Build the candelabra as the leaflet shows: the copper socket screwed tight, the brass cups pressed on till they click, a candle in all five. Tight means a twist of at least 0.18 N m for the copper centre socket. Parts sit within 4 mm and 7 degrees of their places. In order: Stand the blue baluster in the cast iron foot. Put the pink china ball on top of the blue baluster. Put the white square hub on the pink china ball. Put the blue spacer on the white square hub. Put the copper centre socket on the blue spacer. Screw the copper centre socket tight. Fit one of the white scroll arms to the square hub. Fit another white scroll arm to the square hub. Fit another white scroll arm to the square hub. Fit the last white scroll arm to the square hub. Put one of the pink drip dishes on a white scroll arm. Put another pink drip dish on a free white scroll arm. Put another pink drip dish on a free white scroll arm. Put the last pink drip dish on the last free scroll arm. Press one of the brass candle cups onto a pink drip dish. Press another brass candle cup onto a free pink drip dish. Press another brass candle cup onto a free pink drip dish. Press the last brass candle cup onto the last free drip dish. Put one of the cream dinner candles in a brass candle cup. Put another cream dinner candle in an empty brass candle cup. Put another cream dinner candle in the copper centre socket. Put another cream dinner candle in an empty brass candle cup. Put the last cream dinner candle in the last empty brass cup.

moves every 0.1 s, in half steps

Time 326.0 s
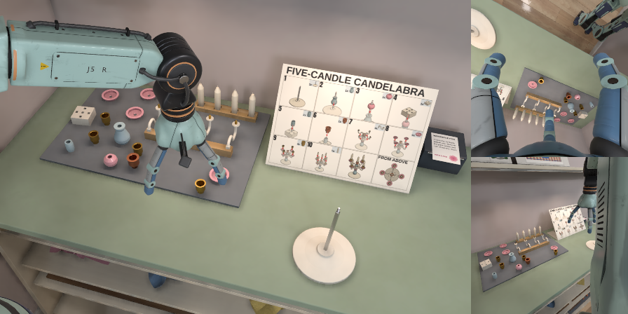C548 R479668385499600500406500533142t500418647i571541647m429541647e403585349

hold
R500492500
R500476503e500478500
R500460503501500499500e501456499
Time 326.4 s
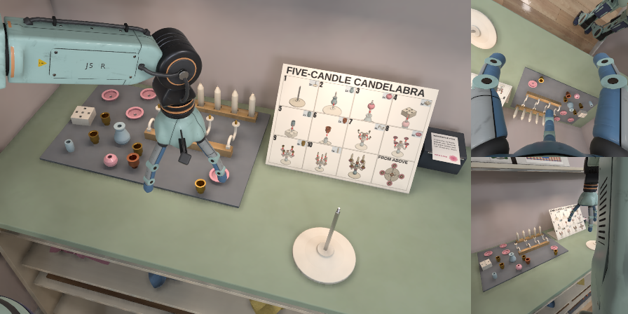C548 R479664385500600500406500533142t500418647i571541647m429541647e403584349

R500452506e501442499
R500466506e506448500
R499478499e506462500
R497496494499500501500
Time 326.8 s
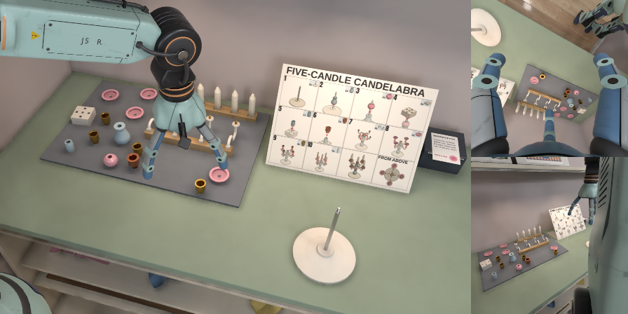C548 R479657386500600501406500533142t500418647i571541647m429541647e403573348

hold
hold
hold
hold
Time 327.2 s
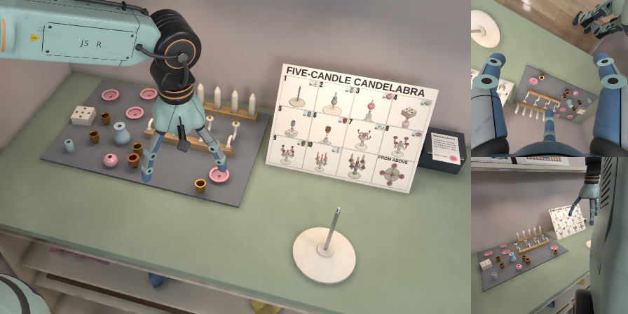C548 R479657385499600500406499533142t500418647i571541647m429541647e403573348

R490508515501508499500t500508500i493496500m507496500
R476518533503520497500t500512500i490494500m510494500
R462532555506534495500t500511500i490495500m510495500
R448546574509546492500t500508499i491495499m509495499
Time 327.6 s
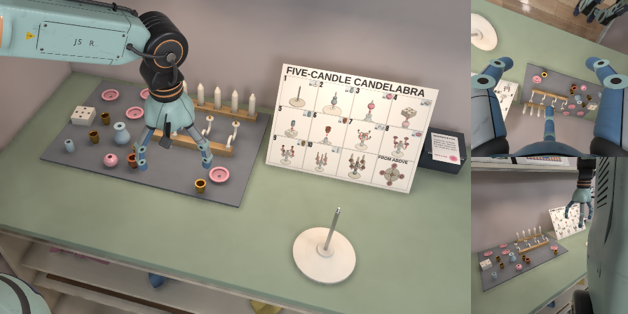C548 R473663394503600503413501550122t500431647i560535647m440535647e401572349

R440554587513554493500t500506500i491495500m509495500
R434558596514558495500t500505500i491494500m509494500
R432560597517560495500t500506500i490494500m510494500
R432560597517560495500t500507500i490494500m510494500
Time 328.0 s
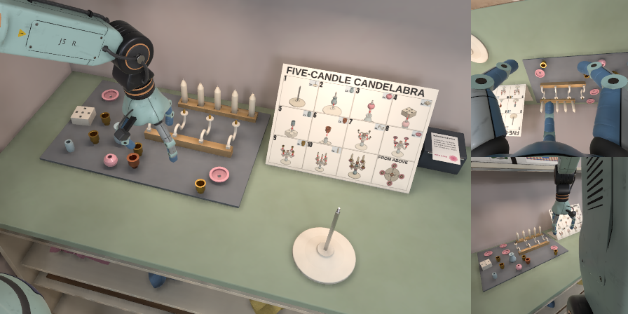C548 R460675414510599510442498582099t500438647i548528647m452528647e398573354

R431560598518560496500t500508500i490495500m510494500
R432562600521560499500t500508500i490494500m510494500
R432562597523560501500t500508500i496498500m504498500
R434560596523558501500t500508500i496497500m505498500
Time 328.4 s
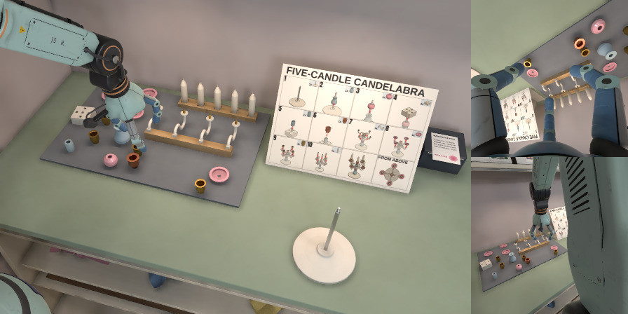C548 R446689435518597517484486598078t500448647i539523647m461522647e396576364

R434560596524558502500t500508500i497498500m503498500
R432560597524558502500t500502500i495497499m505497499
R432560597525556504500t500514498i480489495m519489495
R435560597528554504500t500505500i499500500m501500500
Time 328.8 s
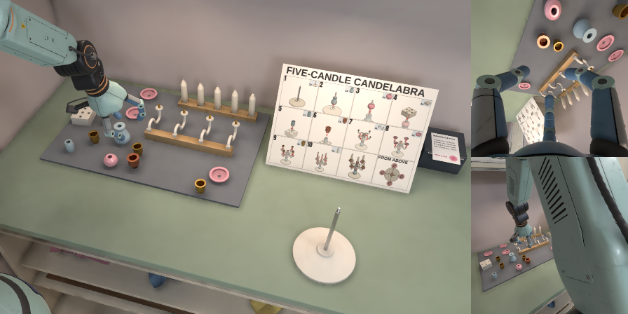C548 R432702456525594524526470592053t500460646i527516645m473516645e394583379

R435560594530554505500t500505499i499499500m501499500
R435558592528552506500t500498501i509505502m491505502
R444550580525544506500
R456542567521536505500
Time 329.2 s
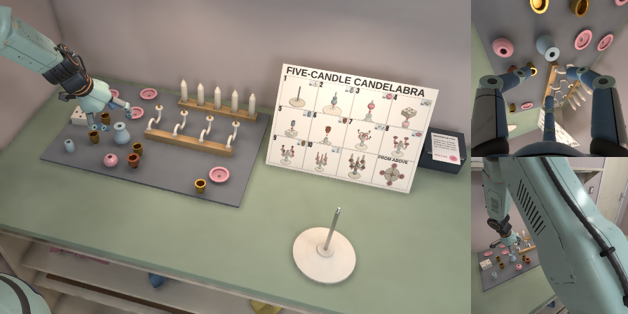C548 R420713474532590530557457570064t500459647i535520647m465520647e389594394

R470528544514524503500
R482516528510514502500
R493506513506506500500
R498502504503502500500
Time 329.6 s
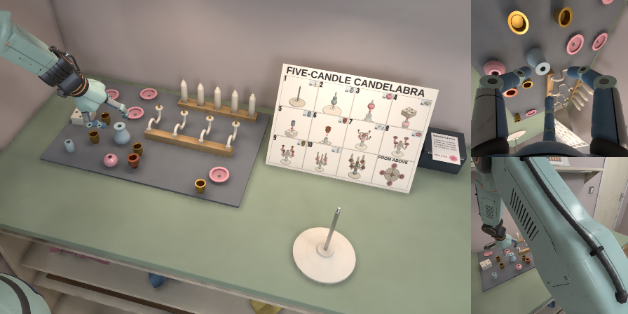C548 R417716479534589532564454561065t500459647i535520647m465520647e386598399

hold
hold
R499500501
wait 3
R499524499
R499548496
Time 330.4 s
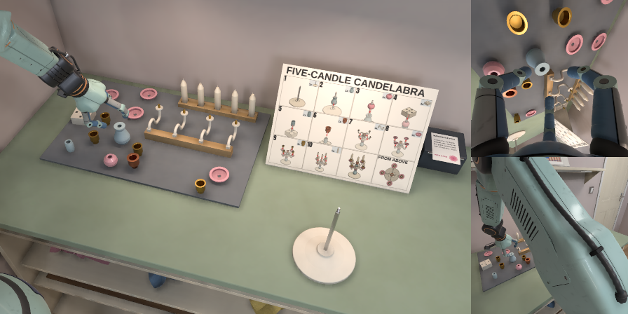C548 R417718479534588533564453561065t500459647i535520647m465520647e387599400

R499564496
R500564497
R499552499
R500532500
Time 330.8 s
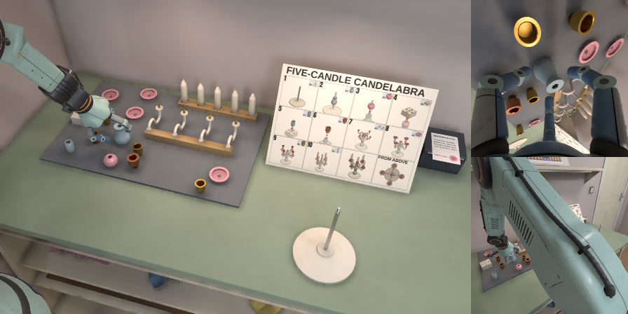C548 R417731478534588532564453561065t500459647i535520647m465520647e387607405

R499514501
hold
hold
hold
Ri492496502m507496502
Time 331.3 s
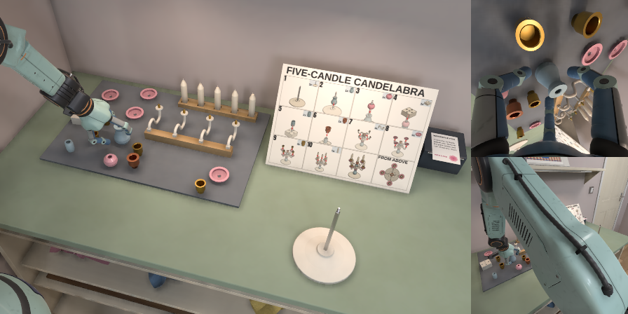C548 R417733478534588533564453561065t500459647i535520647m465520647e388608406

Ri494497503m506497503
Ri494496502m506497502
Ri492495501m508496501
Ri491495500m509495500
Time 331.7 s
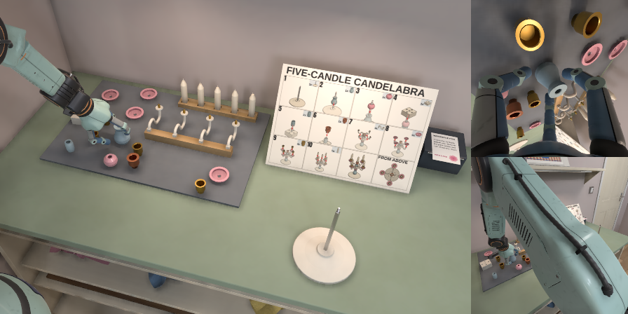C548 R417733478534588533564453561052t500459647i526515650m473516649e388608406

Ri490494499m510494499
Ri489494498m510494498
Ri489494498m510494498
Ri489494497m510494498
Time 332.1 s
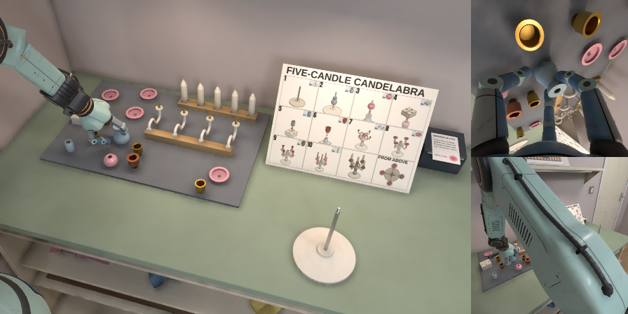C548 R417732478534588533564453561040t500459647i519510649m480510649e388608406

Ri488495496m512495497
hold
Ri489497496m512497496
R499500499
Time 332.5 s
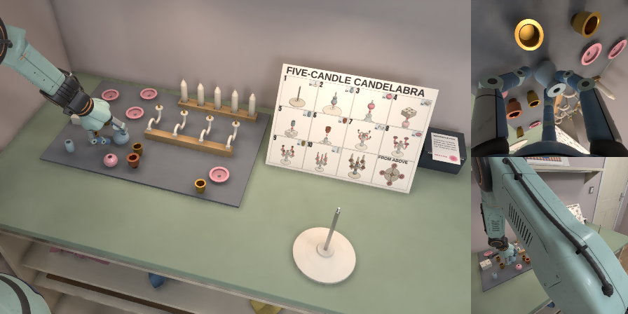C548 R417732478534588533564453561039t500459647i518508649m481509650e388608406

R499490499
R500474500
R500458500
R500454500
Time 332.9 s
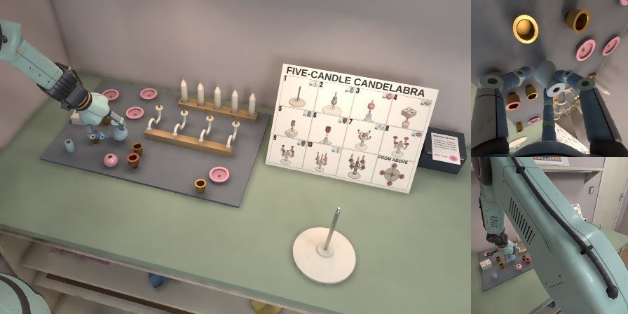C548 R417726478534588533564453561038t500459647i519507649m481509650e387604403

R499464501
R499476501
hold
hold
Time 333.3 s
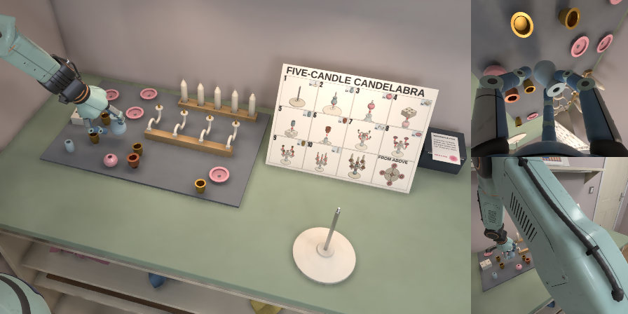C548 R417721478534588533564453561038t500459647i519507649m481509650e387601401

hold
hold
R506478495
R519456488
R550448469
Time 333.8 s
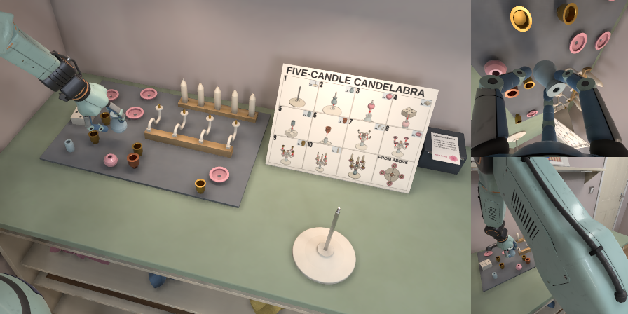C548 R419717477534588533564453561038t500459647i519507649m481509650e387598398

R579452450
R599450436
R605450431
R607448429
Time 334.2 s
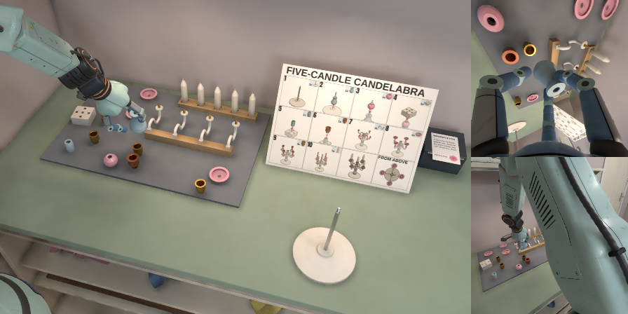C548 R438706464533588533564453561038t500459647i519507649m481509650e396589386

R610448430
R610448430
R610448430
R610446430
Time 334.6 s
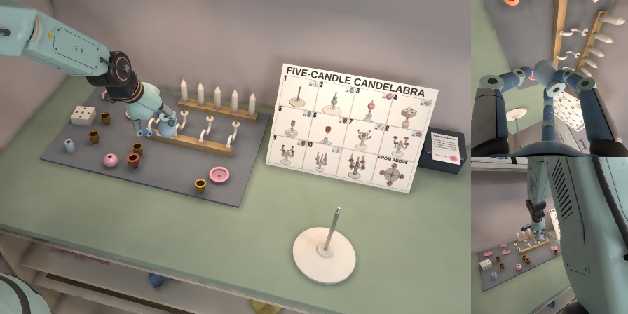C548 R461695449533588533564453561038t500459647i519507649m481509650e403583374

R610446430
R610448430
R610450430
R611454428
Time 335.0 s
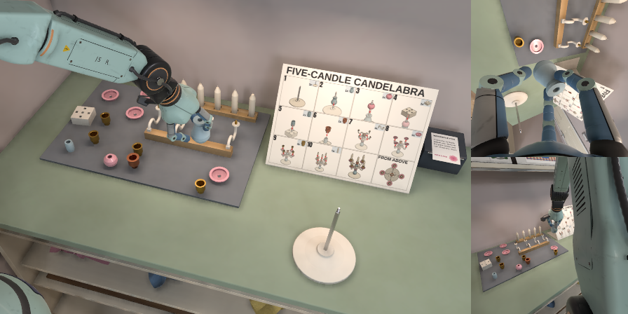C548 R485684434533588533564453561038t500459647i519507649m481509650e410581365

R612460427500500497500
R611468428
R611472428
R615480427
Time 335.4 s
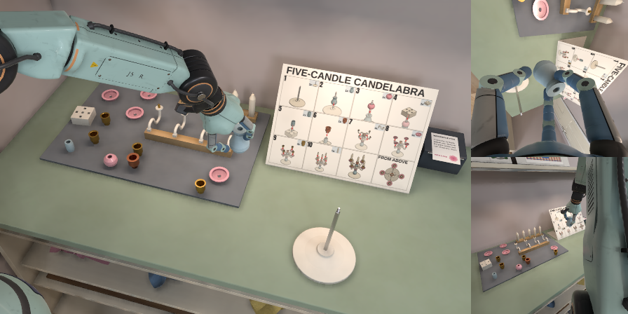C548 R509677418533588534564453561038t500459647i519507649m481509650e419583359

R618486424
R614494425
R617500423
R617506426
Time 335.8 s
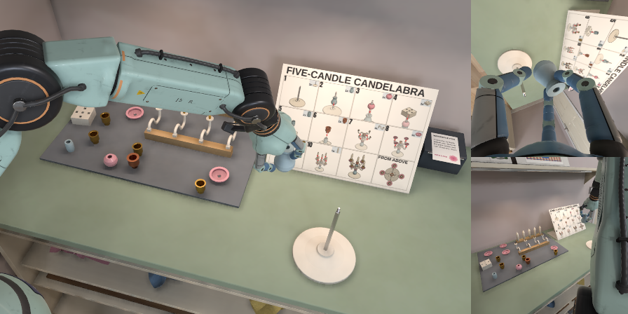C548 R534675402533588534564453561038t500459647i519507649m481509650e435593355

R612512427
R605514431
R588512442
R563508459
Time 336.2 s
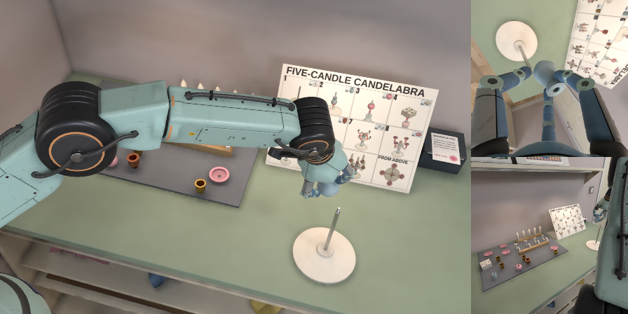C548 R556678388533588534564453561038t500459647i518507649m481509650e451609349

R537504476
R517500489
hold
R500500500
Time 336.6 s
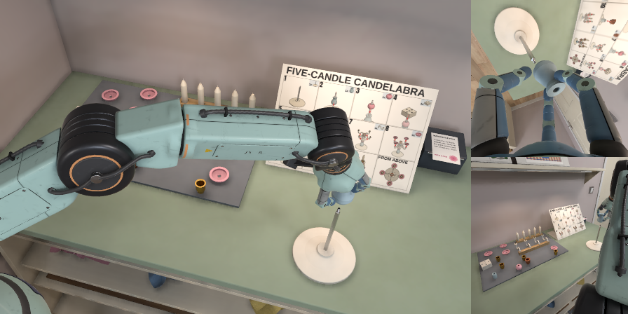C548 R562678384534588534564452561038t500459647i518507649m481509650e455615348

hold
hold
hold
R495508494
R490520487503500500500
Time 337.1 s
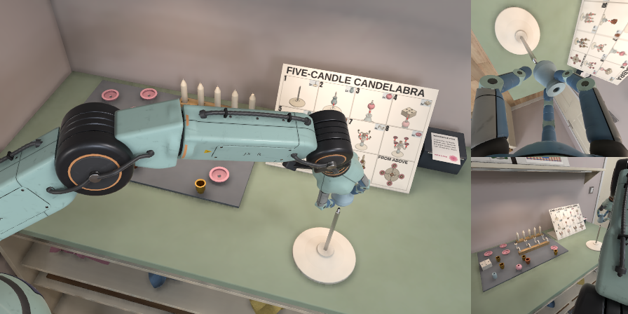C548 R561680383534588534563452561038t500459647i518507649m481509650e455614348

R492524488
R495522494
R499520499
R499520499
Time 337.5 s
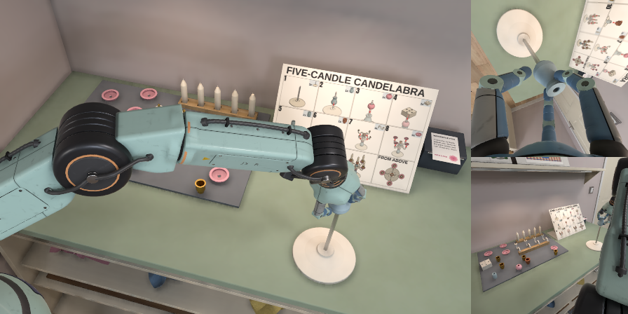C548 R560685382534587535564452560038t500459647i518507649m481509650e455613347

R497520500
R499518501
hold
hold
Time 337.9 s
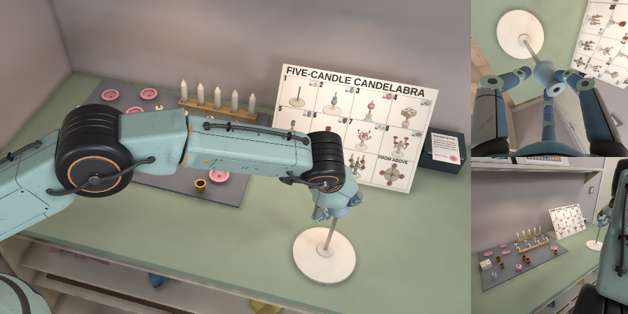C548 R560688382534587535564451560038t500459647i518507649m481509650e455614347

hold
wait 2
R499520501
R499544501
R499568501
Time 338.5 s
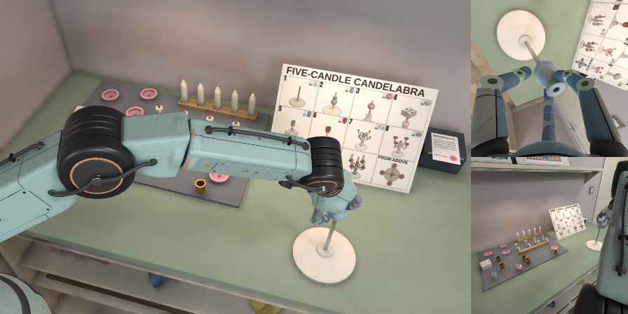C548 R560692382534587535564452560038t500459647i518506649m481509650e456616347

R499578501
R499586501
R499592501
R499586501
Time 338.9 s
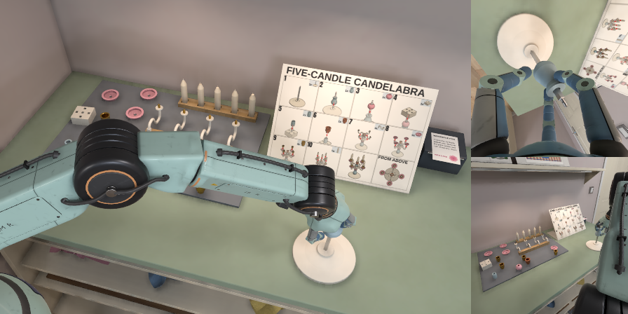C548 R561708382534588535564452560038t500459647i518507649m480509650e459623348

R499578501
R499560501
R499542501
R499528501
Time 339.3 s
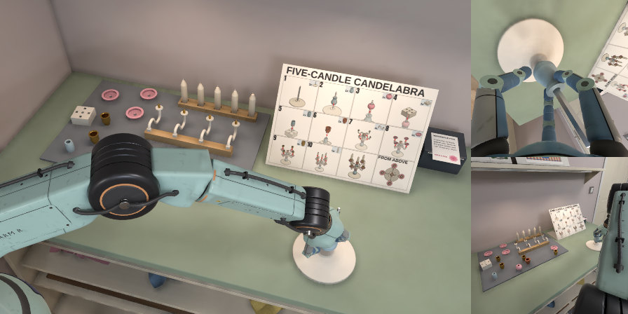C548 R561723382534588535564452560038t500459647i518506649m480509650e462630348

R499516501
R499508501
hold
hold
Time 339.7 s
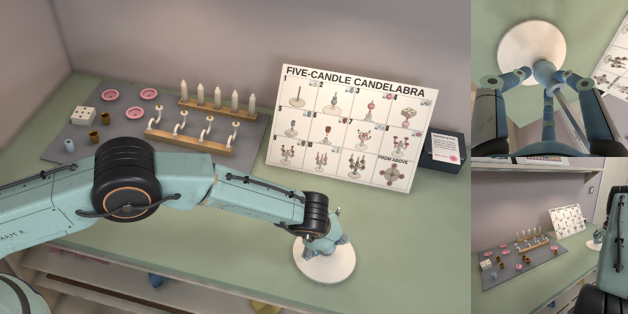C548 R561726382534587535564452560038t500459647i518506649m480509650e463632348

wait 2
Ri495499498m506499498
R500498500i500500501m501500500
Rt500498500i502501500m498501500
Rt500495500i503503500m497502500
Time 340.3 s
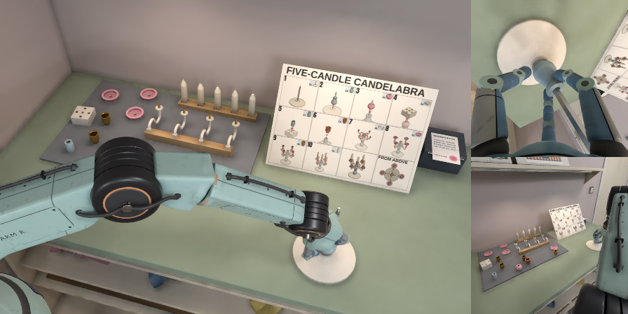C548 R561726382534587535564452560041t500458647i520506649m478510650e463632348

Rt500489500i512509498m488508498
Rt500490500i520515497m481513496
Rt500497500i515512498m487510497
Rt500504500i508507499m494505499
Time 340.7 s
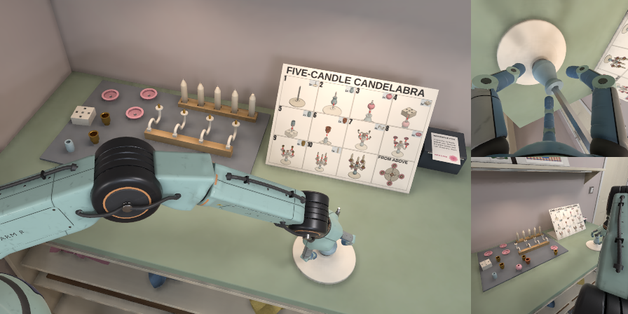C548 R561726382534587535564452560073t500449647i536520647m463521647e463632348

Rt500508500i501502500m500501500
Rt500508500m501500500
R497498500
R493484496
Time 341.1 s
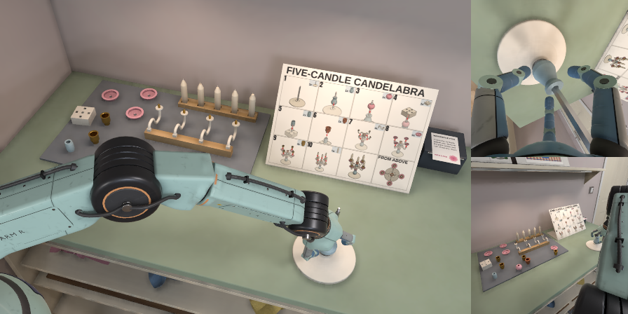C548 R560725382534587535564452560067t500458647i536520647m464521647e462632348

R486466488
R484440483
R482414481
R488396487
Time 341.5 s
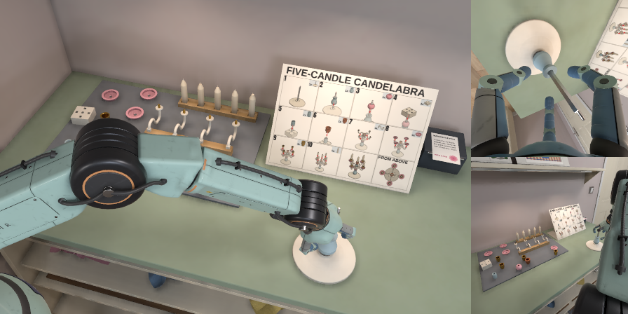C548 R557711379534587535563451560067t500458647i536520647m464521647e458621347

R493382496
R497388500
R497400500
R499424501
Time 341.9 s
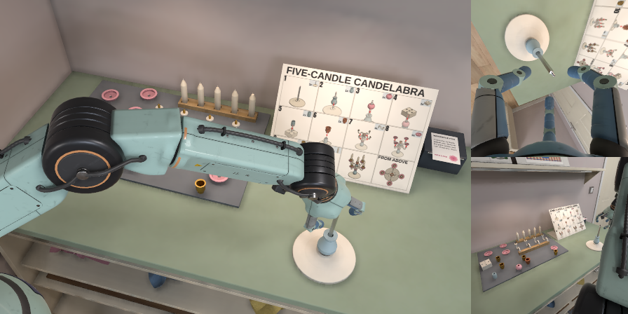C548 R557688378534587535563451560067t500458647i536520647m464521647e453610345

R499450501
R500474500
hold
hold
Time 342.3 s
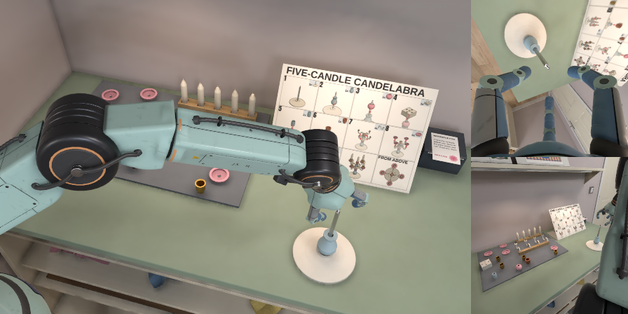C548 R557683378534588535564452560067t500458647i536520647m464521647e452608345

hold
B501498501
B503492503
B506485505
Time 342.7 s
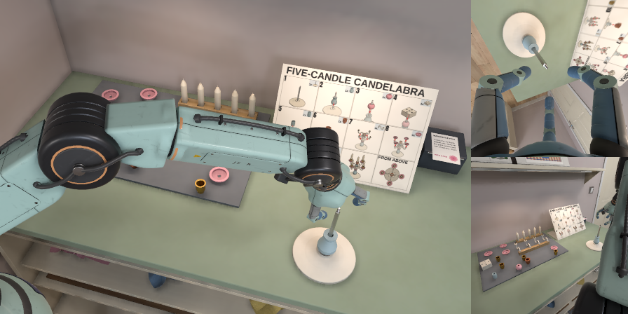C548 R558683379534587535563451560067t500458647i536520647m464521647e453608345

B509478507
B512472508
B513468509
B513467510
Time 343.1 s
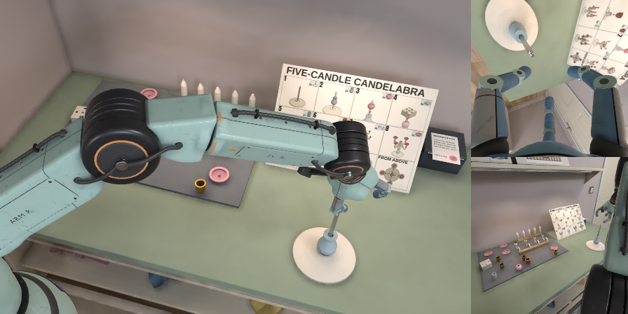C548 R571683385533587536562452562067t500458647i536520647m464521647e465608348

B514467511
B513469510
B512472509
B510476508
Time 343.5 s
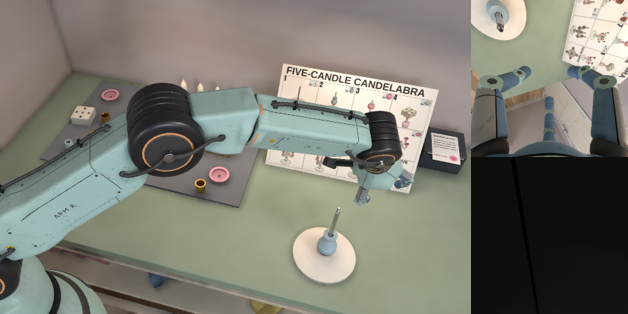C548 R583683392532587537560452564067t500458647i536520647m464521647e479608352

B508481506
B505488504
hold
hold
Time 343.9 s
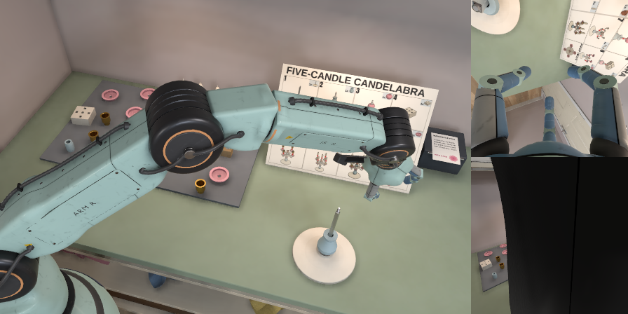C548 R587683394531588537559452564067t500458647i536520647m464521647e485608353

hold
hold
hold
hold
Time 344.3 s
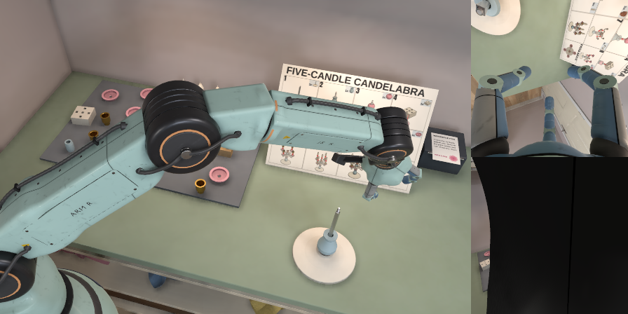C548 R587683394531587537559452564067t500458647i536520647m464521647e484608353

hold
R496500501t500502500i498499500m502499500
R480506508500502503500t500506500i495498500m505497500
R457512516498504504500i495498500
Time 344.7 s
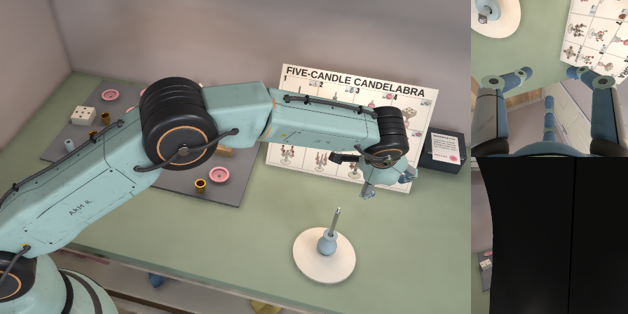C548 R584684395531588537560452564061t500462647i533519647m466519647e483607354

R427518528498508507500t500505499i494497499m506497499
R403524537497510508500t500513496i484491495m516491495
R386528542495512513500t500501500i500499500m501500500
R383530542495512513500t500497501i504502501
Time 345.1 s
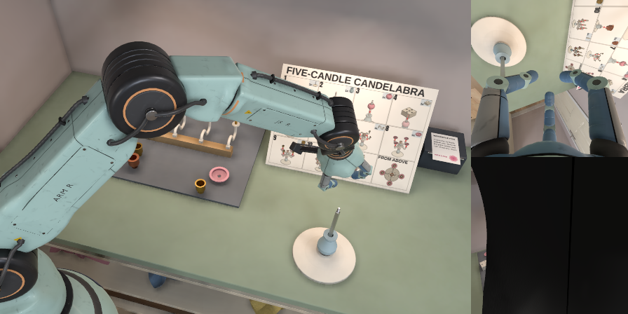C548 R562689403528591532568458560044t500469646i526515645m475515646e472596358

R381530543495512513500m493504502
R380532545495514513500
R378532546495514513500
R383530545495512513500
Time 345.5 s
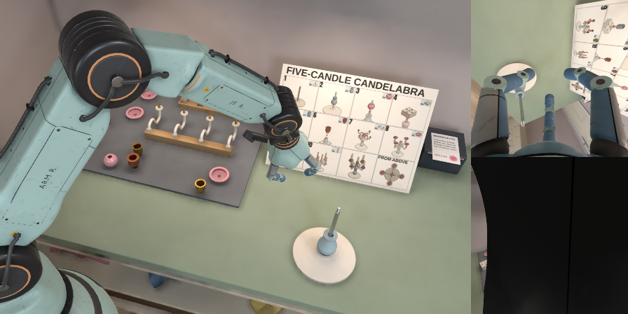C548 R536696412523593527577465553054t500465647i530518646m470518647e460588363

R383530542494512511500
R383530542494512511500
R383530545495512513500
R381532546495514513500
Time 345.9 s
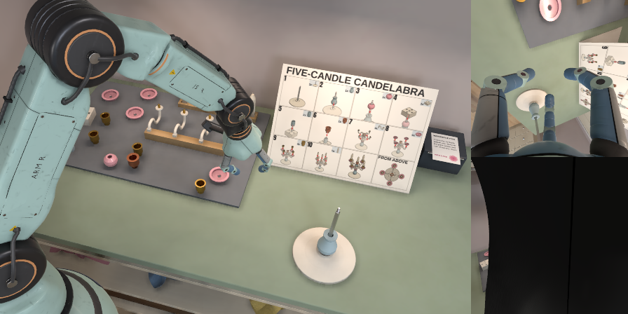C548 R511703422518596521584474547054t500465647i531518646m470518647e450584369

R383530545495514510500
R380532545495514510500
R380530545494514511500
R380530545494514511500
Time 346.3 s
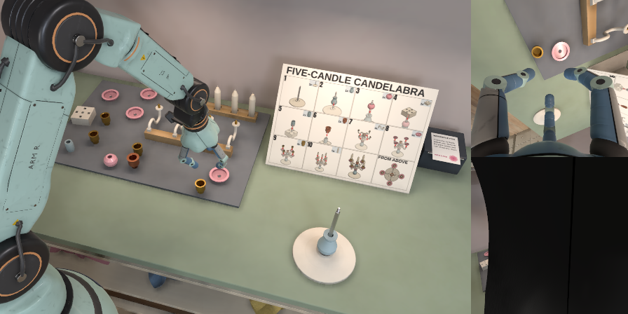C548 R485710431514598515590481539054t500465647i531518646m470518647e441583376

R380532545495514510500
R380532545495514510500
R383530542494514511500
R381530543494514511500
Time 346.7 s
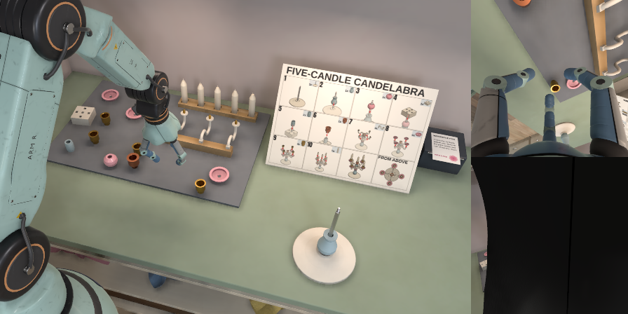C548 R459716441509599510595489529054t500465647i531518646m470518647e432586384

R380532545493514510500
R381532543494514508500
R383530545494514508500
R386530542495514510500
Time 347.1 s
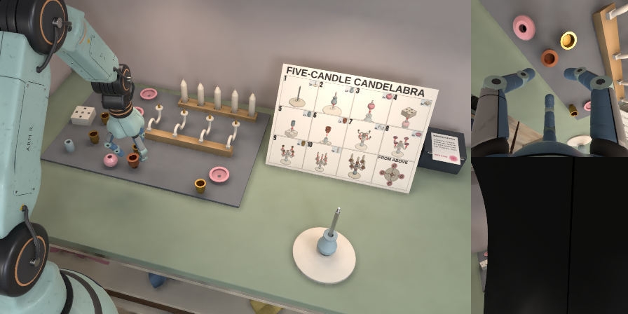C548 R433723450505600503598495520054t500465647i531518646m470518647e422591394

R396528538494512508500
R413522533496510507500
R439516522497508506500
R463510513498504504500
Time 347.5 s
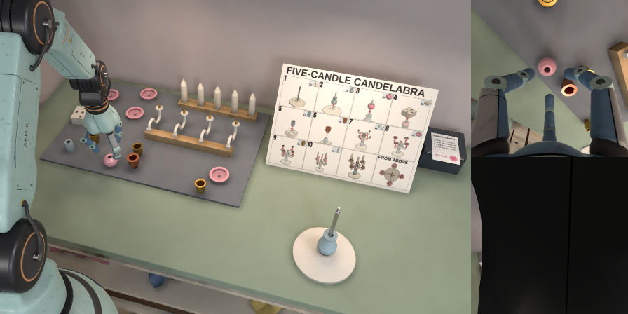C548 R416728456501600500599499513054t500465647i531518646m470518647e414597401

R484504507
hold
hold
hold
hold
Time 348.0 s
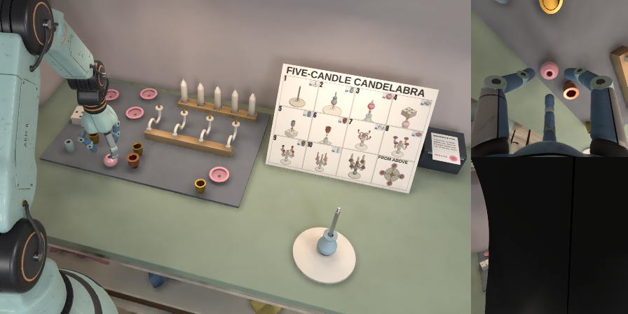C548 R415728456500600500599500513054t500465647i531518646m470518647e413598402

R500518500
R500538500
R500550500
R501548501
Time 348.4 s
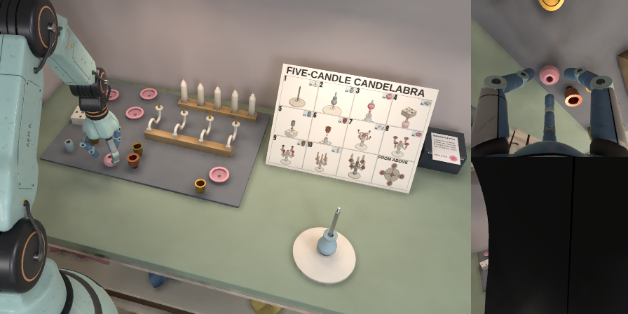C548 R415734456500600500599500513054t500465647i531518646m470518647e413602405

R500538500
R500524500
R500512500
hold
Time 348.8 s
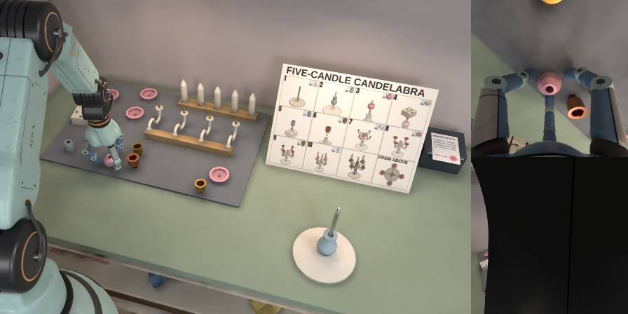C548 R415740456500600500599500513054t500465647i531518646m470518647e413605408

hold
hold
Rt500505500i496498500m504497500
hold
Rt500505500i496498500m504497500
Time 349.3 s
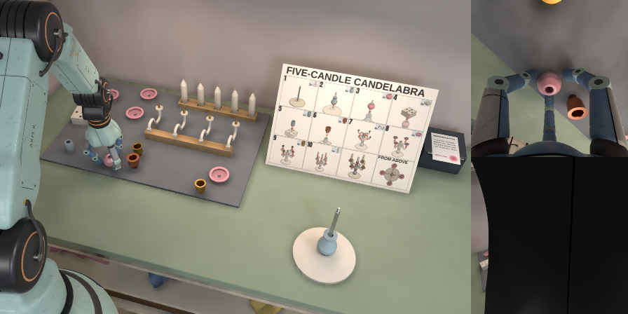C548 R415740456500600500599500513046t500469647i528516646m473515647e413605408

Rt500505500i496498500m505498500
Rt500505500i496498500m505498500
Rt500505500i496498500m505498500
Rt500502500i496497500m500499500
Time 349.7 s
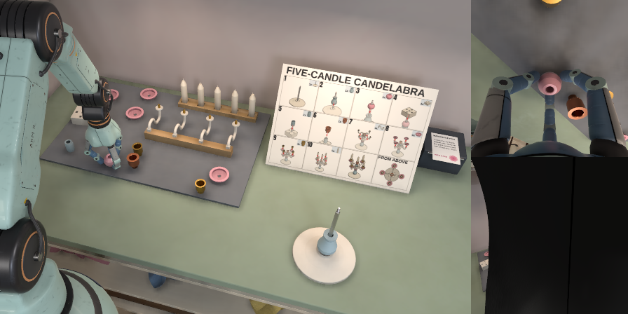C548 R415740456500600500599500513038t500474647i524514647m477514647e413605408

Rt500499500i499499500
R500498500t500509497i491494496m511493495
Rt500516494i483490492m520489491
R500484500t500517493i482490491m521489490
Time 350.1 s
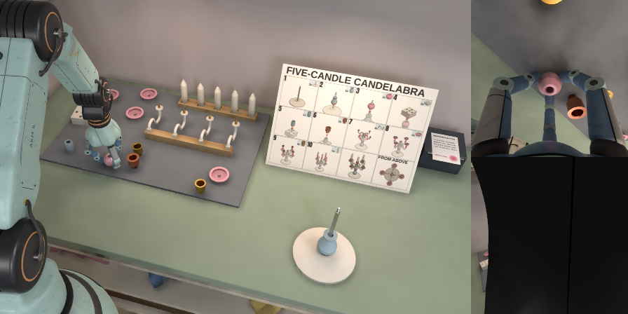C548 R415740456500600500599500513034t500476647i522513646m478513646e413605408

R500460500i482490491m519489491
R500446500
R500450500m518488491
R500468500i480489490m520487490
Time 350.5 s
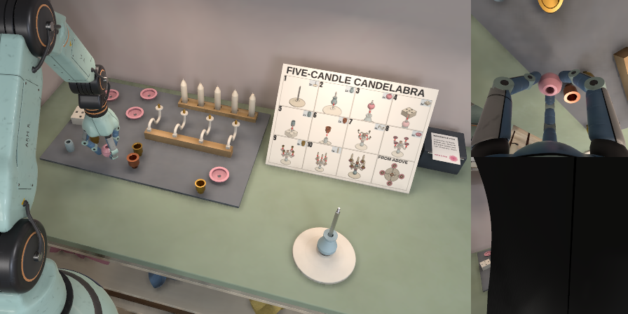C548 R415730457500600500599500513034t500476646i522513646m478513646e413599403

R500486500t500518492i478488488m522486488
Rt500520491i476487487m525485486
Rt500521490i475486486m526484485
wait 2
R520490489
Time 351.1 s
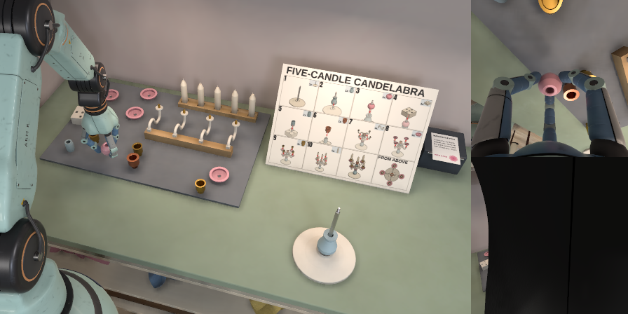C548 R415729457500600500599500513033t500476646i522513646m479513646e413598403

R545478477
R577462463
R598450452
R613442445
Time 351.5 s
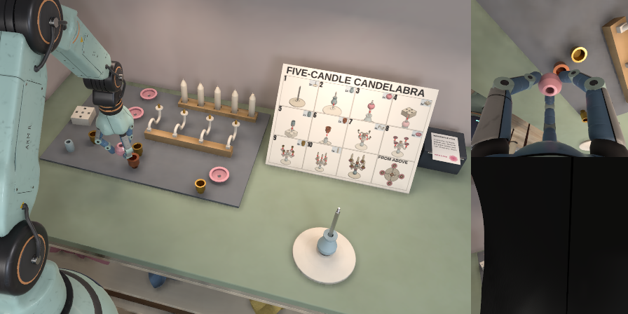C548 R430722449500600500599500513033t500476646i522513646m479513646e420591395

R615442444499500501500
R616442442
R616442442
R616442442
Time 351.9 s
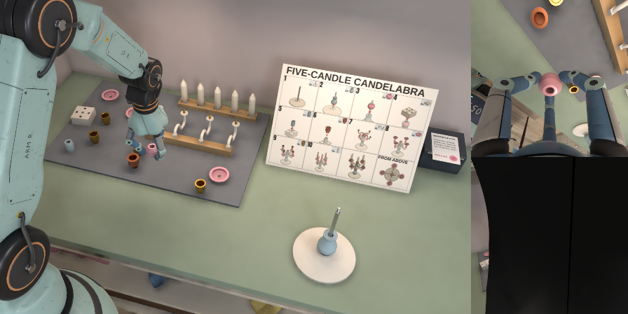C548 R455709437498600501599502513033t500476646i522513646m479513646e430584382

R615444444
R618442444
R618442444
R619446443
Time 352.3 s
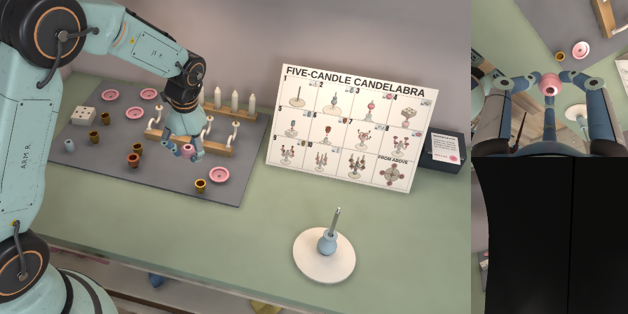C548 R479697424498600501599502513033t500476646i522513646m479513646e437580372

R619450443
R621456441
R621464441500500500500
R622472440i474487486m526485485
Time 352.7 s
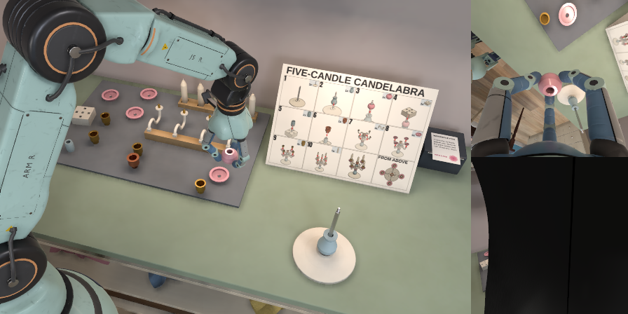C548 R505687412498600501599502513033t500476646i522513646m479513646e446581366

R626480439
R628488437
R623494438
R625500437499500499500
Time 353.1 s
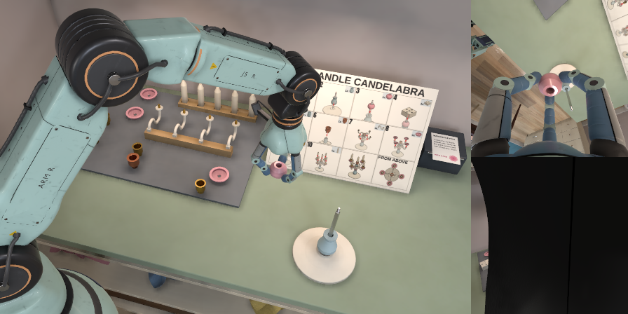C548 R532684398497600501599503513033t500477646i522513646m478513646e461588363

R622506440
R615510444
R599510450
R566508468499500499500
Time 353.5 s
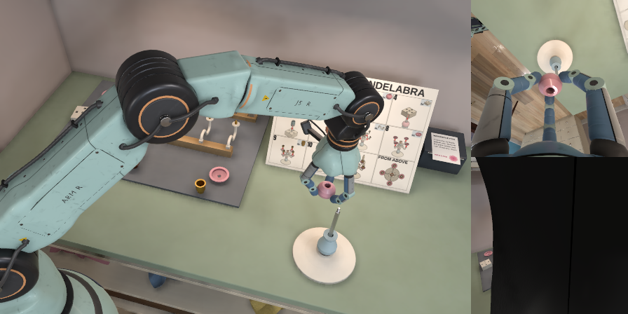C548 R556686386497600501599503513033t500477646i522513646m478513646e477602360

R542506480
R520502492
hold
hold
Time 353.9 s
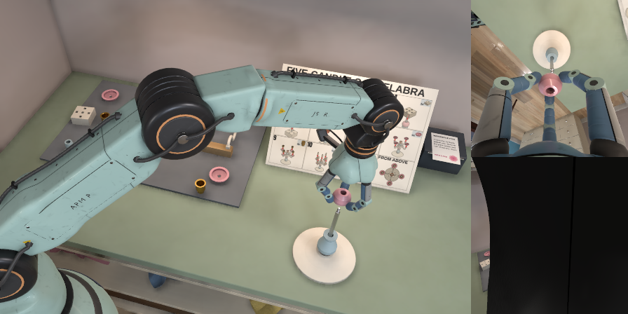C548 R562686383497600500599503513033t500477646i522513646m478513646e482607359

hold
Rm527486485
hold
hold
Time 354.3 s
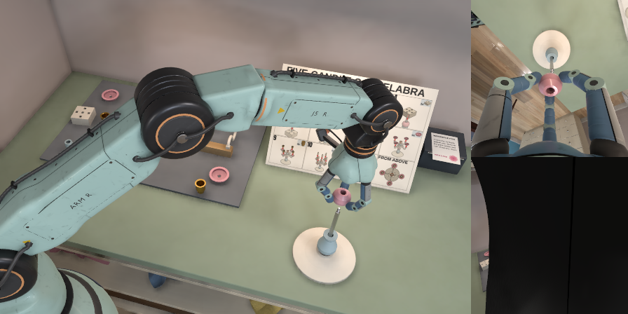C548 R562686383497600500599502513033t500477646i522513646m479513646e482607359

R501514504
R503528506
R503534506
R501530504
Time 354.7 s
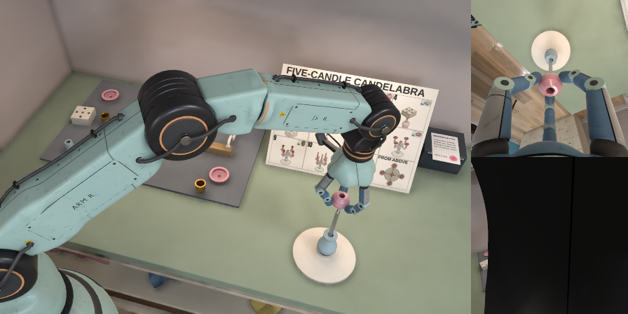C548 R562691384497600500599503513033t500477646i522513646m479513646e483609360

R501526501
R500524500501500499500
R500524500t500517492i477488488m524488487
R500518500t500513494i481491491m520491491
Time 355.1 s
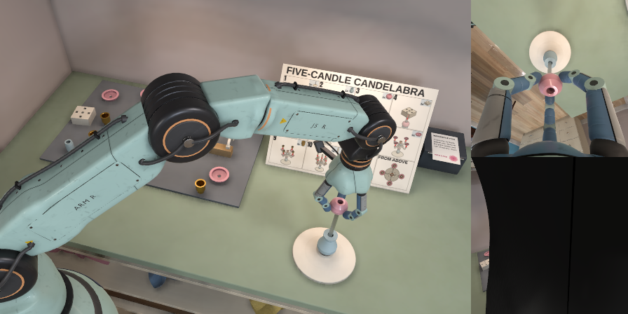C548 R562696385498600501599502513032t500477646i522513646m479513646e483610360

R500512500
Rt500515493i479489489m522490489
Rt500517492i476487487m524488487
Rt500518491i474486485m526487485
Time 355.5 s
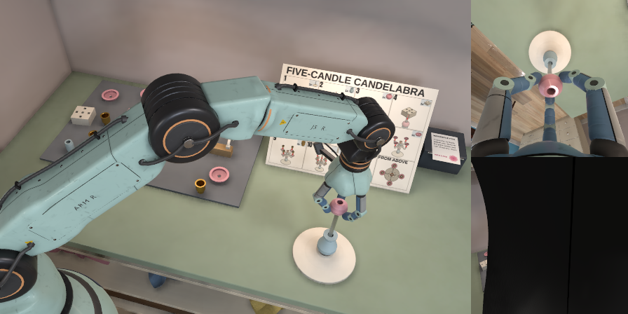C548 R562697384498600501599502513032t500478645i522513645m479513646e484610360

Rm526487486
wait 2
R500496500
R500488500
R501488501t500516493i477488488m524489488
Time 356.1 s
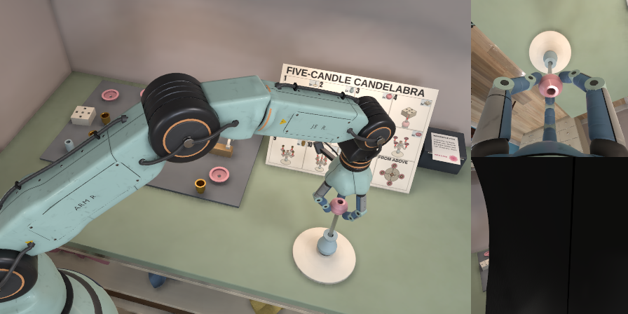C548 R562696384498600501599502513032t500478645i522513645m479513646e483610360

Rt500512495i481491491m519492491
hold
hold
Rt500512495
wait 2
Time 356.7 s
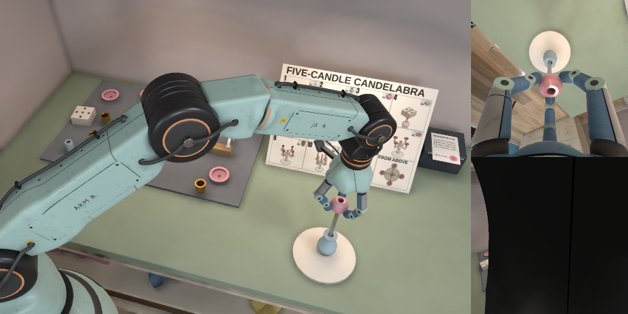C548 R562696385498600501599502513032t500478645i522513645m479513646e483610360

R499504496506500497500
R500508492511500497500
R502510493509500497500
R501514499504500499500i480491491m520492491
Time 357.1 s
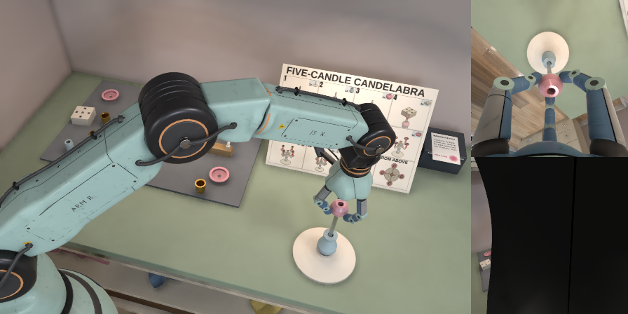C548 R562698384500600506599500513032t500478645i522513645m479513646e483608358

hold
R500504500
hold
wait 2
R500520500
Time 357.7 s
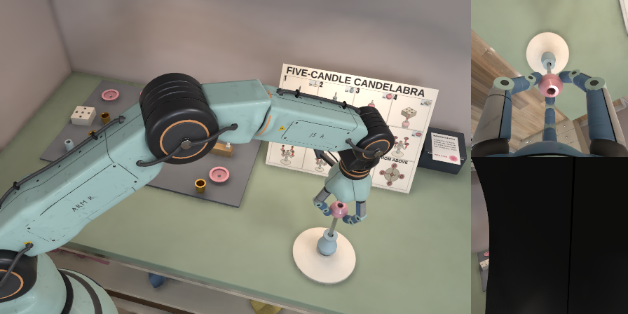C548 R562699384500600507599500513032t500478645i522513646m479513646e483609358

R500544500
R500566500
R500576500
R500564500
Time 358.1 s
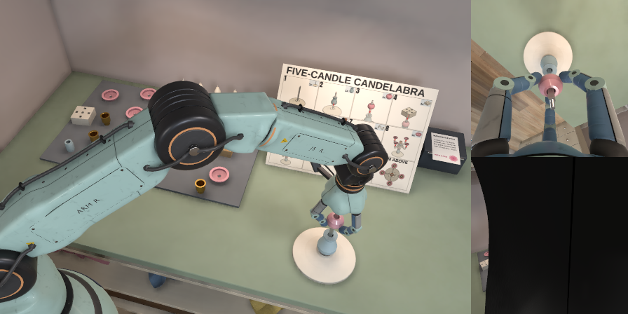C548 R562711384499600507599500513032t500478645i522513646m479513646e486614359

R500544500t500514494i477490489m522490489
R500528500t500516493i475488487m525489487
R500520500t500512495i480491490m520492491
R500510500
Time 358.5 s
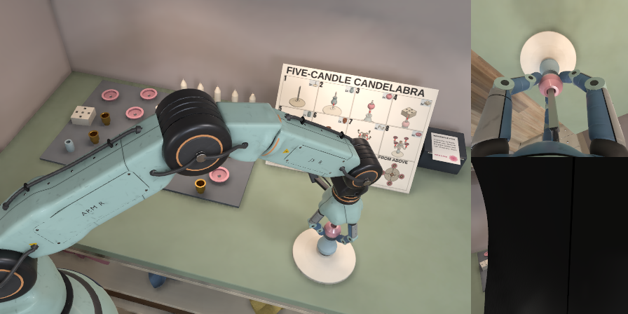C548 R562719384499600507599500513032t500478645i522513646m479514646e488617359

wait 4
Rt500506498i489496496m510496496
R500498500t500501500i499500500m501500500
Rt500498500i502501500m498501500
Rt500496500i503502500m497502500
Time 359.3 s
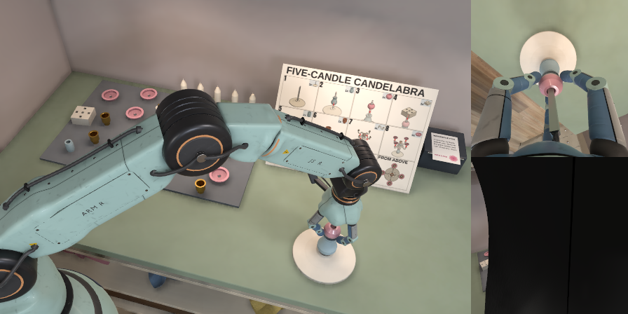C548 R562719384500600507599500513037t500476646i524515646m477515646e488617359

Rt500490500i507504500m493504500
Rt500490500i508504500m492503500
Ri504502500m495502500
Rt500497500
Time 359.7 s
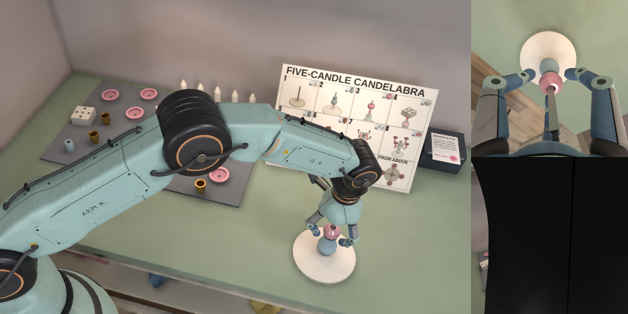C548 R562719384500600507599500513054t500465646i531518646m470518646e488617359

R500496500m499500500
R500474500
R500446500
R500412500
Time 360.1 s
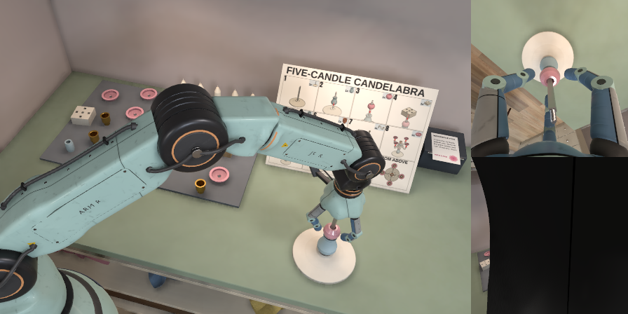C548 R562713384500600507599499513054t500465646i531518646m470518646e486614359

R499386499
R499368499
R499362499
R500362500
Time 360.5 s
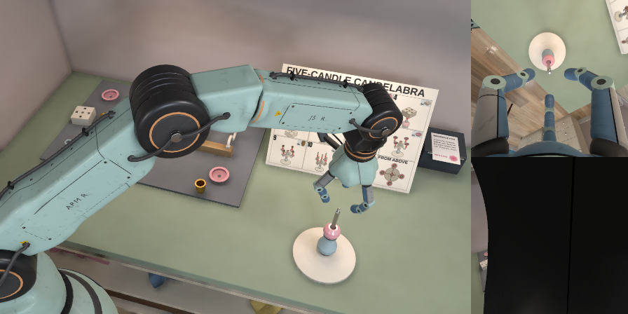C548 R562682383500600507599499513054t500465646i531518646m469518646e480604357

R499364501
R493368504
R481382512
R455414531499500501500
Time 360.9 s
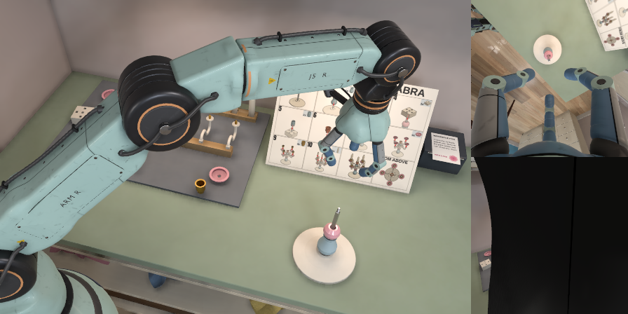C548 R559655385500600507599499513054t500465646i531518646m469518646e477600356

R426454550
R403490567
R393514573
R387524576499500501500
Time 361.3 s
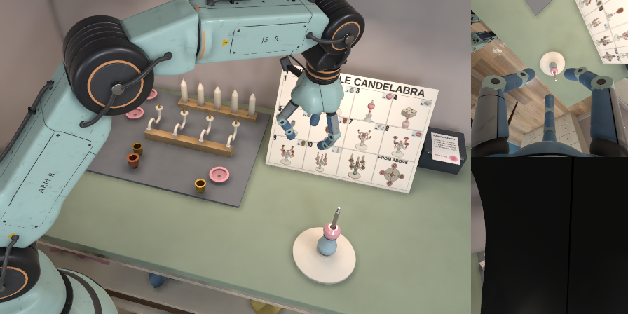C548 R538654400500600506599499513054t500465646i531518646m469518646e462588360

R387526576
R386526577
R387524576
R387526576499500501500
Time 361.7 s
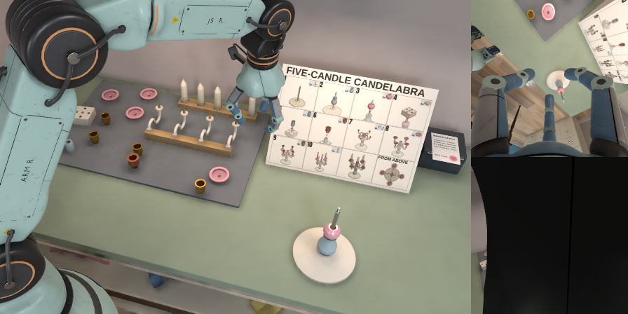C548 R514660416500600505599499513054t500465646i531518646m469518646e446580363

R387526576
R386526577
R386526577
R385526579
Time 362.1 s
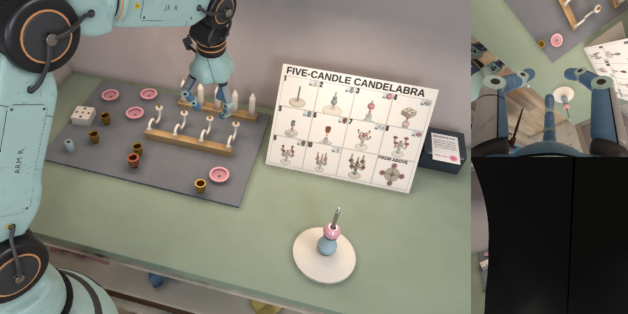C548 R489666433500600504599499513054t500465646i531518646m469518646e436578367

R387526576
R389526575499500501500
R389528577
R387530579
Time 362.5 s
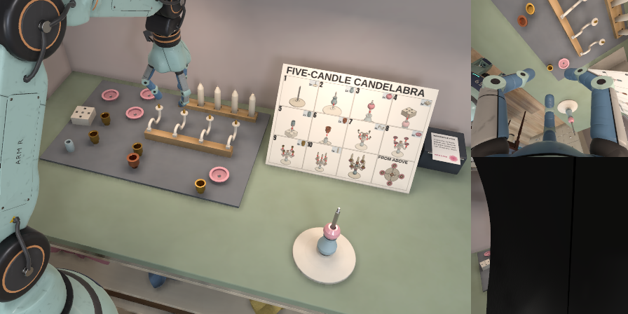C548 R465672450500600502599499512054t500465646i531518646m469518646e429579374

R387532576
R389534575
R390538576
R392540575500500503500
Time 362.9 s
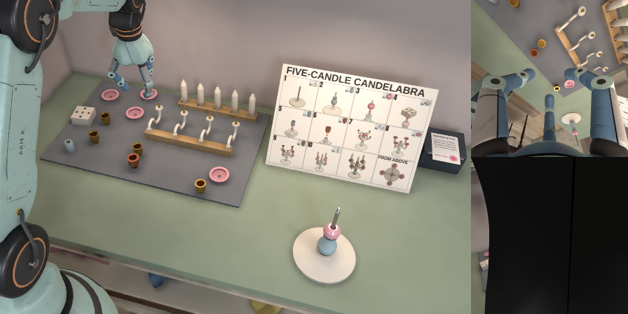C548 R441679466500600502599499513054t500465646i531518646m469518646e423584385

R389544575
R392546575
R392548575500500500500
R393550573
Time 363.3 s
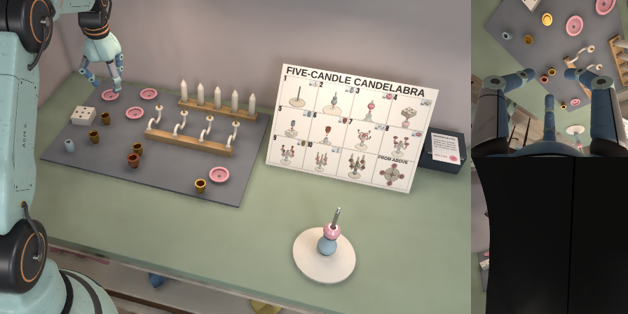C548 R417689482500600501599500512054t500465646i531518646m469518646e414594399

R393550573
R396550573501500501500
R395554572
R402568568
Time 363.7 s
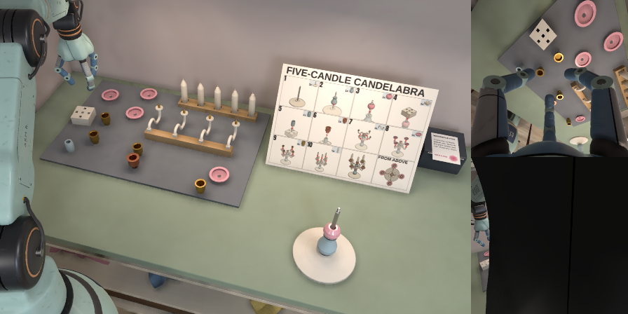C548 R394701498500600500599500512054t500465646i531518646m469518646e403612412

R413582560501500501500
R442594541
R470598523
R491576511501500501500
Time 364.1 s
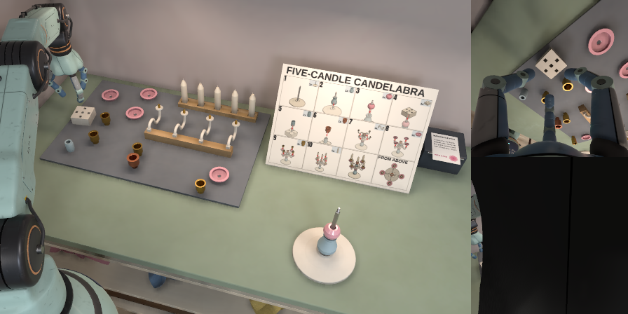C548 R383720505500600500599500512054t500465646i531518646m469518646e396634421

R501548504
R501520501
R501506501
hold
hold
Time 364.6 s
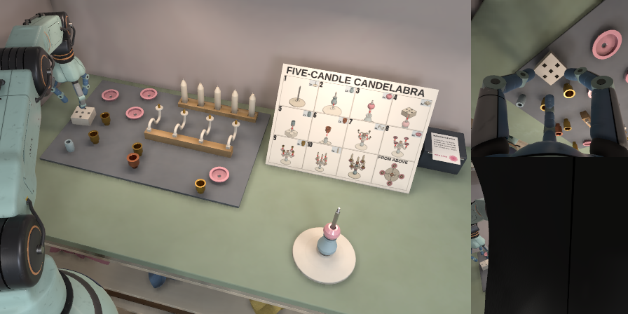C548 R383724505500600500599500512054t500465646i531518646m469518646e396638423

hold
Rt500487500i511506500m489506500
Rt500483500i515508500m485508500
Rt500486500m487507500
Ri507504500
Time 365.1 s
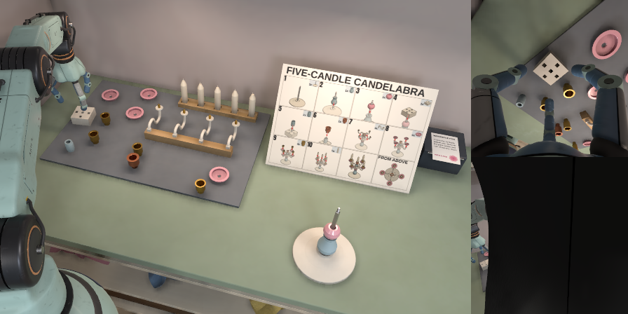C548 R383724505500600500599500512083t500450646i543525646m457524647e396638422

hold
hold
R500506500500506500500
R501516499500520500500
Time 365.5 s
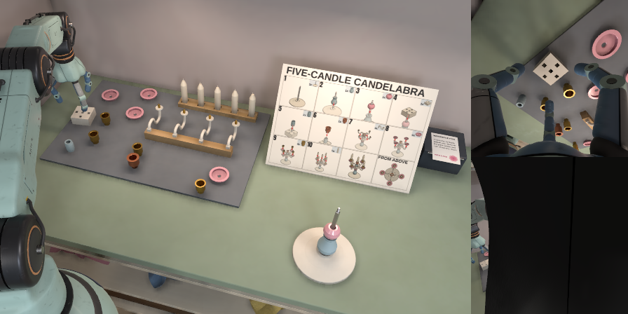C548 R383725505500600500599500511088t500448646i545526646m455526646e396638423

R503528500500532500500
R501540501500534500500
R501550501500526500500
R500556500500514500500
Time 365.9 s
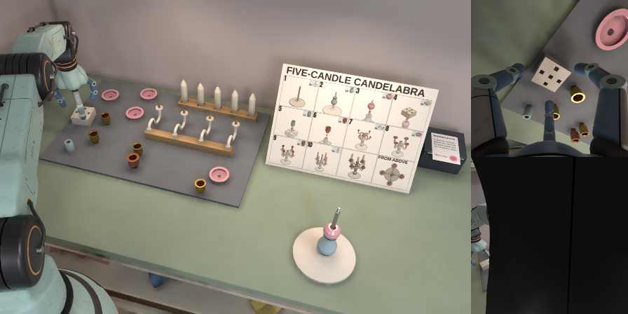C548 R384733505500600500599500488088t500448646i545526646m455526646e396643424

R500550500
R500534500
R500518500
R500508500
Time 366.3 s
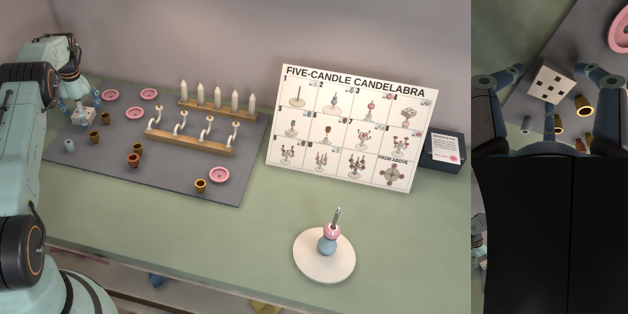C548 R384741505500600500599500486088t500448646i545526646m455526646e396649424

R500502500
hold
hold
Rt500506500i495497500m505497500
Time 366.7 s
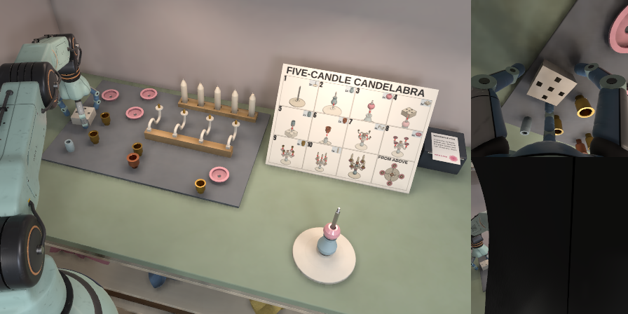C548 R384741505500600500599500487088t500448646i545526646m455526646e396649424

Rt500512500i489494500m511494500
Rt500512500i489494500
Rt500512500i490494500m511494500
Rt500511500i490494500m510494500
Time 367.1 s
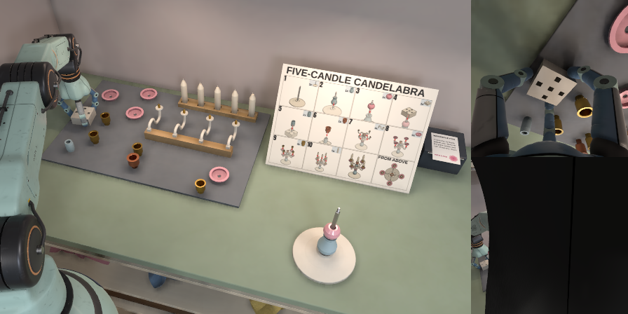C548 R384741505500600500599500487062t500463646i535520647m464520647e396649424

Rt500501500i497498499m504498499
Rt500505498i487493496m514493496
Rt500514494i475487490m525487490
Rt500521492i468484486m532484486
R500498500
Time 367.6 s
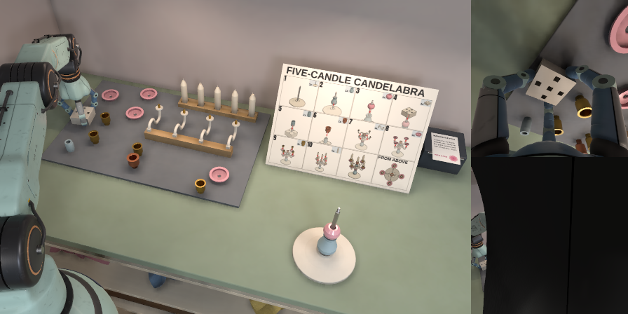C548 R384741505500600500599500487057t500467645i534517646m466517646e396649424

R500490500
R500470500t500518493
R500450500
R500446500
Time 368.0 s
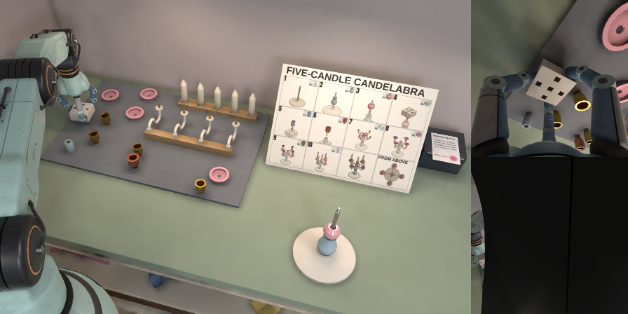C548 R384735506500600500599500487056t500467645i534517646m466517646e396645424

R500456500
R500476500
hold
hold
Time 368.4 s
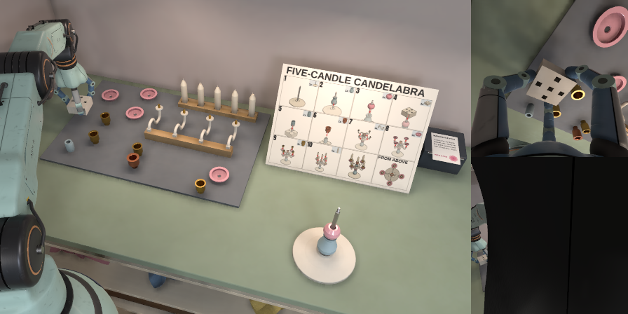C548 R384730505500600500599500487056t500468645i534517646m466517646e396641423

R500498500i468487487
hold
hold
R509478495
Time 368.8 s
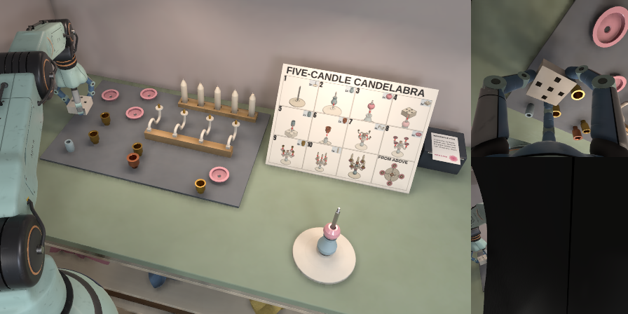C548 R384729505500600500599500487056t500468645i533517646m466517646e396641423

R520460486500502500500t500517494m532486487
R550460466500504500500
R581470446500506500500
R604472432500508500500
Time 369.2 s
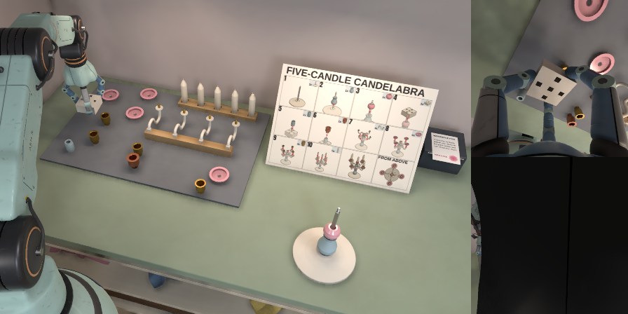C548 R397722497500600501599500483056t500468645i533517646m466517646e401625419

R611472425500508500500m532487486
R613472424499508499500
R614472423499510499500
R614472423497510500500t500511496i467489486m534490486
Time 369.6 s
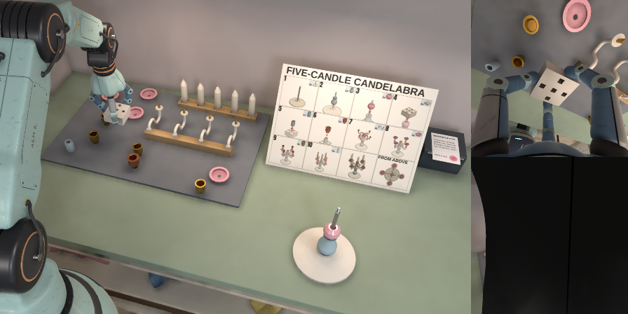C548 R421716480500600501597501476051t500473644i534515646m466515646e414606409

R613472424497508500500i466489486
R614472425499508499500
R614474425499510499500t500510496i466490485
R615472424499510499500
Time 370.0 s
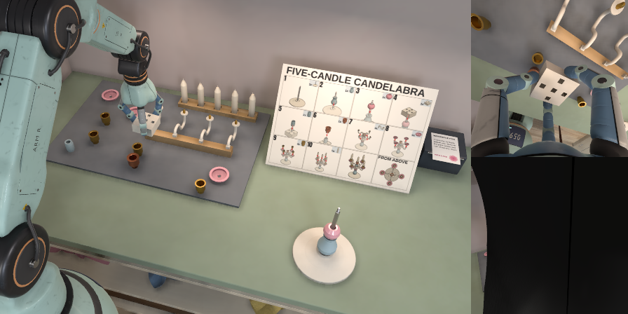C548 R445711463500600501595501470051t500473643i534516646m466515646e425595398

R615472424499510499500t500509497i465490485m535491486
R617472423499510499500m535491485
R615474424497508497500
R614474425497508497500t500508497m536491485
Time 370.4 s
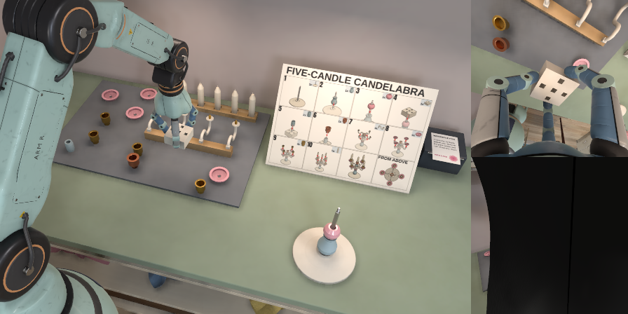C548 R470705447500600501593500464051t500473644i534515646m466516646e435589388

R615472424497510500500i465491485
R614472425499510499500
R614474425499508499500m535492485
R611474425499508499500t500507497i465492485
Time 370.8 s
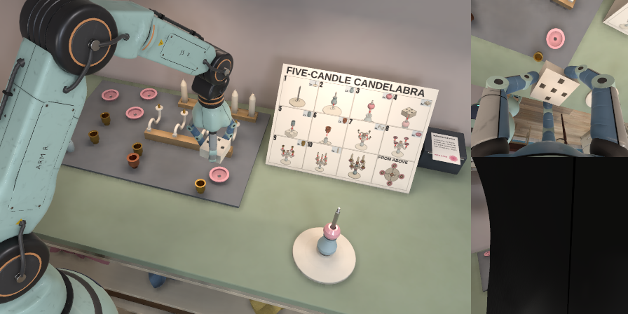C548 R494699430500600501590500457051t500473644i534516646m466516646e444587379

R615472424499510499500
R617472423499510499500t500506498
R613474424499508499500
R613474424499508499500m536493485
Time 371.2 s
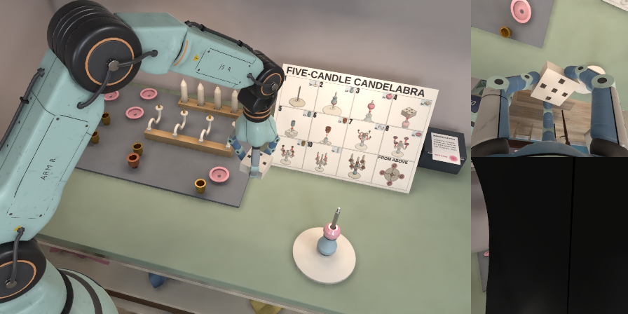C548 R519694413500600501587500451050t500474643i534515646m466516645e455588371

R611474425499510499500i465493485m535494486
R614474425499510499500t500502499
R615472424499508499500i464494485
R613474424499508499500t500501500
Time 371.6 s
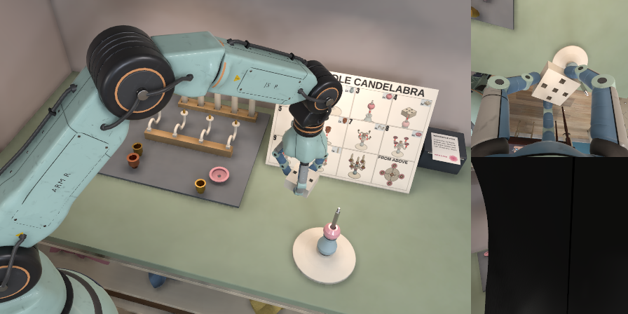C548 R543688397500600500584500446050t500475643i533515646m466516646e467594365

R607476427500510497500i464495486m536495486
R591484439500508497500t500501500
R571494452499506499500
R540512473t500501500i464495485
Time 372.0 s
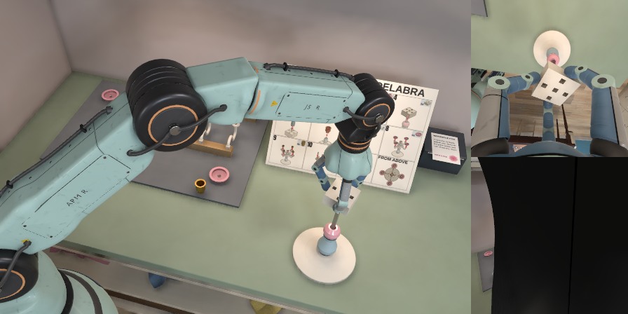C548 R561686385500600500581500441050t500475643i533516646m466516646e479604360

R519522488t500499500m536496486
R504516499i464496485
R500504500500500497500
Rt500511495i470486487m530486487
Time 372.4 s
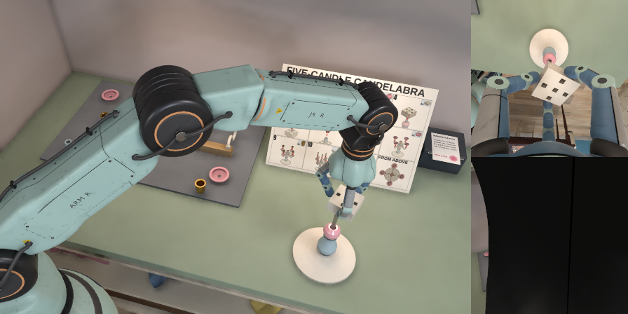C548 R562689384501600500581499441050t500474643i533515646m466516646e481606359

hold
hold
R493496507499500499500i469489487m531489487
R486494511
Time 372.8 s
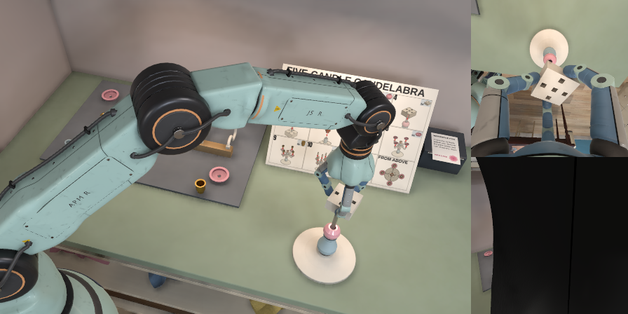C548 R562688385502600500581498441049t500475643i534513645m466514645e480605360

R488496508497500500500
Ri469490487
hold
hold
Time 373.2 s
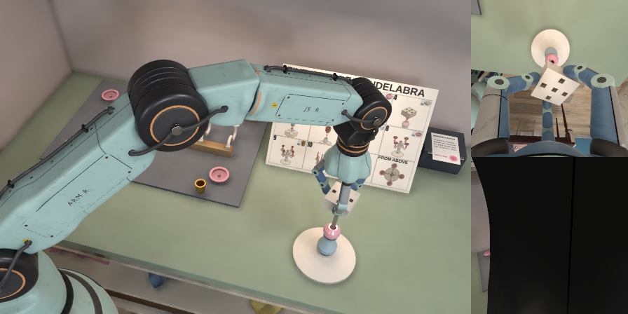C548 R561688385502600499581498441049t500475643i534513645m466514645e479605360

Rm531490487
hold
Ri468491487
hold
R500500500m532490487
R501512499500500497500t500509496
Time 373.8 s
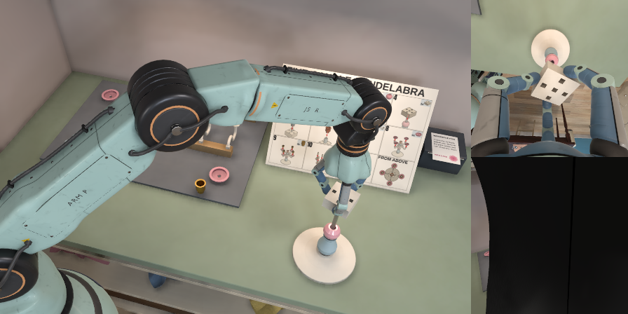C548 R561689385502600499581498441049t500475643i534514645m466514645e479605360

R503524500499500496500m532491487
R501530501
R500528500
R499526499
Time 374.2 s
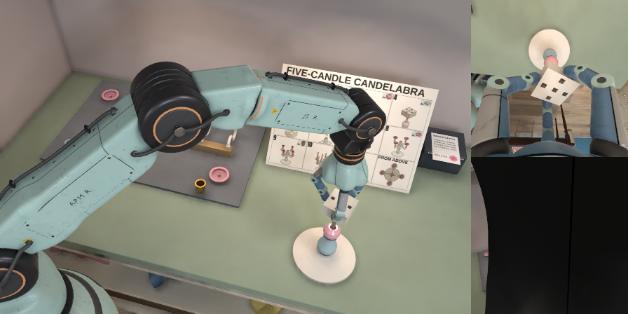C548 R561695385503600498581496441049t500475643i534514645m466514645e480606361

R500520500i468491487
R500512500
hold
Rm532492488
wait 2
R500500500t500508497m533492487
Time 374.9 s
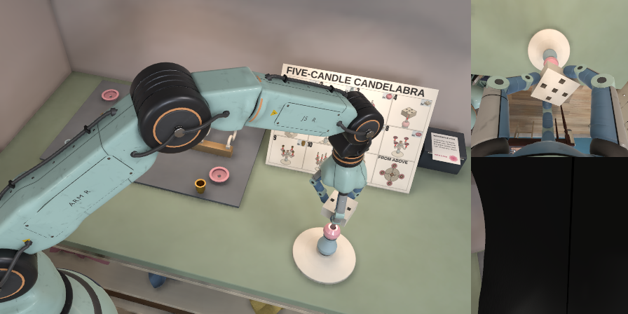C548 R561696385504600498581496441049t500475642i534514645m466514645e480606361

R500492500
R500492500i467491487
R500492500
hold
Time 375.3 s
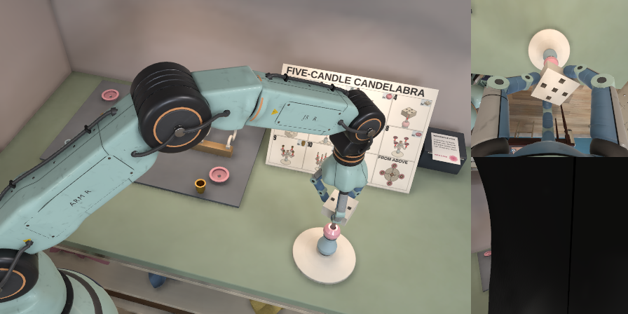C548 R561695385503600498581496441049t500475643i534514645m466514645e480606361

hold
hold
R499502499
R496508498
R497510500
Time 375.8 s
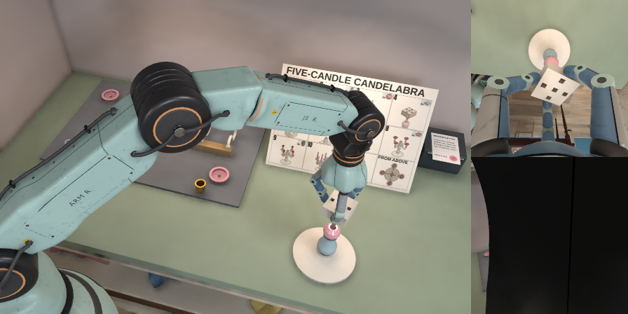C548 R561696385503600498581496441049t500475643i534514645m466514645e480606361

R500510500i466492486m533492487
Rt500507497
R499508499500500500500i467492487
Rt500507498
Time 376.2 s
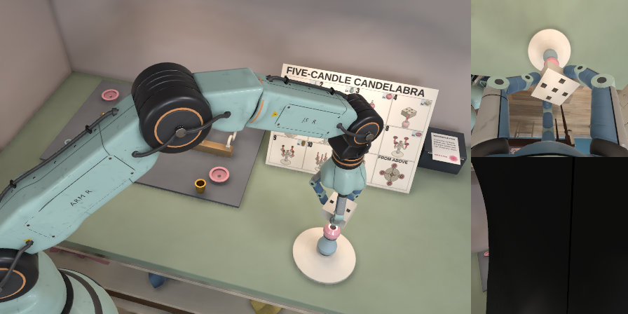C548 R561697385504600498581496441049t500475643i534514645m466514645e480606361

hold
Ri466492486
hold
Rm534492486
hold
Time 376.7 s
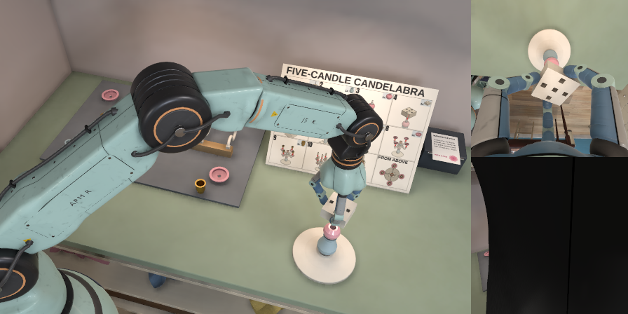C548 R561697385504600498581496441049t500475643i534514646m467514645e480606361

R500502500
R500518500
R500536500i466493486
R500548500
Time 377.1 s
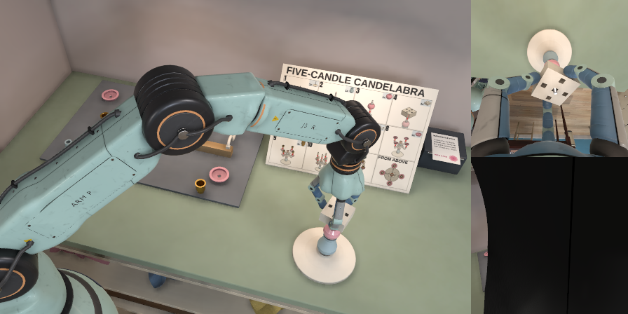C548 R561703385504600498581496441049t500475643i534514646m466514645e481608361

R500550500
R500540500t500506497
R500526500m533492487
R501512499499494499500
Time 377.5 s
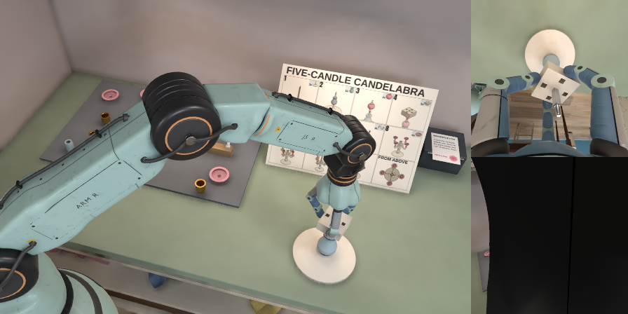C548 R561710385504600498581496441049t500475643i534514645m466514645e483611362

R501504499499488499500t500506498i465492486m534492487
R500502500500484500500i465492485
R499502499500486500500m534493487
R500500497500490500500m534494487
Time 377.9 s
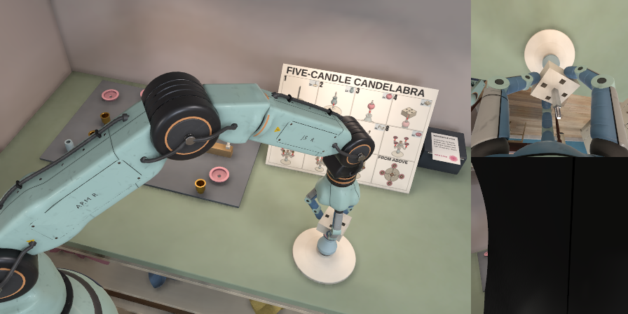C548 R561711385504600498586495450049t500475643i533516646m466513645e483611362

Ri467491486m535495487
Ri467490486
Ri467489485m536496487
R500502500i467489486m536496486
Rt500506498m536497487
Ri467489485
Ri467489486m536498487
R501500499500502500500t500505498
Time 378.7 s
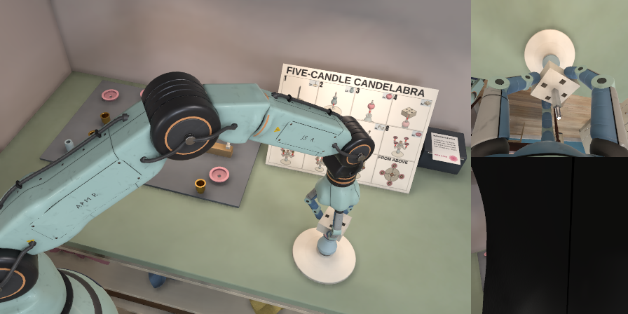C548 R561711385504600498587496450049t500475643i533516646m465513645e483611362

R501500499500514500500i468488486
R503500500500524500500m536498487
R501500501500518500500i467490486m537496486
hold
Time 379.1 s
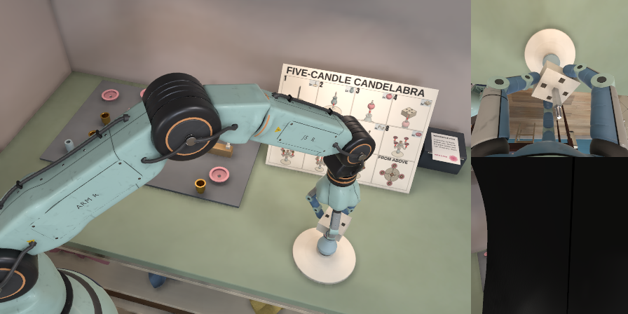C548 R561711385503600497579496439049t500475643i535512645m467516645e484612362

Ri466493486m535494486
R501500501501500499500
Ri465493486m534494486
Rm534494487
Ri465494486
hold
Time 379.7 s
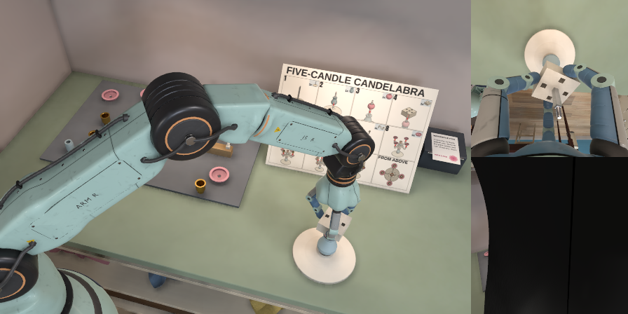C548 R561711385504600498579496439049t500475643i534513645m467516645e483611362

R503500500500500500500i464494486
R503500500500504500500
R501500501500506500500m533493487
Rt500504499i465495486
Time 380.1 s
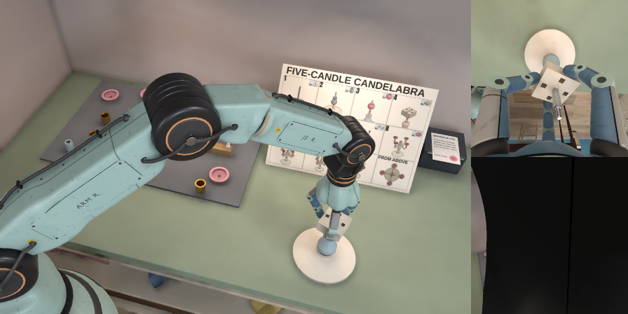C548 R561711385504600498578496437049t500475643i534513645m467515645e484612362

hold
Rm534493487
Ri464495486
hold
Ri465495486
hold
Ri465495486m534493487
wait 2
R501500499500498500500i464496486
hold
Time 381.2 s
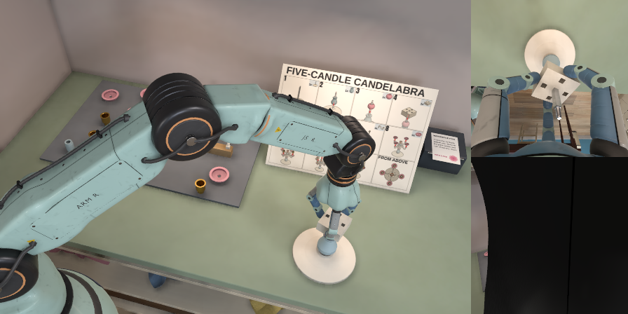C548 R561711385504600498578496438049t500475643i534514645m467515645e484612362

hold
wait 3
Rt500502499i481495494m517494495
R500498500t500501500i499500500m501500500
Rt500498500i502501500m499502500
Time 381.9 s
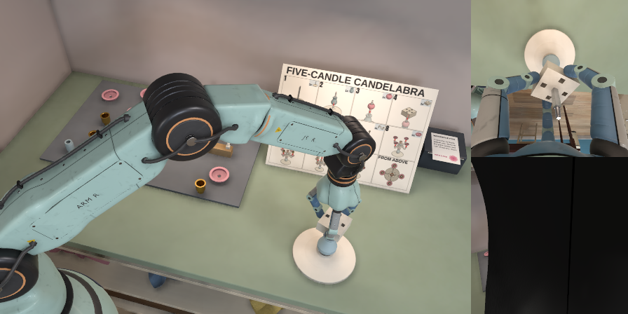C548 R561711385504600498578496438052t500474644i535514646m465514646e484612362

Rt500496500i503502500m497503500
Rt500485501i508507500m492507500
Rt500478502i514513500m486513500
Rt500481503i509510501m491509501
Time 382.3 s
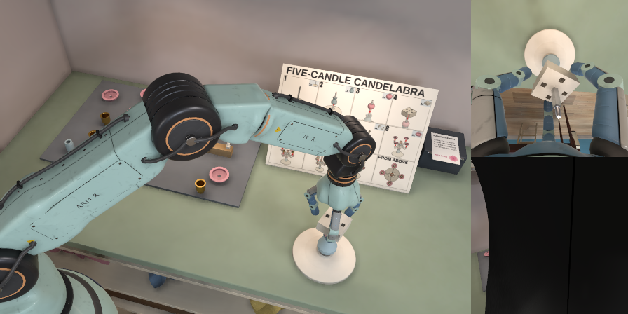C548 R561711385504600498578496438081t500455645i545523646m455524646e484612362

Ri503505501m497504501
Rt500495501i499501500
Rt500511500i491496500m509496500
Ri489495500m511495500
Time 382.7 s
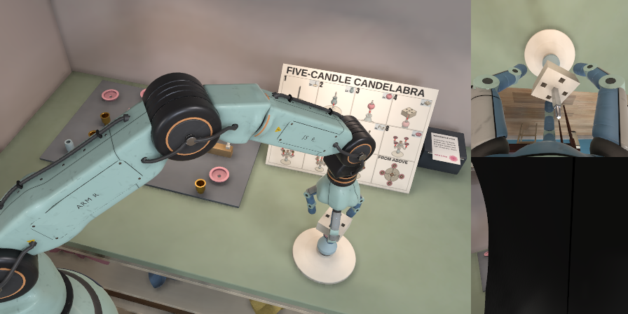C548 R561711385504600498578496438078t500455647i542524647m458524647e484612362

Rt500512500i489495500m511495500
Rt500505500i490494500m510494500
Rt500505500i496497500m505497500
Rt500502499i497498499m503498499
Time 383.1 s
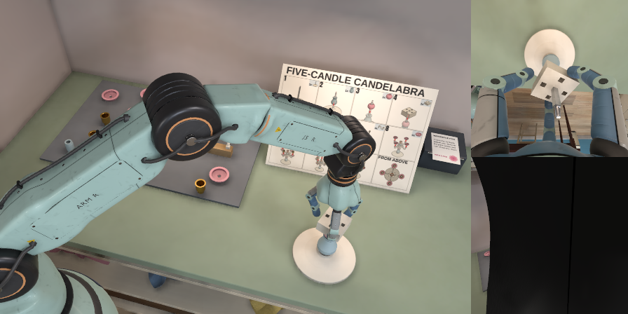C548 R561711385504600498578496438062t500464647i536520647m465520647e484612362

Rt500505499i492496498m508496498
Rt500508497i487493496m513493496
Rt500509498i485492496m515492496
hold
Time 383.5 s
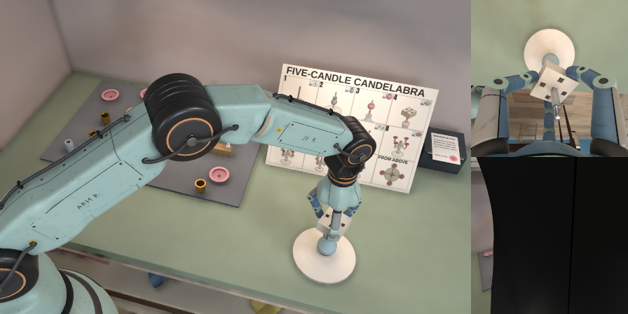C548 R561711385504600498578496438054t500472645i535518646m466518646e484612362

Rt500502499
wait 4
Rt500502500
R499498501500498500500i486494496
R499498501500494500500
R499500501500492500500
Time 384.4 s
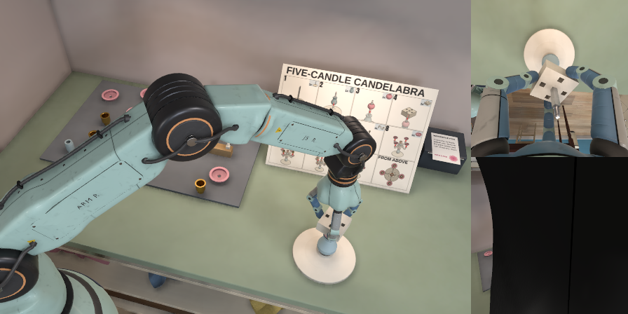C548 R561711385504600498579496439054t500472645i535518646m466518646e484612362

Rm515495496
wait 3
Ri486495497
hold
hold
R497498503t500501499i491497498m509497498
R499496501t500501500i498499500m502499500
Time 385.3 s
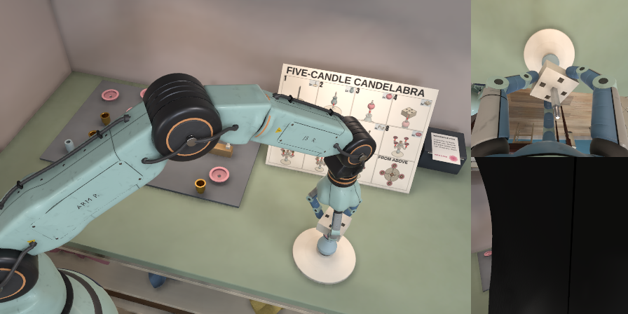C548 R561711385504600498581496441055t500472644i535518646m465518646e484612362

Rt500498500i501501500m499501500
Rt500496501i503501500m497502500
R499498501t500488501i507504500m494504500
Rt500480502i514509500m487509500
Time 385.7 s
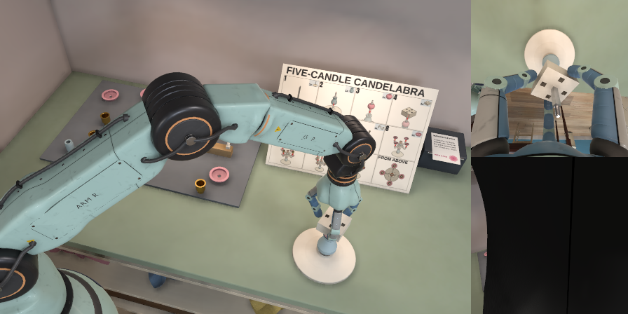C548 R561710385504600498581496441063t500466645i538520646m462520647e483611362

Rt500482501i509507500m492507500
Ri503503500m496504500
hold
R500492500t500498500i499500500m501500500
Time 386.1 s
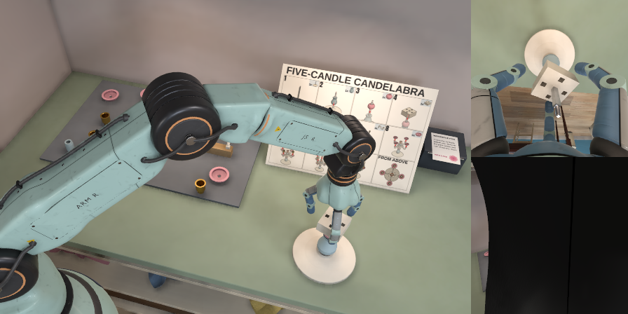C548 R561710385504600498581496441088t500449646i546526647m454526647e483611362

R500470500
R497450500
R494446503
R481454509500498500500
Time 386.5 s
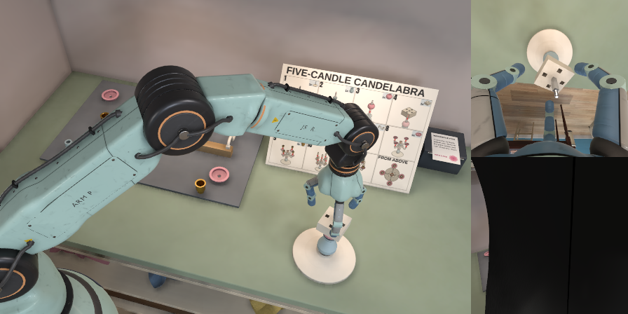C548 R561703385504600498581496441089t500448646i546526647m454526647e481607362

R454480521500496500500
R425504535500492500500
R401514550500488503500
R384516558500488503500
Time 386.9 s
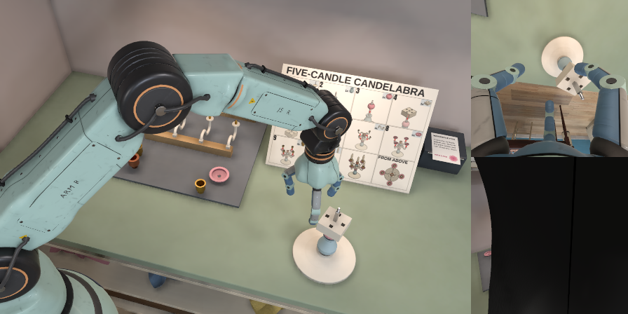C548 R545700393504600498584496446089t500448646i546526647m455526647e471598364

R381518557500488503500
R377518559500488503500
R378518557500488503500
R379518559501486501500
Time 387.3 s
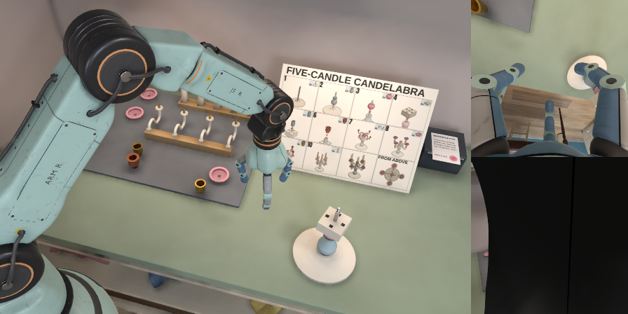C548 R520704405503600498588496453089t500448646i546526647m455526647e458590370

R378518560501486501500
R377518559500488503500
R378520557500488503500
R381518557501488504500
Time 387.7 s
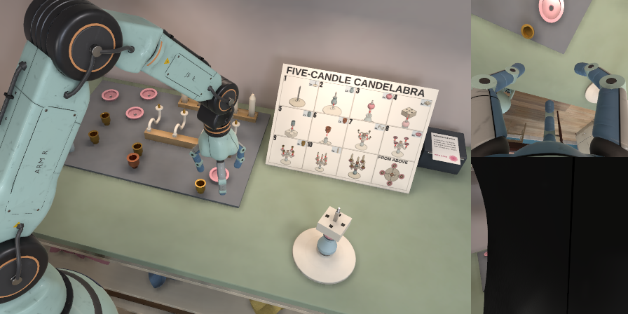C548 R493708418503600498593496462089t500448646i546526647m455526647e446585375

R381518557501488504500
R379518559501488501500
R381518557501488501500
R378518560500486503500
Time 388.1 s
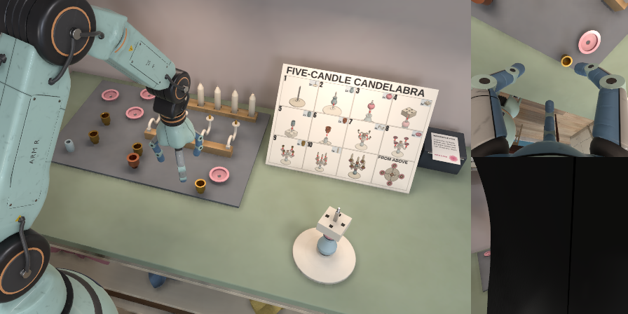C548 R467712430503600499596497471089t500448646i546526647m455526647e435585381

R379518559501488504500
R379520559501488504500
R378520557503488503500
R381518557501488501500
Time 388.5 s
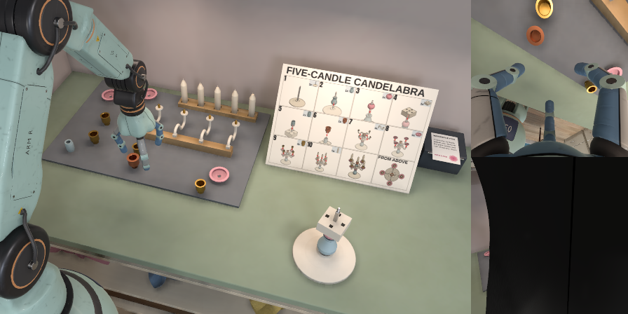C548 R441716443502600499598498480089t500448646i546526647m455526647e424587389

R379518559500488503500
R379520559501486504500
R379518562503486503500
R379518559501488501500
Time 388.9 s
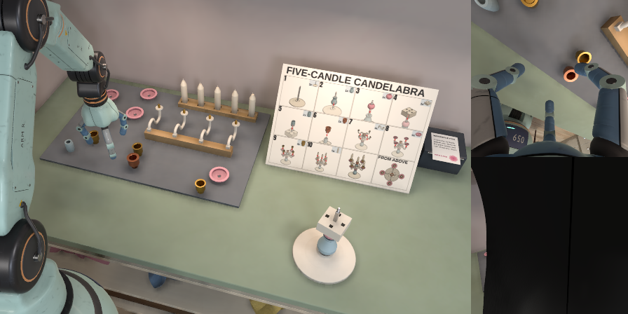C548 R415720455501600499599499490089t500448646i546526647m455526647e412593398

R377520559501488501500
R385518556501488504500
R400514551501490504500
R420512540501492501500
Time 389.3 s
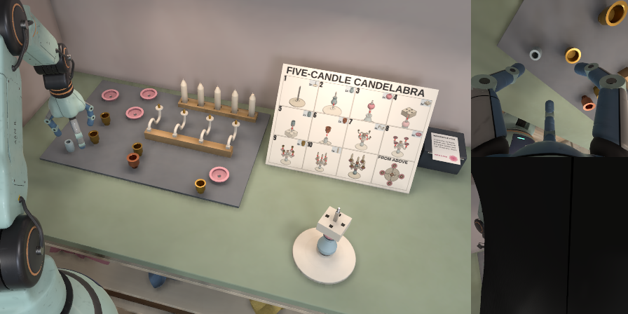C548 R390724467500600499600500499089t500448646i546526647m455526647e400602405

R445508527501494501500
R468506516
R490502507501498501500
R499500501
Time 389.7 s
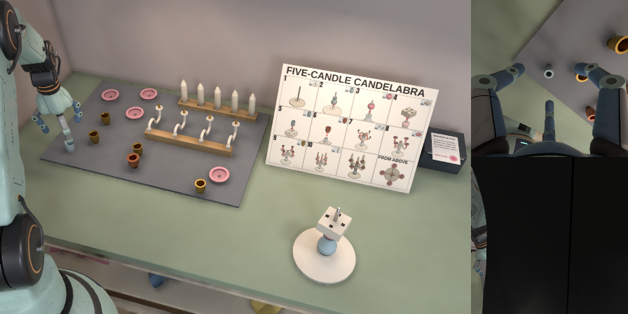C548 R382725471500600500600500502089t500448646i546526647m455526647e396606407

hold
hold
hold
R502518496t500510500i492495500m508495500
R502538493t500512500i490494500m510494500
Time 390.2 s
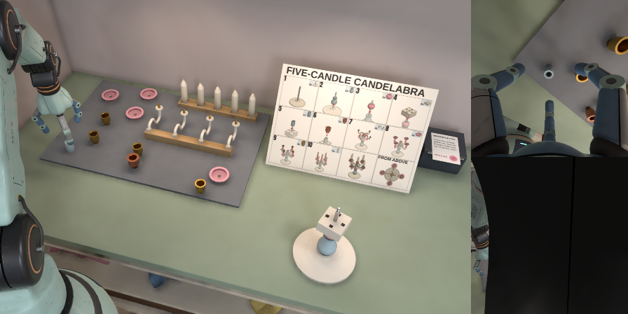C548 R382727471500600500600500502085t500450646i544525647m456525647e396606408

R500550494t500512500i490494500m510494500
R500550497t500512500i489494500m511494500
R501538499t500512500i489494500m511494500
R501526499t500511500i489494500m511494500
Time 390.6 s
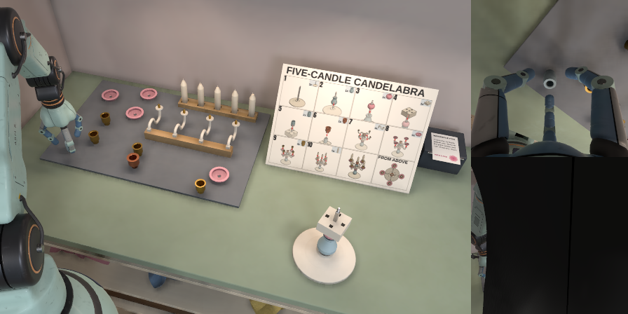C548 R382737470500600500600500502053t500467646i531518647m470518647e395611411

R500512500t500504499i494497498m506496498
Rt500514495i482489492m519489492
Rt500504499i495497498m506496498
Rt500511496i486492494m514492494
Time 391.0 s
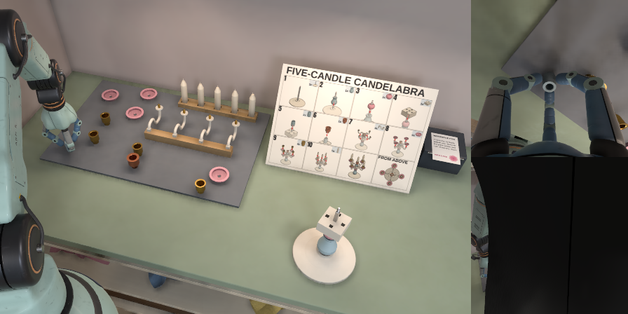C548 R382738470500600500600500502022t500479644i517509642m484509643e395612412

Rt500494503i507504504m492504504
hold
Rt500493503i509505504m490506504
Rt500498501i503502502m496502502
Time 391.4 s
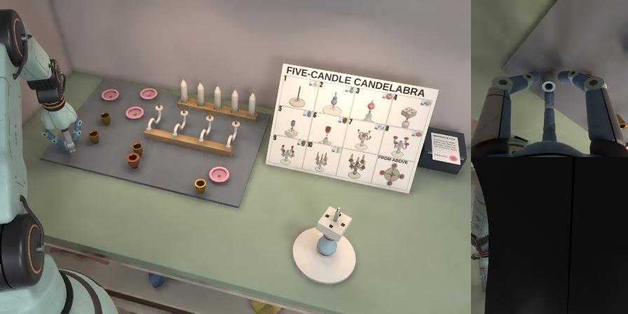C548 R382738470500600500600500502036t500474646i523513646m478513646e395612412

Rt500505500i497498500m504498500
hold
Rt500505500i495497500m505497500
Rt500505500i496498500m505498500
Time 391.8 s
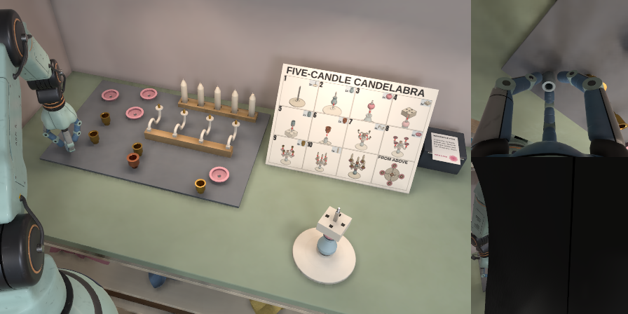C548 R382738470500600500600500502028t500478647i520511646m481511647e395612412

Rt500505500i496498500m505498500
Rt500505500i495498500m505497500
Rt500505500i495498500m505497500
Rt500504498i495497497m506496497
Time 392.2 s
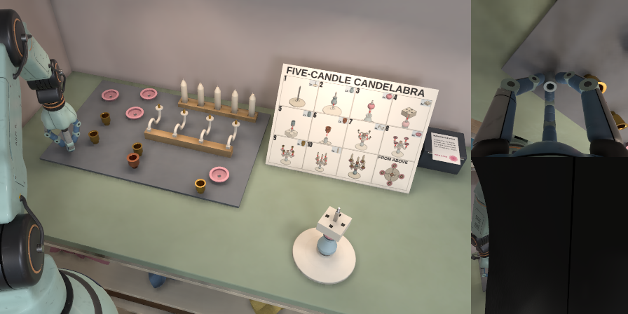C548 R382738470500600500600500502020t500483647i517510647m484509648e395612412

Rt500509495i489493493m512493492
Rt500513493i484490490m517490489
hold
R500498500m515491492
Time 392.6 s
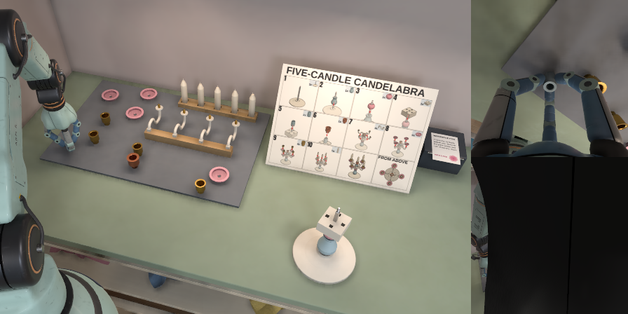C548 R382738470500600500600500502018t500483646i516509646m486508646e395612412

R500486500
R500462500
R500448500
R500452500
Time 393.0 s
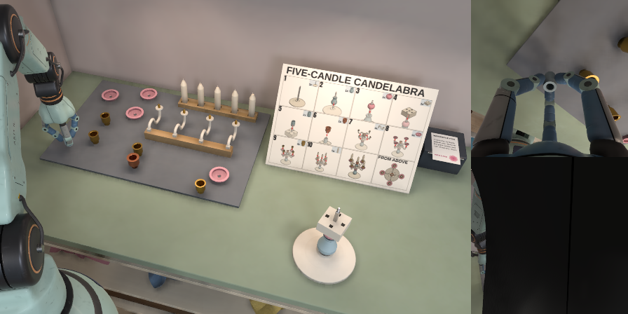C548 R382731470500600500600500502018t500483646i516509646m486508646e395608409

R500468500
R500484500
hold
hold
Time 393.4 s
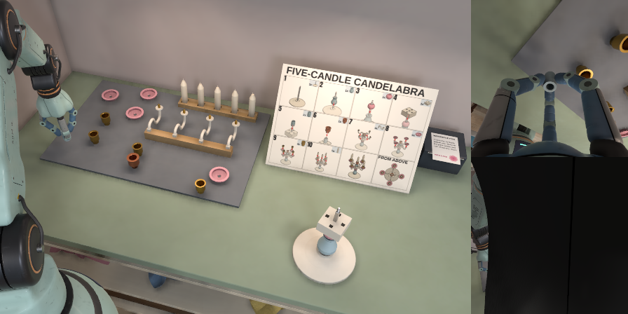C548 R382727470500600500600500502018t500483646i516509646m486508646e396605407

R521496491
R546488479
R579480464
R603474452
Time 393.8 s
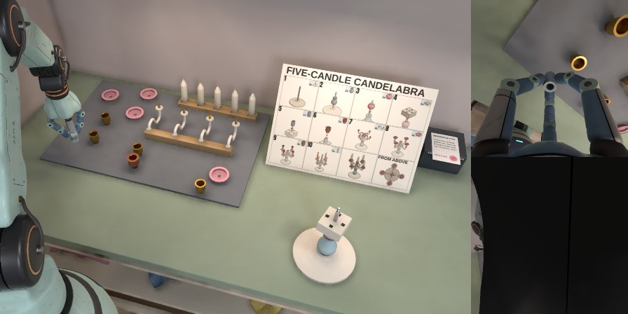C548 R392725466500600500600500502018t500483646i516509646m486508646e401601404

R616470445
R619470443
R619470443
R622470443
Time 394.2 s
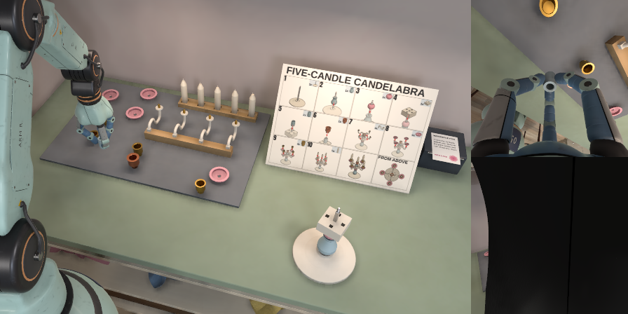C548 R417718453499600501600501502018t500483646i516509646m486508646e414591395

R620470444
R622470443
R622470443
R620470444
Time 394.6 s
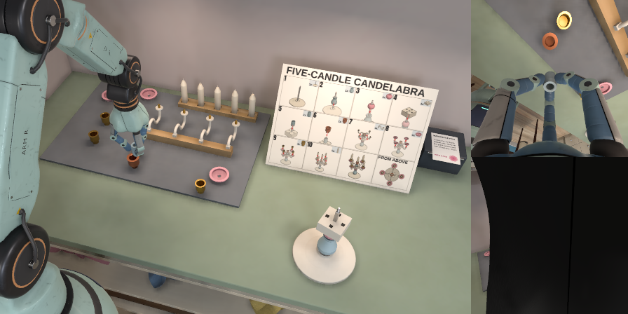C548 R443712441499600501600501502018t500483646i516509646m486508646e425584385

R620468444
R620470444
R620470444
R623470444500500500500
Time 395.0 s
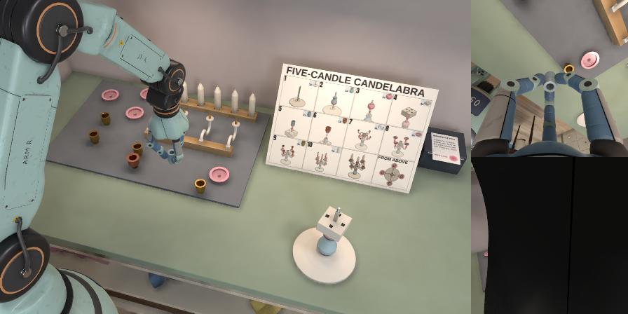C548 R469705428499600501600501502018t500483646i516509646m486508646e435582376

R620470444
R622470443
R622470443
R619470445
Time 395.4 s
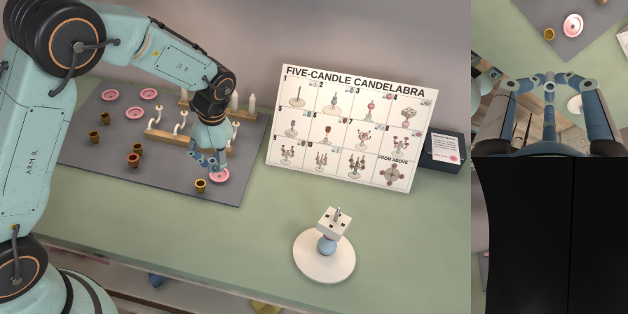C548 R494698416498600502600502502018t500483646i516509646m486508646e444582370

R620470444
R622470443
R620470444
R620470444497500500500i485490492m515493492
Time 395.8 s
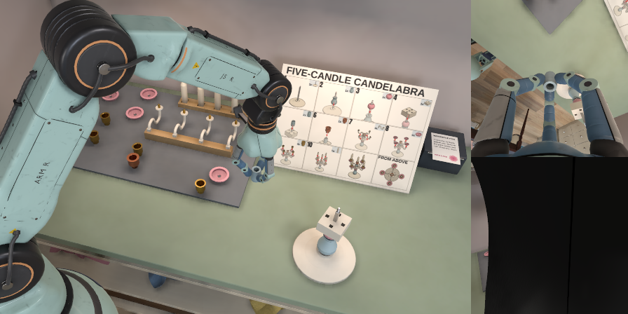C548 R521692404498600502600502502018t500483646i516509646m486508646e456586365

R618472444
R619470443
R618472444
R615474444
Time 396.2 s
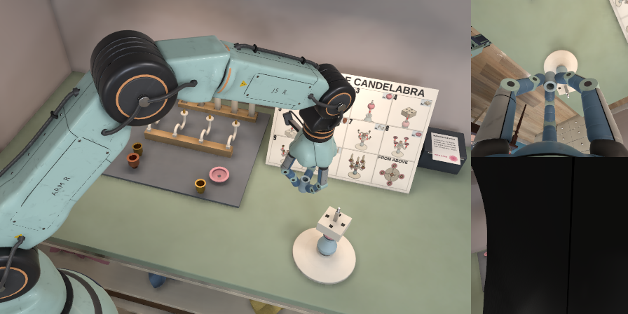C548 R546685391497600501600503502018t500484646i516509646m486509646e471596361

R593484456
R570494467
R540512481
R519522493
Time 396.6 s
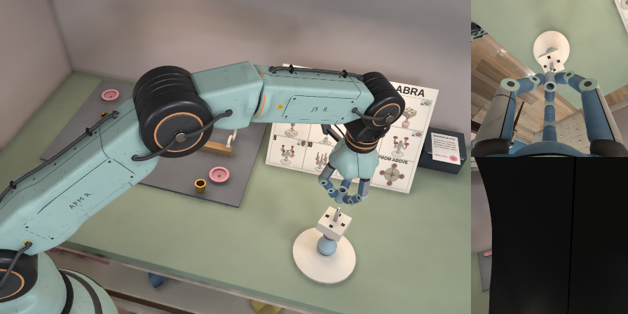C548 R562684384497600501600503502018t500484646i516509646m486508646e481607359

R506516500
hold
hold
hold
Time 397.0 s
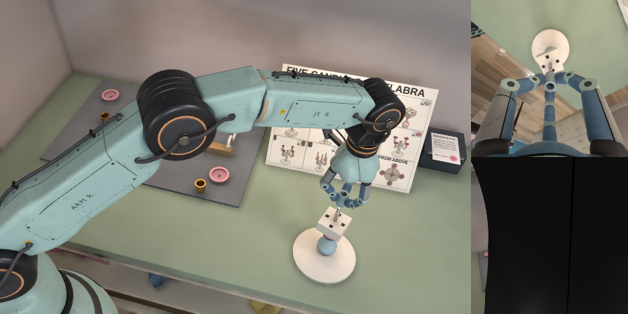C548 R563686384498600501600502502018t500484646i516509646m486508646e482608359

hold
R500512500503500500500
R499524499504500499500
R499528499
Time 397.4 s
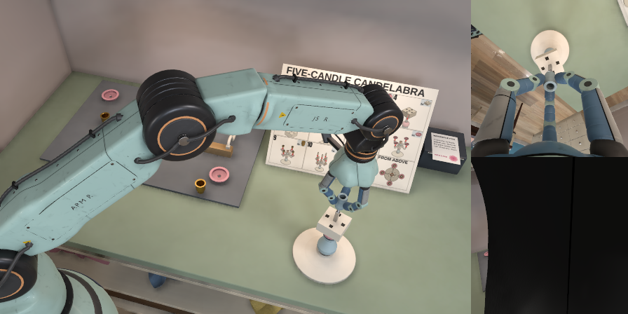C548 R563689383498600502600502502018t500484646i516509646m486508646e482608358

R500524500501500499500
R501522501
R500520500
R500520500
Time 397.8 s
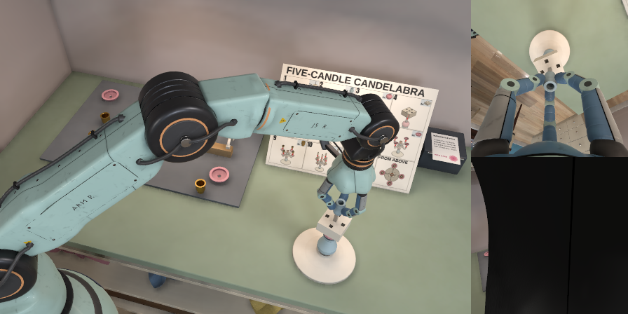C548 R563694383499600503600501502018t500484646i516509646m486508646e483608359

R500516500
hold
R500502500i485489491
hold
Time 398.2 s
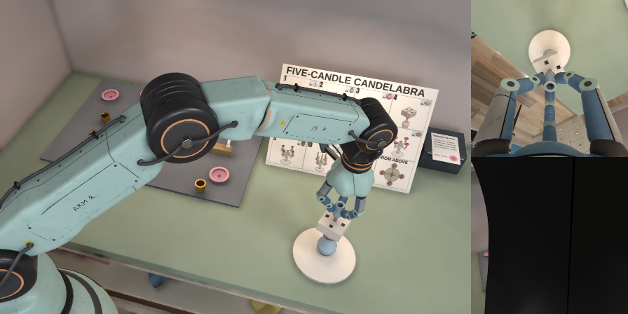C548 R563696383499600503600501502018t500484646i517509646m486509646e483609359

hold
hold
R500512500t501509496i489493494m508495496
R500524500
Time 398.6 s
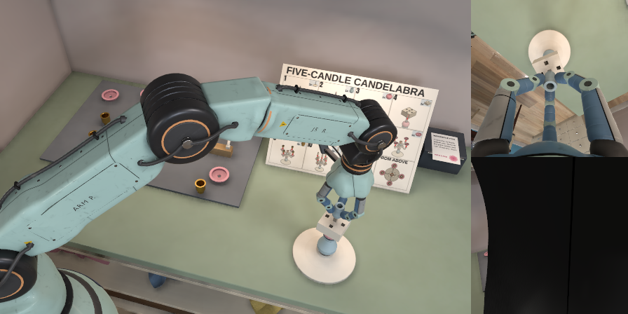C548 R563697383499600503600501502018t500483646i517509646m486509646e483609359

R500526500
R500522500
R499518501
R500514500
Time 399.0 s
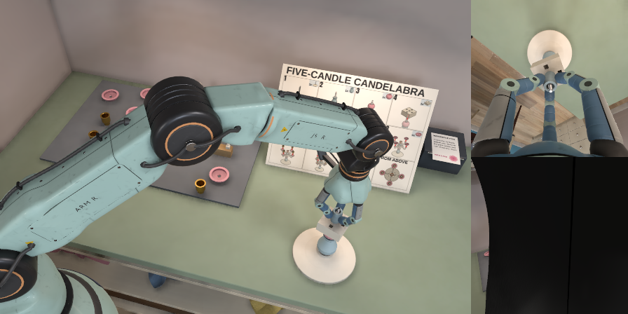C548 R562702383499600503600501502018t500483646i517509646m486509646e484611359

hold
Rt501510495i488492493m509495495
Rt501511494i486491492m511494494
Rt501512494i485490491m513493493
R500502500t501513494i484490491
Rt501512494
Rt501512494m513493493
hold
Rt501509496i488492494m510495495
Rt500503498i496497498m504498498
R500500500t500499500i501500500m499500500
Rt500497500i503502500m497502500
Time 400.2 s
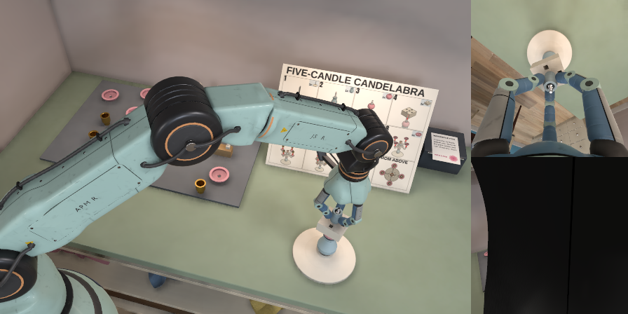C548 R562702383499600503600501502021t500482646i518510646m485509646e484611359

Rt500495500i504502500m496503500
Rt500492500i506504500m492504500
Ri504503500
Ri502502500
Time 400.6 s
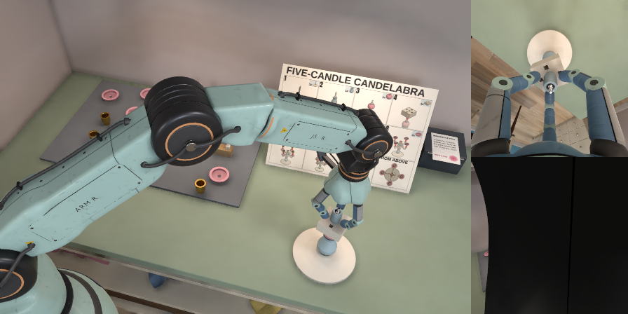C548 R562702383499600503600501502034t500475646i523513646m479513646e484611359

hold
R500496500t500493500i505503500m494503500
R500476500t500492500i507504500m493504500
R500456500
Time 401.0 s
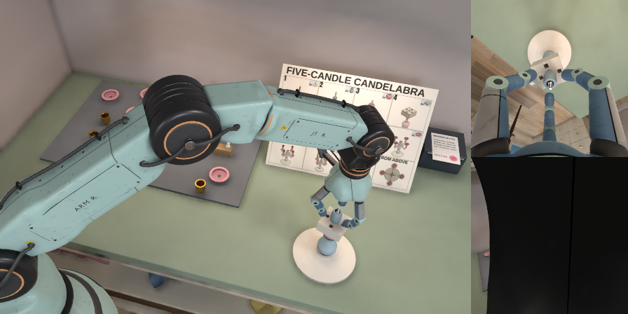C548 R563699384499600503600501502049t500467646i528516646m472516646e484610359

R496446501
R489448505500498500500
R464466520500490500500
R437490535500480500500
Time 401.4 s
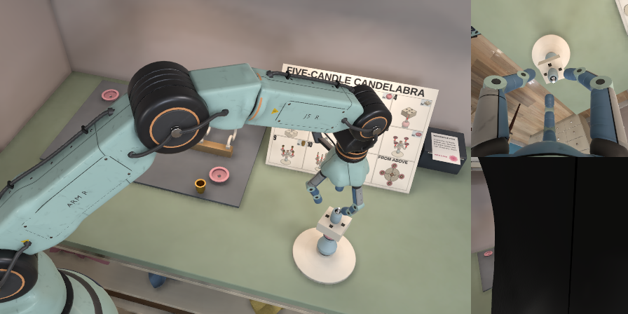C548 R557690386499600503600501507053t500466646i530517646m470517646e480604359

R409502550500472500500
R394504559499468499500
R385506562499466499500
R384510563500466500500
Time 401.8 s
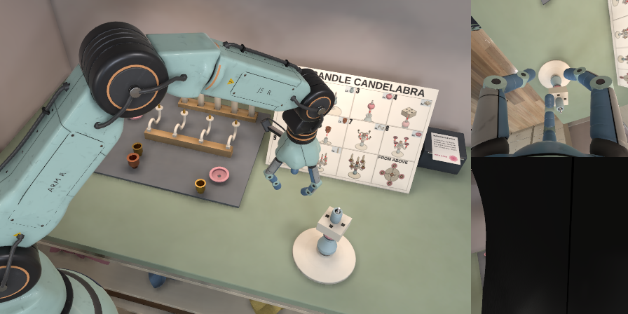C548 R534691399500600502595499531053t500466646i530517646m470517646e465592364

R384514563499464501500
R386520563499464501500
R388526562500466500500
R387530560501466501500
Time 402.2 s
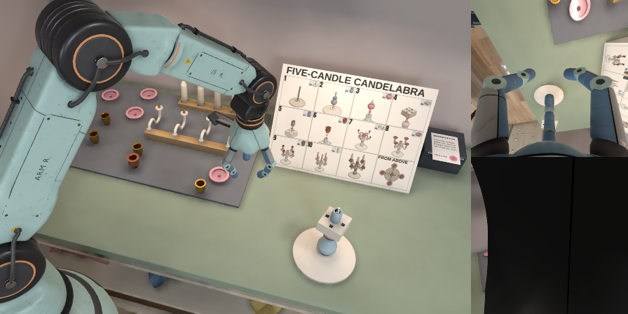C548 R509696413500600501584499555053t500466646i530517646m470517646e452585369

R385534562501466501500
R388538562499468501500
R388542562499466501500
R388544562501466501500
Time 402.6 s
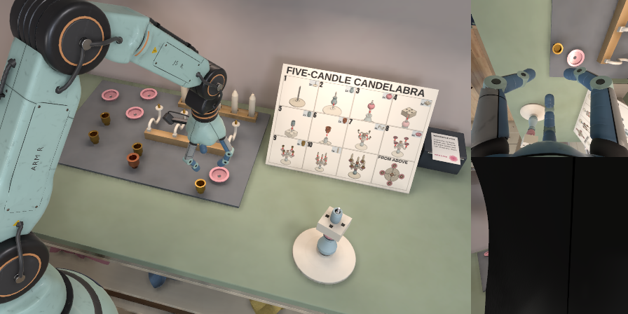C548 R488704424500600500570500572053t500466646i530517646m470517646e443584375

R389544561501466501500
R389542561500466500500
R389542561500468500500
R388544562501468501500
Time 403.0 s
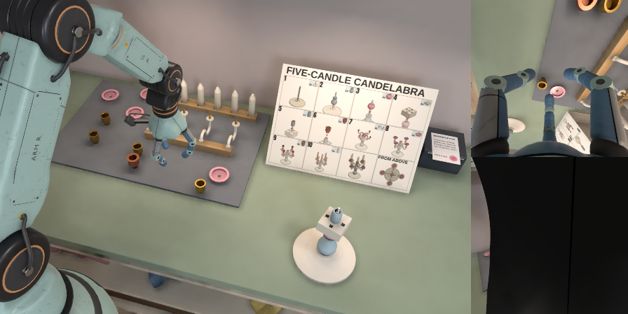C548 R464713437500600500549500587053t500466646i530517646m470517646e435587385

R389544561501468501500
R391542559501468501500
R405536551500472500500
R420530543500476500500
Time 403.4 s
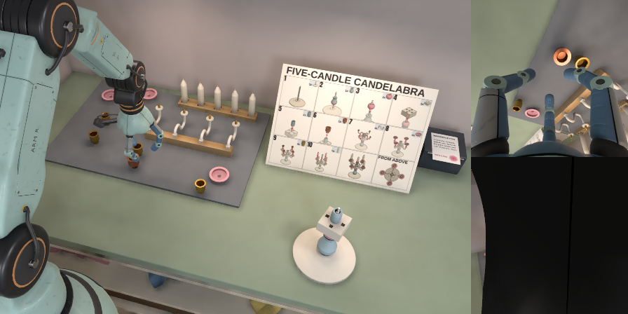C548 R439723451501600499526500597053t500466646i530517646m470517646e426593395

R444522531501482501500
R468514519501490501500
R487504510501496501500
R496502501
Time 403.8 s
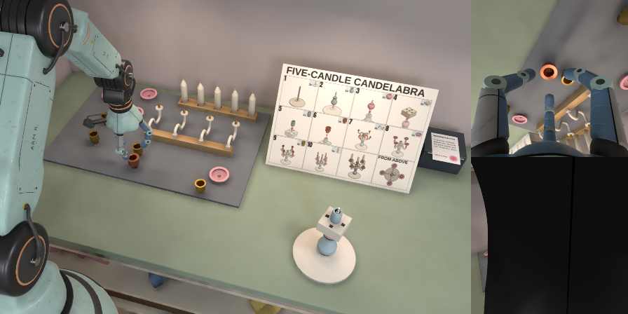C548 R432725455500600500519500598053t500466646i530517646m470517646e422596399

hold
hold
hold
R501518499
R500538497
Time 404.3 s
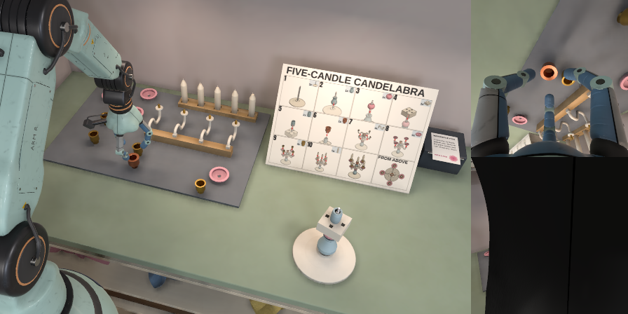C548 R432727454500600500519500598053t500466646i530517646m470517646e422597400

R499550499
R500550500
R500538500
R500526500
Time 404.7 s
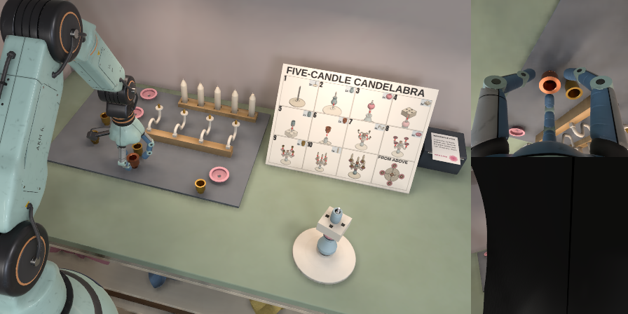C548 R432737454500600500519500598053t500466646i530517646m470517646e423603405

R500510500
hold
hold
R500500500t500504500i496498500m504498500
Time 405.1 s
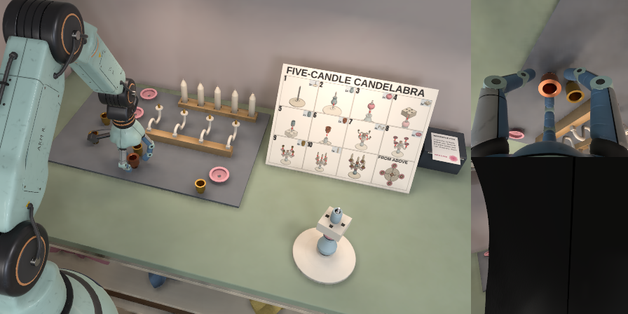C548 R432738454500600500519500598052t500466646i530517646m470517646e423604406

hold
Ri496498500
Rt500504500i496498500m503498500
Ri496498500m503498500
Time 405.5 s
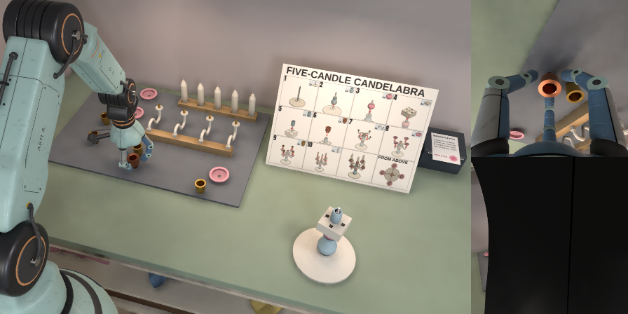C548 R432738454500600500519500598042t500471646i525515646m475515646e423604406

Rt500504500i496498500m503498500
Rt500504500i496498500m503498500
Ri496498500m503498500
Rt500504500i496498500m503498500
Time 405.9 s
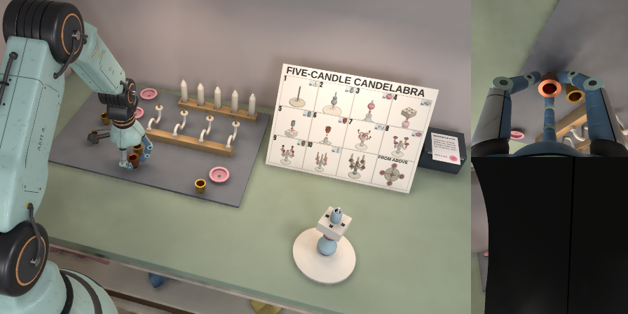C548 R432738454500600500519500598032t500476646i520512646m478512646e423604406

Ri496498500m503498500
Rt500504500i496497500m501500500
Rt500501500i497498499m503499499
Rt500507497i490494495m511494495
Rt500510495i486491492m515491493
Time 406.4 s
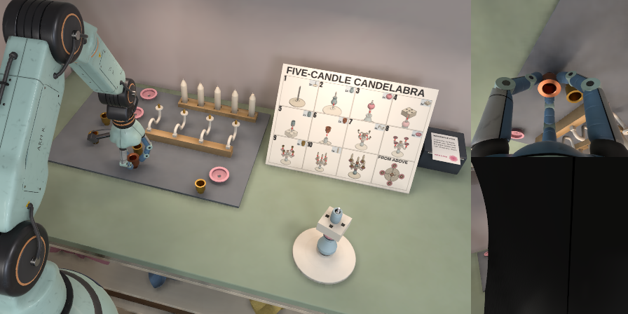C548 R432738454500600500519500598028t500478646i518511646m480512646e423604406

Ri486492493
R500496500t500510496
R500482500i486493493
R500460500
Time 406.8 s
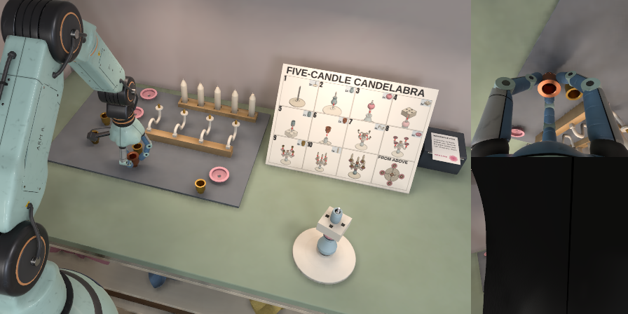C548 R432735454500600500519500598027t500479646i518510646m480511646e423603405

R500448500t500511495i485492492m514492493
R500452500t500512495i484491492m516491492
R500468500t500513494i482490491m518490491
R500486500t500514494i481490490m519489490
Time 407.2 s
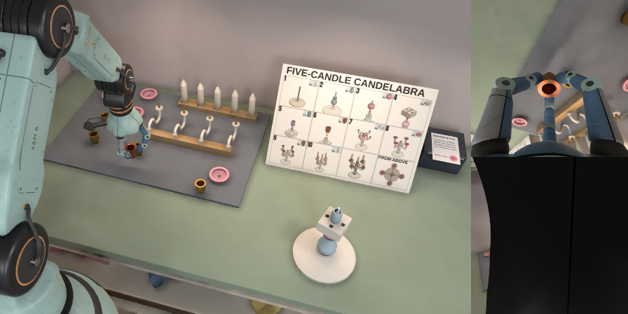C548 R432727454500600500519500598027t500479646i518510646m480511646e422597400

hold
hold
R519494491500492500500
R540486479500484500500
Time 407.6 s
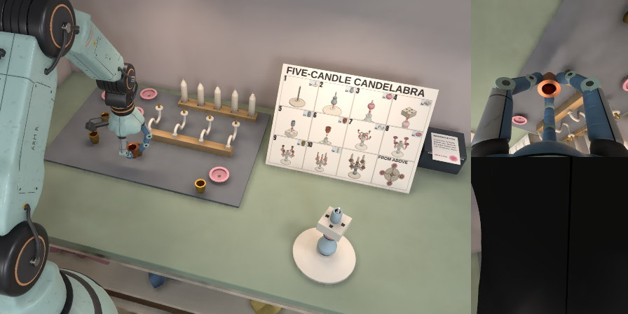C548 R435726453500600500515500599026t500479646i518510646m480511646e423596399

R569476462500474500500
R592468452500466500500
R606462444500460500500
R609462441499458499500
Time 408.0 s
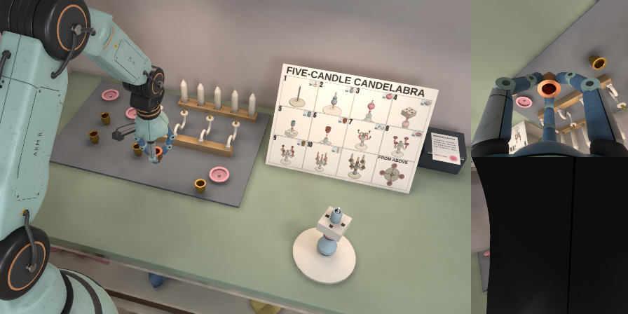C548 R455719442499600501489499599026t500479646i518510646m480511646e431591391

R613462440499456499500
R612462438499456499500
R612460438499458499500
R613460440499458499500
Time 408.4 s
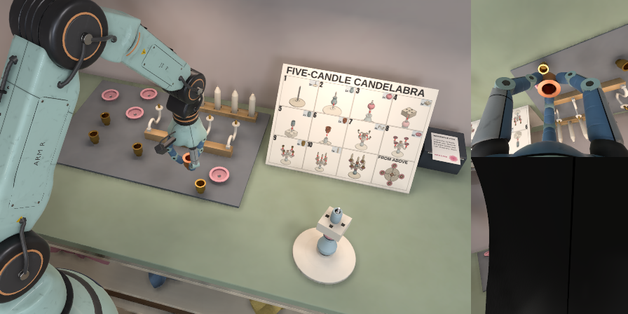C548 R479710429499600501458499591026t500479646i517510646m480511646e440587381

R613460440499458499500
R613462440497456497500
R612462441497456497500
R613462440499458499500
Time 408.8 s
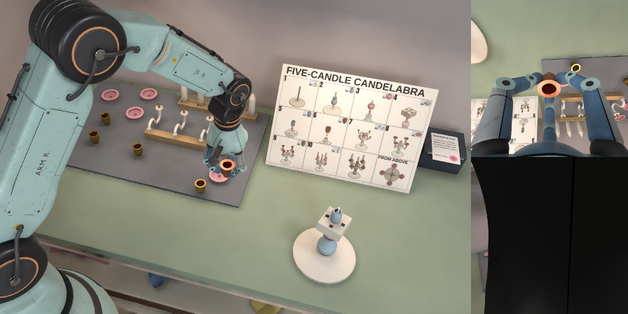C548 R503702416499600500431499572026t500479646i517510646m480511646e449586373

R613460440500458497500
R611460439500456497500
R611462439499456499500
R613462440499456499500
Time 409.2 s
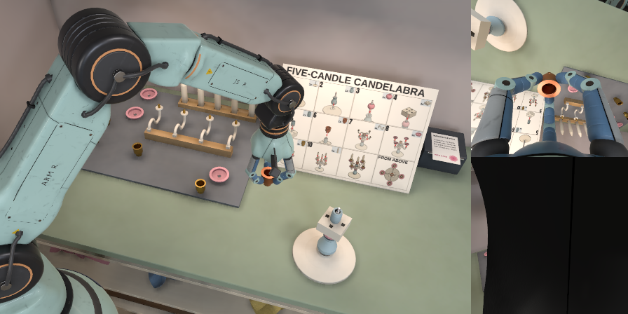C548 R528694402499600501411499546026t500479646i517510646m480511646e459589367

R615462438499456499500
R611462439500458497500
R606462444500460497500
R601466446499462499500t500515493i482491490m518488490
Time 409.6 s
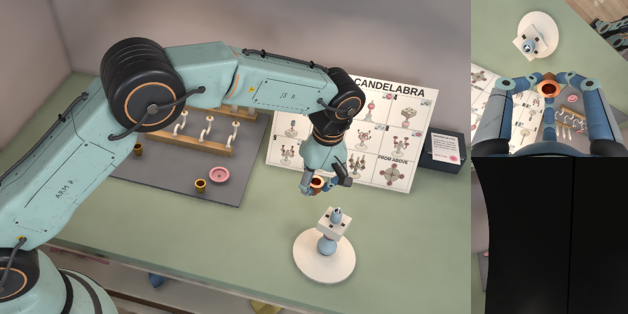C548 R551685390500600501401500517026t500479646i517510646m480511646e471596361

R582480456499468499500
R560494468500476497500
R533508483500486497500
R513520493
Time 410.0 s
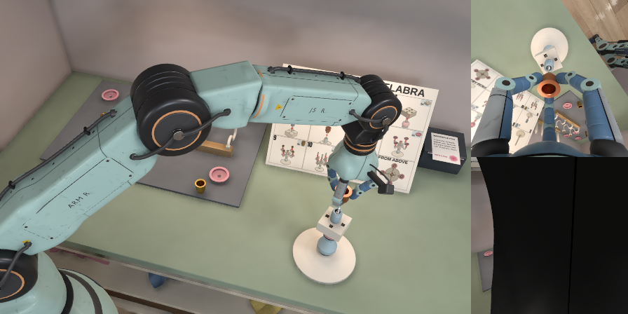C548 R562685384500600501400500502026t500479646i517510646m480511646e480605359

R504516499
R501506499500500500500
hold
hold
hold
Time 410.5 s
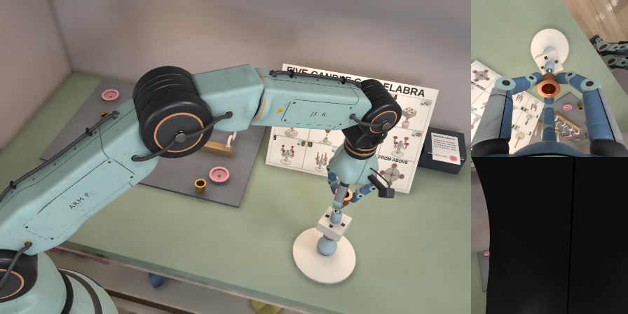C548 R563687383500600501400500502026t500479646i517510646m480511646e481606359

R499508501
R499518501
R500522500
R500518500
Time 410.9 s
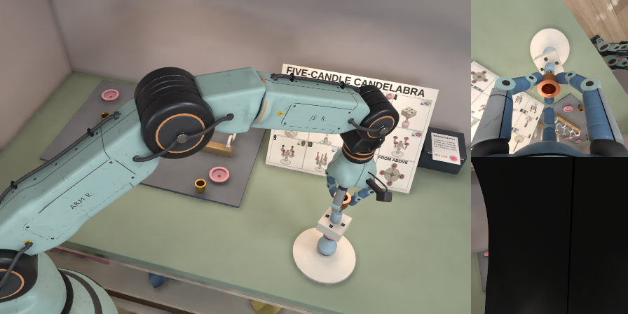C548 R563690383500600501400500502026t500479646i517510646m480511646e481607359

R500514500
R500512500
hold
R500502500
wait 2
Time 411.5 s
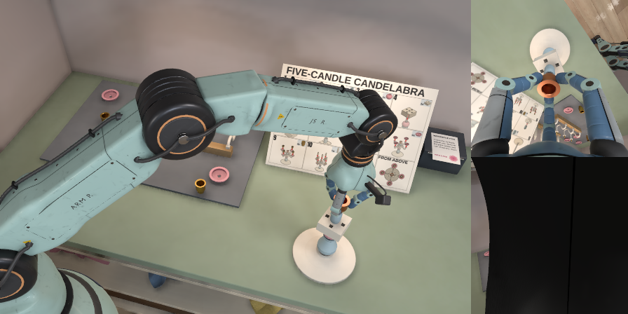C548 R563692383500600501400500502026t500479646i517510646m480511646e482607359

hold
R499502501500534500500t500513494i486492493m516490492
R499502501501570499500t500511495i487493494m514491493
R500502503501594499500t500510496i488495495m512491494
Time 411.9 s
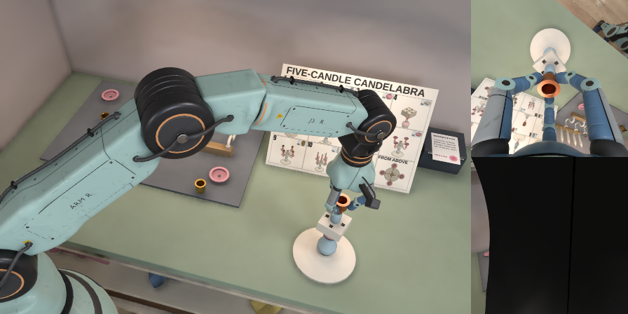C548 R563692383501600501406501534027t500478646i518510646m480511646e482607359

R500502503501608501500t500509496i489495495m511492495
R501502501501616501500i490496495
R501502501500618500500i490496496m510492495
R501502501500618500500t500508497
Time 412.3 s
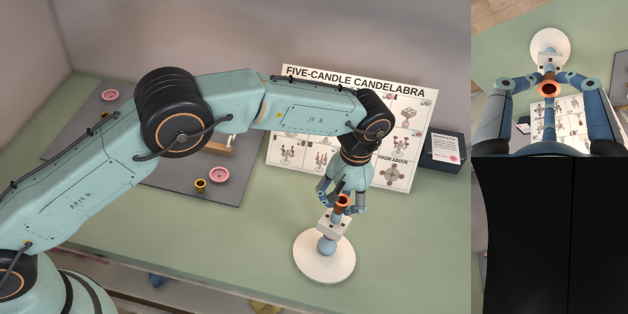C548 R563692384501600500463501593027t500478646i518510646m480511646e481607359

R501502501500616500500i490496496m509492495
R501502501500618500500m509492496
R503502500501616499500
R503502500501614499500i491497497
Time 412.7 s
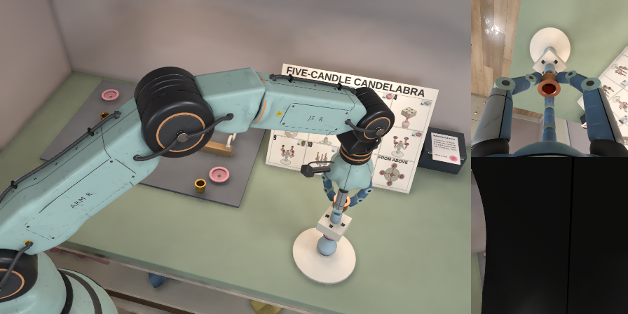C548 R563692384501600499548500588027t500478646i518510646m480511646e481607360

R503502500501614501500
R504502499501614501500
R504502499500614500500
R503502497500614500500
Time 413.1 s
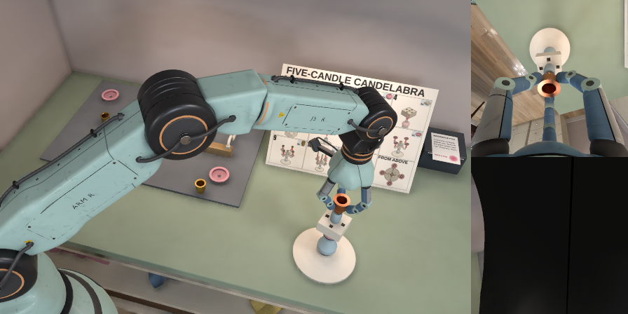C548 R563692384500600499598501520027t500478646i518510646m480511646e482609360

R503502497501614499500
R503502497501616499500
R503502497500616500500
R502502496500614500500
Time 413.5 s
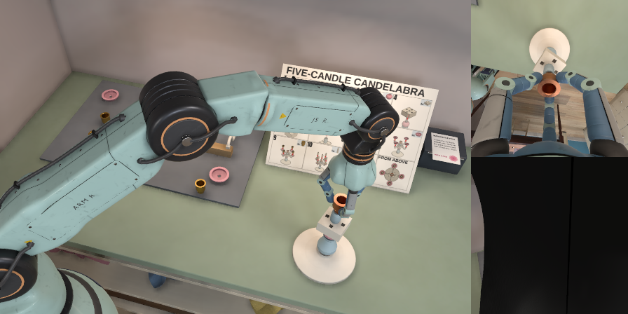C548 R563692384499600499579500439027t500478646i518510646m480511646e483609360

R502502496500614500500
R500502497500616500500
R500502497500616500500
R499502496500616500500
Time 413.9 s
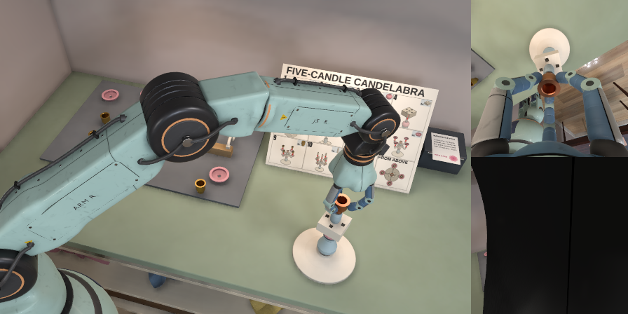C548 R563692384498600500505500400027t500478646i518510646m480511646e483609360

R499502496501614499500
R499502499501616499500
R499502499500614500500
R499502499501602501500i491498497m508492496
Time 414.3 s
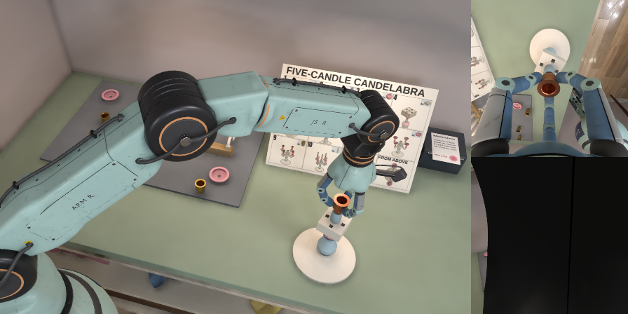C548 R563692384499600501435500424027t500478646i518510646m480511646e483608359

R499502499500582500500
R499502499500548500500
hold
R500502500500502500500
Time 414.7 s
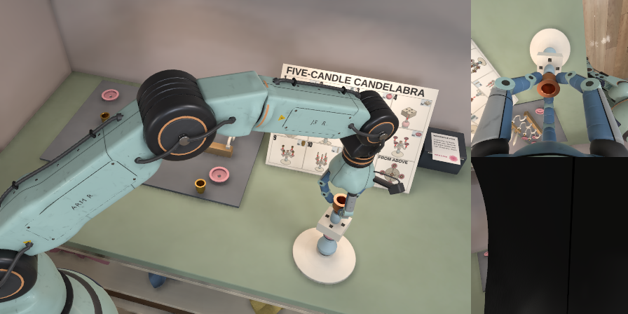C548 R563692383500600502411501454027t500478646i517510646m479510646e482608359

hold
Rt500506498i494498498m507495497
Rt500502499i498499499m502498499
R500500500t500499500i501500500m499500500
Rt500497500i503502500m497501500
Rt500495500i504503500m496502500
Rt500492500i509505500m493505500
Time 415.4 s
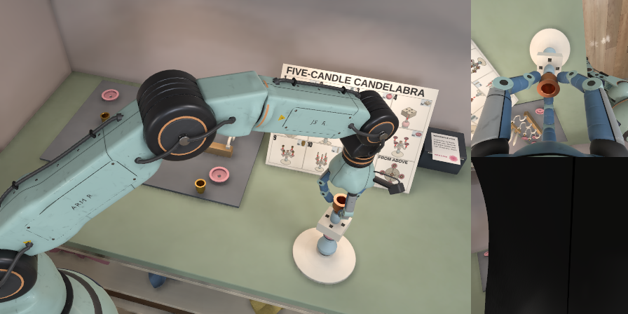C548 R563692383500600501411500454034t500474646i520512646m476511646e482608359

R500500500500494500500t500494500i507504500m496504500
R500500500500468500500
R500500500500438500500
R500500500499412499500
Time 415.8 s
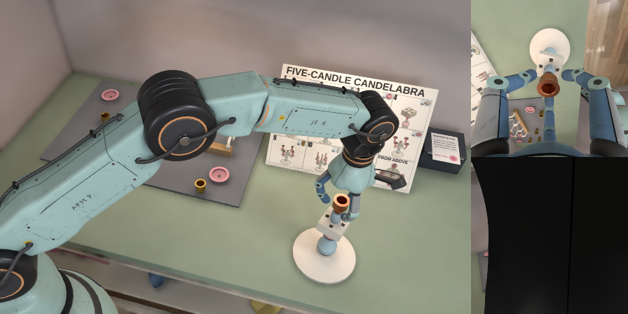C548 R563692383499600501424501435047t500468646i527516646m472515646e482608359

R500500500499400499500
R499500501501392499500
R500500500501392499500
R500500500499390499500
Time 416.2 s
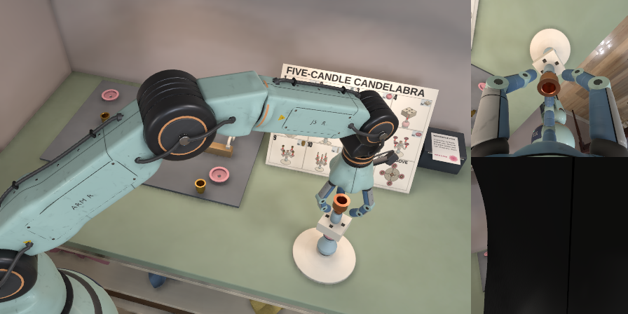C548 R563692383500600502493502400047t500468646i527516646m472515646e482608359

R500500500499392499500
R500500500500390500500
R500500500500392500500
R500500500500392500500
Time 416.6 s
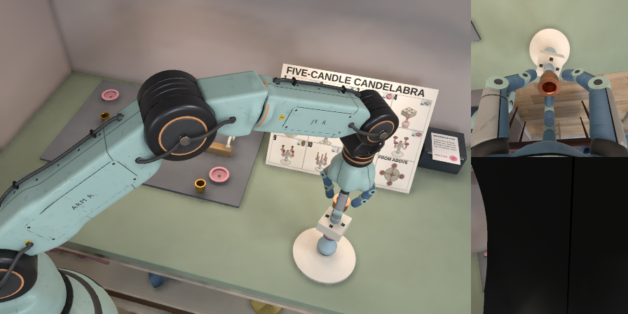C548 R563692383499600501567501426047t500468646i527516646m472515646e482608359

R500500500501390499500
R500500500501392499500
R500500500499390499500
R500500500499394499500
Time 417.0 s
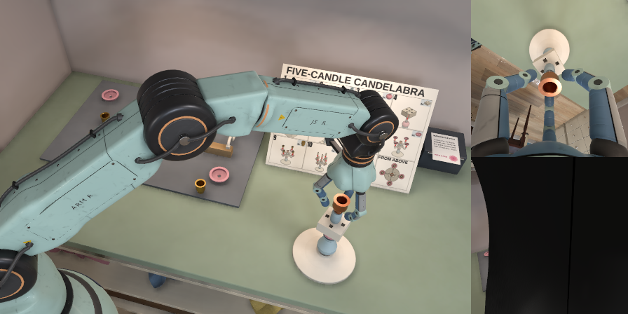C548 R563692383500600501600500498047t500468646i527516646m472515646e482608359

R501502501499390499500
R500500500500392500500
R500500500500390500500
R500500500499392499500
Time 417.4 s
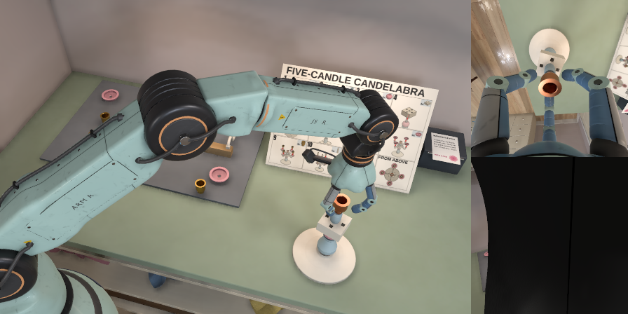C548 R563692384499600501570500571047t500468646i527516646m472515646e482608359

R500502500499390499500
R500500500500392500500
R500500500500392500500
R500500500499394499500
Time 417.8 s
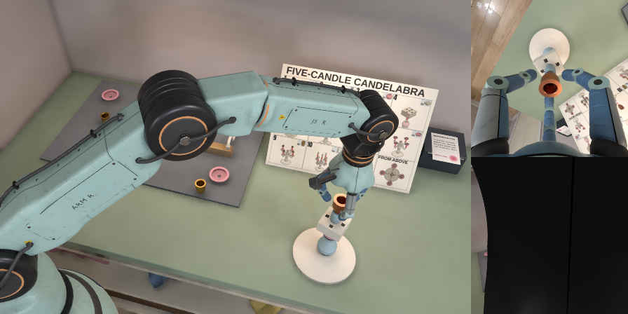C548 R563692384500600501496499600047t500468646i527516646m472515646e482608359

R500500500499392499500
R500500500499392499500
R500500500500390500500
R501500501500392500500
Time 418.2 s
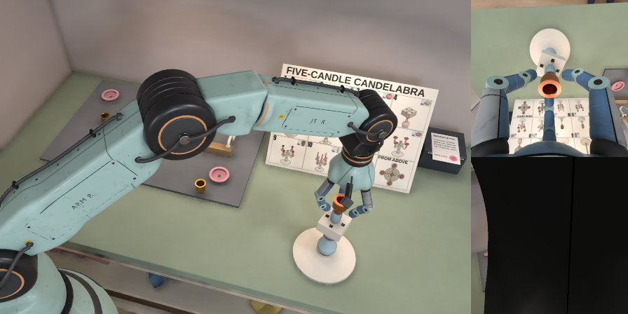C548 R563692384500600500425500566047t500468646i527516646m472515646e482608359

R500500500499394499500
R500500500499406499500
R500500500500422500500
R500500500500456500500
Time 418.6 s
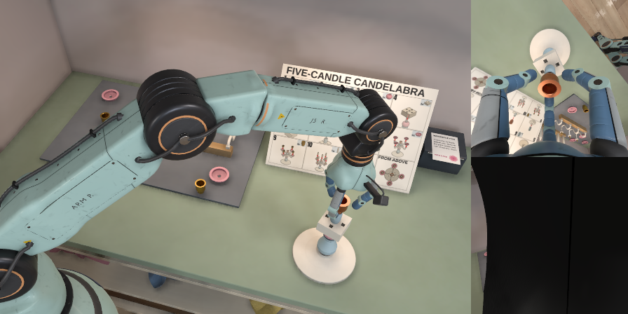C548 R563692384500600500400500502047t500468646i527516646m472515646e482608359

R500500500500486500500
hold
R500500500500500500500
R500500500
Rt500504500i497498500m504498500
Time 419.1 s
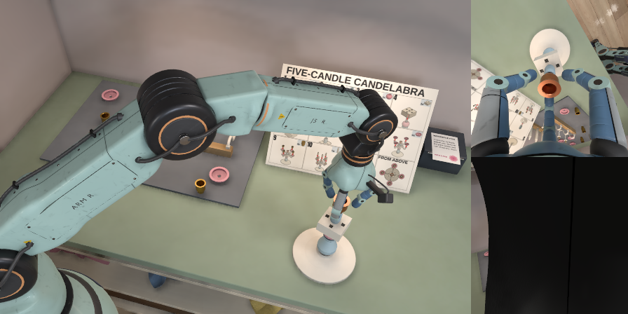C548 R563692384500600500400500495047t500468646i527516646m472515646e482608359

hold
Rt500504500i497498500m504498500
Rt500504500i497498500m504498500
Rt500504500i497498500m504498500
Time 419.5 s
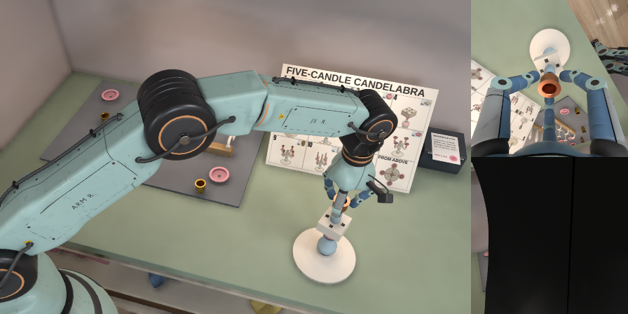C548 R563692384500600500400500495037t500473646i524514646m477513646e482608359

Rt500504500i497498500m504498500
Rt500504500i497498500m504498500
Rt500504500i497498500m500501500
R500500500500506500500t500499500i497498500m499500500
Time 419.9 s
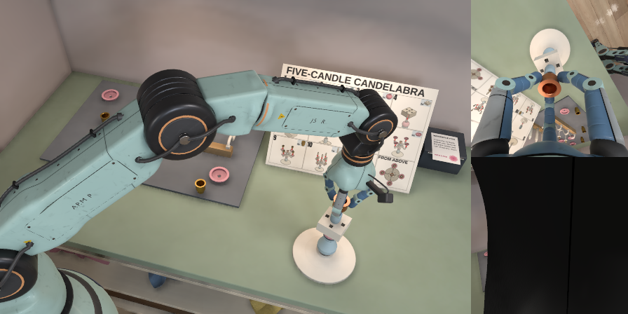C548 R563692384500600500400500496030t500478647i520512646m479512647e482608359

R500500500500532500500t500501500i501500500m501499500
R500500500500562500500t500504499i496498499m506496498
R500500500500586500500t500508497i492496496m510494496
R500500500500600500500t500508497i490495496m510494496
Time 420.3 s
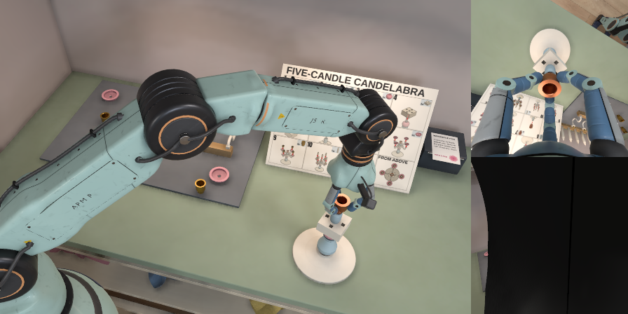C548 R563692384500600500411500545028t500479646i520511646m481512647e482608359

R500500500500608500500t500508497i489495495m510493495
R500500500500608500500t500508497m511493495
R500500500500608500500
R500500500500610500500
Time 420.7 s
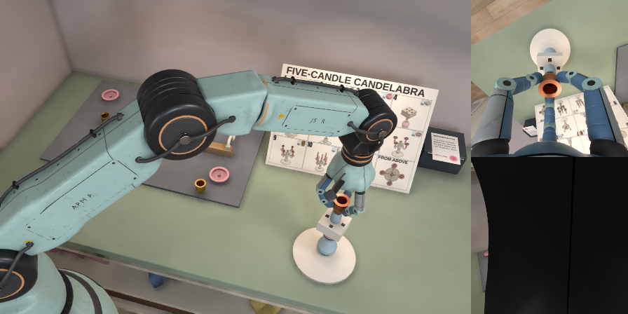C548 R563693384500600500462500592027t500479646i520510646m481512646e482608360

R500500500501606501500
R500500500503610500500
R500500500501610499500
R500500500500610500500
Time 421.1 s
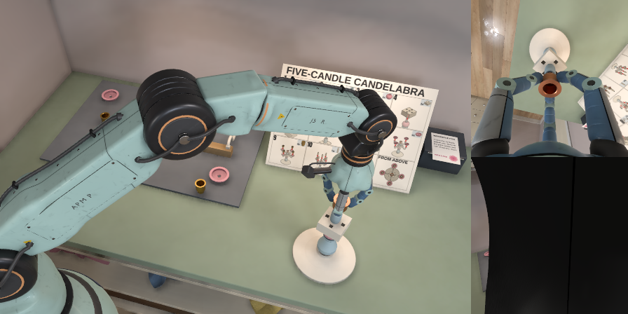C548 R563693384500600500549500587027t500479646i520510646m481512646e482608359

R501500501500610500500
R503500500500608500500
R501500499500608500500
R501500499501610499500
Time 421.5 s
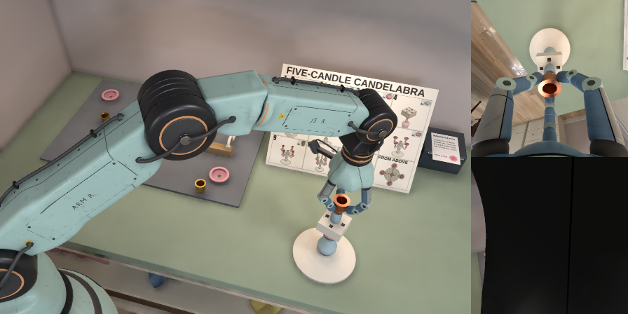C548 R563693384500600500597500524027t500479646i520510646m481511646e482609360

R501500499501608499500
R501500499501608499500
R501500499500610500500
R501500499500608500500
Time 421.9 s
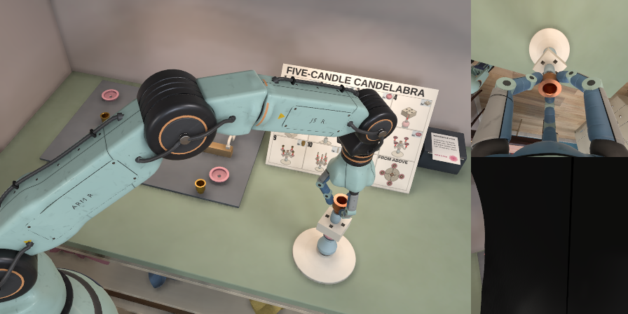C548 R563693384500600500585500447027t500479646i520510646m481511646e482608360

R501500499501610499500
R501500499501610499500
R501500499500608500500
R501500499500610500500
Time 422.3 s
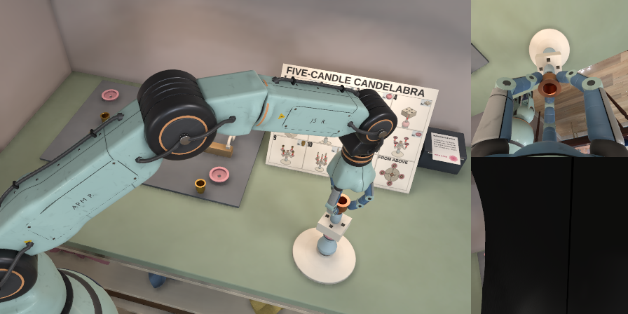C548 R563693384500600500519500402027t500479646i520510646m481511646e482608360

R501500499501610499500
R500500497501608499500
R501500499500608500500
R501500499500606500500
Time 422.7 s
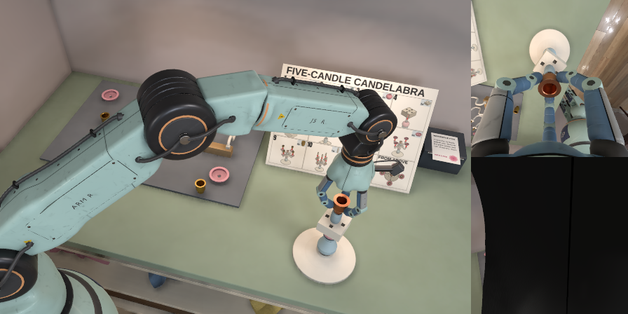C548 R563693384500600500442500419027t500479646i520510646m481511646e482608359

R501500499500594500500
R499500499500578500500
R499500499500544500500
R500500500500516500500
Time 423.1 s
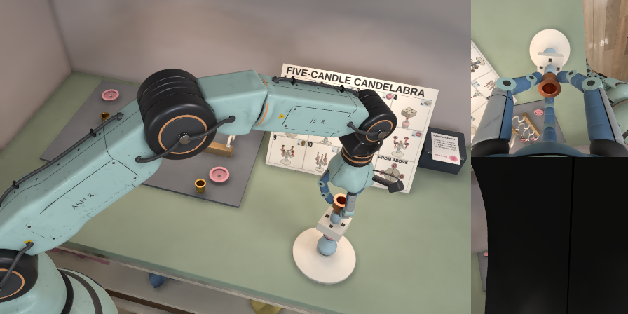C548 R563693384500600500411500453027t500479646i519510646m481511646e482608359

hold
hold
Rt500507497i492497497m508495497
R499498499t500502499i497499499m503498499
Rt500499500i501501500m499501500
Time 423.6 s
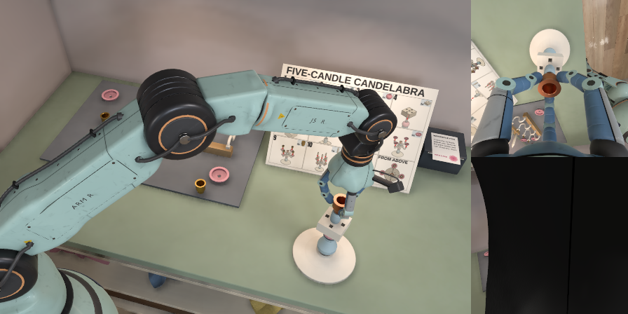C548 R563693384500600500411500454029t500478647i520510646m480511647e482608359

Rt500497500i503502500m497502500
R500498500t500495500i504503500m496503500
R500498500500494500500t500491500i507505500m493504500
R500500500500468500500t500493500i505504500
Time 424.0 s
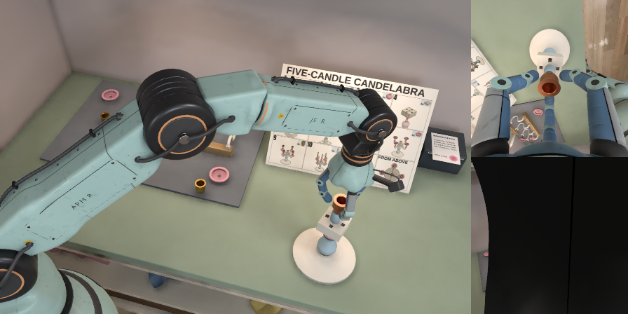C548 R563692384500600500414500450043t500470647i525514646m475515647e482608359

R500502500500438500500m497502500
R500500500500412500500
R500500500500398500500
R500500500500392500500
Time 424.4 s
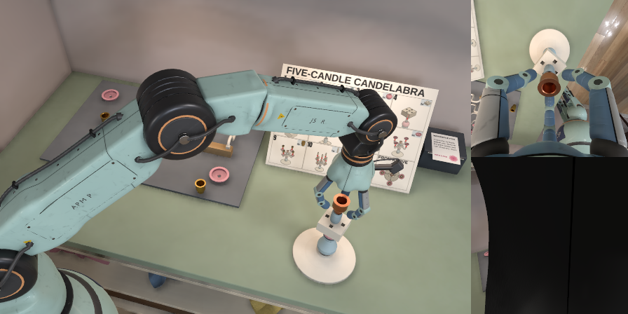C548 R563692384500600500463500407047t500468647i527516646m473516647e482608359

R500500500499392499500
R501500499499390499500
R500500500499390501500
R500502500499392501500
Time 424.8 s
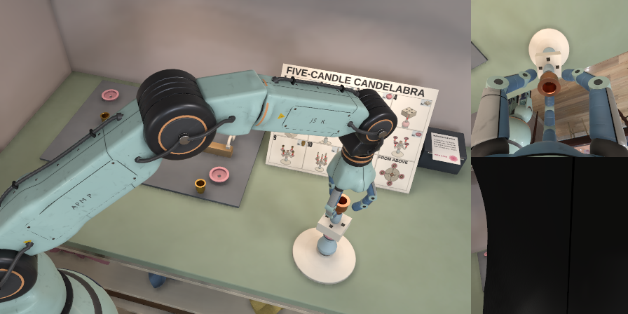C548 R563692384500600500542500409047t500468647i527516646m473516647e482608359

R501500501500390500500
R500500500500390500500
R500500500500392500500
R500500500500390500500
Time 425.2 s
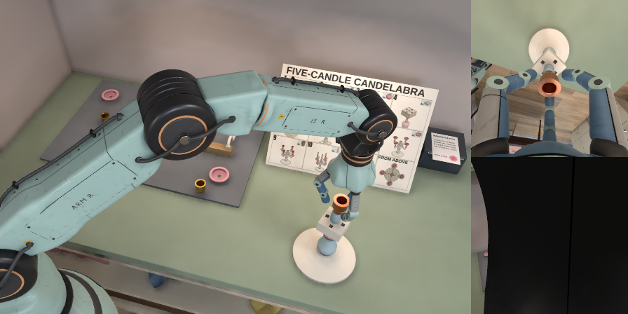C548 R563693384500600500595500470047t500468647i527516646m473516647e482608359

R500500500500392500500
R500500500499392501500
R500500500499392501500
R500502500500392500500
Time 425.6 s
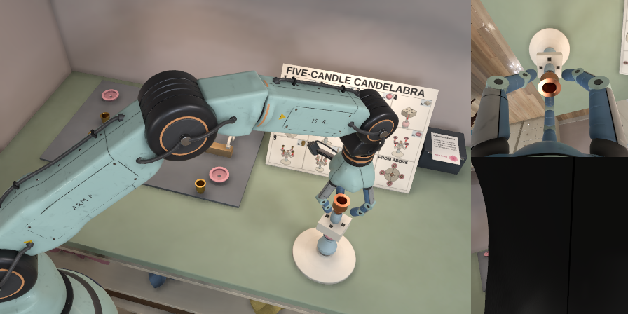C548 R563693384499600500592500539047t500468647i527516646m473516647e483609360

R500500500500392500500
R500500500499392499500
R500500500499392499500
R500500500500392500500
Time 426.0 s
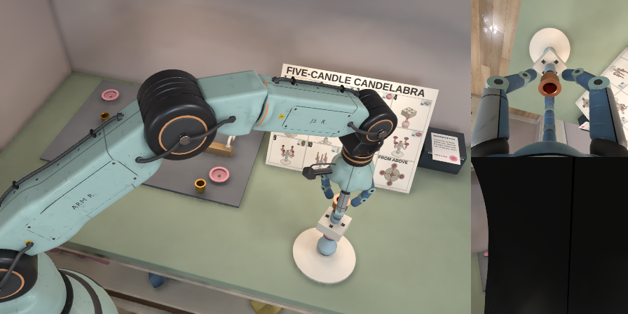C548 R563693384500600500525500597047t500468647i527516646m473516647e482608360

R500500500499390501500
R500500500499390501500
R500500500500392500500
R500500500500390500500
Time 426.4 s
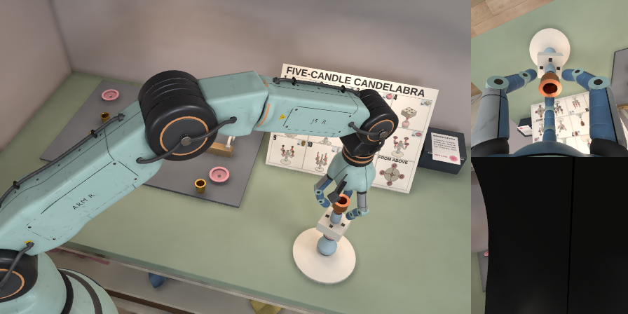C548 R563693384500600500447500585047t500468647i527516646m473516647e483609360

R500500500499392499500
R500500500499392499500
R500500500500392500500
R500500500500404500500
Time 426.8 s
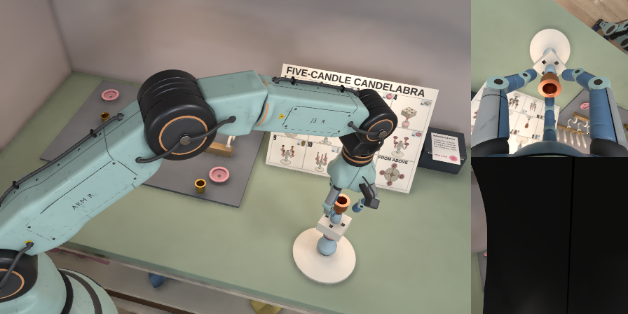C548 R563693384500600500402500521047t500468647i527516646m473516647e482608360

R500500500500424500500
R500500500500454500500
hold
hold
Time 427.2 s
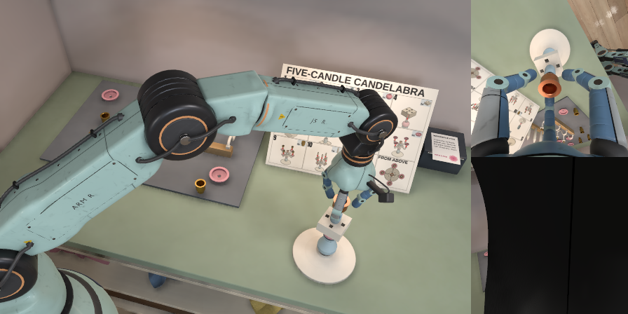C548 R563693384500600500400500493047t500468647i527516646m473516647e482608359

hold
Rt500505500i497498501m505497500
hold
Rt500505500i496498500m505497500
Rt500505500i495497500m505497500
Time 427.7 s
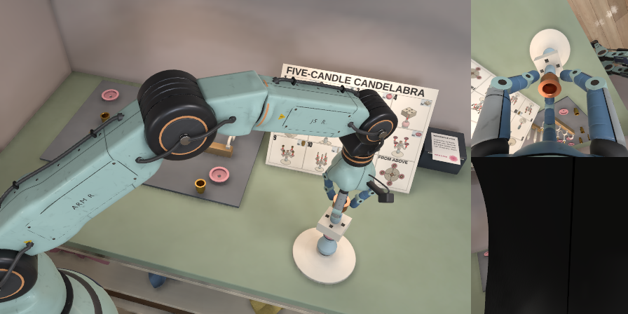C548 R563693384500600500400500493037t500473647i524514647m478513647e482608359

Rt500505500i495497500m505497500
Rt500505500i495497500m505497500
Rt500505500i495497500m500500499
Rt500501500i498499499m503498499
Rt500504498i494497497m508495497
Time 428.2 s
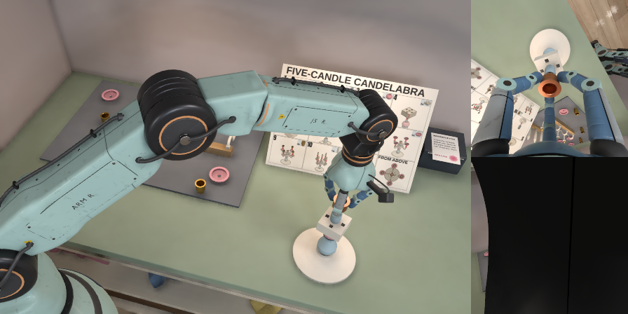C548 R563693384500600500400500493030t500478647i520512647m480512647e482608359

Rt500506497i491495496m511493496
R500500500500516500500i492495496
R500500500500548500500m509495496
R500500500500576500500
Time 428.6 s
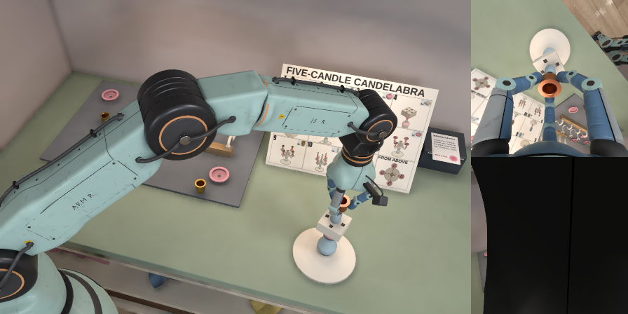C548 R563693384500600500401500517028t500478646i520511647m481511647e482608360

R500500500500596500500i491496496
R500500500500606500500t500507497i490495496m510493495
R500500500500610500500t500508497i488495495m511492495
R500500500500608500500
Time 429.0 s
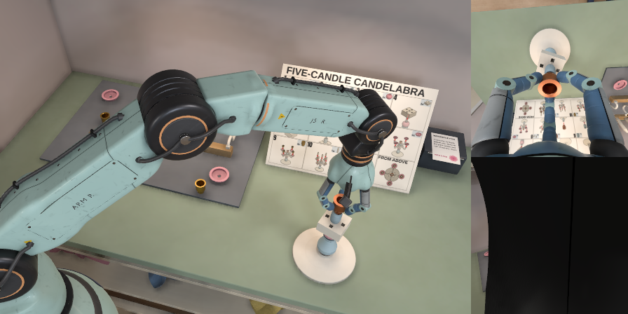C548 R563693384500600500434500575028t500478646i520511647m481511647e482608360

R500500500500610500500
R500500500500610500500
R500500500501610499500
R500500500501610499500
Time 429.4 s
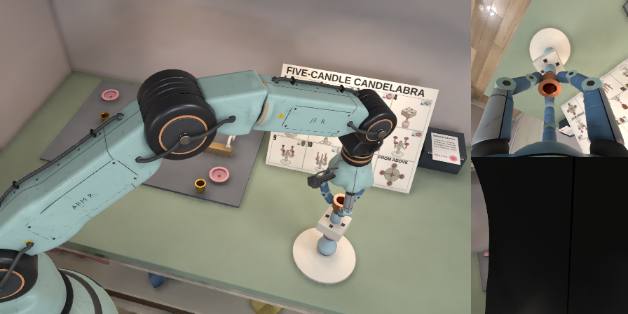C548 R563693384500600500520500598027t500478646i520511647m481511647e482608360

R501500499501610501500
R501500499501608501500
R500500500500608500500
R500500500500610500500
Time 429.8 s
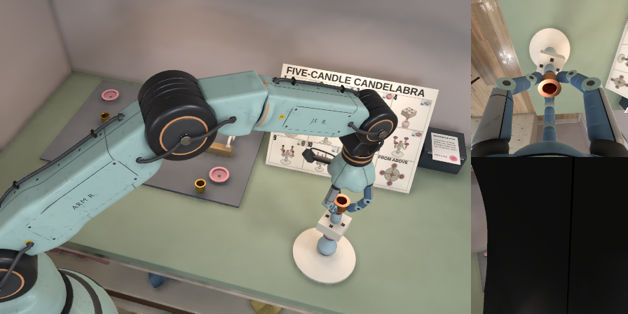C548 R563693384500600500585501553027t500478646i520511647m482511647e483609360

R500500500501612499500
R500500500501610499500
R500500500500608500500
R501500499500610500500
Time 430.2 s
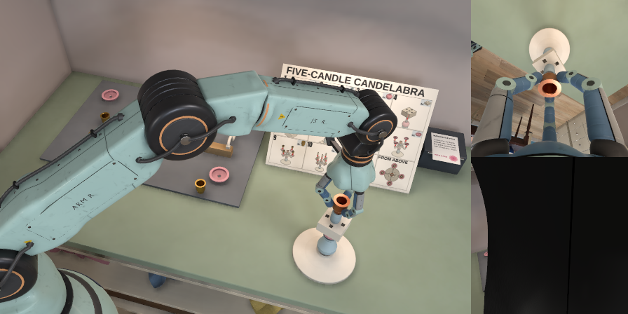C548 R563693384500600500597500475027t500478647i520511647m481511647e482608360

R501500499501608499500
R501500499501610499500
R501500499500608500500
R500500500500610500500
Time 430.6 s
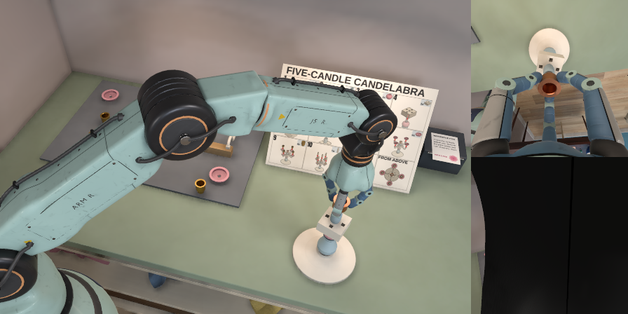C548 R563693384500600500548500412027t500478647i519511646m481510647e482608360

R500500500501610499500
R501500499501610499500
R501500499500610500500
R501500499500608500500
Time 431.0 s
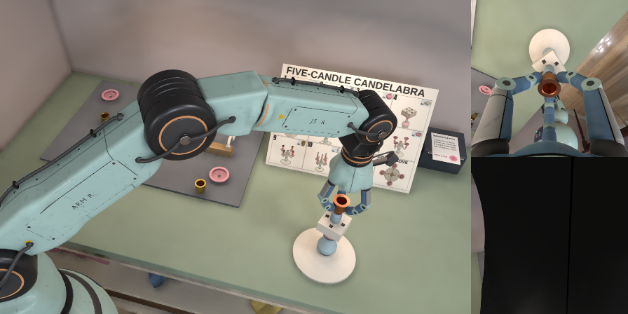C548 R563693384500600500469500405027t500478647i519511646m481510647e482608359

R500500500500610500500
R500500500500602500500t500509496
R501500499500588500500
R501500499500564500500
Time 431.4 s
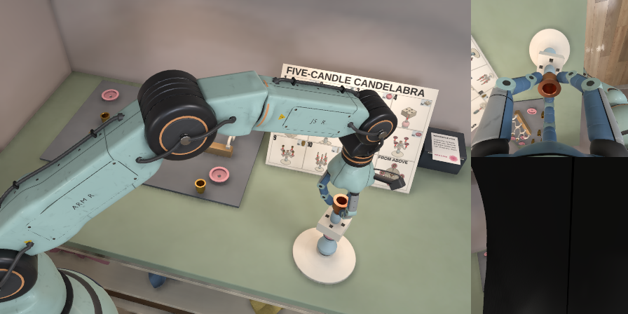C548 R563693384500600500415500448027t500478646i519511646m481511647e482608360

hold
R500500500500506500500
hold
Rt500507497i491496496m510494495
Rt500504499i495498498m505497498
R501498499t500501500i499500500m501500500
Rt500498500i502501500m498501500
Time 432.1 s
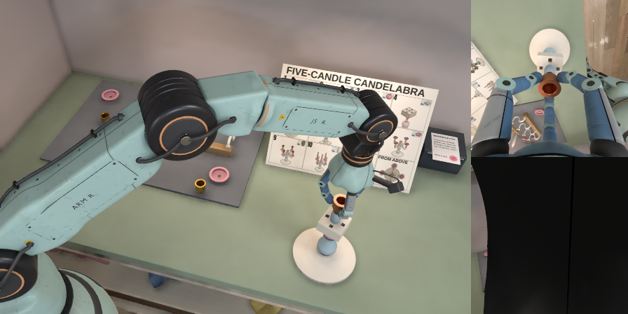C548 R563693384500600500411500454029t500478647i519512647m480511647e483608360

Rt500496500i504502500m497502500
Rt500491499i508504499m492505499
Rt500492500
R499500501500484500500t500495500i504502500m495503499
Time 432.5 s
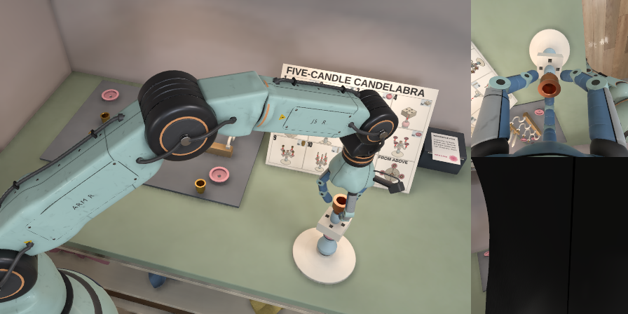C548 R563693384500600500411500454044t500470646i526515646m474515647e483609359

R499500501500454500500m499501500
R500500500500424500500
R500500500500406500500
R500500500500396500500
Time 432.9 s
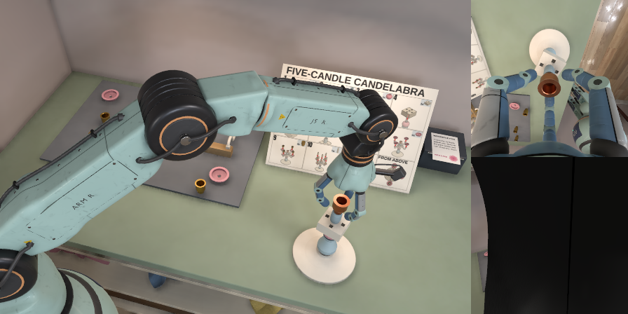C548 R563693384500600500445500416047t500468647i527516646m472516647e482608359

R500500500499392499500
R500500500500392500500
R500500500500394500500
R501500499500392500500
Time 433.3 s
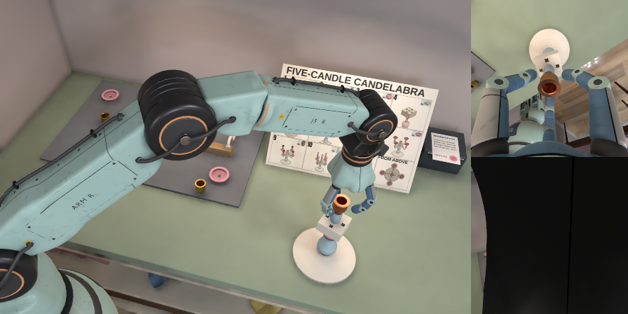C548 R563693384500600500523500403047t500468647i527516646m472516647e482608360

R500500500500392500500
R500500500500392500500
R500500500500392500500
R500500500500392500500
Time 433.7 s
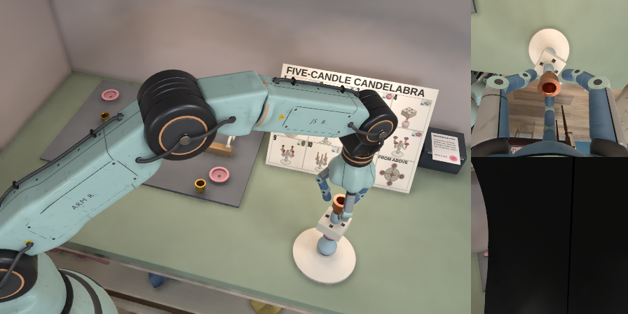C548 R563693384500600500587500450047t500468647i527516646m472516647e482608359

R500500500500392500500
R500500500499390499500
R500500500497392500500
R500500500499390501500
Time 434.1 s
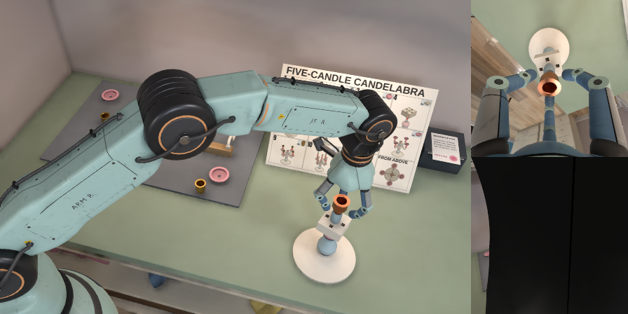C548 R563693384500600500596500529047t500468647i527516646m472516647e482608360

R500502500500390500500
R500502500500390500500
R500500500500392500500
R500500500499392501500
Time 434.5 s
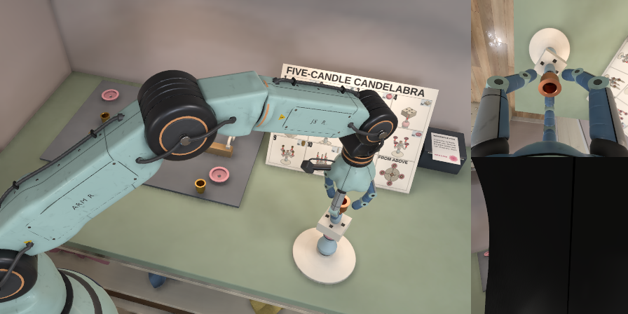C548 R563693384500600500544500590047t500468647i527516646m472516647e482608359

R500500500499392499500
R500500500499390499500
R500500500500392500500
R500500500499390501500
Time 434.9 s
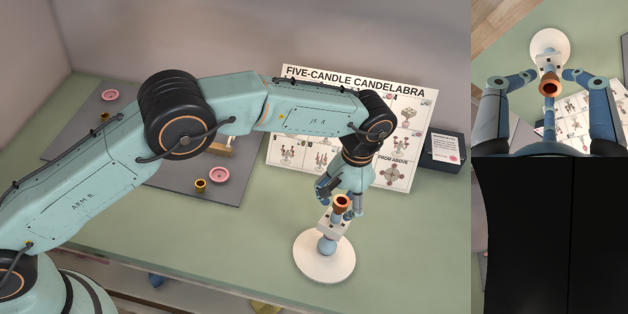C548 R563693384500600500466500594047t500468647i527516646m472516647e482608360

R500500500500390500500
R500500500500390500500
R500500500499394499500
R500500500499398499500
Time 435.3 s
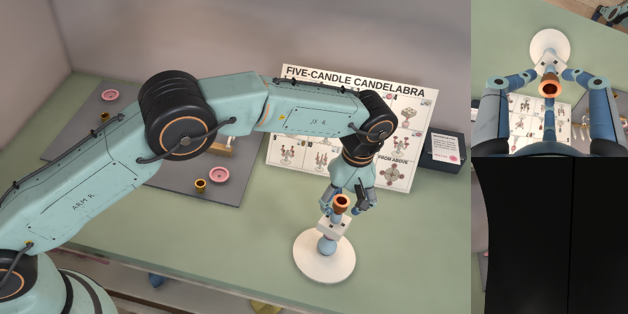C548 R563693384500600500408500539047t500468647i527516646m472516647e482608360

R500500500500412500500
R500500500500438500500
R500500500500472500500
hold
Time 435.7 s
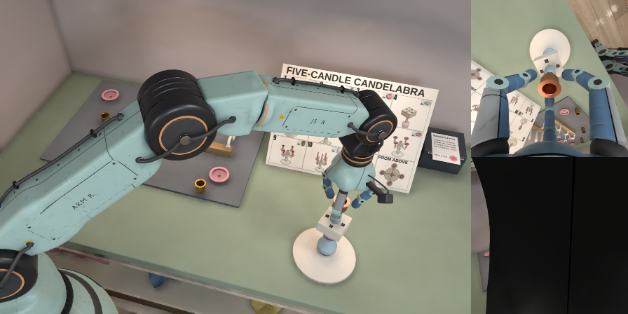C548 R563693384500600500400500494047t500468647i527516646m472516647e482608360

hold
Rt500505500i496498500m505497500
hold
Rt500505500i496498500m505497500
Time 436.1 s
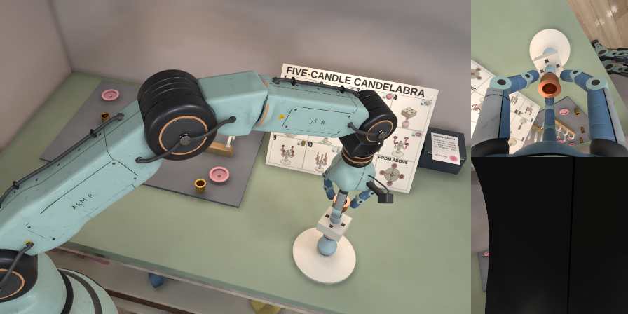C548 R563693384500600500400500494039t500473647i524514646m476514647e482608360

Rt500505500i496498500m505497500
Rt500505500i496498500m505497500
Rt500505500i496497500m505497500
Rt500505500i496497500m501499500
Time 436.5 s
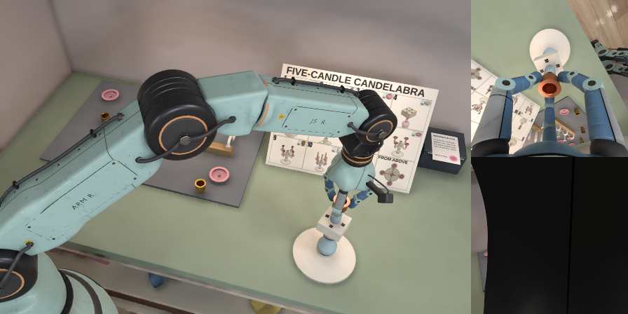C548 R563693384500600500400500494030t500478647i520512647m480512648e482608360

Rt500499500i498499500m500500499
Rt500503498i496498498m506496497
Rt500507497i492495496m511493495
R500500500500504500500m510494496
R500500500500530500500i493496497
R500500500500562500500
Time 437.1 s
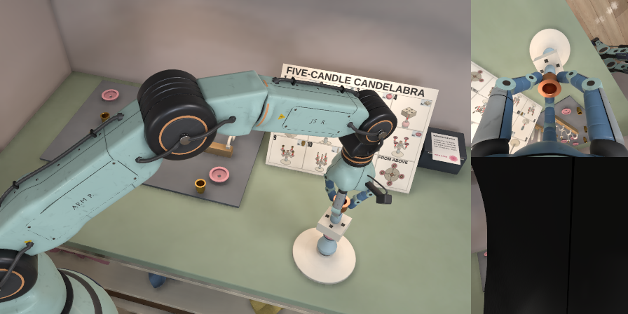C548 R563693384500600500400500498028t500478646i519511646m481511647e482608360

R500500500500588500500
R500500500500602500500m509494496
R500500500500606500500t500508497i491496496m510493496
R500500500500608500500i490495495m511492495
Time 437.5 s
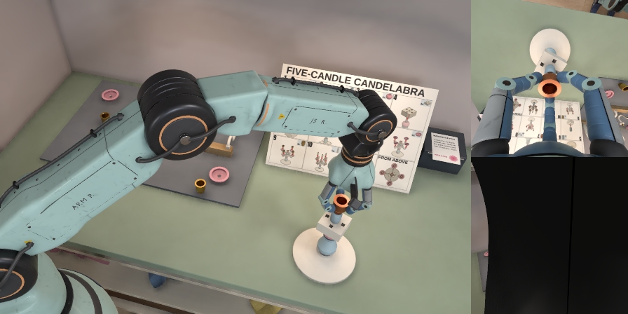C548 R563693384500600500421500561028t500478646i520511646m481512647e482608360

R500500500500608500500t500509497i489495495
R500500500500608500500
R500500500501608499500t500509496
R500500500503608500500
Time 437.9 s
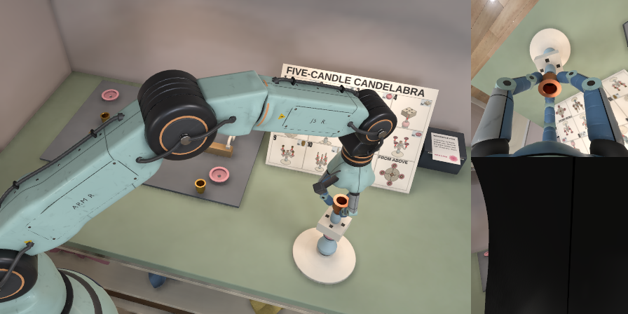C548 R563693384500600499499501600027t500478647i519511646m481511647e482608360

R501500499501610501500
R501500499500610500500
R500500500500608500500
R500500500501608499500
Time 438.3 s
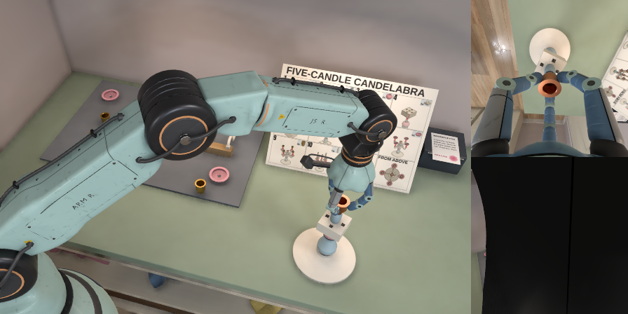C548 R563693384500600500572500569027t500479646i520511646m482511647e482609360

R500500500501610499500
R500500500500610500500
R501500499501608501500
R501500499501608499500
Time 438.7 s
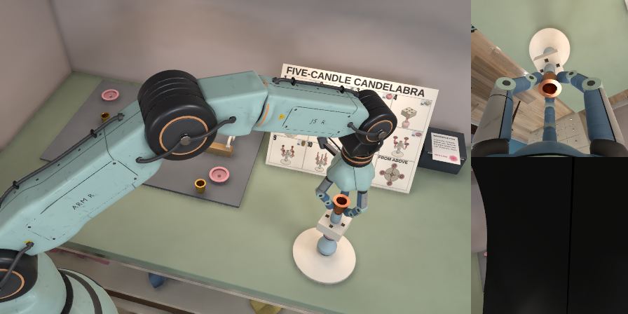C548 R563693384500600500600500495027t500478646i520511646m482511647e483609360

R501500499501610499500
R500500500500608500500i488496495m509492495
R501500499500610500500
R501500499500610500500
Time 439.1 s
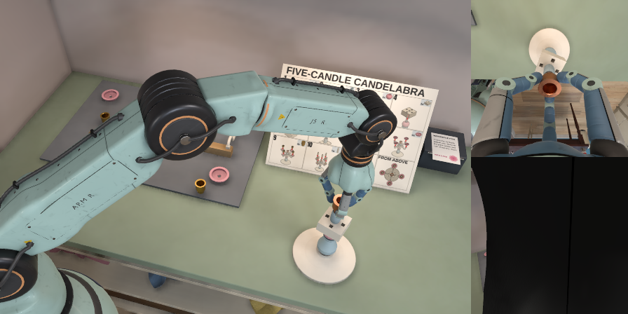C548 R563693384500600500565500424027t500478646i519511646m481510647e482608360

R501500499501610499500
R500500500501608499500
R500500500500606500500
R500500500500608500500
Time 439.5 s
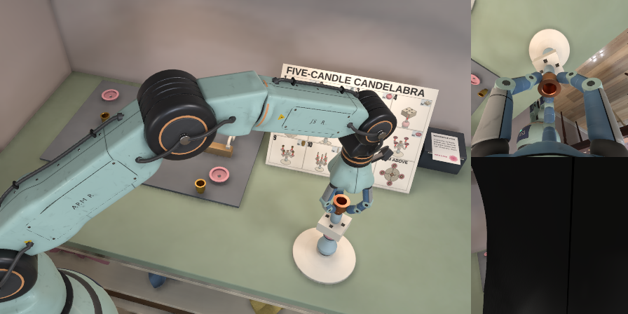C548 R563693384500600500488500401027t500478646i519511646m481510647e482608360

R501500499500608500500
R501500499500606500500
R500500500500594500500i490494496m512493495
R500500500501578499500
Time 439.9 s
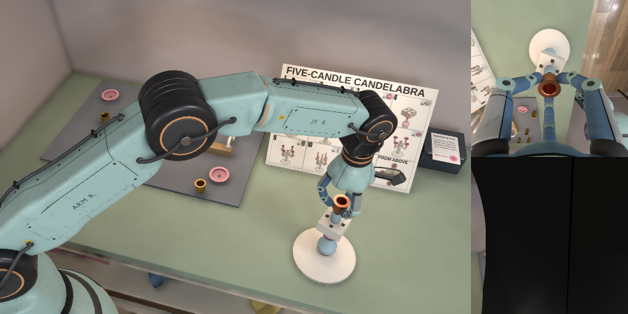C548 R563693384500600500422500437027t500478646i518512646m480510647e483609360

R500500500500544500500
R500500500500516500500t500508497i492495496m510494496
Rt500506498i494496497m508495497
Ri493496497
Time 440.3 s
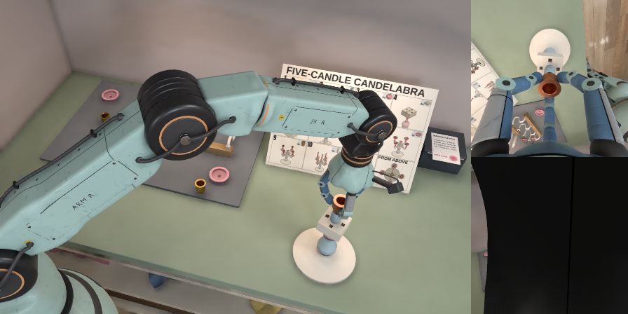C548 R563693384500600500411500454028t500478646i519511646m481511647e482608360

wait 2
R501498499t500503499i496498499m504497499
Rt500499500i500499500m501500500
Rt500498500i502501500m498501500
Rt500496500i504502500m497502500
Rt500491500i508504500m492505499
R500500500500494500500t500493500i506504500
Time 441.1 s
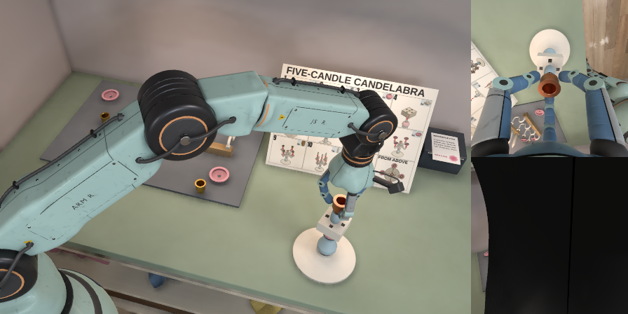C548 R563693384500600500411500454038t500472647i523513647m477513647e482608359

R499500501500466500500m496503500
R499500501500434500500m499501500
R500500500499410499500i501500500
R500500500499394499500
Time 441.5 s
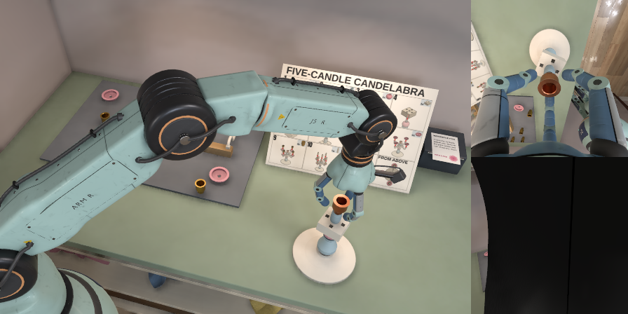C548 R563693384500600500440500420047t500468647i527516647m472516647e482608359

R500500500500388500500
R500500500499384501500
R501500499499384501500
R500500500500384500500
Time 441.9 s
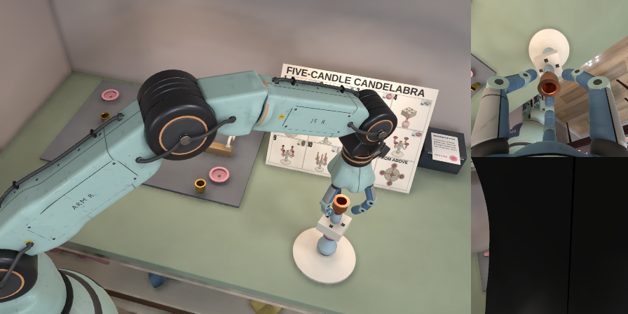C548 R563693384500600500520500402047t500468647i527516647m473516647e482608360

R500500500500386500500
R500500500500382500500
R500502500500384500500
R500500500500386500500
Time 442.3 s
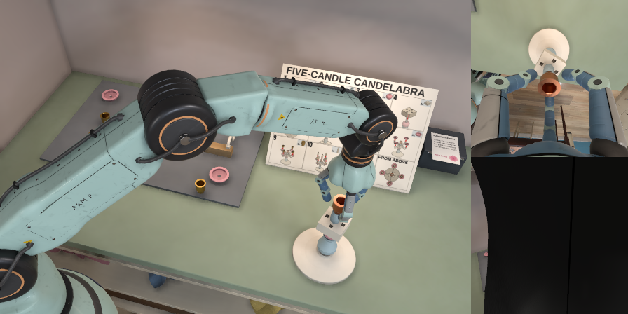C548 R563693384500600500588500452047t500468647i527516647m473516647e482608359

R500500500500386500500
R500500500500388500500
R500500500497386500500
R500500500497384500500
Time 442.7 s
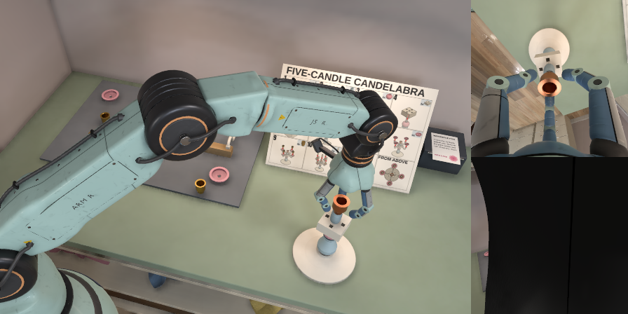C548 R563693384500600500594500535047t500468647i527516647m473516647e482608360

R500500500500386500500
R500500500500386500500
R500500500500384500500
R500502500499384501500
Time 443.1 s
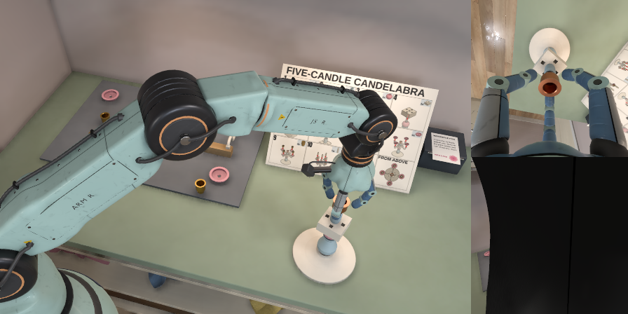C548 R563693384500600500535500594047t500468647i527516647m473516647e482608359

R500500500497384500500
R500500500500384500500
R500500500500386500500
R500500500500386500500
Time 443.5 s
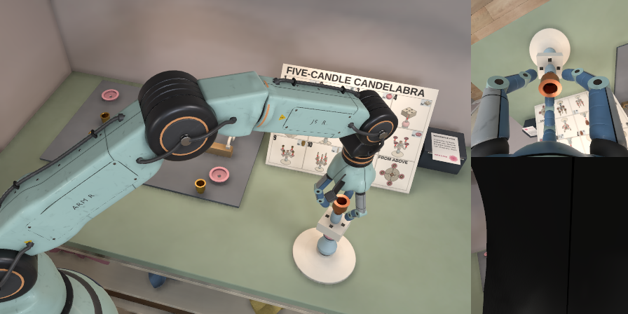C548 R563693384500600500452500588047t500468647i527516647m473516647e483609360

R499500501500384500500
R500500500499388499500
R500500500499400499500
R500500500500418500500
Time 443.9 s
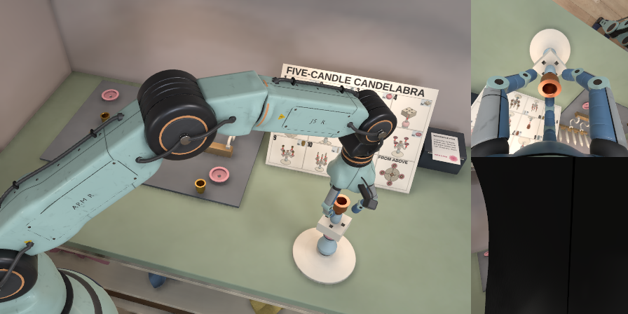C548 R563693384500600500403500524047t500468647i527516647m473516647e482608360

R500500500500454500500
R500500500500484500500
R500500500
hold
Rt500505500i496498500m505497500
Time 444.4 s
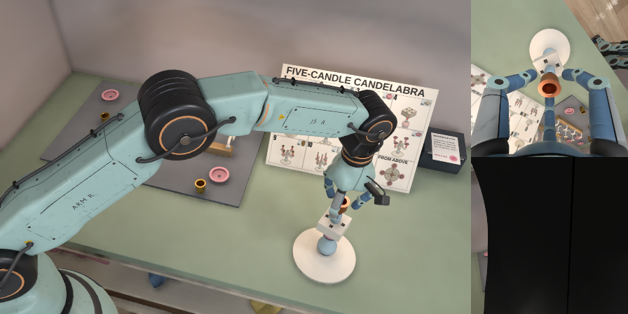C548 R563693384500600500400500503047t500468647i527516647m473516647e482608360

hold
Rt500505500i496498500
Rt500505500i496497500m505497500
Rt500505500i496497500m505497500
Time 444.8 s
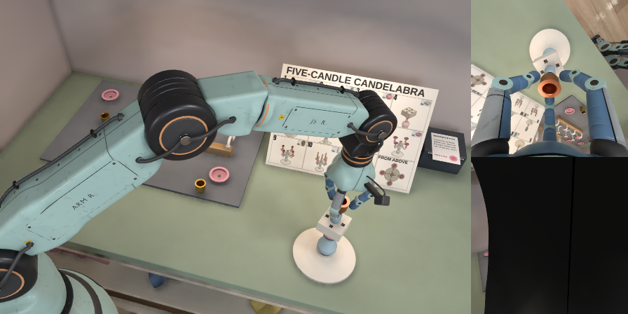C548 R563693384500600500400500503035t500475647i523513647m478513647e482608360

Rt500505500i495497500m505497500
Rt500505500i495498500m501499500
Rt500501500i499500500m502499499
Rt500504498i495497498m506496497
Rt500507497i492495496m511493495
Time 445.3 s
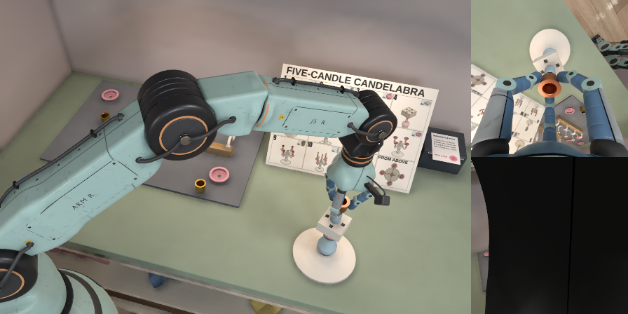C548 R563693384500600500400500503029t500478647i520511647m480512647e482608360

R500500500500506500500m510494496
R500500500500532500500
R500500500500564500500
R500500500500592500500m508494496
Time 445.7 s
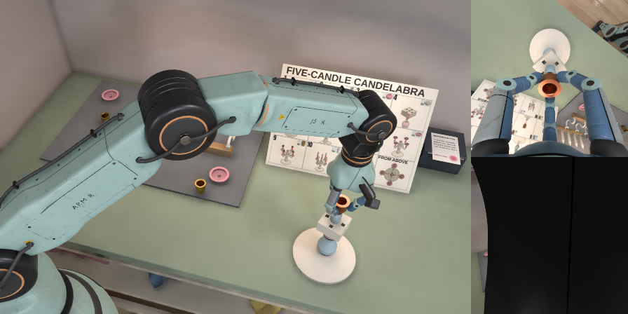C548 R563693384500600500407500536028t500478647i520510647m481512647e482608360

R500500500500608500500
R500500500500614500500t500508497i490496496m510492496
R500500500500616500500t500509496i489495495m511492495
R500500500501616499500i488495495
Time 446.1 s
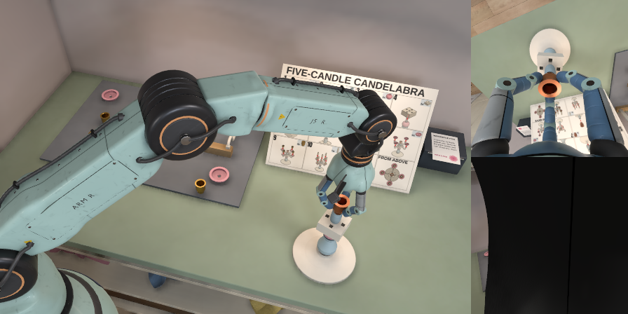C548 R563693384500600499464501593027t500479647i520510647m481512647e482609360

R500500500501616499500
R501500499501616501500m511491495
R501500499501614501500
R500500500500614500500
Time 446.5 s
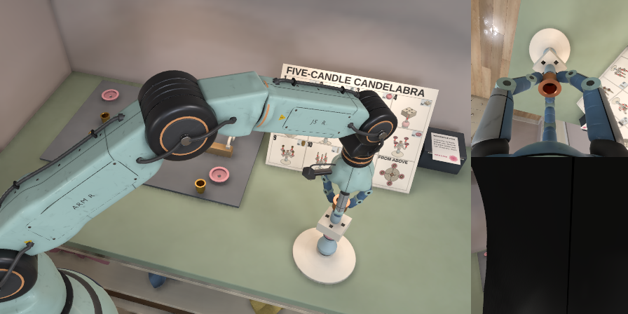C548 R563693384500600500547500588027t500479647i520510647m482512647e483609360

R500500500500616500500
R500500500500614500500
R501500499501614499500
R500500500501616499500t500506497i491498496m506493496
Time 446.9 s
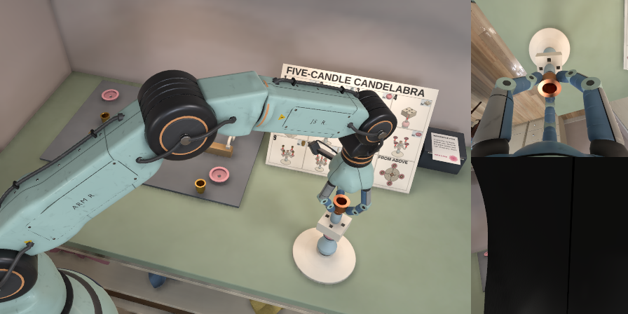C548 R563693384500600500597500523027t500478647i520509647m482512647e482608360

R500500500500616500500
R500500500501616501500i490499496
R501500499501614499500i490500497m506492497
R501500499501602499500t500508497i488501496m507491496
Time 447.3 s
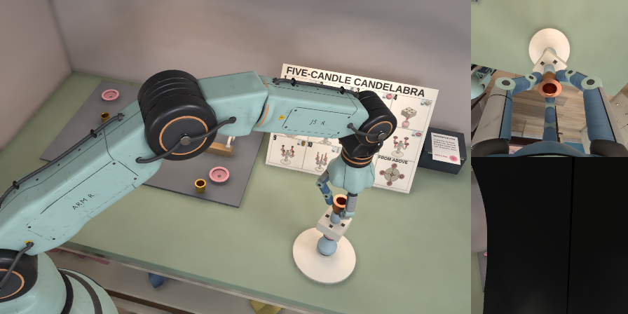C548 R563693384500600500582500443028t500478646i520509646m482512647e482608360

R501498499500584500500t500509497i486501496
R500500500500548500500t500510496i487498495m508489495
R500500500500518500500
hold
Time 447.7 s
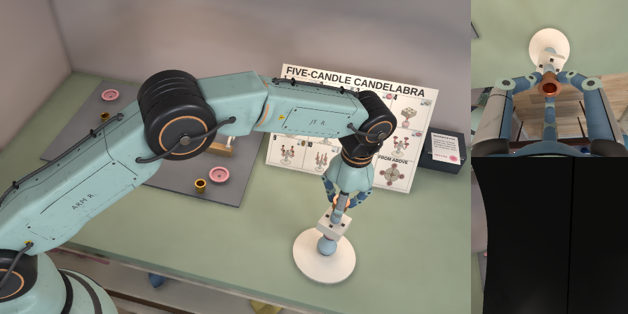C548 R563693384500600500561500421027t500478646i519511646m482511646e482608360

hold
hold
R501500499500522500500
R501500499500544500500
R500500500500552500500
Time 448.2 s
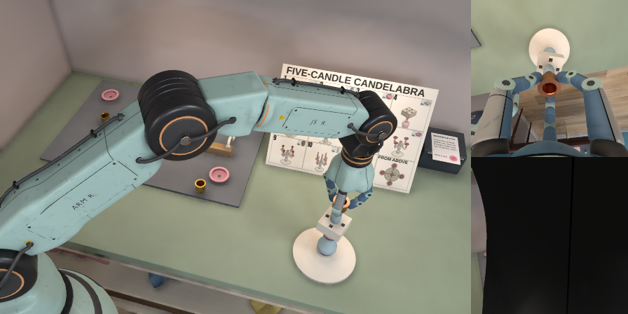C548 R563693384500600500549500413027t500478646i519510646m483512646e483608359

R500500500500548500500i488497495m507488495
R500500500500530500500
R500500500500512500500m505486495
hold
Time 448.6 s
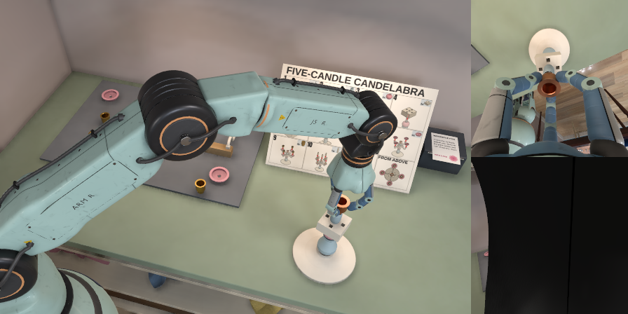C548 R563693384500600500528500404027t500478646i520509646m483513646e483609360

hold
Ri487500496
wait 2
R500500500500516500500t500514494i482497492m510482492
R500500500500530500500t500515493i481496491m511480491
R500500500500534500500t500516493i480496491
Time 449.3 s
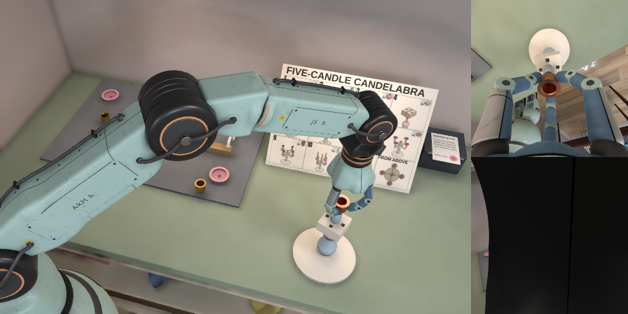C548 R563693384500600500518500402027t500478646i519509646m483513646e483609360

R500500500500532500500m511480491
R500500500501520499500t501515494i481497492
Rm510479491
hold
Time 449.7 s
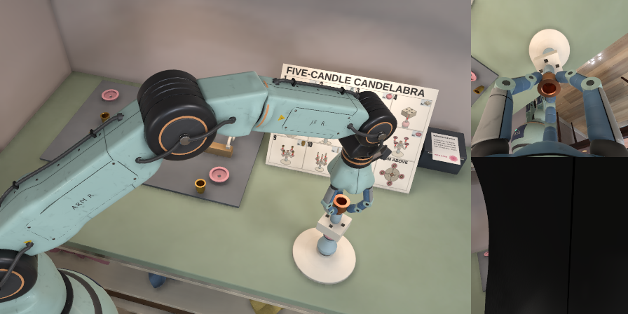C548 R563693384500600501504501400027t500478646i519509646m483513646e482608359

hold
hold
R500498500t500508497i490498496m507492496
Rt500499500i500499500m502503500
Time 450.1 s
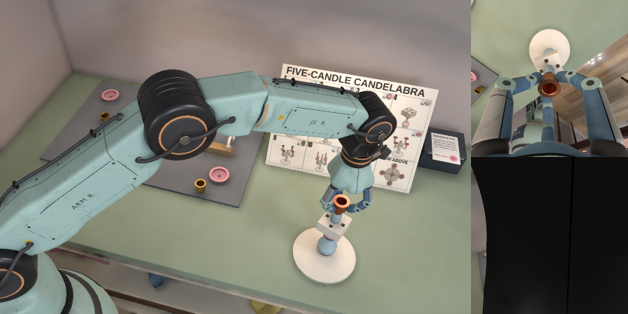C548 R563693384500600501504501400027t500478646i520509646m480508646e482608359

Rt500497500i501501500m500504500
R501498499t500495500i503502500m498505500
Rt500490500i508506500m492508500
Rt500490500i509507500m490507500
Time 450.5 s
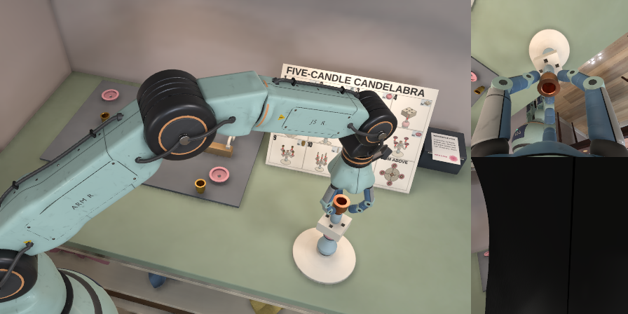C548 R563693384500600501503501400038t500472647i524511646m478514647e482608359

Ri506506500m492504500
hold
R500498500m499500500
R500482500
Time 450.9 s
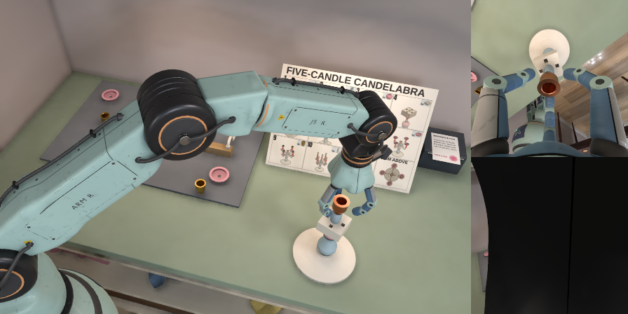C548 R563693384500600501503501400053t500465647i530517646m470518647e482608359

R500466500m500499500
R500464500
R500472500
R500484500
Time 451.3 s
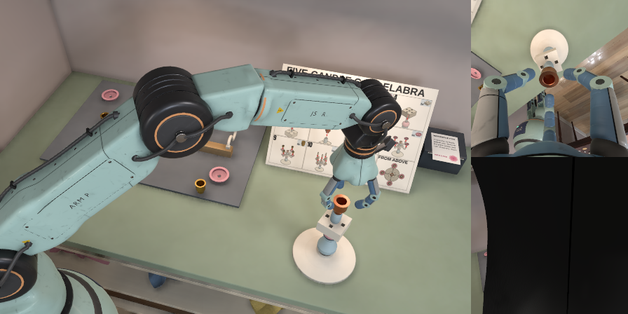C548 R563686384500600501503501400053t500465647i530517646m470517647e481606359

hold
hold
R494484508499502501500t500506500i495497500m505497500
R487470521t500505500i498499500m503498500
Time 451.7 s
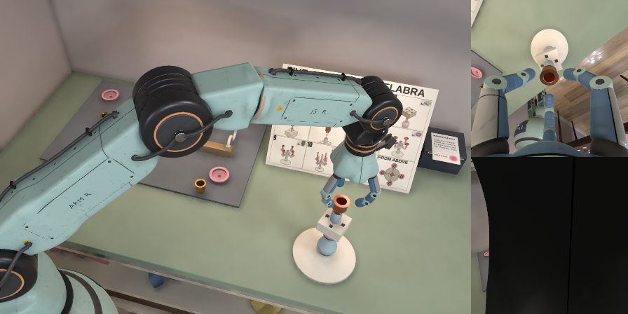C548 R563684384500600500503500400051t500466647i529517646m471517647e481606359

R468480547500504500500t500509497i489494496m512493496
R448500576500508500500t500504500i497498500m504498500
R434512599500510500500t500503501i498499501m503498501
R429518608500510500500t500501501i499500502m501499501
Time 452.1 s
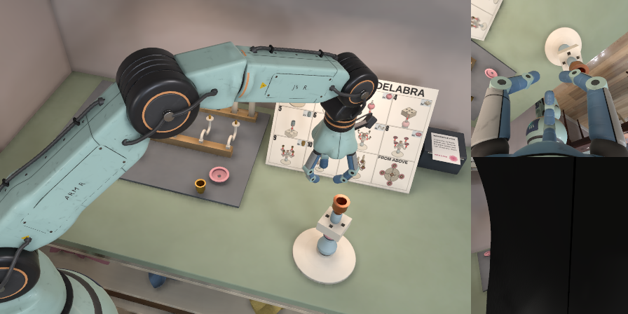C548 R553683399500600500498500400037t500474646i523513646m477513646e474602366

R426526611500510500500t500504501i497499501m503499501
R426534611500510500500t500502499i498499499m503498499
R428544607501510501500t500514494i483490491m518490491
R429552606501510501500t500501500i499499500m501499500
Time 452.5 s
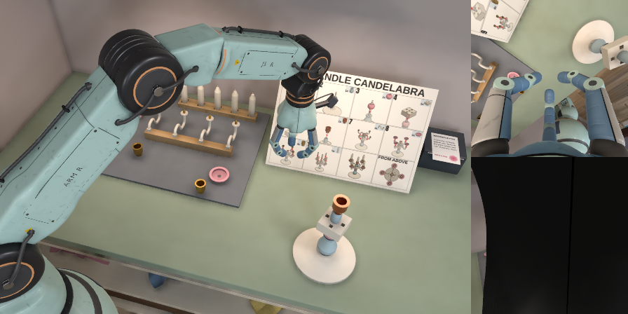C548 R537690423500600499490499400023t500480645i517510644m484509644e468602377

R429560606503512500500t500507498i492495497m508496497
R429560603503510500500t500494503i507504504m492505504
R431562601501510501500
R432564603500510500500
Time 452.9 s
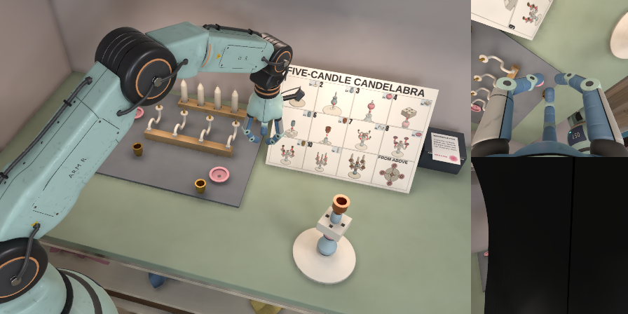C548 R522703445500600500482500402024t500479646i517510645m484510645e463609389

R432564603501510499500
R432562600503510500500
R439554590501508501500
R448546576500508500500
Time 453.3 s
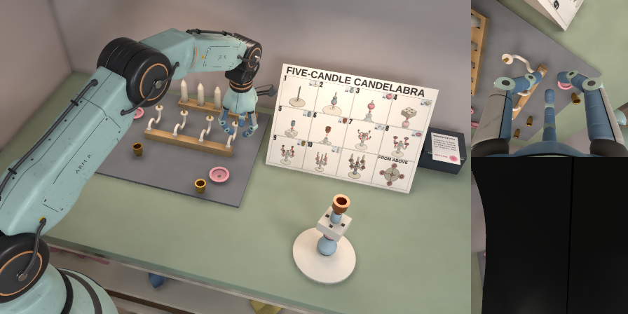C548 R507716467500600499475499403029t500477647i520512646m481511646e459622402

R463534554
R476522533503504500500
R491508514503502500500
R498502504
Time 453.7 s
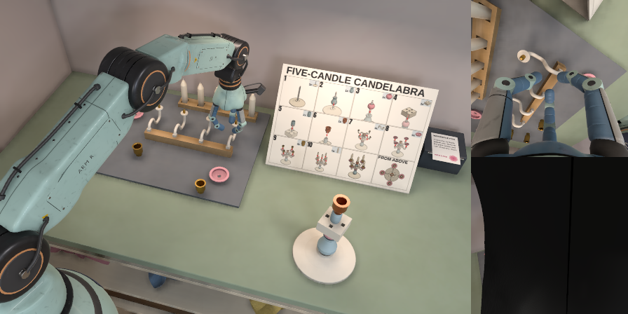C548 R502721475500600500472500404029t500477647i520512646m481511646e456629407

hold
R500500500
hold
hold
Rt500480500
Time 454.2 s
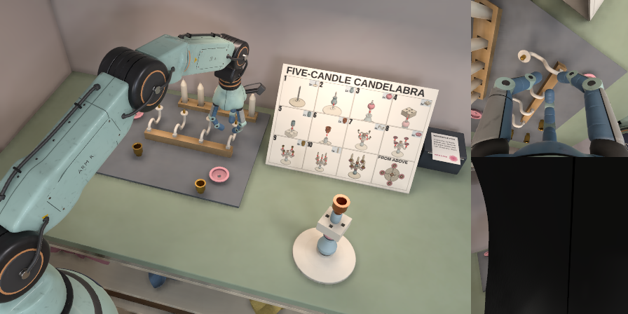C548 R502721475500600500472500404030t500476647i520512646m481511646e456629407

Rt500470503
Rt500470502
Rt500473498
Rt500478497
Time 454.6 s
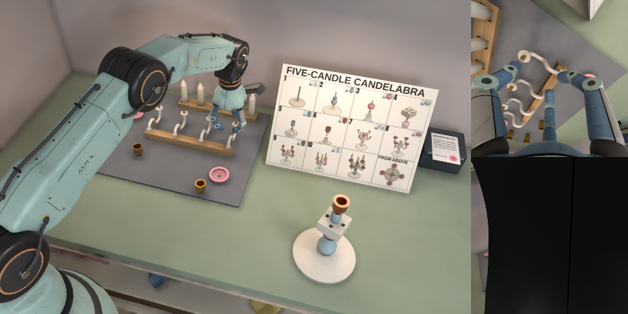C548 R502721475500600500472500404055t500438648i520512646m481511646e456629407

Rt500486498
hold
hold
hold
R506518503t500499500
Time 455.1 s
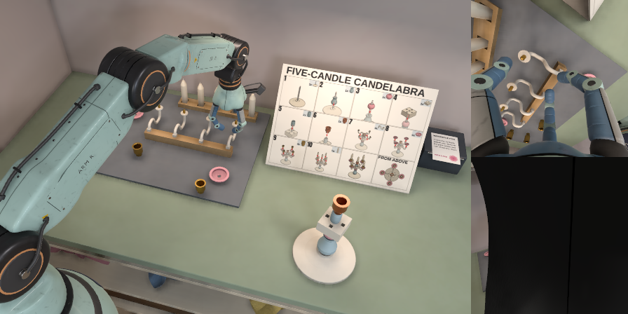C548 R502721475500600500472500404062t500428647i520512646m481511646e456629407

R508538506
R508552506t500499500
R506552503t500499500
R501542501t500499500
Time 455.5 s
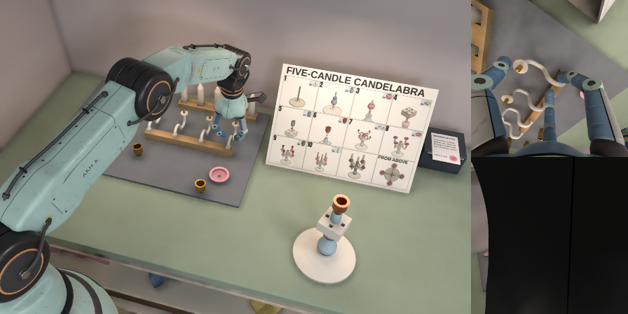C548 R503731476500600500472500404062t500427647i520512646m481511646e458637409

R500526500t500499500
R500512500t500499500
Rt500499500
Rt500499500
Rt500499500
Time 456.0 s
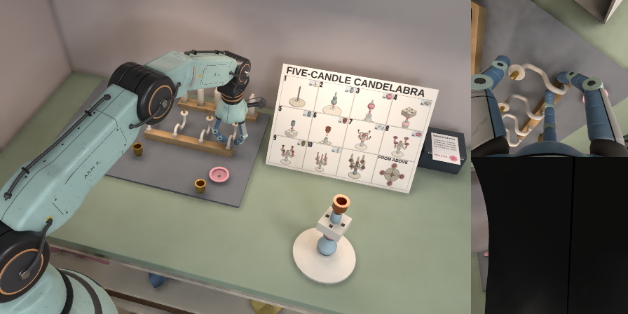C548 R504734476500600500472500404064t500424646i520512646m481511646e458639409

Rt500499500
hold
Rt500506501i498499500m502499500
Rt500507502
Rt500507502m502498500
Rt500507502i498499500m503498500
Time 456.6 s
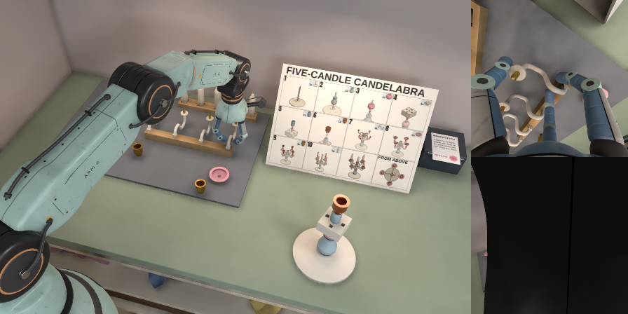C548 R504734476500600500472500404059t500429648i518511646m483510646e458639409

Rt500507501i498498499m503498499
Ri498498500m503498499
Ri497498500m503498499
Rm503498499
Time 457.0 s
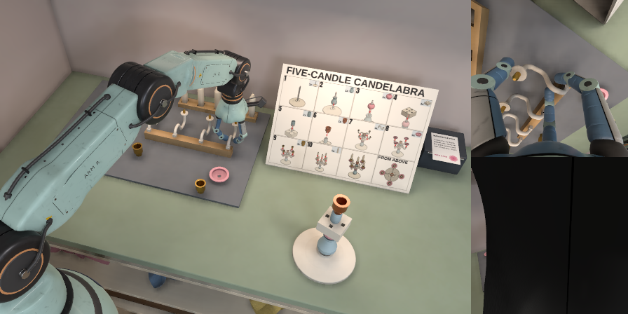C548 R504734477500600500472501404052t500431648i515508646m486508645e458639409

Ri497499499m503499499
Ri496498499m503499499
Rm503499499
Ri497498499m503498499
Ri497498498
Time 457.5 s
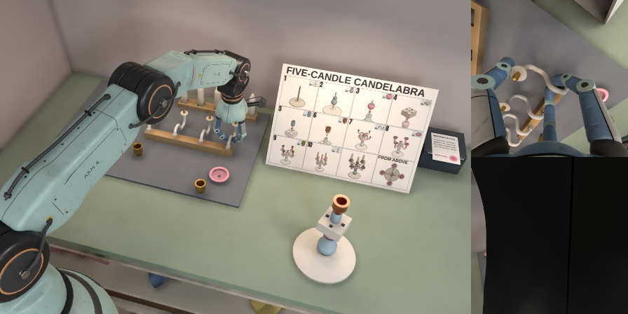C548 R504734477500600501472501404047t500431648i511506645m489507645e458639409

Ri497498498
R500504500496500501500i497498499
R501504501i497499499
R500504503496500501500
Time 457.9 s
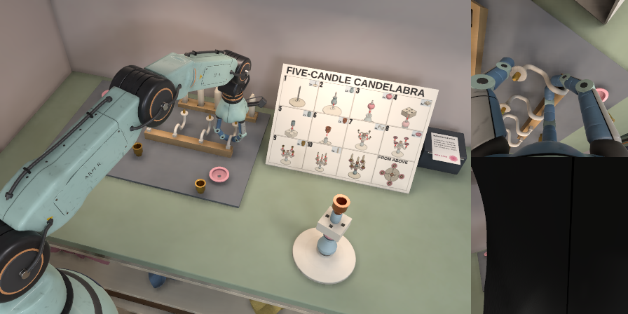C548 R504735477500600499472499404046t500431648i510506644m489506645e458641410

R501500501496500501500
R501492501
R500482500
R500468500
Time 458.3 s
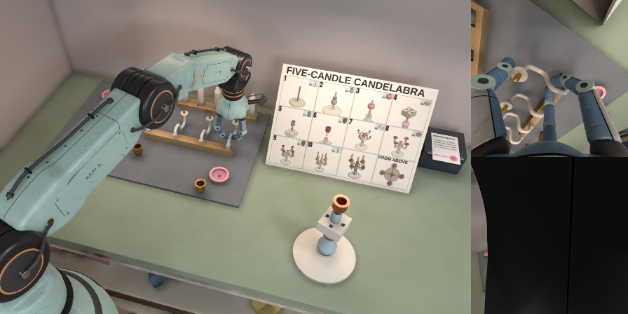C548 R504732477499600497472497404045t500432648i510506644m489506645e458643410

R500462500
R500464500
R500472500
R500486500
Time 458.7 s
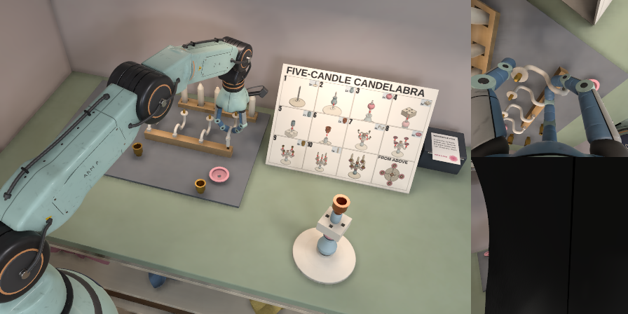C548 R504725477499600497472497404045t500433648i510506644m489507645e458639409

R500496500
hold
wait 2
R504476493
R516454482500502500500
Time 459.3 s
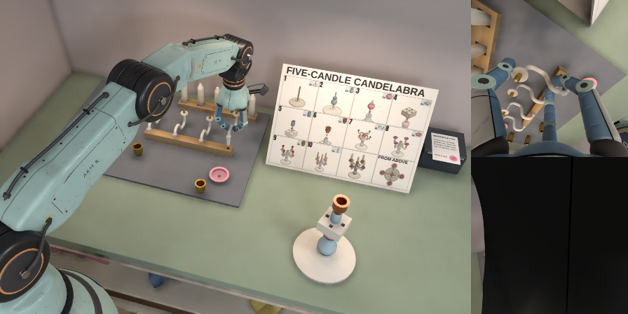C548 R505722476499600497472497404045t500433648i510506644m489507645e458637409

R541440456500506500500
R564440431500510500500
R579436415500512500500
R583436408500512500500
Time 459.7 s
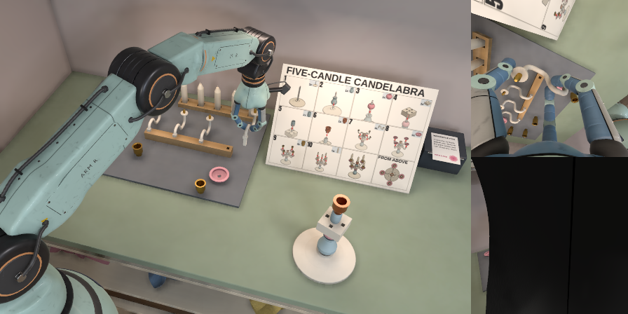C548 R518709461499600498465498406045t500433648i510506644m489507645e463625401

R588442403501512499500
R589450402500514497500
R591460401499514499500
R593468401500514500500
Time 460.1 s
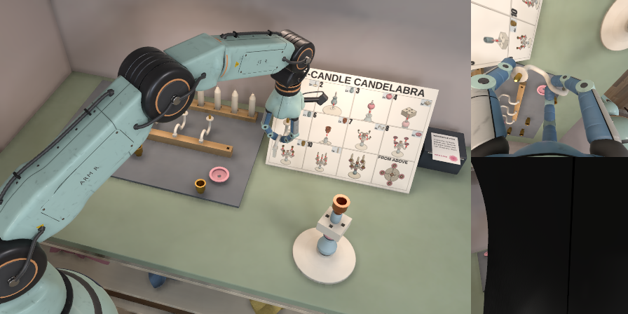C548 R538699440500600499456499410045t500433648i510506644m489507645e471617389

R595476399501514499500
R593482398501514499500
R593482398501514499500
R592482399500514497500
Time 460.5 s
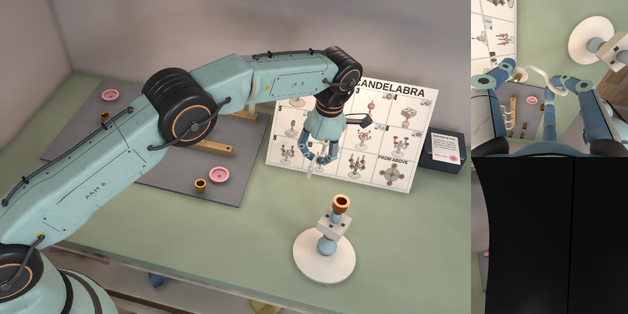C548 R558694418500600500447501416045t500433648i510506644m489507645e481620378

R589482402499514499500
R582486409500514500500
R559498428501510499500
R534508449501506499500
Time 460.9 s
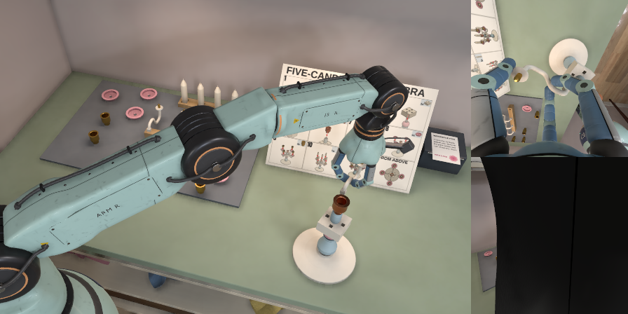C548 R573692400501600501439502420045t500433648i510506644m489507645e491632368

R508514468
R493520481
R492512491
R497506497
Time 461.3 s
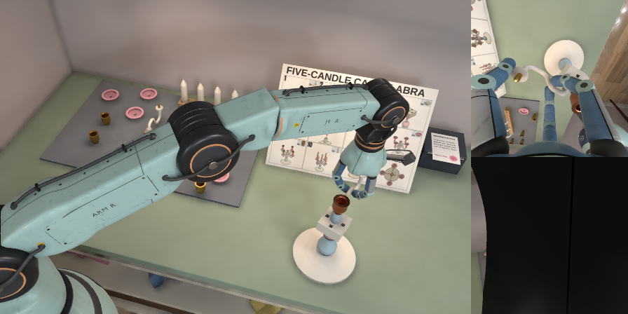C548 R573695396501600501439502421045t500433648i510506644m489507645e491628366

hold
hold
hold
R499504496501500501500
R497510491
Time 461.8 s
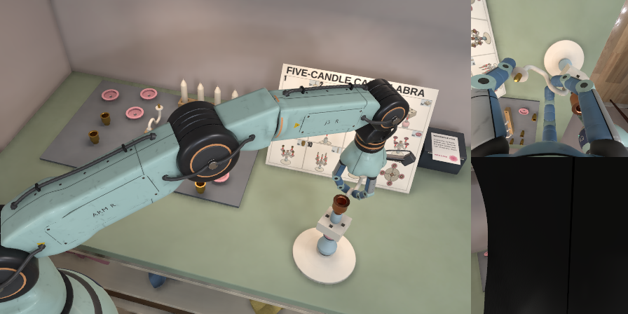C548 R573696396501600501439502421045t500433648i510506644m489507645e491628365

R497512494501500501500
R499510499
R499508499
R499508499
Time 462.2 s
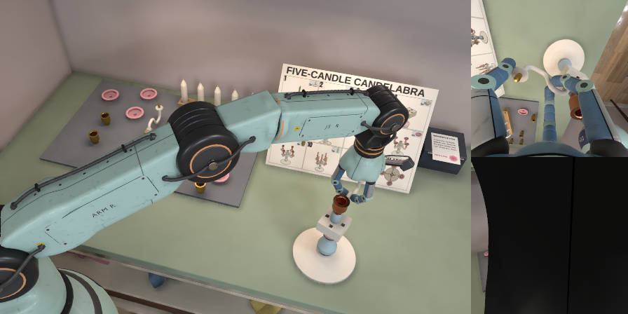C548 R572698395500600502439502421045t500433648i510506644m489507645e491627365

R499508499
hold
R500502500
hold
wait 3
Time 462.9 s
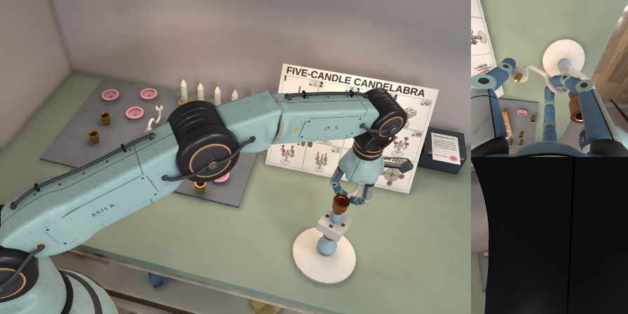C548 R572700395500600502439502421045t500433648i510506644m489507645e491627365

R500512500503500497500
R499522499503502494500
R497524497
R499522499t500504501
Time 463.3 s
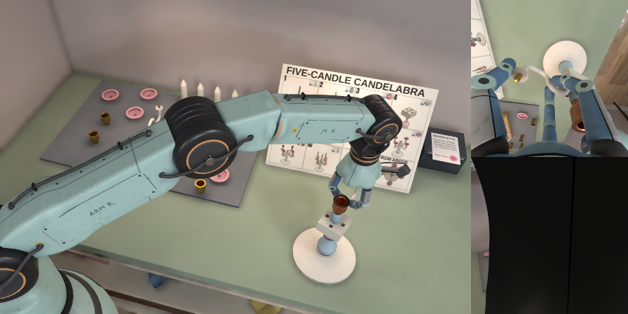C548 R572703395502600503438504422044t500433648i510506644m489506645e490624365

R500514500
hold
hold
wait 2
Rt500494499i502501500m498501500
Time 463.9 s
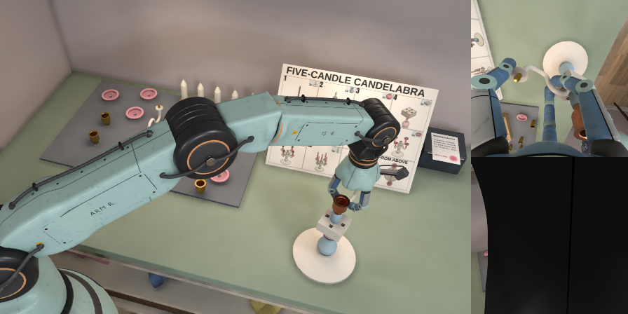C548 R572705395503600503438504421044t500433648i510506644m489506645e490625365

hold
Rt500494499
Rt500494498i502501500m498501500
hold
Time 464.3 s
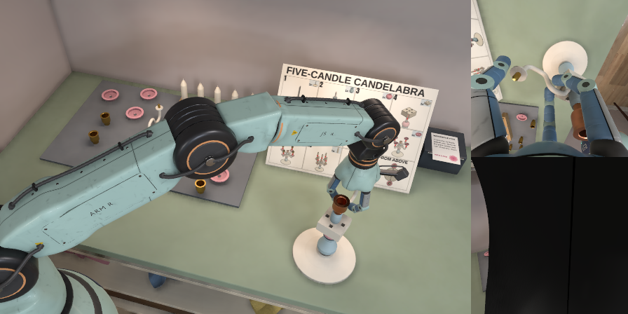C548 R572705395502600503438504422053t500425646i512507644m487507645e490625365

Rt500497499i502501500m498501500
Ri503502501m497502501
Ri503502501m497502501
Rt500501500i504502501m497502501
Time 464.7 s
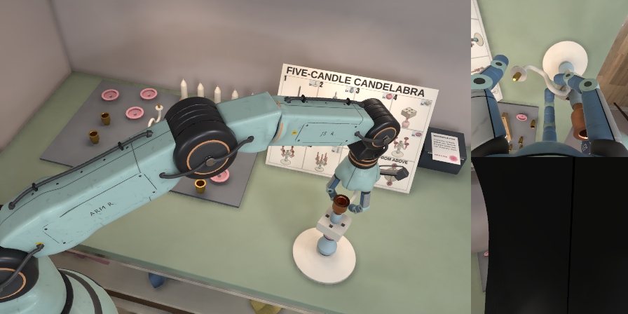C548 R572705395503600503438504422059t500423646i515509645m484509646e490625365

Ri504502501m497502501
Rm497502501
Ri503502501
R500498500t500504501
R500486500
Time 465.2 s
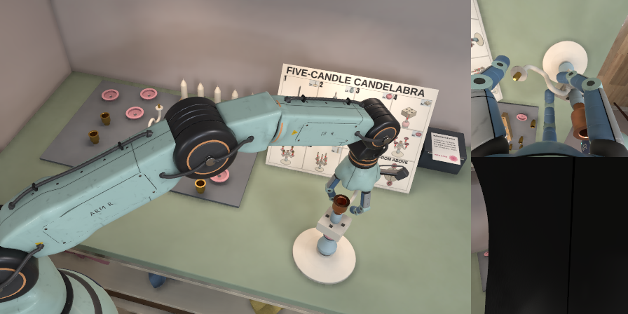C548 R572705395502600503438504421063t500426646i519511646m481511647e490625365

R500470500
R500454500
R500448500
R500458500
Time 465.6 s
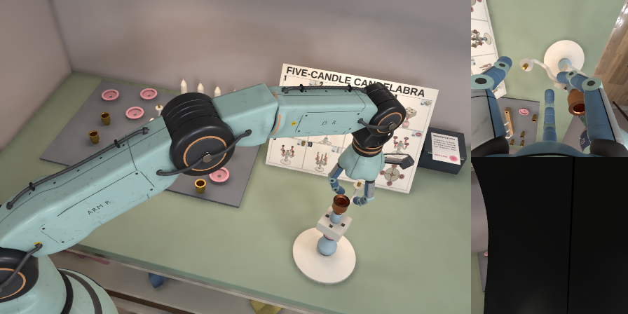C548 R572695395503600503438504421062t500428647i519511646m481511647e489622364

R500474500
R500488500
hold
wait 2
B500498500
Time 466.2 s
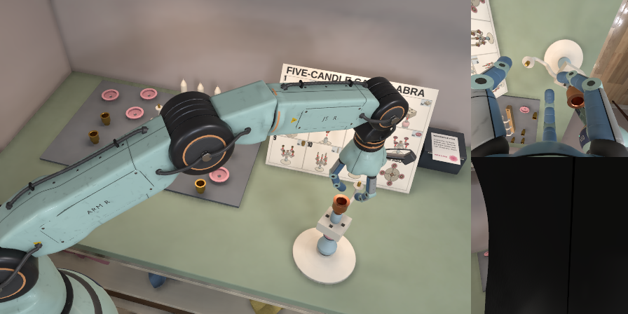C548 R572693395503600503438504421062t500428647i519511646m481511647e489622364

B500494500
B500490500
B500486500
B500482500
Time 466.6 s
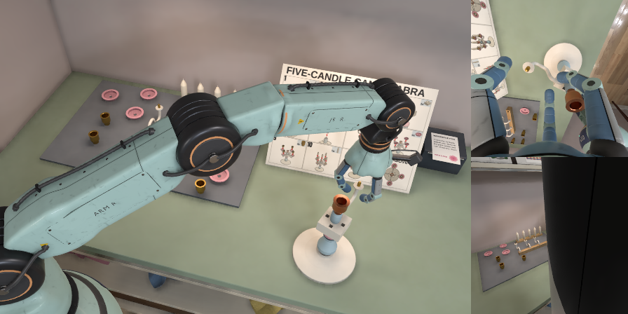C548 R575693394503600503438504421062t500428647i519511646m481511647e492622363

R501500499 B500478499
B500475499
B500473500
B500469500
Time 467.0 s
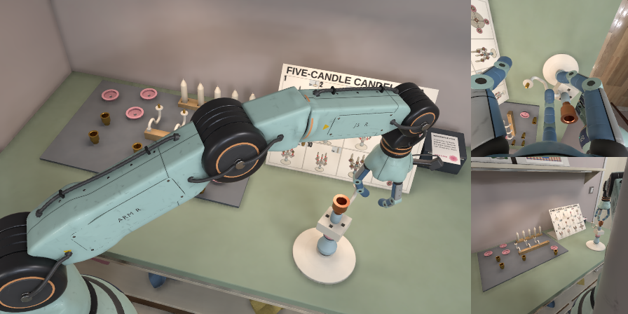C548 R586693391503600503438504422062t500428647i519511646m481511647e502622360

B500466499
B500465499
B500464499
B500463500
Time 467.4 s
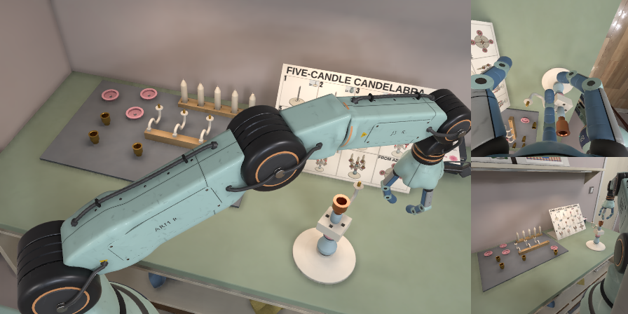C548 R600693387503600503438504422062t500428647i519511646m481511647e517622356

B500462500
B500461499
B500461499
B500462499
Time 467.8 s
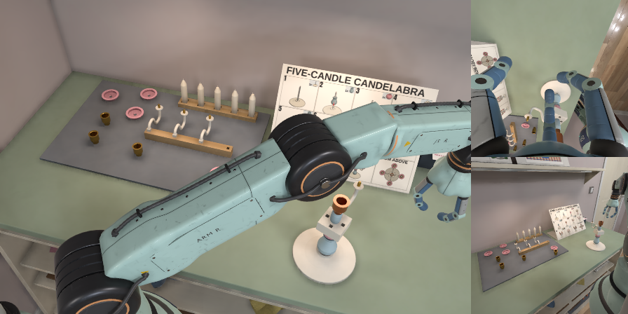C548 R617693382503600503438504422062t500428647i519511646m481511647e533622352

B500464500
B500466500
B500468499
B500471499
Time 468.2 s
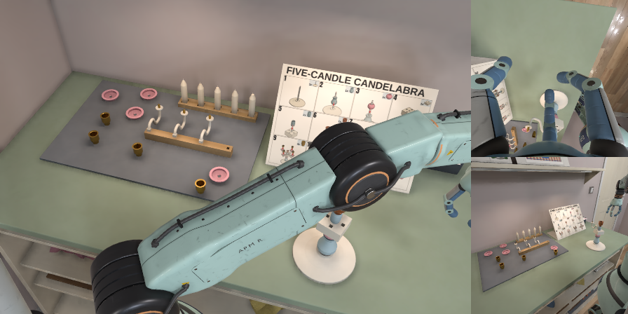C548 R630693378502600503438504422062t500428647i519511646m481511647e548622348

B500472500
B500476500
B500480499
B500484499
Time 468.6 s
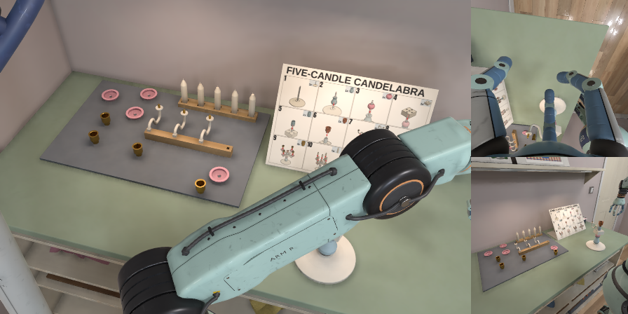C548 R642693375502600503438504422062t500428647i519511646m481511647e558622345

B500487500
B500491500
B500495500
hold
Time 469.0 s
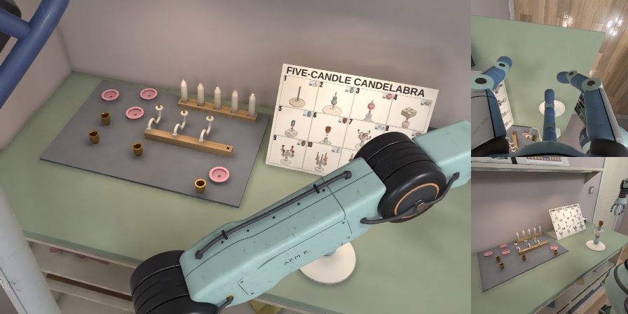C548 R646693374502600503437504422062t500428647i519511646m481511647e562622344

hold
hold
hold
hold
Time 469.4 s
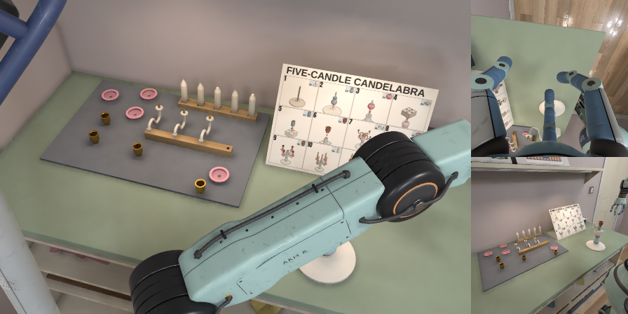C548 R645693374503600503438504422062t500428647i519511646m481511647e562622344

R487500510500484500500
R471500519499466499500
R450498534497442497500
R434498546497422497500
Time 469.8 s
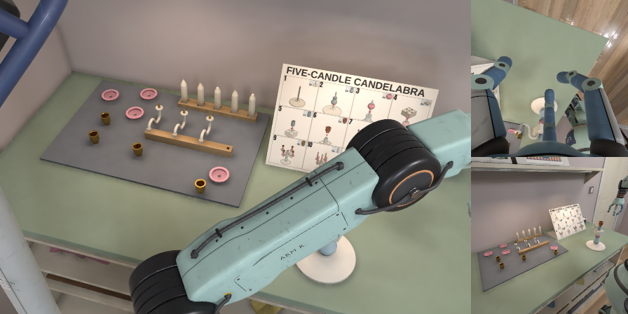C548 R640693378503600503458504409062t500428647i519511646m481511647e558615346

R422500552496408498500
R419500554496404498500
R419500554497404500500
R418500556497404500500
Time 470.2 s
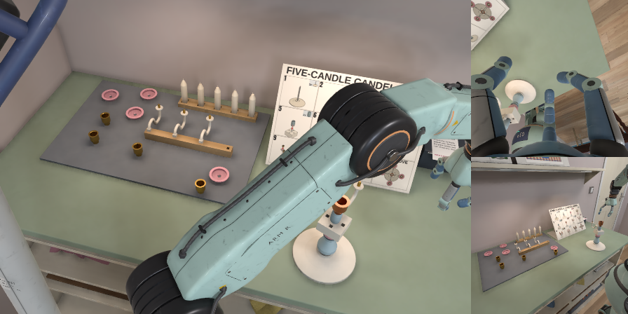C548 R622693389503600502528502404062t500428647i519511646m481511647e547604351

R418500556499402499500
R418498556499400499500
R419500554497404500500
R418504556497402500500
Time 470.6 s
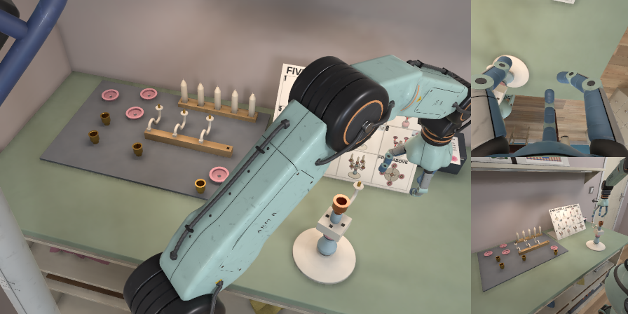C548 R605693401502600502585499447062t500428647i519511646m481511647e537597355

R418506556497402500500
R418506556499402499500
R421510553499404499500
R418512556499400499500
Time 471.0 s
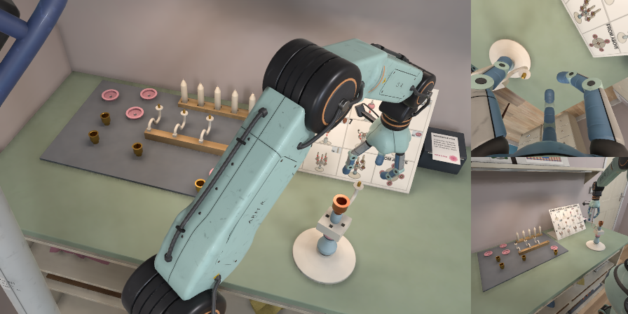C548 R587694413502600502598498517062t500428647i519511646m481511647e528593360

R416516557497402500500
R418518556497402500500
R419520554499404499500
R416522554499402499500
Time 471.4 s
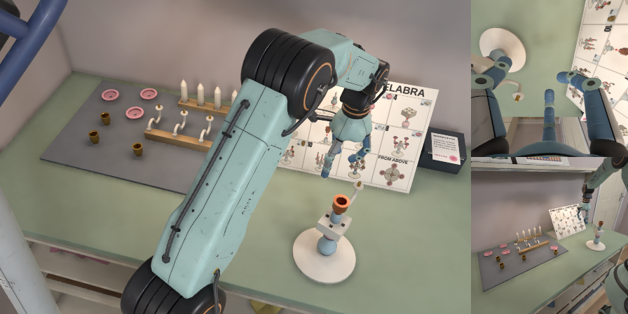C548 R569698425502600502561498580062t500428647i519511646m481511647e520593365

R418522553499404499500
R418522556497402500500
R418522556497402500500
R418522556499402499500
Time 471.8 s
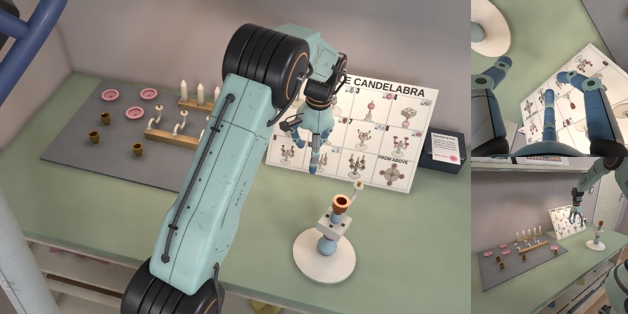C548 R551703437502600501492499600062t500428647i519511646m481511647e514595372

R418522556500402500500
R416524554499402501500
R416524554499402501500
R418522556500402500500
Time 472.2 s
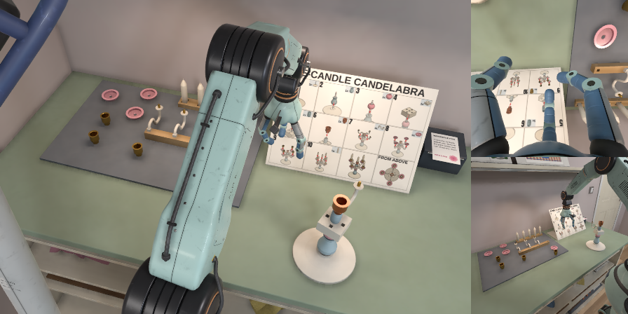C548 R536707448501600501433500575062t500428647i519511646m481511647e506599380

R419522554500404500500
R418522553500404500500
R418522553500402500500
R419522554500402500500
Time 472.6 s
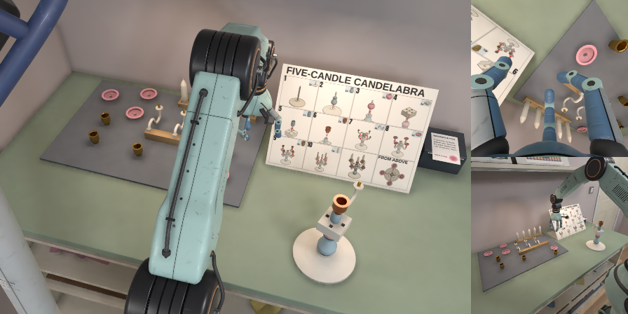C548 R516713461500600500400500501062t500428647i519511646m481511647e499606388

R419522554500404500500
R419522554500404500500
R421522553500404500500
R422522552500406500500
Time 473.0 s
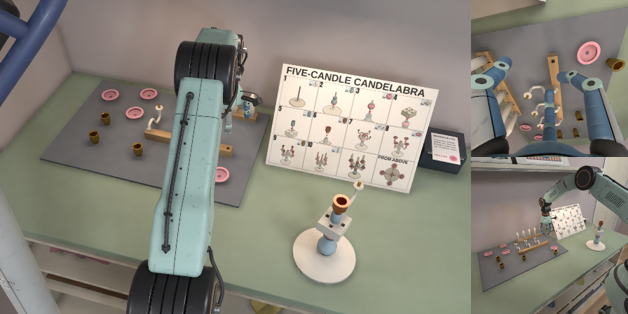C548 R498718473500600500425500434062t500428647i519511646m481511647e490617395

R431520546501418501500
R441516539501430501500
R461510526501452501500
R478506515501472499500
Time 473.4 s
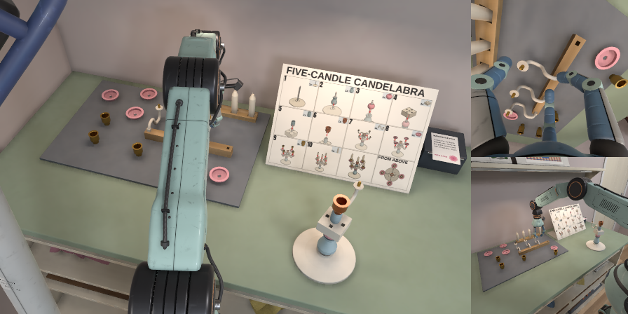C548 R486721481500600499467499406062t500428647i519511646m481511647e484627400

R490504507501488499500
hold
R500500500
hold
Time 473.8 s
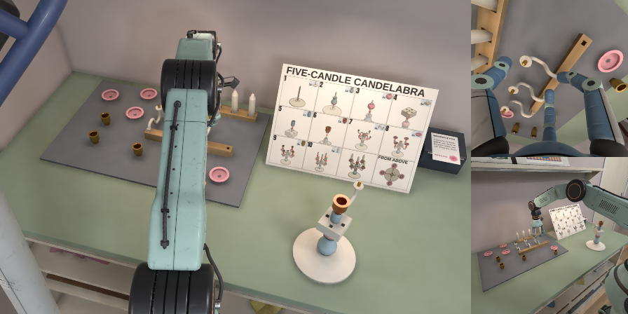C548 R484721482500600500473500404062t500428647i519511646m481511647e483628401

hold
hold
R500520500t500497500
R497538500
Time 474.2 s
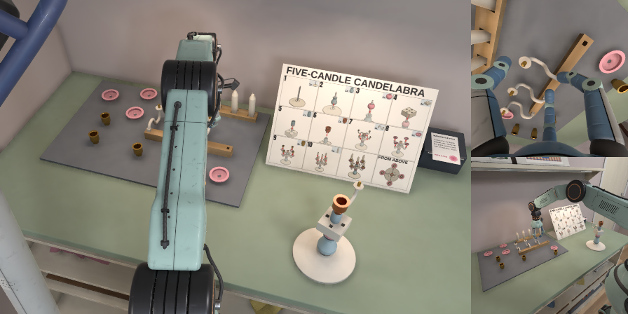C548 R484724482500600500472500404063t500426647i519511646m481511647e483629401

R497550500499500501500
R499548501t500499499
R500540500
R500526500t500499500
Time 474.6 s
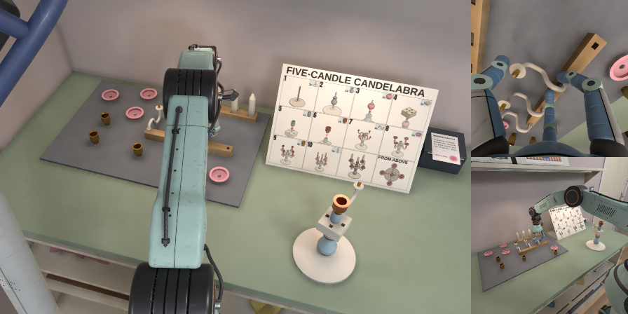C548 R484734482500600499472499404064t500424646i519511646m481511647e483635403

R500512500
hold
hold
hold
Rt500507502i498499500m502499500
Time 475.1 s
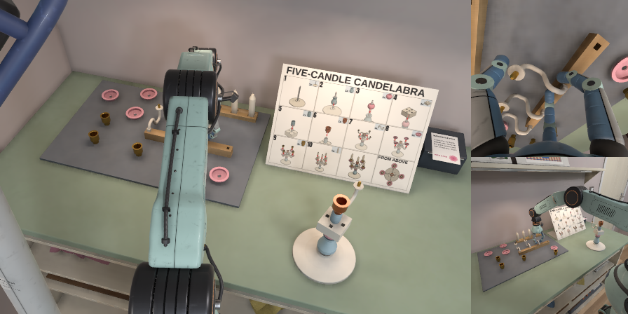C548 R484734482500600500472500404064t500424647i519511646m481511647e483636403

Rm503498500
Rt500507502
R500502500t500507502i498498500m503498499
Rt500507502i497498500m504498499
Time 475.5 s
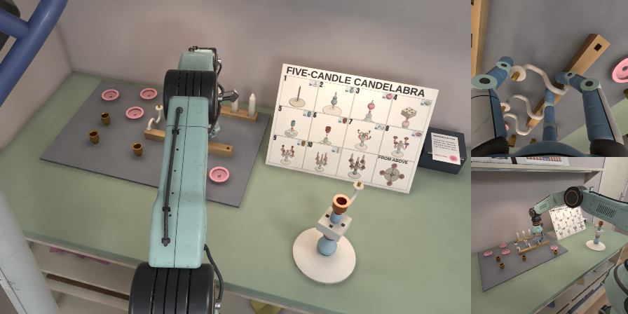C548 R484734483500600500472500404056t500429648i517510646m484509646e483636403

Ri497498499
Rt500506501i497498499m503498499
Ri497498499m503498499
Ri497498499m503498499
Ri497499499m503498499
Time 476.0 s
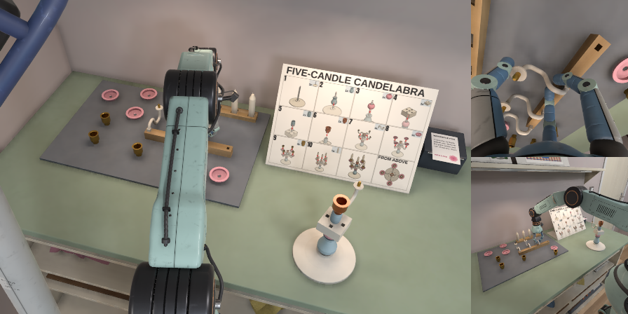C548 R484734483500600500472500404049t500430649i513507645m488507645e483636403

Ri497499499m504498499
Ri497499499
Ri497498499
R500502500m502499498
R501502501496500501500i498498499
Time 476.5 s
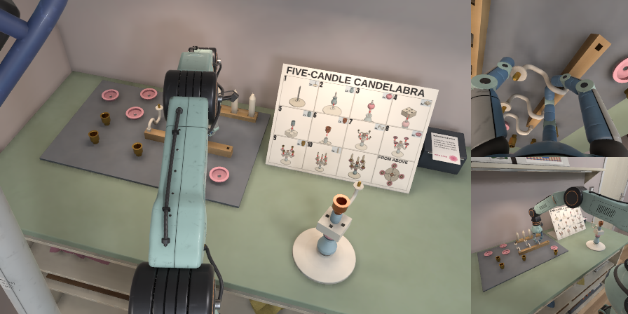C548 R484734483500600500472500404046t500431649i510506644m488507645e483636403

R501504501494500503500i497498499
R501502501494500503500
R501492501
R500482500
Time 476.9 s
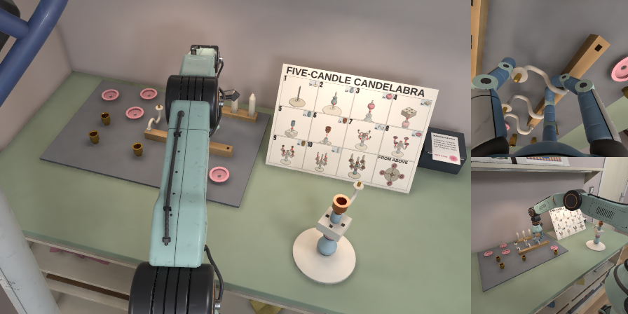C548 R484734483498600497472496404045t500432649i509505645m488507645e484640404

R500468500
R500462500
R500464500
R499472499
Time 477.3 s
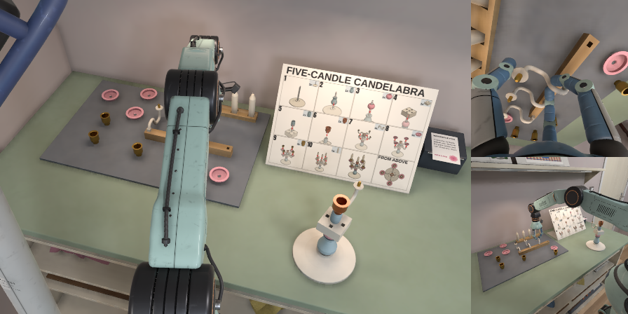C548 R484726483498600497472497404045t500433649i510505645m488507645e484636403

R499484499
Rt500504501
Rt500505501
hold
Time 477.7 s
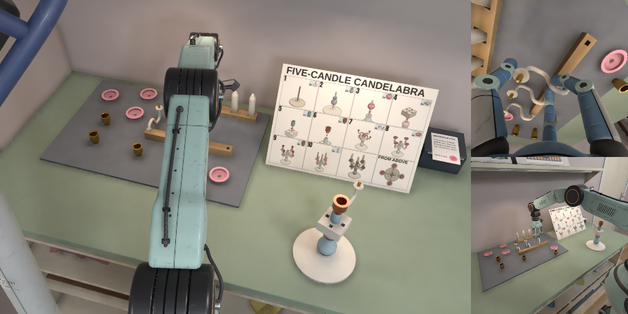C548 R484725483498600497472496404044t500435650i510505645m488507645e484634403

hold
R515492486499508499500
R531482468499516499500
R553466442499530499500
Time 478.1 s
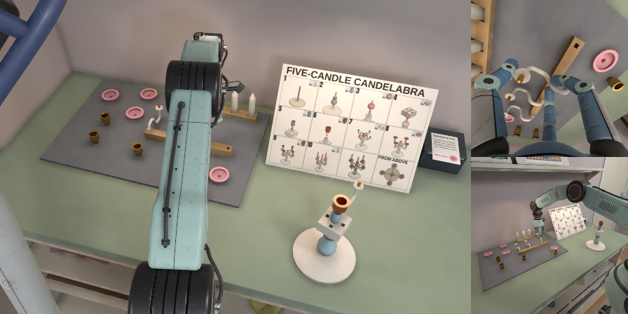C548 R488722478499600496464496407043t500436650i510505645m488507645e485629401

R569456421499540499500
R578450410499546499500
R582448406497550497500
R583448405497550497500t500503501
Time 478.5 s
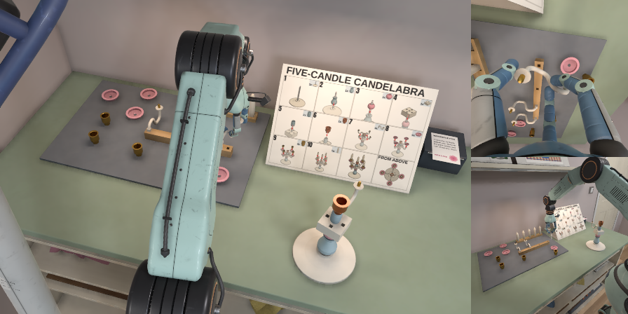C548 R505712459499600496434497425042t500437650i510505645m488507645e493607389

R586448402497550497500t500504501
R585448403496550496500t500504500
R583448405496550496500t500502500
R586446405497550497500
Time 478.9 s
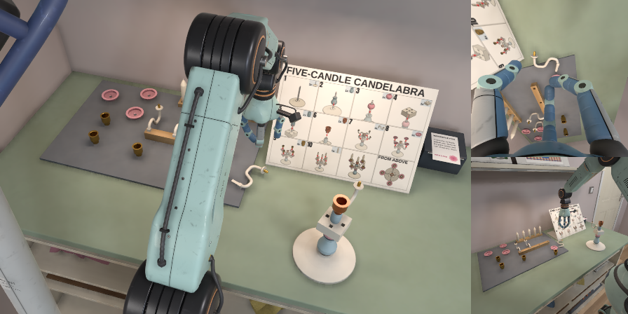C548 R523701438500600496411498454036t500441651i507504644m490506644e500591374

R586448405497550497500
R588448403496550496500
R585448403496550496500
R583448405496550496500
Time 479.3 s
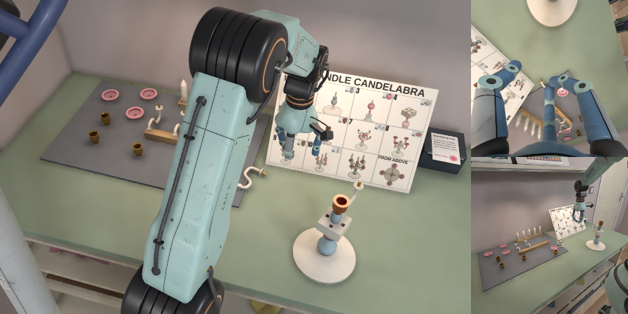C548 R541689417500600495400500490036t500441651i507504643m490506644e504581358

R586446405496550496500
R586446405497550494500
R585448406499550496500
R586448405499550496500
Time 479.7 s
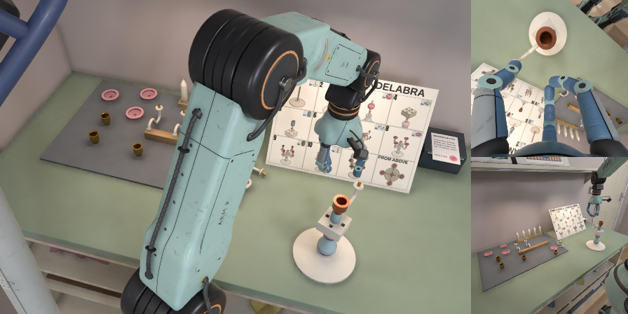C548 R559678397501600495404502528036t500441651i507504643m490506644e506576345

R586448402496550496500
R582454409496546496500
R577464416497544494500
R561498434497536497500
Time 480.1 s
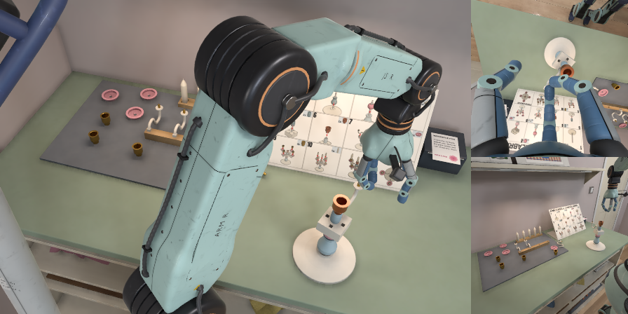C548 R574670379501600493417505555036t500441651i507504643m490506644e508573337

R544536450497526497500
R526580475497514497500
R510606490
R499598501
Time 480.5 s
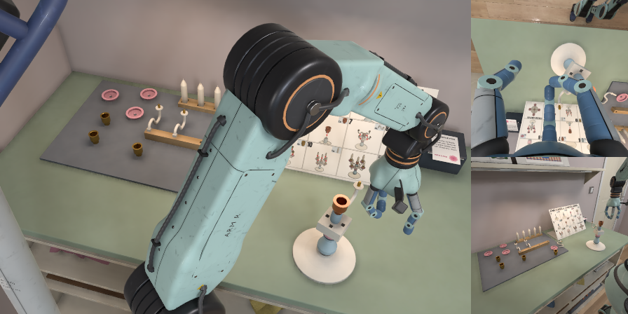C548 R580687372501600492425506565036t500441651i507504643m490506644e516577339

R491574508
R486548511
R484532509
R490514507
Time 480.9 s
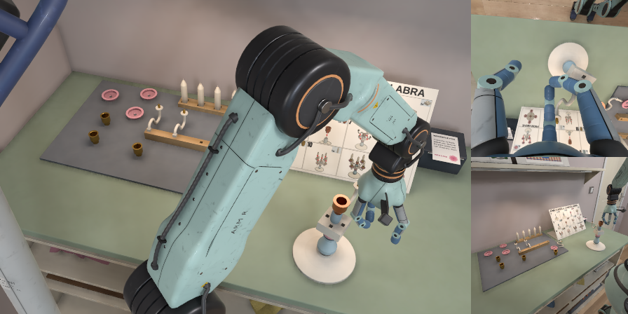C548 R577697374502600492425507565036t500441651i507504643m490506644e519580343

hold
R500500500
hold
hold
R499478501
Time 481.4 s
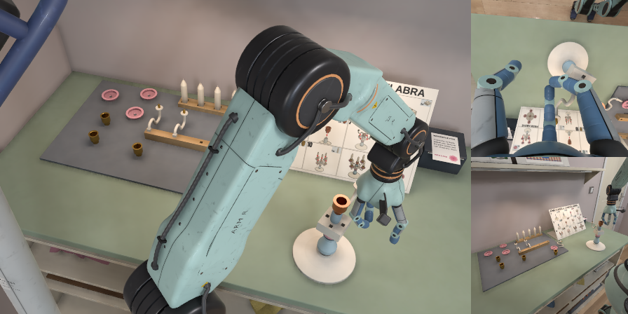C548 R577697375502600492425507565036t500441651i507504643m490506644e519580343

R493456507500496500500
R477440525501488501500
R456438544503478503500
R433452569503466503500
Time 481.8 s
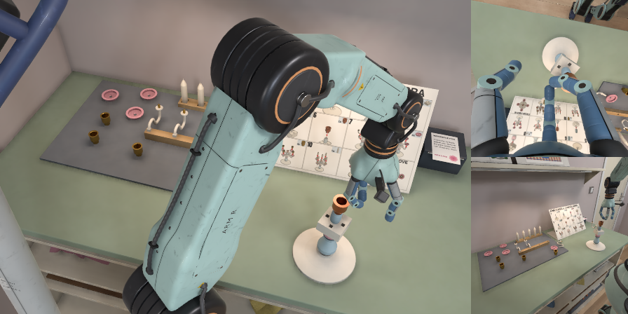C548 R572686380502600493419506558036t500441651i507504643m490506644e512576341

R418474585501456504500
R413502591501454504500
R414526590504454504500
R421550583504458504500
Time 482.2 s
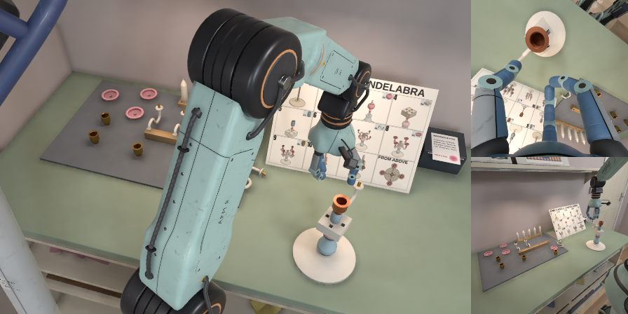C548 R552686401502600495403503525036t500441651i507504643m490506644e506576346

R423570578504460504500
R427580574504462504500
R427584574503462503500
R429584573503462503500
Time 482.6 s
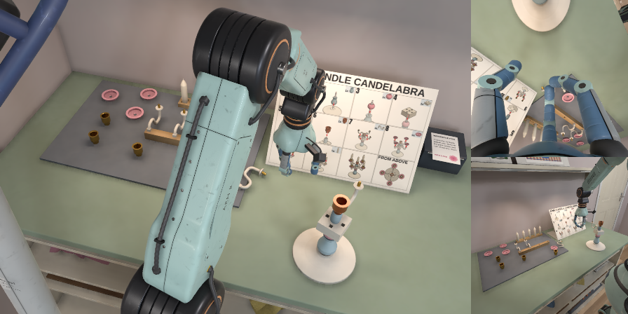C548 R539700415501600496400501500036t500441651i507504643m490506644e505582359

R429586573504462502500
R431586573506464503500
R433584569506466503500
R443578559504470502500
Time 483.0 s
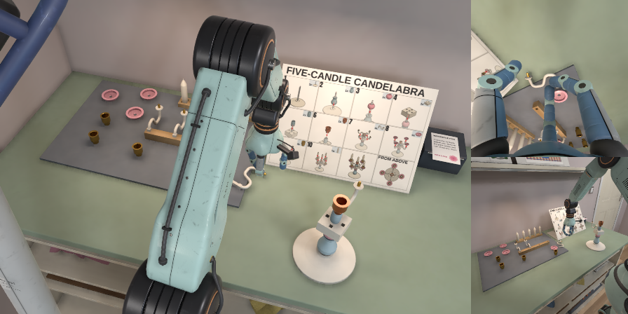C548 R522720432500600499405500470036t500441651i507504643m490506644e503593375

R458566543503478500500
R477552525503488500500
R493536510503494500500
R499520501
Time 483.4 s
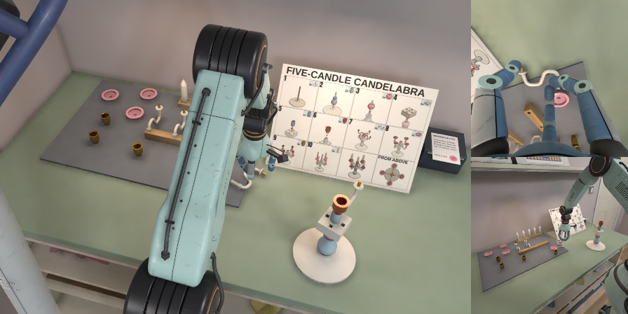C548 R518730437500600500408500462036t500441651i507504643m490506644e502601383

hold
hold
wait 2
Rt500499500i503502502m497502502
Rt500493500i518510508m483510507
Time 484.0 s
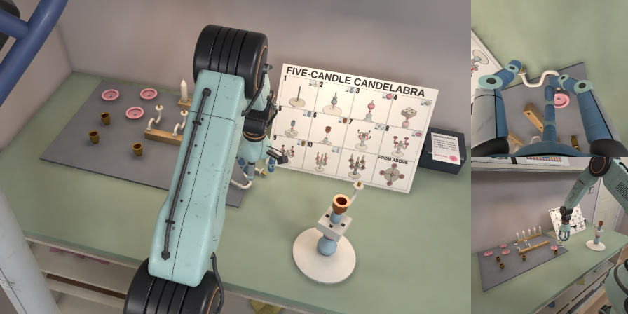C548 R518730437500600500408500462036t500441651i508504644m490506644e502601383

Rt500485498i541524509m461523508
Rt500481497i554531502m449530502
Rt500484496i546527495m456525496
hold
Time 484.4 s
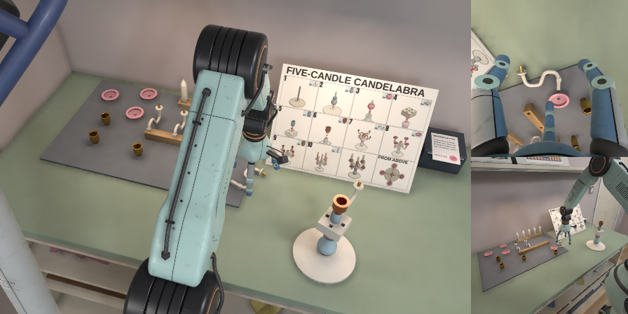C548 R518730437500600500408500462127t500421648i559534651m441535651e502601383

hold
hold
Rm498501499
Rt500502501i499499500m501500500
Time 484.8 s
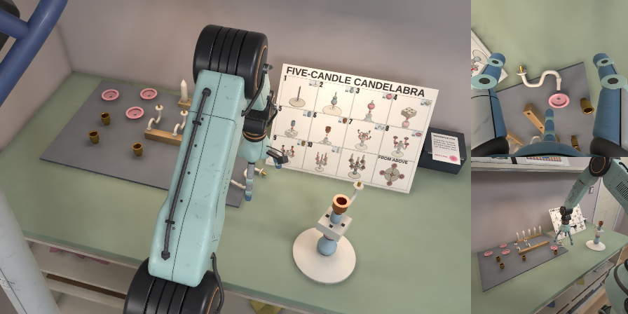C548 R518730437500600500408500462142t500418646i570541647m430540647e502601383

Rt500515500i490494500m510494500
Rt500513500
Rt500509499i491495499m509495499
Rt500505499i491495499m508495499
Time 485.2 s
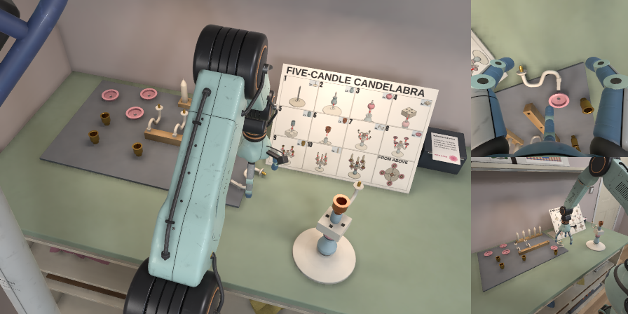C548 R518730437500600500408500462122t500431647i560535647m440534647e502601383

Rt500505500i490495500m509495500
Rt500505500i490494500m510494500
Rt500507500i489494500m510494500
Rt500508500i490494500m510494500
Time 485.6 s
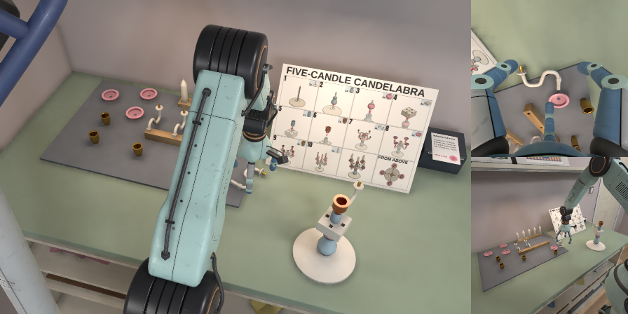C548 R518730437500600500408500462099t500438647i548528647m452528647e502601383

Rt500508500i490494499m510494500
Rt500508500i490494495m510494496
Rt500508500i490494491m510494491
Rt500509500i488493488m512494487
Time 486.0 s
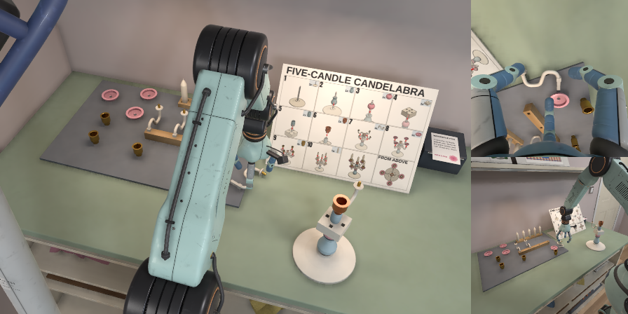C548 R518730437500600500408500462071t500449647i534520642m465520643e502601383

Rt500511495i490494491m510494490
Rt500512492i491495495m510495495
Rt500512488i492495498m509495498
Rt500512490i495497499m505497499
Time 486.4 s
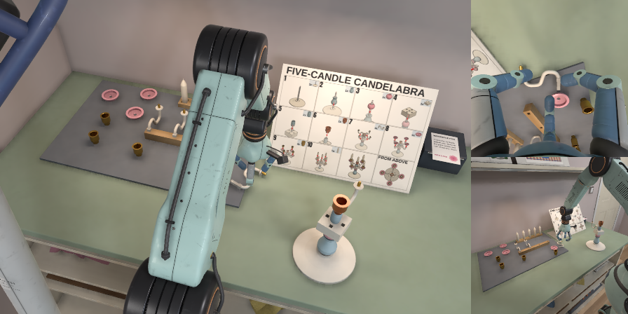C548 R518730437500600500408500462042t500464638i522513633m478513633e502601383

Rt500509495i496498500m504498500
Rt500507498
Rt500505500
Rt500505500
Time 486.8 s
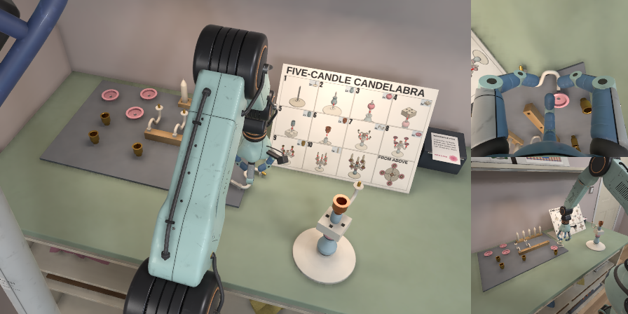C548 R518730437500600500408500462030t500474633i519511633m481511633e502601383

Rt500504500
hold
hold
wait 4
R500516500500502500500
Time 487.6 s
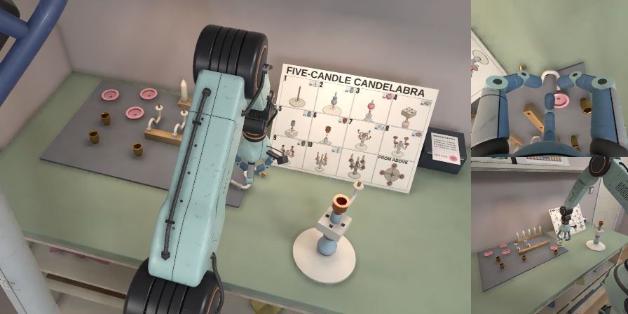C548 R518730437500600500408500462027t500478633i519511633m482511633e502601383

R500532500500504500500
R500540503500504500500
R499540501500504500500
R500536500500504500500
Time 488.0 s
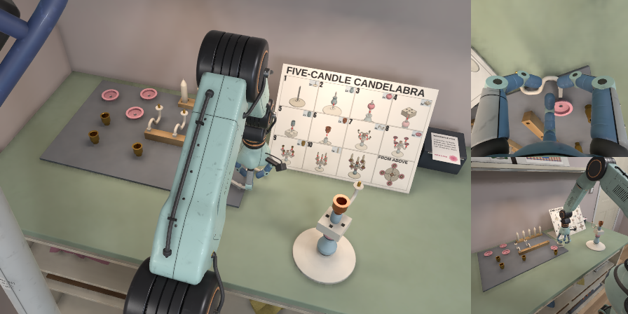C548 R518738437500600500406500465027t500478633i519511633m482511633e503606386

R500530500
R500524500501502501500
R500520500
R500516500
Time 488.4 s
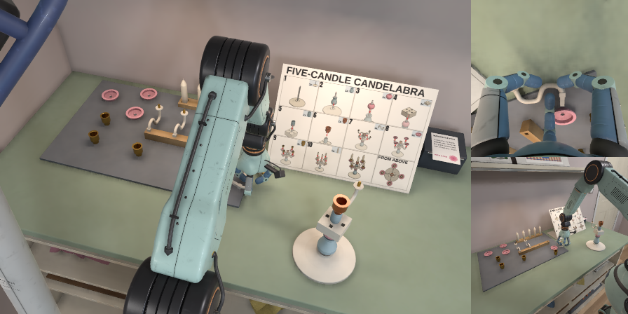C548 R518744437499600500406499466027t500478633i519511633m482511633e504610389

R500514500
hold
R500502500
hold
hold
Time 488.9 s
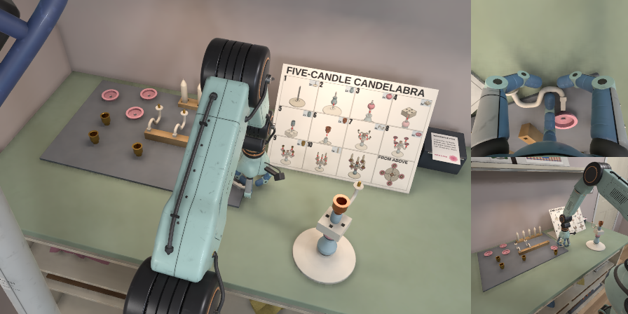C548 R518745437499600500406500466027t500478633i519511633m482511633e504611390

hold
R499502499504500504500
R501506499508500512500
R501506499511500514500
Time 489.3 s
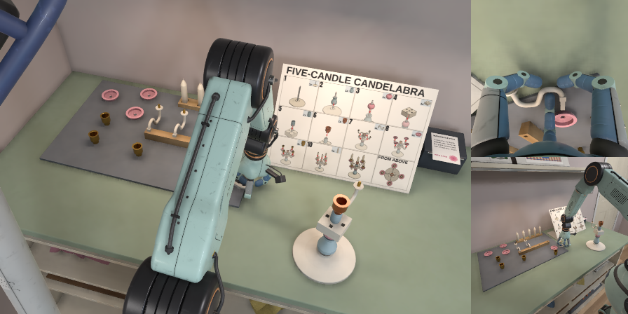C548 R517746437496600503406497466027t500478633i518511633m482511633e505611389

R501506499508500512500
R503504500505500506500
hold
Rm499499501
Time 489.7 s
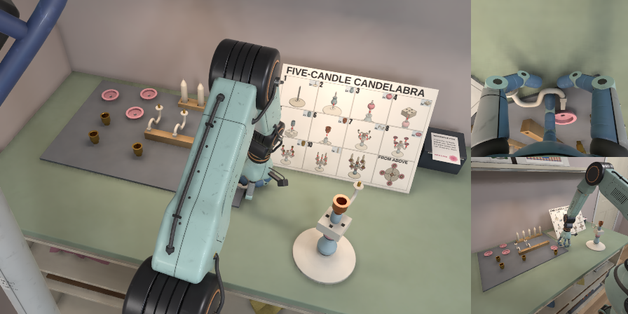C548 R518746437490599508406494466027t500478633i518511633m482511632e508611388

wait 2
Rt500505500i496497500m504497501
hold
Rt500505500i495497500
Rt500504500i495497500m504497500
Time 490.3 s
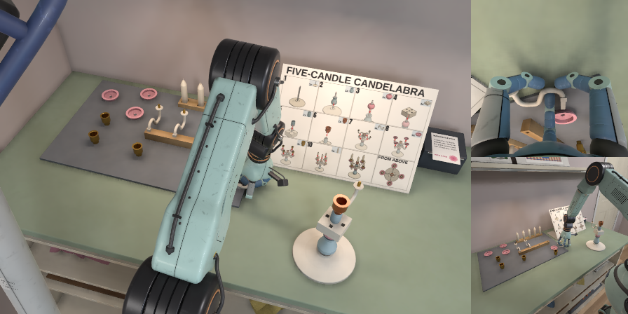C548 R518746437490599508406494466018t500483633i515508633m485509632e508611388

Rt500504500i495497500m504497500
Rt500504500i495497500
Rt500505500i500500499m499500501
Rt500502499i500501499
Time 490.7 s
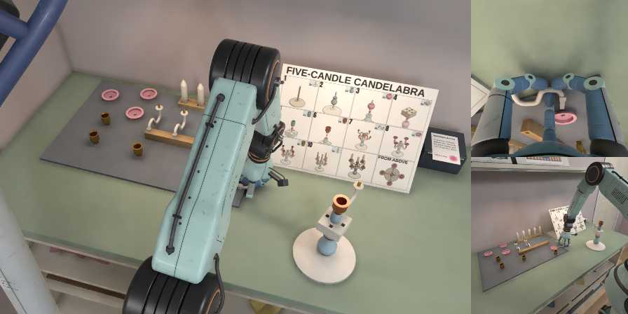C548 R518746437490599508406494466010t500488633i511506634m487507632e508611388

Rt500501498i496498497m503498498
Rt500502497i492496496m506496497
Rt500503497i492496496m507496496
Ri494498497
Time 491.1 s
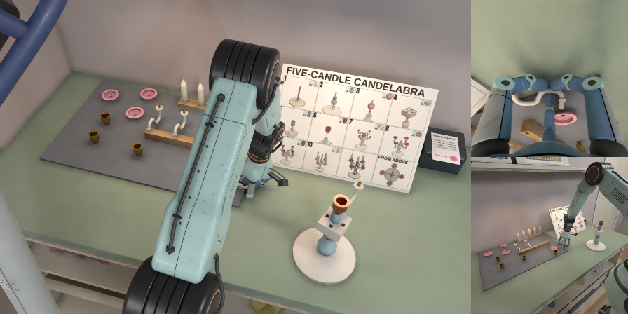C548 R518746437490599508406494466007t500489632i509503631m488507632e508611388

Rt500503498i495500498
hold
hold
R499494499
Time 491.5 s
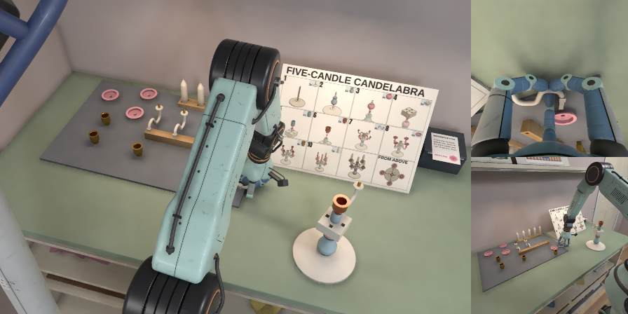C548 R518746437490599508406494466006t500489632i509503632m488507632e508611388

R499488499
R500482500m507496496
R500478500i496500498
R501470501m507496495
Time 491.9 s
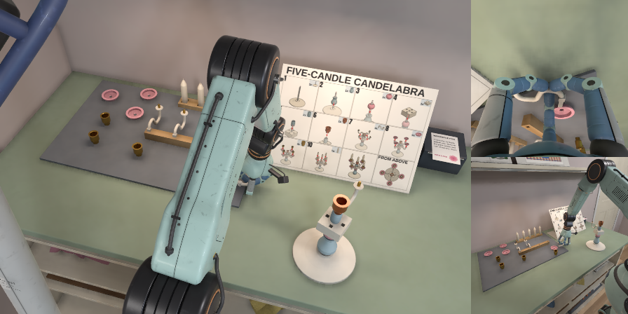C548 R518742437490599508406494466006t500489631i508504632m488507632e507608387

R501464501
R500464500i496501499
R500472500
R500486500
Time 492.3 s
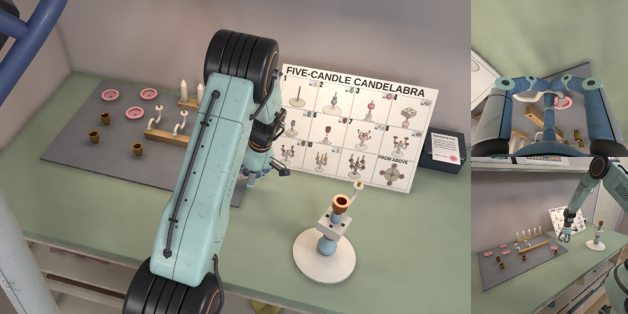C548 R518736437491599508406494466006t500489631i508504632m488507632e506604384

R500494500
Rt500502499
Rm508495494
hold
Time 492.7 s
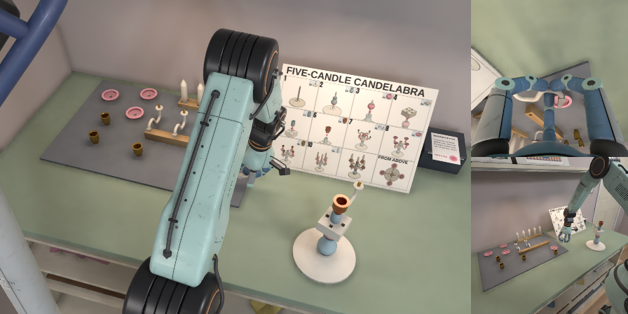C548 R518735437491599508406494466006t500489632i508504632m488506632e506603383

hold
R499488501499510499500m508496494
R497472506496522498500
R494458508493536498500
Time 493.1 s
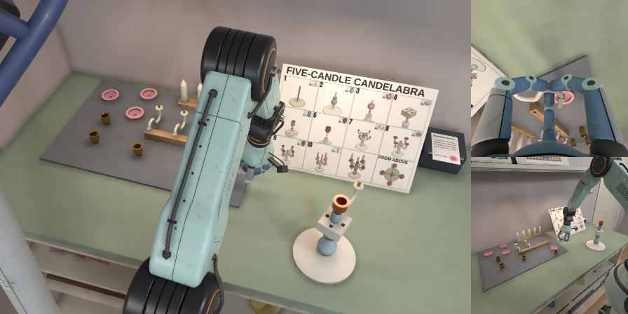C548 R517731437492599506403494477006t500489632i508504632m488506632e505602382

R493452513490550498500
R491460517492562500500
R490474518494566503500
R490482521494568505500i497501499
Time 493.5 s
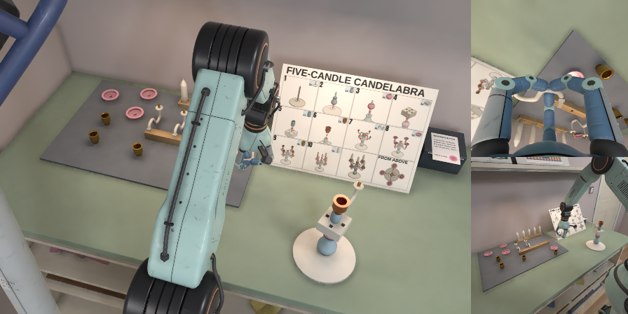C548 R515724441494600504403493523006t500489632i508504632m488506632e502599381

R488488519494570508500
R488490519494570508500
R488490519496568507500
R488488519494568505500m508495494
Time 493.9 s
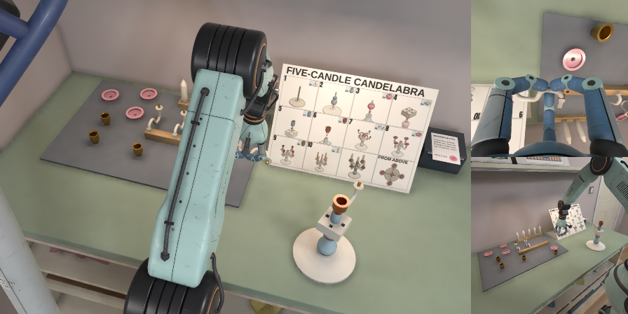C548 R513721445491599504428491569006t500489632i509504632m488506632e501600382

R488488519493568507500
R488488519493568507500
R488490519493570507500
R490490518491570508500
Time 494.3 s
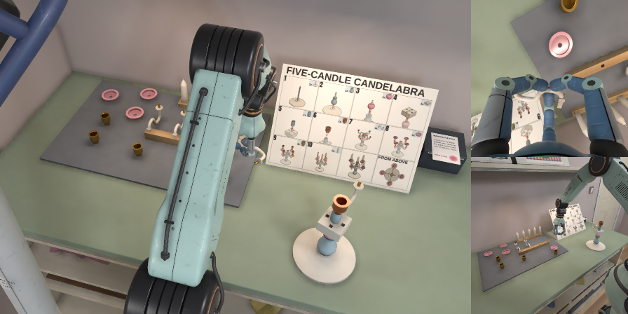C548 R510719449488599503471493596006t500489632i509504632m488506632e500601383

R490490518493568510500m508496494
R488490519492564515500
R488490519492558524500
R491494517492546529500
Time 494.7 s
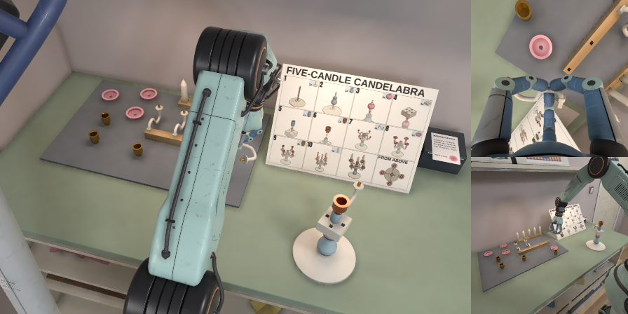C548 R507717454476597505518499598006t500489632i509504632m488506632e502603384

R492498515495536532500
R491500514497528538500
R493500513500522541500
R495502513500518544500
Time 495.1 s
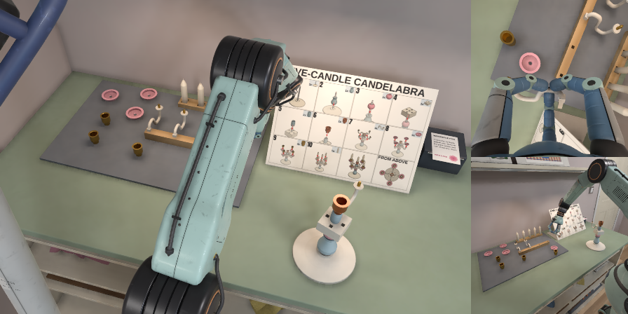C548 R505716457452587510536509593006t500489632i509504632m488506631e508608386

R494504511500514544500
R494504511500512547500
R494504511499510545500
R493504510499510545500
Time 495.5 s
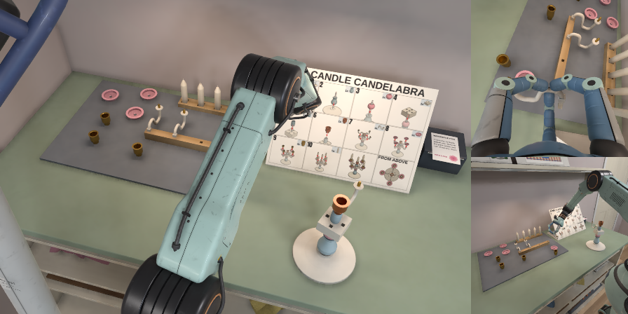C548 R503717460427567515539523589006t500489632i509504632m488506631e517619389

R491504511497510547500
R493506510497508547500
R491508511496508545500
R491508511496506545500
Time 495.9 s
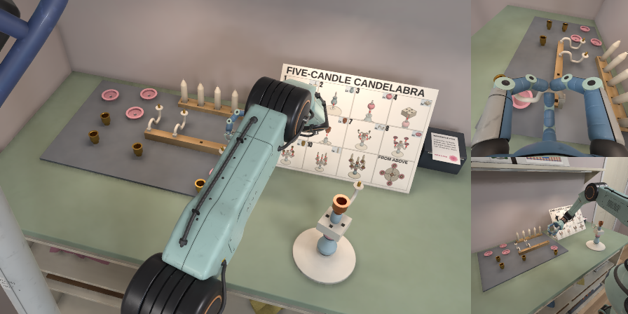C548 R500717462410540519535538586006t500489632i509504632m488506631e523633393

R493510510495506544500i496501499
R494520505495504530500
R496526504498502516500
R497526503
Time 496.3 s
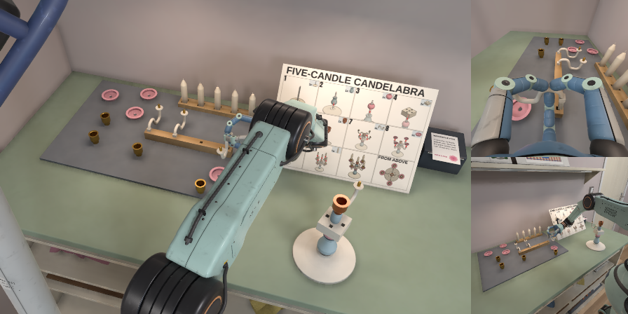C548 R499720464405523520528546584006t500489632i509504633m488506631e526648395

R499522501
R499514499
hold
hold
hold
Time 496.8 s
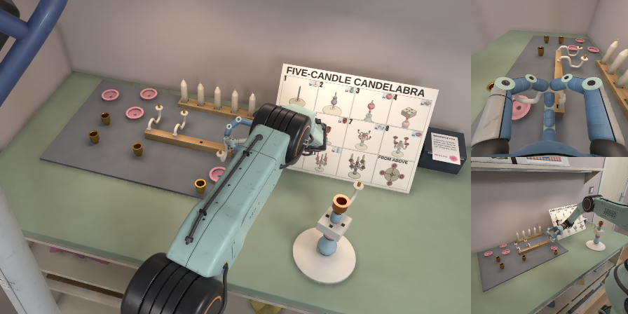C548 R499723464405523520529546584006t500489632i509504633m488506631e526651395

hold
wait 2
R499504501500500506500
R496510501500500511500
R496512501501500513500
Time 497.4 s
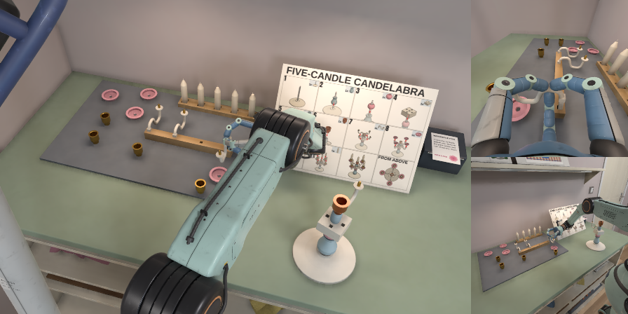C548 R498724464404519520527547584006t500489632i509504633m488506631e527654395

R494508500501500510500
R497504500i495501498
hold
hold
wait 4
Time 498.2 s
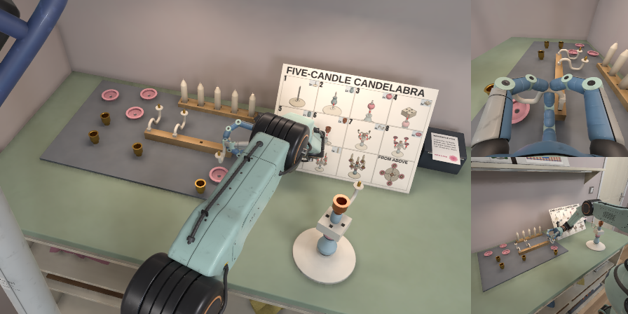C548 R498725464403515520525548584006t500489632i509504633m488506631e527657395

R500504500
R499510501
R499512501
R499510501
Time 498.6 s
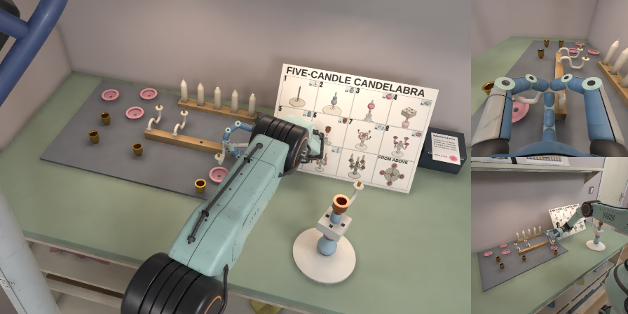C548 R498727464403515520525548584006t500489632i509504633m488506631e526659395

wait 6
Rt500501499
hold
hold
R501506499
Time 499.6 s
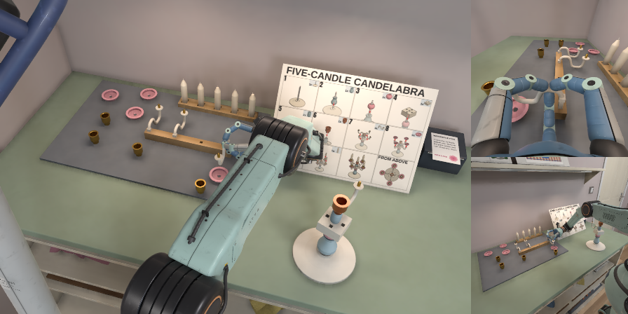C548 R498727464403515520525548584006t500489632i509504633m488506631e526660396

R501510499
R500508500
hold
hold
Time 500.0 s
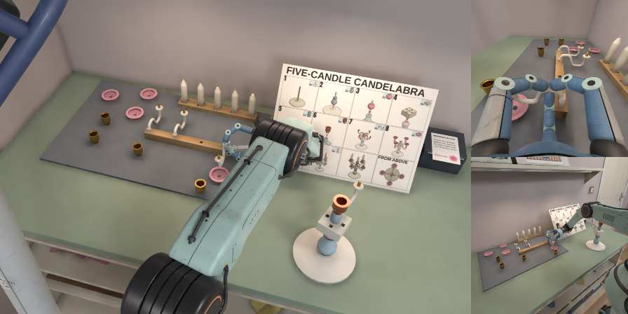C548 R498729464403515520525548584006t500489632i509504633m488506631e526661395

Rt500501500
hold
Ri495501497
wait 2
Ri497501499m504498497
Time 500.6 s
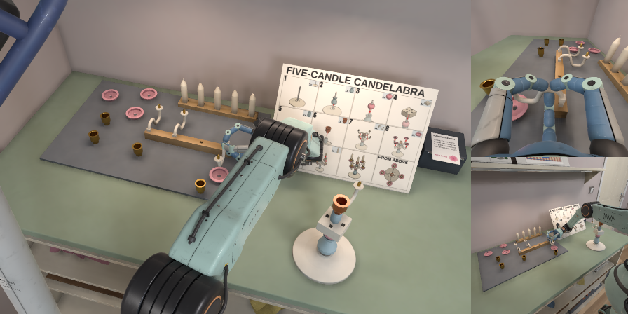C548 R498729464403515520525548584006t500489632i509504632m488506631e526661396

Rt500501500i500500501m501500500
Rt500498500i502501500m498501500
Rt500495500i504502500m497502500
Rt500493500i507505500m495503500
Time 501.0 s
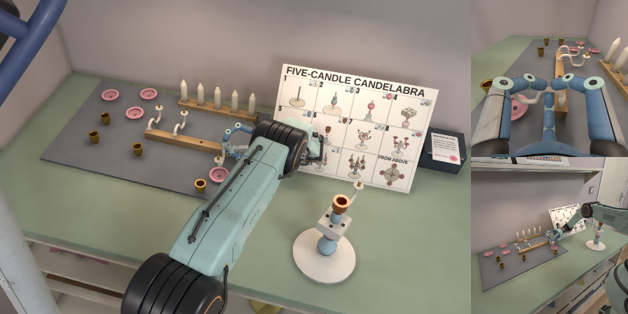C548 R498729464403515520525548584013t500486632i512505633m485508632e526661395

Ri506504500m495503500
Ri503503500m497502501
hold
Rm499501501
Rm499501501
hold
hold
Rm500501500
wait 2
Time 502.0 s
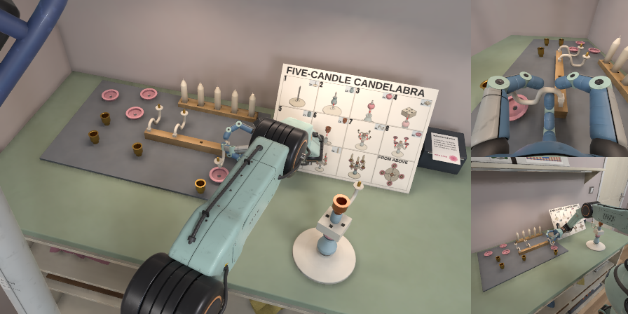C548 R498729464403515520525548584022t500482632i516509633m481510633e526661395

R511498497m501501500
R523496495
R528496495
R528496495m502498500
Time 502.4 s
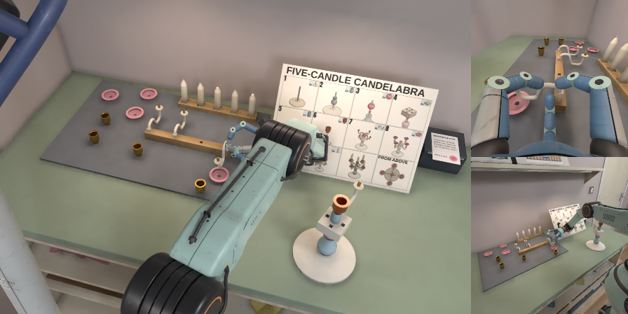C548 R501728463403515520525548584022t500482632i516509633m482511633e528662394

R526496495
R520496495
R511498497
hold
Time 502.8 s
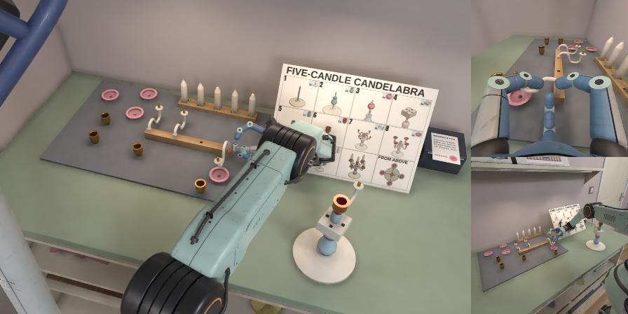C548 R506727462403515520525548584021t500482632i516509633m484510633e530663393

hold
hold
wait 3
R500480500
R500458500500498497500
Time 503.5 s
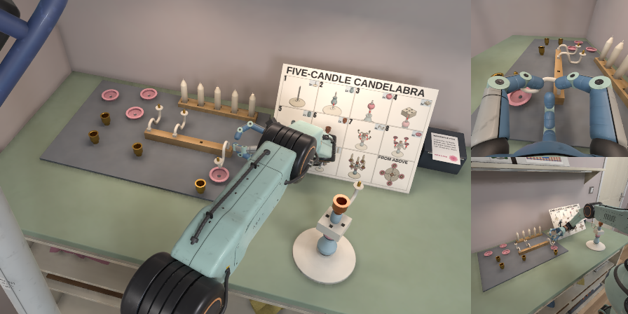C548 R506726462403515520525548584021t500482632i516509633m484509633e530661393

R497444500501498480500
R494444500503498462500
R492444500503496448500
R489450500502492441500
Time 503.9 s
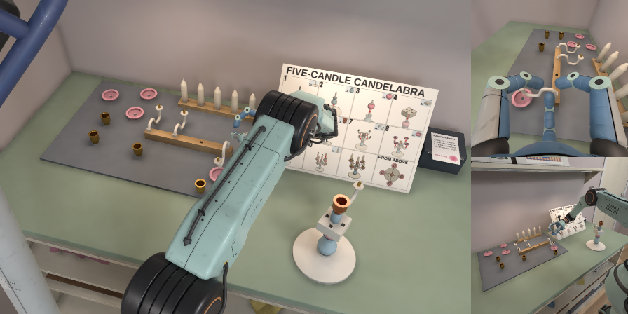C548 R505715462409538519534539585021t500482632i516509633m484509633e527637392

R487462498502490438500
R487474498502490435500
R486488500500486434500
R483502500499484435500
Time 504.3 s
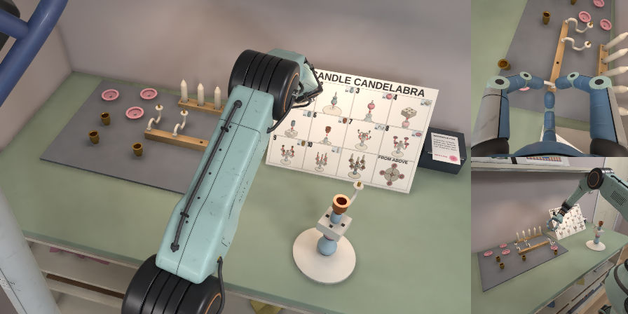C548 R503710462435574513541520589021t500482632i516509633m484509633e514614388

R483512500498482433500
R482514498496482432500
R482514498495482436500
R483514500493482440500
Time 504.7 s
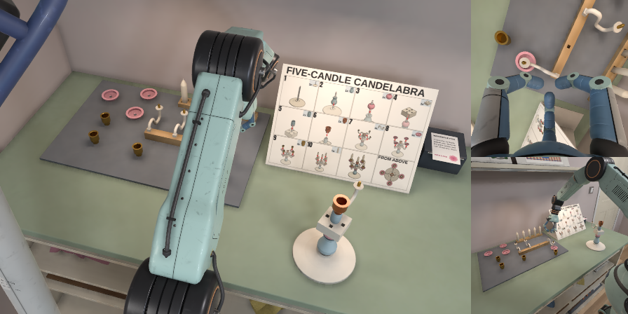C548 R500714461476597505534504594021t500482632i516509633m484509633e499605387

R486512502493486455500
R490508501495490469500
R497506500496496484500
R499502499
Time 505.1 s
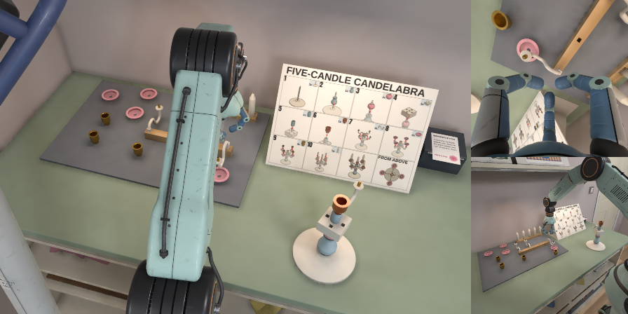C548 R499715461500600500527500596021t500482632i516509633m484509633e491605388

hold
hold
hold
Rt500498503i502501502m498501502
Rt500484511i514508511m487508511
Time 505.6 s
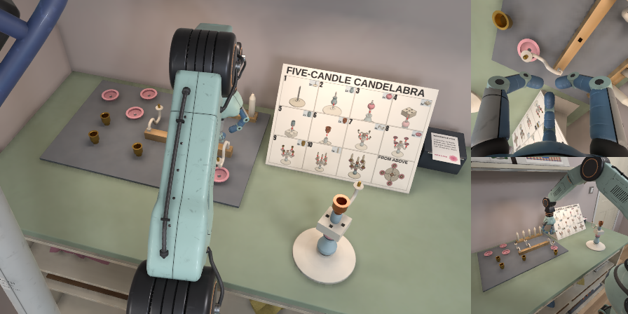C548 R499715461500600500527500596024t500480634i517510634m483510634e491606388

Rt500462517i534519517m467519517
Rt500447511i547527511m453527511
Rt500459503i541523502m459523502
Rt500474497i524514497
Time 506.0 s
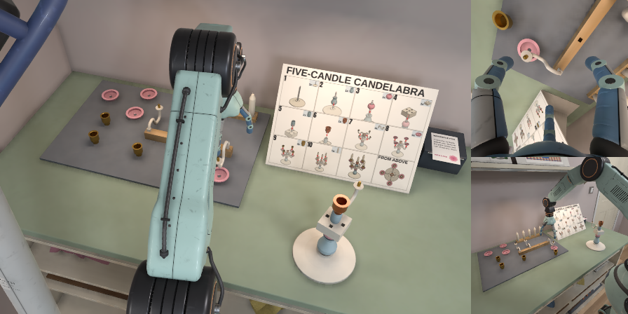C548 R499715461500600500527500596134t500426649i566538648m434538649e491606388

hold
Rm497502499
hold
hold
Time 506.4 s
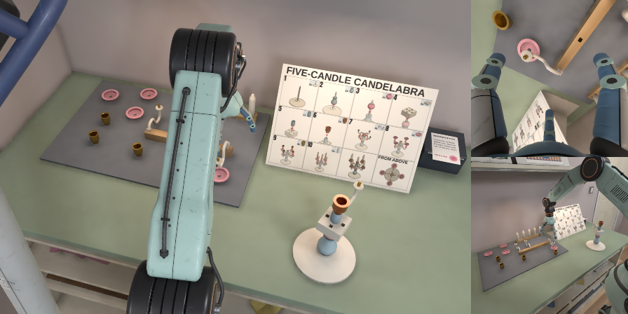C548 R499715461500600500527500596142t500418647i571541647m429541647e491606388

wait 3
Rt500497499i501501499m499501499
Ri496498502m504498502
Rt500497499
Rt500497499i496497502m504497502
Rt500497499i496497502m504497502
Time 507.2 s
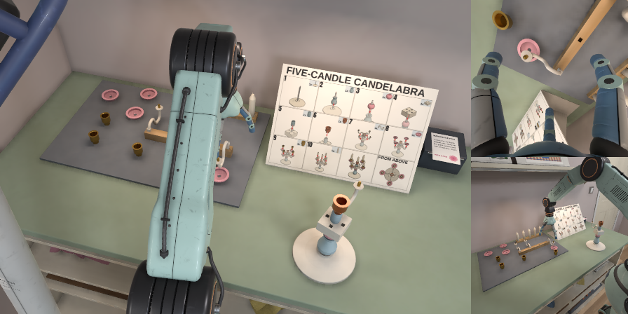C548 R499715461500600500527500596142t500414645i567539649m432539649e491606388

Rt500497499i496497502m504497502
Rt500498499i495498502m505498502
Rt500498499i495498502m505498502
Ri495498502m505498502
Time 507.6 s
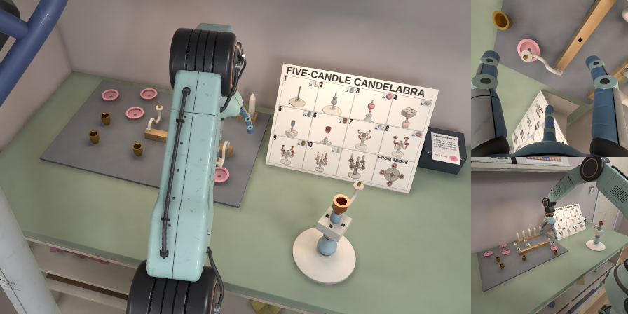C548 R499715461500600500527500596139t500411644i562536651m438536651e491606388

Rt500498498i496497501m504497501
Rt500499499i496497501m504497501
Rt500498499i496497501m504497501
R500502500501500499500t500511503i478488503m522488503
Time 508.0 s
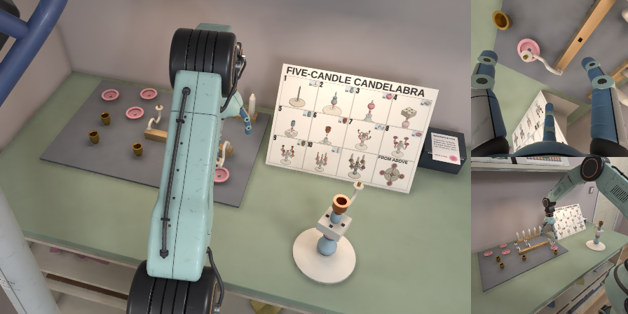C548 R499715461500600500527500596131t500409643i556532653m443532652e491606388

R497512497506500497500t500511503i478488502m522488502
R493522493509500495500t500510503i481489501m520489501
R495526491510500493500t500510501i488493498m513492498
R496520493509498495500t500509501i492495498m509494498
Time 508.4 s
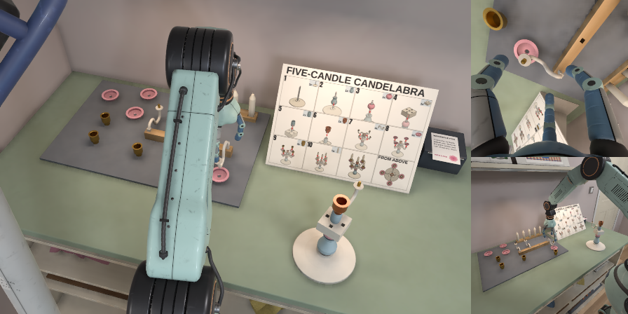C548 R498720460504600506527493596083t500425647i532519654m468519653e490604387

R497510497i493496497m507496497
R499504499i493496497m507496497
Ri494496497m506497497
Rt500499500i494496496m506497496
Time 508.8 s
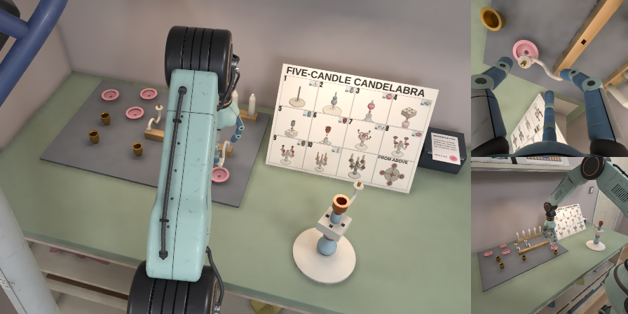C548 R498721459504600507526492596068t500429647i524514650m476514650e489604387

Ri495497496m505497496
hold
Rm501499499
hold
R500502500t500497499
R501516501
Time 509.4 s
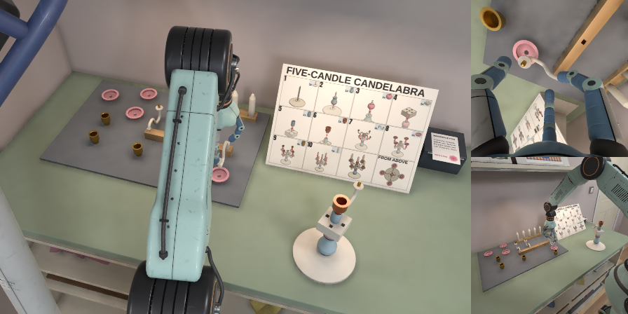C548 R498721459504600507526492596064t500426646i520511646m480511646e489604387

R503532503t500498500
R503542503
R503544503t500499500
R503534500
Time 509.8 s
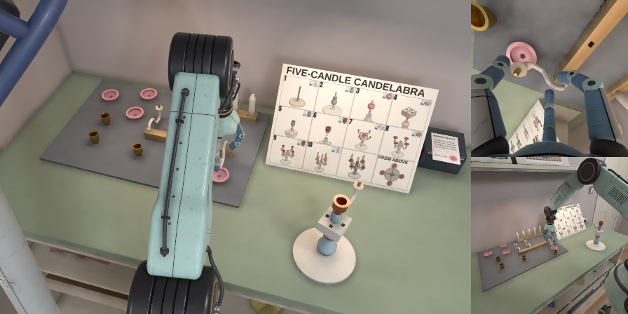C548 R499729460504600507526492596064t500425647i520511646m480511646e490609391

R501522501
hold
R500504500
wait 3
Rt500507501i498499500m502499500
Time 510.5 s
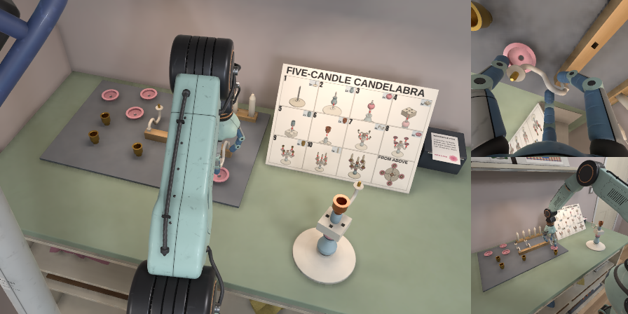C548 R499732460504600507526492596065t500424646i520511646m480511646e490611392

Rt500507502
Rt500508502i498499500m502499500
Rt500506501i497499500m503499500
hold
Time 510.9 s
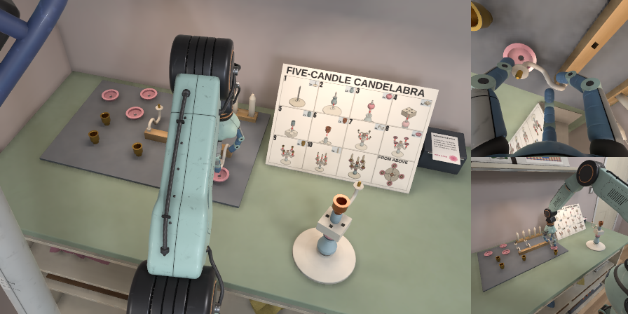C548 R499732460504600507526492596057t500432648i518510646m482510646e490611392

Rt500504500i497498499m503498499
Rt500504500i497498499m503498499
R501500501t500505500i497498499m503498499
Rt500506500i497498499m503498499
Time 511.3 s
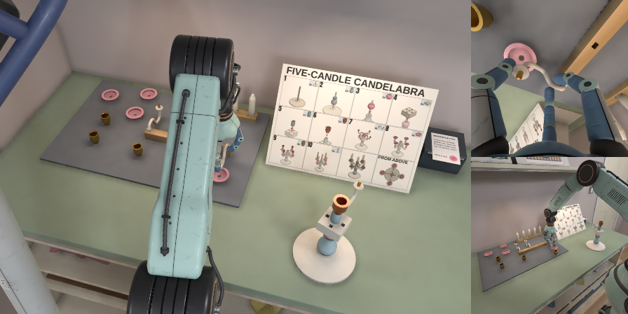C548 R499732460504600507526492596050t500433647i514508646m486508646e490611392

Rt500507501i497498499m503498499
Rt500508501m503498499
Ri497498499m503498499
Rt500498500i503502501m497502501
Rt500495499i503502501m498502501
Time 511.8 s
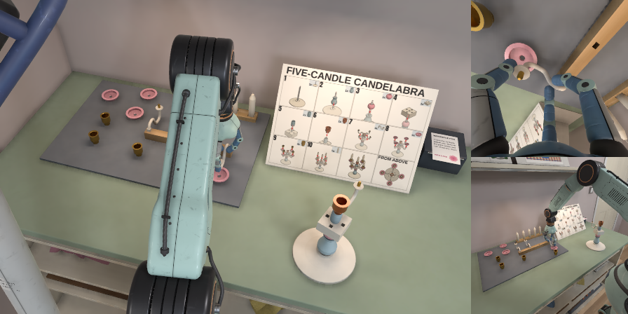C548 R499732460504600507526492596044t500435647i511506645m489506645e490610392

Rt500494499
Rt500494498i503502500m498501500
Rt500496499i503501500
Rt500499500i503502500m497501500
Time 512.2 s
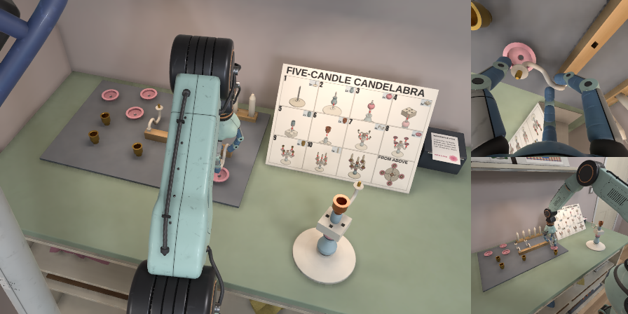C548 R499732460504600507526492596055t500427646i516509645m486508645e490611392

Rt500501501i503502501m497502501
Ri503502501m497502501
Rt500500501m497502501
Rt500499500m497502500
Rt500498500m497501500
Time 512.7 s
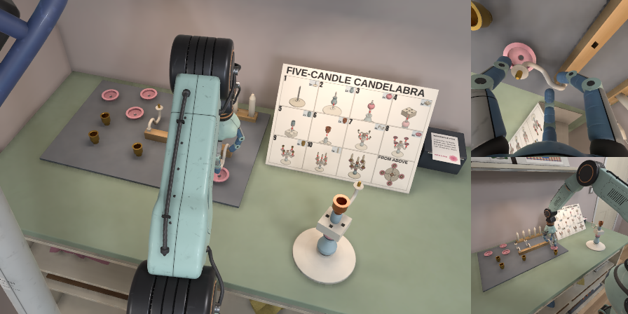C548 R499732460504600507526492596061t500427647i519511646m481511646e490611392

hold
Rt500498500
Rt500498500
R501506501497502503500
R503512503491504505500
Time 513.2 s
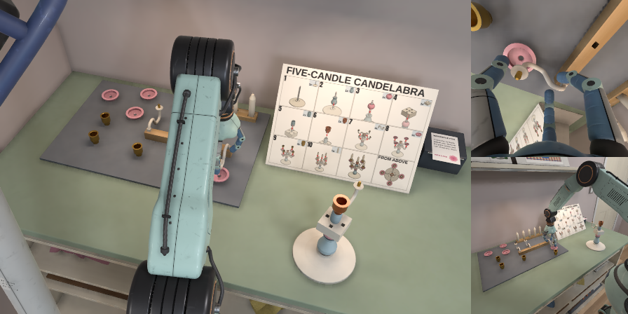C548 R499733460503600505527494596065t500424647i519511646m480511646e490611392

R504514504490504507500
R503512506491502505500
hold
R500504500
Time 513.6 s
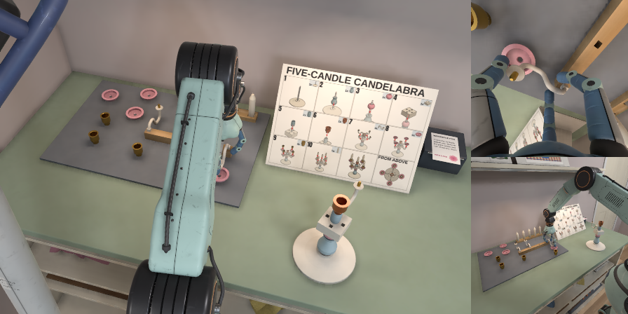C548 R499735461500600500528500596065t500424646i519511646m480511646e492616395

R500500500500500500500
hold
R500500500
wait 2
Rt500504501i498499501m502499501
Ri498499500m502499500
Rt500504501i497498500m502499500
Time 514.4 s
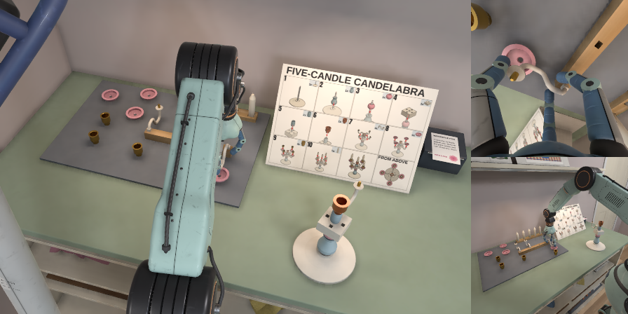C548 R499735461500600500528500596061t500426647i518510647m481510647e492616395

Rt500504501i497498499m503499500
Ri497498499m503499500
Ri497498499m503498499
Rt500503500i497498499m503498499
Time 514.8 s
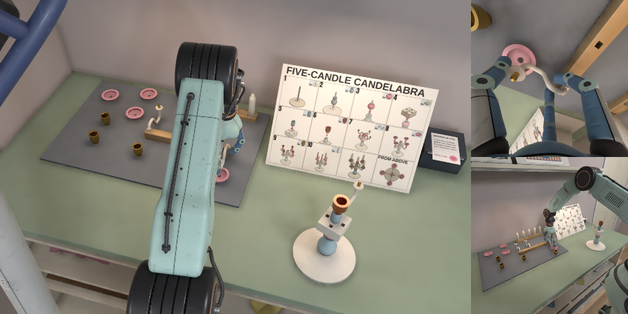C548 R499735461500600500528500596056t500427647i514508646m484509646e492616395

Ri497498499m503498499
Ri497498499m503498499
Ri497498499m503498499
Ri497498499m503498499
Ri497498499m503498499
Ri497499499m503499499
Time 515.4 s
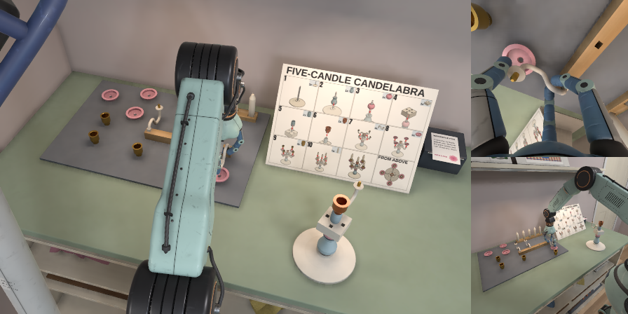C548 R499735461500600500528500596048t500427647i510505644m489506645e492616395

R500500500i497499499m503499499
R500500497503500500500i496499499m503498499
R499500496504500499500m503498499
R499500496
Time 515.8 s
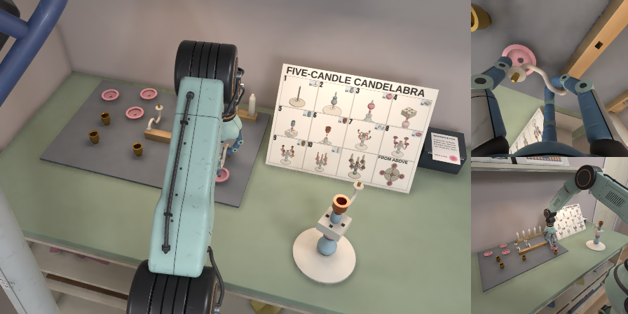C548 R499735460501600502528498596046t500428647i509506645m491505644e492615394

R500492497i497498498m503498498
R501480499i498497498
R500468500
R499462499
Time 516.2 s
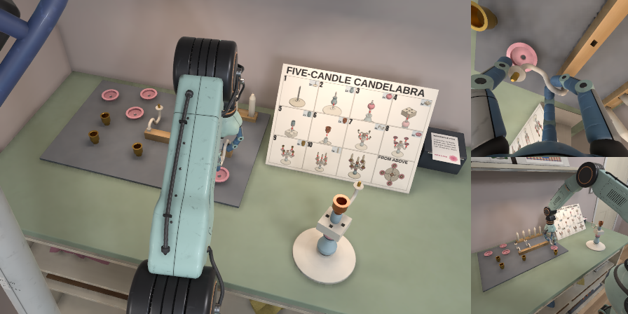C548 R499730460501600502528498596045t500428647i509505644m492505644e491612393

R499466499
R500472500
R500486500
R500494500
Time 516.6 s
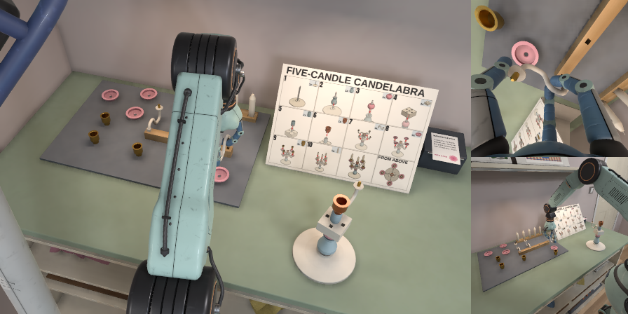C548 R499725460501600502528498596045t500428647i509505644m492505644e491609391

hold
hold
hold
R502478496
R505454490500502500500
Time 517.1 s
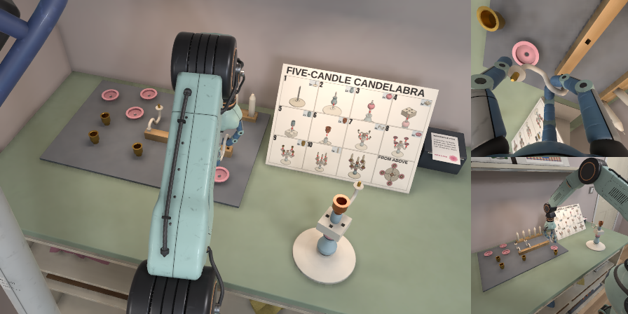C548 R499723460501600502528498596045t500428647i509505644m492505644e491608390

R514440465500504500500
R524438436500506500500
R535452406500508500500
R543468385499510501500
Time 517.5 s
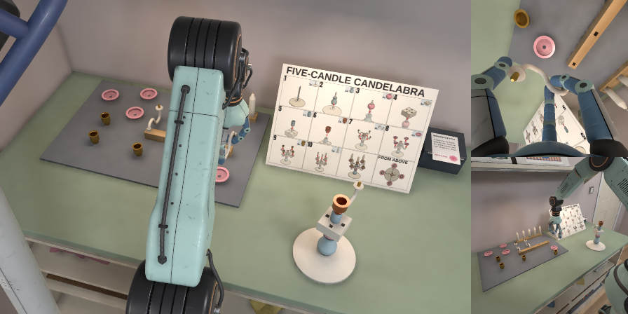C548 R504711447501600503533497594045t500428647i509505644m492505644e493594378

R544476378499512501500
R546478377497512500500
R544478378497510500500
R544478378497510500500
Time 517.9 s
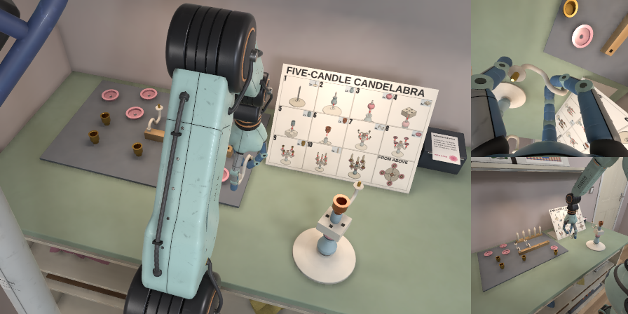C548 R514706420500600503540497592045t500428647i509505644m492505644e496581361

R546478380497512500500
R549476377497512500500
R554476383497512500500
R564474387497512500500
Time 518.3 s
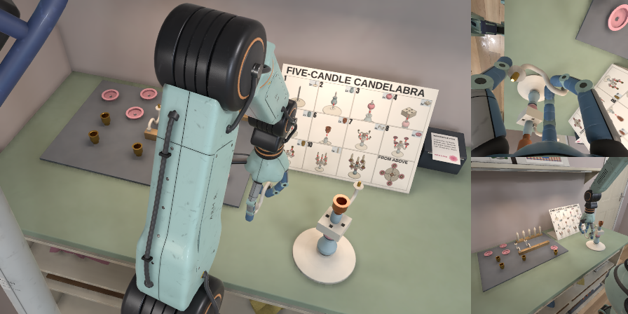C548 R524701394500600503548497588045t500428647i509505644m492505644e496573343

R579472400497514500500
R592470413497516500500
R593472429496514501500
R589476443496512498500
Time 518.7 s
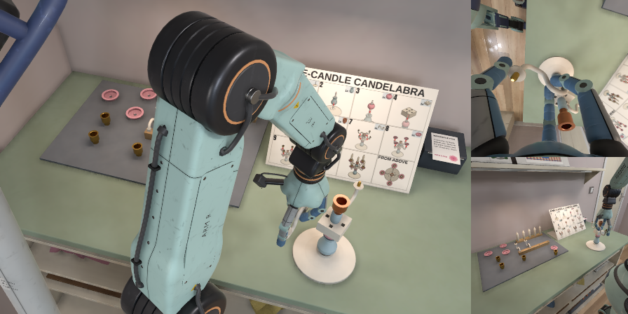C548 R542695375499600503557498582045t500428647i509505644m492505644e498570333

R567490467496510498500
R550504486
R531516504499502499500
R519520512
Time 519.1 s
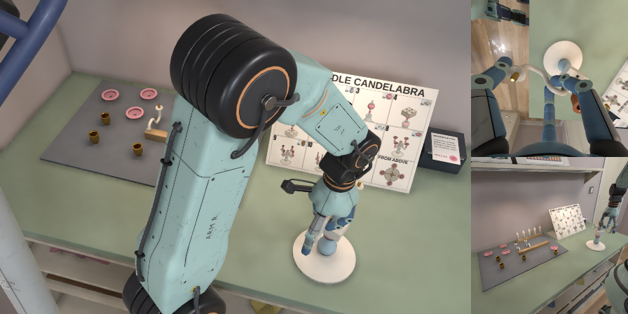C548 R553695371499600501560499580045t500428647i509505644m492505644e503571334

R508512509
hold
hold
hold
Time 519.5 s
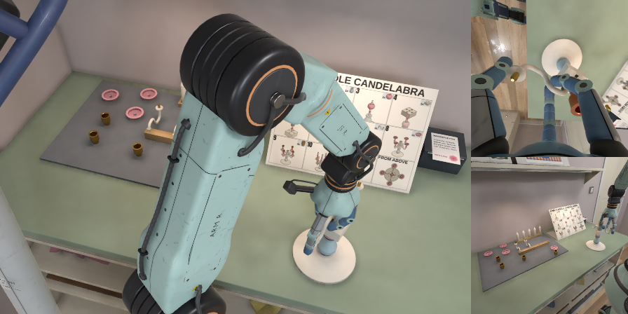C548 R554697372500600501561499580045t500428647i509505644m492505644e505572335

hold
R503502503
R505506506
R505508506
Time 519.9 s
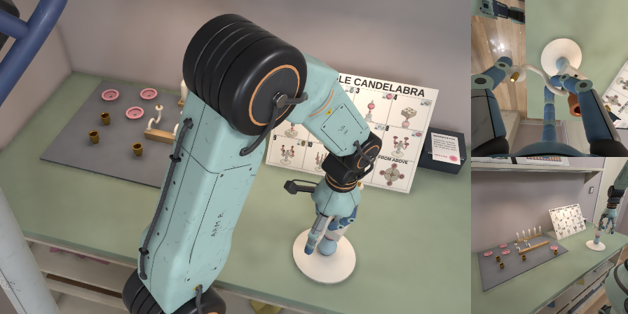C548 R554698373500600501561499580045t500428647i509505644m492505644e505572336

R503510503
R500510500
R500508500
R501506501
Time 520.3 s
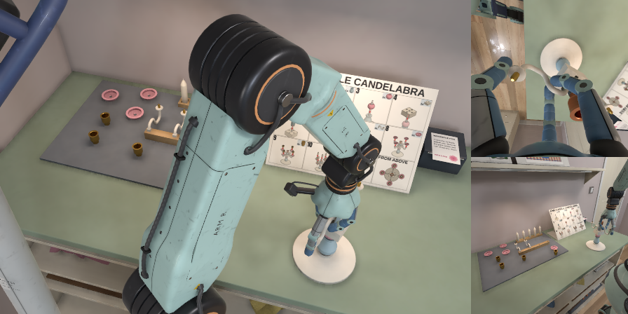C548 R555699373500600501561499580045t500428647i509505644m492505644e507573337

R501506501
hold
hold
R500500500
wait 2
R501512501498502504500
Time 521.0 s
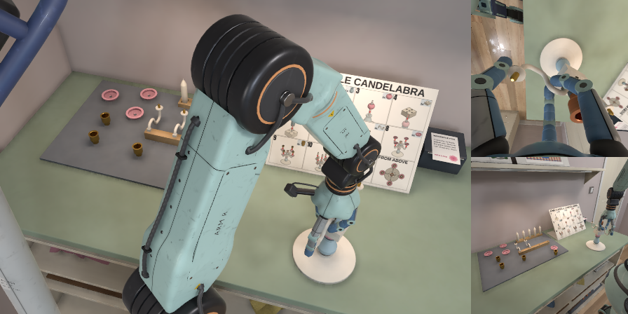C548 R555700373500600501561499580045t500428647i509505644m492504644e507573338

R501522501
R501526501
R500522500
hold
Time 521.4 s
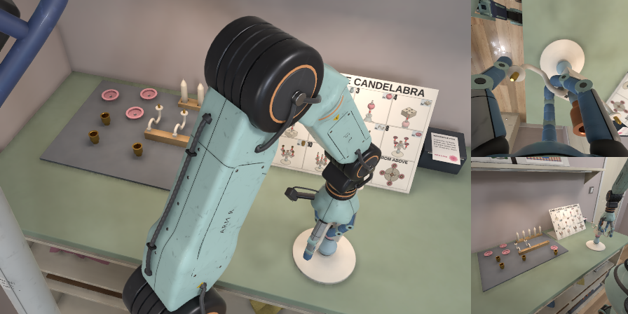C548 R555705373498600500561501579045t500428647i509504644m492504644e511575341

R500504500
hold
R500500500499500501500
hold
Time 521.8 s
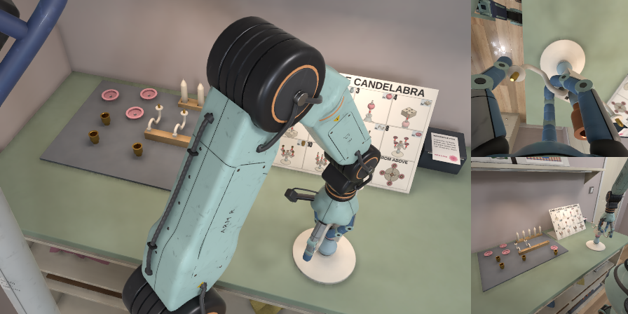C548 R555706373498600500561502579045t500428647i509505644m492504644e511576341

hold
Rt500499500i502501500m498501500
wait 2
Ri502501500m498501500
hold
Ri502501500m498501500
Rt500500501
Rt500501501i502501500m498501500
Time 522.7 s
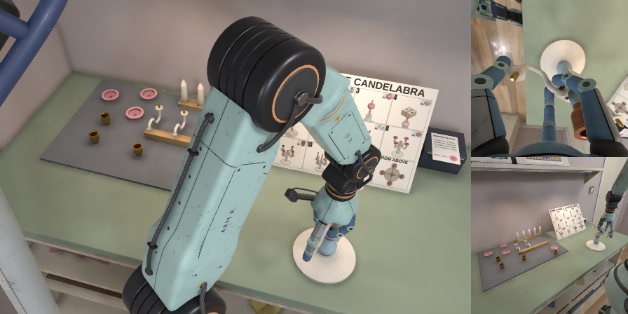C548 R555706373498600500561502579051t500426647i512506644m488506644e512576341

Rt500500501
Rt500498500i502501500m498501500
Rt500495499
Rt500495498i502501500m498501500
R500496500t500500499i507504500m493504500
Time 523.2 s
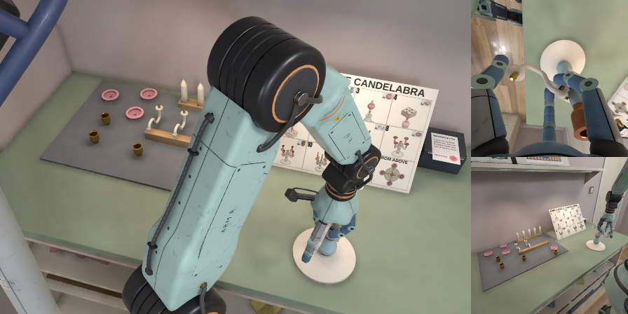C548 R555706373498600500561502579058t500422646i515508644m486508643e512576341

R500478500t500505500i506504501m494504501
R500454500t500506501i504503502m495503503
R500430500i501501502
R499416501500498500500
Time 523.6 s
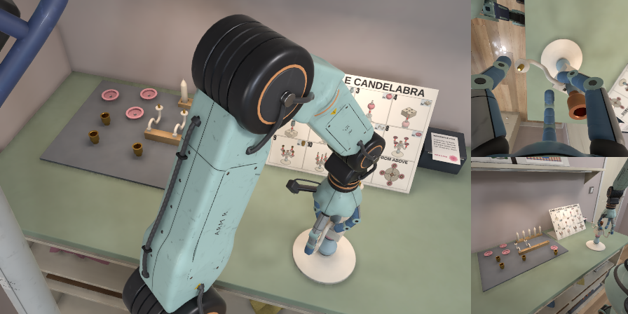C548 R555696373498600500561501579064t500427647i521512646m480512646e506573337

R491428511500490500500m501500501
R481454524500478500500
R463488546500460500500
R447514566500444500500
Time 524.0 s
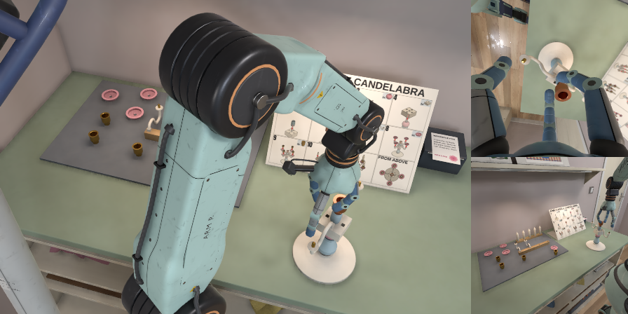C548 R551686378498600500547501588063t500427647i520511646m480512647e500570333

R432528586501426501500
R424532597503416500500
R421532600503414500500
R416534601503410500500
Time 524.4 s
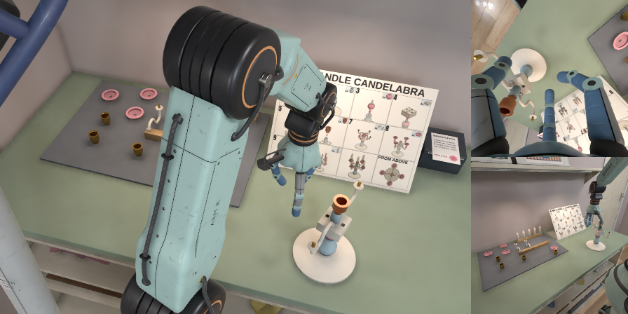C548 R535692398499600499490501600063t500427647i520511646m480512647e499573343

R418534602503410500500
R421532600503412500500
R419532598503412500500
R418534602504410502500
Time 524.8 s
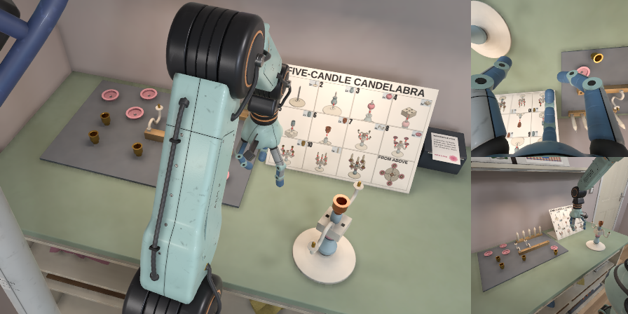C548 R518699420500600499430500572063t500427647i520511646m480512647e497580358

R421534600503414503500
R421534600501412501500
R418534602503410500500
R418534602503412500500
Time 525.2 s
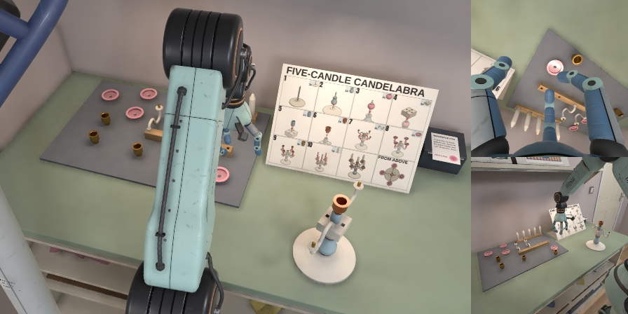C548 R501706441499600499401499514063t500427647i520511646m480512647e491590374

R418532600503412500500
R419534601503412500500
R421534600503412500500
R421534600503412500500
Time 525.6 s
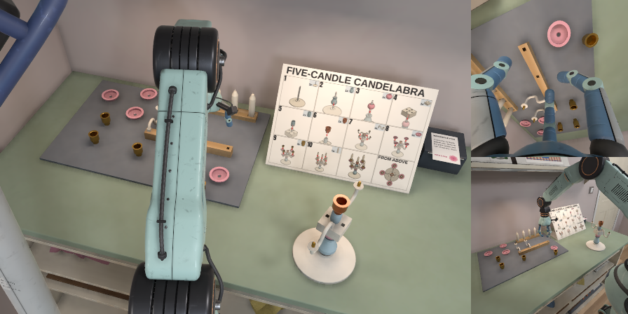C548 R483713463500600499413499450063t500427647i520511646m480512647e483606389

R425532595503416500500
R430530589503422500500
R440526576501434501500
R452522562501446501500
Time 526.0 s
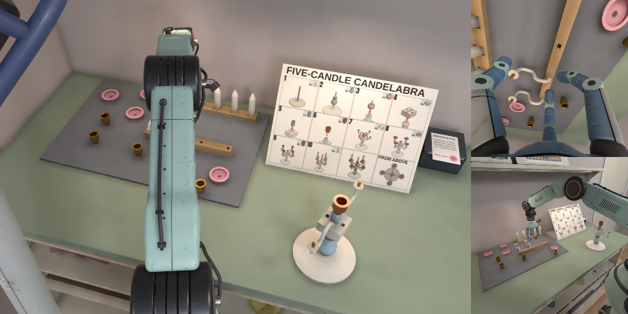C548 R470719480500600499450499413063t500427647i520511646m480512647e475628401

R471514542503464500500
R482508525503478500500
R491504511
hold
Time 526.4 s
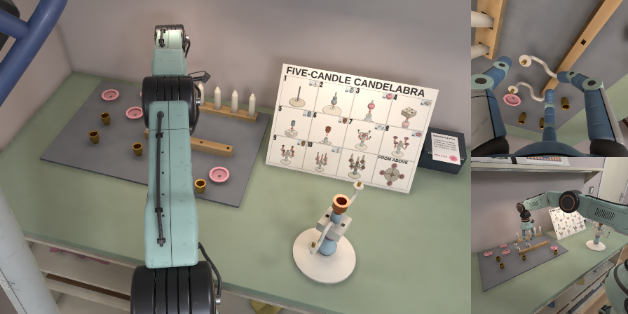C548 R463722488500600500472500404063t500427647i520511646m480512647e472640404

hold
hold
R501500501
hold
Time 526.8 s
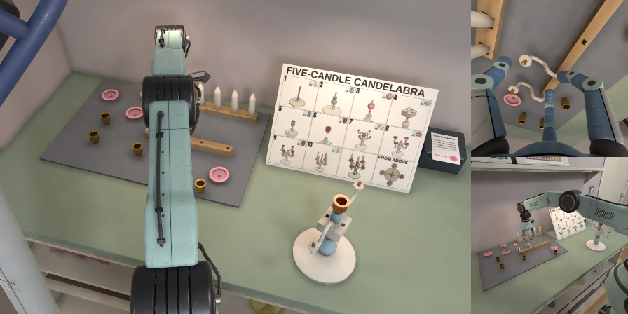C548 R464722488500600500472500404063t500427647i520511646m480512647e472640404

hold
hold
R500518500t500498500
R499538501
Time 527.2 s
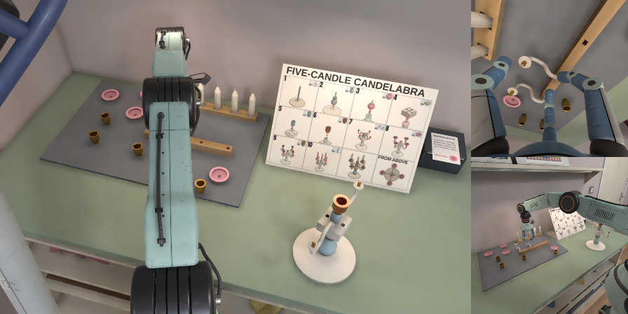C548 R464724488500600500472500404063t500426647i520511646m480512647e472641404

R499550501500498500500t500498500
R499550501t500498500
R500542500
R500528500
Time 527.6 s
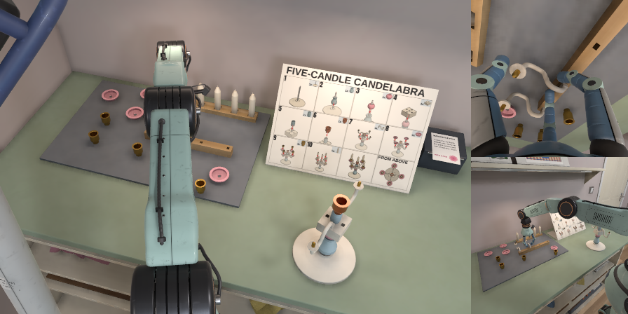C548 R463734488500600500473500404065t500424647i520511646m480512647e472647405

R500512500
hold
R500500500
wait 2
Rt500504500i498499500m502499500
Rm503498499
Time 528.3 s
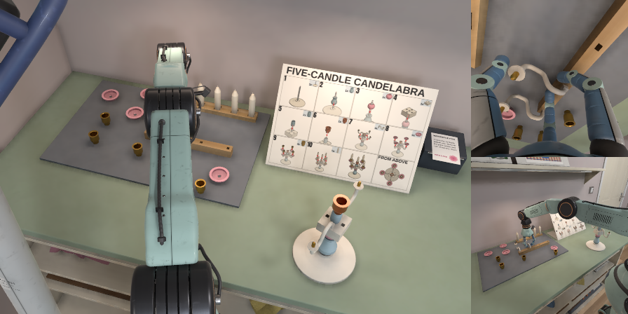C548 R463735488500600500473500404064t500425647i520511646m481511647e472648405

Rt500504500i498499500m503498499
Rt500505501i498499500m503498499
Rt500506501i498499500m503498499
Rt500507501i497499499
Rt500507501i497499499m503498499
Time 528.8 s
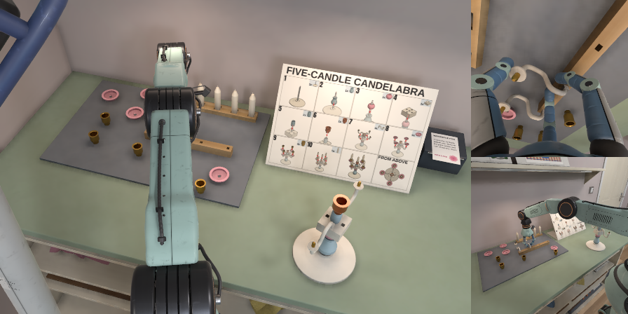C548 R463735488500600500473500404054t500431647i516509646m485508646e472648405

Rt500508501i497499499
Ri498499500m503499500
Rt500507501i498498500m503499500
Rt500507501i498498500m503498499
Rt500507501i497498499m503498498
Ri497498499m504497498
R500502500497500500500t500506501i497498499
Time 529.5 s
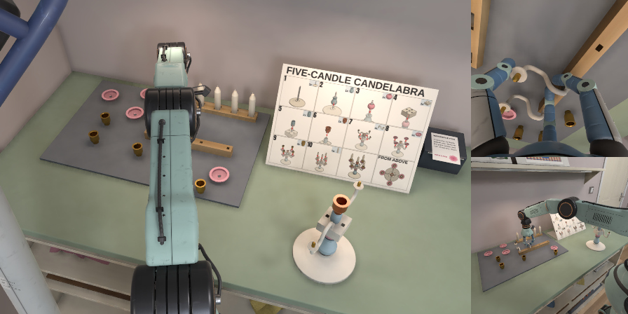C548 R463735489500600500473500404046t500433647i512506645m489507645e472648405

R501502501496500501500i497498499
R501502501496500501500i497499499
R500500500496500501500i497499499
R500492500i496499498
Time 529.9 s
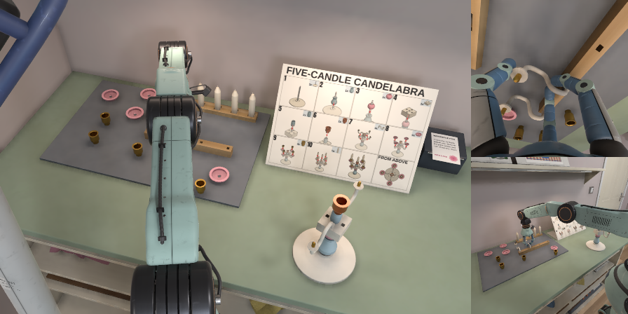C548 R464735489499600498472498404044t500434647i510505644m489507645e472654406

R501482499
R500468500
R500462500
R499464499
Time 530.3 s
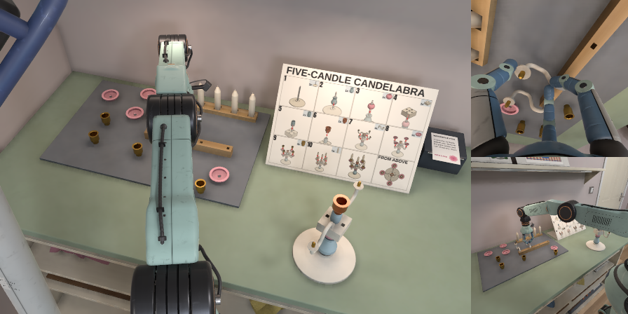C548 R464729489499600497472497404039t500436648i507505643m491505644e473652406

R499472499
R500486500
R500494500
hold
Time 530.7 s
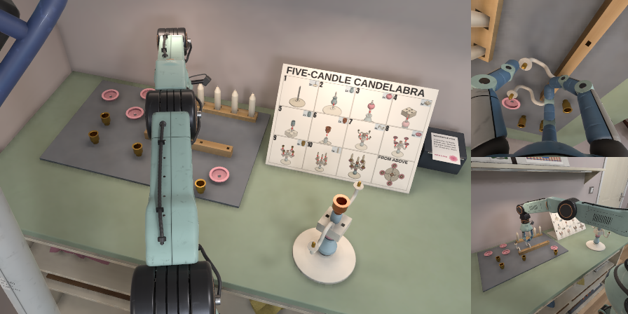C548 R464725489499600497472497404036t500438648i506504643m491504644e473649405

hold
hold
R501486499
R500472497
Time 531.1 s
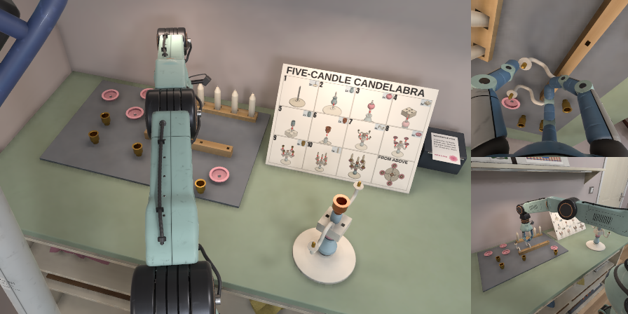C548 R464724489499600497472497404036t500438648i506504643m491504644e473648405

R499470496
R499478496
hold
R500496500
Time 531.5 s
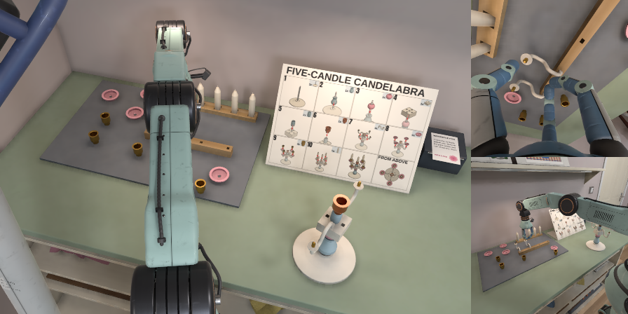C548 R463719488499600497472497404036t500438648i506504643m491504644e473644404

hold
hold
hold
Rt500489499i513507504m489507503
hold
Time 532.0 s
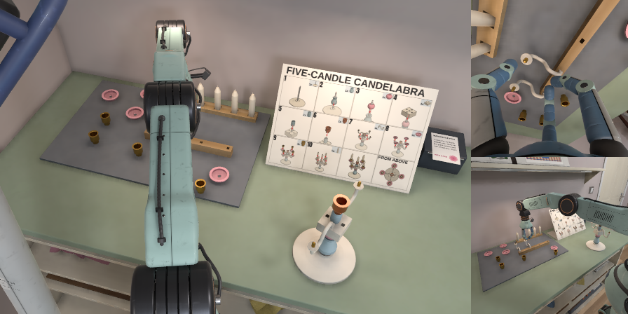C548 R463719488499600497472497404048t500432648i512508645m487507645e473644405

Rt500492499
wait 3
Ri501500500
hold
hold
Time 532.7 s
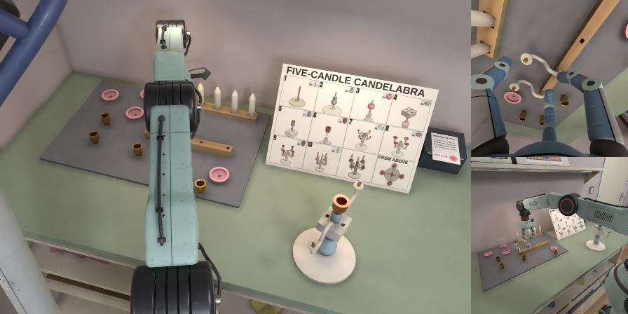C548 R463719488499600497472497404062t500428647i520511647m481511647e473644405

R499522499503500500500t500497499
R499546499504500499500
R499560499
R500564500503500500500t500499500
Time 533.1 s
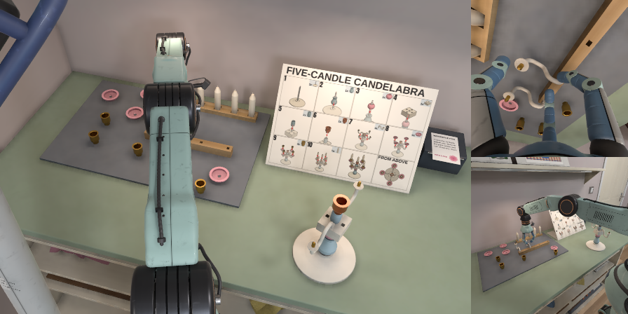C548 R463729488500600499473499404064t500425646i520511647m481511647e472645405

R500548500
R500530500t500499500
R499512501
R500504500
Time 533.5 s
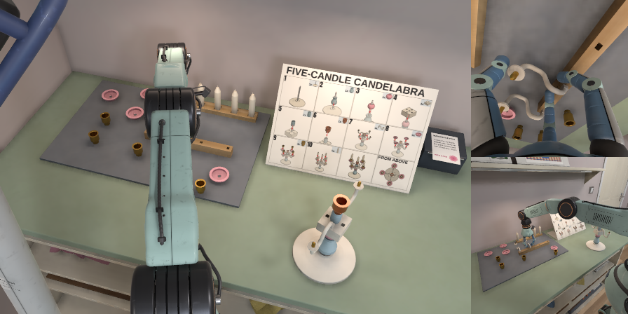C548 R463735488499600500473500404064t500424646i520511647m481511647e472648405

hold
R500500500
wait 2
Rt500506501i498499500m502499500
Rm503498499
Rt500506501i497499500
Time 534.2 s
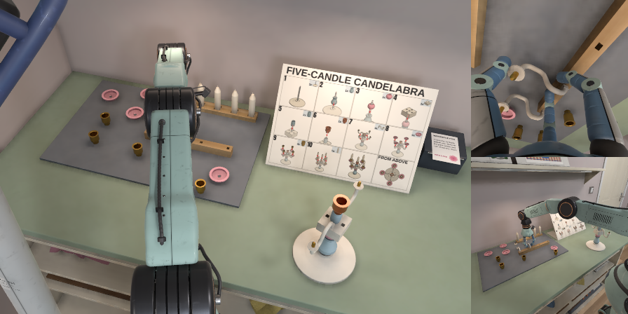C548 R463735488499600500472500404060t500427647i519511647m482510647e472648405

Rt500507501i497498499m503498499
Rt500508501i497498499m503499499
Ri497498499
Ri497498499m503499499
hold
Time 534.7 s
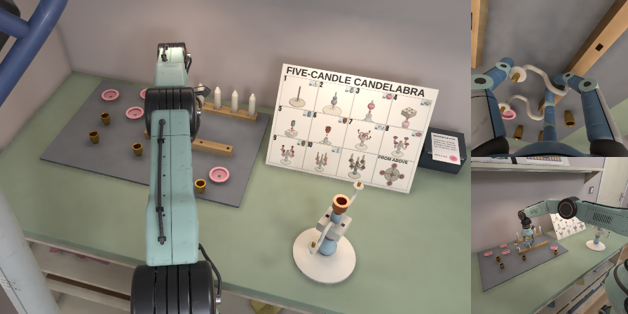C548 R463735488500600500472500404051t500431647i514508645m486508645e472648405

Ri497498499m502498500
Rm502498500
Ri497499499
Ri497499499m503498499
Ri497499499m503498499
R500502500497498500500i498498500m503498499
Ri498498499m504498498
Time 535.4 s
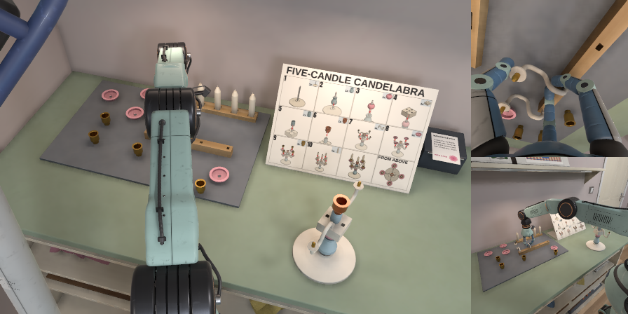C548 R463735489500600500473500404046t500431647i510506644m489506645e472649405

R501502501496500501500i498498499
R501500501496500501500i497498499
R500494500497500500500
R500482500
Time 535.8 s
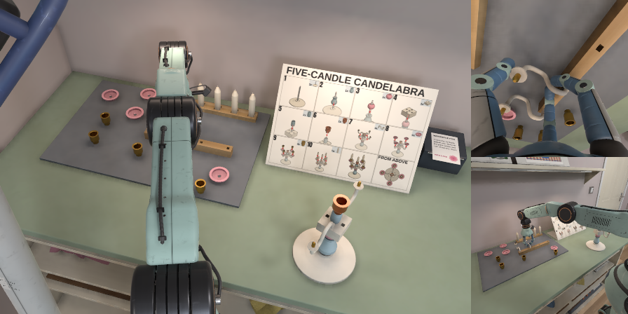C548 R463735489499600497473497404044t500432647i509505645m490506645e472654406

R500468500
R500462500
R500462500
R499472499
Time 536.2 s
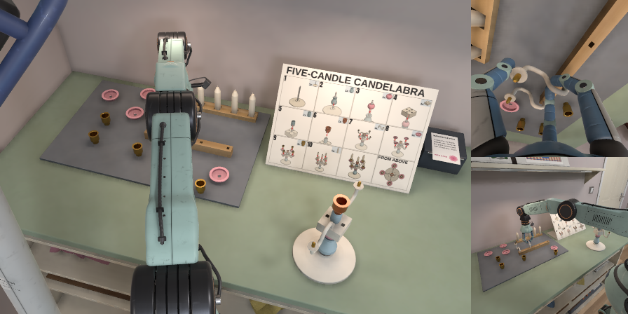C548 R463727489499600497473497404044t500432647i509505645m490507645e472650405

hold
R500494500
hold
hold
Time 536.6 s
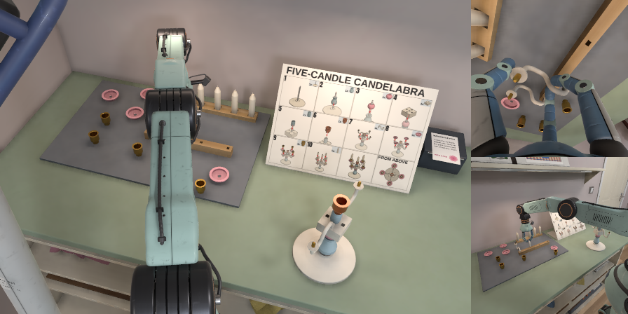C548 R463725489499600497473497404044t500432647i509505645m490507645e472649405

hold
R515490486500506500500
R532476470500516500500
R554456446500526500500
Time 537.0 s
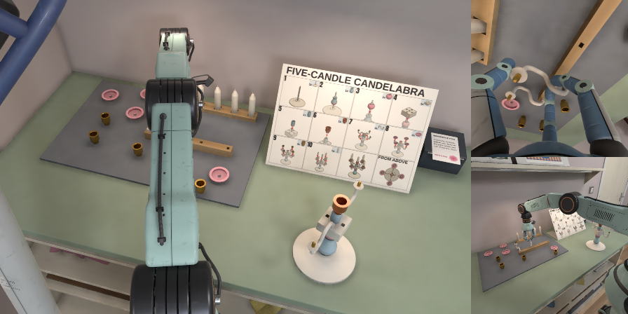C548 R466723486499600497468497405044t500432647i509505645m490507645e474639404

R571444427499534499500
R582434417499540499500
R584434415499542499500
R586436413499542499500
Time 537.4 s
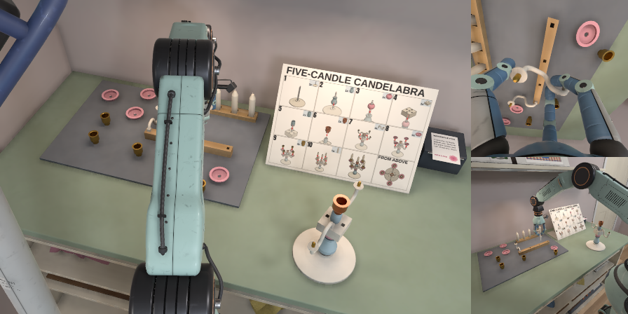C548 R483710469499600498442498418044t500432647i509505645m490507645e483610392

R587438412497542500500
R587440412497542500500
R590442409497544497500
R592446408497546497500
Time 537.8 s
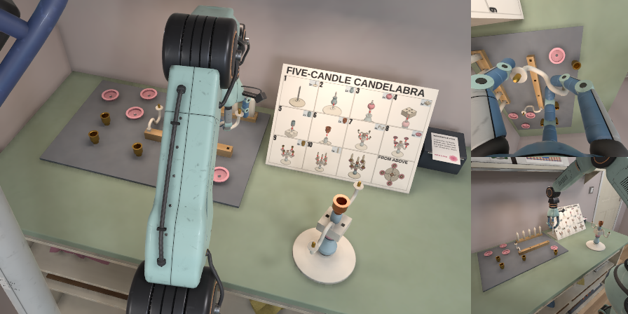C548 R502697450499600498420498440044t500432647i509505645m490507645e492592376

R590450409496544498500
R593452409497544500500
R595456408497546500500
R596458407497546497500
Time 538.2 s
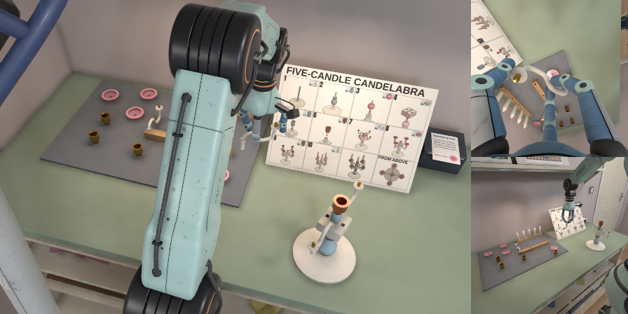C548 R522687430498600498404498471044t500432647i509505645m490507645e498581360

R595460408497546497500
R595462405497546497500
R595462405496546498500
R596462407496546498500
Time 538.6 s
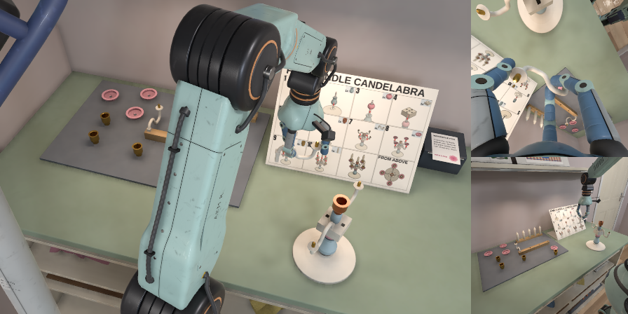C548 R541679409499600498400499504044t500432647i509505645m490507645e501575346

R597462405497546497500
R595464408499546499500
R596462407499546499500
R595464408497546497500
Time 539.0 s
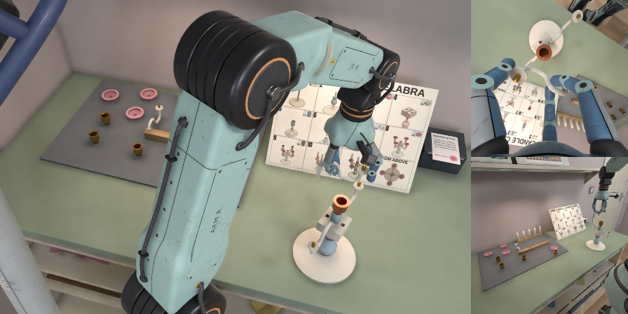C548 R561671389499600498407499538044t500432647i509505645m490507645e503572337

R590474412497544497500
R573506429497534497500
R552542451497524500500
R533582474497514500500
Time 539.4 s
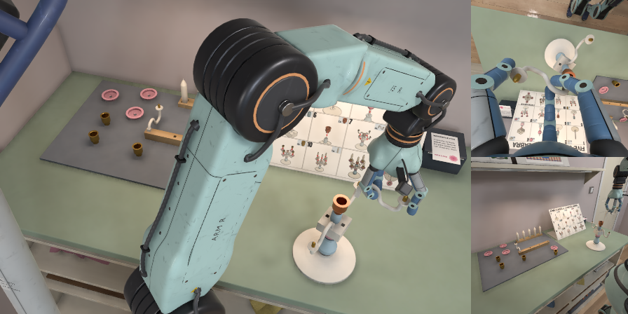C548 R577672373499600498420500561044t500432647i509505645m490507645e509573334

R513606490499506499500
R499600501
R491576508
R486550511
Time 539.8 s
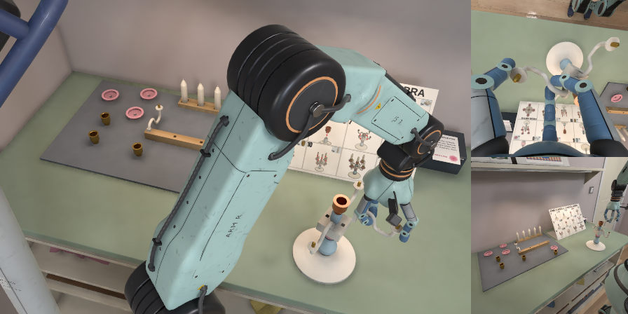C548 R578690372499600497422501563044t500433647i509505645m490507645e517578339

R486530511
R491514508
hold
hold
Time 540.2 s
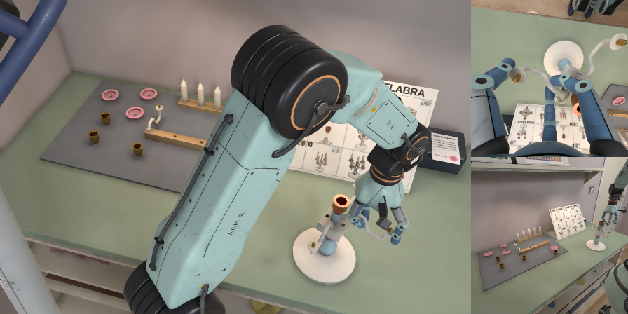C548 R575696374499600497422501563044t500433647i509505645m490507645e518578341

hold
hold
R494504503499500501500
R491510505498498504500
R494512505498498504500
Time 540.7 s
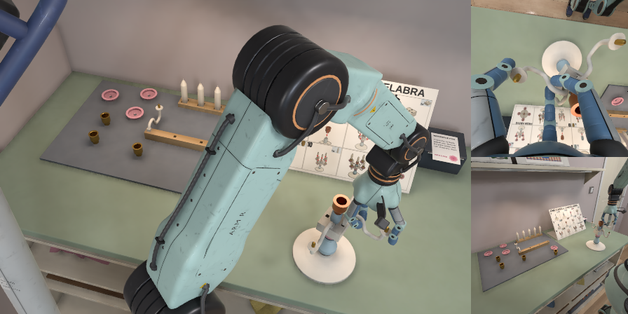C548 R574697375498600496422500562044t500433647i509505645m490507645e519579342

R499510501499500501500
R499508501
R499508501
R499508501
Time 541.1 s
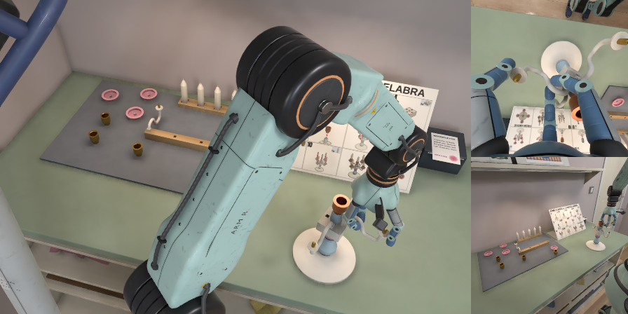C548 R574699375497600496422500562044t500433647i509505645m490507645e520580343

R500508500
hold
hold
hold
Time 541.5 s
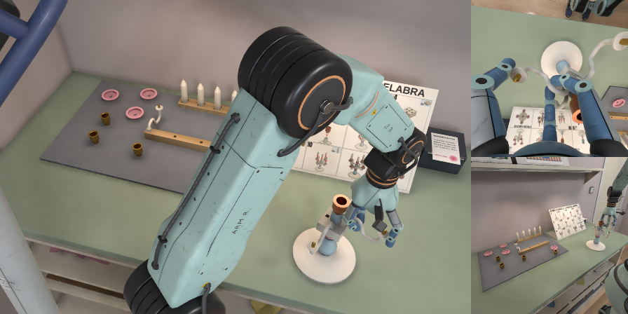C548 R574700375497600496422500562044t500433647i509505645m490507645e520580343

hold
hold
R499510501497502497500
R497522503494502497500
R497526503
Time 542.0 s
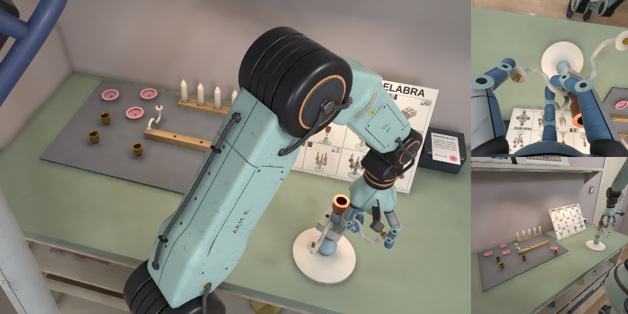C548 R574702375498600494422503563044t500433647i509505645m490507645e521581344

R499524501
R500514500
hold
hold
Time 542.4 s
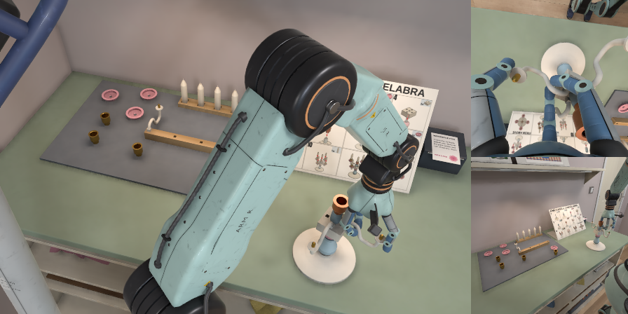C548 R574705375499600494422503563044t500432647i509505645m490506644e522582346

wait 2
Rt500497500i502501500m498501500
Rt500496499
Rt500495499
Rt500495499i502501500m498501500
Rt500499500
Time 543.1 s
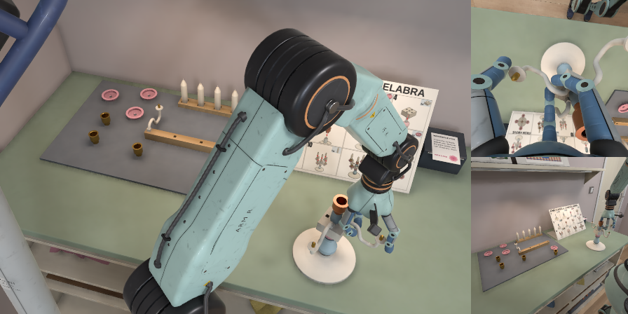C548 R574705375499600494422503563051t500426646i511506645m488507644e522582346

Rt500500501i502501500m498501500
Rt500500501i502502500m497501501
Rt500499500i502502500m497502501
Rt500498499i503502501m496502501
Ri504502501m496502501
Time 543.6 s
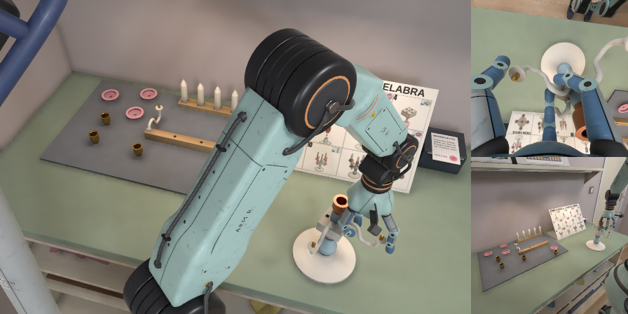C548 R574705375499600494422503563058t500425646i514508645m484510645e522582346

Rt500499500i504502501m496502501
Ri503502501
R500498500t500504501i503502501m498501501
R500484500
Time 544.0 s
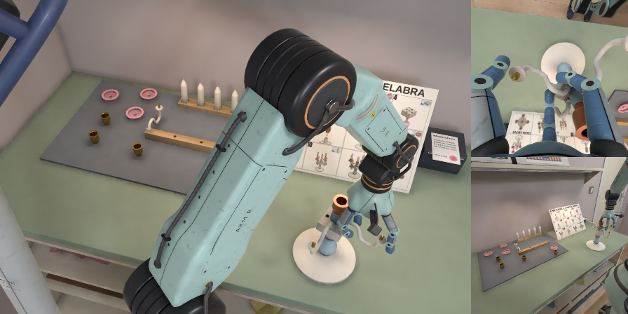C548 R574705375499600494422503563062t500426647i518510646m481511646e522582346

R500466500
R499444499
R499428499
R499426499
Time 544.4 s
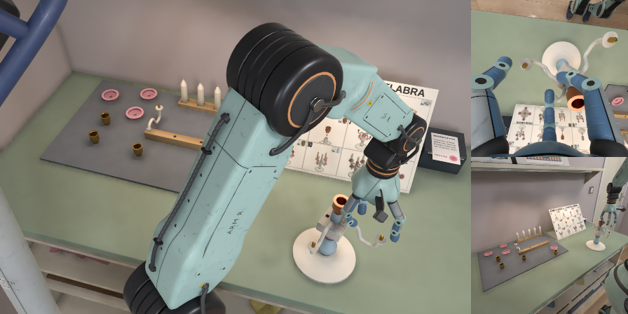C548 R573692375499600494422503563062t500428647i519511646m480511647e517578342

R500434500
R500454500
R501472501
R501488501
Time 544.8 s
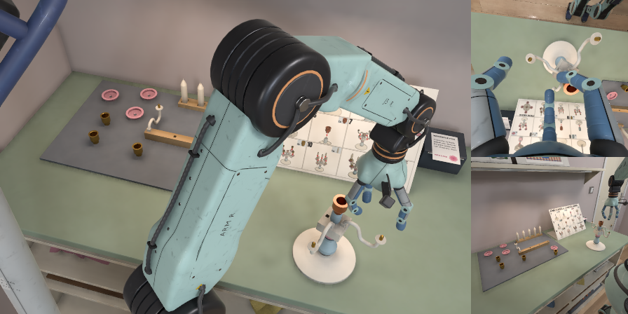C548 R574683375499600494422503563062t500428647i519511646m480511647e512575339

R500496500
hold
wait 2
B500504500
B500510500
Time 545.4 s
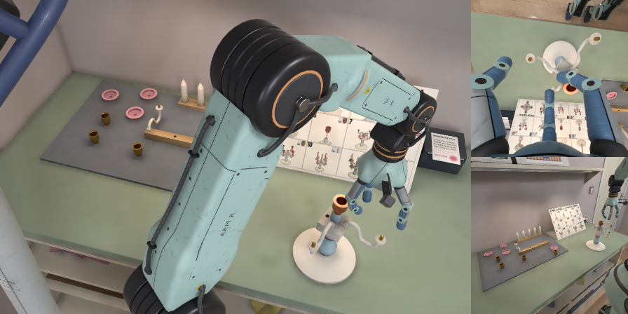C548 R574683375499600494422503563062t500428647i519511646m480511647e512575339

B499516500
B499522500
B499528500
B499532500
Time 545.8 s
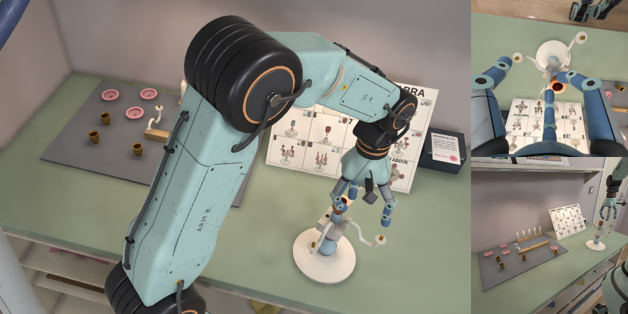C548 R564683377498600494422503563062t500428647i519511646m480511647e503575341

B499533499
B499535499
B498534500
B498532500
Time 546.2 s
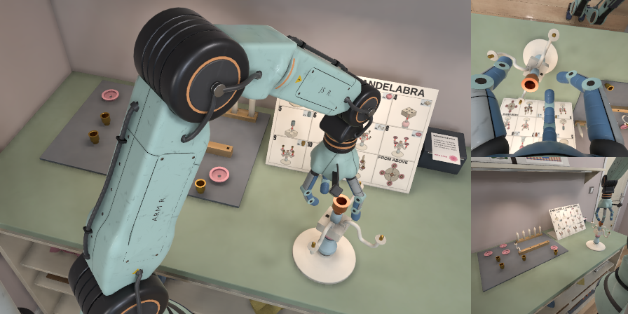C548 R550683381499600494422503563062t500428647i519511646m480511647e489575344

B499528500
B500524500
B500519500
B499512500
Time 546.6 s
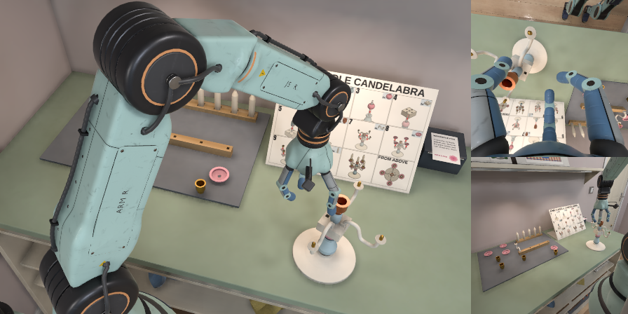C548 R539683384499600494422503563062t500428647i519511646m480511647e478575347

B499505500
hold
hold
hold
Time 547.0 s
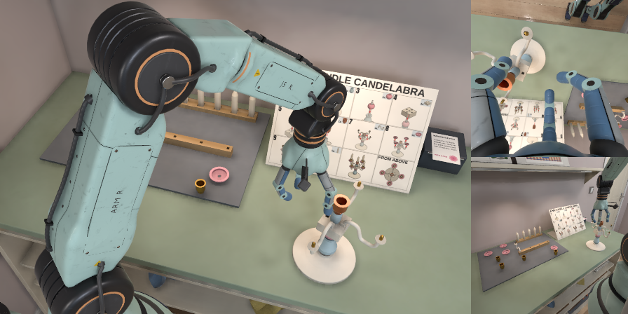C548 R538683383499600494422503563062t500428647i519511646m480511647e477575347

hold
hold
hold
hold
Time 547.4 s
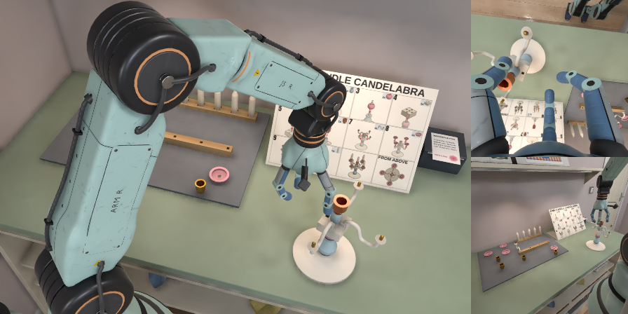C548 R538683383499600494422503563062t500428647i519511646m480511647e477575347

R485506517500492500500
R468512536501482501500
R447522561501470501500
R430528583501458501500
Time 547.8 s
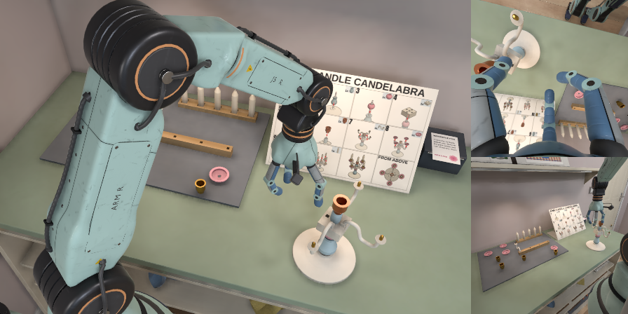C548 R532686391499600494415502552062t500428647i519511646m480511647e475576350

R418532594503452503500
R414534598503450503500
R412536599503448503500
R412536602504448504500
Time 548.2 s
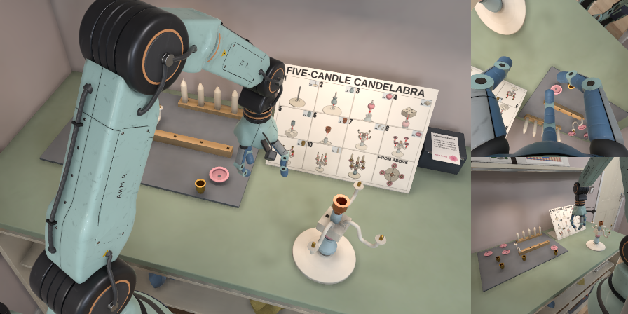C548 R514693412500600494402501518062t500428647i519511646m480511647e472579360

R412536599504450504500
R411536601504448502500
R414534601504448502500
R414534601504450504500
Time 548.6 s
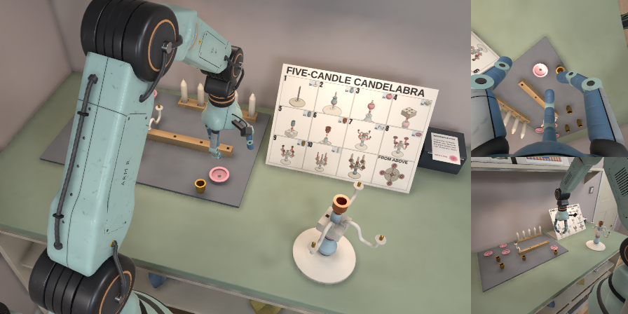C548 R495700433500600496402499480062t500428647i519511646m480511647e467585373

R411536601504448504500
R412536599504448502500
R412536602504448502500
R414536601504450502500
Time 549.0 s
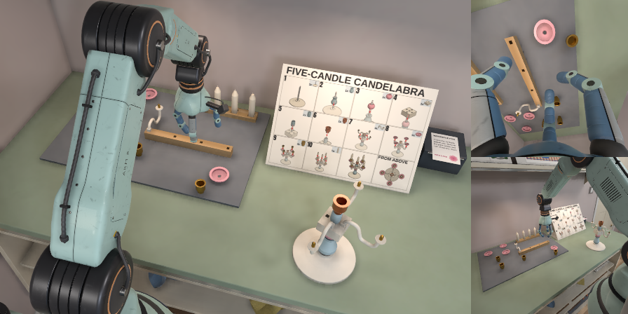C548 R476708455500600497417498444062t500428647i519511646m480511647e461595387

R412536602504448502500
R412536599504448502500
R415536599504450502500
R415536599503450500500
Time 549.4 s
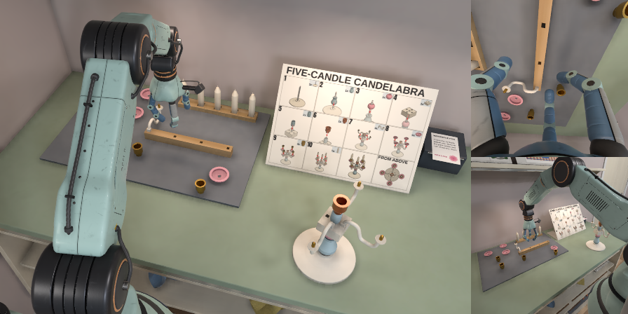C548 R457716476500600498444498417062t500428647i519511646m480511647e452612401

R425530587503456500500
R440526570504464502500
R460518548504474502500
R475510529503484500500
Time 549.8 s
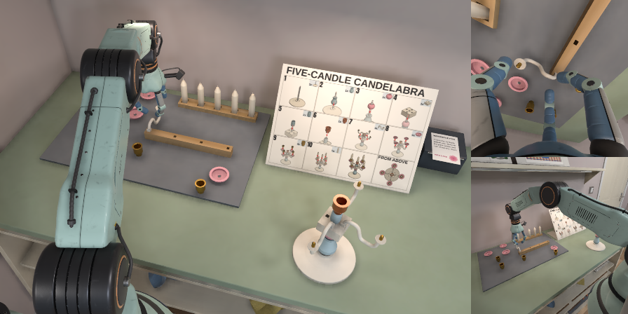C548 R444721492500600499469499405062t500428647i519511646m480511647e445631410

R490504515
hold
hold
R500500500
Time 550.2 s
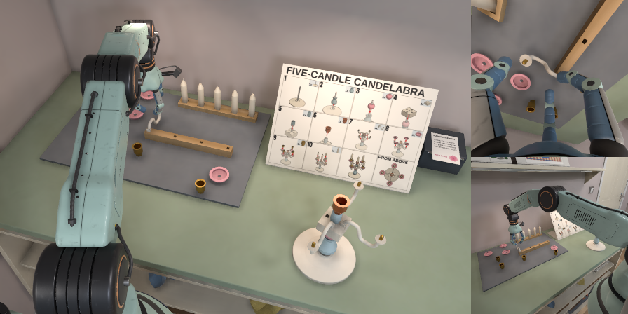C548 R443722494500600500472500404062t500428647i519511646m480511647e445633411

hold
hold
hold
R500518500500498500500t500498500
R501538499
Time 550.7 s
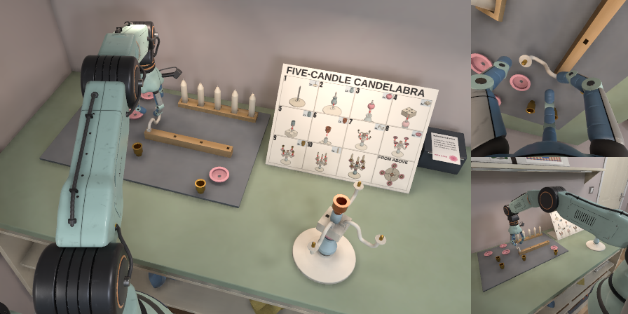C548 R443724494500600500472500404063t500427647i519511646m480511647e444634411

R501552499500498500500t500497500
R501550501
R500540500
R500526500
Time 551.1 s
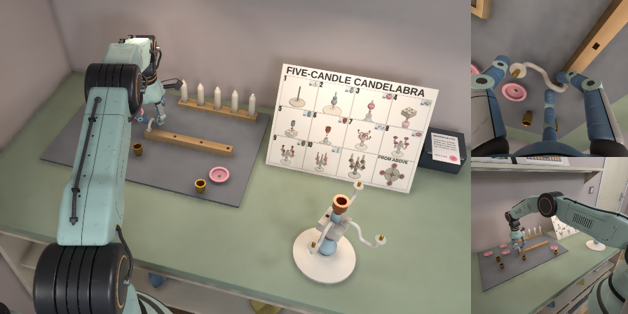C548 R443734494500600500473500404064t500424647i519511646m480511647e445640412

hold
R500504500
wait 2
Rt500504500i498499500m502499500
Rm503499500
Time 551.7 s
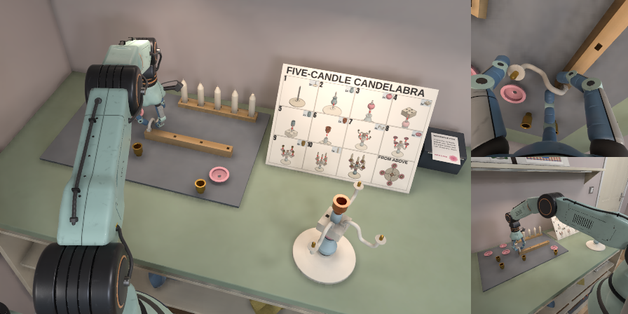C548 R443735494500600500473500404063t500425647i519511646m480511647e445640413

Rt500504501i498499500m503498500
Rt500506501i497499500m503498499
Rt500507501i497499499m503498499
Rt500506501i497498499m503498499
Ri497498499m503498499
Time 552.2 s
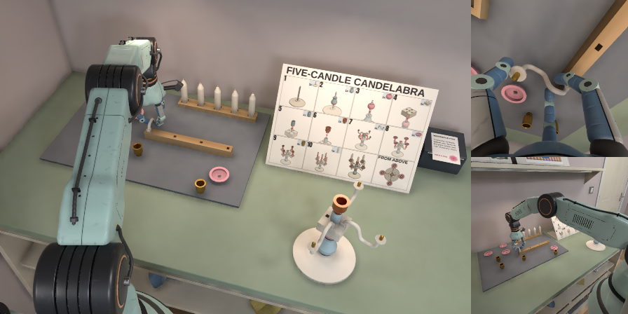C548 R443735494500600500473500404052t500430647i514508645m486508646e445640413

Rm503498499
Ri497498499m503498499
Rm503498499
Ri497498499m503499499
Rm503499499
Ri497499499
R500502500497500500500i497499499
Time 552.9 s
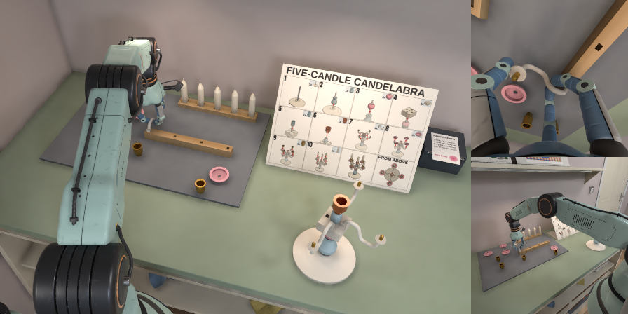C548 R443735494500600500473500404047t500430647i510506644m489506645e445640413

R501502501496500501500i497498499
R500502503496500501500
R501500501496500501500m502498499
R501492501
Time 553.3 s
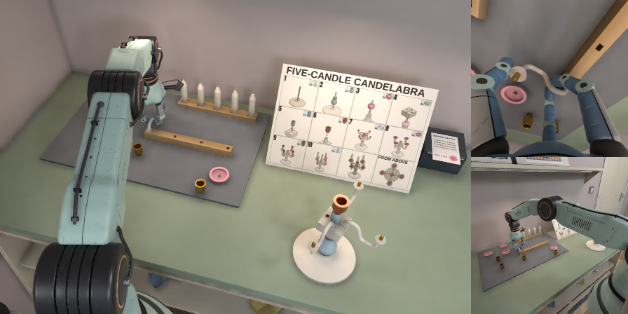C548 R443735494499600497473497404046t500430647i509505644m489507645e445645413

R500482500
R500468500
R500462500
R500464500
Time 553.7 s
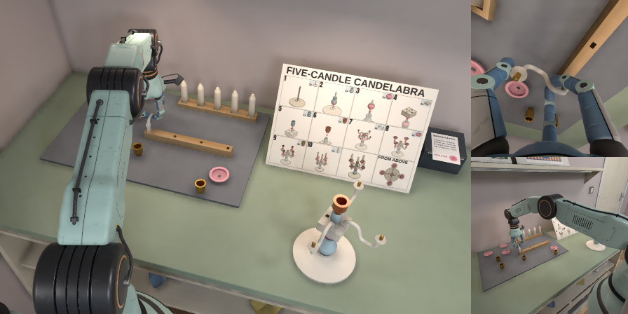C548 R443729495499600497473497404046t500431647i509505644m489506645e445642413

R500474500
R500484500
hold
hold
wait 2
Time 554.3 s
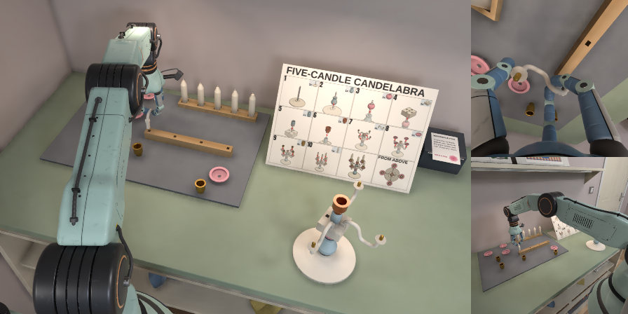C548 R443725494499600497473497404045t500431648i509505644m489506645e445640412

R510496490500514500500
R523492478500532500500
R541484462501556499500
R552482451500574497500
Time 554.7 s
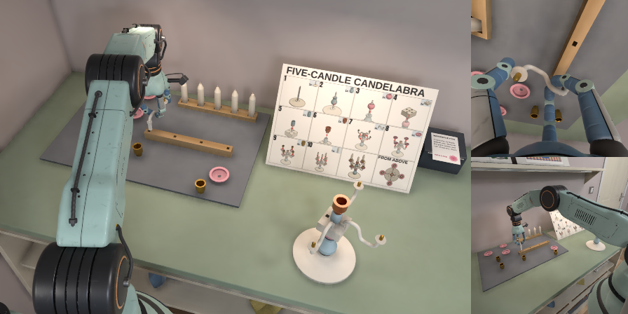C548 R446724491499600497457497410045t500431648i509505644m488506645e448631410

R562478444499586499500
R568478438499592499500
R567478437499592499500
R567476437499594499500
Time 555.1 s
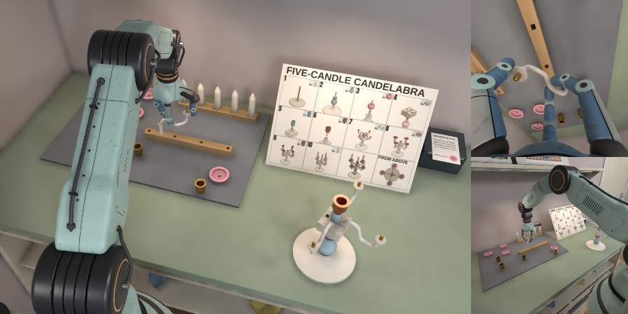C548 R462719477499600498408498462045t500432648i509505644m488506645e455614402

R567476437499596499500
R567478437499596499500
R567478440499592499500
R567478440499594499500
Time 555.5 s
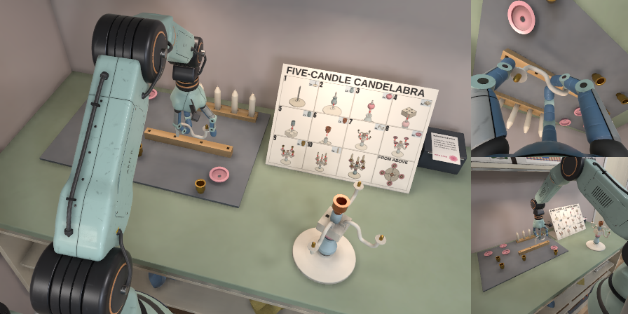C548 R476714463499600499405499532045t500432648i509505644m488506645e462603393

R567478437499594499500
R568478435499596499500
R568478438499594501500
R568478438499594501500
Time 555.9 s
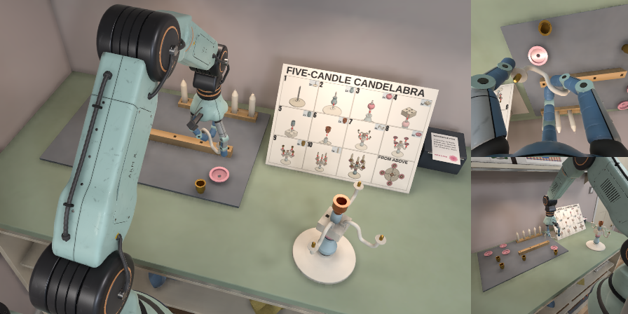C548 R490710449498600500449499586045t500432648i509505644m488506645e468595384

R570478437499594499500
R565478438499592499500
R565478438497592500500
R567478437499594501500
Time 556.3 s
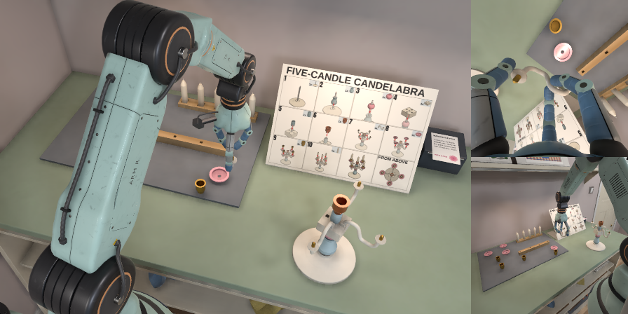C548 R505705436499600500517500598044t500433648i509504644m488506645e473589375

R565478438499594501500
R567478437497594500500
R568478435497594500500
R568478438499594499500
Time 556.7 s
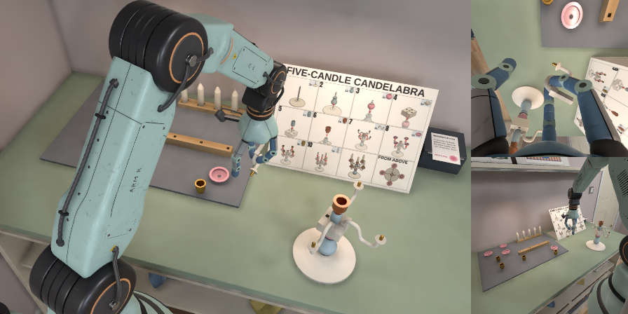C548 R519700422498600500577501564041t500434648i508504644m490505644e478585367

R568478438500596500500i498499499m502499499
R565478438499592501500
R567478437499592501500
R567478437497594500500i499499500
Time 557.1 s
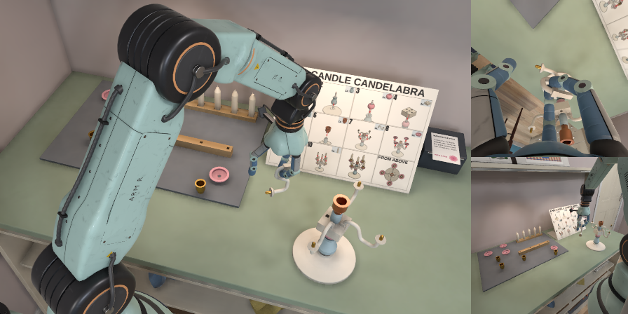C548 R532696410498600501600502507040t500434648i507504643m491504644e483583360

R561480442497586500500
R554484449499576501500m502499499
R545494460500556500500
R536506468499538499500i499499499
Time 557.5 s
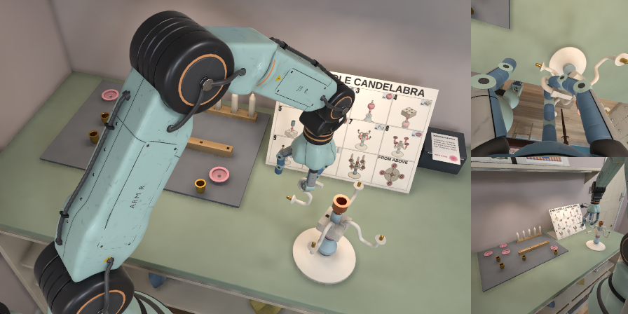C548 R546692397498600502583503445039t500434648i507503644m492504644e487583355

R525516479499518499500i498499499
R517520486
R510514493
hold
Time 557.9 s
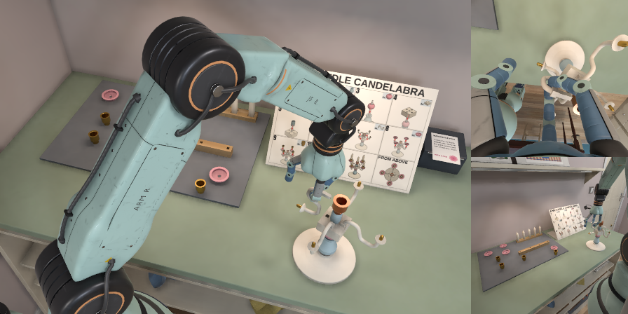C548 R550696394498600502578502438039t500434648i506502643m492504643e490584355

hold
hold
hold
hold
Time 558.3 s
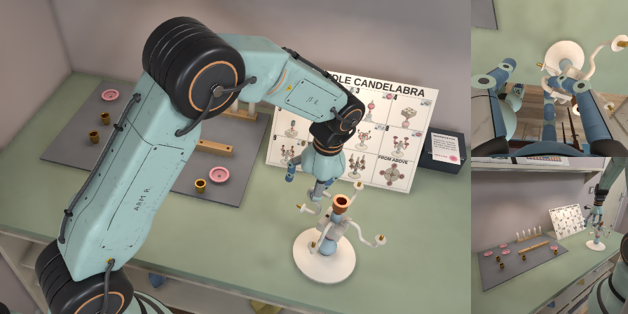C548 R550696394498600502579502438039t500434648i506502643m492504643e490584355

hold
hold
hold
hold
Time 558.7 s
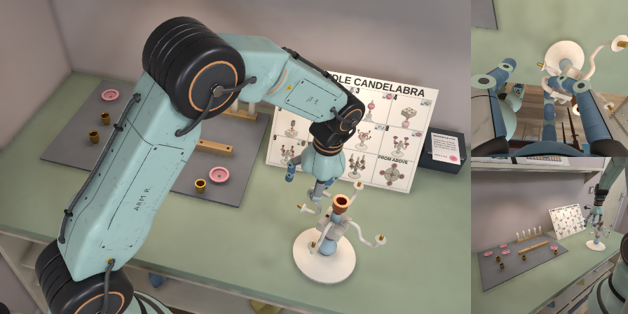C548 R550696394498600502579502438039t500434648i506502643m492504643e490584355

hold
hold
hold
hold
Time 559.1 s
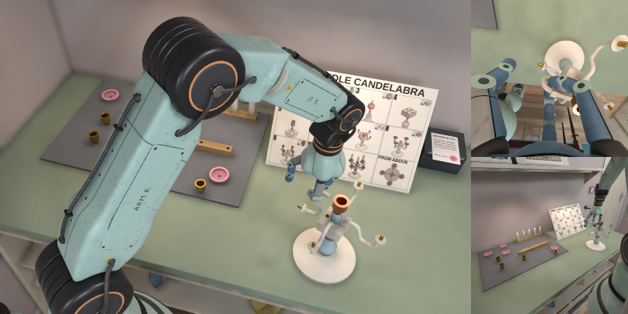C548 R550696394498600502579502438039t500434648i506502643m492504643e490584355

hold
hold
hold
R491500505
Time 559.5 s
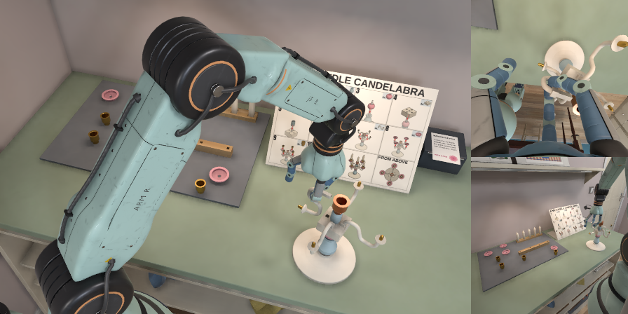C548 R550696394498600502579502438039t500434648i506502643m492504643e490584355

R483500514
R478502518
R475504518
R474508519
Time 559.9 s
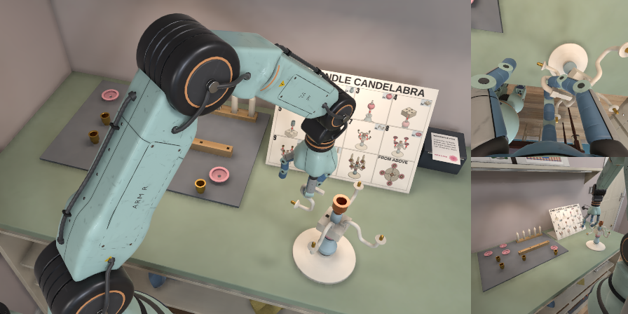C548 R546696397499600501579502438038t500434648i506502643m492504643e488584356

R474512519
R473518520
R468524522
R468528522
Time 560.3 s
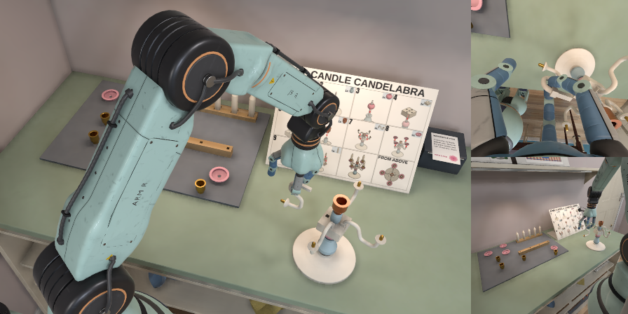C548 R540699401499600501579502438038t500434648i506502643m492504643e486584358

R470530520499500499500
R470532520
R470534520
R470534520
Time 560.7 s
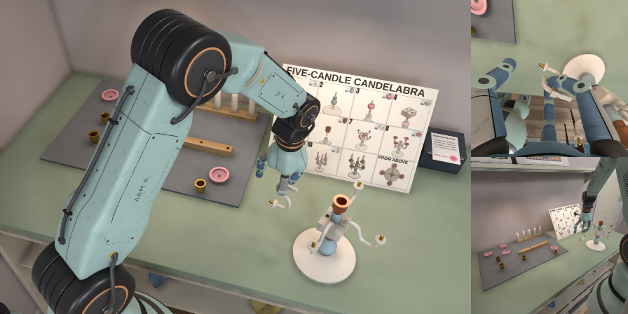C548 R533707406499600500579501438038t500434648i506502643m492504643e486586363

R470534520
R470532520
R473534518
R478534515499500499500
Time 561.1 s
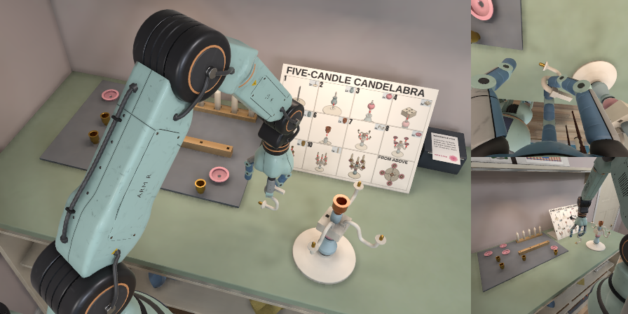C548 R527714410499600500579501438038t500434648i506502643m492504643e485589367

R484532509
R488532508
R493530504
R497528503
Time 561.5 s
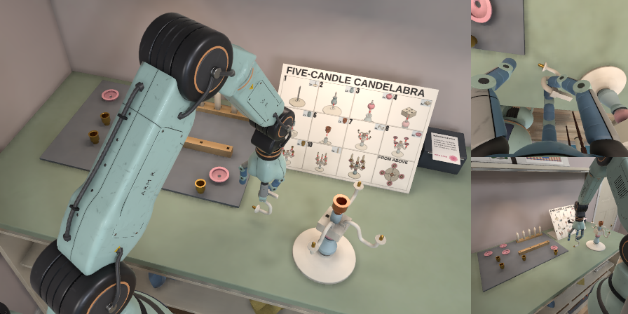C548 R524721412500600500579500438038t500434648i506502643m492504643e486592371

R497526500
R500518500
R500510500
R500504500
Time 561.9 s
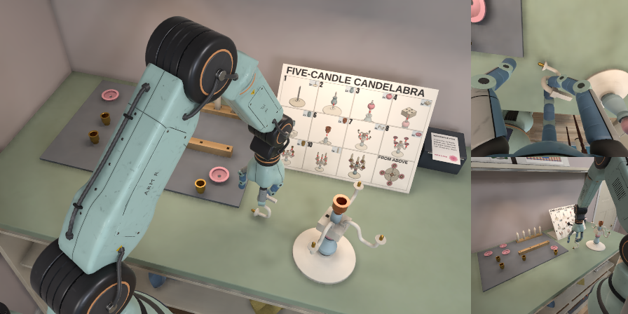C548 R524726412500600500579500438038t500434648i506502643m492504643e488594373

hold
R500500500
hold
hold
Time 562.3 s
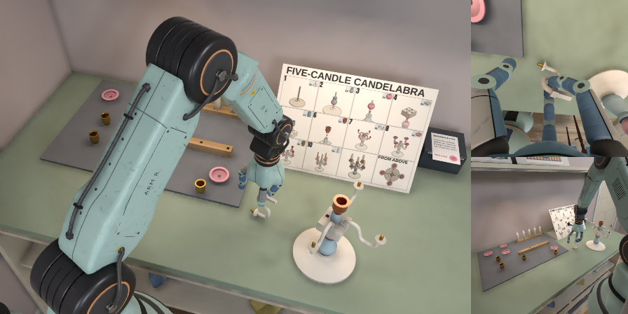C548 R524726412500600500579500438038t500434648i506502643m492504643e488594373

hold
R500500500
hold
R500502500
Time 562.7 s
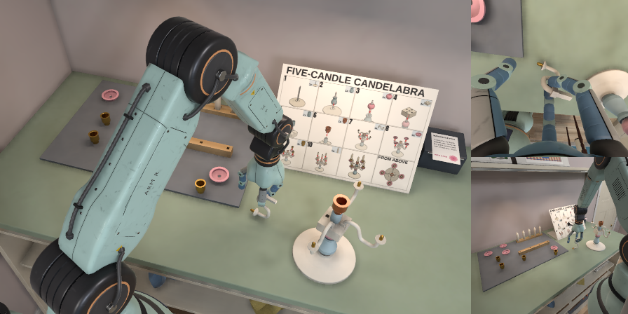C548 R524726412500600500579500438038t500434648i506502643m492504643e488594373

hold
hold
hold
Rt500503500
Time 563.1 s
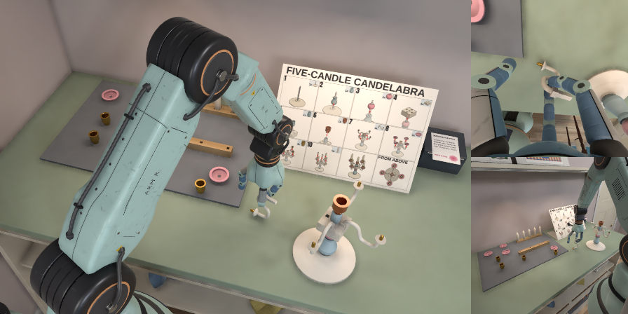C548 R524726412500600500579500438038t500434648i506502643m492504643e488594373

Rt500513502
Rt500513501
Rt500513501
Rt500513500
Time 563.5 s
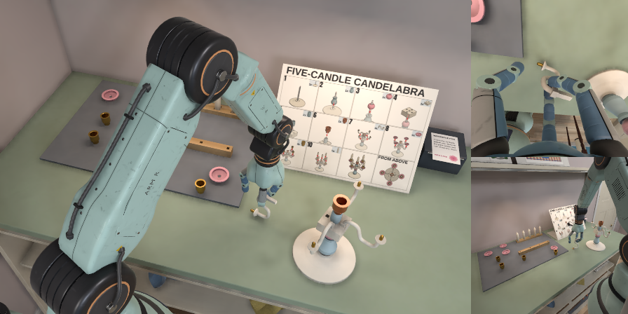C548 R524726412500600500579500438029t500447649i506502643m492504643e488594373

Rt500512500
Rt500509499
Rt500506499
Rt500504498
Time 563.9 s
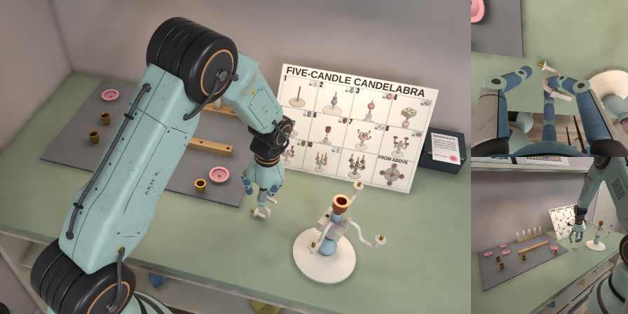C548 R524726412500600500579500438021t500460649i506502643m492504643e488594373

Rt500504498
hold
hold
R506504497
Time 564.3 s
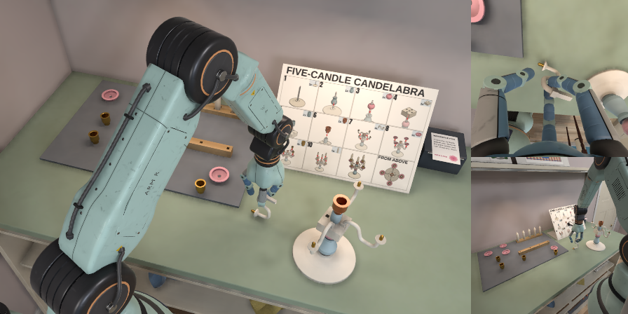C548 R524726412500600500579500438018t500464647i506502643m492504643e488594373

R512510492
R517510489
R519508488
R517508489
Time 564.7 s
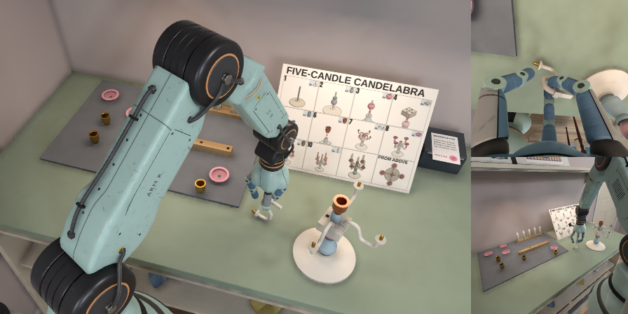C548 R527728410500600500579500438018t500464647i506502643m492504643e490596373

R516508488
R519508488
R519508488
R517506489
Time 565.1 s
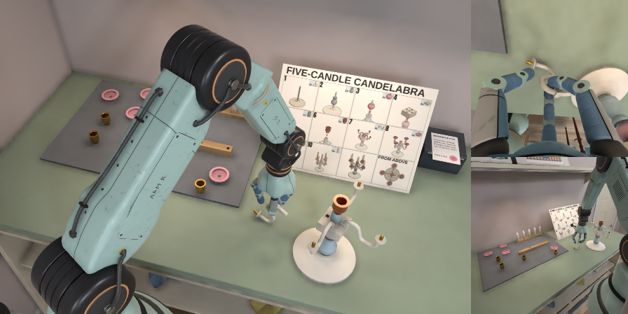C548 R530730408500600500579500438018t500464647i506502643m492504643e493597372

R517506489
R517508489
R517510489
R513508490
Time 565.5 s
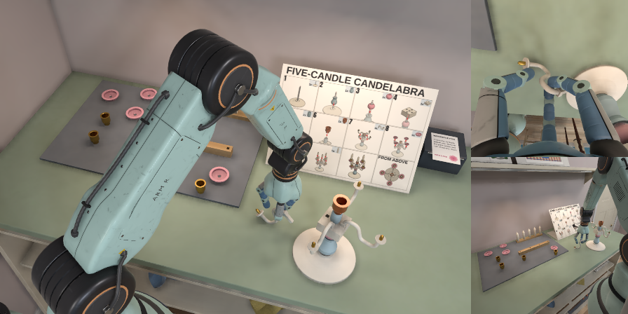C548 R535731405500600500579500438018t500464647i506502643m492504643e496599372

R507504493
R503502497
hold
hold
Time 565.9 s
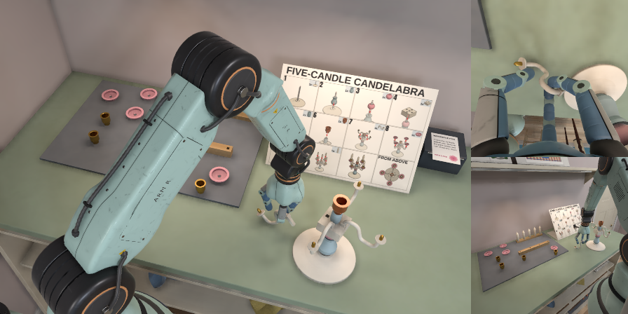C548 R536732404500600500579500438018t500464647i506502643m492504643e497599372

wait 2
Rt500507500
hold
Rt500506500
hold
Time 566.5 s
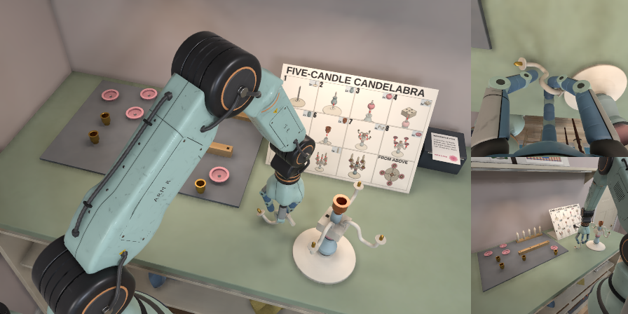C548 R536732404500600500579500438014t500470647i506502643m492504643e497599372

hold
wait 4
R504504499500498500500
R509510495499496499500
R510512493499496496500
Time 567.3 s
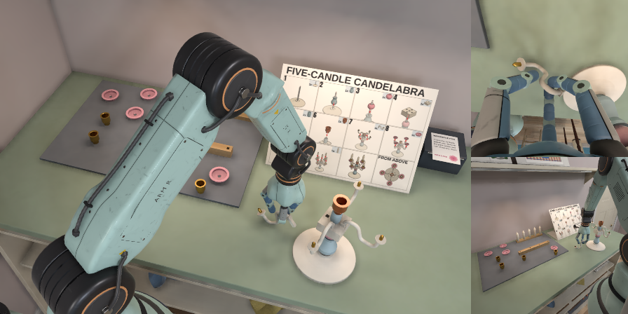C548 R536733404500600500579500439013t500472647i506502643m492504643e497600372

R510512493499496496500
R509512495499494499500
R507514496499494499500
R507514496497494497500
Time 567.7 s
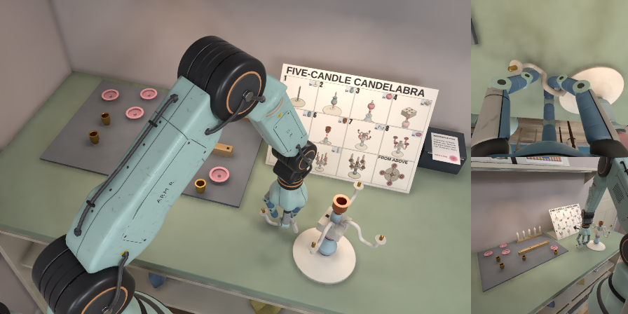C548 R538736403502600498582497443013t500472647i506502643m492504643e499602372

R507514496497496497500
R506512497500496497500
R503506497500498497500
R501502499
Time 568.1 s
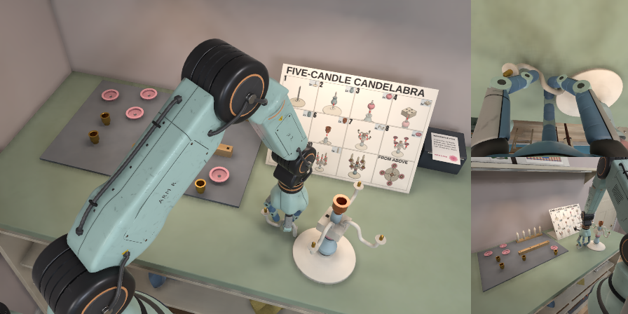C548 R540738402504600498583495445013t500472647i506502643m492504643e500603373

hold
hold
hold
hold
Rt500504502
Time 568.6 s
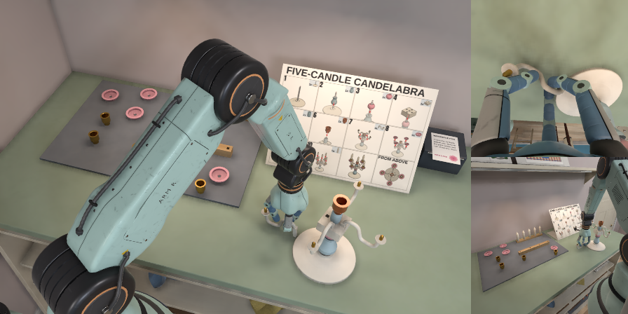C548 R540738402504600497583495445012t500472647i506502643m492504643e500603373

Rt500504501
Rt500504501
Rt500505501
Rt500505500
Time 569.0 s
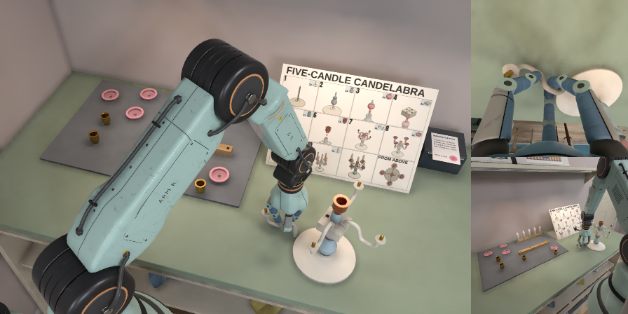C548 R540738402504600497583495445009t500477649i506502643m492504643e500603373

Rt500505500
Rt500506500i499499500
hold
Rt500507499
Rt500507498
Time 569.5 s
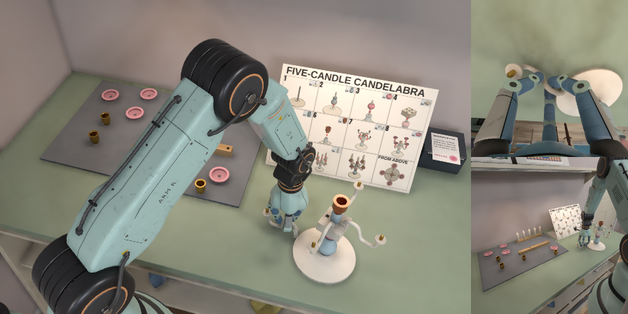C548 R540738402504600497583495445007t500481650i506503644m492505644e500603373

Rm502498499
hold
R501500499
R501492499
R501484499
R501482499
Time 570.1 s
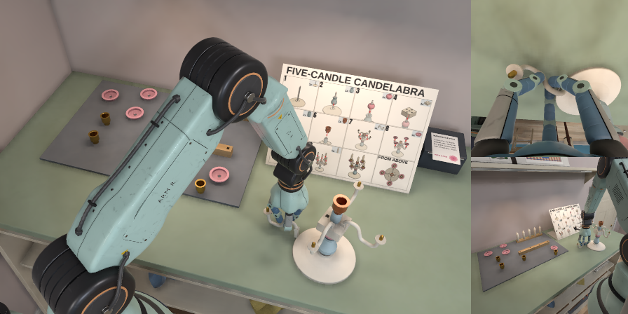C548 R540737402504600498583495445007t500482650i506503644m492505644e499602373

R500484500
R500490500i498499499
Rt500504499
Rt500505499
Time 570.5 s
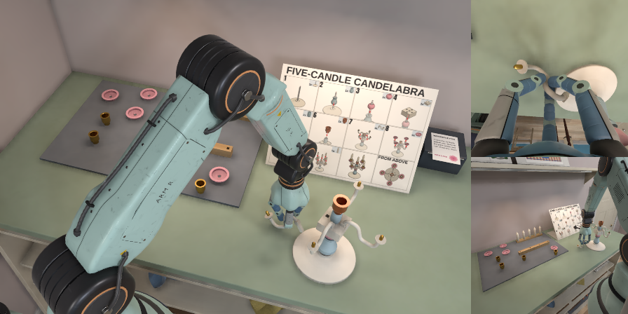C548 R540734402505600497583495445004t500485649i506502644m492505644e498601372

hold
hold
Rm503498499
hold
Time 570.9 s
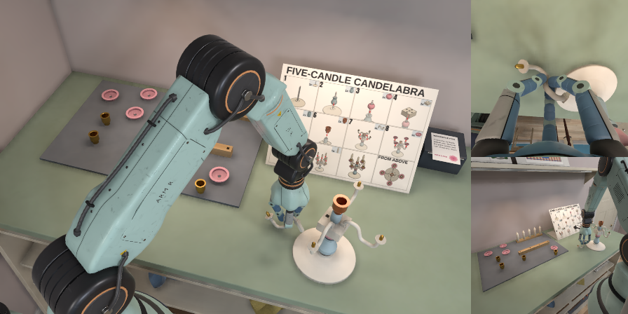C548 R540734402504600497583495445004t500486649i506503644m492505644e498601372

hold
Rt500510495i500501500m500499500
Rt500514493i495498497m504497497
Rt500517492i490495494m509493494
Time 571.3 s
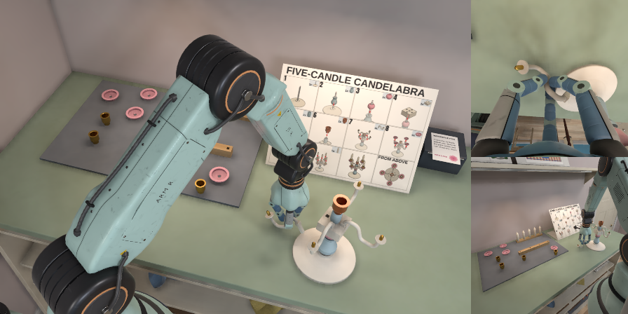C548 R540734402504600497583495445003t500488648i506504644m492507645e498601372

Rt500514493i490493494m510491493
hold
Rt500512494m510490493
Rt500509496i496496497m506492496
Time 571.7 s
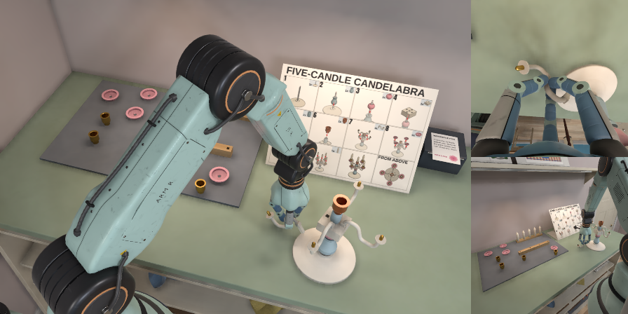C548 R540734402504600497583495445002t500489648i504504644m492507644e498601372

hold
Ri495496497
hold
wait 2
Rt500508496i496497497m505494497
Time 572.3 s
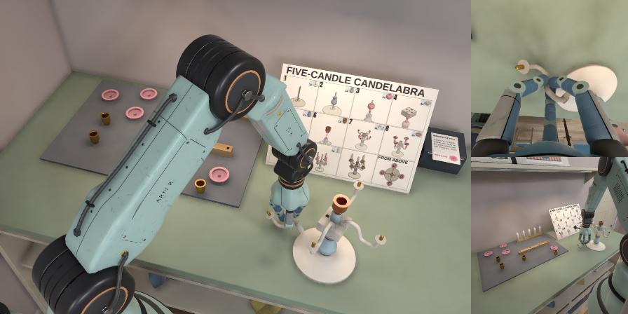C548 R540734402504600497583495445002t500489648i505504644m492507645e498601372

Ri497498498m504495497
Rt500507497m503495498
Ri498498499
Rt500506497m504495497
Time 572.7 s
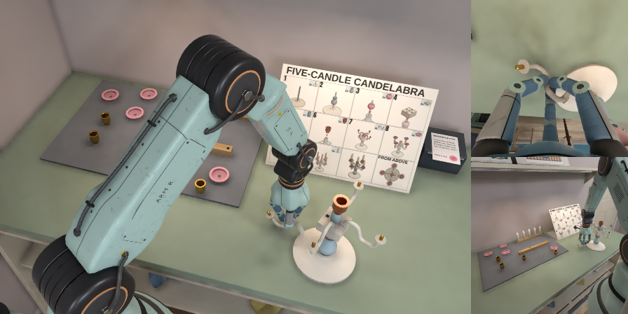C548 R540734402504600497583495445003t500488648i505504644m492507645e498601372

hold
Ri497498498
hold
Rt500507497i496498498m505494497
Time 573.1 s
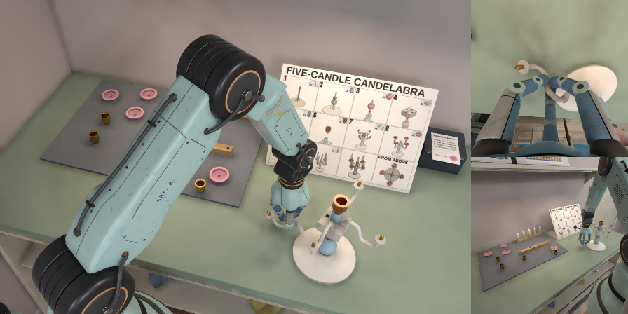C548 R540734402504600497583495445003t500488648i505504644m492507645e498601372

Rt500508496i495498497m506494496
Ri495497497m507493495
hold
Rt500509496i494497496m508493495
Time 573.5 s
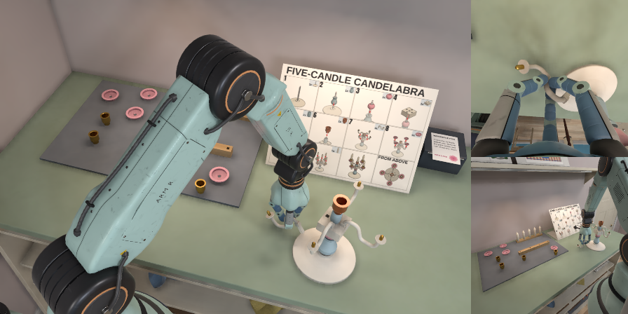C548 R540734402504600497583495445002t500488648i505504644m492507644e498601372

R500492500t500510495i493496495m509492494
R500482500i492496495
R499470499501500501500t500511495m510492493
R499464499501500504500
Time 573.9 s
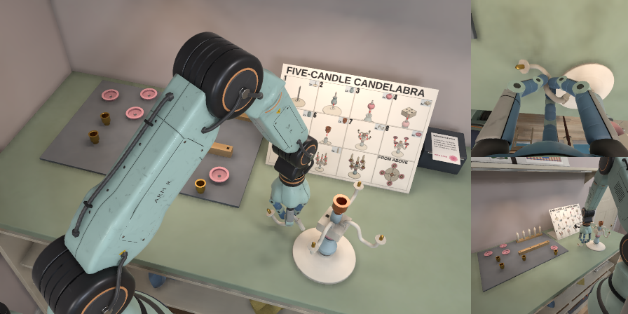C548 R540731402504600498583495445002t500488648i504504643m492507644e497598370

R501454499504500507500i492495495m510491493
R501446499508500512500
R501440499510500513500t500509496i495497497m507493495
R503440497509500516500m507492495
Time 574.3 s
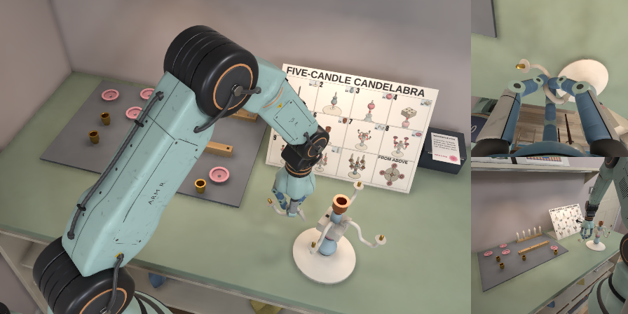C548 R540720402497600503583504445001t500488648i504503643m493507644e495593365

R507438496512500519500i496498498m506493496
R511442495514500520500i495497497m507492495
R514446492514500520500t499510495i494497496m508491494
R514452489514500520500t499511495i493496496m509491494
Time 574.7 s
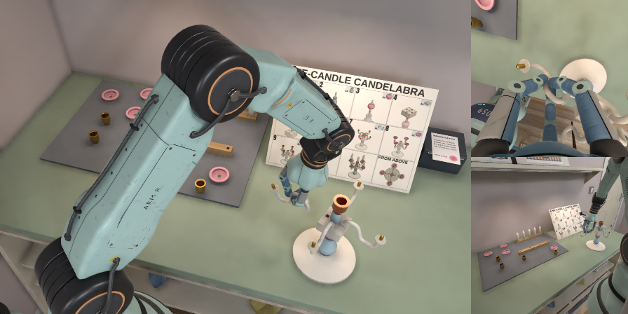C548 R541707401484598512582520446002t500488648i504503643m493507644e495589358

R514456489515502522500
R517462489515502522500
R519464488512500522500t499510495i494497496m507492494
R519462488513500523500t500509496i496498498m505492496
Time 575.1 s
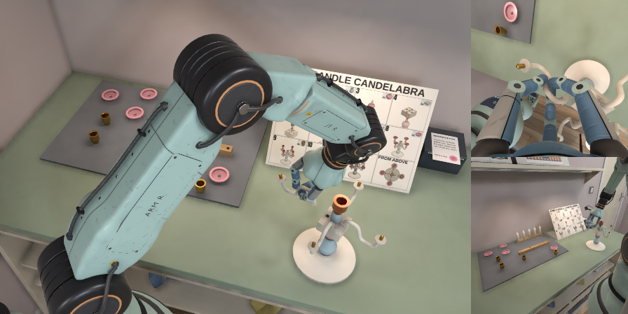C548 R544698399469592523576539448001t500488648i504503643m493507644e500590354

R517468489514500520500
R517478486511500517500
R517492486508500514500t500508496i497499498m504494496
R519508485505502509500i498499498m504494497
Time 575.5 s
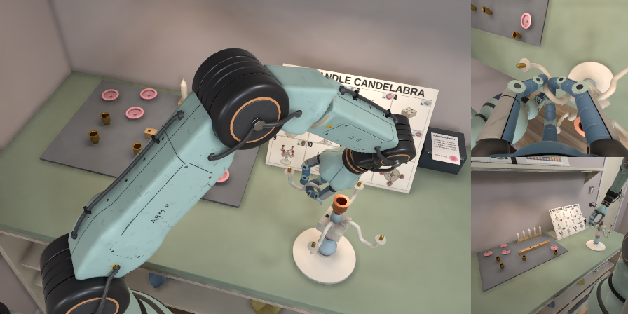C548 R548692396457585530570553452002t500488648i504504644m492506644e506594351

R517516489i498499499
R512516492501500501500i497498498m506493496
R506510495t500510496i494496497m508491495
Ri494496496m508491494
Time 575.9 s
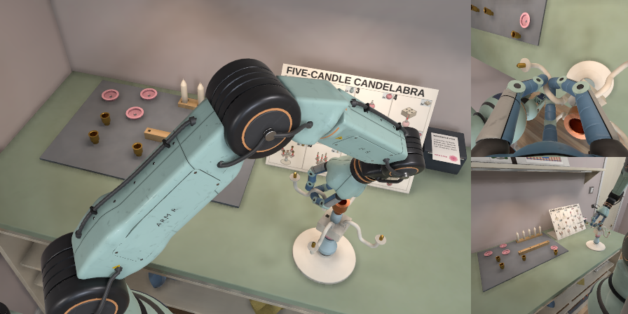C548 R551695394456584532569555453002t500488648i504504643m493507644e509596350

Rt499510495
Rt499509496i496497498m506492496
Rt500508496i498498499m504493497
Ri499499499m503494497
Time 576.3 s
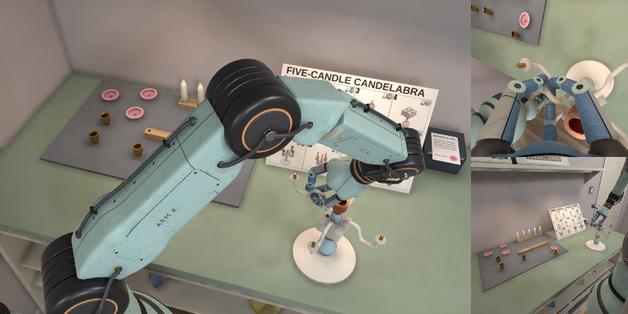C548 R550695394456584532569554453002t500488648i504504644m492507644e509596350

Rt500507496i499499499m503495497
Rm502495498
Rm504494497
R504502499501498501500t500510495i494496496m508491494
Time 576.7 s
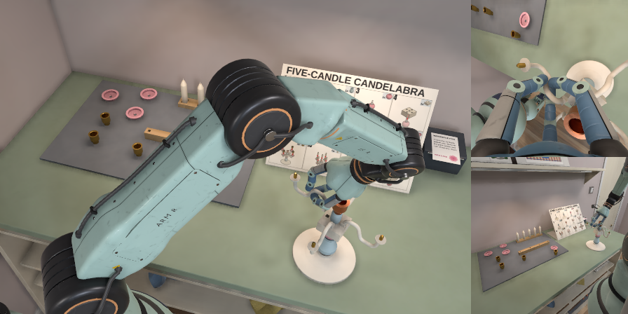C548 R550695394456584532569554453002t500488648i504504644m492507644e509596350

R509508495504496502500t499512495i492495495m510490493
R510514493504496502500
R509512495t499512494
R506508497500498500500t499509495i497498498m505493496
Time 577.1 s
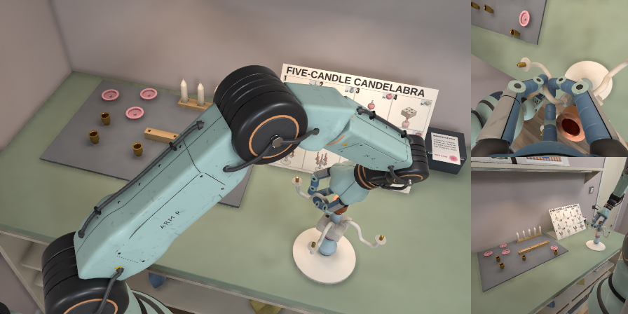C548 R552698393454583533570556455001t500489648i503503643m493507644e511599350

Rt499508496i499498499m504493497
Ri499499499
Ri498498498m506492495
Rt499509496m507492495
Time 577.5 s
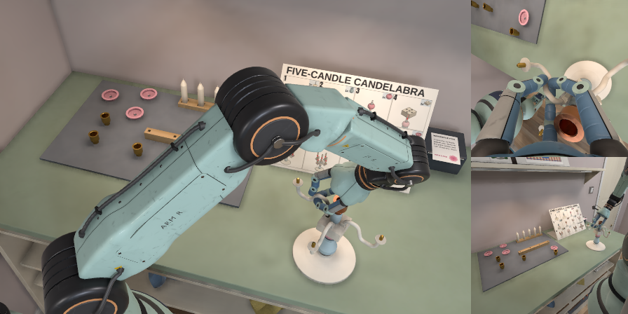C548 R552698393454583532570556456002t500488648i504504643m492507644e512599350

Rt499509496i497497498
Rt499509496
Rt499509496m507491495
Rt499509496
R500502500
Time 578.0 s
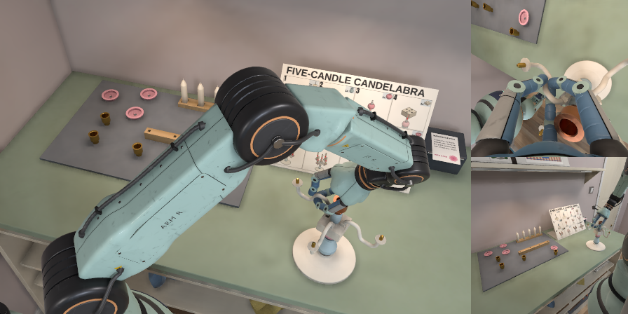C548 R552698393454583532570556456001t500488648i504503643m493506644e512599350

R500504500500498503500
R499504499
R499504499
R500504500
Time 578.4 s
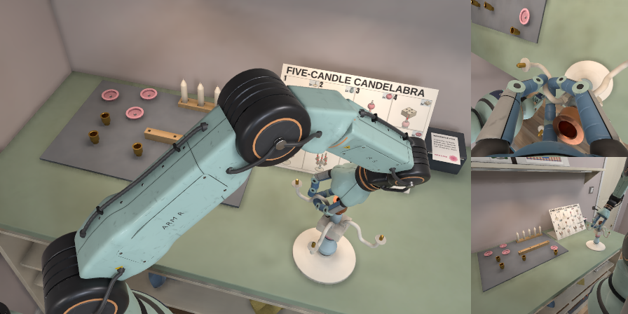C548 R552699393453582532570557456001t500488648i504503643m493506644e513600350

R500506500
R500506500
R500506500
hold
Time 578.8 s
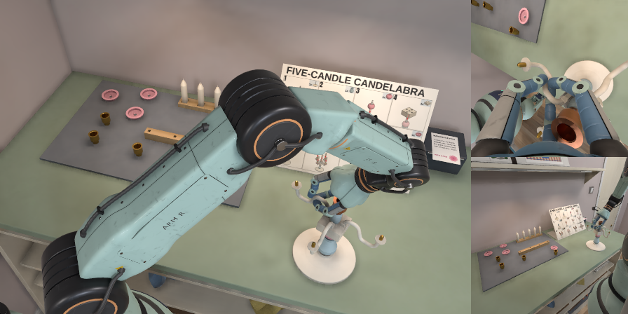C548 R552700393453582532570557456001t500488648i504503643m493506644e513601350

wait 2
Rt499510495
Rt499510495m507491494
Rt499511495
Rt499511495i496498498m508490494
Rt499511495
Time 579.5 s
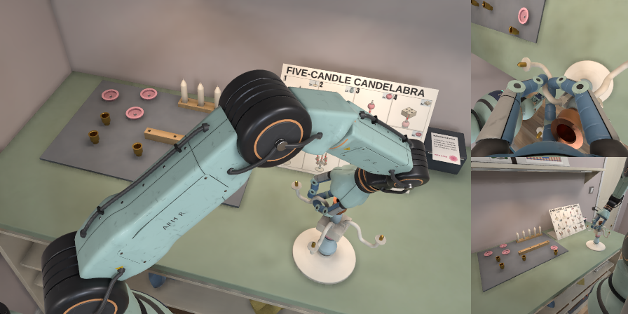C548 R552700393453582532570557456001t500488648i504503643m493506644e513601350

Rt499511495i495497498
R500500500499500499500t499511495i496497498
R501498499497500494500t499511495i496498498m507491494
R500498500495500491500t499510495i497498498m506492495
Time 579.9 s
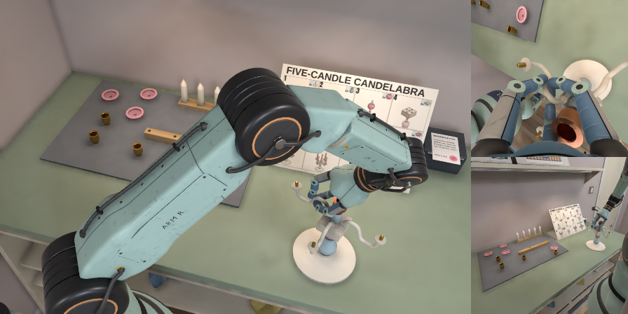C548 R553700393455584531571554456001t500488648i503503643m493506644e512600350

R501496501493500490500t499510496i498499499m505492496
R501496501493500490500i499499499m505493496
R501498501492500491500t499509495
R501498501492500491500t499508496i500499500m504494497
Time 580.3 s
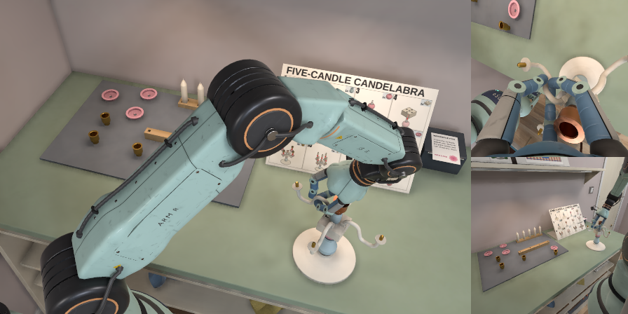C548 R553700393461589526575547453002t500488648i504503644m492507644e509597351

R501498501493500490500m502495498
R500498500493500490500t499509496i498498499m505493496
R500498500493500490500i497498498m506492495
R501496501492500491500t499509496
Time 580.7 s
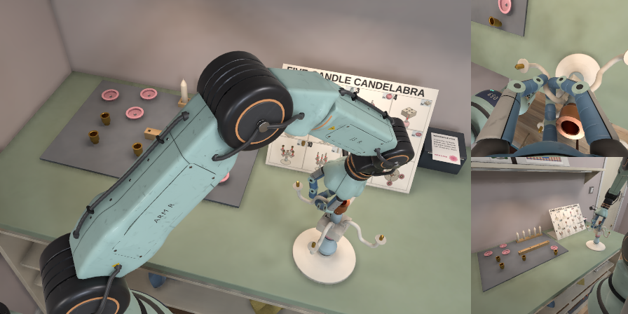C548 R553700393468592521578539450002t500488648i504503644m492507644e506595352

R503496500492500491500t499509496m505492496
R503498500495500491500t499509496
Rt500507497i500499500m504494497
Rm503494497
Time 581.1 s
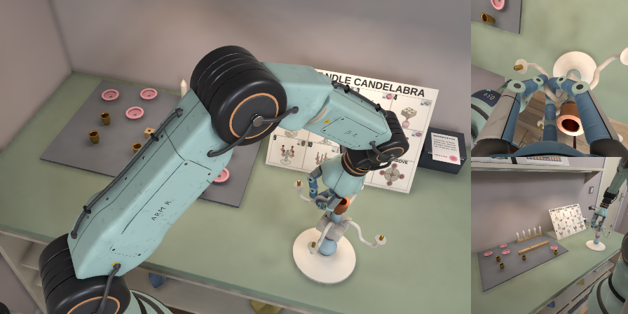C548 R553699393472594518579534449002t500488648i504504644m492507645e504593353

Rm504494497
hold
hold
R500498500496500496500t499508496i498499498m505493496
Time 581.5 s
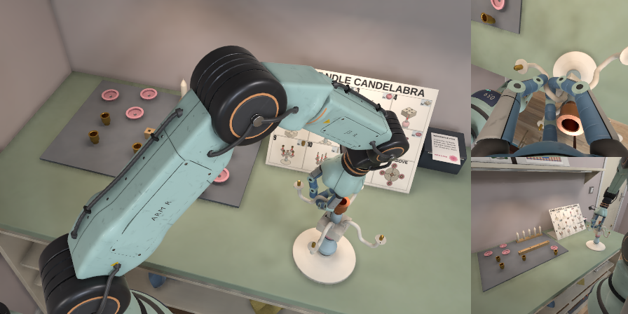C548 R553699393472594518580533449002t500488648i504503644m492507645e504593353

R500496500493500493500t500507497i501500500m502495498
R500496500495500494500
Ri499499500m505493497
R501500499i497499499m506492496
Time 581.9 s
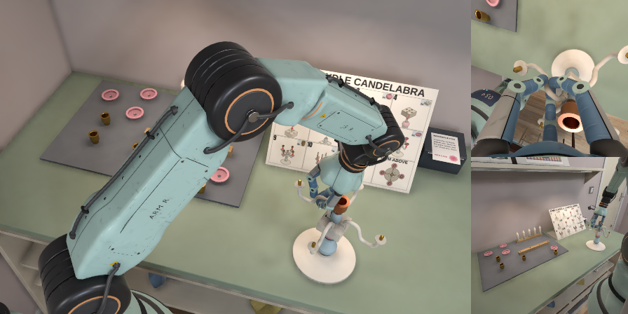C548 R554699393475596515581529448003t500489648i505504644m491508645e502592353

Ri498499499m506492495
Rm504494497
Ri500501500m502495498
Rt500510495i502501502m506494499
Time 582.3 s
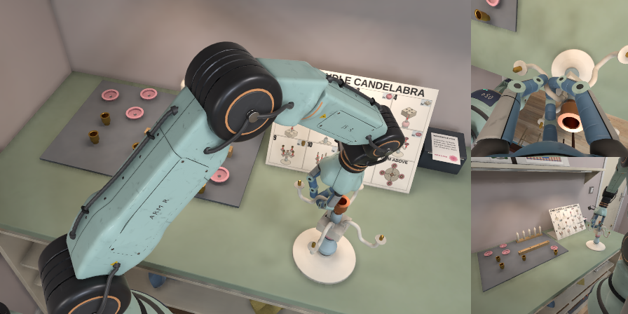C548 R554699393475596515581529448003t500489648i505504644m491508646e503592353

Rt500515491i503502503m504492500
Rt500520487m503491499
Rt500522486i500500499m504487497
Rt500512492i499498499
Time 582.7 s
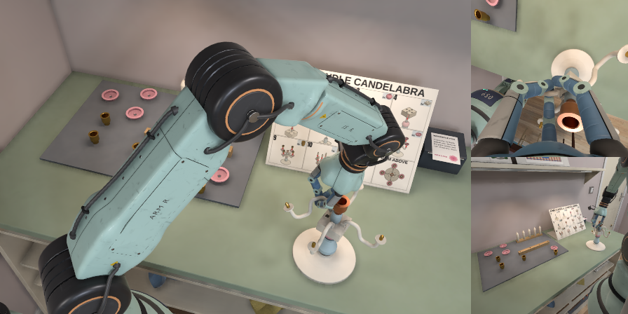C548 R554699393475596515581529448000t500500641i508508647m490504648e503592353

Rt500501500
Rt500497502
Rt500497502i498496499
Rt500498502
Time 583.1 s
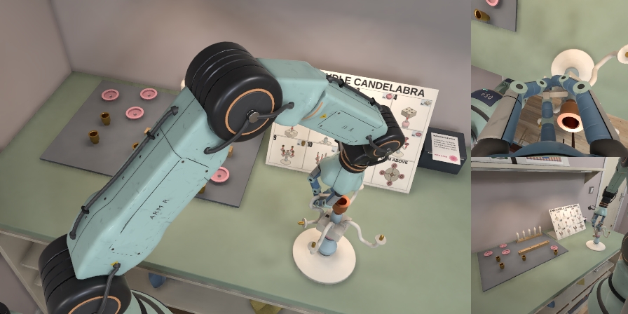C548 R554699393475596515581529448001t500497644i509506647m489500648e503592353

hold
Ri498498499
hold
hold
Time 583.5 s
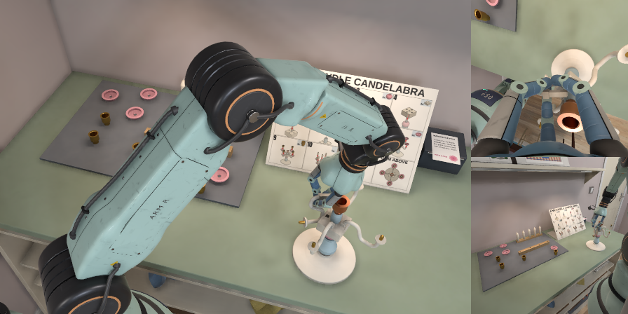C548 R554699393475596515581529448001t500496644i509506648m489500648e503592353

hold
hold
hold
hold
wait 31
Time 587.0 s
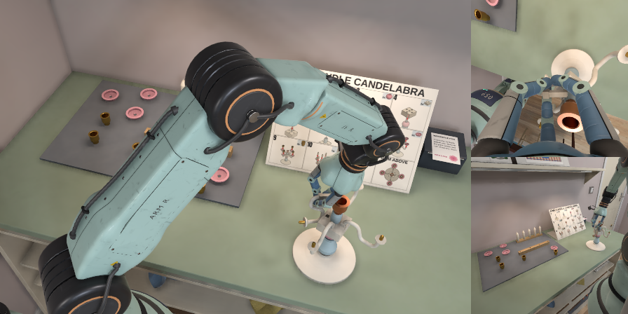C548 R554699393475596515581529448001t500496644i509506648m489500648e503592353

R491500505500500497500
R483500514499500496500
R475500518497500494500
R475500518496500493500
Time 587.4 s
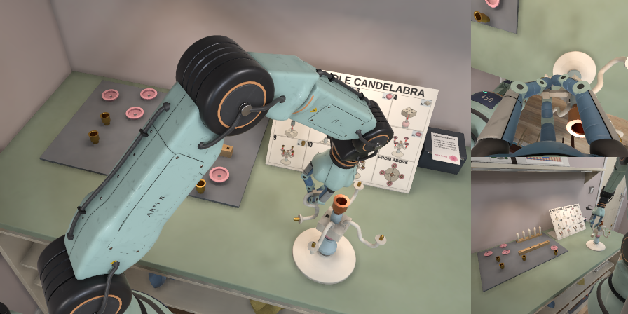C548 R550699396479597513581525448001t500496644i509506648m489500648e500590354

R475500518496500493500
R474502519495500491500
R470506518495500491500
R464510517493500490500
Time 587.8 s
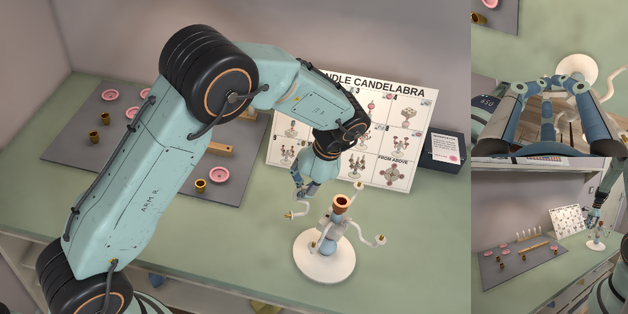C548 R544700399485598509583518447001t500496644i509506648m489500648e495588356

R461514517492500488500
R458518517493500487500
R459522514493500487500
R460526513493500487500
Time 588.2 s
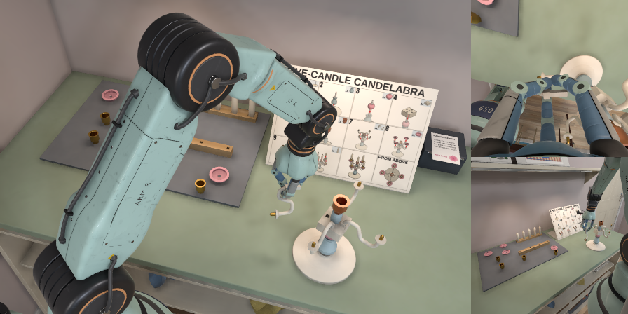C548 R536705402494600504584507446001t500496644i509506648m489500648e488585359

R467530512493500490500
R473534509495500491500
R479538509
R481540507497500497500
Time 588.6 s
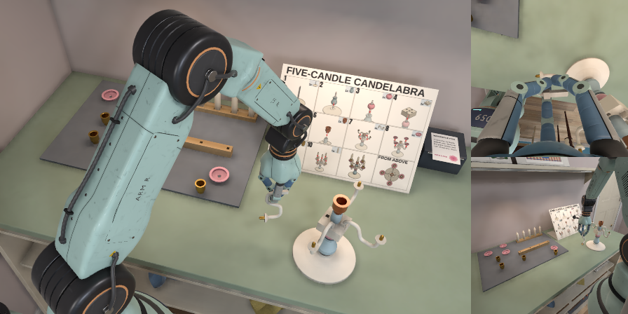C548 R530712405499600500584501446001t500496644i509506648m489500648e486586363

R487540504
R490542504
R491538503
R494532503
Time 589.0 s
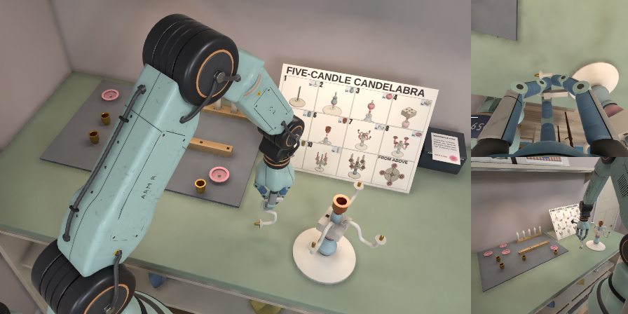C548 R528721405500600499584500446001t500496644i509506648m489500648e488590367

R496522501
R499512501
R499506499
hold
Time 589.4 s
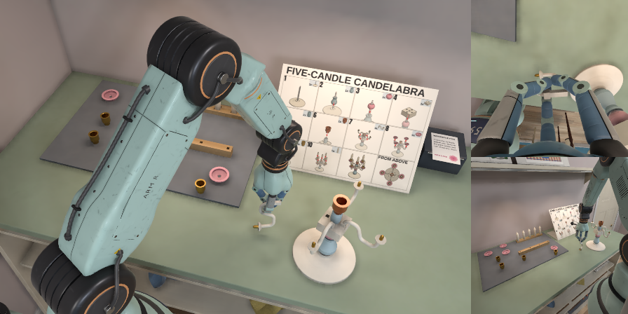C548 R528723405500600500584500446001t500496644i509506648m489500648e489592369

R500500500
hold
hold
hold
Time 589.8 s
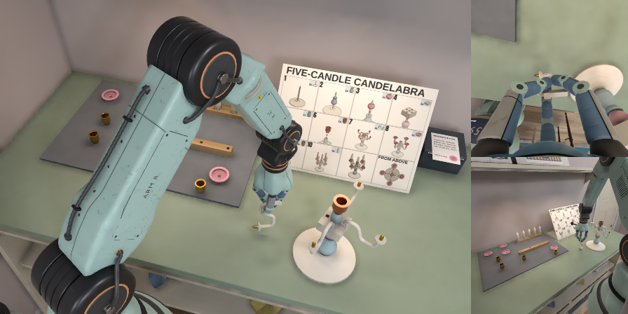C548 R528723405500600500584500446001t500496644i509506648m489500648e489592369

hold
hold
R500506506
R500514508
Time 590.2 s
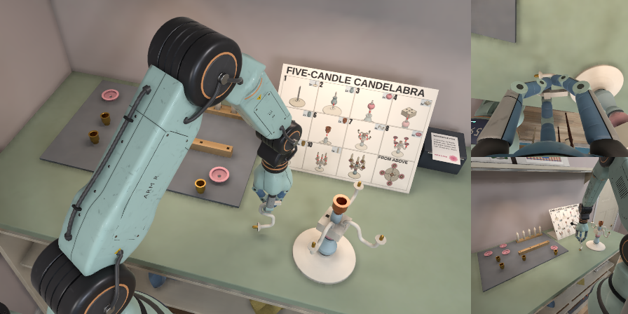C548 R528724406500600500584500446001t500496644i509506648m489500648e489592369

R500518511
R498516516
R498514524
R499512531
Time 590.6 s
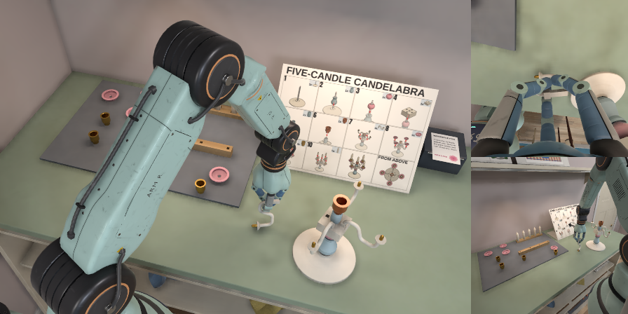C548 R527728410500600500584500446001t500496644i509506648m489500648e490595373

R499514534
R499516534
R498518532
R499520531
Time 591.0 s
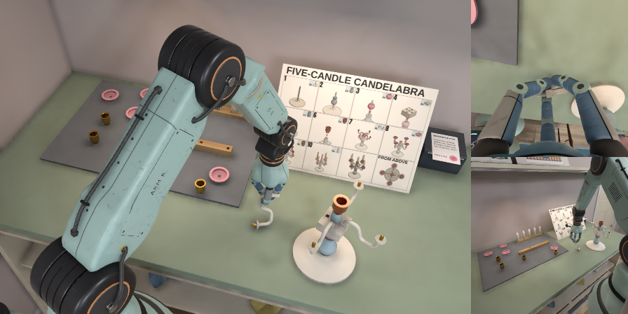C548 R527731417500600499584500446001t500496644i509506648m489500648e491600377

R498522530
R499524528
R499526525
R499528523
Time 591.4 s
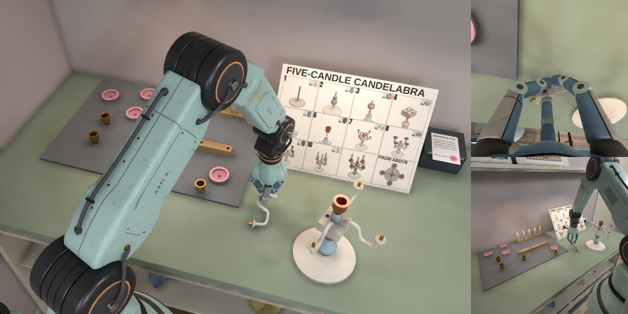C548 R527737423500600499584500446001t500496644i509506648m489500648e492605382

R499528520
R500526517
R498522513
R498520510
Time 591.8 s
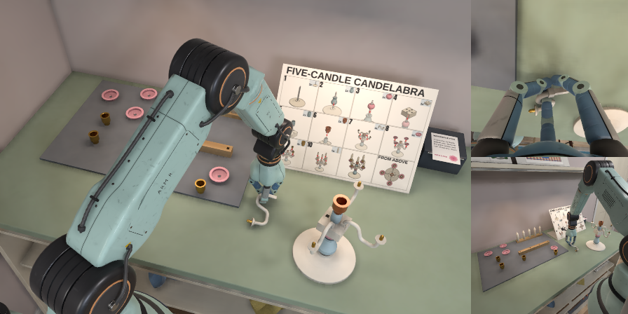C548 R527742427500600499584500446001t500496644i509506648m489500648e493610385

R500516506
R501512504
R500508503
hold
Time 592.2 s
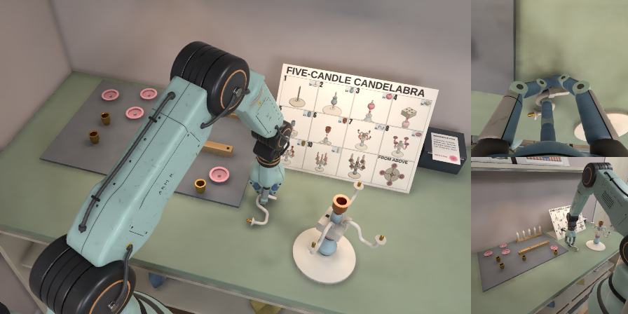C548 R527744427500600499584500446001t500496644i509506648m489500648e494612387

hold
Rm506496497
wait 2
R501502501
R501498501
Rm504498498
hold
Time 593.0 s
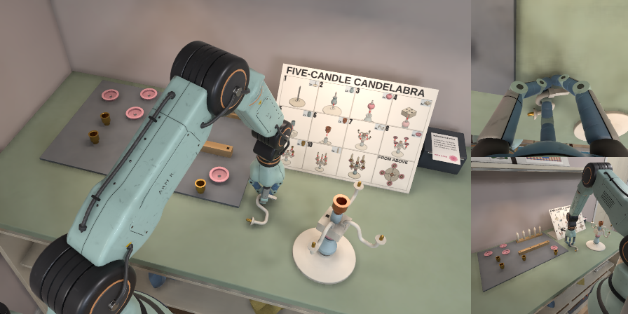C548 R527744428500600500584500446001t500496645i509506648m489500648e493612386

R499500499
hold
hold
Rt500497500i503501500m506499497
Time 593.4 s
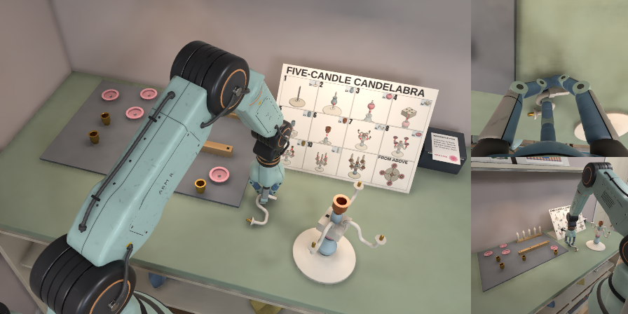C548 R527744427500600500584500446001t500496644i509506648m489500649e493612386

Rm505502499
Rt500497500m504503499
Rt500497500i502501500
Rt500497500i502501500m503502499
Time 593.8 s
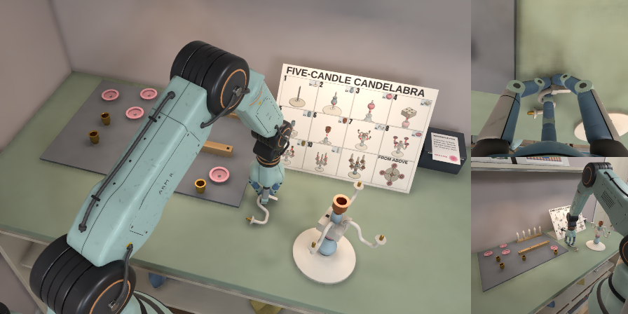C548 R527744427500600500584500446004t500493644i512507648m491503648e493612386

Rt500497500i502501500
Rt500497500i502501500
Rt500496500i502501500m502500499
Ri502501500
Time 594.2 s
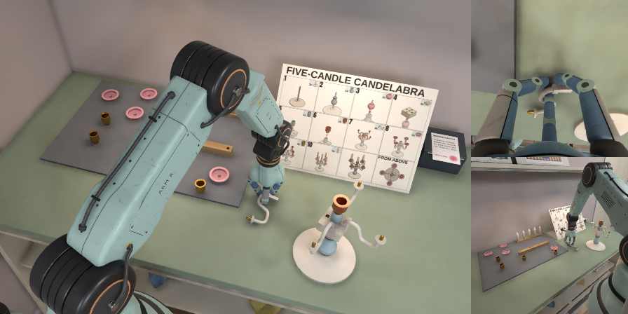C548 R527744427500600500584500446008t500489644i514508648m492504648e493612386

Rt500496500i502501500m502500499
Rt500496501i502501500
Rt500495501i502501500m501499499
Rt500495501i502501500m501499499
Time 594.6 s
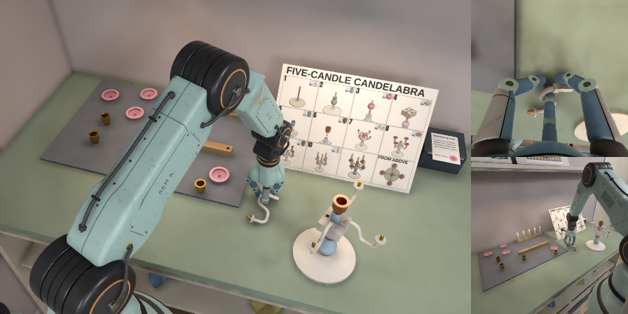C548 R527744427500600500584500446012t500484645i516510647m494504647e493612386

Rt500495501i502501500m501499499
Rt500489501i507504499m503499497
R500498500t500485502i510506499
R500498497t500488501i511506499
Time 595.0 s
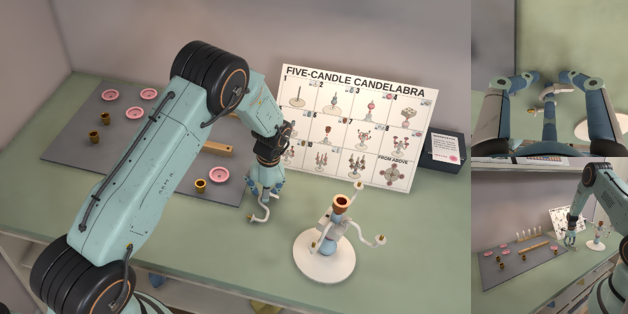C548 R527743427500600500584500446025t500470646i524514647m496503644e493612386

R500498497
Ri504502500
hold
hold
Rt500496500i503502500m490505502
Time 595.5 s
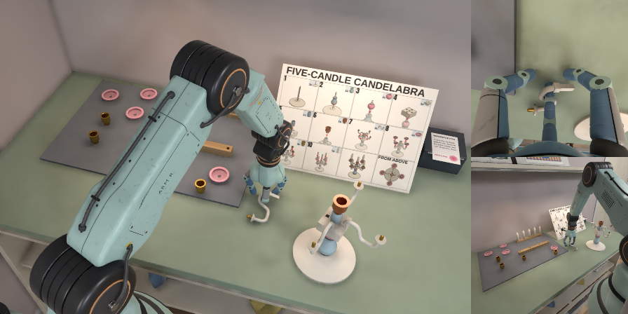C548 R527743427500600500584500446031t500466647i529517646m496503644e493612386

hold
Rm491505502
Rm496502501
hold
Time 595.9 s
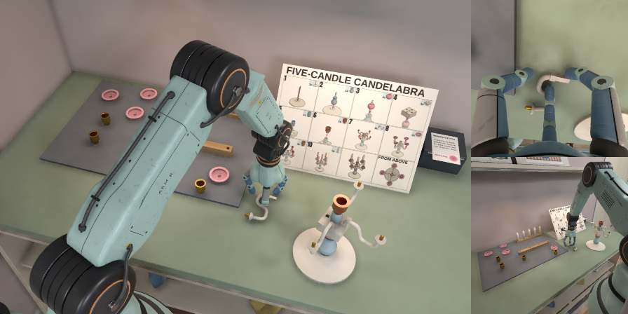C548 R527743427500600500584500446044t500463647i532519646m486508646e493612386

hold
hold
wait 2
R500482500
R499466499500496500500
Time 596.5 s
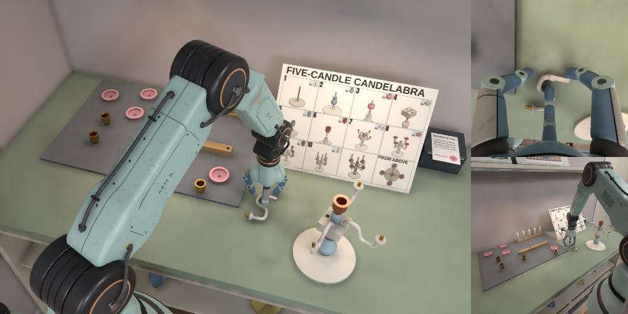C548 R527742427500600500584500446044t500462647i532519646m486508646e493611386

R497464497500480500500
R494476497500460500500
R492484500500438500500
R487488498500422500500
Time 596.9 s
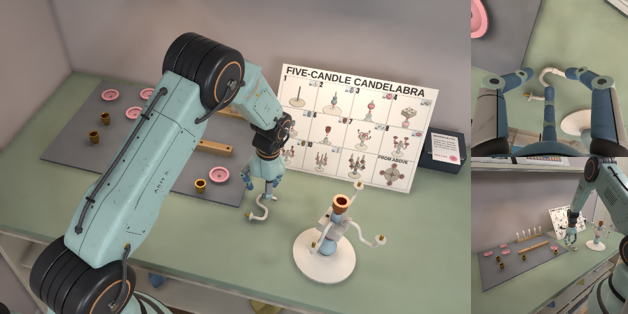C548 R526736427500600500596500472044t500462647i532519646m486508646e491606384

R486488497500412500500
R486490497500410500500
R487492498500420500500
R489492500500428500500
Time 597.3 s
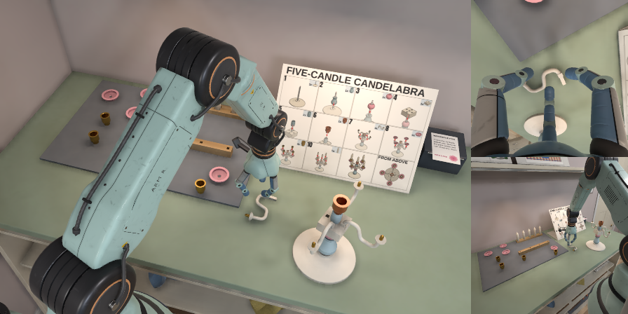C548 R523734426500600500596500529044t500462647i532519646m486508646e489604383

R492494500500450500500
R496496498497470500500
R499498499497484500500
R500500500500496500500
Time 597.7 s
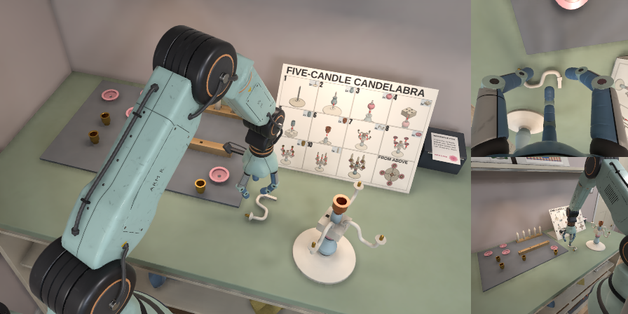C548 R521733426500600500581500559044t500462647i532519646m486508646e488603382

hold
hold
hold
Rt500498501i502501501m497502502
Rt500490502i512507503m484510505
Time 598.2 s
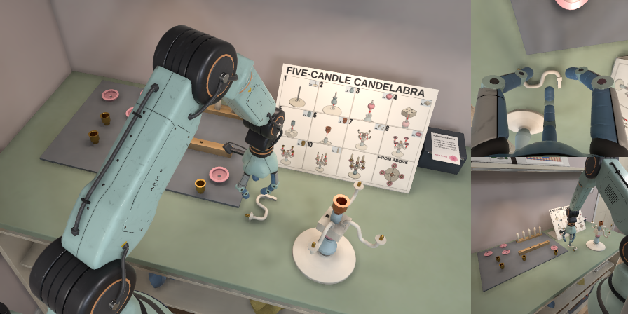C548 R522733426500600500581500559047t500461647i533519647m484509647e488603382

Rt500472503i525514503m463521505
Rt500463500i529517500m459524502
Rt500471498i527515497m460523495
Ri516509497m474515494
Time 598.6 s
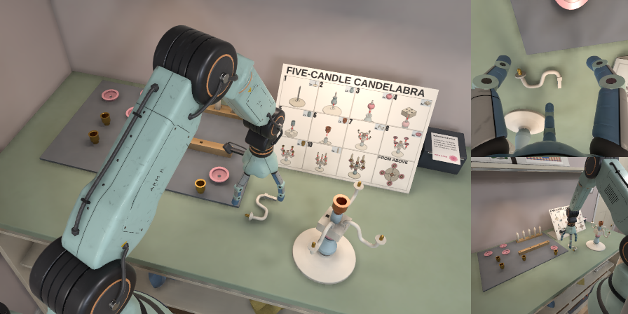C548 R522733426500600500581500559133t500423648i566538648m438536650e488603382

Rt500493499i508505498
Rt500496499i503502499
Rt500496499
Rt500502500i498498500m502499500
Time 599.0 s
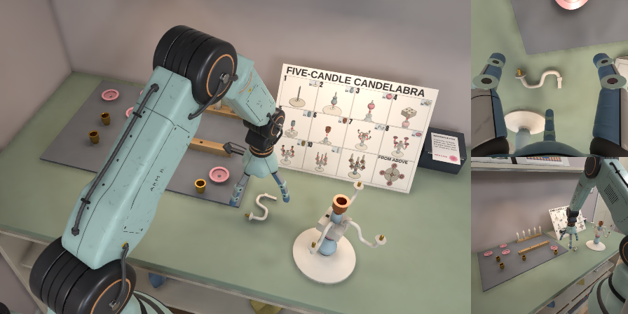C548 R522733426500600500581500559142t500417647i571541647m429541647e488603382

Rt500513500i490494500m510494500
Rt500512500
Rt500509499i491495499m509495499
Rt500506499i491495499m508495499
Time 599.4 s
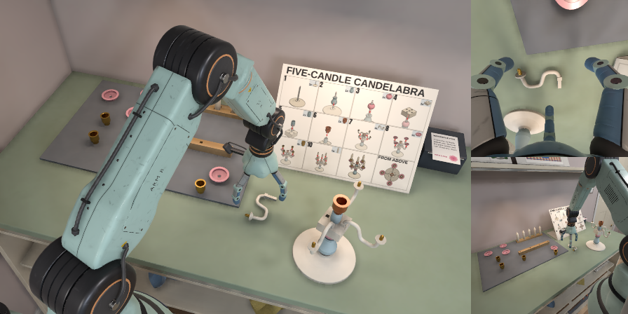C548 R522733426500600500581500559120t500431647i559534647m441534647e488603382

Rt500506500i491495500m509495500
Rt500506500i490494500m510494500
Rt500507500i489494500m510494500
Rt500507500i490494500m510494500
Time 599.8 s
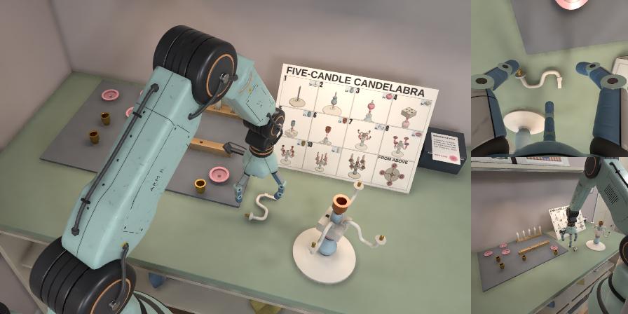C548 R522733426500600500581500559095t500440647i546526647m453527647e488603382

Rt500508500i490494499m510494500
Rt500508500i490494495m510494496
Rt500508500i489494491m510494492
Rt500509500i488493488m511494487
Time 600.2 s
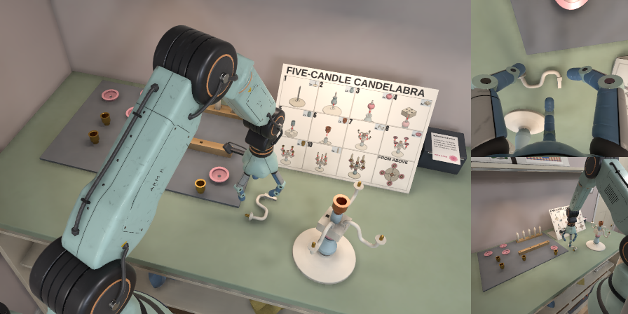C548 R522733426500600500581500559067t500450647i532519640m467519641e488603382

Rt500511496i490494491m510494490
Rt500512492i491495495m510495494
Rt500512488i492496498m509495498
Rt500512490m505497499
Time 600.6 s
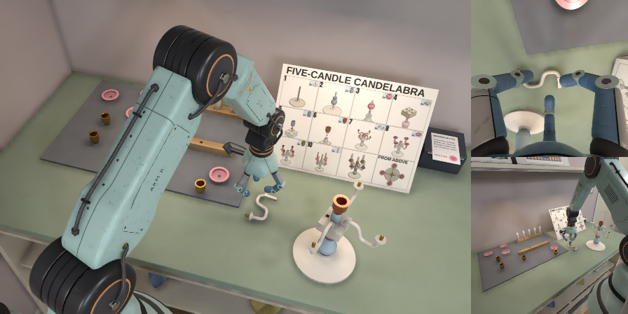C548 R522733426500600500581500559039t500466637i521512633m479513633e488603382

Rt500509494i496498500m504497500
Rt500507498
Rt500505499i499499500m502499500
Rt500505500
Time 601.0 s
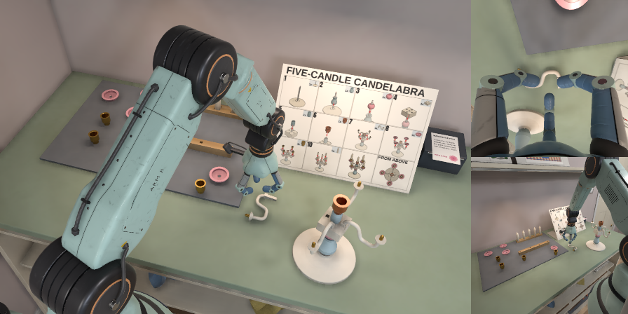C548 R522733426500600500581500559029t500475633i519511633m481511633e488603382

Rt500504500
Rt500503500
hold
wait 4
R500516500
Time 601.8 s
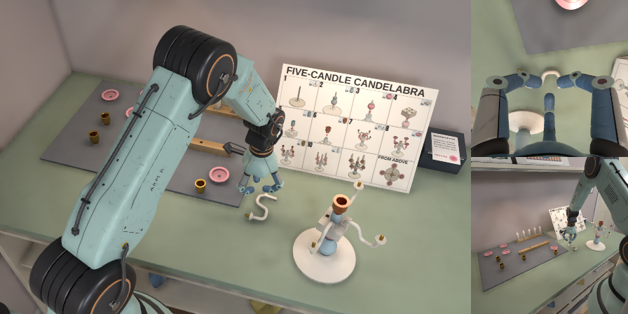C548 R522733426500600500581500559027t500479633i519511633m482511633e488603382

R500532500
R501540501500498500500
R500540500
R500534500
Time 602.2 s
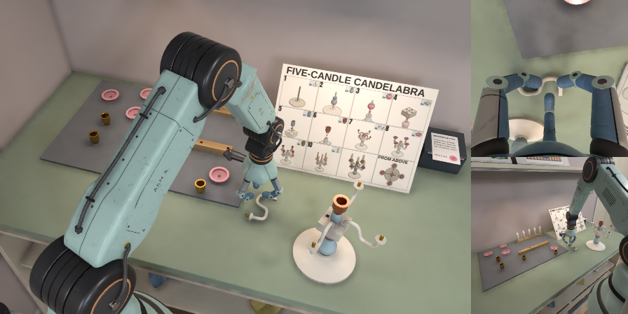C548 R522740426500600500581500559027t500479633i519511633m482511633e490608385

R500530500
R500524500
R499520499
R500516500
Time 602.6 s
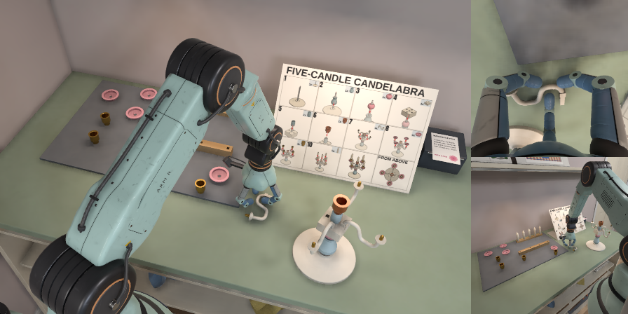C548 R522746426500600500581500559027t500479633i519511633m482511633e492611387

R500514500
hold
hold
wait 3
Rt500505500i496498500m504497500
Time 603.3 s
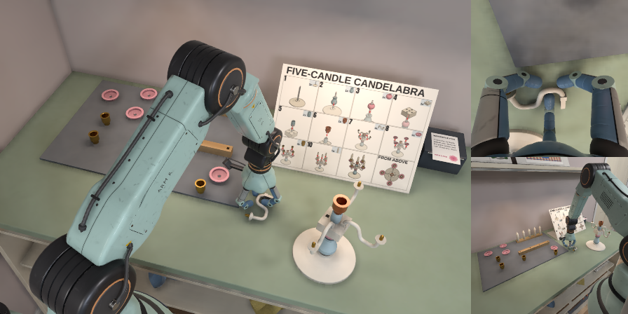C548 R522748426500600500581500559026t500479633i519511633m482511633e492613388

hold
Rt500504500i496497500m505498500
Rt500504500i496497500m505498500
Rt500504500i496497500m505498500
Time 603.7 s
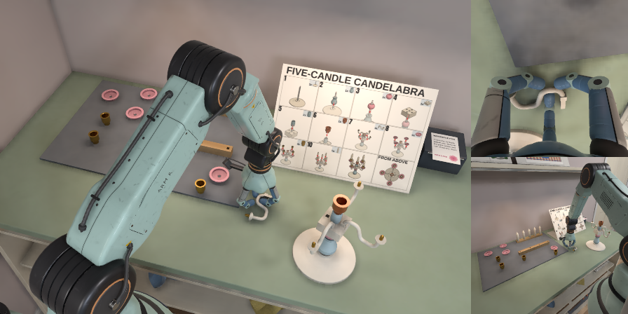C548 R522748426500600500581500559017t500484633i515508633m486508633e492613388

Rt500504500i495498500m505497500
Rt500504500i500501500m500500499
Rt500500499i498500499m502499499
Rt500502498i495498497m505497497
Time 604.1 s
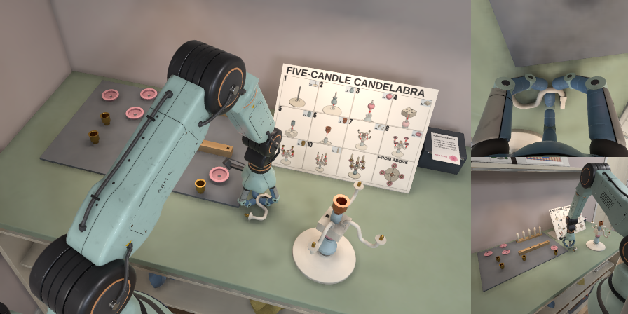C548 R522748426500600500581500559011t500488633i513507633m488508633e492613388

Rt500503497i492496495m508495495
hold
Ri494498496
Ri495499497
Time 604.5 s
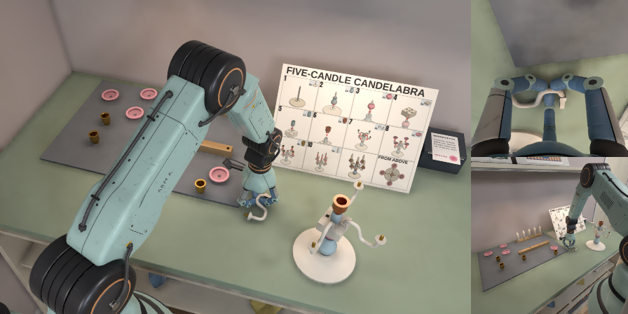C548 R522748426500600500581500559007t500488632i510504631m489506633e492613388

hold
Ri495500498
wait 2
R500494500
R500486500
R500482500
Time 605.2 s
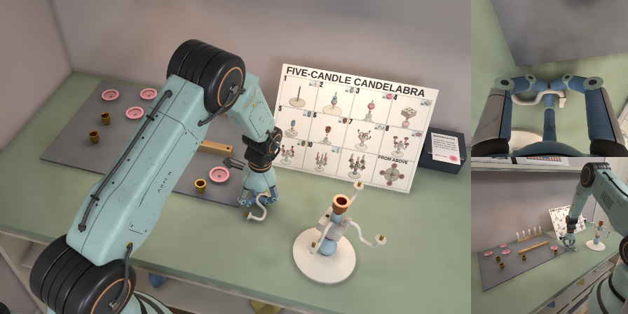C548 R522746426500600500581500559007t500488632i510504632m489507633e492612387

R500480500
R500470500i495501498m507495495
R500462500
R500464500
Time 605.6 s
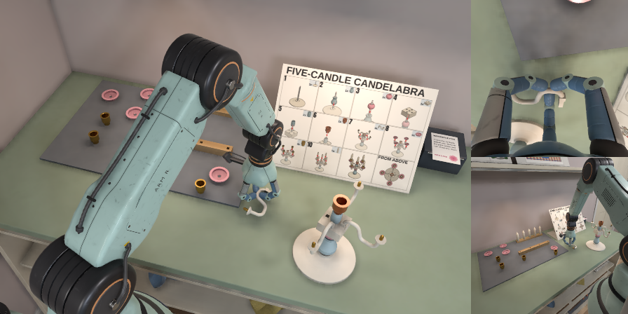C548 R522740426500600500581500559007t500488631i510505632m489506633e490608385

R500472500
R500486500
hold
hold
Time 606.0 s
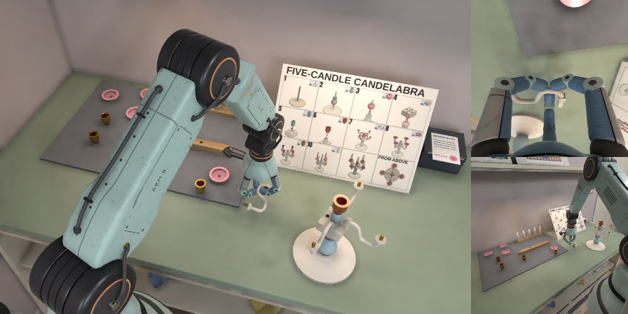C548 R522737426500600500581500559007t500488631i510505632m489506633e489605384

hold
hold
R494484505
R488468511
R483454516
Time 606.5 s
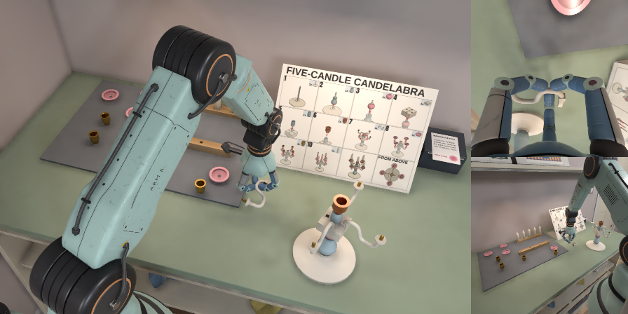C548 R520732427500600500581500559007t500488631i510505632m489506633e488603383

R478444521
R477440525i497501499m508495494
R474442528500500503500
R468448533500498506500
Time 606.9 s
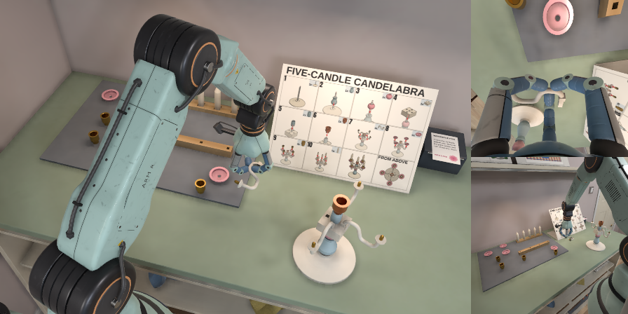C548 R515721432500600500581500559007t500488631i510505632m489506633e482597381

R463454540501496507500
R456458553504494510500
R447466558504492516500
R444474563505490517500
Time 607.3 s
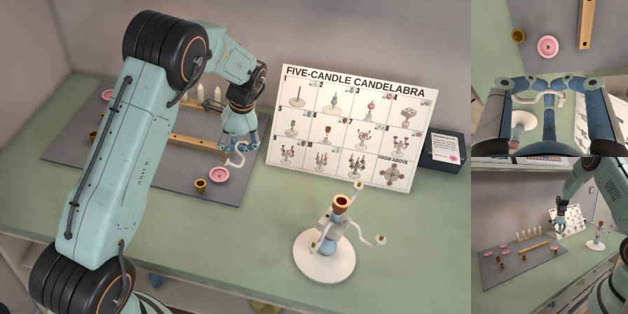C548 R504711445490600502577506564007t500488631i510505632m489506633e478596382

R442478566507490519500
R443478565507490519500
R443478565507490519500
R444484563509492521500
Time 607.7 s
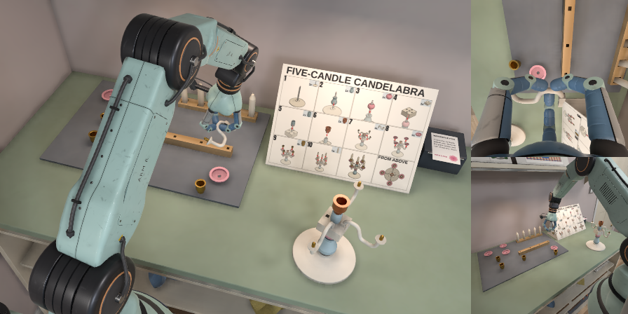C548 R493707457479598505572512569007t500488631i510505632m489506633e475600387

R449488557511492526500
R458496543510494531500
R469504529510496534500m508495493
R480510516510498537500
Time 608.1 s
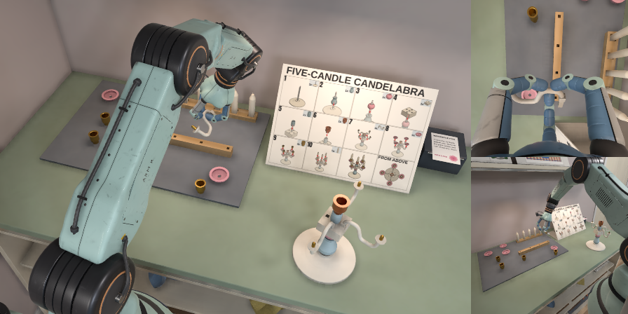C548 R482706468455589511564523573007t500488631i510505632m489506632e477607392

R484512509510500537500
R489516505510500537500
R489518503510500537500
R490520501510502537500
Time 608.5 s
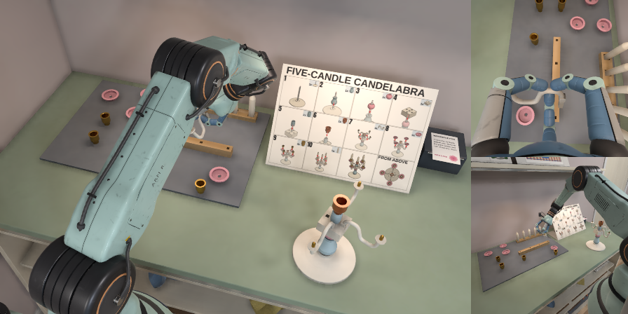C548 R478709469433573517556534576007t500488631i510505632m489506632e484615394

R493522501509502536500
R496526501510502534500
R497528500510502534500
R499532499509502533500
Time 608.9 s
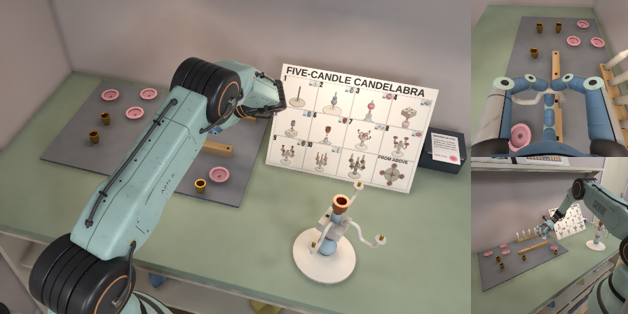C548 R477714470418552523548541577007t500488631i510505632m489506632e491627397

R500534500509502530500
R500536500509504530500
R500534500508504529500
R501524499506502521500
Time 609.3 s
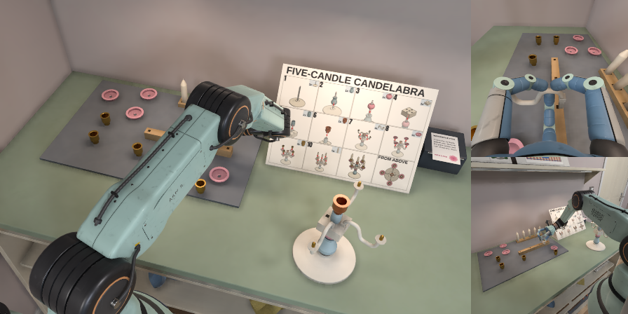C548 R477720470409532527540546579007t500488631i510505632m489506632e496642399

R500516497504500516500
R499508499
hold
hold
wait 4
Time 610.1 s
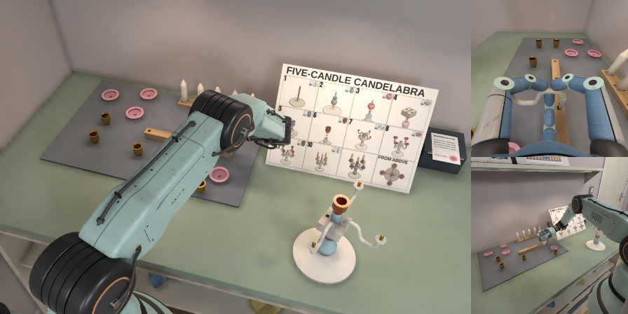C548 R477722470408528528538547580007t500488631i510505632m489506632e497647399

R499510501501502504500
R497520503501502507500
R496522504503502509500
R496516504501502507500
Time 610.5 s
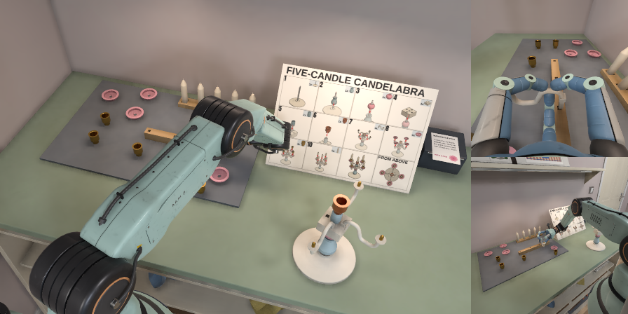C548 R476725470407523529537547580007t500488631i510505632m489506632e497652399

R497510500
R500504500501500501500
hold
R500500500
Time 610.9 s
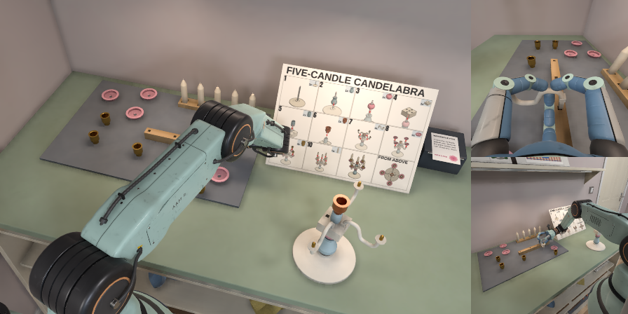C548 R476726471407522529536548580007t500488631i510505632m489506632e498654400

hold
hold
hold
R500504500500500503500
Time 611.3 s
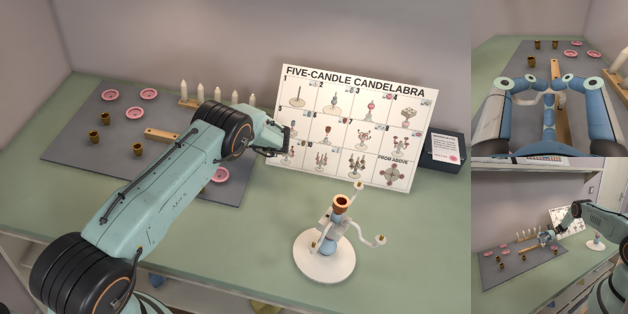C548 R476726471407521529536548580007t500488631i510505632m489506632e498654400

R500510500500498506500
R500512500i497502500m508494494
R500512500
hold
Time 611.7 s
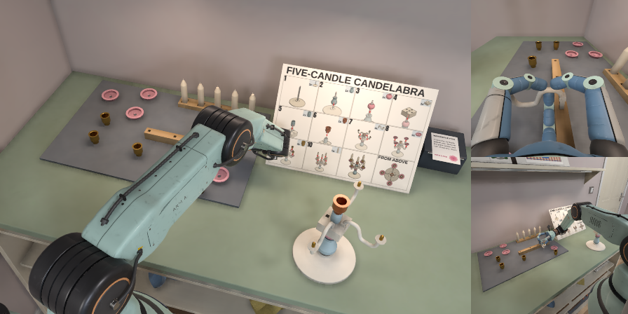C548 R476728470406519528534549580007t500487632i511504633m491504631e498657400

hold
Rt500504499i494497496m503500500
Rt500503499m502500500
R500500500t500503499i496496496m503499500
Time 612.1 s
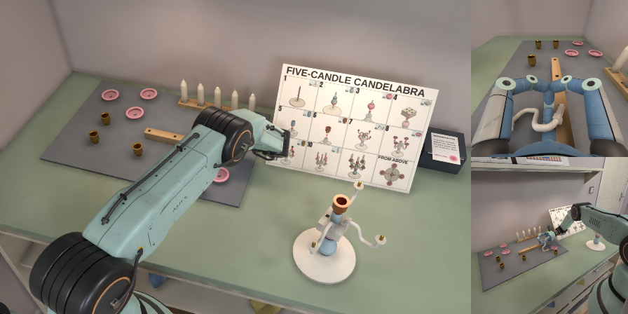C548 R476728470406519529534549580000t500491631i507504631m494503630e498658400

Rt500503499i496497497
hold
Rm504499498
Rt500503498i496497497m504498498
hold
R500498500
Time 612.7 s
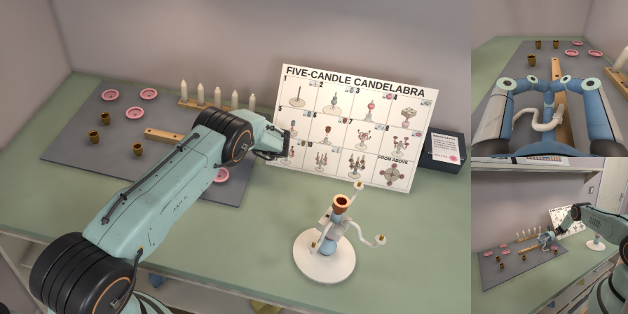C548 R476729470406519529534549580000t500491631i507504631m494503630e498658400

R497492500
R493488501
R490486501
R490486501
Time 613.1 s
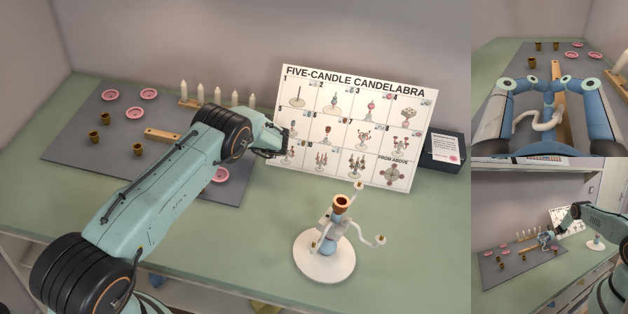C548 R474726471406519529534549580000t500491631i507504631m494503630e497656400

R492484500
R492484500
R489484500
R486484500
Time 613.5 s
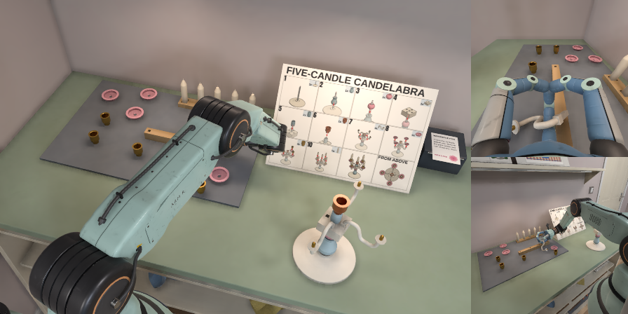C548 R472723471406519529534549580000t500491631i507504631m494503630e496651400

R486484500
R486482500
R487480498
R489482494
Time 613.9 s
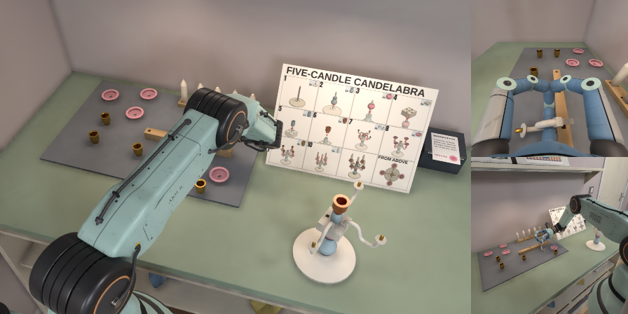C548 R469719470406519529534549580000t500491631i507504631m494503630e494646400

R490480493
R493478490
R495476489
R495478486
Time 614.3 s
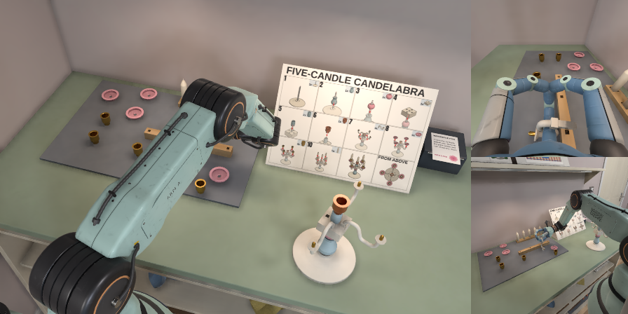C548 R468715469406519529535549580000t500491631i507504631m494503630e494640400

R495478486
R495480486
R495482483
R495482480
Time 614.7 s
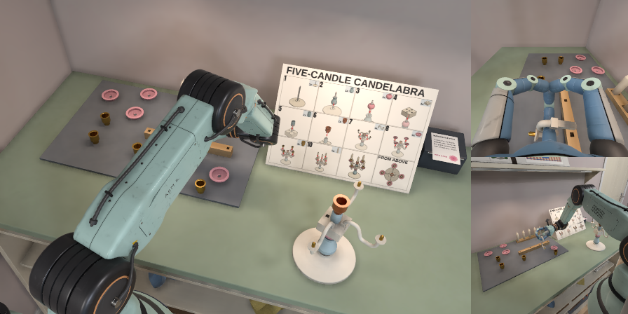C548 R466710465406519529535549580000t500491631i507504631m494503630e493634398

R495482483
R495480486
R496480487
R499480490
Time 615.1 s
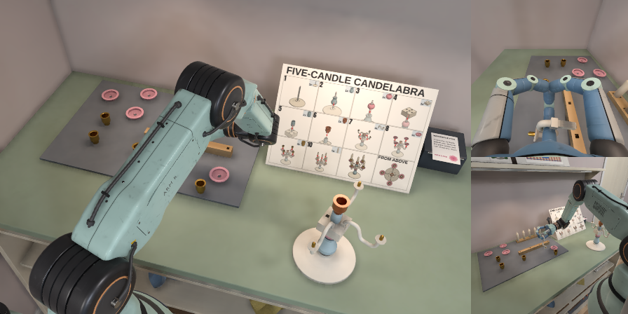C548 R465706462406519529535549580000t500491631i507504631m494503630e493628396

R499484493
R497490497
R500494500
R500498500
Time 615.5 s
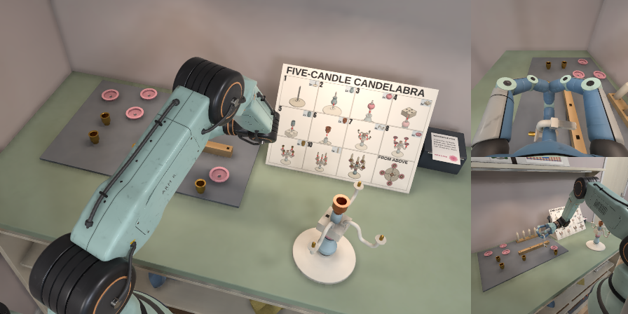C548 R465703461406519529534549580000t500491631i507504631m494503630e492626395

hold
hold
hold
hold
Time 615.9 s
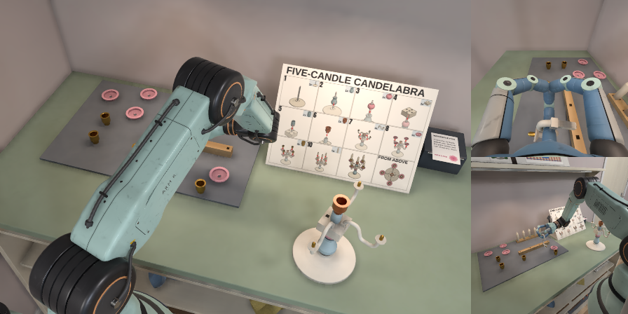C548 R465703461406519529534549580000t500491631i507504631m494503630e492626395

hold
R500498500497500494500
R500496500497500489500t500505497i493497495m506497496
R500496500497500491500i493496495m507497496
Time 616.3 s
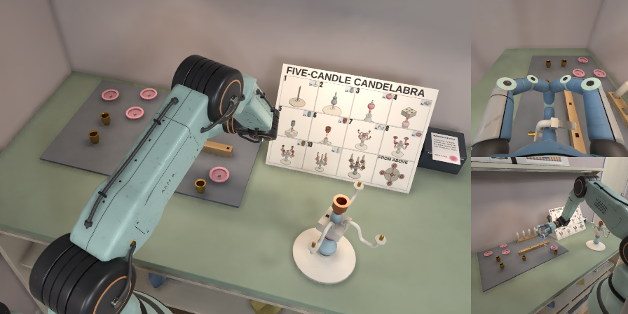C548 R465703461407523528536548580000t500492631i506504631m494503630e491624395

hold
Rt500505497
Ri493496495
hold
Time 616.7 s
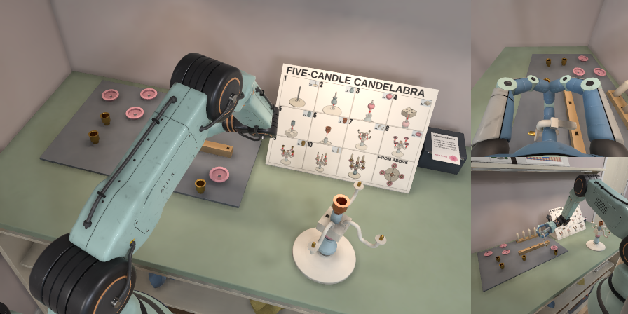C548 R465703461407525528537548579000t500492631i506503631m494503631e491623395

Rt500493505i497498500m503498500
hold
Ri497498500m504499500
Ri496499500m505501500
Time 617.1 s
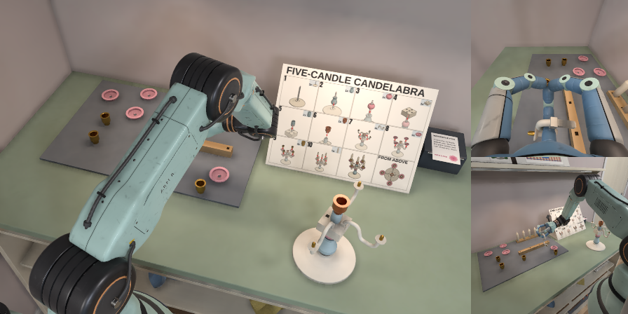C548 R465703461407525528537548579002t500486636i507502633m494501632e491623395

Rt500499501i496499500m505502500
Ri496499500m506503500
Ri496499500m505502500
Ri496499500m505502500
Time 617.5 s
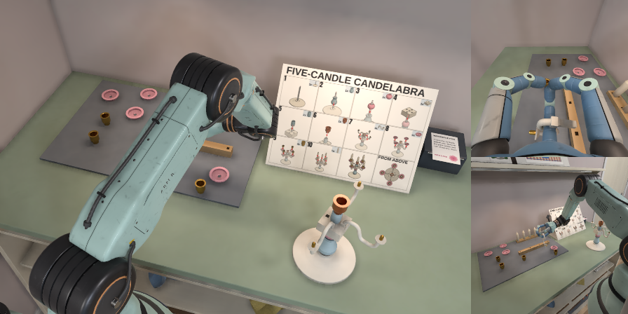C548 R465703461407525528537548579003t500485637i507503636m495504635e491623395

Ri496499500m504500500
Ri496499500m504499500
Ri496499500m504497499
Ri496499500m505496496
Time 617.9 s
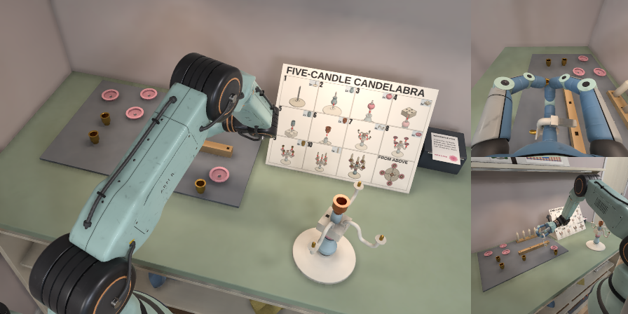C548 R465703461407525528537548579003t500485637i508503639m495503637e491623395

Ri496499500m505495495
Ri496499500m505496496
R499502499500500497500i496500500m505497496
R496504498497500489500i496500500m506499496
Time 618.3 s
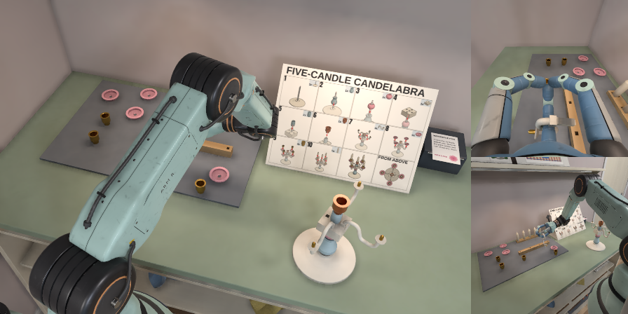C548 R465703461407525528537548579002t500485637i507502641m495500636e491623395

R493506498495500483500i496500500m507501496
R492508500494500479500i496500500m507502496
R490510498492500474500i496499500
R490508498492500471500m506502496
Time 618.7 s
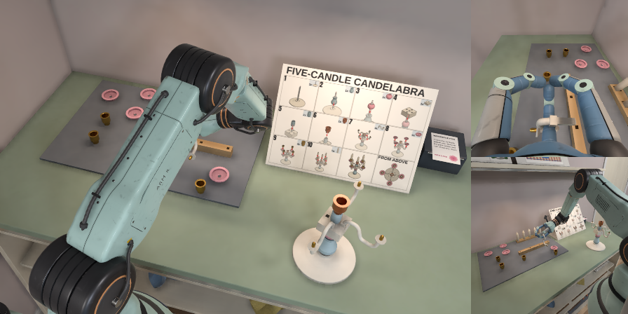C548 R464706460412540527544546577003t500485637i509503644m496501636e487617393

R490508498491500473500
R490510498492500474500t500500501i494498497
R492510497492500474500t500499501m505500496
R492510497492500471500t500499502i493499497m504498497
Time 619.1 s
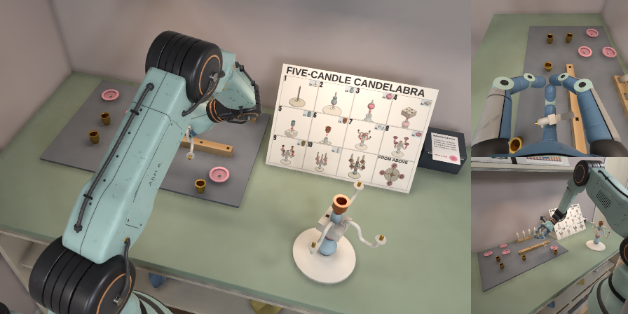C548 R462708460422558524553541575003t500485638i510502644m498503634e482610392

R492510497492500471500t500499502m503496497
R493510498491500473500m502495498
R494510497492500474500i493500497m501494499
R494510497492500474500i493500497m501495500
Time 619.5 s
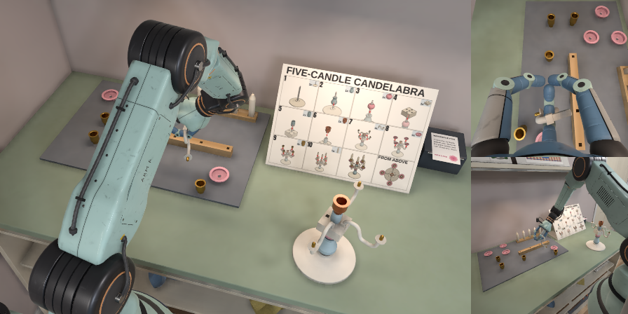C548 R461711459435573520560534573003t500484640i509501644m496500634e476604390

R493512496491500473500i493500497m501496500
R493512496491500473500t500499501i493499497m504500499
R494510497492500471500t500498502i494498497m504503499
R496508498494500473500t500498503m504504498
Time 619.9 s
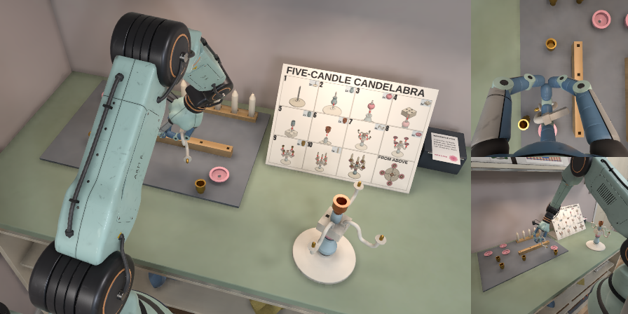C548 R460714458451586515566526571003t500483641i506503643m495497635e470600389

R494510497492500474500t500497503i494497497m503504499
R496512496491502473500m502505499
R496510496491502473500t500497502m502505499
R496510496492500474500t500497502m503504499
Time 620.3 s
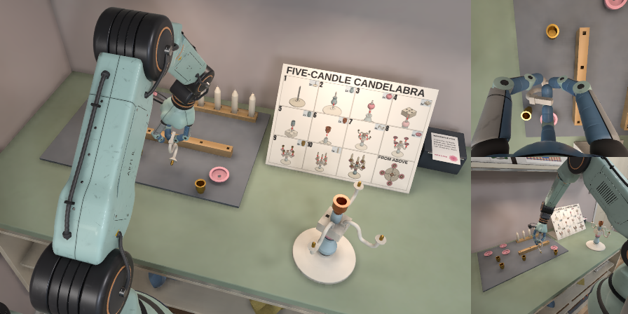C548 R459717457468594509571517569006t500479644i505504644m494499635e464598389

R499510496492500474500t500497502m506503500
R499510496492500474500t500497502m505502500
R499510496494500473500
R497510494492500474500m505501500
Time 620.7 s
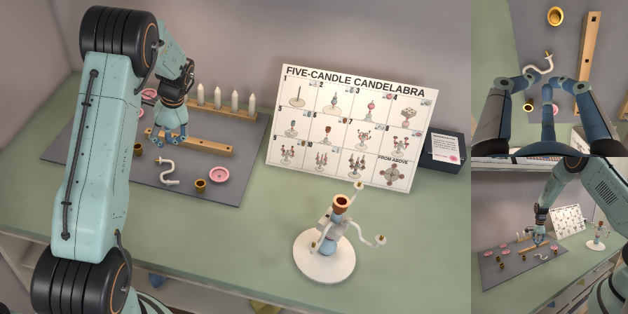C548 R460719456487599504573507568008t500476646i505504644m495499636e458598390

R499508496492500477500
R499506499495500483500
R499504499497500491500m505502500
R501502499499500496500m505502500
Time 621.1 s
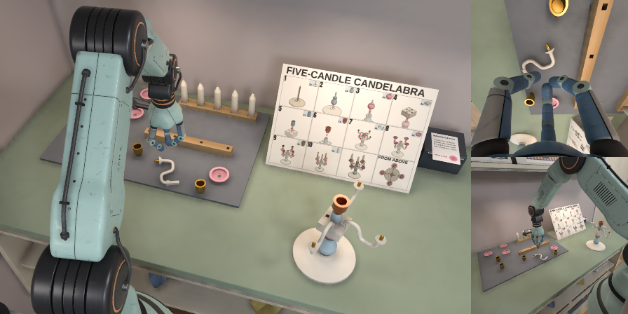C548 R460721455499600500573500568008t500475647i506504644m496498637e454599391

hold
Rm505502500
Rm505502500
hold
Rm505502500
Rm504502501
Rm503503501
hold
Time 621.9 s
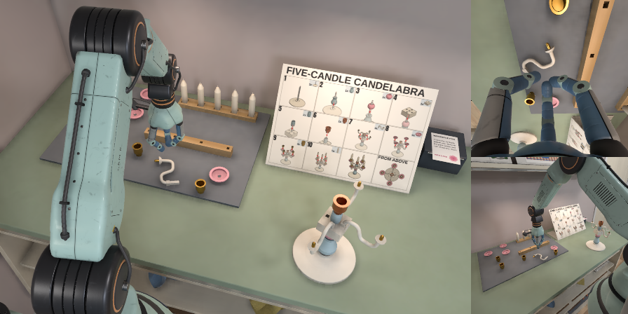C548 R460721455500600500573500568008t500475647i506504644m498496640e454599391

hold
Rt500499500i495497497m501503501
Rt500489503i507504503m489510507
Rt500473505i530517509m473519512
Rt500459503i548527507m444536509
Rt500460498i547527501m443535500
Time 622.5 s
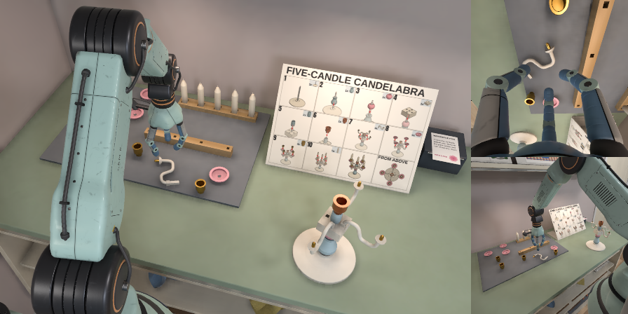C548 R460721455500600500573500568065t500448652i532519653m471516652e454599391

Rt500471495i533519496
Rt500485496i523513493m480512494
Rt500493498
hold
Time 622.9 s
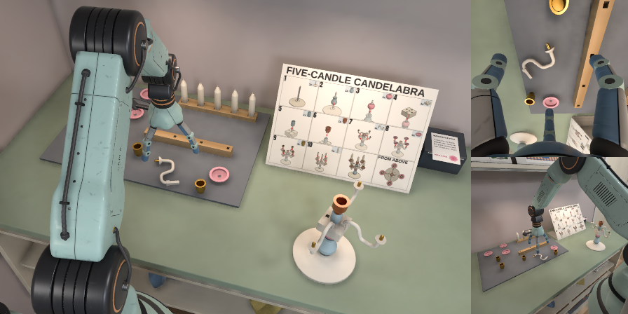C548 R460721455500600500573500568142t500419647i568540648m430540647e454599391

hold
R493508490500488500500t500511500i492495499m509495499
R488518478500474500500t500513500i490494500m510494500
R484528468500462500500t500511499i490494499m509495499
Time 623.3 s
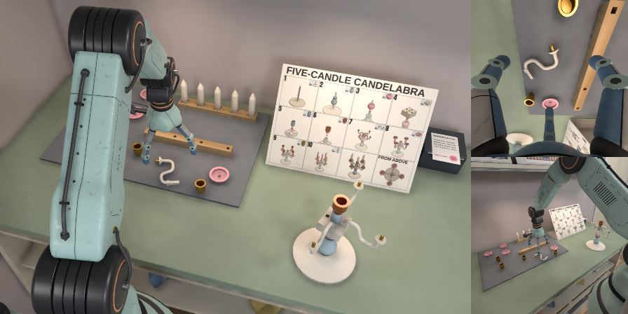C548 R459722453500600500567500575129t500428647i563536647m437536647e453599391

R479536460500452500500t500507499i490494499m509495499
R479536460500450500500t500505500i490494500m510495500
R481534460500452500500t500505500i489494500m510494500
R485526470500466500500t500506500i488493500m511494500
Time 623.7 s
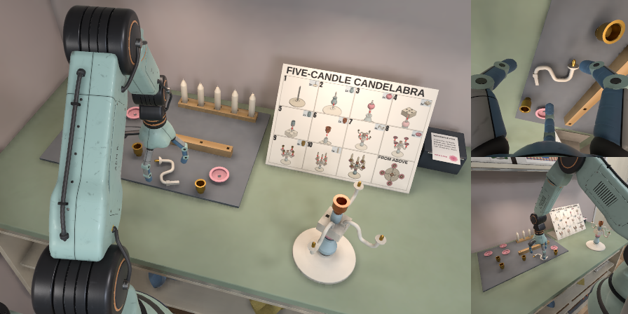C548 R454730444500600500536500593105t500436647i551529646m449530647e452598391

R491516481500480500500t500507500i489494500m510494500
R495506491500490500500t500508500i489494500m510494500
R499502499t500509500i489494500m510494500
Rt500509500i490494500m510494500
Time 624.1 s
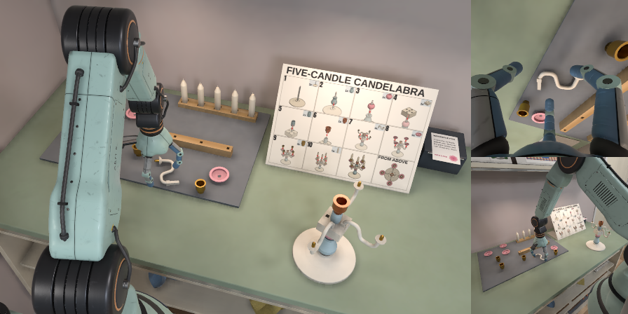C548 R453732442500600500526500596083t500444647i539523646m459524647e451598391

Rt500509500i490494500m510494500
Rt500511500i490494500m510494500
Rt500512500i490494500m511494500
Rt500512500i490494500m511494500
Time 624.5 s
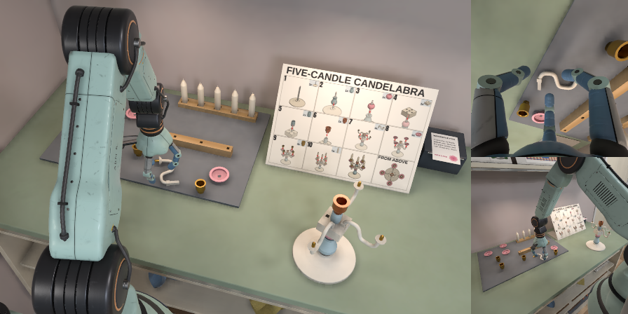C548 R453732442500600500527500596052t500459647i525515646m473516647e451598391

Rt500512500i496498500m506497500
Rt500513500i496498500m505497500
Rt500512500
Rt500507497i488493495m512493495
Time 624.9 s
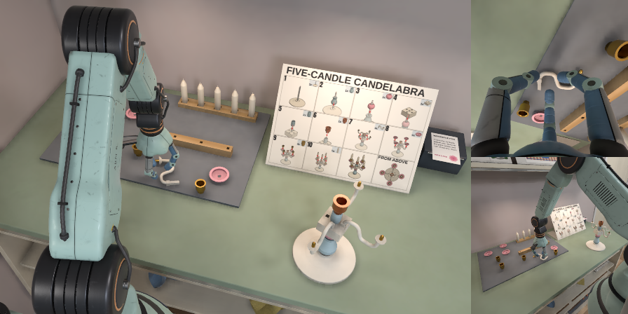C548 R453732442500600500527500596031t500475647i520511647m480512647e451598391

Rt500504500i499499500m501499500
R500506500t500507498i493496497m508495497
R500520500t500499500i502501501m499501501
R500530500t500499501i504502502m496502502
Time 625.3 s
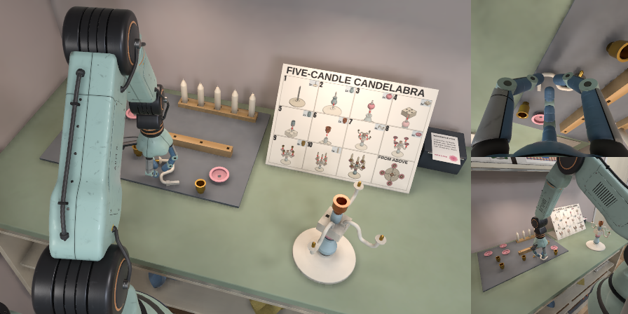C548 R453734442500600500527500596016t500481645i513508644m487507645e451600392

R501528501m494503502
R501524501
R500518500
R499516499
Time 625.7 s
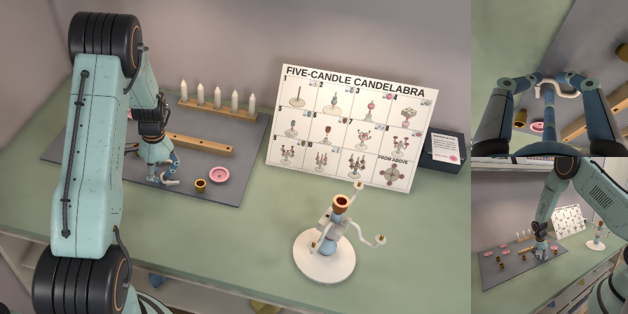C548 R453739442500600500527500596026t500479647i518510647m482510647e451603395

R500516500
R500512500
R500506500
hold
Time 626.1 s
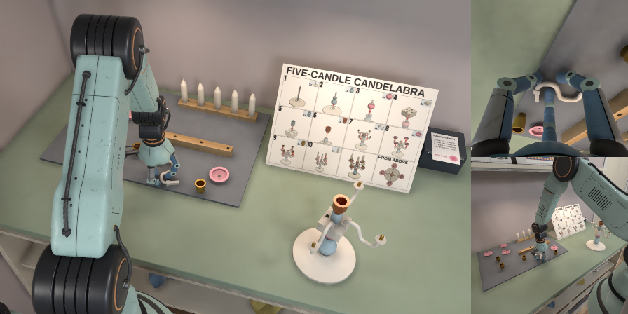C548 R453742442500600500527500596026t500479647i518510647m481510647e451605396

hold
hold
hold
R500502500
R500504500
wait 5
R500502500t500505500i495498500m504498500
R500500500
Rt500505500i495497500m504498500
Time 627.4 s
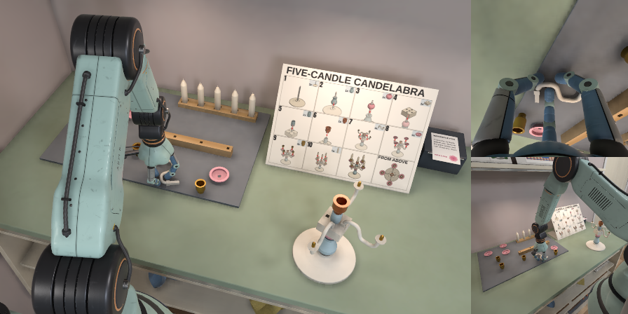C548 R453742442500600500527500596020t500482647i515509647m484509647e451605396

Rt500505500i495497500m505498500
Rt500505500i495497500m505498500
Rt500505500i495497500m505497500
Rt500500499i495497500m500499500
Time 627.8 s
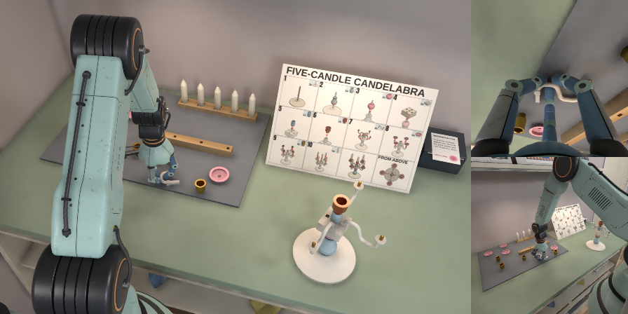C548 R453742442500600500527500596010t500487647i511506647m487508647e451605396

Rt500503498i496497497m505497497
Rt500508495i490494493m511493493
Rt500513494i485492490m518491489
Ri485494490m518491489
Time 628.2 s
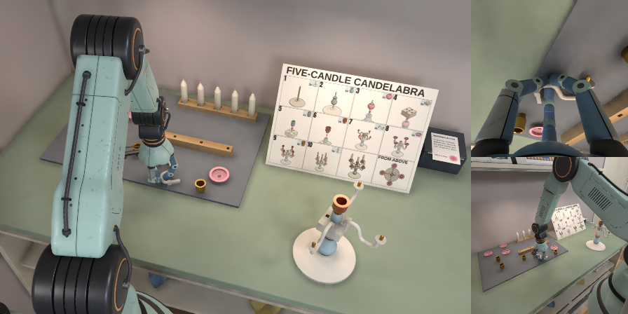C548 R453742442500600500527500596005t500490645i508503645m488506646e451605396

Rt500506498i490498495m514493493
Rm513493493
R500494500i490499495m514493492
R500486500
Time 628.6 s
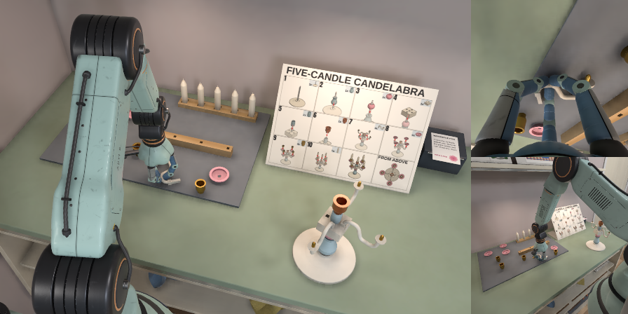C548 R453741442500600500527500596005t500491645i508503645m488507647e451605396

R500480500
R500480500
R500488500
Ri489500495m514492492
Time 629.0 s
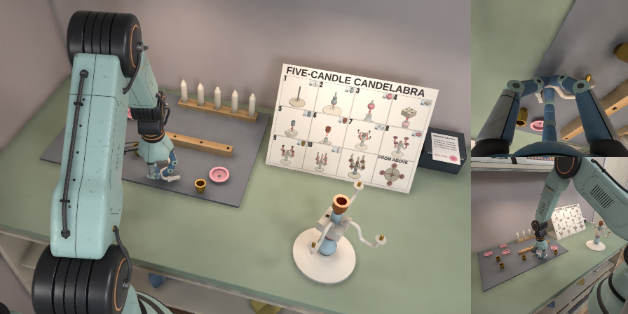C548 R453738442500600501527500596005t500491645i508503645m488507647e451602394

hold
hold
hold
R504492504500490500500t500504498i489500495m515491491
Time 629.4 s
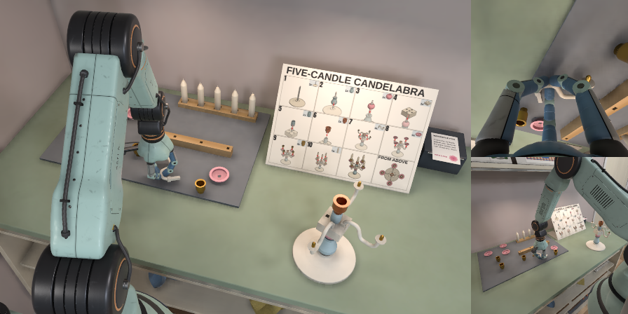C548 R453738442500600500527500596005t500491645i508504645m488507647e451602394

R508482509500478500500
R515470513500466500500
R519462518499456499500
R521462519499446499500t499505497i488500494m516491490
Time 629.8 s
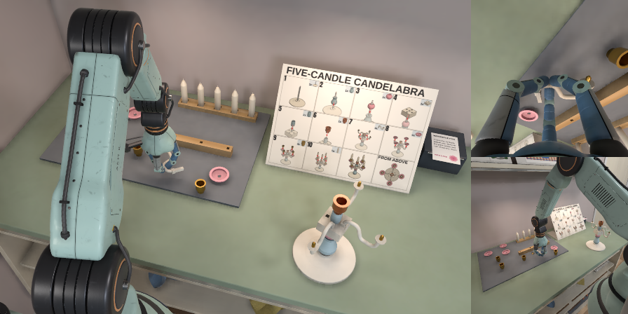C548 R456732445500600500503500600005t500491645i508504645m487507647e453600392

R521466519497440497500t499506496i487500493m518491489
R518472519497436494500t499507496i485499492m519490488
R514482515497436491500t499508496i484498492
R512488513496438490500t499507497
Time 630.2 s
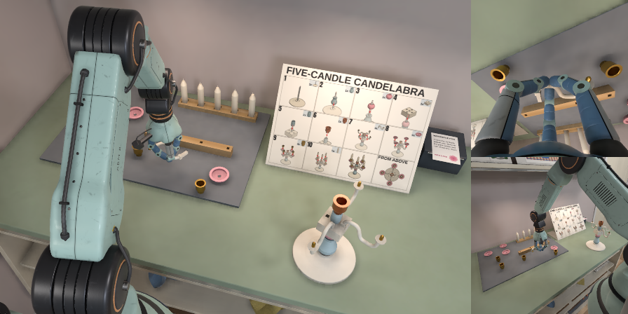C548 R460726448504600499458502591004t500492645i507504645m488507647e453599391

R512488513493438490500t499507497i485499492
R512490513492436491500
R512490513492436491500
R512490513492438491500
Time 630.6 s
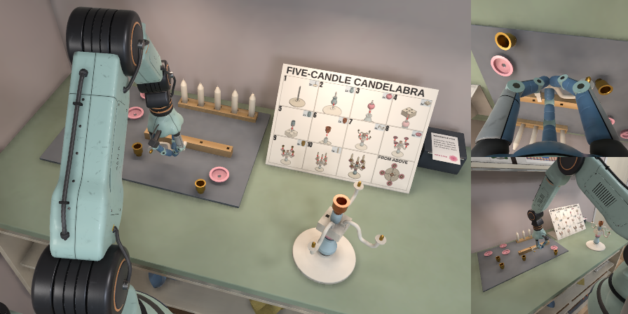C548 R463724451510599497425509565004t500492645i507504645m487507647e452600392

R512490513490438493500
R512490513487440493500t499506497m520490488
R512490513487438493500
R512490513486438491500
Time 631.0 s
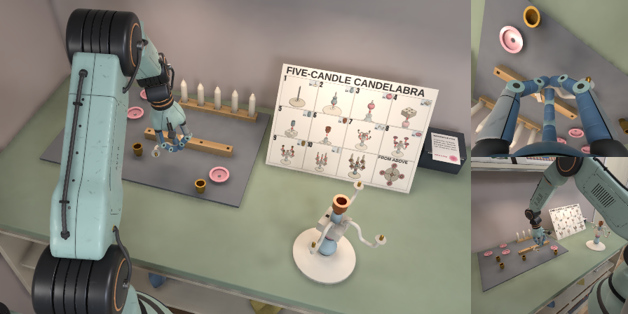C548 R466722454518598495403518518004t500492645i507504645m487507647e452601393

R512490513485438492500
R512490513482442490500t499505497i485500493m520490487
R514490515482444484500
R512492516482456478500
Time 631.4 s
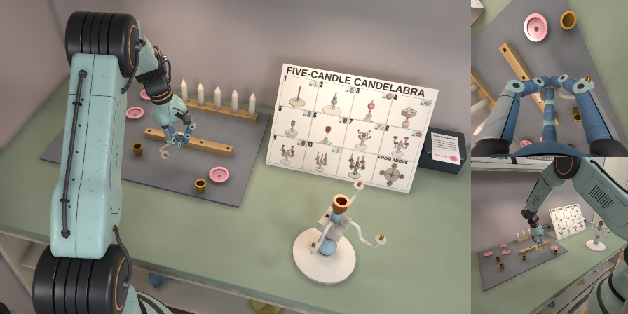C548 R469720457528596493407525472004t500492645i507504645m487507647e450603395

R511494517481466474500
R508496517482476470500t499505498m521490487
R509498516484482468500
R508500517484486466500t499505498
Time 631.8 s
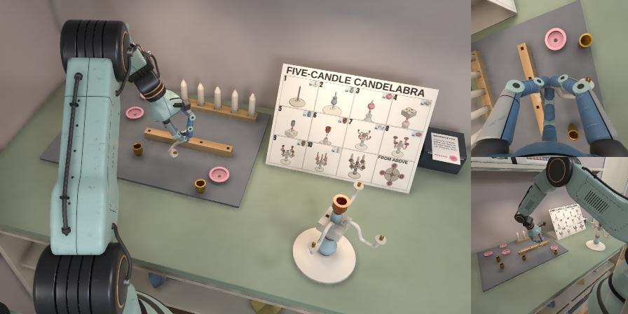C548 R472718460549586488422537450004t500492645i507505645m487507647e445610400

R508500517484490463500t499505498
R508502517483492461500t499505498
R507502516484492463500t499505498
R508502514484492463500t498505497
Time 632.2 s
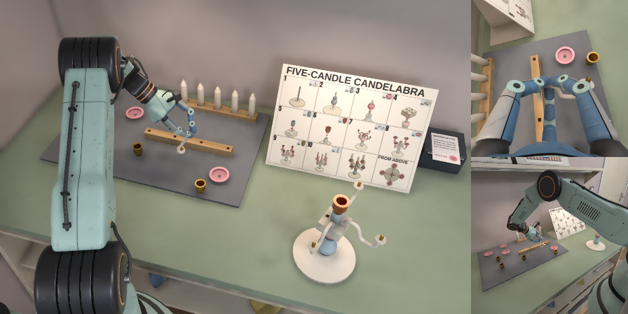C548 R475718463569571483436548440004t500492645i507505645m487507647e438622406

R509502516484494463500t498504497i486499493m522491486
R511504514483494461500t498504497
R508506514481494463500t498504498
R507510513484496466500t498504498
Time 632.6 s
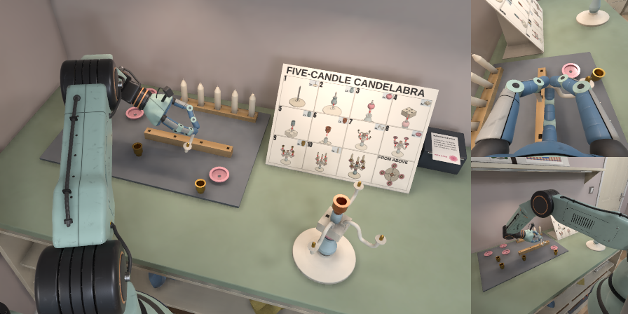C548 R477718467587544479455555430004t500492645i507505645m488507647e433639411

R505516509488498470500t498504498
R504524507491498473500t498505498
R503526506494500476500t498504498
R500522503495500480500t498504498
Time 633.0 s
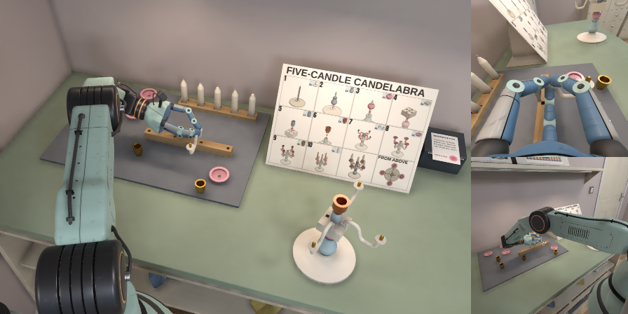C548 R478721469594524476467558425004t500492645i507505645m488507647e431657413

R501514501498498486500t498504498
R500508500499498493500t498504498
R500502500500500497500t498504498
Rt498504498
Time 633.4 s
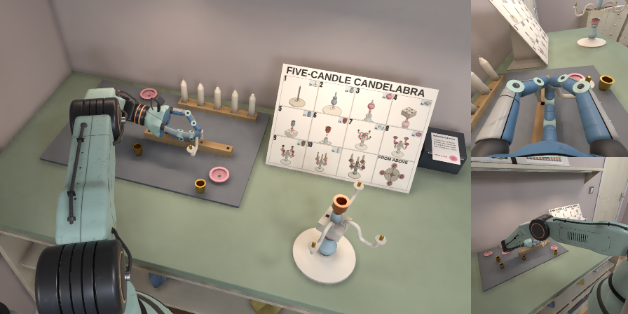C548 R478723469596517477471559424004t500492645i507505645m488507647e431663413

Rt498504498
Rt498504498
Rt498504498
Rt498504498
Rt498504498
Rt498504498
Rt498504498
Rt498504498
R500502500496500504500t498504498
R500504500493500507500t498504498
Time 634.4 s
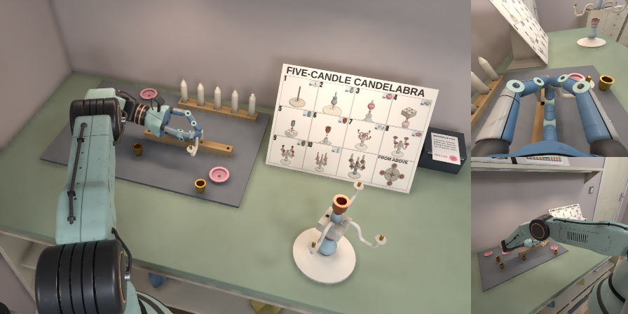C548 R478723469596518476470558424004t500492645i507505645m488507647e431663413

R500504500493500507500t498504498
R500502500494500505500t498504498
Rt498504498
Rt498504498
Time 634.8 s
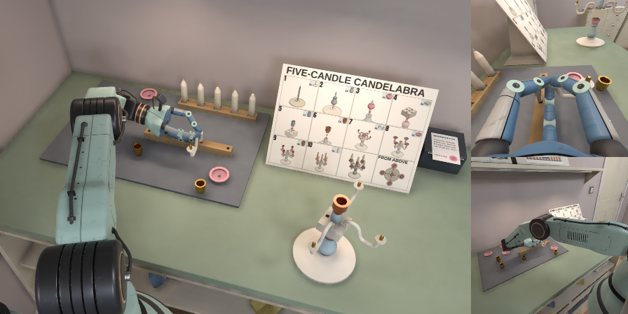C548 R478724469595521476468553422004t500492645i507505645m488507647e431662413

Rt498504498
R500500500t498504498
Rt498504498
Rt498504498
Rt498504498
Rt498504498
Rt498504498
Rt498504498
Rt498504498
R500504500t498504498
R500506500499502501500t498504498
R500508500t498504498
R500508500t498504498
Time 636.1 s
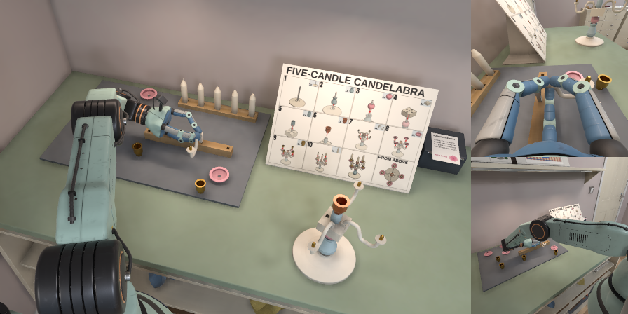C548 R478725469594521475467553422004t500492645i507505645m488507647e431664413

R500506500t498504498
R500504500t498504498
Rt498504498
R500502500t498504498
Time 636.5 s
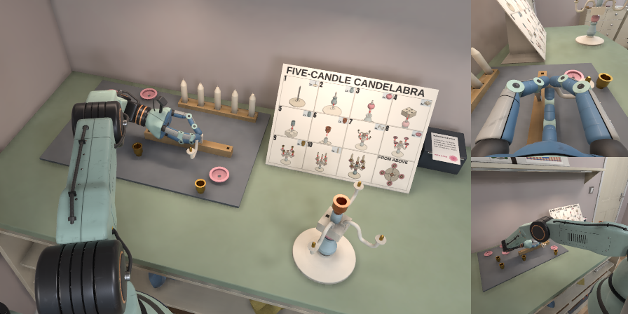C548 R478726469594521475467553422004t500492645i507505645m488507647e431665413

Rt498504498
Rt498504498
Rt498504498
Rt498504498
Rt498504498
Rt498504498
Rt498504498
Rt498504498
Rt498504498
R500504500t498504498
R500506500t498504498
R500508500t498504498
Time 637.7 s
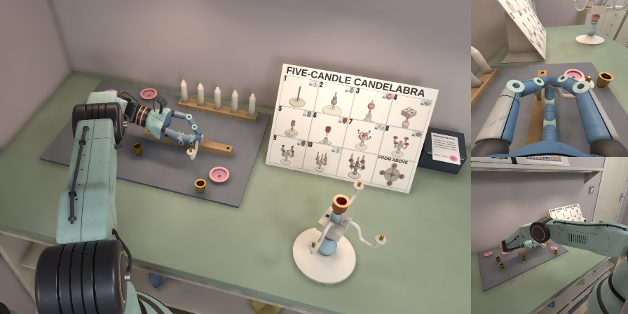C548 R478727469594521475467553422004t500492645i507505645m488507647e431666413

R500506500t498504498
Rt498504498
R500500500t498504498
Rt498504498
Rt498504498
Rt498504498
Rt498504498
Rt498504498
Rt498504498
Rt499503499i490498495m517493490
Rt500501499i496500498m506497497
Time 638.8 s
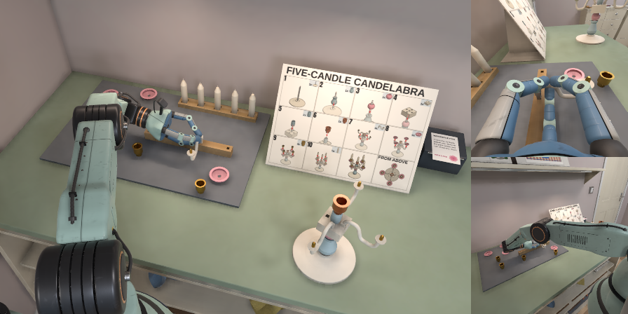C548 R478728469594521475467553422005t500491645i507504645m488507647e431667413

R499498499t500499500i501501500m499501500
Rt500497500i503502500m498502500
Rt500495500i504503500m497502500
Rt500493500i506504500m497502499
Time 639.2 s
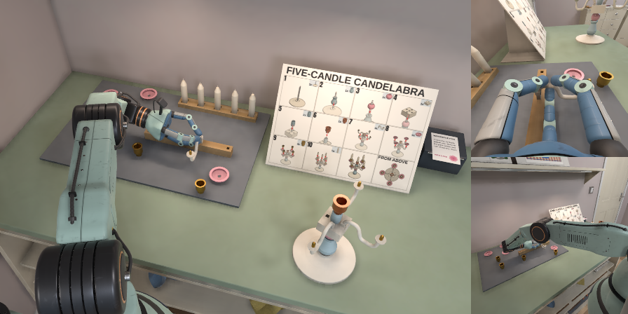C548 R478728469594521475467553422011t500488645i510506645m484509647e431666413

Rt500494501i506503501
Rm500499500
Rt500498501m501499500
hold
hold
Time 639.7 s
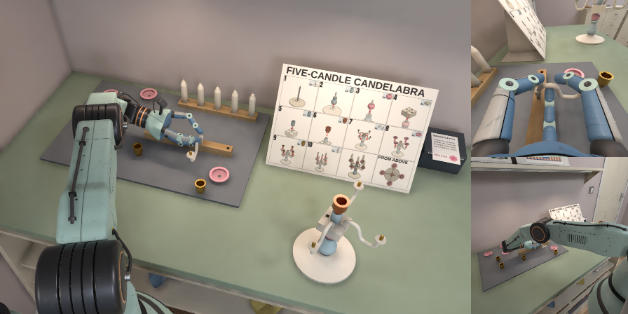C548 R478728469594521475467553421020t500482646i515509646m484509647e431667413

R493498501
R484496504
R480496505
R479496506
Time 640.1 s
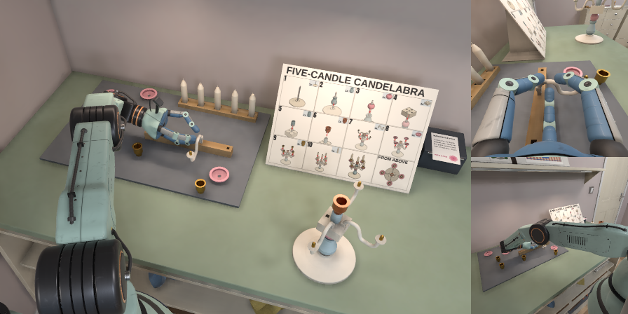C548 R475727470594521475467552421020t500482646i515509646m484509647e430668413

R480496505
R484496504
R491498503
hold
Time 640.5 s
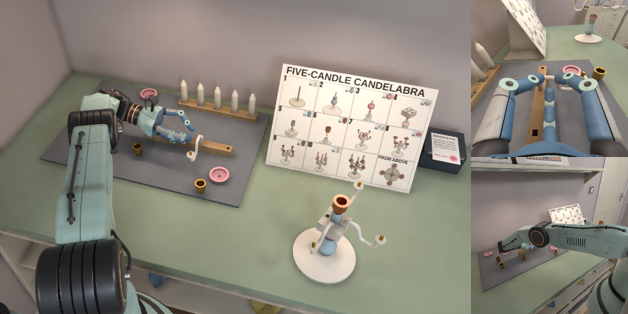C548 R472727470594521475467552421020t500482646i515509646m484509647e428670412

hold
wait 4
R497482500
R493466501503500500500
R493458501514502506500
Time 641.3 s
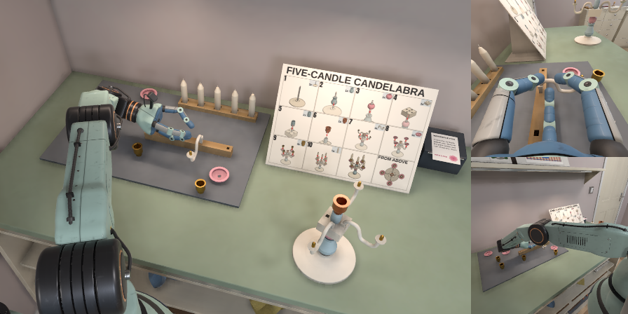C548 R472723471594521475467553422020t500482646i516509646m484509647e428666413

R497462500525506515500
R503466497539512524500
R504476496549518531500
R507476496556524536500
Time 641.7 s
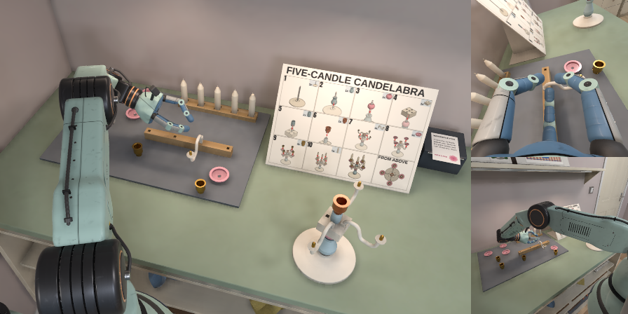C548 R471717470588542476453566442020t500482646i516509646m484509646e430645412

R509478495553526535500
R507476496551530537500
R507478496548532537500
R510482496547538535500
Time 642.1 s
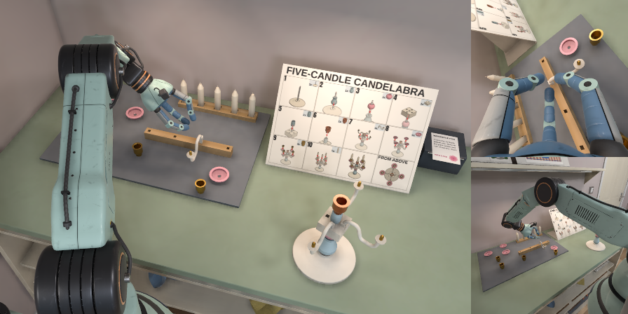C548 R472713469568571482427566482020t500482646i516509646m484509646e438623407

R511488495544544532500
R513494496544554530500
R513500496545562527500
R514504495542564524500
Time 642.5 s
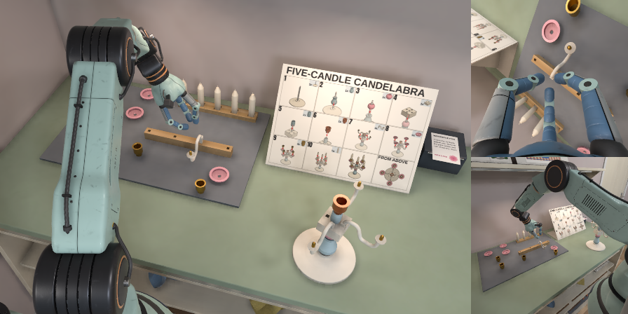C548 R474712468545588487418546533020t500482646i516509646m484509646e447612401

R514506495538566522500
R516506493532572525500
R516508493529574528500
R514506495526574528500
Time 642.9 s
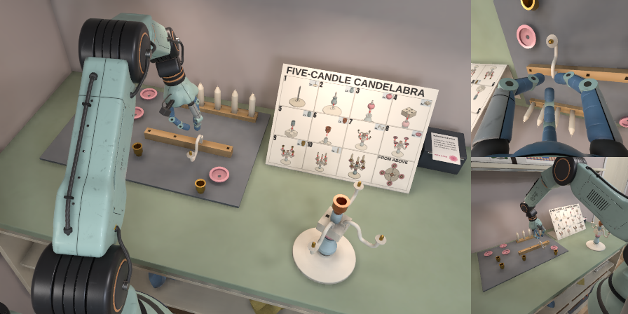C548 R477714467524597493443520580020t500482646i516509646m484509646e455607398

R513508493520574527500
R511508495516572526500
R511512495513574523500
R509516497508568514500
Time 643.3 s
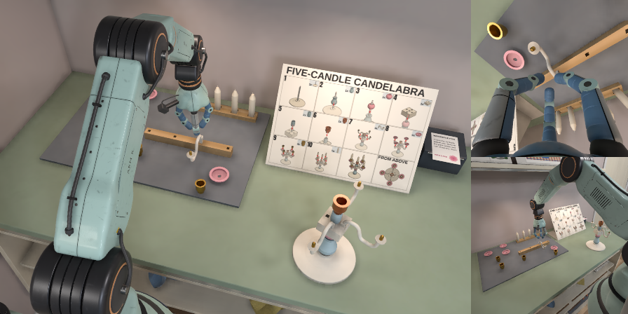C548 R479716466503600499493501600020t500482646i516509646m484509646e462605395

R504520499504560507500
R500516500500544503500
R500510500500526500500
R500504500500512500500
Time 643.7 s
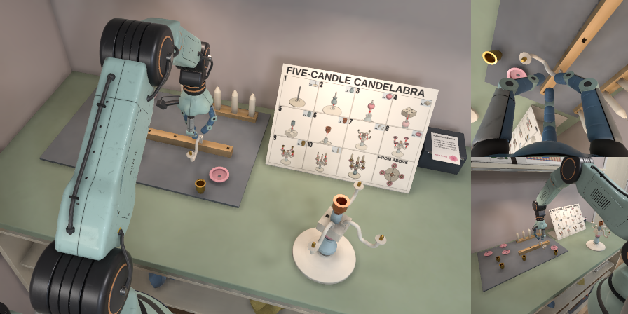C548 R479719466500600500527500596020t500482646i516509646m484509646e463607396

hold
hold
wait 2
Rt500482500i504502500m497502500
Rt500474504
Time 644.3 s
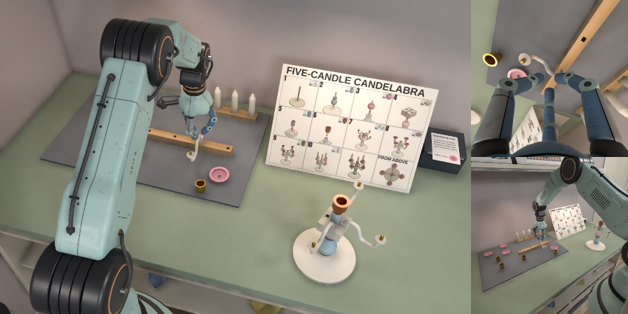C548 R479719466500600500528500596024t500478647i516509646m483510646e463607396

Rt500470503m497502500
Rt500470500
Rt500471497i501501500
hold
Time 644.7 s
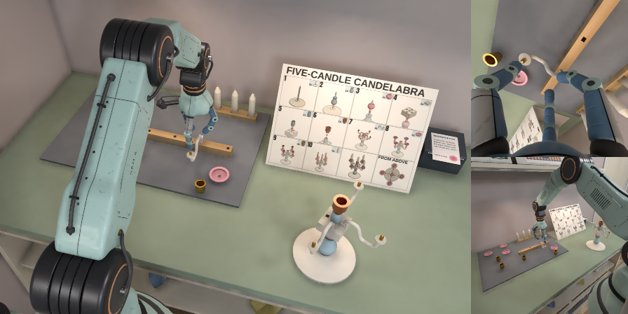C548 R479719466500600500528500596055t500438648i519511646m480511646e463607396

hold
hold
hold
R499514499507500499500t500498500
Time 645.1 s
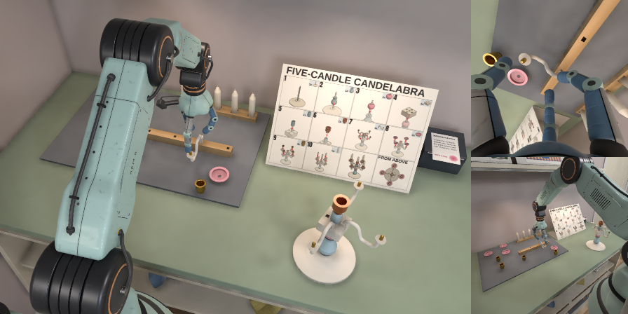C548 R479719466500600500528500596062t500428647i520511646m480511646e463607396

R499528496511498497500
R499536496510498499500
R499536499507498499500t500498500
R500536500
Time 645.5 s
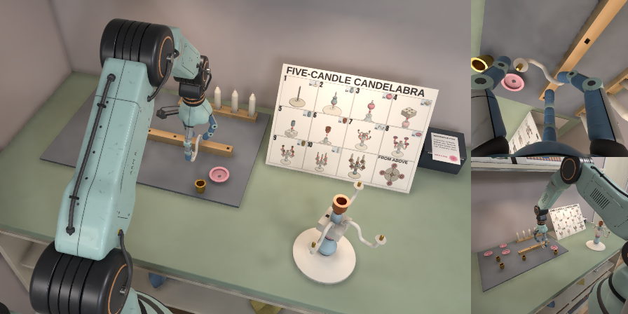C548 R479726465501600507527493596064t500426647i520512646m480511646e463607397

R500530500501500499500t500498500
R500524500
R500516500
R500508500
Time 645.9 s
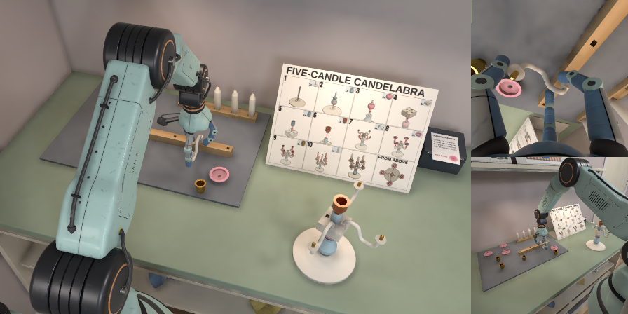C548 R479731465502600507527493596065t500424647i520512646m480511646e464610398

hold
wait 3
Rt500504500i498499500m502499500
Rt500504501
Rt500505501i498499500m502499500
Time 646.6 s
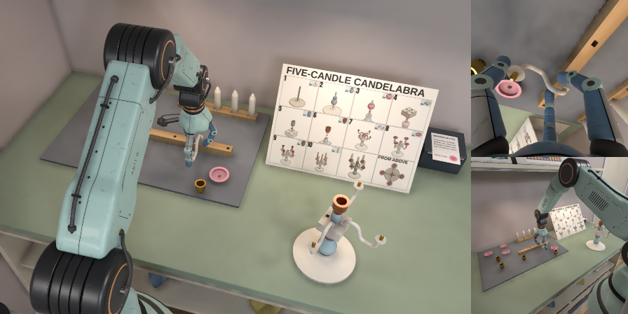C548 R479732465502600507527493596061t500426647i519511646m481511647e464610398

Rt500505501i498499500m503498500
Rt500503500i498499499m503498499
Rt500502500i497498500m503498499
Rt500502500m503498499
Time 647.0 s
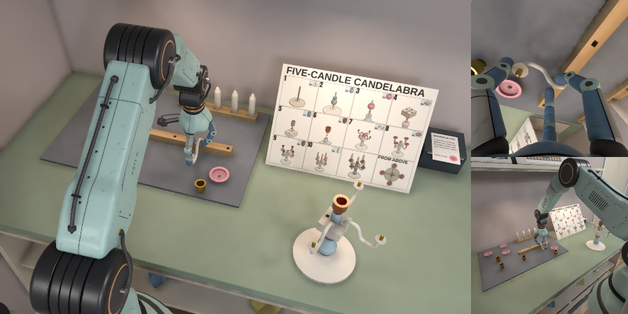C548 R479732465502600507527493596054t500430647i516509646m485509646e464610398

Ri498499500
Rt500502500i497498499m503498500
Rt500502500i497498499m503499500
Rt500503500i497498499m503498499
Rt500504500i497498499m504498498
Rt500498500i502501500m498501500
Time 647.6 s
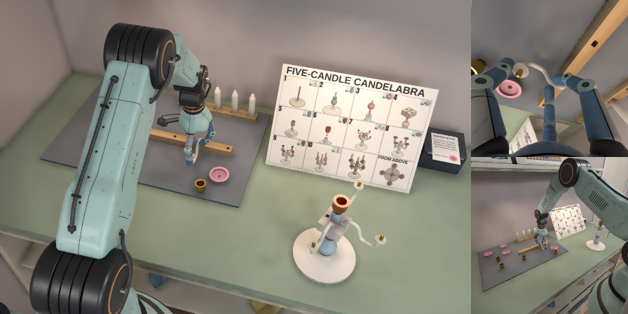C548 R479732465502600507527493596046t500432647i512507645m490506645e464610398

Rm498501500
Ri502502500
Rt500498500i502502501m497502501
Rt500498500i503502501
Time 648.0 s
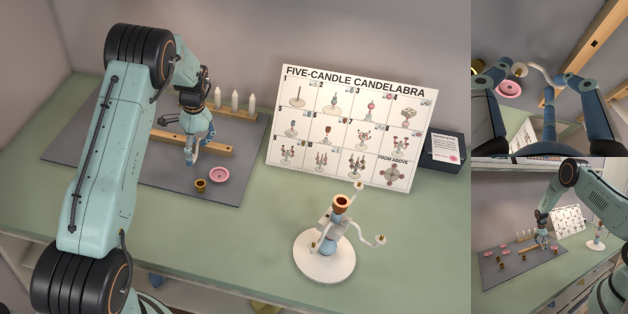C548 R479732466502600507527493596052t500428647i514508645m487507645e464610399

Rt500498500m497502501
Rt500498500i503501501m497501501
Rt500498500i503501501m497501501
Rt500498499m497501500
Rt500498500i502501500m498502500
Rt500498500m498502500
Ri501501500m498502501
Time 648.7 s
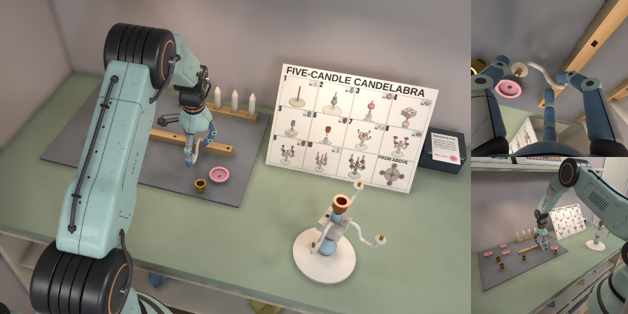C548 R479732465502600507527493596064t500423647i519511647m481511646e464610398

Rt500498500
R500502500
R501508501496500501500
R500514503491500503500
R501516504491502503500
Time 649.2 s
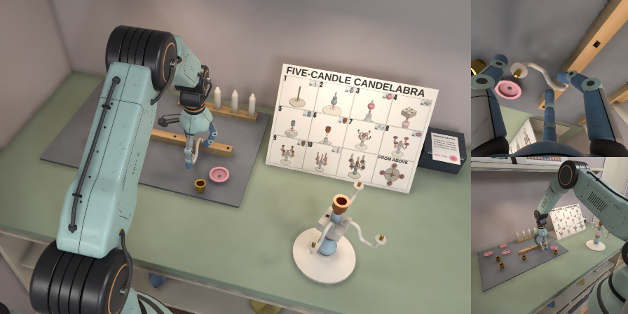C548 R479733466501600504527496596066t500421646i520511647m481511647e464613400

R501514504491502503500
R500508503
hold
hold
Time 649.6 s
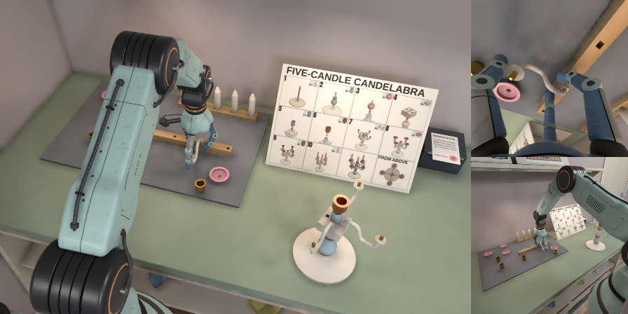C548 R479735466500600500528500596066t500421646i520511647m481511647e464616402

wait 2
Rt500503500i498499500m502499500
Ri497498499m503498499
Rt500504500m503498499
Rt500505501i497498499m503498499
Rt500507501m503498499
Rt500508502i497499500
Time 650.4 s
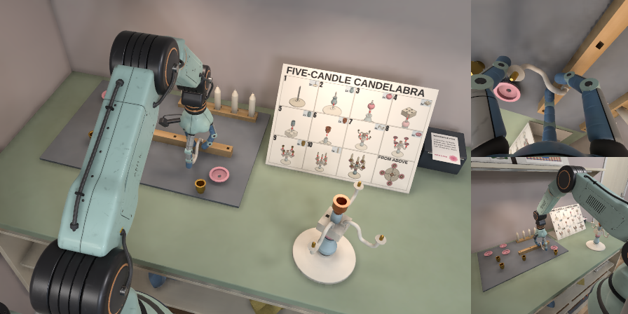C548 R479735466500600500528500596057t500427647i516509646m485509646e464616402

Rt500508501i497499499m503498499
Rt500508501i497499499
Ri497498499m503498499
hold
Ri498498499m503498499
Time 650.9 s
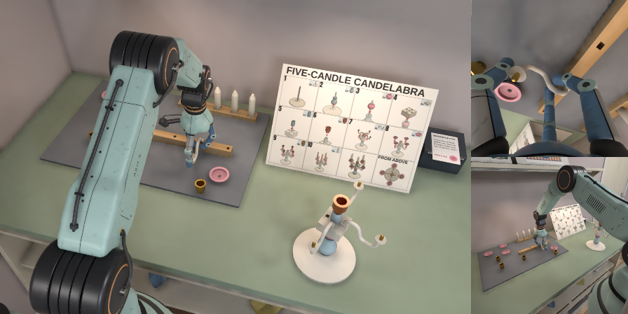C548 R479735466500600500528500596047t500431647i512507645m489506645e464616402

Ri498498499
Ri497499499m503499499
R501502501501500499500m503499499
R500502500i498499500m503498499
R500502500504500499500
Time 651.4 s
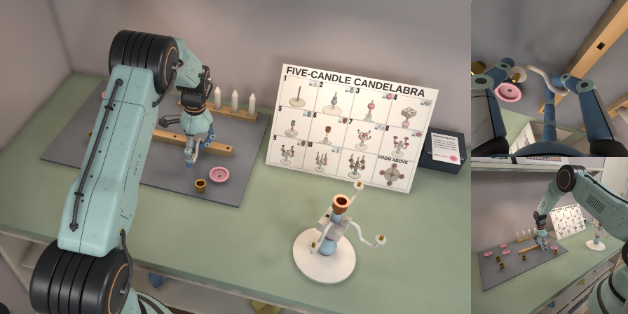C548 R479735465500600501528499596044t500431647i510506645m491505644e464615401

R499502499
R500502500m502498499
hold
Rm503498499
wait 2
R500496500
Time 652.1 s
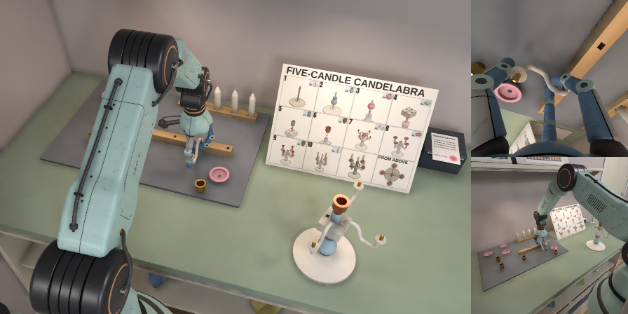C548 R479735465501600502528498596044t500432647i510506645m492505645e464615401

R500490500
R500484500
R500482500
R500476500
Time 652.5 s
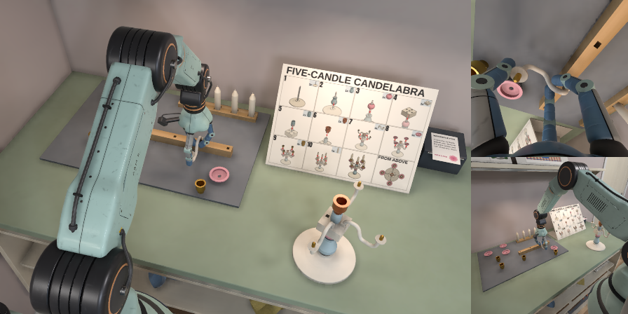C548 R479732465501600502528498596044t500432647i511506645m491505645e464613400

R500472500
R501474501
R501478501
R500488500
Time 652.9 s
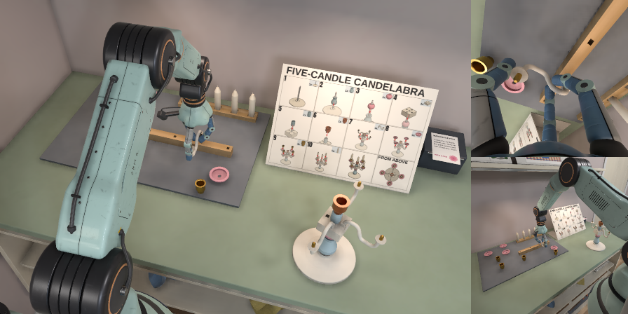C548 R479727465501600502528498596044t500433647i511507645m491506645e464610398

Rt500505501
hold
hold
hold
R504496499500512500500i497497498
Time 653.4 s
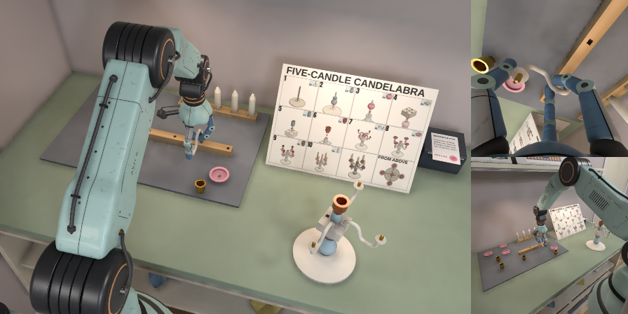C548 R479726465501600502529498596043t500434648i511507646m491506645e463609398

R508492500500524500500
R513486499501538501500
R517482498501548501500
R521480496501554501500
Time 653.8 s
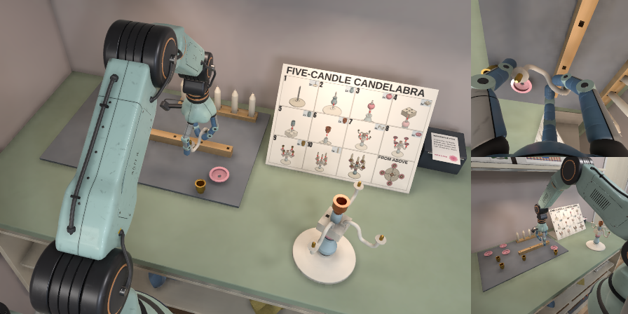C548 R482723465501600503557497582043t500434648i511507646m491505645e464608397

R524482496499556501500
R529484492499558501500
R534484487499560501500
R540482484499562501500
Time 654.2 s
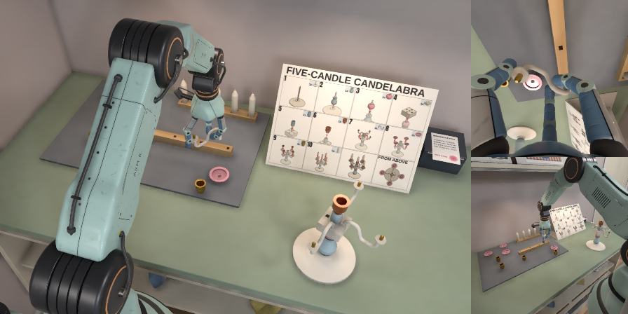C548 R489720463501600501587499550043t500434648i511507646m491505645e467606395

R542482483499564501500
R543484481499564499500
R543484481499562499500
R544482480497564500500
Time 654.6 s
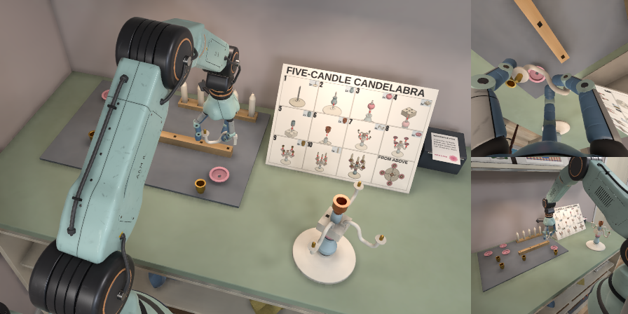C548 R498716459501600500600499504043t500434648i511507646m491505645e471604392

R546480476497562500500
R552474465499560499500
R552470453499552499500
R553468442500540500500
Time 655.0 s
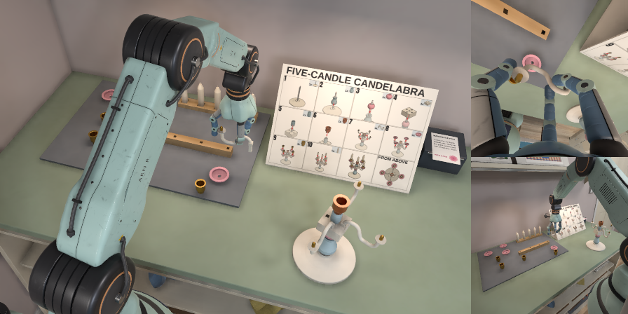C548 R509710450501600498593498463043t500434648i511507646m491505645e476601387

R551466438500528500500
R549464432499520499500
R546464432499516499500
R546464432499514499500
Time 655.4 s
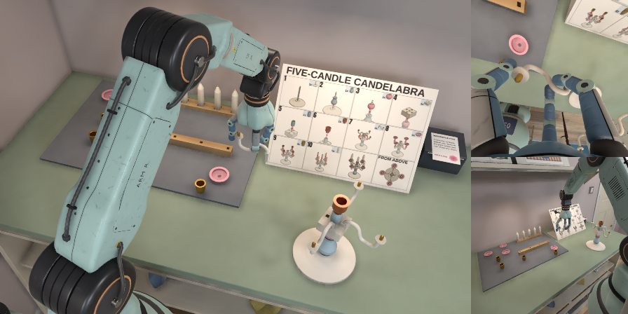C548 R519703436501600499586498449043t500435648i511507646m491505645e479593377

R546464429500514500500
R547466428500512500500
R546468429499512499500
R544474431497510500500
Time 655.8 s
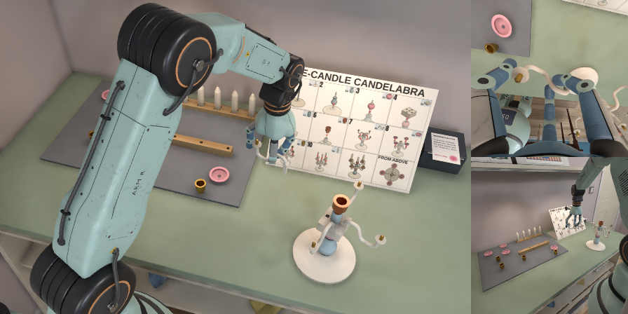C548 R529695420502600499581498441043t500435648i511507646m491505645e480586367

R546478432497506500500
R546482432499504499500
R544486433
R541490439
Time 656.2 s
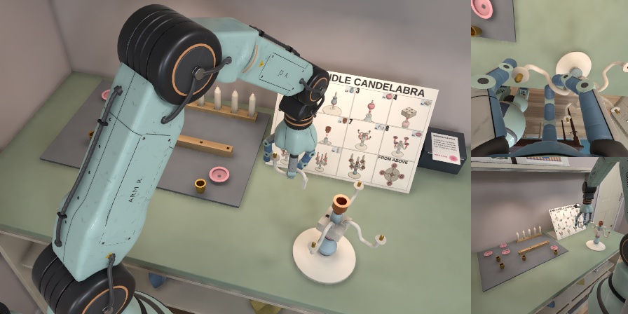C548 R539692405502600499579498439043t500435648i511507646m491505645e482582359

R540494446
R534504457
R529510467
R528516474
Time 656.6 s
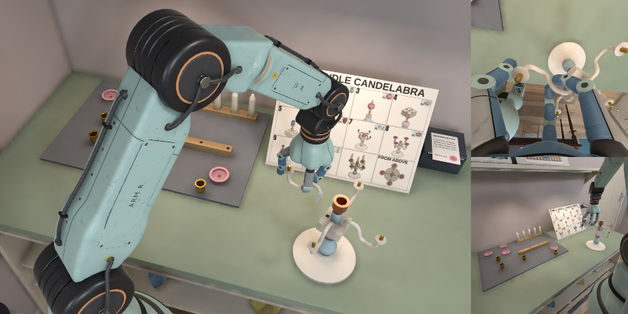C548 R546693397502600498579498439043t500435648i511507646m491505645e485582356

R527520480
R523518484
R514510489
R506504495
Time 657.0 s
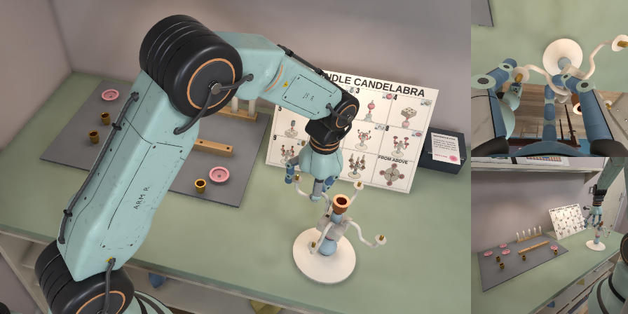C548 R550696394502600498579498439043t500435648i511507646m491505645e489584355

hold
R500500500
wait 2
R503504497500502503500
R506508495500504506500
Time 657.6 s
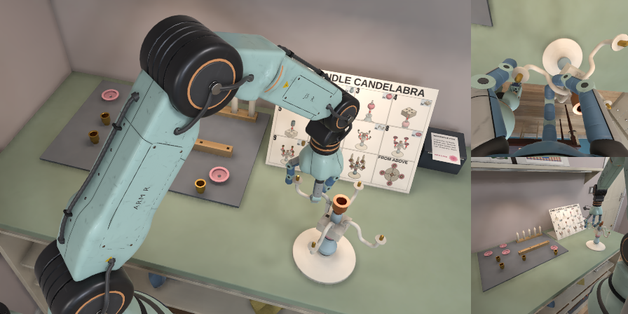C548 R550697393501600498579498439043t500435648i511507646m491505645e490584356

R506510495
R503512497
R500510497
R501508499
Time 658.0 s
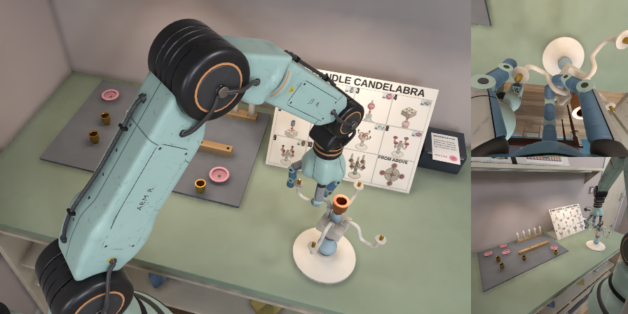C548 R551699392499600498578499438043t500435648i511507646m491505645e492586356

R500508500
R500506500
R500502500
hold
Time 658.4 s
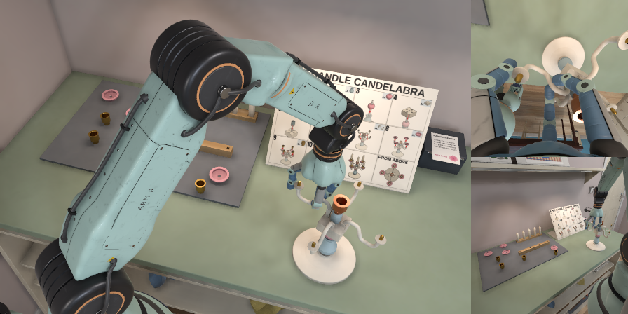C548 R551700392499600498578499438043t500435648i511507646m491505645e492586356

hold
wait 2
R501512501500498503500
R501522501498498504500
R501526501
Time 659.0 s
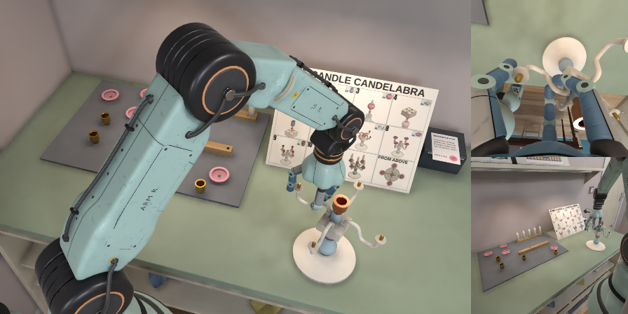C548 R551703392497600497579500438043t500435648i511507646m491505645e494588357

R500522500
R499512499
hold
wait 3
Rt500494499i502501500m498501500
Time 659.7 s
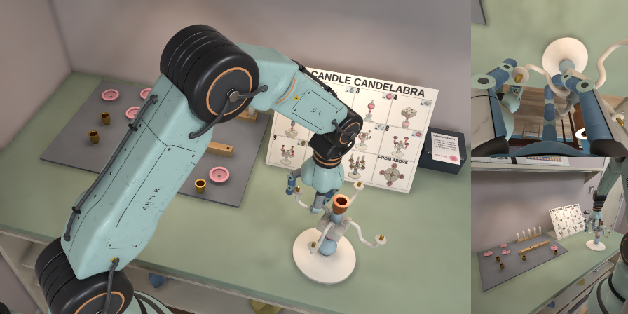C548 R551705392498600497579500438043t500435648i511507645m491505645e495589358

hold
Rt500494499
Rt500495499i502501500m498501500
hold
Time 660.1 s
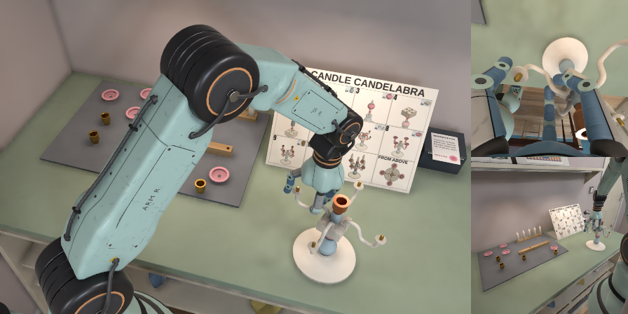C548 R551705392498600497579500438051t500428647i513508645m489506645e495589358

Ri502501500m498501500
Rt500499500i503501500m498501500
Rt500499500m498502500
Ri503502501m497502501
Rt500499500i503502501m497502501
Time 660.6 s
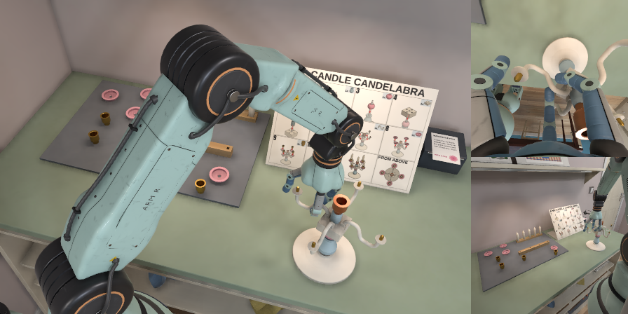C548 R551705392497600497579500438058t500425646i517510646m486508645e495589358

Rt500499500i503502501m497502501
Rm497502501
R500498500t500504500m496502501
R500478500
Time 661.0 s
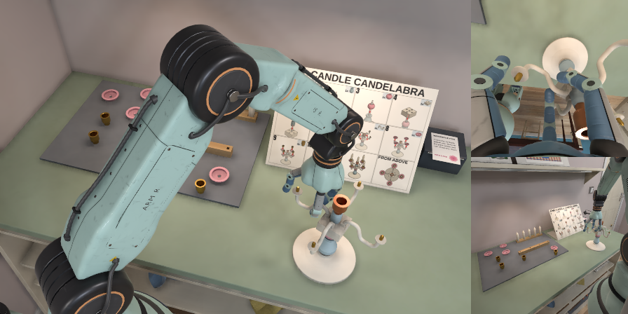C548 R551705392497600497579500438062t500426646i519511646m482510646e495589358

R500456500
R500438500
R496436504
R481456518
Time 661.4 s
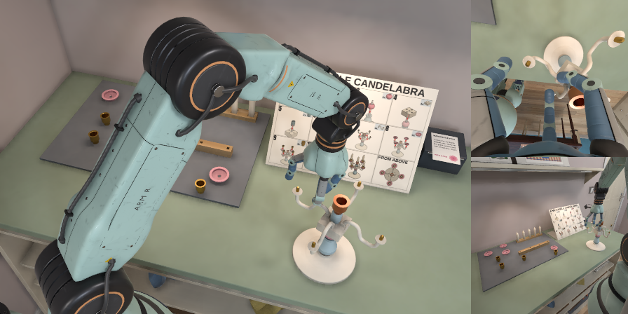C548 R550692393498600498579500438061t500428646i519511646m481511647e490585355

R462480536500502500500
R439500558
R420510578501502499500
R408524587501502499500
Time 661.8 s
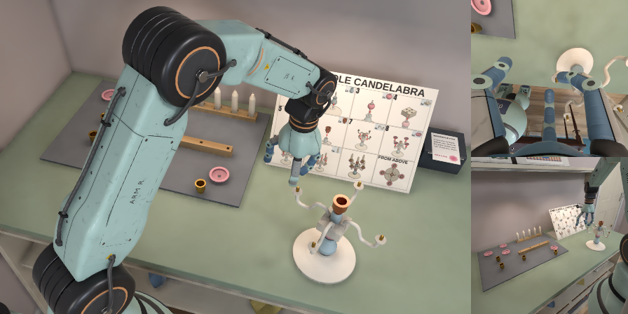C548 R536693407499600498578499437061t500428646i519511646m481511647e484583359

R410536585503504500500
R413552582
R416564580503502500500
R420568576503502500500
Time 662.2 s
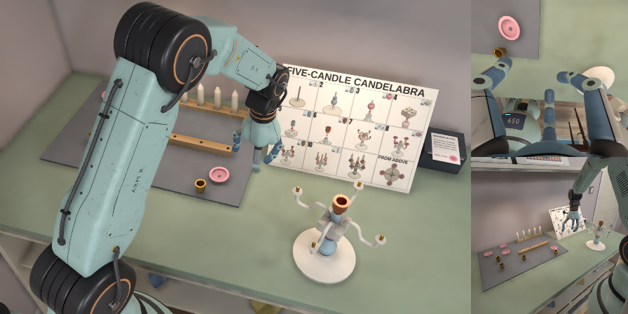C548 R518704424499600498577499436061t500428646i519511646m481511647e479586369

R421570574503502500500
R420572576503502500500
R423568573503502500500
R433566563503502500500
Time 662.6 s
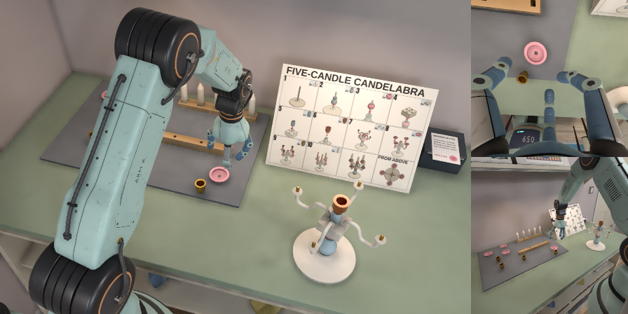C548 R501719440500600499576499435061t500428646i519511646m481511647e475595382

R449562548503502500500
R471550527
R490532510
R497518503
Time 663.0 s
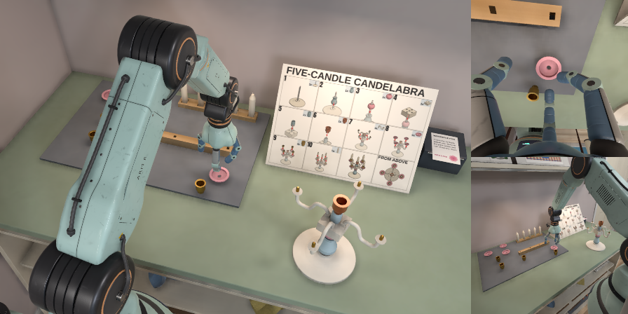C548 R496728445500600500575500434061t500428646i519511646m481511647e473603390

hold
hold
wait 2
Rt500527500i520511500m480511500
hold
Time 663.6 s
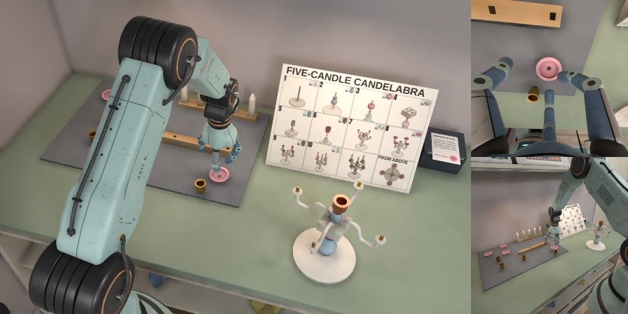C548 R496729445500600500575500434063t500435647i523513647m477513647e473603390

hold
hold
R500510500m498502500
R499530501
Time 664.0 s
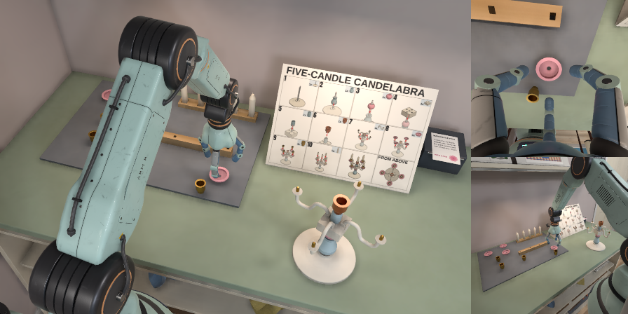C548 R496729445500600500575500434073t500455646i539522647m461522647e473603391

R499546501
R499554501
R500546500
R500534500
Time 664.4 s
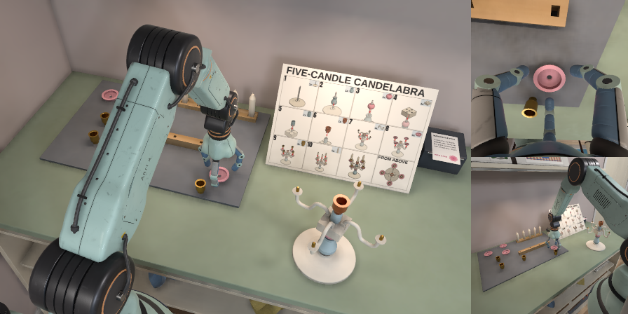C548 R495740446500600500575500434074t500455646i539522646m461523647e475610395

R500518500
R500506500
hold
hold
Rt500505500i496498500m504497500
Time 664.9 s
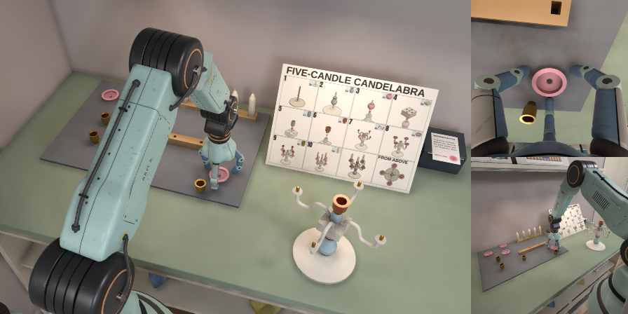C548 R495742446500600500575500434073t500455646i539522646m461523647e475611396

R500500500
Rt500505500i496498500
Rt500505500i496498500m504498500
Rt500505500i496498500m504498500
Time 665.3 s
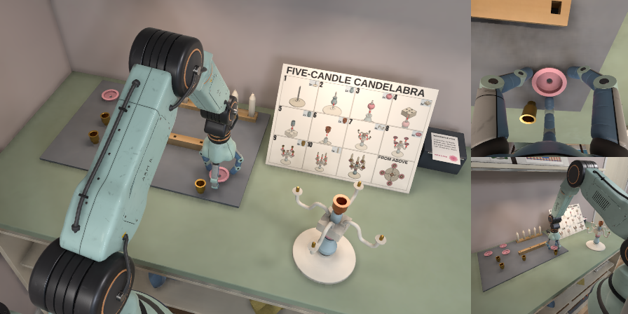C548 R495742445500600500575500434063t500462646i535520647m465520647e475611396

Rt500505500i496498500m504498500
Rt500505500i496498500m504498500
Rt500505500i496498500m504498500
Rt500499500i499500500m504497500
Rt500501500i499499500m501499500
Rt500506498i493496498m506496498
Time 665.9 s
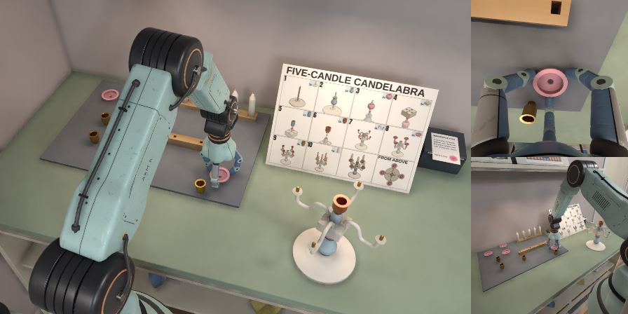C548 R495742445500600500575500434054t500467647i531518647m468518647e475611396

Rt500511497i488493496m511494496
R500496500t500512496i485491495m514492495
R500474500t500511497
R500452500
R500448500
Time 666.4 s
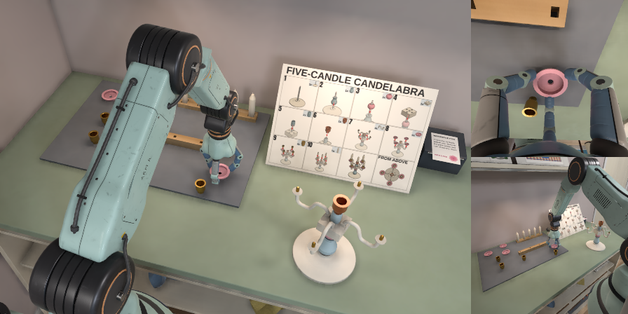C548 R495737446500600500575500434052t500468646i530518646m469518646e474608394

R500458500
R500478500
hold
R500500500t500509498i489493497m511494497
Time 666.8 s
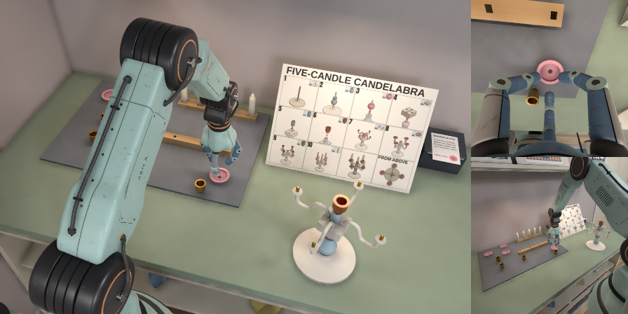C548 R495731446500600500575500434030t500477644i519511643m480512643e473604391

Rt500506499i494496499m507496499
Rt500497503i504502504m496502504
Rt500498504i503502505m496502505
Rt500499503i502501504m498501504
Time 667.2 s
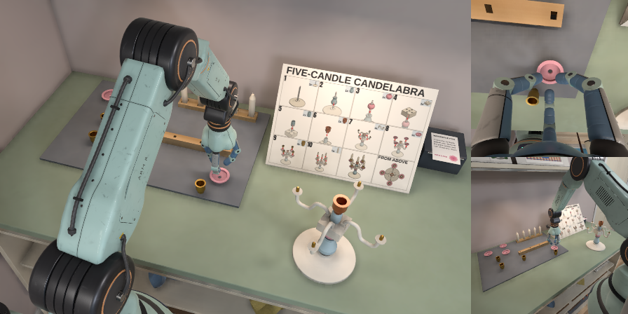C548 R495731446500600500575500434028t500478646i519510646m480511645e473604391

Rt500503501i498499501m502499501
Rt500506500i495498500m504498500
Rt500498500i503502500m498501500
R500490500t500483500i515509500m487508500
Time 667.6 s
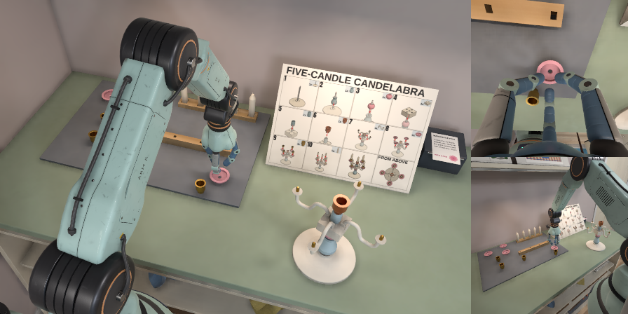C548 R495731446500600500575500434022t500481647i516510647m482510647e473604391

R500480500t500474500i522513500m479512500
R500480500
R500484500
R500490500
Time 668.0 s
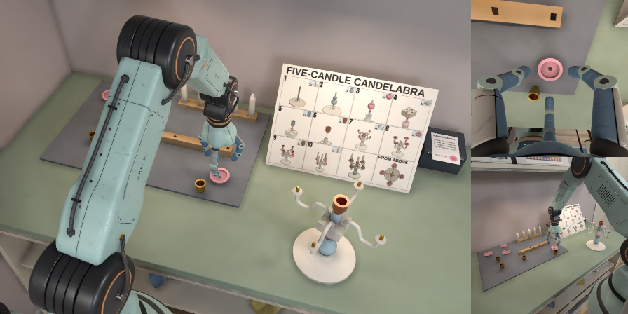C548 R495727446500600500575500434070t500456647i537522647m463521647e473602390

hold
hold
hold
hold
R500522497
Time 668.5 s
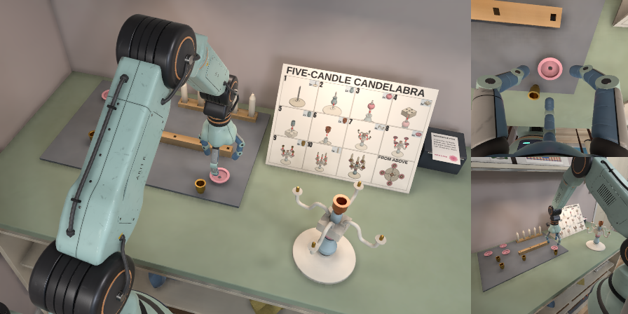C548 R495727446500600500575500434073t500455647i538522647m461522647e473602389

R502546496
R502560496
R501560499
R500548500
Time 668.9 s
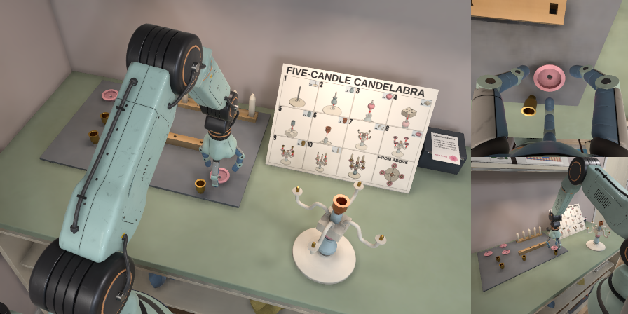C548 R496740445500600500575500434073t500455647i538522647m461522647e475608394

R499530499
R499514499
hold
Ri501500500
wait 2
R500500500t500505500i496497500m504498500
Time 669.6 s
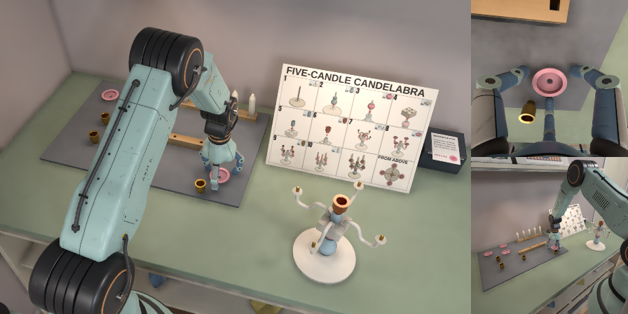C548 R495742445500600500575500434073t500455647i539522647m462522646e475611395

hold
Rt500506500i496498500m504498500
Rt500506500i495498500m504498500
Rt500506500i495498500m504498500
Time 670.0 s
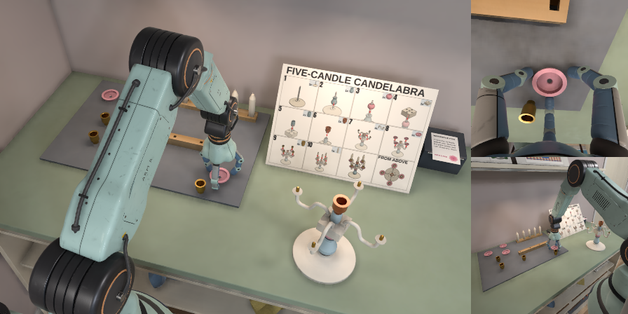C548 R495742445500600500575500434062t500462647i535520647m465520647e475611395

Rt500506500i495497500m504498500
Rt500506500i495497500m504497500
Rt500501500i499499500m504497500
R500500500t500503499i497498499m503498499
Rt500508497i491494497m508495497
Rt500512496i486492495m513493496
Rt500513496i485491495m514492496
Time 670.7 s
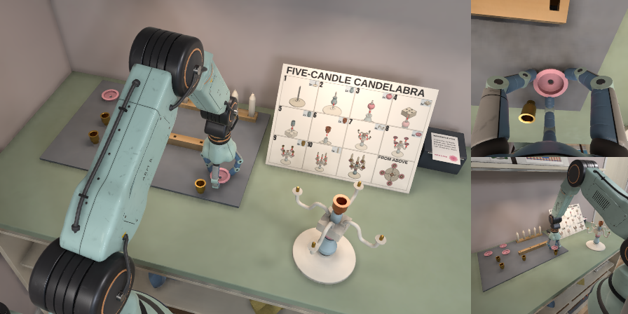C548 R495742445500600500575500434052t500468647i530518646m469518646e475611395

R500496500t500512496
R500474500
R500452500
R500446500
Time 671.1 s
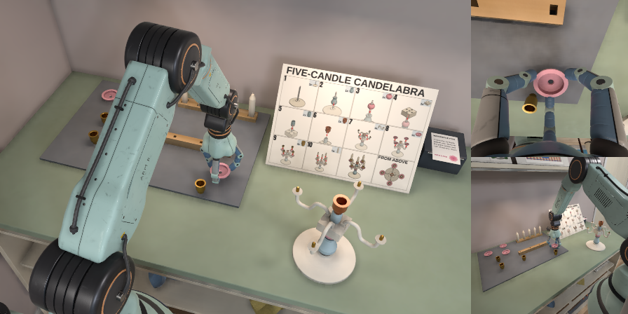C548 R495735445500600500575500434052t500468646i530518646m469518646e474607393

R500458500
R501476501
hold
R500500500
hold
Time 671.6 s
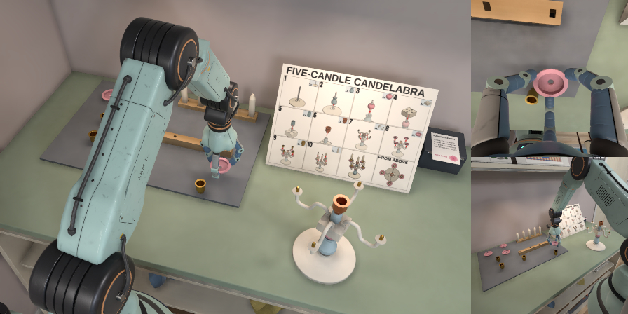C548 R495731445500600500575500434052t500468646i530518646m469518646e473604391

hold
hold
R506478495
R517454486
R541438464500502500500
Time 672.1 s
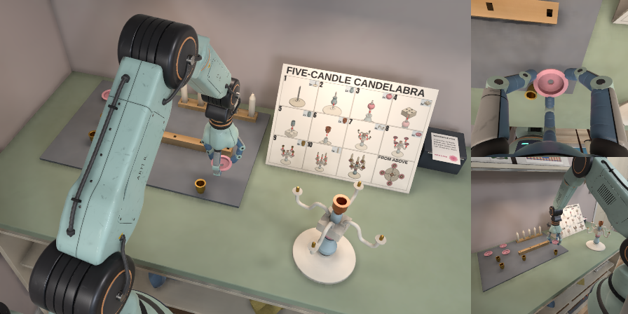C548 R497726444500600500575500434052t500468646i530518646m469518646e473601388

R565434441500504500500
R581430432500506500500
R586428427499506499500
R590426423497506500500
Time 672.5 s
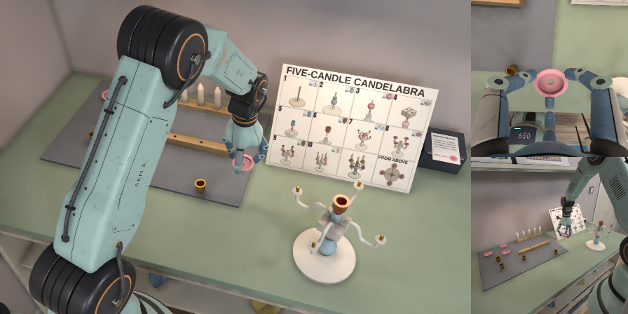C548 R511713432500600501573501432052t500468646i530518646m469518646e478590375

R587426423497504500500
R590426423499504499500
R588428425499506499500
R588428425497506500500
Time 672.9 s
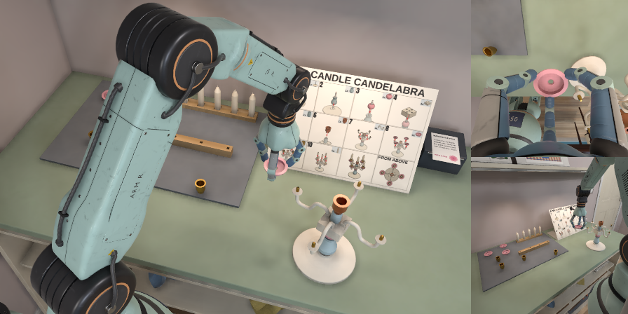C548 R532695413500600501570501429052t500468646i530518646m469518646e481583362

R590428421497504500500
R593440421499504499500
R597452416499506499500
R599470415497506500500
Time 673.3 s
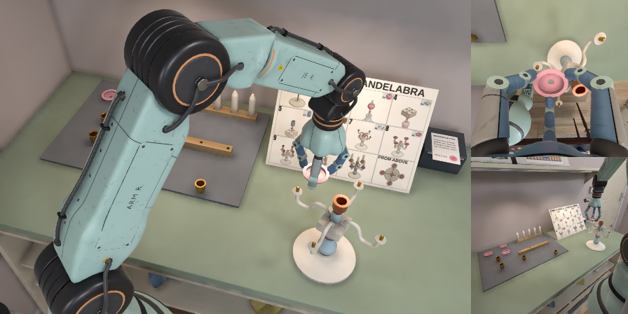C548 R552682396500600501567500426052t500469646i530518646m470518646e486581353

R602486412497506500500
R603500411499506499500
R602510412499506499500
R587520426499506499500
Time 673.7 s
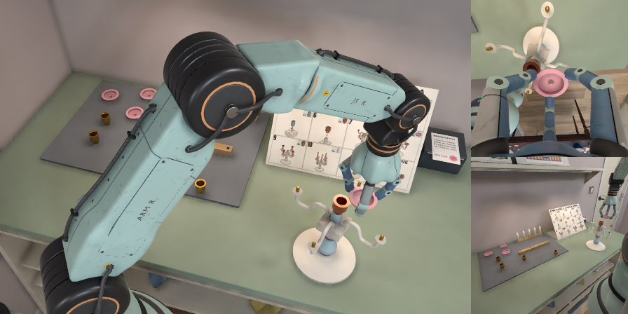C548 R571680379500600500565500424052t500469646i530518646m470518646e498586347

R568526441
R539530466
R517528486
R504516499499502499500
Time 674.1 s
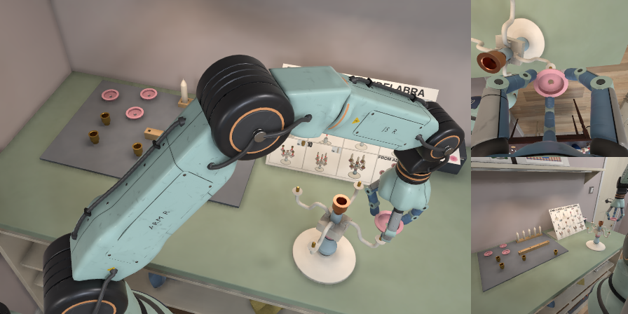C548 R583687368500600500563500422052t500469646i530518646m470518646e506592345

hold
R499502501499500499500
hold
hold
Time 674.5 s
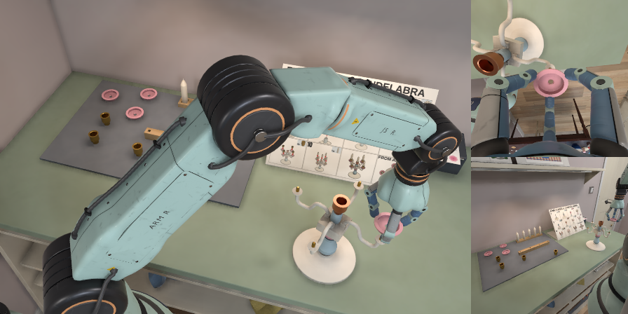C548 R583688368500600499562499422052t500469646i530518646m470518646e506592345

hold
R500518500
R500536500
R500538500
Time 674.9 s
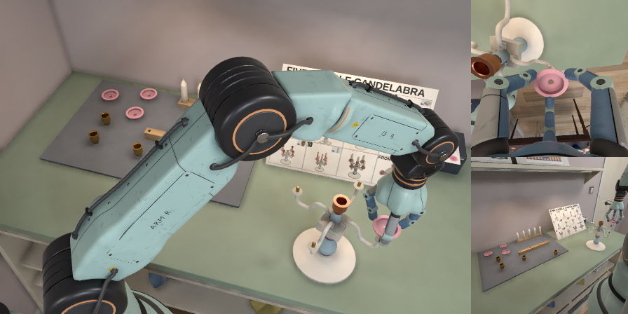C548 R583690368500600499562499422052t500469646i530518646m470518646e507593346

R501528501
R499524501
R500522500
R500520500
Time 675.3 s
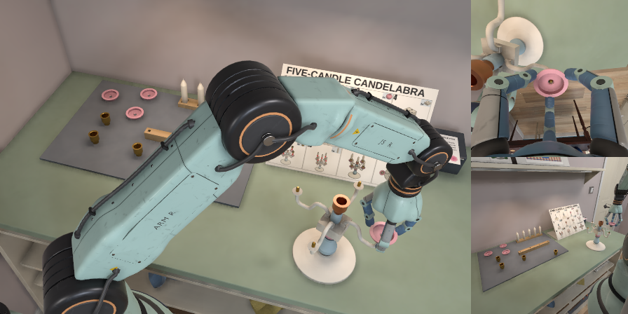C548 R583697368500600499562499422052t500469646i530518646m470518646e509595347

R500516500
R500510500
hold
hold
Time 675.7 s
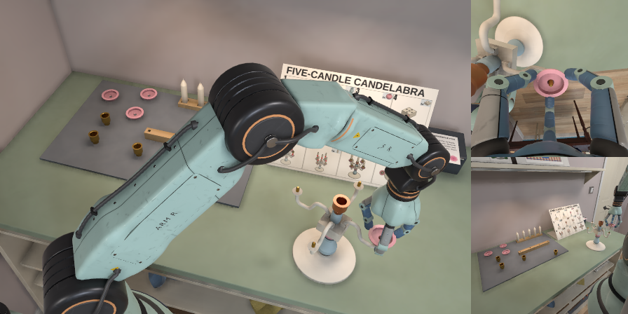C548 R583699368500600499562499422052t500469646i530518646m470518646e510596347

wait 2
Rt500505499i493496498m507496498
R500498500t500501500i499500500m501500500
Rt500498500i502501500m498501500
Rt500496500i503502500m496502500
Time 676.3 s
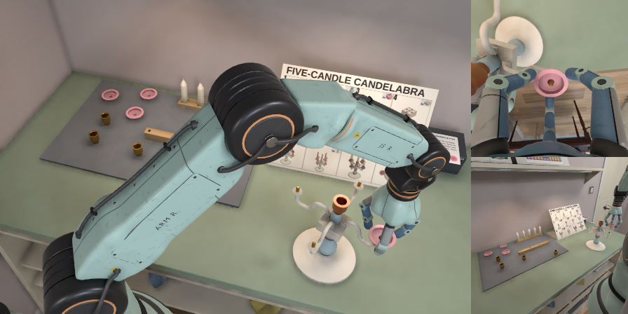C548 R583699368500600499562499422056t500467647i532519647m468519647e510596347

Rt500488500i509505500m491505500
Rt500488500
Rt500492500i504502500m496502500
Rt500498500
R500498500
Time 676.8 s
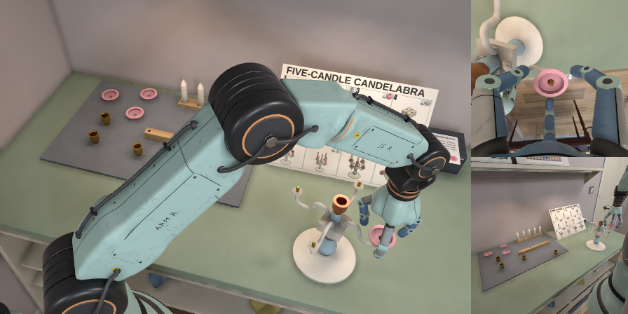C548 R583699368501600499562499422075t500455647i539523647m461523647e510596347

R500488500
R500478500
R500476500
R500480500
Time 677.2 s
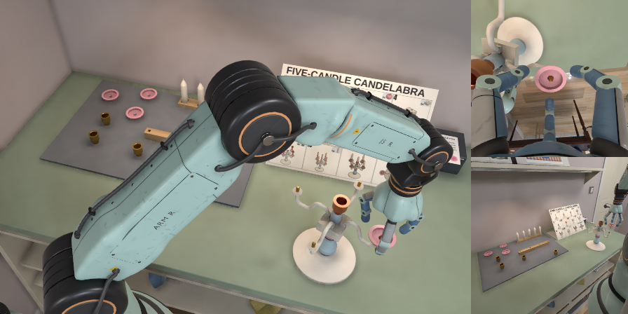C548 R583695369501600499562499422074t500455647i539523647m461523647e508594346

R500490500
hold
hold
R497478503t500505500i496497500m504497500
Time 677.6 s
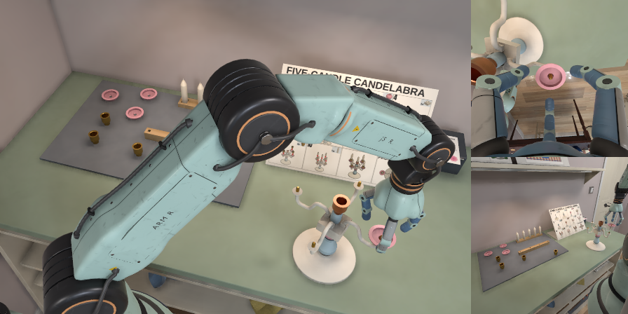C548 R583694369500600499562499422074t500455647i539523647m461523647e508594346

R491454508
R470444526503498500500t500505500i496497500m504497500
R448446547503494500500t500505500i496497500m504498500
R423462567504492502500t500506500i496497500m504498500
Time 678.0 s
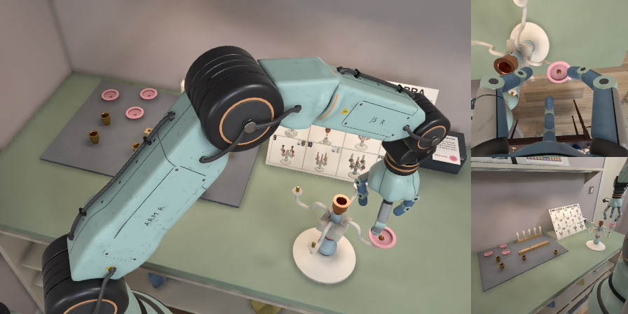C548 R577684374501600500564500423063t500461647i535520647m465520647e501588347

R407478582504492502500t500506500i495498500m505498500
R401488588504492502500t500506500i495498500m504498500
R401490588507492502500t500506500i495498500m504497500
R404492585507492502500t500506500i496497500m504497500
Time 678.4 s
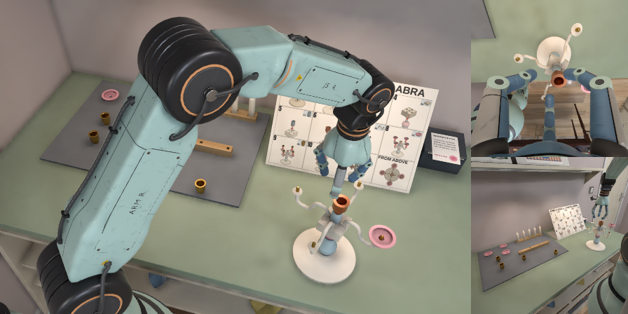C548 R559680390501600503568502427051t500468647i530517647m470518647e488581351

R403494586506492503500t500506500i496497500m504497500
R400500589506490503500t500506500i496497500m505498500
R401504588507490502500t500506500i496497500m505498500
R403510586507492502500t500506500i495498500m505498500
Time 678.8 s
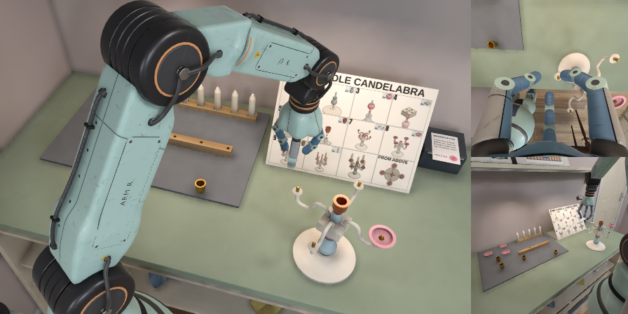C548 R538680409500600507573505432038t500476647i525514647m475515647e478578355

R403514586506492500500t500506500i495498500m504497500
R404520585506492500500t500506500i495498500m504497500
R404524585507492502500t500506500i496497500m504497500
R403530586507492502500t500506500i496497500m505497500
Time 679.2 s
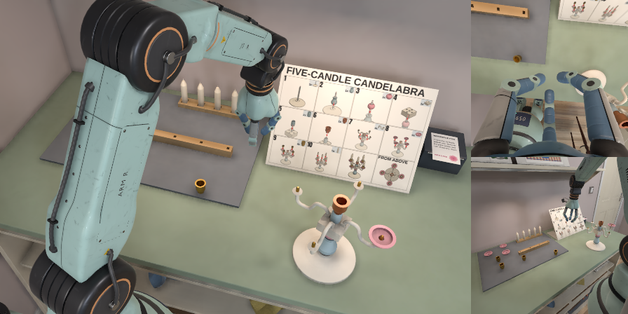C548 R514684430500599511577507437024t500485647i519511647m480511647e471579361

R404534585507490502500t500506500i496497500m505498500
R406538584507490502500t500506500i495497500m505498500
R408540584506492500500t500506500i495497500m505497500
R407544585506492500500t500506500i495497500m505497500
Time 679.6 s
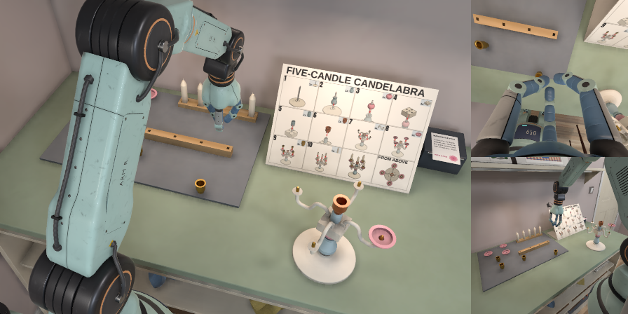C548 R494692448499599514581509443010t500492647i514508647m486508647e466584371

R407542582508492500500i495497500m505497500
R407542582508492500500i495497500m505497500
R407542582506492500500i495497500m505497500
R408542584506492500500i494497499m505497499
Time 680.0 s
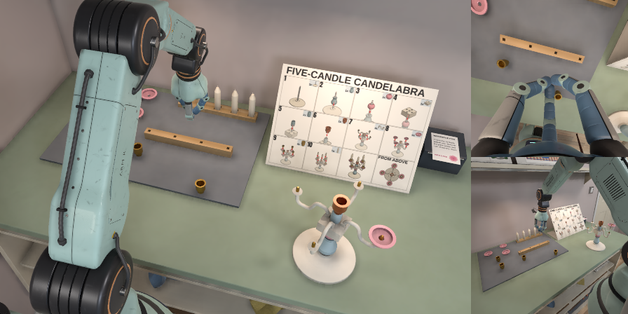C548 R474701466498598518585511448001t500495647i509505648m491506648e460592384

R408542584507492499500t500502499i497498499m503498499
R406542584508492500500t500510494i487493492m512493492
R407542582508492500500t500520487i475486481m524486482
R410542582507492499500t500529478i465479466m535480467
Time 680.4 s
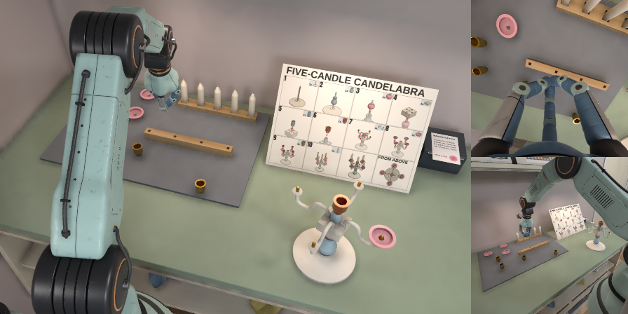C548 R453709484498598522588512454000t500496647i506505647m494505646e451604396

R407542585506492500500t500530476i464478463m535478464
R407544585506492500500
R411542581507492499500i465478463
R424542569507494499500
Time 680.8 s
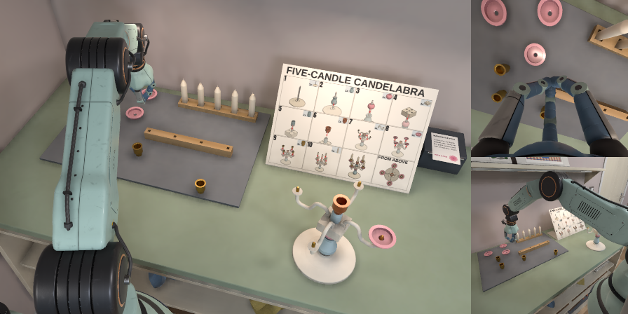C548 R433719503497597525590513459000t500497646i505505647m495505646e441624407

R442542552506494500500
R468540533
R488534517
R500518506503500500500
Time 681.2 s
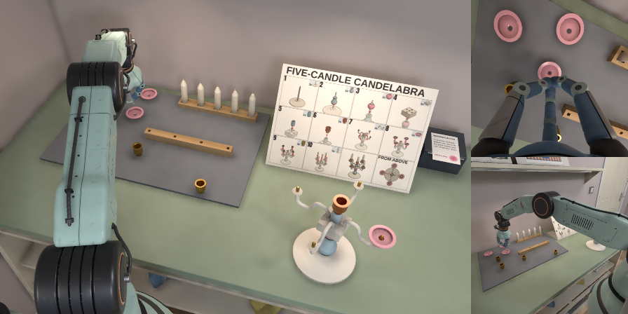C548 R425727510497596527592514462000t500497646i505505646m495505646e436639412

hold
hold
hold
hold
hold
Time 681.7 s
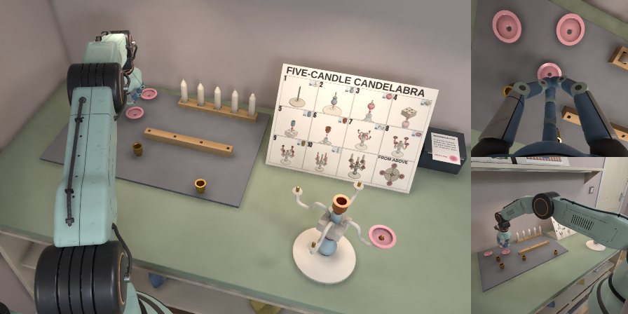C548 R425727511497596527592514462000t500497646i505505646m495505646e436639412

R500520500
R501540501
R501550501
R500546500
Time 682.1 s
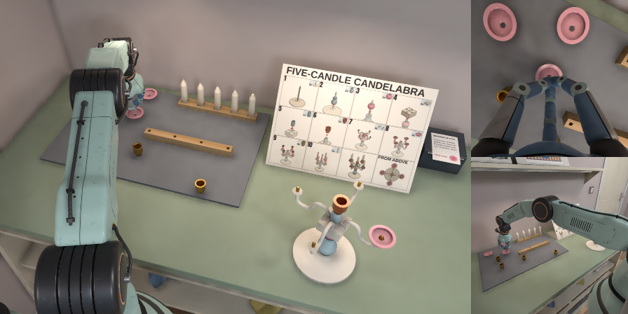C548 R425734511497596527592514462000t500497646i505505646m495505646e436644413

R500536500
R500524500
R500512500
hold
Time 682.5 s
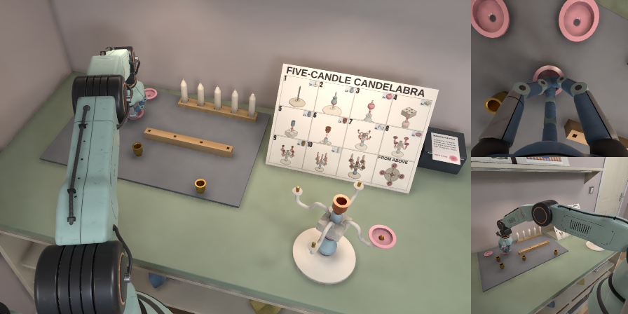C548 R425740511497596527592514462000t500497646i505505646m495505646e436647413

hold
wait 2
R500500492
R499500479
R500498467
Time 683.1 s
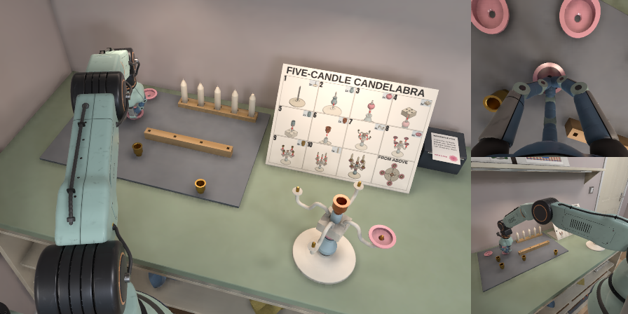C548 R425740509497596528592514462000t500497646i505505646m495505646e436644413

R500500459
R499500452
R499500449
R500500450
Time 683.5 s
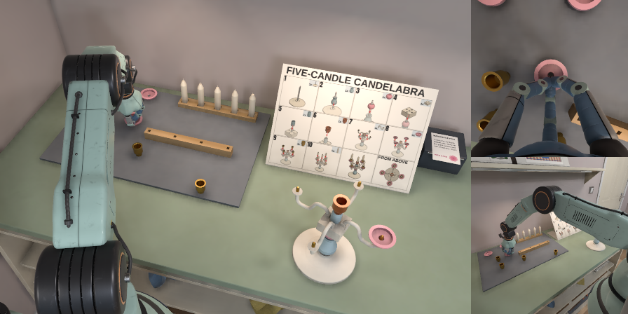C548 R425740499497596528592514462000t500497646i505505646m495505646e436631410

R501500455
R500500465
R499502479
R499502490
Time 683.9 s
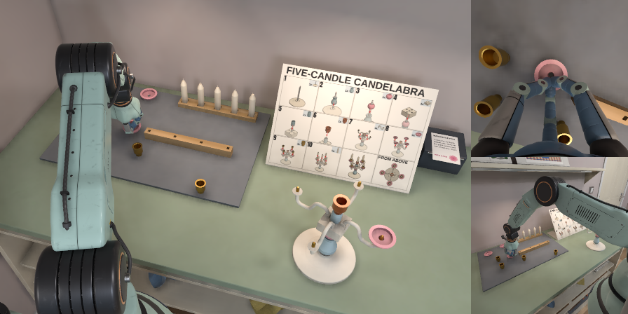C548 R425740491497596528592514462000t500497646i505505646m495505646e436625407

hold
hold
hold
R500482503
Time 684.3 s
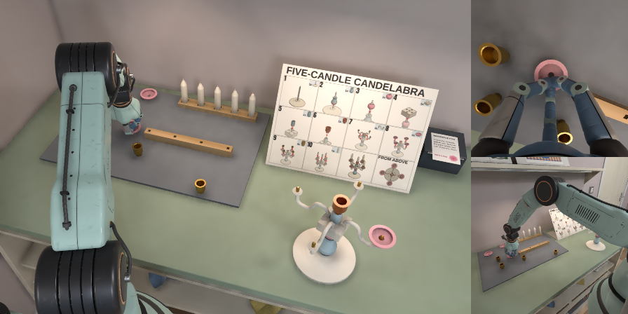C548 R425740491497596528592514462000t500497646i505505646m495505646e436624407

R500464506499498499500
R500460506493490496500
R500468506483480494500
R500478508472466491500
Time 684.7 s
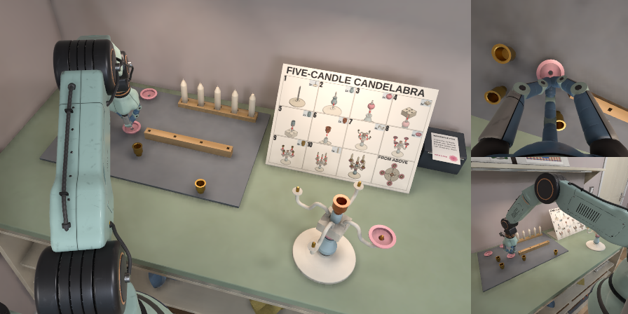C548 R424732492497598522595509469000t500497646i505505646m495505646e436623406

R500482508468456489500
R500488506471462492500
R500492503480474497500
hold
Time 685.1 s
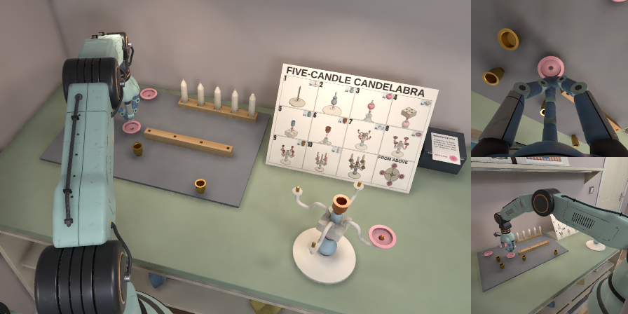C548 R424730492500600501600500494000t500497646i505505646m495505646e435636411

hold
R500500500500500500500
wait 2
Rt500524481i469481470m530481471
Rt500500495i492494490m507494491
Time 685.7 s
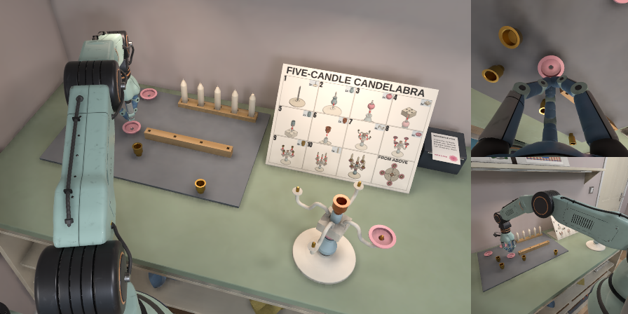C548 R425730492500600500600500495000t500497646i505505646m495505646e435637411

Rt500474501i522511500m478511500
Rt500463501i531517501m468517501
Ri531518503m469518503
Rt500481500
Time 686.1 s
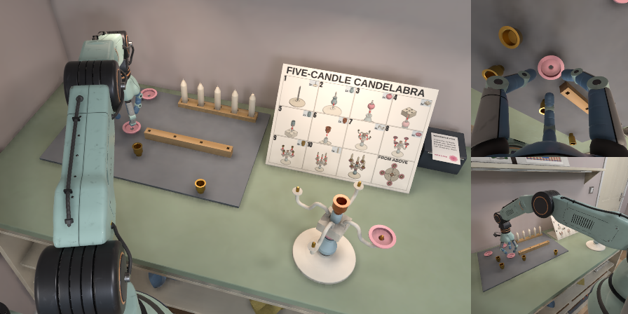C548 R425730492500600500600500495056t500463647i531518647m469518646e435637411

hold
hold
hold
hold
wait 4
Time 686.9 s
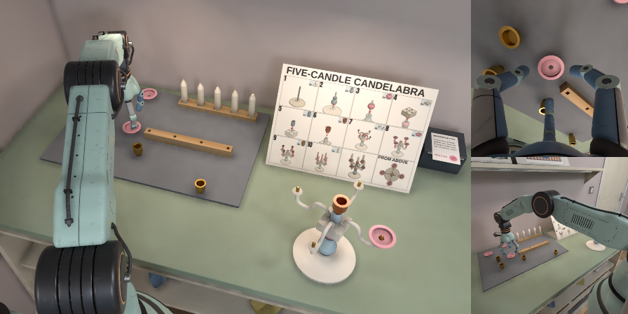C548 R425730492500600500600500495073t500455647i539522647m461522646e435637411

R500518506
R501538510
R501550507
R501550504
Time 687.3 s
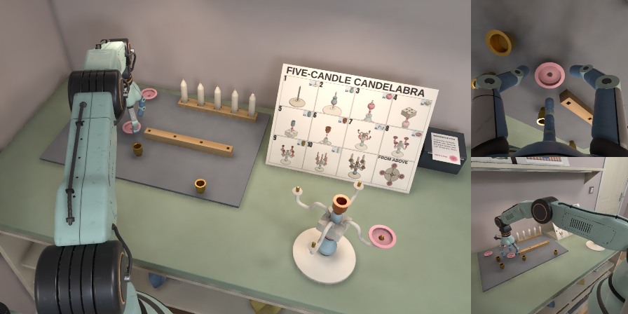C548 R425738494500600500600500495073t500455647i539522647m461522646e435644413

R501540501
R500526500
R500510500
hold
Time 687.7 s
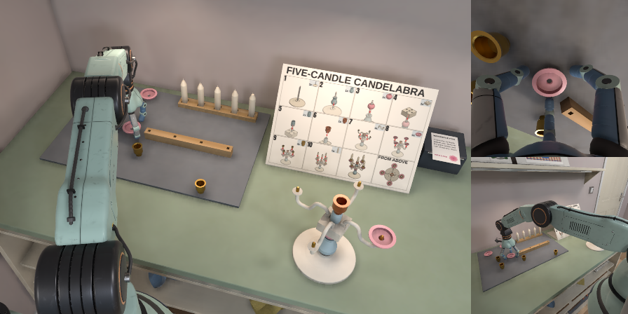C548 R425742494500600500600500495073t500455647i539522647m461522646e435648413

hold
Rt500505500i496498500m504498500
hold
Rt500505500i496498500m504498500
R500500500t500505500i495497500m504498500
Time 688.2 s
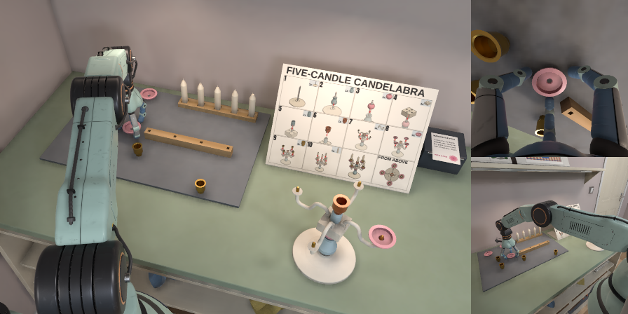C548 R425742494500600500600500495065t500460647i536521647m464521646e435648413

Rt500505500m504498500
Rt500505500i495497500m504498500
Rt500505500i495497500m504498500
Rt500505500i495497500m504498500
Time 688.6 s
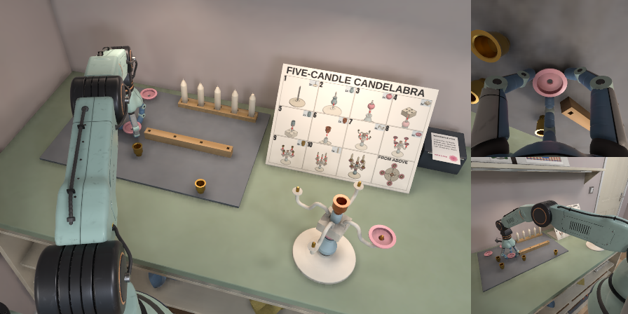C548 R425742494500600500600500495055t500466647i531518647m468519646e435648413

Rt500500499i500500499m501499500
R500500500t500505499i494496498m505497499
Rt500509497i488493496m510494497
Rt500513496i484491495m514492495
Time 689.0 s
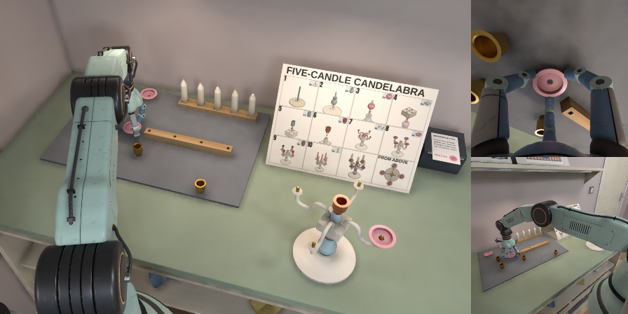C548 R425742494500600500600500495053t500467646i530518647m469518646e435648413

R500496500i485491495
R500474500
R500452500t500511497
R500446500
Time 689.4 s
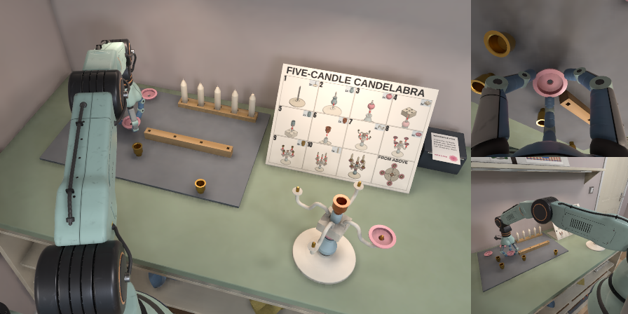C548 R425735494500600501600500495052t500467646i530518646m470518646e435644413

R499460499
R500476500
hold
hold
hold
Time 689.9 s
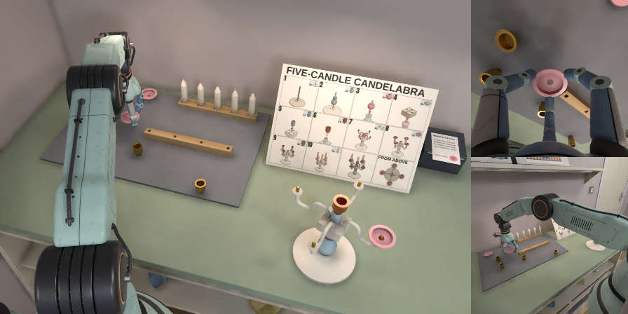C548 R425731494500600500600500495052t500467646i530518646m470518646e435640412

R515494483
R535486464499498499500
R561478437
R579474417500496500500
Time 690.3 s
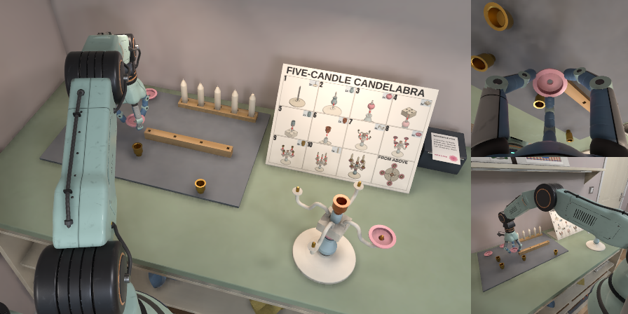C548 R432729486500600500600500496052t500467646i530518646m470518646e439627408

R586468408
R589466405497496500500
R593466401497496500500
R592468402499496499500
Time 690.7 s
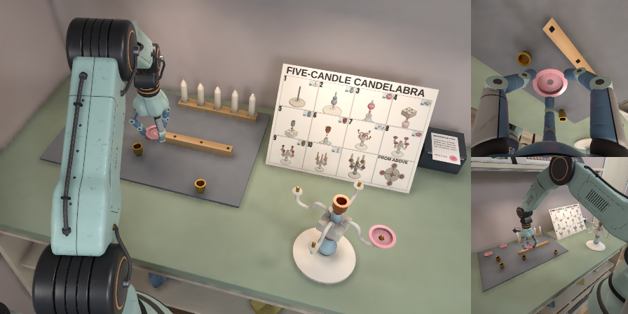C548 R451722465500600501600500499052t500467646i530518646m470518646e450605397

R592468405499496499500
R593468404
R592468405497496500500
R595466402
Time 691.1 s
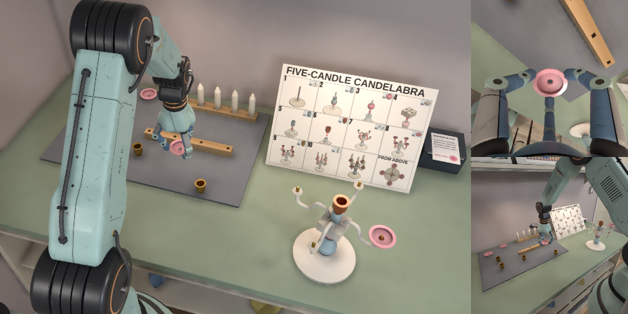C548 R471715444500600501600500502052t500467646i530518647m470518646e459591383

R590468404497496500500
R592468405497496497500
R593468404497496497500i486490495m514493496
R593468404497496500500
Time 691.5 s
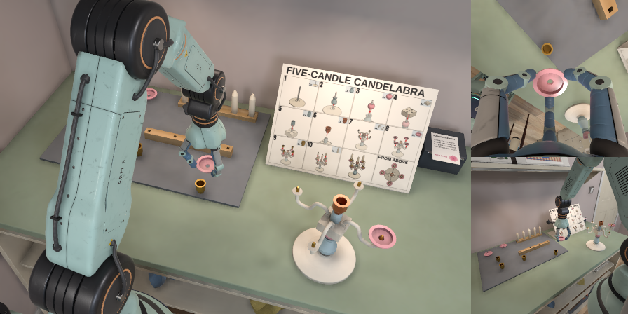C548 R490708423500600501600500505052t500467646i530517647m470518646e466582368

R593468404497496500500
R593468404499496499500
R595466402
R596466401497496497500
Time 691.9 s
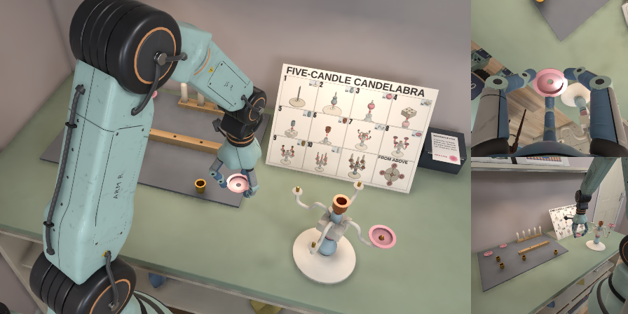C548 R510701402500600501600500507052t500467646i530517647m470518646e471576355

R595468402496496498500
R595468405497496500500
R596468404499496499500
R593468404497496497500
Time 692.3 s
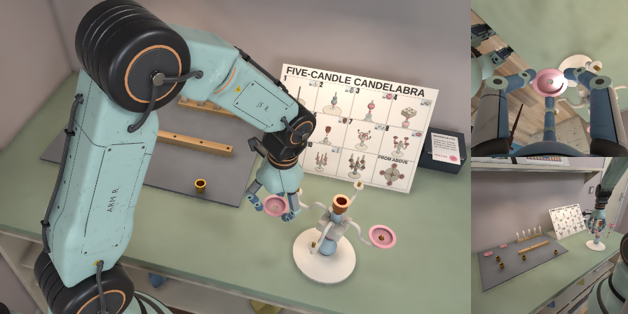C548 R529694381500600501599500511052t500467646i530517647m470518646e475574345

R585470412
R574474424497498500500
R554482446497498500500
R533488468
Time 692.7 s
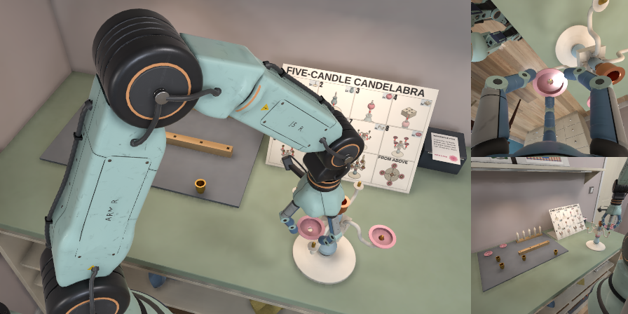C548 R544689365500600501599500512052t500467646i530517647m470518646e479574340

R516494488
R506498497
hold
hold
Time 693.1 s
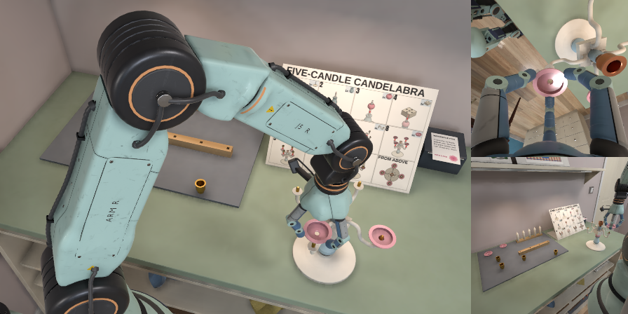C548 R546688363500600500599500512052t500467646i530517647m470518646e480575340

hold
R500518500
R500534500i485492495m513492496
R501536499
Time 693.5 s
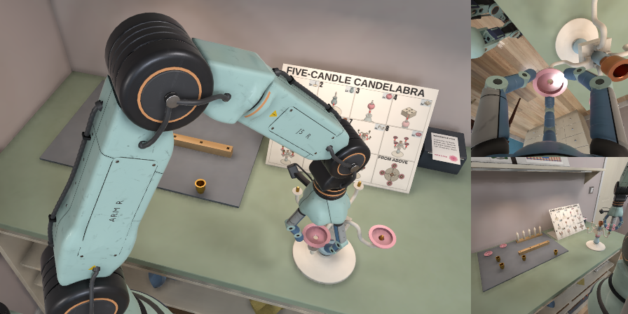C548 R546693363500600500599500512052t500467646i530517647m470517646e482575340

R501528499
R500524500
R500520500
R500520500
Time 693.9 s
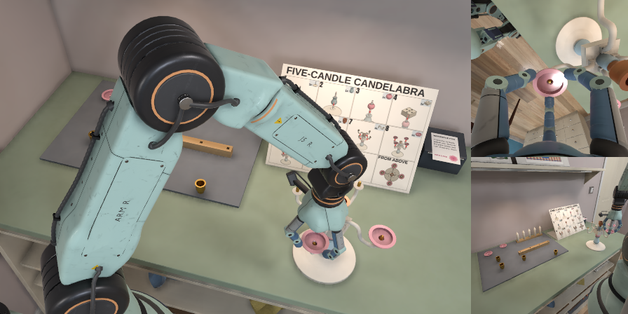C548 R547698363500600500599500512052t500467646i530517646m470517646e485577342

R500516500
R500510500
R500502500
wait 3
Rt500506498i493495498m507497498
R500498500t500501500i499500500m501500500
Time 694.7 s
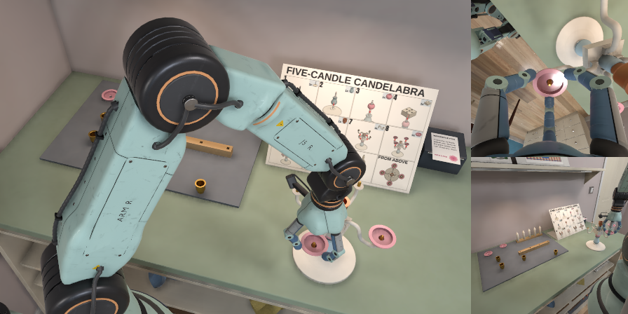C548 R546699363500600500599500512052t500467646i530517647m469517646e486578342

Rt500498500i502501500m498501500
Rt500496500i503502500m496502500
Rt500489500i508505500m491505500
Rt500490500
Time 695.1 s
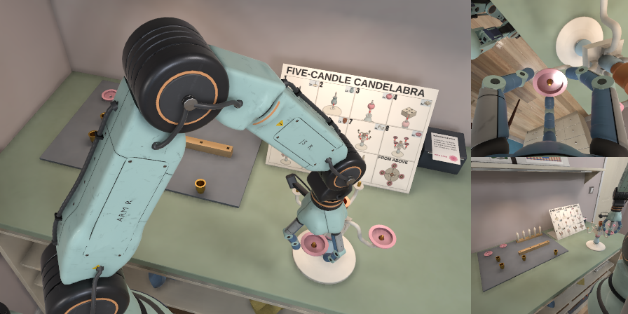C548 R547699363500600500599500512063t500461647i534520647m465520646e486578342

Ri505503500m496502500
Rt500498500
R500498500
R500482500
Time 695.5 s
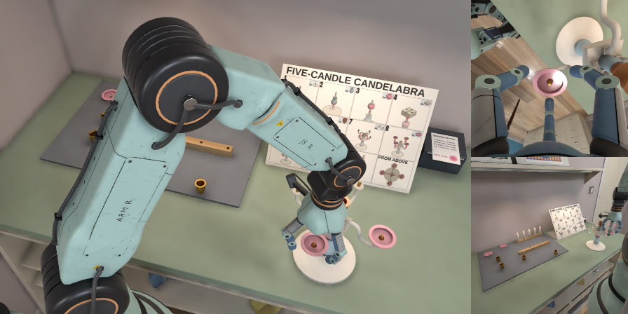C548 R546699363500600500599500512074t500455647i539523647m461522646e486578342

R500466500
R500464500
R500472500
R500486500
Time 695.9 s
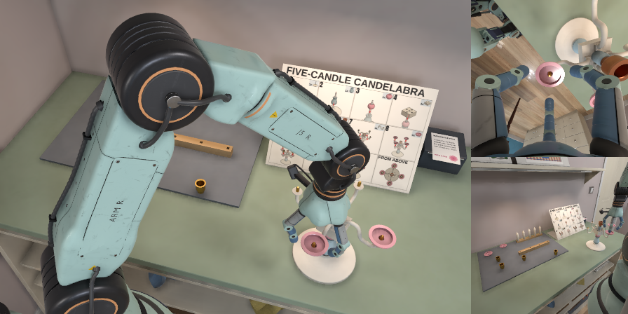C548 R546692363500600500599500512074t500455647i539523647m461522646e482576340

hold
hold
hold
B500504500
B500512500
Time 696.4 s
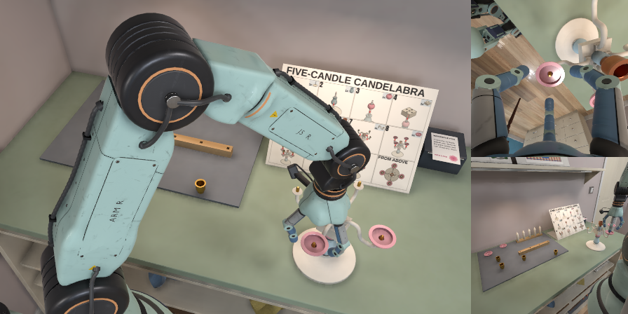C548 R546692363500600500599500512074t500455647i539523647m461522646e481575340

B500521500
B501527500
B501530500
B501530500
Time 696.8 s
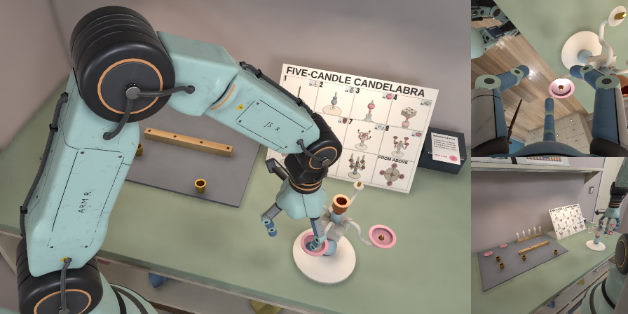C548 R534692367500600500599500512074t500455647i539523647m461522646e471576344

B500526500
B500520501
B500512501
hold
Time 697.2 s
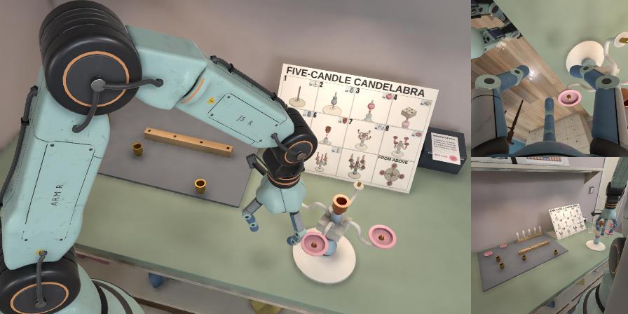C548 R526692369500600500599500513074t500455647i539523647m461522646e462575346

hold
hold
hold
hold
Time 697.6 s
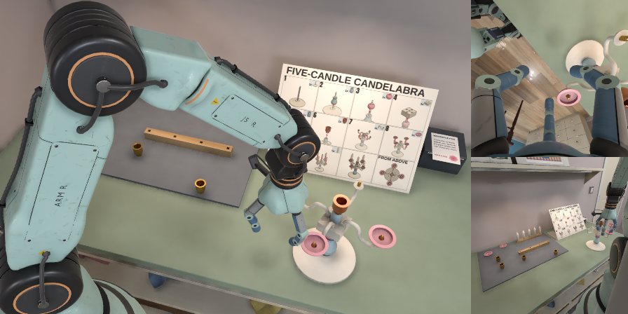C548 R527692369500600500599500513074t500455647i539523647m461522646e463576346

hold
hold
R488504519503498500500t500504500i497498500m503498500
R475510543t500505500i496497500m504498500
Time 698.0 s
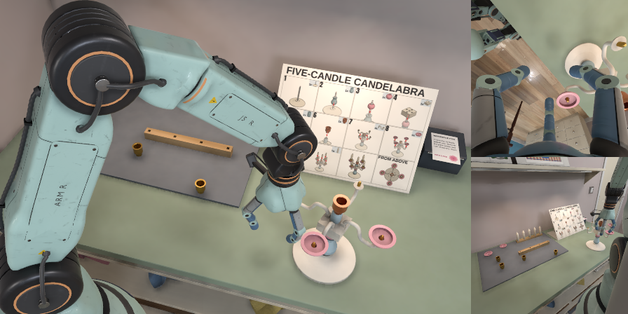C548 R526692372500600501599500513070t500457647i538522647m462522646e462575346

R458516572506496500500t500505500i496497500m504498500
R445520596511494500500t500505500i496497500m504498500
R435524611513492499500t500505500i495497500m504498500
R433524613513492499500t500505500i495497500m504498500
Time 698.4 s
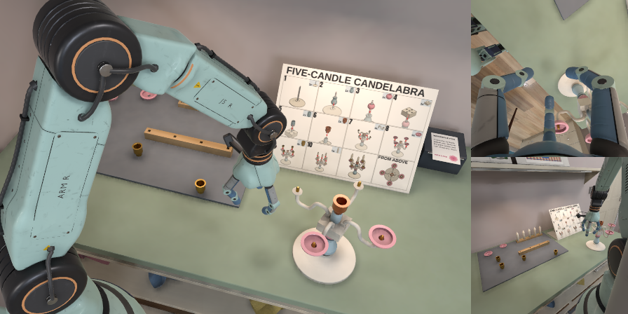C548 R514697393501600507598498518059t500463647i532518647m467519646e459576352

R430526615513492499500t500505500i495497500m504498500
R433524613514492500500t500505500i495497500m504498500
R433524616514492500500t500505500i495497500m504498500
R433524616514492500500t500505500i495497500m504498500
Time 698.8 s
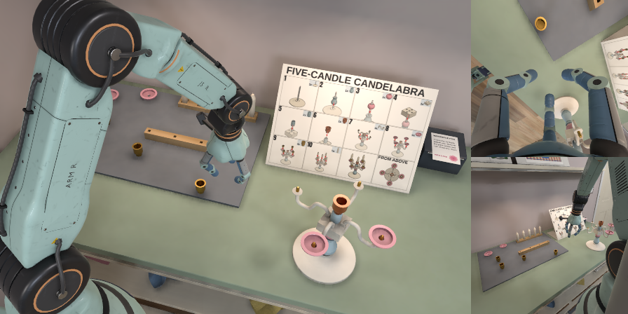C548 R499702417501599515597496523046t500470647i526515647m471517646e457578362

R433524616513492499500t500505500i495497500m504498500
R433526616513492499500t500505500i495497500m504497500
R432526614514492500500t500505500i495497500m504497500
R432524617514494500500t500505500i495497500m504498500
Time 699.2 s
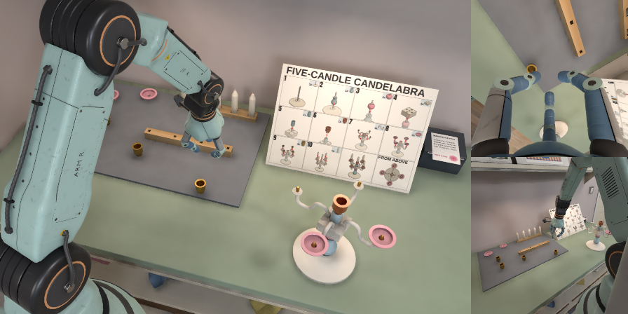C548 R485708442501597523596493528034t500476647i521512647m476514646e454584374

R433524616514494498500t500505500i495497500m504498500
R433524616514492498500t500505500i495497500m504498500
R432524617514492498500t500505500i495497500m504498500
R434524614513492499500t500505500i495497500m504498500
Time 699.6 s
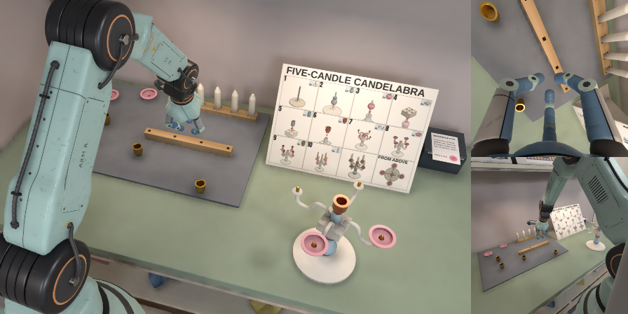C548 R471713467501595532594488532022t500483647i515508647m480512646e449592387

R433526616513492499500t500505500i495497499m504497500
R433524616514494498500t500505500i495497499m504497500
R432524617514494498500t500505500i495497500m504497500
R433524616514492498500t500505500i496498500m504498500
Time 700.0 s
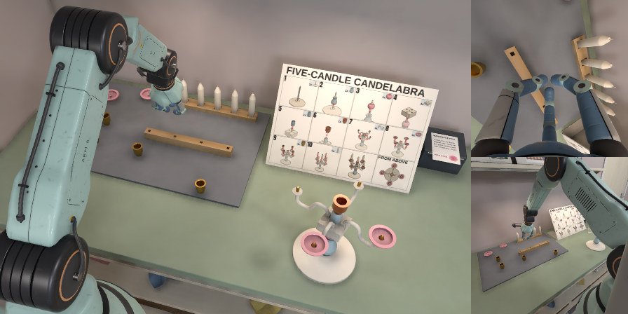C548 R457718492501592539592484536009t500489647i509505647m485508647e443604400

R433526616514492498500t500505500i496498500m504498500
R433526616514492498500t500505500i495497500m504498500
R433524613513494496500t500505500m504497500
R434524614514494495500m504497500
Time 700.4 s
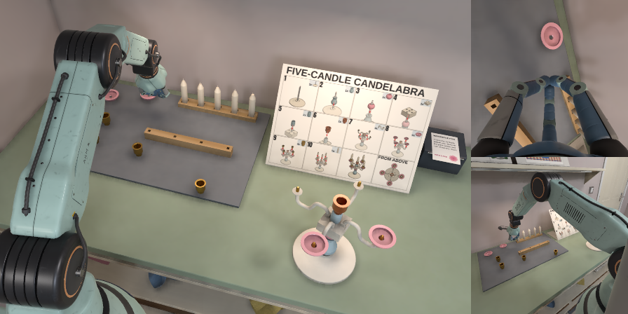C548 R444723514501589546590479539002t500493648i506504648m489506647e436622412

R440522603513494496500m505497500
R451520585511494497500m505498500
R467512558509496497500m505497499
R481508538507498499500t500509495i489493493m509495494
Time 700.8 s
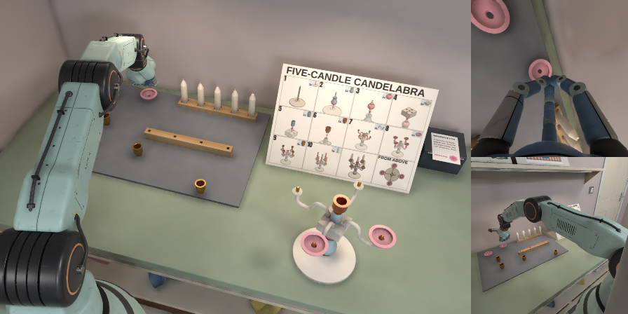C548 R433727533501586552588474541000t500493648i506504648m492504648e430643419

R491502520t500516491i480488486m517490488
Rt500526482i469481472m528484475
R501500501t500532475i462477460m535480464
Rt500532475m535480464
hold
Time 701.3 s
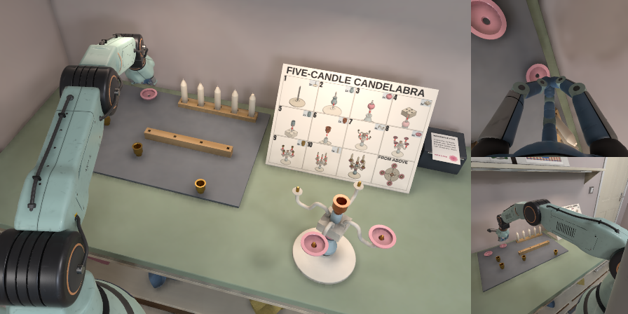C548 R432728535501585553588474540000t500496647i504504647m494503646e430646419

hold
R501518501
R501538501
R501550501
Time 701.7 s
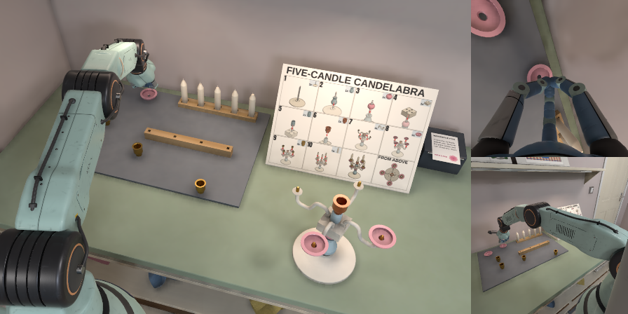C548 R433733535501585553588474540000t500496647i504504647m494503646e430650420

R500548500
R500538500
R500524500
hold
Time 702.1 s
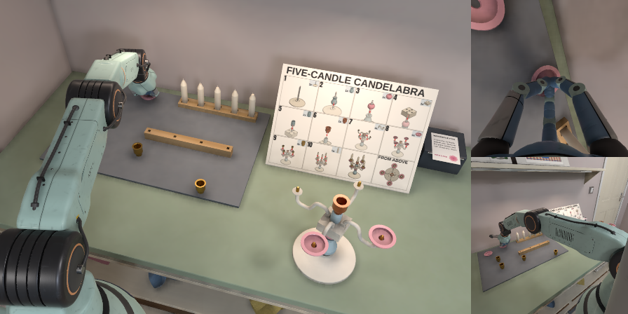C548 R433740535501585553588474540000t500496647i504504647m494503646e430656420

hold
R500500500
hold
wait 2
R499500490
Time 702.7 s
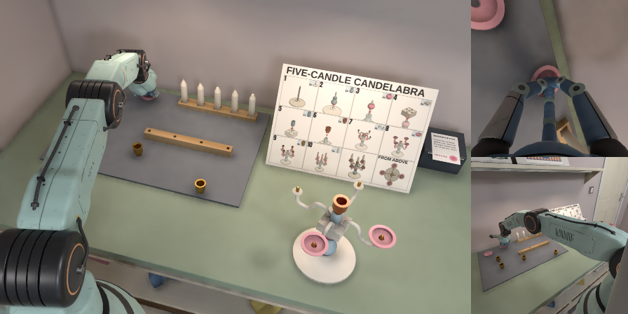C548 R433740535501585553588474540000t500496647i504504647m494503646e430656420

R498500477499500499500
R495498466494500500500
R494500456490500501500
R493500452489500500500
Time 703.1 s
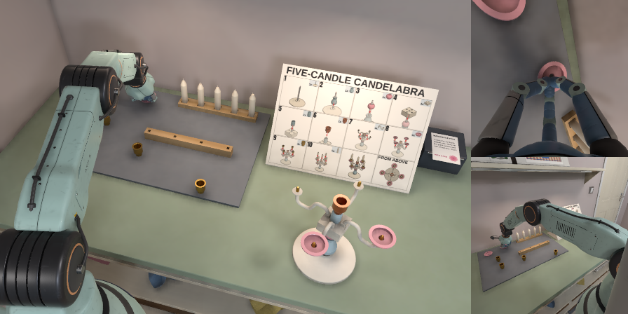C548 R432740527501587549588475541000t500496647i504504647m494503646e429646419

R493500452489500500500t500527481i468480469m530483473
R493500449489500500500t500522485i473482476m525485479
R494500450489500500500t500517490i478485483m519489486
R494500450487500501500t500516491i480487485m518490488
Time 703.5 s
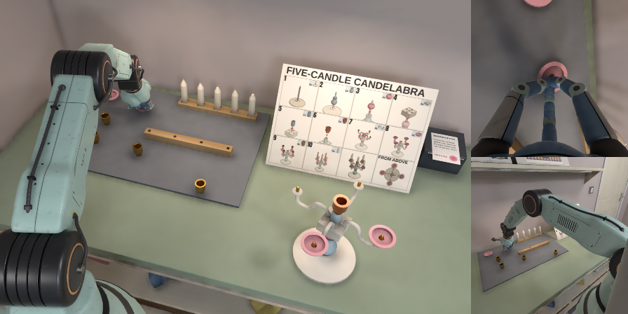C548 R430740516501590543587478543000t500495647i504504647m494504646e429636417

R494500450487500501500t500519488i476484481m522488484
R494500450489500500500t500518489i478485483m520489486
R493500452489500500500t500517489i479486483m519489486
R493500452489500500500t500516490i480487484m518490487
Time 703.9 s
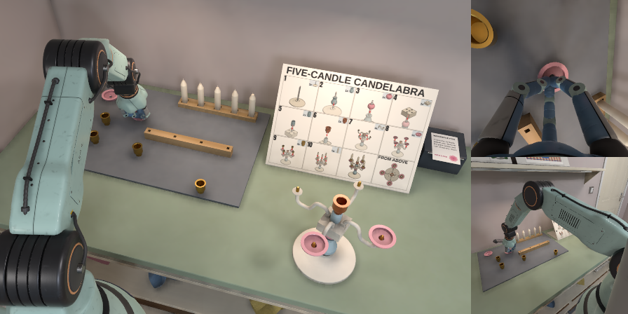C548 R429740505501594535588482545000t500495647i504504647m494504646e428628415

R494500456490500501500t500518489i478485482m520489485
R495500466493500501500t500516490i480487484m518490487
R498500477493500501500t500518489i478485482m520489485
R497500489t500517490i479486484m519489487
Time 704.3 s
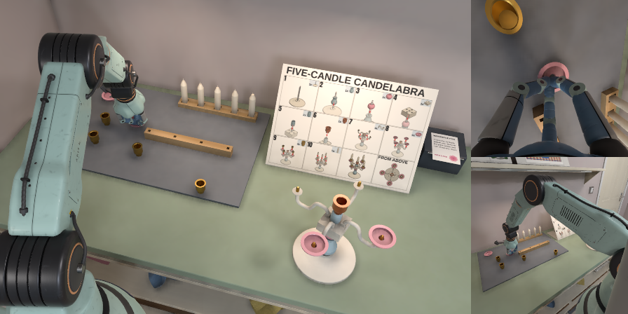C548 R428740498500595531588485546000t500495647i504504647m494504646e428624413

Rt500518489i478486482m520489485
Rt500517490i479486484m519489487
Rm518490487
hold
Ri480487484
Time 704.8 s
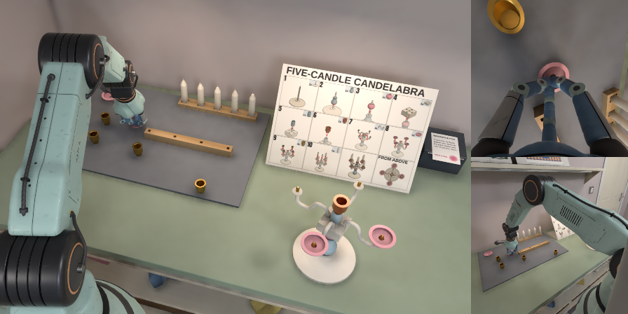C548 R428740498500595530588485546000t500495647i504504647m494504646e428624413

R500498500
R500484503
R501470507499500499500
R501464507493496498500t500519488i476484481m522487484
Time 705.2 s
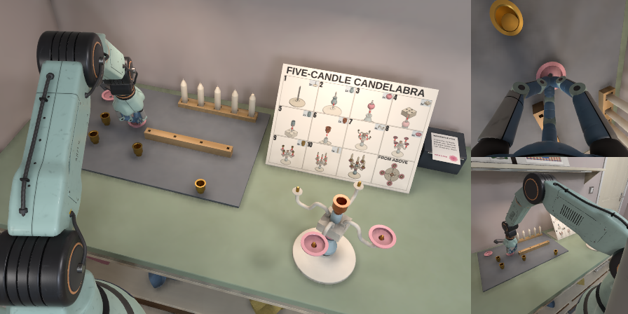C548 R428737498501595530588485546000t500495647i505504647m494504646e428622412

R501464504483490497500t500522485i473482476m525485479
R501472507469482496500t500525482i470481472m528484475
R501478510460476496500t500528480i467479468m531482471
R500486508466478499500t500530477i464478463m534481467
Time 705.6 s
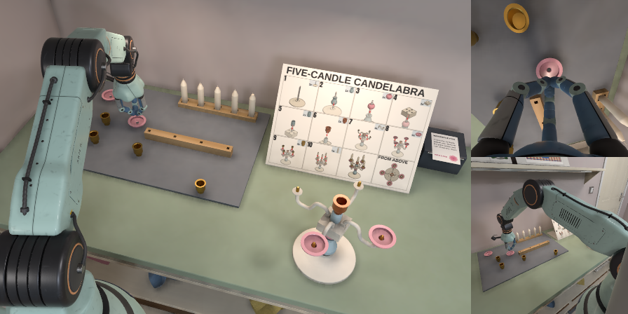C548 R428731499500599511581493559000t500495646i504504647m494503646e428629415

R498492504477486499500t500531476i463477461m535480465
R500496500489494500500
Ri464477461
hold
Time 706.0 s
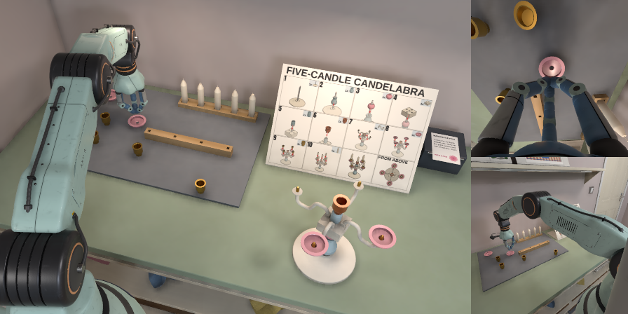C548 R428729500500600500577500564000t500496646i504505647m494503646e428638418

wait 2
Rt500525480i469479467m530483471
Rt500501494i492493489m508496491
Rt500476501i523511500m478513501
Rt500465501i530516501m468519502
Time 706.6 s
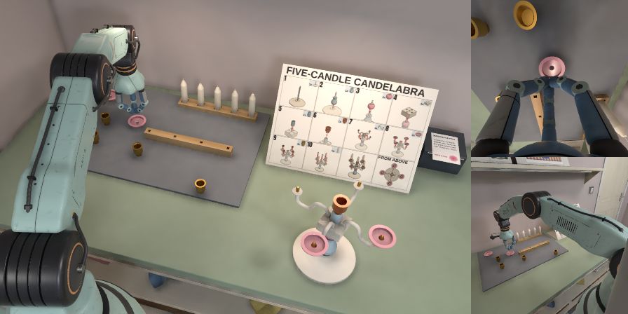C548 R428729500500600500577500564002t500489644i507504644m491504643e428638418

Ri532518502m470519503
Rt500480500
Rm493504500
Rt500496500i504502500
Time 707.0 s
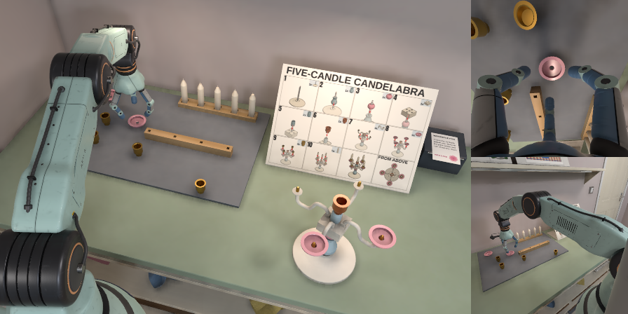C548 R428729500500600500577500564071t500456647i538522646m462522646e428638418

hold
hold
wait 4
R501518504
R500538508
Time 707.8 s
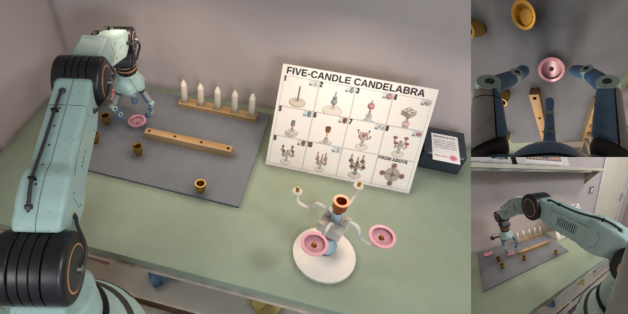C548 R428732500500600500577500564073t500455647i539522646m461522647e428639418

R500550508
R500550506
R501542501
R500526500
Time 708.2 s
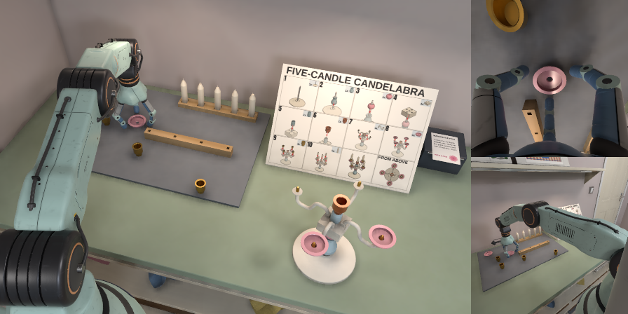C548 R428741501500600500577500564073t500455647i539522646m461522647e428648420

R500512500
hold
hold
Rt500505500i496498500m504498500
hold
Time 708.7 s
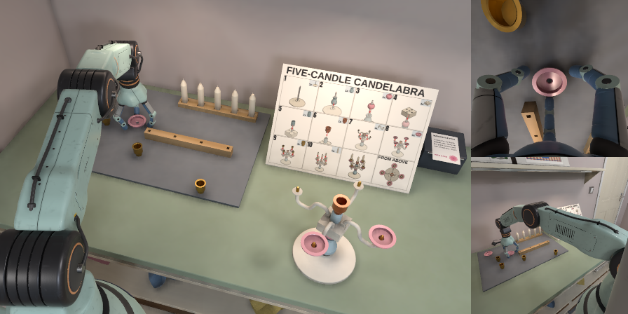C548 R428742501500600500577500564069t500458647i537521647m463522647e427649420

Rt500505500i496498500m505498500
Rt500505500i496498500m505497500
Rt500506500i496498500
Rt500506500i496498500m505497500
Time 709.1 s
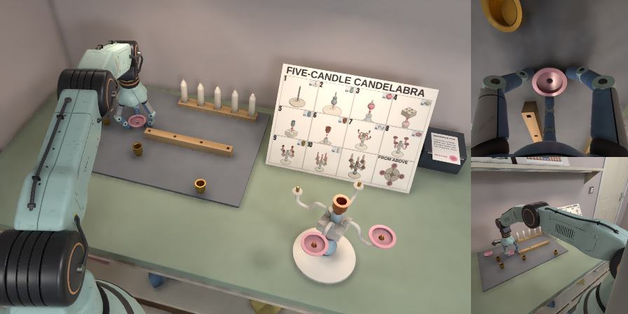C548 R428742501500600500577500564058t500464647i533519647m467519647e427649420

Rt500506500i496498500m505497500
Rt500501500i496497500m505497500
Rt500503499i497498499m503498499
Rt500507498i492495498m508495498
Rt500512496i487493495m513493495
R500498500t500513496i486492495m515492495
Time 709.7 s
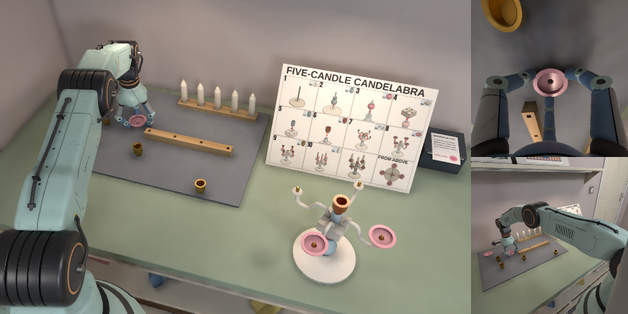C548 R428742501500600500577500564052t500467646i531518646m470517646e427649420

R500486500
R500472500t500511497
R500460500
R499452501
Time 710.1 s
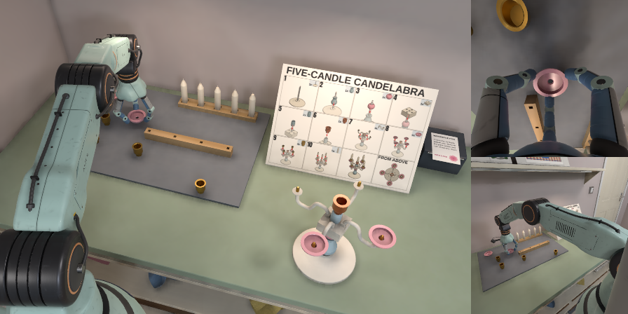C548 R428736501500600500577500564052t500467646i531518646m470517646e428645419

R500460500
R500476500
R500490500
hold
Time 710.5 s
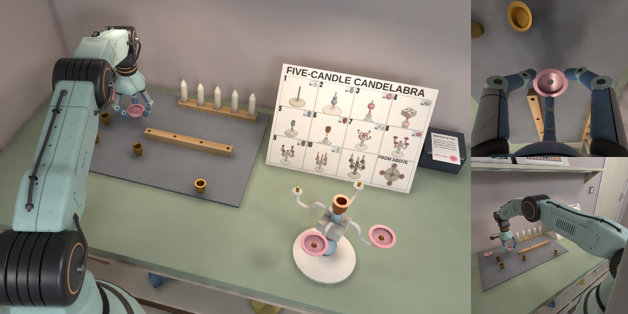C548 R428731501500600500577500564052t500467646i531518646m470517646e428641418

hold
hold
R520494486
R545488472
R575478454500502500500
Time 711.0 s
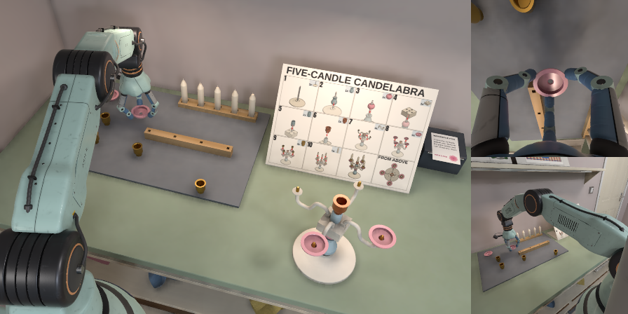C548 R434729497500600500577500564052t500467646i531518646m470517646e430635417

R597472439500504500500
R609468432500504500500
R611468428499504499500
R615468427497504500500
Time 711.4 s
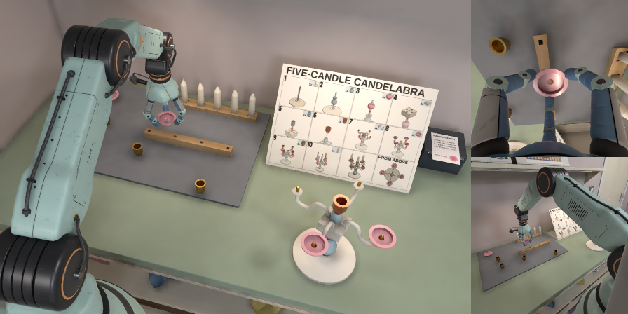C548 R458723482500600501579499561052t500468646i531518646m470517646e441618409

R614466428497504500500
R612468430499504499500
R614468428499504499500
R612468430499504499500
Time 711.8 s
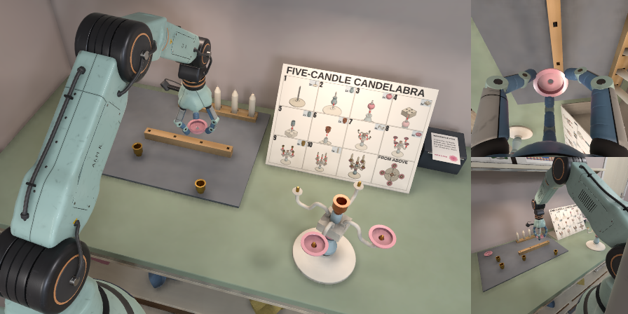C548 R482716466500600501581499559052t500468646i531518646m470517646e453607399

R615466430499504499500
R615466427499504499500
R614468428
R612468430499504499500
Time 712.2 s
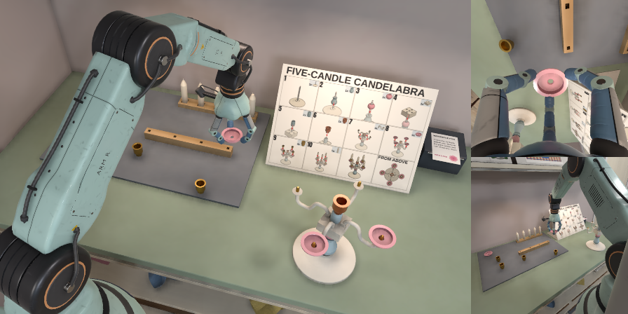C548 R507708451500600501582499557052t500468646i531518646m470517646e464601390

R614468428
R614468428500504500500
R614468428500504500500
R611468428499504499500
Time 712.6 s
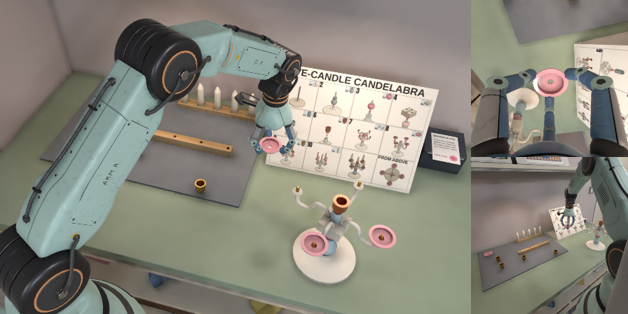C548 R531701435500600501584499555052t500468646i531518646m470517646e474600381

R611468428499504499500
R614468428499504499500
R614468428499504499500
R611468428499504499500
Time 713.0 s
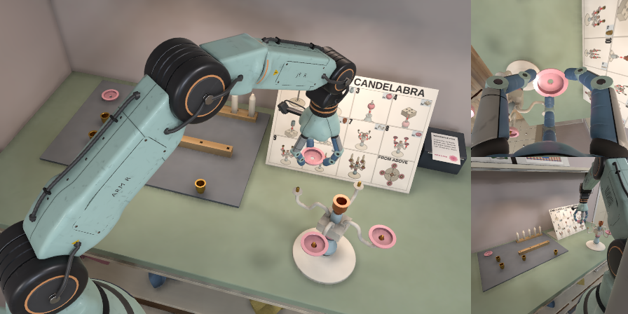C548 R555694419500600501585499552052t500468646i531518646m470517646e486603373

R610470430499504499500
R601472435499504499500
R588476444
R561484462
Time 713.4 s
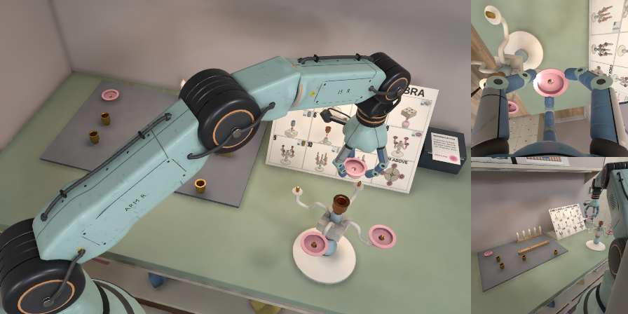C548 R576689406500600501586499550052t500468646i531518646m470517646e497613367

R536490477501502499500
R516494491
hold
R500502500499500499500
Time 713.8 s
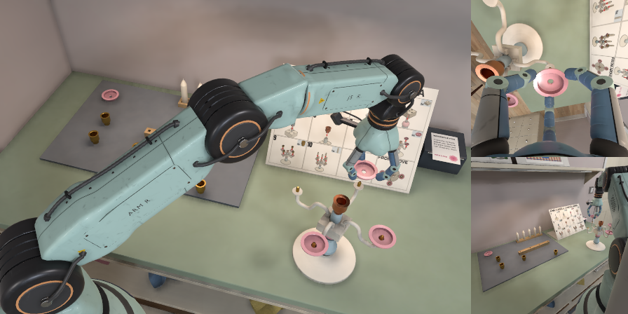C548 R579688404501600501587499550052t500468646i531518646m470517646e501616366

hold
hold
Ri485493496m515494495
hold
hold
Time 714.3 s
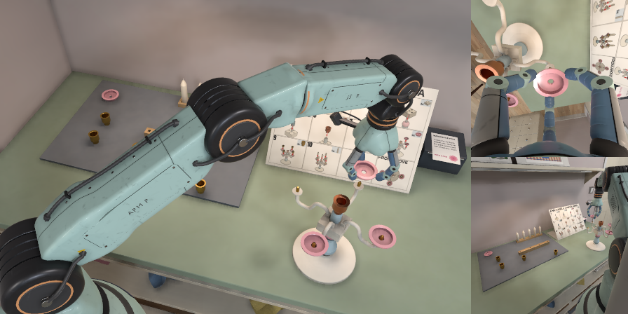C548 R579688404501600501587499550052t500468646i531518646m470518646e500616366

R500516500
R499534501
R499536501
R499528501
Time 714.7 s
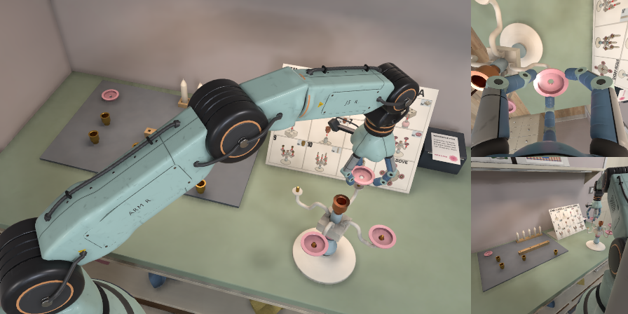C548 R579693404501600501587499550052t500468646i531518646m470518646e501617366

R500522500
R499522499
R500520500
R500516500
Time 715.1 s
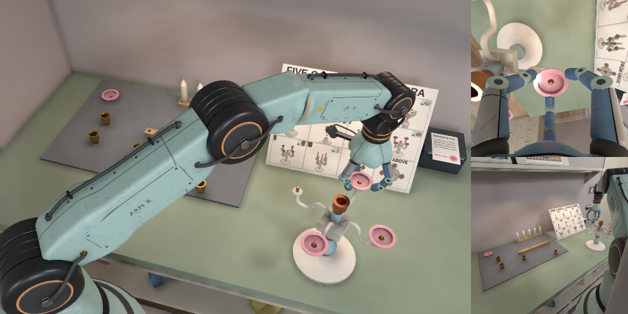C548 R578698404501600501587499550052t500468646i531518646m470518646e501618367

hold
R500502500
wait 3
Rt500505499i492496498m508496498
R500498500t500499500i499500500m501500500
Rt500498500i502501500m498501500
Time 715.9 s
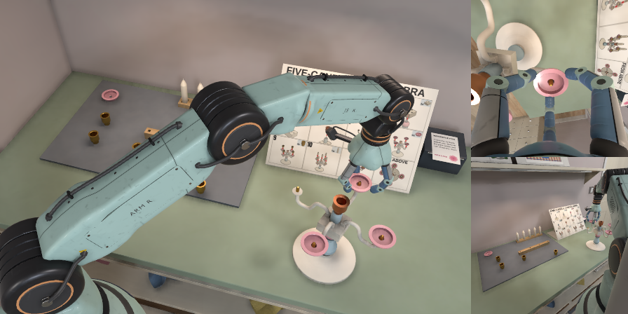C548 R578699404501600501587499550054t500467647i532519647m470518647e501618367

Rt500496500i503502500m497502500
Rt500488500i509505500m491505500
hold
Rt500493500i504502500m495502500
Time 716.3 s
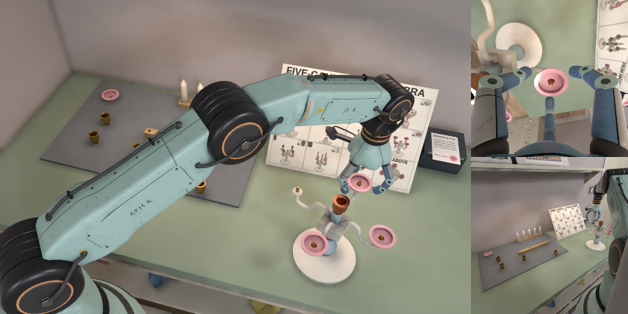C548 R578699404501600501587499550072t500457647i539523647m462522647e501618367

hold
R500498500i499499500
R500488500
R500478500
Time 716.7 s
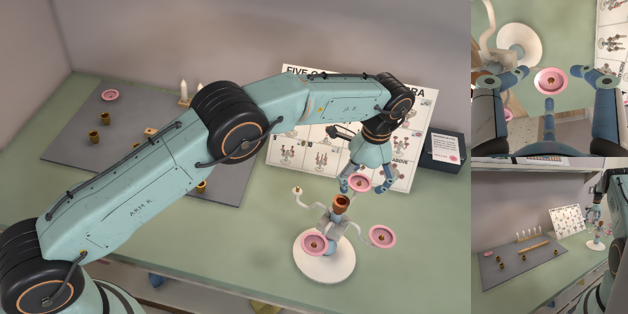C548 R578697404501600501587498550074t500455647i539523647m461522647e501618367

R500476500
R500480500
hold
hold
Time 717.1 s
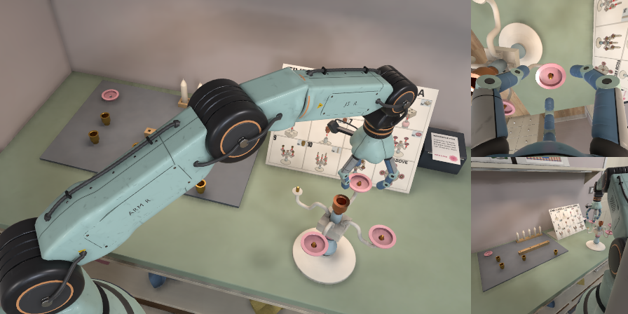C548 R578694404501600501587498550074t500455647i539523647m461522647e501617366

R500500500
hold
R499498501t500505500i496497500m504498500
R493484504500502500500
R481470512t500505500i495497500m504498500
R454478533504506502500t500505500i495498500m504497500
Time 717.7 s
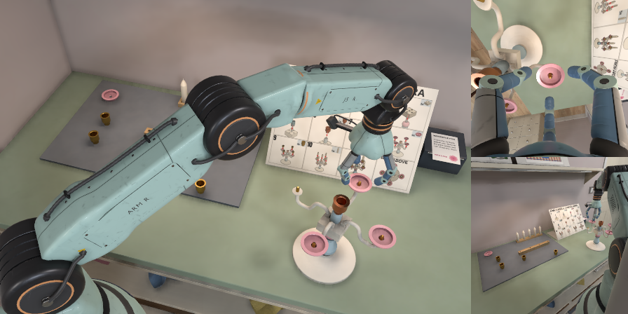C548 R577691406501600501587498549065t500460647i536520647m464521647e499615367

R426498553507512502500t500505500i495498500m505497500
R403510569510514502500t500505500i495497500m505497500
R392512578510514502500t500505500i495497500m505497500
R390512576511516503500t500505500i495497500m505497500
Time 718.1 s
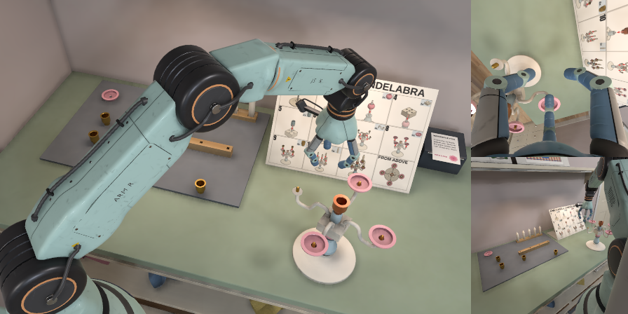C548 R561691417501600506591497542054t500465647i530518647m469518647e487603370

R387514579511516506500t500505500i495497500m505497500
R390514579510516505500t500505500i495497500m505497500
R390514579510516505500t500505500i495497500m505497500
R386514580511516506500t500505500i495497500m505497500
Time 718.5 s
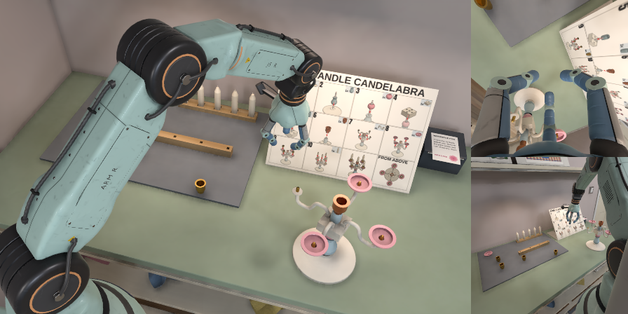C548 R533695437500599514596496528039t500473647i524514647m476514647e475596375

R390512576511516506500t500505500i495497500m505497500
R392514578511516506500t500505500i495497500m505497500
R390514579511516506500t500505500i495497500m505497500
R386514580511516506500t500505500i495497500m505497500
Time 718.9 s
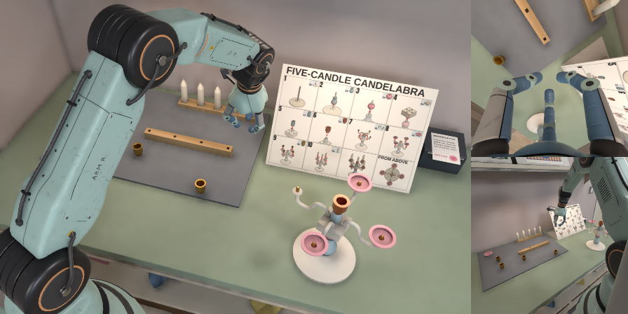C548 R509698454498598522599498516026t500479647i518511647m481510647e465593381

R386514580510516507500t500505500i495497500m505497500
R390514579510514507500t500505500i495497500m505497500
R387518579510514507500t500505500i495497500m505497500
R387520579511516506500t500505500i495497500m505497500
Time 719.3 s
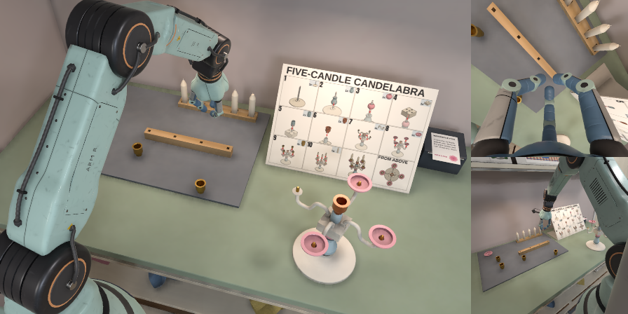C548 R485701471497596528600502505013t500485647i512507647m487507647e455595388

R386520580513516507500t500505500i494497500m505497500
R392522578511514509500t500505500i494497499m506497499
R390526579511514509500t500505500i494496499m506497499
R390530579511514509500t500505500
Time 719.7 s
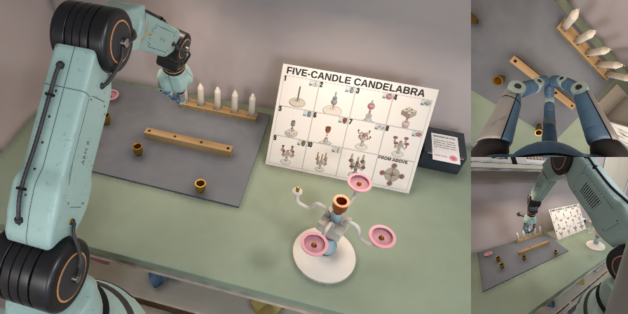C548 R461706489496593535600507493001t500491647i507504647m493504647e445600396

R389532577511514509500t500505498i494496497m506497497
R390534579510514507500t500515491i481489486m519489487
R390536579510514507500t500525482i468482472m531482473
R393538576511514509500t500531476i462478461m537479462
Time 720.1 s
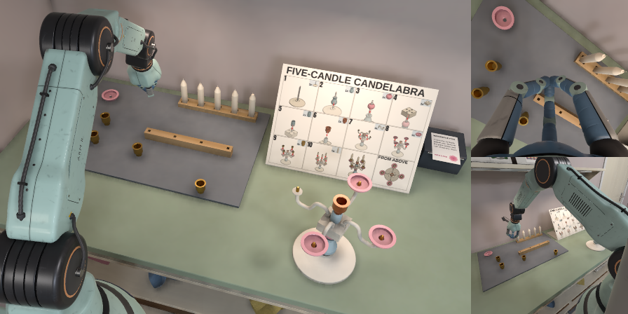C548 R438713506495591542598513483000t500494646i505503647m494503647e434611406

R393540576511514509500
R392540578510514510500
R393542576510514510500
R406538569511512509500
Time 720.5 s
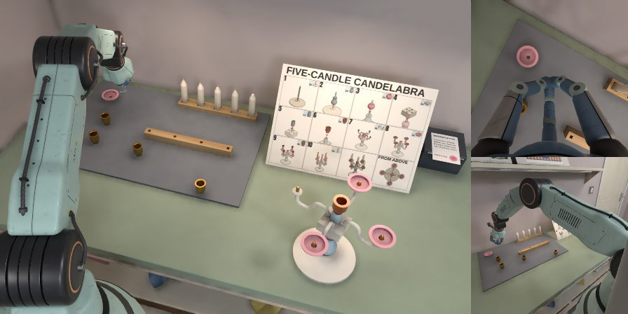C548 R414722522494588548594521474000t500495646i504503647m495503646e423628415

R422532557510510507500
R445520541507508504500
R468512525506504503500
R487506512
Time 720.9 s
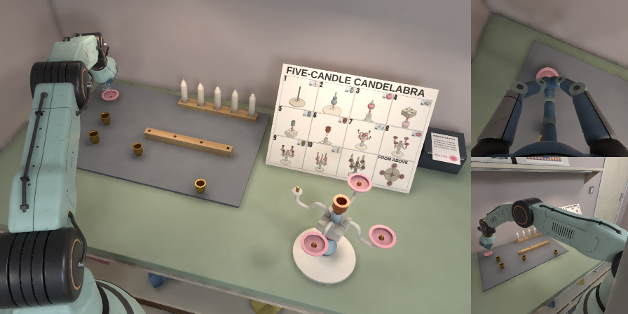C548 R401727532493585552591526469000t500495646i504503647m495503646e416644418

hold
R501500501
hold
hold
R500520500
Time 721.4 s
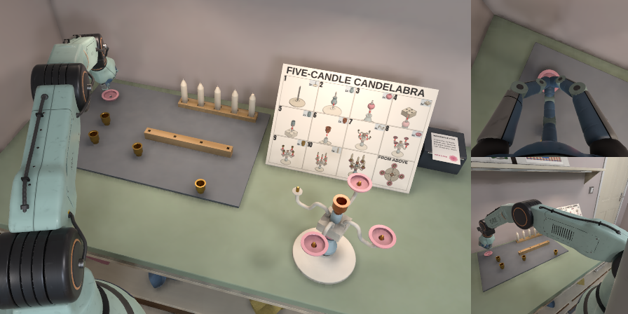C548 R401727532493585553591527469000t500495646i504503647m495503646e416645418

R499538501
R499550501
R499548501
R500538500
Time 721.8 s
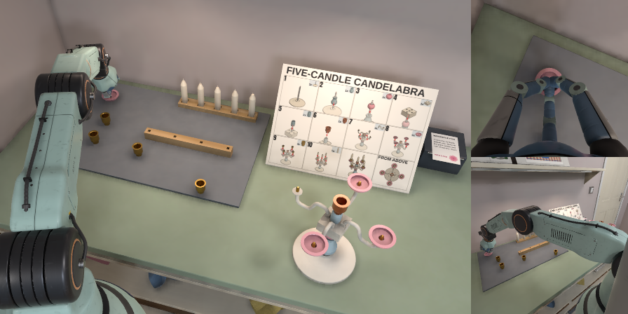C548 R400736533493585553591526469000t500495646i504503647m495503646e415652419

R500524500
hold
R500504500
hold
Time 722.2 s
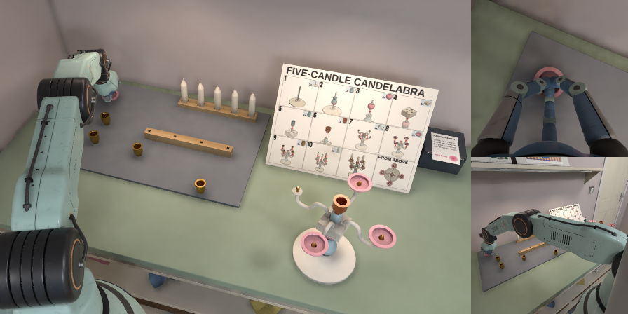C548 R400740533493585553591527470000t500495646i504503647m495503646e415654419

hold
hold
R497500489
R494500476497500500500
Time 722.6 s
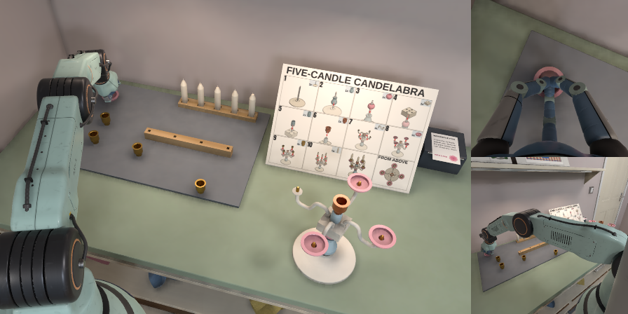C548 R400740532493585553591527469000t500495646i504503647m495503646e415653419

R490498463494500500500
R487500452492500500500
R486502447490500498500
R486502447487500498500
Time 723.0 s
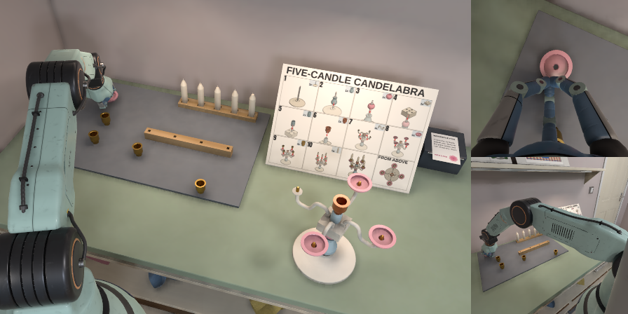C548 R398740522493587548592525468000t500495646i505503647m495503646e414641417

R486500447487500498500
R486498447490500498500
R485500446490500498500
R486500447487500498500
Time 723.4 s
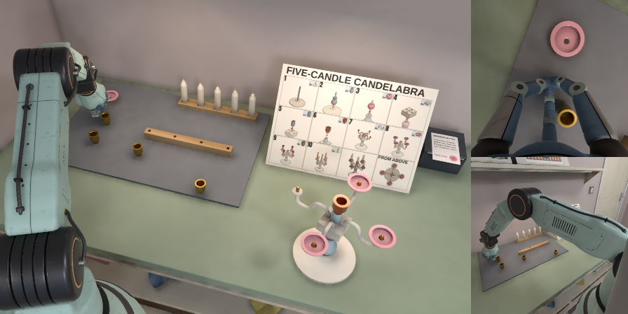C548 R395740510494591542592521467000t500495646i505503647m495503646e412632415

R486500447487500498500
R486500450489500500500
R484500449489500500500
R486500450490500498500
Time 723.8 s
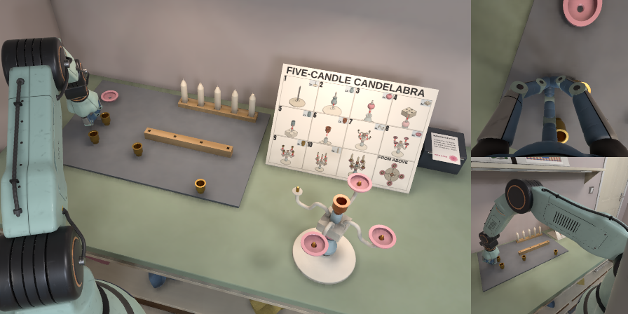C548 R391740499495594534592518465000t500495646i505503647m495503646e410626412

R491500462492500497500
R492502474493500498500
R496500487
R499500496
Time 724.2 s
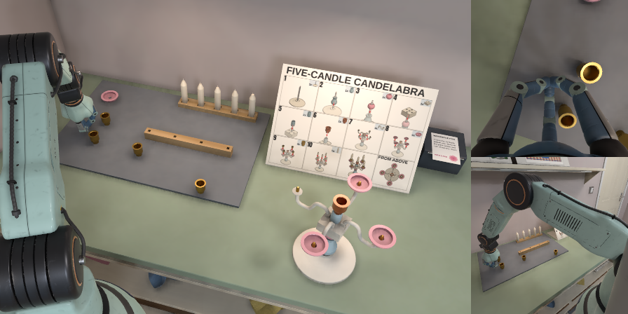C548 R390740492496595530592515464000t500495646i505503647m495503646e409623410

hold
hold
hold
R500480503
R503462506500498500500
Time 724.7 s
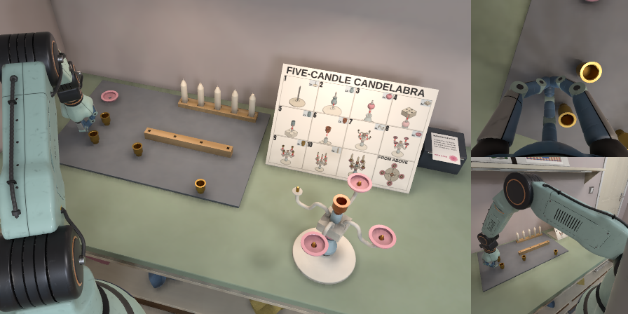C548 R390739492496595530592515464000t500495646i505503647m495503646e409622410

R501462504496486496500
R500474503493470490500
R498484504488448484500
R500488506482430481500
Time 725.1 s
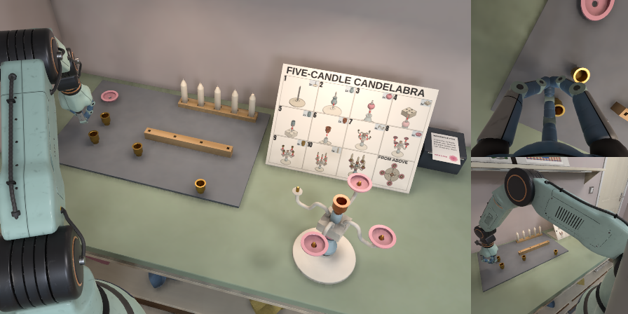C548 R390732493497597524599507486000t500495646i505503647m495503646e409621410

R501490504479420481500
R501490504479418484500
R500490506481420488500
R500492506482428492500
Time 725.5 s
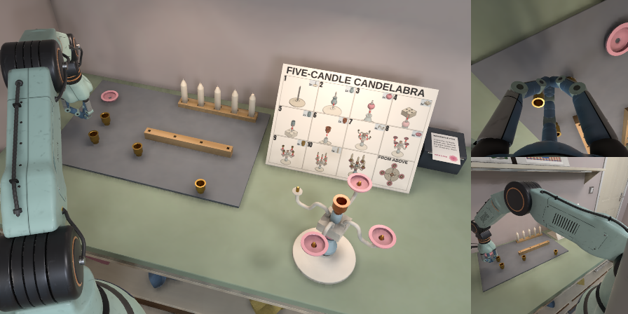C548 R390730494499600508590498544000t500495646i505503647m495503646e409629413

R500494503486446494500
R501498501492466497500
R500498500496484498500
hold
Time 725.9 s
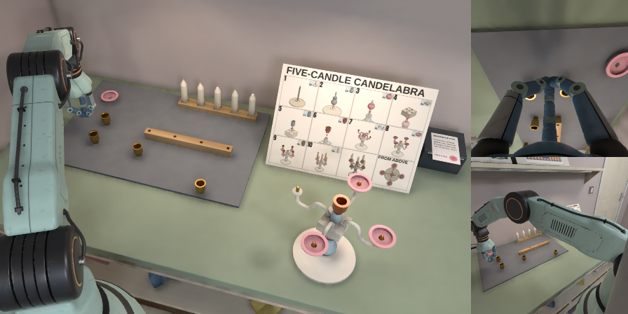C548 R390729494500600500574500567000t500495646i505503647m495503646e408635415

R500500500
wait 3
Rt500524481i468481468m532482469
Rt500501495i491494489m509495490
Rt500475501i522512500m478513500
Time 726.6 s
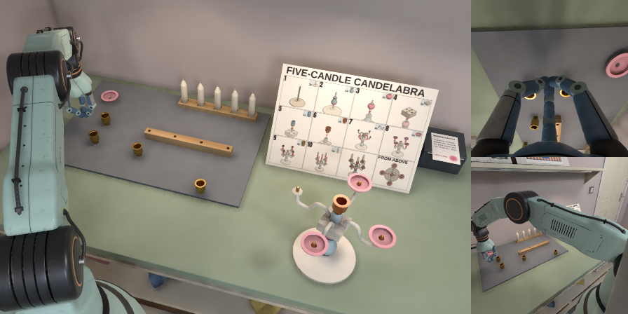C548 R390729494500600500574500567000t500491644i506502645m494502645e408635415

Rt500464502i530518501m467520501
Rt500467502i532519503m469519503
Rt500482500
hold
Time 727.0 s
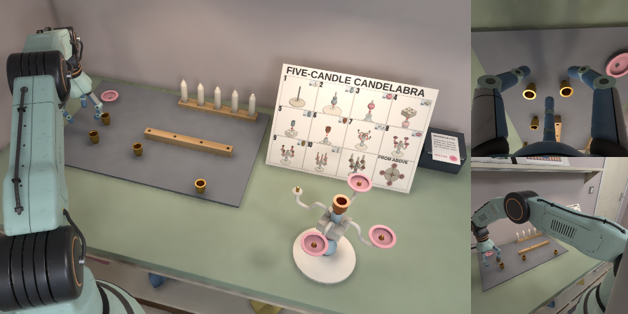C548 R390729494500600500574500567070t500456647i537521647m463521647e408635415

hold
hold
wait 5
R501484504501496501500t500505500i496498500m504497500
R504470513504490502500
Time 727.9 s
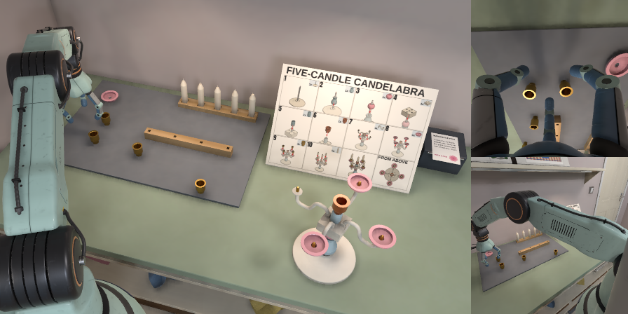C548 R390728494500600500573500568072t500456647i538522647m462522647e408635415

R509474530511476500500t500505500i495498500m504497500
R513492548521462499500t500505500i495497500m505498500
R519504573530444497500t500505500i495497500m505498500
R524508587536432494500t500505500i495497500m505498500
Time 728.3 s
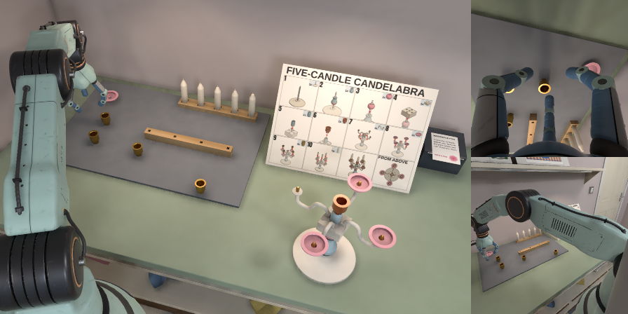C548 R393725505498599514552489585058t500463647i532519647m468519647e410635415

R526510591539430488500t500505500i495497500m505497500
R526510588540432484500t500505500i495497500m505497500
R520508577534444484500t500505500i495497500m505497500
R517506561527456485500t500505500i495497500m505497500
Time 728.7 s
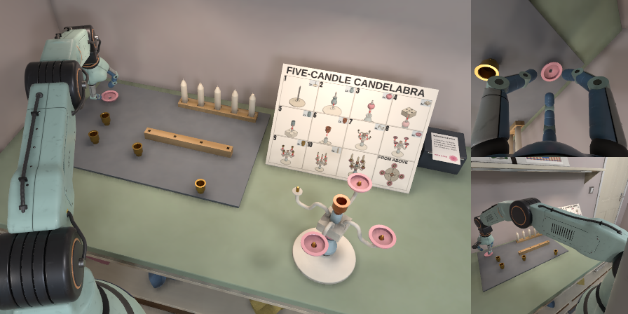C548 R398727524495592538505463593045t500469647i527516647m474515647e414644418

R512504541520470489500t500505500i495497500m505497500
R506502524513482493500t500505500i495497500m505497500
R501500513507492496500t500505500i495497500m505497500
Rt500505500i495497500m505497500
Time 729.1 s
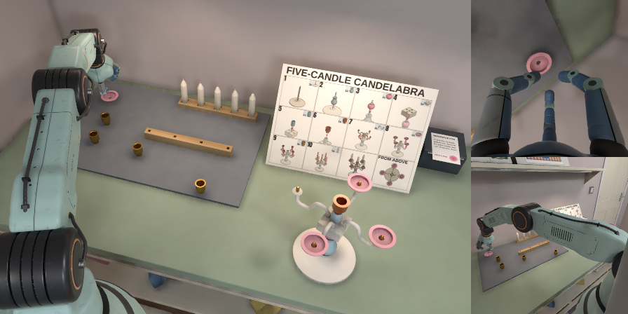C548 R400727530494589546488454588032t500476647i521512647m479512647e415648419

Rt500505500i495497500m505497500
Rt500505500i495497500m505497500
Rt500505500i495497500m505497500
Rt500505500i495497500m505497500
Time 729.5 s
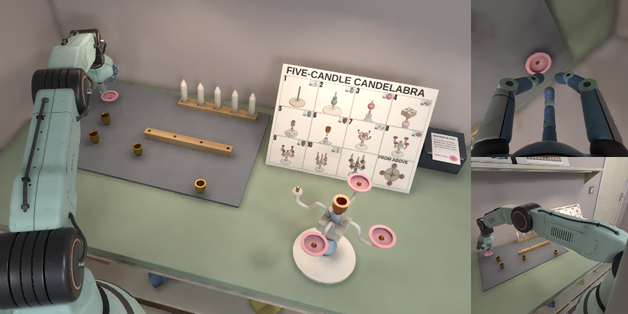C548 R400727531494588546488453588019t500482647i515509647m485509647e415648419

Rt500505500i495497500m505497500
Rt500505500i495497500m505497500
Rt500505500i495497500m505497500
Rt500505500i494497499m505497499
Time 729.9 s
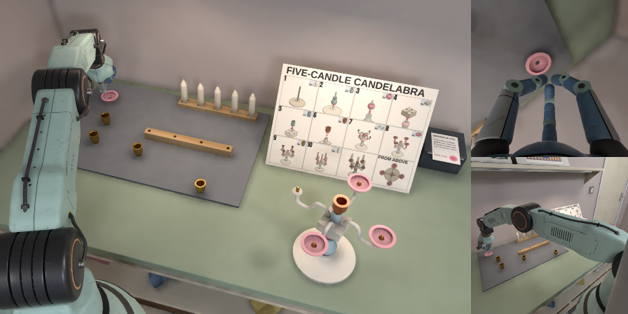C548 R400727531494588546488453588006t500488647i509506647m491505647e415648419

Rt500505500i494497499m506497499
R501506501t500505500
R503524503t500503499i496498498m504498498
R503540503t500512493i484491490m516491490
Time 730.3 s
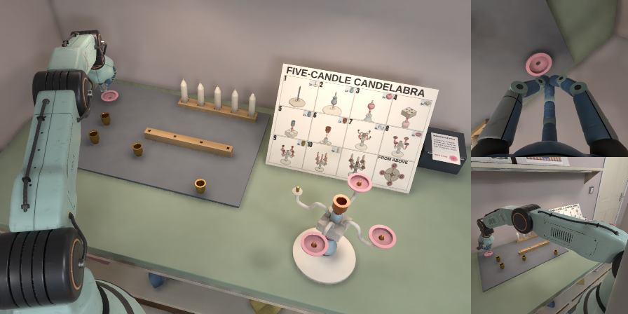C548 R400729531494589546488454588000t500492648i507504648m493504648e415650419

R501546504t500523485i472483477m528484477
R500546503t500531476i462478461m537478461
R500536500
R500522500
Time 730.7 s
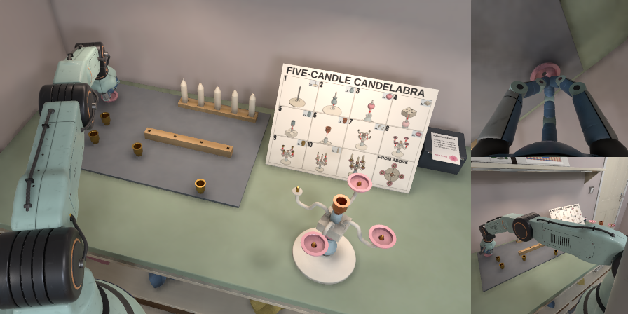C548 R400739531494589546488454588000t500494646i505503647m495503646e415659420

hold
hold
hold
hold
hold
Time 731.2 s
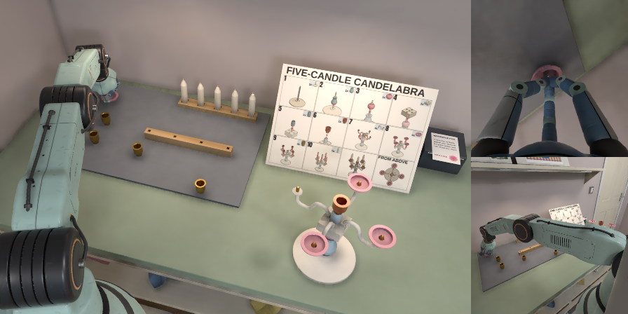C548 R400740531494588546488453588000t500495646i505503647m495503646e415660420

R506500492
R512500481
R519498468497500500500
R524500458494500500500
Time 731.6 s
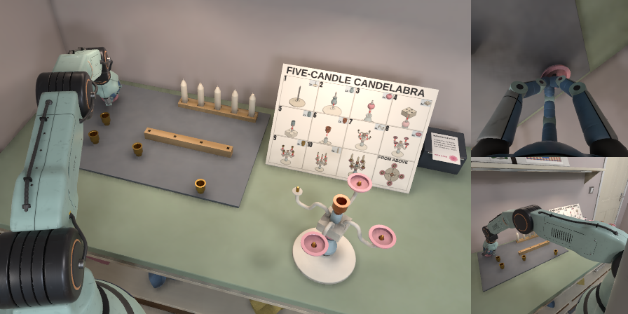C548 R403740526494589545488454588000t500495646i505503647m495503646e416650419

R527500455494500500500t500529478
R528502454493500498500
R528502454493500498500
R527502455492500500500
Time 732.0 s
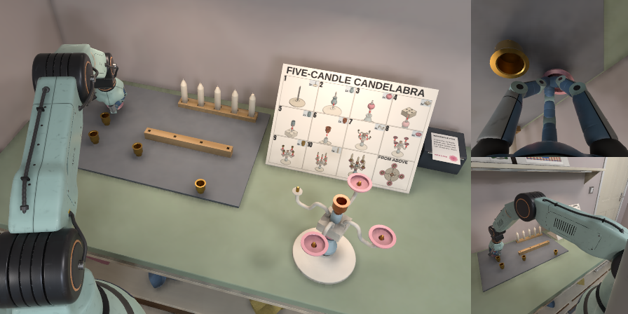C548 R409740516495591542488458590000t500495646i505503647m495503646e419637417

R527500455492500500500
R528500454493500498500
R527500455493500498500
R525500457493500498500
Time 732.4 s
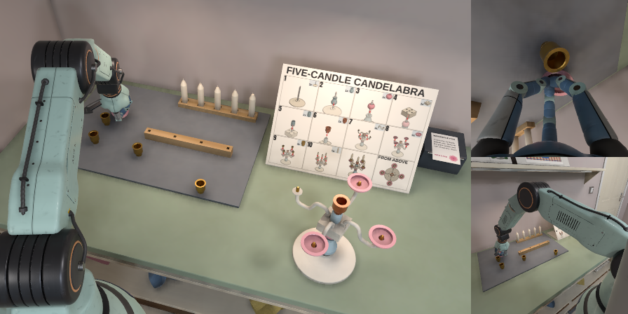C548 R415740506495593537487462592000t500495646i505503647m495503646e422629415

R528500457494500500500
R527502458494500500500
R519502468494500500500
R512502478494500500500
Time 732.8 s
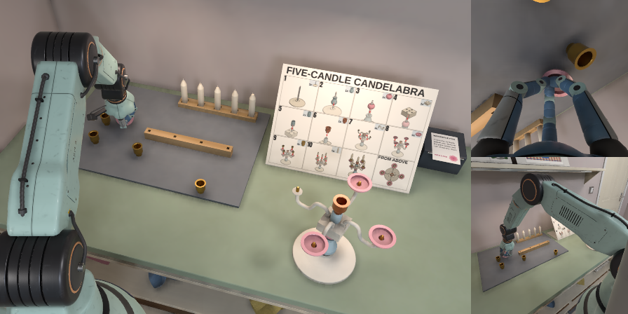C548 R419740498495594534487465593000t500495646i505503647m495503646e425623412

R506500489
hold
hold
hold
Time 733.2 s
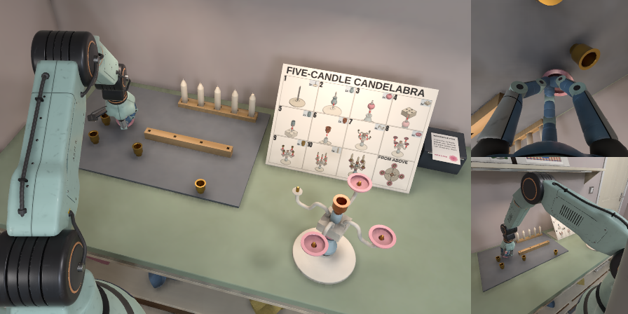C548 R420740497495594533487466593000t500495646i505503647m495503646e425622412

R498480504
R497462506497502500500
R497460506489514503500
R498472504477528505500
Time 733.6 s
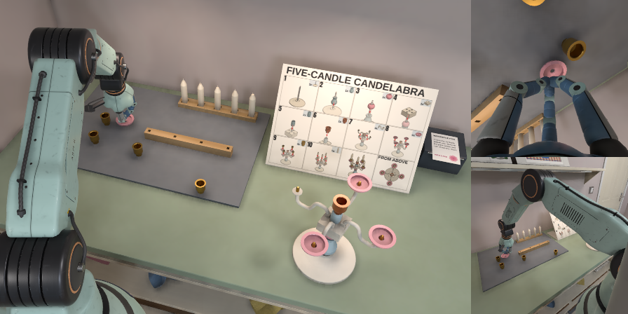C548 R420733498496596528494472596000t500495646i505503647m495503646e425620411

R497480508466542505500
R497484511458552502500
R498490507465544500500
R500494503477528499500
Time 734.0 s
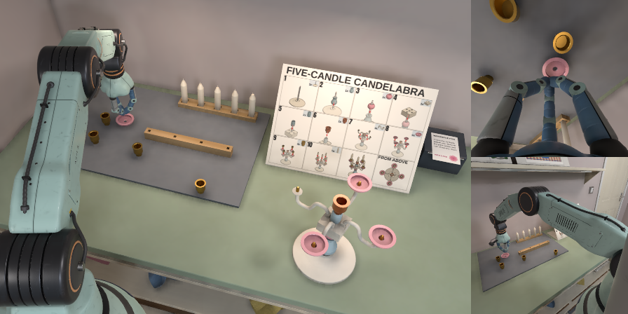C548 R419730499500600505524495597000t500495646i505503647m495503646e423633416

R501498501489514500500
R500500500
hold
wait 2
Rt500524482i468481469m532482469
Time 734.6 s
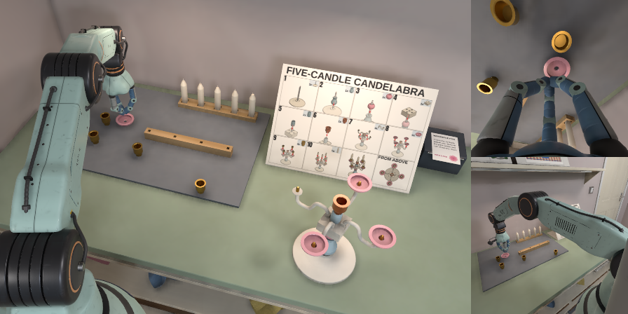C548 R419730499500600500530500595000t500495646i505503647m495503646e423637417

Rt500500495i491495489m509495489
Rt500472501i522513500m478513500
Rt500467502i530518501m467520501
Rt500468502i532519503m469519503
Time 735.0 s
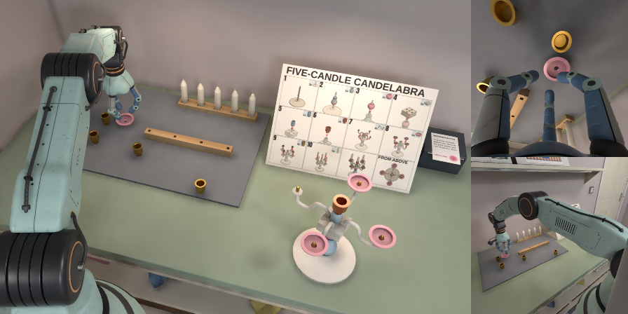C548 R419730499500600500530500595046t500466647i525515647m473516647e423637417

Rt500483500
hold
hold
hold
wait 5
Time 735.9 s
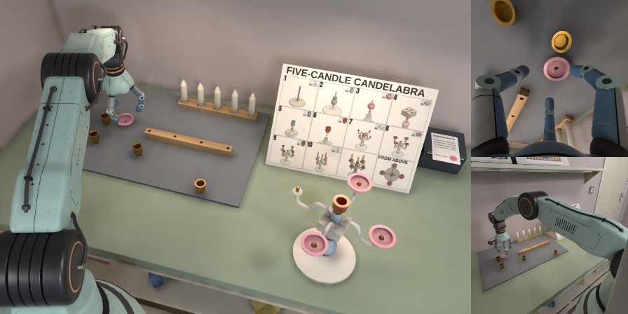C548 R419730499500600500530500595074t500455647i539523647m461522647e423637417

R494510514
R491524525
R494544520
R497556508
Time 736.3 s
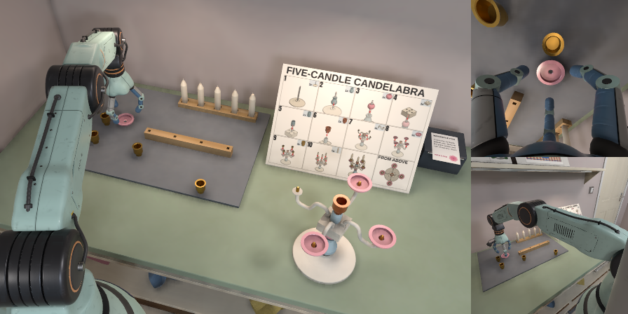C548 R418735502500600500530501595074t500455647i539523647m461522647e422647419

R499548501
R500530500
R500514500
hold
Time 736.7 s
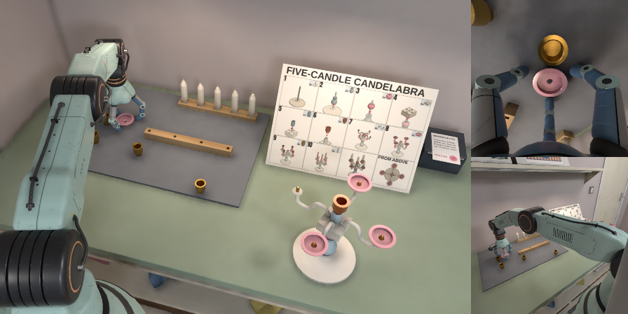C548 R418742503500600500530500595073t500455647i539523647m461522647e422653420

R500502500
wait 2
R500500500t500505500i496498500m504498500
hold
Rt500505500i496498500m504498500
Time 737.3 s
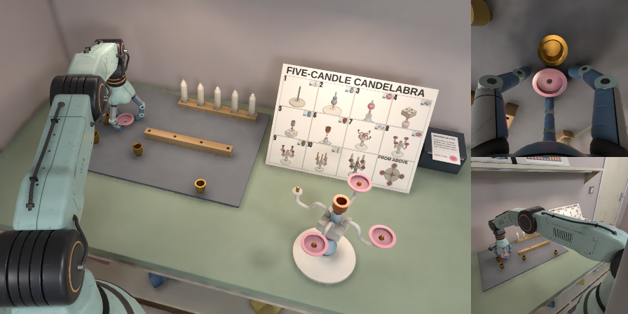C548 R418742503500600500530500595067t500459647i536521647m464521647e422653420

Rt500505500i496497500m504497500
Rt500505500i496497500m504497500
Rt500505500i496497500m504497500
Rt500505500i495498500m504498500
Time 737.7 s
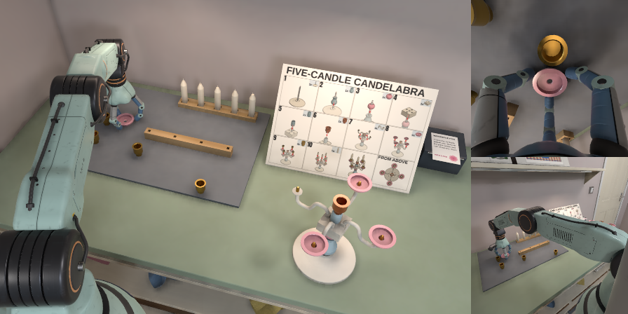C548 R418742503500600500530500595057t500464647i533519647m468518647e422653420

Rt500505500i495498500m504498500
Rt500501500i499500500m501500500
Rt500505498i494496498m507496498
Rt500509497i488493496m512493496
Rt500512496i485491495m515491495
Rt500511497
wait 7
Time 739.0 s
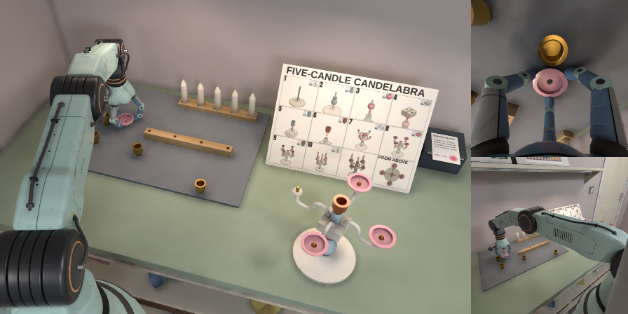C548 R418742503500600500530500595052t500467646i530517646m470517646e422653420

R500474500
R500448500
R500444500
R500458500
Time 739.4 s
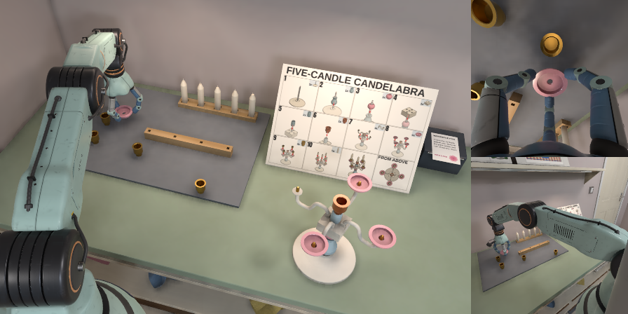C548 R418733503500600500530500595052t500467646i530517646m470517646e422647419

R500478500
hold
hold
R519494485
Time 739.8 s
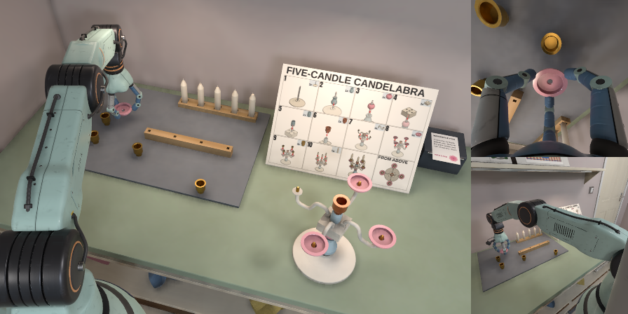C548 R418731502500600500530500595052t500467646i530517646m470517646e422645419

R541486467
R565474447
R587470429
R598464421
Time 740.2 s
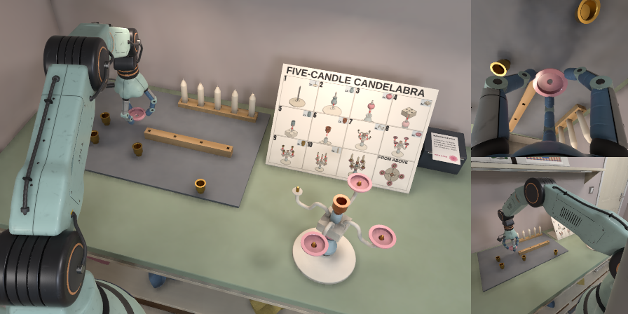C548 R431727492500600500530500595052t500467646i530517646m470517646e429626414

R603464417
R600464417
R600466417
R603464417499500499500
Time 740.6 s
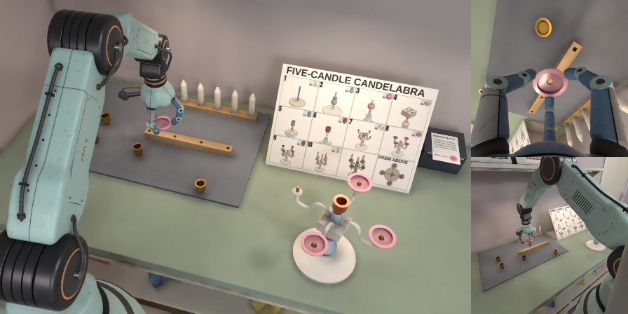C548 R455718471500600501530499595052t500467646i530517646m470517646e441607403

R601464418
R603464417
R600466417
R601466418
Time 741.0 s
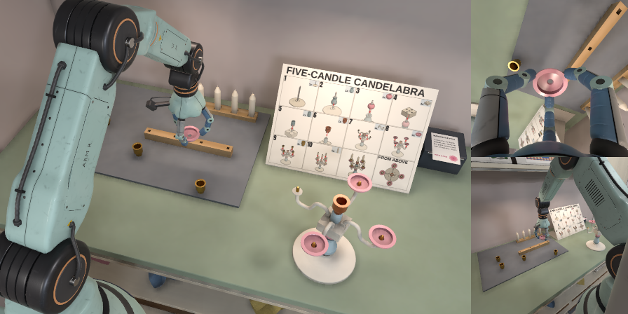C548 R477710453500600501530499595052t500467646i531517646m470517646e450595390

R603466417
R603466417
R601464418
R600464419
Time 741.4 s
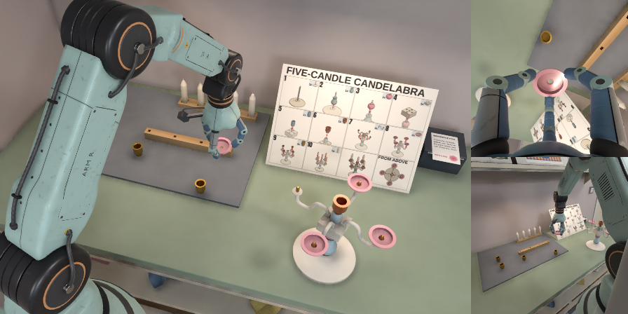C548 R499703435500600501530499595052t500467646i531517646m470517646e458589378

R604464418497500497500
R604466415
R604464415
R603464417
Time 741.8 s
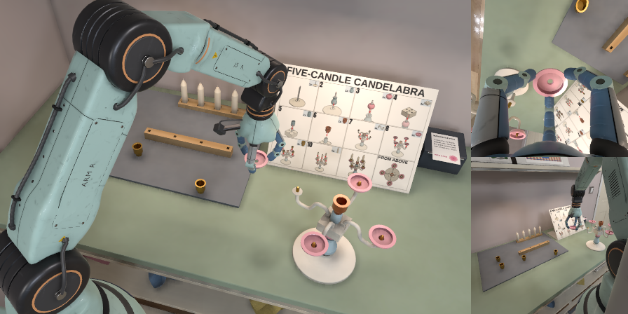C548 R521695417500600501530499595052t500467646i531517646m470517646e465585369

R601466418
R588470428
R577474439
R555482456
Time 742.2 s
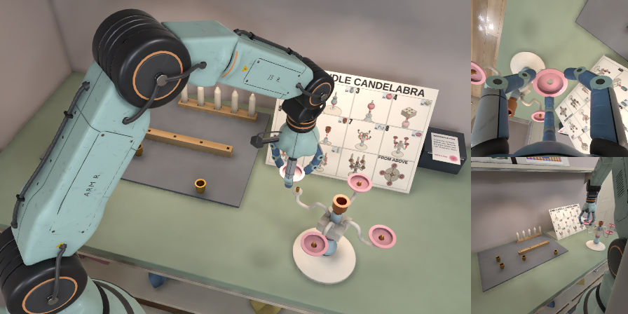C548 R539689402500600501530499595052t500467646i531517646m470517646e473586361

R533490474
R516494488
Ri485493496
hold
hold
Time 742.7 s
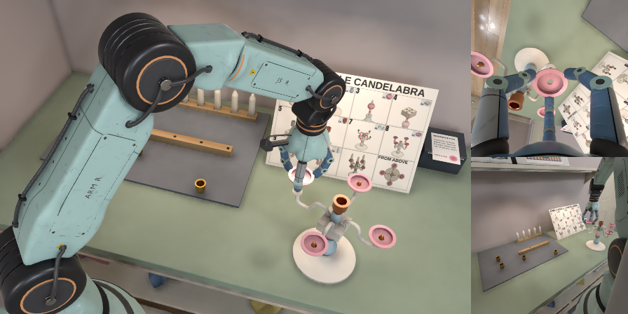C548 R542688399501600500530500595052t500467646i530517647m470517646e474586360

hold
R500518500
R499536501
R500538503
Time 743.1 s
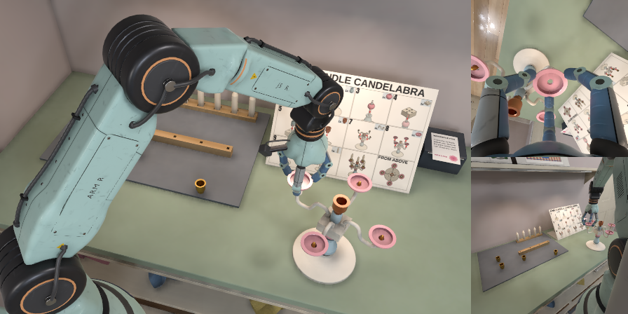C548 R542693399500600500530500595052t500467646i530517647m470517646e476587361

R501530501
R500526500
R499524499
R500520500
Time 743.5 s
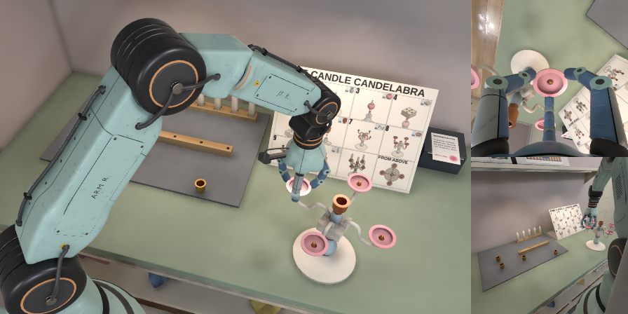C548 R542698399501600500530500595052t500467646i530517647m470517646e478589362

R500516500
R500510500
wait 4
R500500500t500505499i493496498m507496498
Rt500501500i499500500m501500500
Rt500498500i502501500m498501500
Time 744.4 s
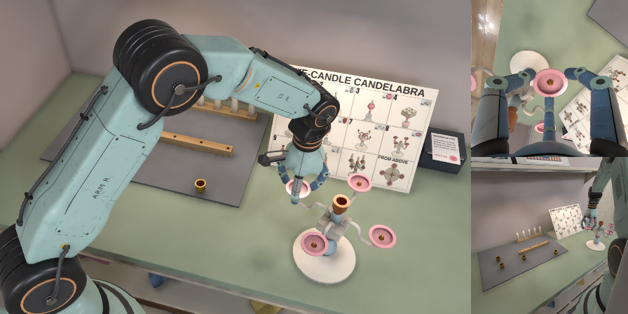C548 R542700399501600500530500595054t500466647i531518647m469518646e478590363

Rt500496500i503502500m497502500
Rt500489500i508505500m492505500
Rt500490500m492505500
Ri505503500m495503500
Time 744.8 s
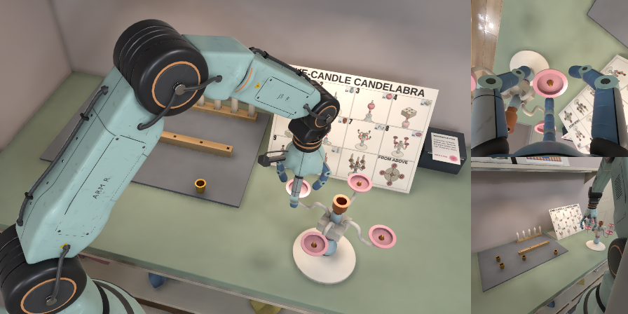C548 R542700399501600500530500595072t500456647i538522647m461522647e478590363

Rm499501500
R501496501
R500478500
R500460500
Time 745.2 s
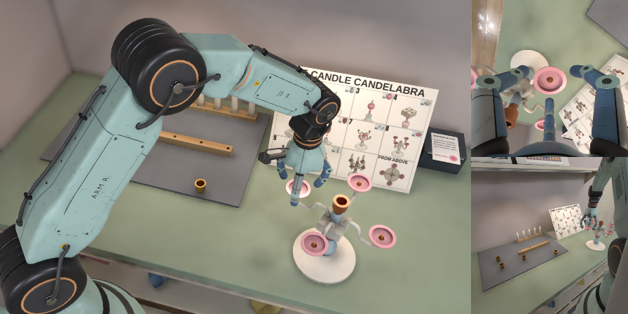C548 R542696400501600500530499595074t500455647i539523647m461523646e478589362

R494456503
R483462508
R458480523
R434502538
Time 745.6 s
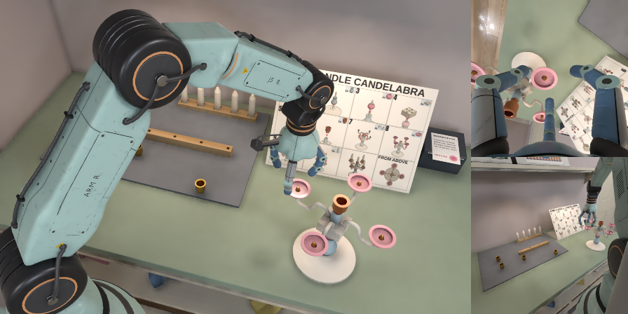C548 R536690403501600500530499595074t500455647i539523647m461523646e473586361

R411518551
R398530555
R401546555
R407562553
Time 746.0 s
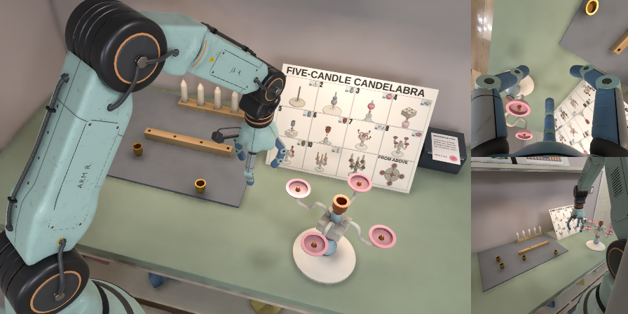C548 R515699415501600500530500595074t500455647i539523647m461523646e464583366

R408572551
R411574548
R411576548
R414576548
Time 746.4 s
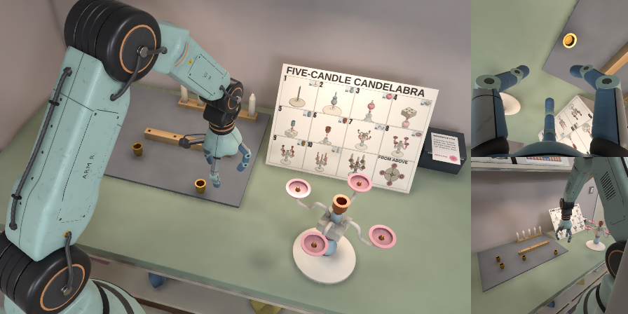C548 R496715425501600499530500595074t500455647i539523647m461523646e460588376

R427566542
R438554534503500503500
R455538523
R474522513
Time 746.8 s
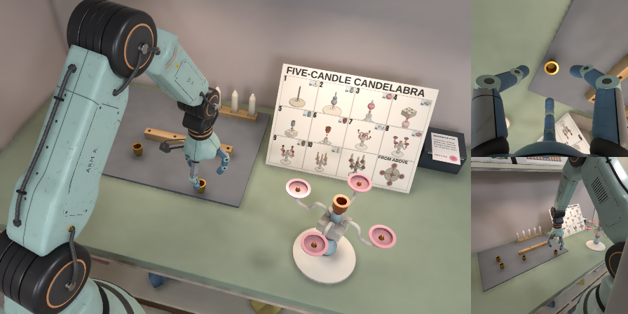C548 R484725432500600500530500595074t500455647i539523647m461523646e458593385

R487510507
hold
hold
hold
hold
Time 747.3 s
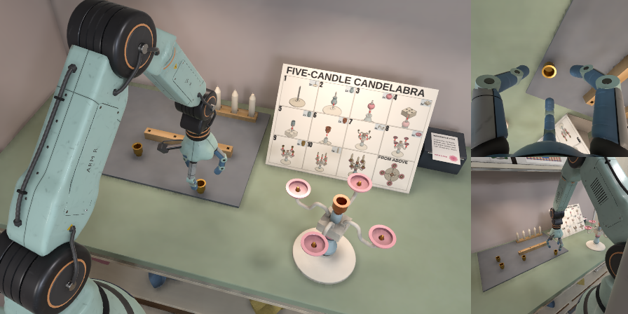C548 R483726432500600500530500595074t500455647i539523647m461523646e457594386

R500518500t500512500i490494500m510494500
R499536499
R499546499t500508500i493496500m507496500
R500546500t500509498i488493497m511493497
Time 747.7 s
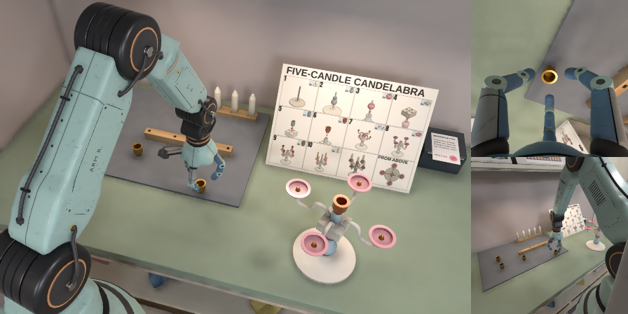C548 R483732432500600500530500595054t500466647i531518647m470518647e459598389

R500538500t500503500i497498500m503498500
R500524500t500510497i488493496m511493496
R500510500t500498501i502501501m498501501
R500504500t500497501
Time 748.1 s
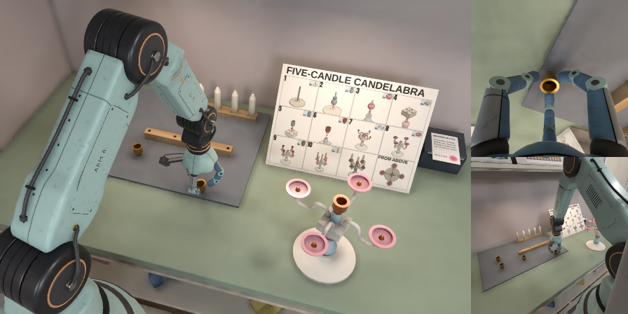C548 R483738432500600500530500595035t500473645i522513645m478513644e460601392

hold
hold
hold
Rt500505500i496498500m504498500
hold
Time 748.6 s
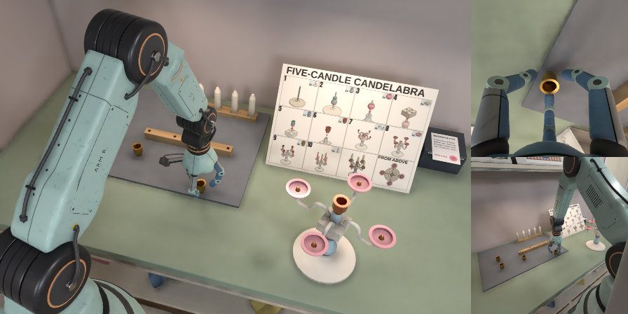C548 R483738432500600500530500595044t500470647i526515647m474515646e460601392

Rt500505500i496498500
Rt500505500i496497500m504498500
Rt500505500i496497500
Rt500505500i496497500m504498500
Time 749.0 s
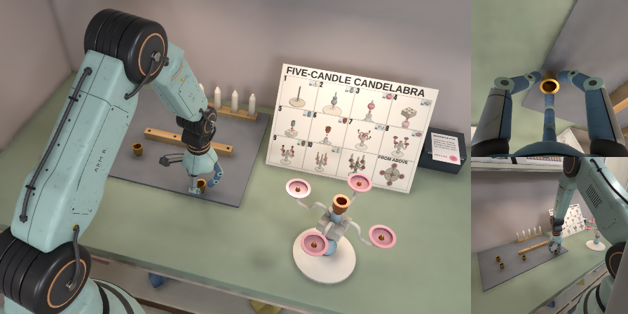C548 R483738432500600500530500595032t500477647i521512647m478513646e460601392

Rt500505500i496498500m504498500
Rt500505500i496498500m504498500
Rt500499500i495498500m504498500
Rt500499500i500500499m504498500
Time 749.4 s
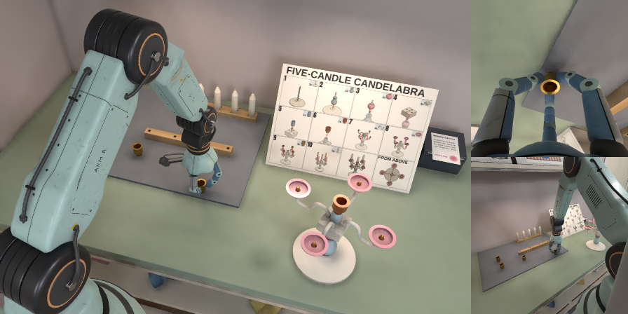C548 R483738432500600500530500595025t500480647i518511647m482511647e460601392

Rt500509496i490494495m508495496
Rt500518492i480489488m518490489
Ri479488488m519489488
R500498500t500515493i481489489m517490490
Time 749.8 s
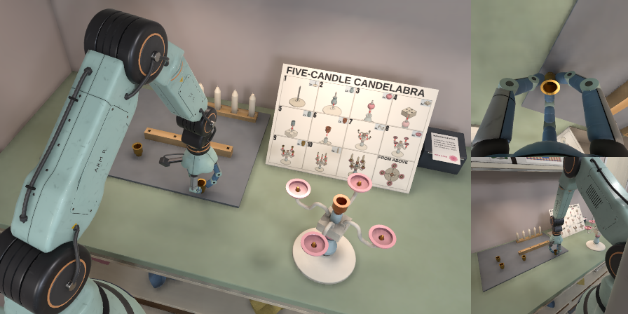C548 R483738432500600500530500595021t500482646i517510646m484510646e460601392

R500492500
R500470500
R500452500i480489489
R499450499
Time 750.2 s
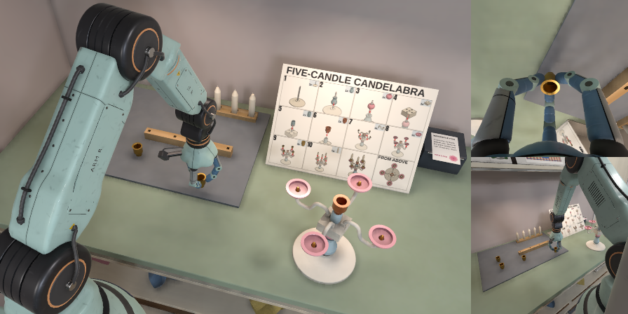C548 R483731432500600501530499595021t500482646i517510646m484510646e459598389

R500460500
R500476500
hold
hold
hold
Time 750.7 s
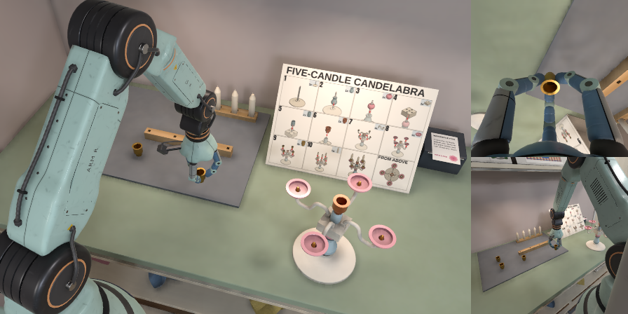C548 R483727432500600501530499595021t500482646i517510646m484509646e457594386

R507478496
R519454488
R548440469
R576434450497500500500
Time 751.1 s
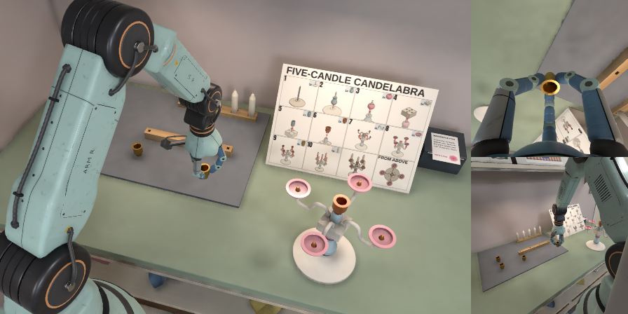C548 R488718429500600501530499595021t500482646i517510646m484509646e458590380

R594432442t500515492i479489488m519490489
R601430438t500518491i476488486m521489487
R601430438t500519490i474487484m524488485
R601430435t500520489i473486482m525487484
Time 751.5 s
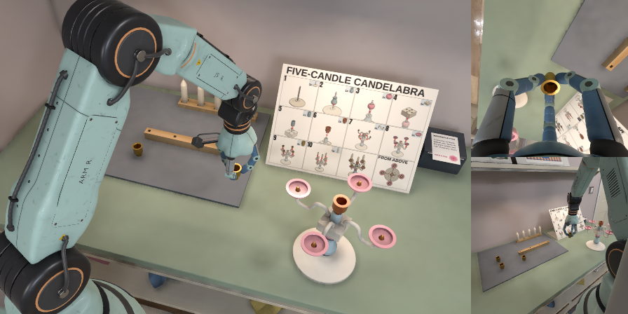C548 R508703416500600500530500595021t500483646i517510646m484510646e462584368

R604428435
R604428435
R604430435
R604434435
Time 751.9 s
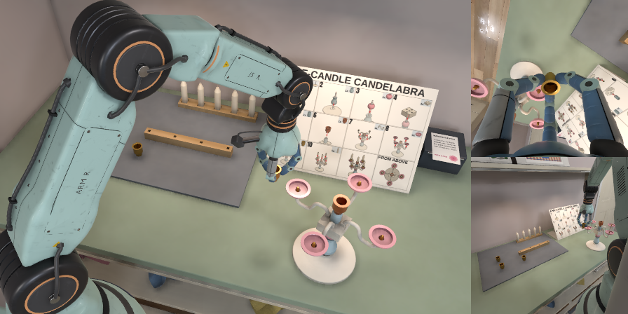C548 R530688402500600500530500595020t500483646i517510646m484510646e468582360

R607442432
R608456431
R615472427
R618488427
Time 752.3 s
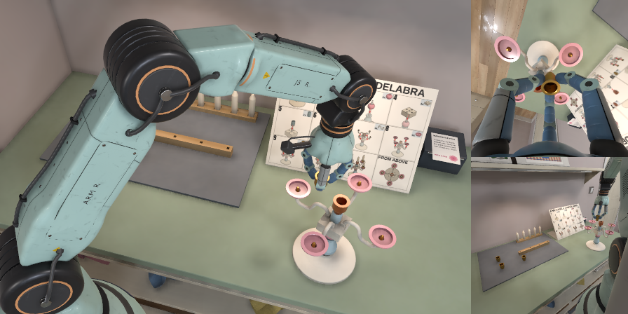C548 R554678386499600500530500595020t500483646i517510646m484510646e479587354

R620504426
R612516430
R595522440499500499500
R576526453
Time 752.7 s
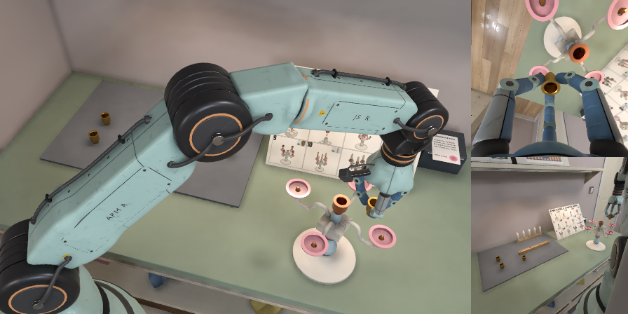C548 R575680373499600500530500595020t500483645i517510646m484510646e496600350

R547530472
R522532488
R504520499t500516492i475488485m523489487
Rt500513494i479491489m518492490
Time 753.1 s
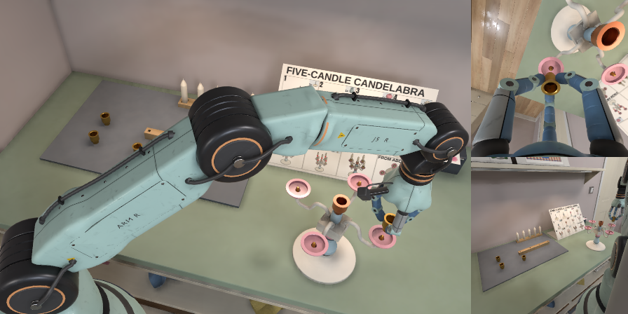C548 R584686367499600500530501596020t500483646i517510646m484510646e501607348

hold
Rm519492490
hold
hold
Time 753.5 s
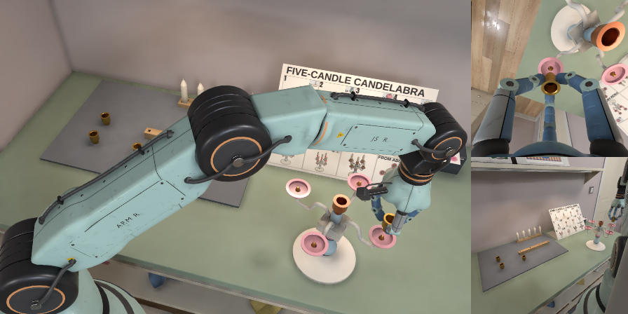C548 R584686367500600500530501595021t500483646i517511646m483510646e501606349

R499514499501500499500
R497528500506500497500
R497528500
R499522499t500515493i476489486m522491488
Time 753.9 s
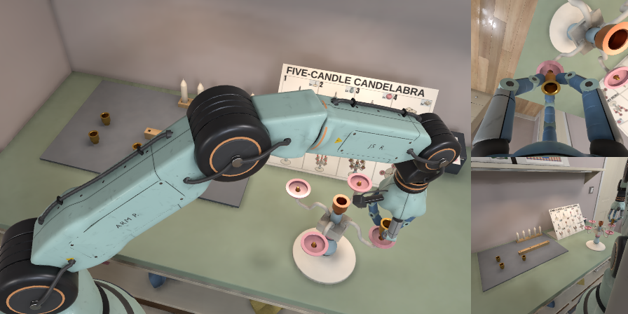C548 R584691367501600502530498595021t500483646i517511646m483510646e501606348

R500520500t500513494i478490488m520492489
R500518500t500512494m520492490
R500518500
R500516500i479491488
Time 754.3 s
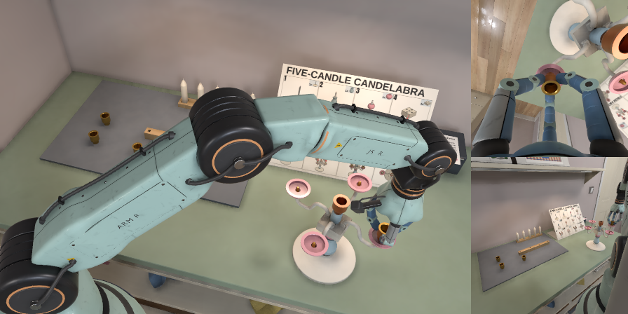C548 R584695367501600502530498595021t500484646i516511646m483511646e502607348

hold
Rt500513493i478490487m521491488
Rt500515492i475488485m524490486
Rt500517491i473487483m526489484
Rt500518491i472487482m527488483
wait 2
Rt500509496i485493493m515494493
R499502501t500499500i500499500m501500500
R499500501t500498500i502501500m498501500
Rt500496500i503502500m497502500
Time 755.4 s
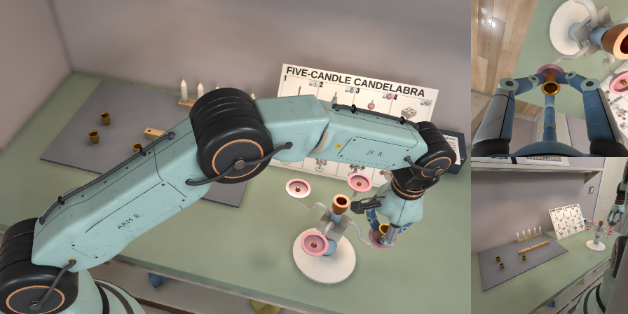C548 R584695367501600502530498595024t500482646i518511646m482511646e502607348

Rt500489500i509505500m492505500
R500502500t500486500i510505500m489506500
Rt500491500i507503500m493503500
Rm497501500
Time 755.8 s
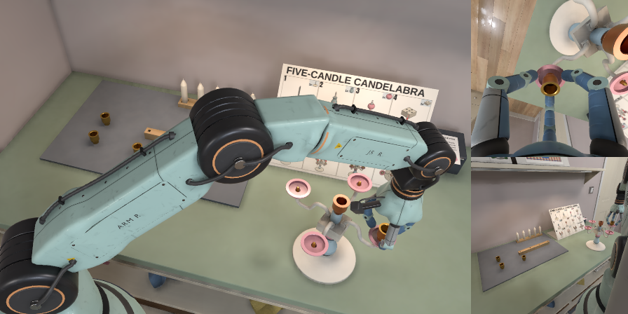C548 R584695367501600502530498595047t500469646i527516646m472516646e502607348

R500496500
R500476500
R499454501
R493446504t500500501
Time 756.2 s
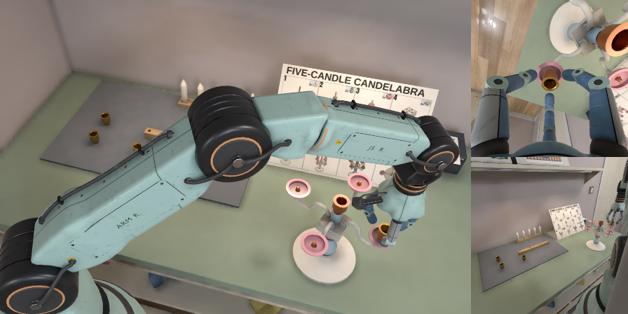C548 R584690367501600502530498595047t500469646i527516646m472516646e501606348

R483450511
R455468528
R428482549
R403488567
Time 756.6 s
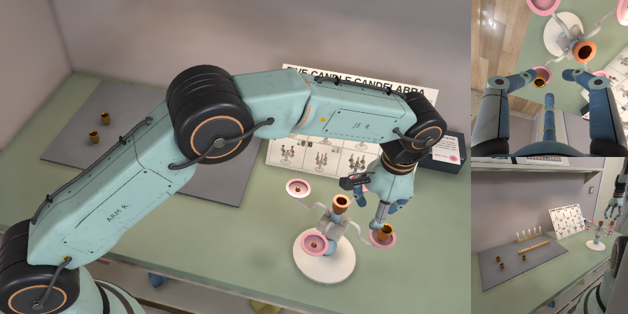C548 R574683374501600502530498595047t500469647i527516646m472516646e493597350

R392488572
R388490573
R390494573
R387498576
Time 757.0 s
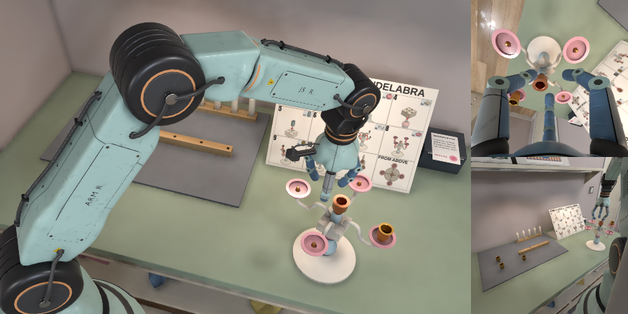C548 R554681387502600502530498595047t500469647i527516646m472516646e477585355

R385504576
R386512575
R389520575
R392528575500500503500
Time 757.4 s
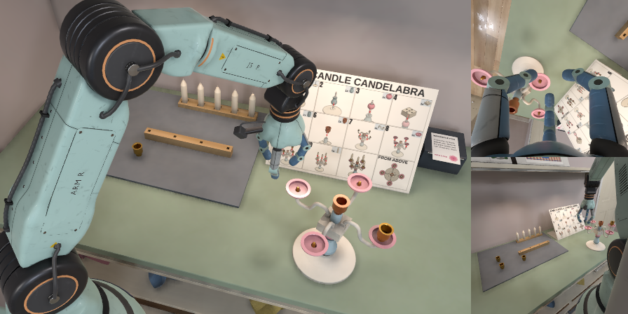C548 R526683405502600501530498595047t500469647i527516646m472516646e463580359

R392536572
R395542569
R393546571
R396548571
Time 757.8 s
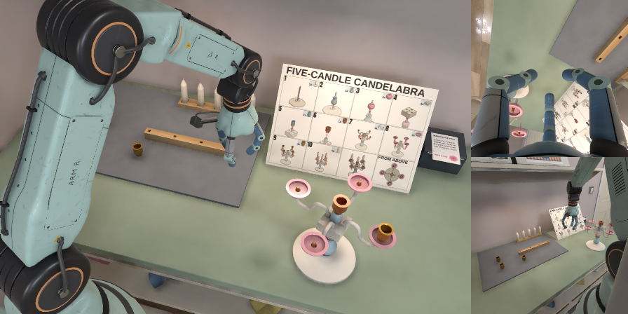C548 R503692421501600501530499595047t500469647i527516646m472516646e456580366

R396550571
R398550569
R396552571
R395552569500500503500
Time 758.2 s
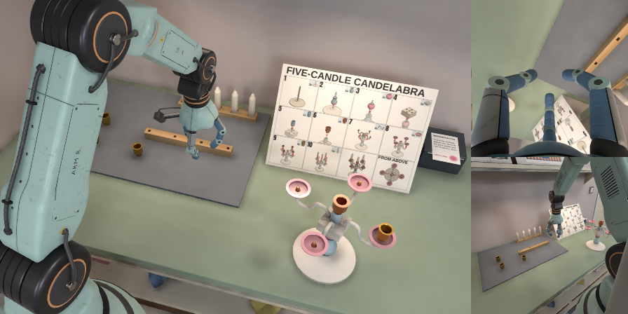C548 R483701434501600501530499595047t500469647i527516646m472516646e450584376

R393552571
R396552571
R398552569
R398550569
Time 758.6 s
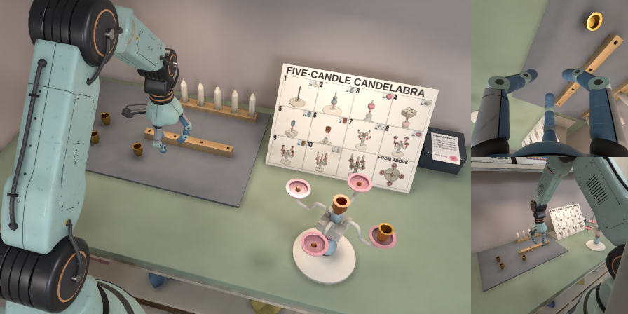C548 R458714451501600500530500595047t500469647i527516646m472516646e442592389

R399548568
R408546562
R422540554
R445528538
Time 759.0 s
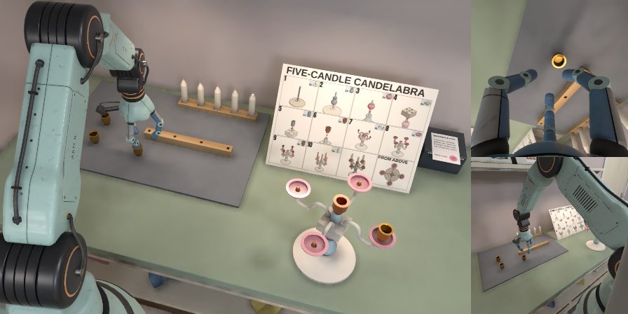C548 R438724464501600500530500595047t500469647i527516646m472516646e433602400

R467516523
R486506511
hold
hold
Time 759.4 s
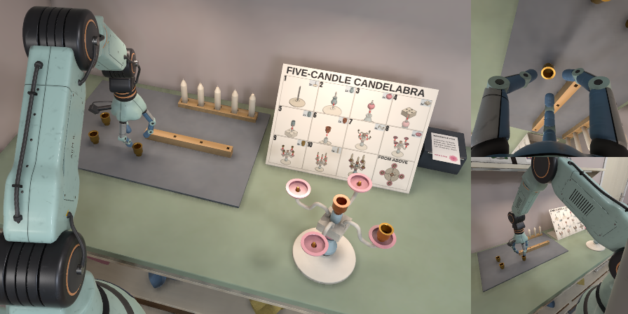C548 R433726467500600500530500595047t500469647i527516646m472516646e431605402

hold
hold
R503518500
R504538499
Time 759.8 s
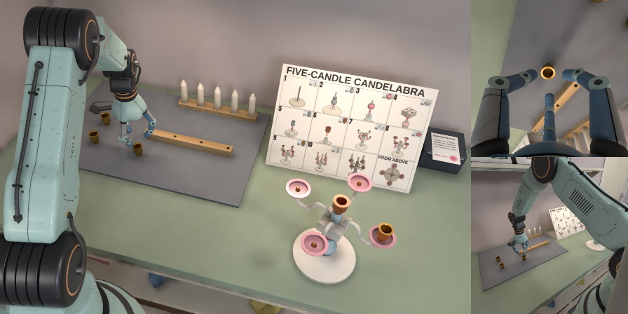C548 R434727467500600501530499595047t500469647i527516646m472516646e431606403

R503548497
R501548499
R501536499
R500524500
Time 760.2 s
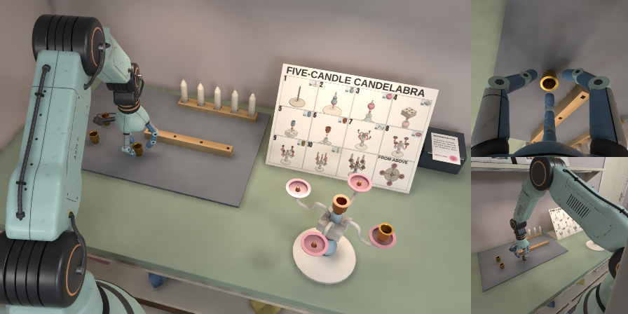C548 R434737467500600500530500595047t500469647i527516646m472516646e432611406

R500510500
hold
R500500500
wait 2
Rt500506500i496498500m504498500
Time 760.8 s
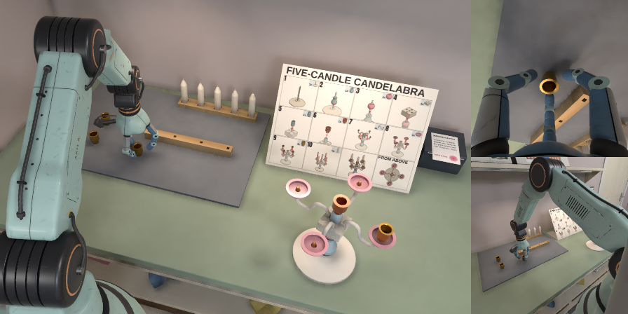C548 R434738467500600500530500595047t500469647i527516646m472516646e432612407

hold
Rt500506500i496498500m504498500
Rt500506500i496497500m504497500
Rt500506500m504497500
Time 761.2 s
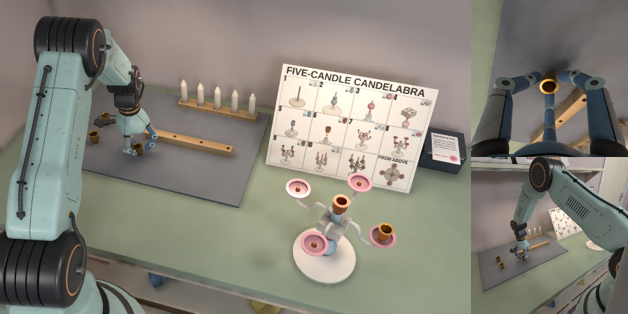C548 R434738467500600500530500595033t500478647i522513646m477513646e432612407

Rt500506500i496497500m504497500
Rt500506500i496498500m504498500
Rt500506499i496498500m504498500
Rt500501499i496498500m504498500
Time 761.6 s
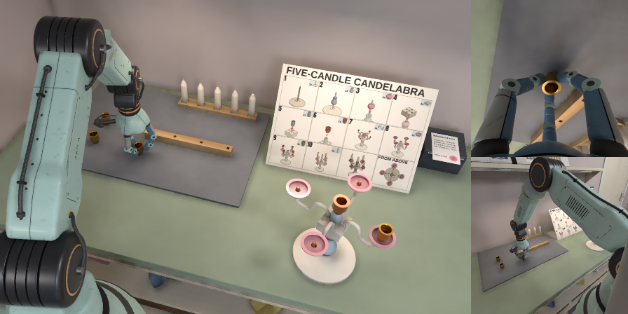C548 R434738467500600500530500595024t500484647i519511647m481511647e432612407

Rt500504498i496497498m504498498
Rt500512494i486491492m514492492
Rt500520490i477487486m523487486
Rt500521489i475486484m525485484
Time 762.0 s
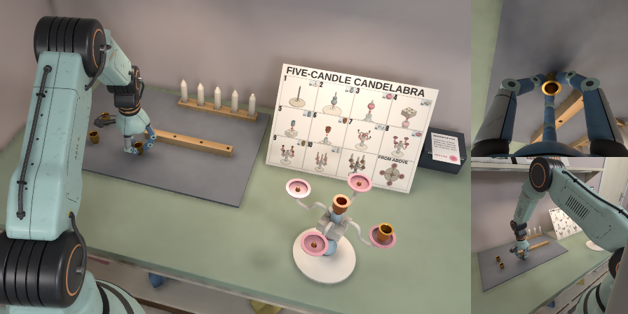C548 R434738467500600500530500595020t500485646i518510646m483510646e432612407

R500498500
R500482500i475485484
R500458500
R500448500
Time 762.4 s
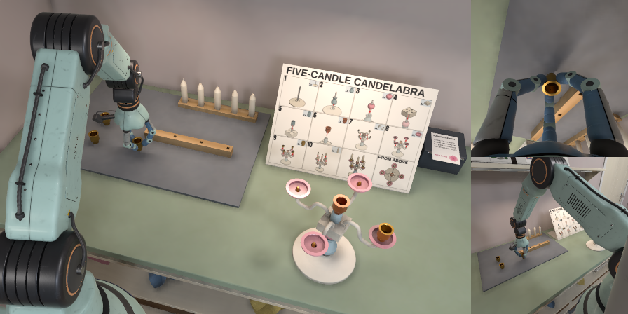C548 R434732467500600501530499595020t500486646i517510646m483510646e432609405

R500454500
R500468500
hold
hold
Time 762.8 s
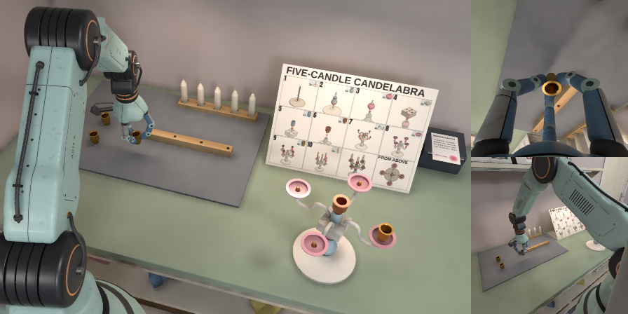C548 R434727467500600501530499595020t500486646i517510646m483510646e431605402

R500500500
hold
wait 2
R516490485
R533480468
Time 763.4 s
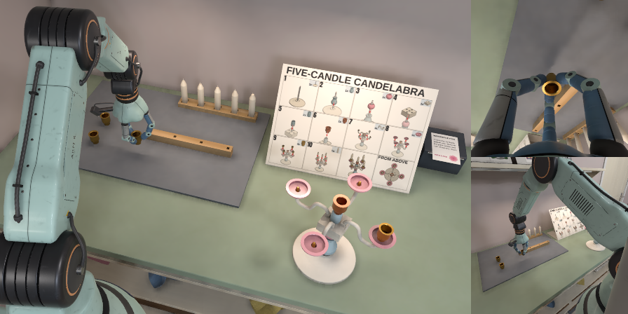C548 R435726466500600500530500595020t500486646i517510646m483510646e432604402

R557466449
R574454433
R583448425
R589448419
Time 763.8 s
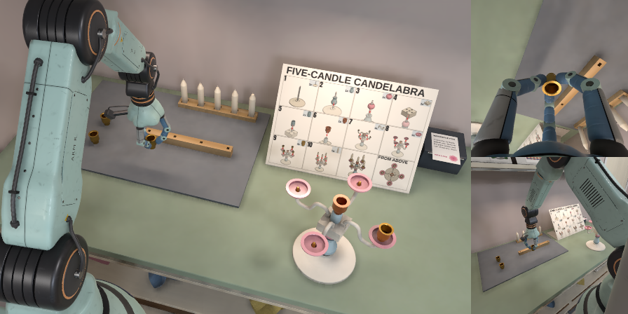C548 R447719454500600501530499595020t500486646i517510646m482510646e439593391

R592450416497500500500m525486484
R592452416
R592456416
R594458414
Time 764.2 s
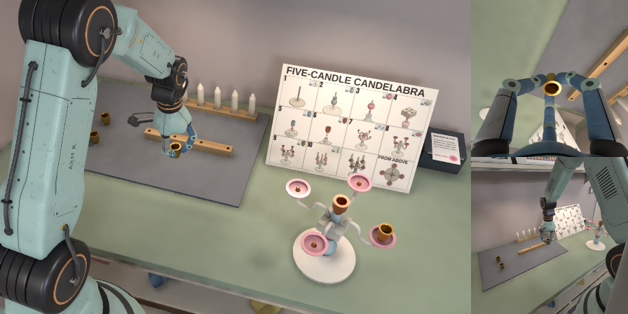C548 R469707434499600501530499595020t500486646i517510646m483510646e446583376

R593462415
R594464414
R593468415
R594472414
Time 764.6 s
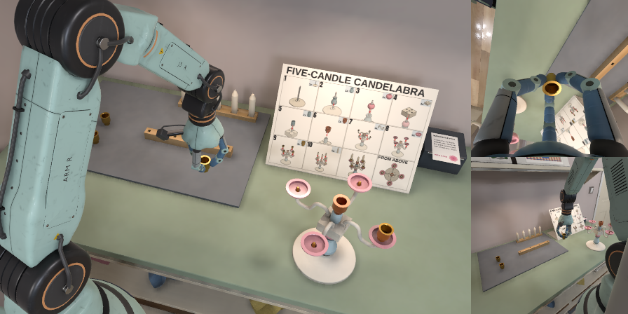C548 R489699416499600501530499595020t500486646i517510646m483510646e451578364

R594476414
R597476414
R597478414
R596478412
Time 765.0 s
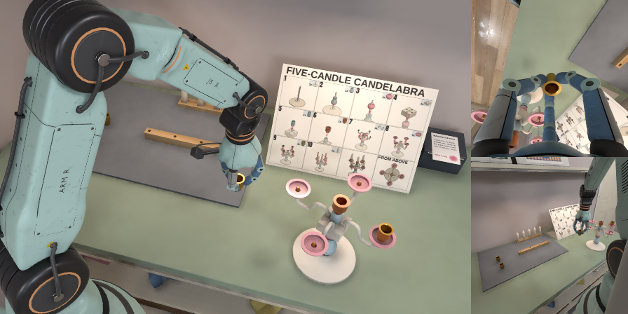C548 R509694397499600501530499595020t500486646i517510646m483510646e457576355

R597478411
R597478411
R596480412
R596478412
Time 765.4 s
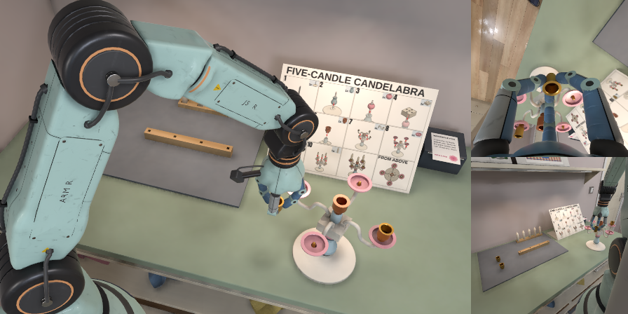C548 R527690380499600501530499595020t500486646i518510646m483510646e465577349

R586482422
R570484437t500518490i474486484m526487484
R549490456
R530492474
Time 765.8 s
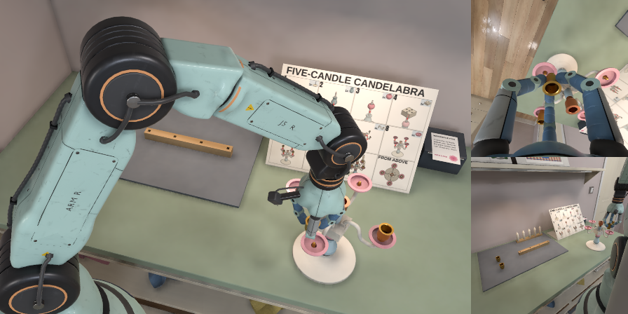C548 R544686365499600501530499595020t500486646i518510646m483510646e472580345

R513496488
R504498496
hold
hold
hold
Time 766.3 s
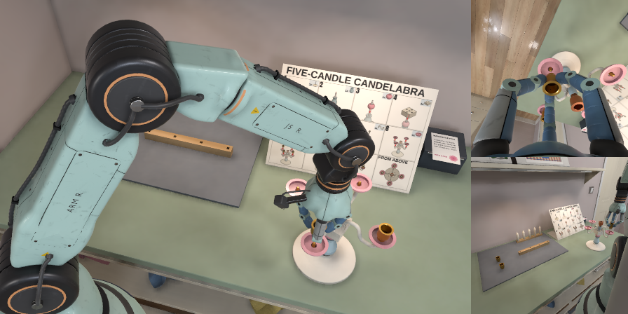C548 R546686362499600500530500595020t500486646i518510646m483510646e473580344

R501516499500500497500i474487483
R500530497
R500530497501500499500
R500526497
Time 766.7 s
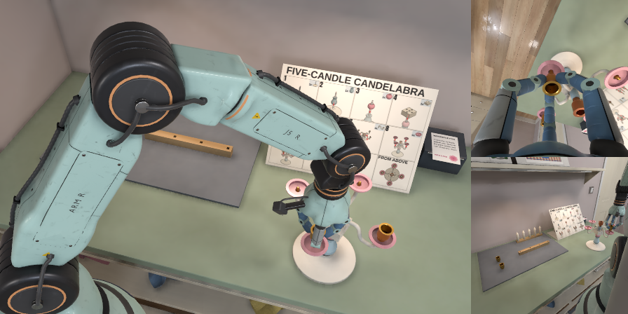C548 R546690362501600501530499595020t500486646i517510646m483510646e474581345

R500522500
R500518500
R500518500
R500516500
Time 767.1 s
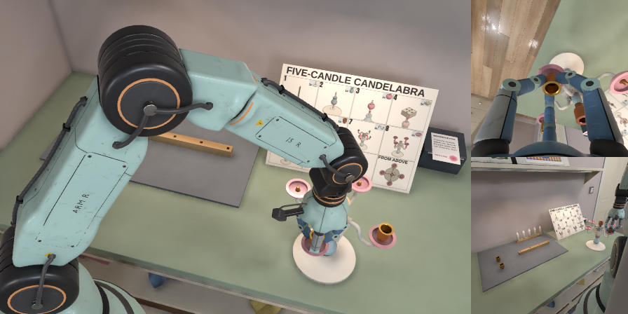C548 R547695362501600501530499595020t500486646i517510645m483510646e476582345

hold
hold
R501506501
hold
Ri474488484
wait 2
R501504501t500509495i486494493m514493493
R501502501t500499500i499500500m501500500
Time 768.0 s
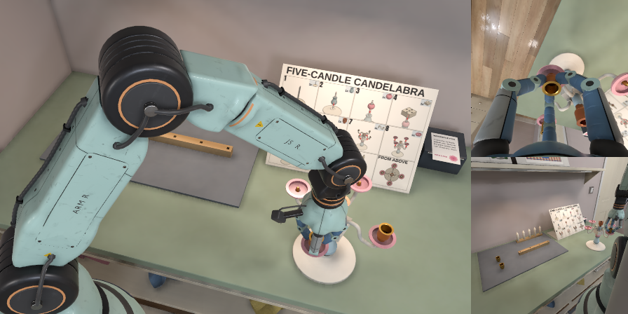C548 R546695362501600501530499595021t500485646i518510646m482510646e477582345

Rt500498500i502501500m498501500
R501502501t500497500i503502500m497502500
Rt500487500i508505500m491505500
Rt500484500i511507500m489507500
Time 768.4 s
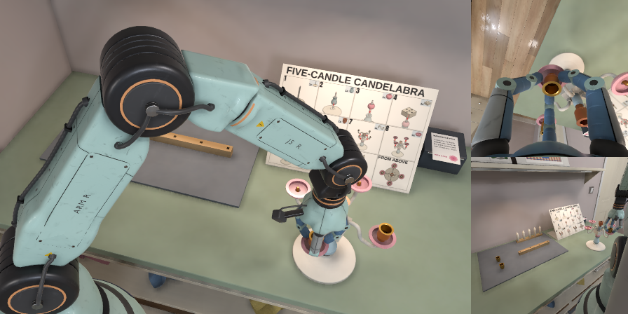C548 R547695362501600501530499595036t500476646i524513646m476513646e477583345

Rt500489501i507505501m494504501
Ri502501501
R500496500
R500476500
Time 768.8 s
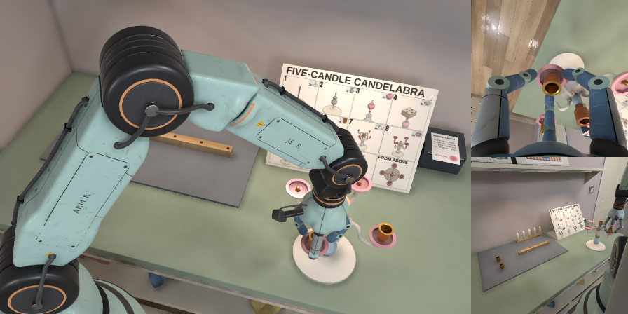C548 R547695362501600501530499595048t500468647i528516647m472516647e477583345

R497454500
R493446504
R484458512
R461484531
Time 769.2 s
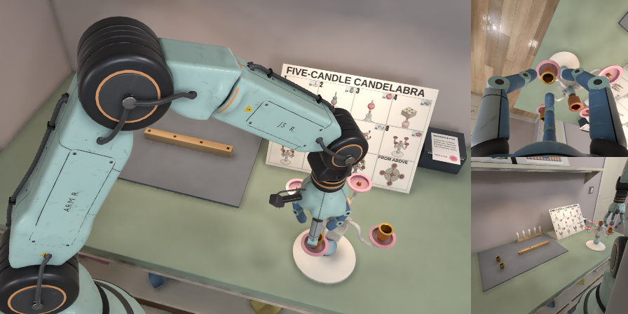C548 R544685364501600501530498595048t500468647i528516647m472516647e471579344

R436510552
R413524571
R400528581
R393530585
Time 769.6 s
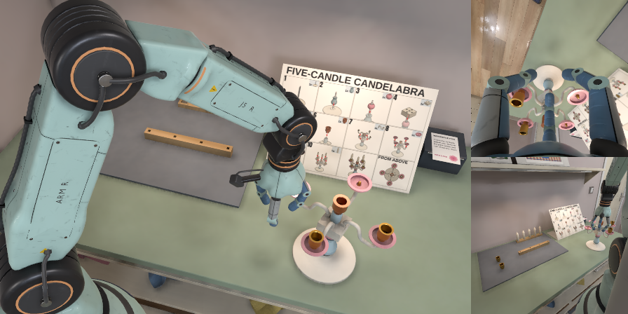C548 R525690379502600500530499595048t500468647i528516647m472516647e462576348

R394530583
R391530586
R393530585
R393530585
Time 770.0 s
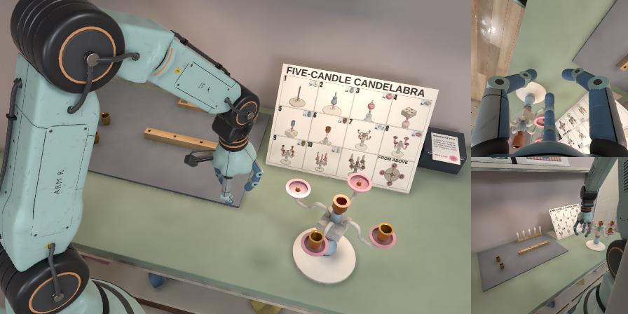C548 R502697397502600500530499595047t500468647i528516647m472516647e454575354

R393530585
R393532585
R393532587501500504500
R394530586
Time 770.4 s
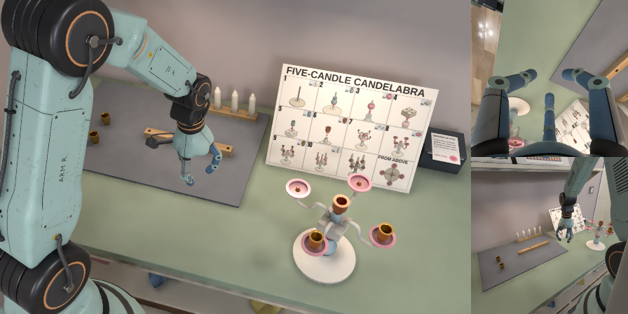C548 R479703416501600500530500595047t500468647i528516647m472516647e448577363

R393530585
R391530586
R391530586
R394530583
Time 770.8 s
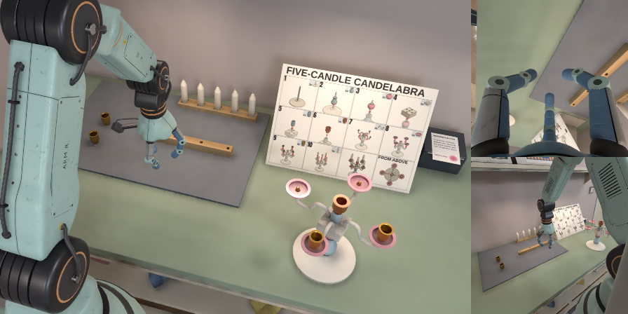C548 R458709432501600500530500595047t500468647i528516647m472516647e441582376

R396532585
R391532589
R390532587
R391530586
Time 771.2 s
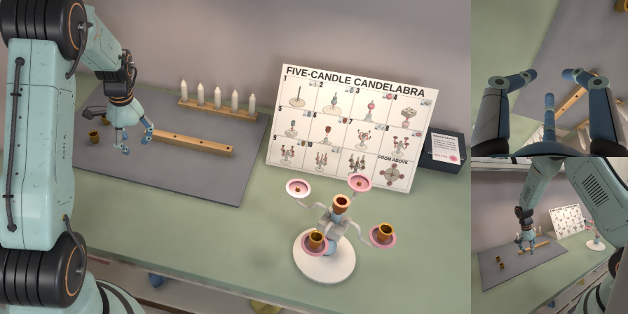C548 R433716452501600499530500595047t500468647i528516647m472516647e432591389

R394532586
R396530585
R396530582
R402528576
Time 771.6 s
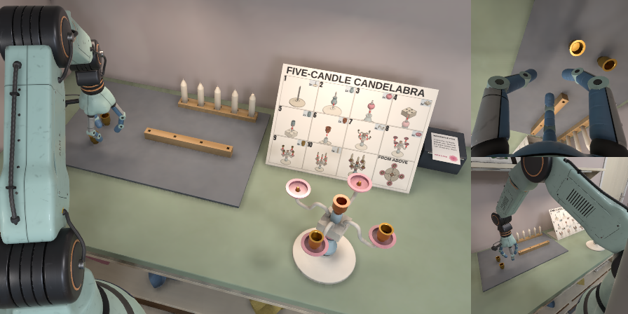C548 R410722470501600499530500595047t500468647i528516647m472516647e420604401

R417526567
R442518549
R467510529
R485504514
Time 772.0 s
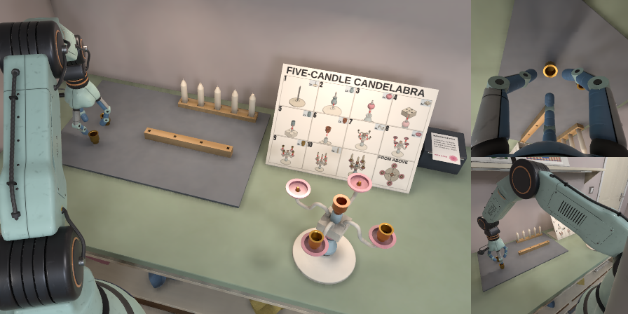C548 R399726479501600500530500595047t500468647i528516647m472516647e413615407

R496502504
hold
hold
R500500500499500501500
hold
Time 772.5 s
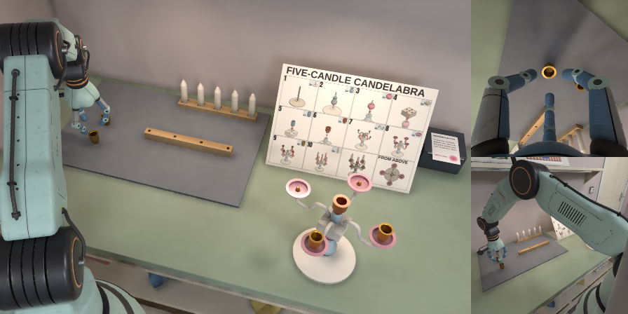C548 R399726479500600500530500595047t500468647i528516647m472516647e413616408

hold
R500518500
R501536499
R501548499
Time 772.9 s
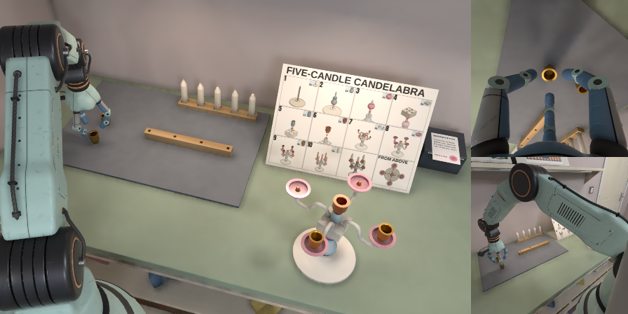C548 R399730479500600499530501595047t500468647i528516647m472516647e413618409

R500548500
R500538500
R500524500
R500512500
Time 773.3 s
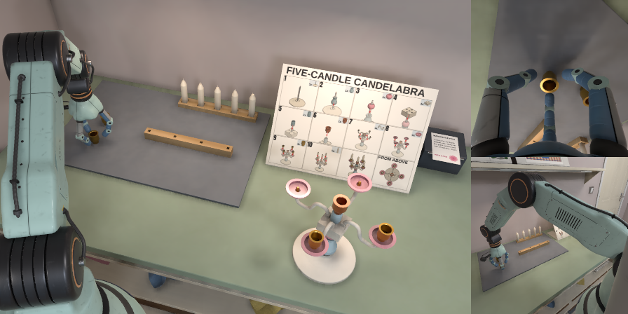C548 R399737479500600499530501595047t500468647i528516647m472516647e413623411

hold
hold
hold
Rt500506500i495498500m505497500
hold
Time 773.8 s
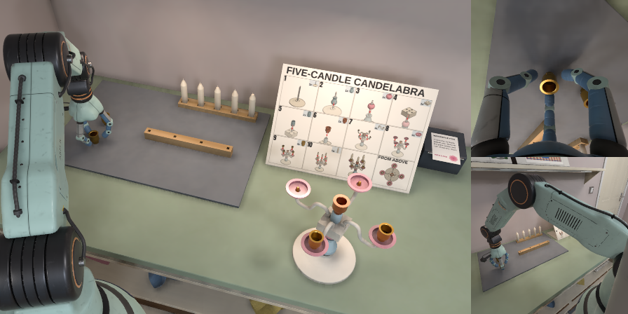C548 R399738479500600500530500595042t500471647i526515647m474515647e413623411

Rt500506500i495497500m505497500
Rt500506500i495497500m505497500
Rt500506500i495497500m505497500
Rt500506500i495497500m505497500
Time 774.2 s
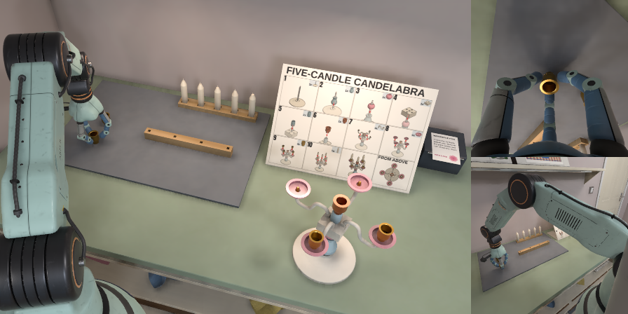C548 R399738479500600500530500595028t500479647i520511647m480512647e413623411

Rt500506500i495497500m505497500
Rt500506500i495497500m505497500
Rt500505497i495497497m505497497
Rt500513493i485491491m516491491
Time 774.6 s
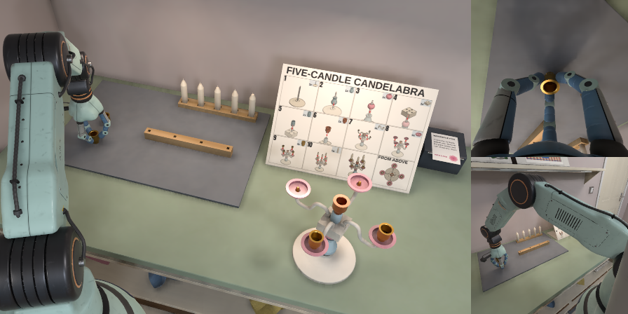C548 R399738479500600499530501595023t500482647i517510647m482510647e413623411

Rt500520489i476486484m524486484
Rt500522488i474485482m526484482
R501498499i474485483
R500496500m526485483
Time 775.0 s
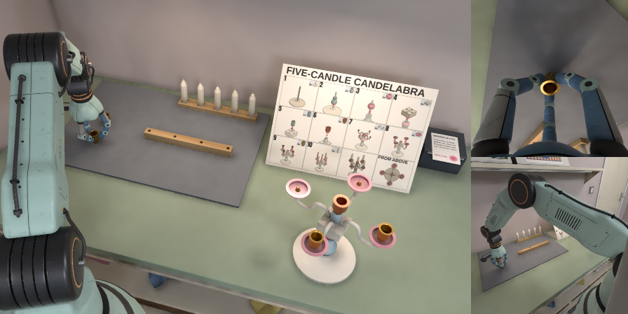C548 R399738479500600499530501595020t500483646i516510646m483510646e413623411

R500482500t500520489
R500460500
R500448500
R499452499
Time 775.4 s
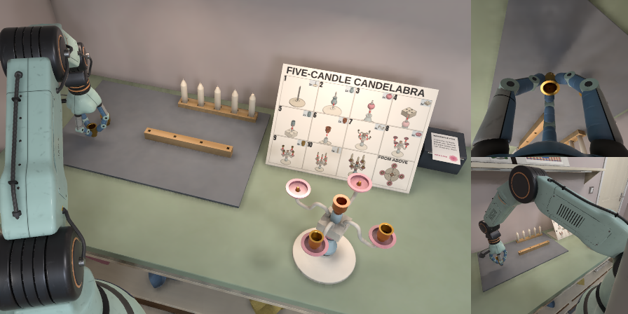C548 R399730479500600500530500595020t500483646i516510646m483510646e413618409

R499468499
R500486500
hold
hold
hold
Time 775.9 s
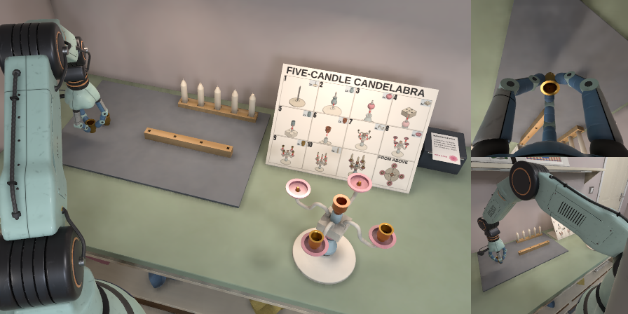C548 R399727479500600499530501595020t500483646i516510646m483510646e413616408

R521492491
R547482480
R579468470
R602460459
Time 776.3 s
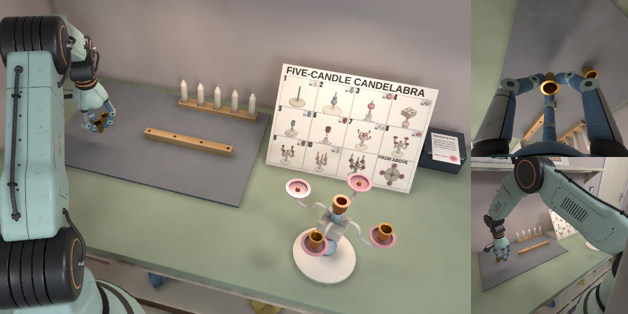C548 R408723475500600500530500595020t500483646i516510646m483510646e418610405

R617454452
R619454451m527486483
R623454450499500499500
R623456450
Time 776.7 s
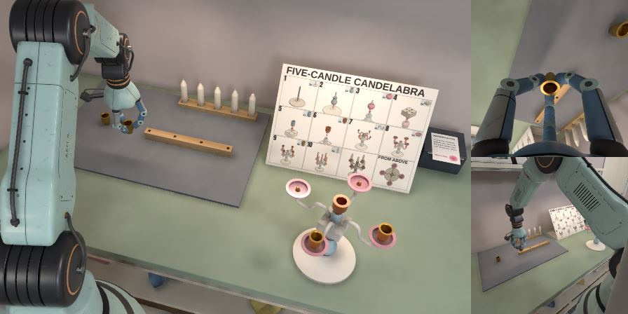C548 R434713464499600500530500595020t500483646i516509646m483510646e431597396

R623458450
R622462451
R626464450500500497500
R626466450
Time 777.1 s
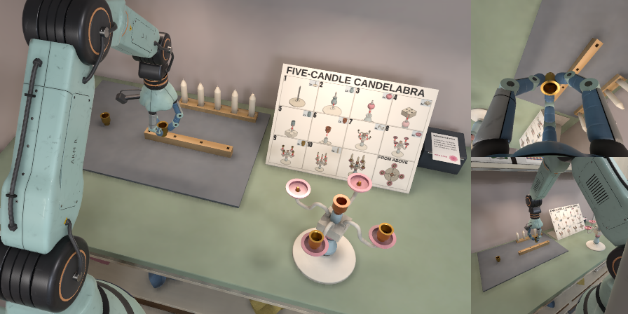C548 R460705454500600501530499595020t500483646i516509646m483510646e443590386

R626470447
R627472448
R627476448
R627478448
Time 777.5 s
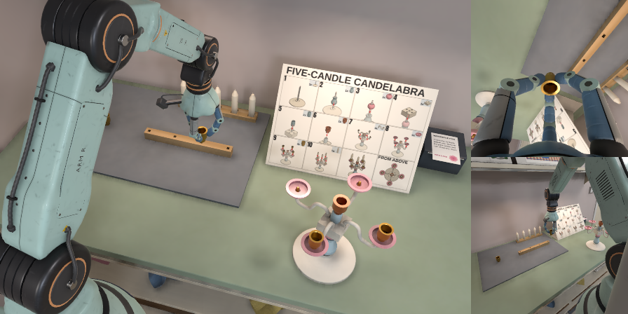C548 R487699442500600501530499595020t500483646i517509646m483510646e453587379

R629480447497500497500
R629480447i474487484m527486482
R626482450
R627482448
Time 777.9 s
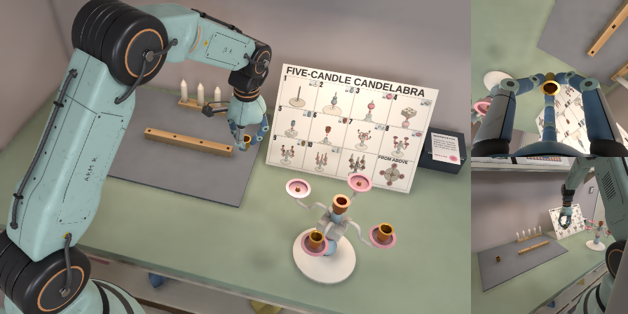C548 R515695431500600500530500595020t500484646i516509646m483510646e465589374

R627482448
R625484448
R627482448500500497500
R626482450
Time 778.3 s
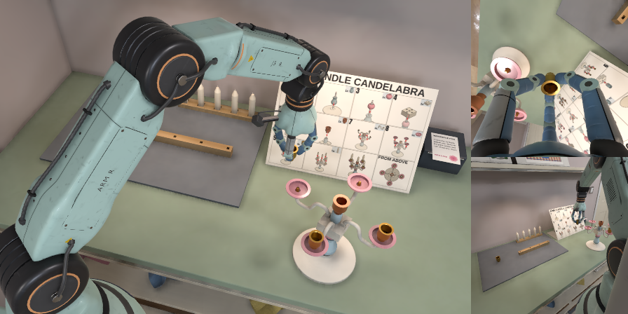C548 R542691419501600500530500596020t500484646i516509646m483510646e478595371

R625482448
R622484448
R613486454
R597488460
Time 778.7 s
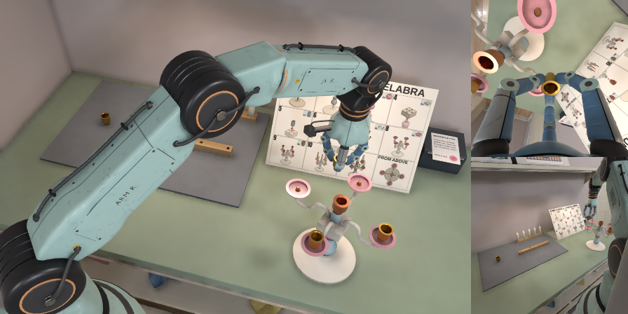C548 R568687409501600500529499596020t500484646i516509646m483510646e493607367

R567490472
R540494484
R519496493
hold
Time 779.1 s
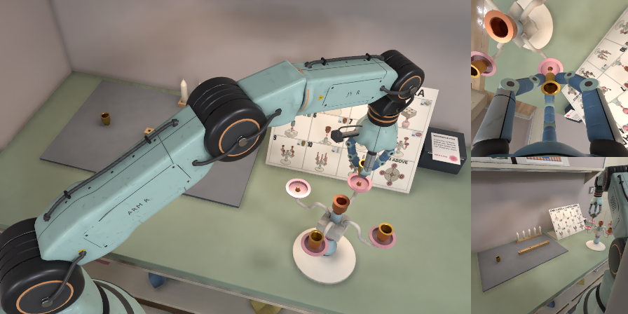C548 R579685404501600500530499596020t500484646i517509646m483510646e500616366

R500500500
hold
hold
R500516500
R500530500501500499500
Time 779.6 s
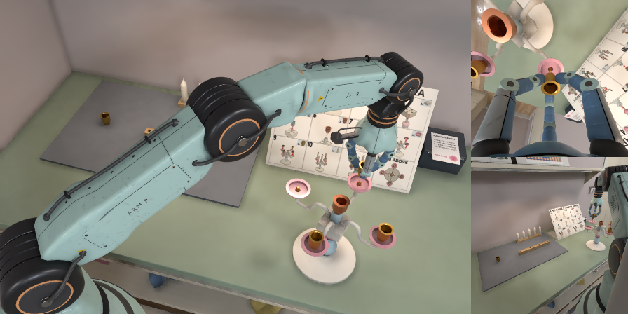C548 R579688404501600500530499596020t500484646i517509646m483510646e500616366

R500532500
R500522500i473488484m528486482
R500520500
R501520501
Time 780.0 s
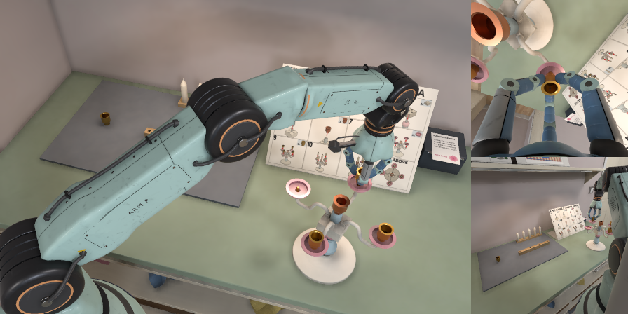C548 R579693404502600501530499596020t500484646i516510646m483510646e500616366

R500518500
R500514500
R500508500
hold
hold
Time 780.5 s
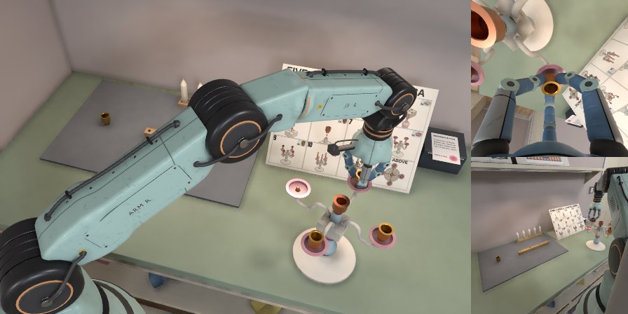C548 R579695404502600501530498596020t500484646i516510646m483510646e501617366

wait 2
R500502500t500509496i486493493m515493492
R500500500t500499500i499500500m501500500
Rt500498500i502501500m499501500
Rt500496500i503502500m497502500
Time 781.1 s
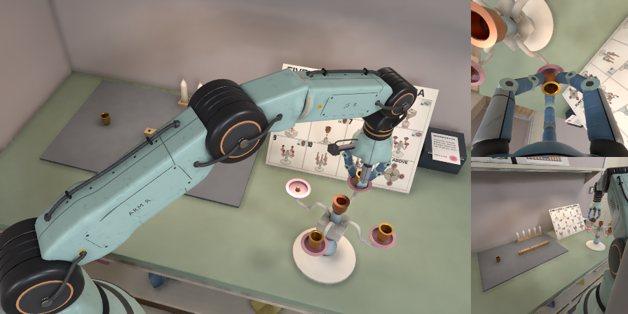C548 R579695404502600501530499596025t500482646i518511646m481512647e501617366

Rt500489500i509505500m492505500
Rt500486500i511506500m489506499
Rt500490501i507503500m493503500
Rm497501500
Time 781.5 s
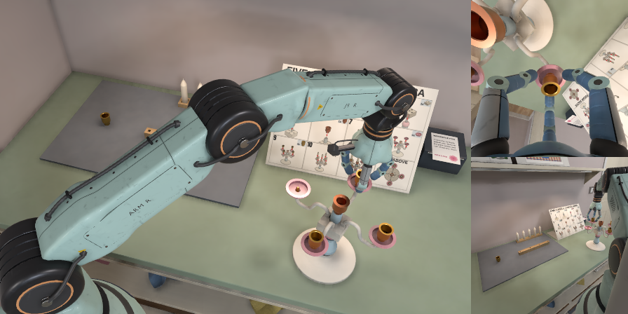C548 R579695404502600501530499596047t500469646i528516646m472516646e501617366

R500496500
R500476500
R497454500
R491448503
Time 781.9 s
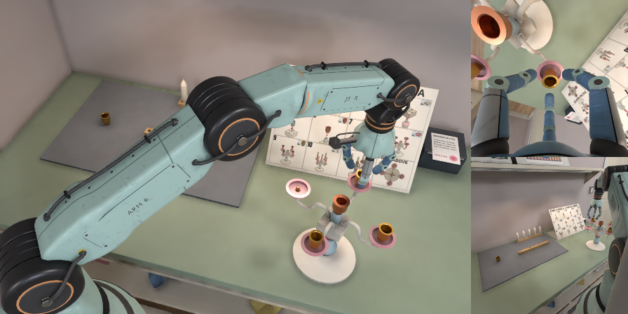C548 R578689405502600501530498596048t500468647i528516646m472516646e500615366

R483456508
R457478524
R428502540
R402514554
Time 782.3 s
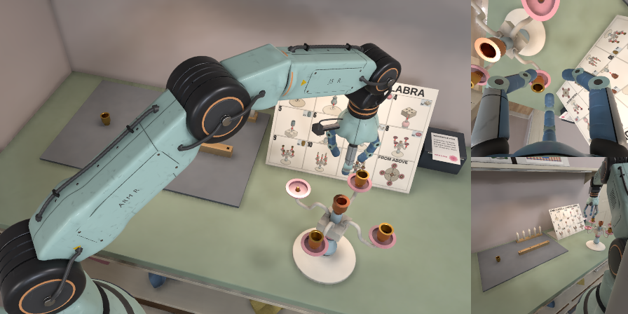C548 R567686411502600501530498596048t500468647i528516646m472516646e493607367

R386516563
R382516565
R382518565
R378518566
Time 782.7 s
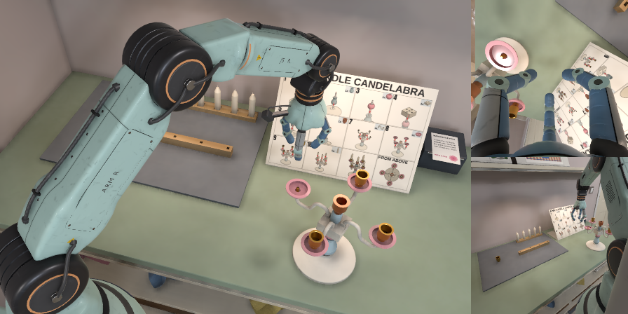C548 R541690425503600501530499596048t500468647i528516646m472516646e479597372

R379518564
R381518563500500503500
R379518564
R382518565
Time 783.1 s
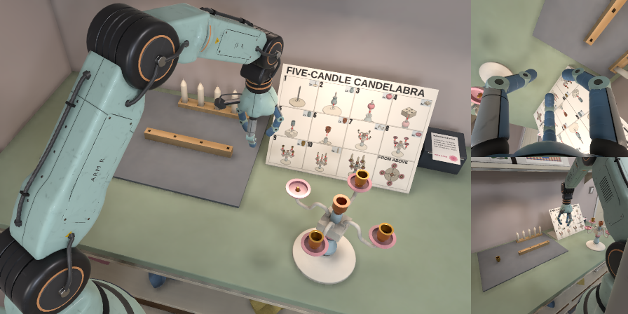C548 R519693437502600500530499595048t500468647i528516646m472516646e467592378

R382518565
R379520567
R378520566
R379520564
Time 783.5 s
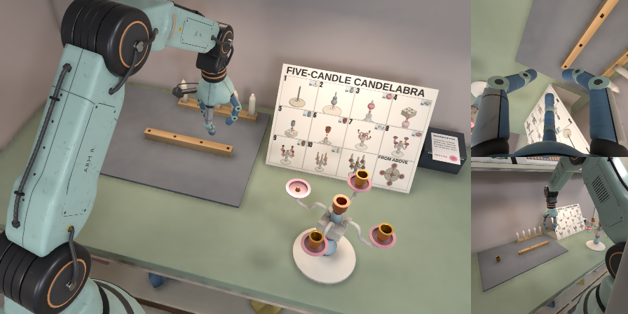C548 R490698453502600500530499595048t500468647i528516646m472516646e456592384

R379522564
R382526565500500503500
R385528562
R385532562
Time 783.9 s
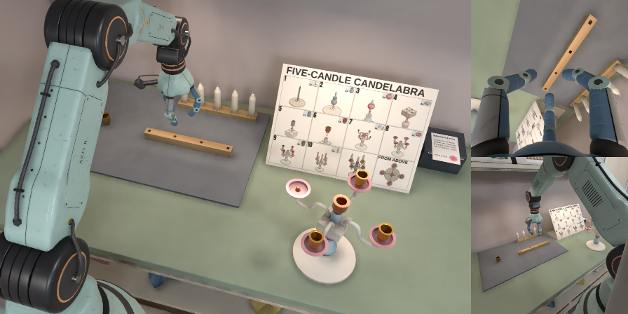C548 R464703467502600499530500595048t500468647i528516646m472516646e446597393

R384534563
R386536563503500503500
R384540563
R385544562
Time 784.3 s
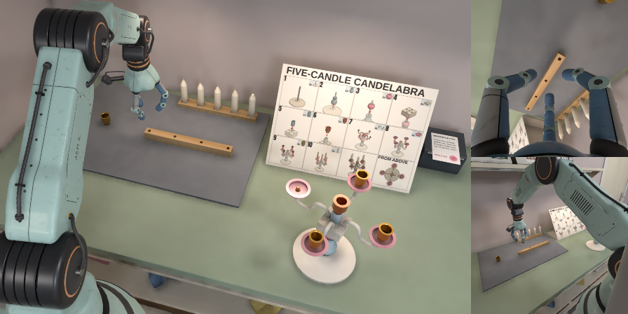C548 R439711480501600500530500595048t500468647i528516646m472516646e435606403

R385546562
R387546560
R388546559
R399540557
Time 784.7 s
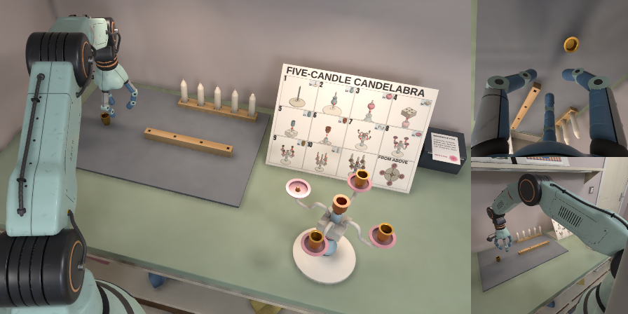C548 R415721493501600500530500595048t500468647i528516646m472516646e422623412

R415534547
R442524532
R466516519
R484508509
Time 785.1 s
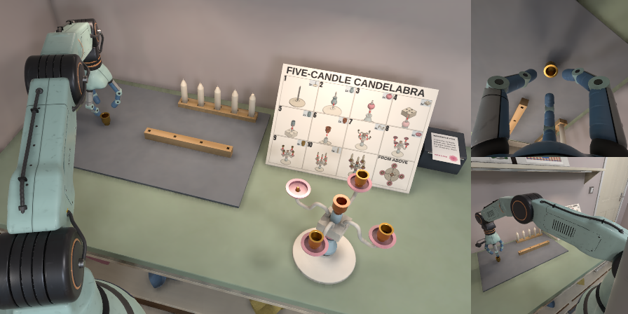C548 R404726500501600500530500595048t500468647i528516646m472516646e415638417

R496502504
hold
R500500500499500501500
hold
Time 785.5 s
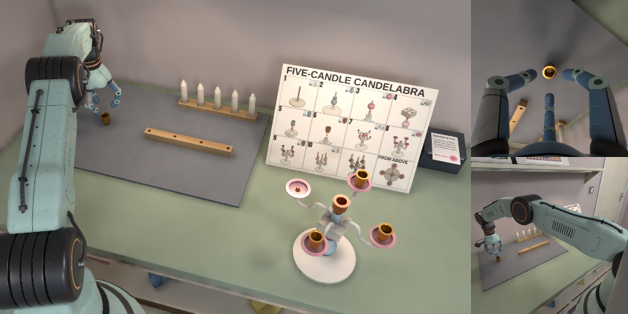C548 R403726500500600500530500595048t500468647i528516646m472516646e415640417

hold
hold
R501518501
R501536501
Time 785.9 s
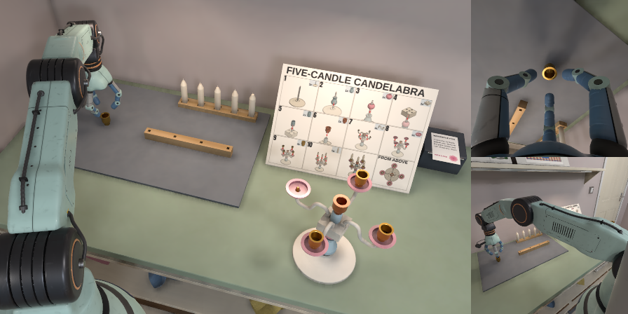C548 R403729500500600499530500595048t500468647i528516646m472516646e415641418

R500548500
R500548500
R500538500
R500526500
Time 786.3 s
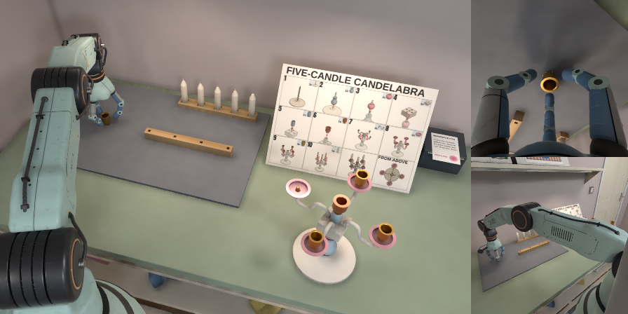C548 R404737500500600499530501595048t500468647i528516646m472516646e415647419

R500510500
R500504500
hold
hold
Rt500506500i496498500m504498500
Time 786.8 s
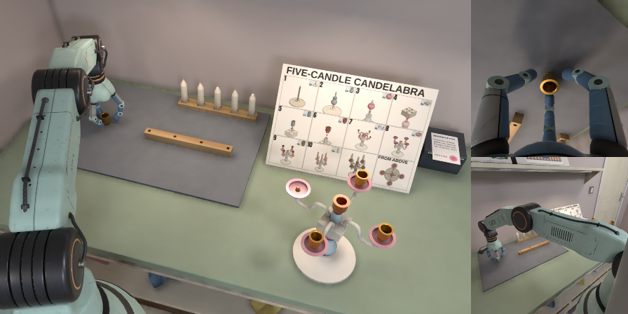C548 R404738500500600500530500595047t500468647i528516646m472516646e415648419

hold
Rt500506500i496498500m504498500
Rt500506500i496498500m504497500
Rt500506500i496498500m504497500
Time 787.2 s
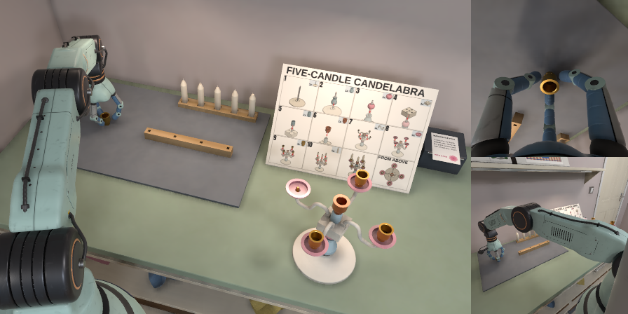C548 R404738500500600500530500595036t500476647i523513646m476514647e415648419

Rt500506500i496498500m504497500
Rt500506500i496498500m504498500
Rt500506500i496498500m504498500
Rt500506500i496498500m504498500
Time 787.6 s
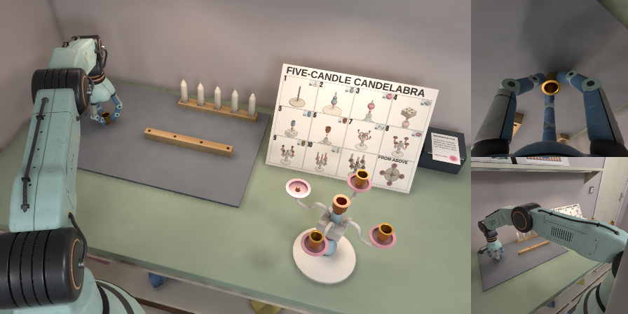C548 R403738500500600500530500595025t500483647i519511647m481511647e415648419

Rt500502499i499499500m501499500
Rt500509495i490493495m511494495
Rt500517491i480488488m521488488
Rt500521487i474484482m527485482
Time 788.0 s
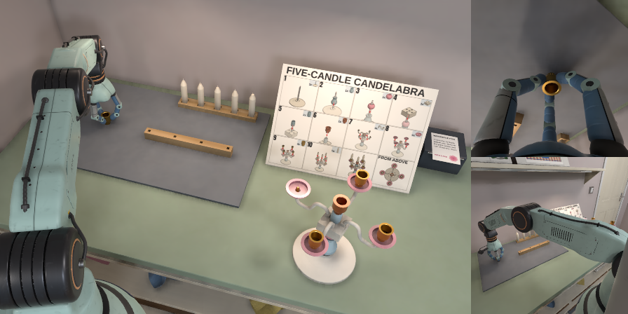C548 R404738500500600500530500595021t500485646i518511646m483510646e415648419

Rt500520488i474485483m526485483
R500498500
R500496500t500519489
R500482500
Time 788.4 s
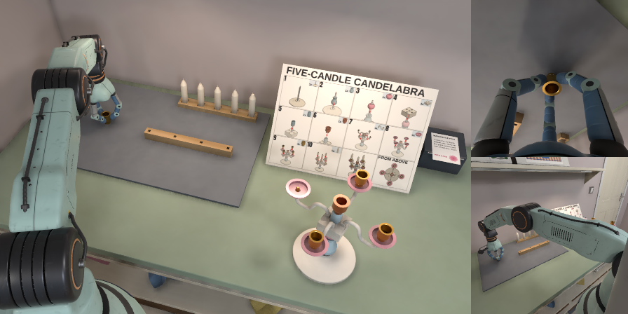C548 R404738500500600500530500595020t500486646i517511646m483510646e415648419

R500460500
R500448500
R500452500
R500468500
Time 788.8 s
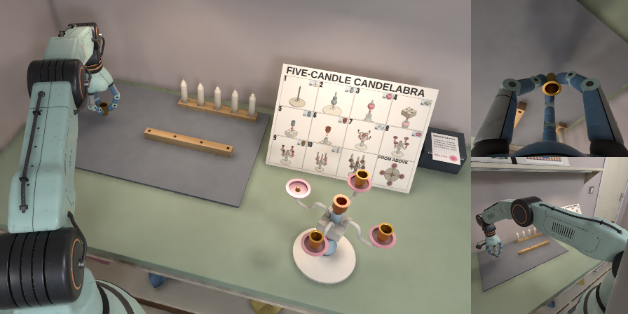C548 R404728500500600500530500595020t500486646i517511646m483510646e415642418

R500486500
hold
hold
R517490486
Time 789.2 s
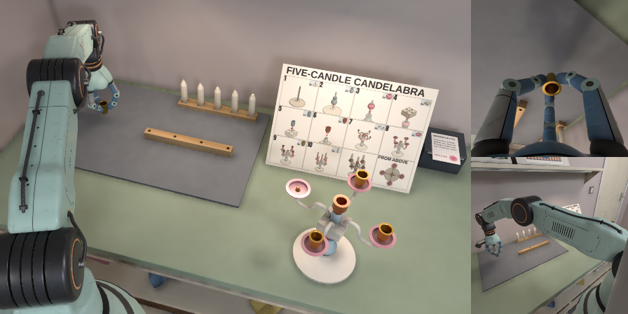C548 R404727500500600500530500595020t500486646i517511646m483510646e415641417

R538480473
R564466454
R585458439
R595450432501500499500
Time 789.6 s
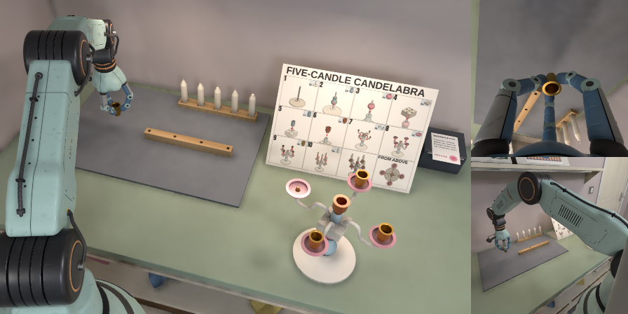C548 R419719489500600500530500595020t500486646i517511646m483510646e422622412

R598450429
R601452426
R604454427
R603458428
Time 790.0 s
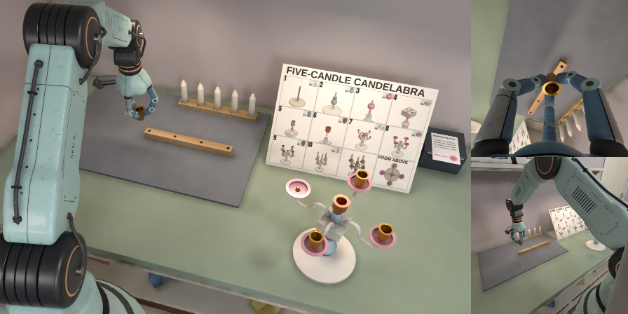C548 R440709473500600501530499595020t500486646i517511646m483510646e433602400

R604460427
R605462425499500499500
R605466425
R607470424t500518490m527486482
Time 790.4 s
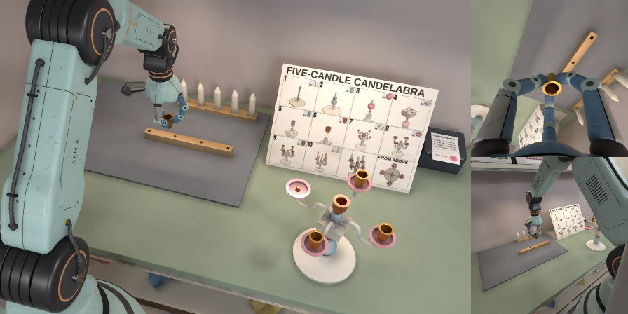C548 R463702457500600502530498595020t500486646i517511646m483510646e442591388

R605472425499500499500
R607474424
R607478424
R608480422500500497500
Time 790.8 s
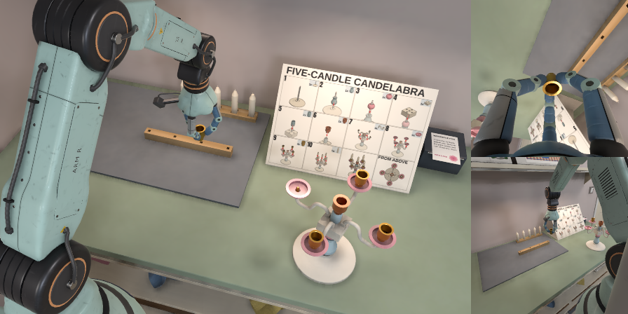C548 R486696440500600502530498595020t500486646i518510646m483510646e451585377

R608480422
R607480424
R608480425
R607480424
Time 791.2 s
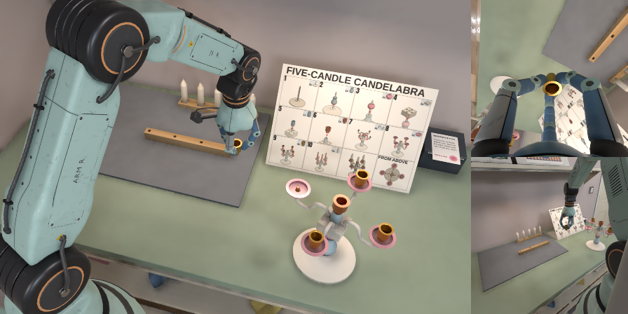C548 R505693425501600503530497595020t500486646i518510646m483510646e458582368

R608480422i473487483
R610480421
R607480424
R595482432500500497500
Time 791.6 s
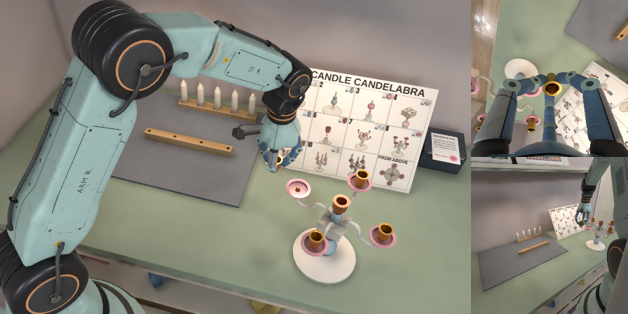C548 R531688407501600503530497595020t500486646i518511646m483510646e467583362

R581486443
R555490459
R533494477
R516496491
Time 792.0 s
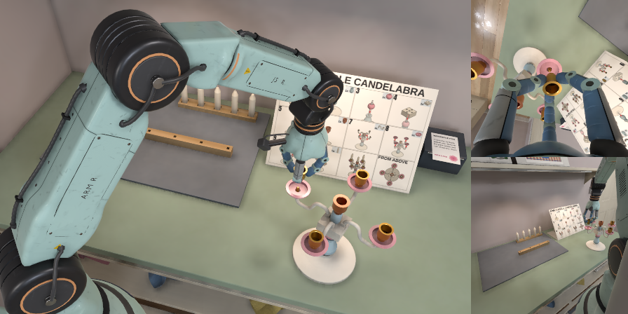C548 R542686399502600503530496595020t500486646i518511646m483510646e473584358

hold
hold
hold
hold
R500516500
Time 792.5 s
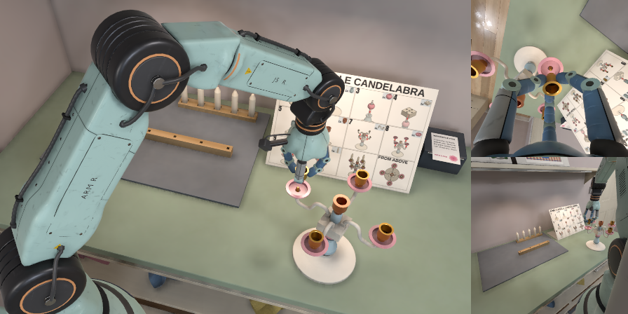C548 R542686399502600503530496595020t500486646i518511646m483510646e473585358

R499530499
R500532500
R500524500
R500520500
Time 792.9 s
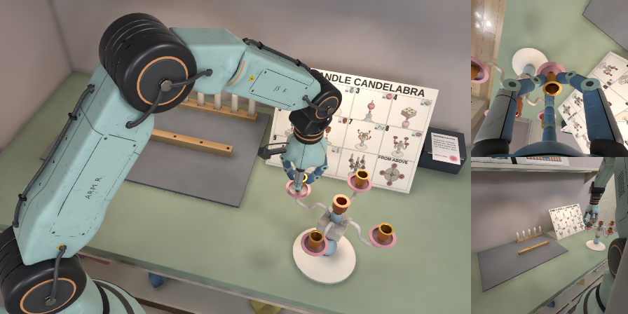C548 R542692399502600503530497595020t500486646i518511646m483510646e475586360

R500520500
R500520500t500517491i473487483m527487482
R500516500
hold
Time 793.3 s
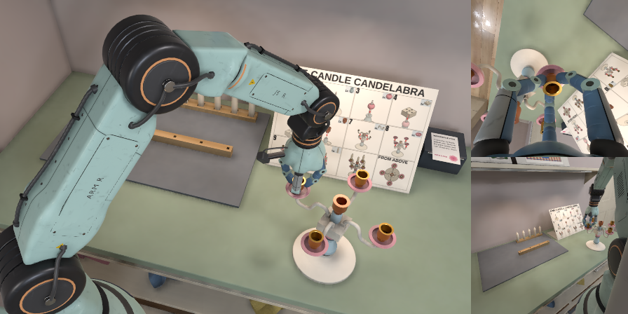C548 R541695399502600503530496595020t500486646i518511646m483510646e476587360

R501508499
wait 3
R503504497499500501500t500509496i485493493m515493493
R503502497t500501500i499500500m501500500
Rt500498500i502501500m498501500
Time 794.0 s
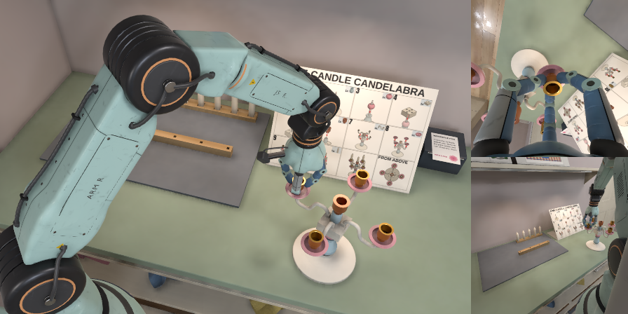C548 R541695399502600503530497595023t500485646i519512646m482511646e476587360

R503502500t500496500i503502500m497502500
Rt500486500i508504500m491504500
R500500500t500484500i511506500m489506500
Ri507504500m494503500
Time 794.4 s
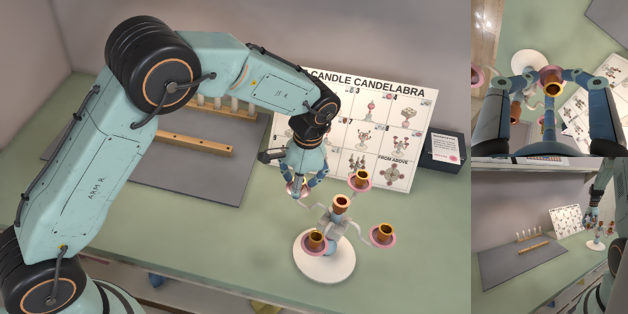C548 R542696399502600503530497595046t500471646i528516646m473516646e476588361

Rt500495500i501501500
R500496500
R500476500i498499500
R500454500
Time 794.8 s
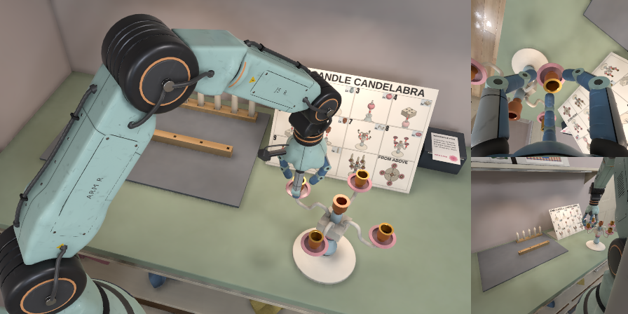C548 R542692399502600503530497595047t500468646i528516646m473516646e475587360

R497448506500498500500
R492456515503494500500
R480478543506484497500
R467500573509474495500
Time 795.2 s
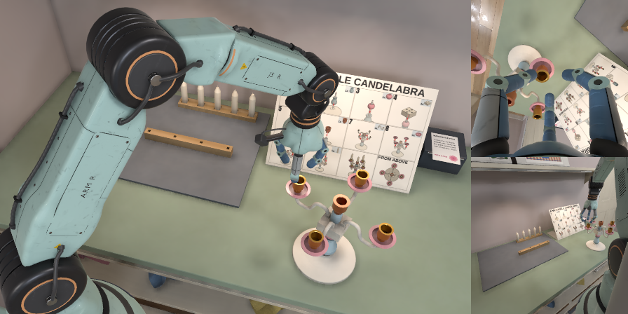C548 R539685405503600506522494597047t500468646i527516646m473516646e471584359

R455512601510466490500
R447516616512462489500
R444516621513460488500
R447516624513458488500
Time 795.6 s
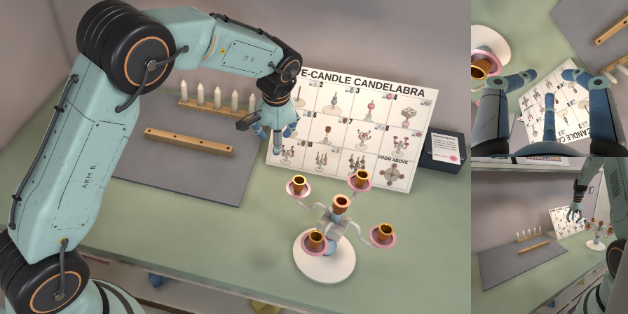C548 R528688430509598515492485599047t500468646i527516646m473516646e467585367

R451516626512458486500
R457516626513462485500
R464516631512464483500
R474516632510464485500
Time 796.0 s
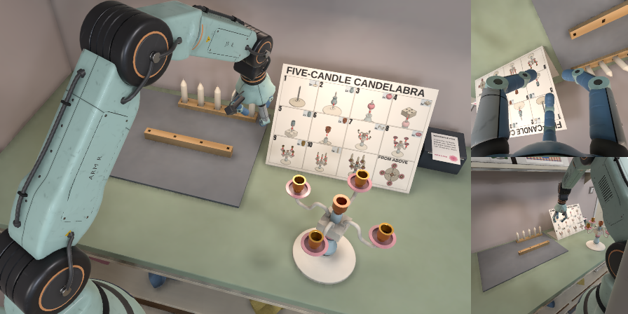C548 R520691458514596525463481591047t500468646i527516646m473516646e464591379

R485514633509466486500
R493514638509470483500
R502514639509472483500
R506516635508474485500
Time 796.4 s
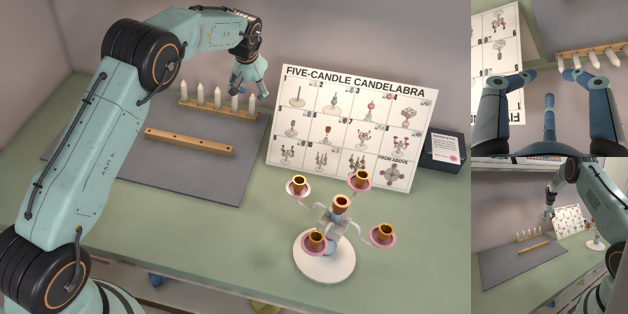C548 R518694484517593532444482581047t500468646i527516646m473516646e465606393

R509530626506476486500
R508550608507480487500
R506574574507486490500
R506584538
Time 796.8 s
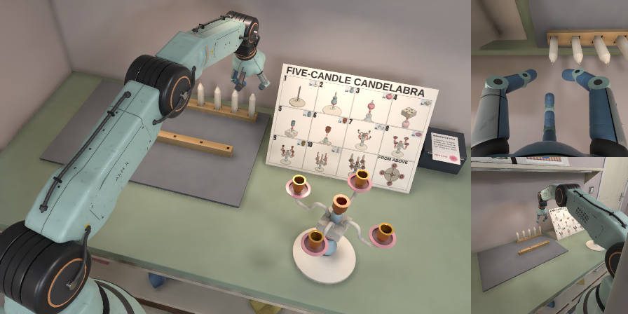C548 R520706507519590538431485571047t500468646i527516646m473516646e468633407

R504570516503498497500
R503546506
R501522501
hold
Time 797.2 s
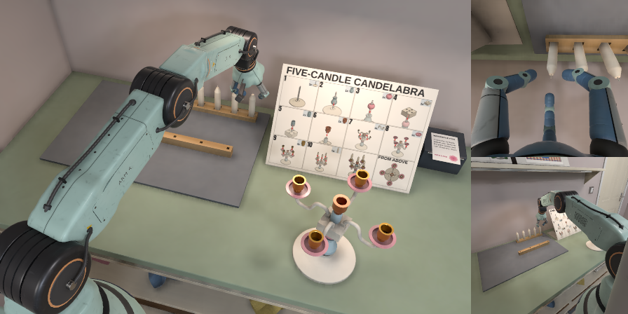C548 R520715509520590539430485570047t500468646i527516646m473516646e468641409

hold
hold
hold
R499522501t500504500i496498500m503498500
R499546501
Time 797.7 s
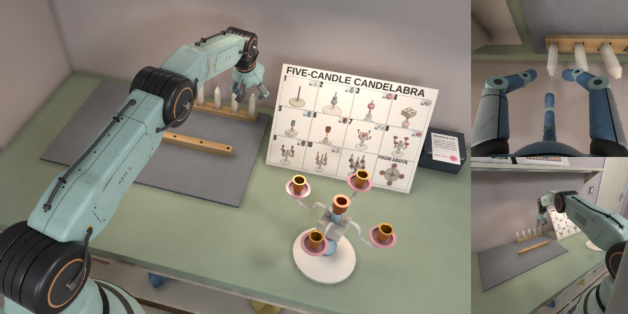C548 R520716509520590539430485570045t500469646i526516646m473516646e468641409

R500560503t500504500i496498500
R500562503t500503500i498498500m503498500
R499548501t500507498i491494497m509495497
R500530500t500501500i499499500m502499500
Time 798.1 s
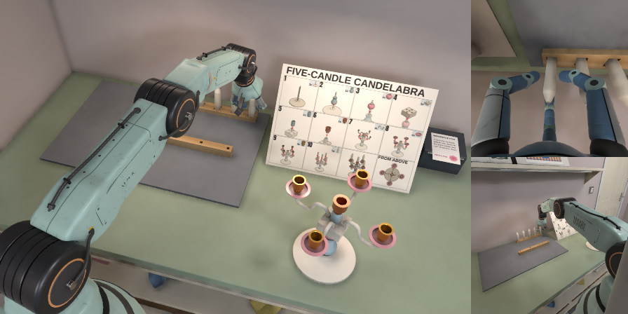C548 R520728509520590539430485570034t500475646i521512646m478513645e469649410

R500514500t500507498i491495496m508495497
Rt500498502i503502502m497501502
hold
hold
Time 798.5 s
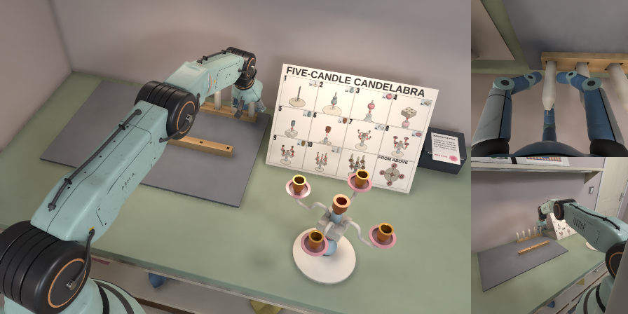C548 R520730509520590539430485570028t500477646i518511645m481511645e469650410

Rt500498500
hold
Rt500506500i495497500m504498500
Rt500505500
Rt500505500i495497500m505498500
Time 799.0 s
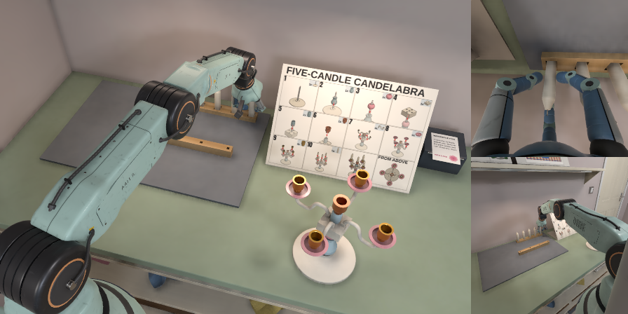C548 R520730509520590539430485570027t500479647i518511647m480511647e469650410

Rt500505500i495497500m504498500
Rt500505500i495497500m504498500
Rt500505500i495497500m505497500
Rt500501499i497498498m502499499
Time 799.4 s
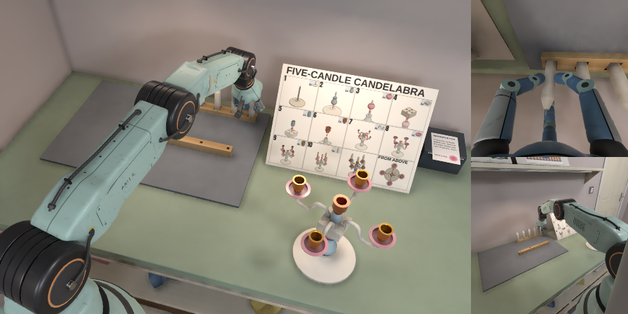C548 R520730509520590539430485570019t500483647i514508648m484509648e469650410

Rt500506497i491495495m508495496
Rt500511494i486492491m514492492
Rt500514493i483490489m516491490
Ri484490490
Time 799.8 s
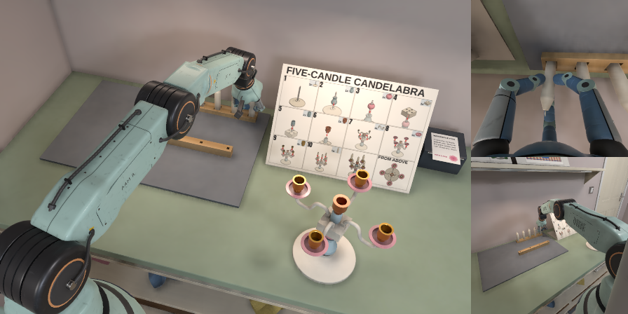C548 R520730509520590539430485570016t500484646i513508646m485508646e469650410

R500498500m515492492
R500492500
R500472500
R500452500
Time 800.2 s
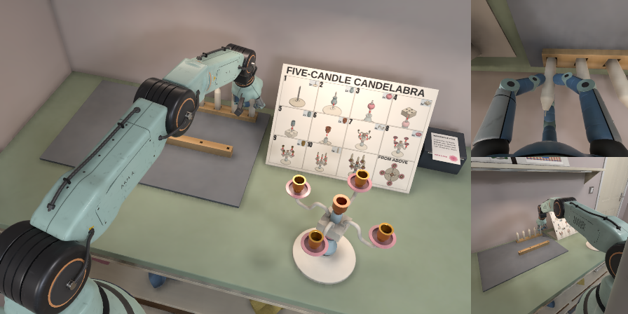C548 R520726509520590539430485570016t500484646i513508646m486508646e469648410

R500448500
R500458500
R500478500
hold
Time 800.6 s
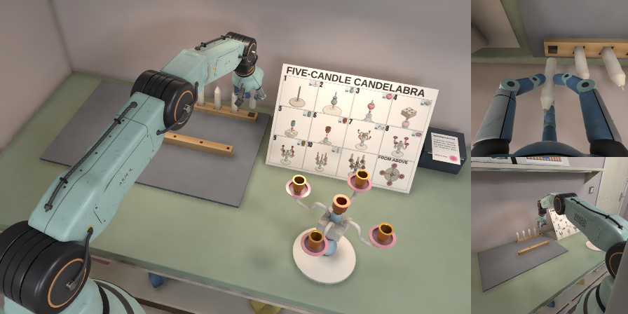C548 R520719509520590539430485570016t500484646i513508646m486508646e468643409

hold
R500478500
R500450500
R500416497
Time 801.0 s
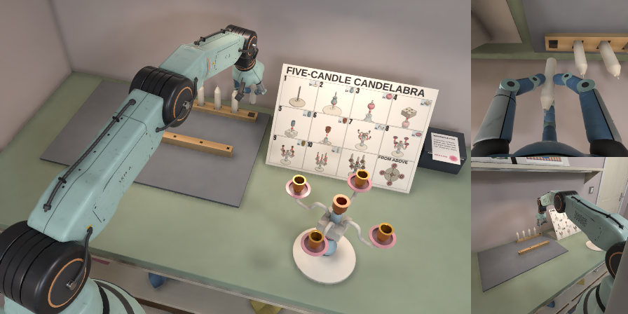C548 R520712509520590539430485570015t500484646i513508646m486508646e468640409

R502394487
R507396461
R510410430
R516438400497500500500i485490491m514491492
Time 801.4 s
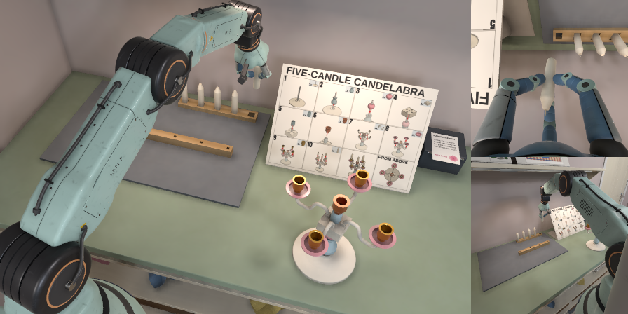C548 R522691498520590539430485570015t500484646i513508646m486508646e467620401

R519464380
R522480375496500501500
R523480371
R526482373496500501500
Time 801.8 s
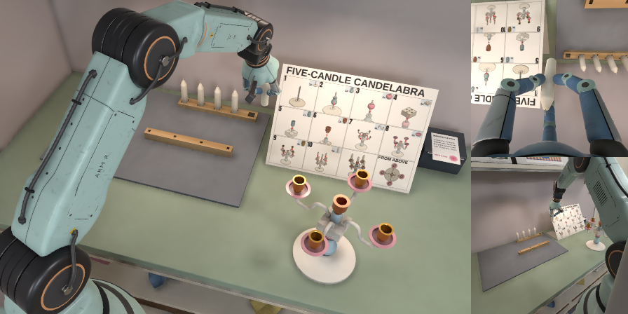C548 R526686471520590538430486570015t500484646i513508646m486508646e466597384

R532482376
R539482375496500501500
R546480380494500503500
R553480381
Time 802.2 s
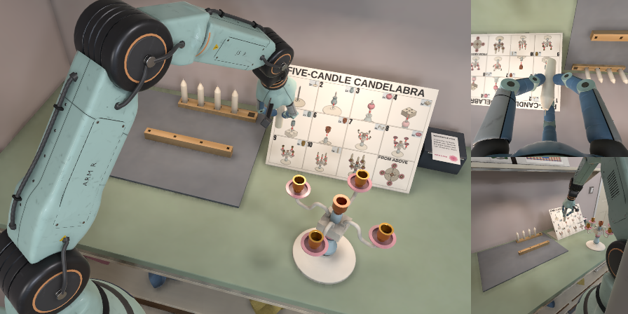C548 R534681444519591536430487570015t500484646i513508646m486508646e466586370

R560480383496500501500
R566480386
R568480389496500501500i486489491
R571478392
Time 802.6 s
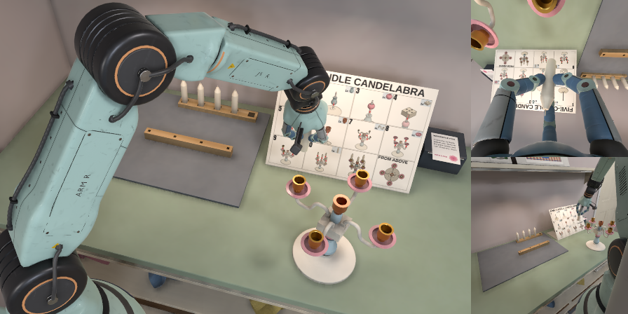C548 R548677419519592535430487571015t500484646i513507646m486508646e468582359

R575478390496500501500
R574480395
R574478395496500498500
R574478395496500498500
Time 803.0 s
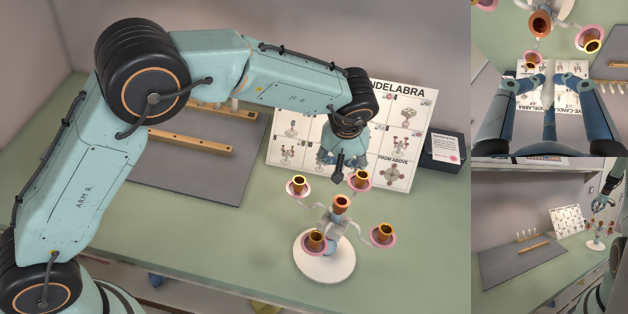C548 R564672396518593533430489570015t500484646i513507646m486508646e475583350

R574478392
R574480395497500500500m513490492
R571480397497500500500
R558490415497502500500
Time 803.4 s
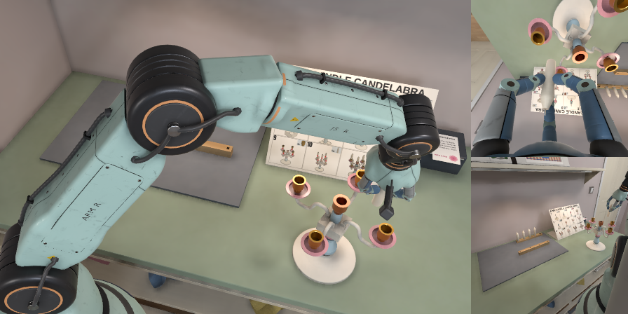C548 R579668374518593532430489571015t500484646i513507646m486508646e484587342

R541502439497502500500
R525516465
R512522486
R503516497
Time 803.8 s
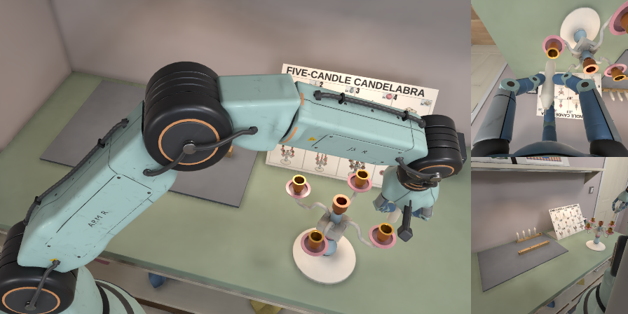C548 R584671367518593531430490571015t500484646i513507646m486508646e489590339

hold
hold
hold
hold
R500514503490500504500
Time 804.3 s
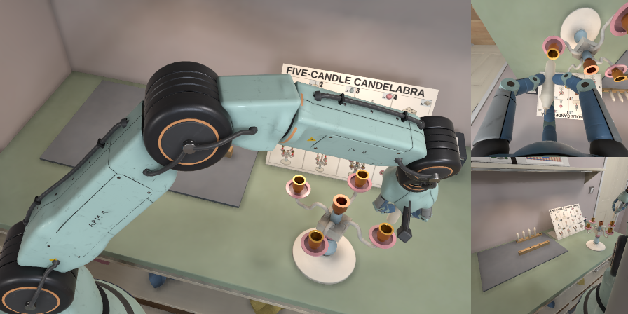C548 R584671367518593531430490571015t500484646i513507646m486508646e489590339

R497526506480500508500
R498530507483500508500
R500524503490500504500
R500522500
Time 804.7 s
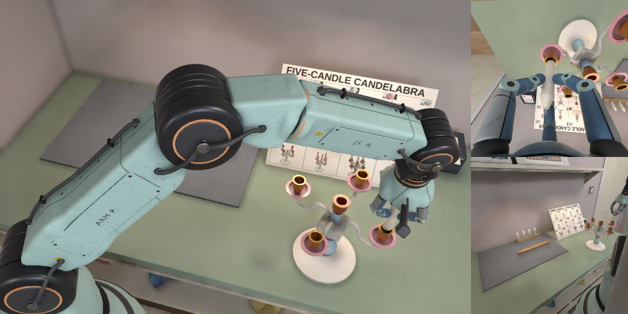C548 R583677368514597520431495572015t500484646i513507646m486508646e492594342

R499518499499500501500
R499510499i487489492m512490493
R500504500
hold
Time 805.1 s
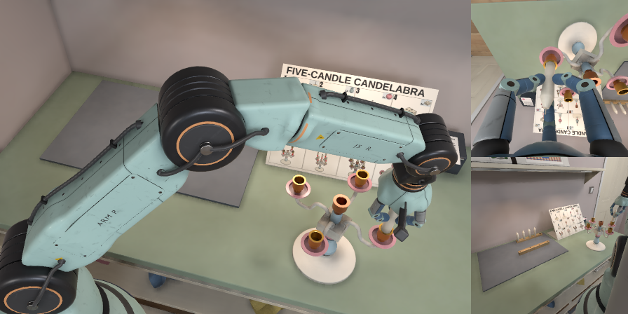C548 R583680368513597520431495572015t500484646i513507646m486508646e493595343

hold
hold
R500508500
R499516501
R499520501
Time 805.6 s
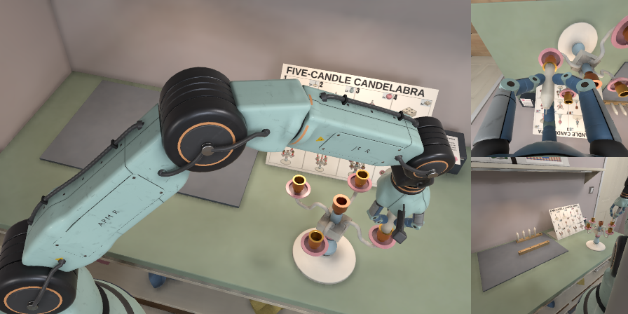C548 R583682368513597520431495572015t500484646i513507646m486508646e493595343

R500516500
hold
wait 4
Rt500507497i493495497m506495497
Rt500501500i499500500m501500500
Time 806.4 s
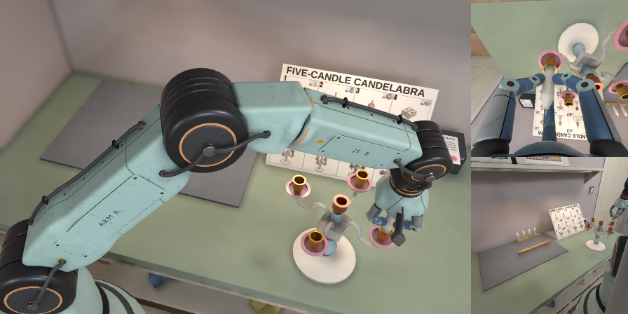C548 R583683368513597520431495572016t500483647i513507647m485508646e493595343

Rt500498500i502501500m498501500
Rt500496500i504502500m497502500
Rt500492500i509505500m493504500
Rt500492500i508505500m493504500
R500498500t500496500m496503501
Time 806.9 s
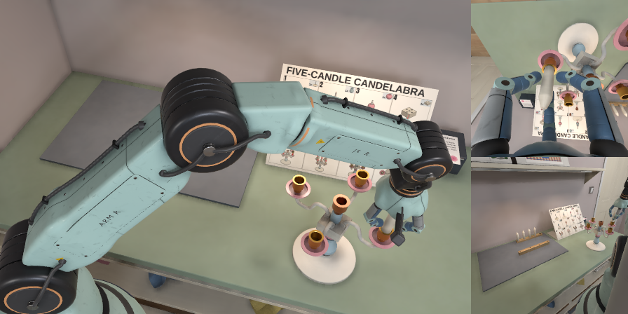C548 R583683368513597520431495572031t500475647i520511647m480511646e493595343

Ri502502500
hold
hold
R500478500
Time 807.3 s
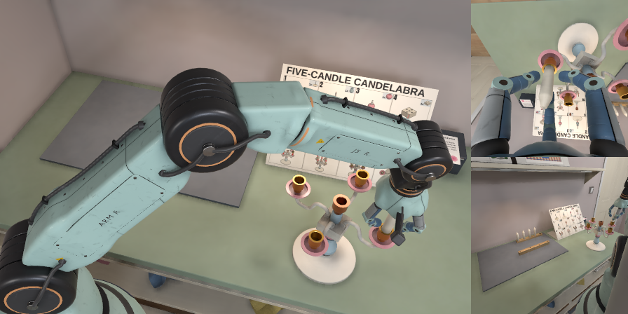C548 R583683368513597520431495572035t500474647i522513647m478513647e493595343

R500452500
R500426500
R499420501
R494438511
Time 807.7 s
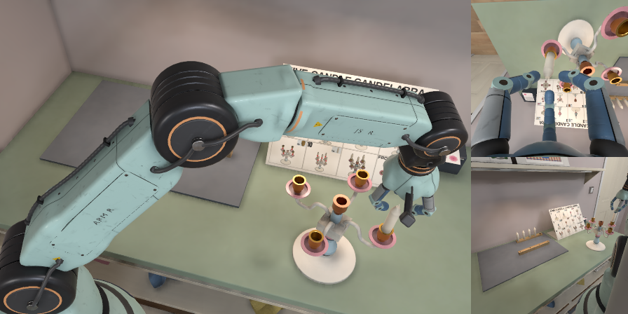C548 R583668368513597520431495572035t500474647i522513647m478513647e491592342

R485464528
R470490559503500500500
R454506588504500499500
R442514607504500499500
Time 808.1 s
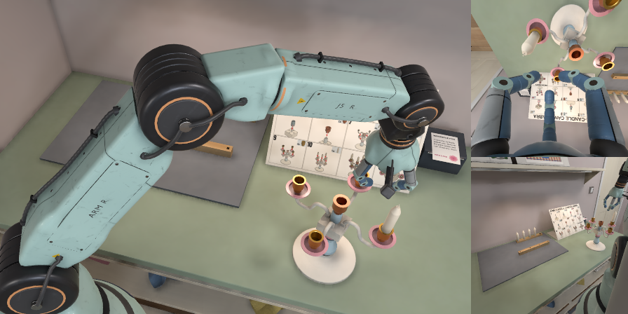C548 R577666380514597521431494572035t500474647i522513647m478513647e485589346

R437516614506500500500
R437516617507498499500
R437516617507498499500
R436516618506500500500
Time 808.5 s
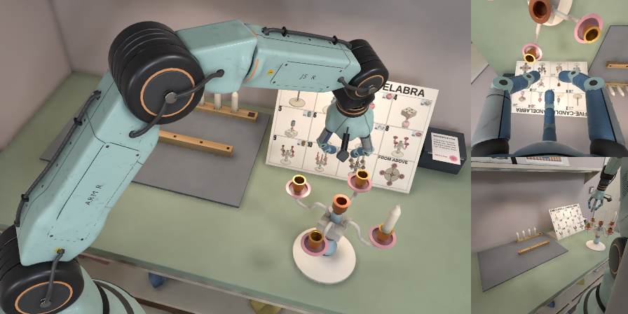C548 R562670408514596525430492571035t500474647i522513647m478513647e478586355

R437516617506500500500
R436516618507500499500
R437518617507500499500
R437520614506500500500
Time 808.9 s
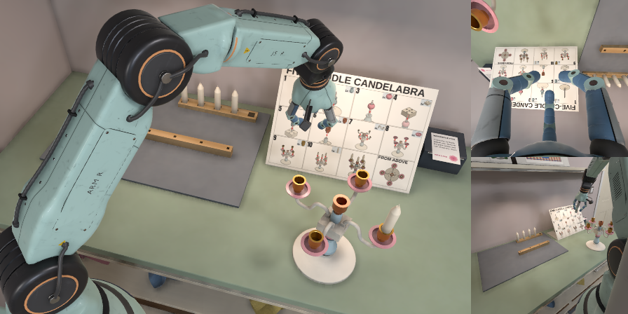C548 R548673433515595529431490571035t500474647i522513647m478513647e473587364

R437524614506498500500
R439528613507498499500
R439536616507500499500
R439542613507500499500
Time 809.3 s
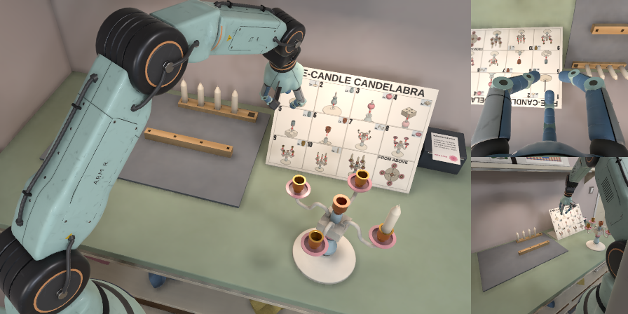C548 R537679455515594532430488570035t500474647i522513647m478513647e470593376

R440546609507500499500
R443552606
R445558605506500500500
R445566605507498499500
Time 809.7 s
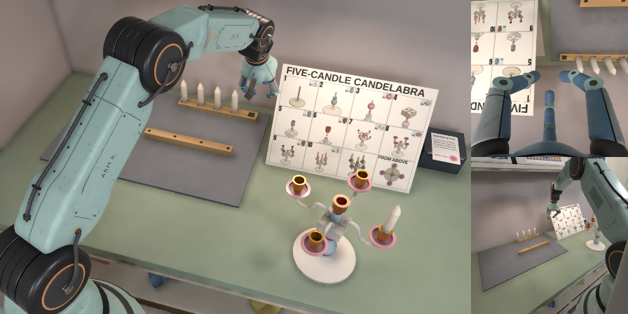C548 R523692482516592535430485570035t500474647i522513647m478513647e468604390

R446568600507498499500
R446572598507500499500
R449572595
R454568588504500499500
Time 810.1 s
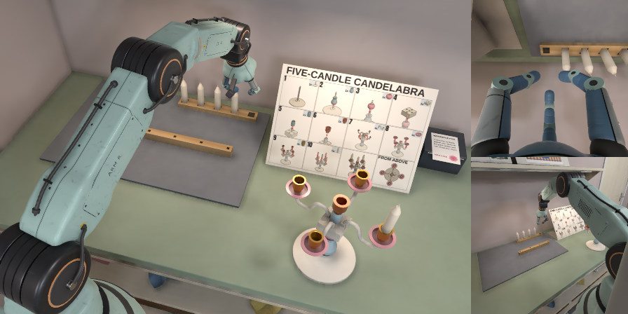C548 R511707503516591538430484569035t500474647i522513647m478513647e465621403

R461556572504500499500
R473538553504500499500
R485524531504498499500
R494510514
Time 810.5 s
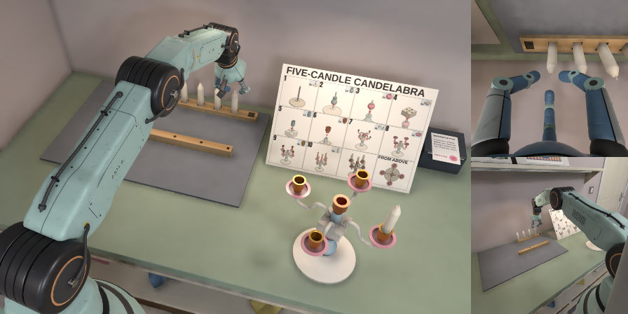C548 R506715513517590540429483569035t500474647i522513647m478513647e462636410

hold
hold
hold
hold
R501524501
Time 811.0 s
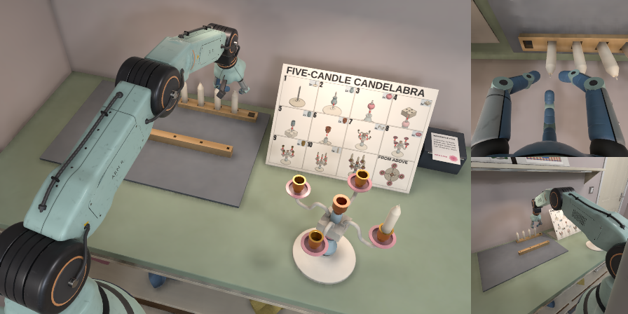C548 R506715513517590541429482568035t500474647i522513647m478513647e462636410

R500546503
R500562503
R500560503
R500550500
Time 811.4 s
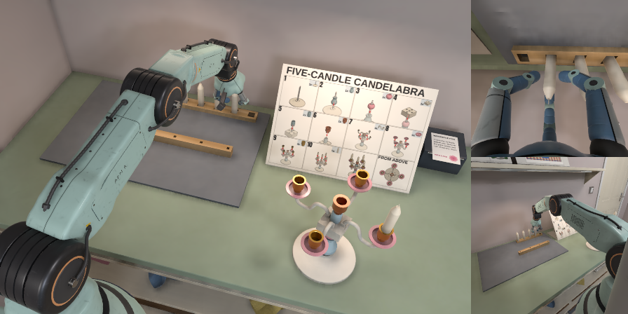C548 R506728513517590540429483568035t500474647i522513647m478513647e463644412

R500530500
R500514500
hold
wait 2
Rt500505500i496498500m505497500
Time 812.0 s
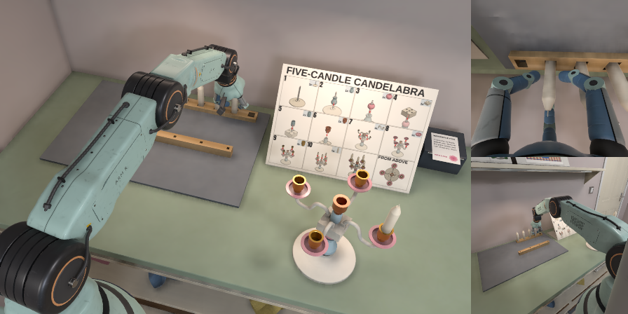C548 R506730513517590540429483568035t500474647i522513647m478513647e463646412

hold
Rt500505500i496498500m505497500
Rt500505500i496497500m505497500
Rt500505500i496497500m505497500
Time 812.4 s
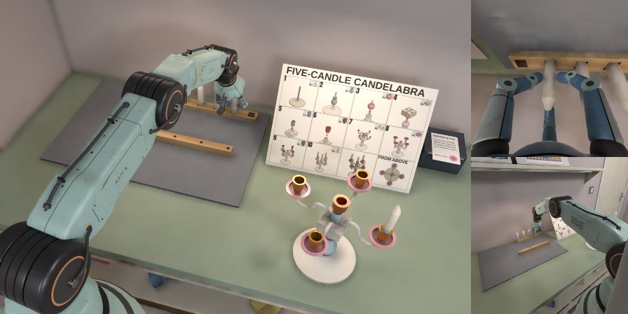C548 R506730513517590540429483568025t500480647i518511647m483510647e463646412

Rt500505500i496497500m505497500
Rt500501500i498499500
Rt500505498i494497497m507496496
Rt500510495i487493493m513492492
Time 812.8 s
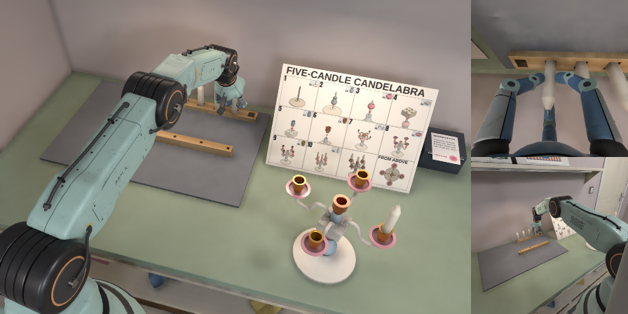C548 R506730513517590540429483568018t500483647i516509647m486508648e463646412

Rt500514493i483490490m517490489
R500498500
R500496500i484491491
R500482500t500512494m515491491
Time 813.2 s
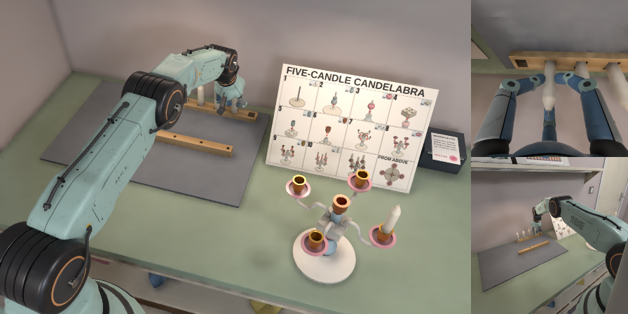C548 R506730513517590540429483568015t500484646i515508646m488507646e463646412

R500460500
R500448500
R500452500
R500468500
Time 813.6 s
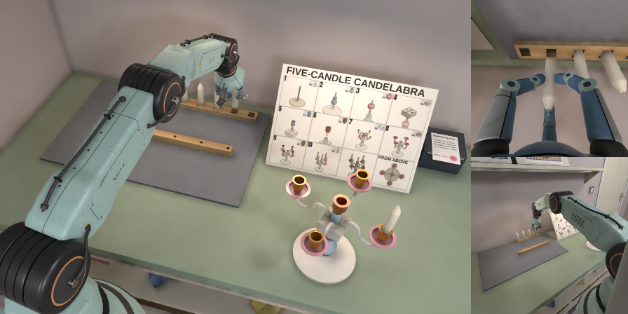C548 R506721513517590541429482568015t500484646i515509646m488507646e462640411

hold
hold
hold
hold
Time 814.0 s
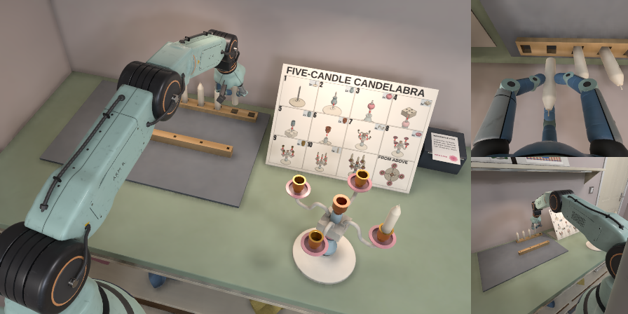C548 R506719513517590540429483568015t500484646i515509646m488507646e462639411

R506488480
R514476457
R521458426499500501500
R527448400
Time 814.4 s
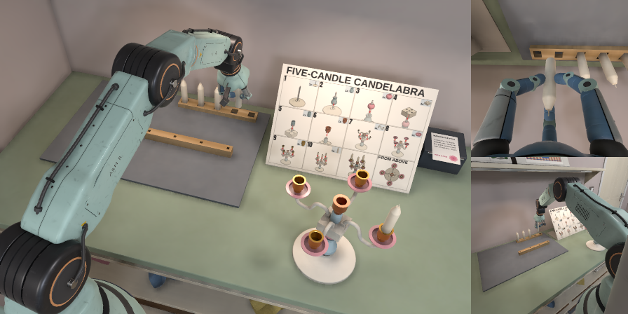C548 R509713502517590540429482568015t500484646i515509646m488507646e463626406

R531440388496500501500
R533438384i484490491m514492492
R532440385494500503500
R533438384
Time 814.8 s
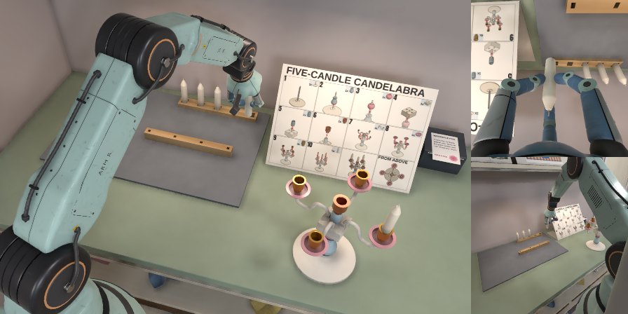C548 R516700476516591539429483569015t500484646i515508646m488507646e465603391

R533440384496500501500
R533440384496500501500
R534436382494500503500
R534438382
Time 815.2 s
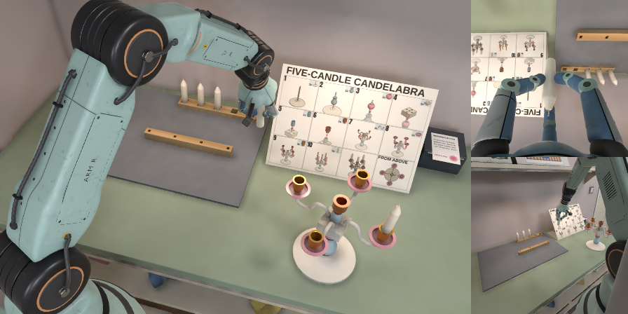C548 R523686451515592537430484569015t500484646i515508646m488507646e463588374

R534442382496500501500
R533448381494500503500
R536452378
R536458375496500501500
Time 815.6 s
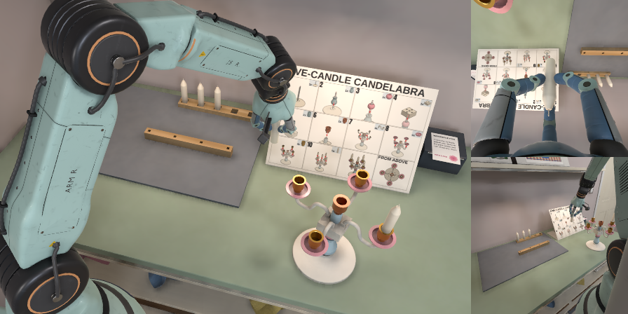C548 R529677429514592536430484569015t500484646i515508646m488507646e460578358

R536466372496500501500
R538474374494500503500
R539480372
R538488371496500501500
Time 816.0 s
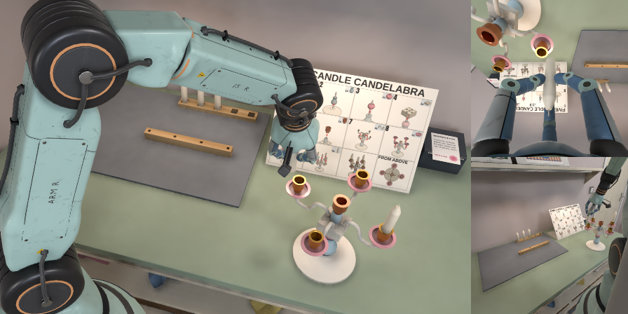C548 R537670398513593534430485570015t500484646i515508646m488507646e458574347

R538494368496500501500i485489491
R538502368494500503500
R536504381
R530506400496500501500
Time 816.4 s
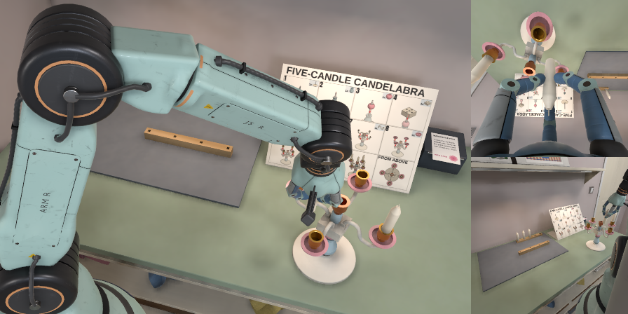C548 R544670374512594532430485570015t500484646i515508646m488507646e459573339

R522504430
R513504458
R506502480
R503500494
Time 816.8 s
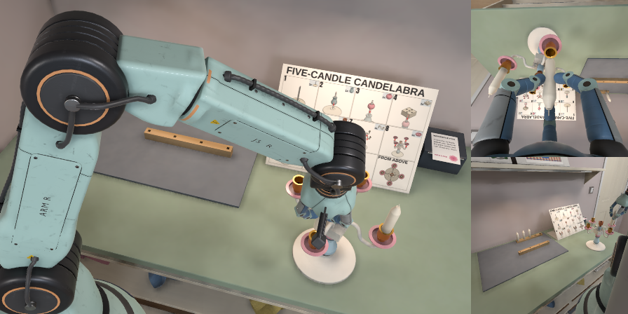C548 R547671363512594531430486570015t500484646i515508646m488507646e462573337

R501500501497500500500
R501500501
hold
hold
hold
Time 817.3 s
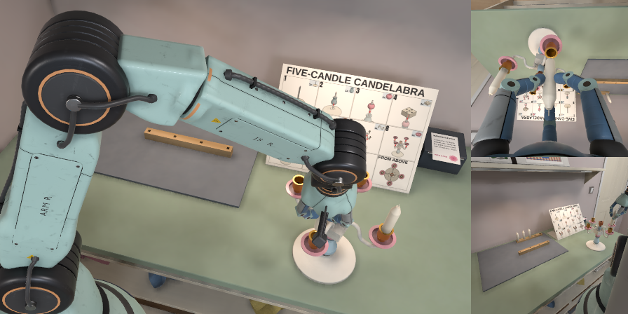C548 R547671363512595530430486570015t500484646i515508646m488507646e462574337

R500516500497500500500
R500530500494500503500
R500532500t501513493i484490490m512491492
R500526500497500503500
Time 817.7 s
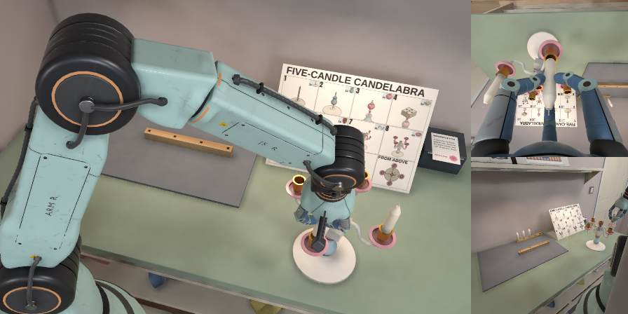C548 R547677363511596528430487571015t500484646i515508646m488507646e464575338

R499520499
R499518499
hold
hold
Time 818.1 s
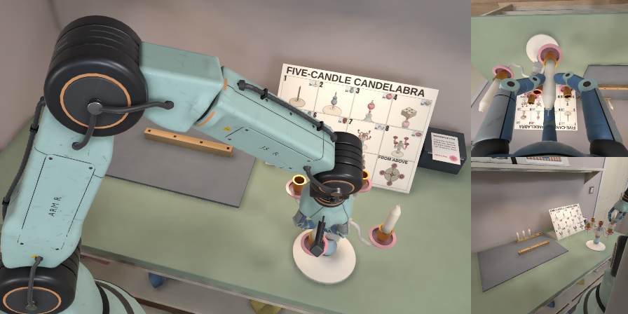C548 R547680363510596527430487571015t500484646i515508646m488507646e466575338

hold
R500500500
hold
Rt501513494m512492493
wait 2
R500508500
R501516501
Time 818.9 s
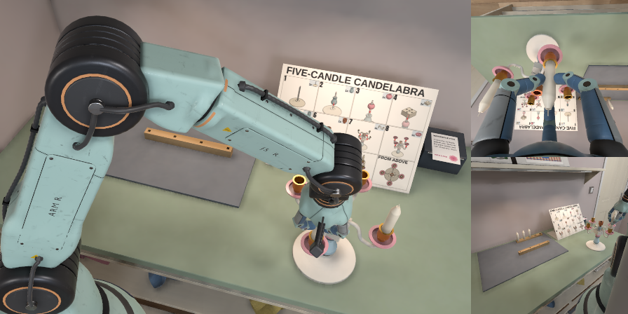C548 R547681363510596527430487571015t500484646i515508646m488507646e466576338

R501520501
R500516500
R500508500
hold
R500502500
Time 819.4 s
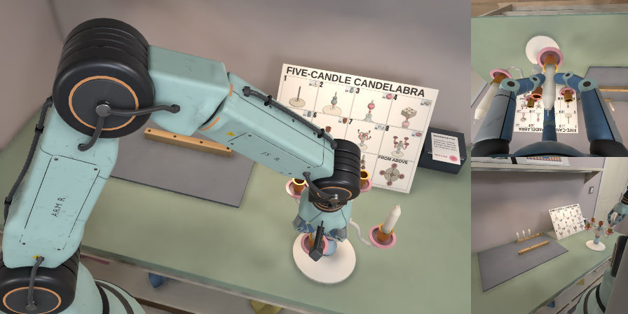C548 R547683363510596527430487571015t500484646i515508646m488507646e468576338

hold
hold
Rt501510495i488492493m509494496
R501500501t500503499i496497498m503498499
Rt500499500i501500500m499500500
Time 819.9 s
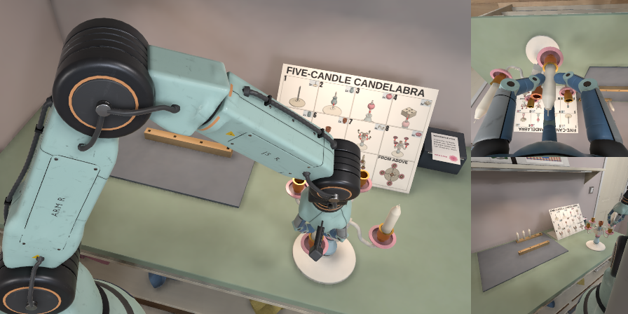C548 R547683363510596527430487571016t500483646i516508646m487507647e468576338

R500500500t500497500i503501500m498501500
Rt500495500i504502500m496502500
Rt500491500i507505500m490506500
Rt500494500i505504500m492505500
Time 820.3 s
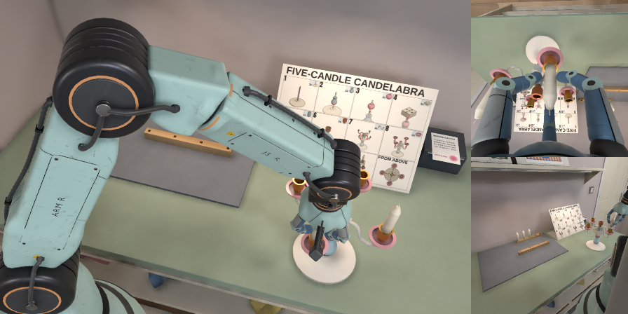C548 R547683363510596527430487571030t500476647i521512646m481511646e468576338

hold
R500496500
R500476500
R500454500
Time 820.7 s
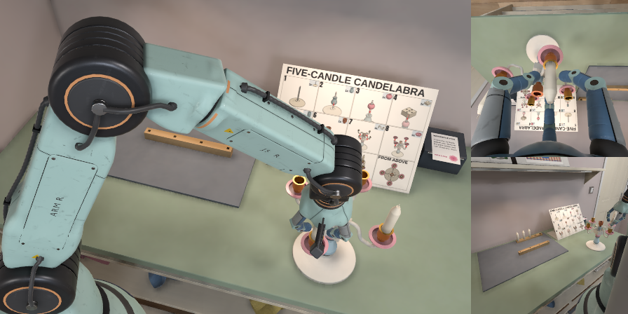C548 R547680363510596527430487571035t500474646i523513646m478513646e467576338

R500432500i499500500
R499420501
R495438513
R489464529
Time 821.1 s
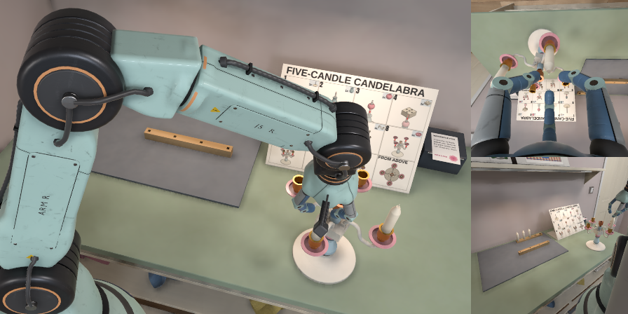C548 R546666365510596527430488571035t500474646i522513646m478513646e461573337

R478488562501500499500
R468508591
R461514611503500500500
R457514620
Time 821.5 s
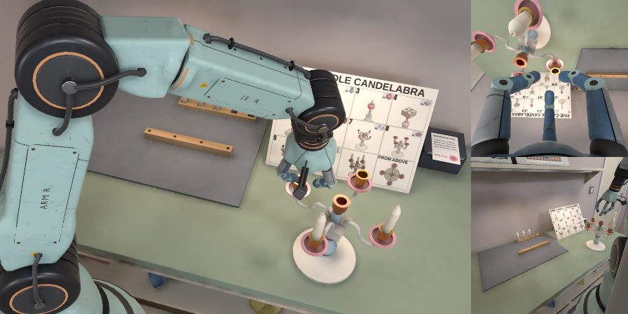C548 R539667385511595528430487571035t500474646i522513646m478513646e457573342

R454516623504500499500
R454516626506500500500
R454516623
R455516625504500499500
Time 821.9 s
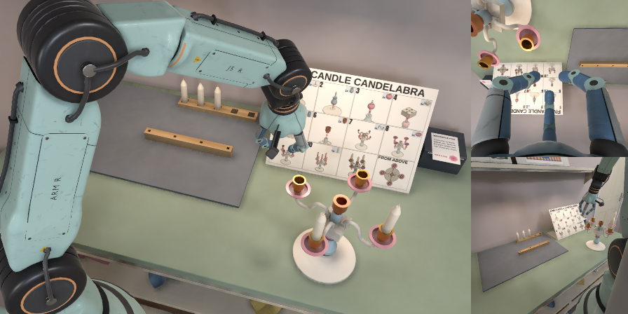C548 R529671412511595529431487571035t500474646i522513646m478513646e456574350

R455516627504500499500
R455518625506500500500
R457520623
R455524625
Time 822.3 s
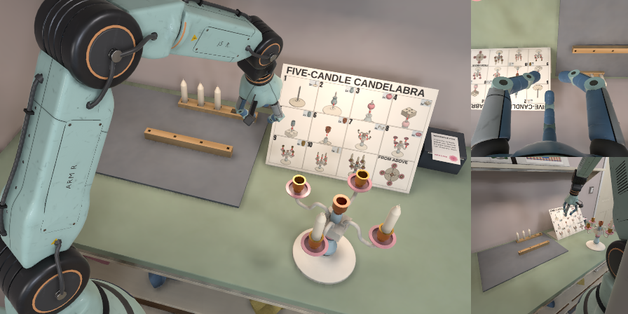C548 R520675439512594531431486571035t500474646i522513646m478513646e457578361

R456530622506498500500
R457536620
R457542620504500499500
R457548618504500499500
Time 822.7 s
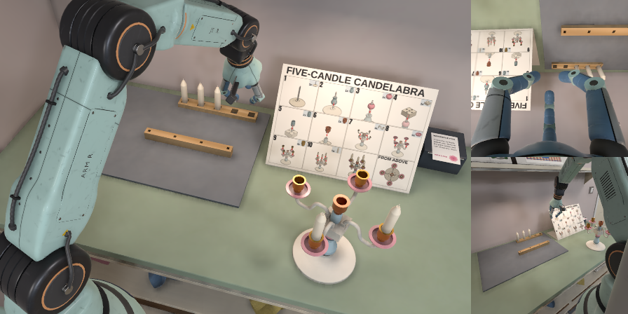C548 R511682465512594533430485570035t500474646i522513646m478513646e459587376

R458554616
R461558611504500499500
R463564609506500500500
R462572608
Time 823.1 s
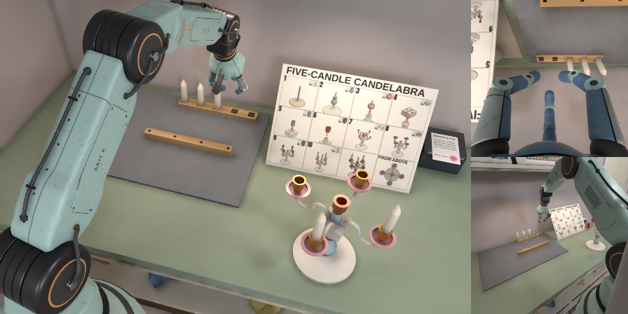C548 R502695489512593534430483570035t500474646i522513646m478513646e459602393

R463574606504500499500
R463574604504500499500
R468568594
R474556577504500499500
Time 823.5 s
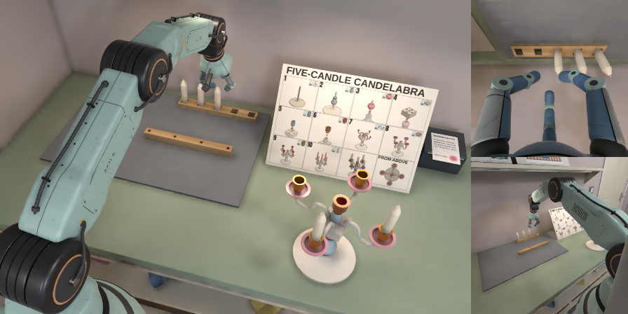C548 R494710510512593535430483569035t500474646i522513646m478513646e458625408

R483540555
R491524534
R495512515
R501506504
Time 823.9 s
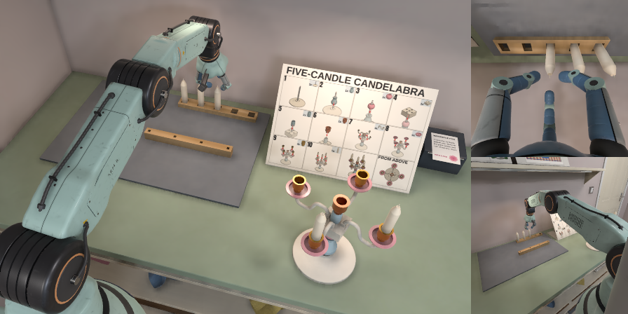C548 R492714517513592537430482569035t500474646i522513646m478513646e456639413

hold
hold
hold
R500522500
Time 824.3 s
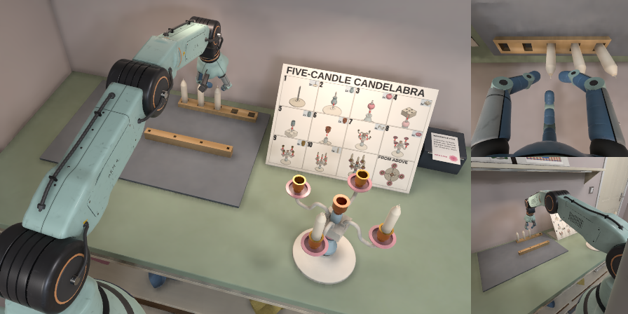C548 R492715517513592537430482569035t500474646i522513646m478513646e456639413

R500546500
R500562503
R500560503
R500550500
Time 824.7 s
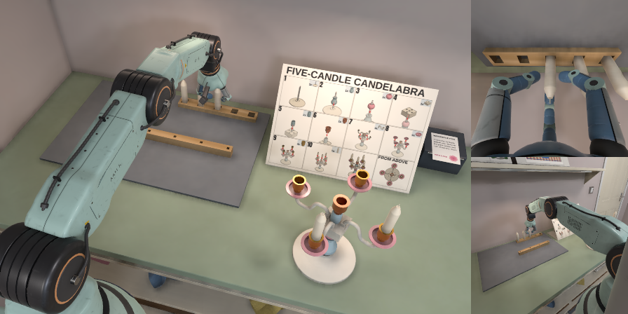C548 R492728517513592537430482569035t500474646i522513646m478513646e457646415

R500532500
R500514500
hold
hold
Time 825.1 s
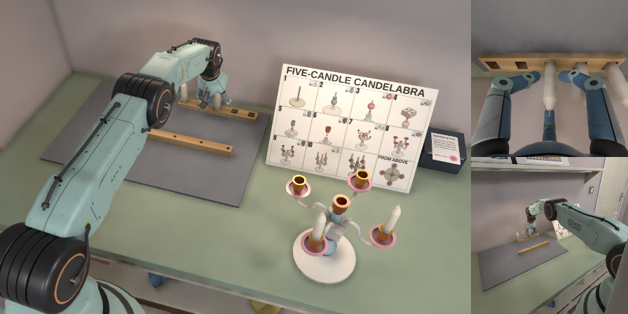C548 R492730517513592537430482569035t500474646i522513646m478513646e457649415

hold
Rt500505500i497498500m504498500
hold
Rt500505500i497498500m504498500
Rt500505500i497498500m504498500
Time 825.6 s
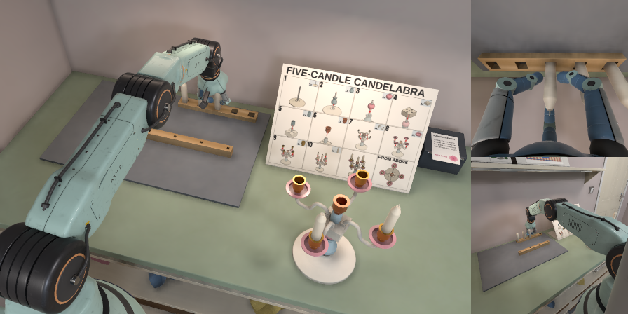C548 R492730517513592537430482569026t500480646i519511646m481511647e457649415

Rt500504500i497498500m504498500
Rt500505500i497498500m504497500
Rt500505500i497498500m504497500
Rt500505500i496498500m504497500
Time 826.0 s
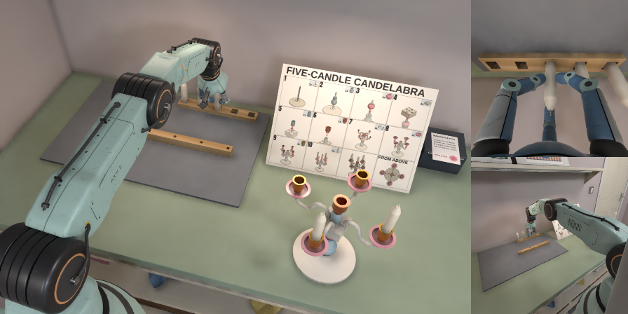C548 R492730517513592537430482569018t500485647i516510647m485509647e457649415

Rt500502499i497498499m504498498
R500498500t500507496i490494495m511494494
R500484500t500511493i485491491m516491490
R501460501t500512493i484491490m516491490
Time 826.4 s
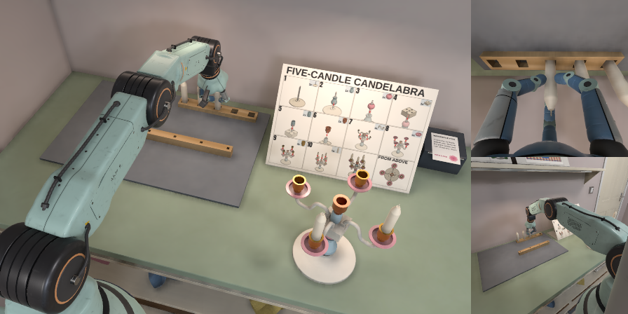C548 R492728517513592537430482569015t500486646i515509646m487508646e457648415

R500448500
R500452500m514492492
R500468500
R500486500
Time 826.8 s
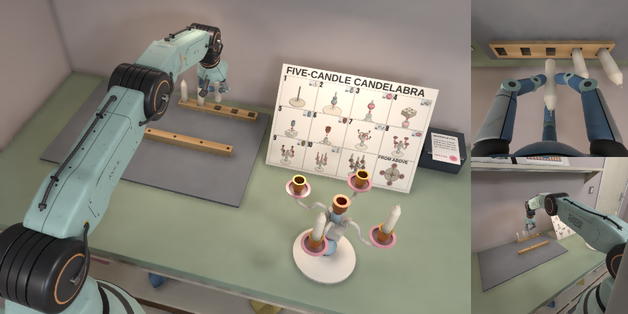C548 R492719517513592537430482569015t500486646i515509646m487508646e457642414

hold
hold
R509490483
R522476462
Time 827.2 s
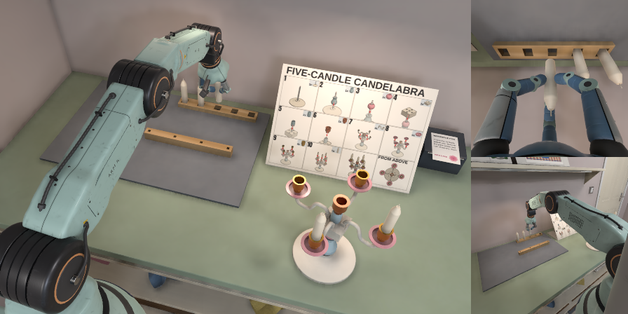C548 R494718515513592537430482569015t500486646i515509646m487508646e457639413

R537458435499500501500
R545450414
R552442401497500503500
R555440398
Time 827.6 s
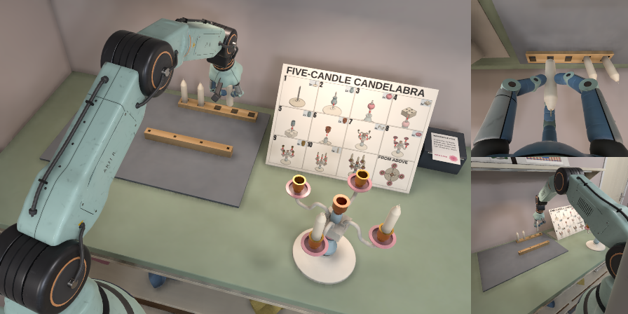C548 R504707496512592536430482569015t500486646i515509646m487507646e461617403

R558442396496500501500
R557446394496500501500
R558450393496500501500
R558452393496500501500
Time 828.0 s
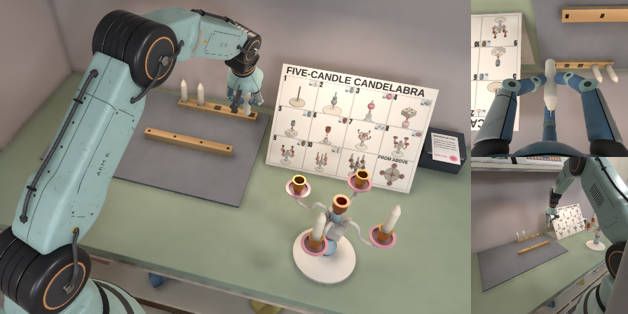C548 R516695473511593535430482570015t500486646i515509646m487507646e464600388

R558454393494500503500
R560458391
R561462390496500501500
R560464391496500501500
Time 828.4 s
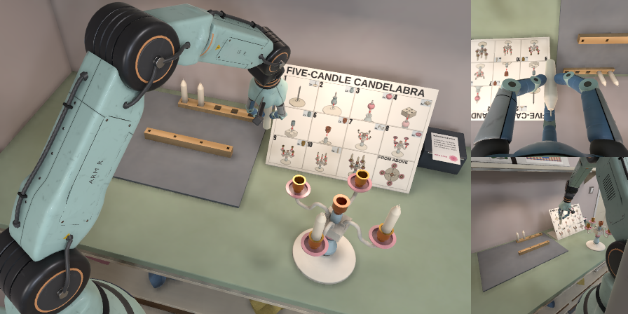C548 R528686449510594533431483570015t500486646i515509646m487507646e467590374

R563466389
R563470389496500501500
R561470390
R560470389496500501500
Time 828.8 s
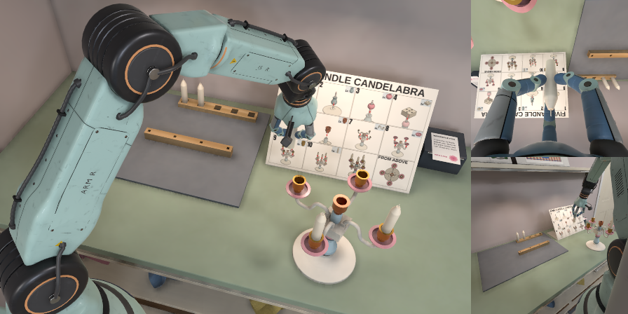C548 R541680425509594532431483570015t500486646i515509646m487507646e470584362

R561470387496500501500
R561472390496500501500
R563472389496500501500
R560472391496500501500
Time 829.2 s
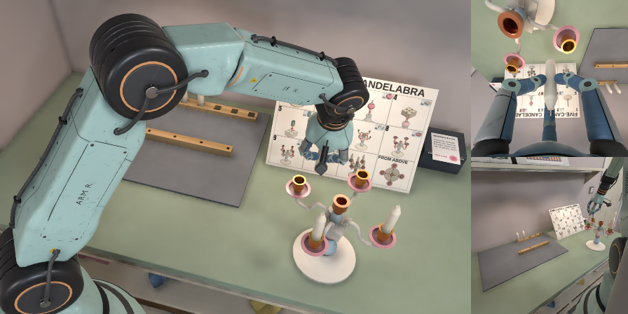C548 R554673400508595530431484570015t500486646i515509646m487507646e473583352

R552474404496500501500
R545480416
R531486443
R519492465499500501500
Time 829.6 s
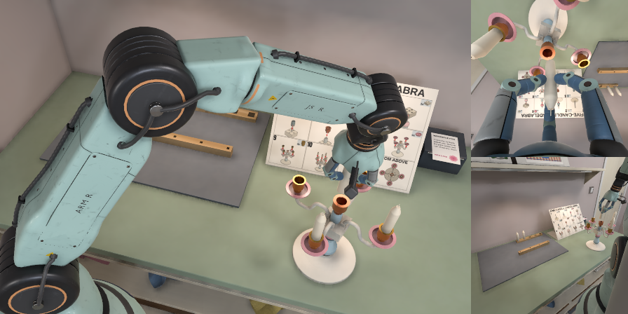C548 R563669385508595529431484570015t500486646i515509646m487507646e477583346

R508496485i485490491m514493493
hold
hold
hold
hold
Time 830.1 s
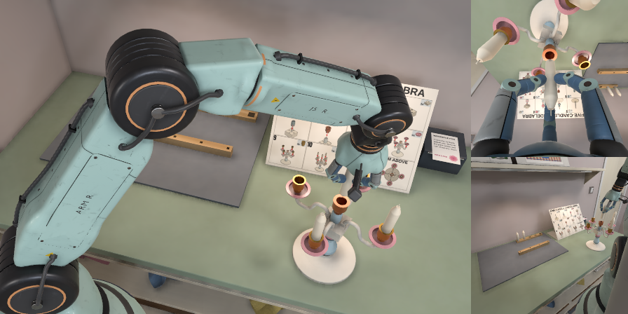C548 R563669383507596528431484570015t500486646i515508646m487508646e478584345

R501516501494500500500
R501530501492500500500
R500530503494500500500
R499524501497500500500
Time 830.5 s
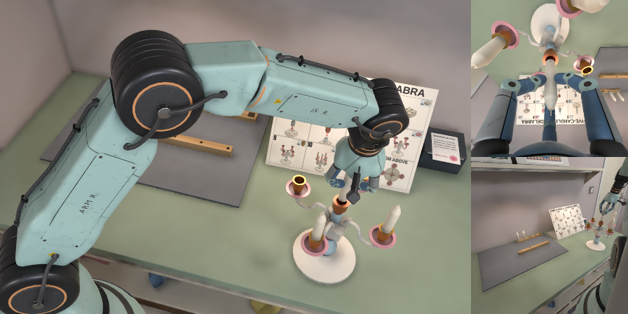C548 R563674384507597525431487571015t500486646i515508646m487508646e479585347

R500520500
R500518500
hold
hold
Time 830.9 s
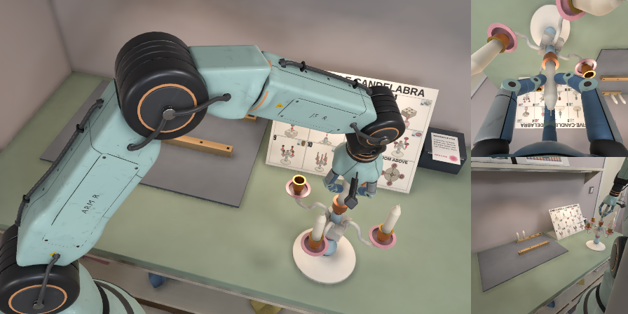C548 R563677384507597524431487571015t500486646i515508646m487508646e480586347

R500500500
hold
hold
R500508500
R500516500
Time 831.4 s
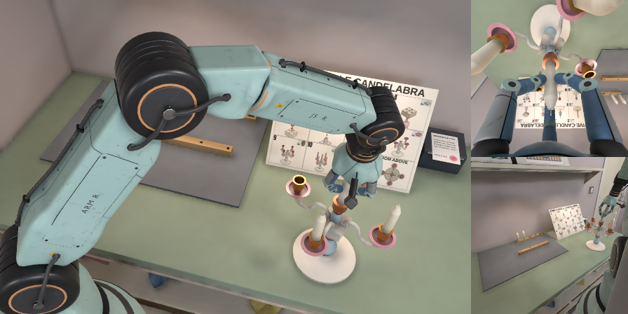C548 R563678384507597524431487571015t500486646i515508646m487508646e481586347

R500516500
R500514500
hold
R500504500
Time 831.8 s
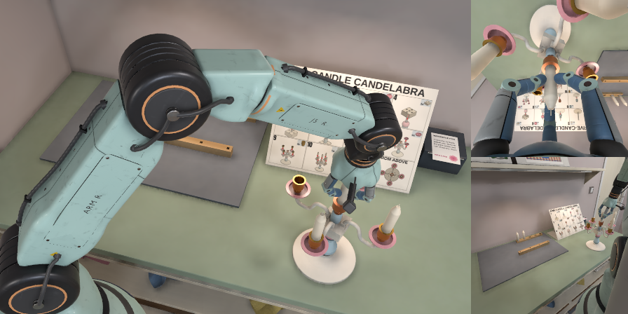C548 R563681384507597524431487571015t500486646i515508646m487508646e481586348

Rt501511495i484491491m513492493
hold
hold
R500498500t500506497i492495496m507496497
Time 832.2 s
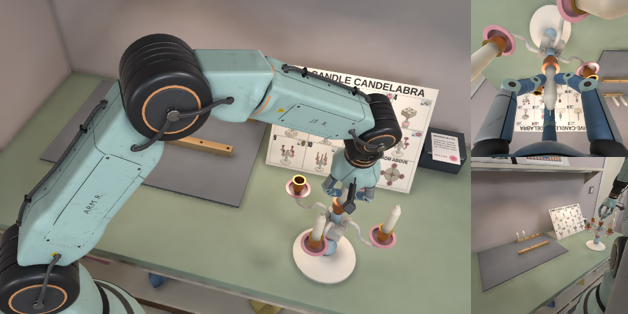C548 R563681384507597524431487571015t500486646i515508646m487507646e482587348

Rt500500499i500499500m501500500
R500498500t500498500i502501500m498501500
Rt500496500i503502500m497502500
Rt500491500i507504500m493505500
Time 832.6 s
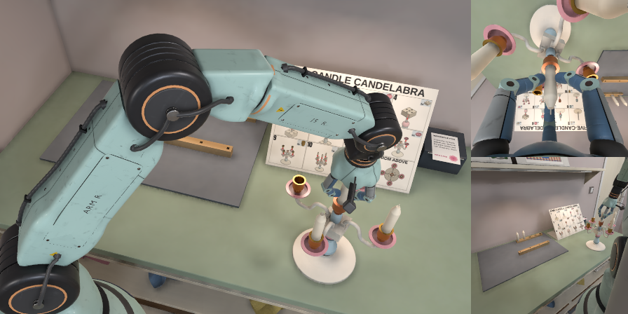C548 R563681384507597524431487571020t500483646i518509646m485509646e481586348

Ri507504500m493504500
Ri503502500
hold
R500496500
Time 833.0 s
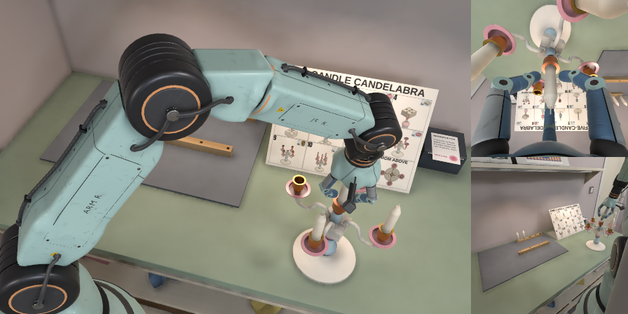C548 R563681384507597524431487571034t500475646i523513646m478512646e481586348

R500476500
R500454500
R499432499t500499501
R499420501
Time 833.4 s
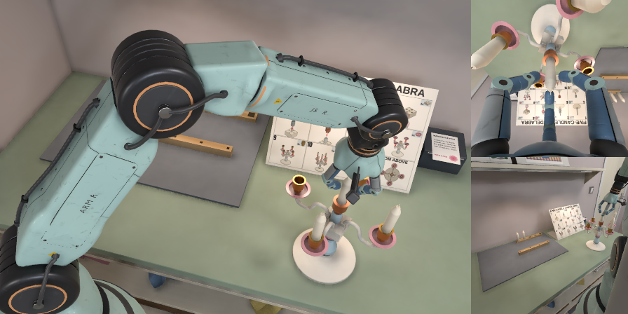C548 R563674384507597524431488571034t500475646i522512646m478513646e479584347

R493436513
R482460528
R464480558503500500500
R448492585
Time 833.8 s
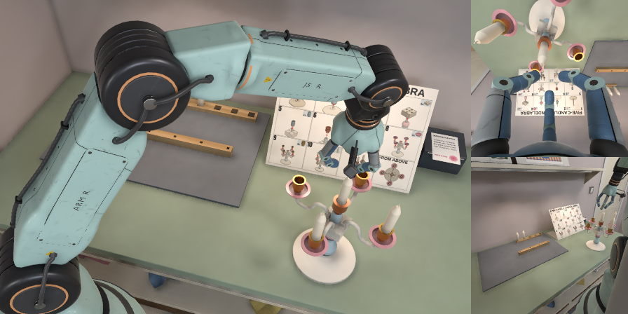C548 R559661390507597525431487571035t500474647i522512646m478513646e474582348

R435496603503500500500
R430498610504500499500
R430502613
R432506611506500500500
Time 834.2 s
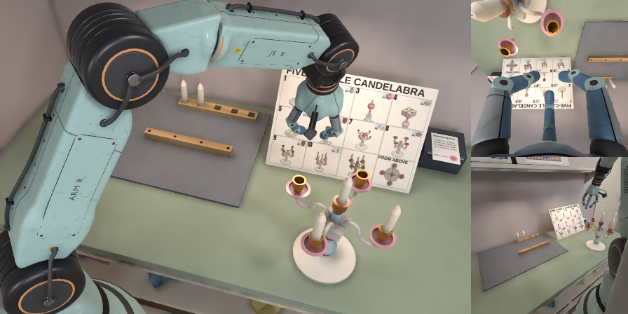C548 R545661414508596526431487571035t500474647i522512646m478513646e467580355

R430514610
R430522610504500502500
R430534610506498500500
R435540606
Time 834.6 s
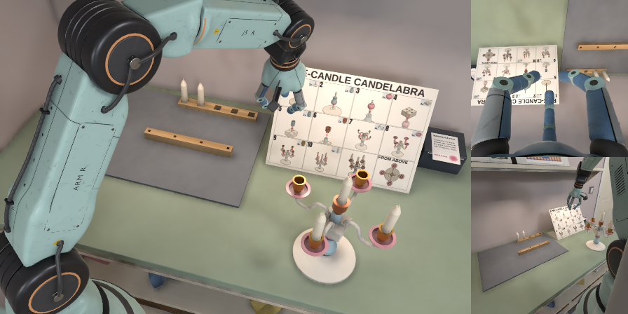C548 R530666437508595529431485570035t500474647i522512646m478513646e463582363

R433548604504500499500
R435556603506500500500
R436560601506500500500
R439562602
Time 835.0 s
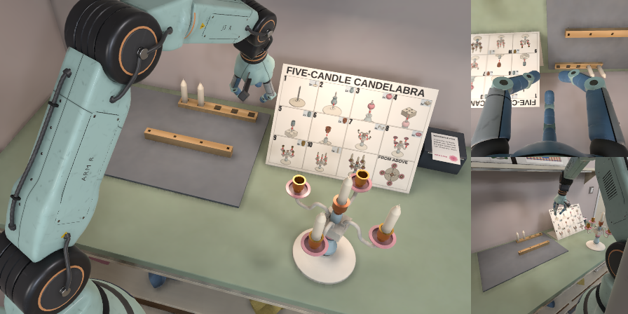C548 R516677460509595531431483570035t500474647i522512646m478513646e461588375

R438562600504500499500
R438562600506500500500
R438560600506500500500
R439562599504500499500
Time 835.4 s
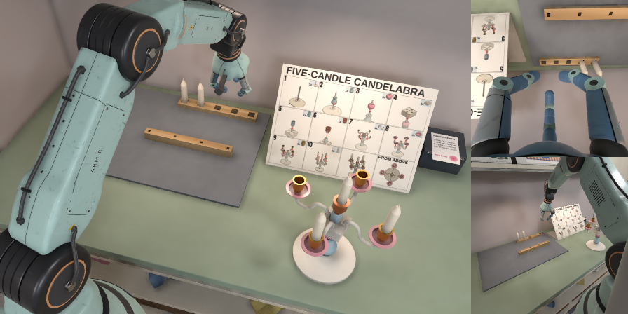C548 R503690482509594533431482570035t500474647i522512646m478513646e459599390

R439562599504500499500
R439560599506500500500
R438562600506500500500
R441560597504500499500
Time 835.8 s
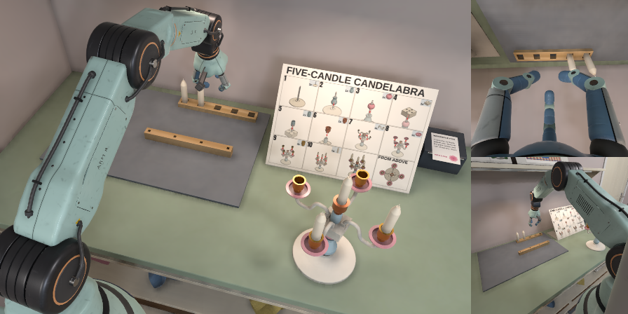C548 R489704503509593535431481569035t500474647i522512646m478513646e455616404

R447556589504500499500
R457546574
R472530549504500499500
R481520532
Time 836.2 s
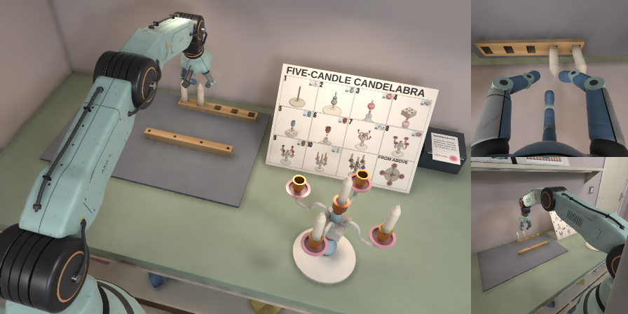C548 R479714519510593536431480569035t500474647i522512646m478513646e451636414

R492508515
hold
hold
hold
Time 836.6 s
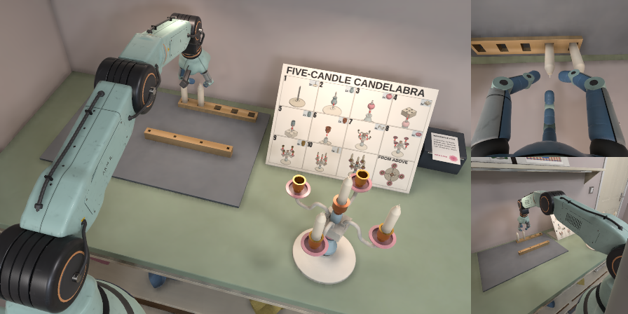C548 R478715521510592537431480569035t500474647i522512646m478513646e450639415

hold
R500522500
R500546500
R501562501
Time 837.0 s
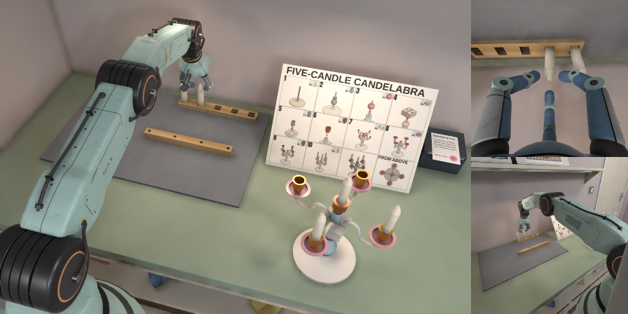C548 R478719521510592537431480569035t500474647i522512646m478513646e450642416

R500560503
R500548500
R500528500
R500514500
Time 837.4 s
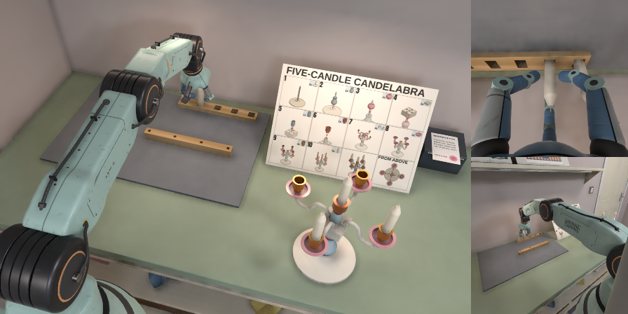C548 R478730521510592537431480569035t500474647i522512646m478513646e450648417

hold
hold
hold
Rt500506500i497498501m504498501
hold
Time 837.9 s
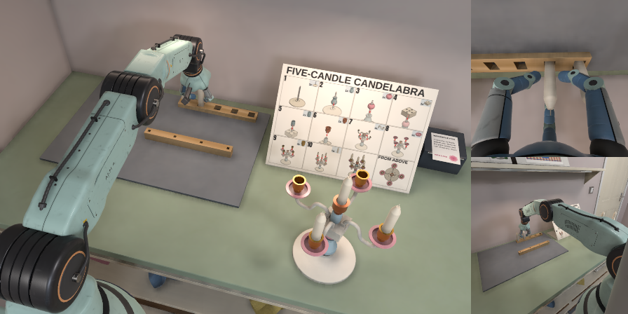C548 R478730521510592537431480569031t500477647i521512647m479512647e450648417

Rt500506499i496498500m504498500
Rt500506500i495498500m505497500
Rt500505500i495498500m505497500
Rt500505500i495498500m505497500
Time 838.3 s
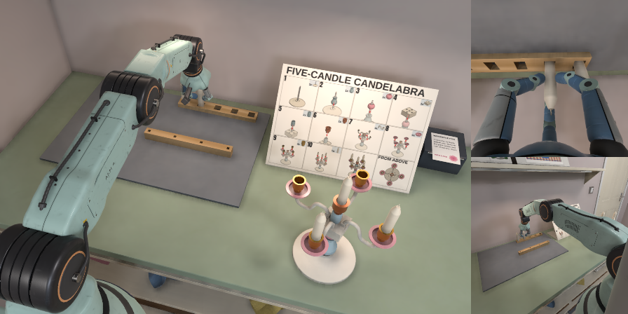C548 R478730521510592537431480569019t500484647i516510647m484509647e450648417

Rt500506500i495497500m506497500
Rt500504498i495497497m506497497
Rt500508496i489493494m512493493
Rt500512493i483490490m517490489
Rt500513493i483490490
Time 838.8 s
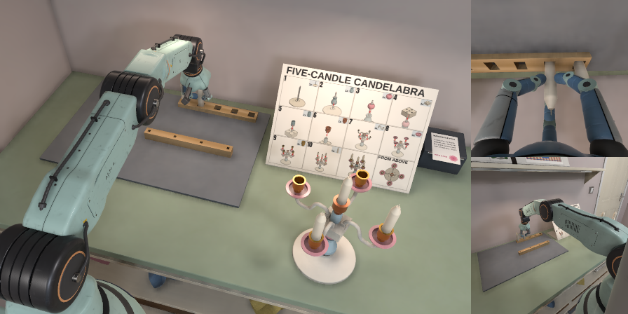C548 R478730521510592537431480569016t500485647i515509647m486508647e450648417

R500498500
R500492500
R501472501
R501452501t500512494
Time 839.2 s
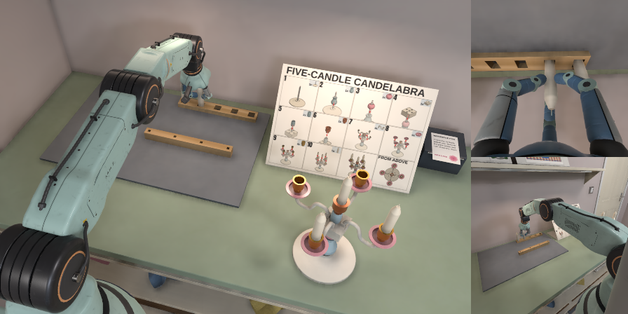C548 R478728521510592537431480569015t500486646i515509647m487508647e450647417

R500448500
R499458499
R500476500
hold
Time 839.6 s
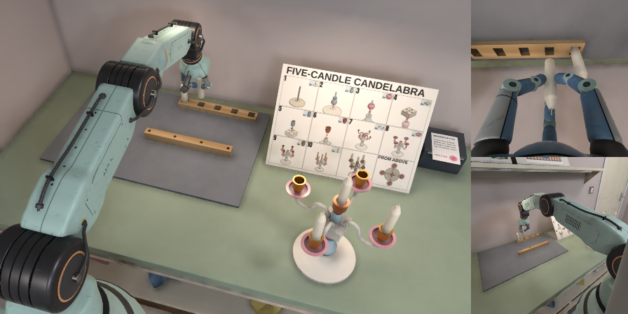C548 R478719521510592538430480569015t500486646i515509647m487508646e450642416

hold
R513490485
R529478467
R551460443
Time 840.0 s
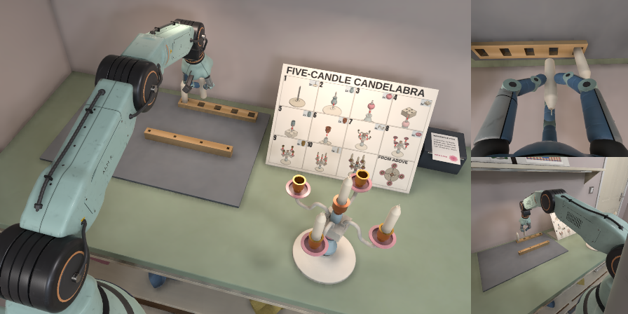C548 R481717518510592538430480569015t500486646i515509647m487508646e452636414

R567450423499498501500
R575444413497498503500
R578444410
R580444410496500501500
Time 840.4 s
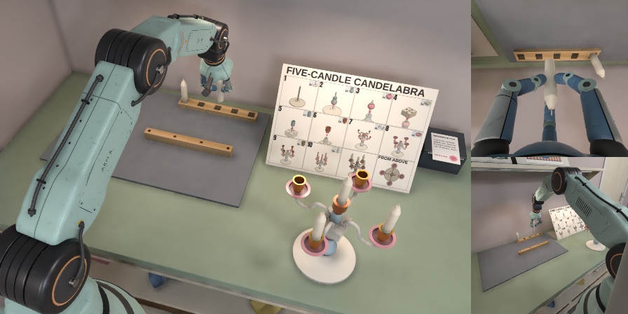C548 R497705500509592537430479568015t500486646i515509647m487508646e459615402

R580448410
R583450408496500501500
R582452406
R583456405496500501500
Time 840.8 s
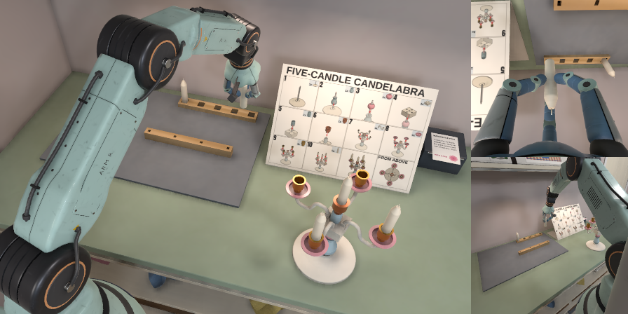C548 R514694480508593536430480569015t500486646i515509647m487508646e465602390

R582460406
R585464406496502501500
R585466403
R583470405496500501500
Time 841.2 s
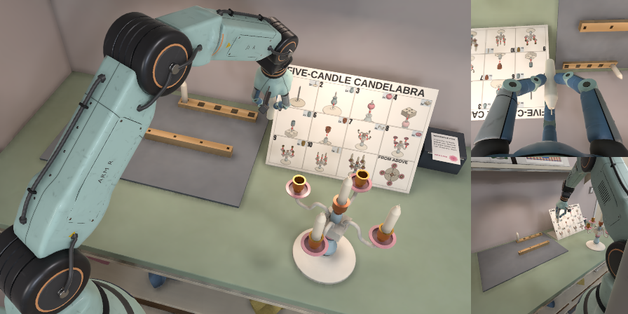C548 R532686459508594534431480570015t500486646i515508647m487508646e472596379

R585470403
R585474403497500500500
R586472402496500501500m514491492
R585472403
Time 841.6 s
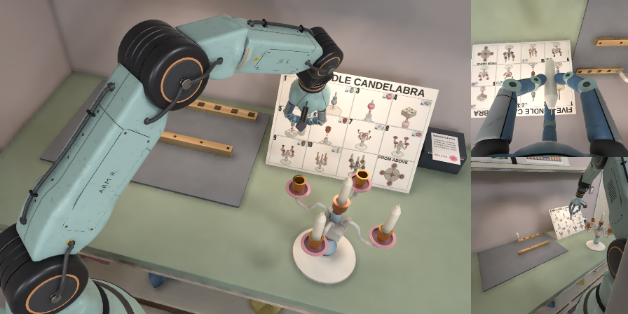C548 R550680438506594532431481570015t500486646i515508647m487508646e479594369

R586474405497500500500
R585474406497500500500
R583474405496500501500
R575476413
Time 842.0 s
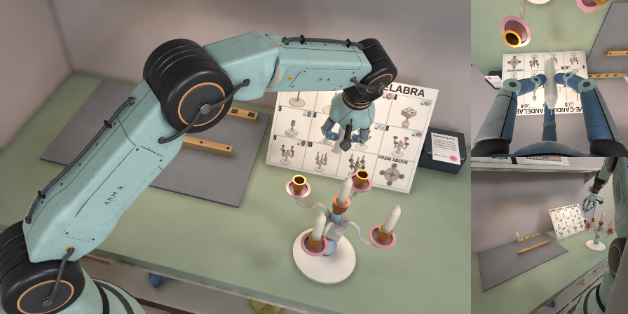C548 R569674417506595530431482570015t500486646i515508647m487508646e488598361

R563480430
R544486450
R528492468
R512498486497500500500
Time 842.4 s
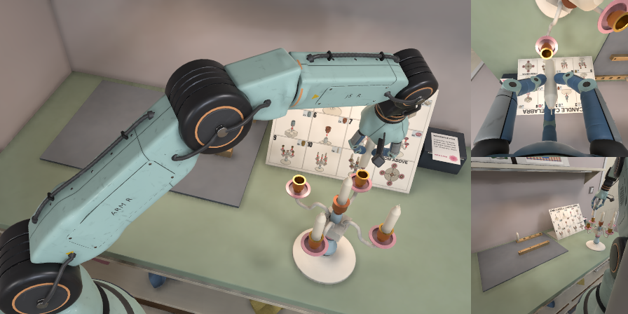C548 R579671405505595530431482570015t500486646i515508647m487507646e494601356

hold
hold
hold
hold
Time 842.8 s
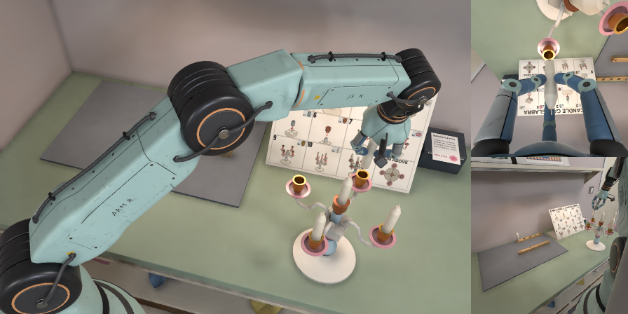C548 R579671405505596529431483570015t500486646i515508647m487507646e495602356

R500514500497502500500
R501528499492500500500
R503528500
R501524501497500500500
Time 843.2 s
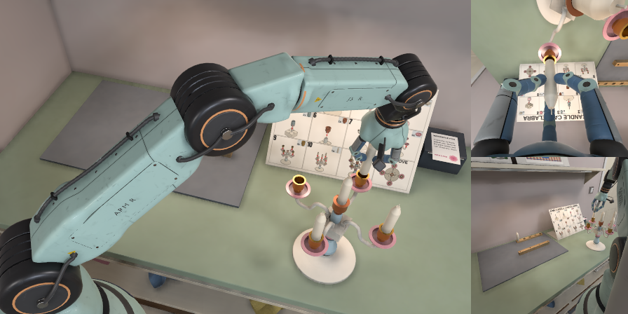C548 R580675404505597525431485571015t500486646i515508647m487507646e496604357

R500520500
R499516499
R500510500
hold
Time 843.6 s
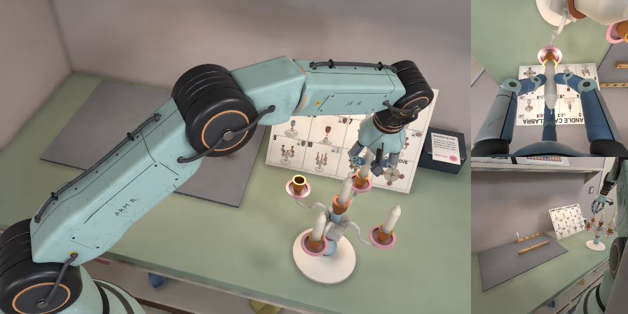C548 R579679404505597525431485571015t500486646i515509647m487507646e496604358

hold
hold
Rt501512493i483490489m514492492
hold
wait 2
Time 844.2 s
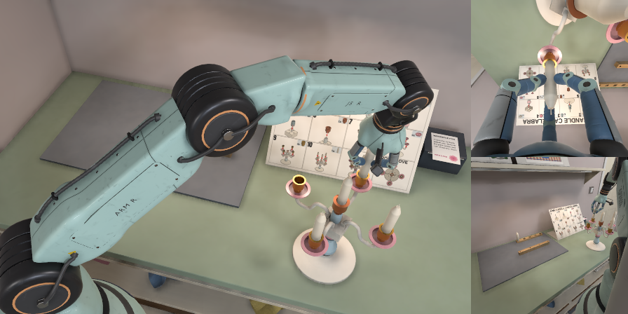C548 R579679404506597525431485571015t500486646i515508646m487507646e496604358

R499508499
R499516499
R500518500
R500516500
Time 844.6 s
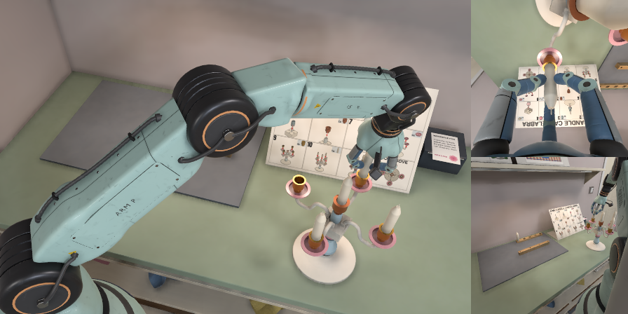C548 R579681404505597525431485571014t500486646i515508646m487507646e496605358

hold
hold
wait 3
Rt500506498i491495496m507496497
Rt500499500i499500500m501500500
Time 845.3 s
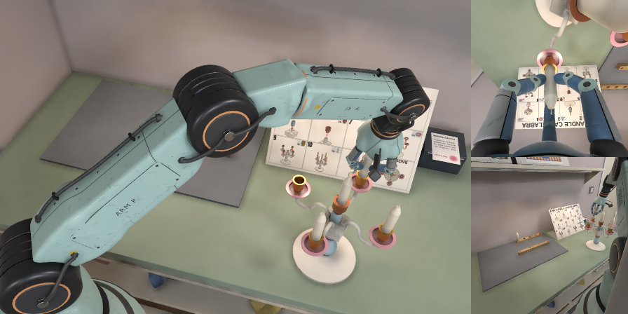C548 R579683404506597525431485571016t500485646i515508646m486507646e496605358

R500498500t500498500i502501500m498501500
Rt500496500i503502500m497502500
Rt500492500i507504500m492505500
Rt500492500
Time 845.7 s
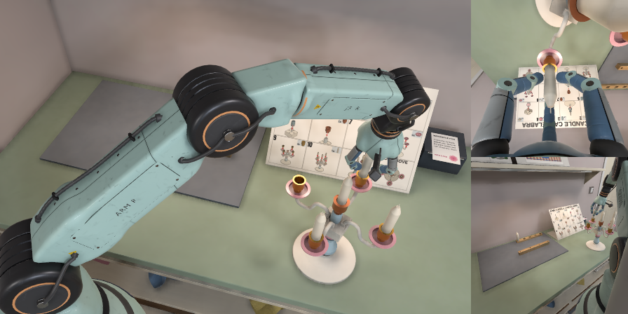C548 R579682404506597525431485571028t500478646i520511647m481511647e496605358

Ri504502500
hold
R500496500
R500478500
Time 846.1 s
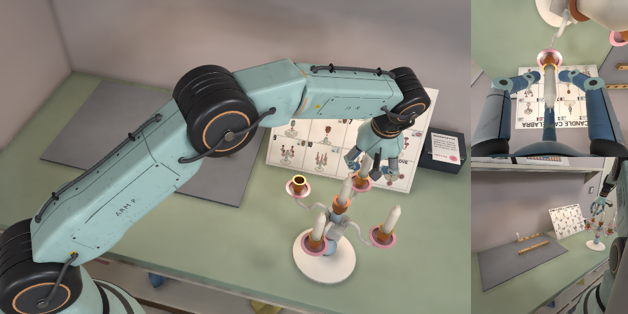C548 R579682404505597525431485571035t500475646i522513647m478513647e496605358

R500454500
R499430499
R497420500
R490438510
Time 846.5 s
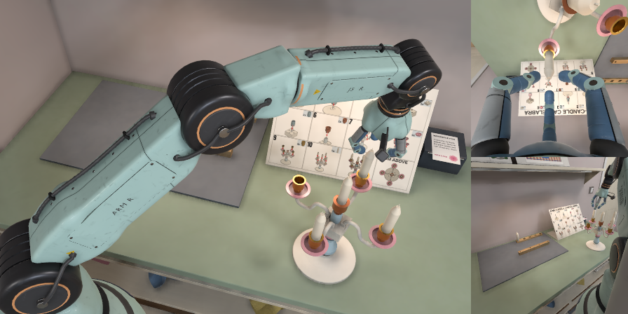C548 R579667404506597525431486571035t500475646i522513647m478513647e495602357

R478466523
R458492548
R433508572503500500500
R418516585504500499500
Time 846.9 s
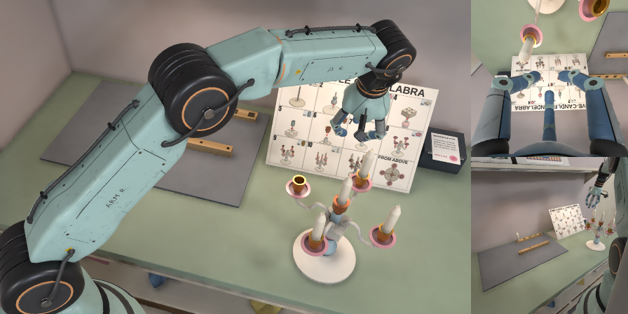C548 R568666416506596526431485571035t500475646i522513647m478513647e489597360

R410516594
R407520596503500500500
R410522594504500502500
R410526594504500502500
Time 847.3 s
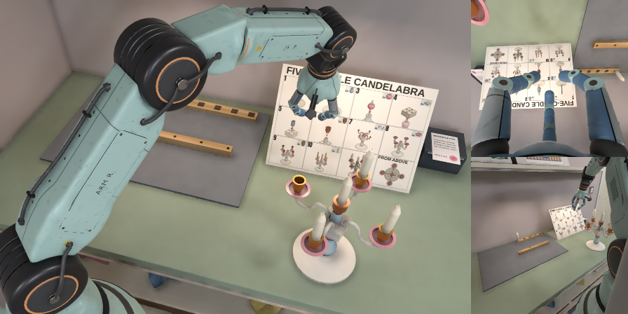C548 R548670437506596528431483571035t500475646i522513647m478513647e477592367

R411528592504500499500
R408534595504498499500
R410538594504498502500
R414542590504500502500
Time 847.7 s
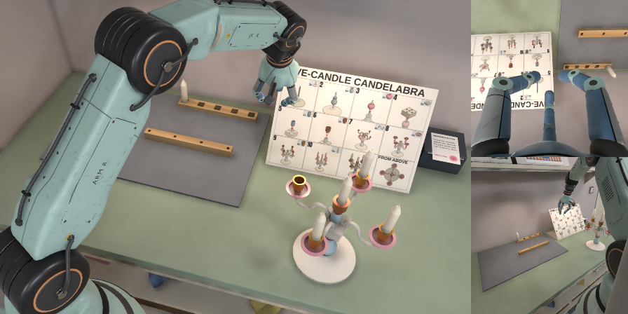C548 R529678457506595531431482570035t500475646i522513647m478513647e470592376

R415544591
R415546588504500499500
R413550591506500500500
R413550591
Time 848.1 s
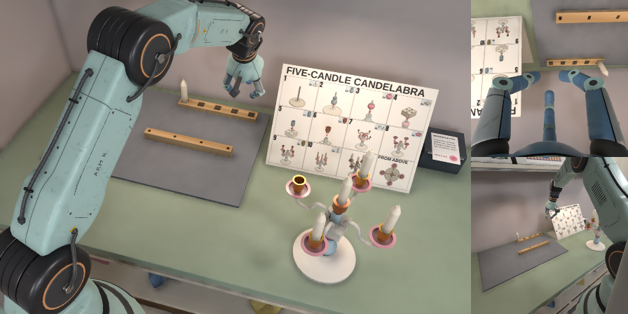C548 R510688477507594533431481570035t500475646i523513647m478513647e464597386

R414548590506500500500
R413550591
R414550590
R415550588504500499500
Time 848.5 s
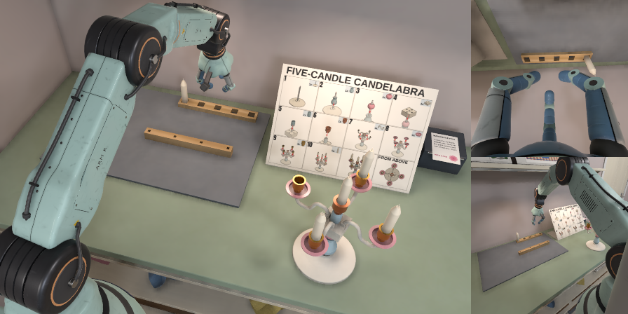C548 R494698494507594534431480570035t500475646i523513647m478513647e457608398

R415550588506500500500
R413550588506498500500
R414550587
R426544579504500499500
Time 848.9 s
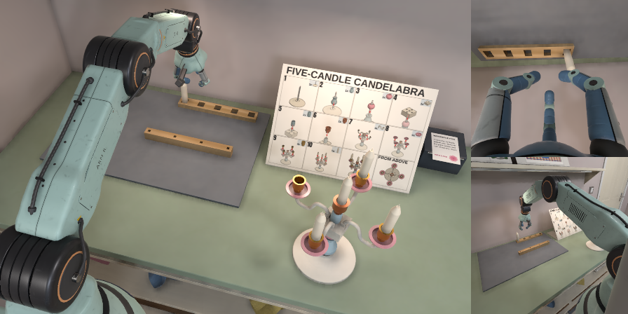C548 R473710515507593536430478569035t500475646i523513647m478513647e449624410

R439536566
R456524547504500502500
R472516529
R490508512503500500500
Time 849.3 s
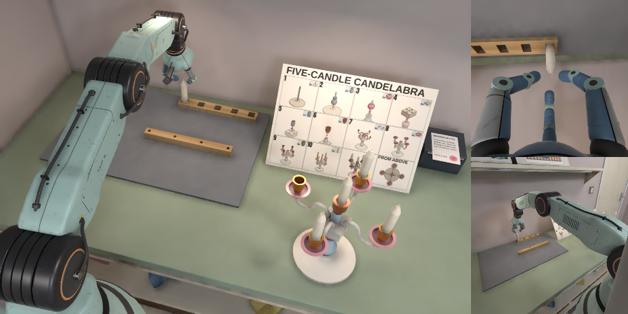C548 R465715524507592538431477568035t500475646i523513647m478513647e444640417

hold
R500500500
hold
hold
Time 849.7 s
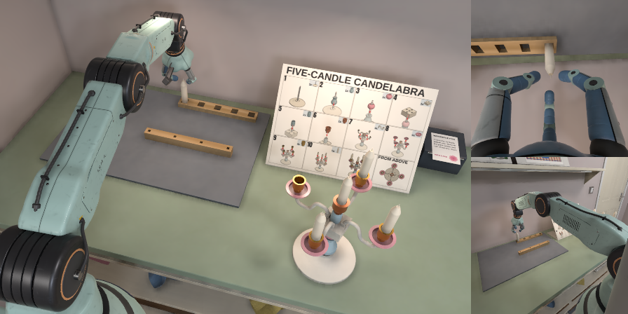C548 R465715525507592539431477568035t500475646i523513647m478513647e444640417

R499522501
R497544503
R497560503
R499560501
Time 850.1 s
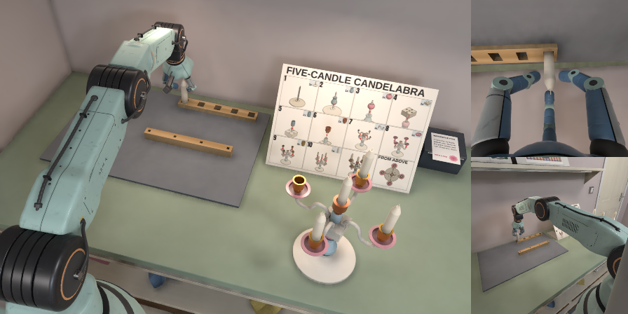C548 R465724525507592538431477568035t500475646i523513647m478513647e444645418

R499548501
R499532501
R500516500
hold
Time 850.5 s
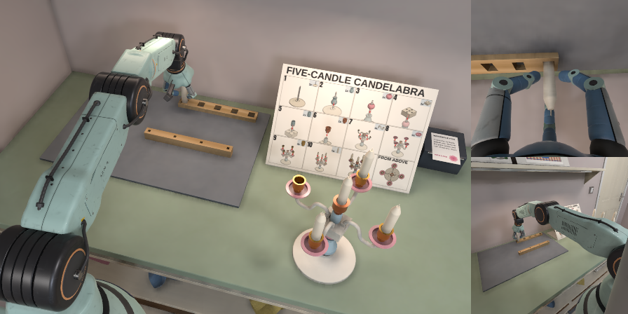C548 R464730525507592539431477568035t500475646i523513647m478513647e444650418

hold
hold
Rt500504500i495498500m505497500
hold
Rt500504500i495498500m505497500
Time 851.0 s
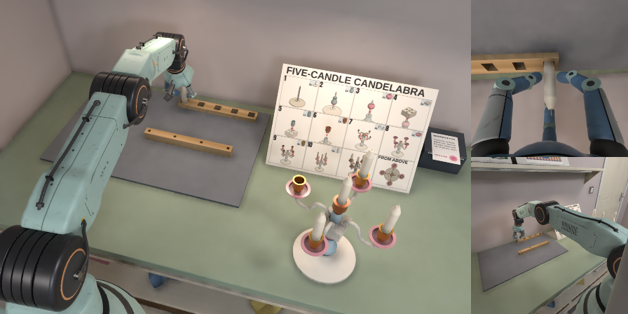C548 R464730525507592539431477568027t500478646i519511647m481511647e444650418

Rt500504500i495497500m505497500
Rt500504500i495497500m505497500
Rt500504501i495497500m505497500
Rt500504500i495497499m505497499
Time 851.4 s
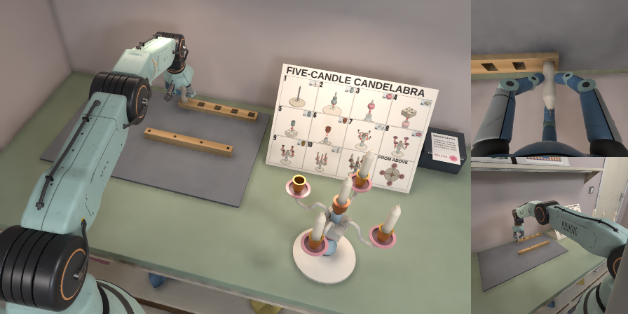C548 R464730525507592539431477568018t500482647i515509647m485508648e444650418

Rt500502498i496497497m505497497
Rt500507496i490494494m511494494
Rt500512494i484491490m516491490
Rt500513494i483491491m516491491
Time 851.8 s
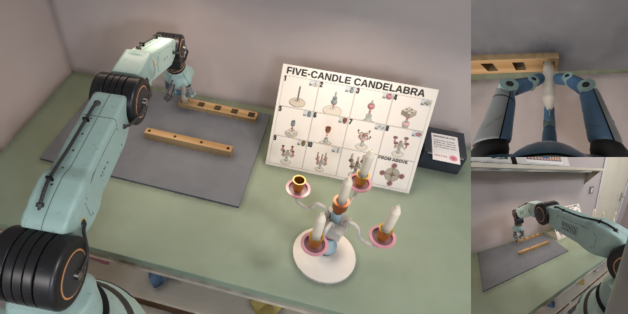C548 R464730525507592539431477568015t500483646i514508646m487507646e444650418

R500496500i484491491
R500482500
R500460500
R500448500
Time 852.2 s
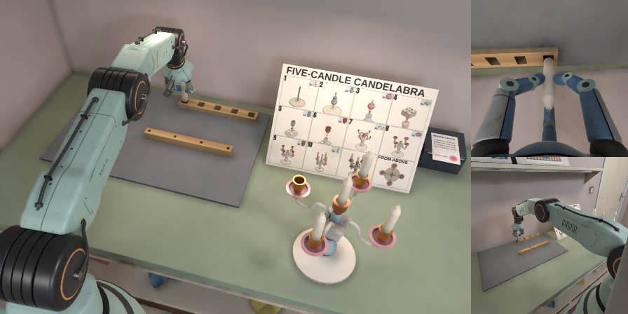C548 R464724525507592539431477568015t500483646i513508646m487507646e444647418

R500452500
R500468500
hold
hold
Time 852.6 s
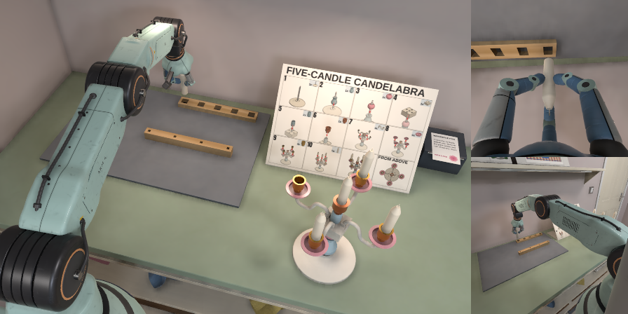C548 R464719525507592539431477568015t500483646i513508646m487507646e444643417

hold
hold
R510488482
R525474460
R543454432499500501500
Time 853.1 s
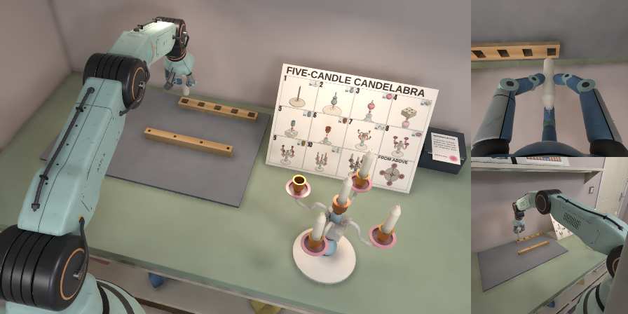C548 R467716521507592539431477568015t500483646i513508646m487507646e445634415

R558446410496500501500
R564440399
R565438394497500500500
R567440393494500500500
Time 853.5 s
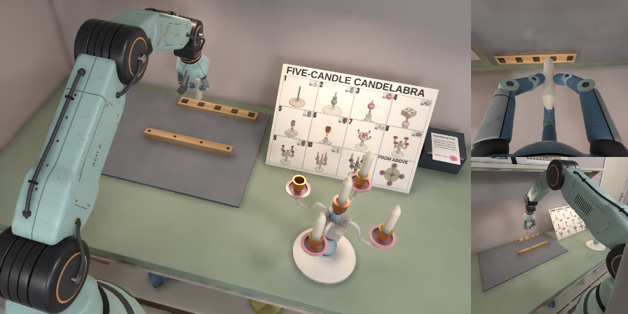C548 R480704500507592538431477568015t500483646i513508646m487507646e451609402

R571444392
R571448392494500500500
R570450390
R570456390496500501500i486490492
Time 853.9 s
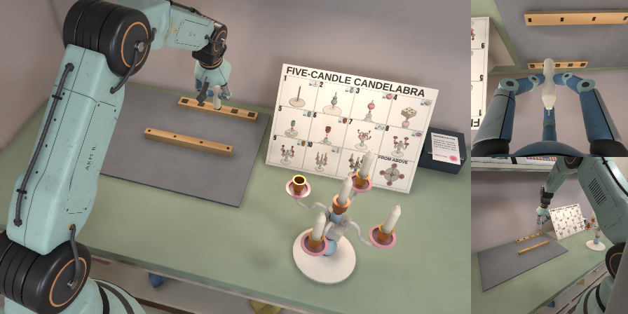C548 R494693476507593536431479569015t500483646i513508646m487507646e455593386

R571460389494500500500
R573462387494500500500
R574464386494500500500
R573468387
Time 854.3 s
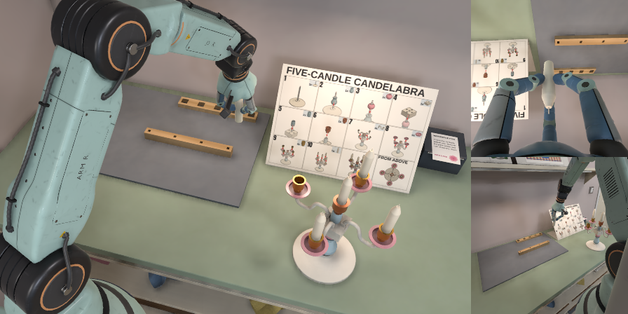C548 R509685452507594534431480569014t500483646i513507646m488507646e458584371

R574470386496500501500m513491492
R575470385494500500500
R575470385494500500500
R573468385
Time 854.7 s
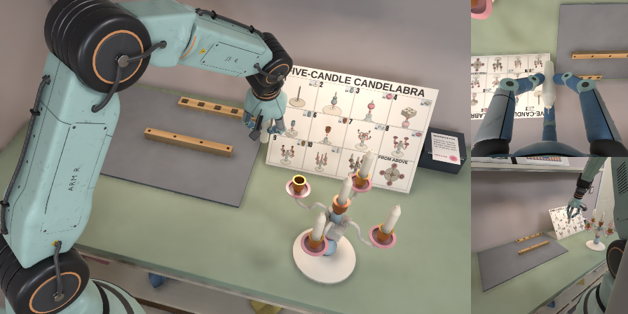C548 R525678427507595532431482570014t500483646i513507646m488507646e461579359

R573470385494500500500
R567472396
R559476411
R541484439497500500500
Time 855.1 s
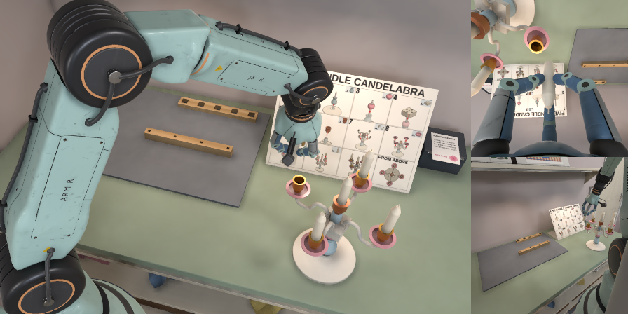C548 R538672405507595530431483570014t500483646i513507646m488507646e463577351

R525490463
R513496482
hold
hold
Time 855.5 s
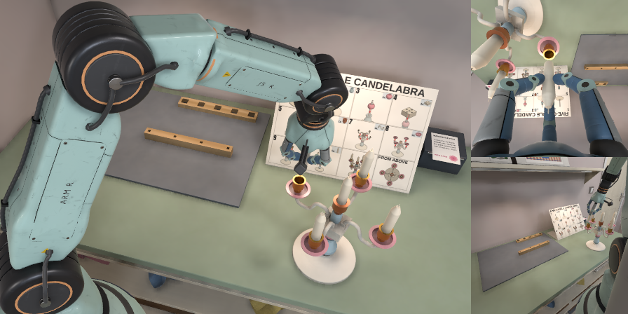C548 R542671400507595529431483570014t500483646i513507646m488507646e465577349

hold
Rt500513493m512491492
hold
hold
R500514503490500501500
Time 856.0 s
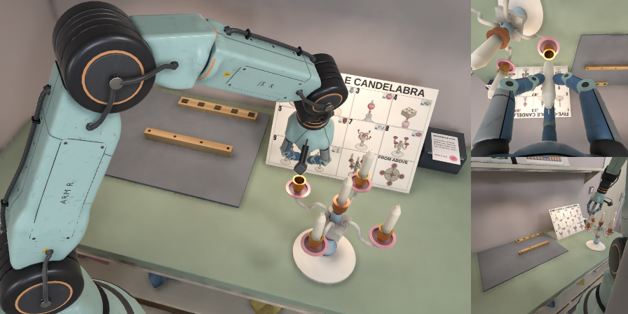C548 R542671400507595529431483570014t500483646i513507646m488507646e465577349

R498528504480500502500
R500532506482500504500
R501526504490500501500
R499520501
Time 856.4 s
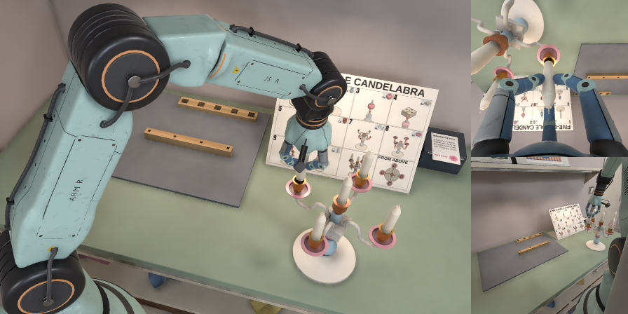C548 R542677400505598518431490571014t500483646i513507646m488507646e468580353

R499516499
R500510500
R500506500
hold
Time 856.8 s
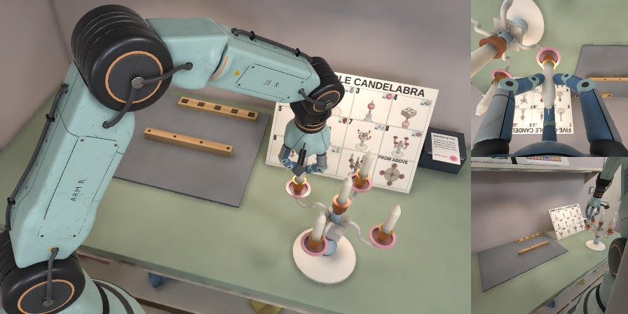C548 R542679400505598518431490571014t500483646i513507646m488507646e468580354

Ri487490492m512490493
hold
hold
R500508500
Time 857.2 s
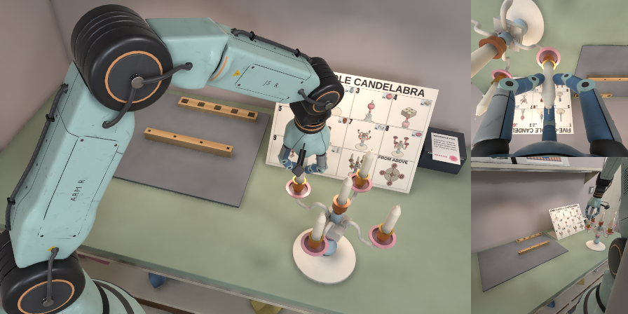C548 R541679400505598518431490571014t500483646i513507646m488506646e468580354

R500516500
R503518500
R503514500
R500510500
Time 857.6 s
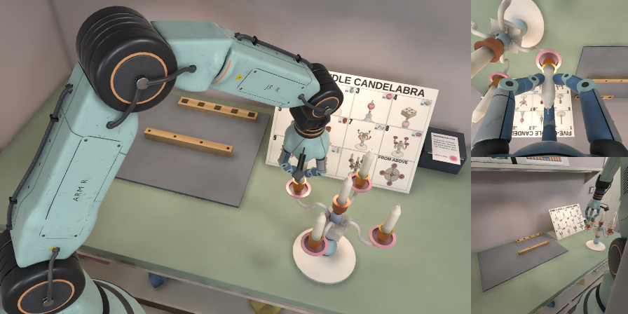C548 R542683400505598518431490571014t500483646i513507646m488506646e470581354

hold
hold
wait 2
R500500500499500501500t500507497i493495496m506495496
R500498500t500499500i499500500m501500500
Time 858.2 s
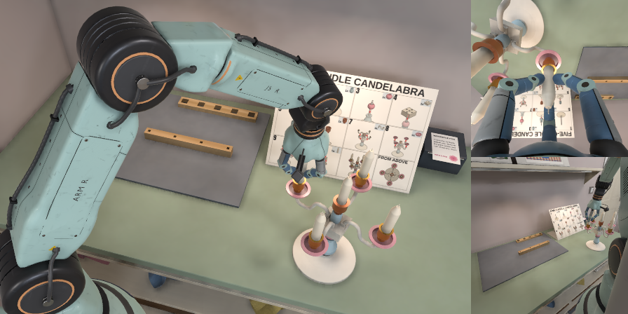C548 R542683400505598518431491572015t500482646i513507646m487506646e470581354

Rt500498500i502501500m498501500
Rt500496500i504502500m497502500
Rt500493500i508505500m491505500
Rt500493500m491505500
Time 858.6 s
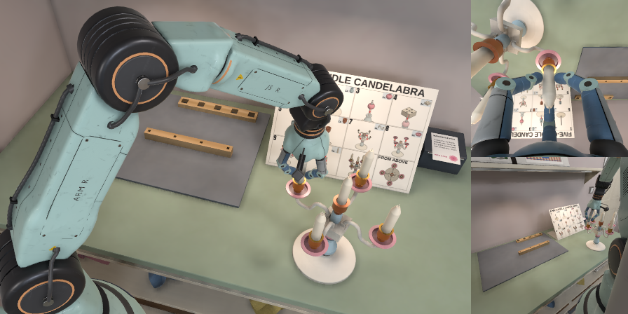C548 R542683400505598517431491572024t500477646i517510646m484509646e470581354

Rt500497500m494504500
hold
R500496500t500495500i506504500m494504500
R500480500t500482500i516509500m484509500
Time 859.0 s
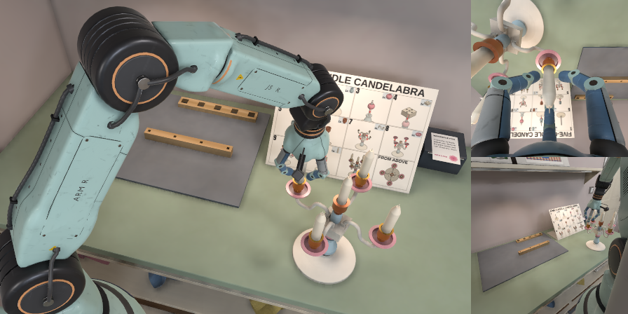C548 R542683400504598517431491572037t500473646i523513647m477513646e470581354

R501458499t500475500i522513500m478513500
R501436499
R497424500t500490500
R493434507
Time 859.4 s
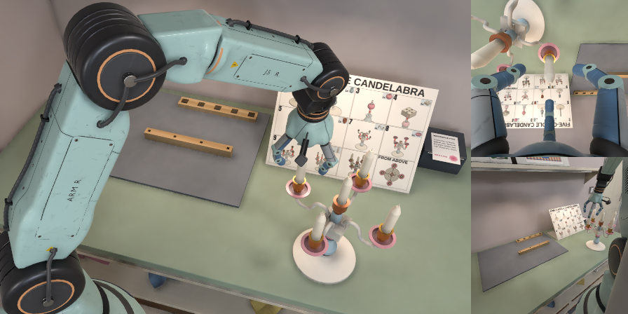C548 R542670400505598517431491572085t500449646i544525647m456525647e466579352

R484454515496500501500
R466476534489500503500
R448492552483500505500
R440500559483500505500
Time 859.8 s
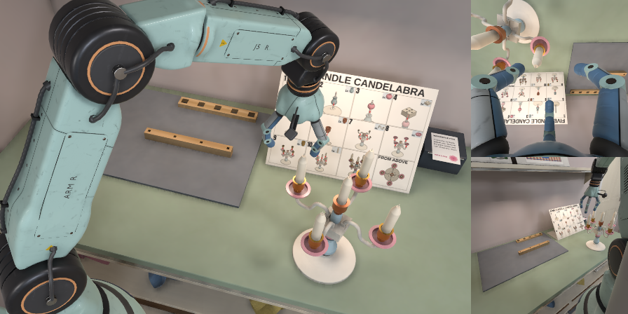C548 R536664405504599512431494572088t500448646i545526647m455526646e463578355

R440500556483500505500
R456500541487500504500
R472502526491500503500
R488502511
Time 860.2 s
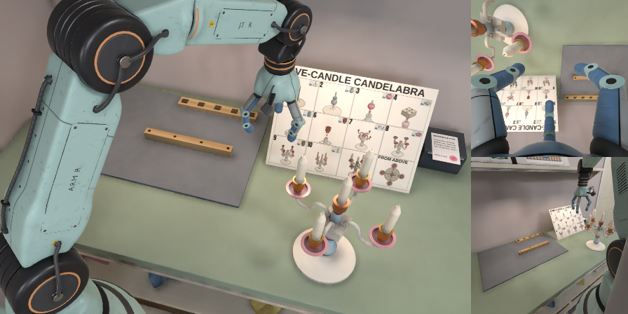C548 R525664416501600500431500572088t500448646i545526647m455526646e461580361

R497500503
hold
hold
hold
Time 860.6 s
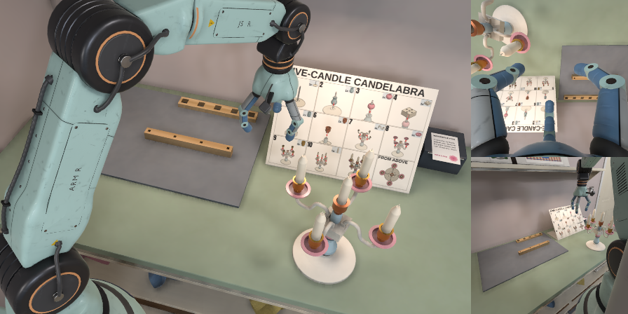C548 R525664416500600500431500572088t500448646i545526647m455526646e461580361

hold
hold
hold
hold
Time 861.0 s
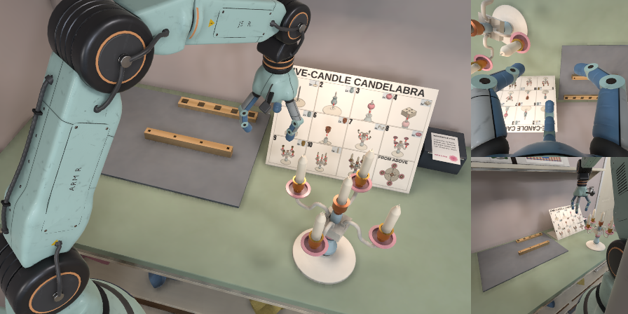C548 R525664416500600500431500572088t500448646i545526647m455526646e461580361

hold
hold
hold
hold
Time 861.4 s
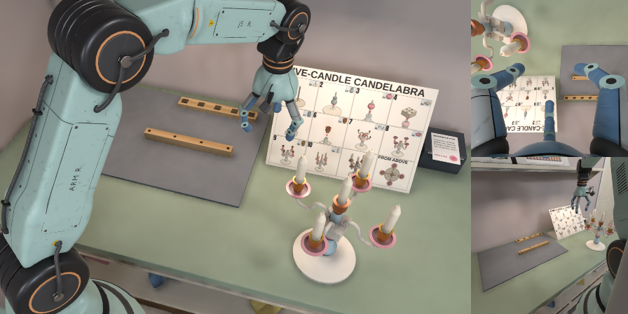C548 R525664416500600500431500572088t500448646i545526647m455526646e461580361

done
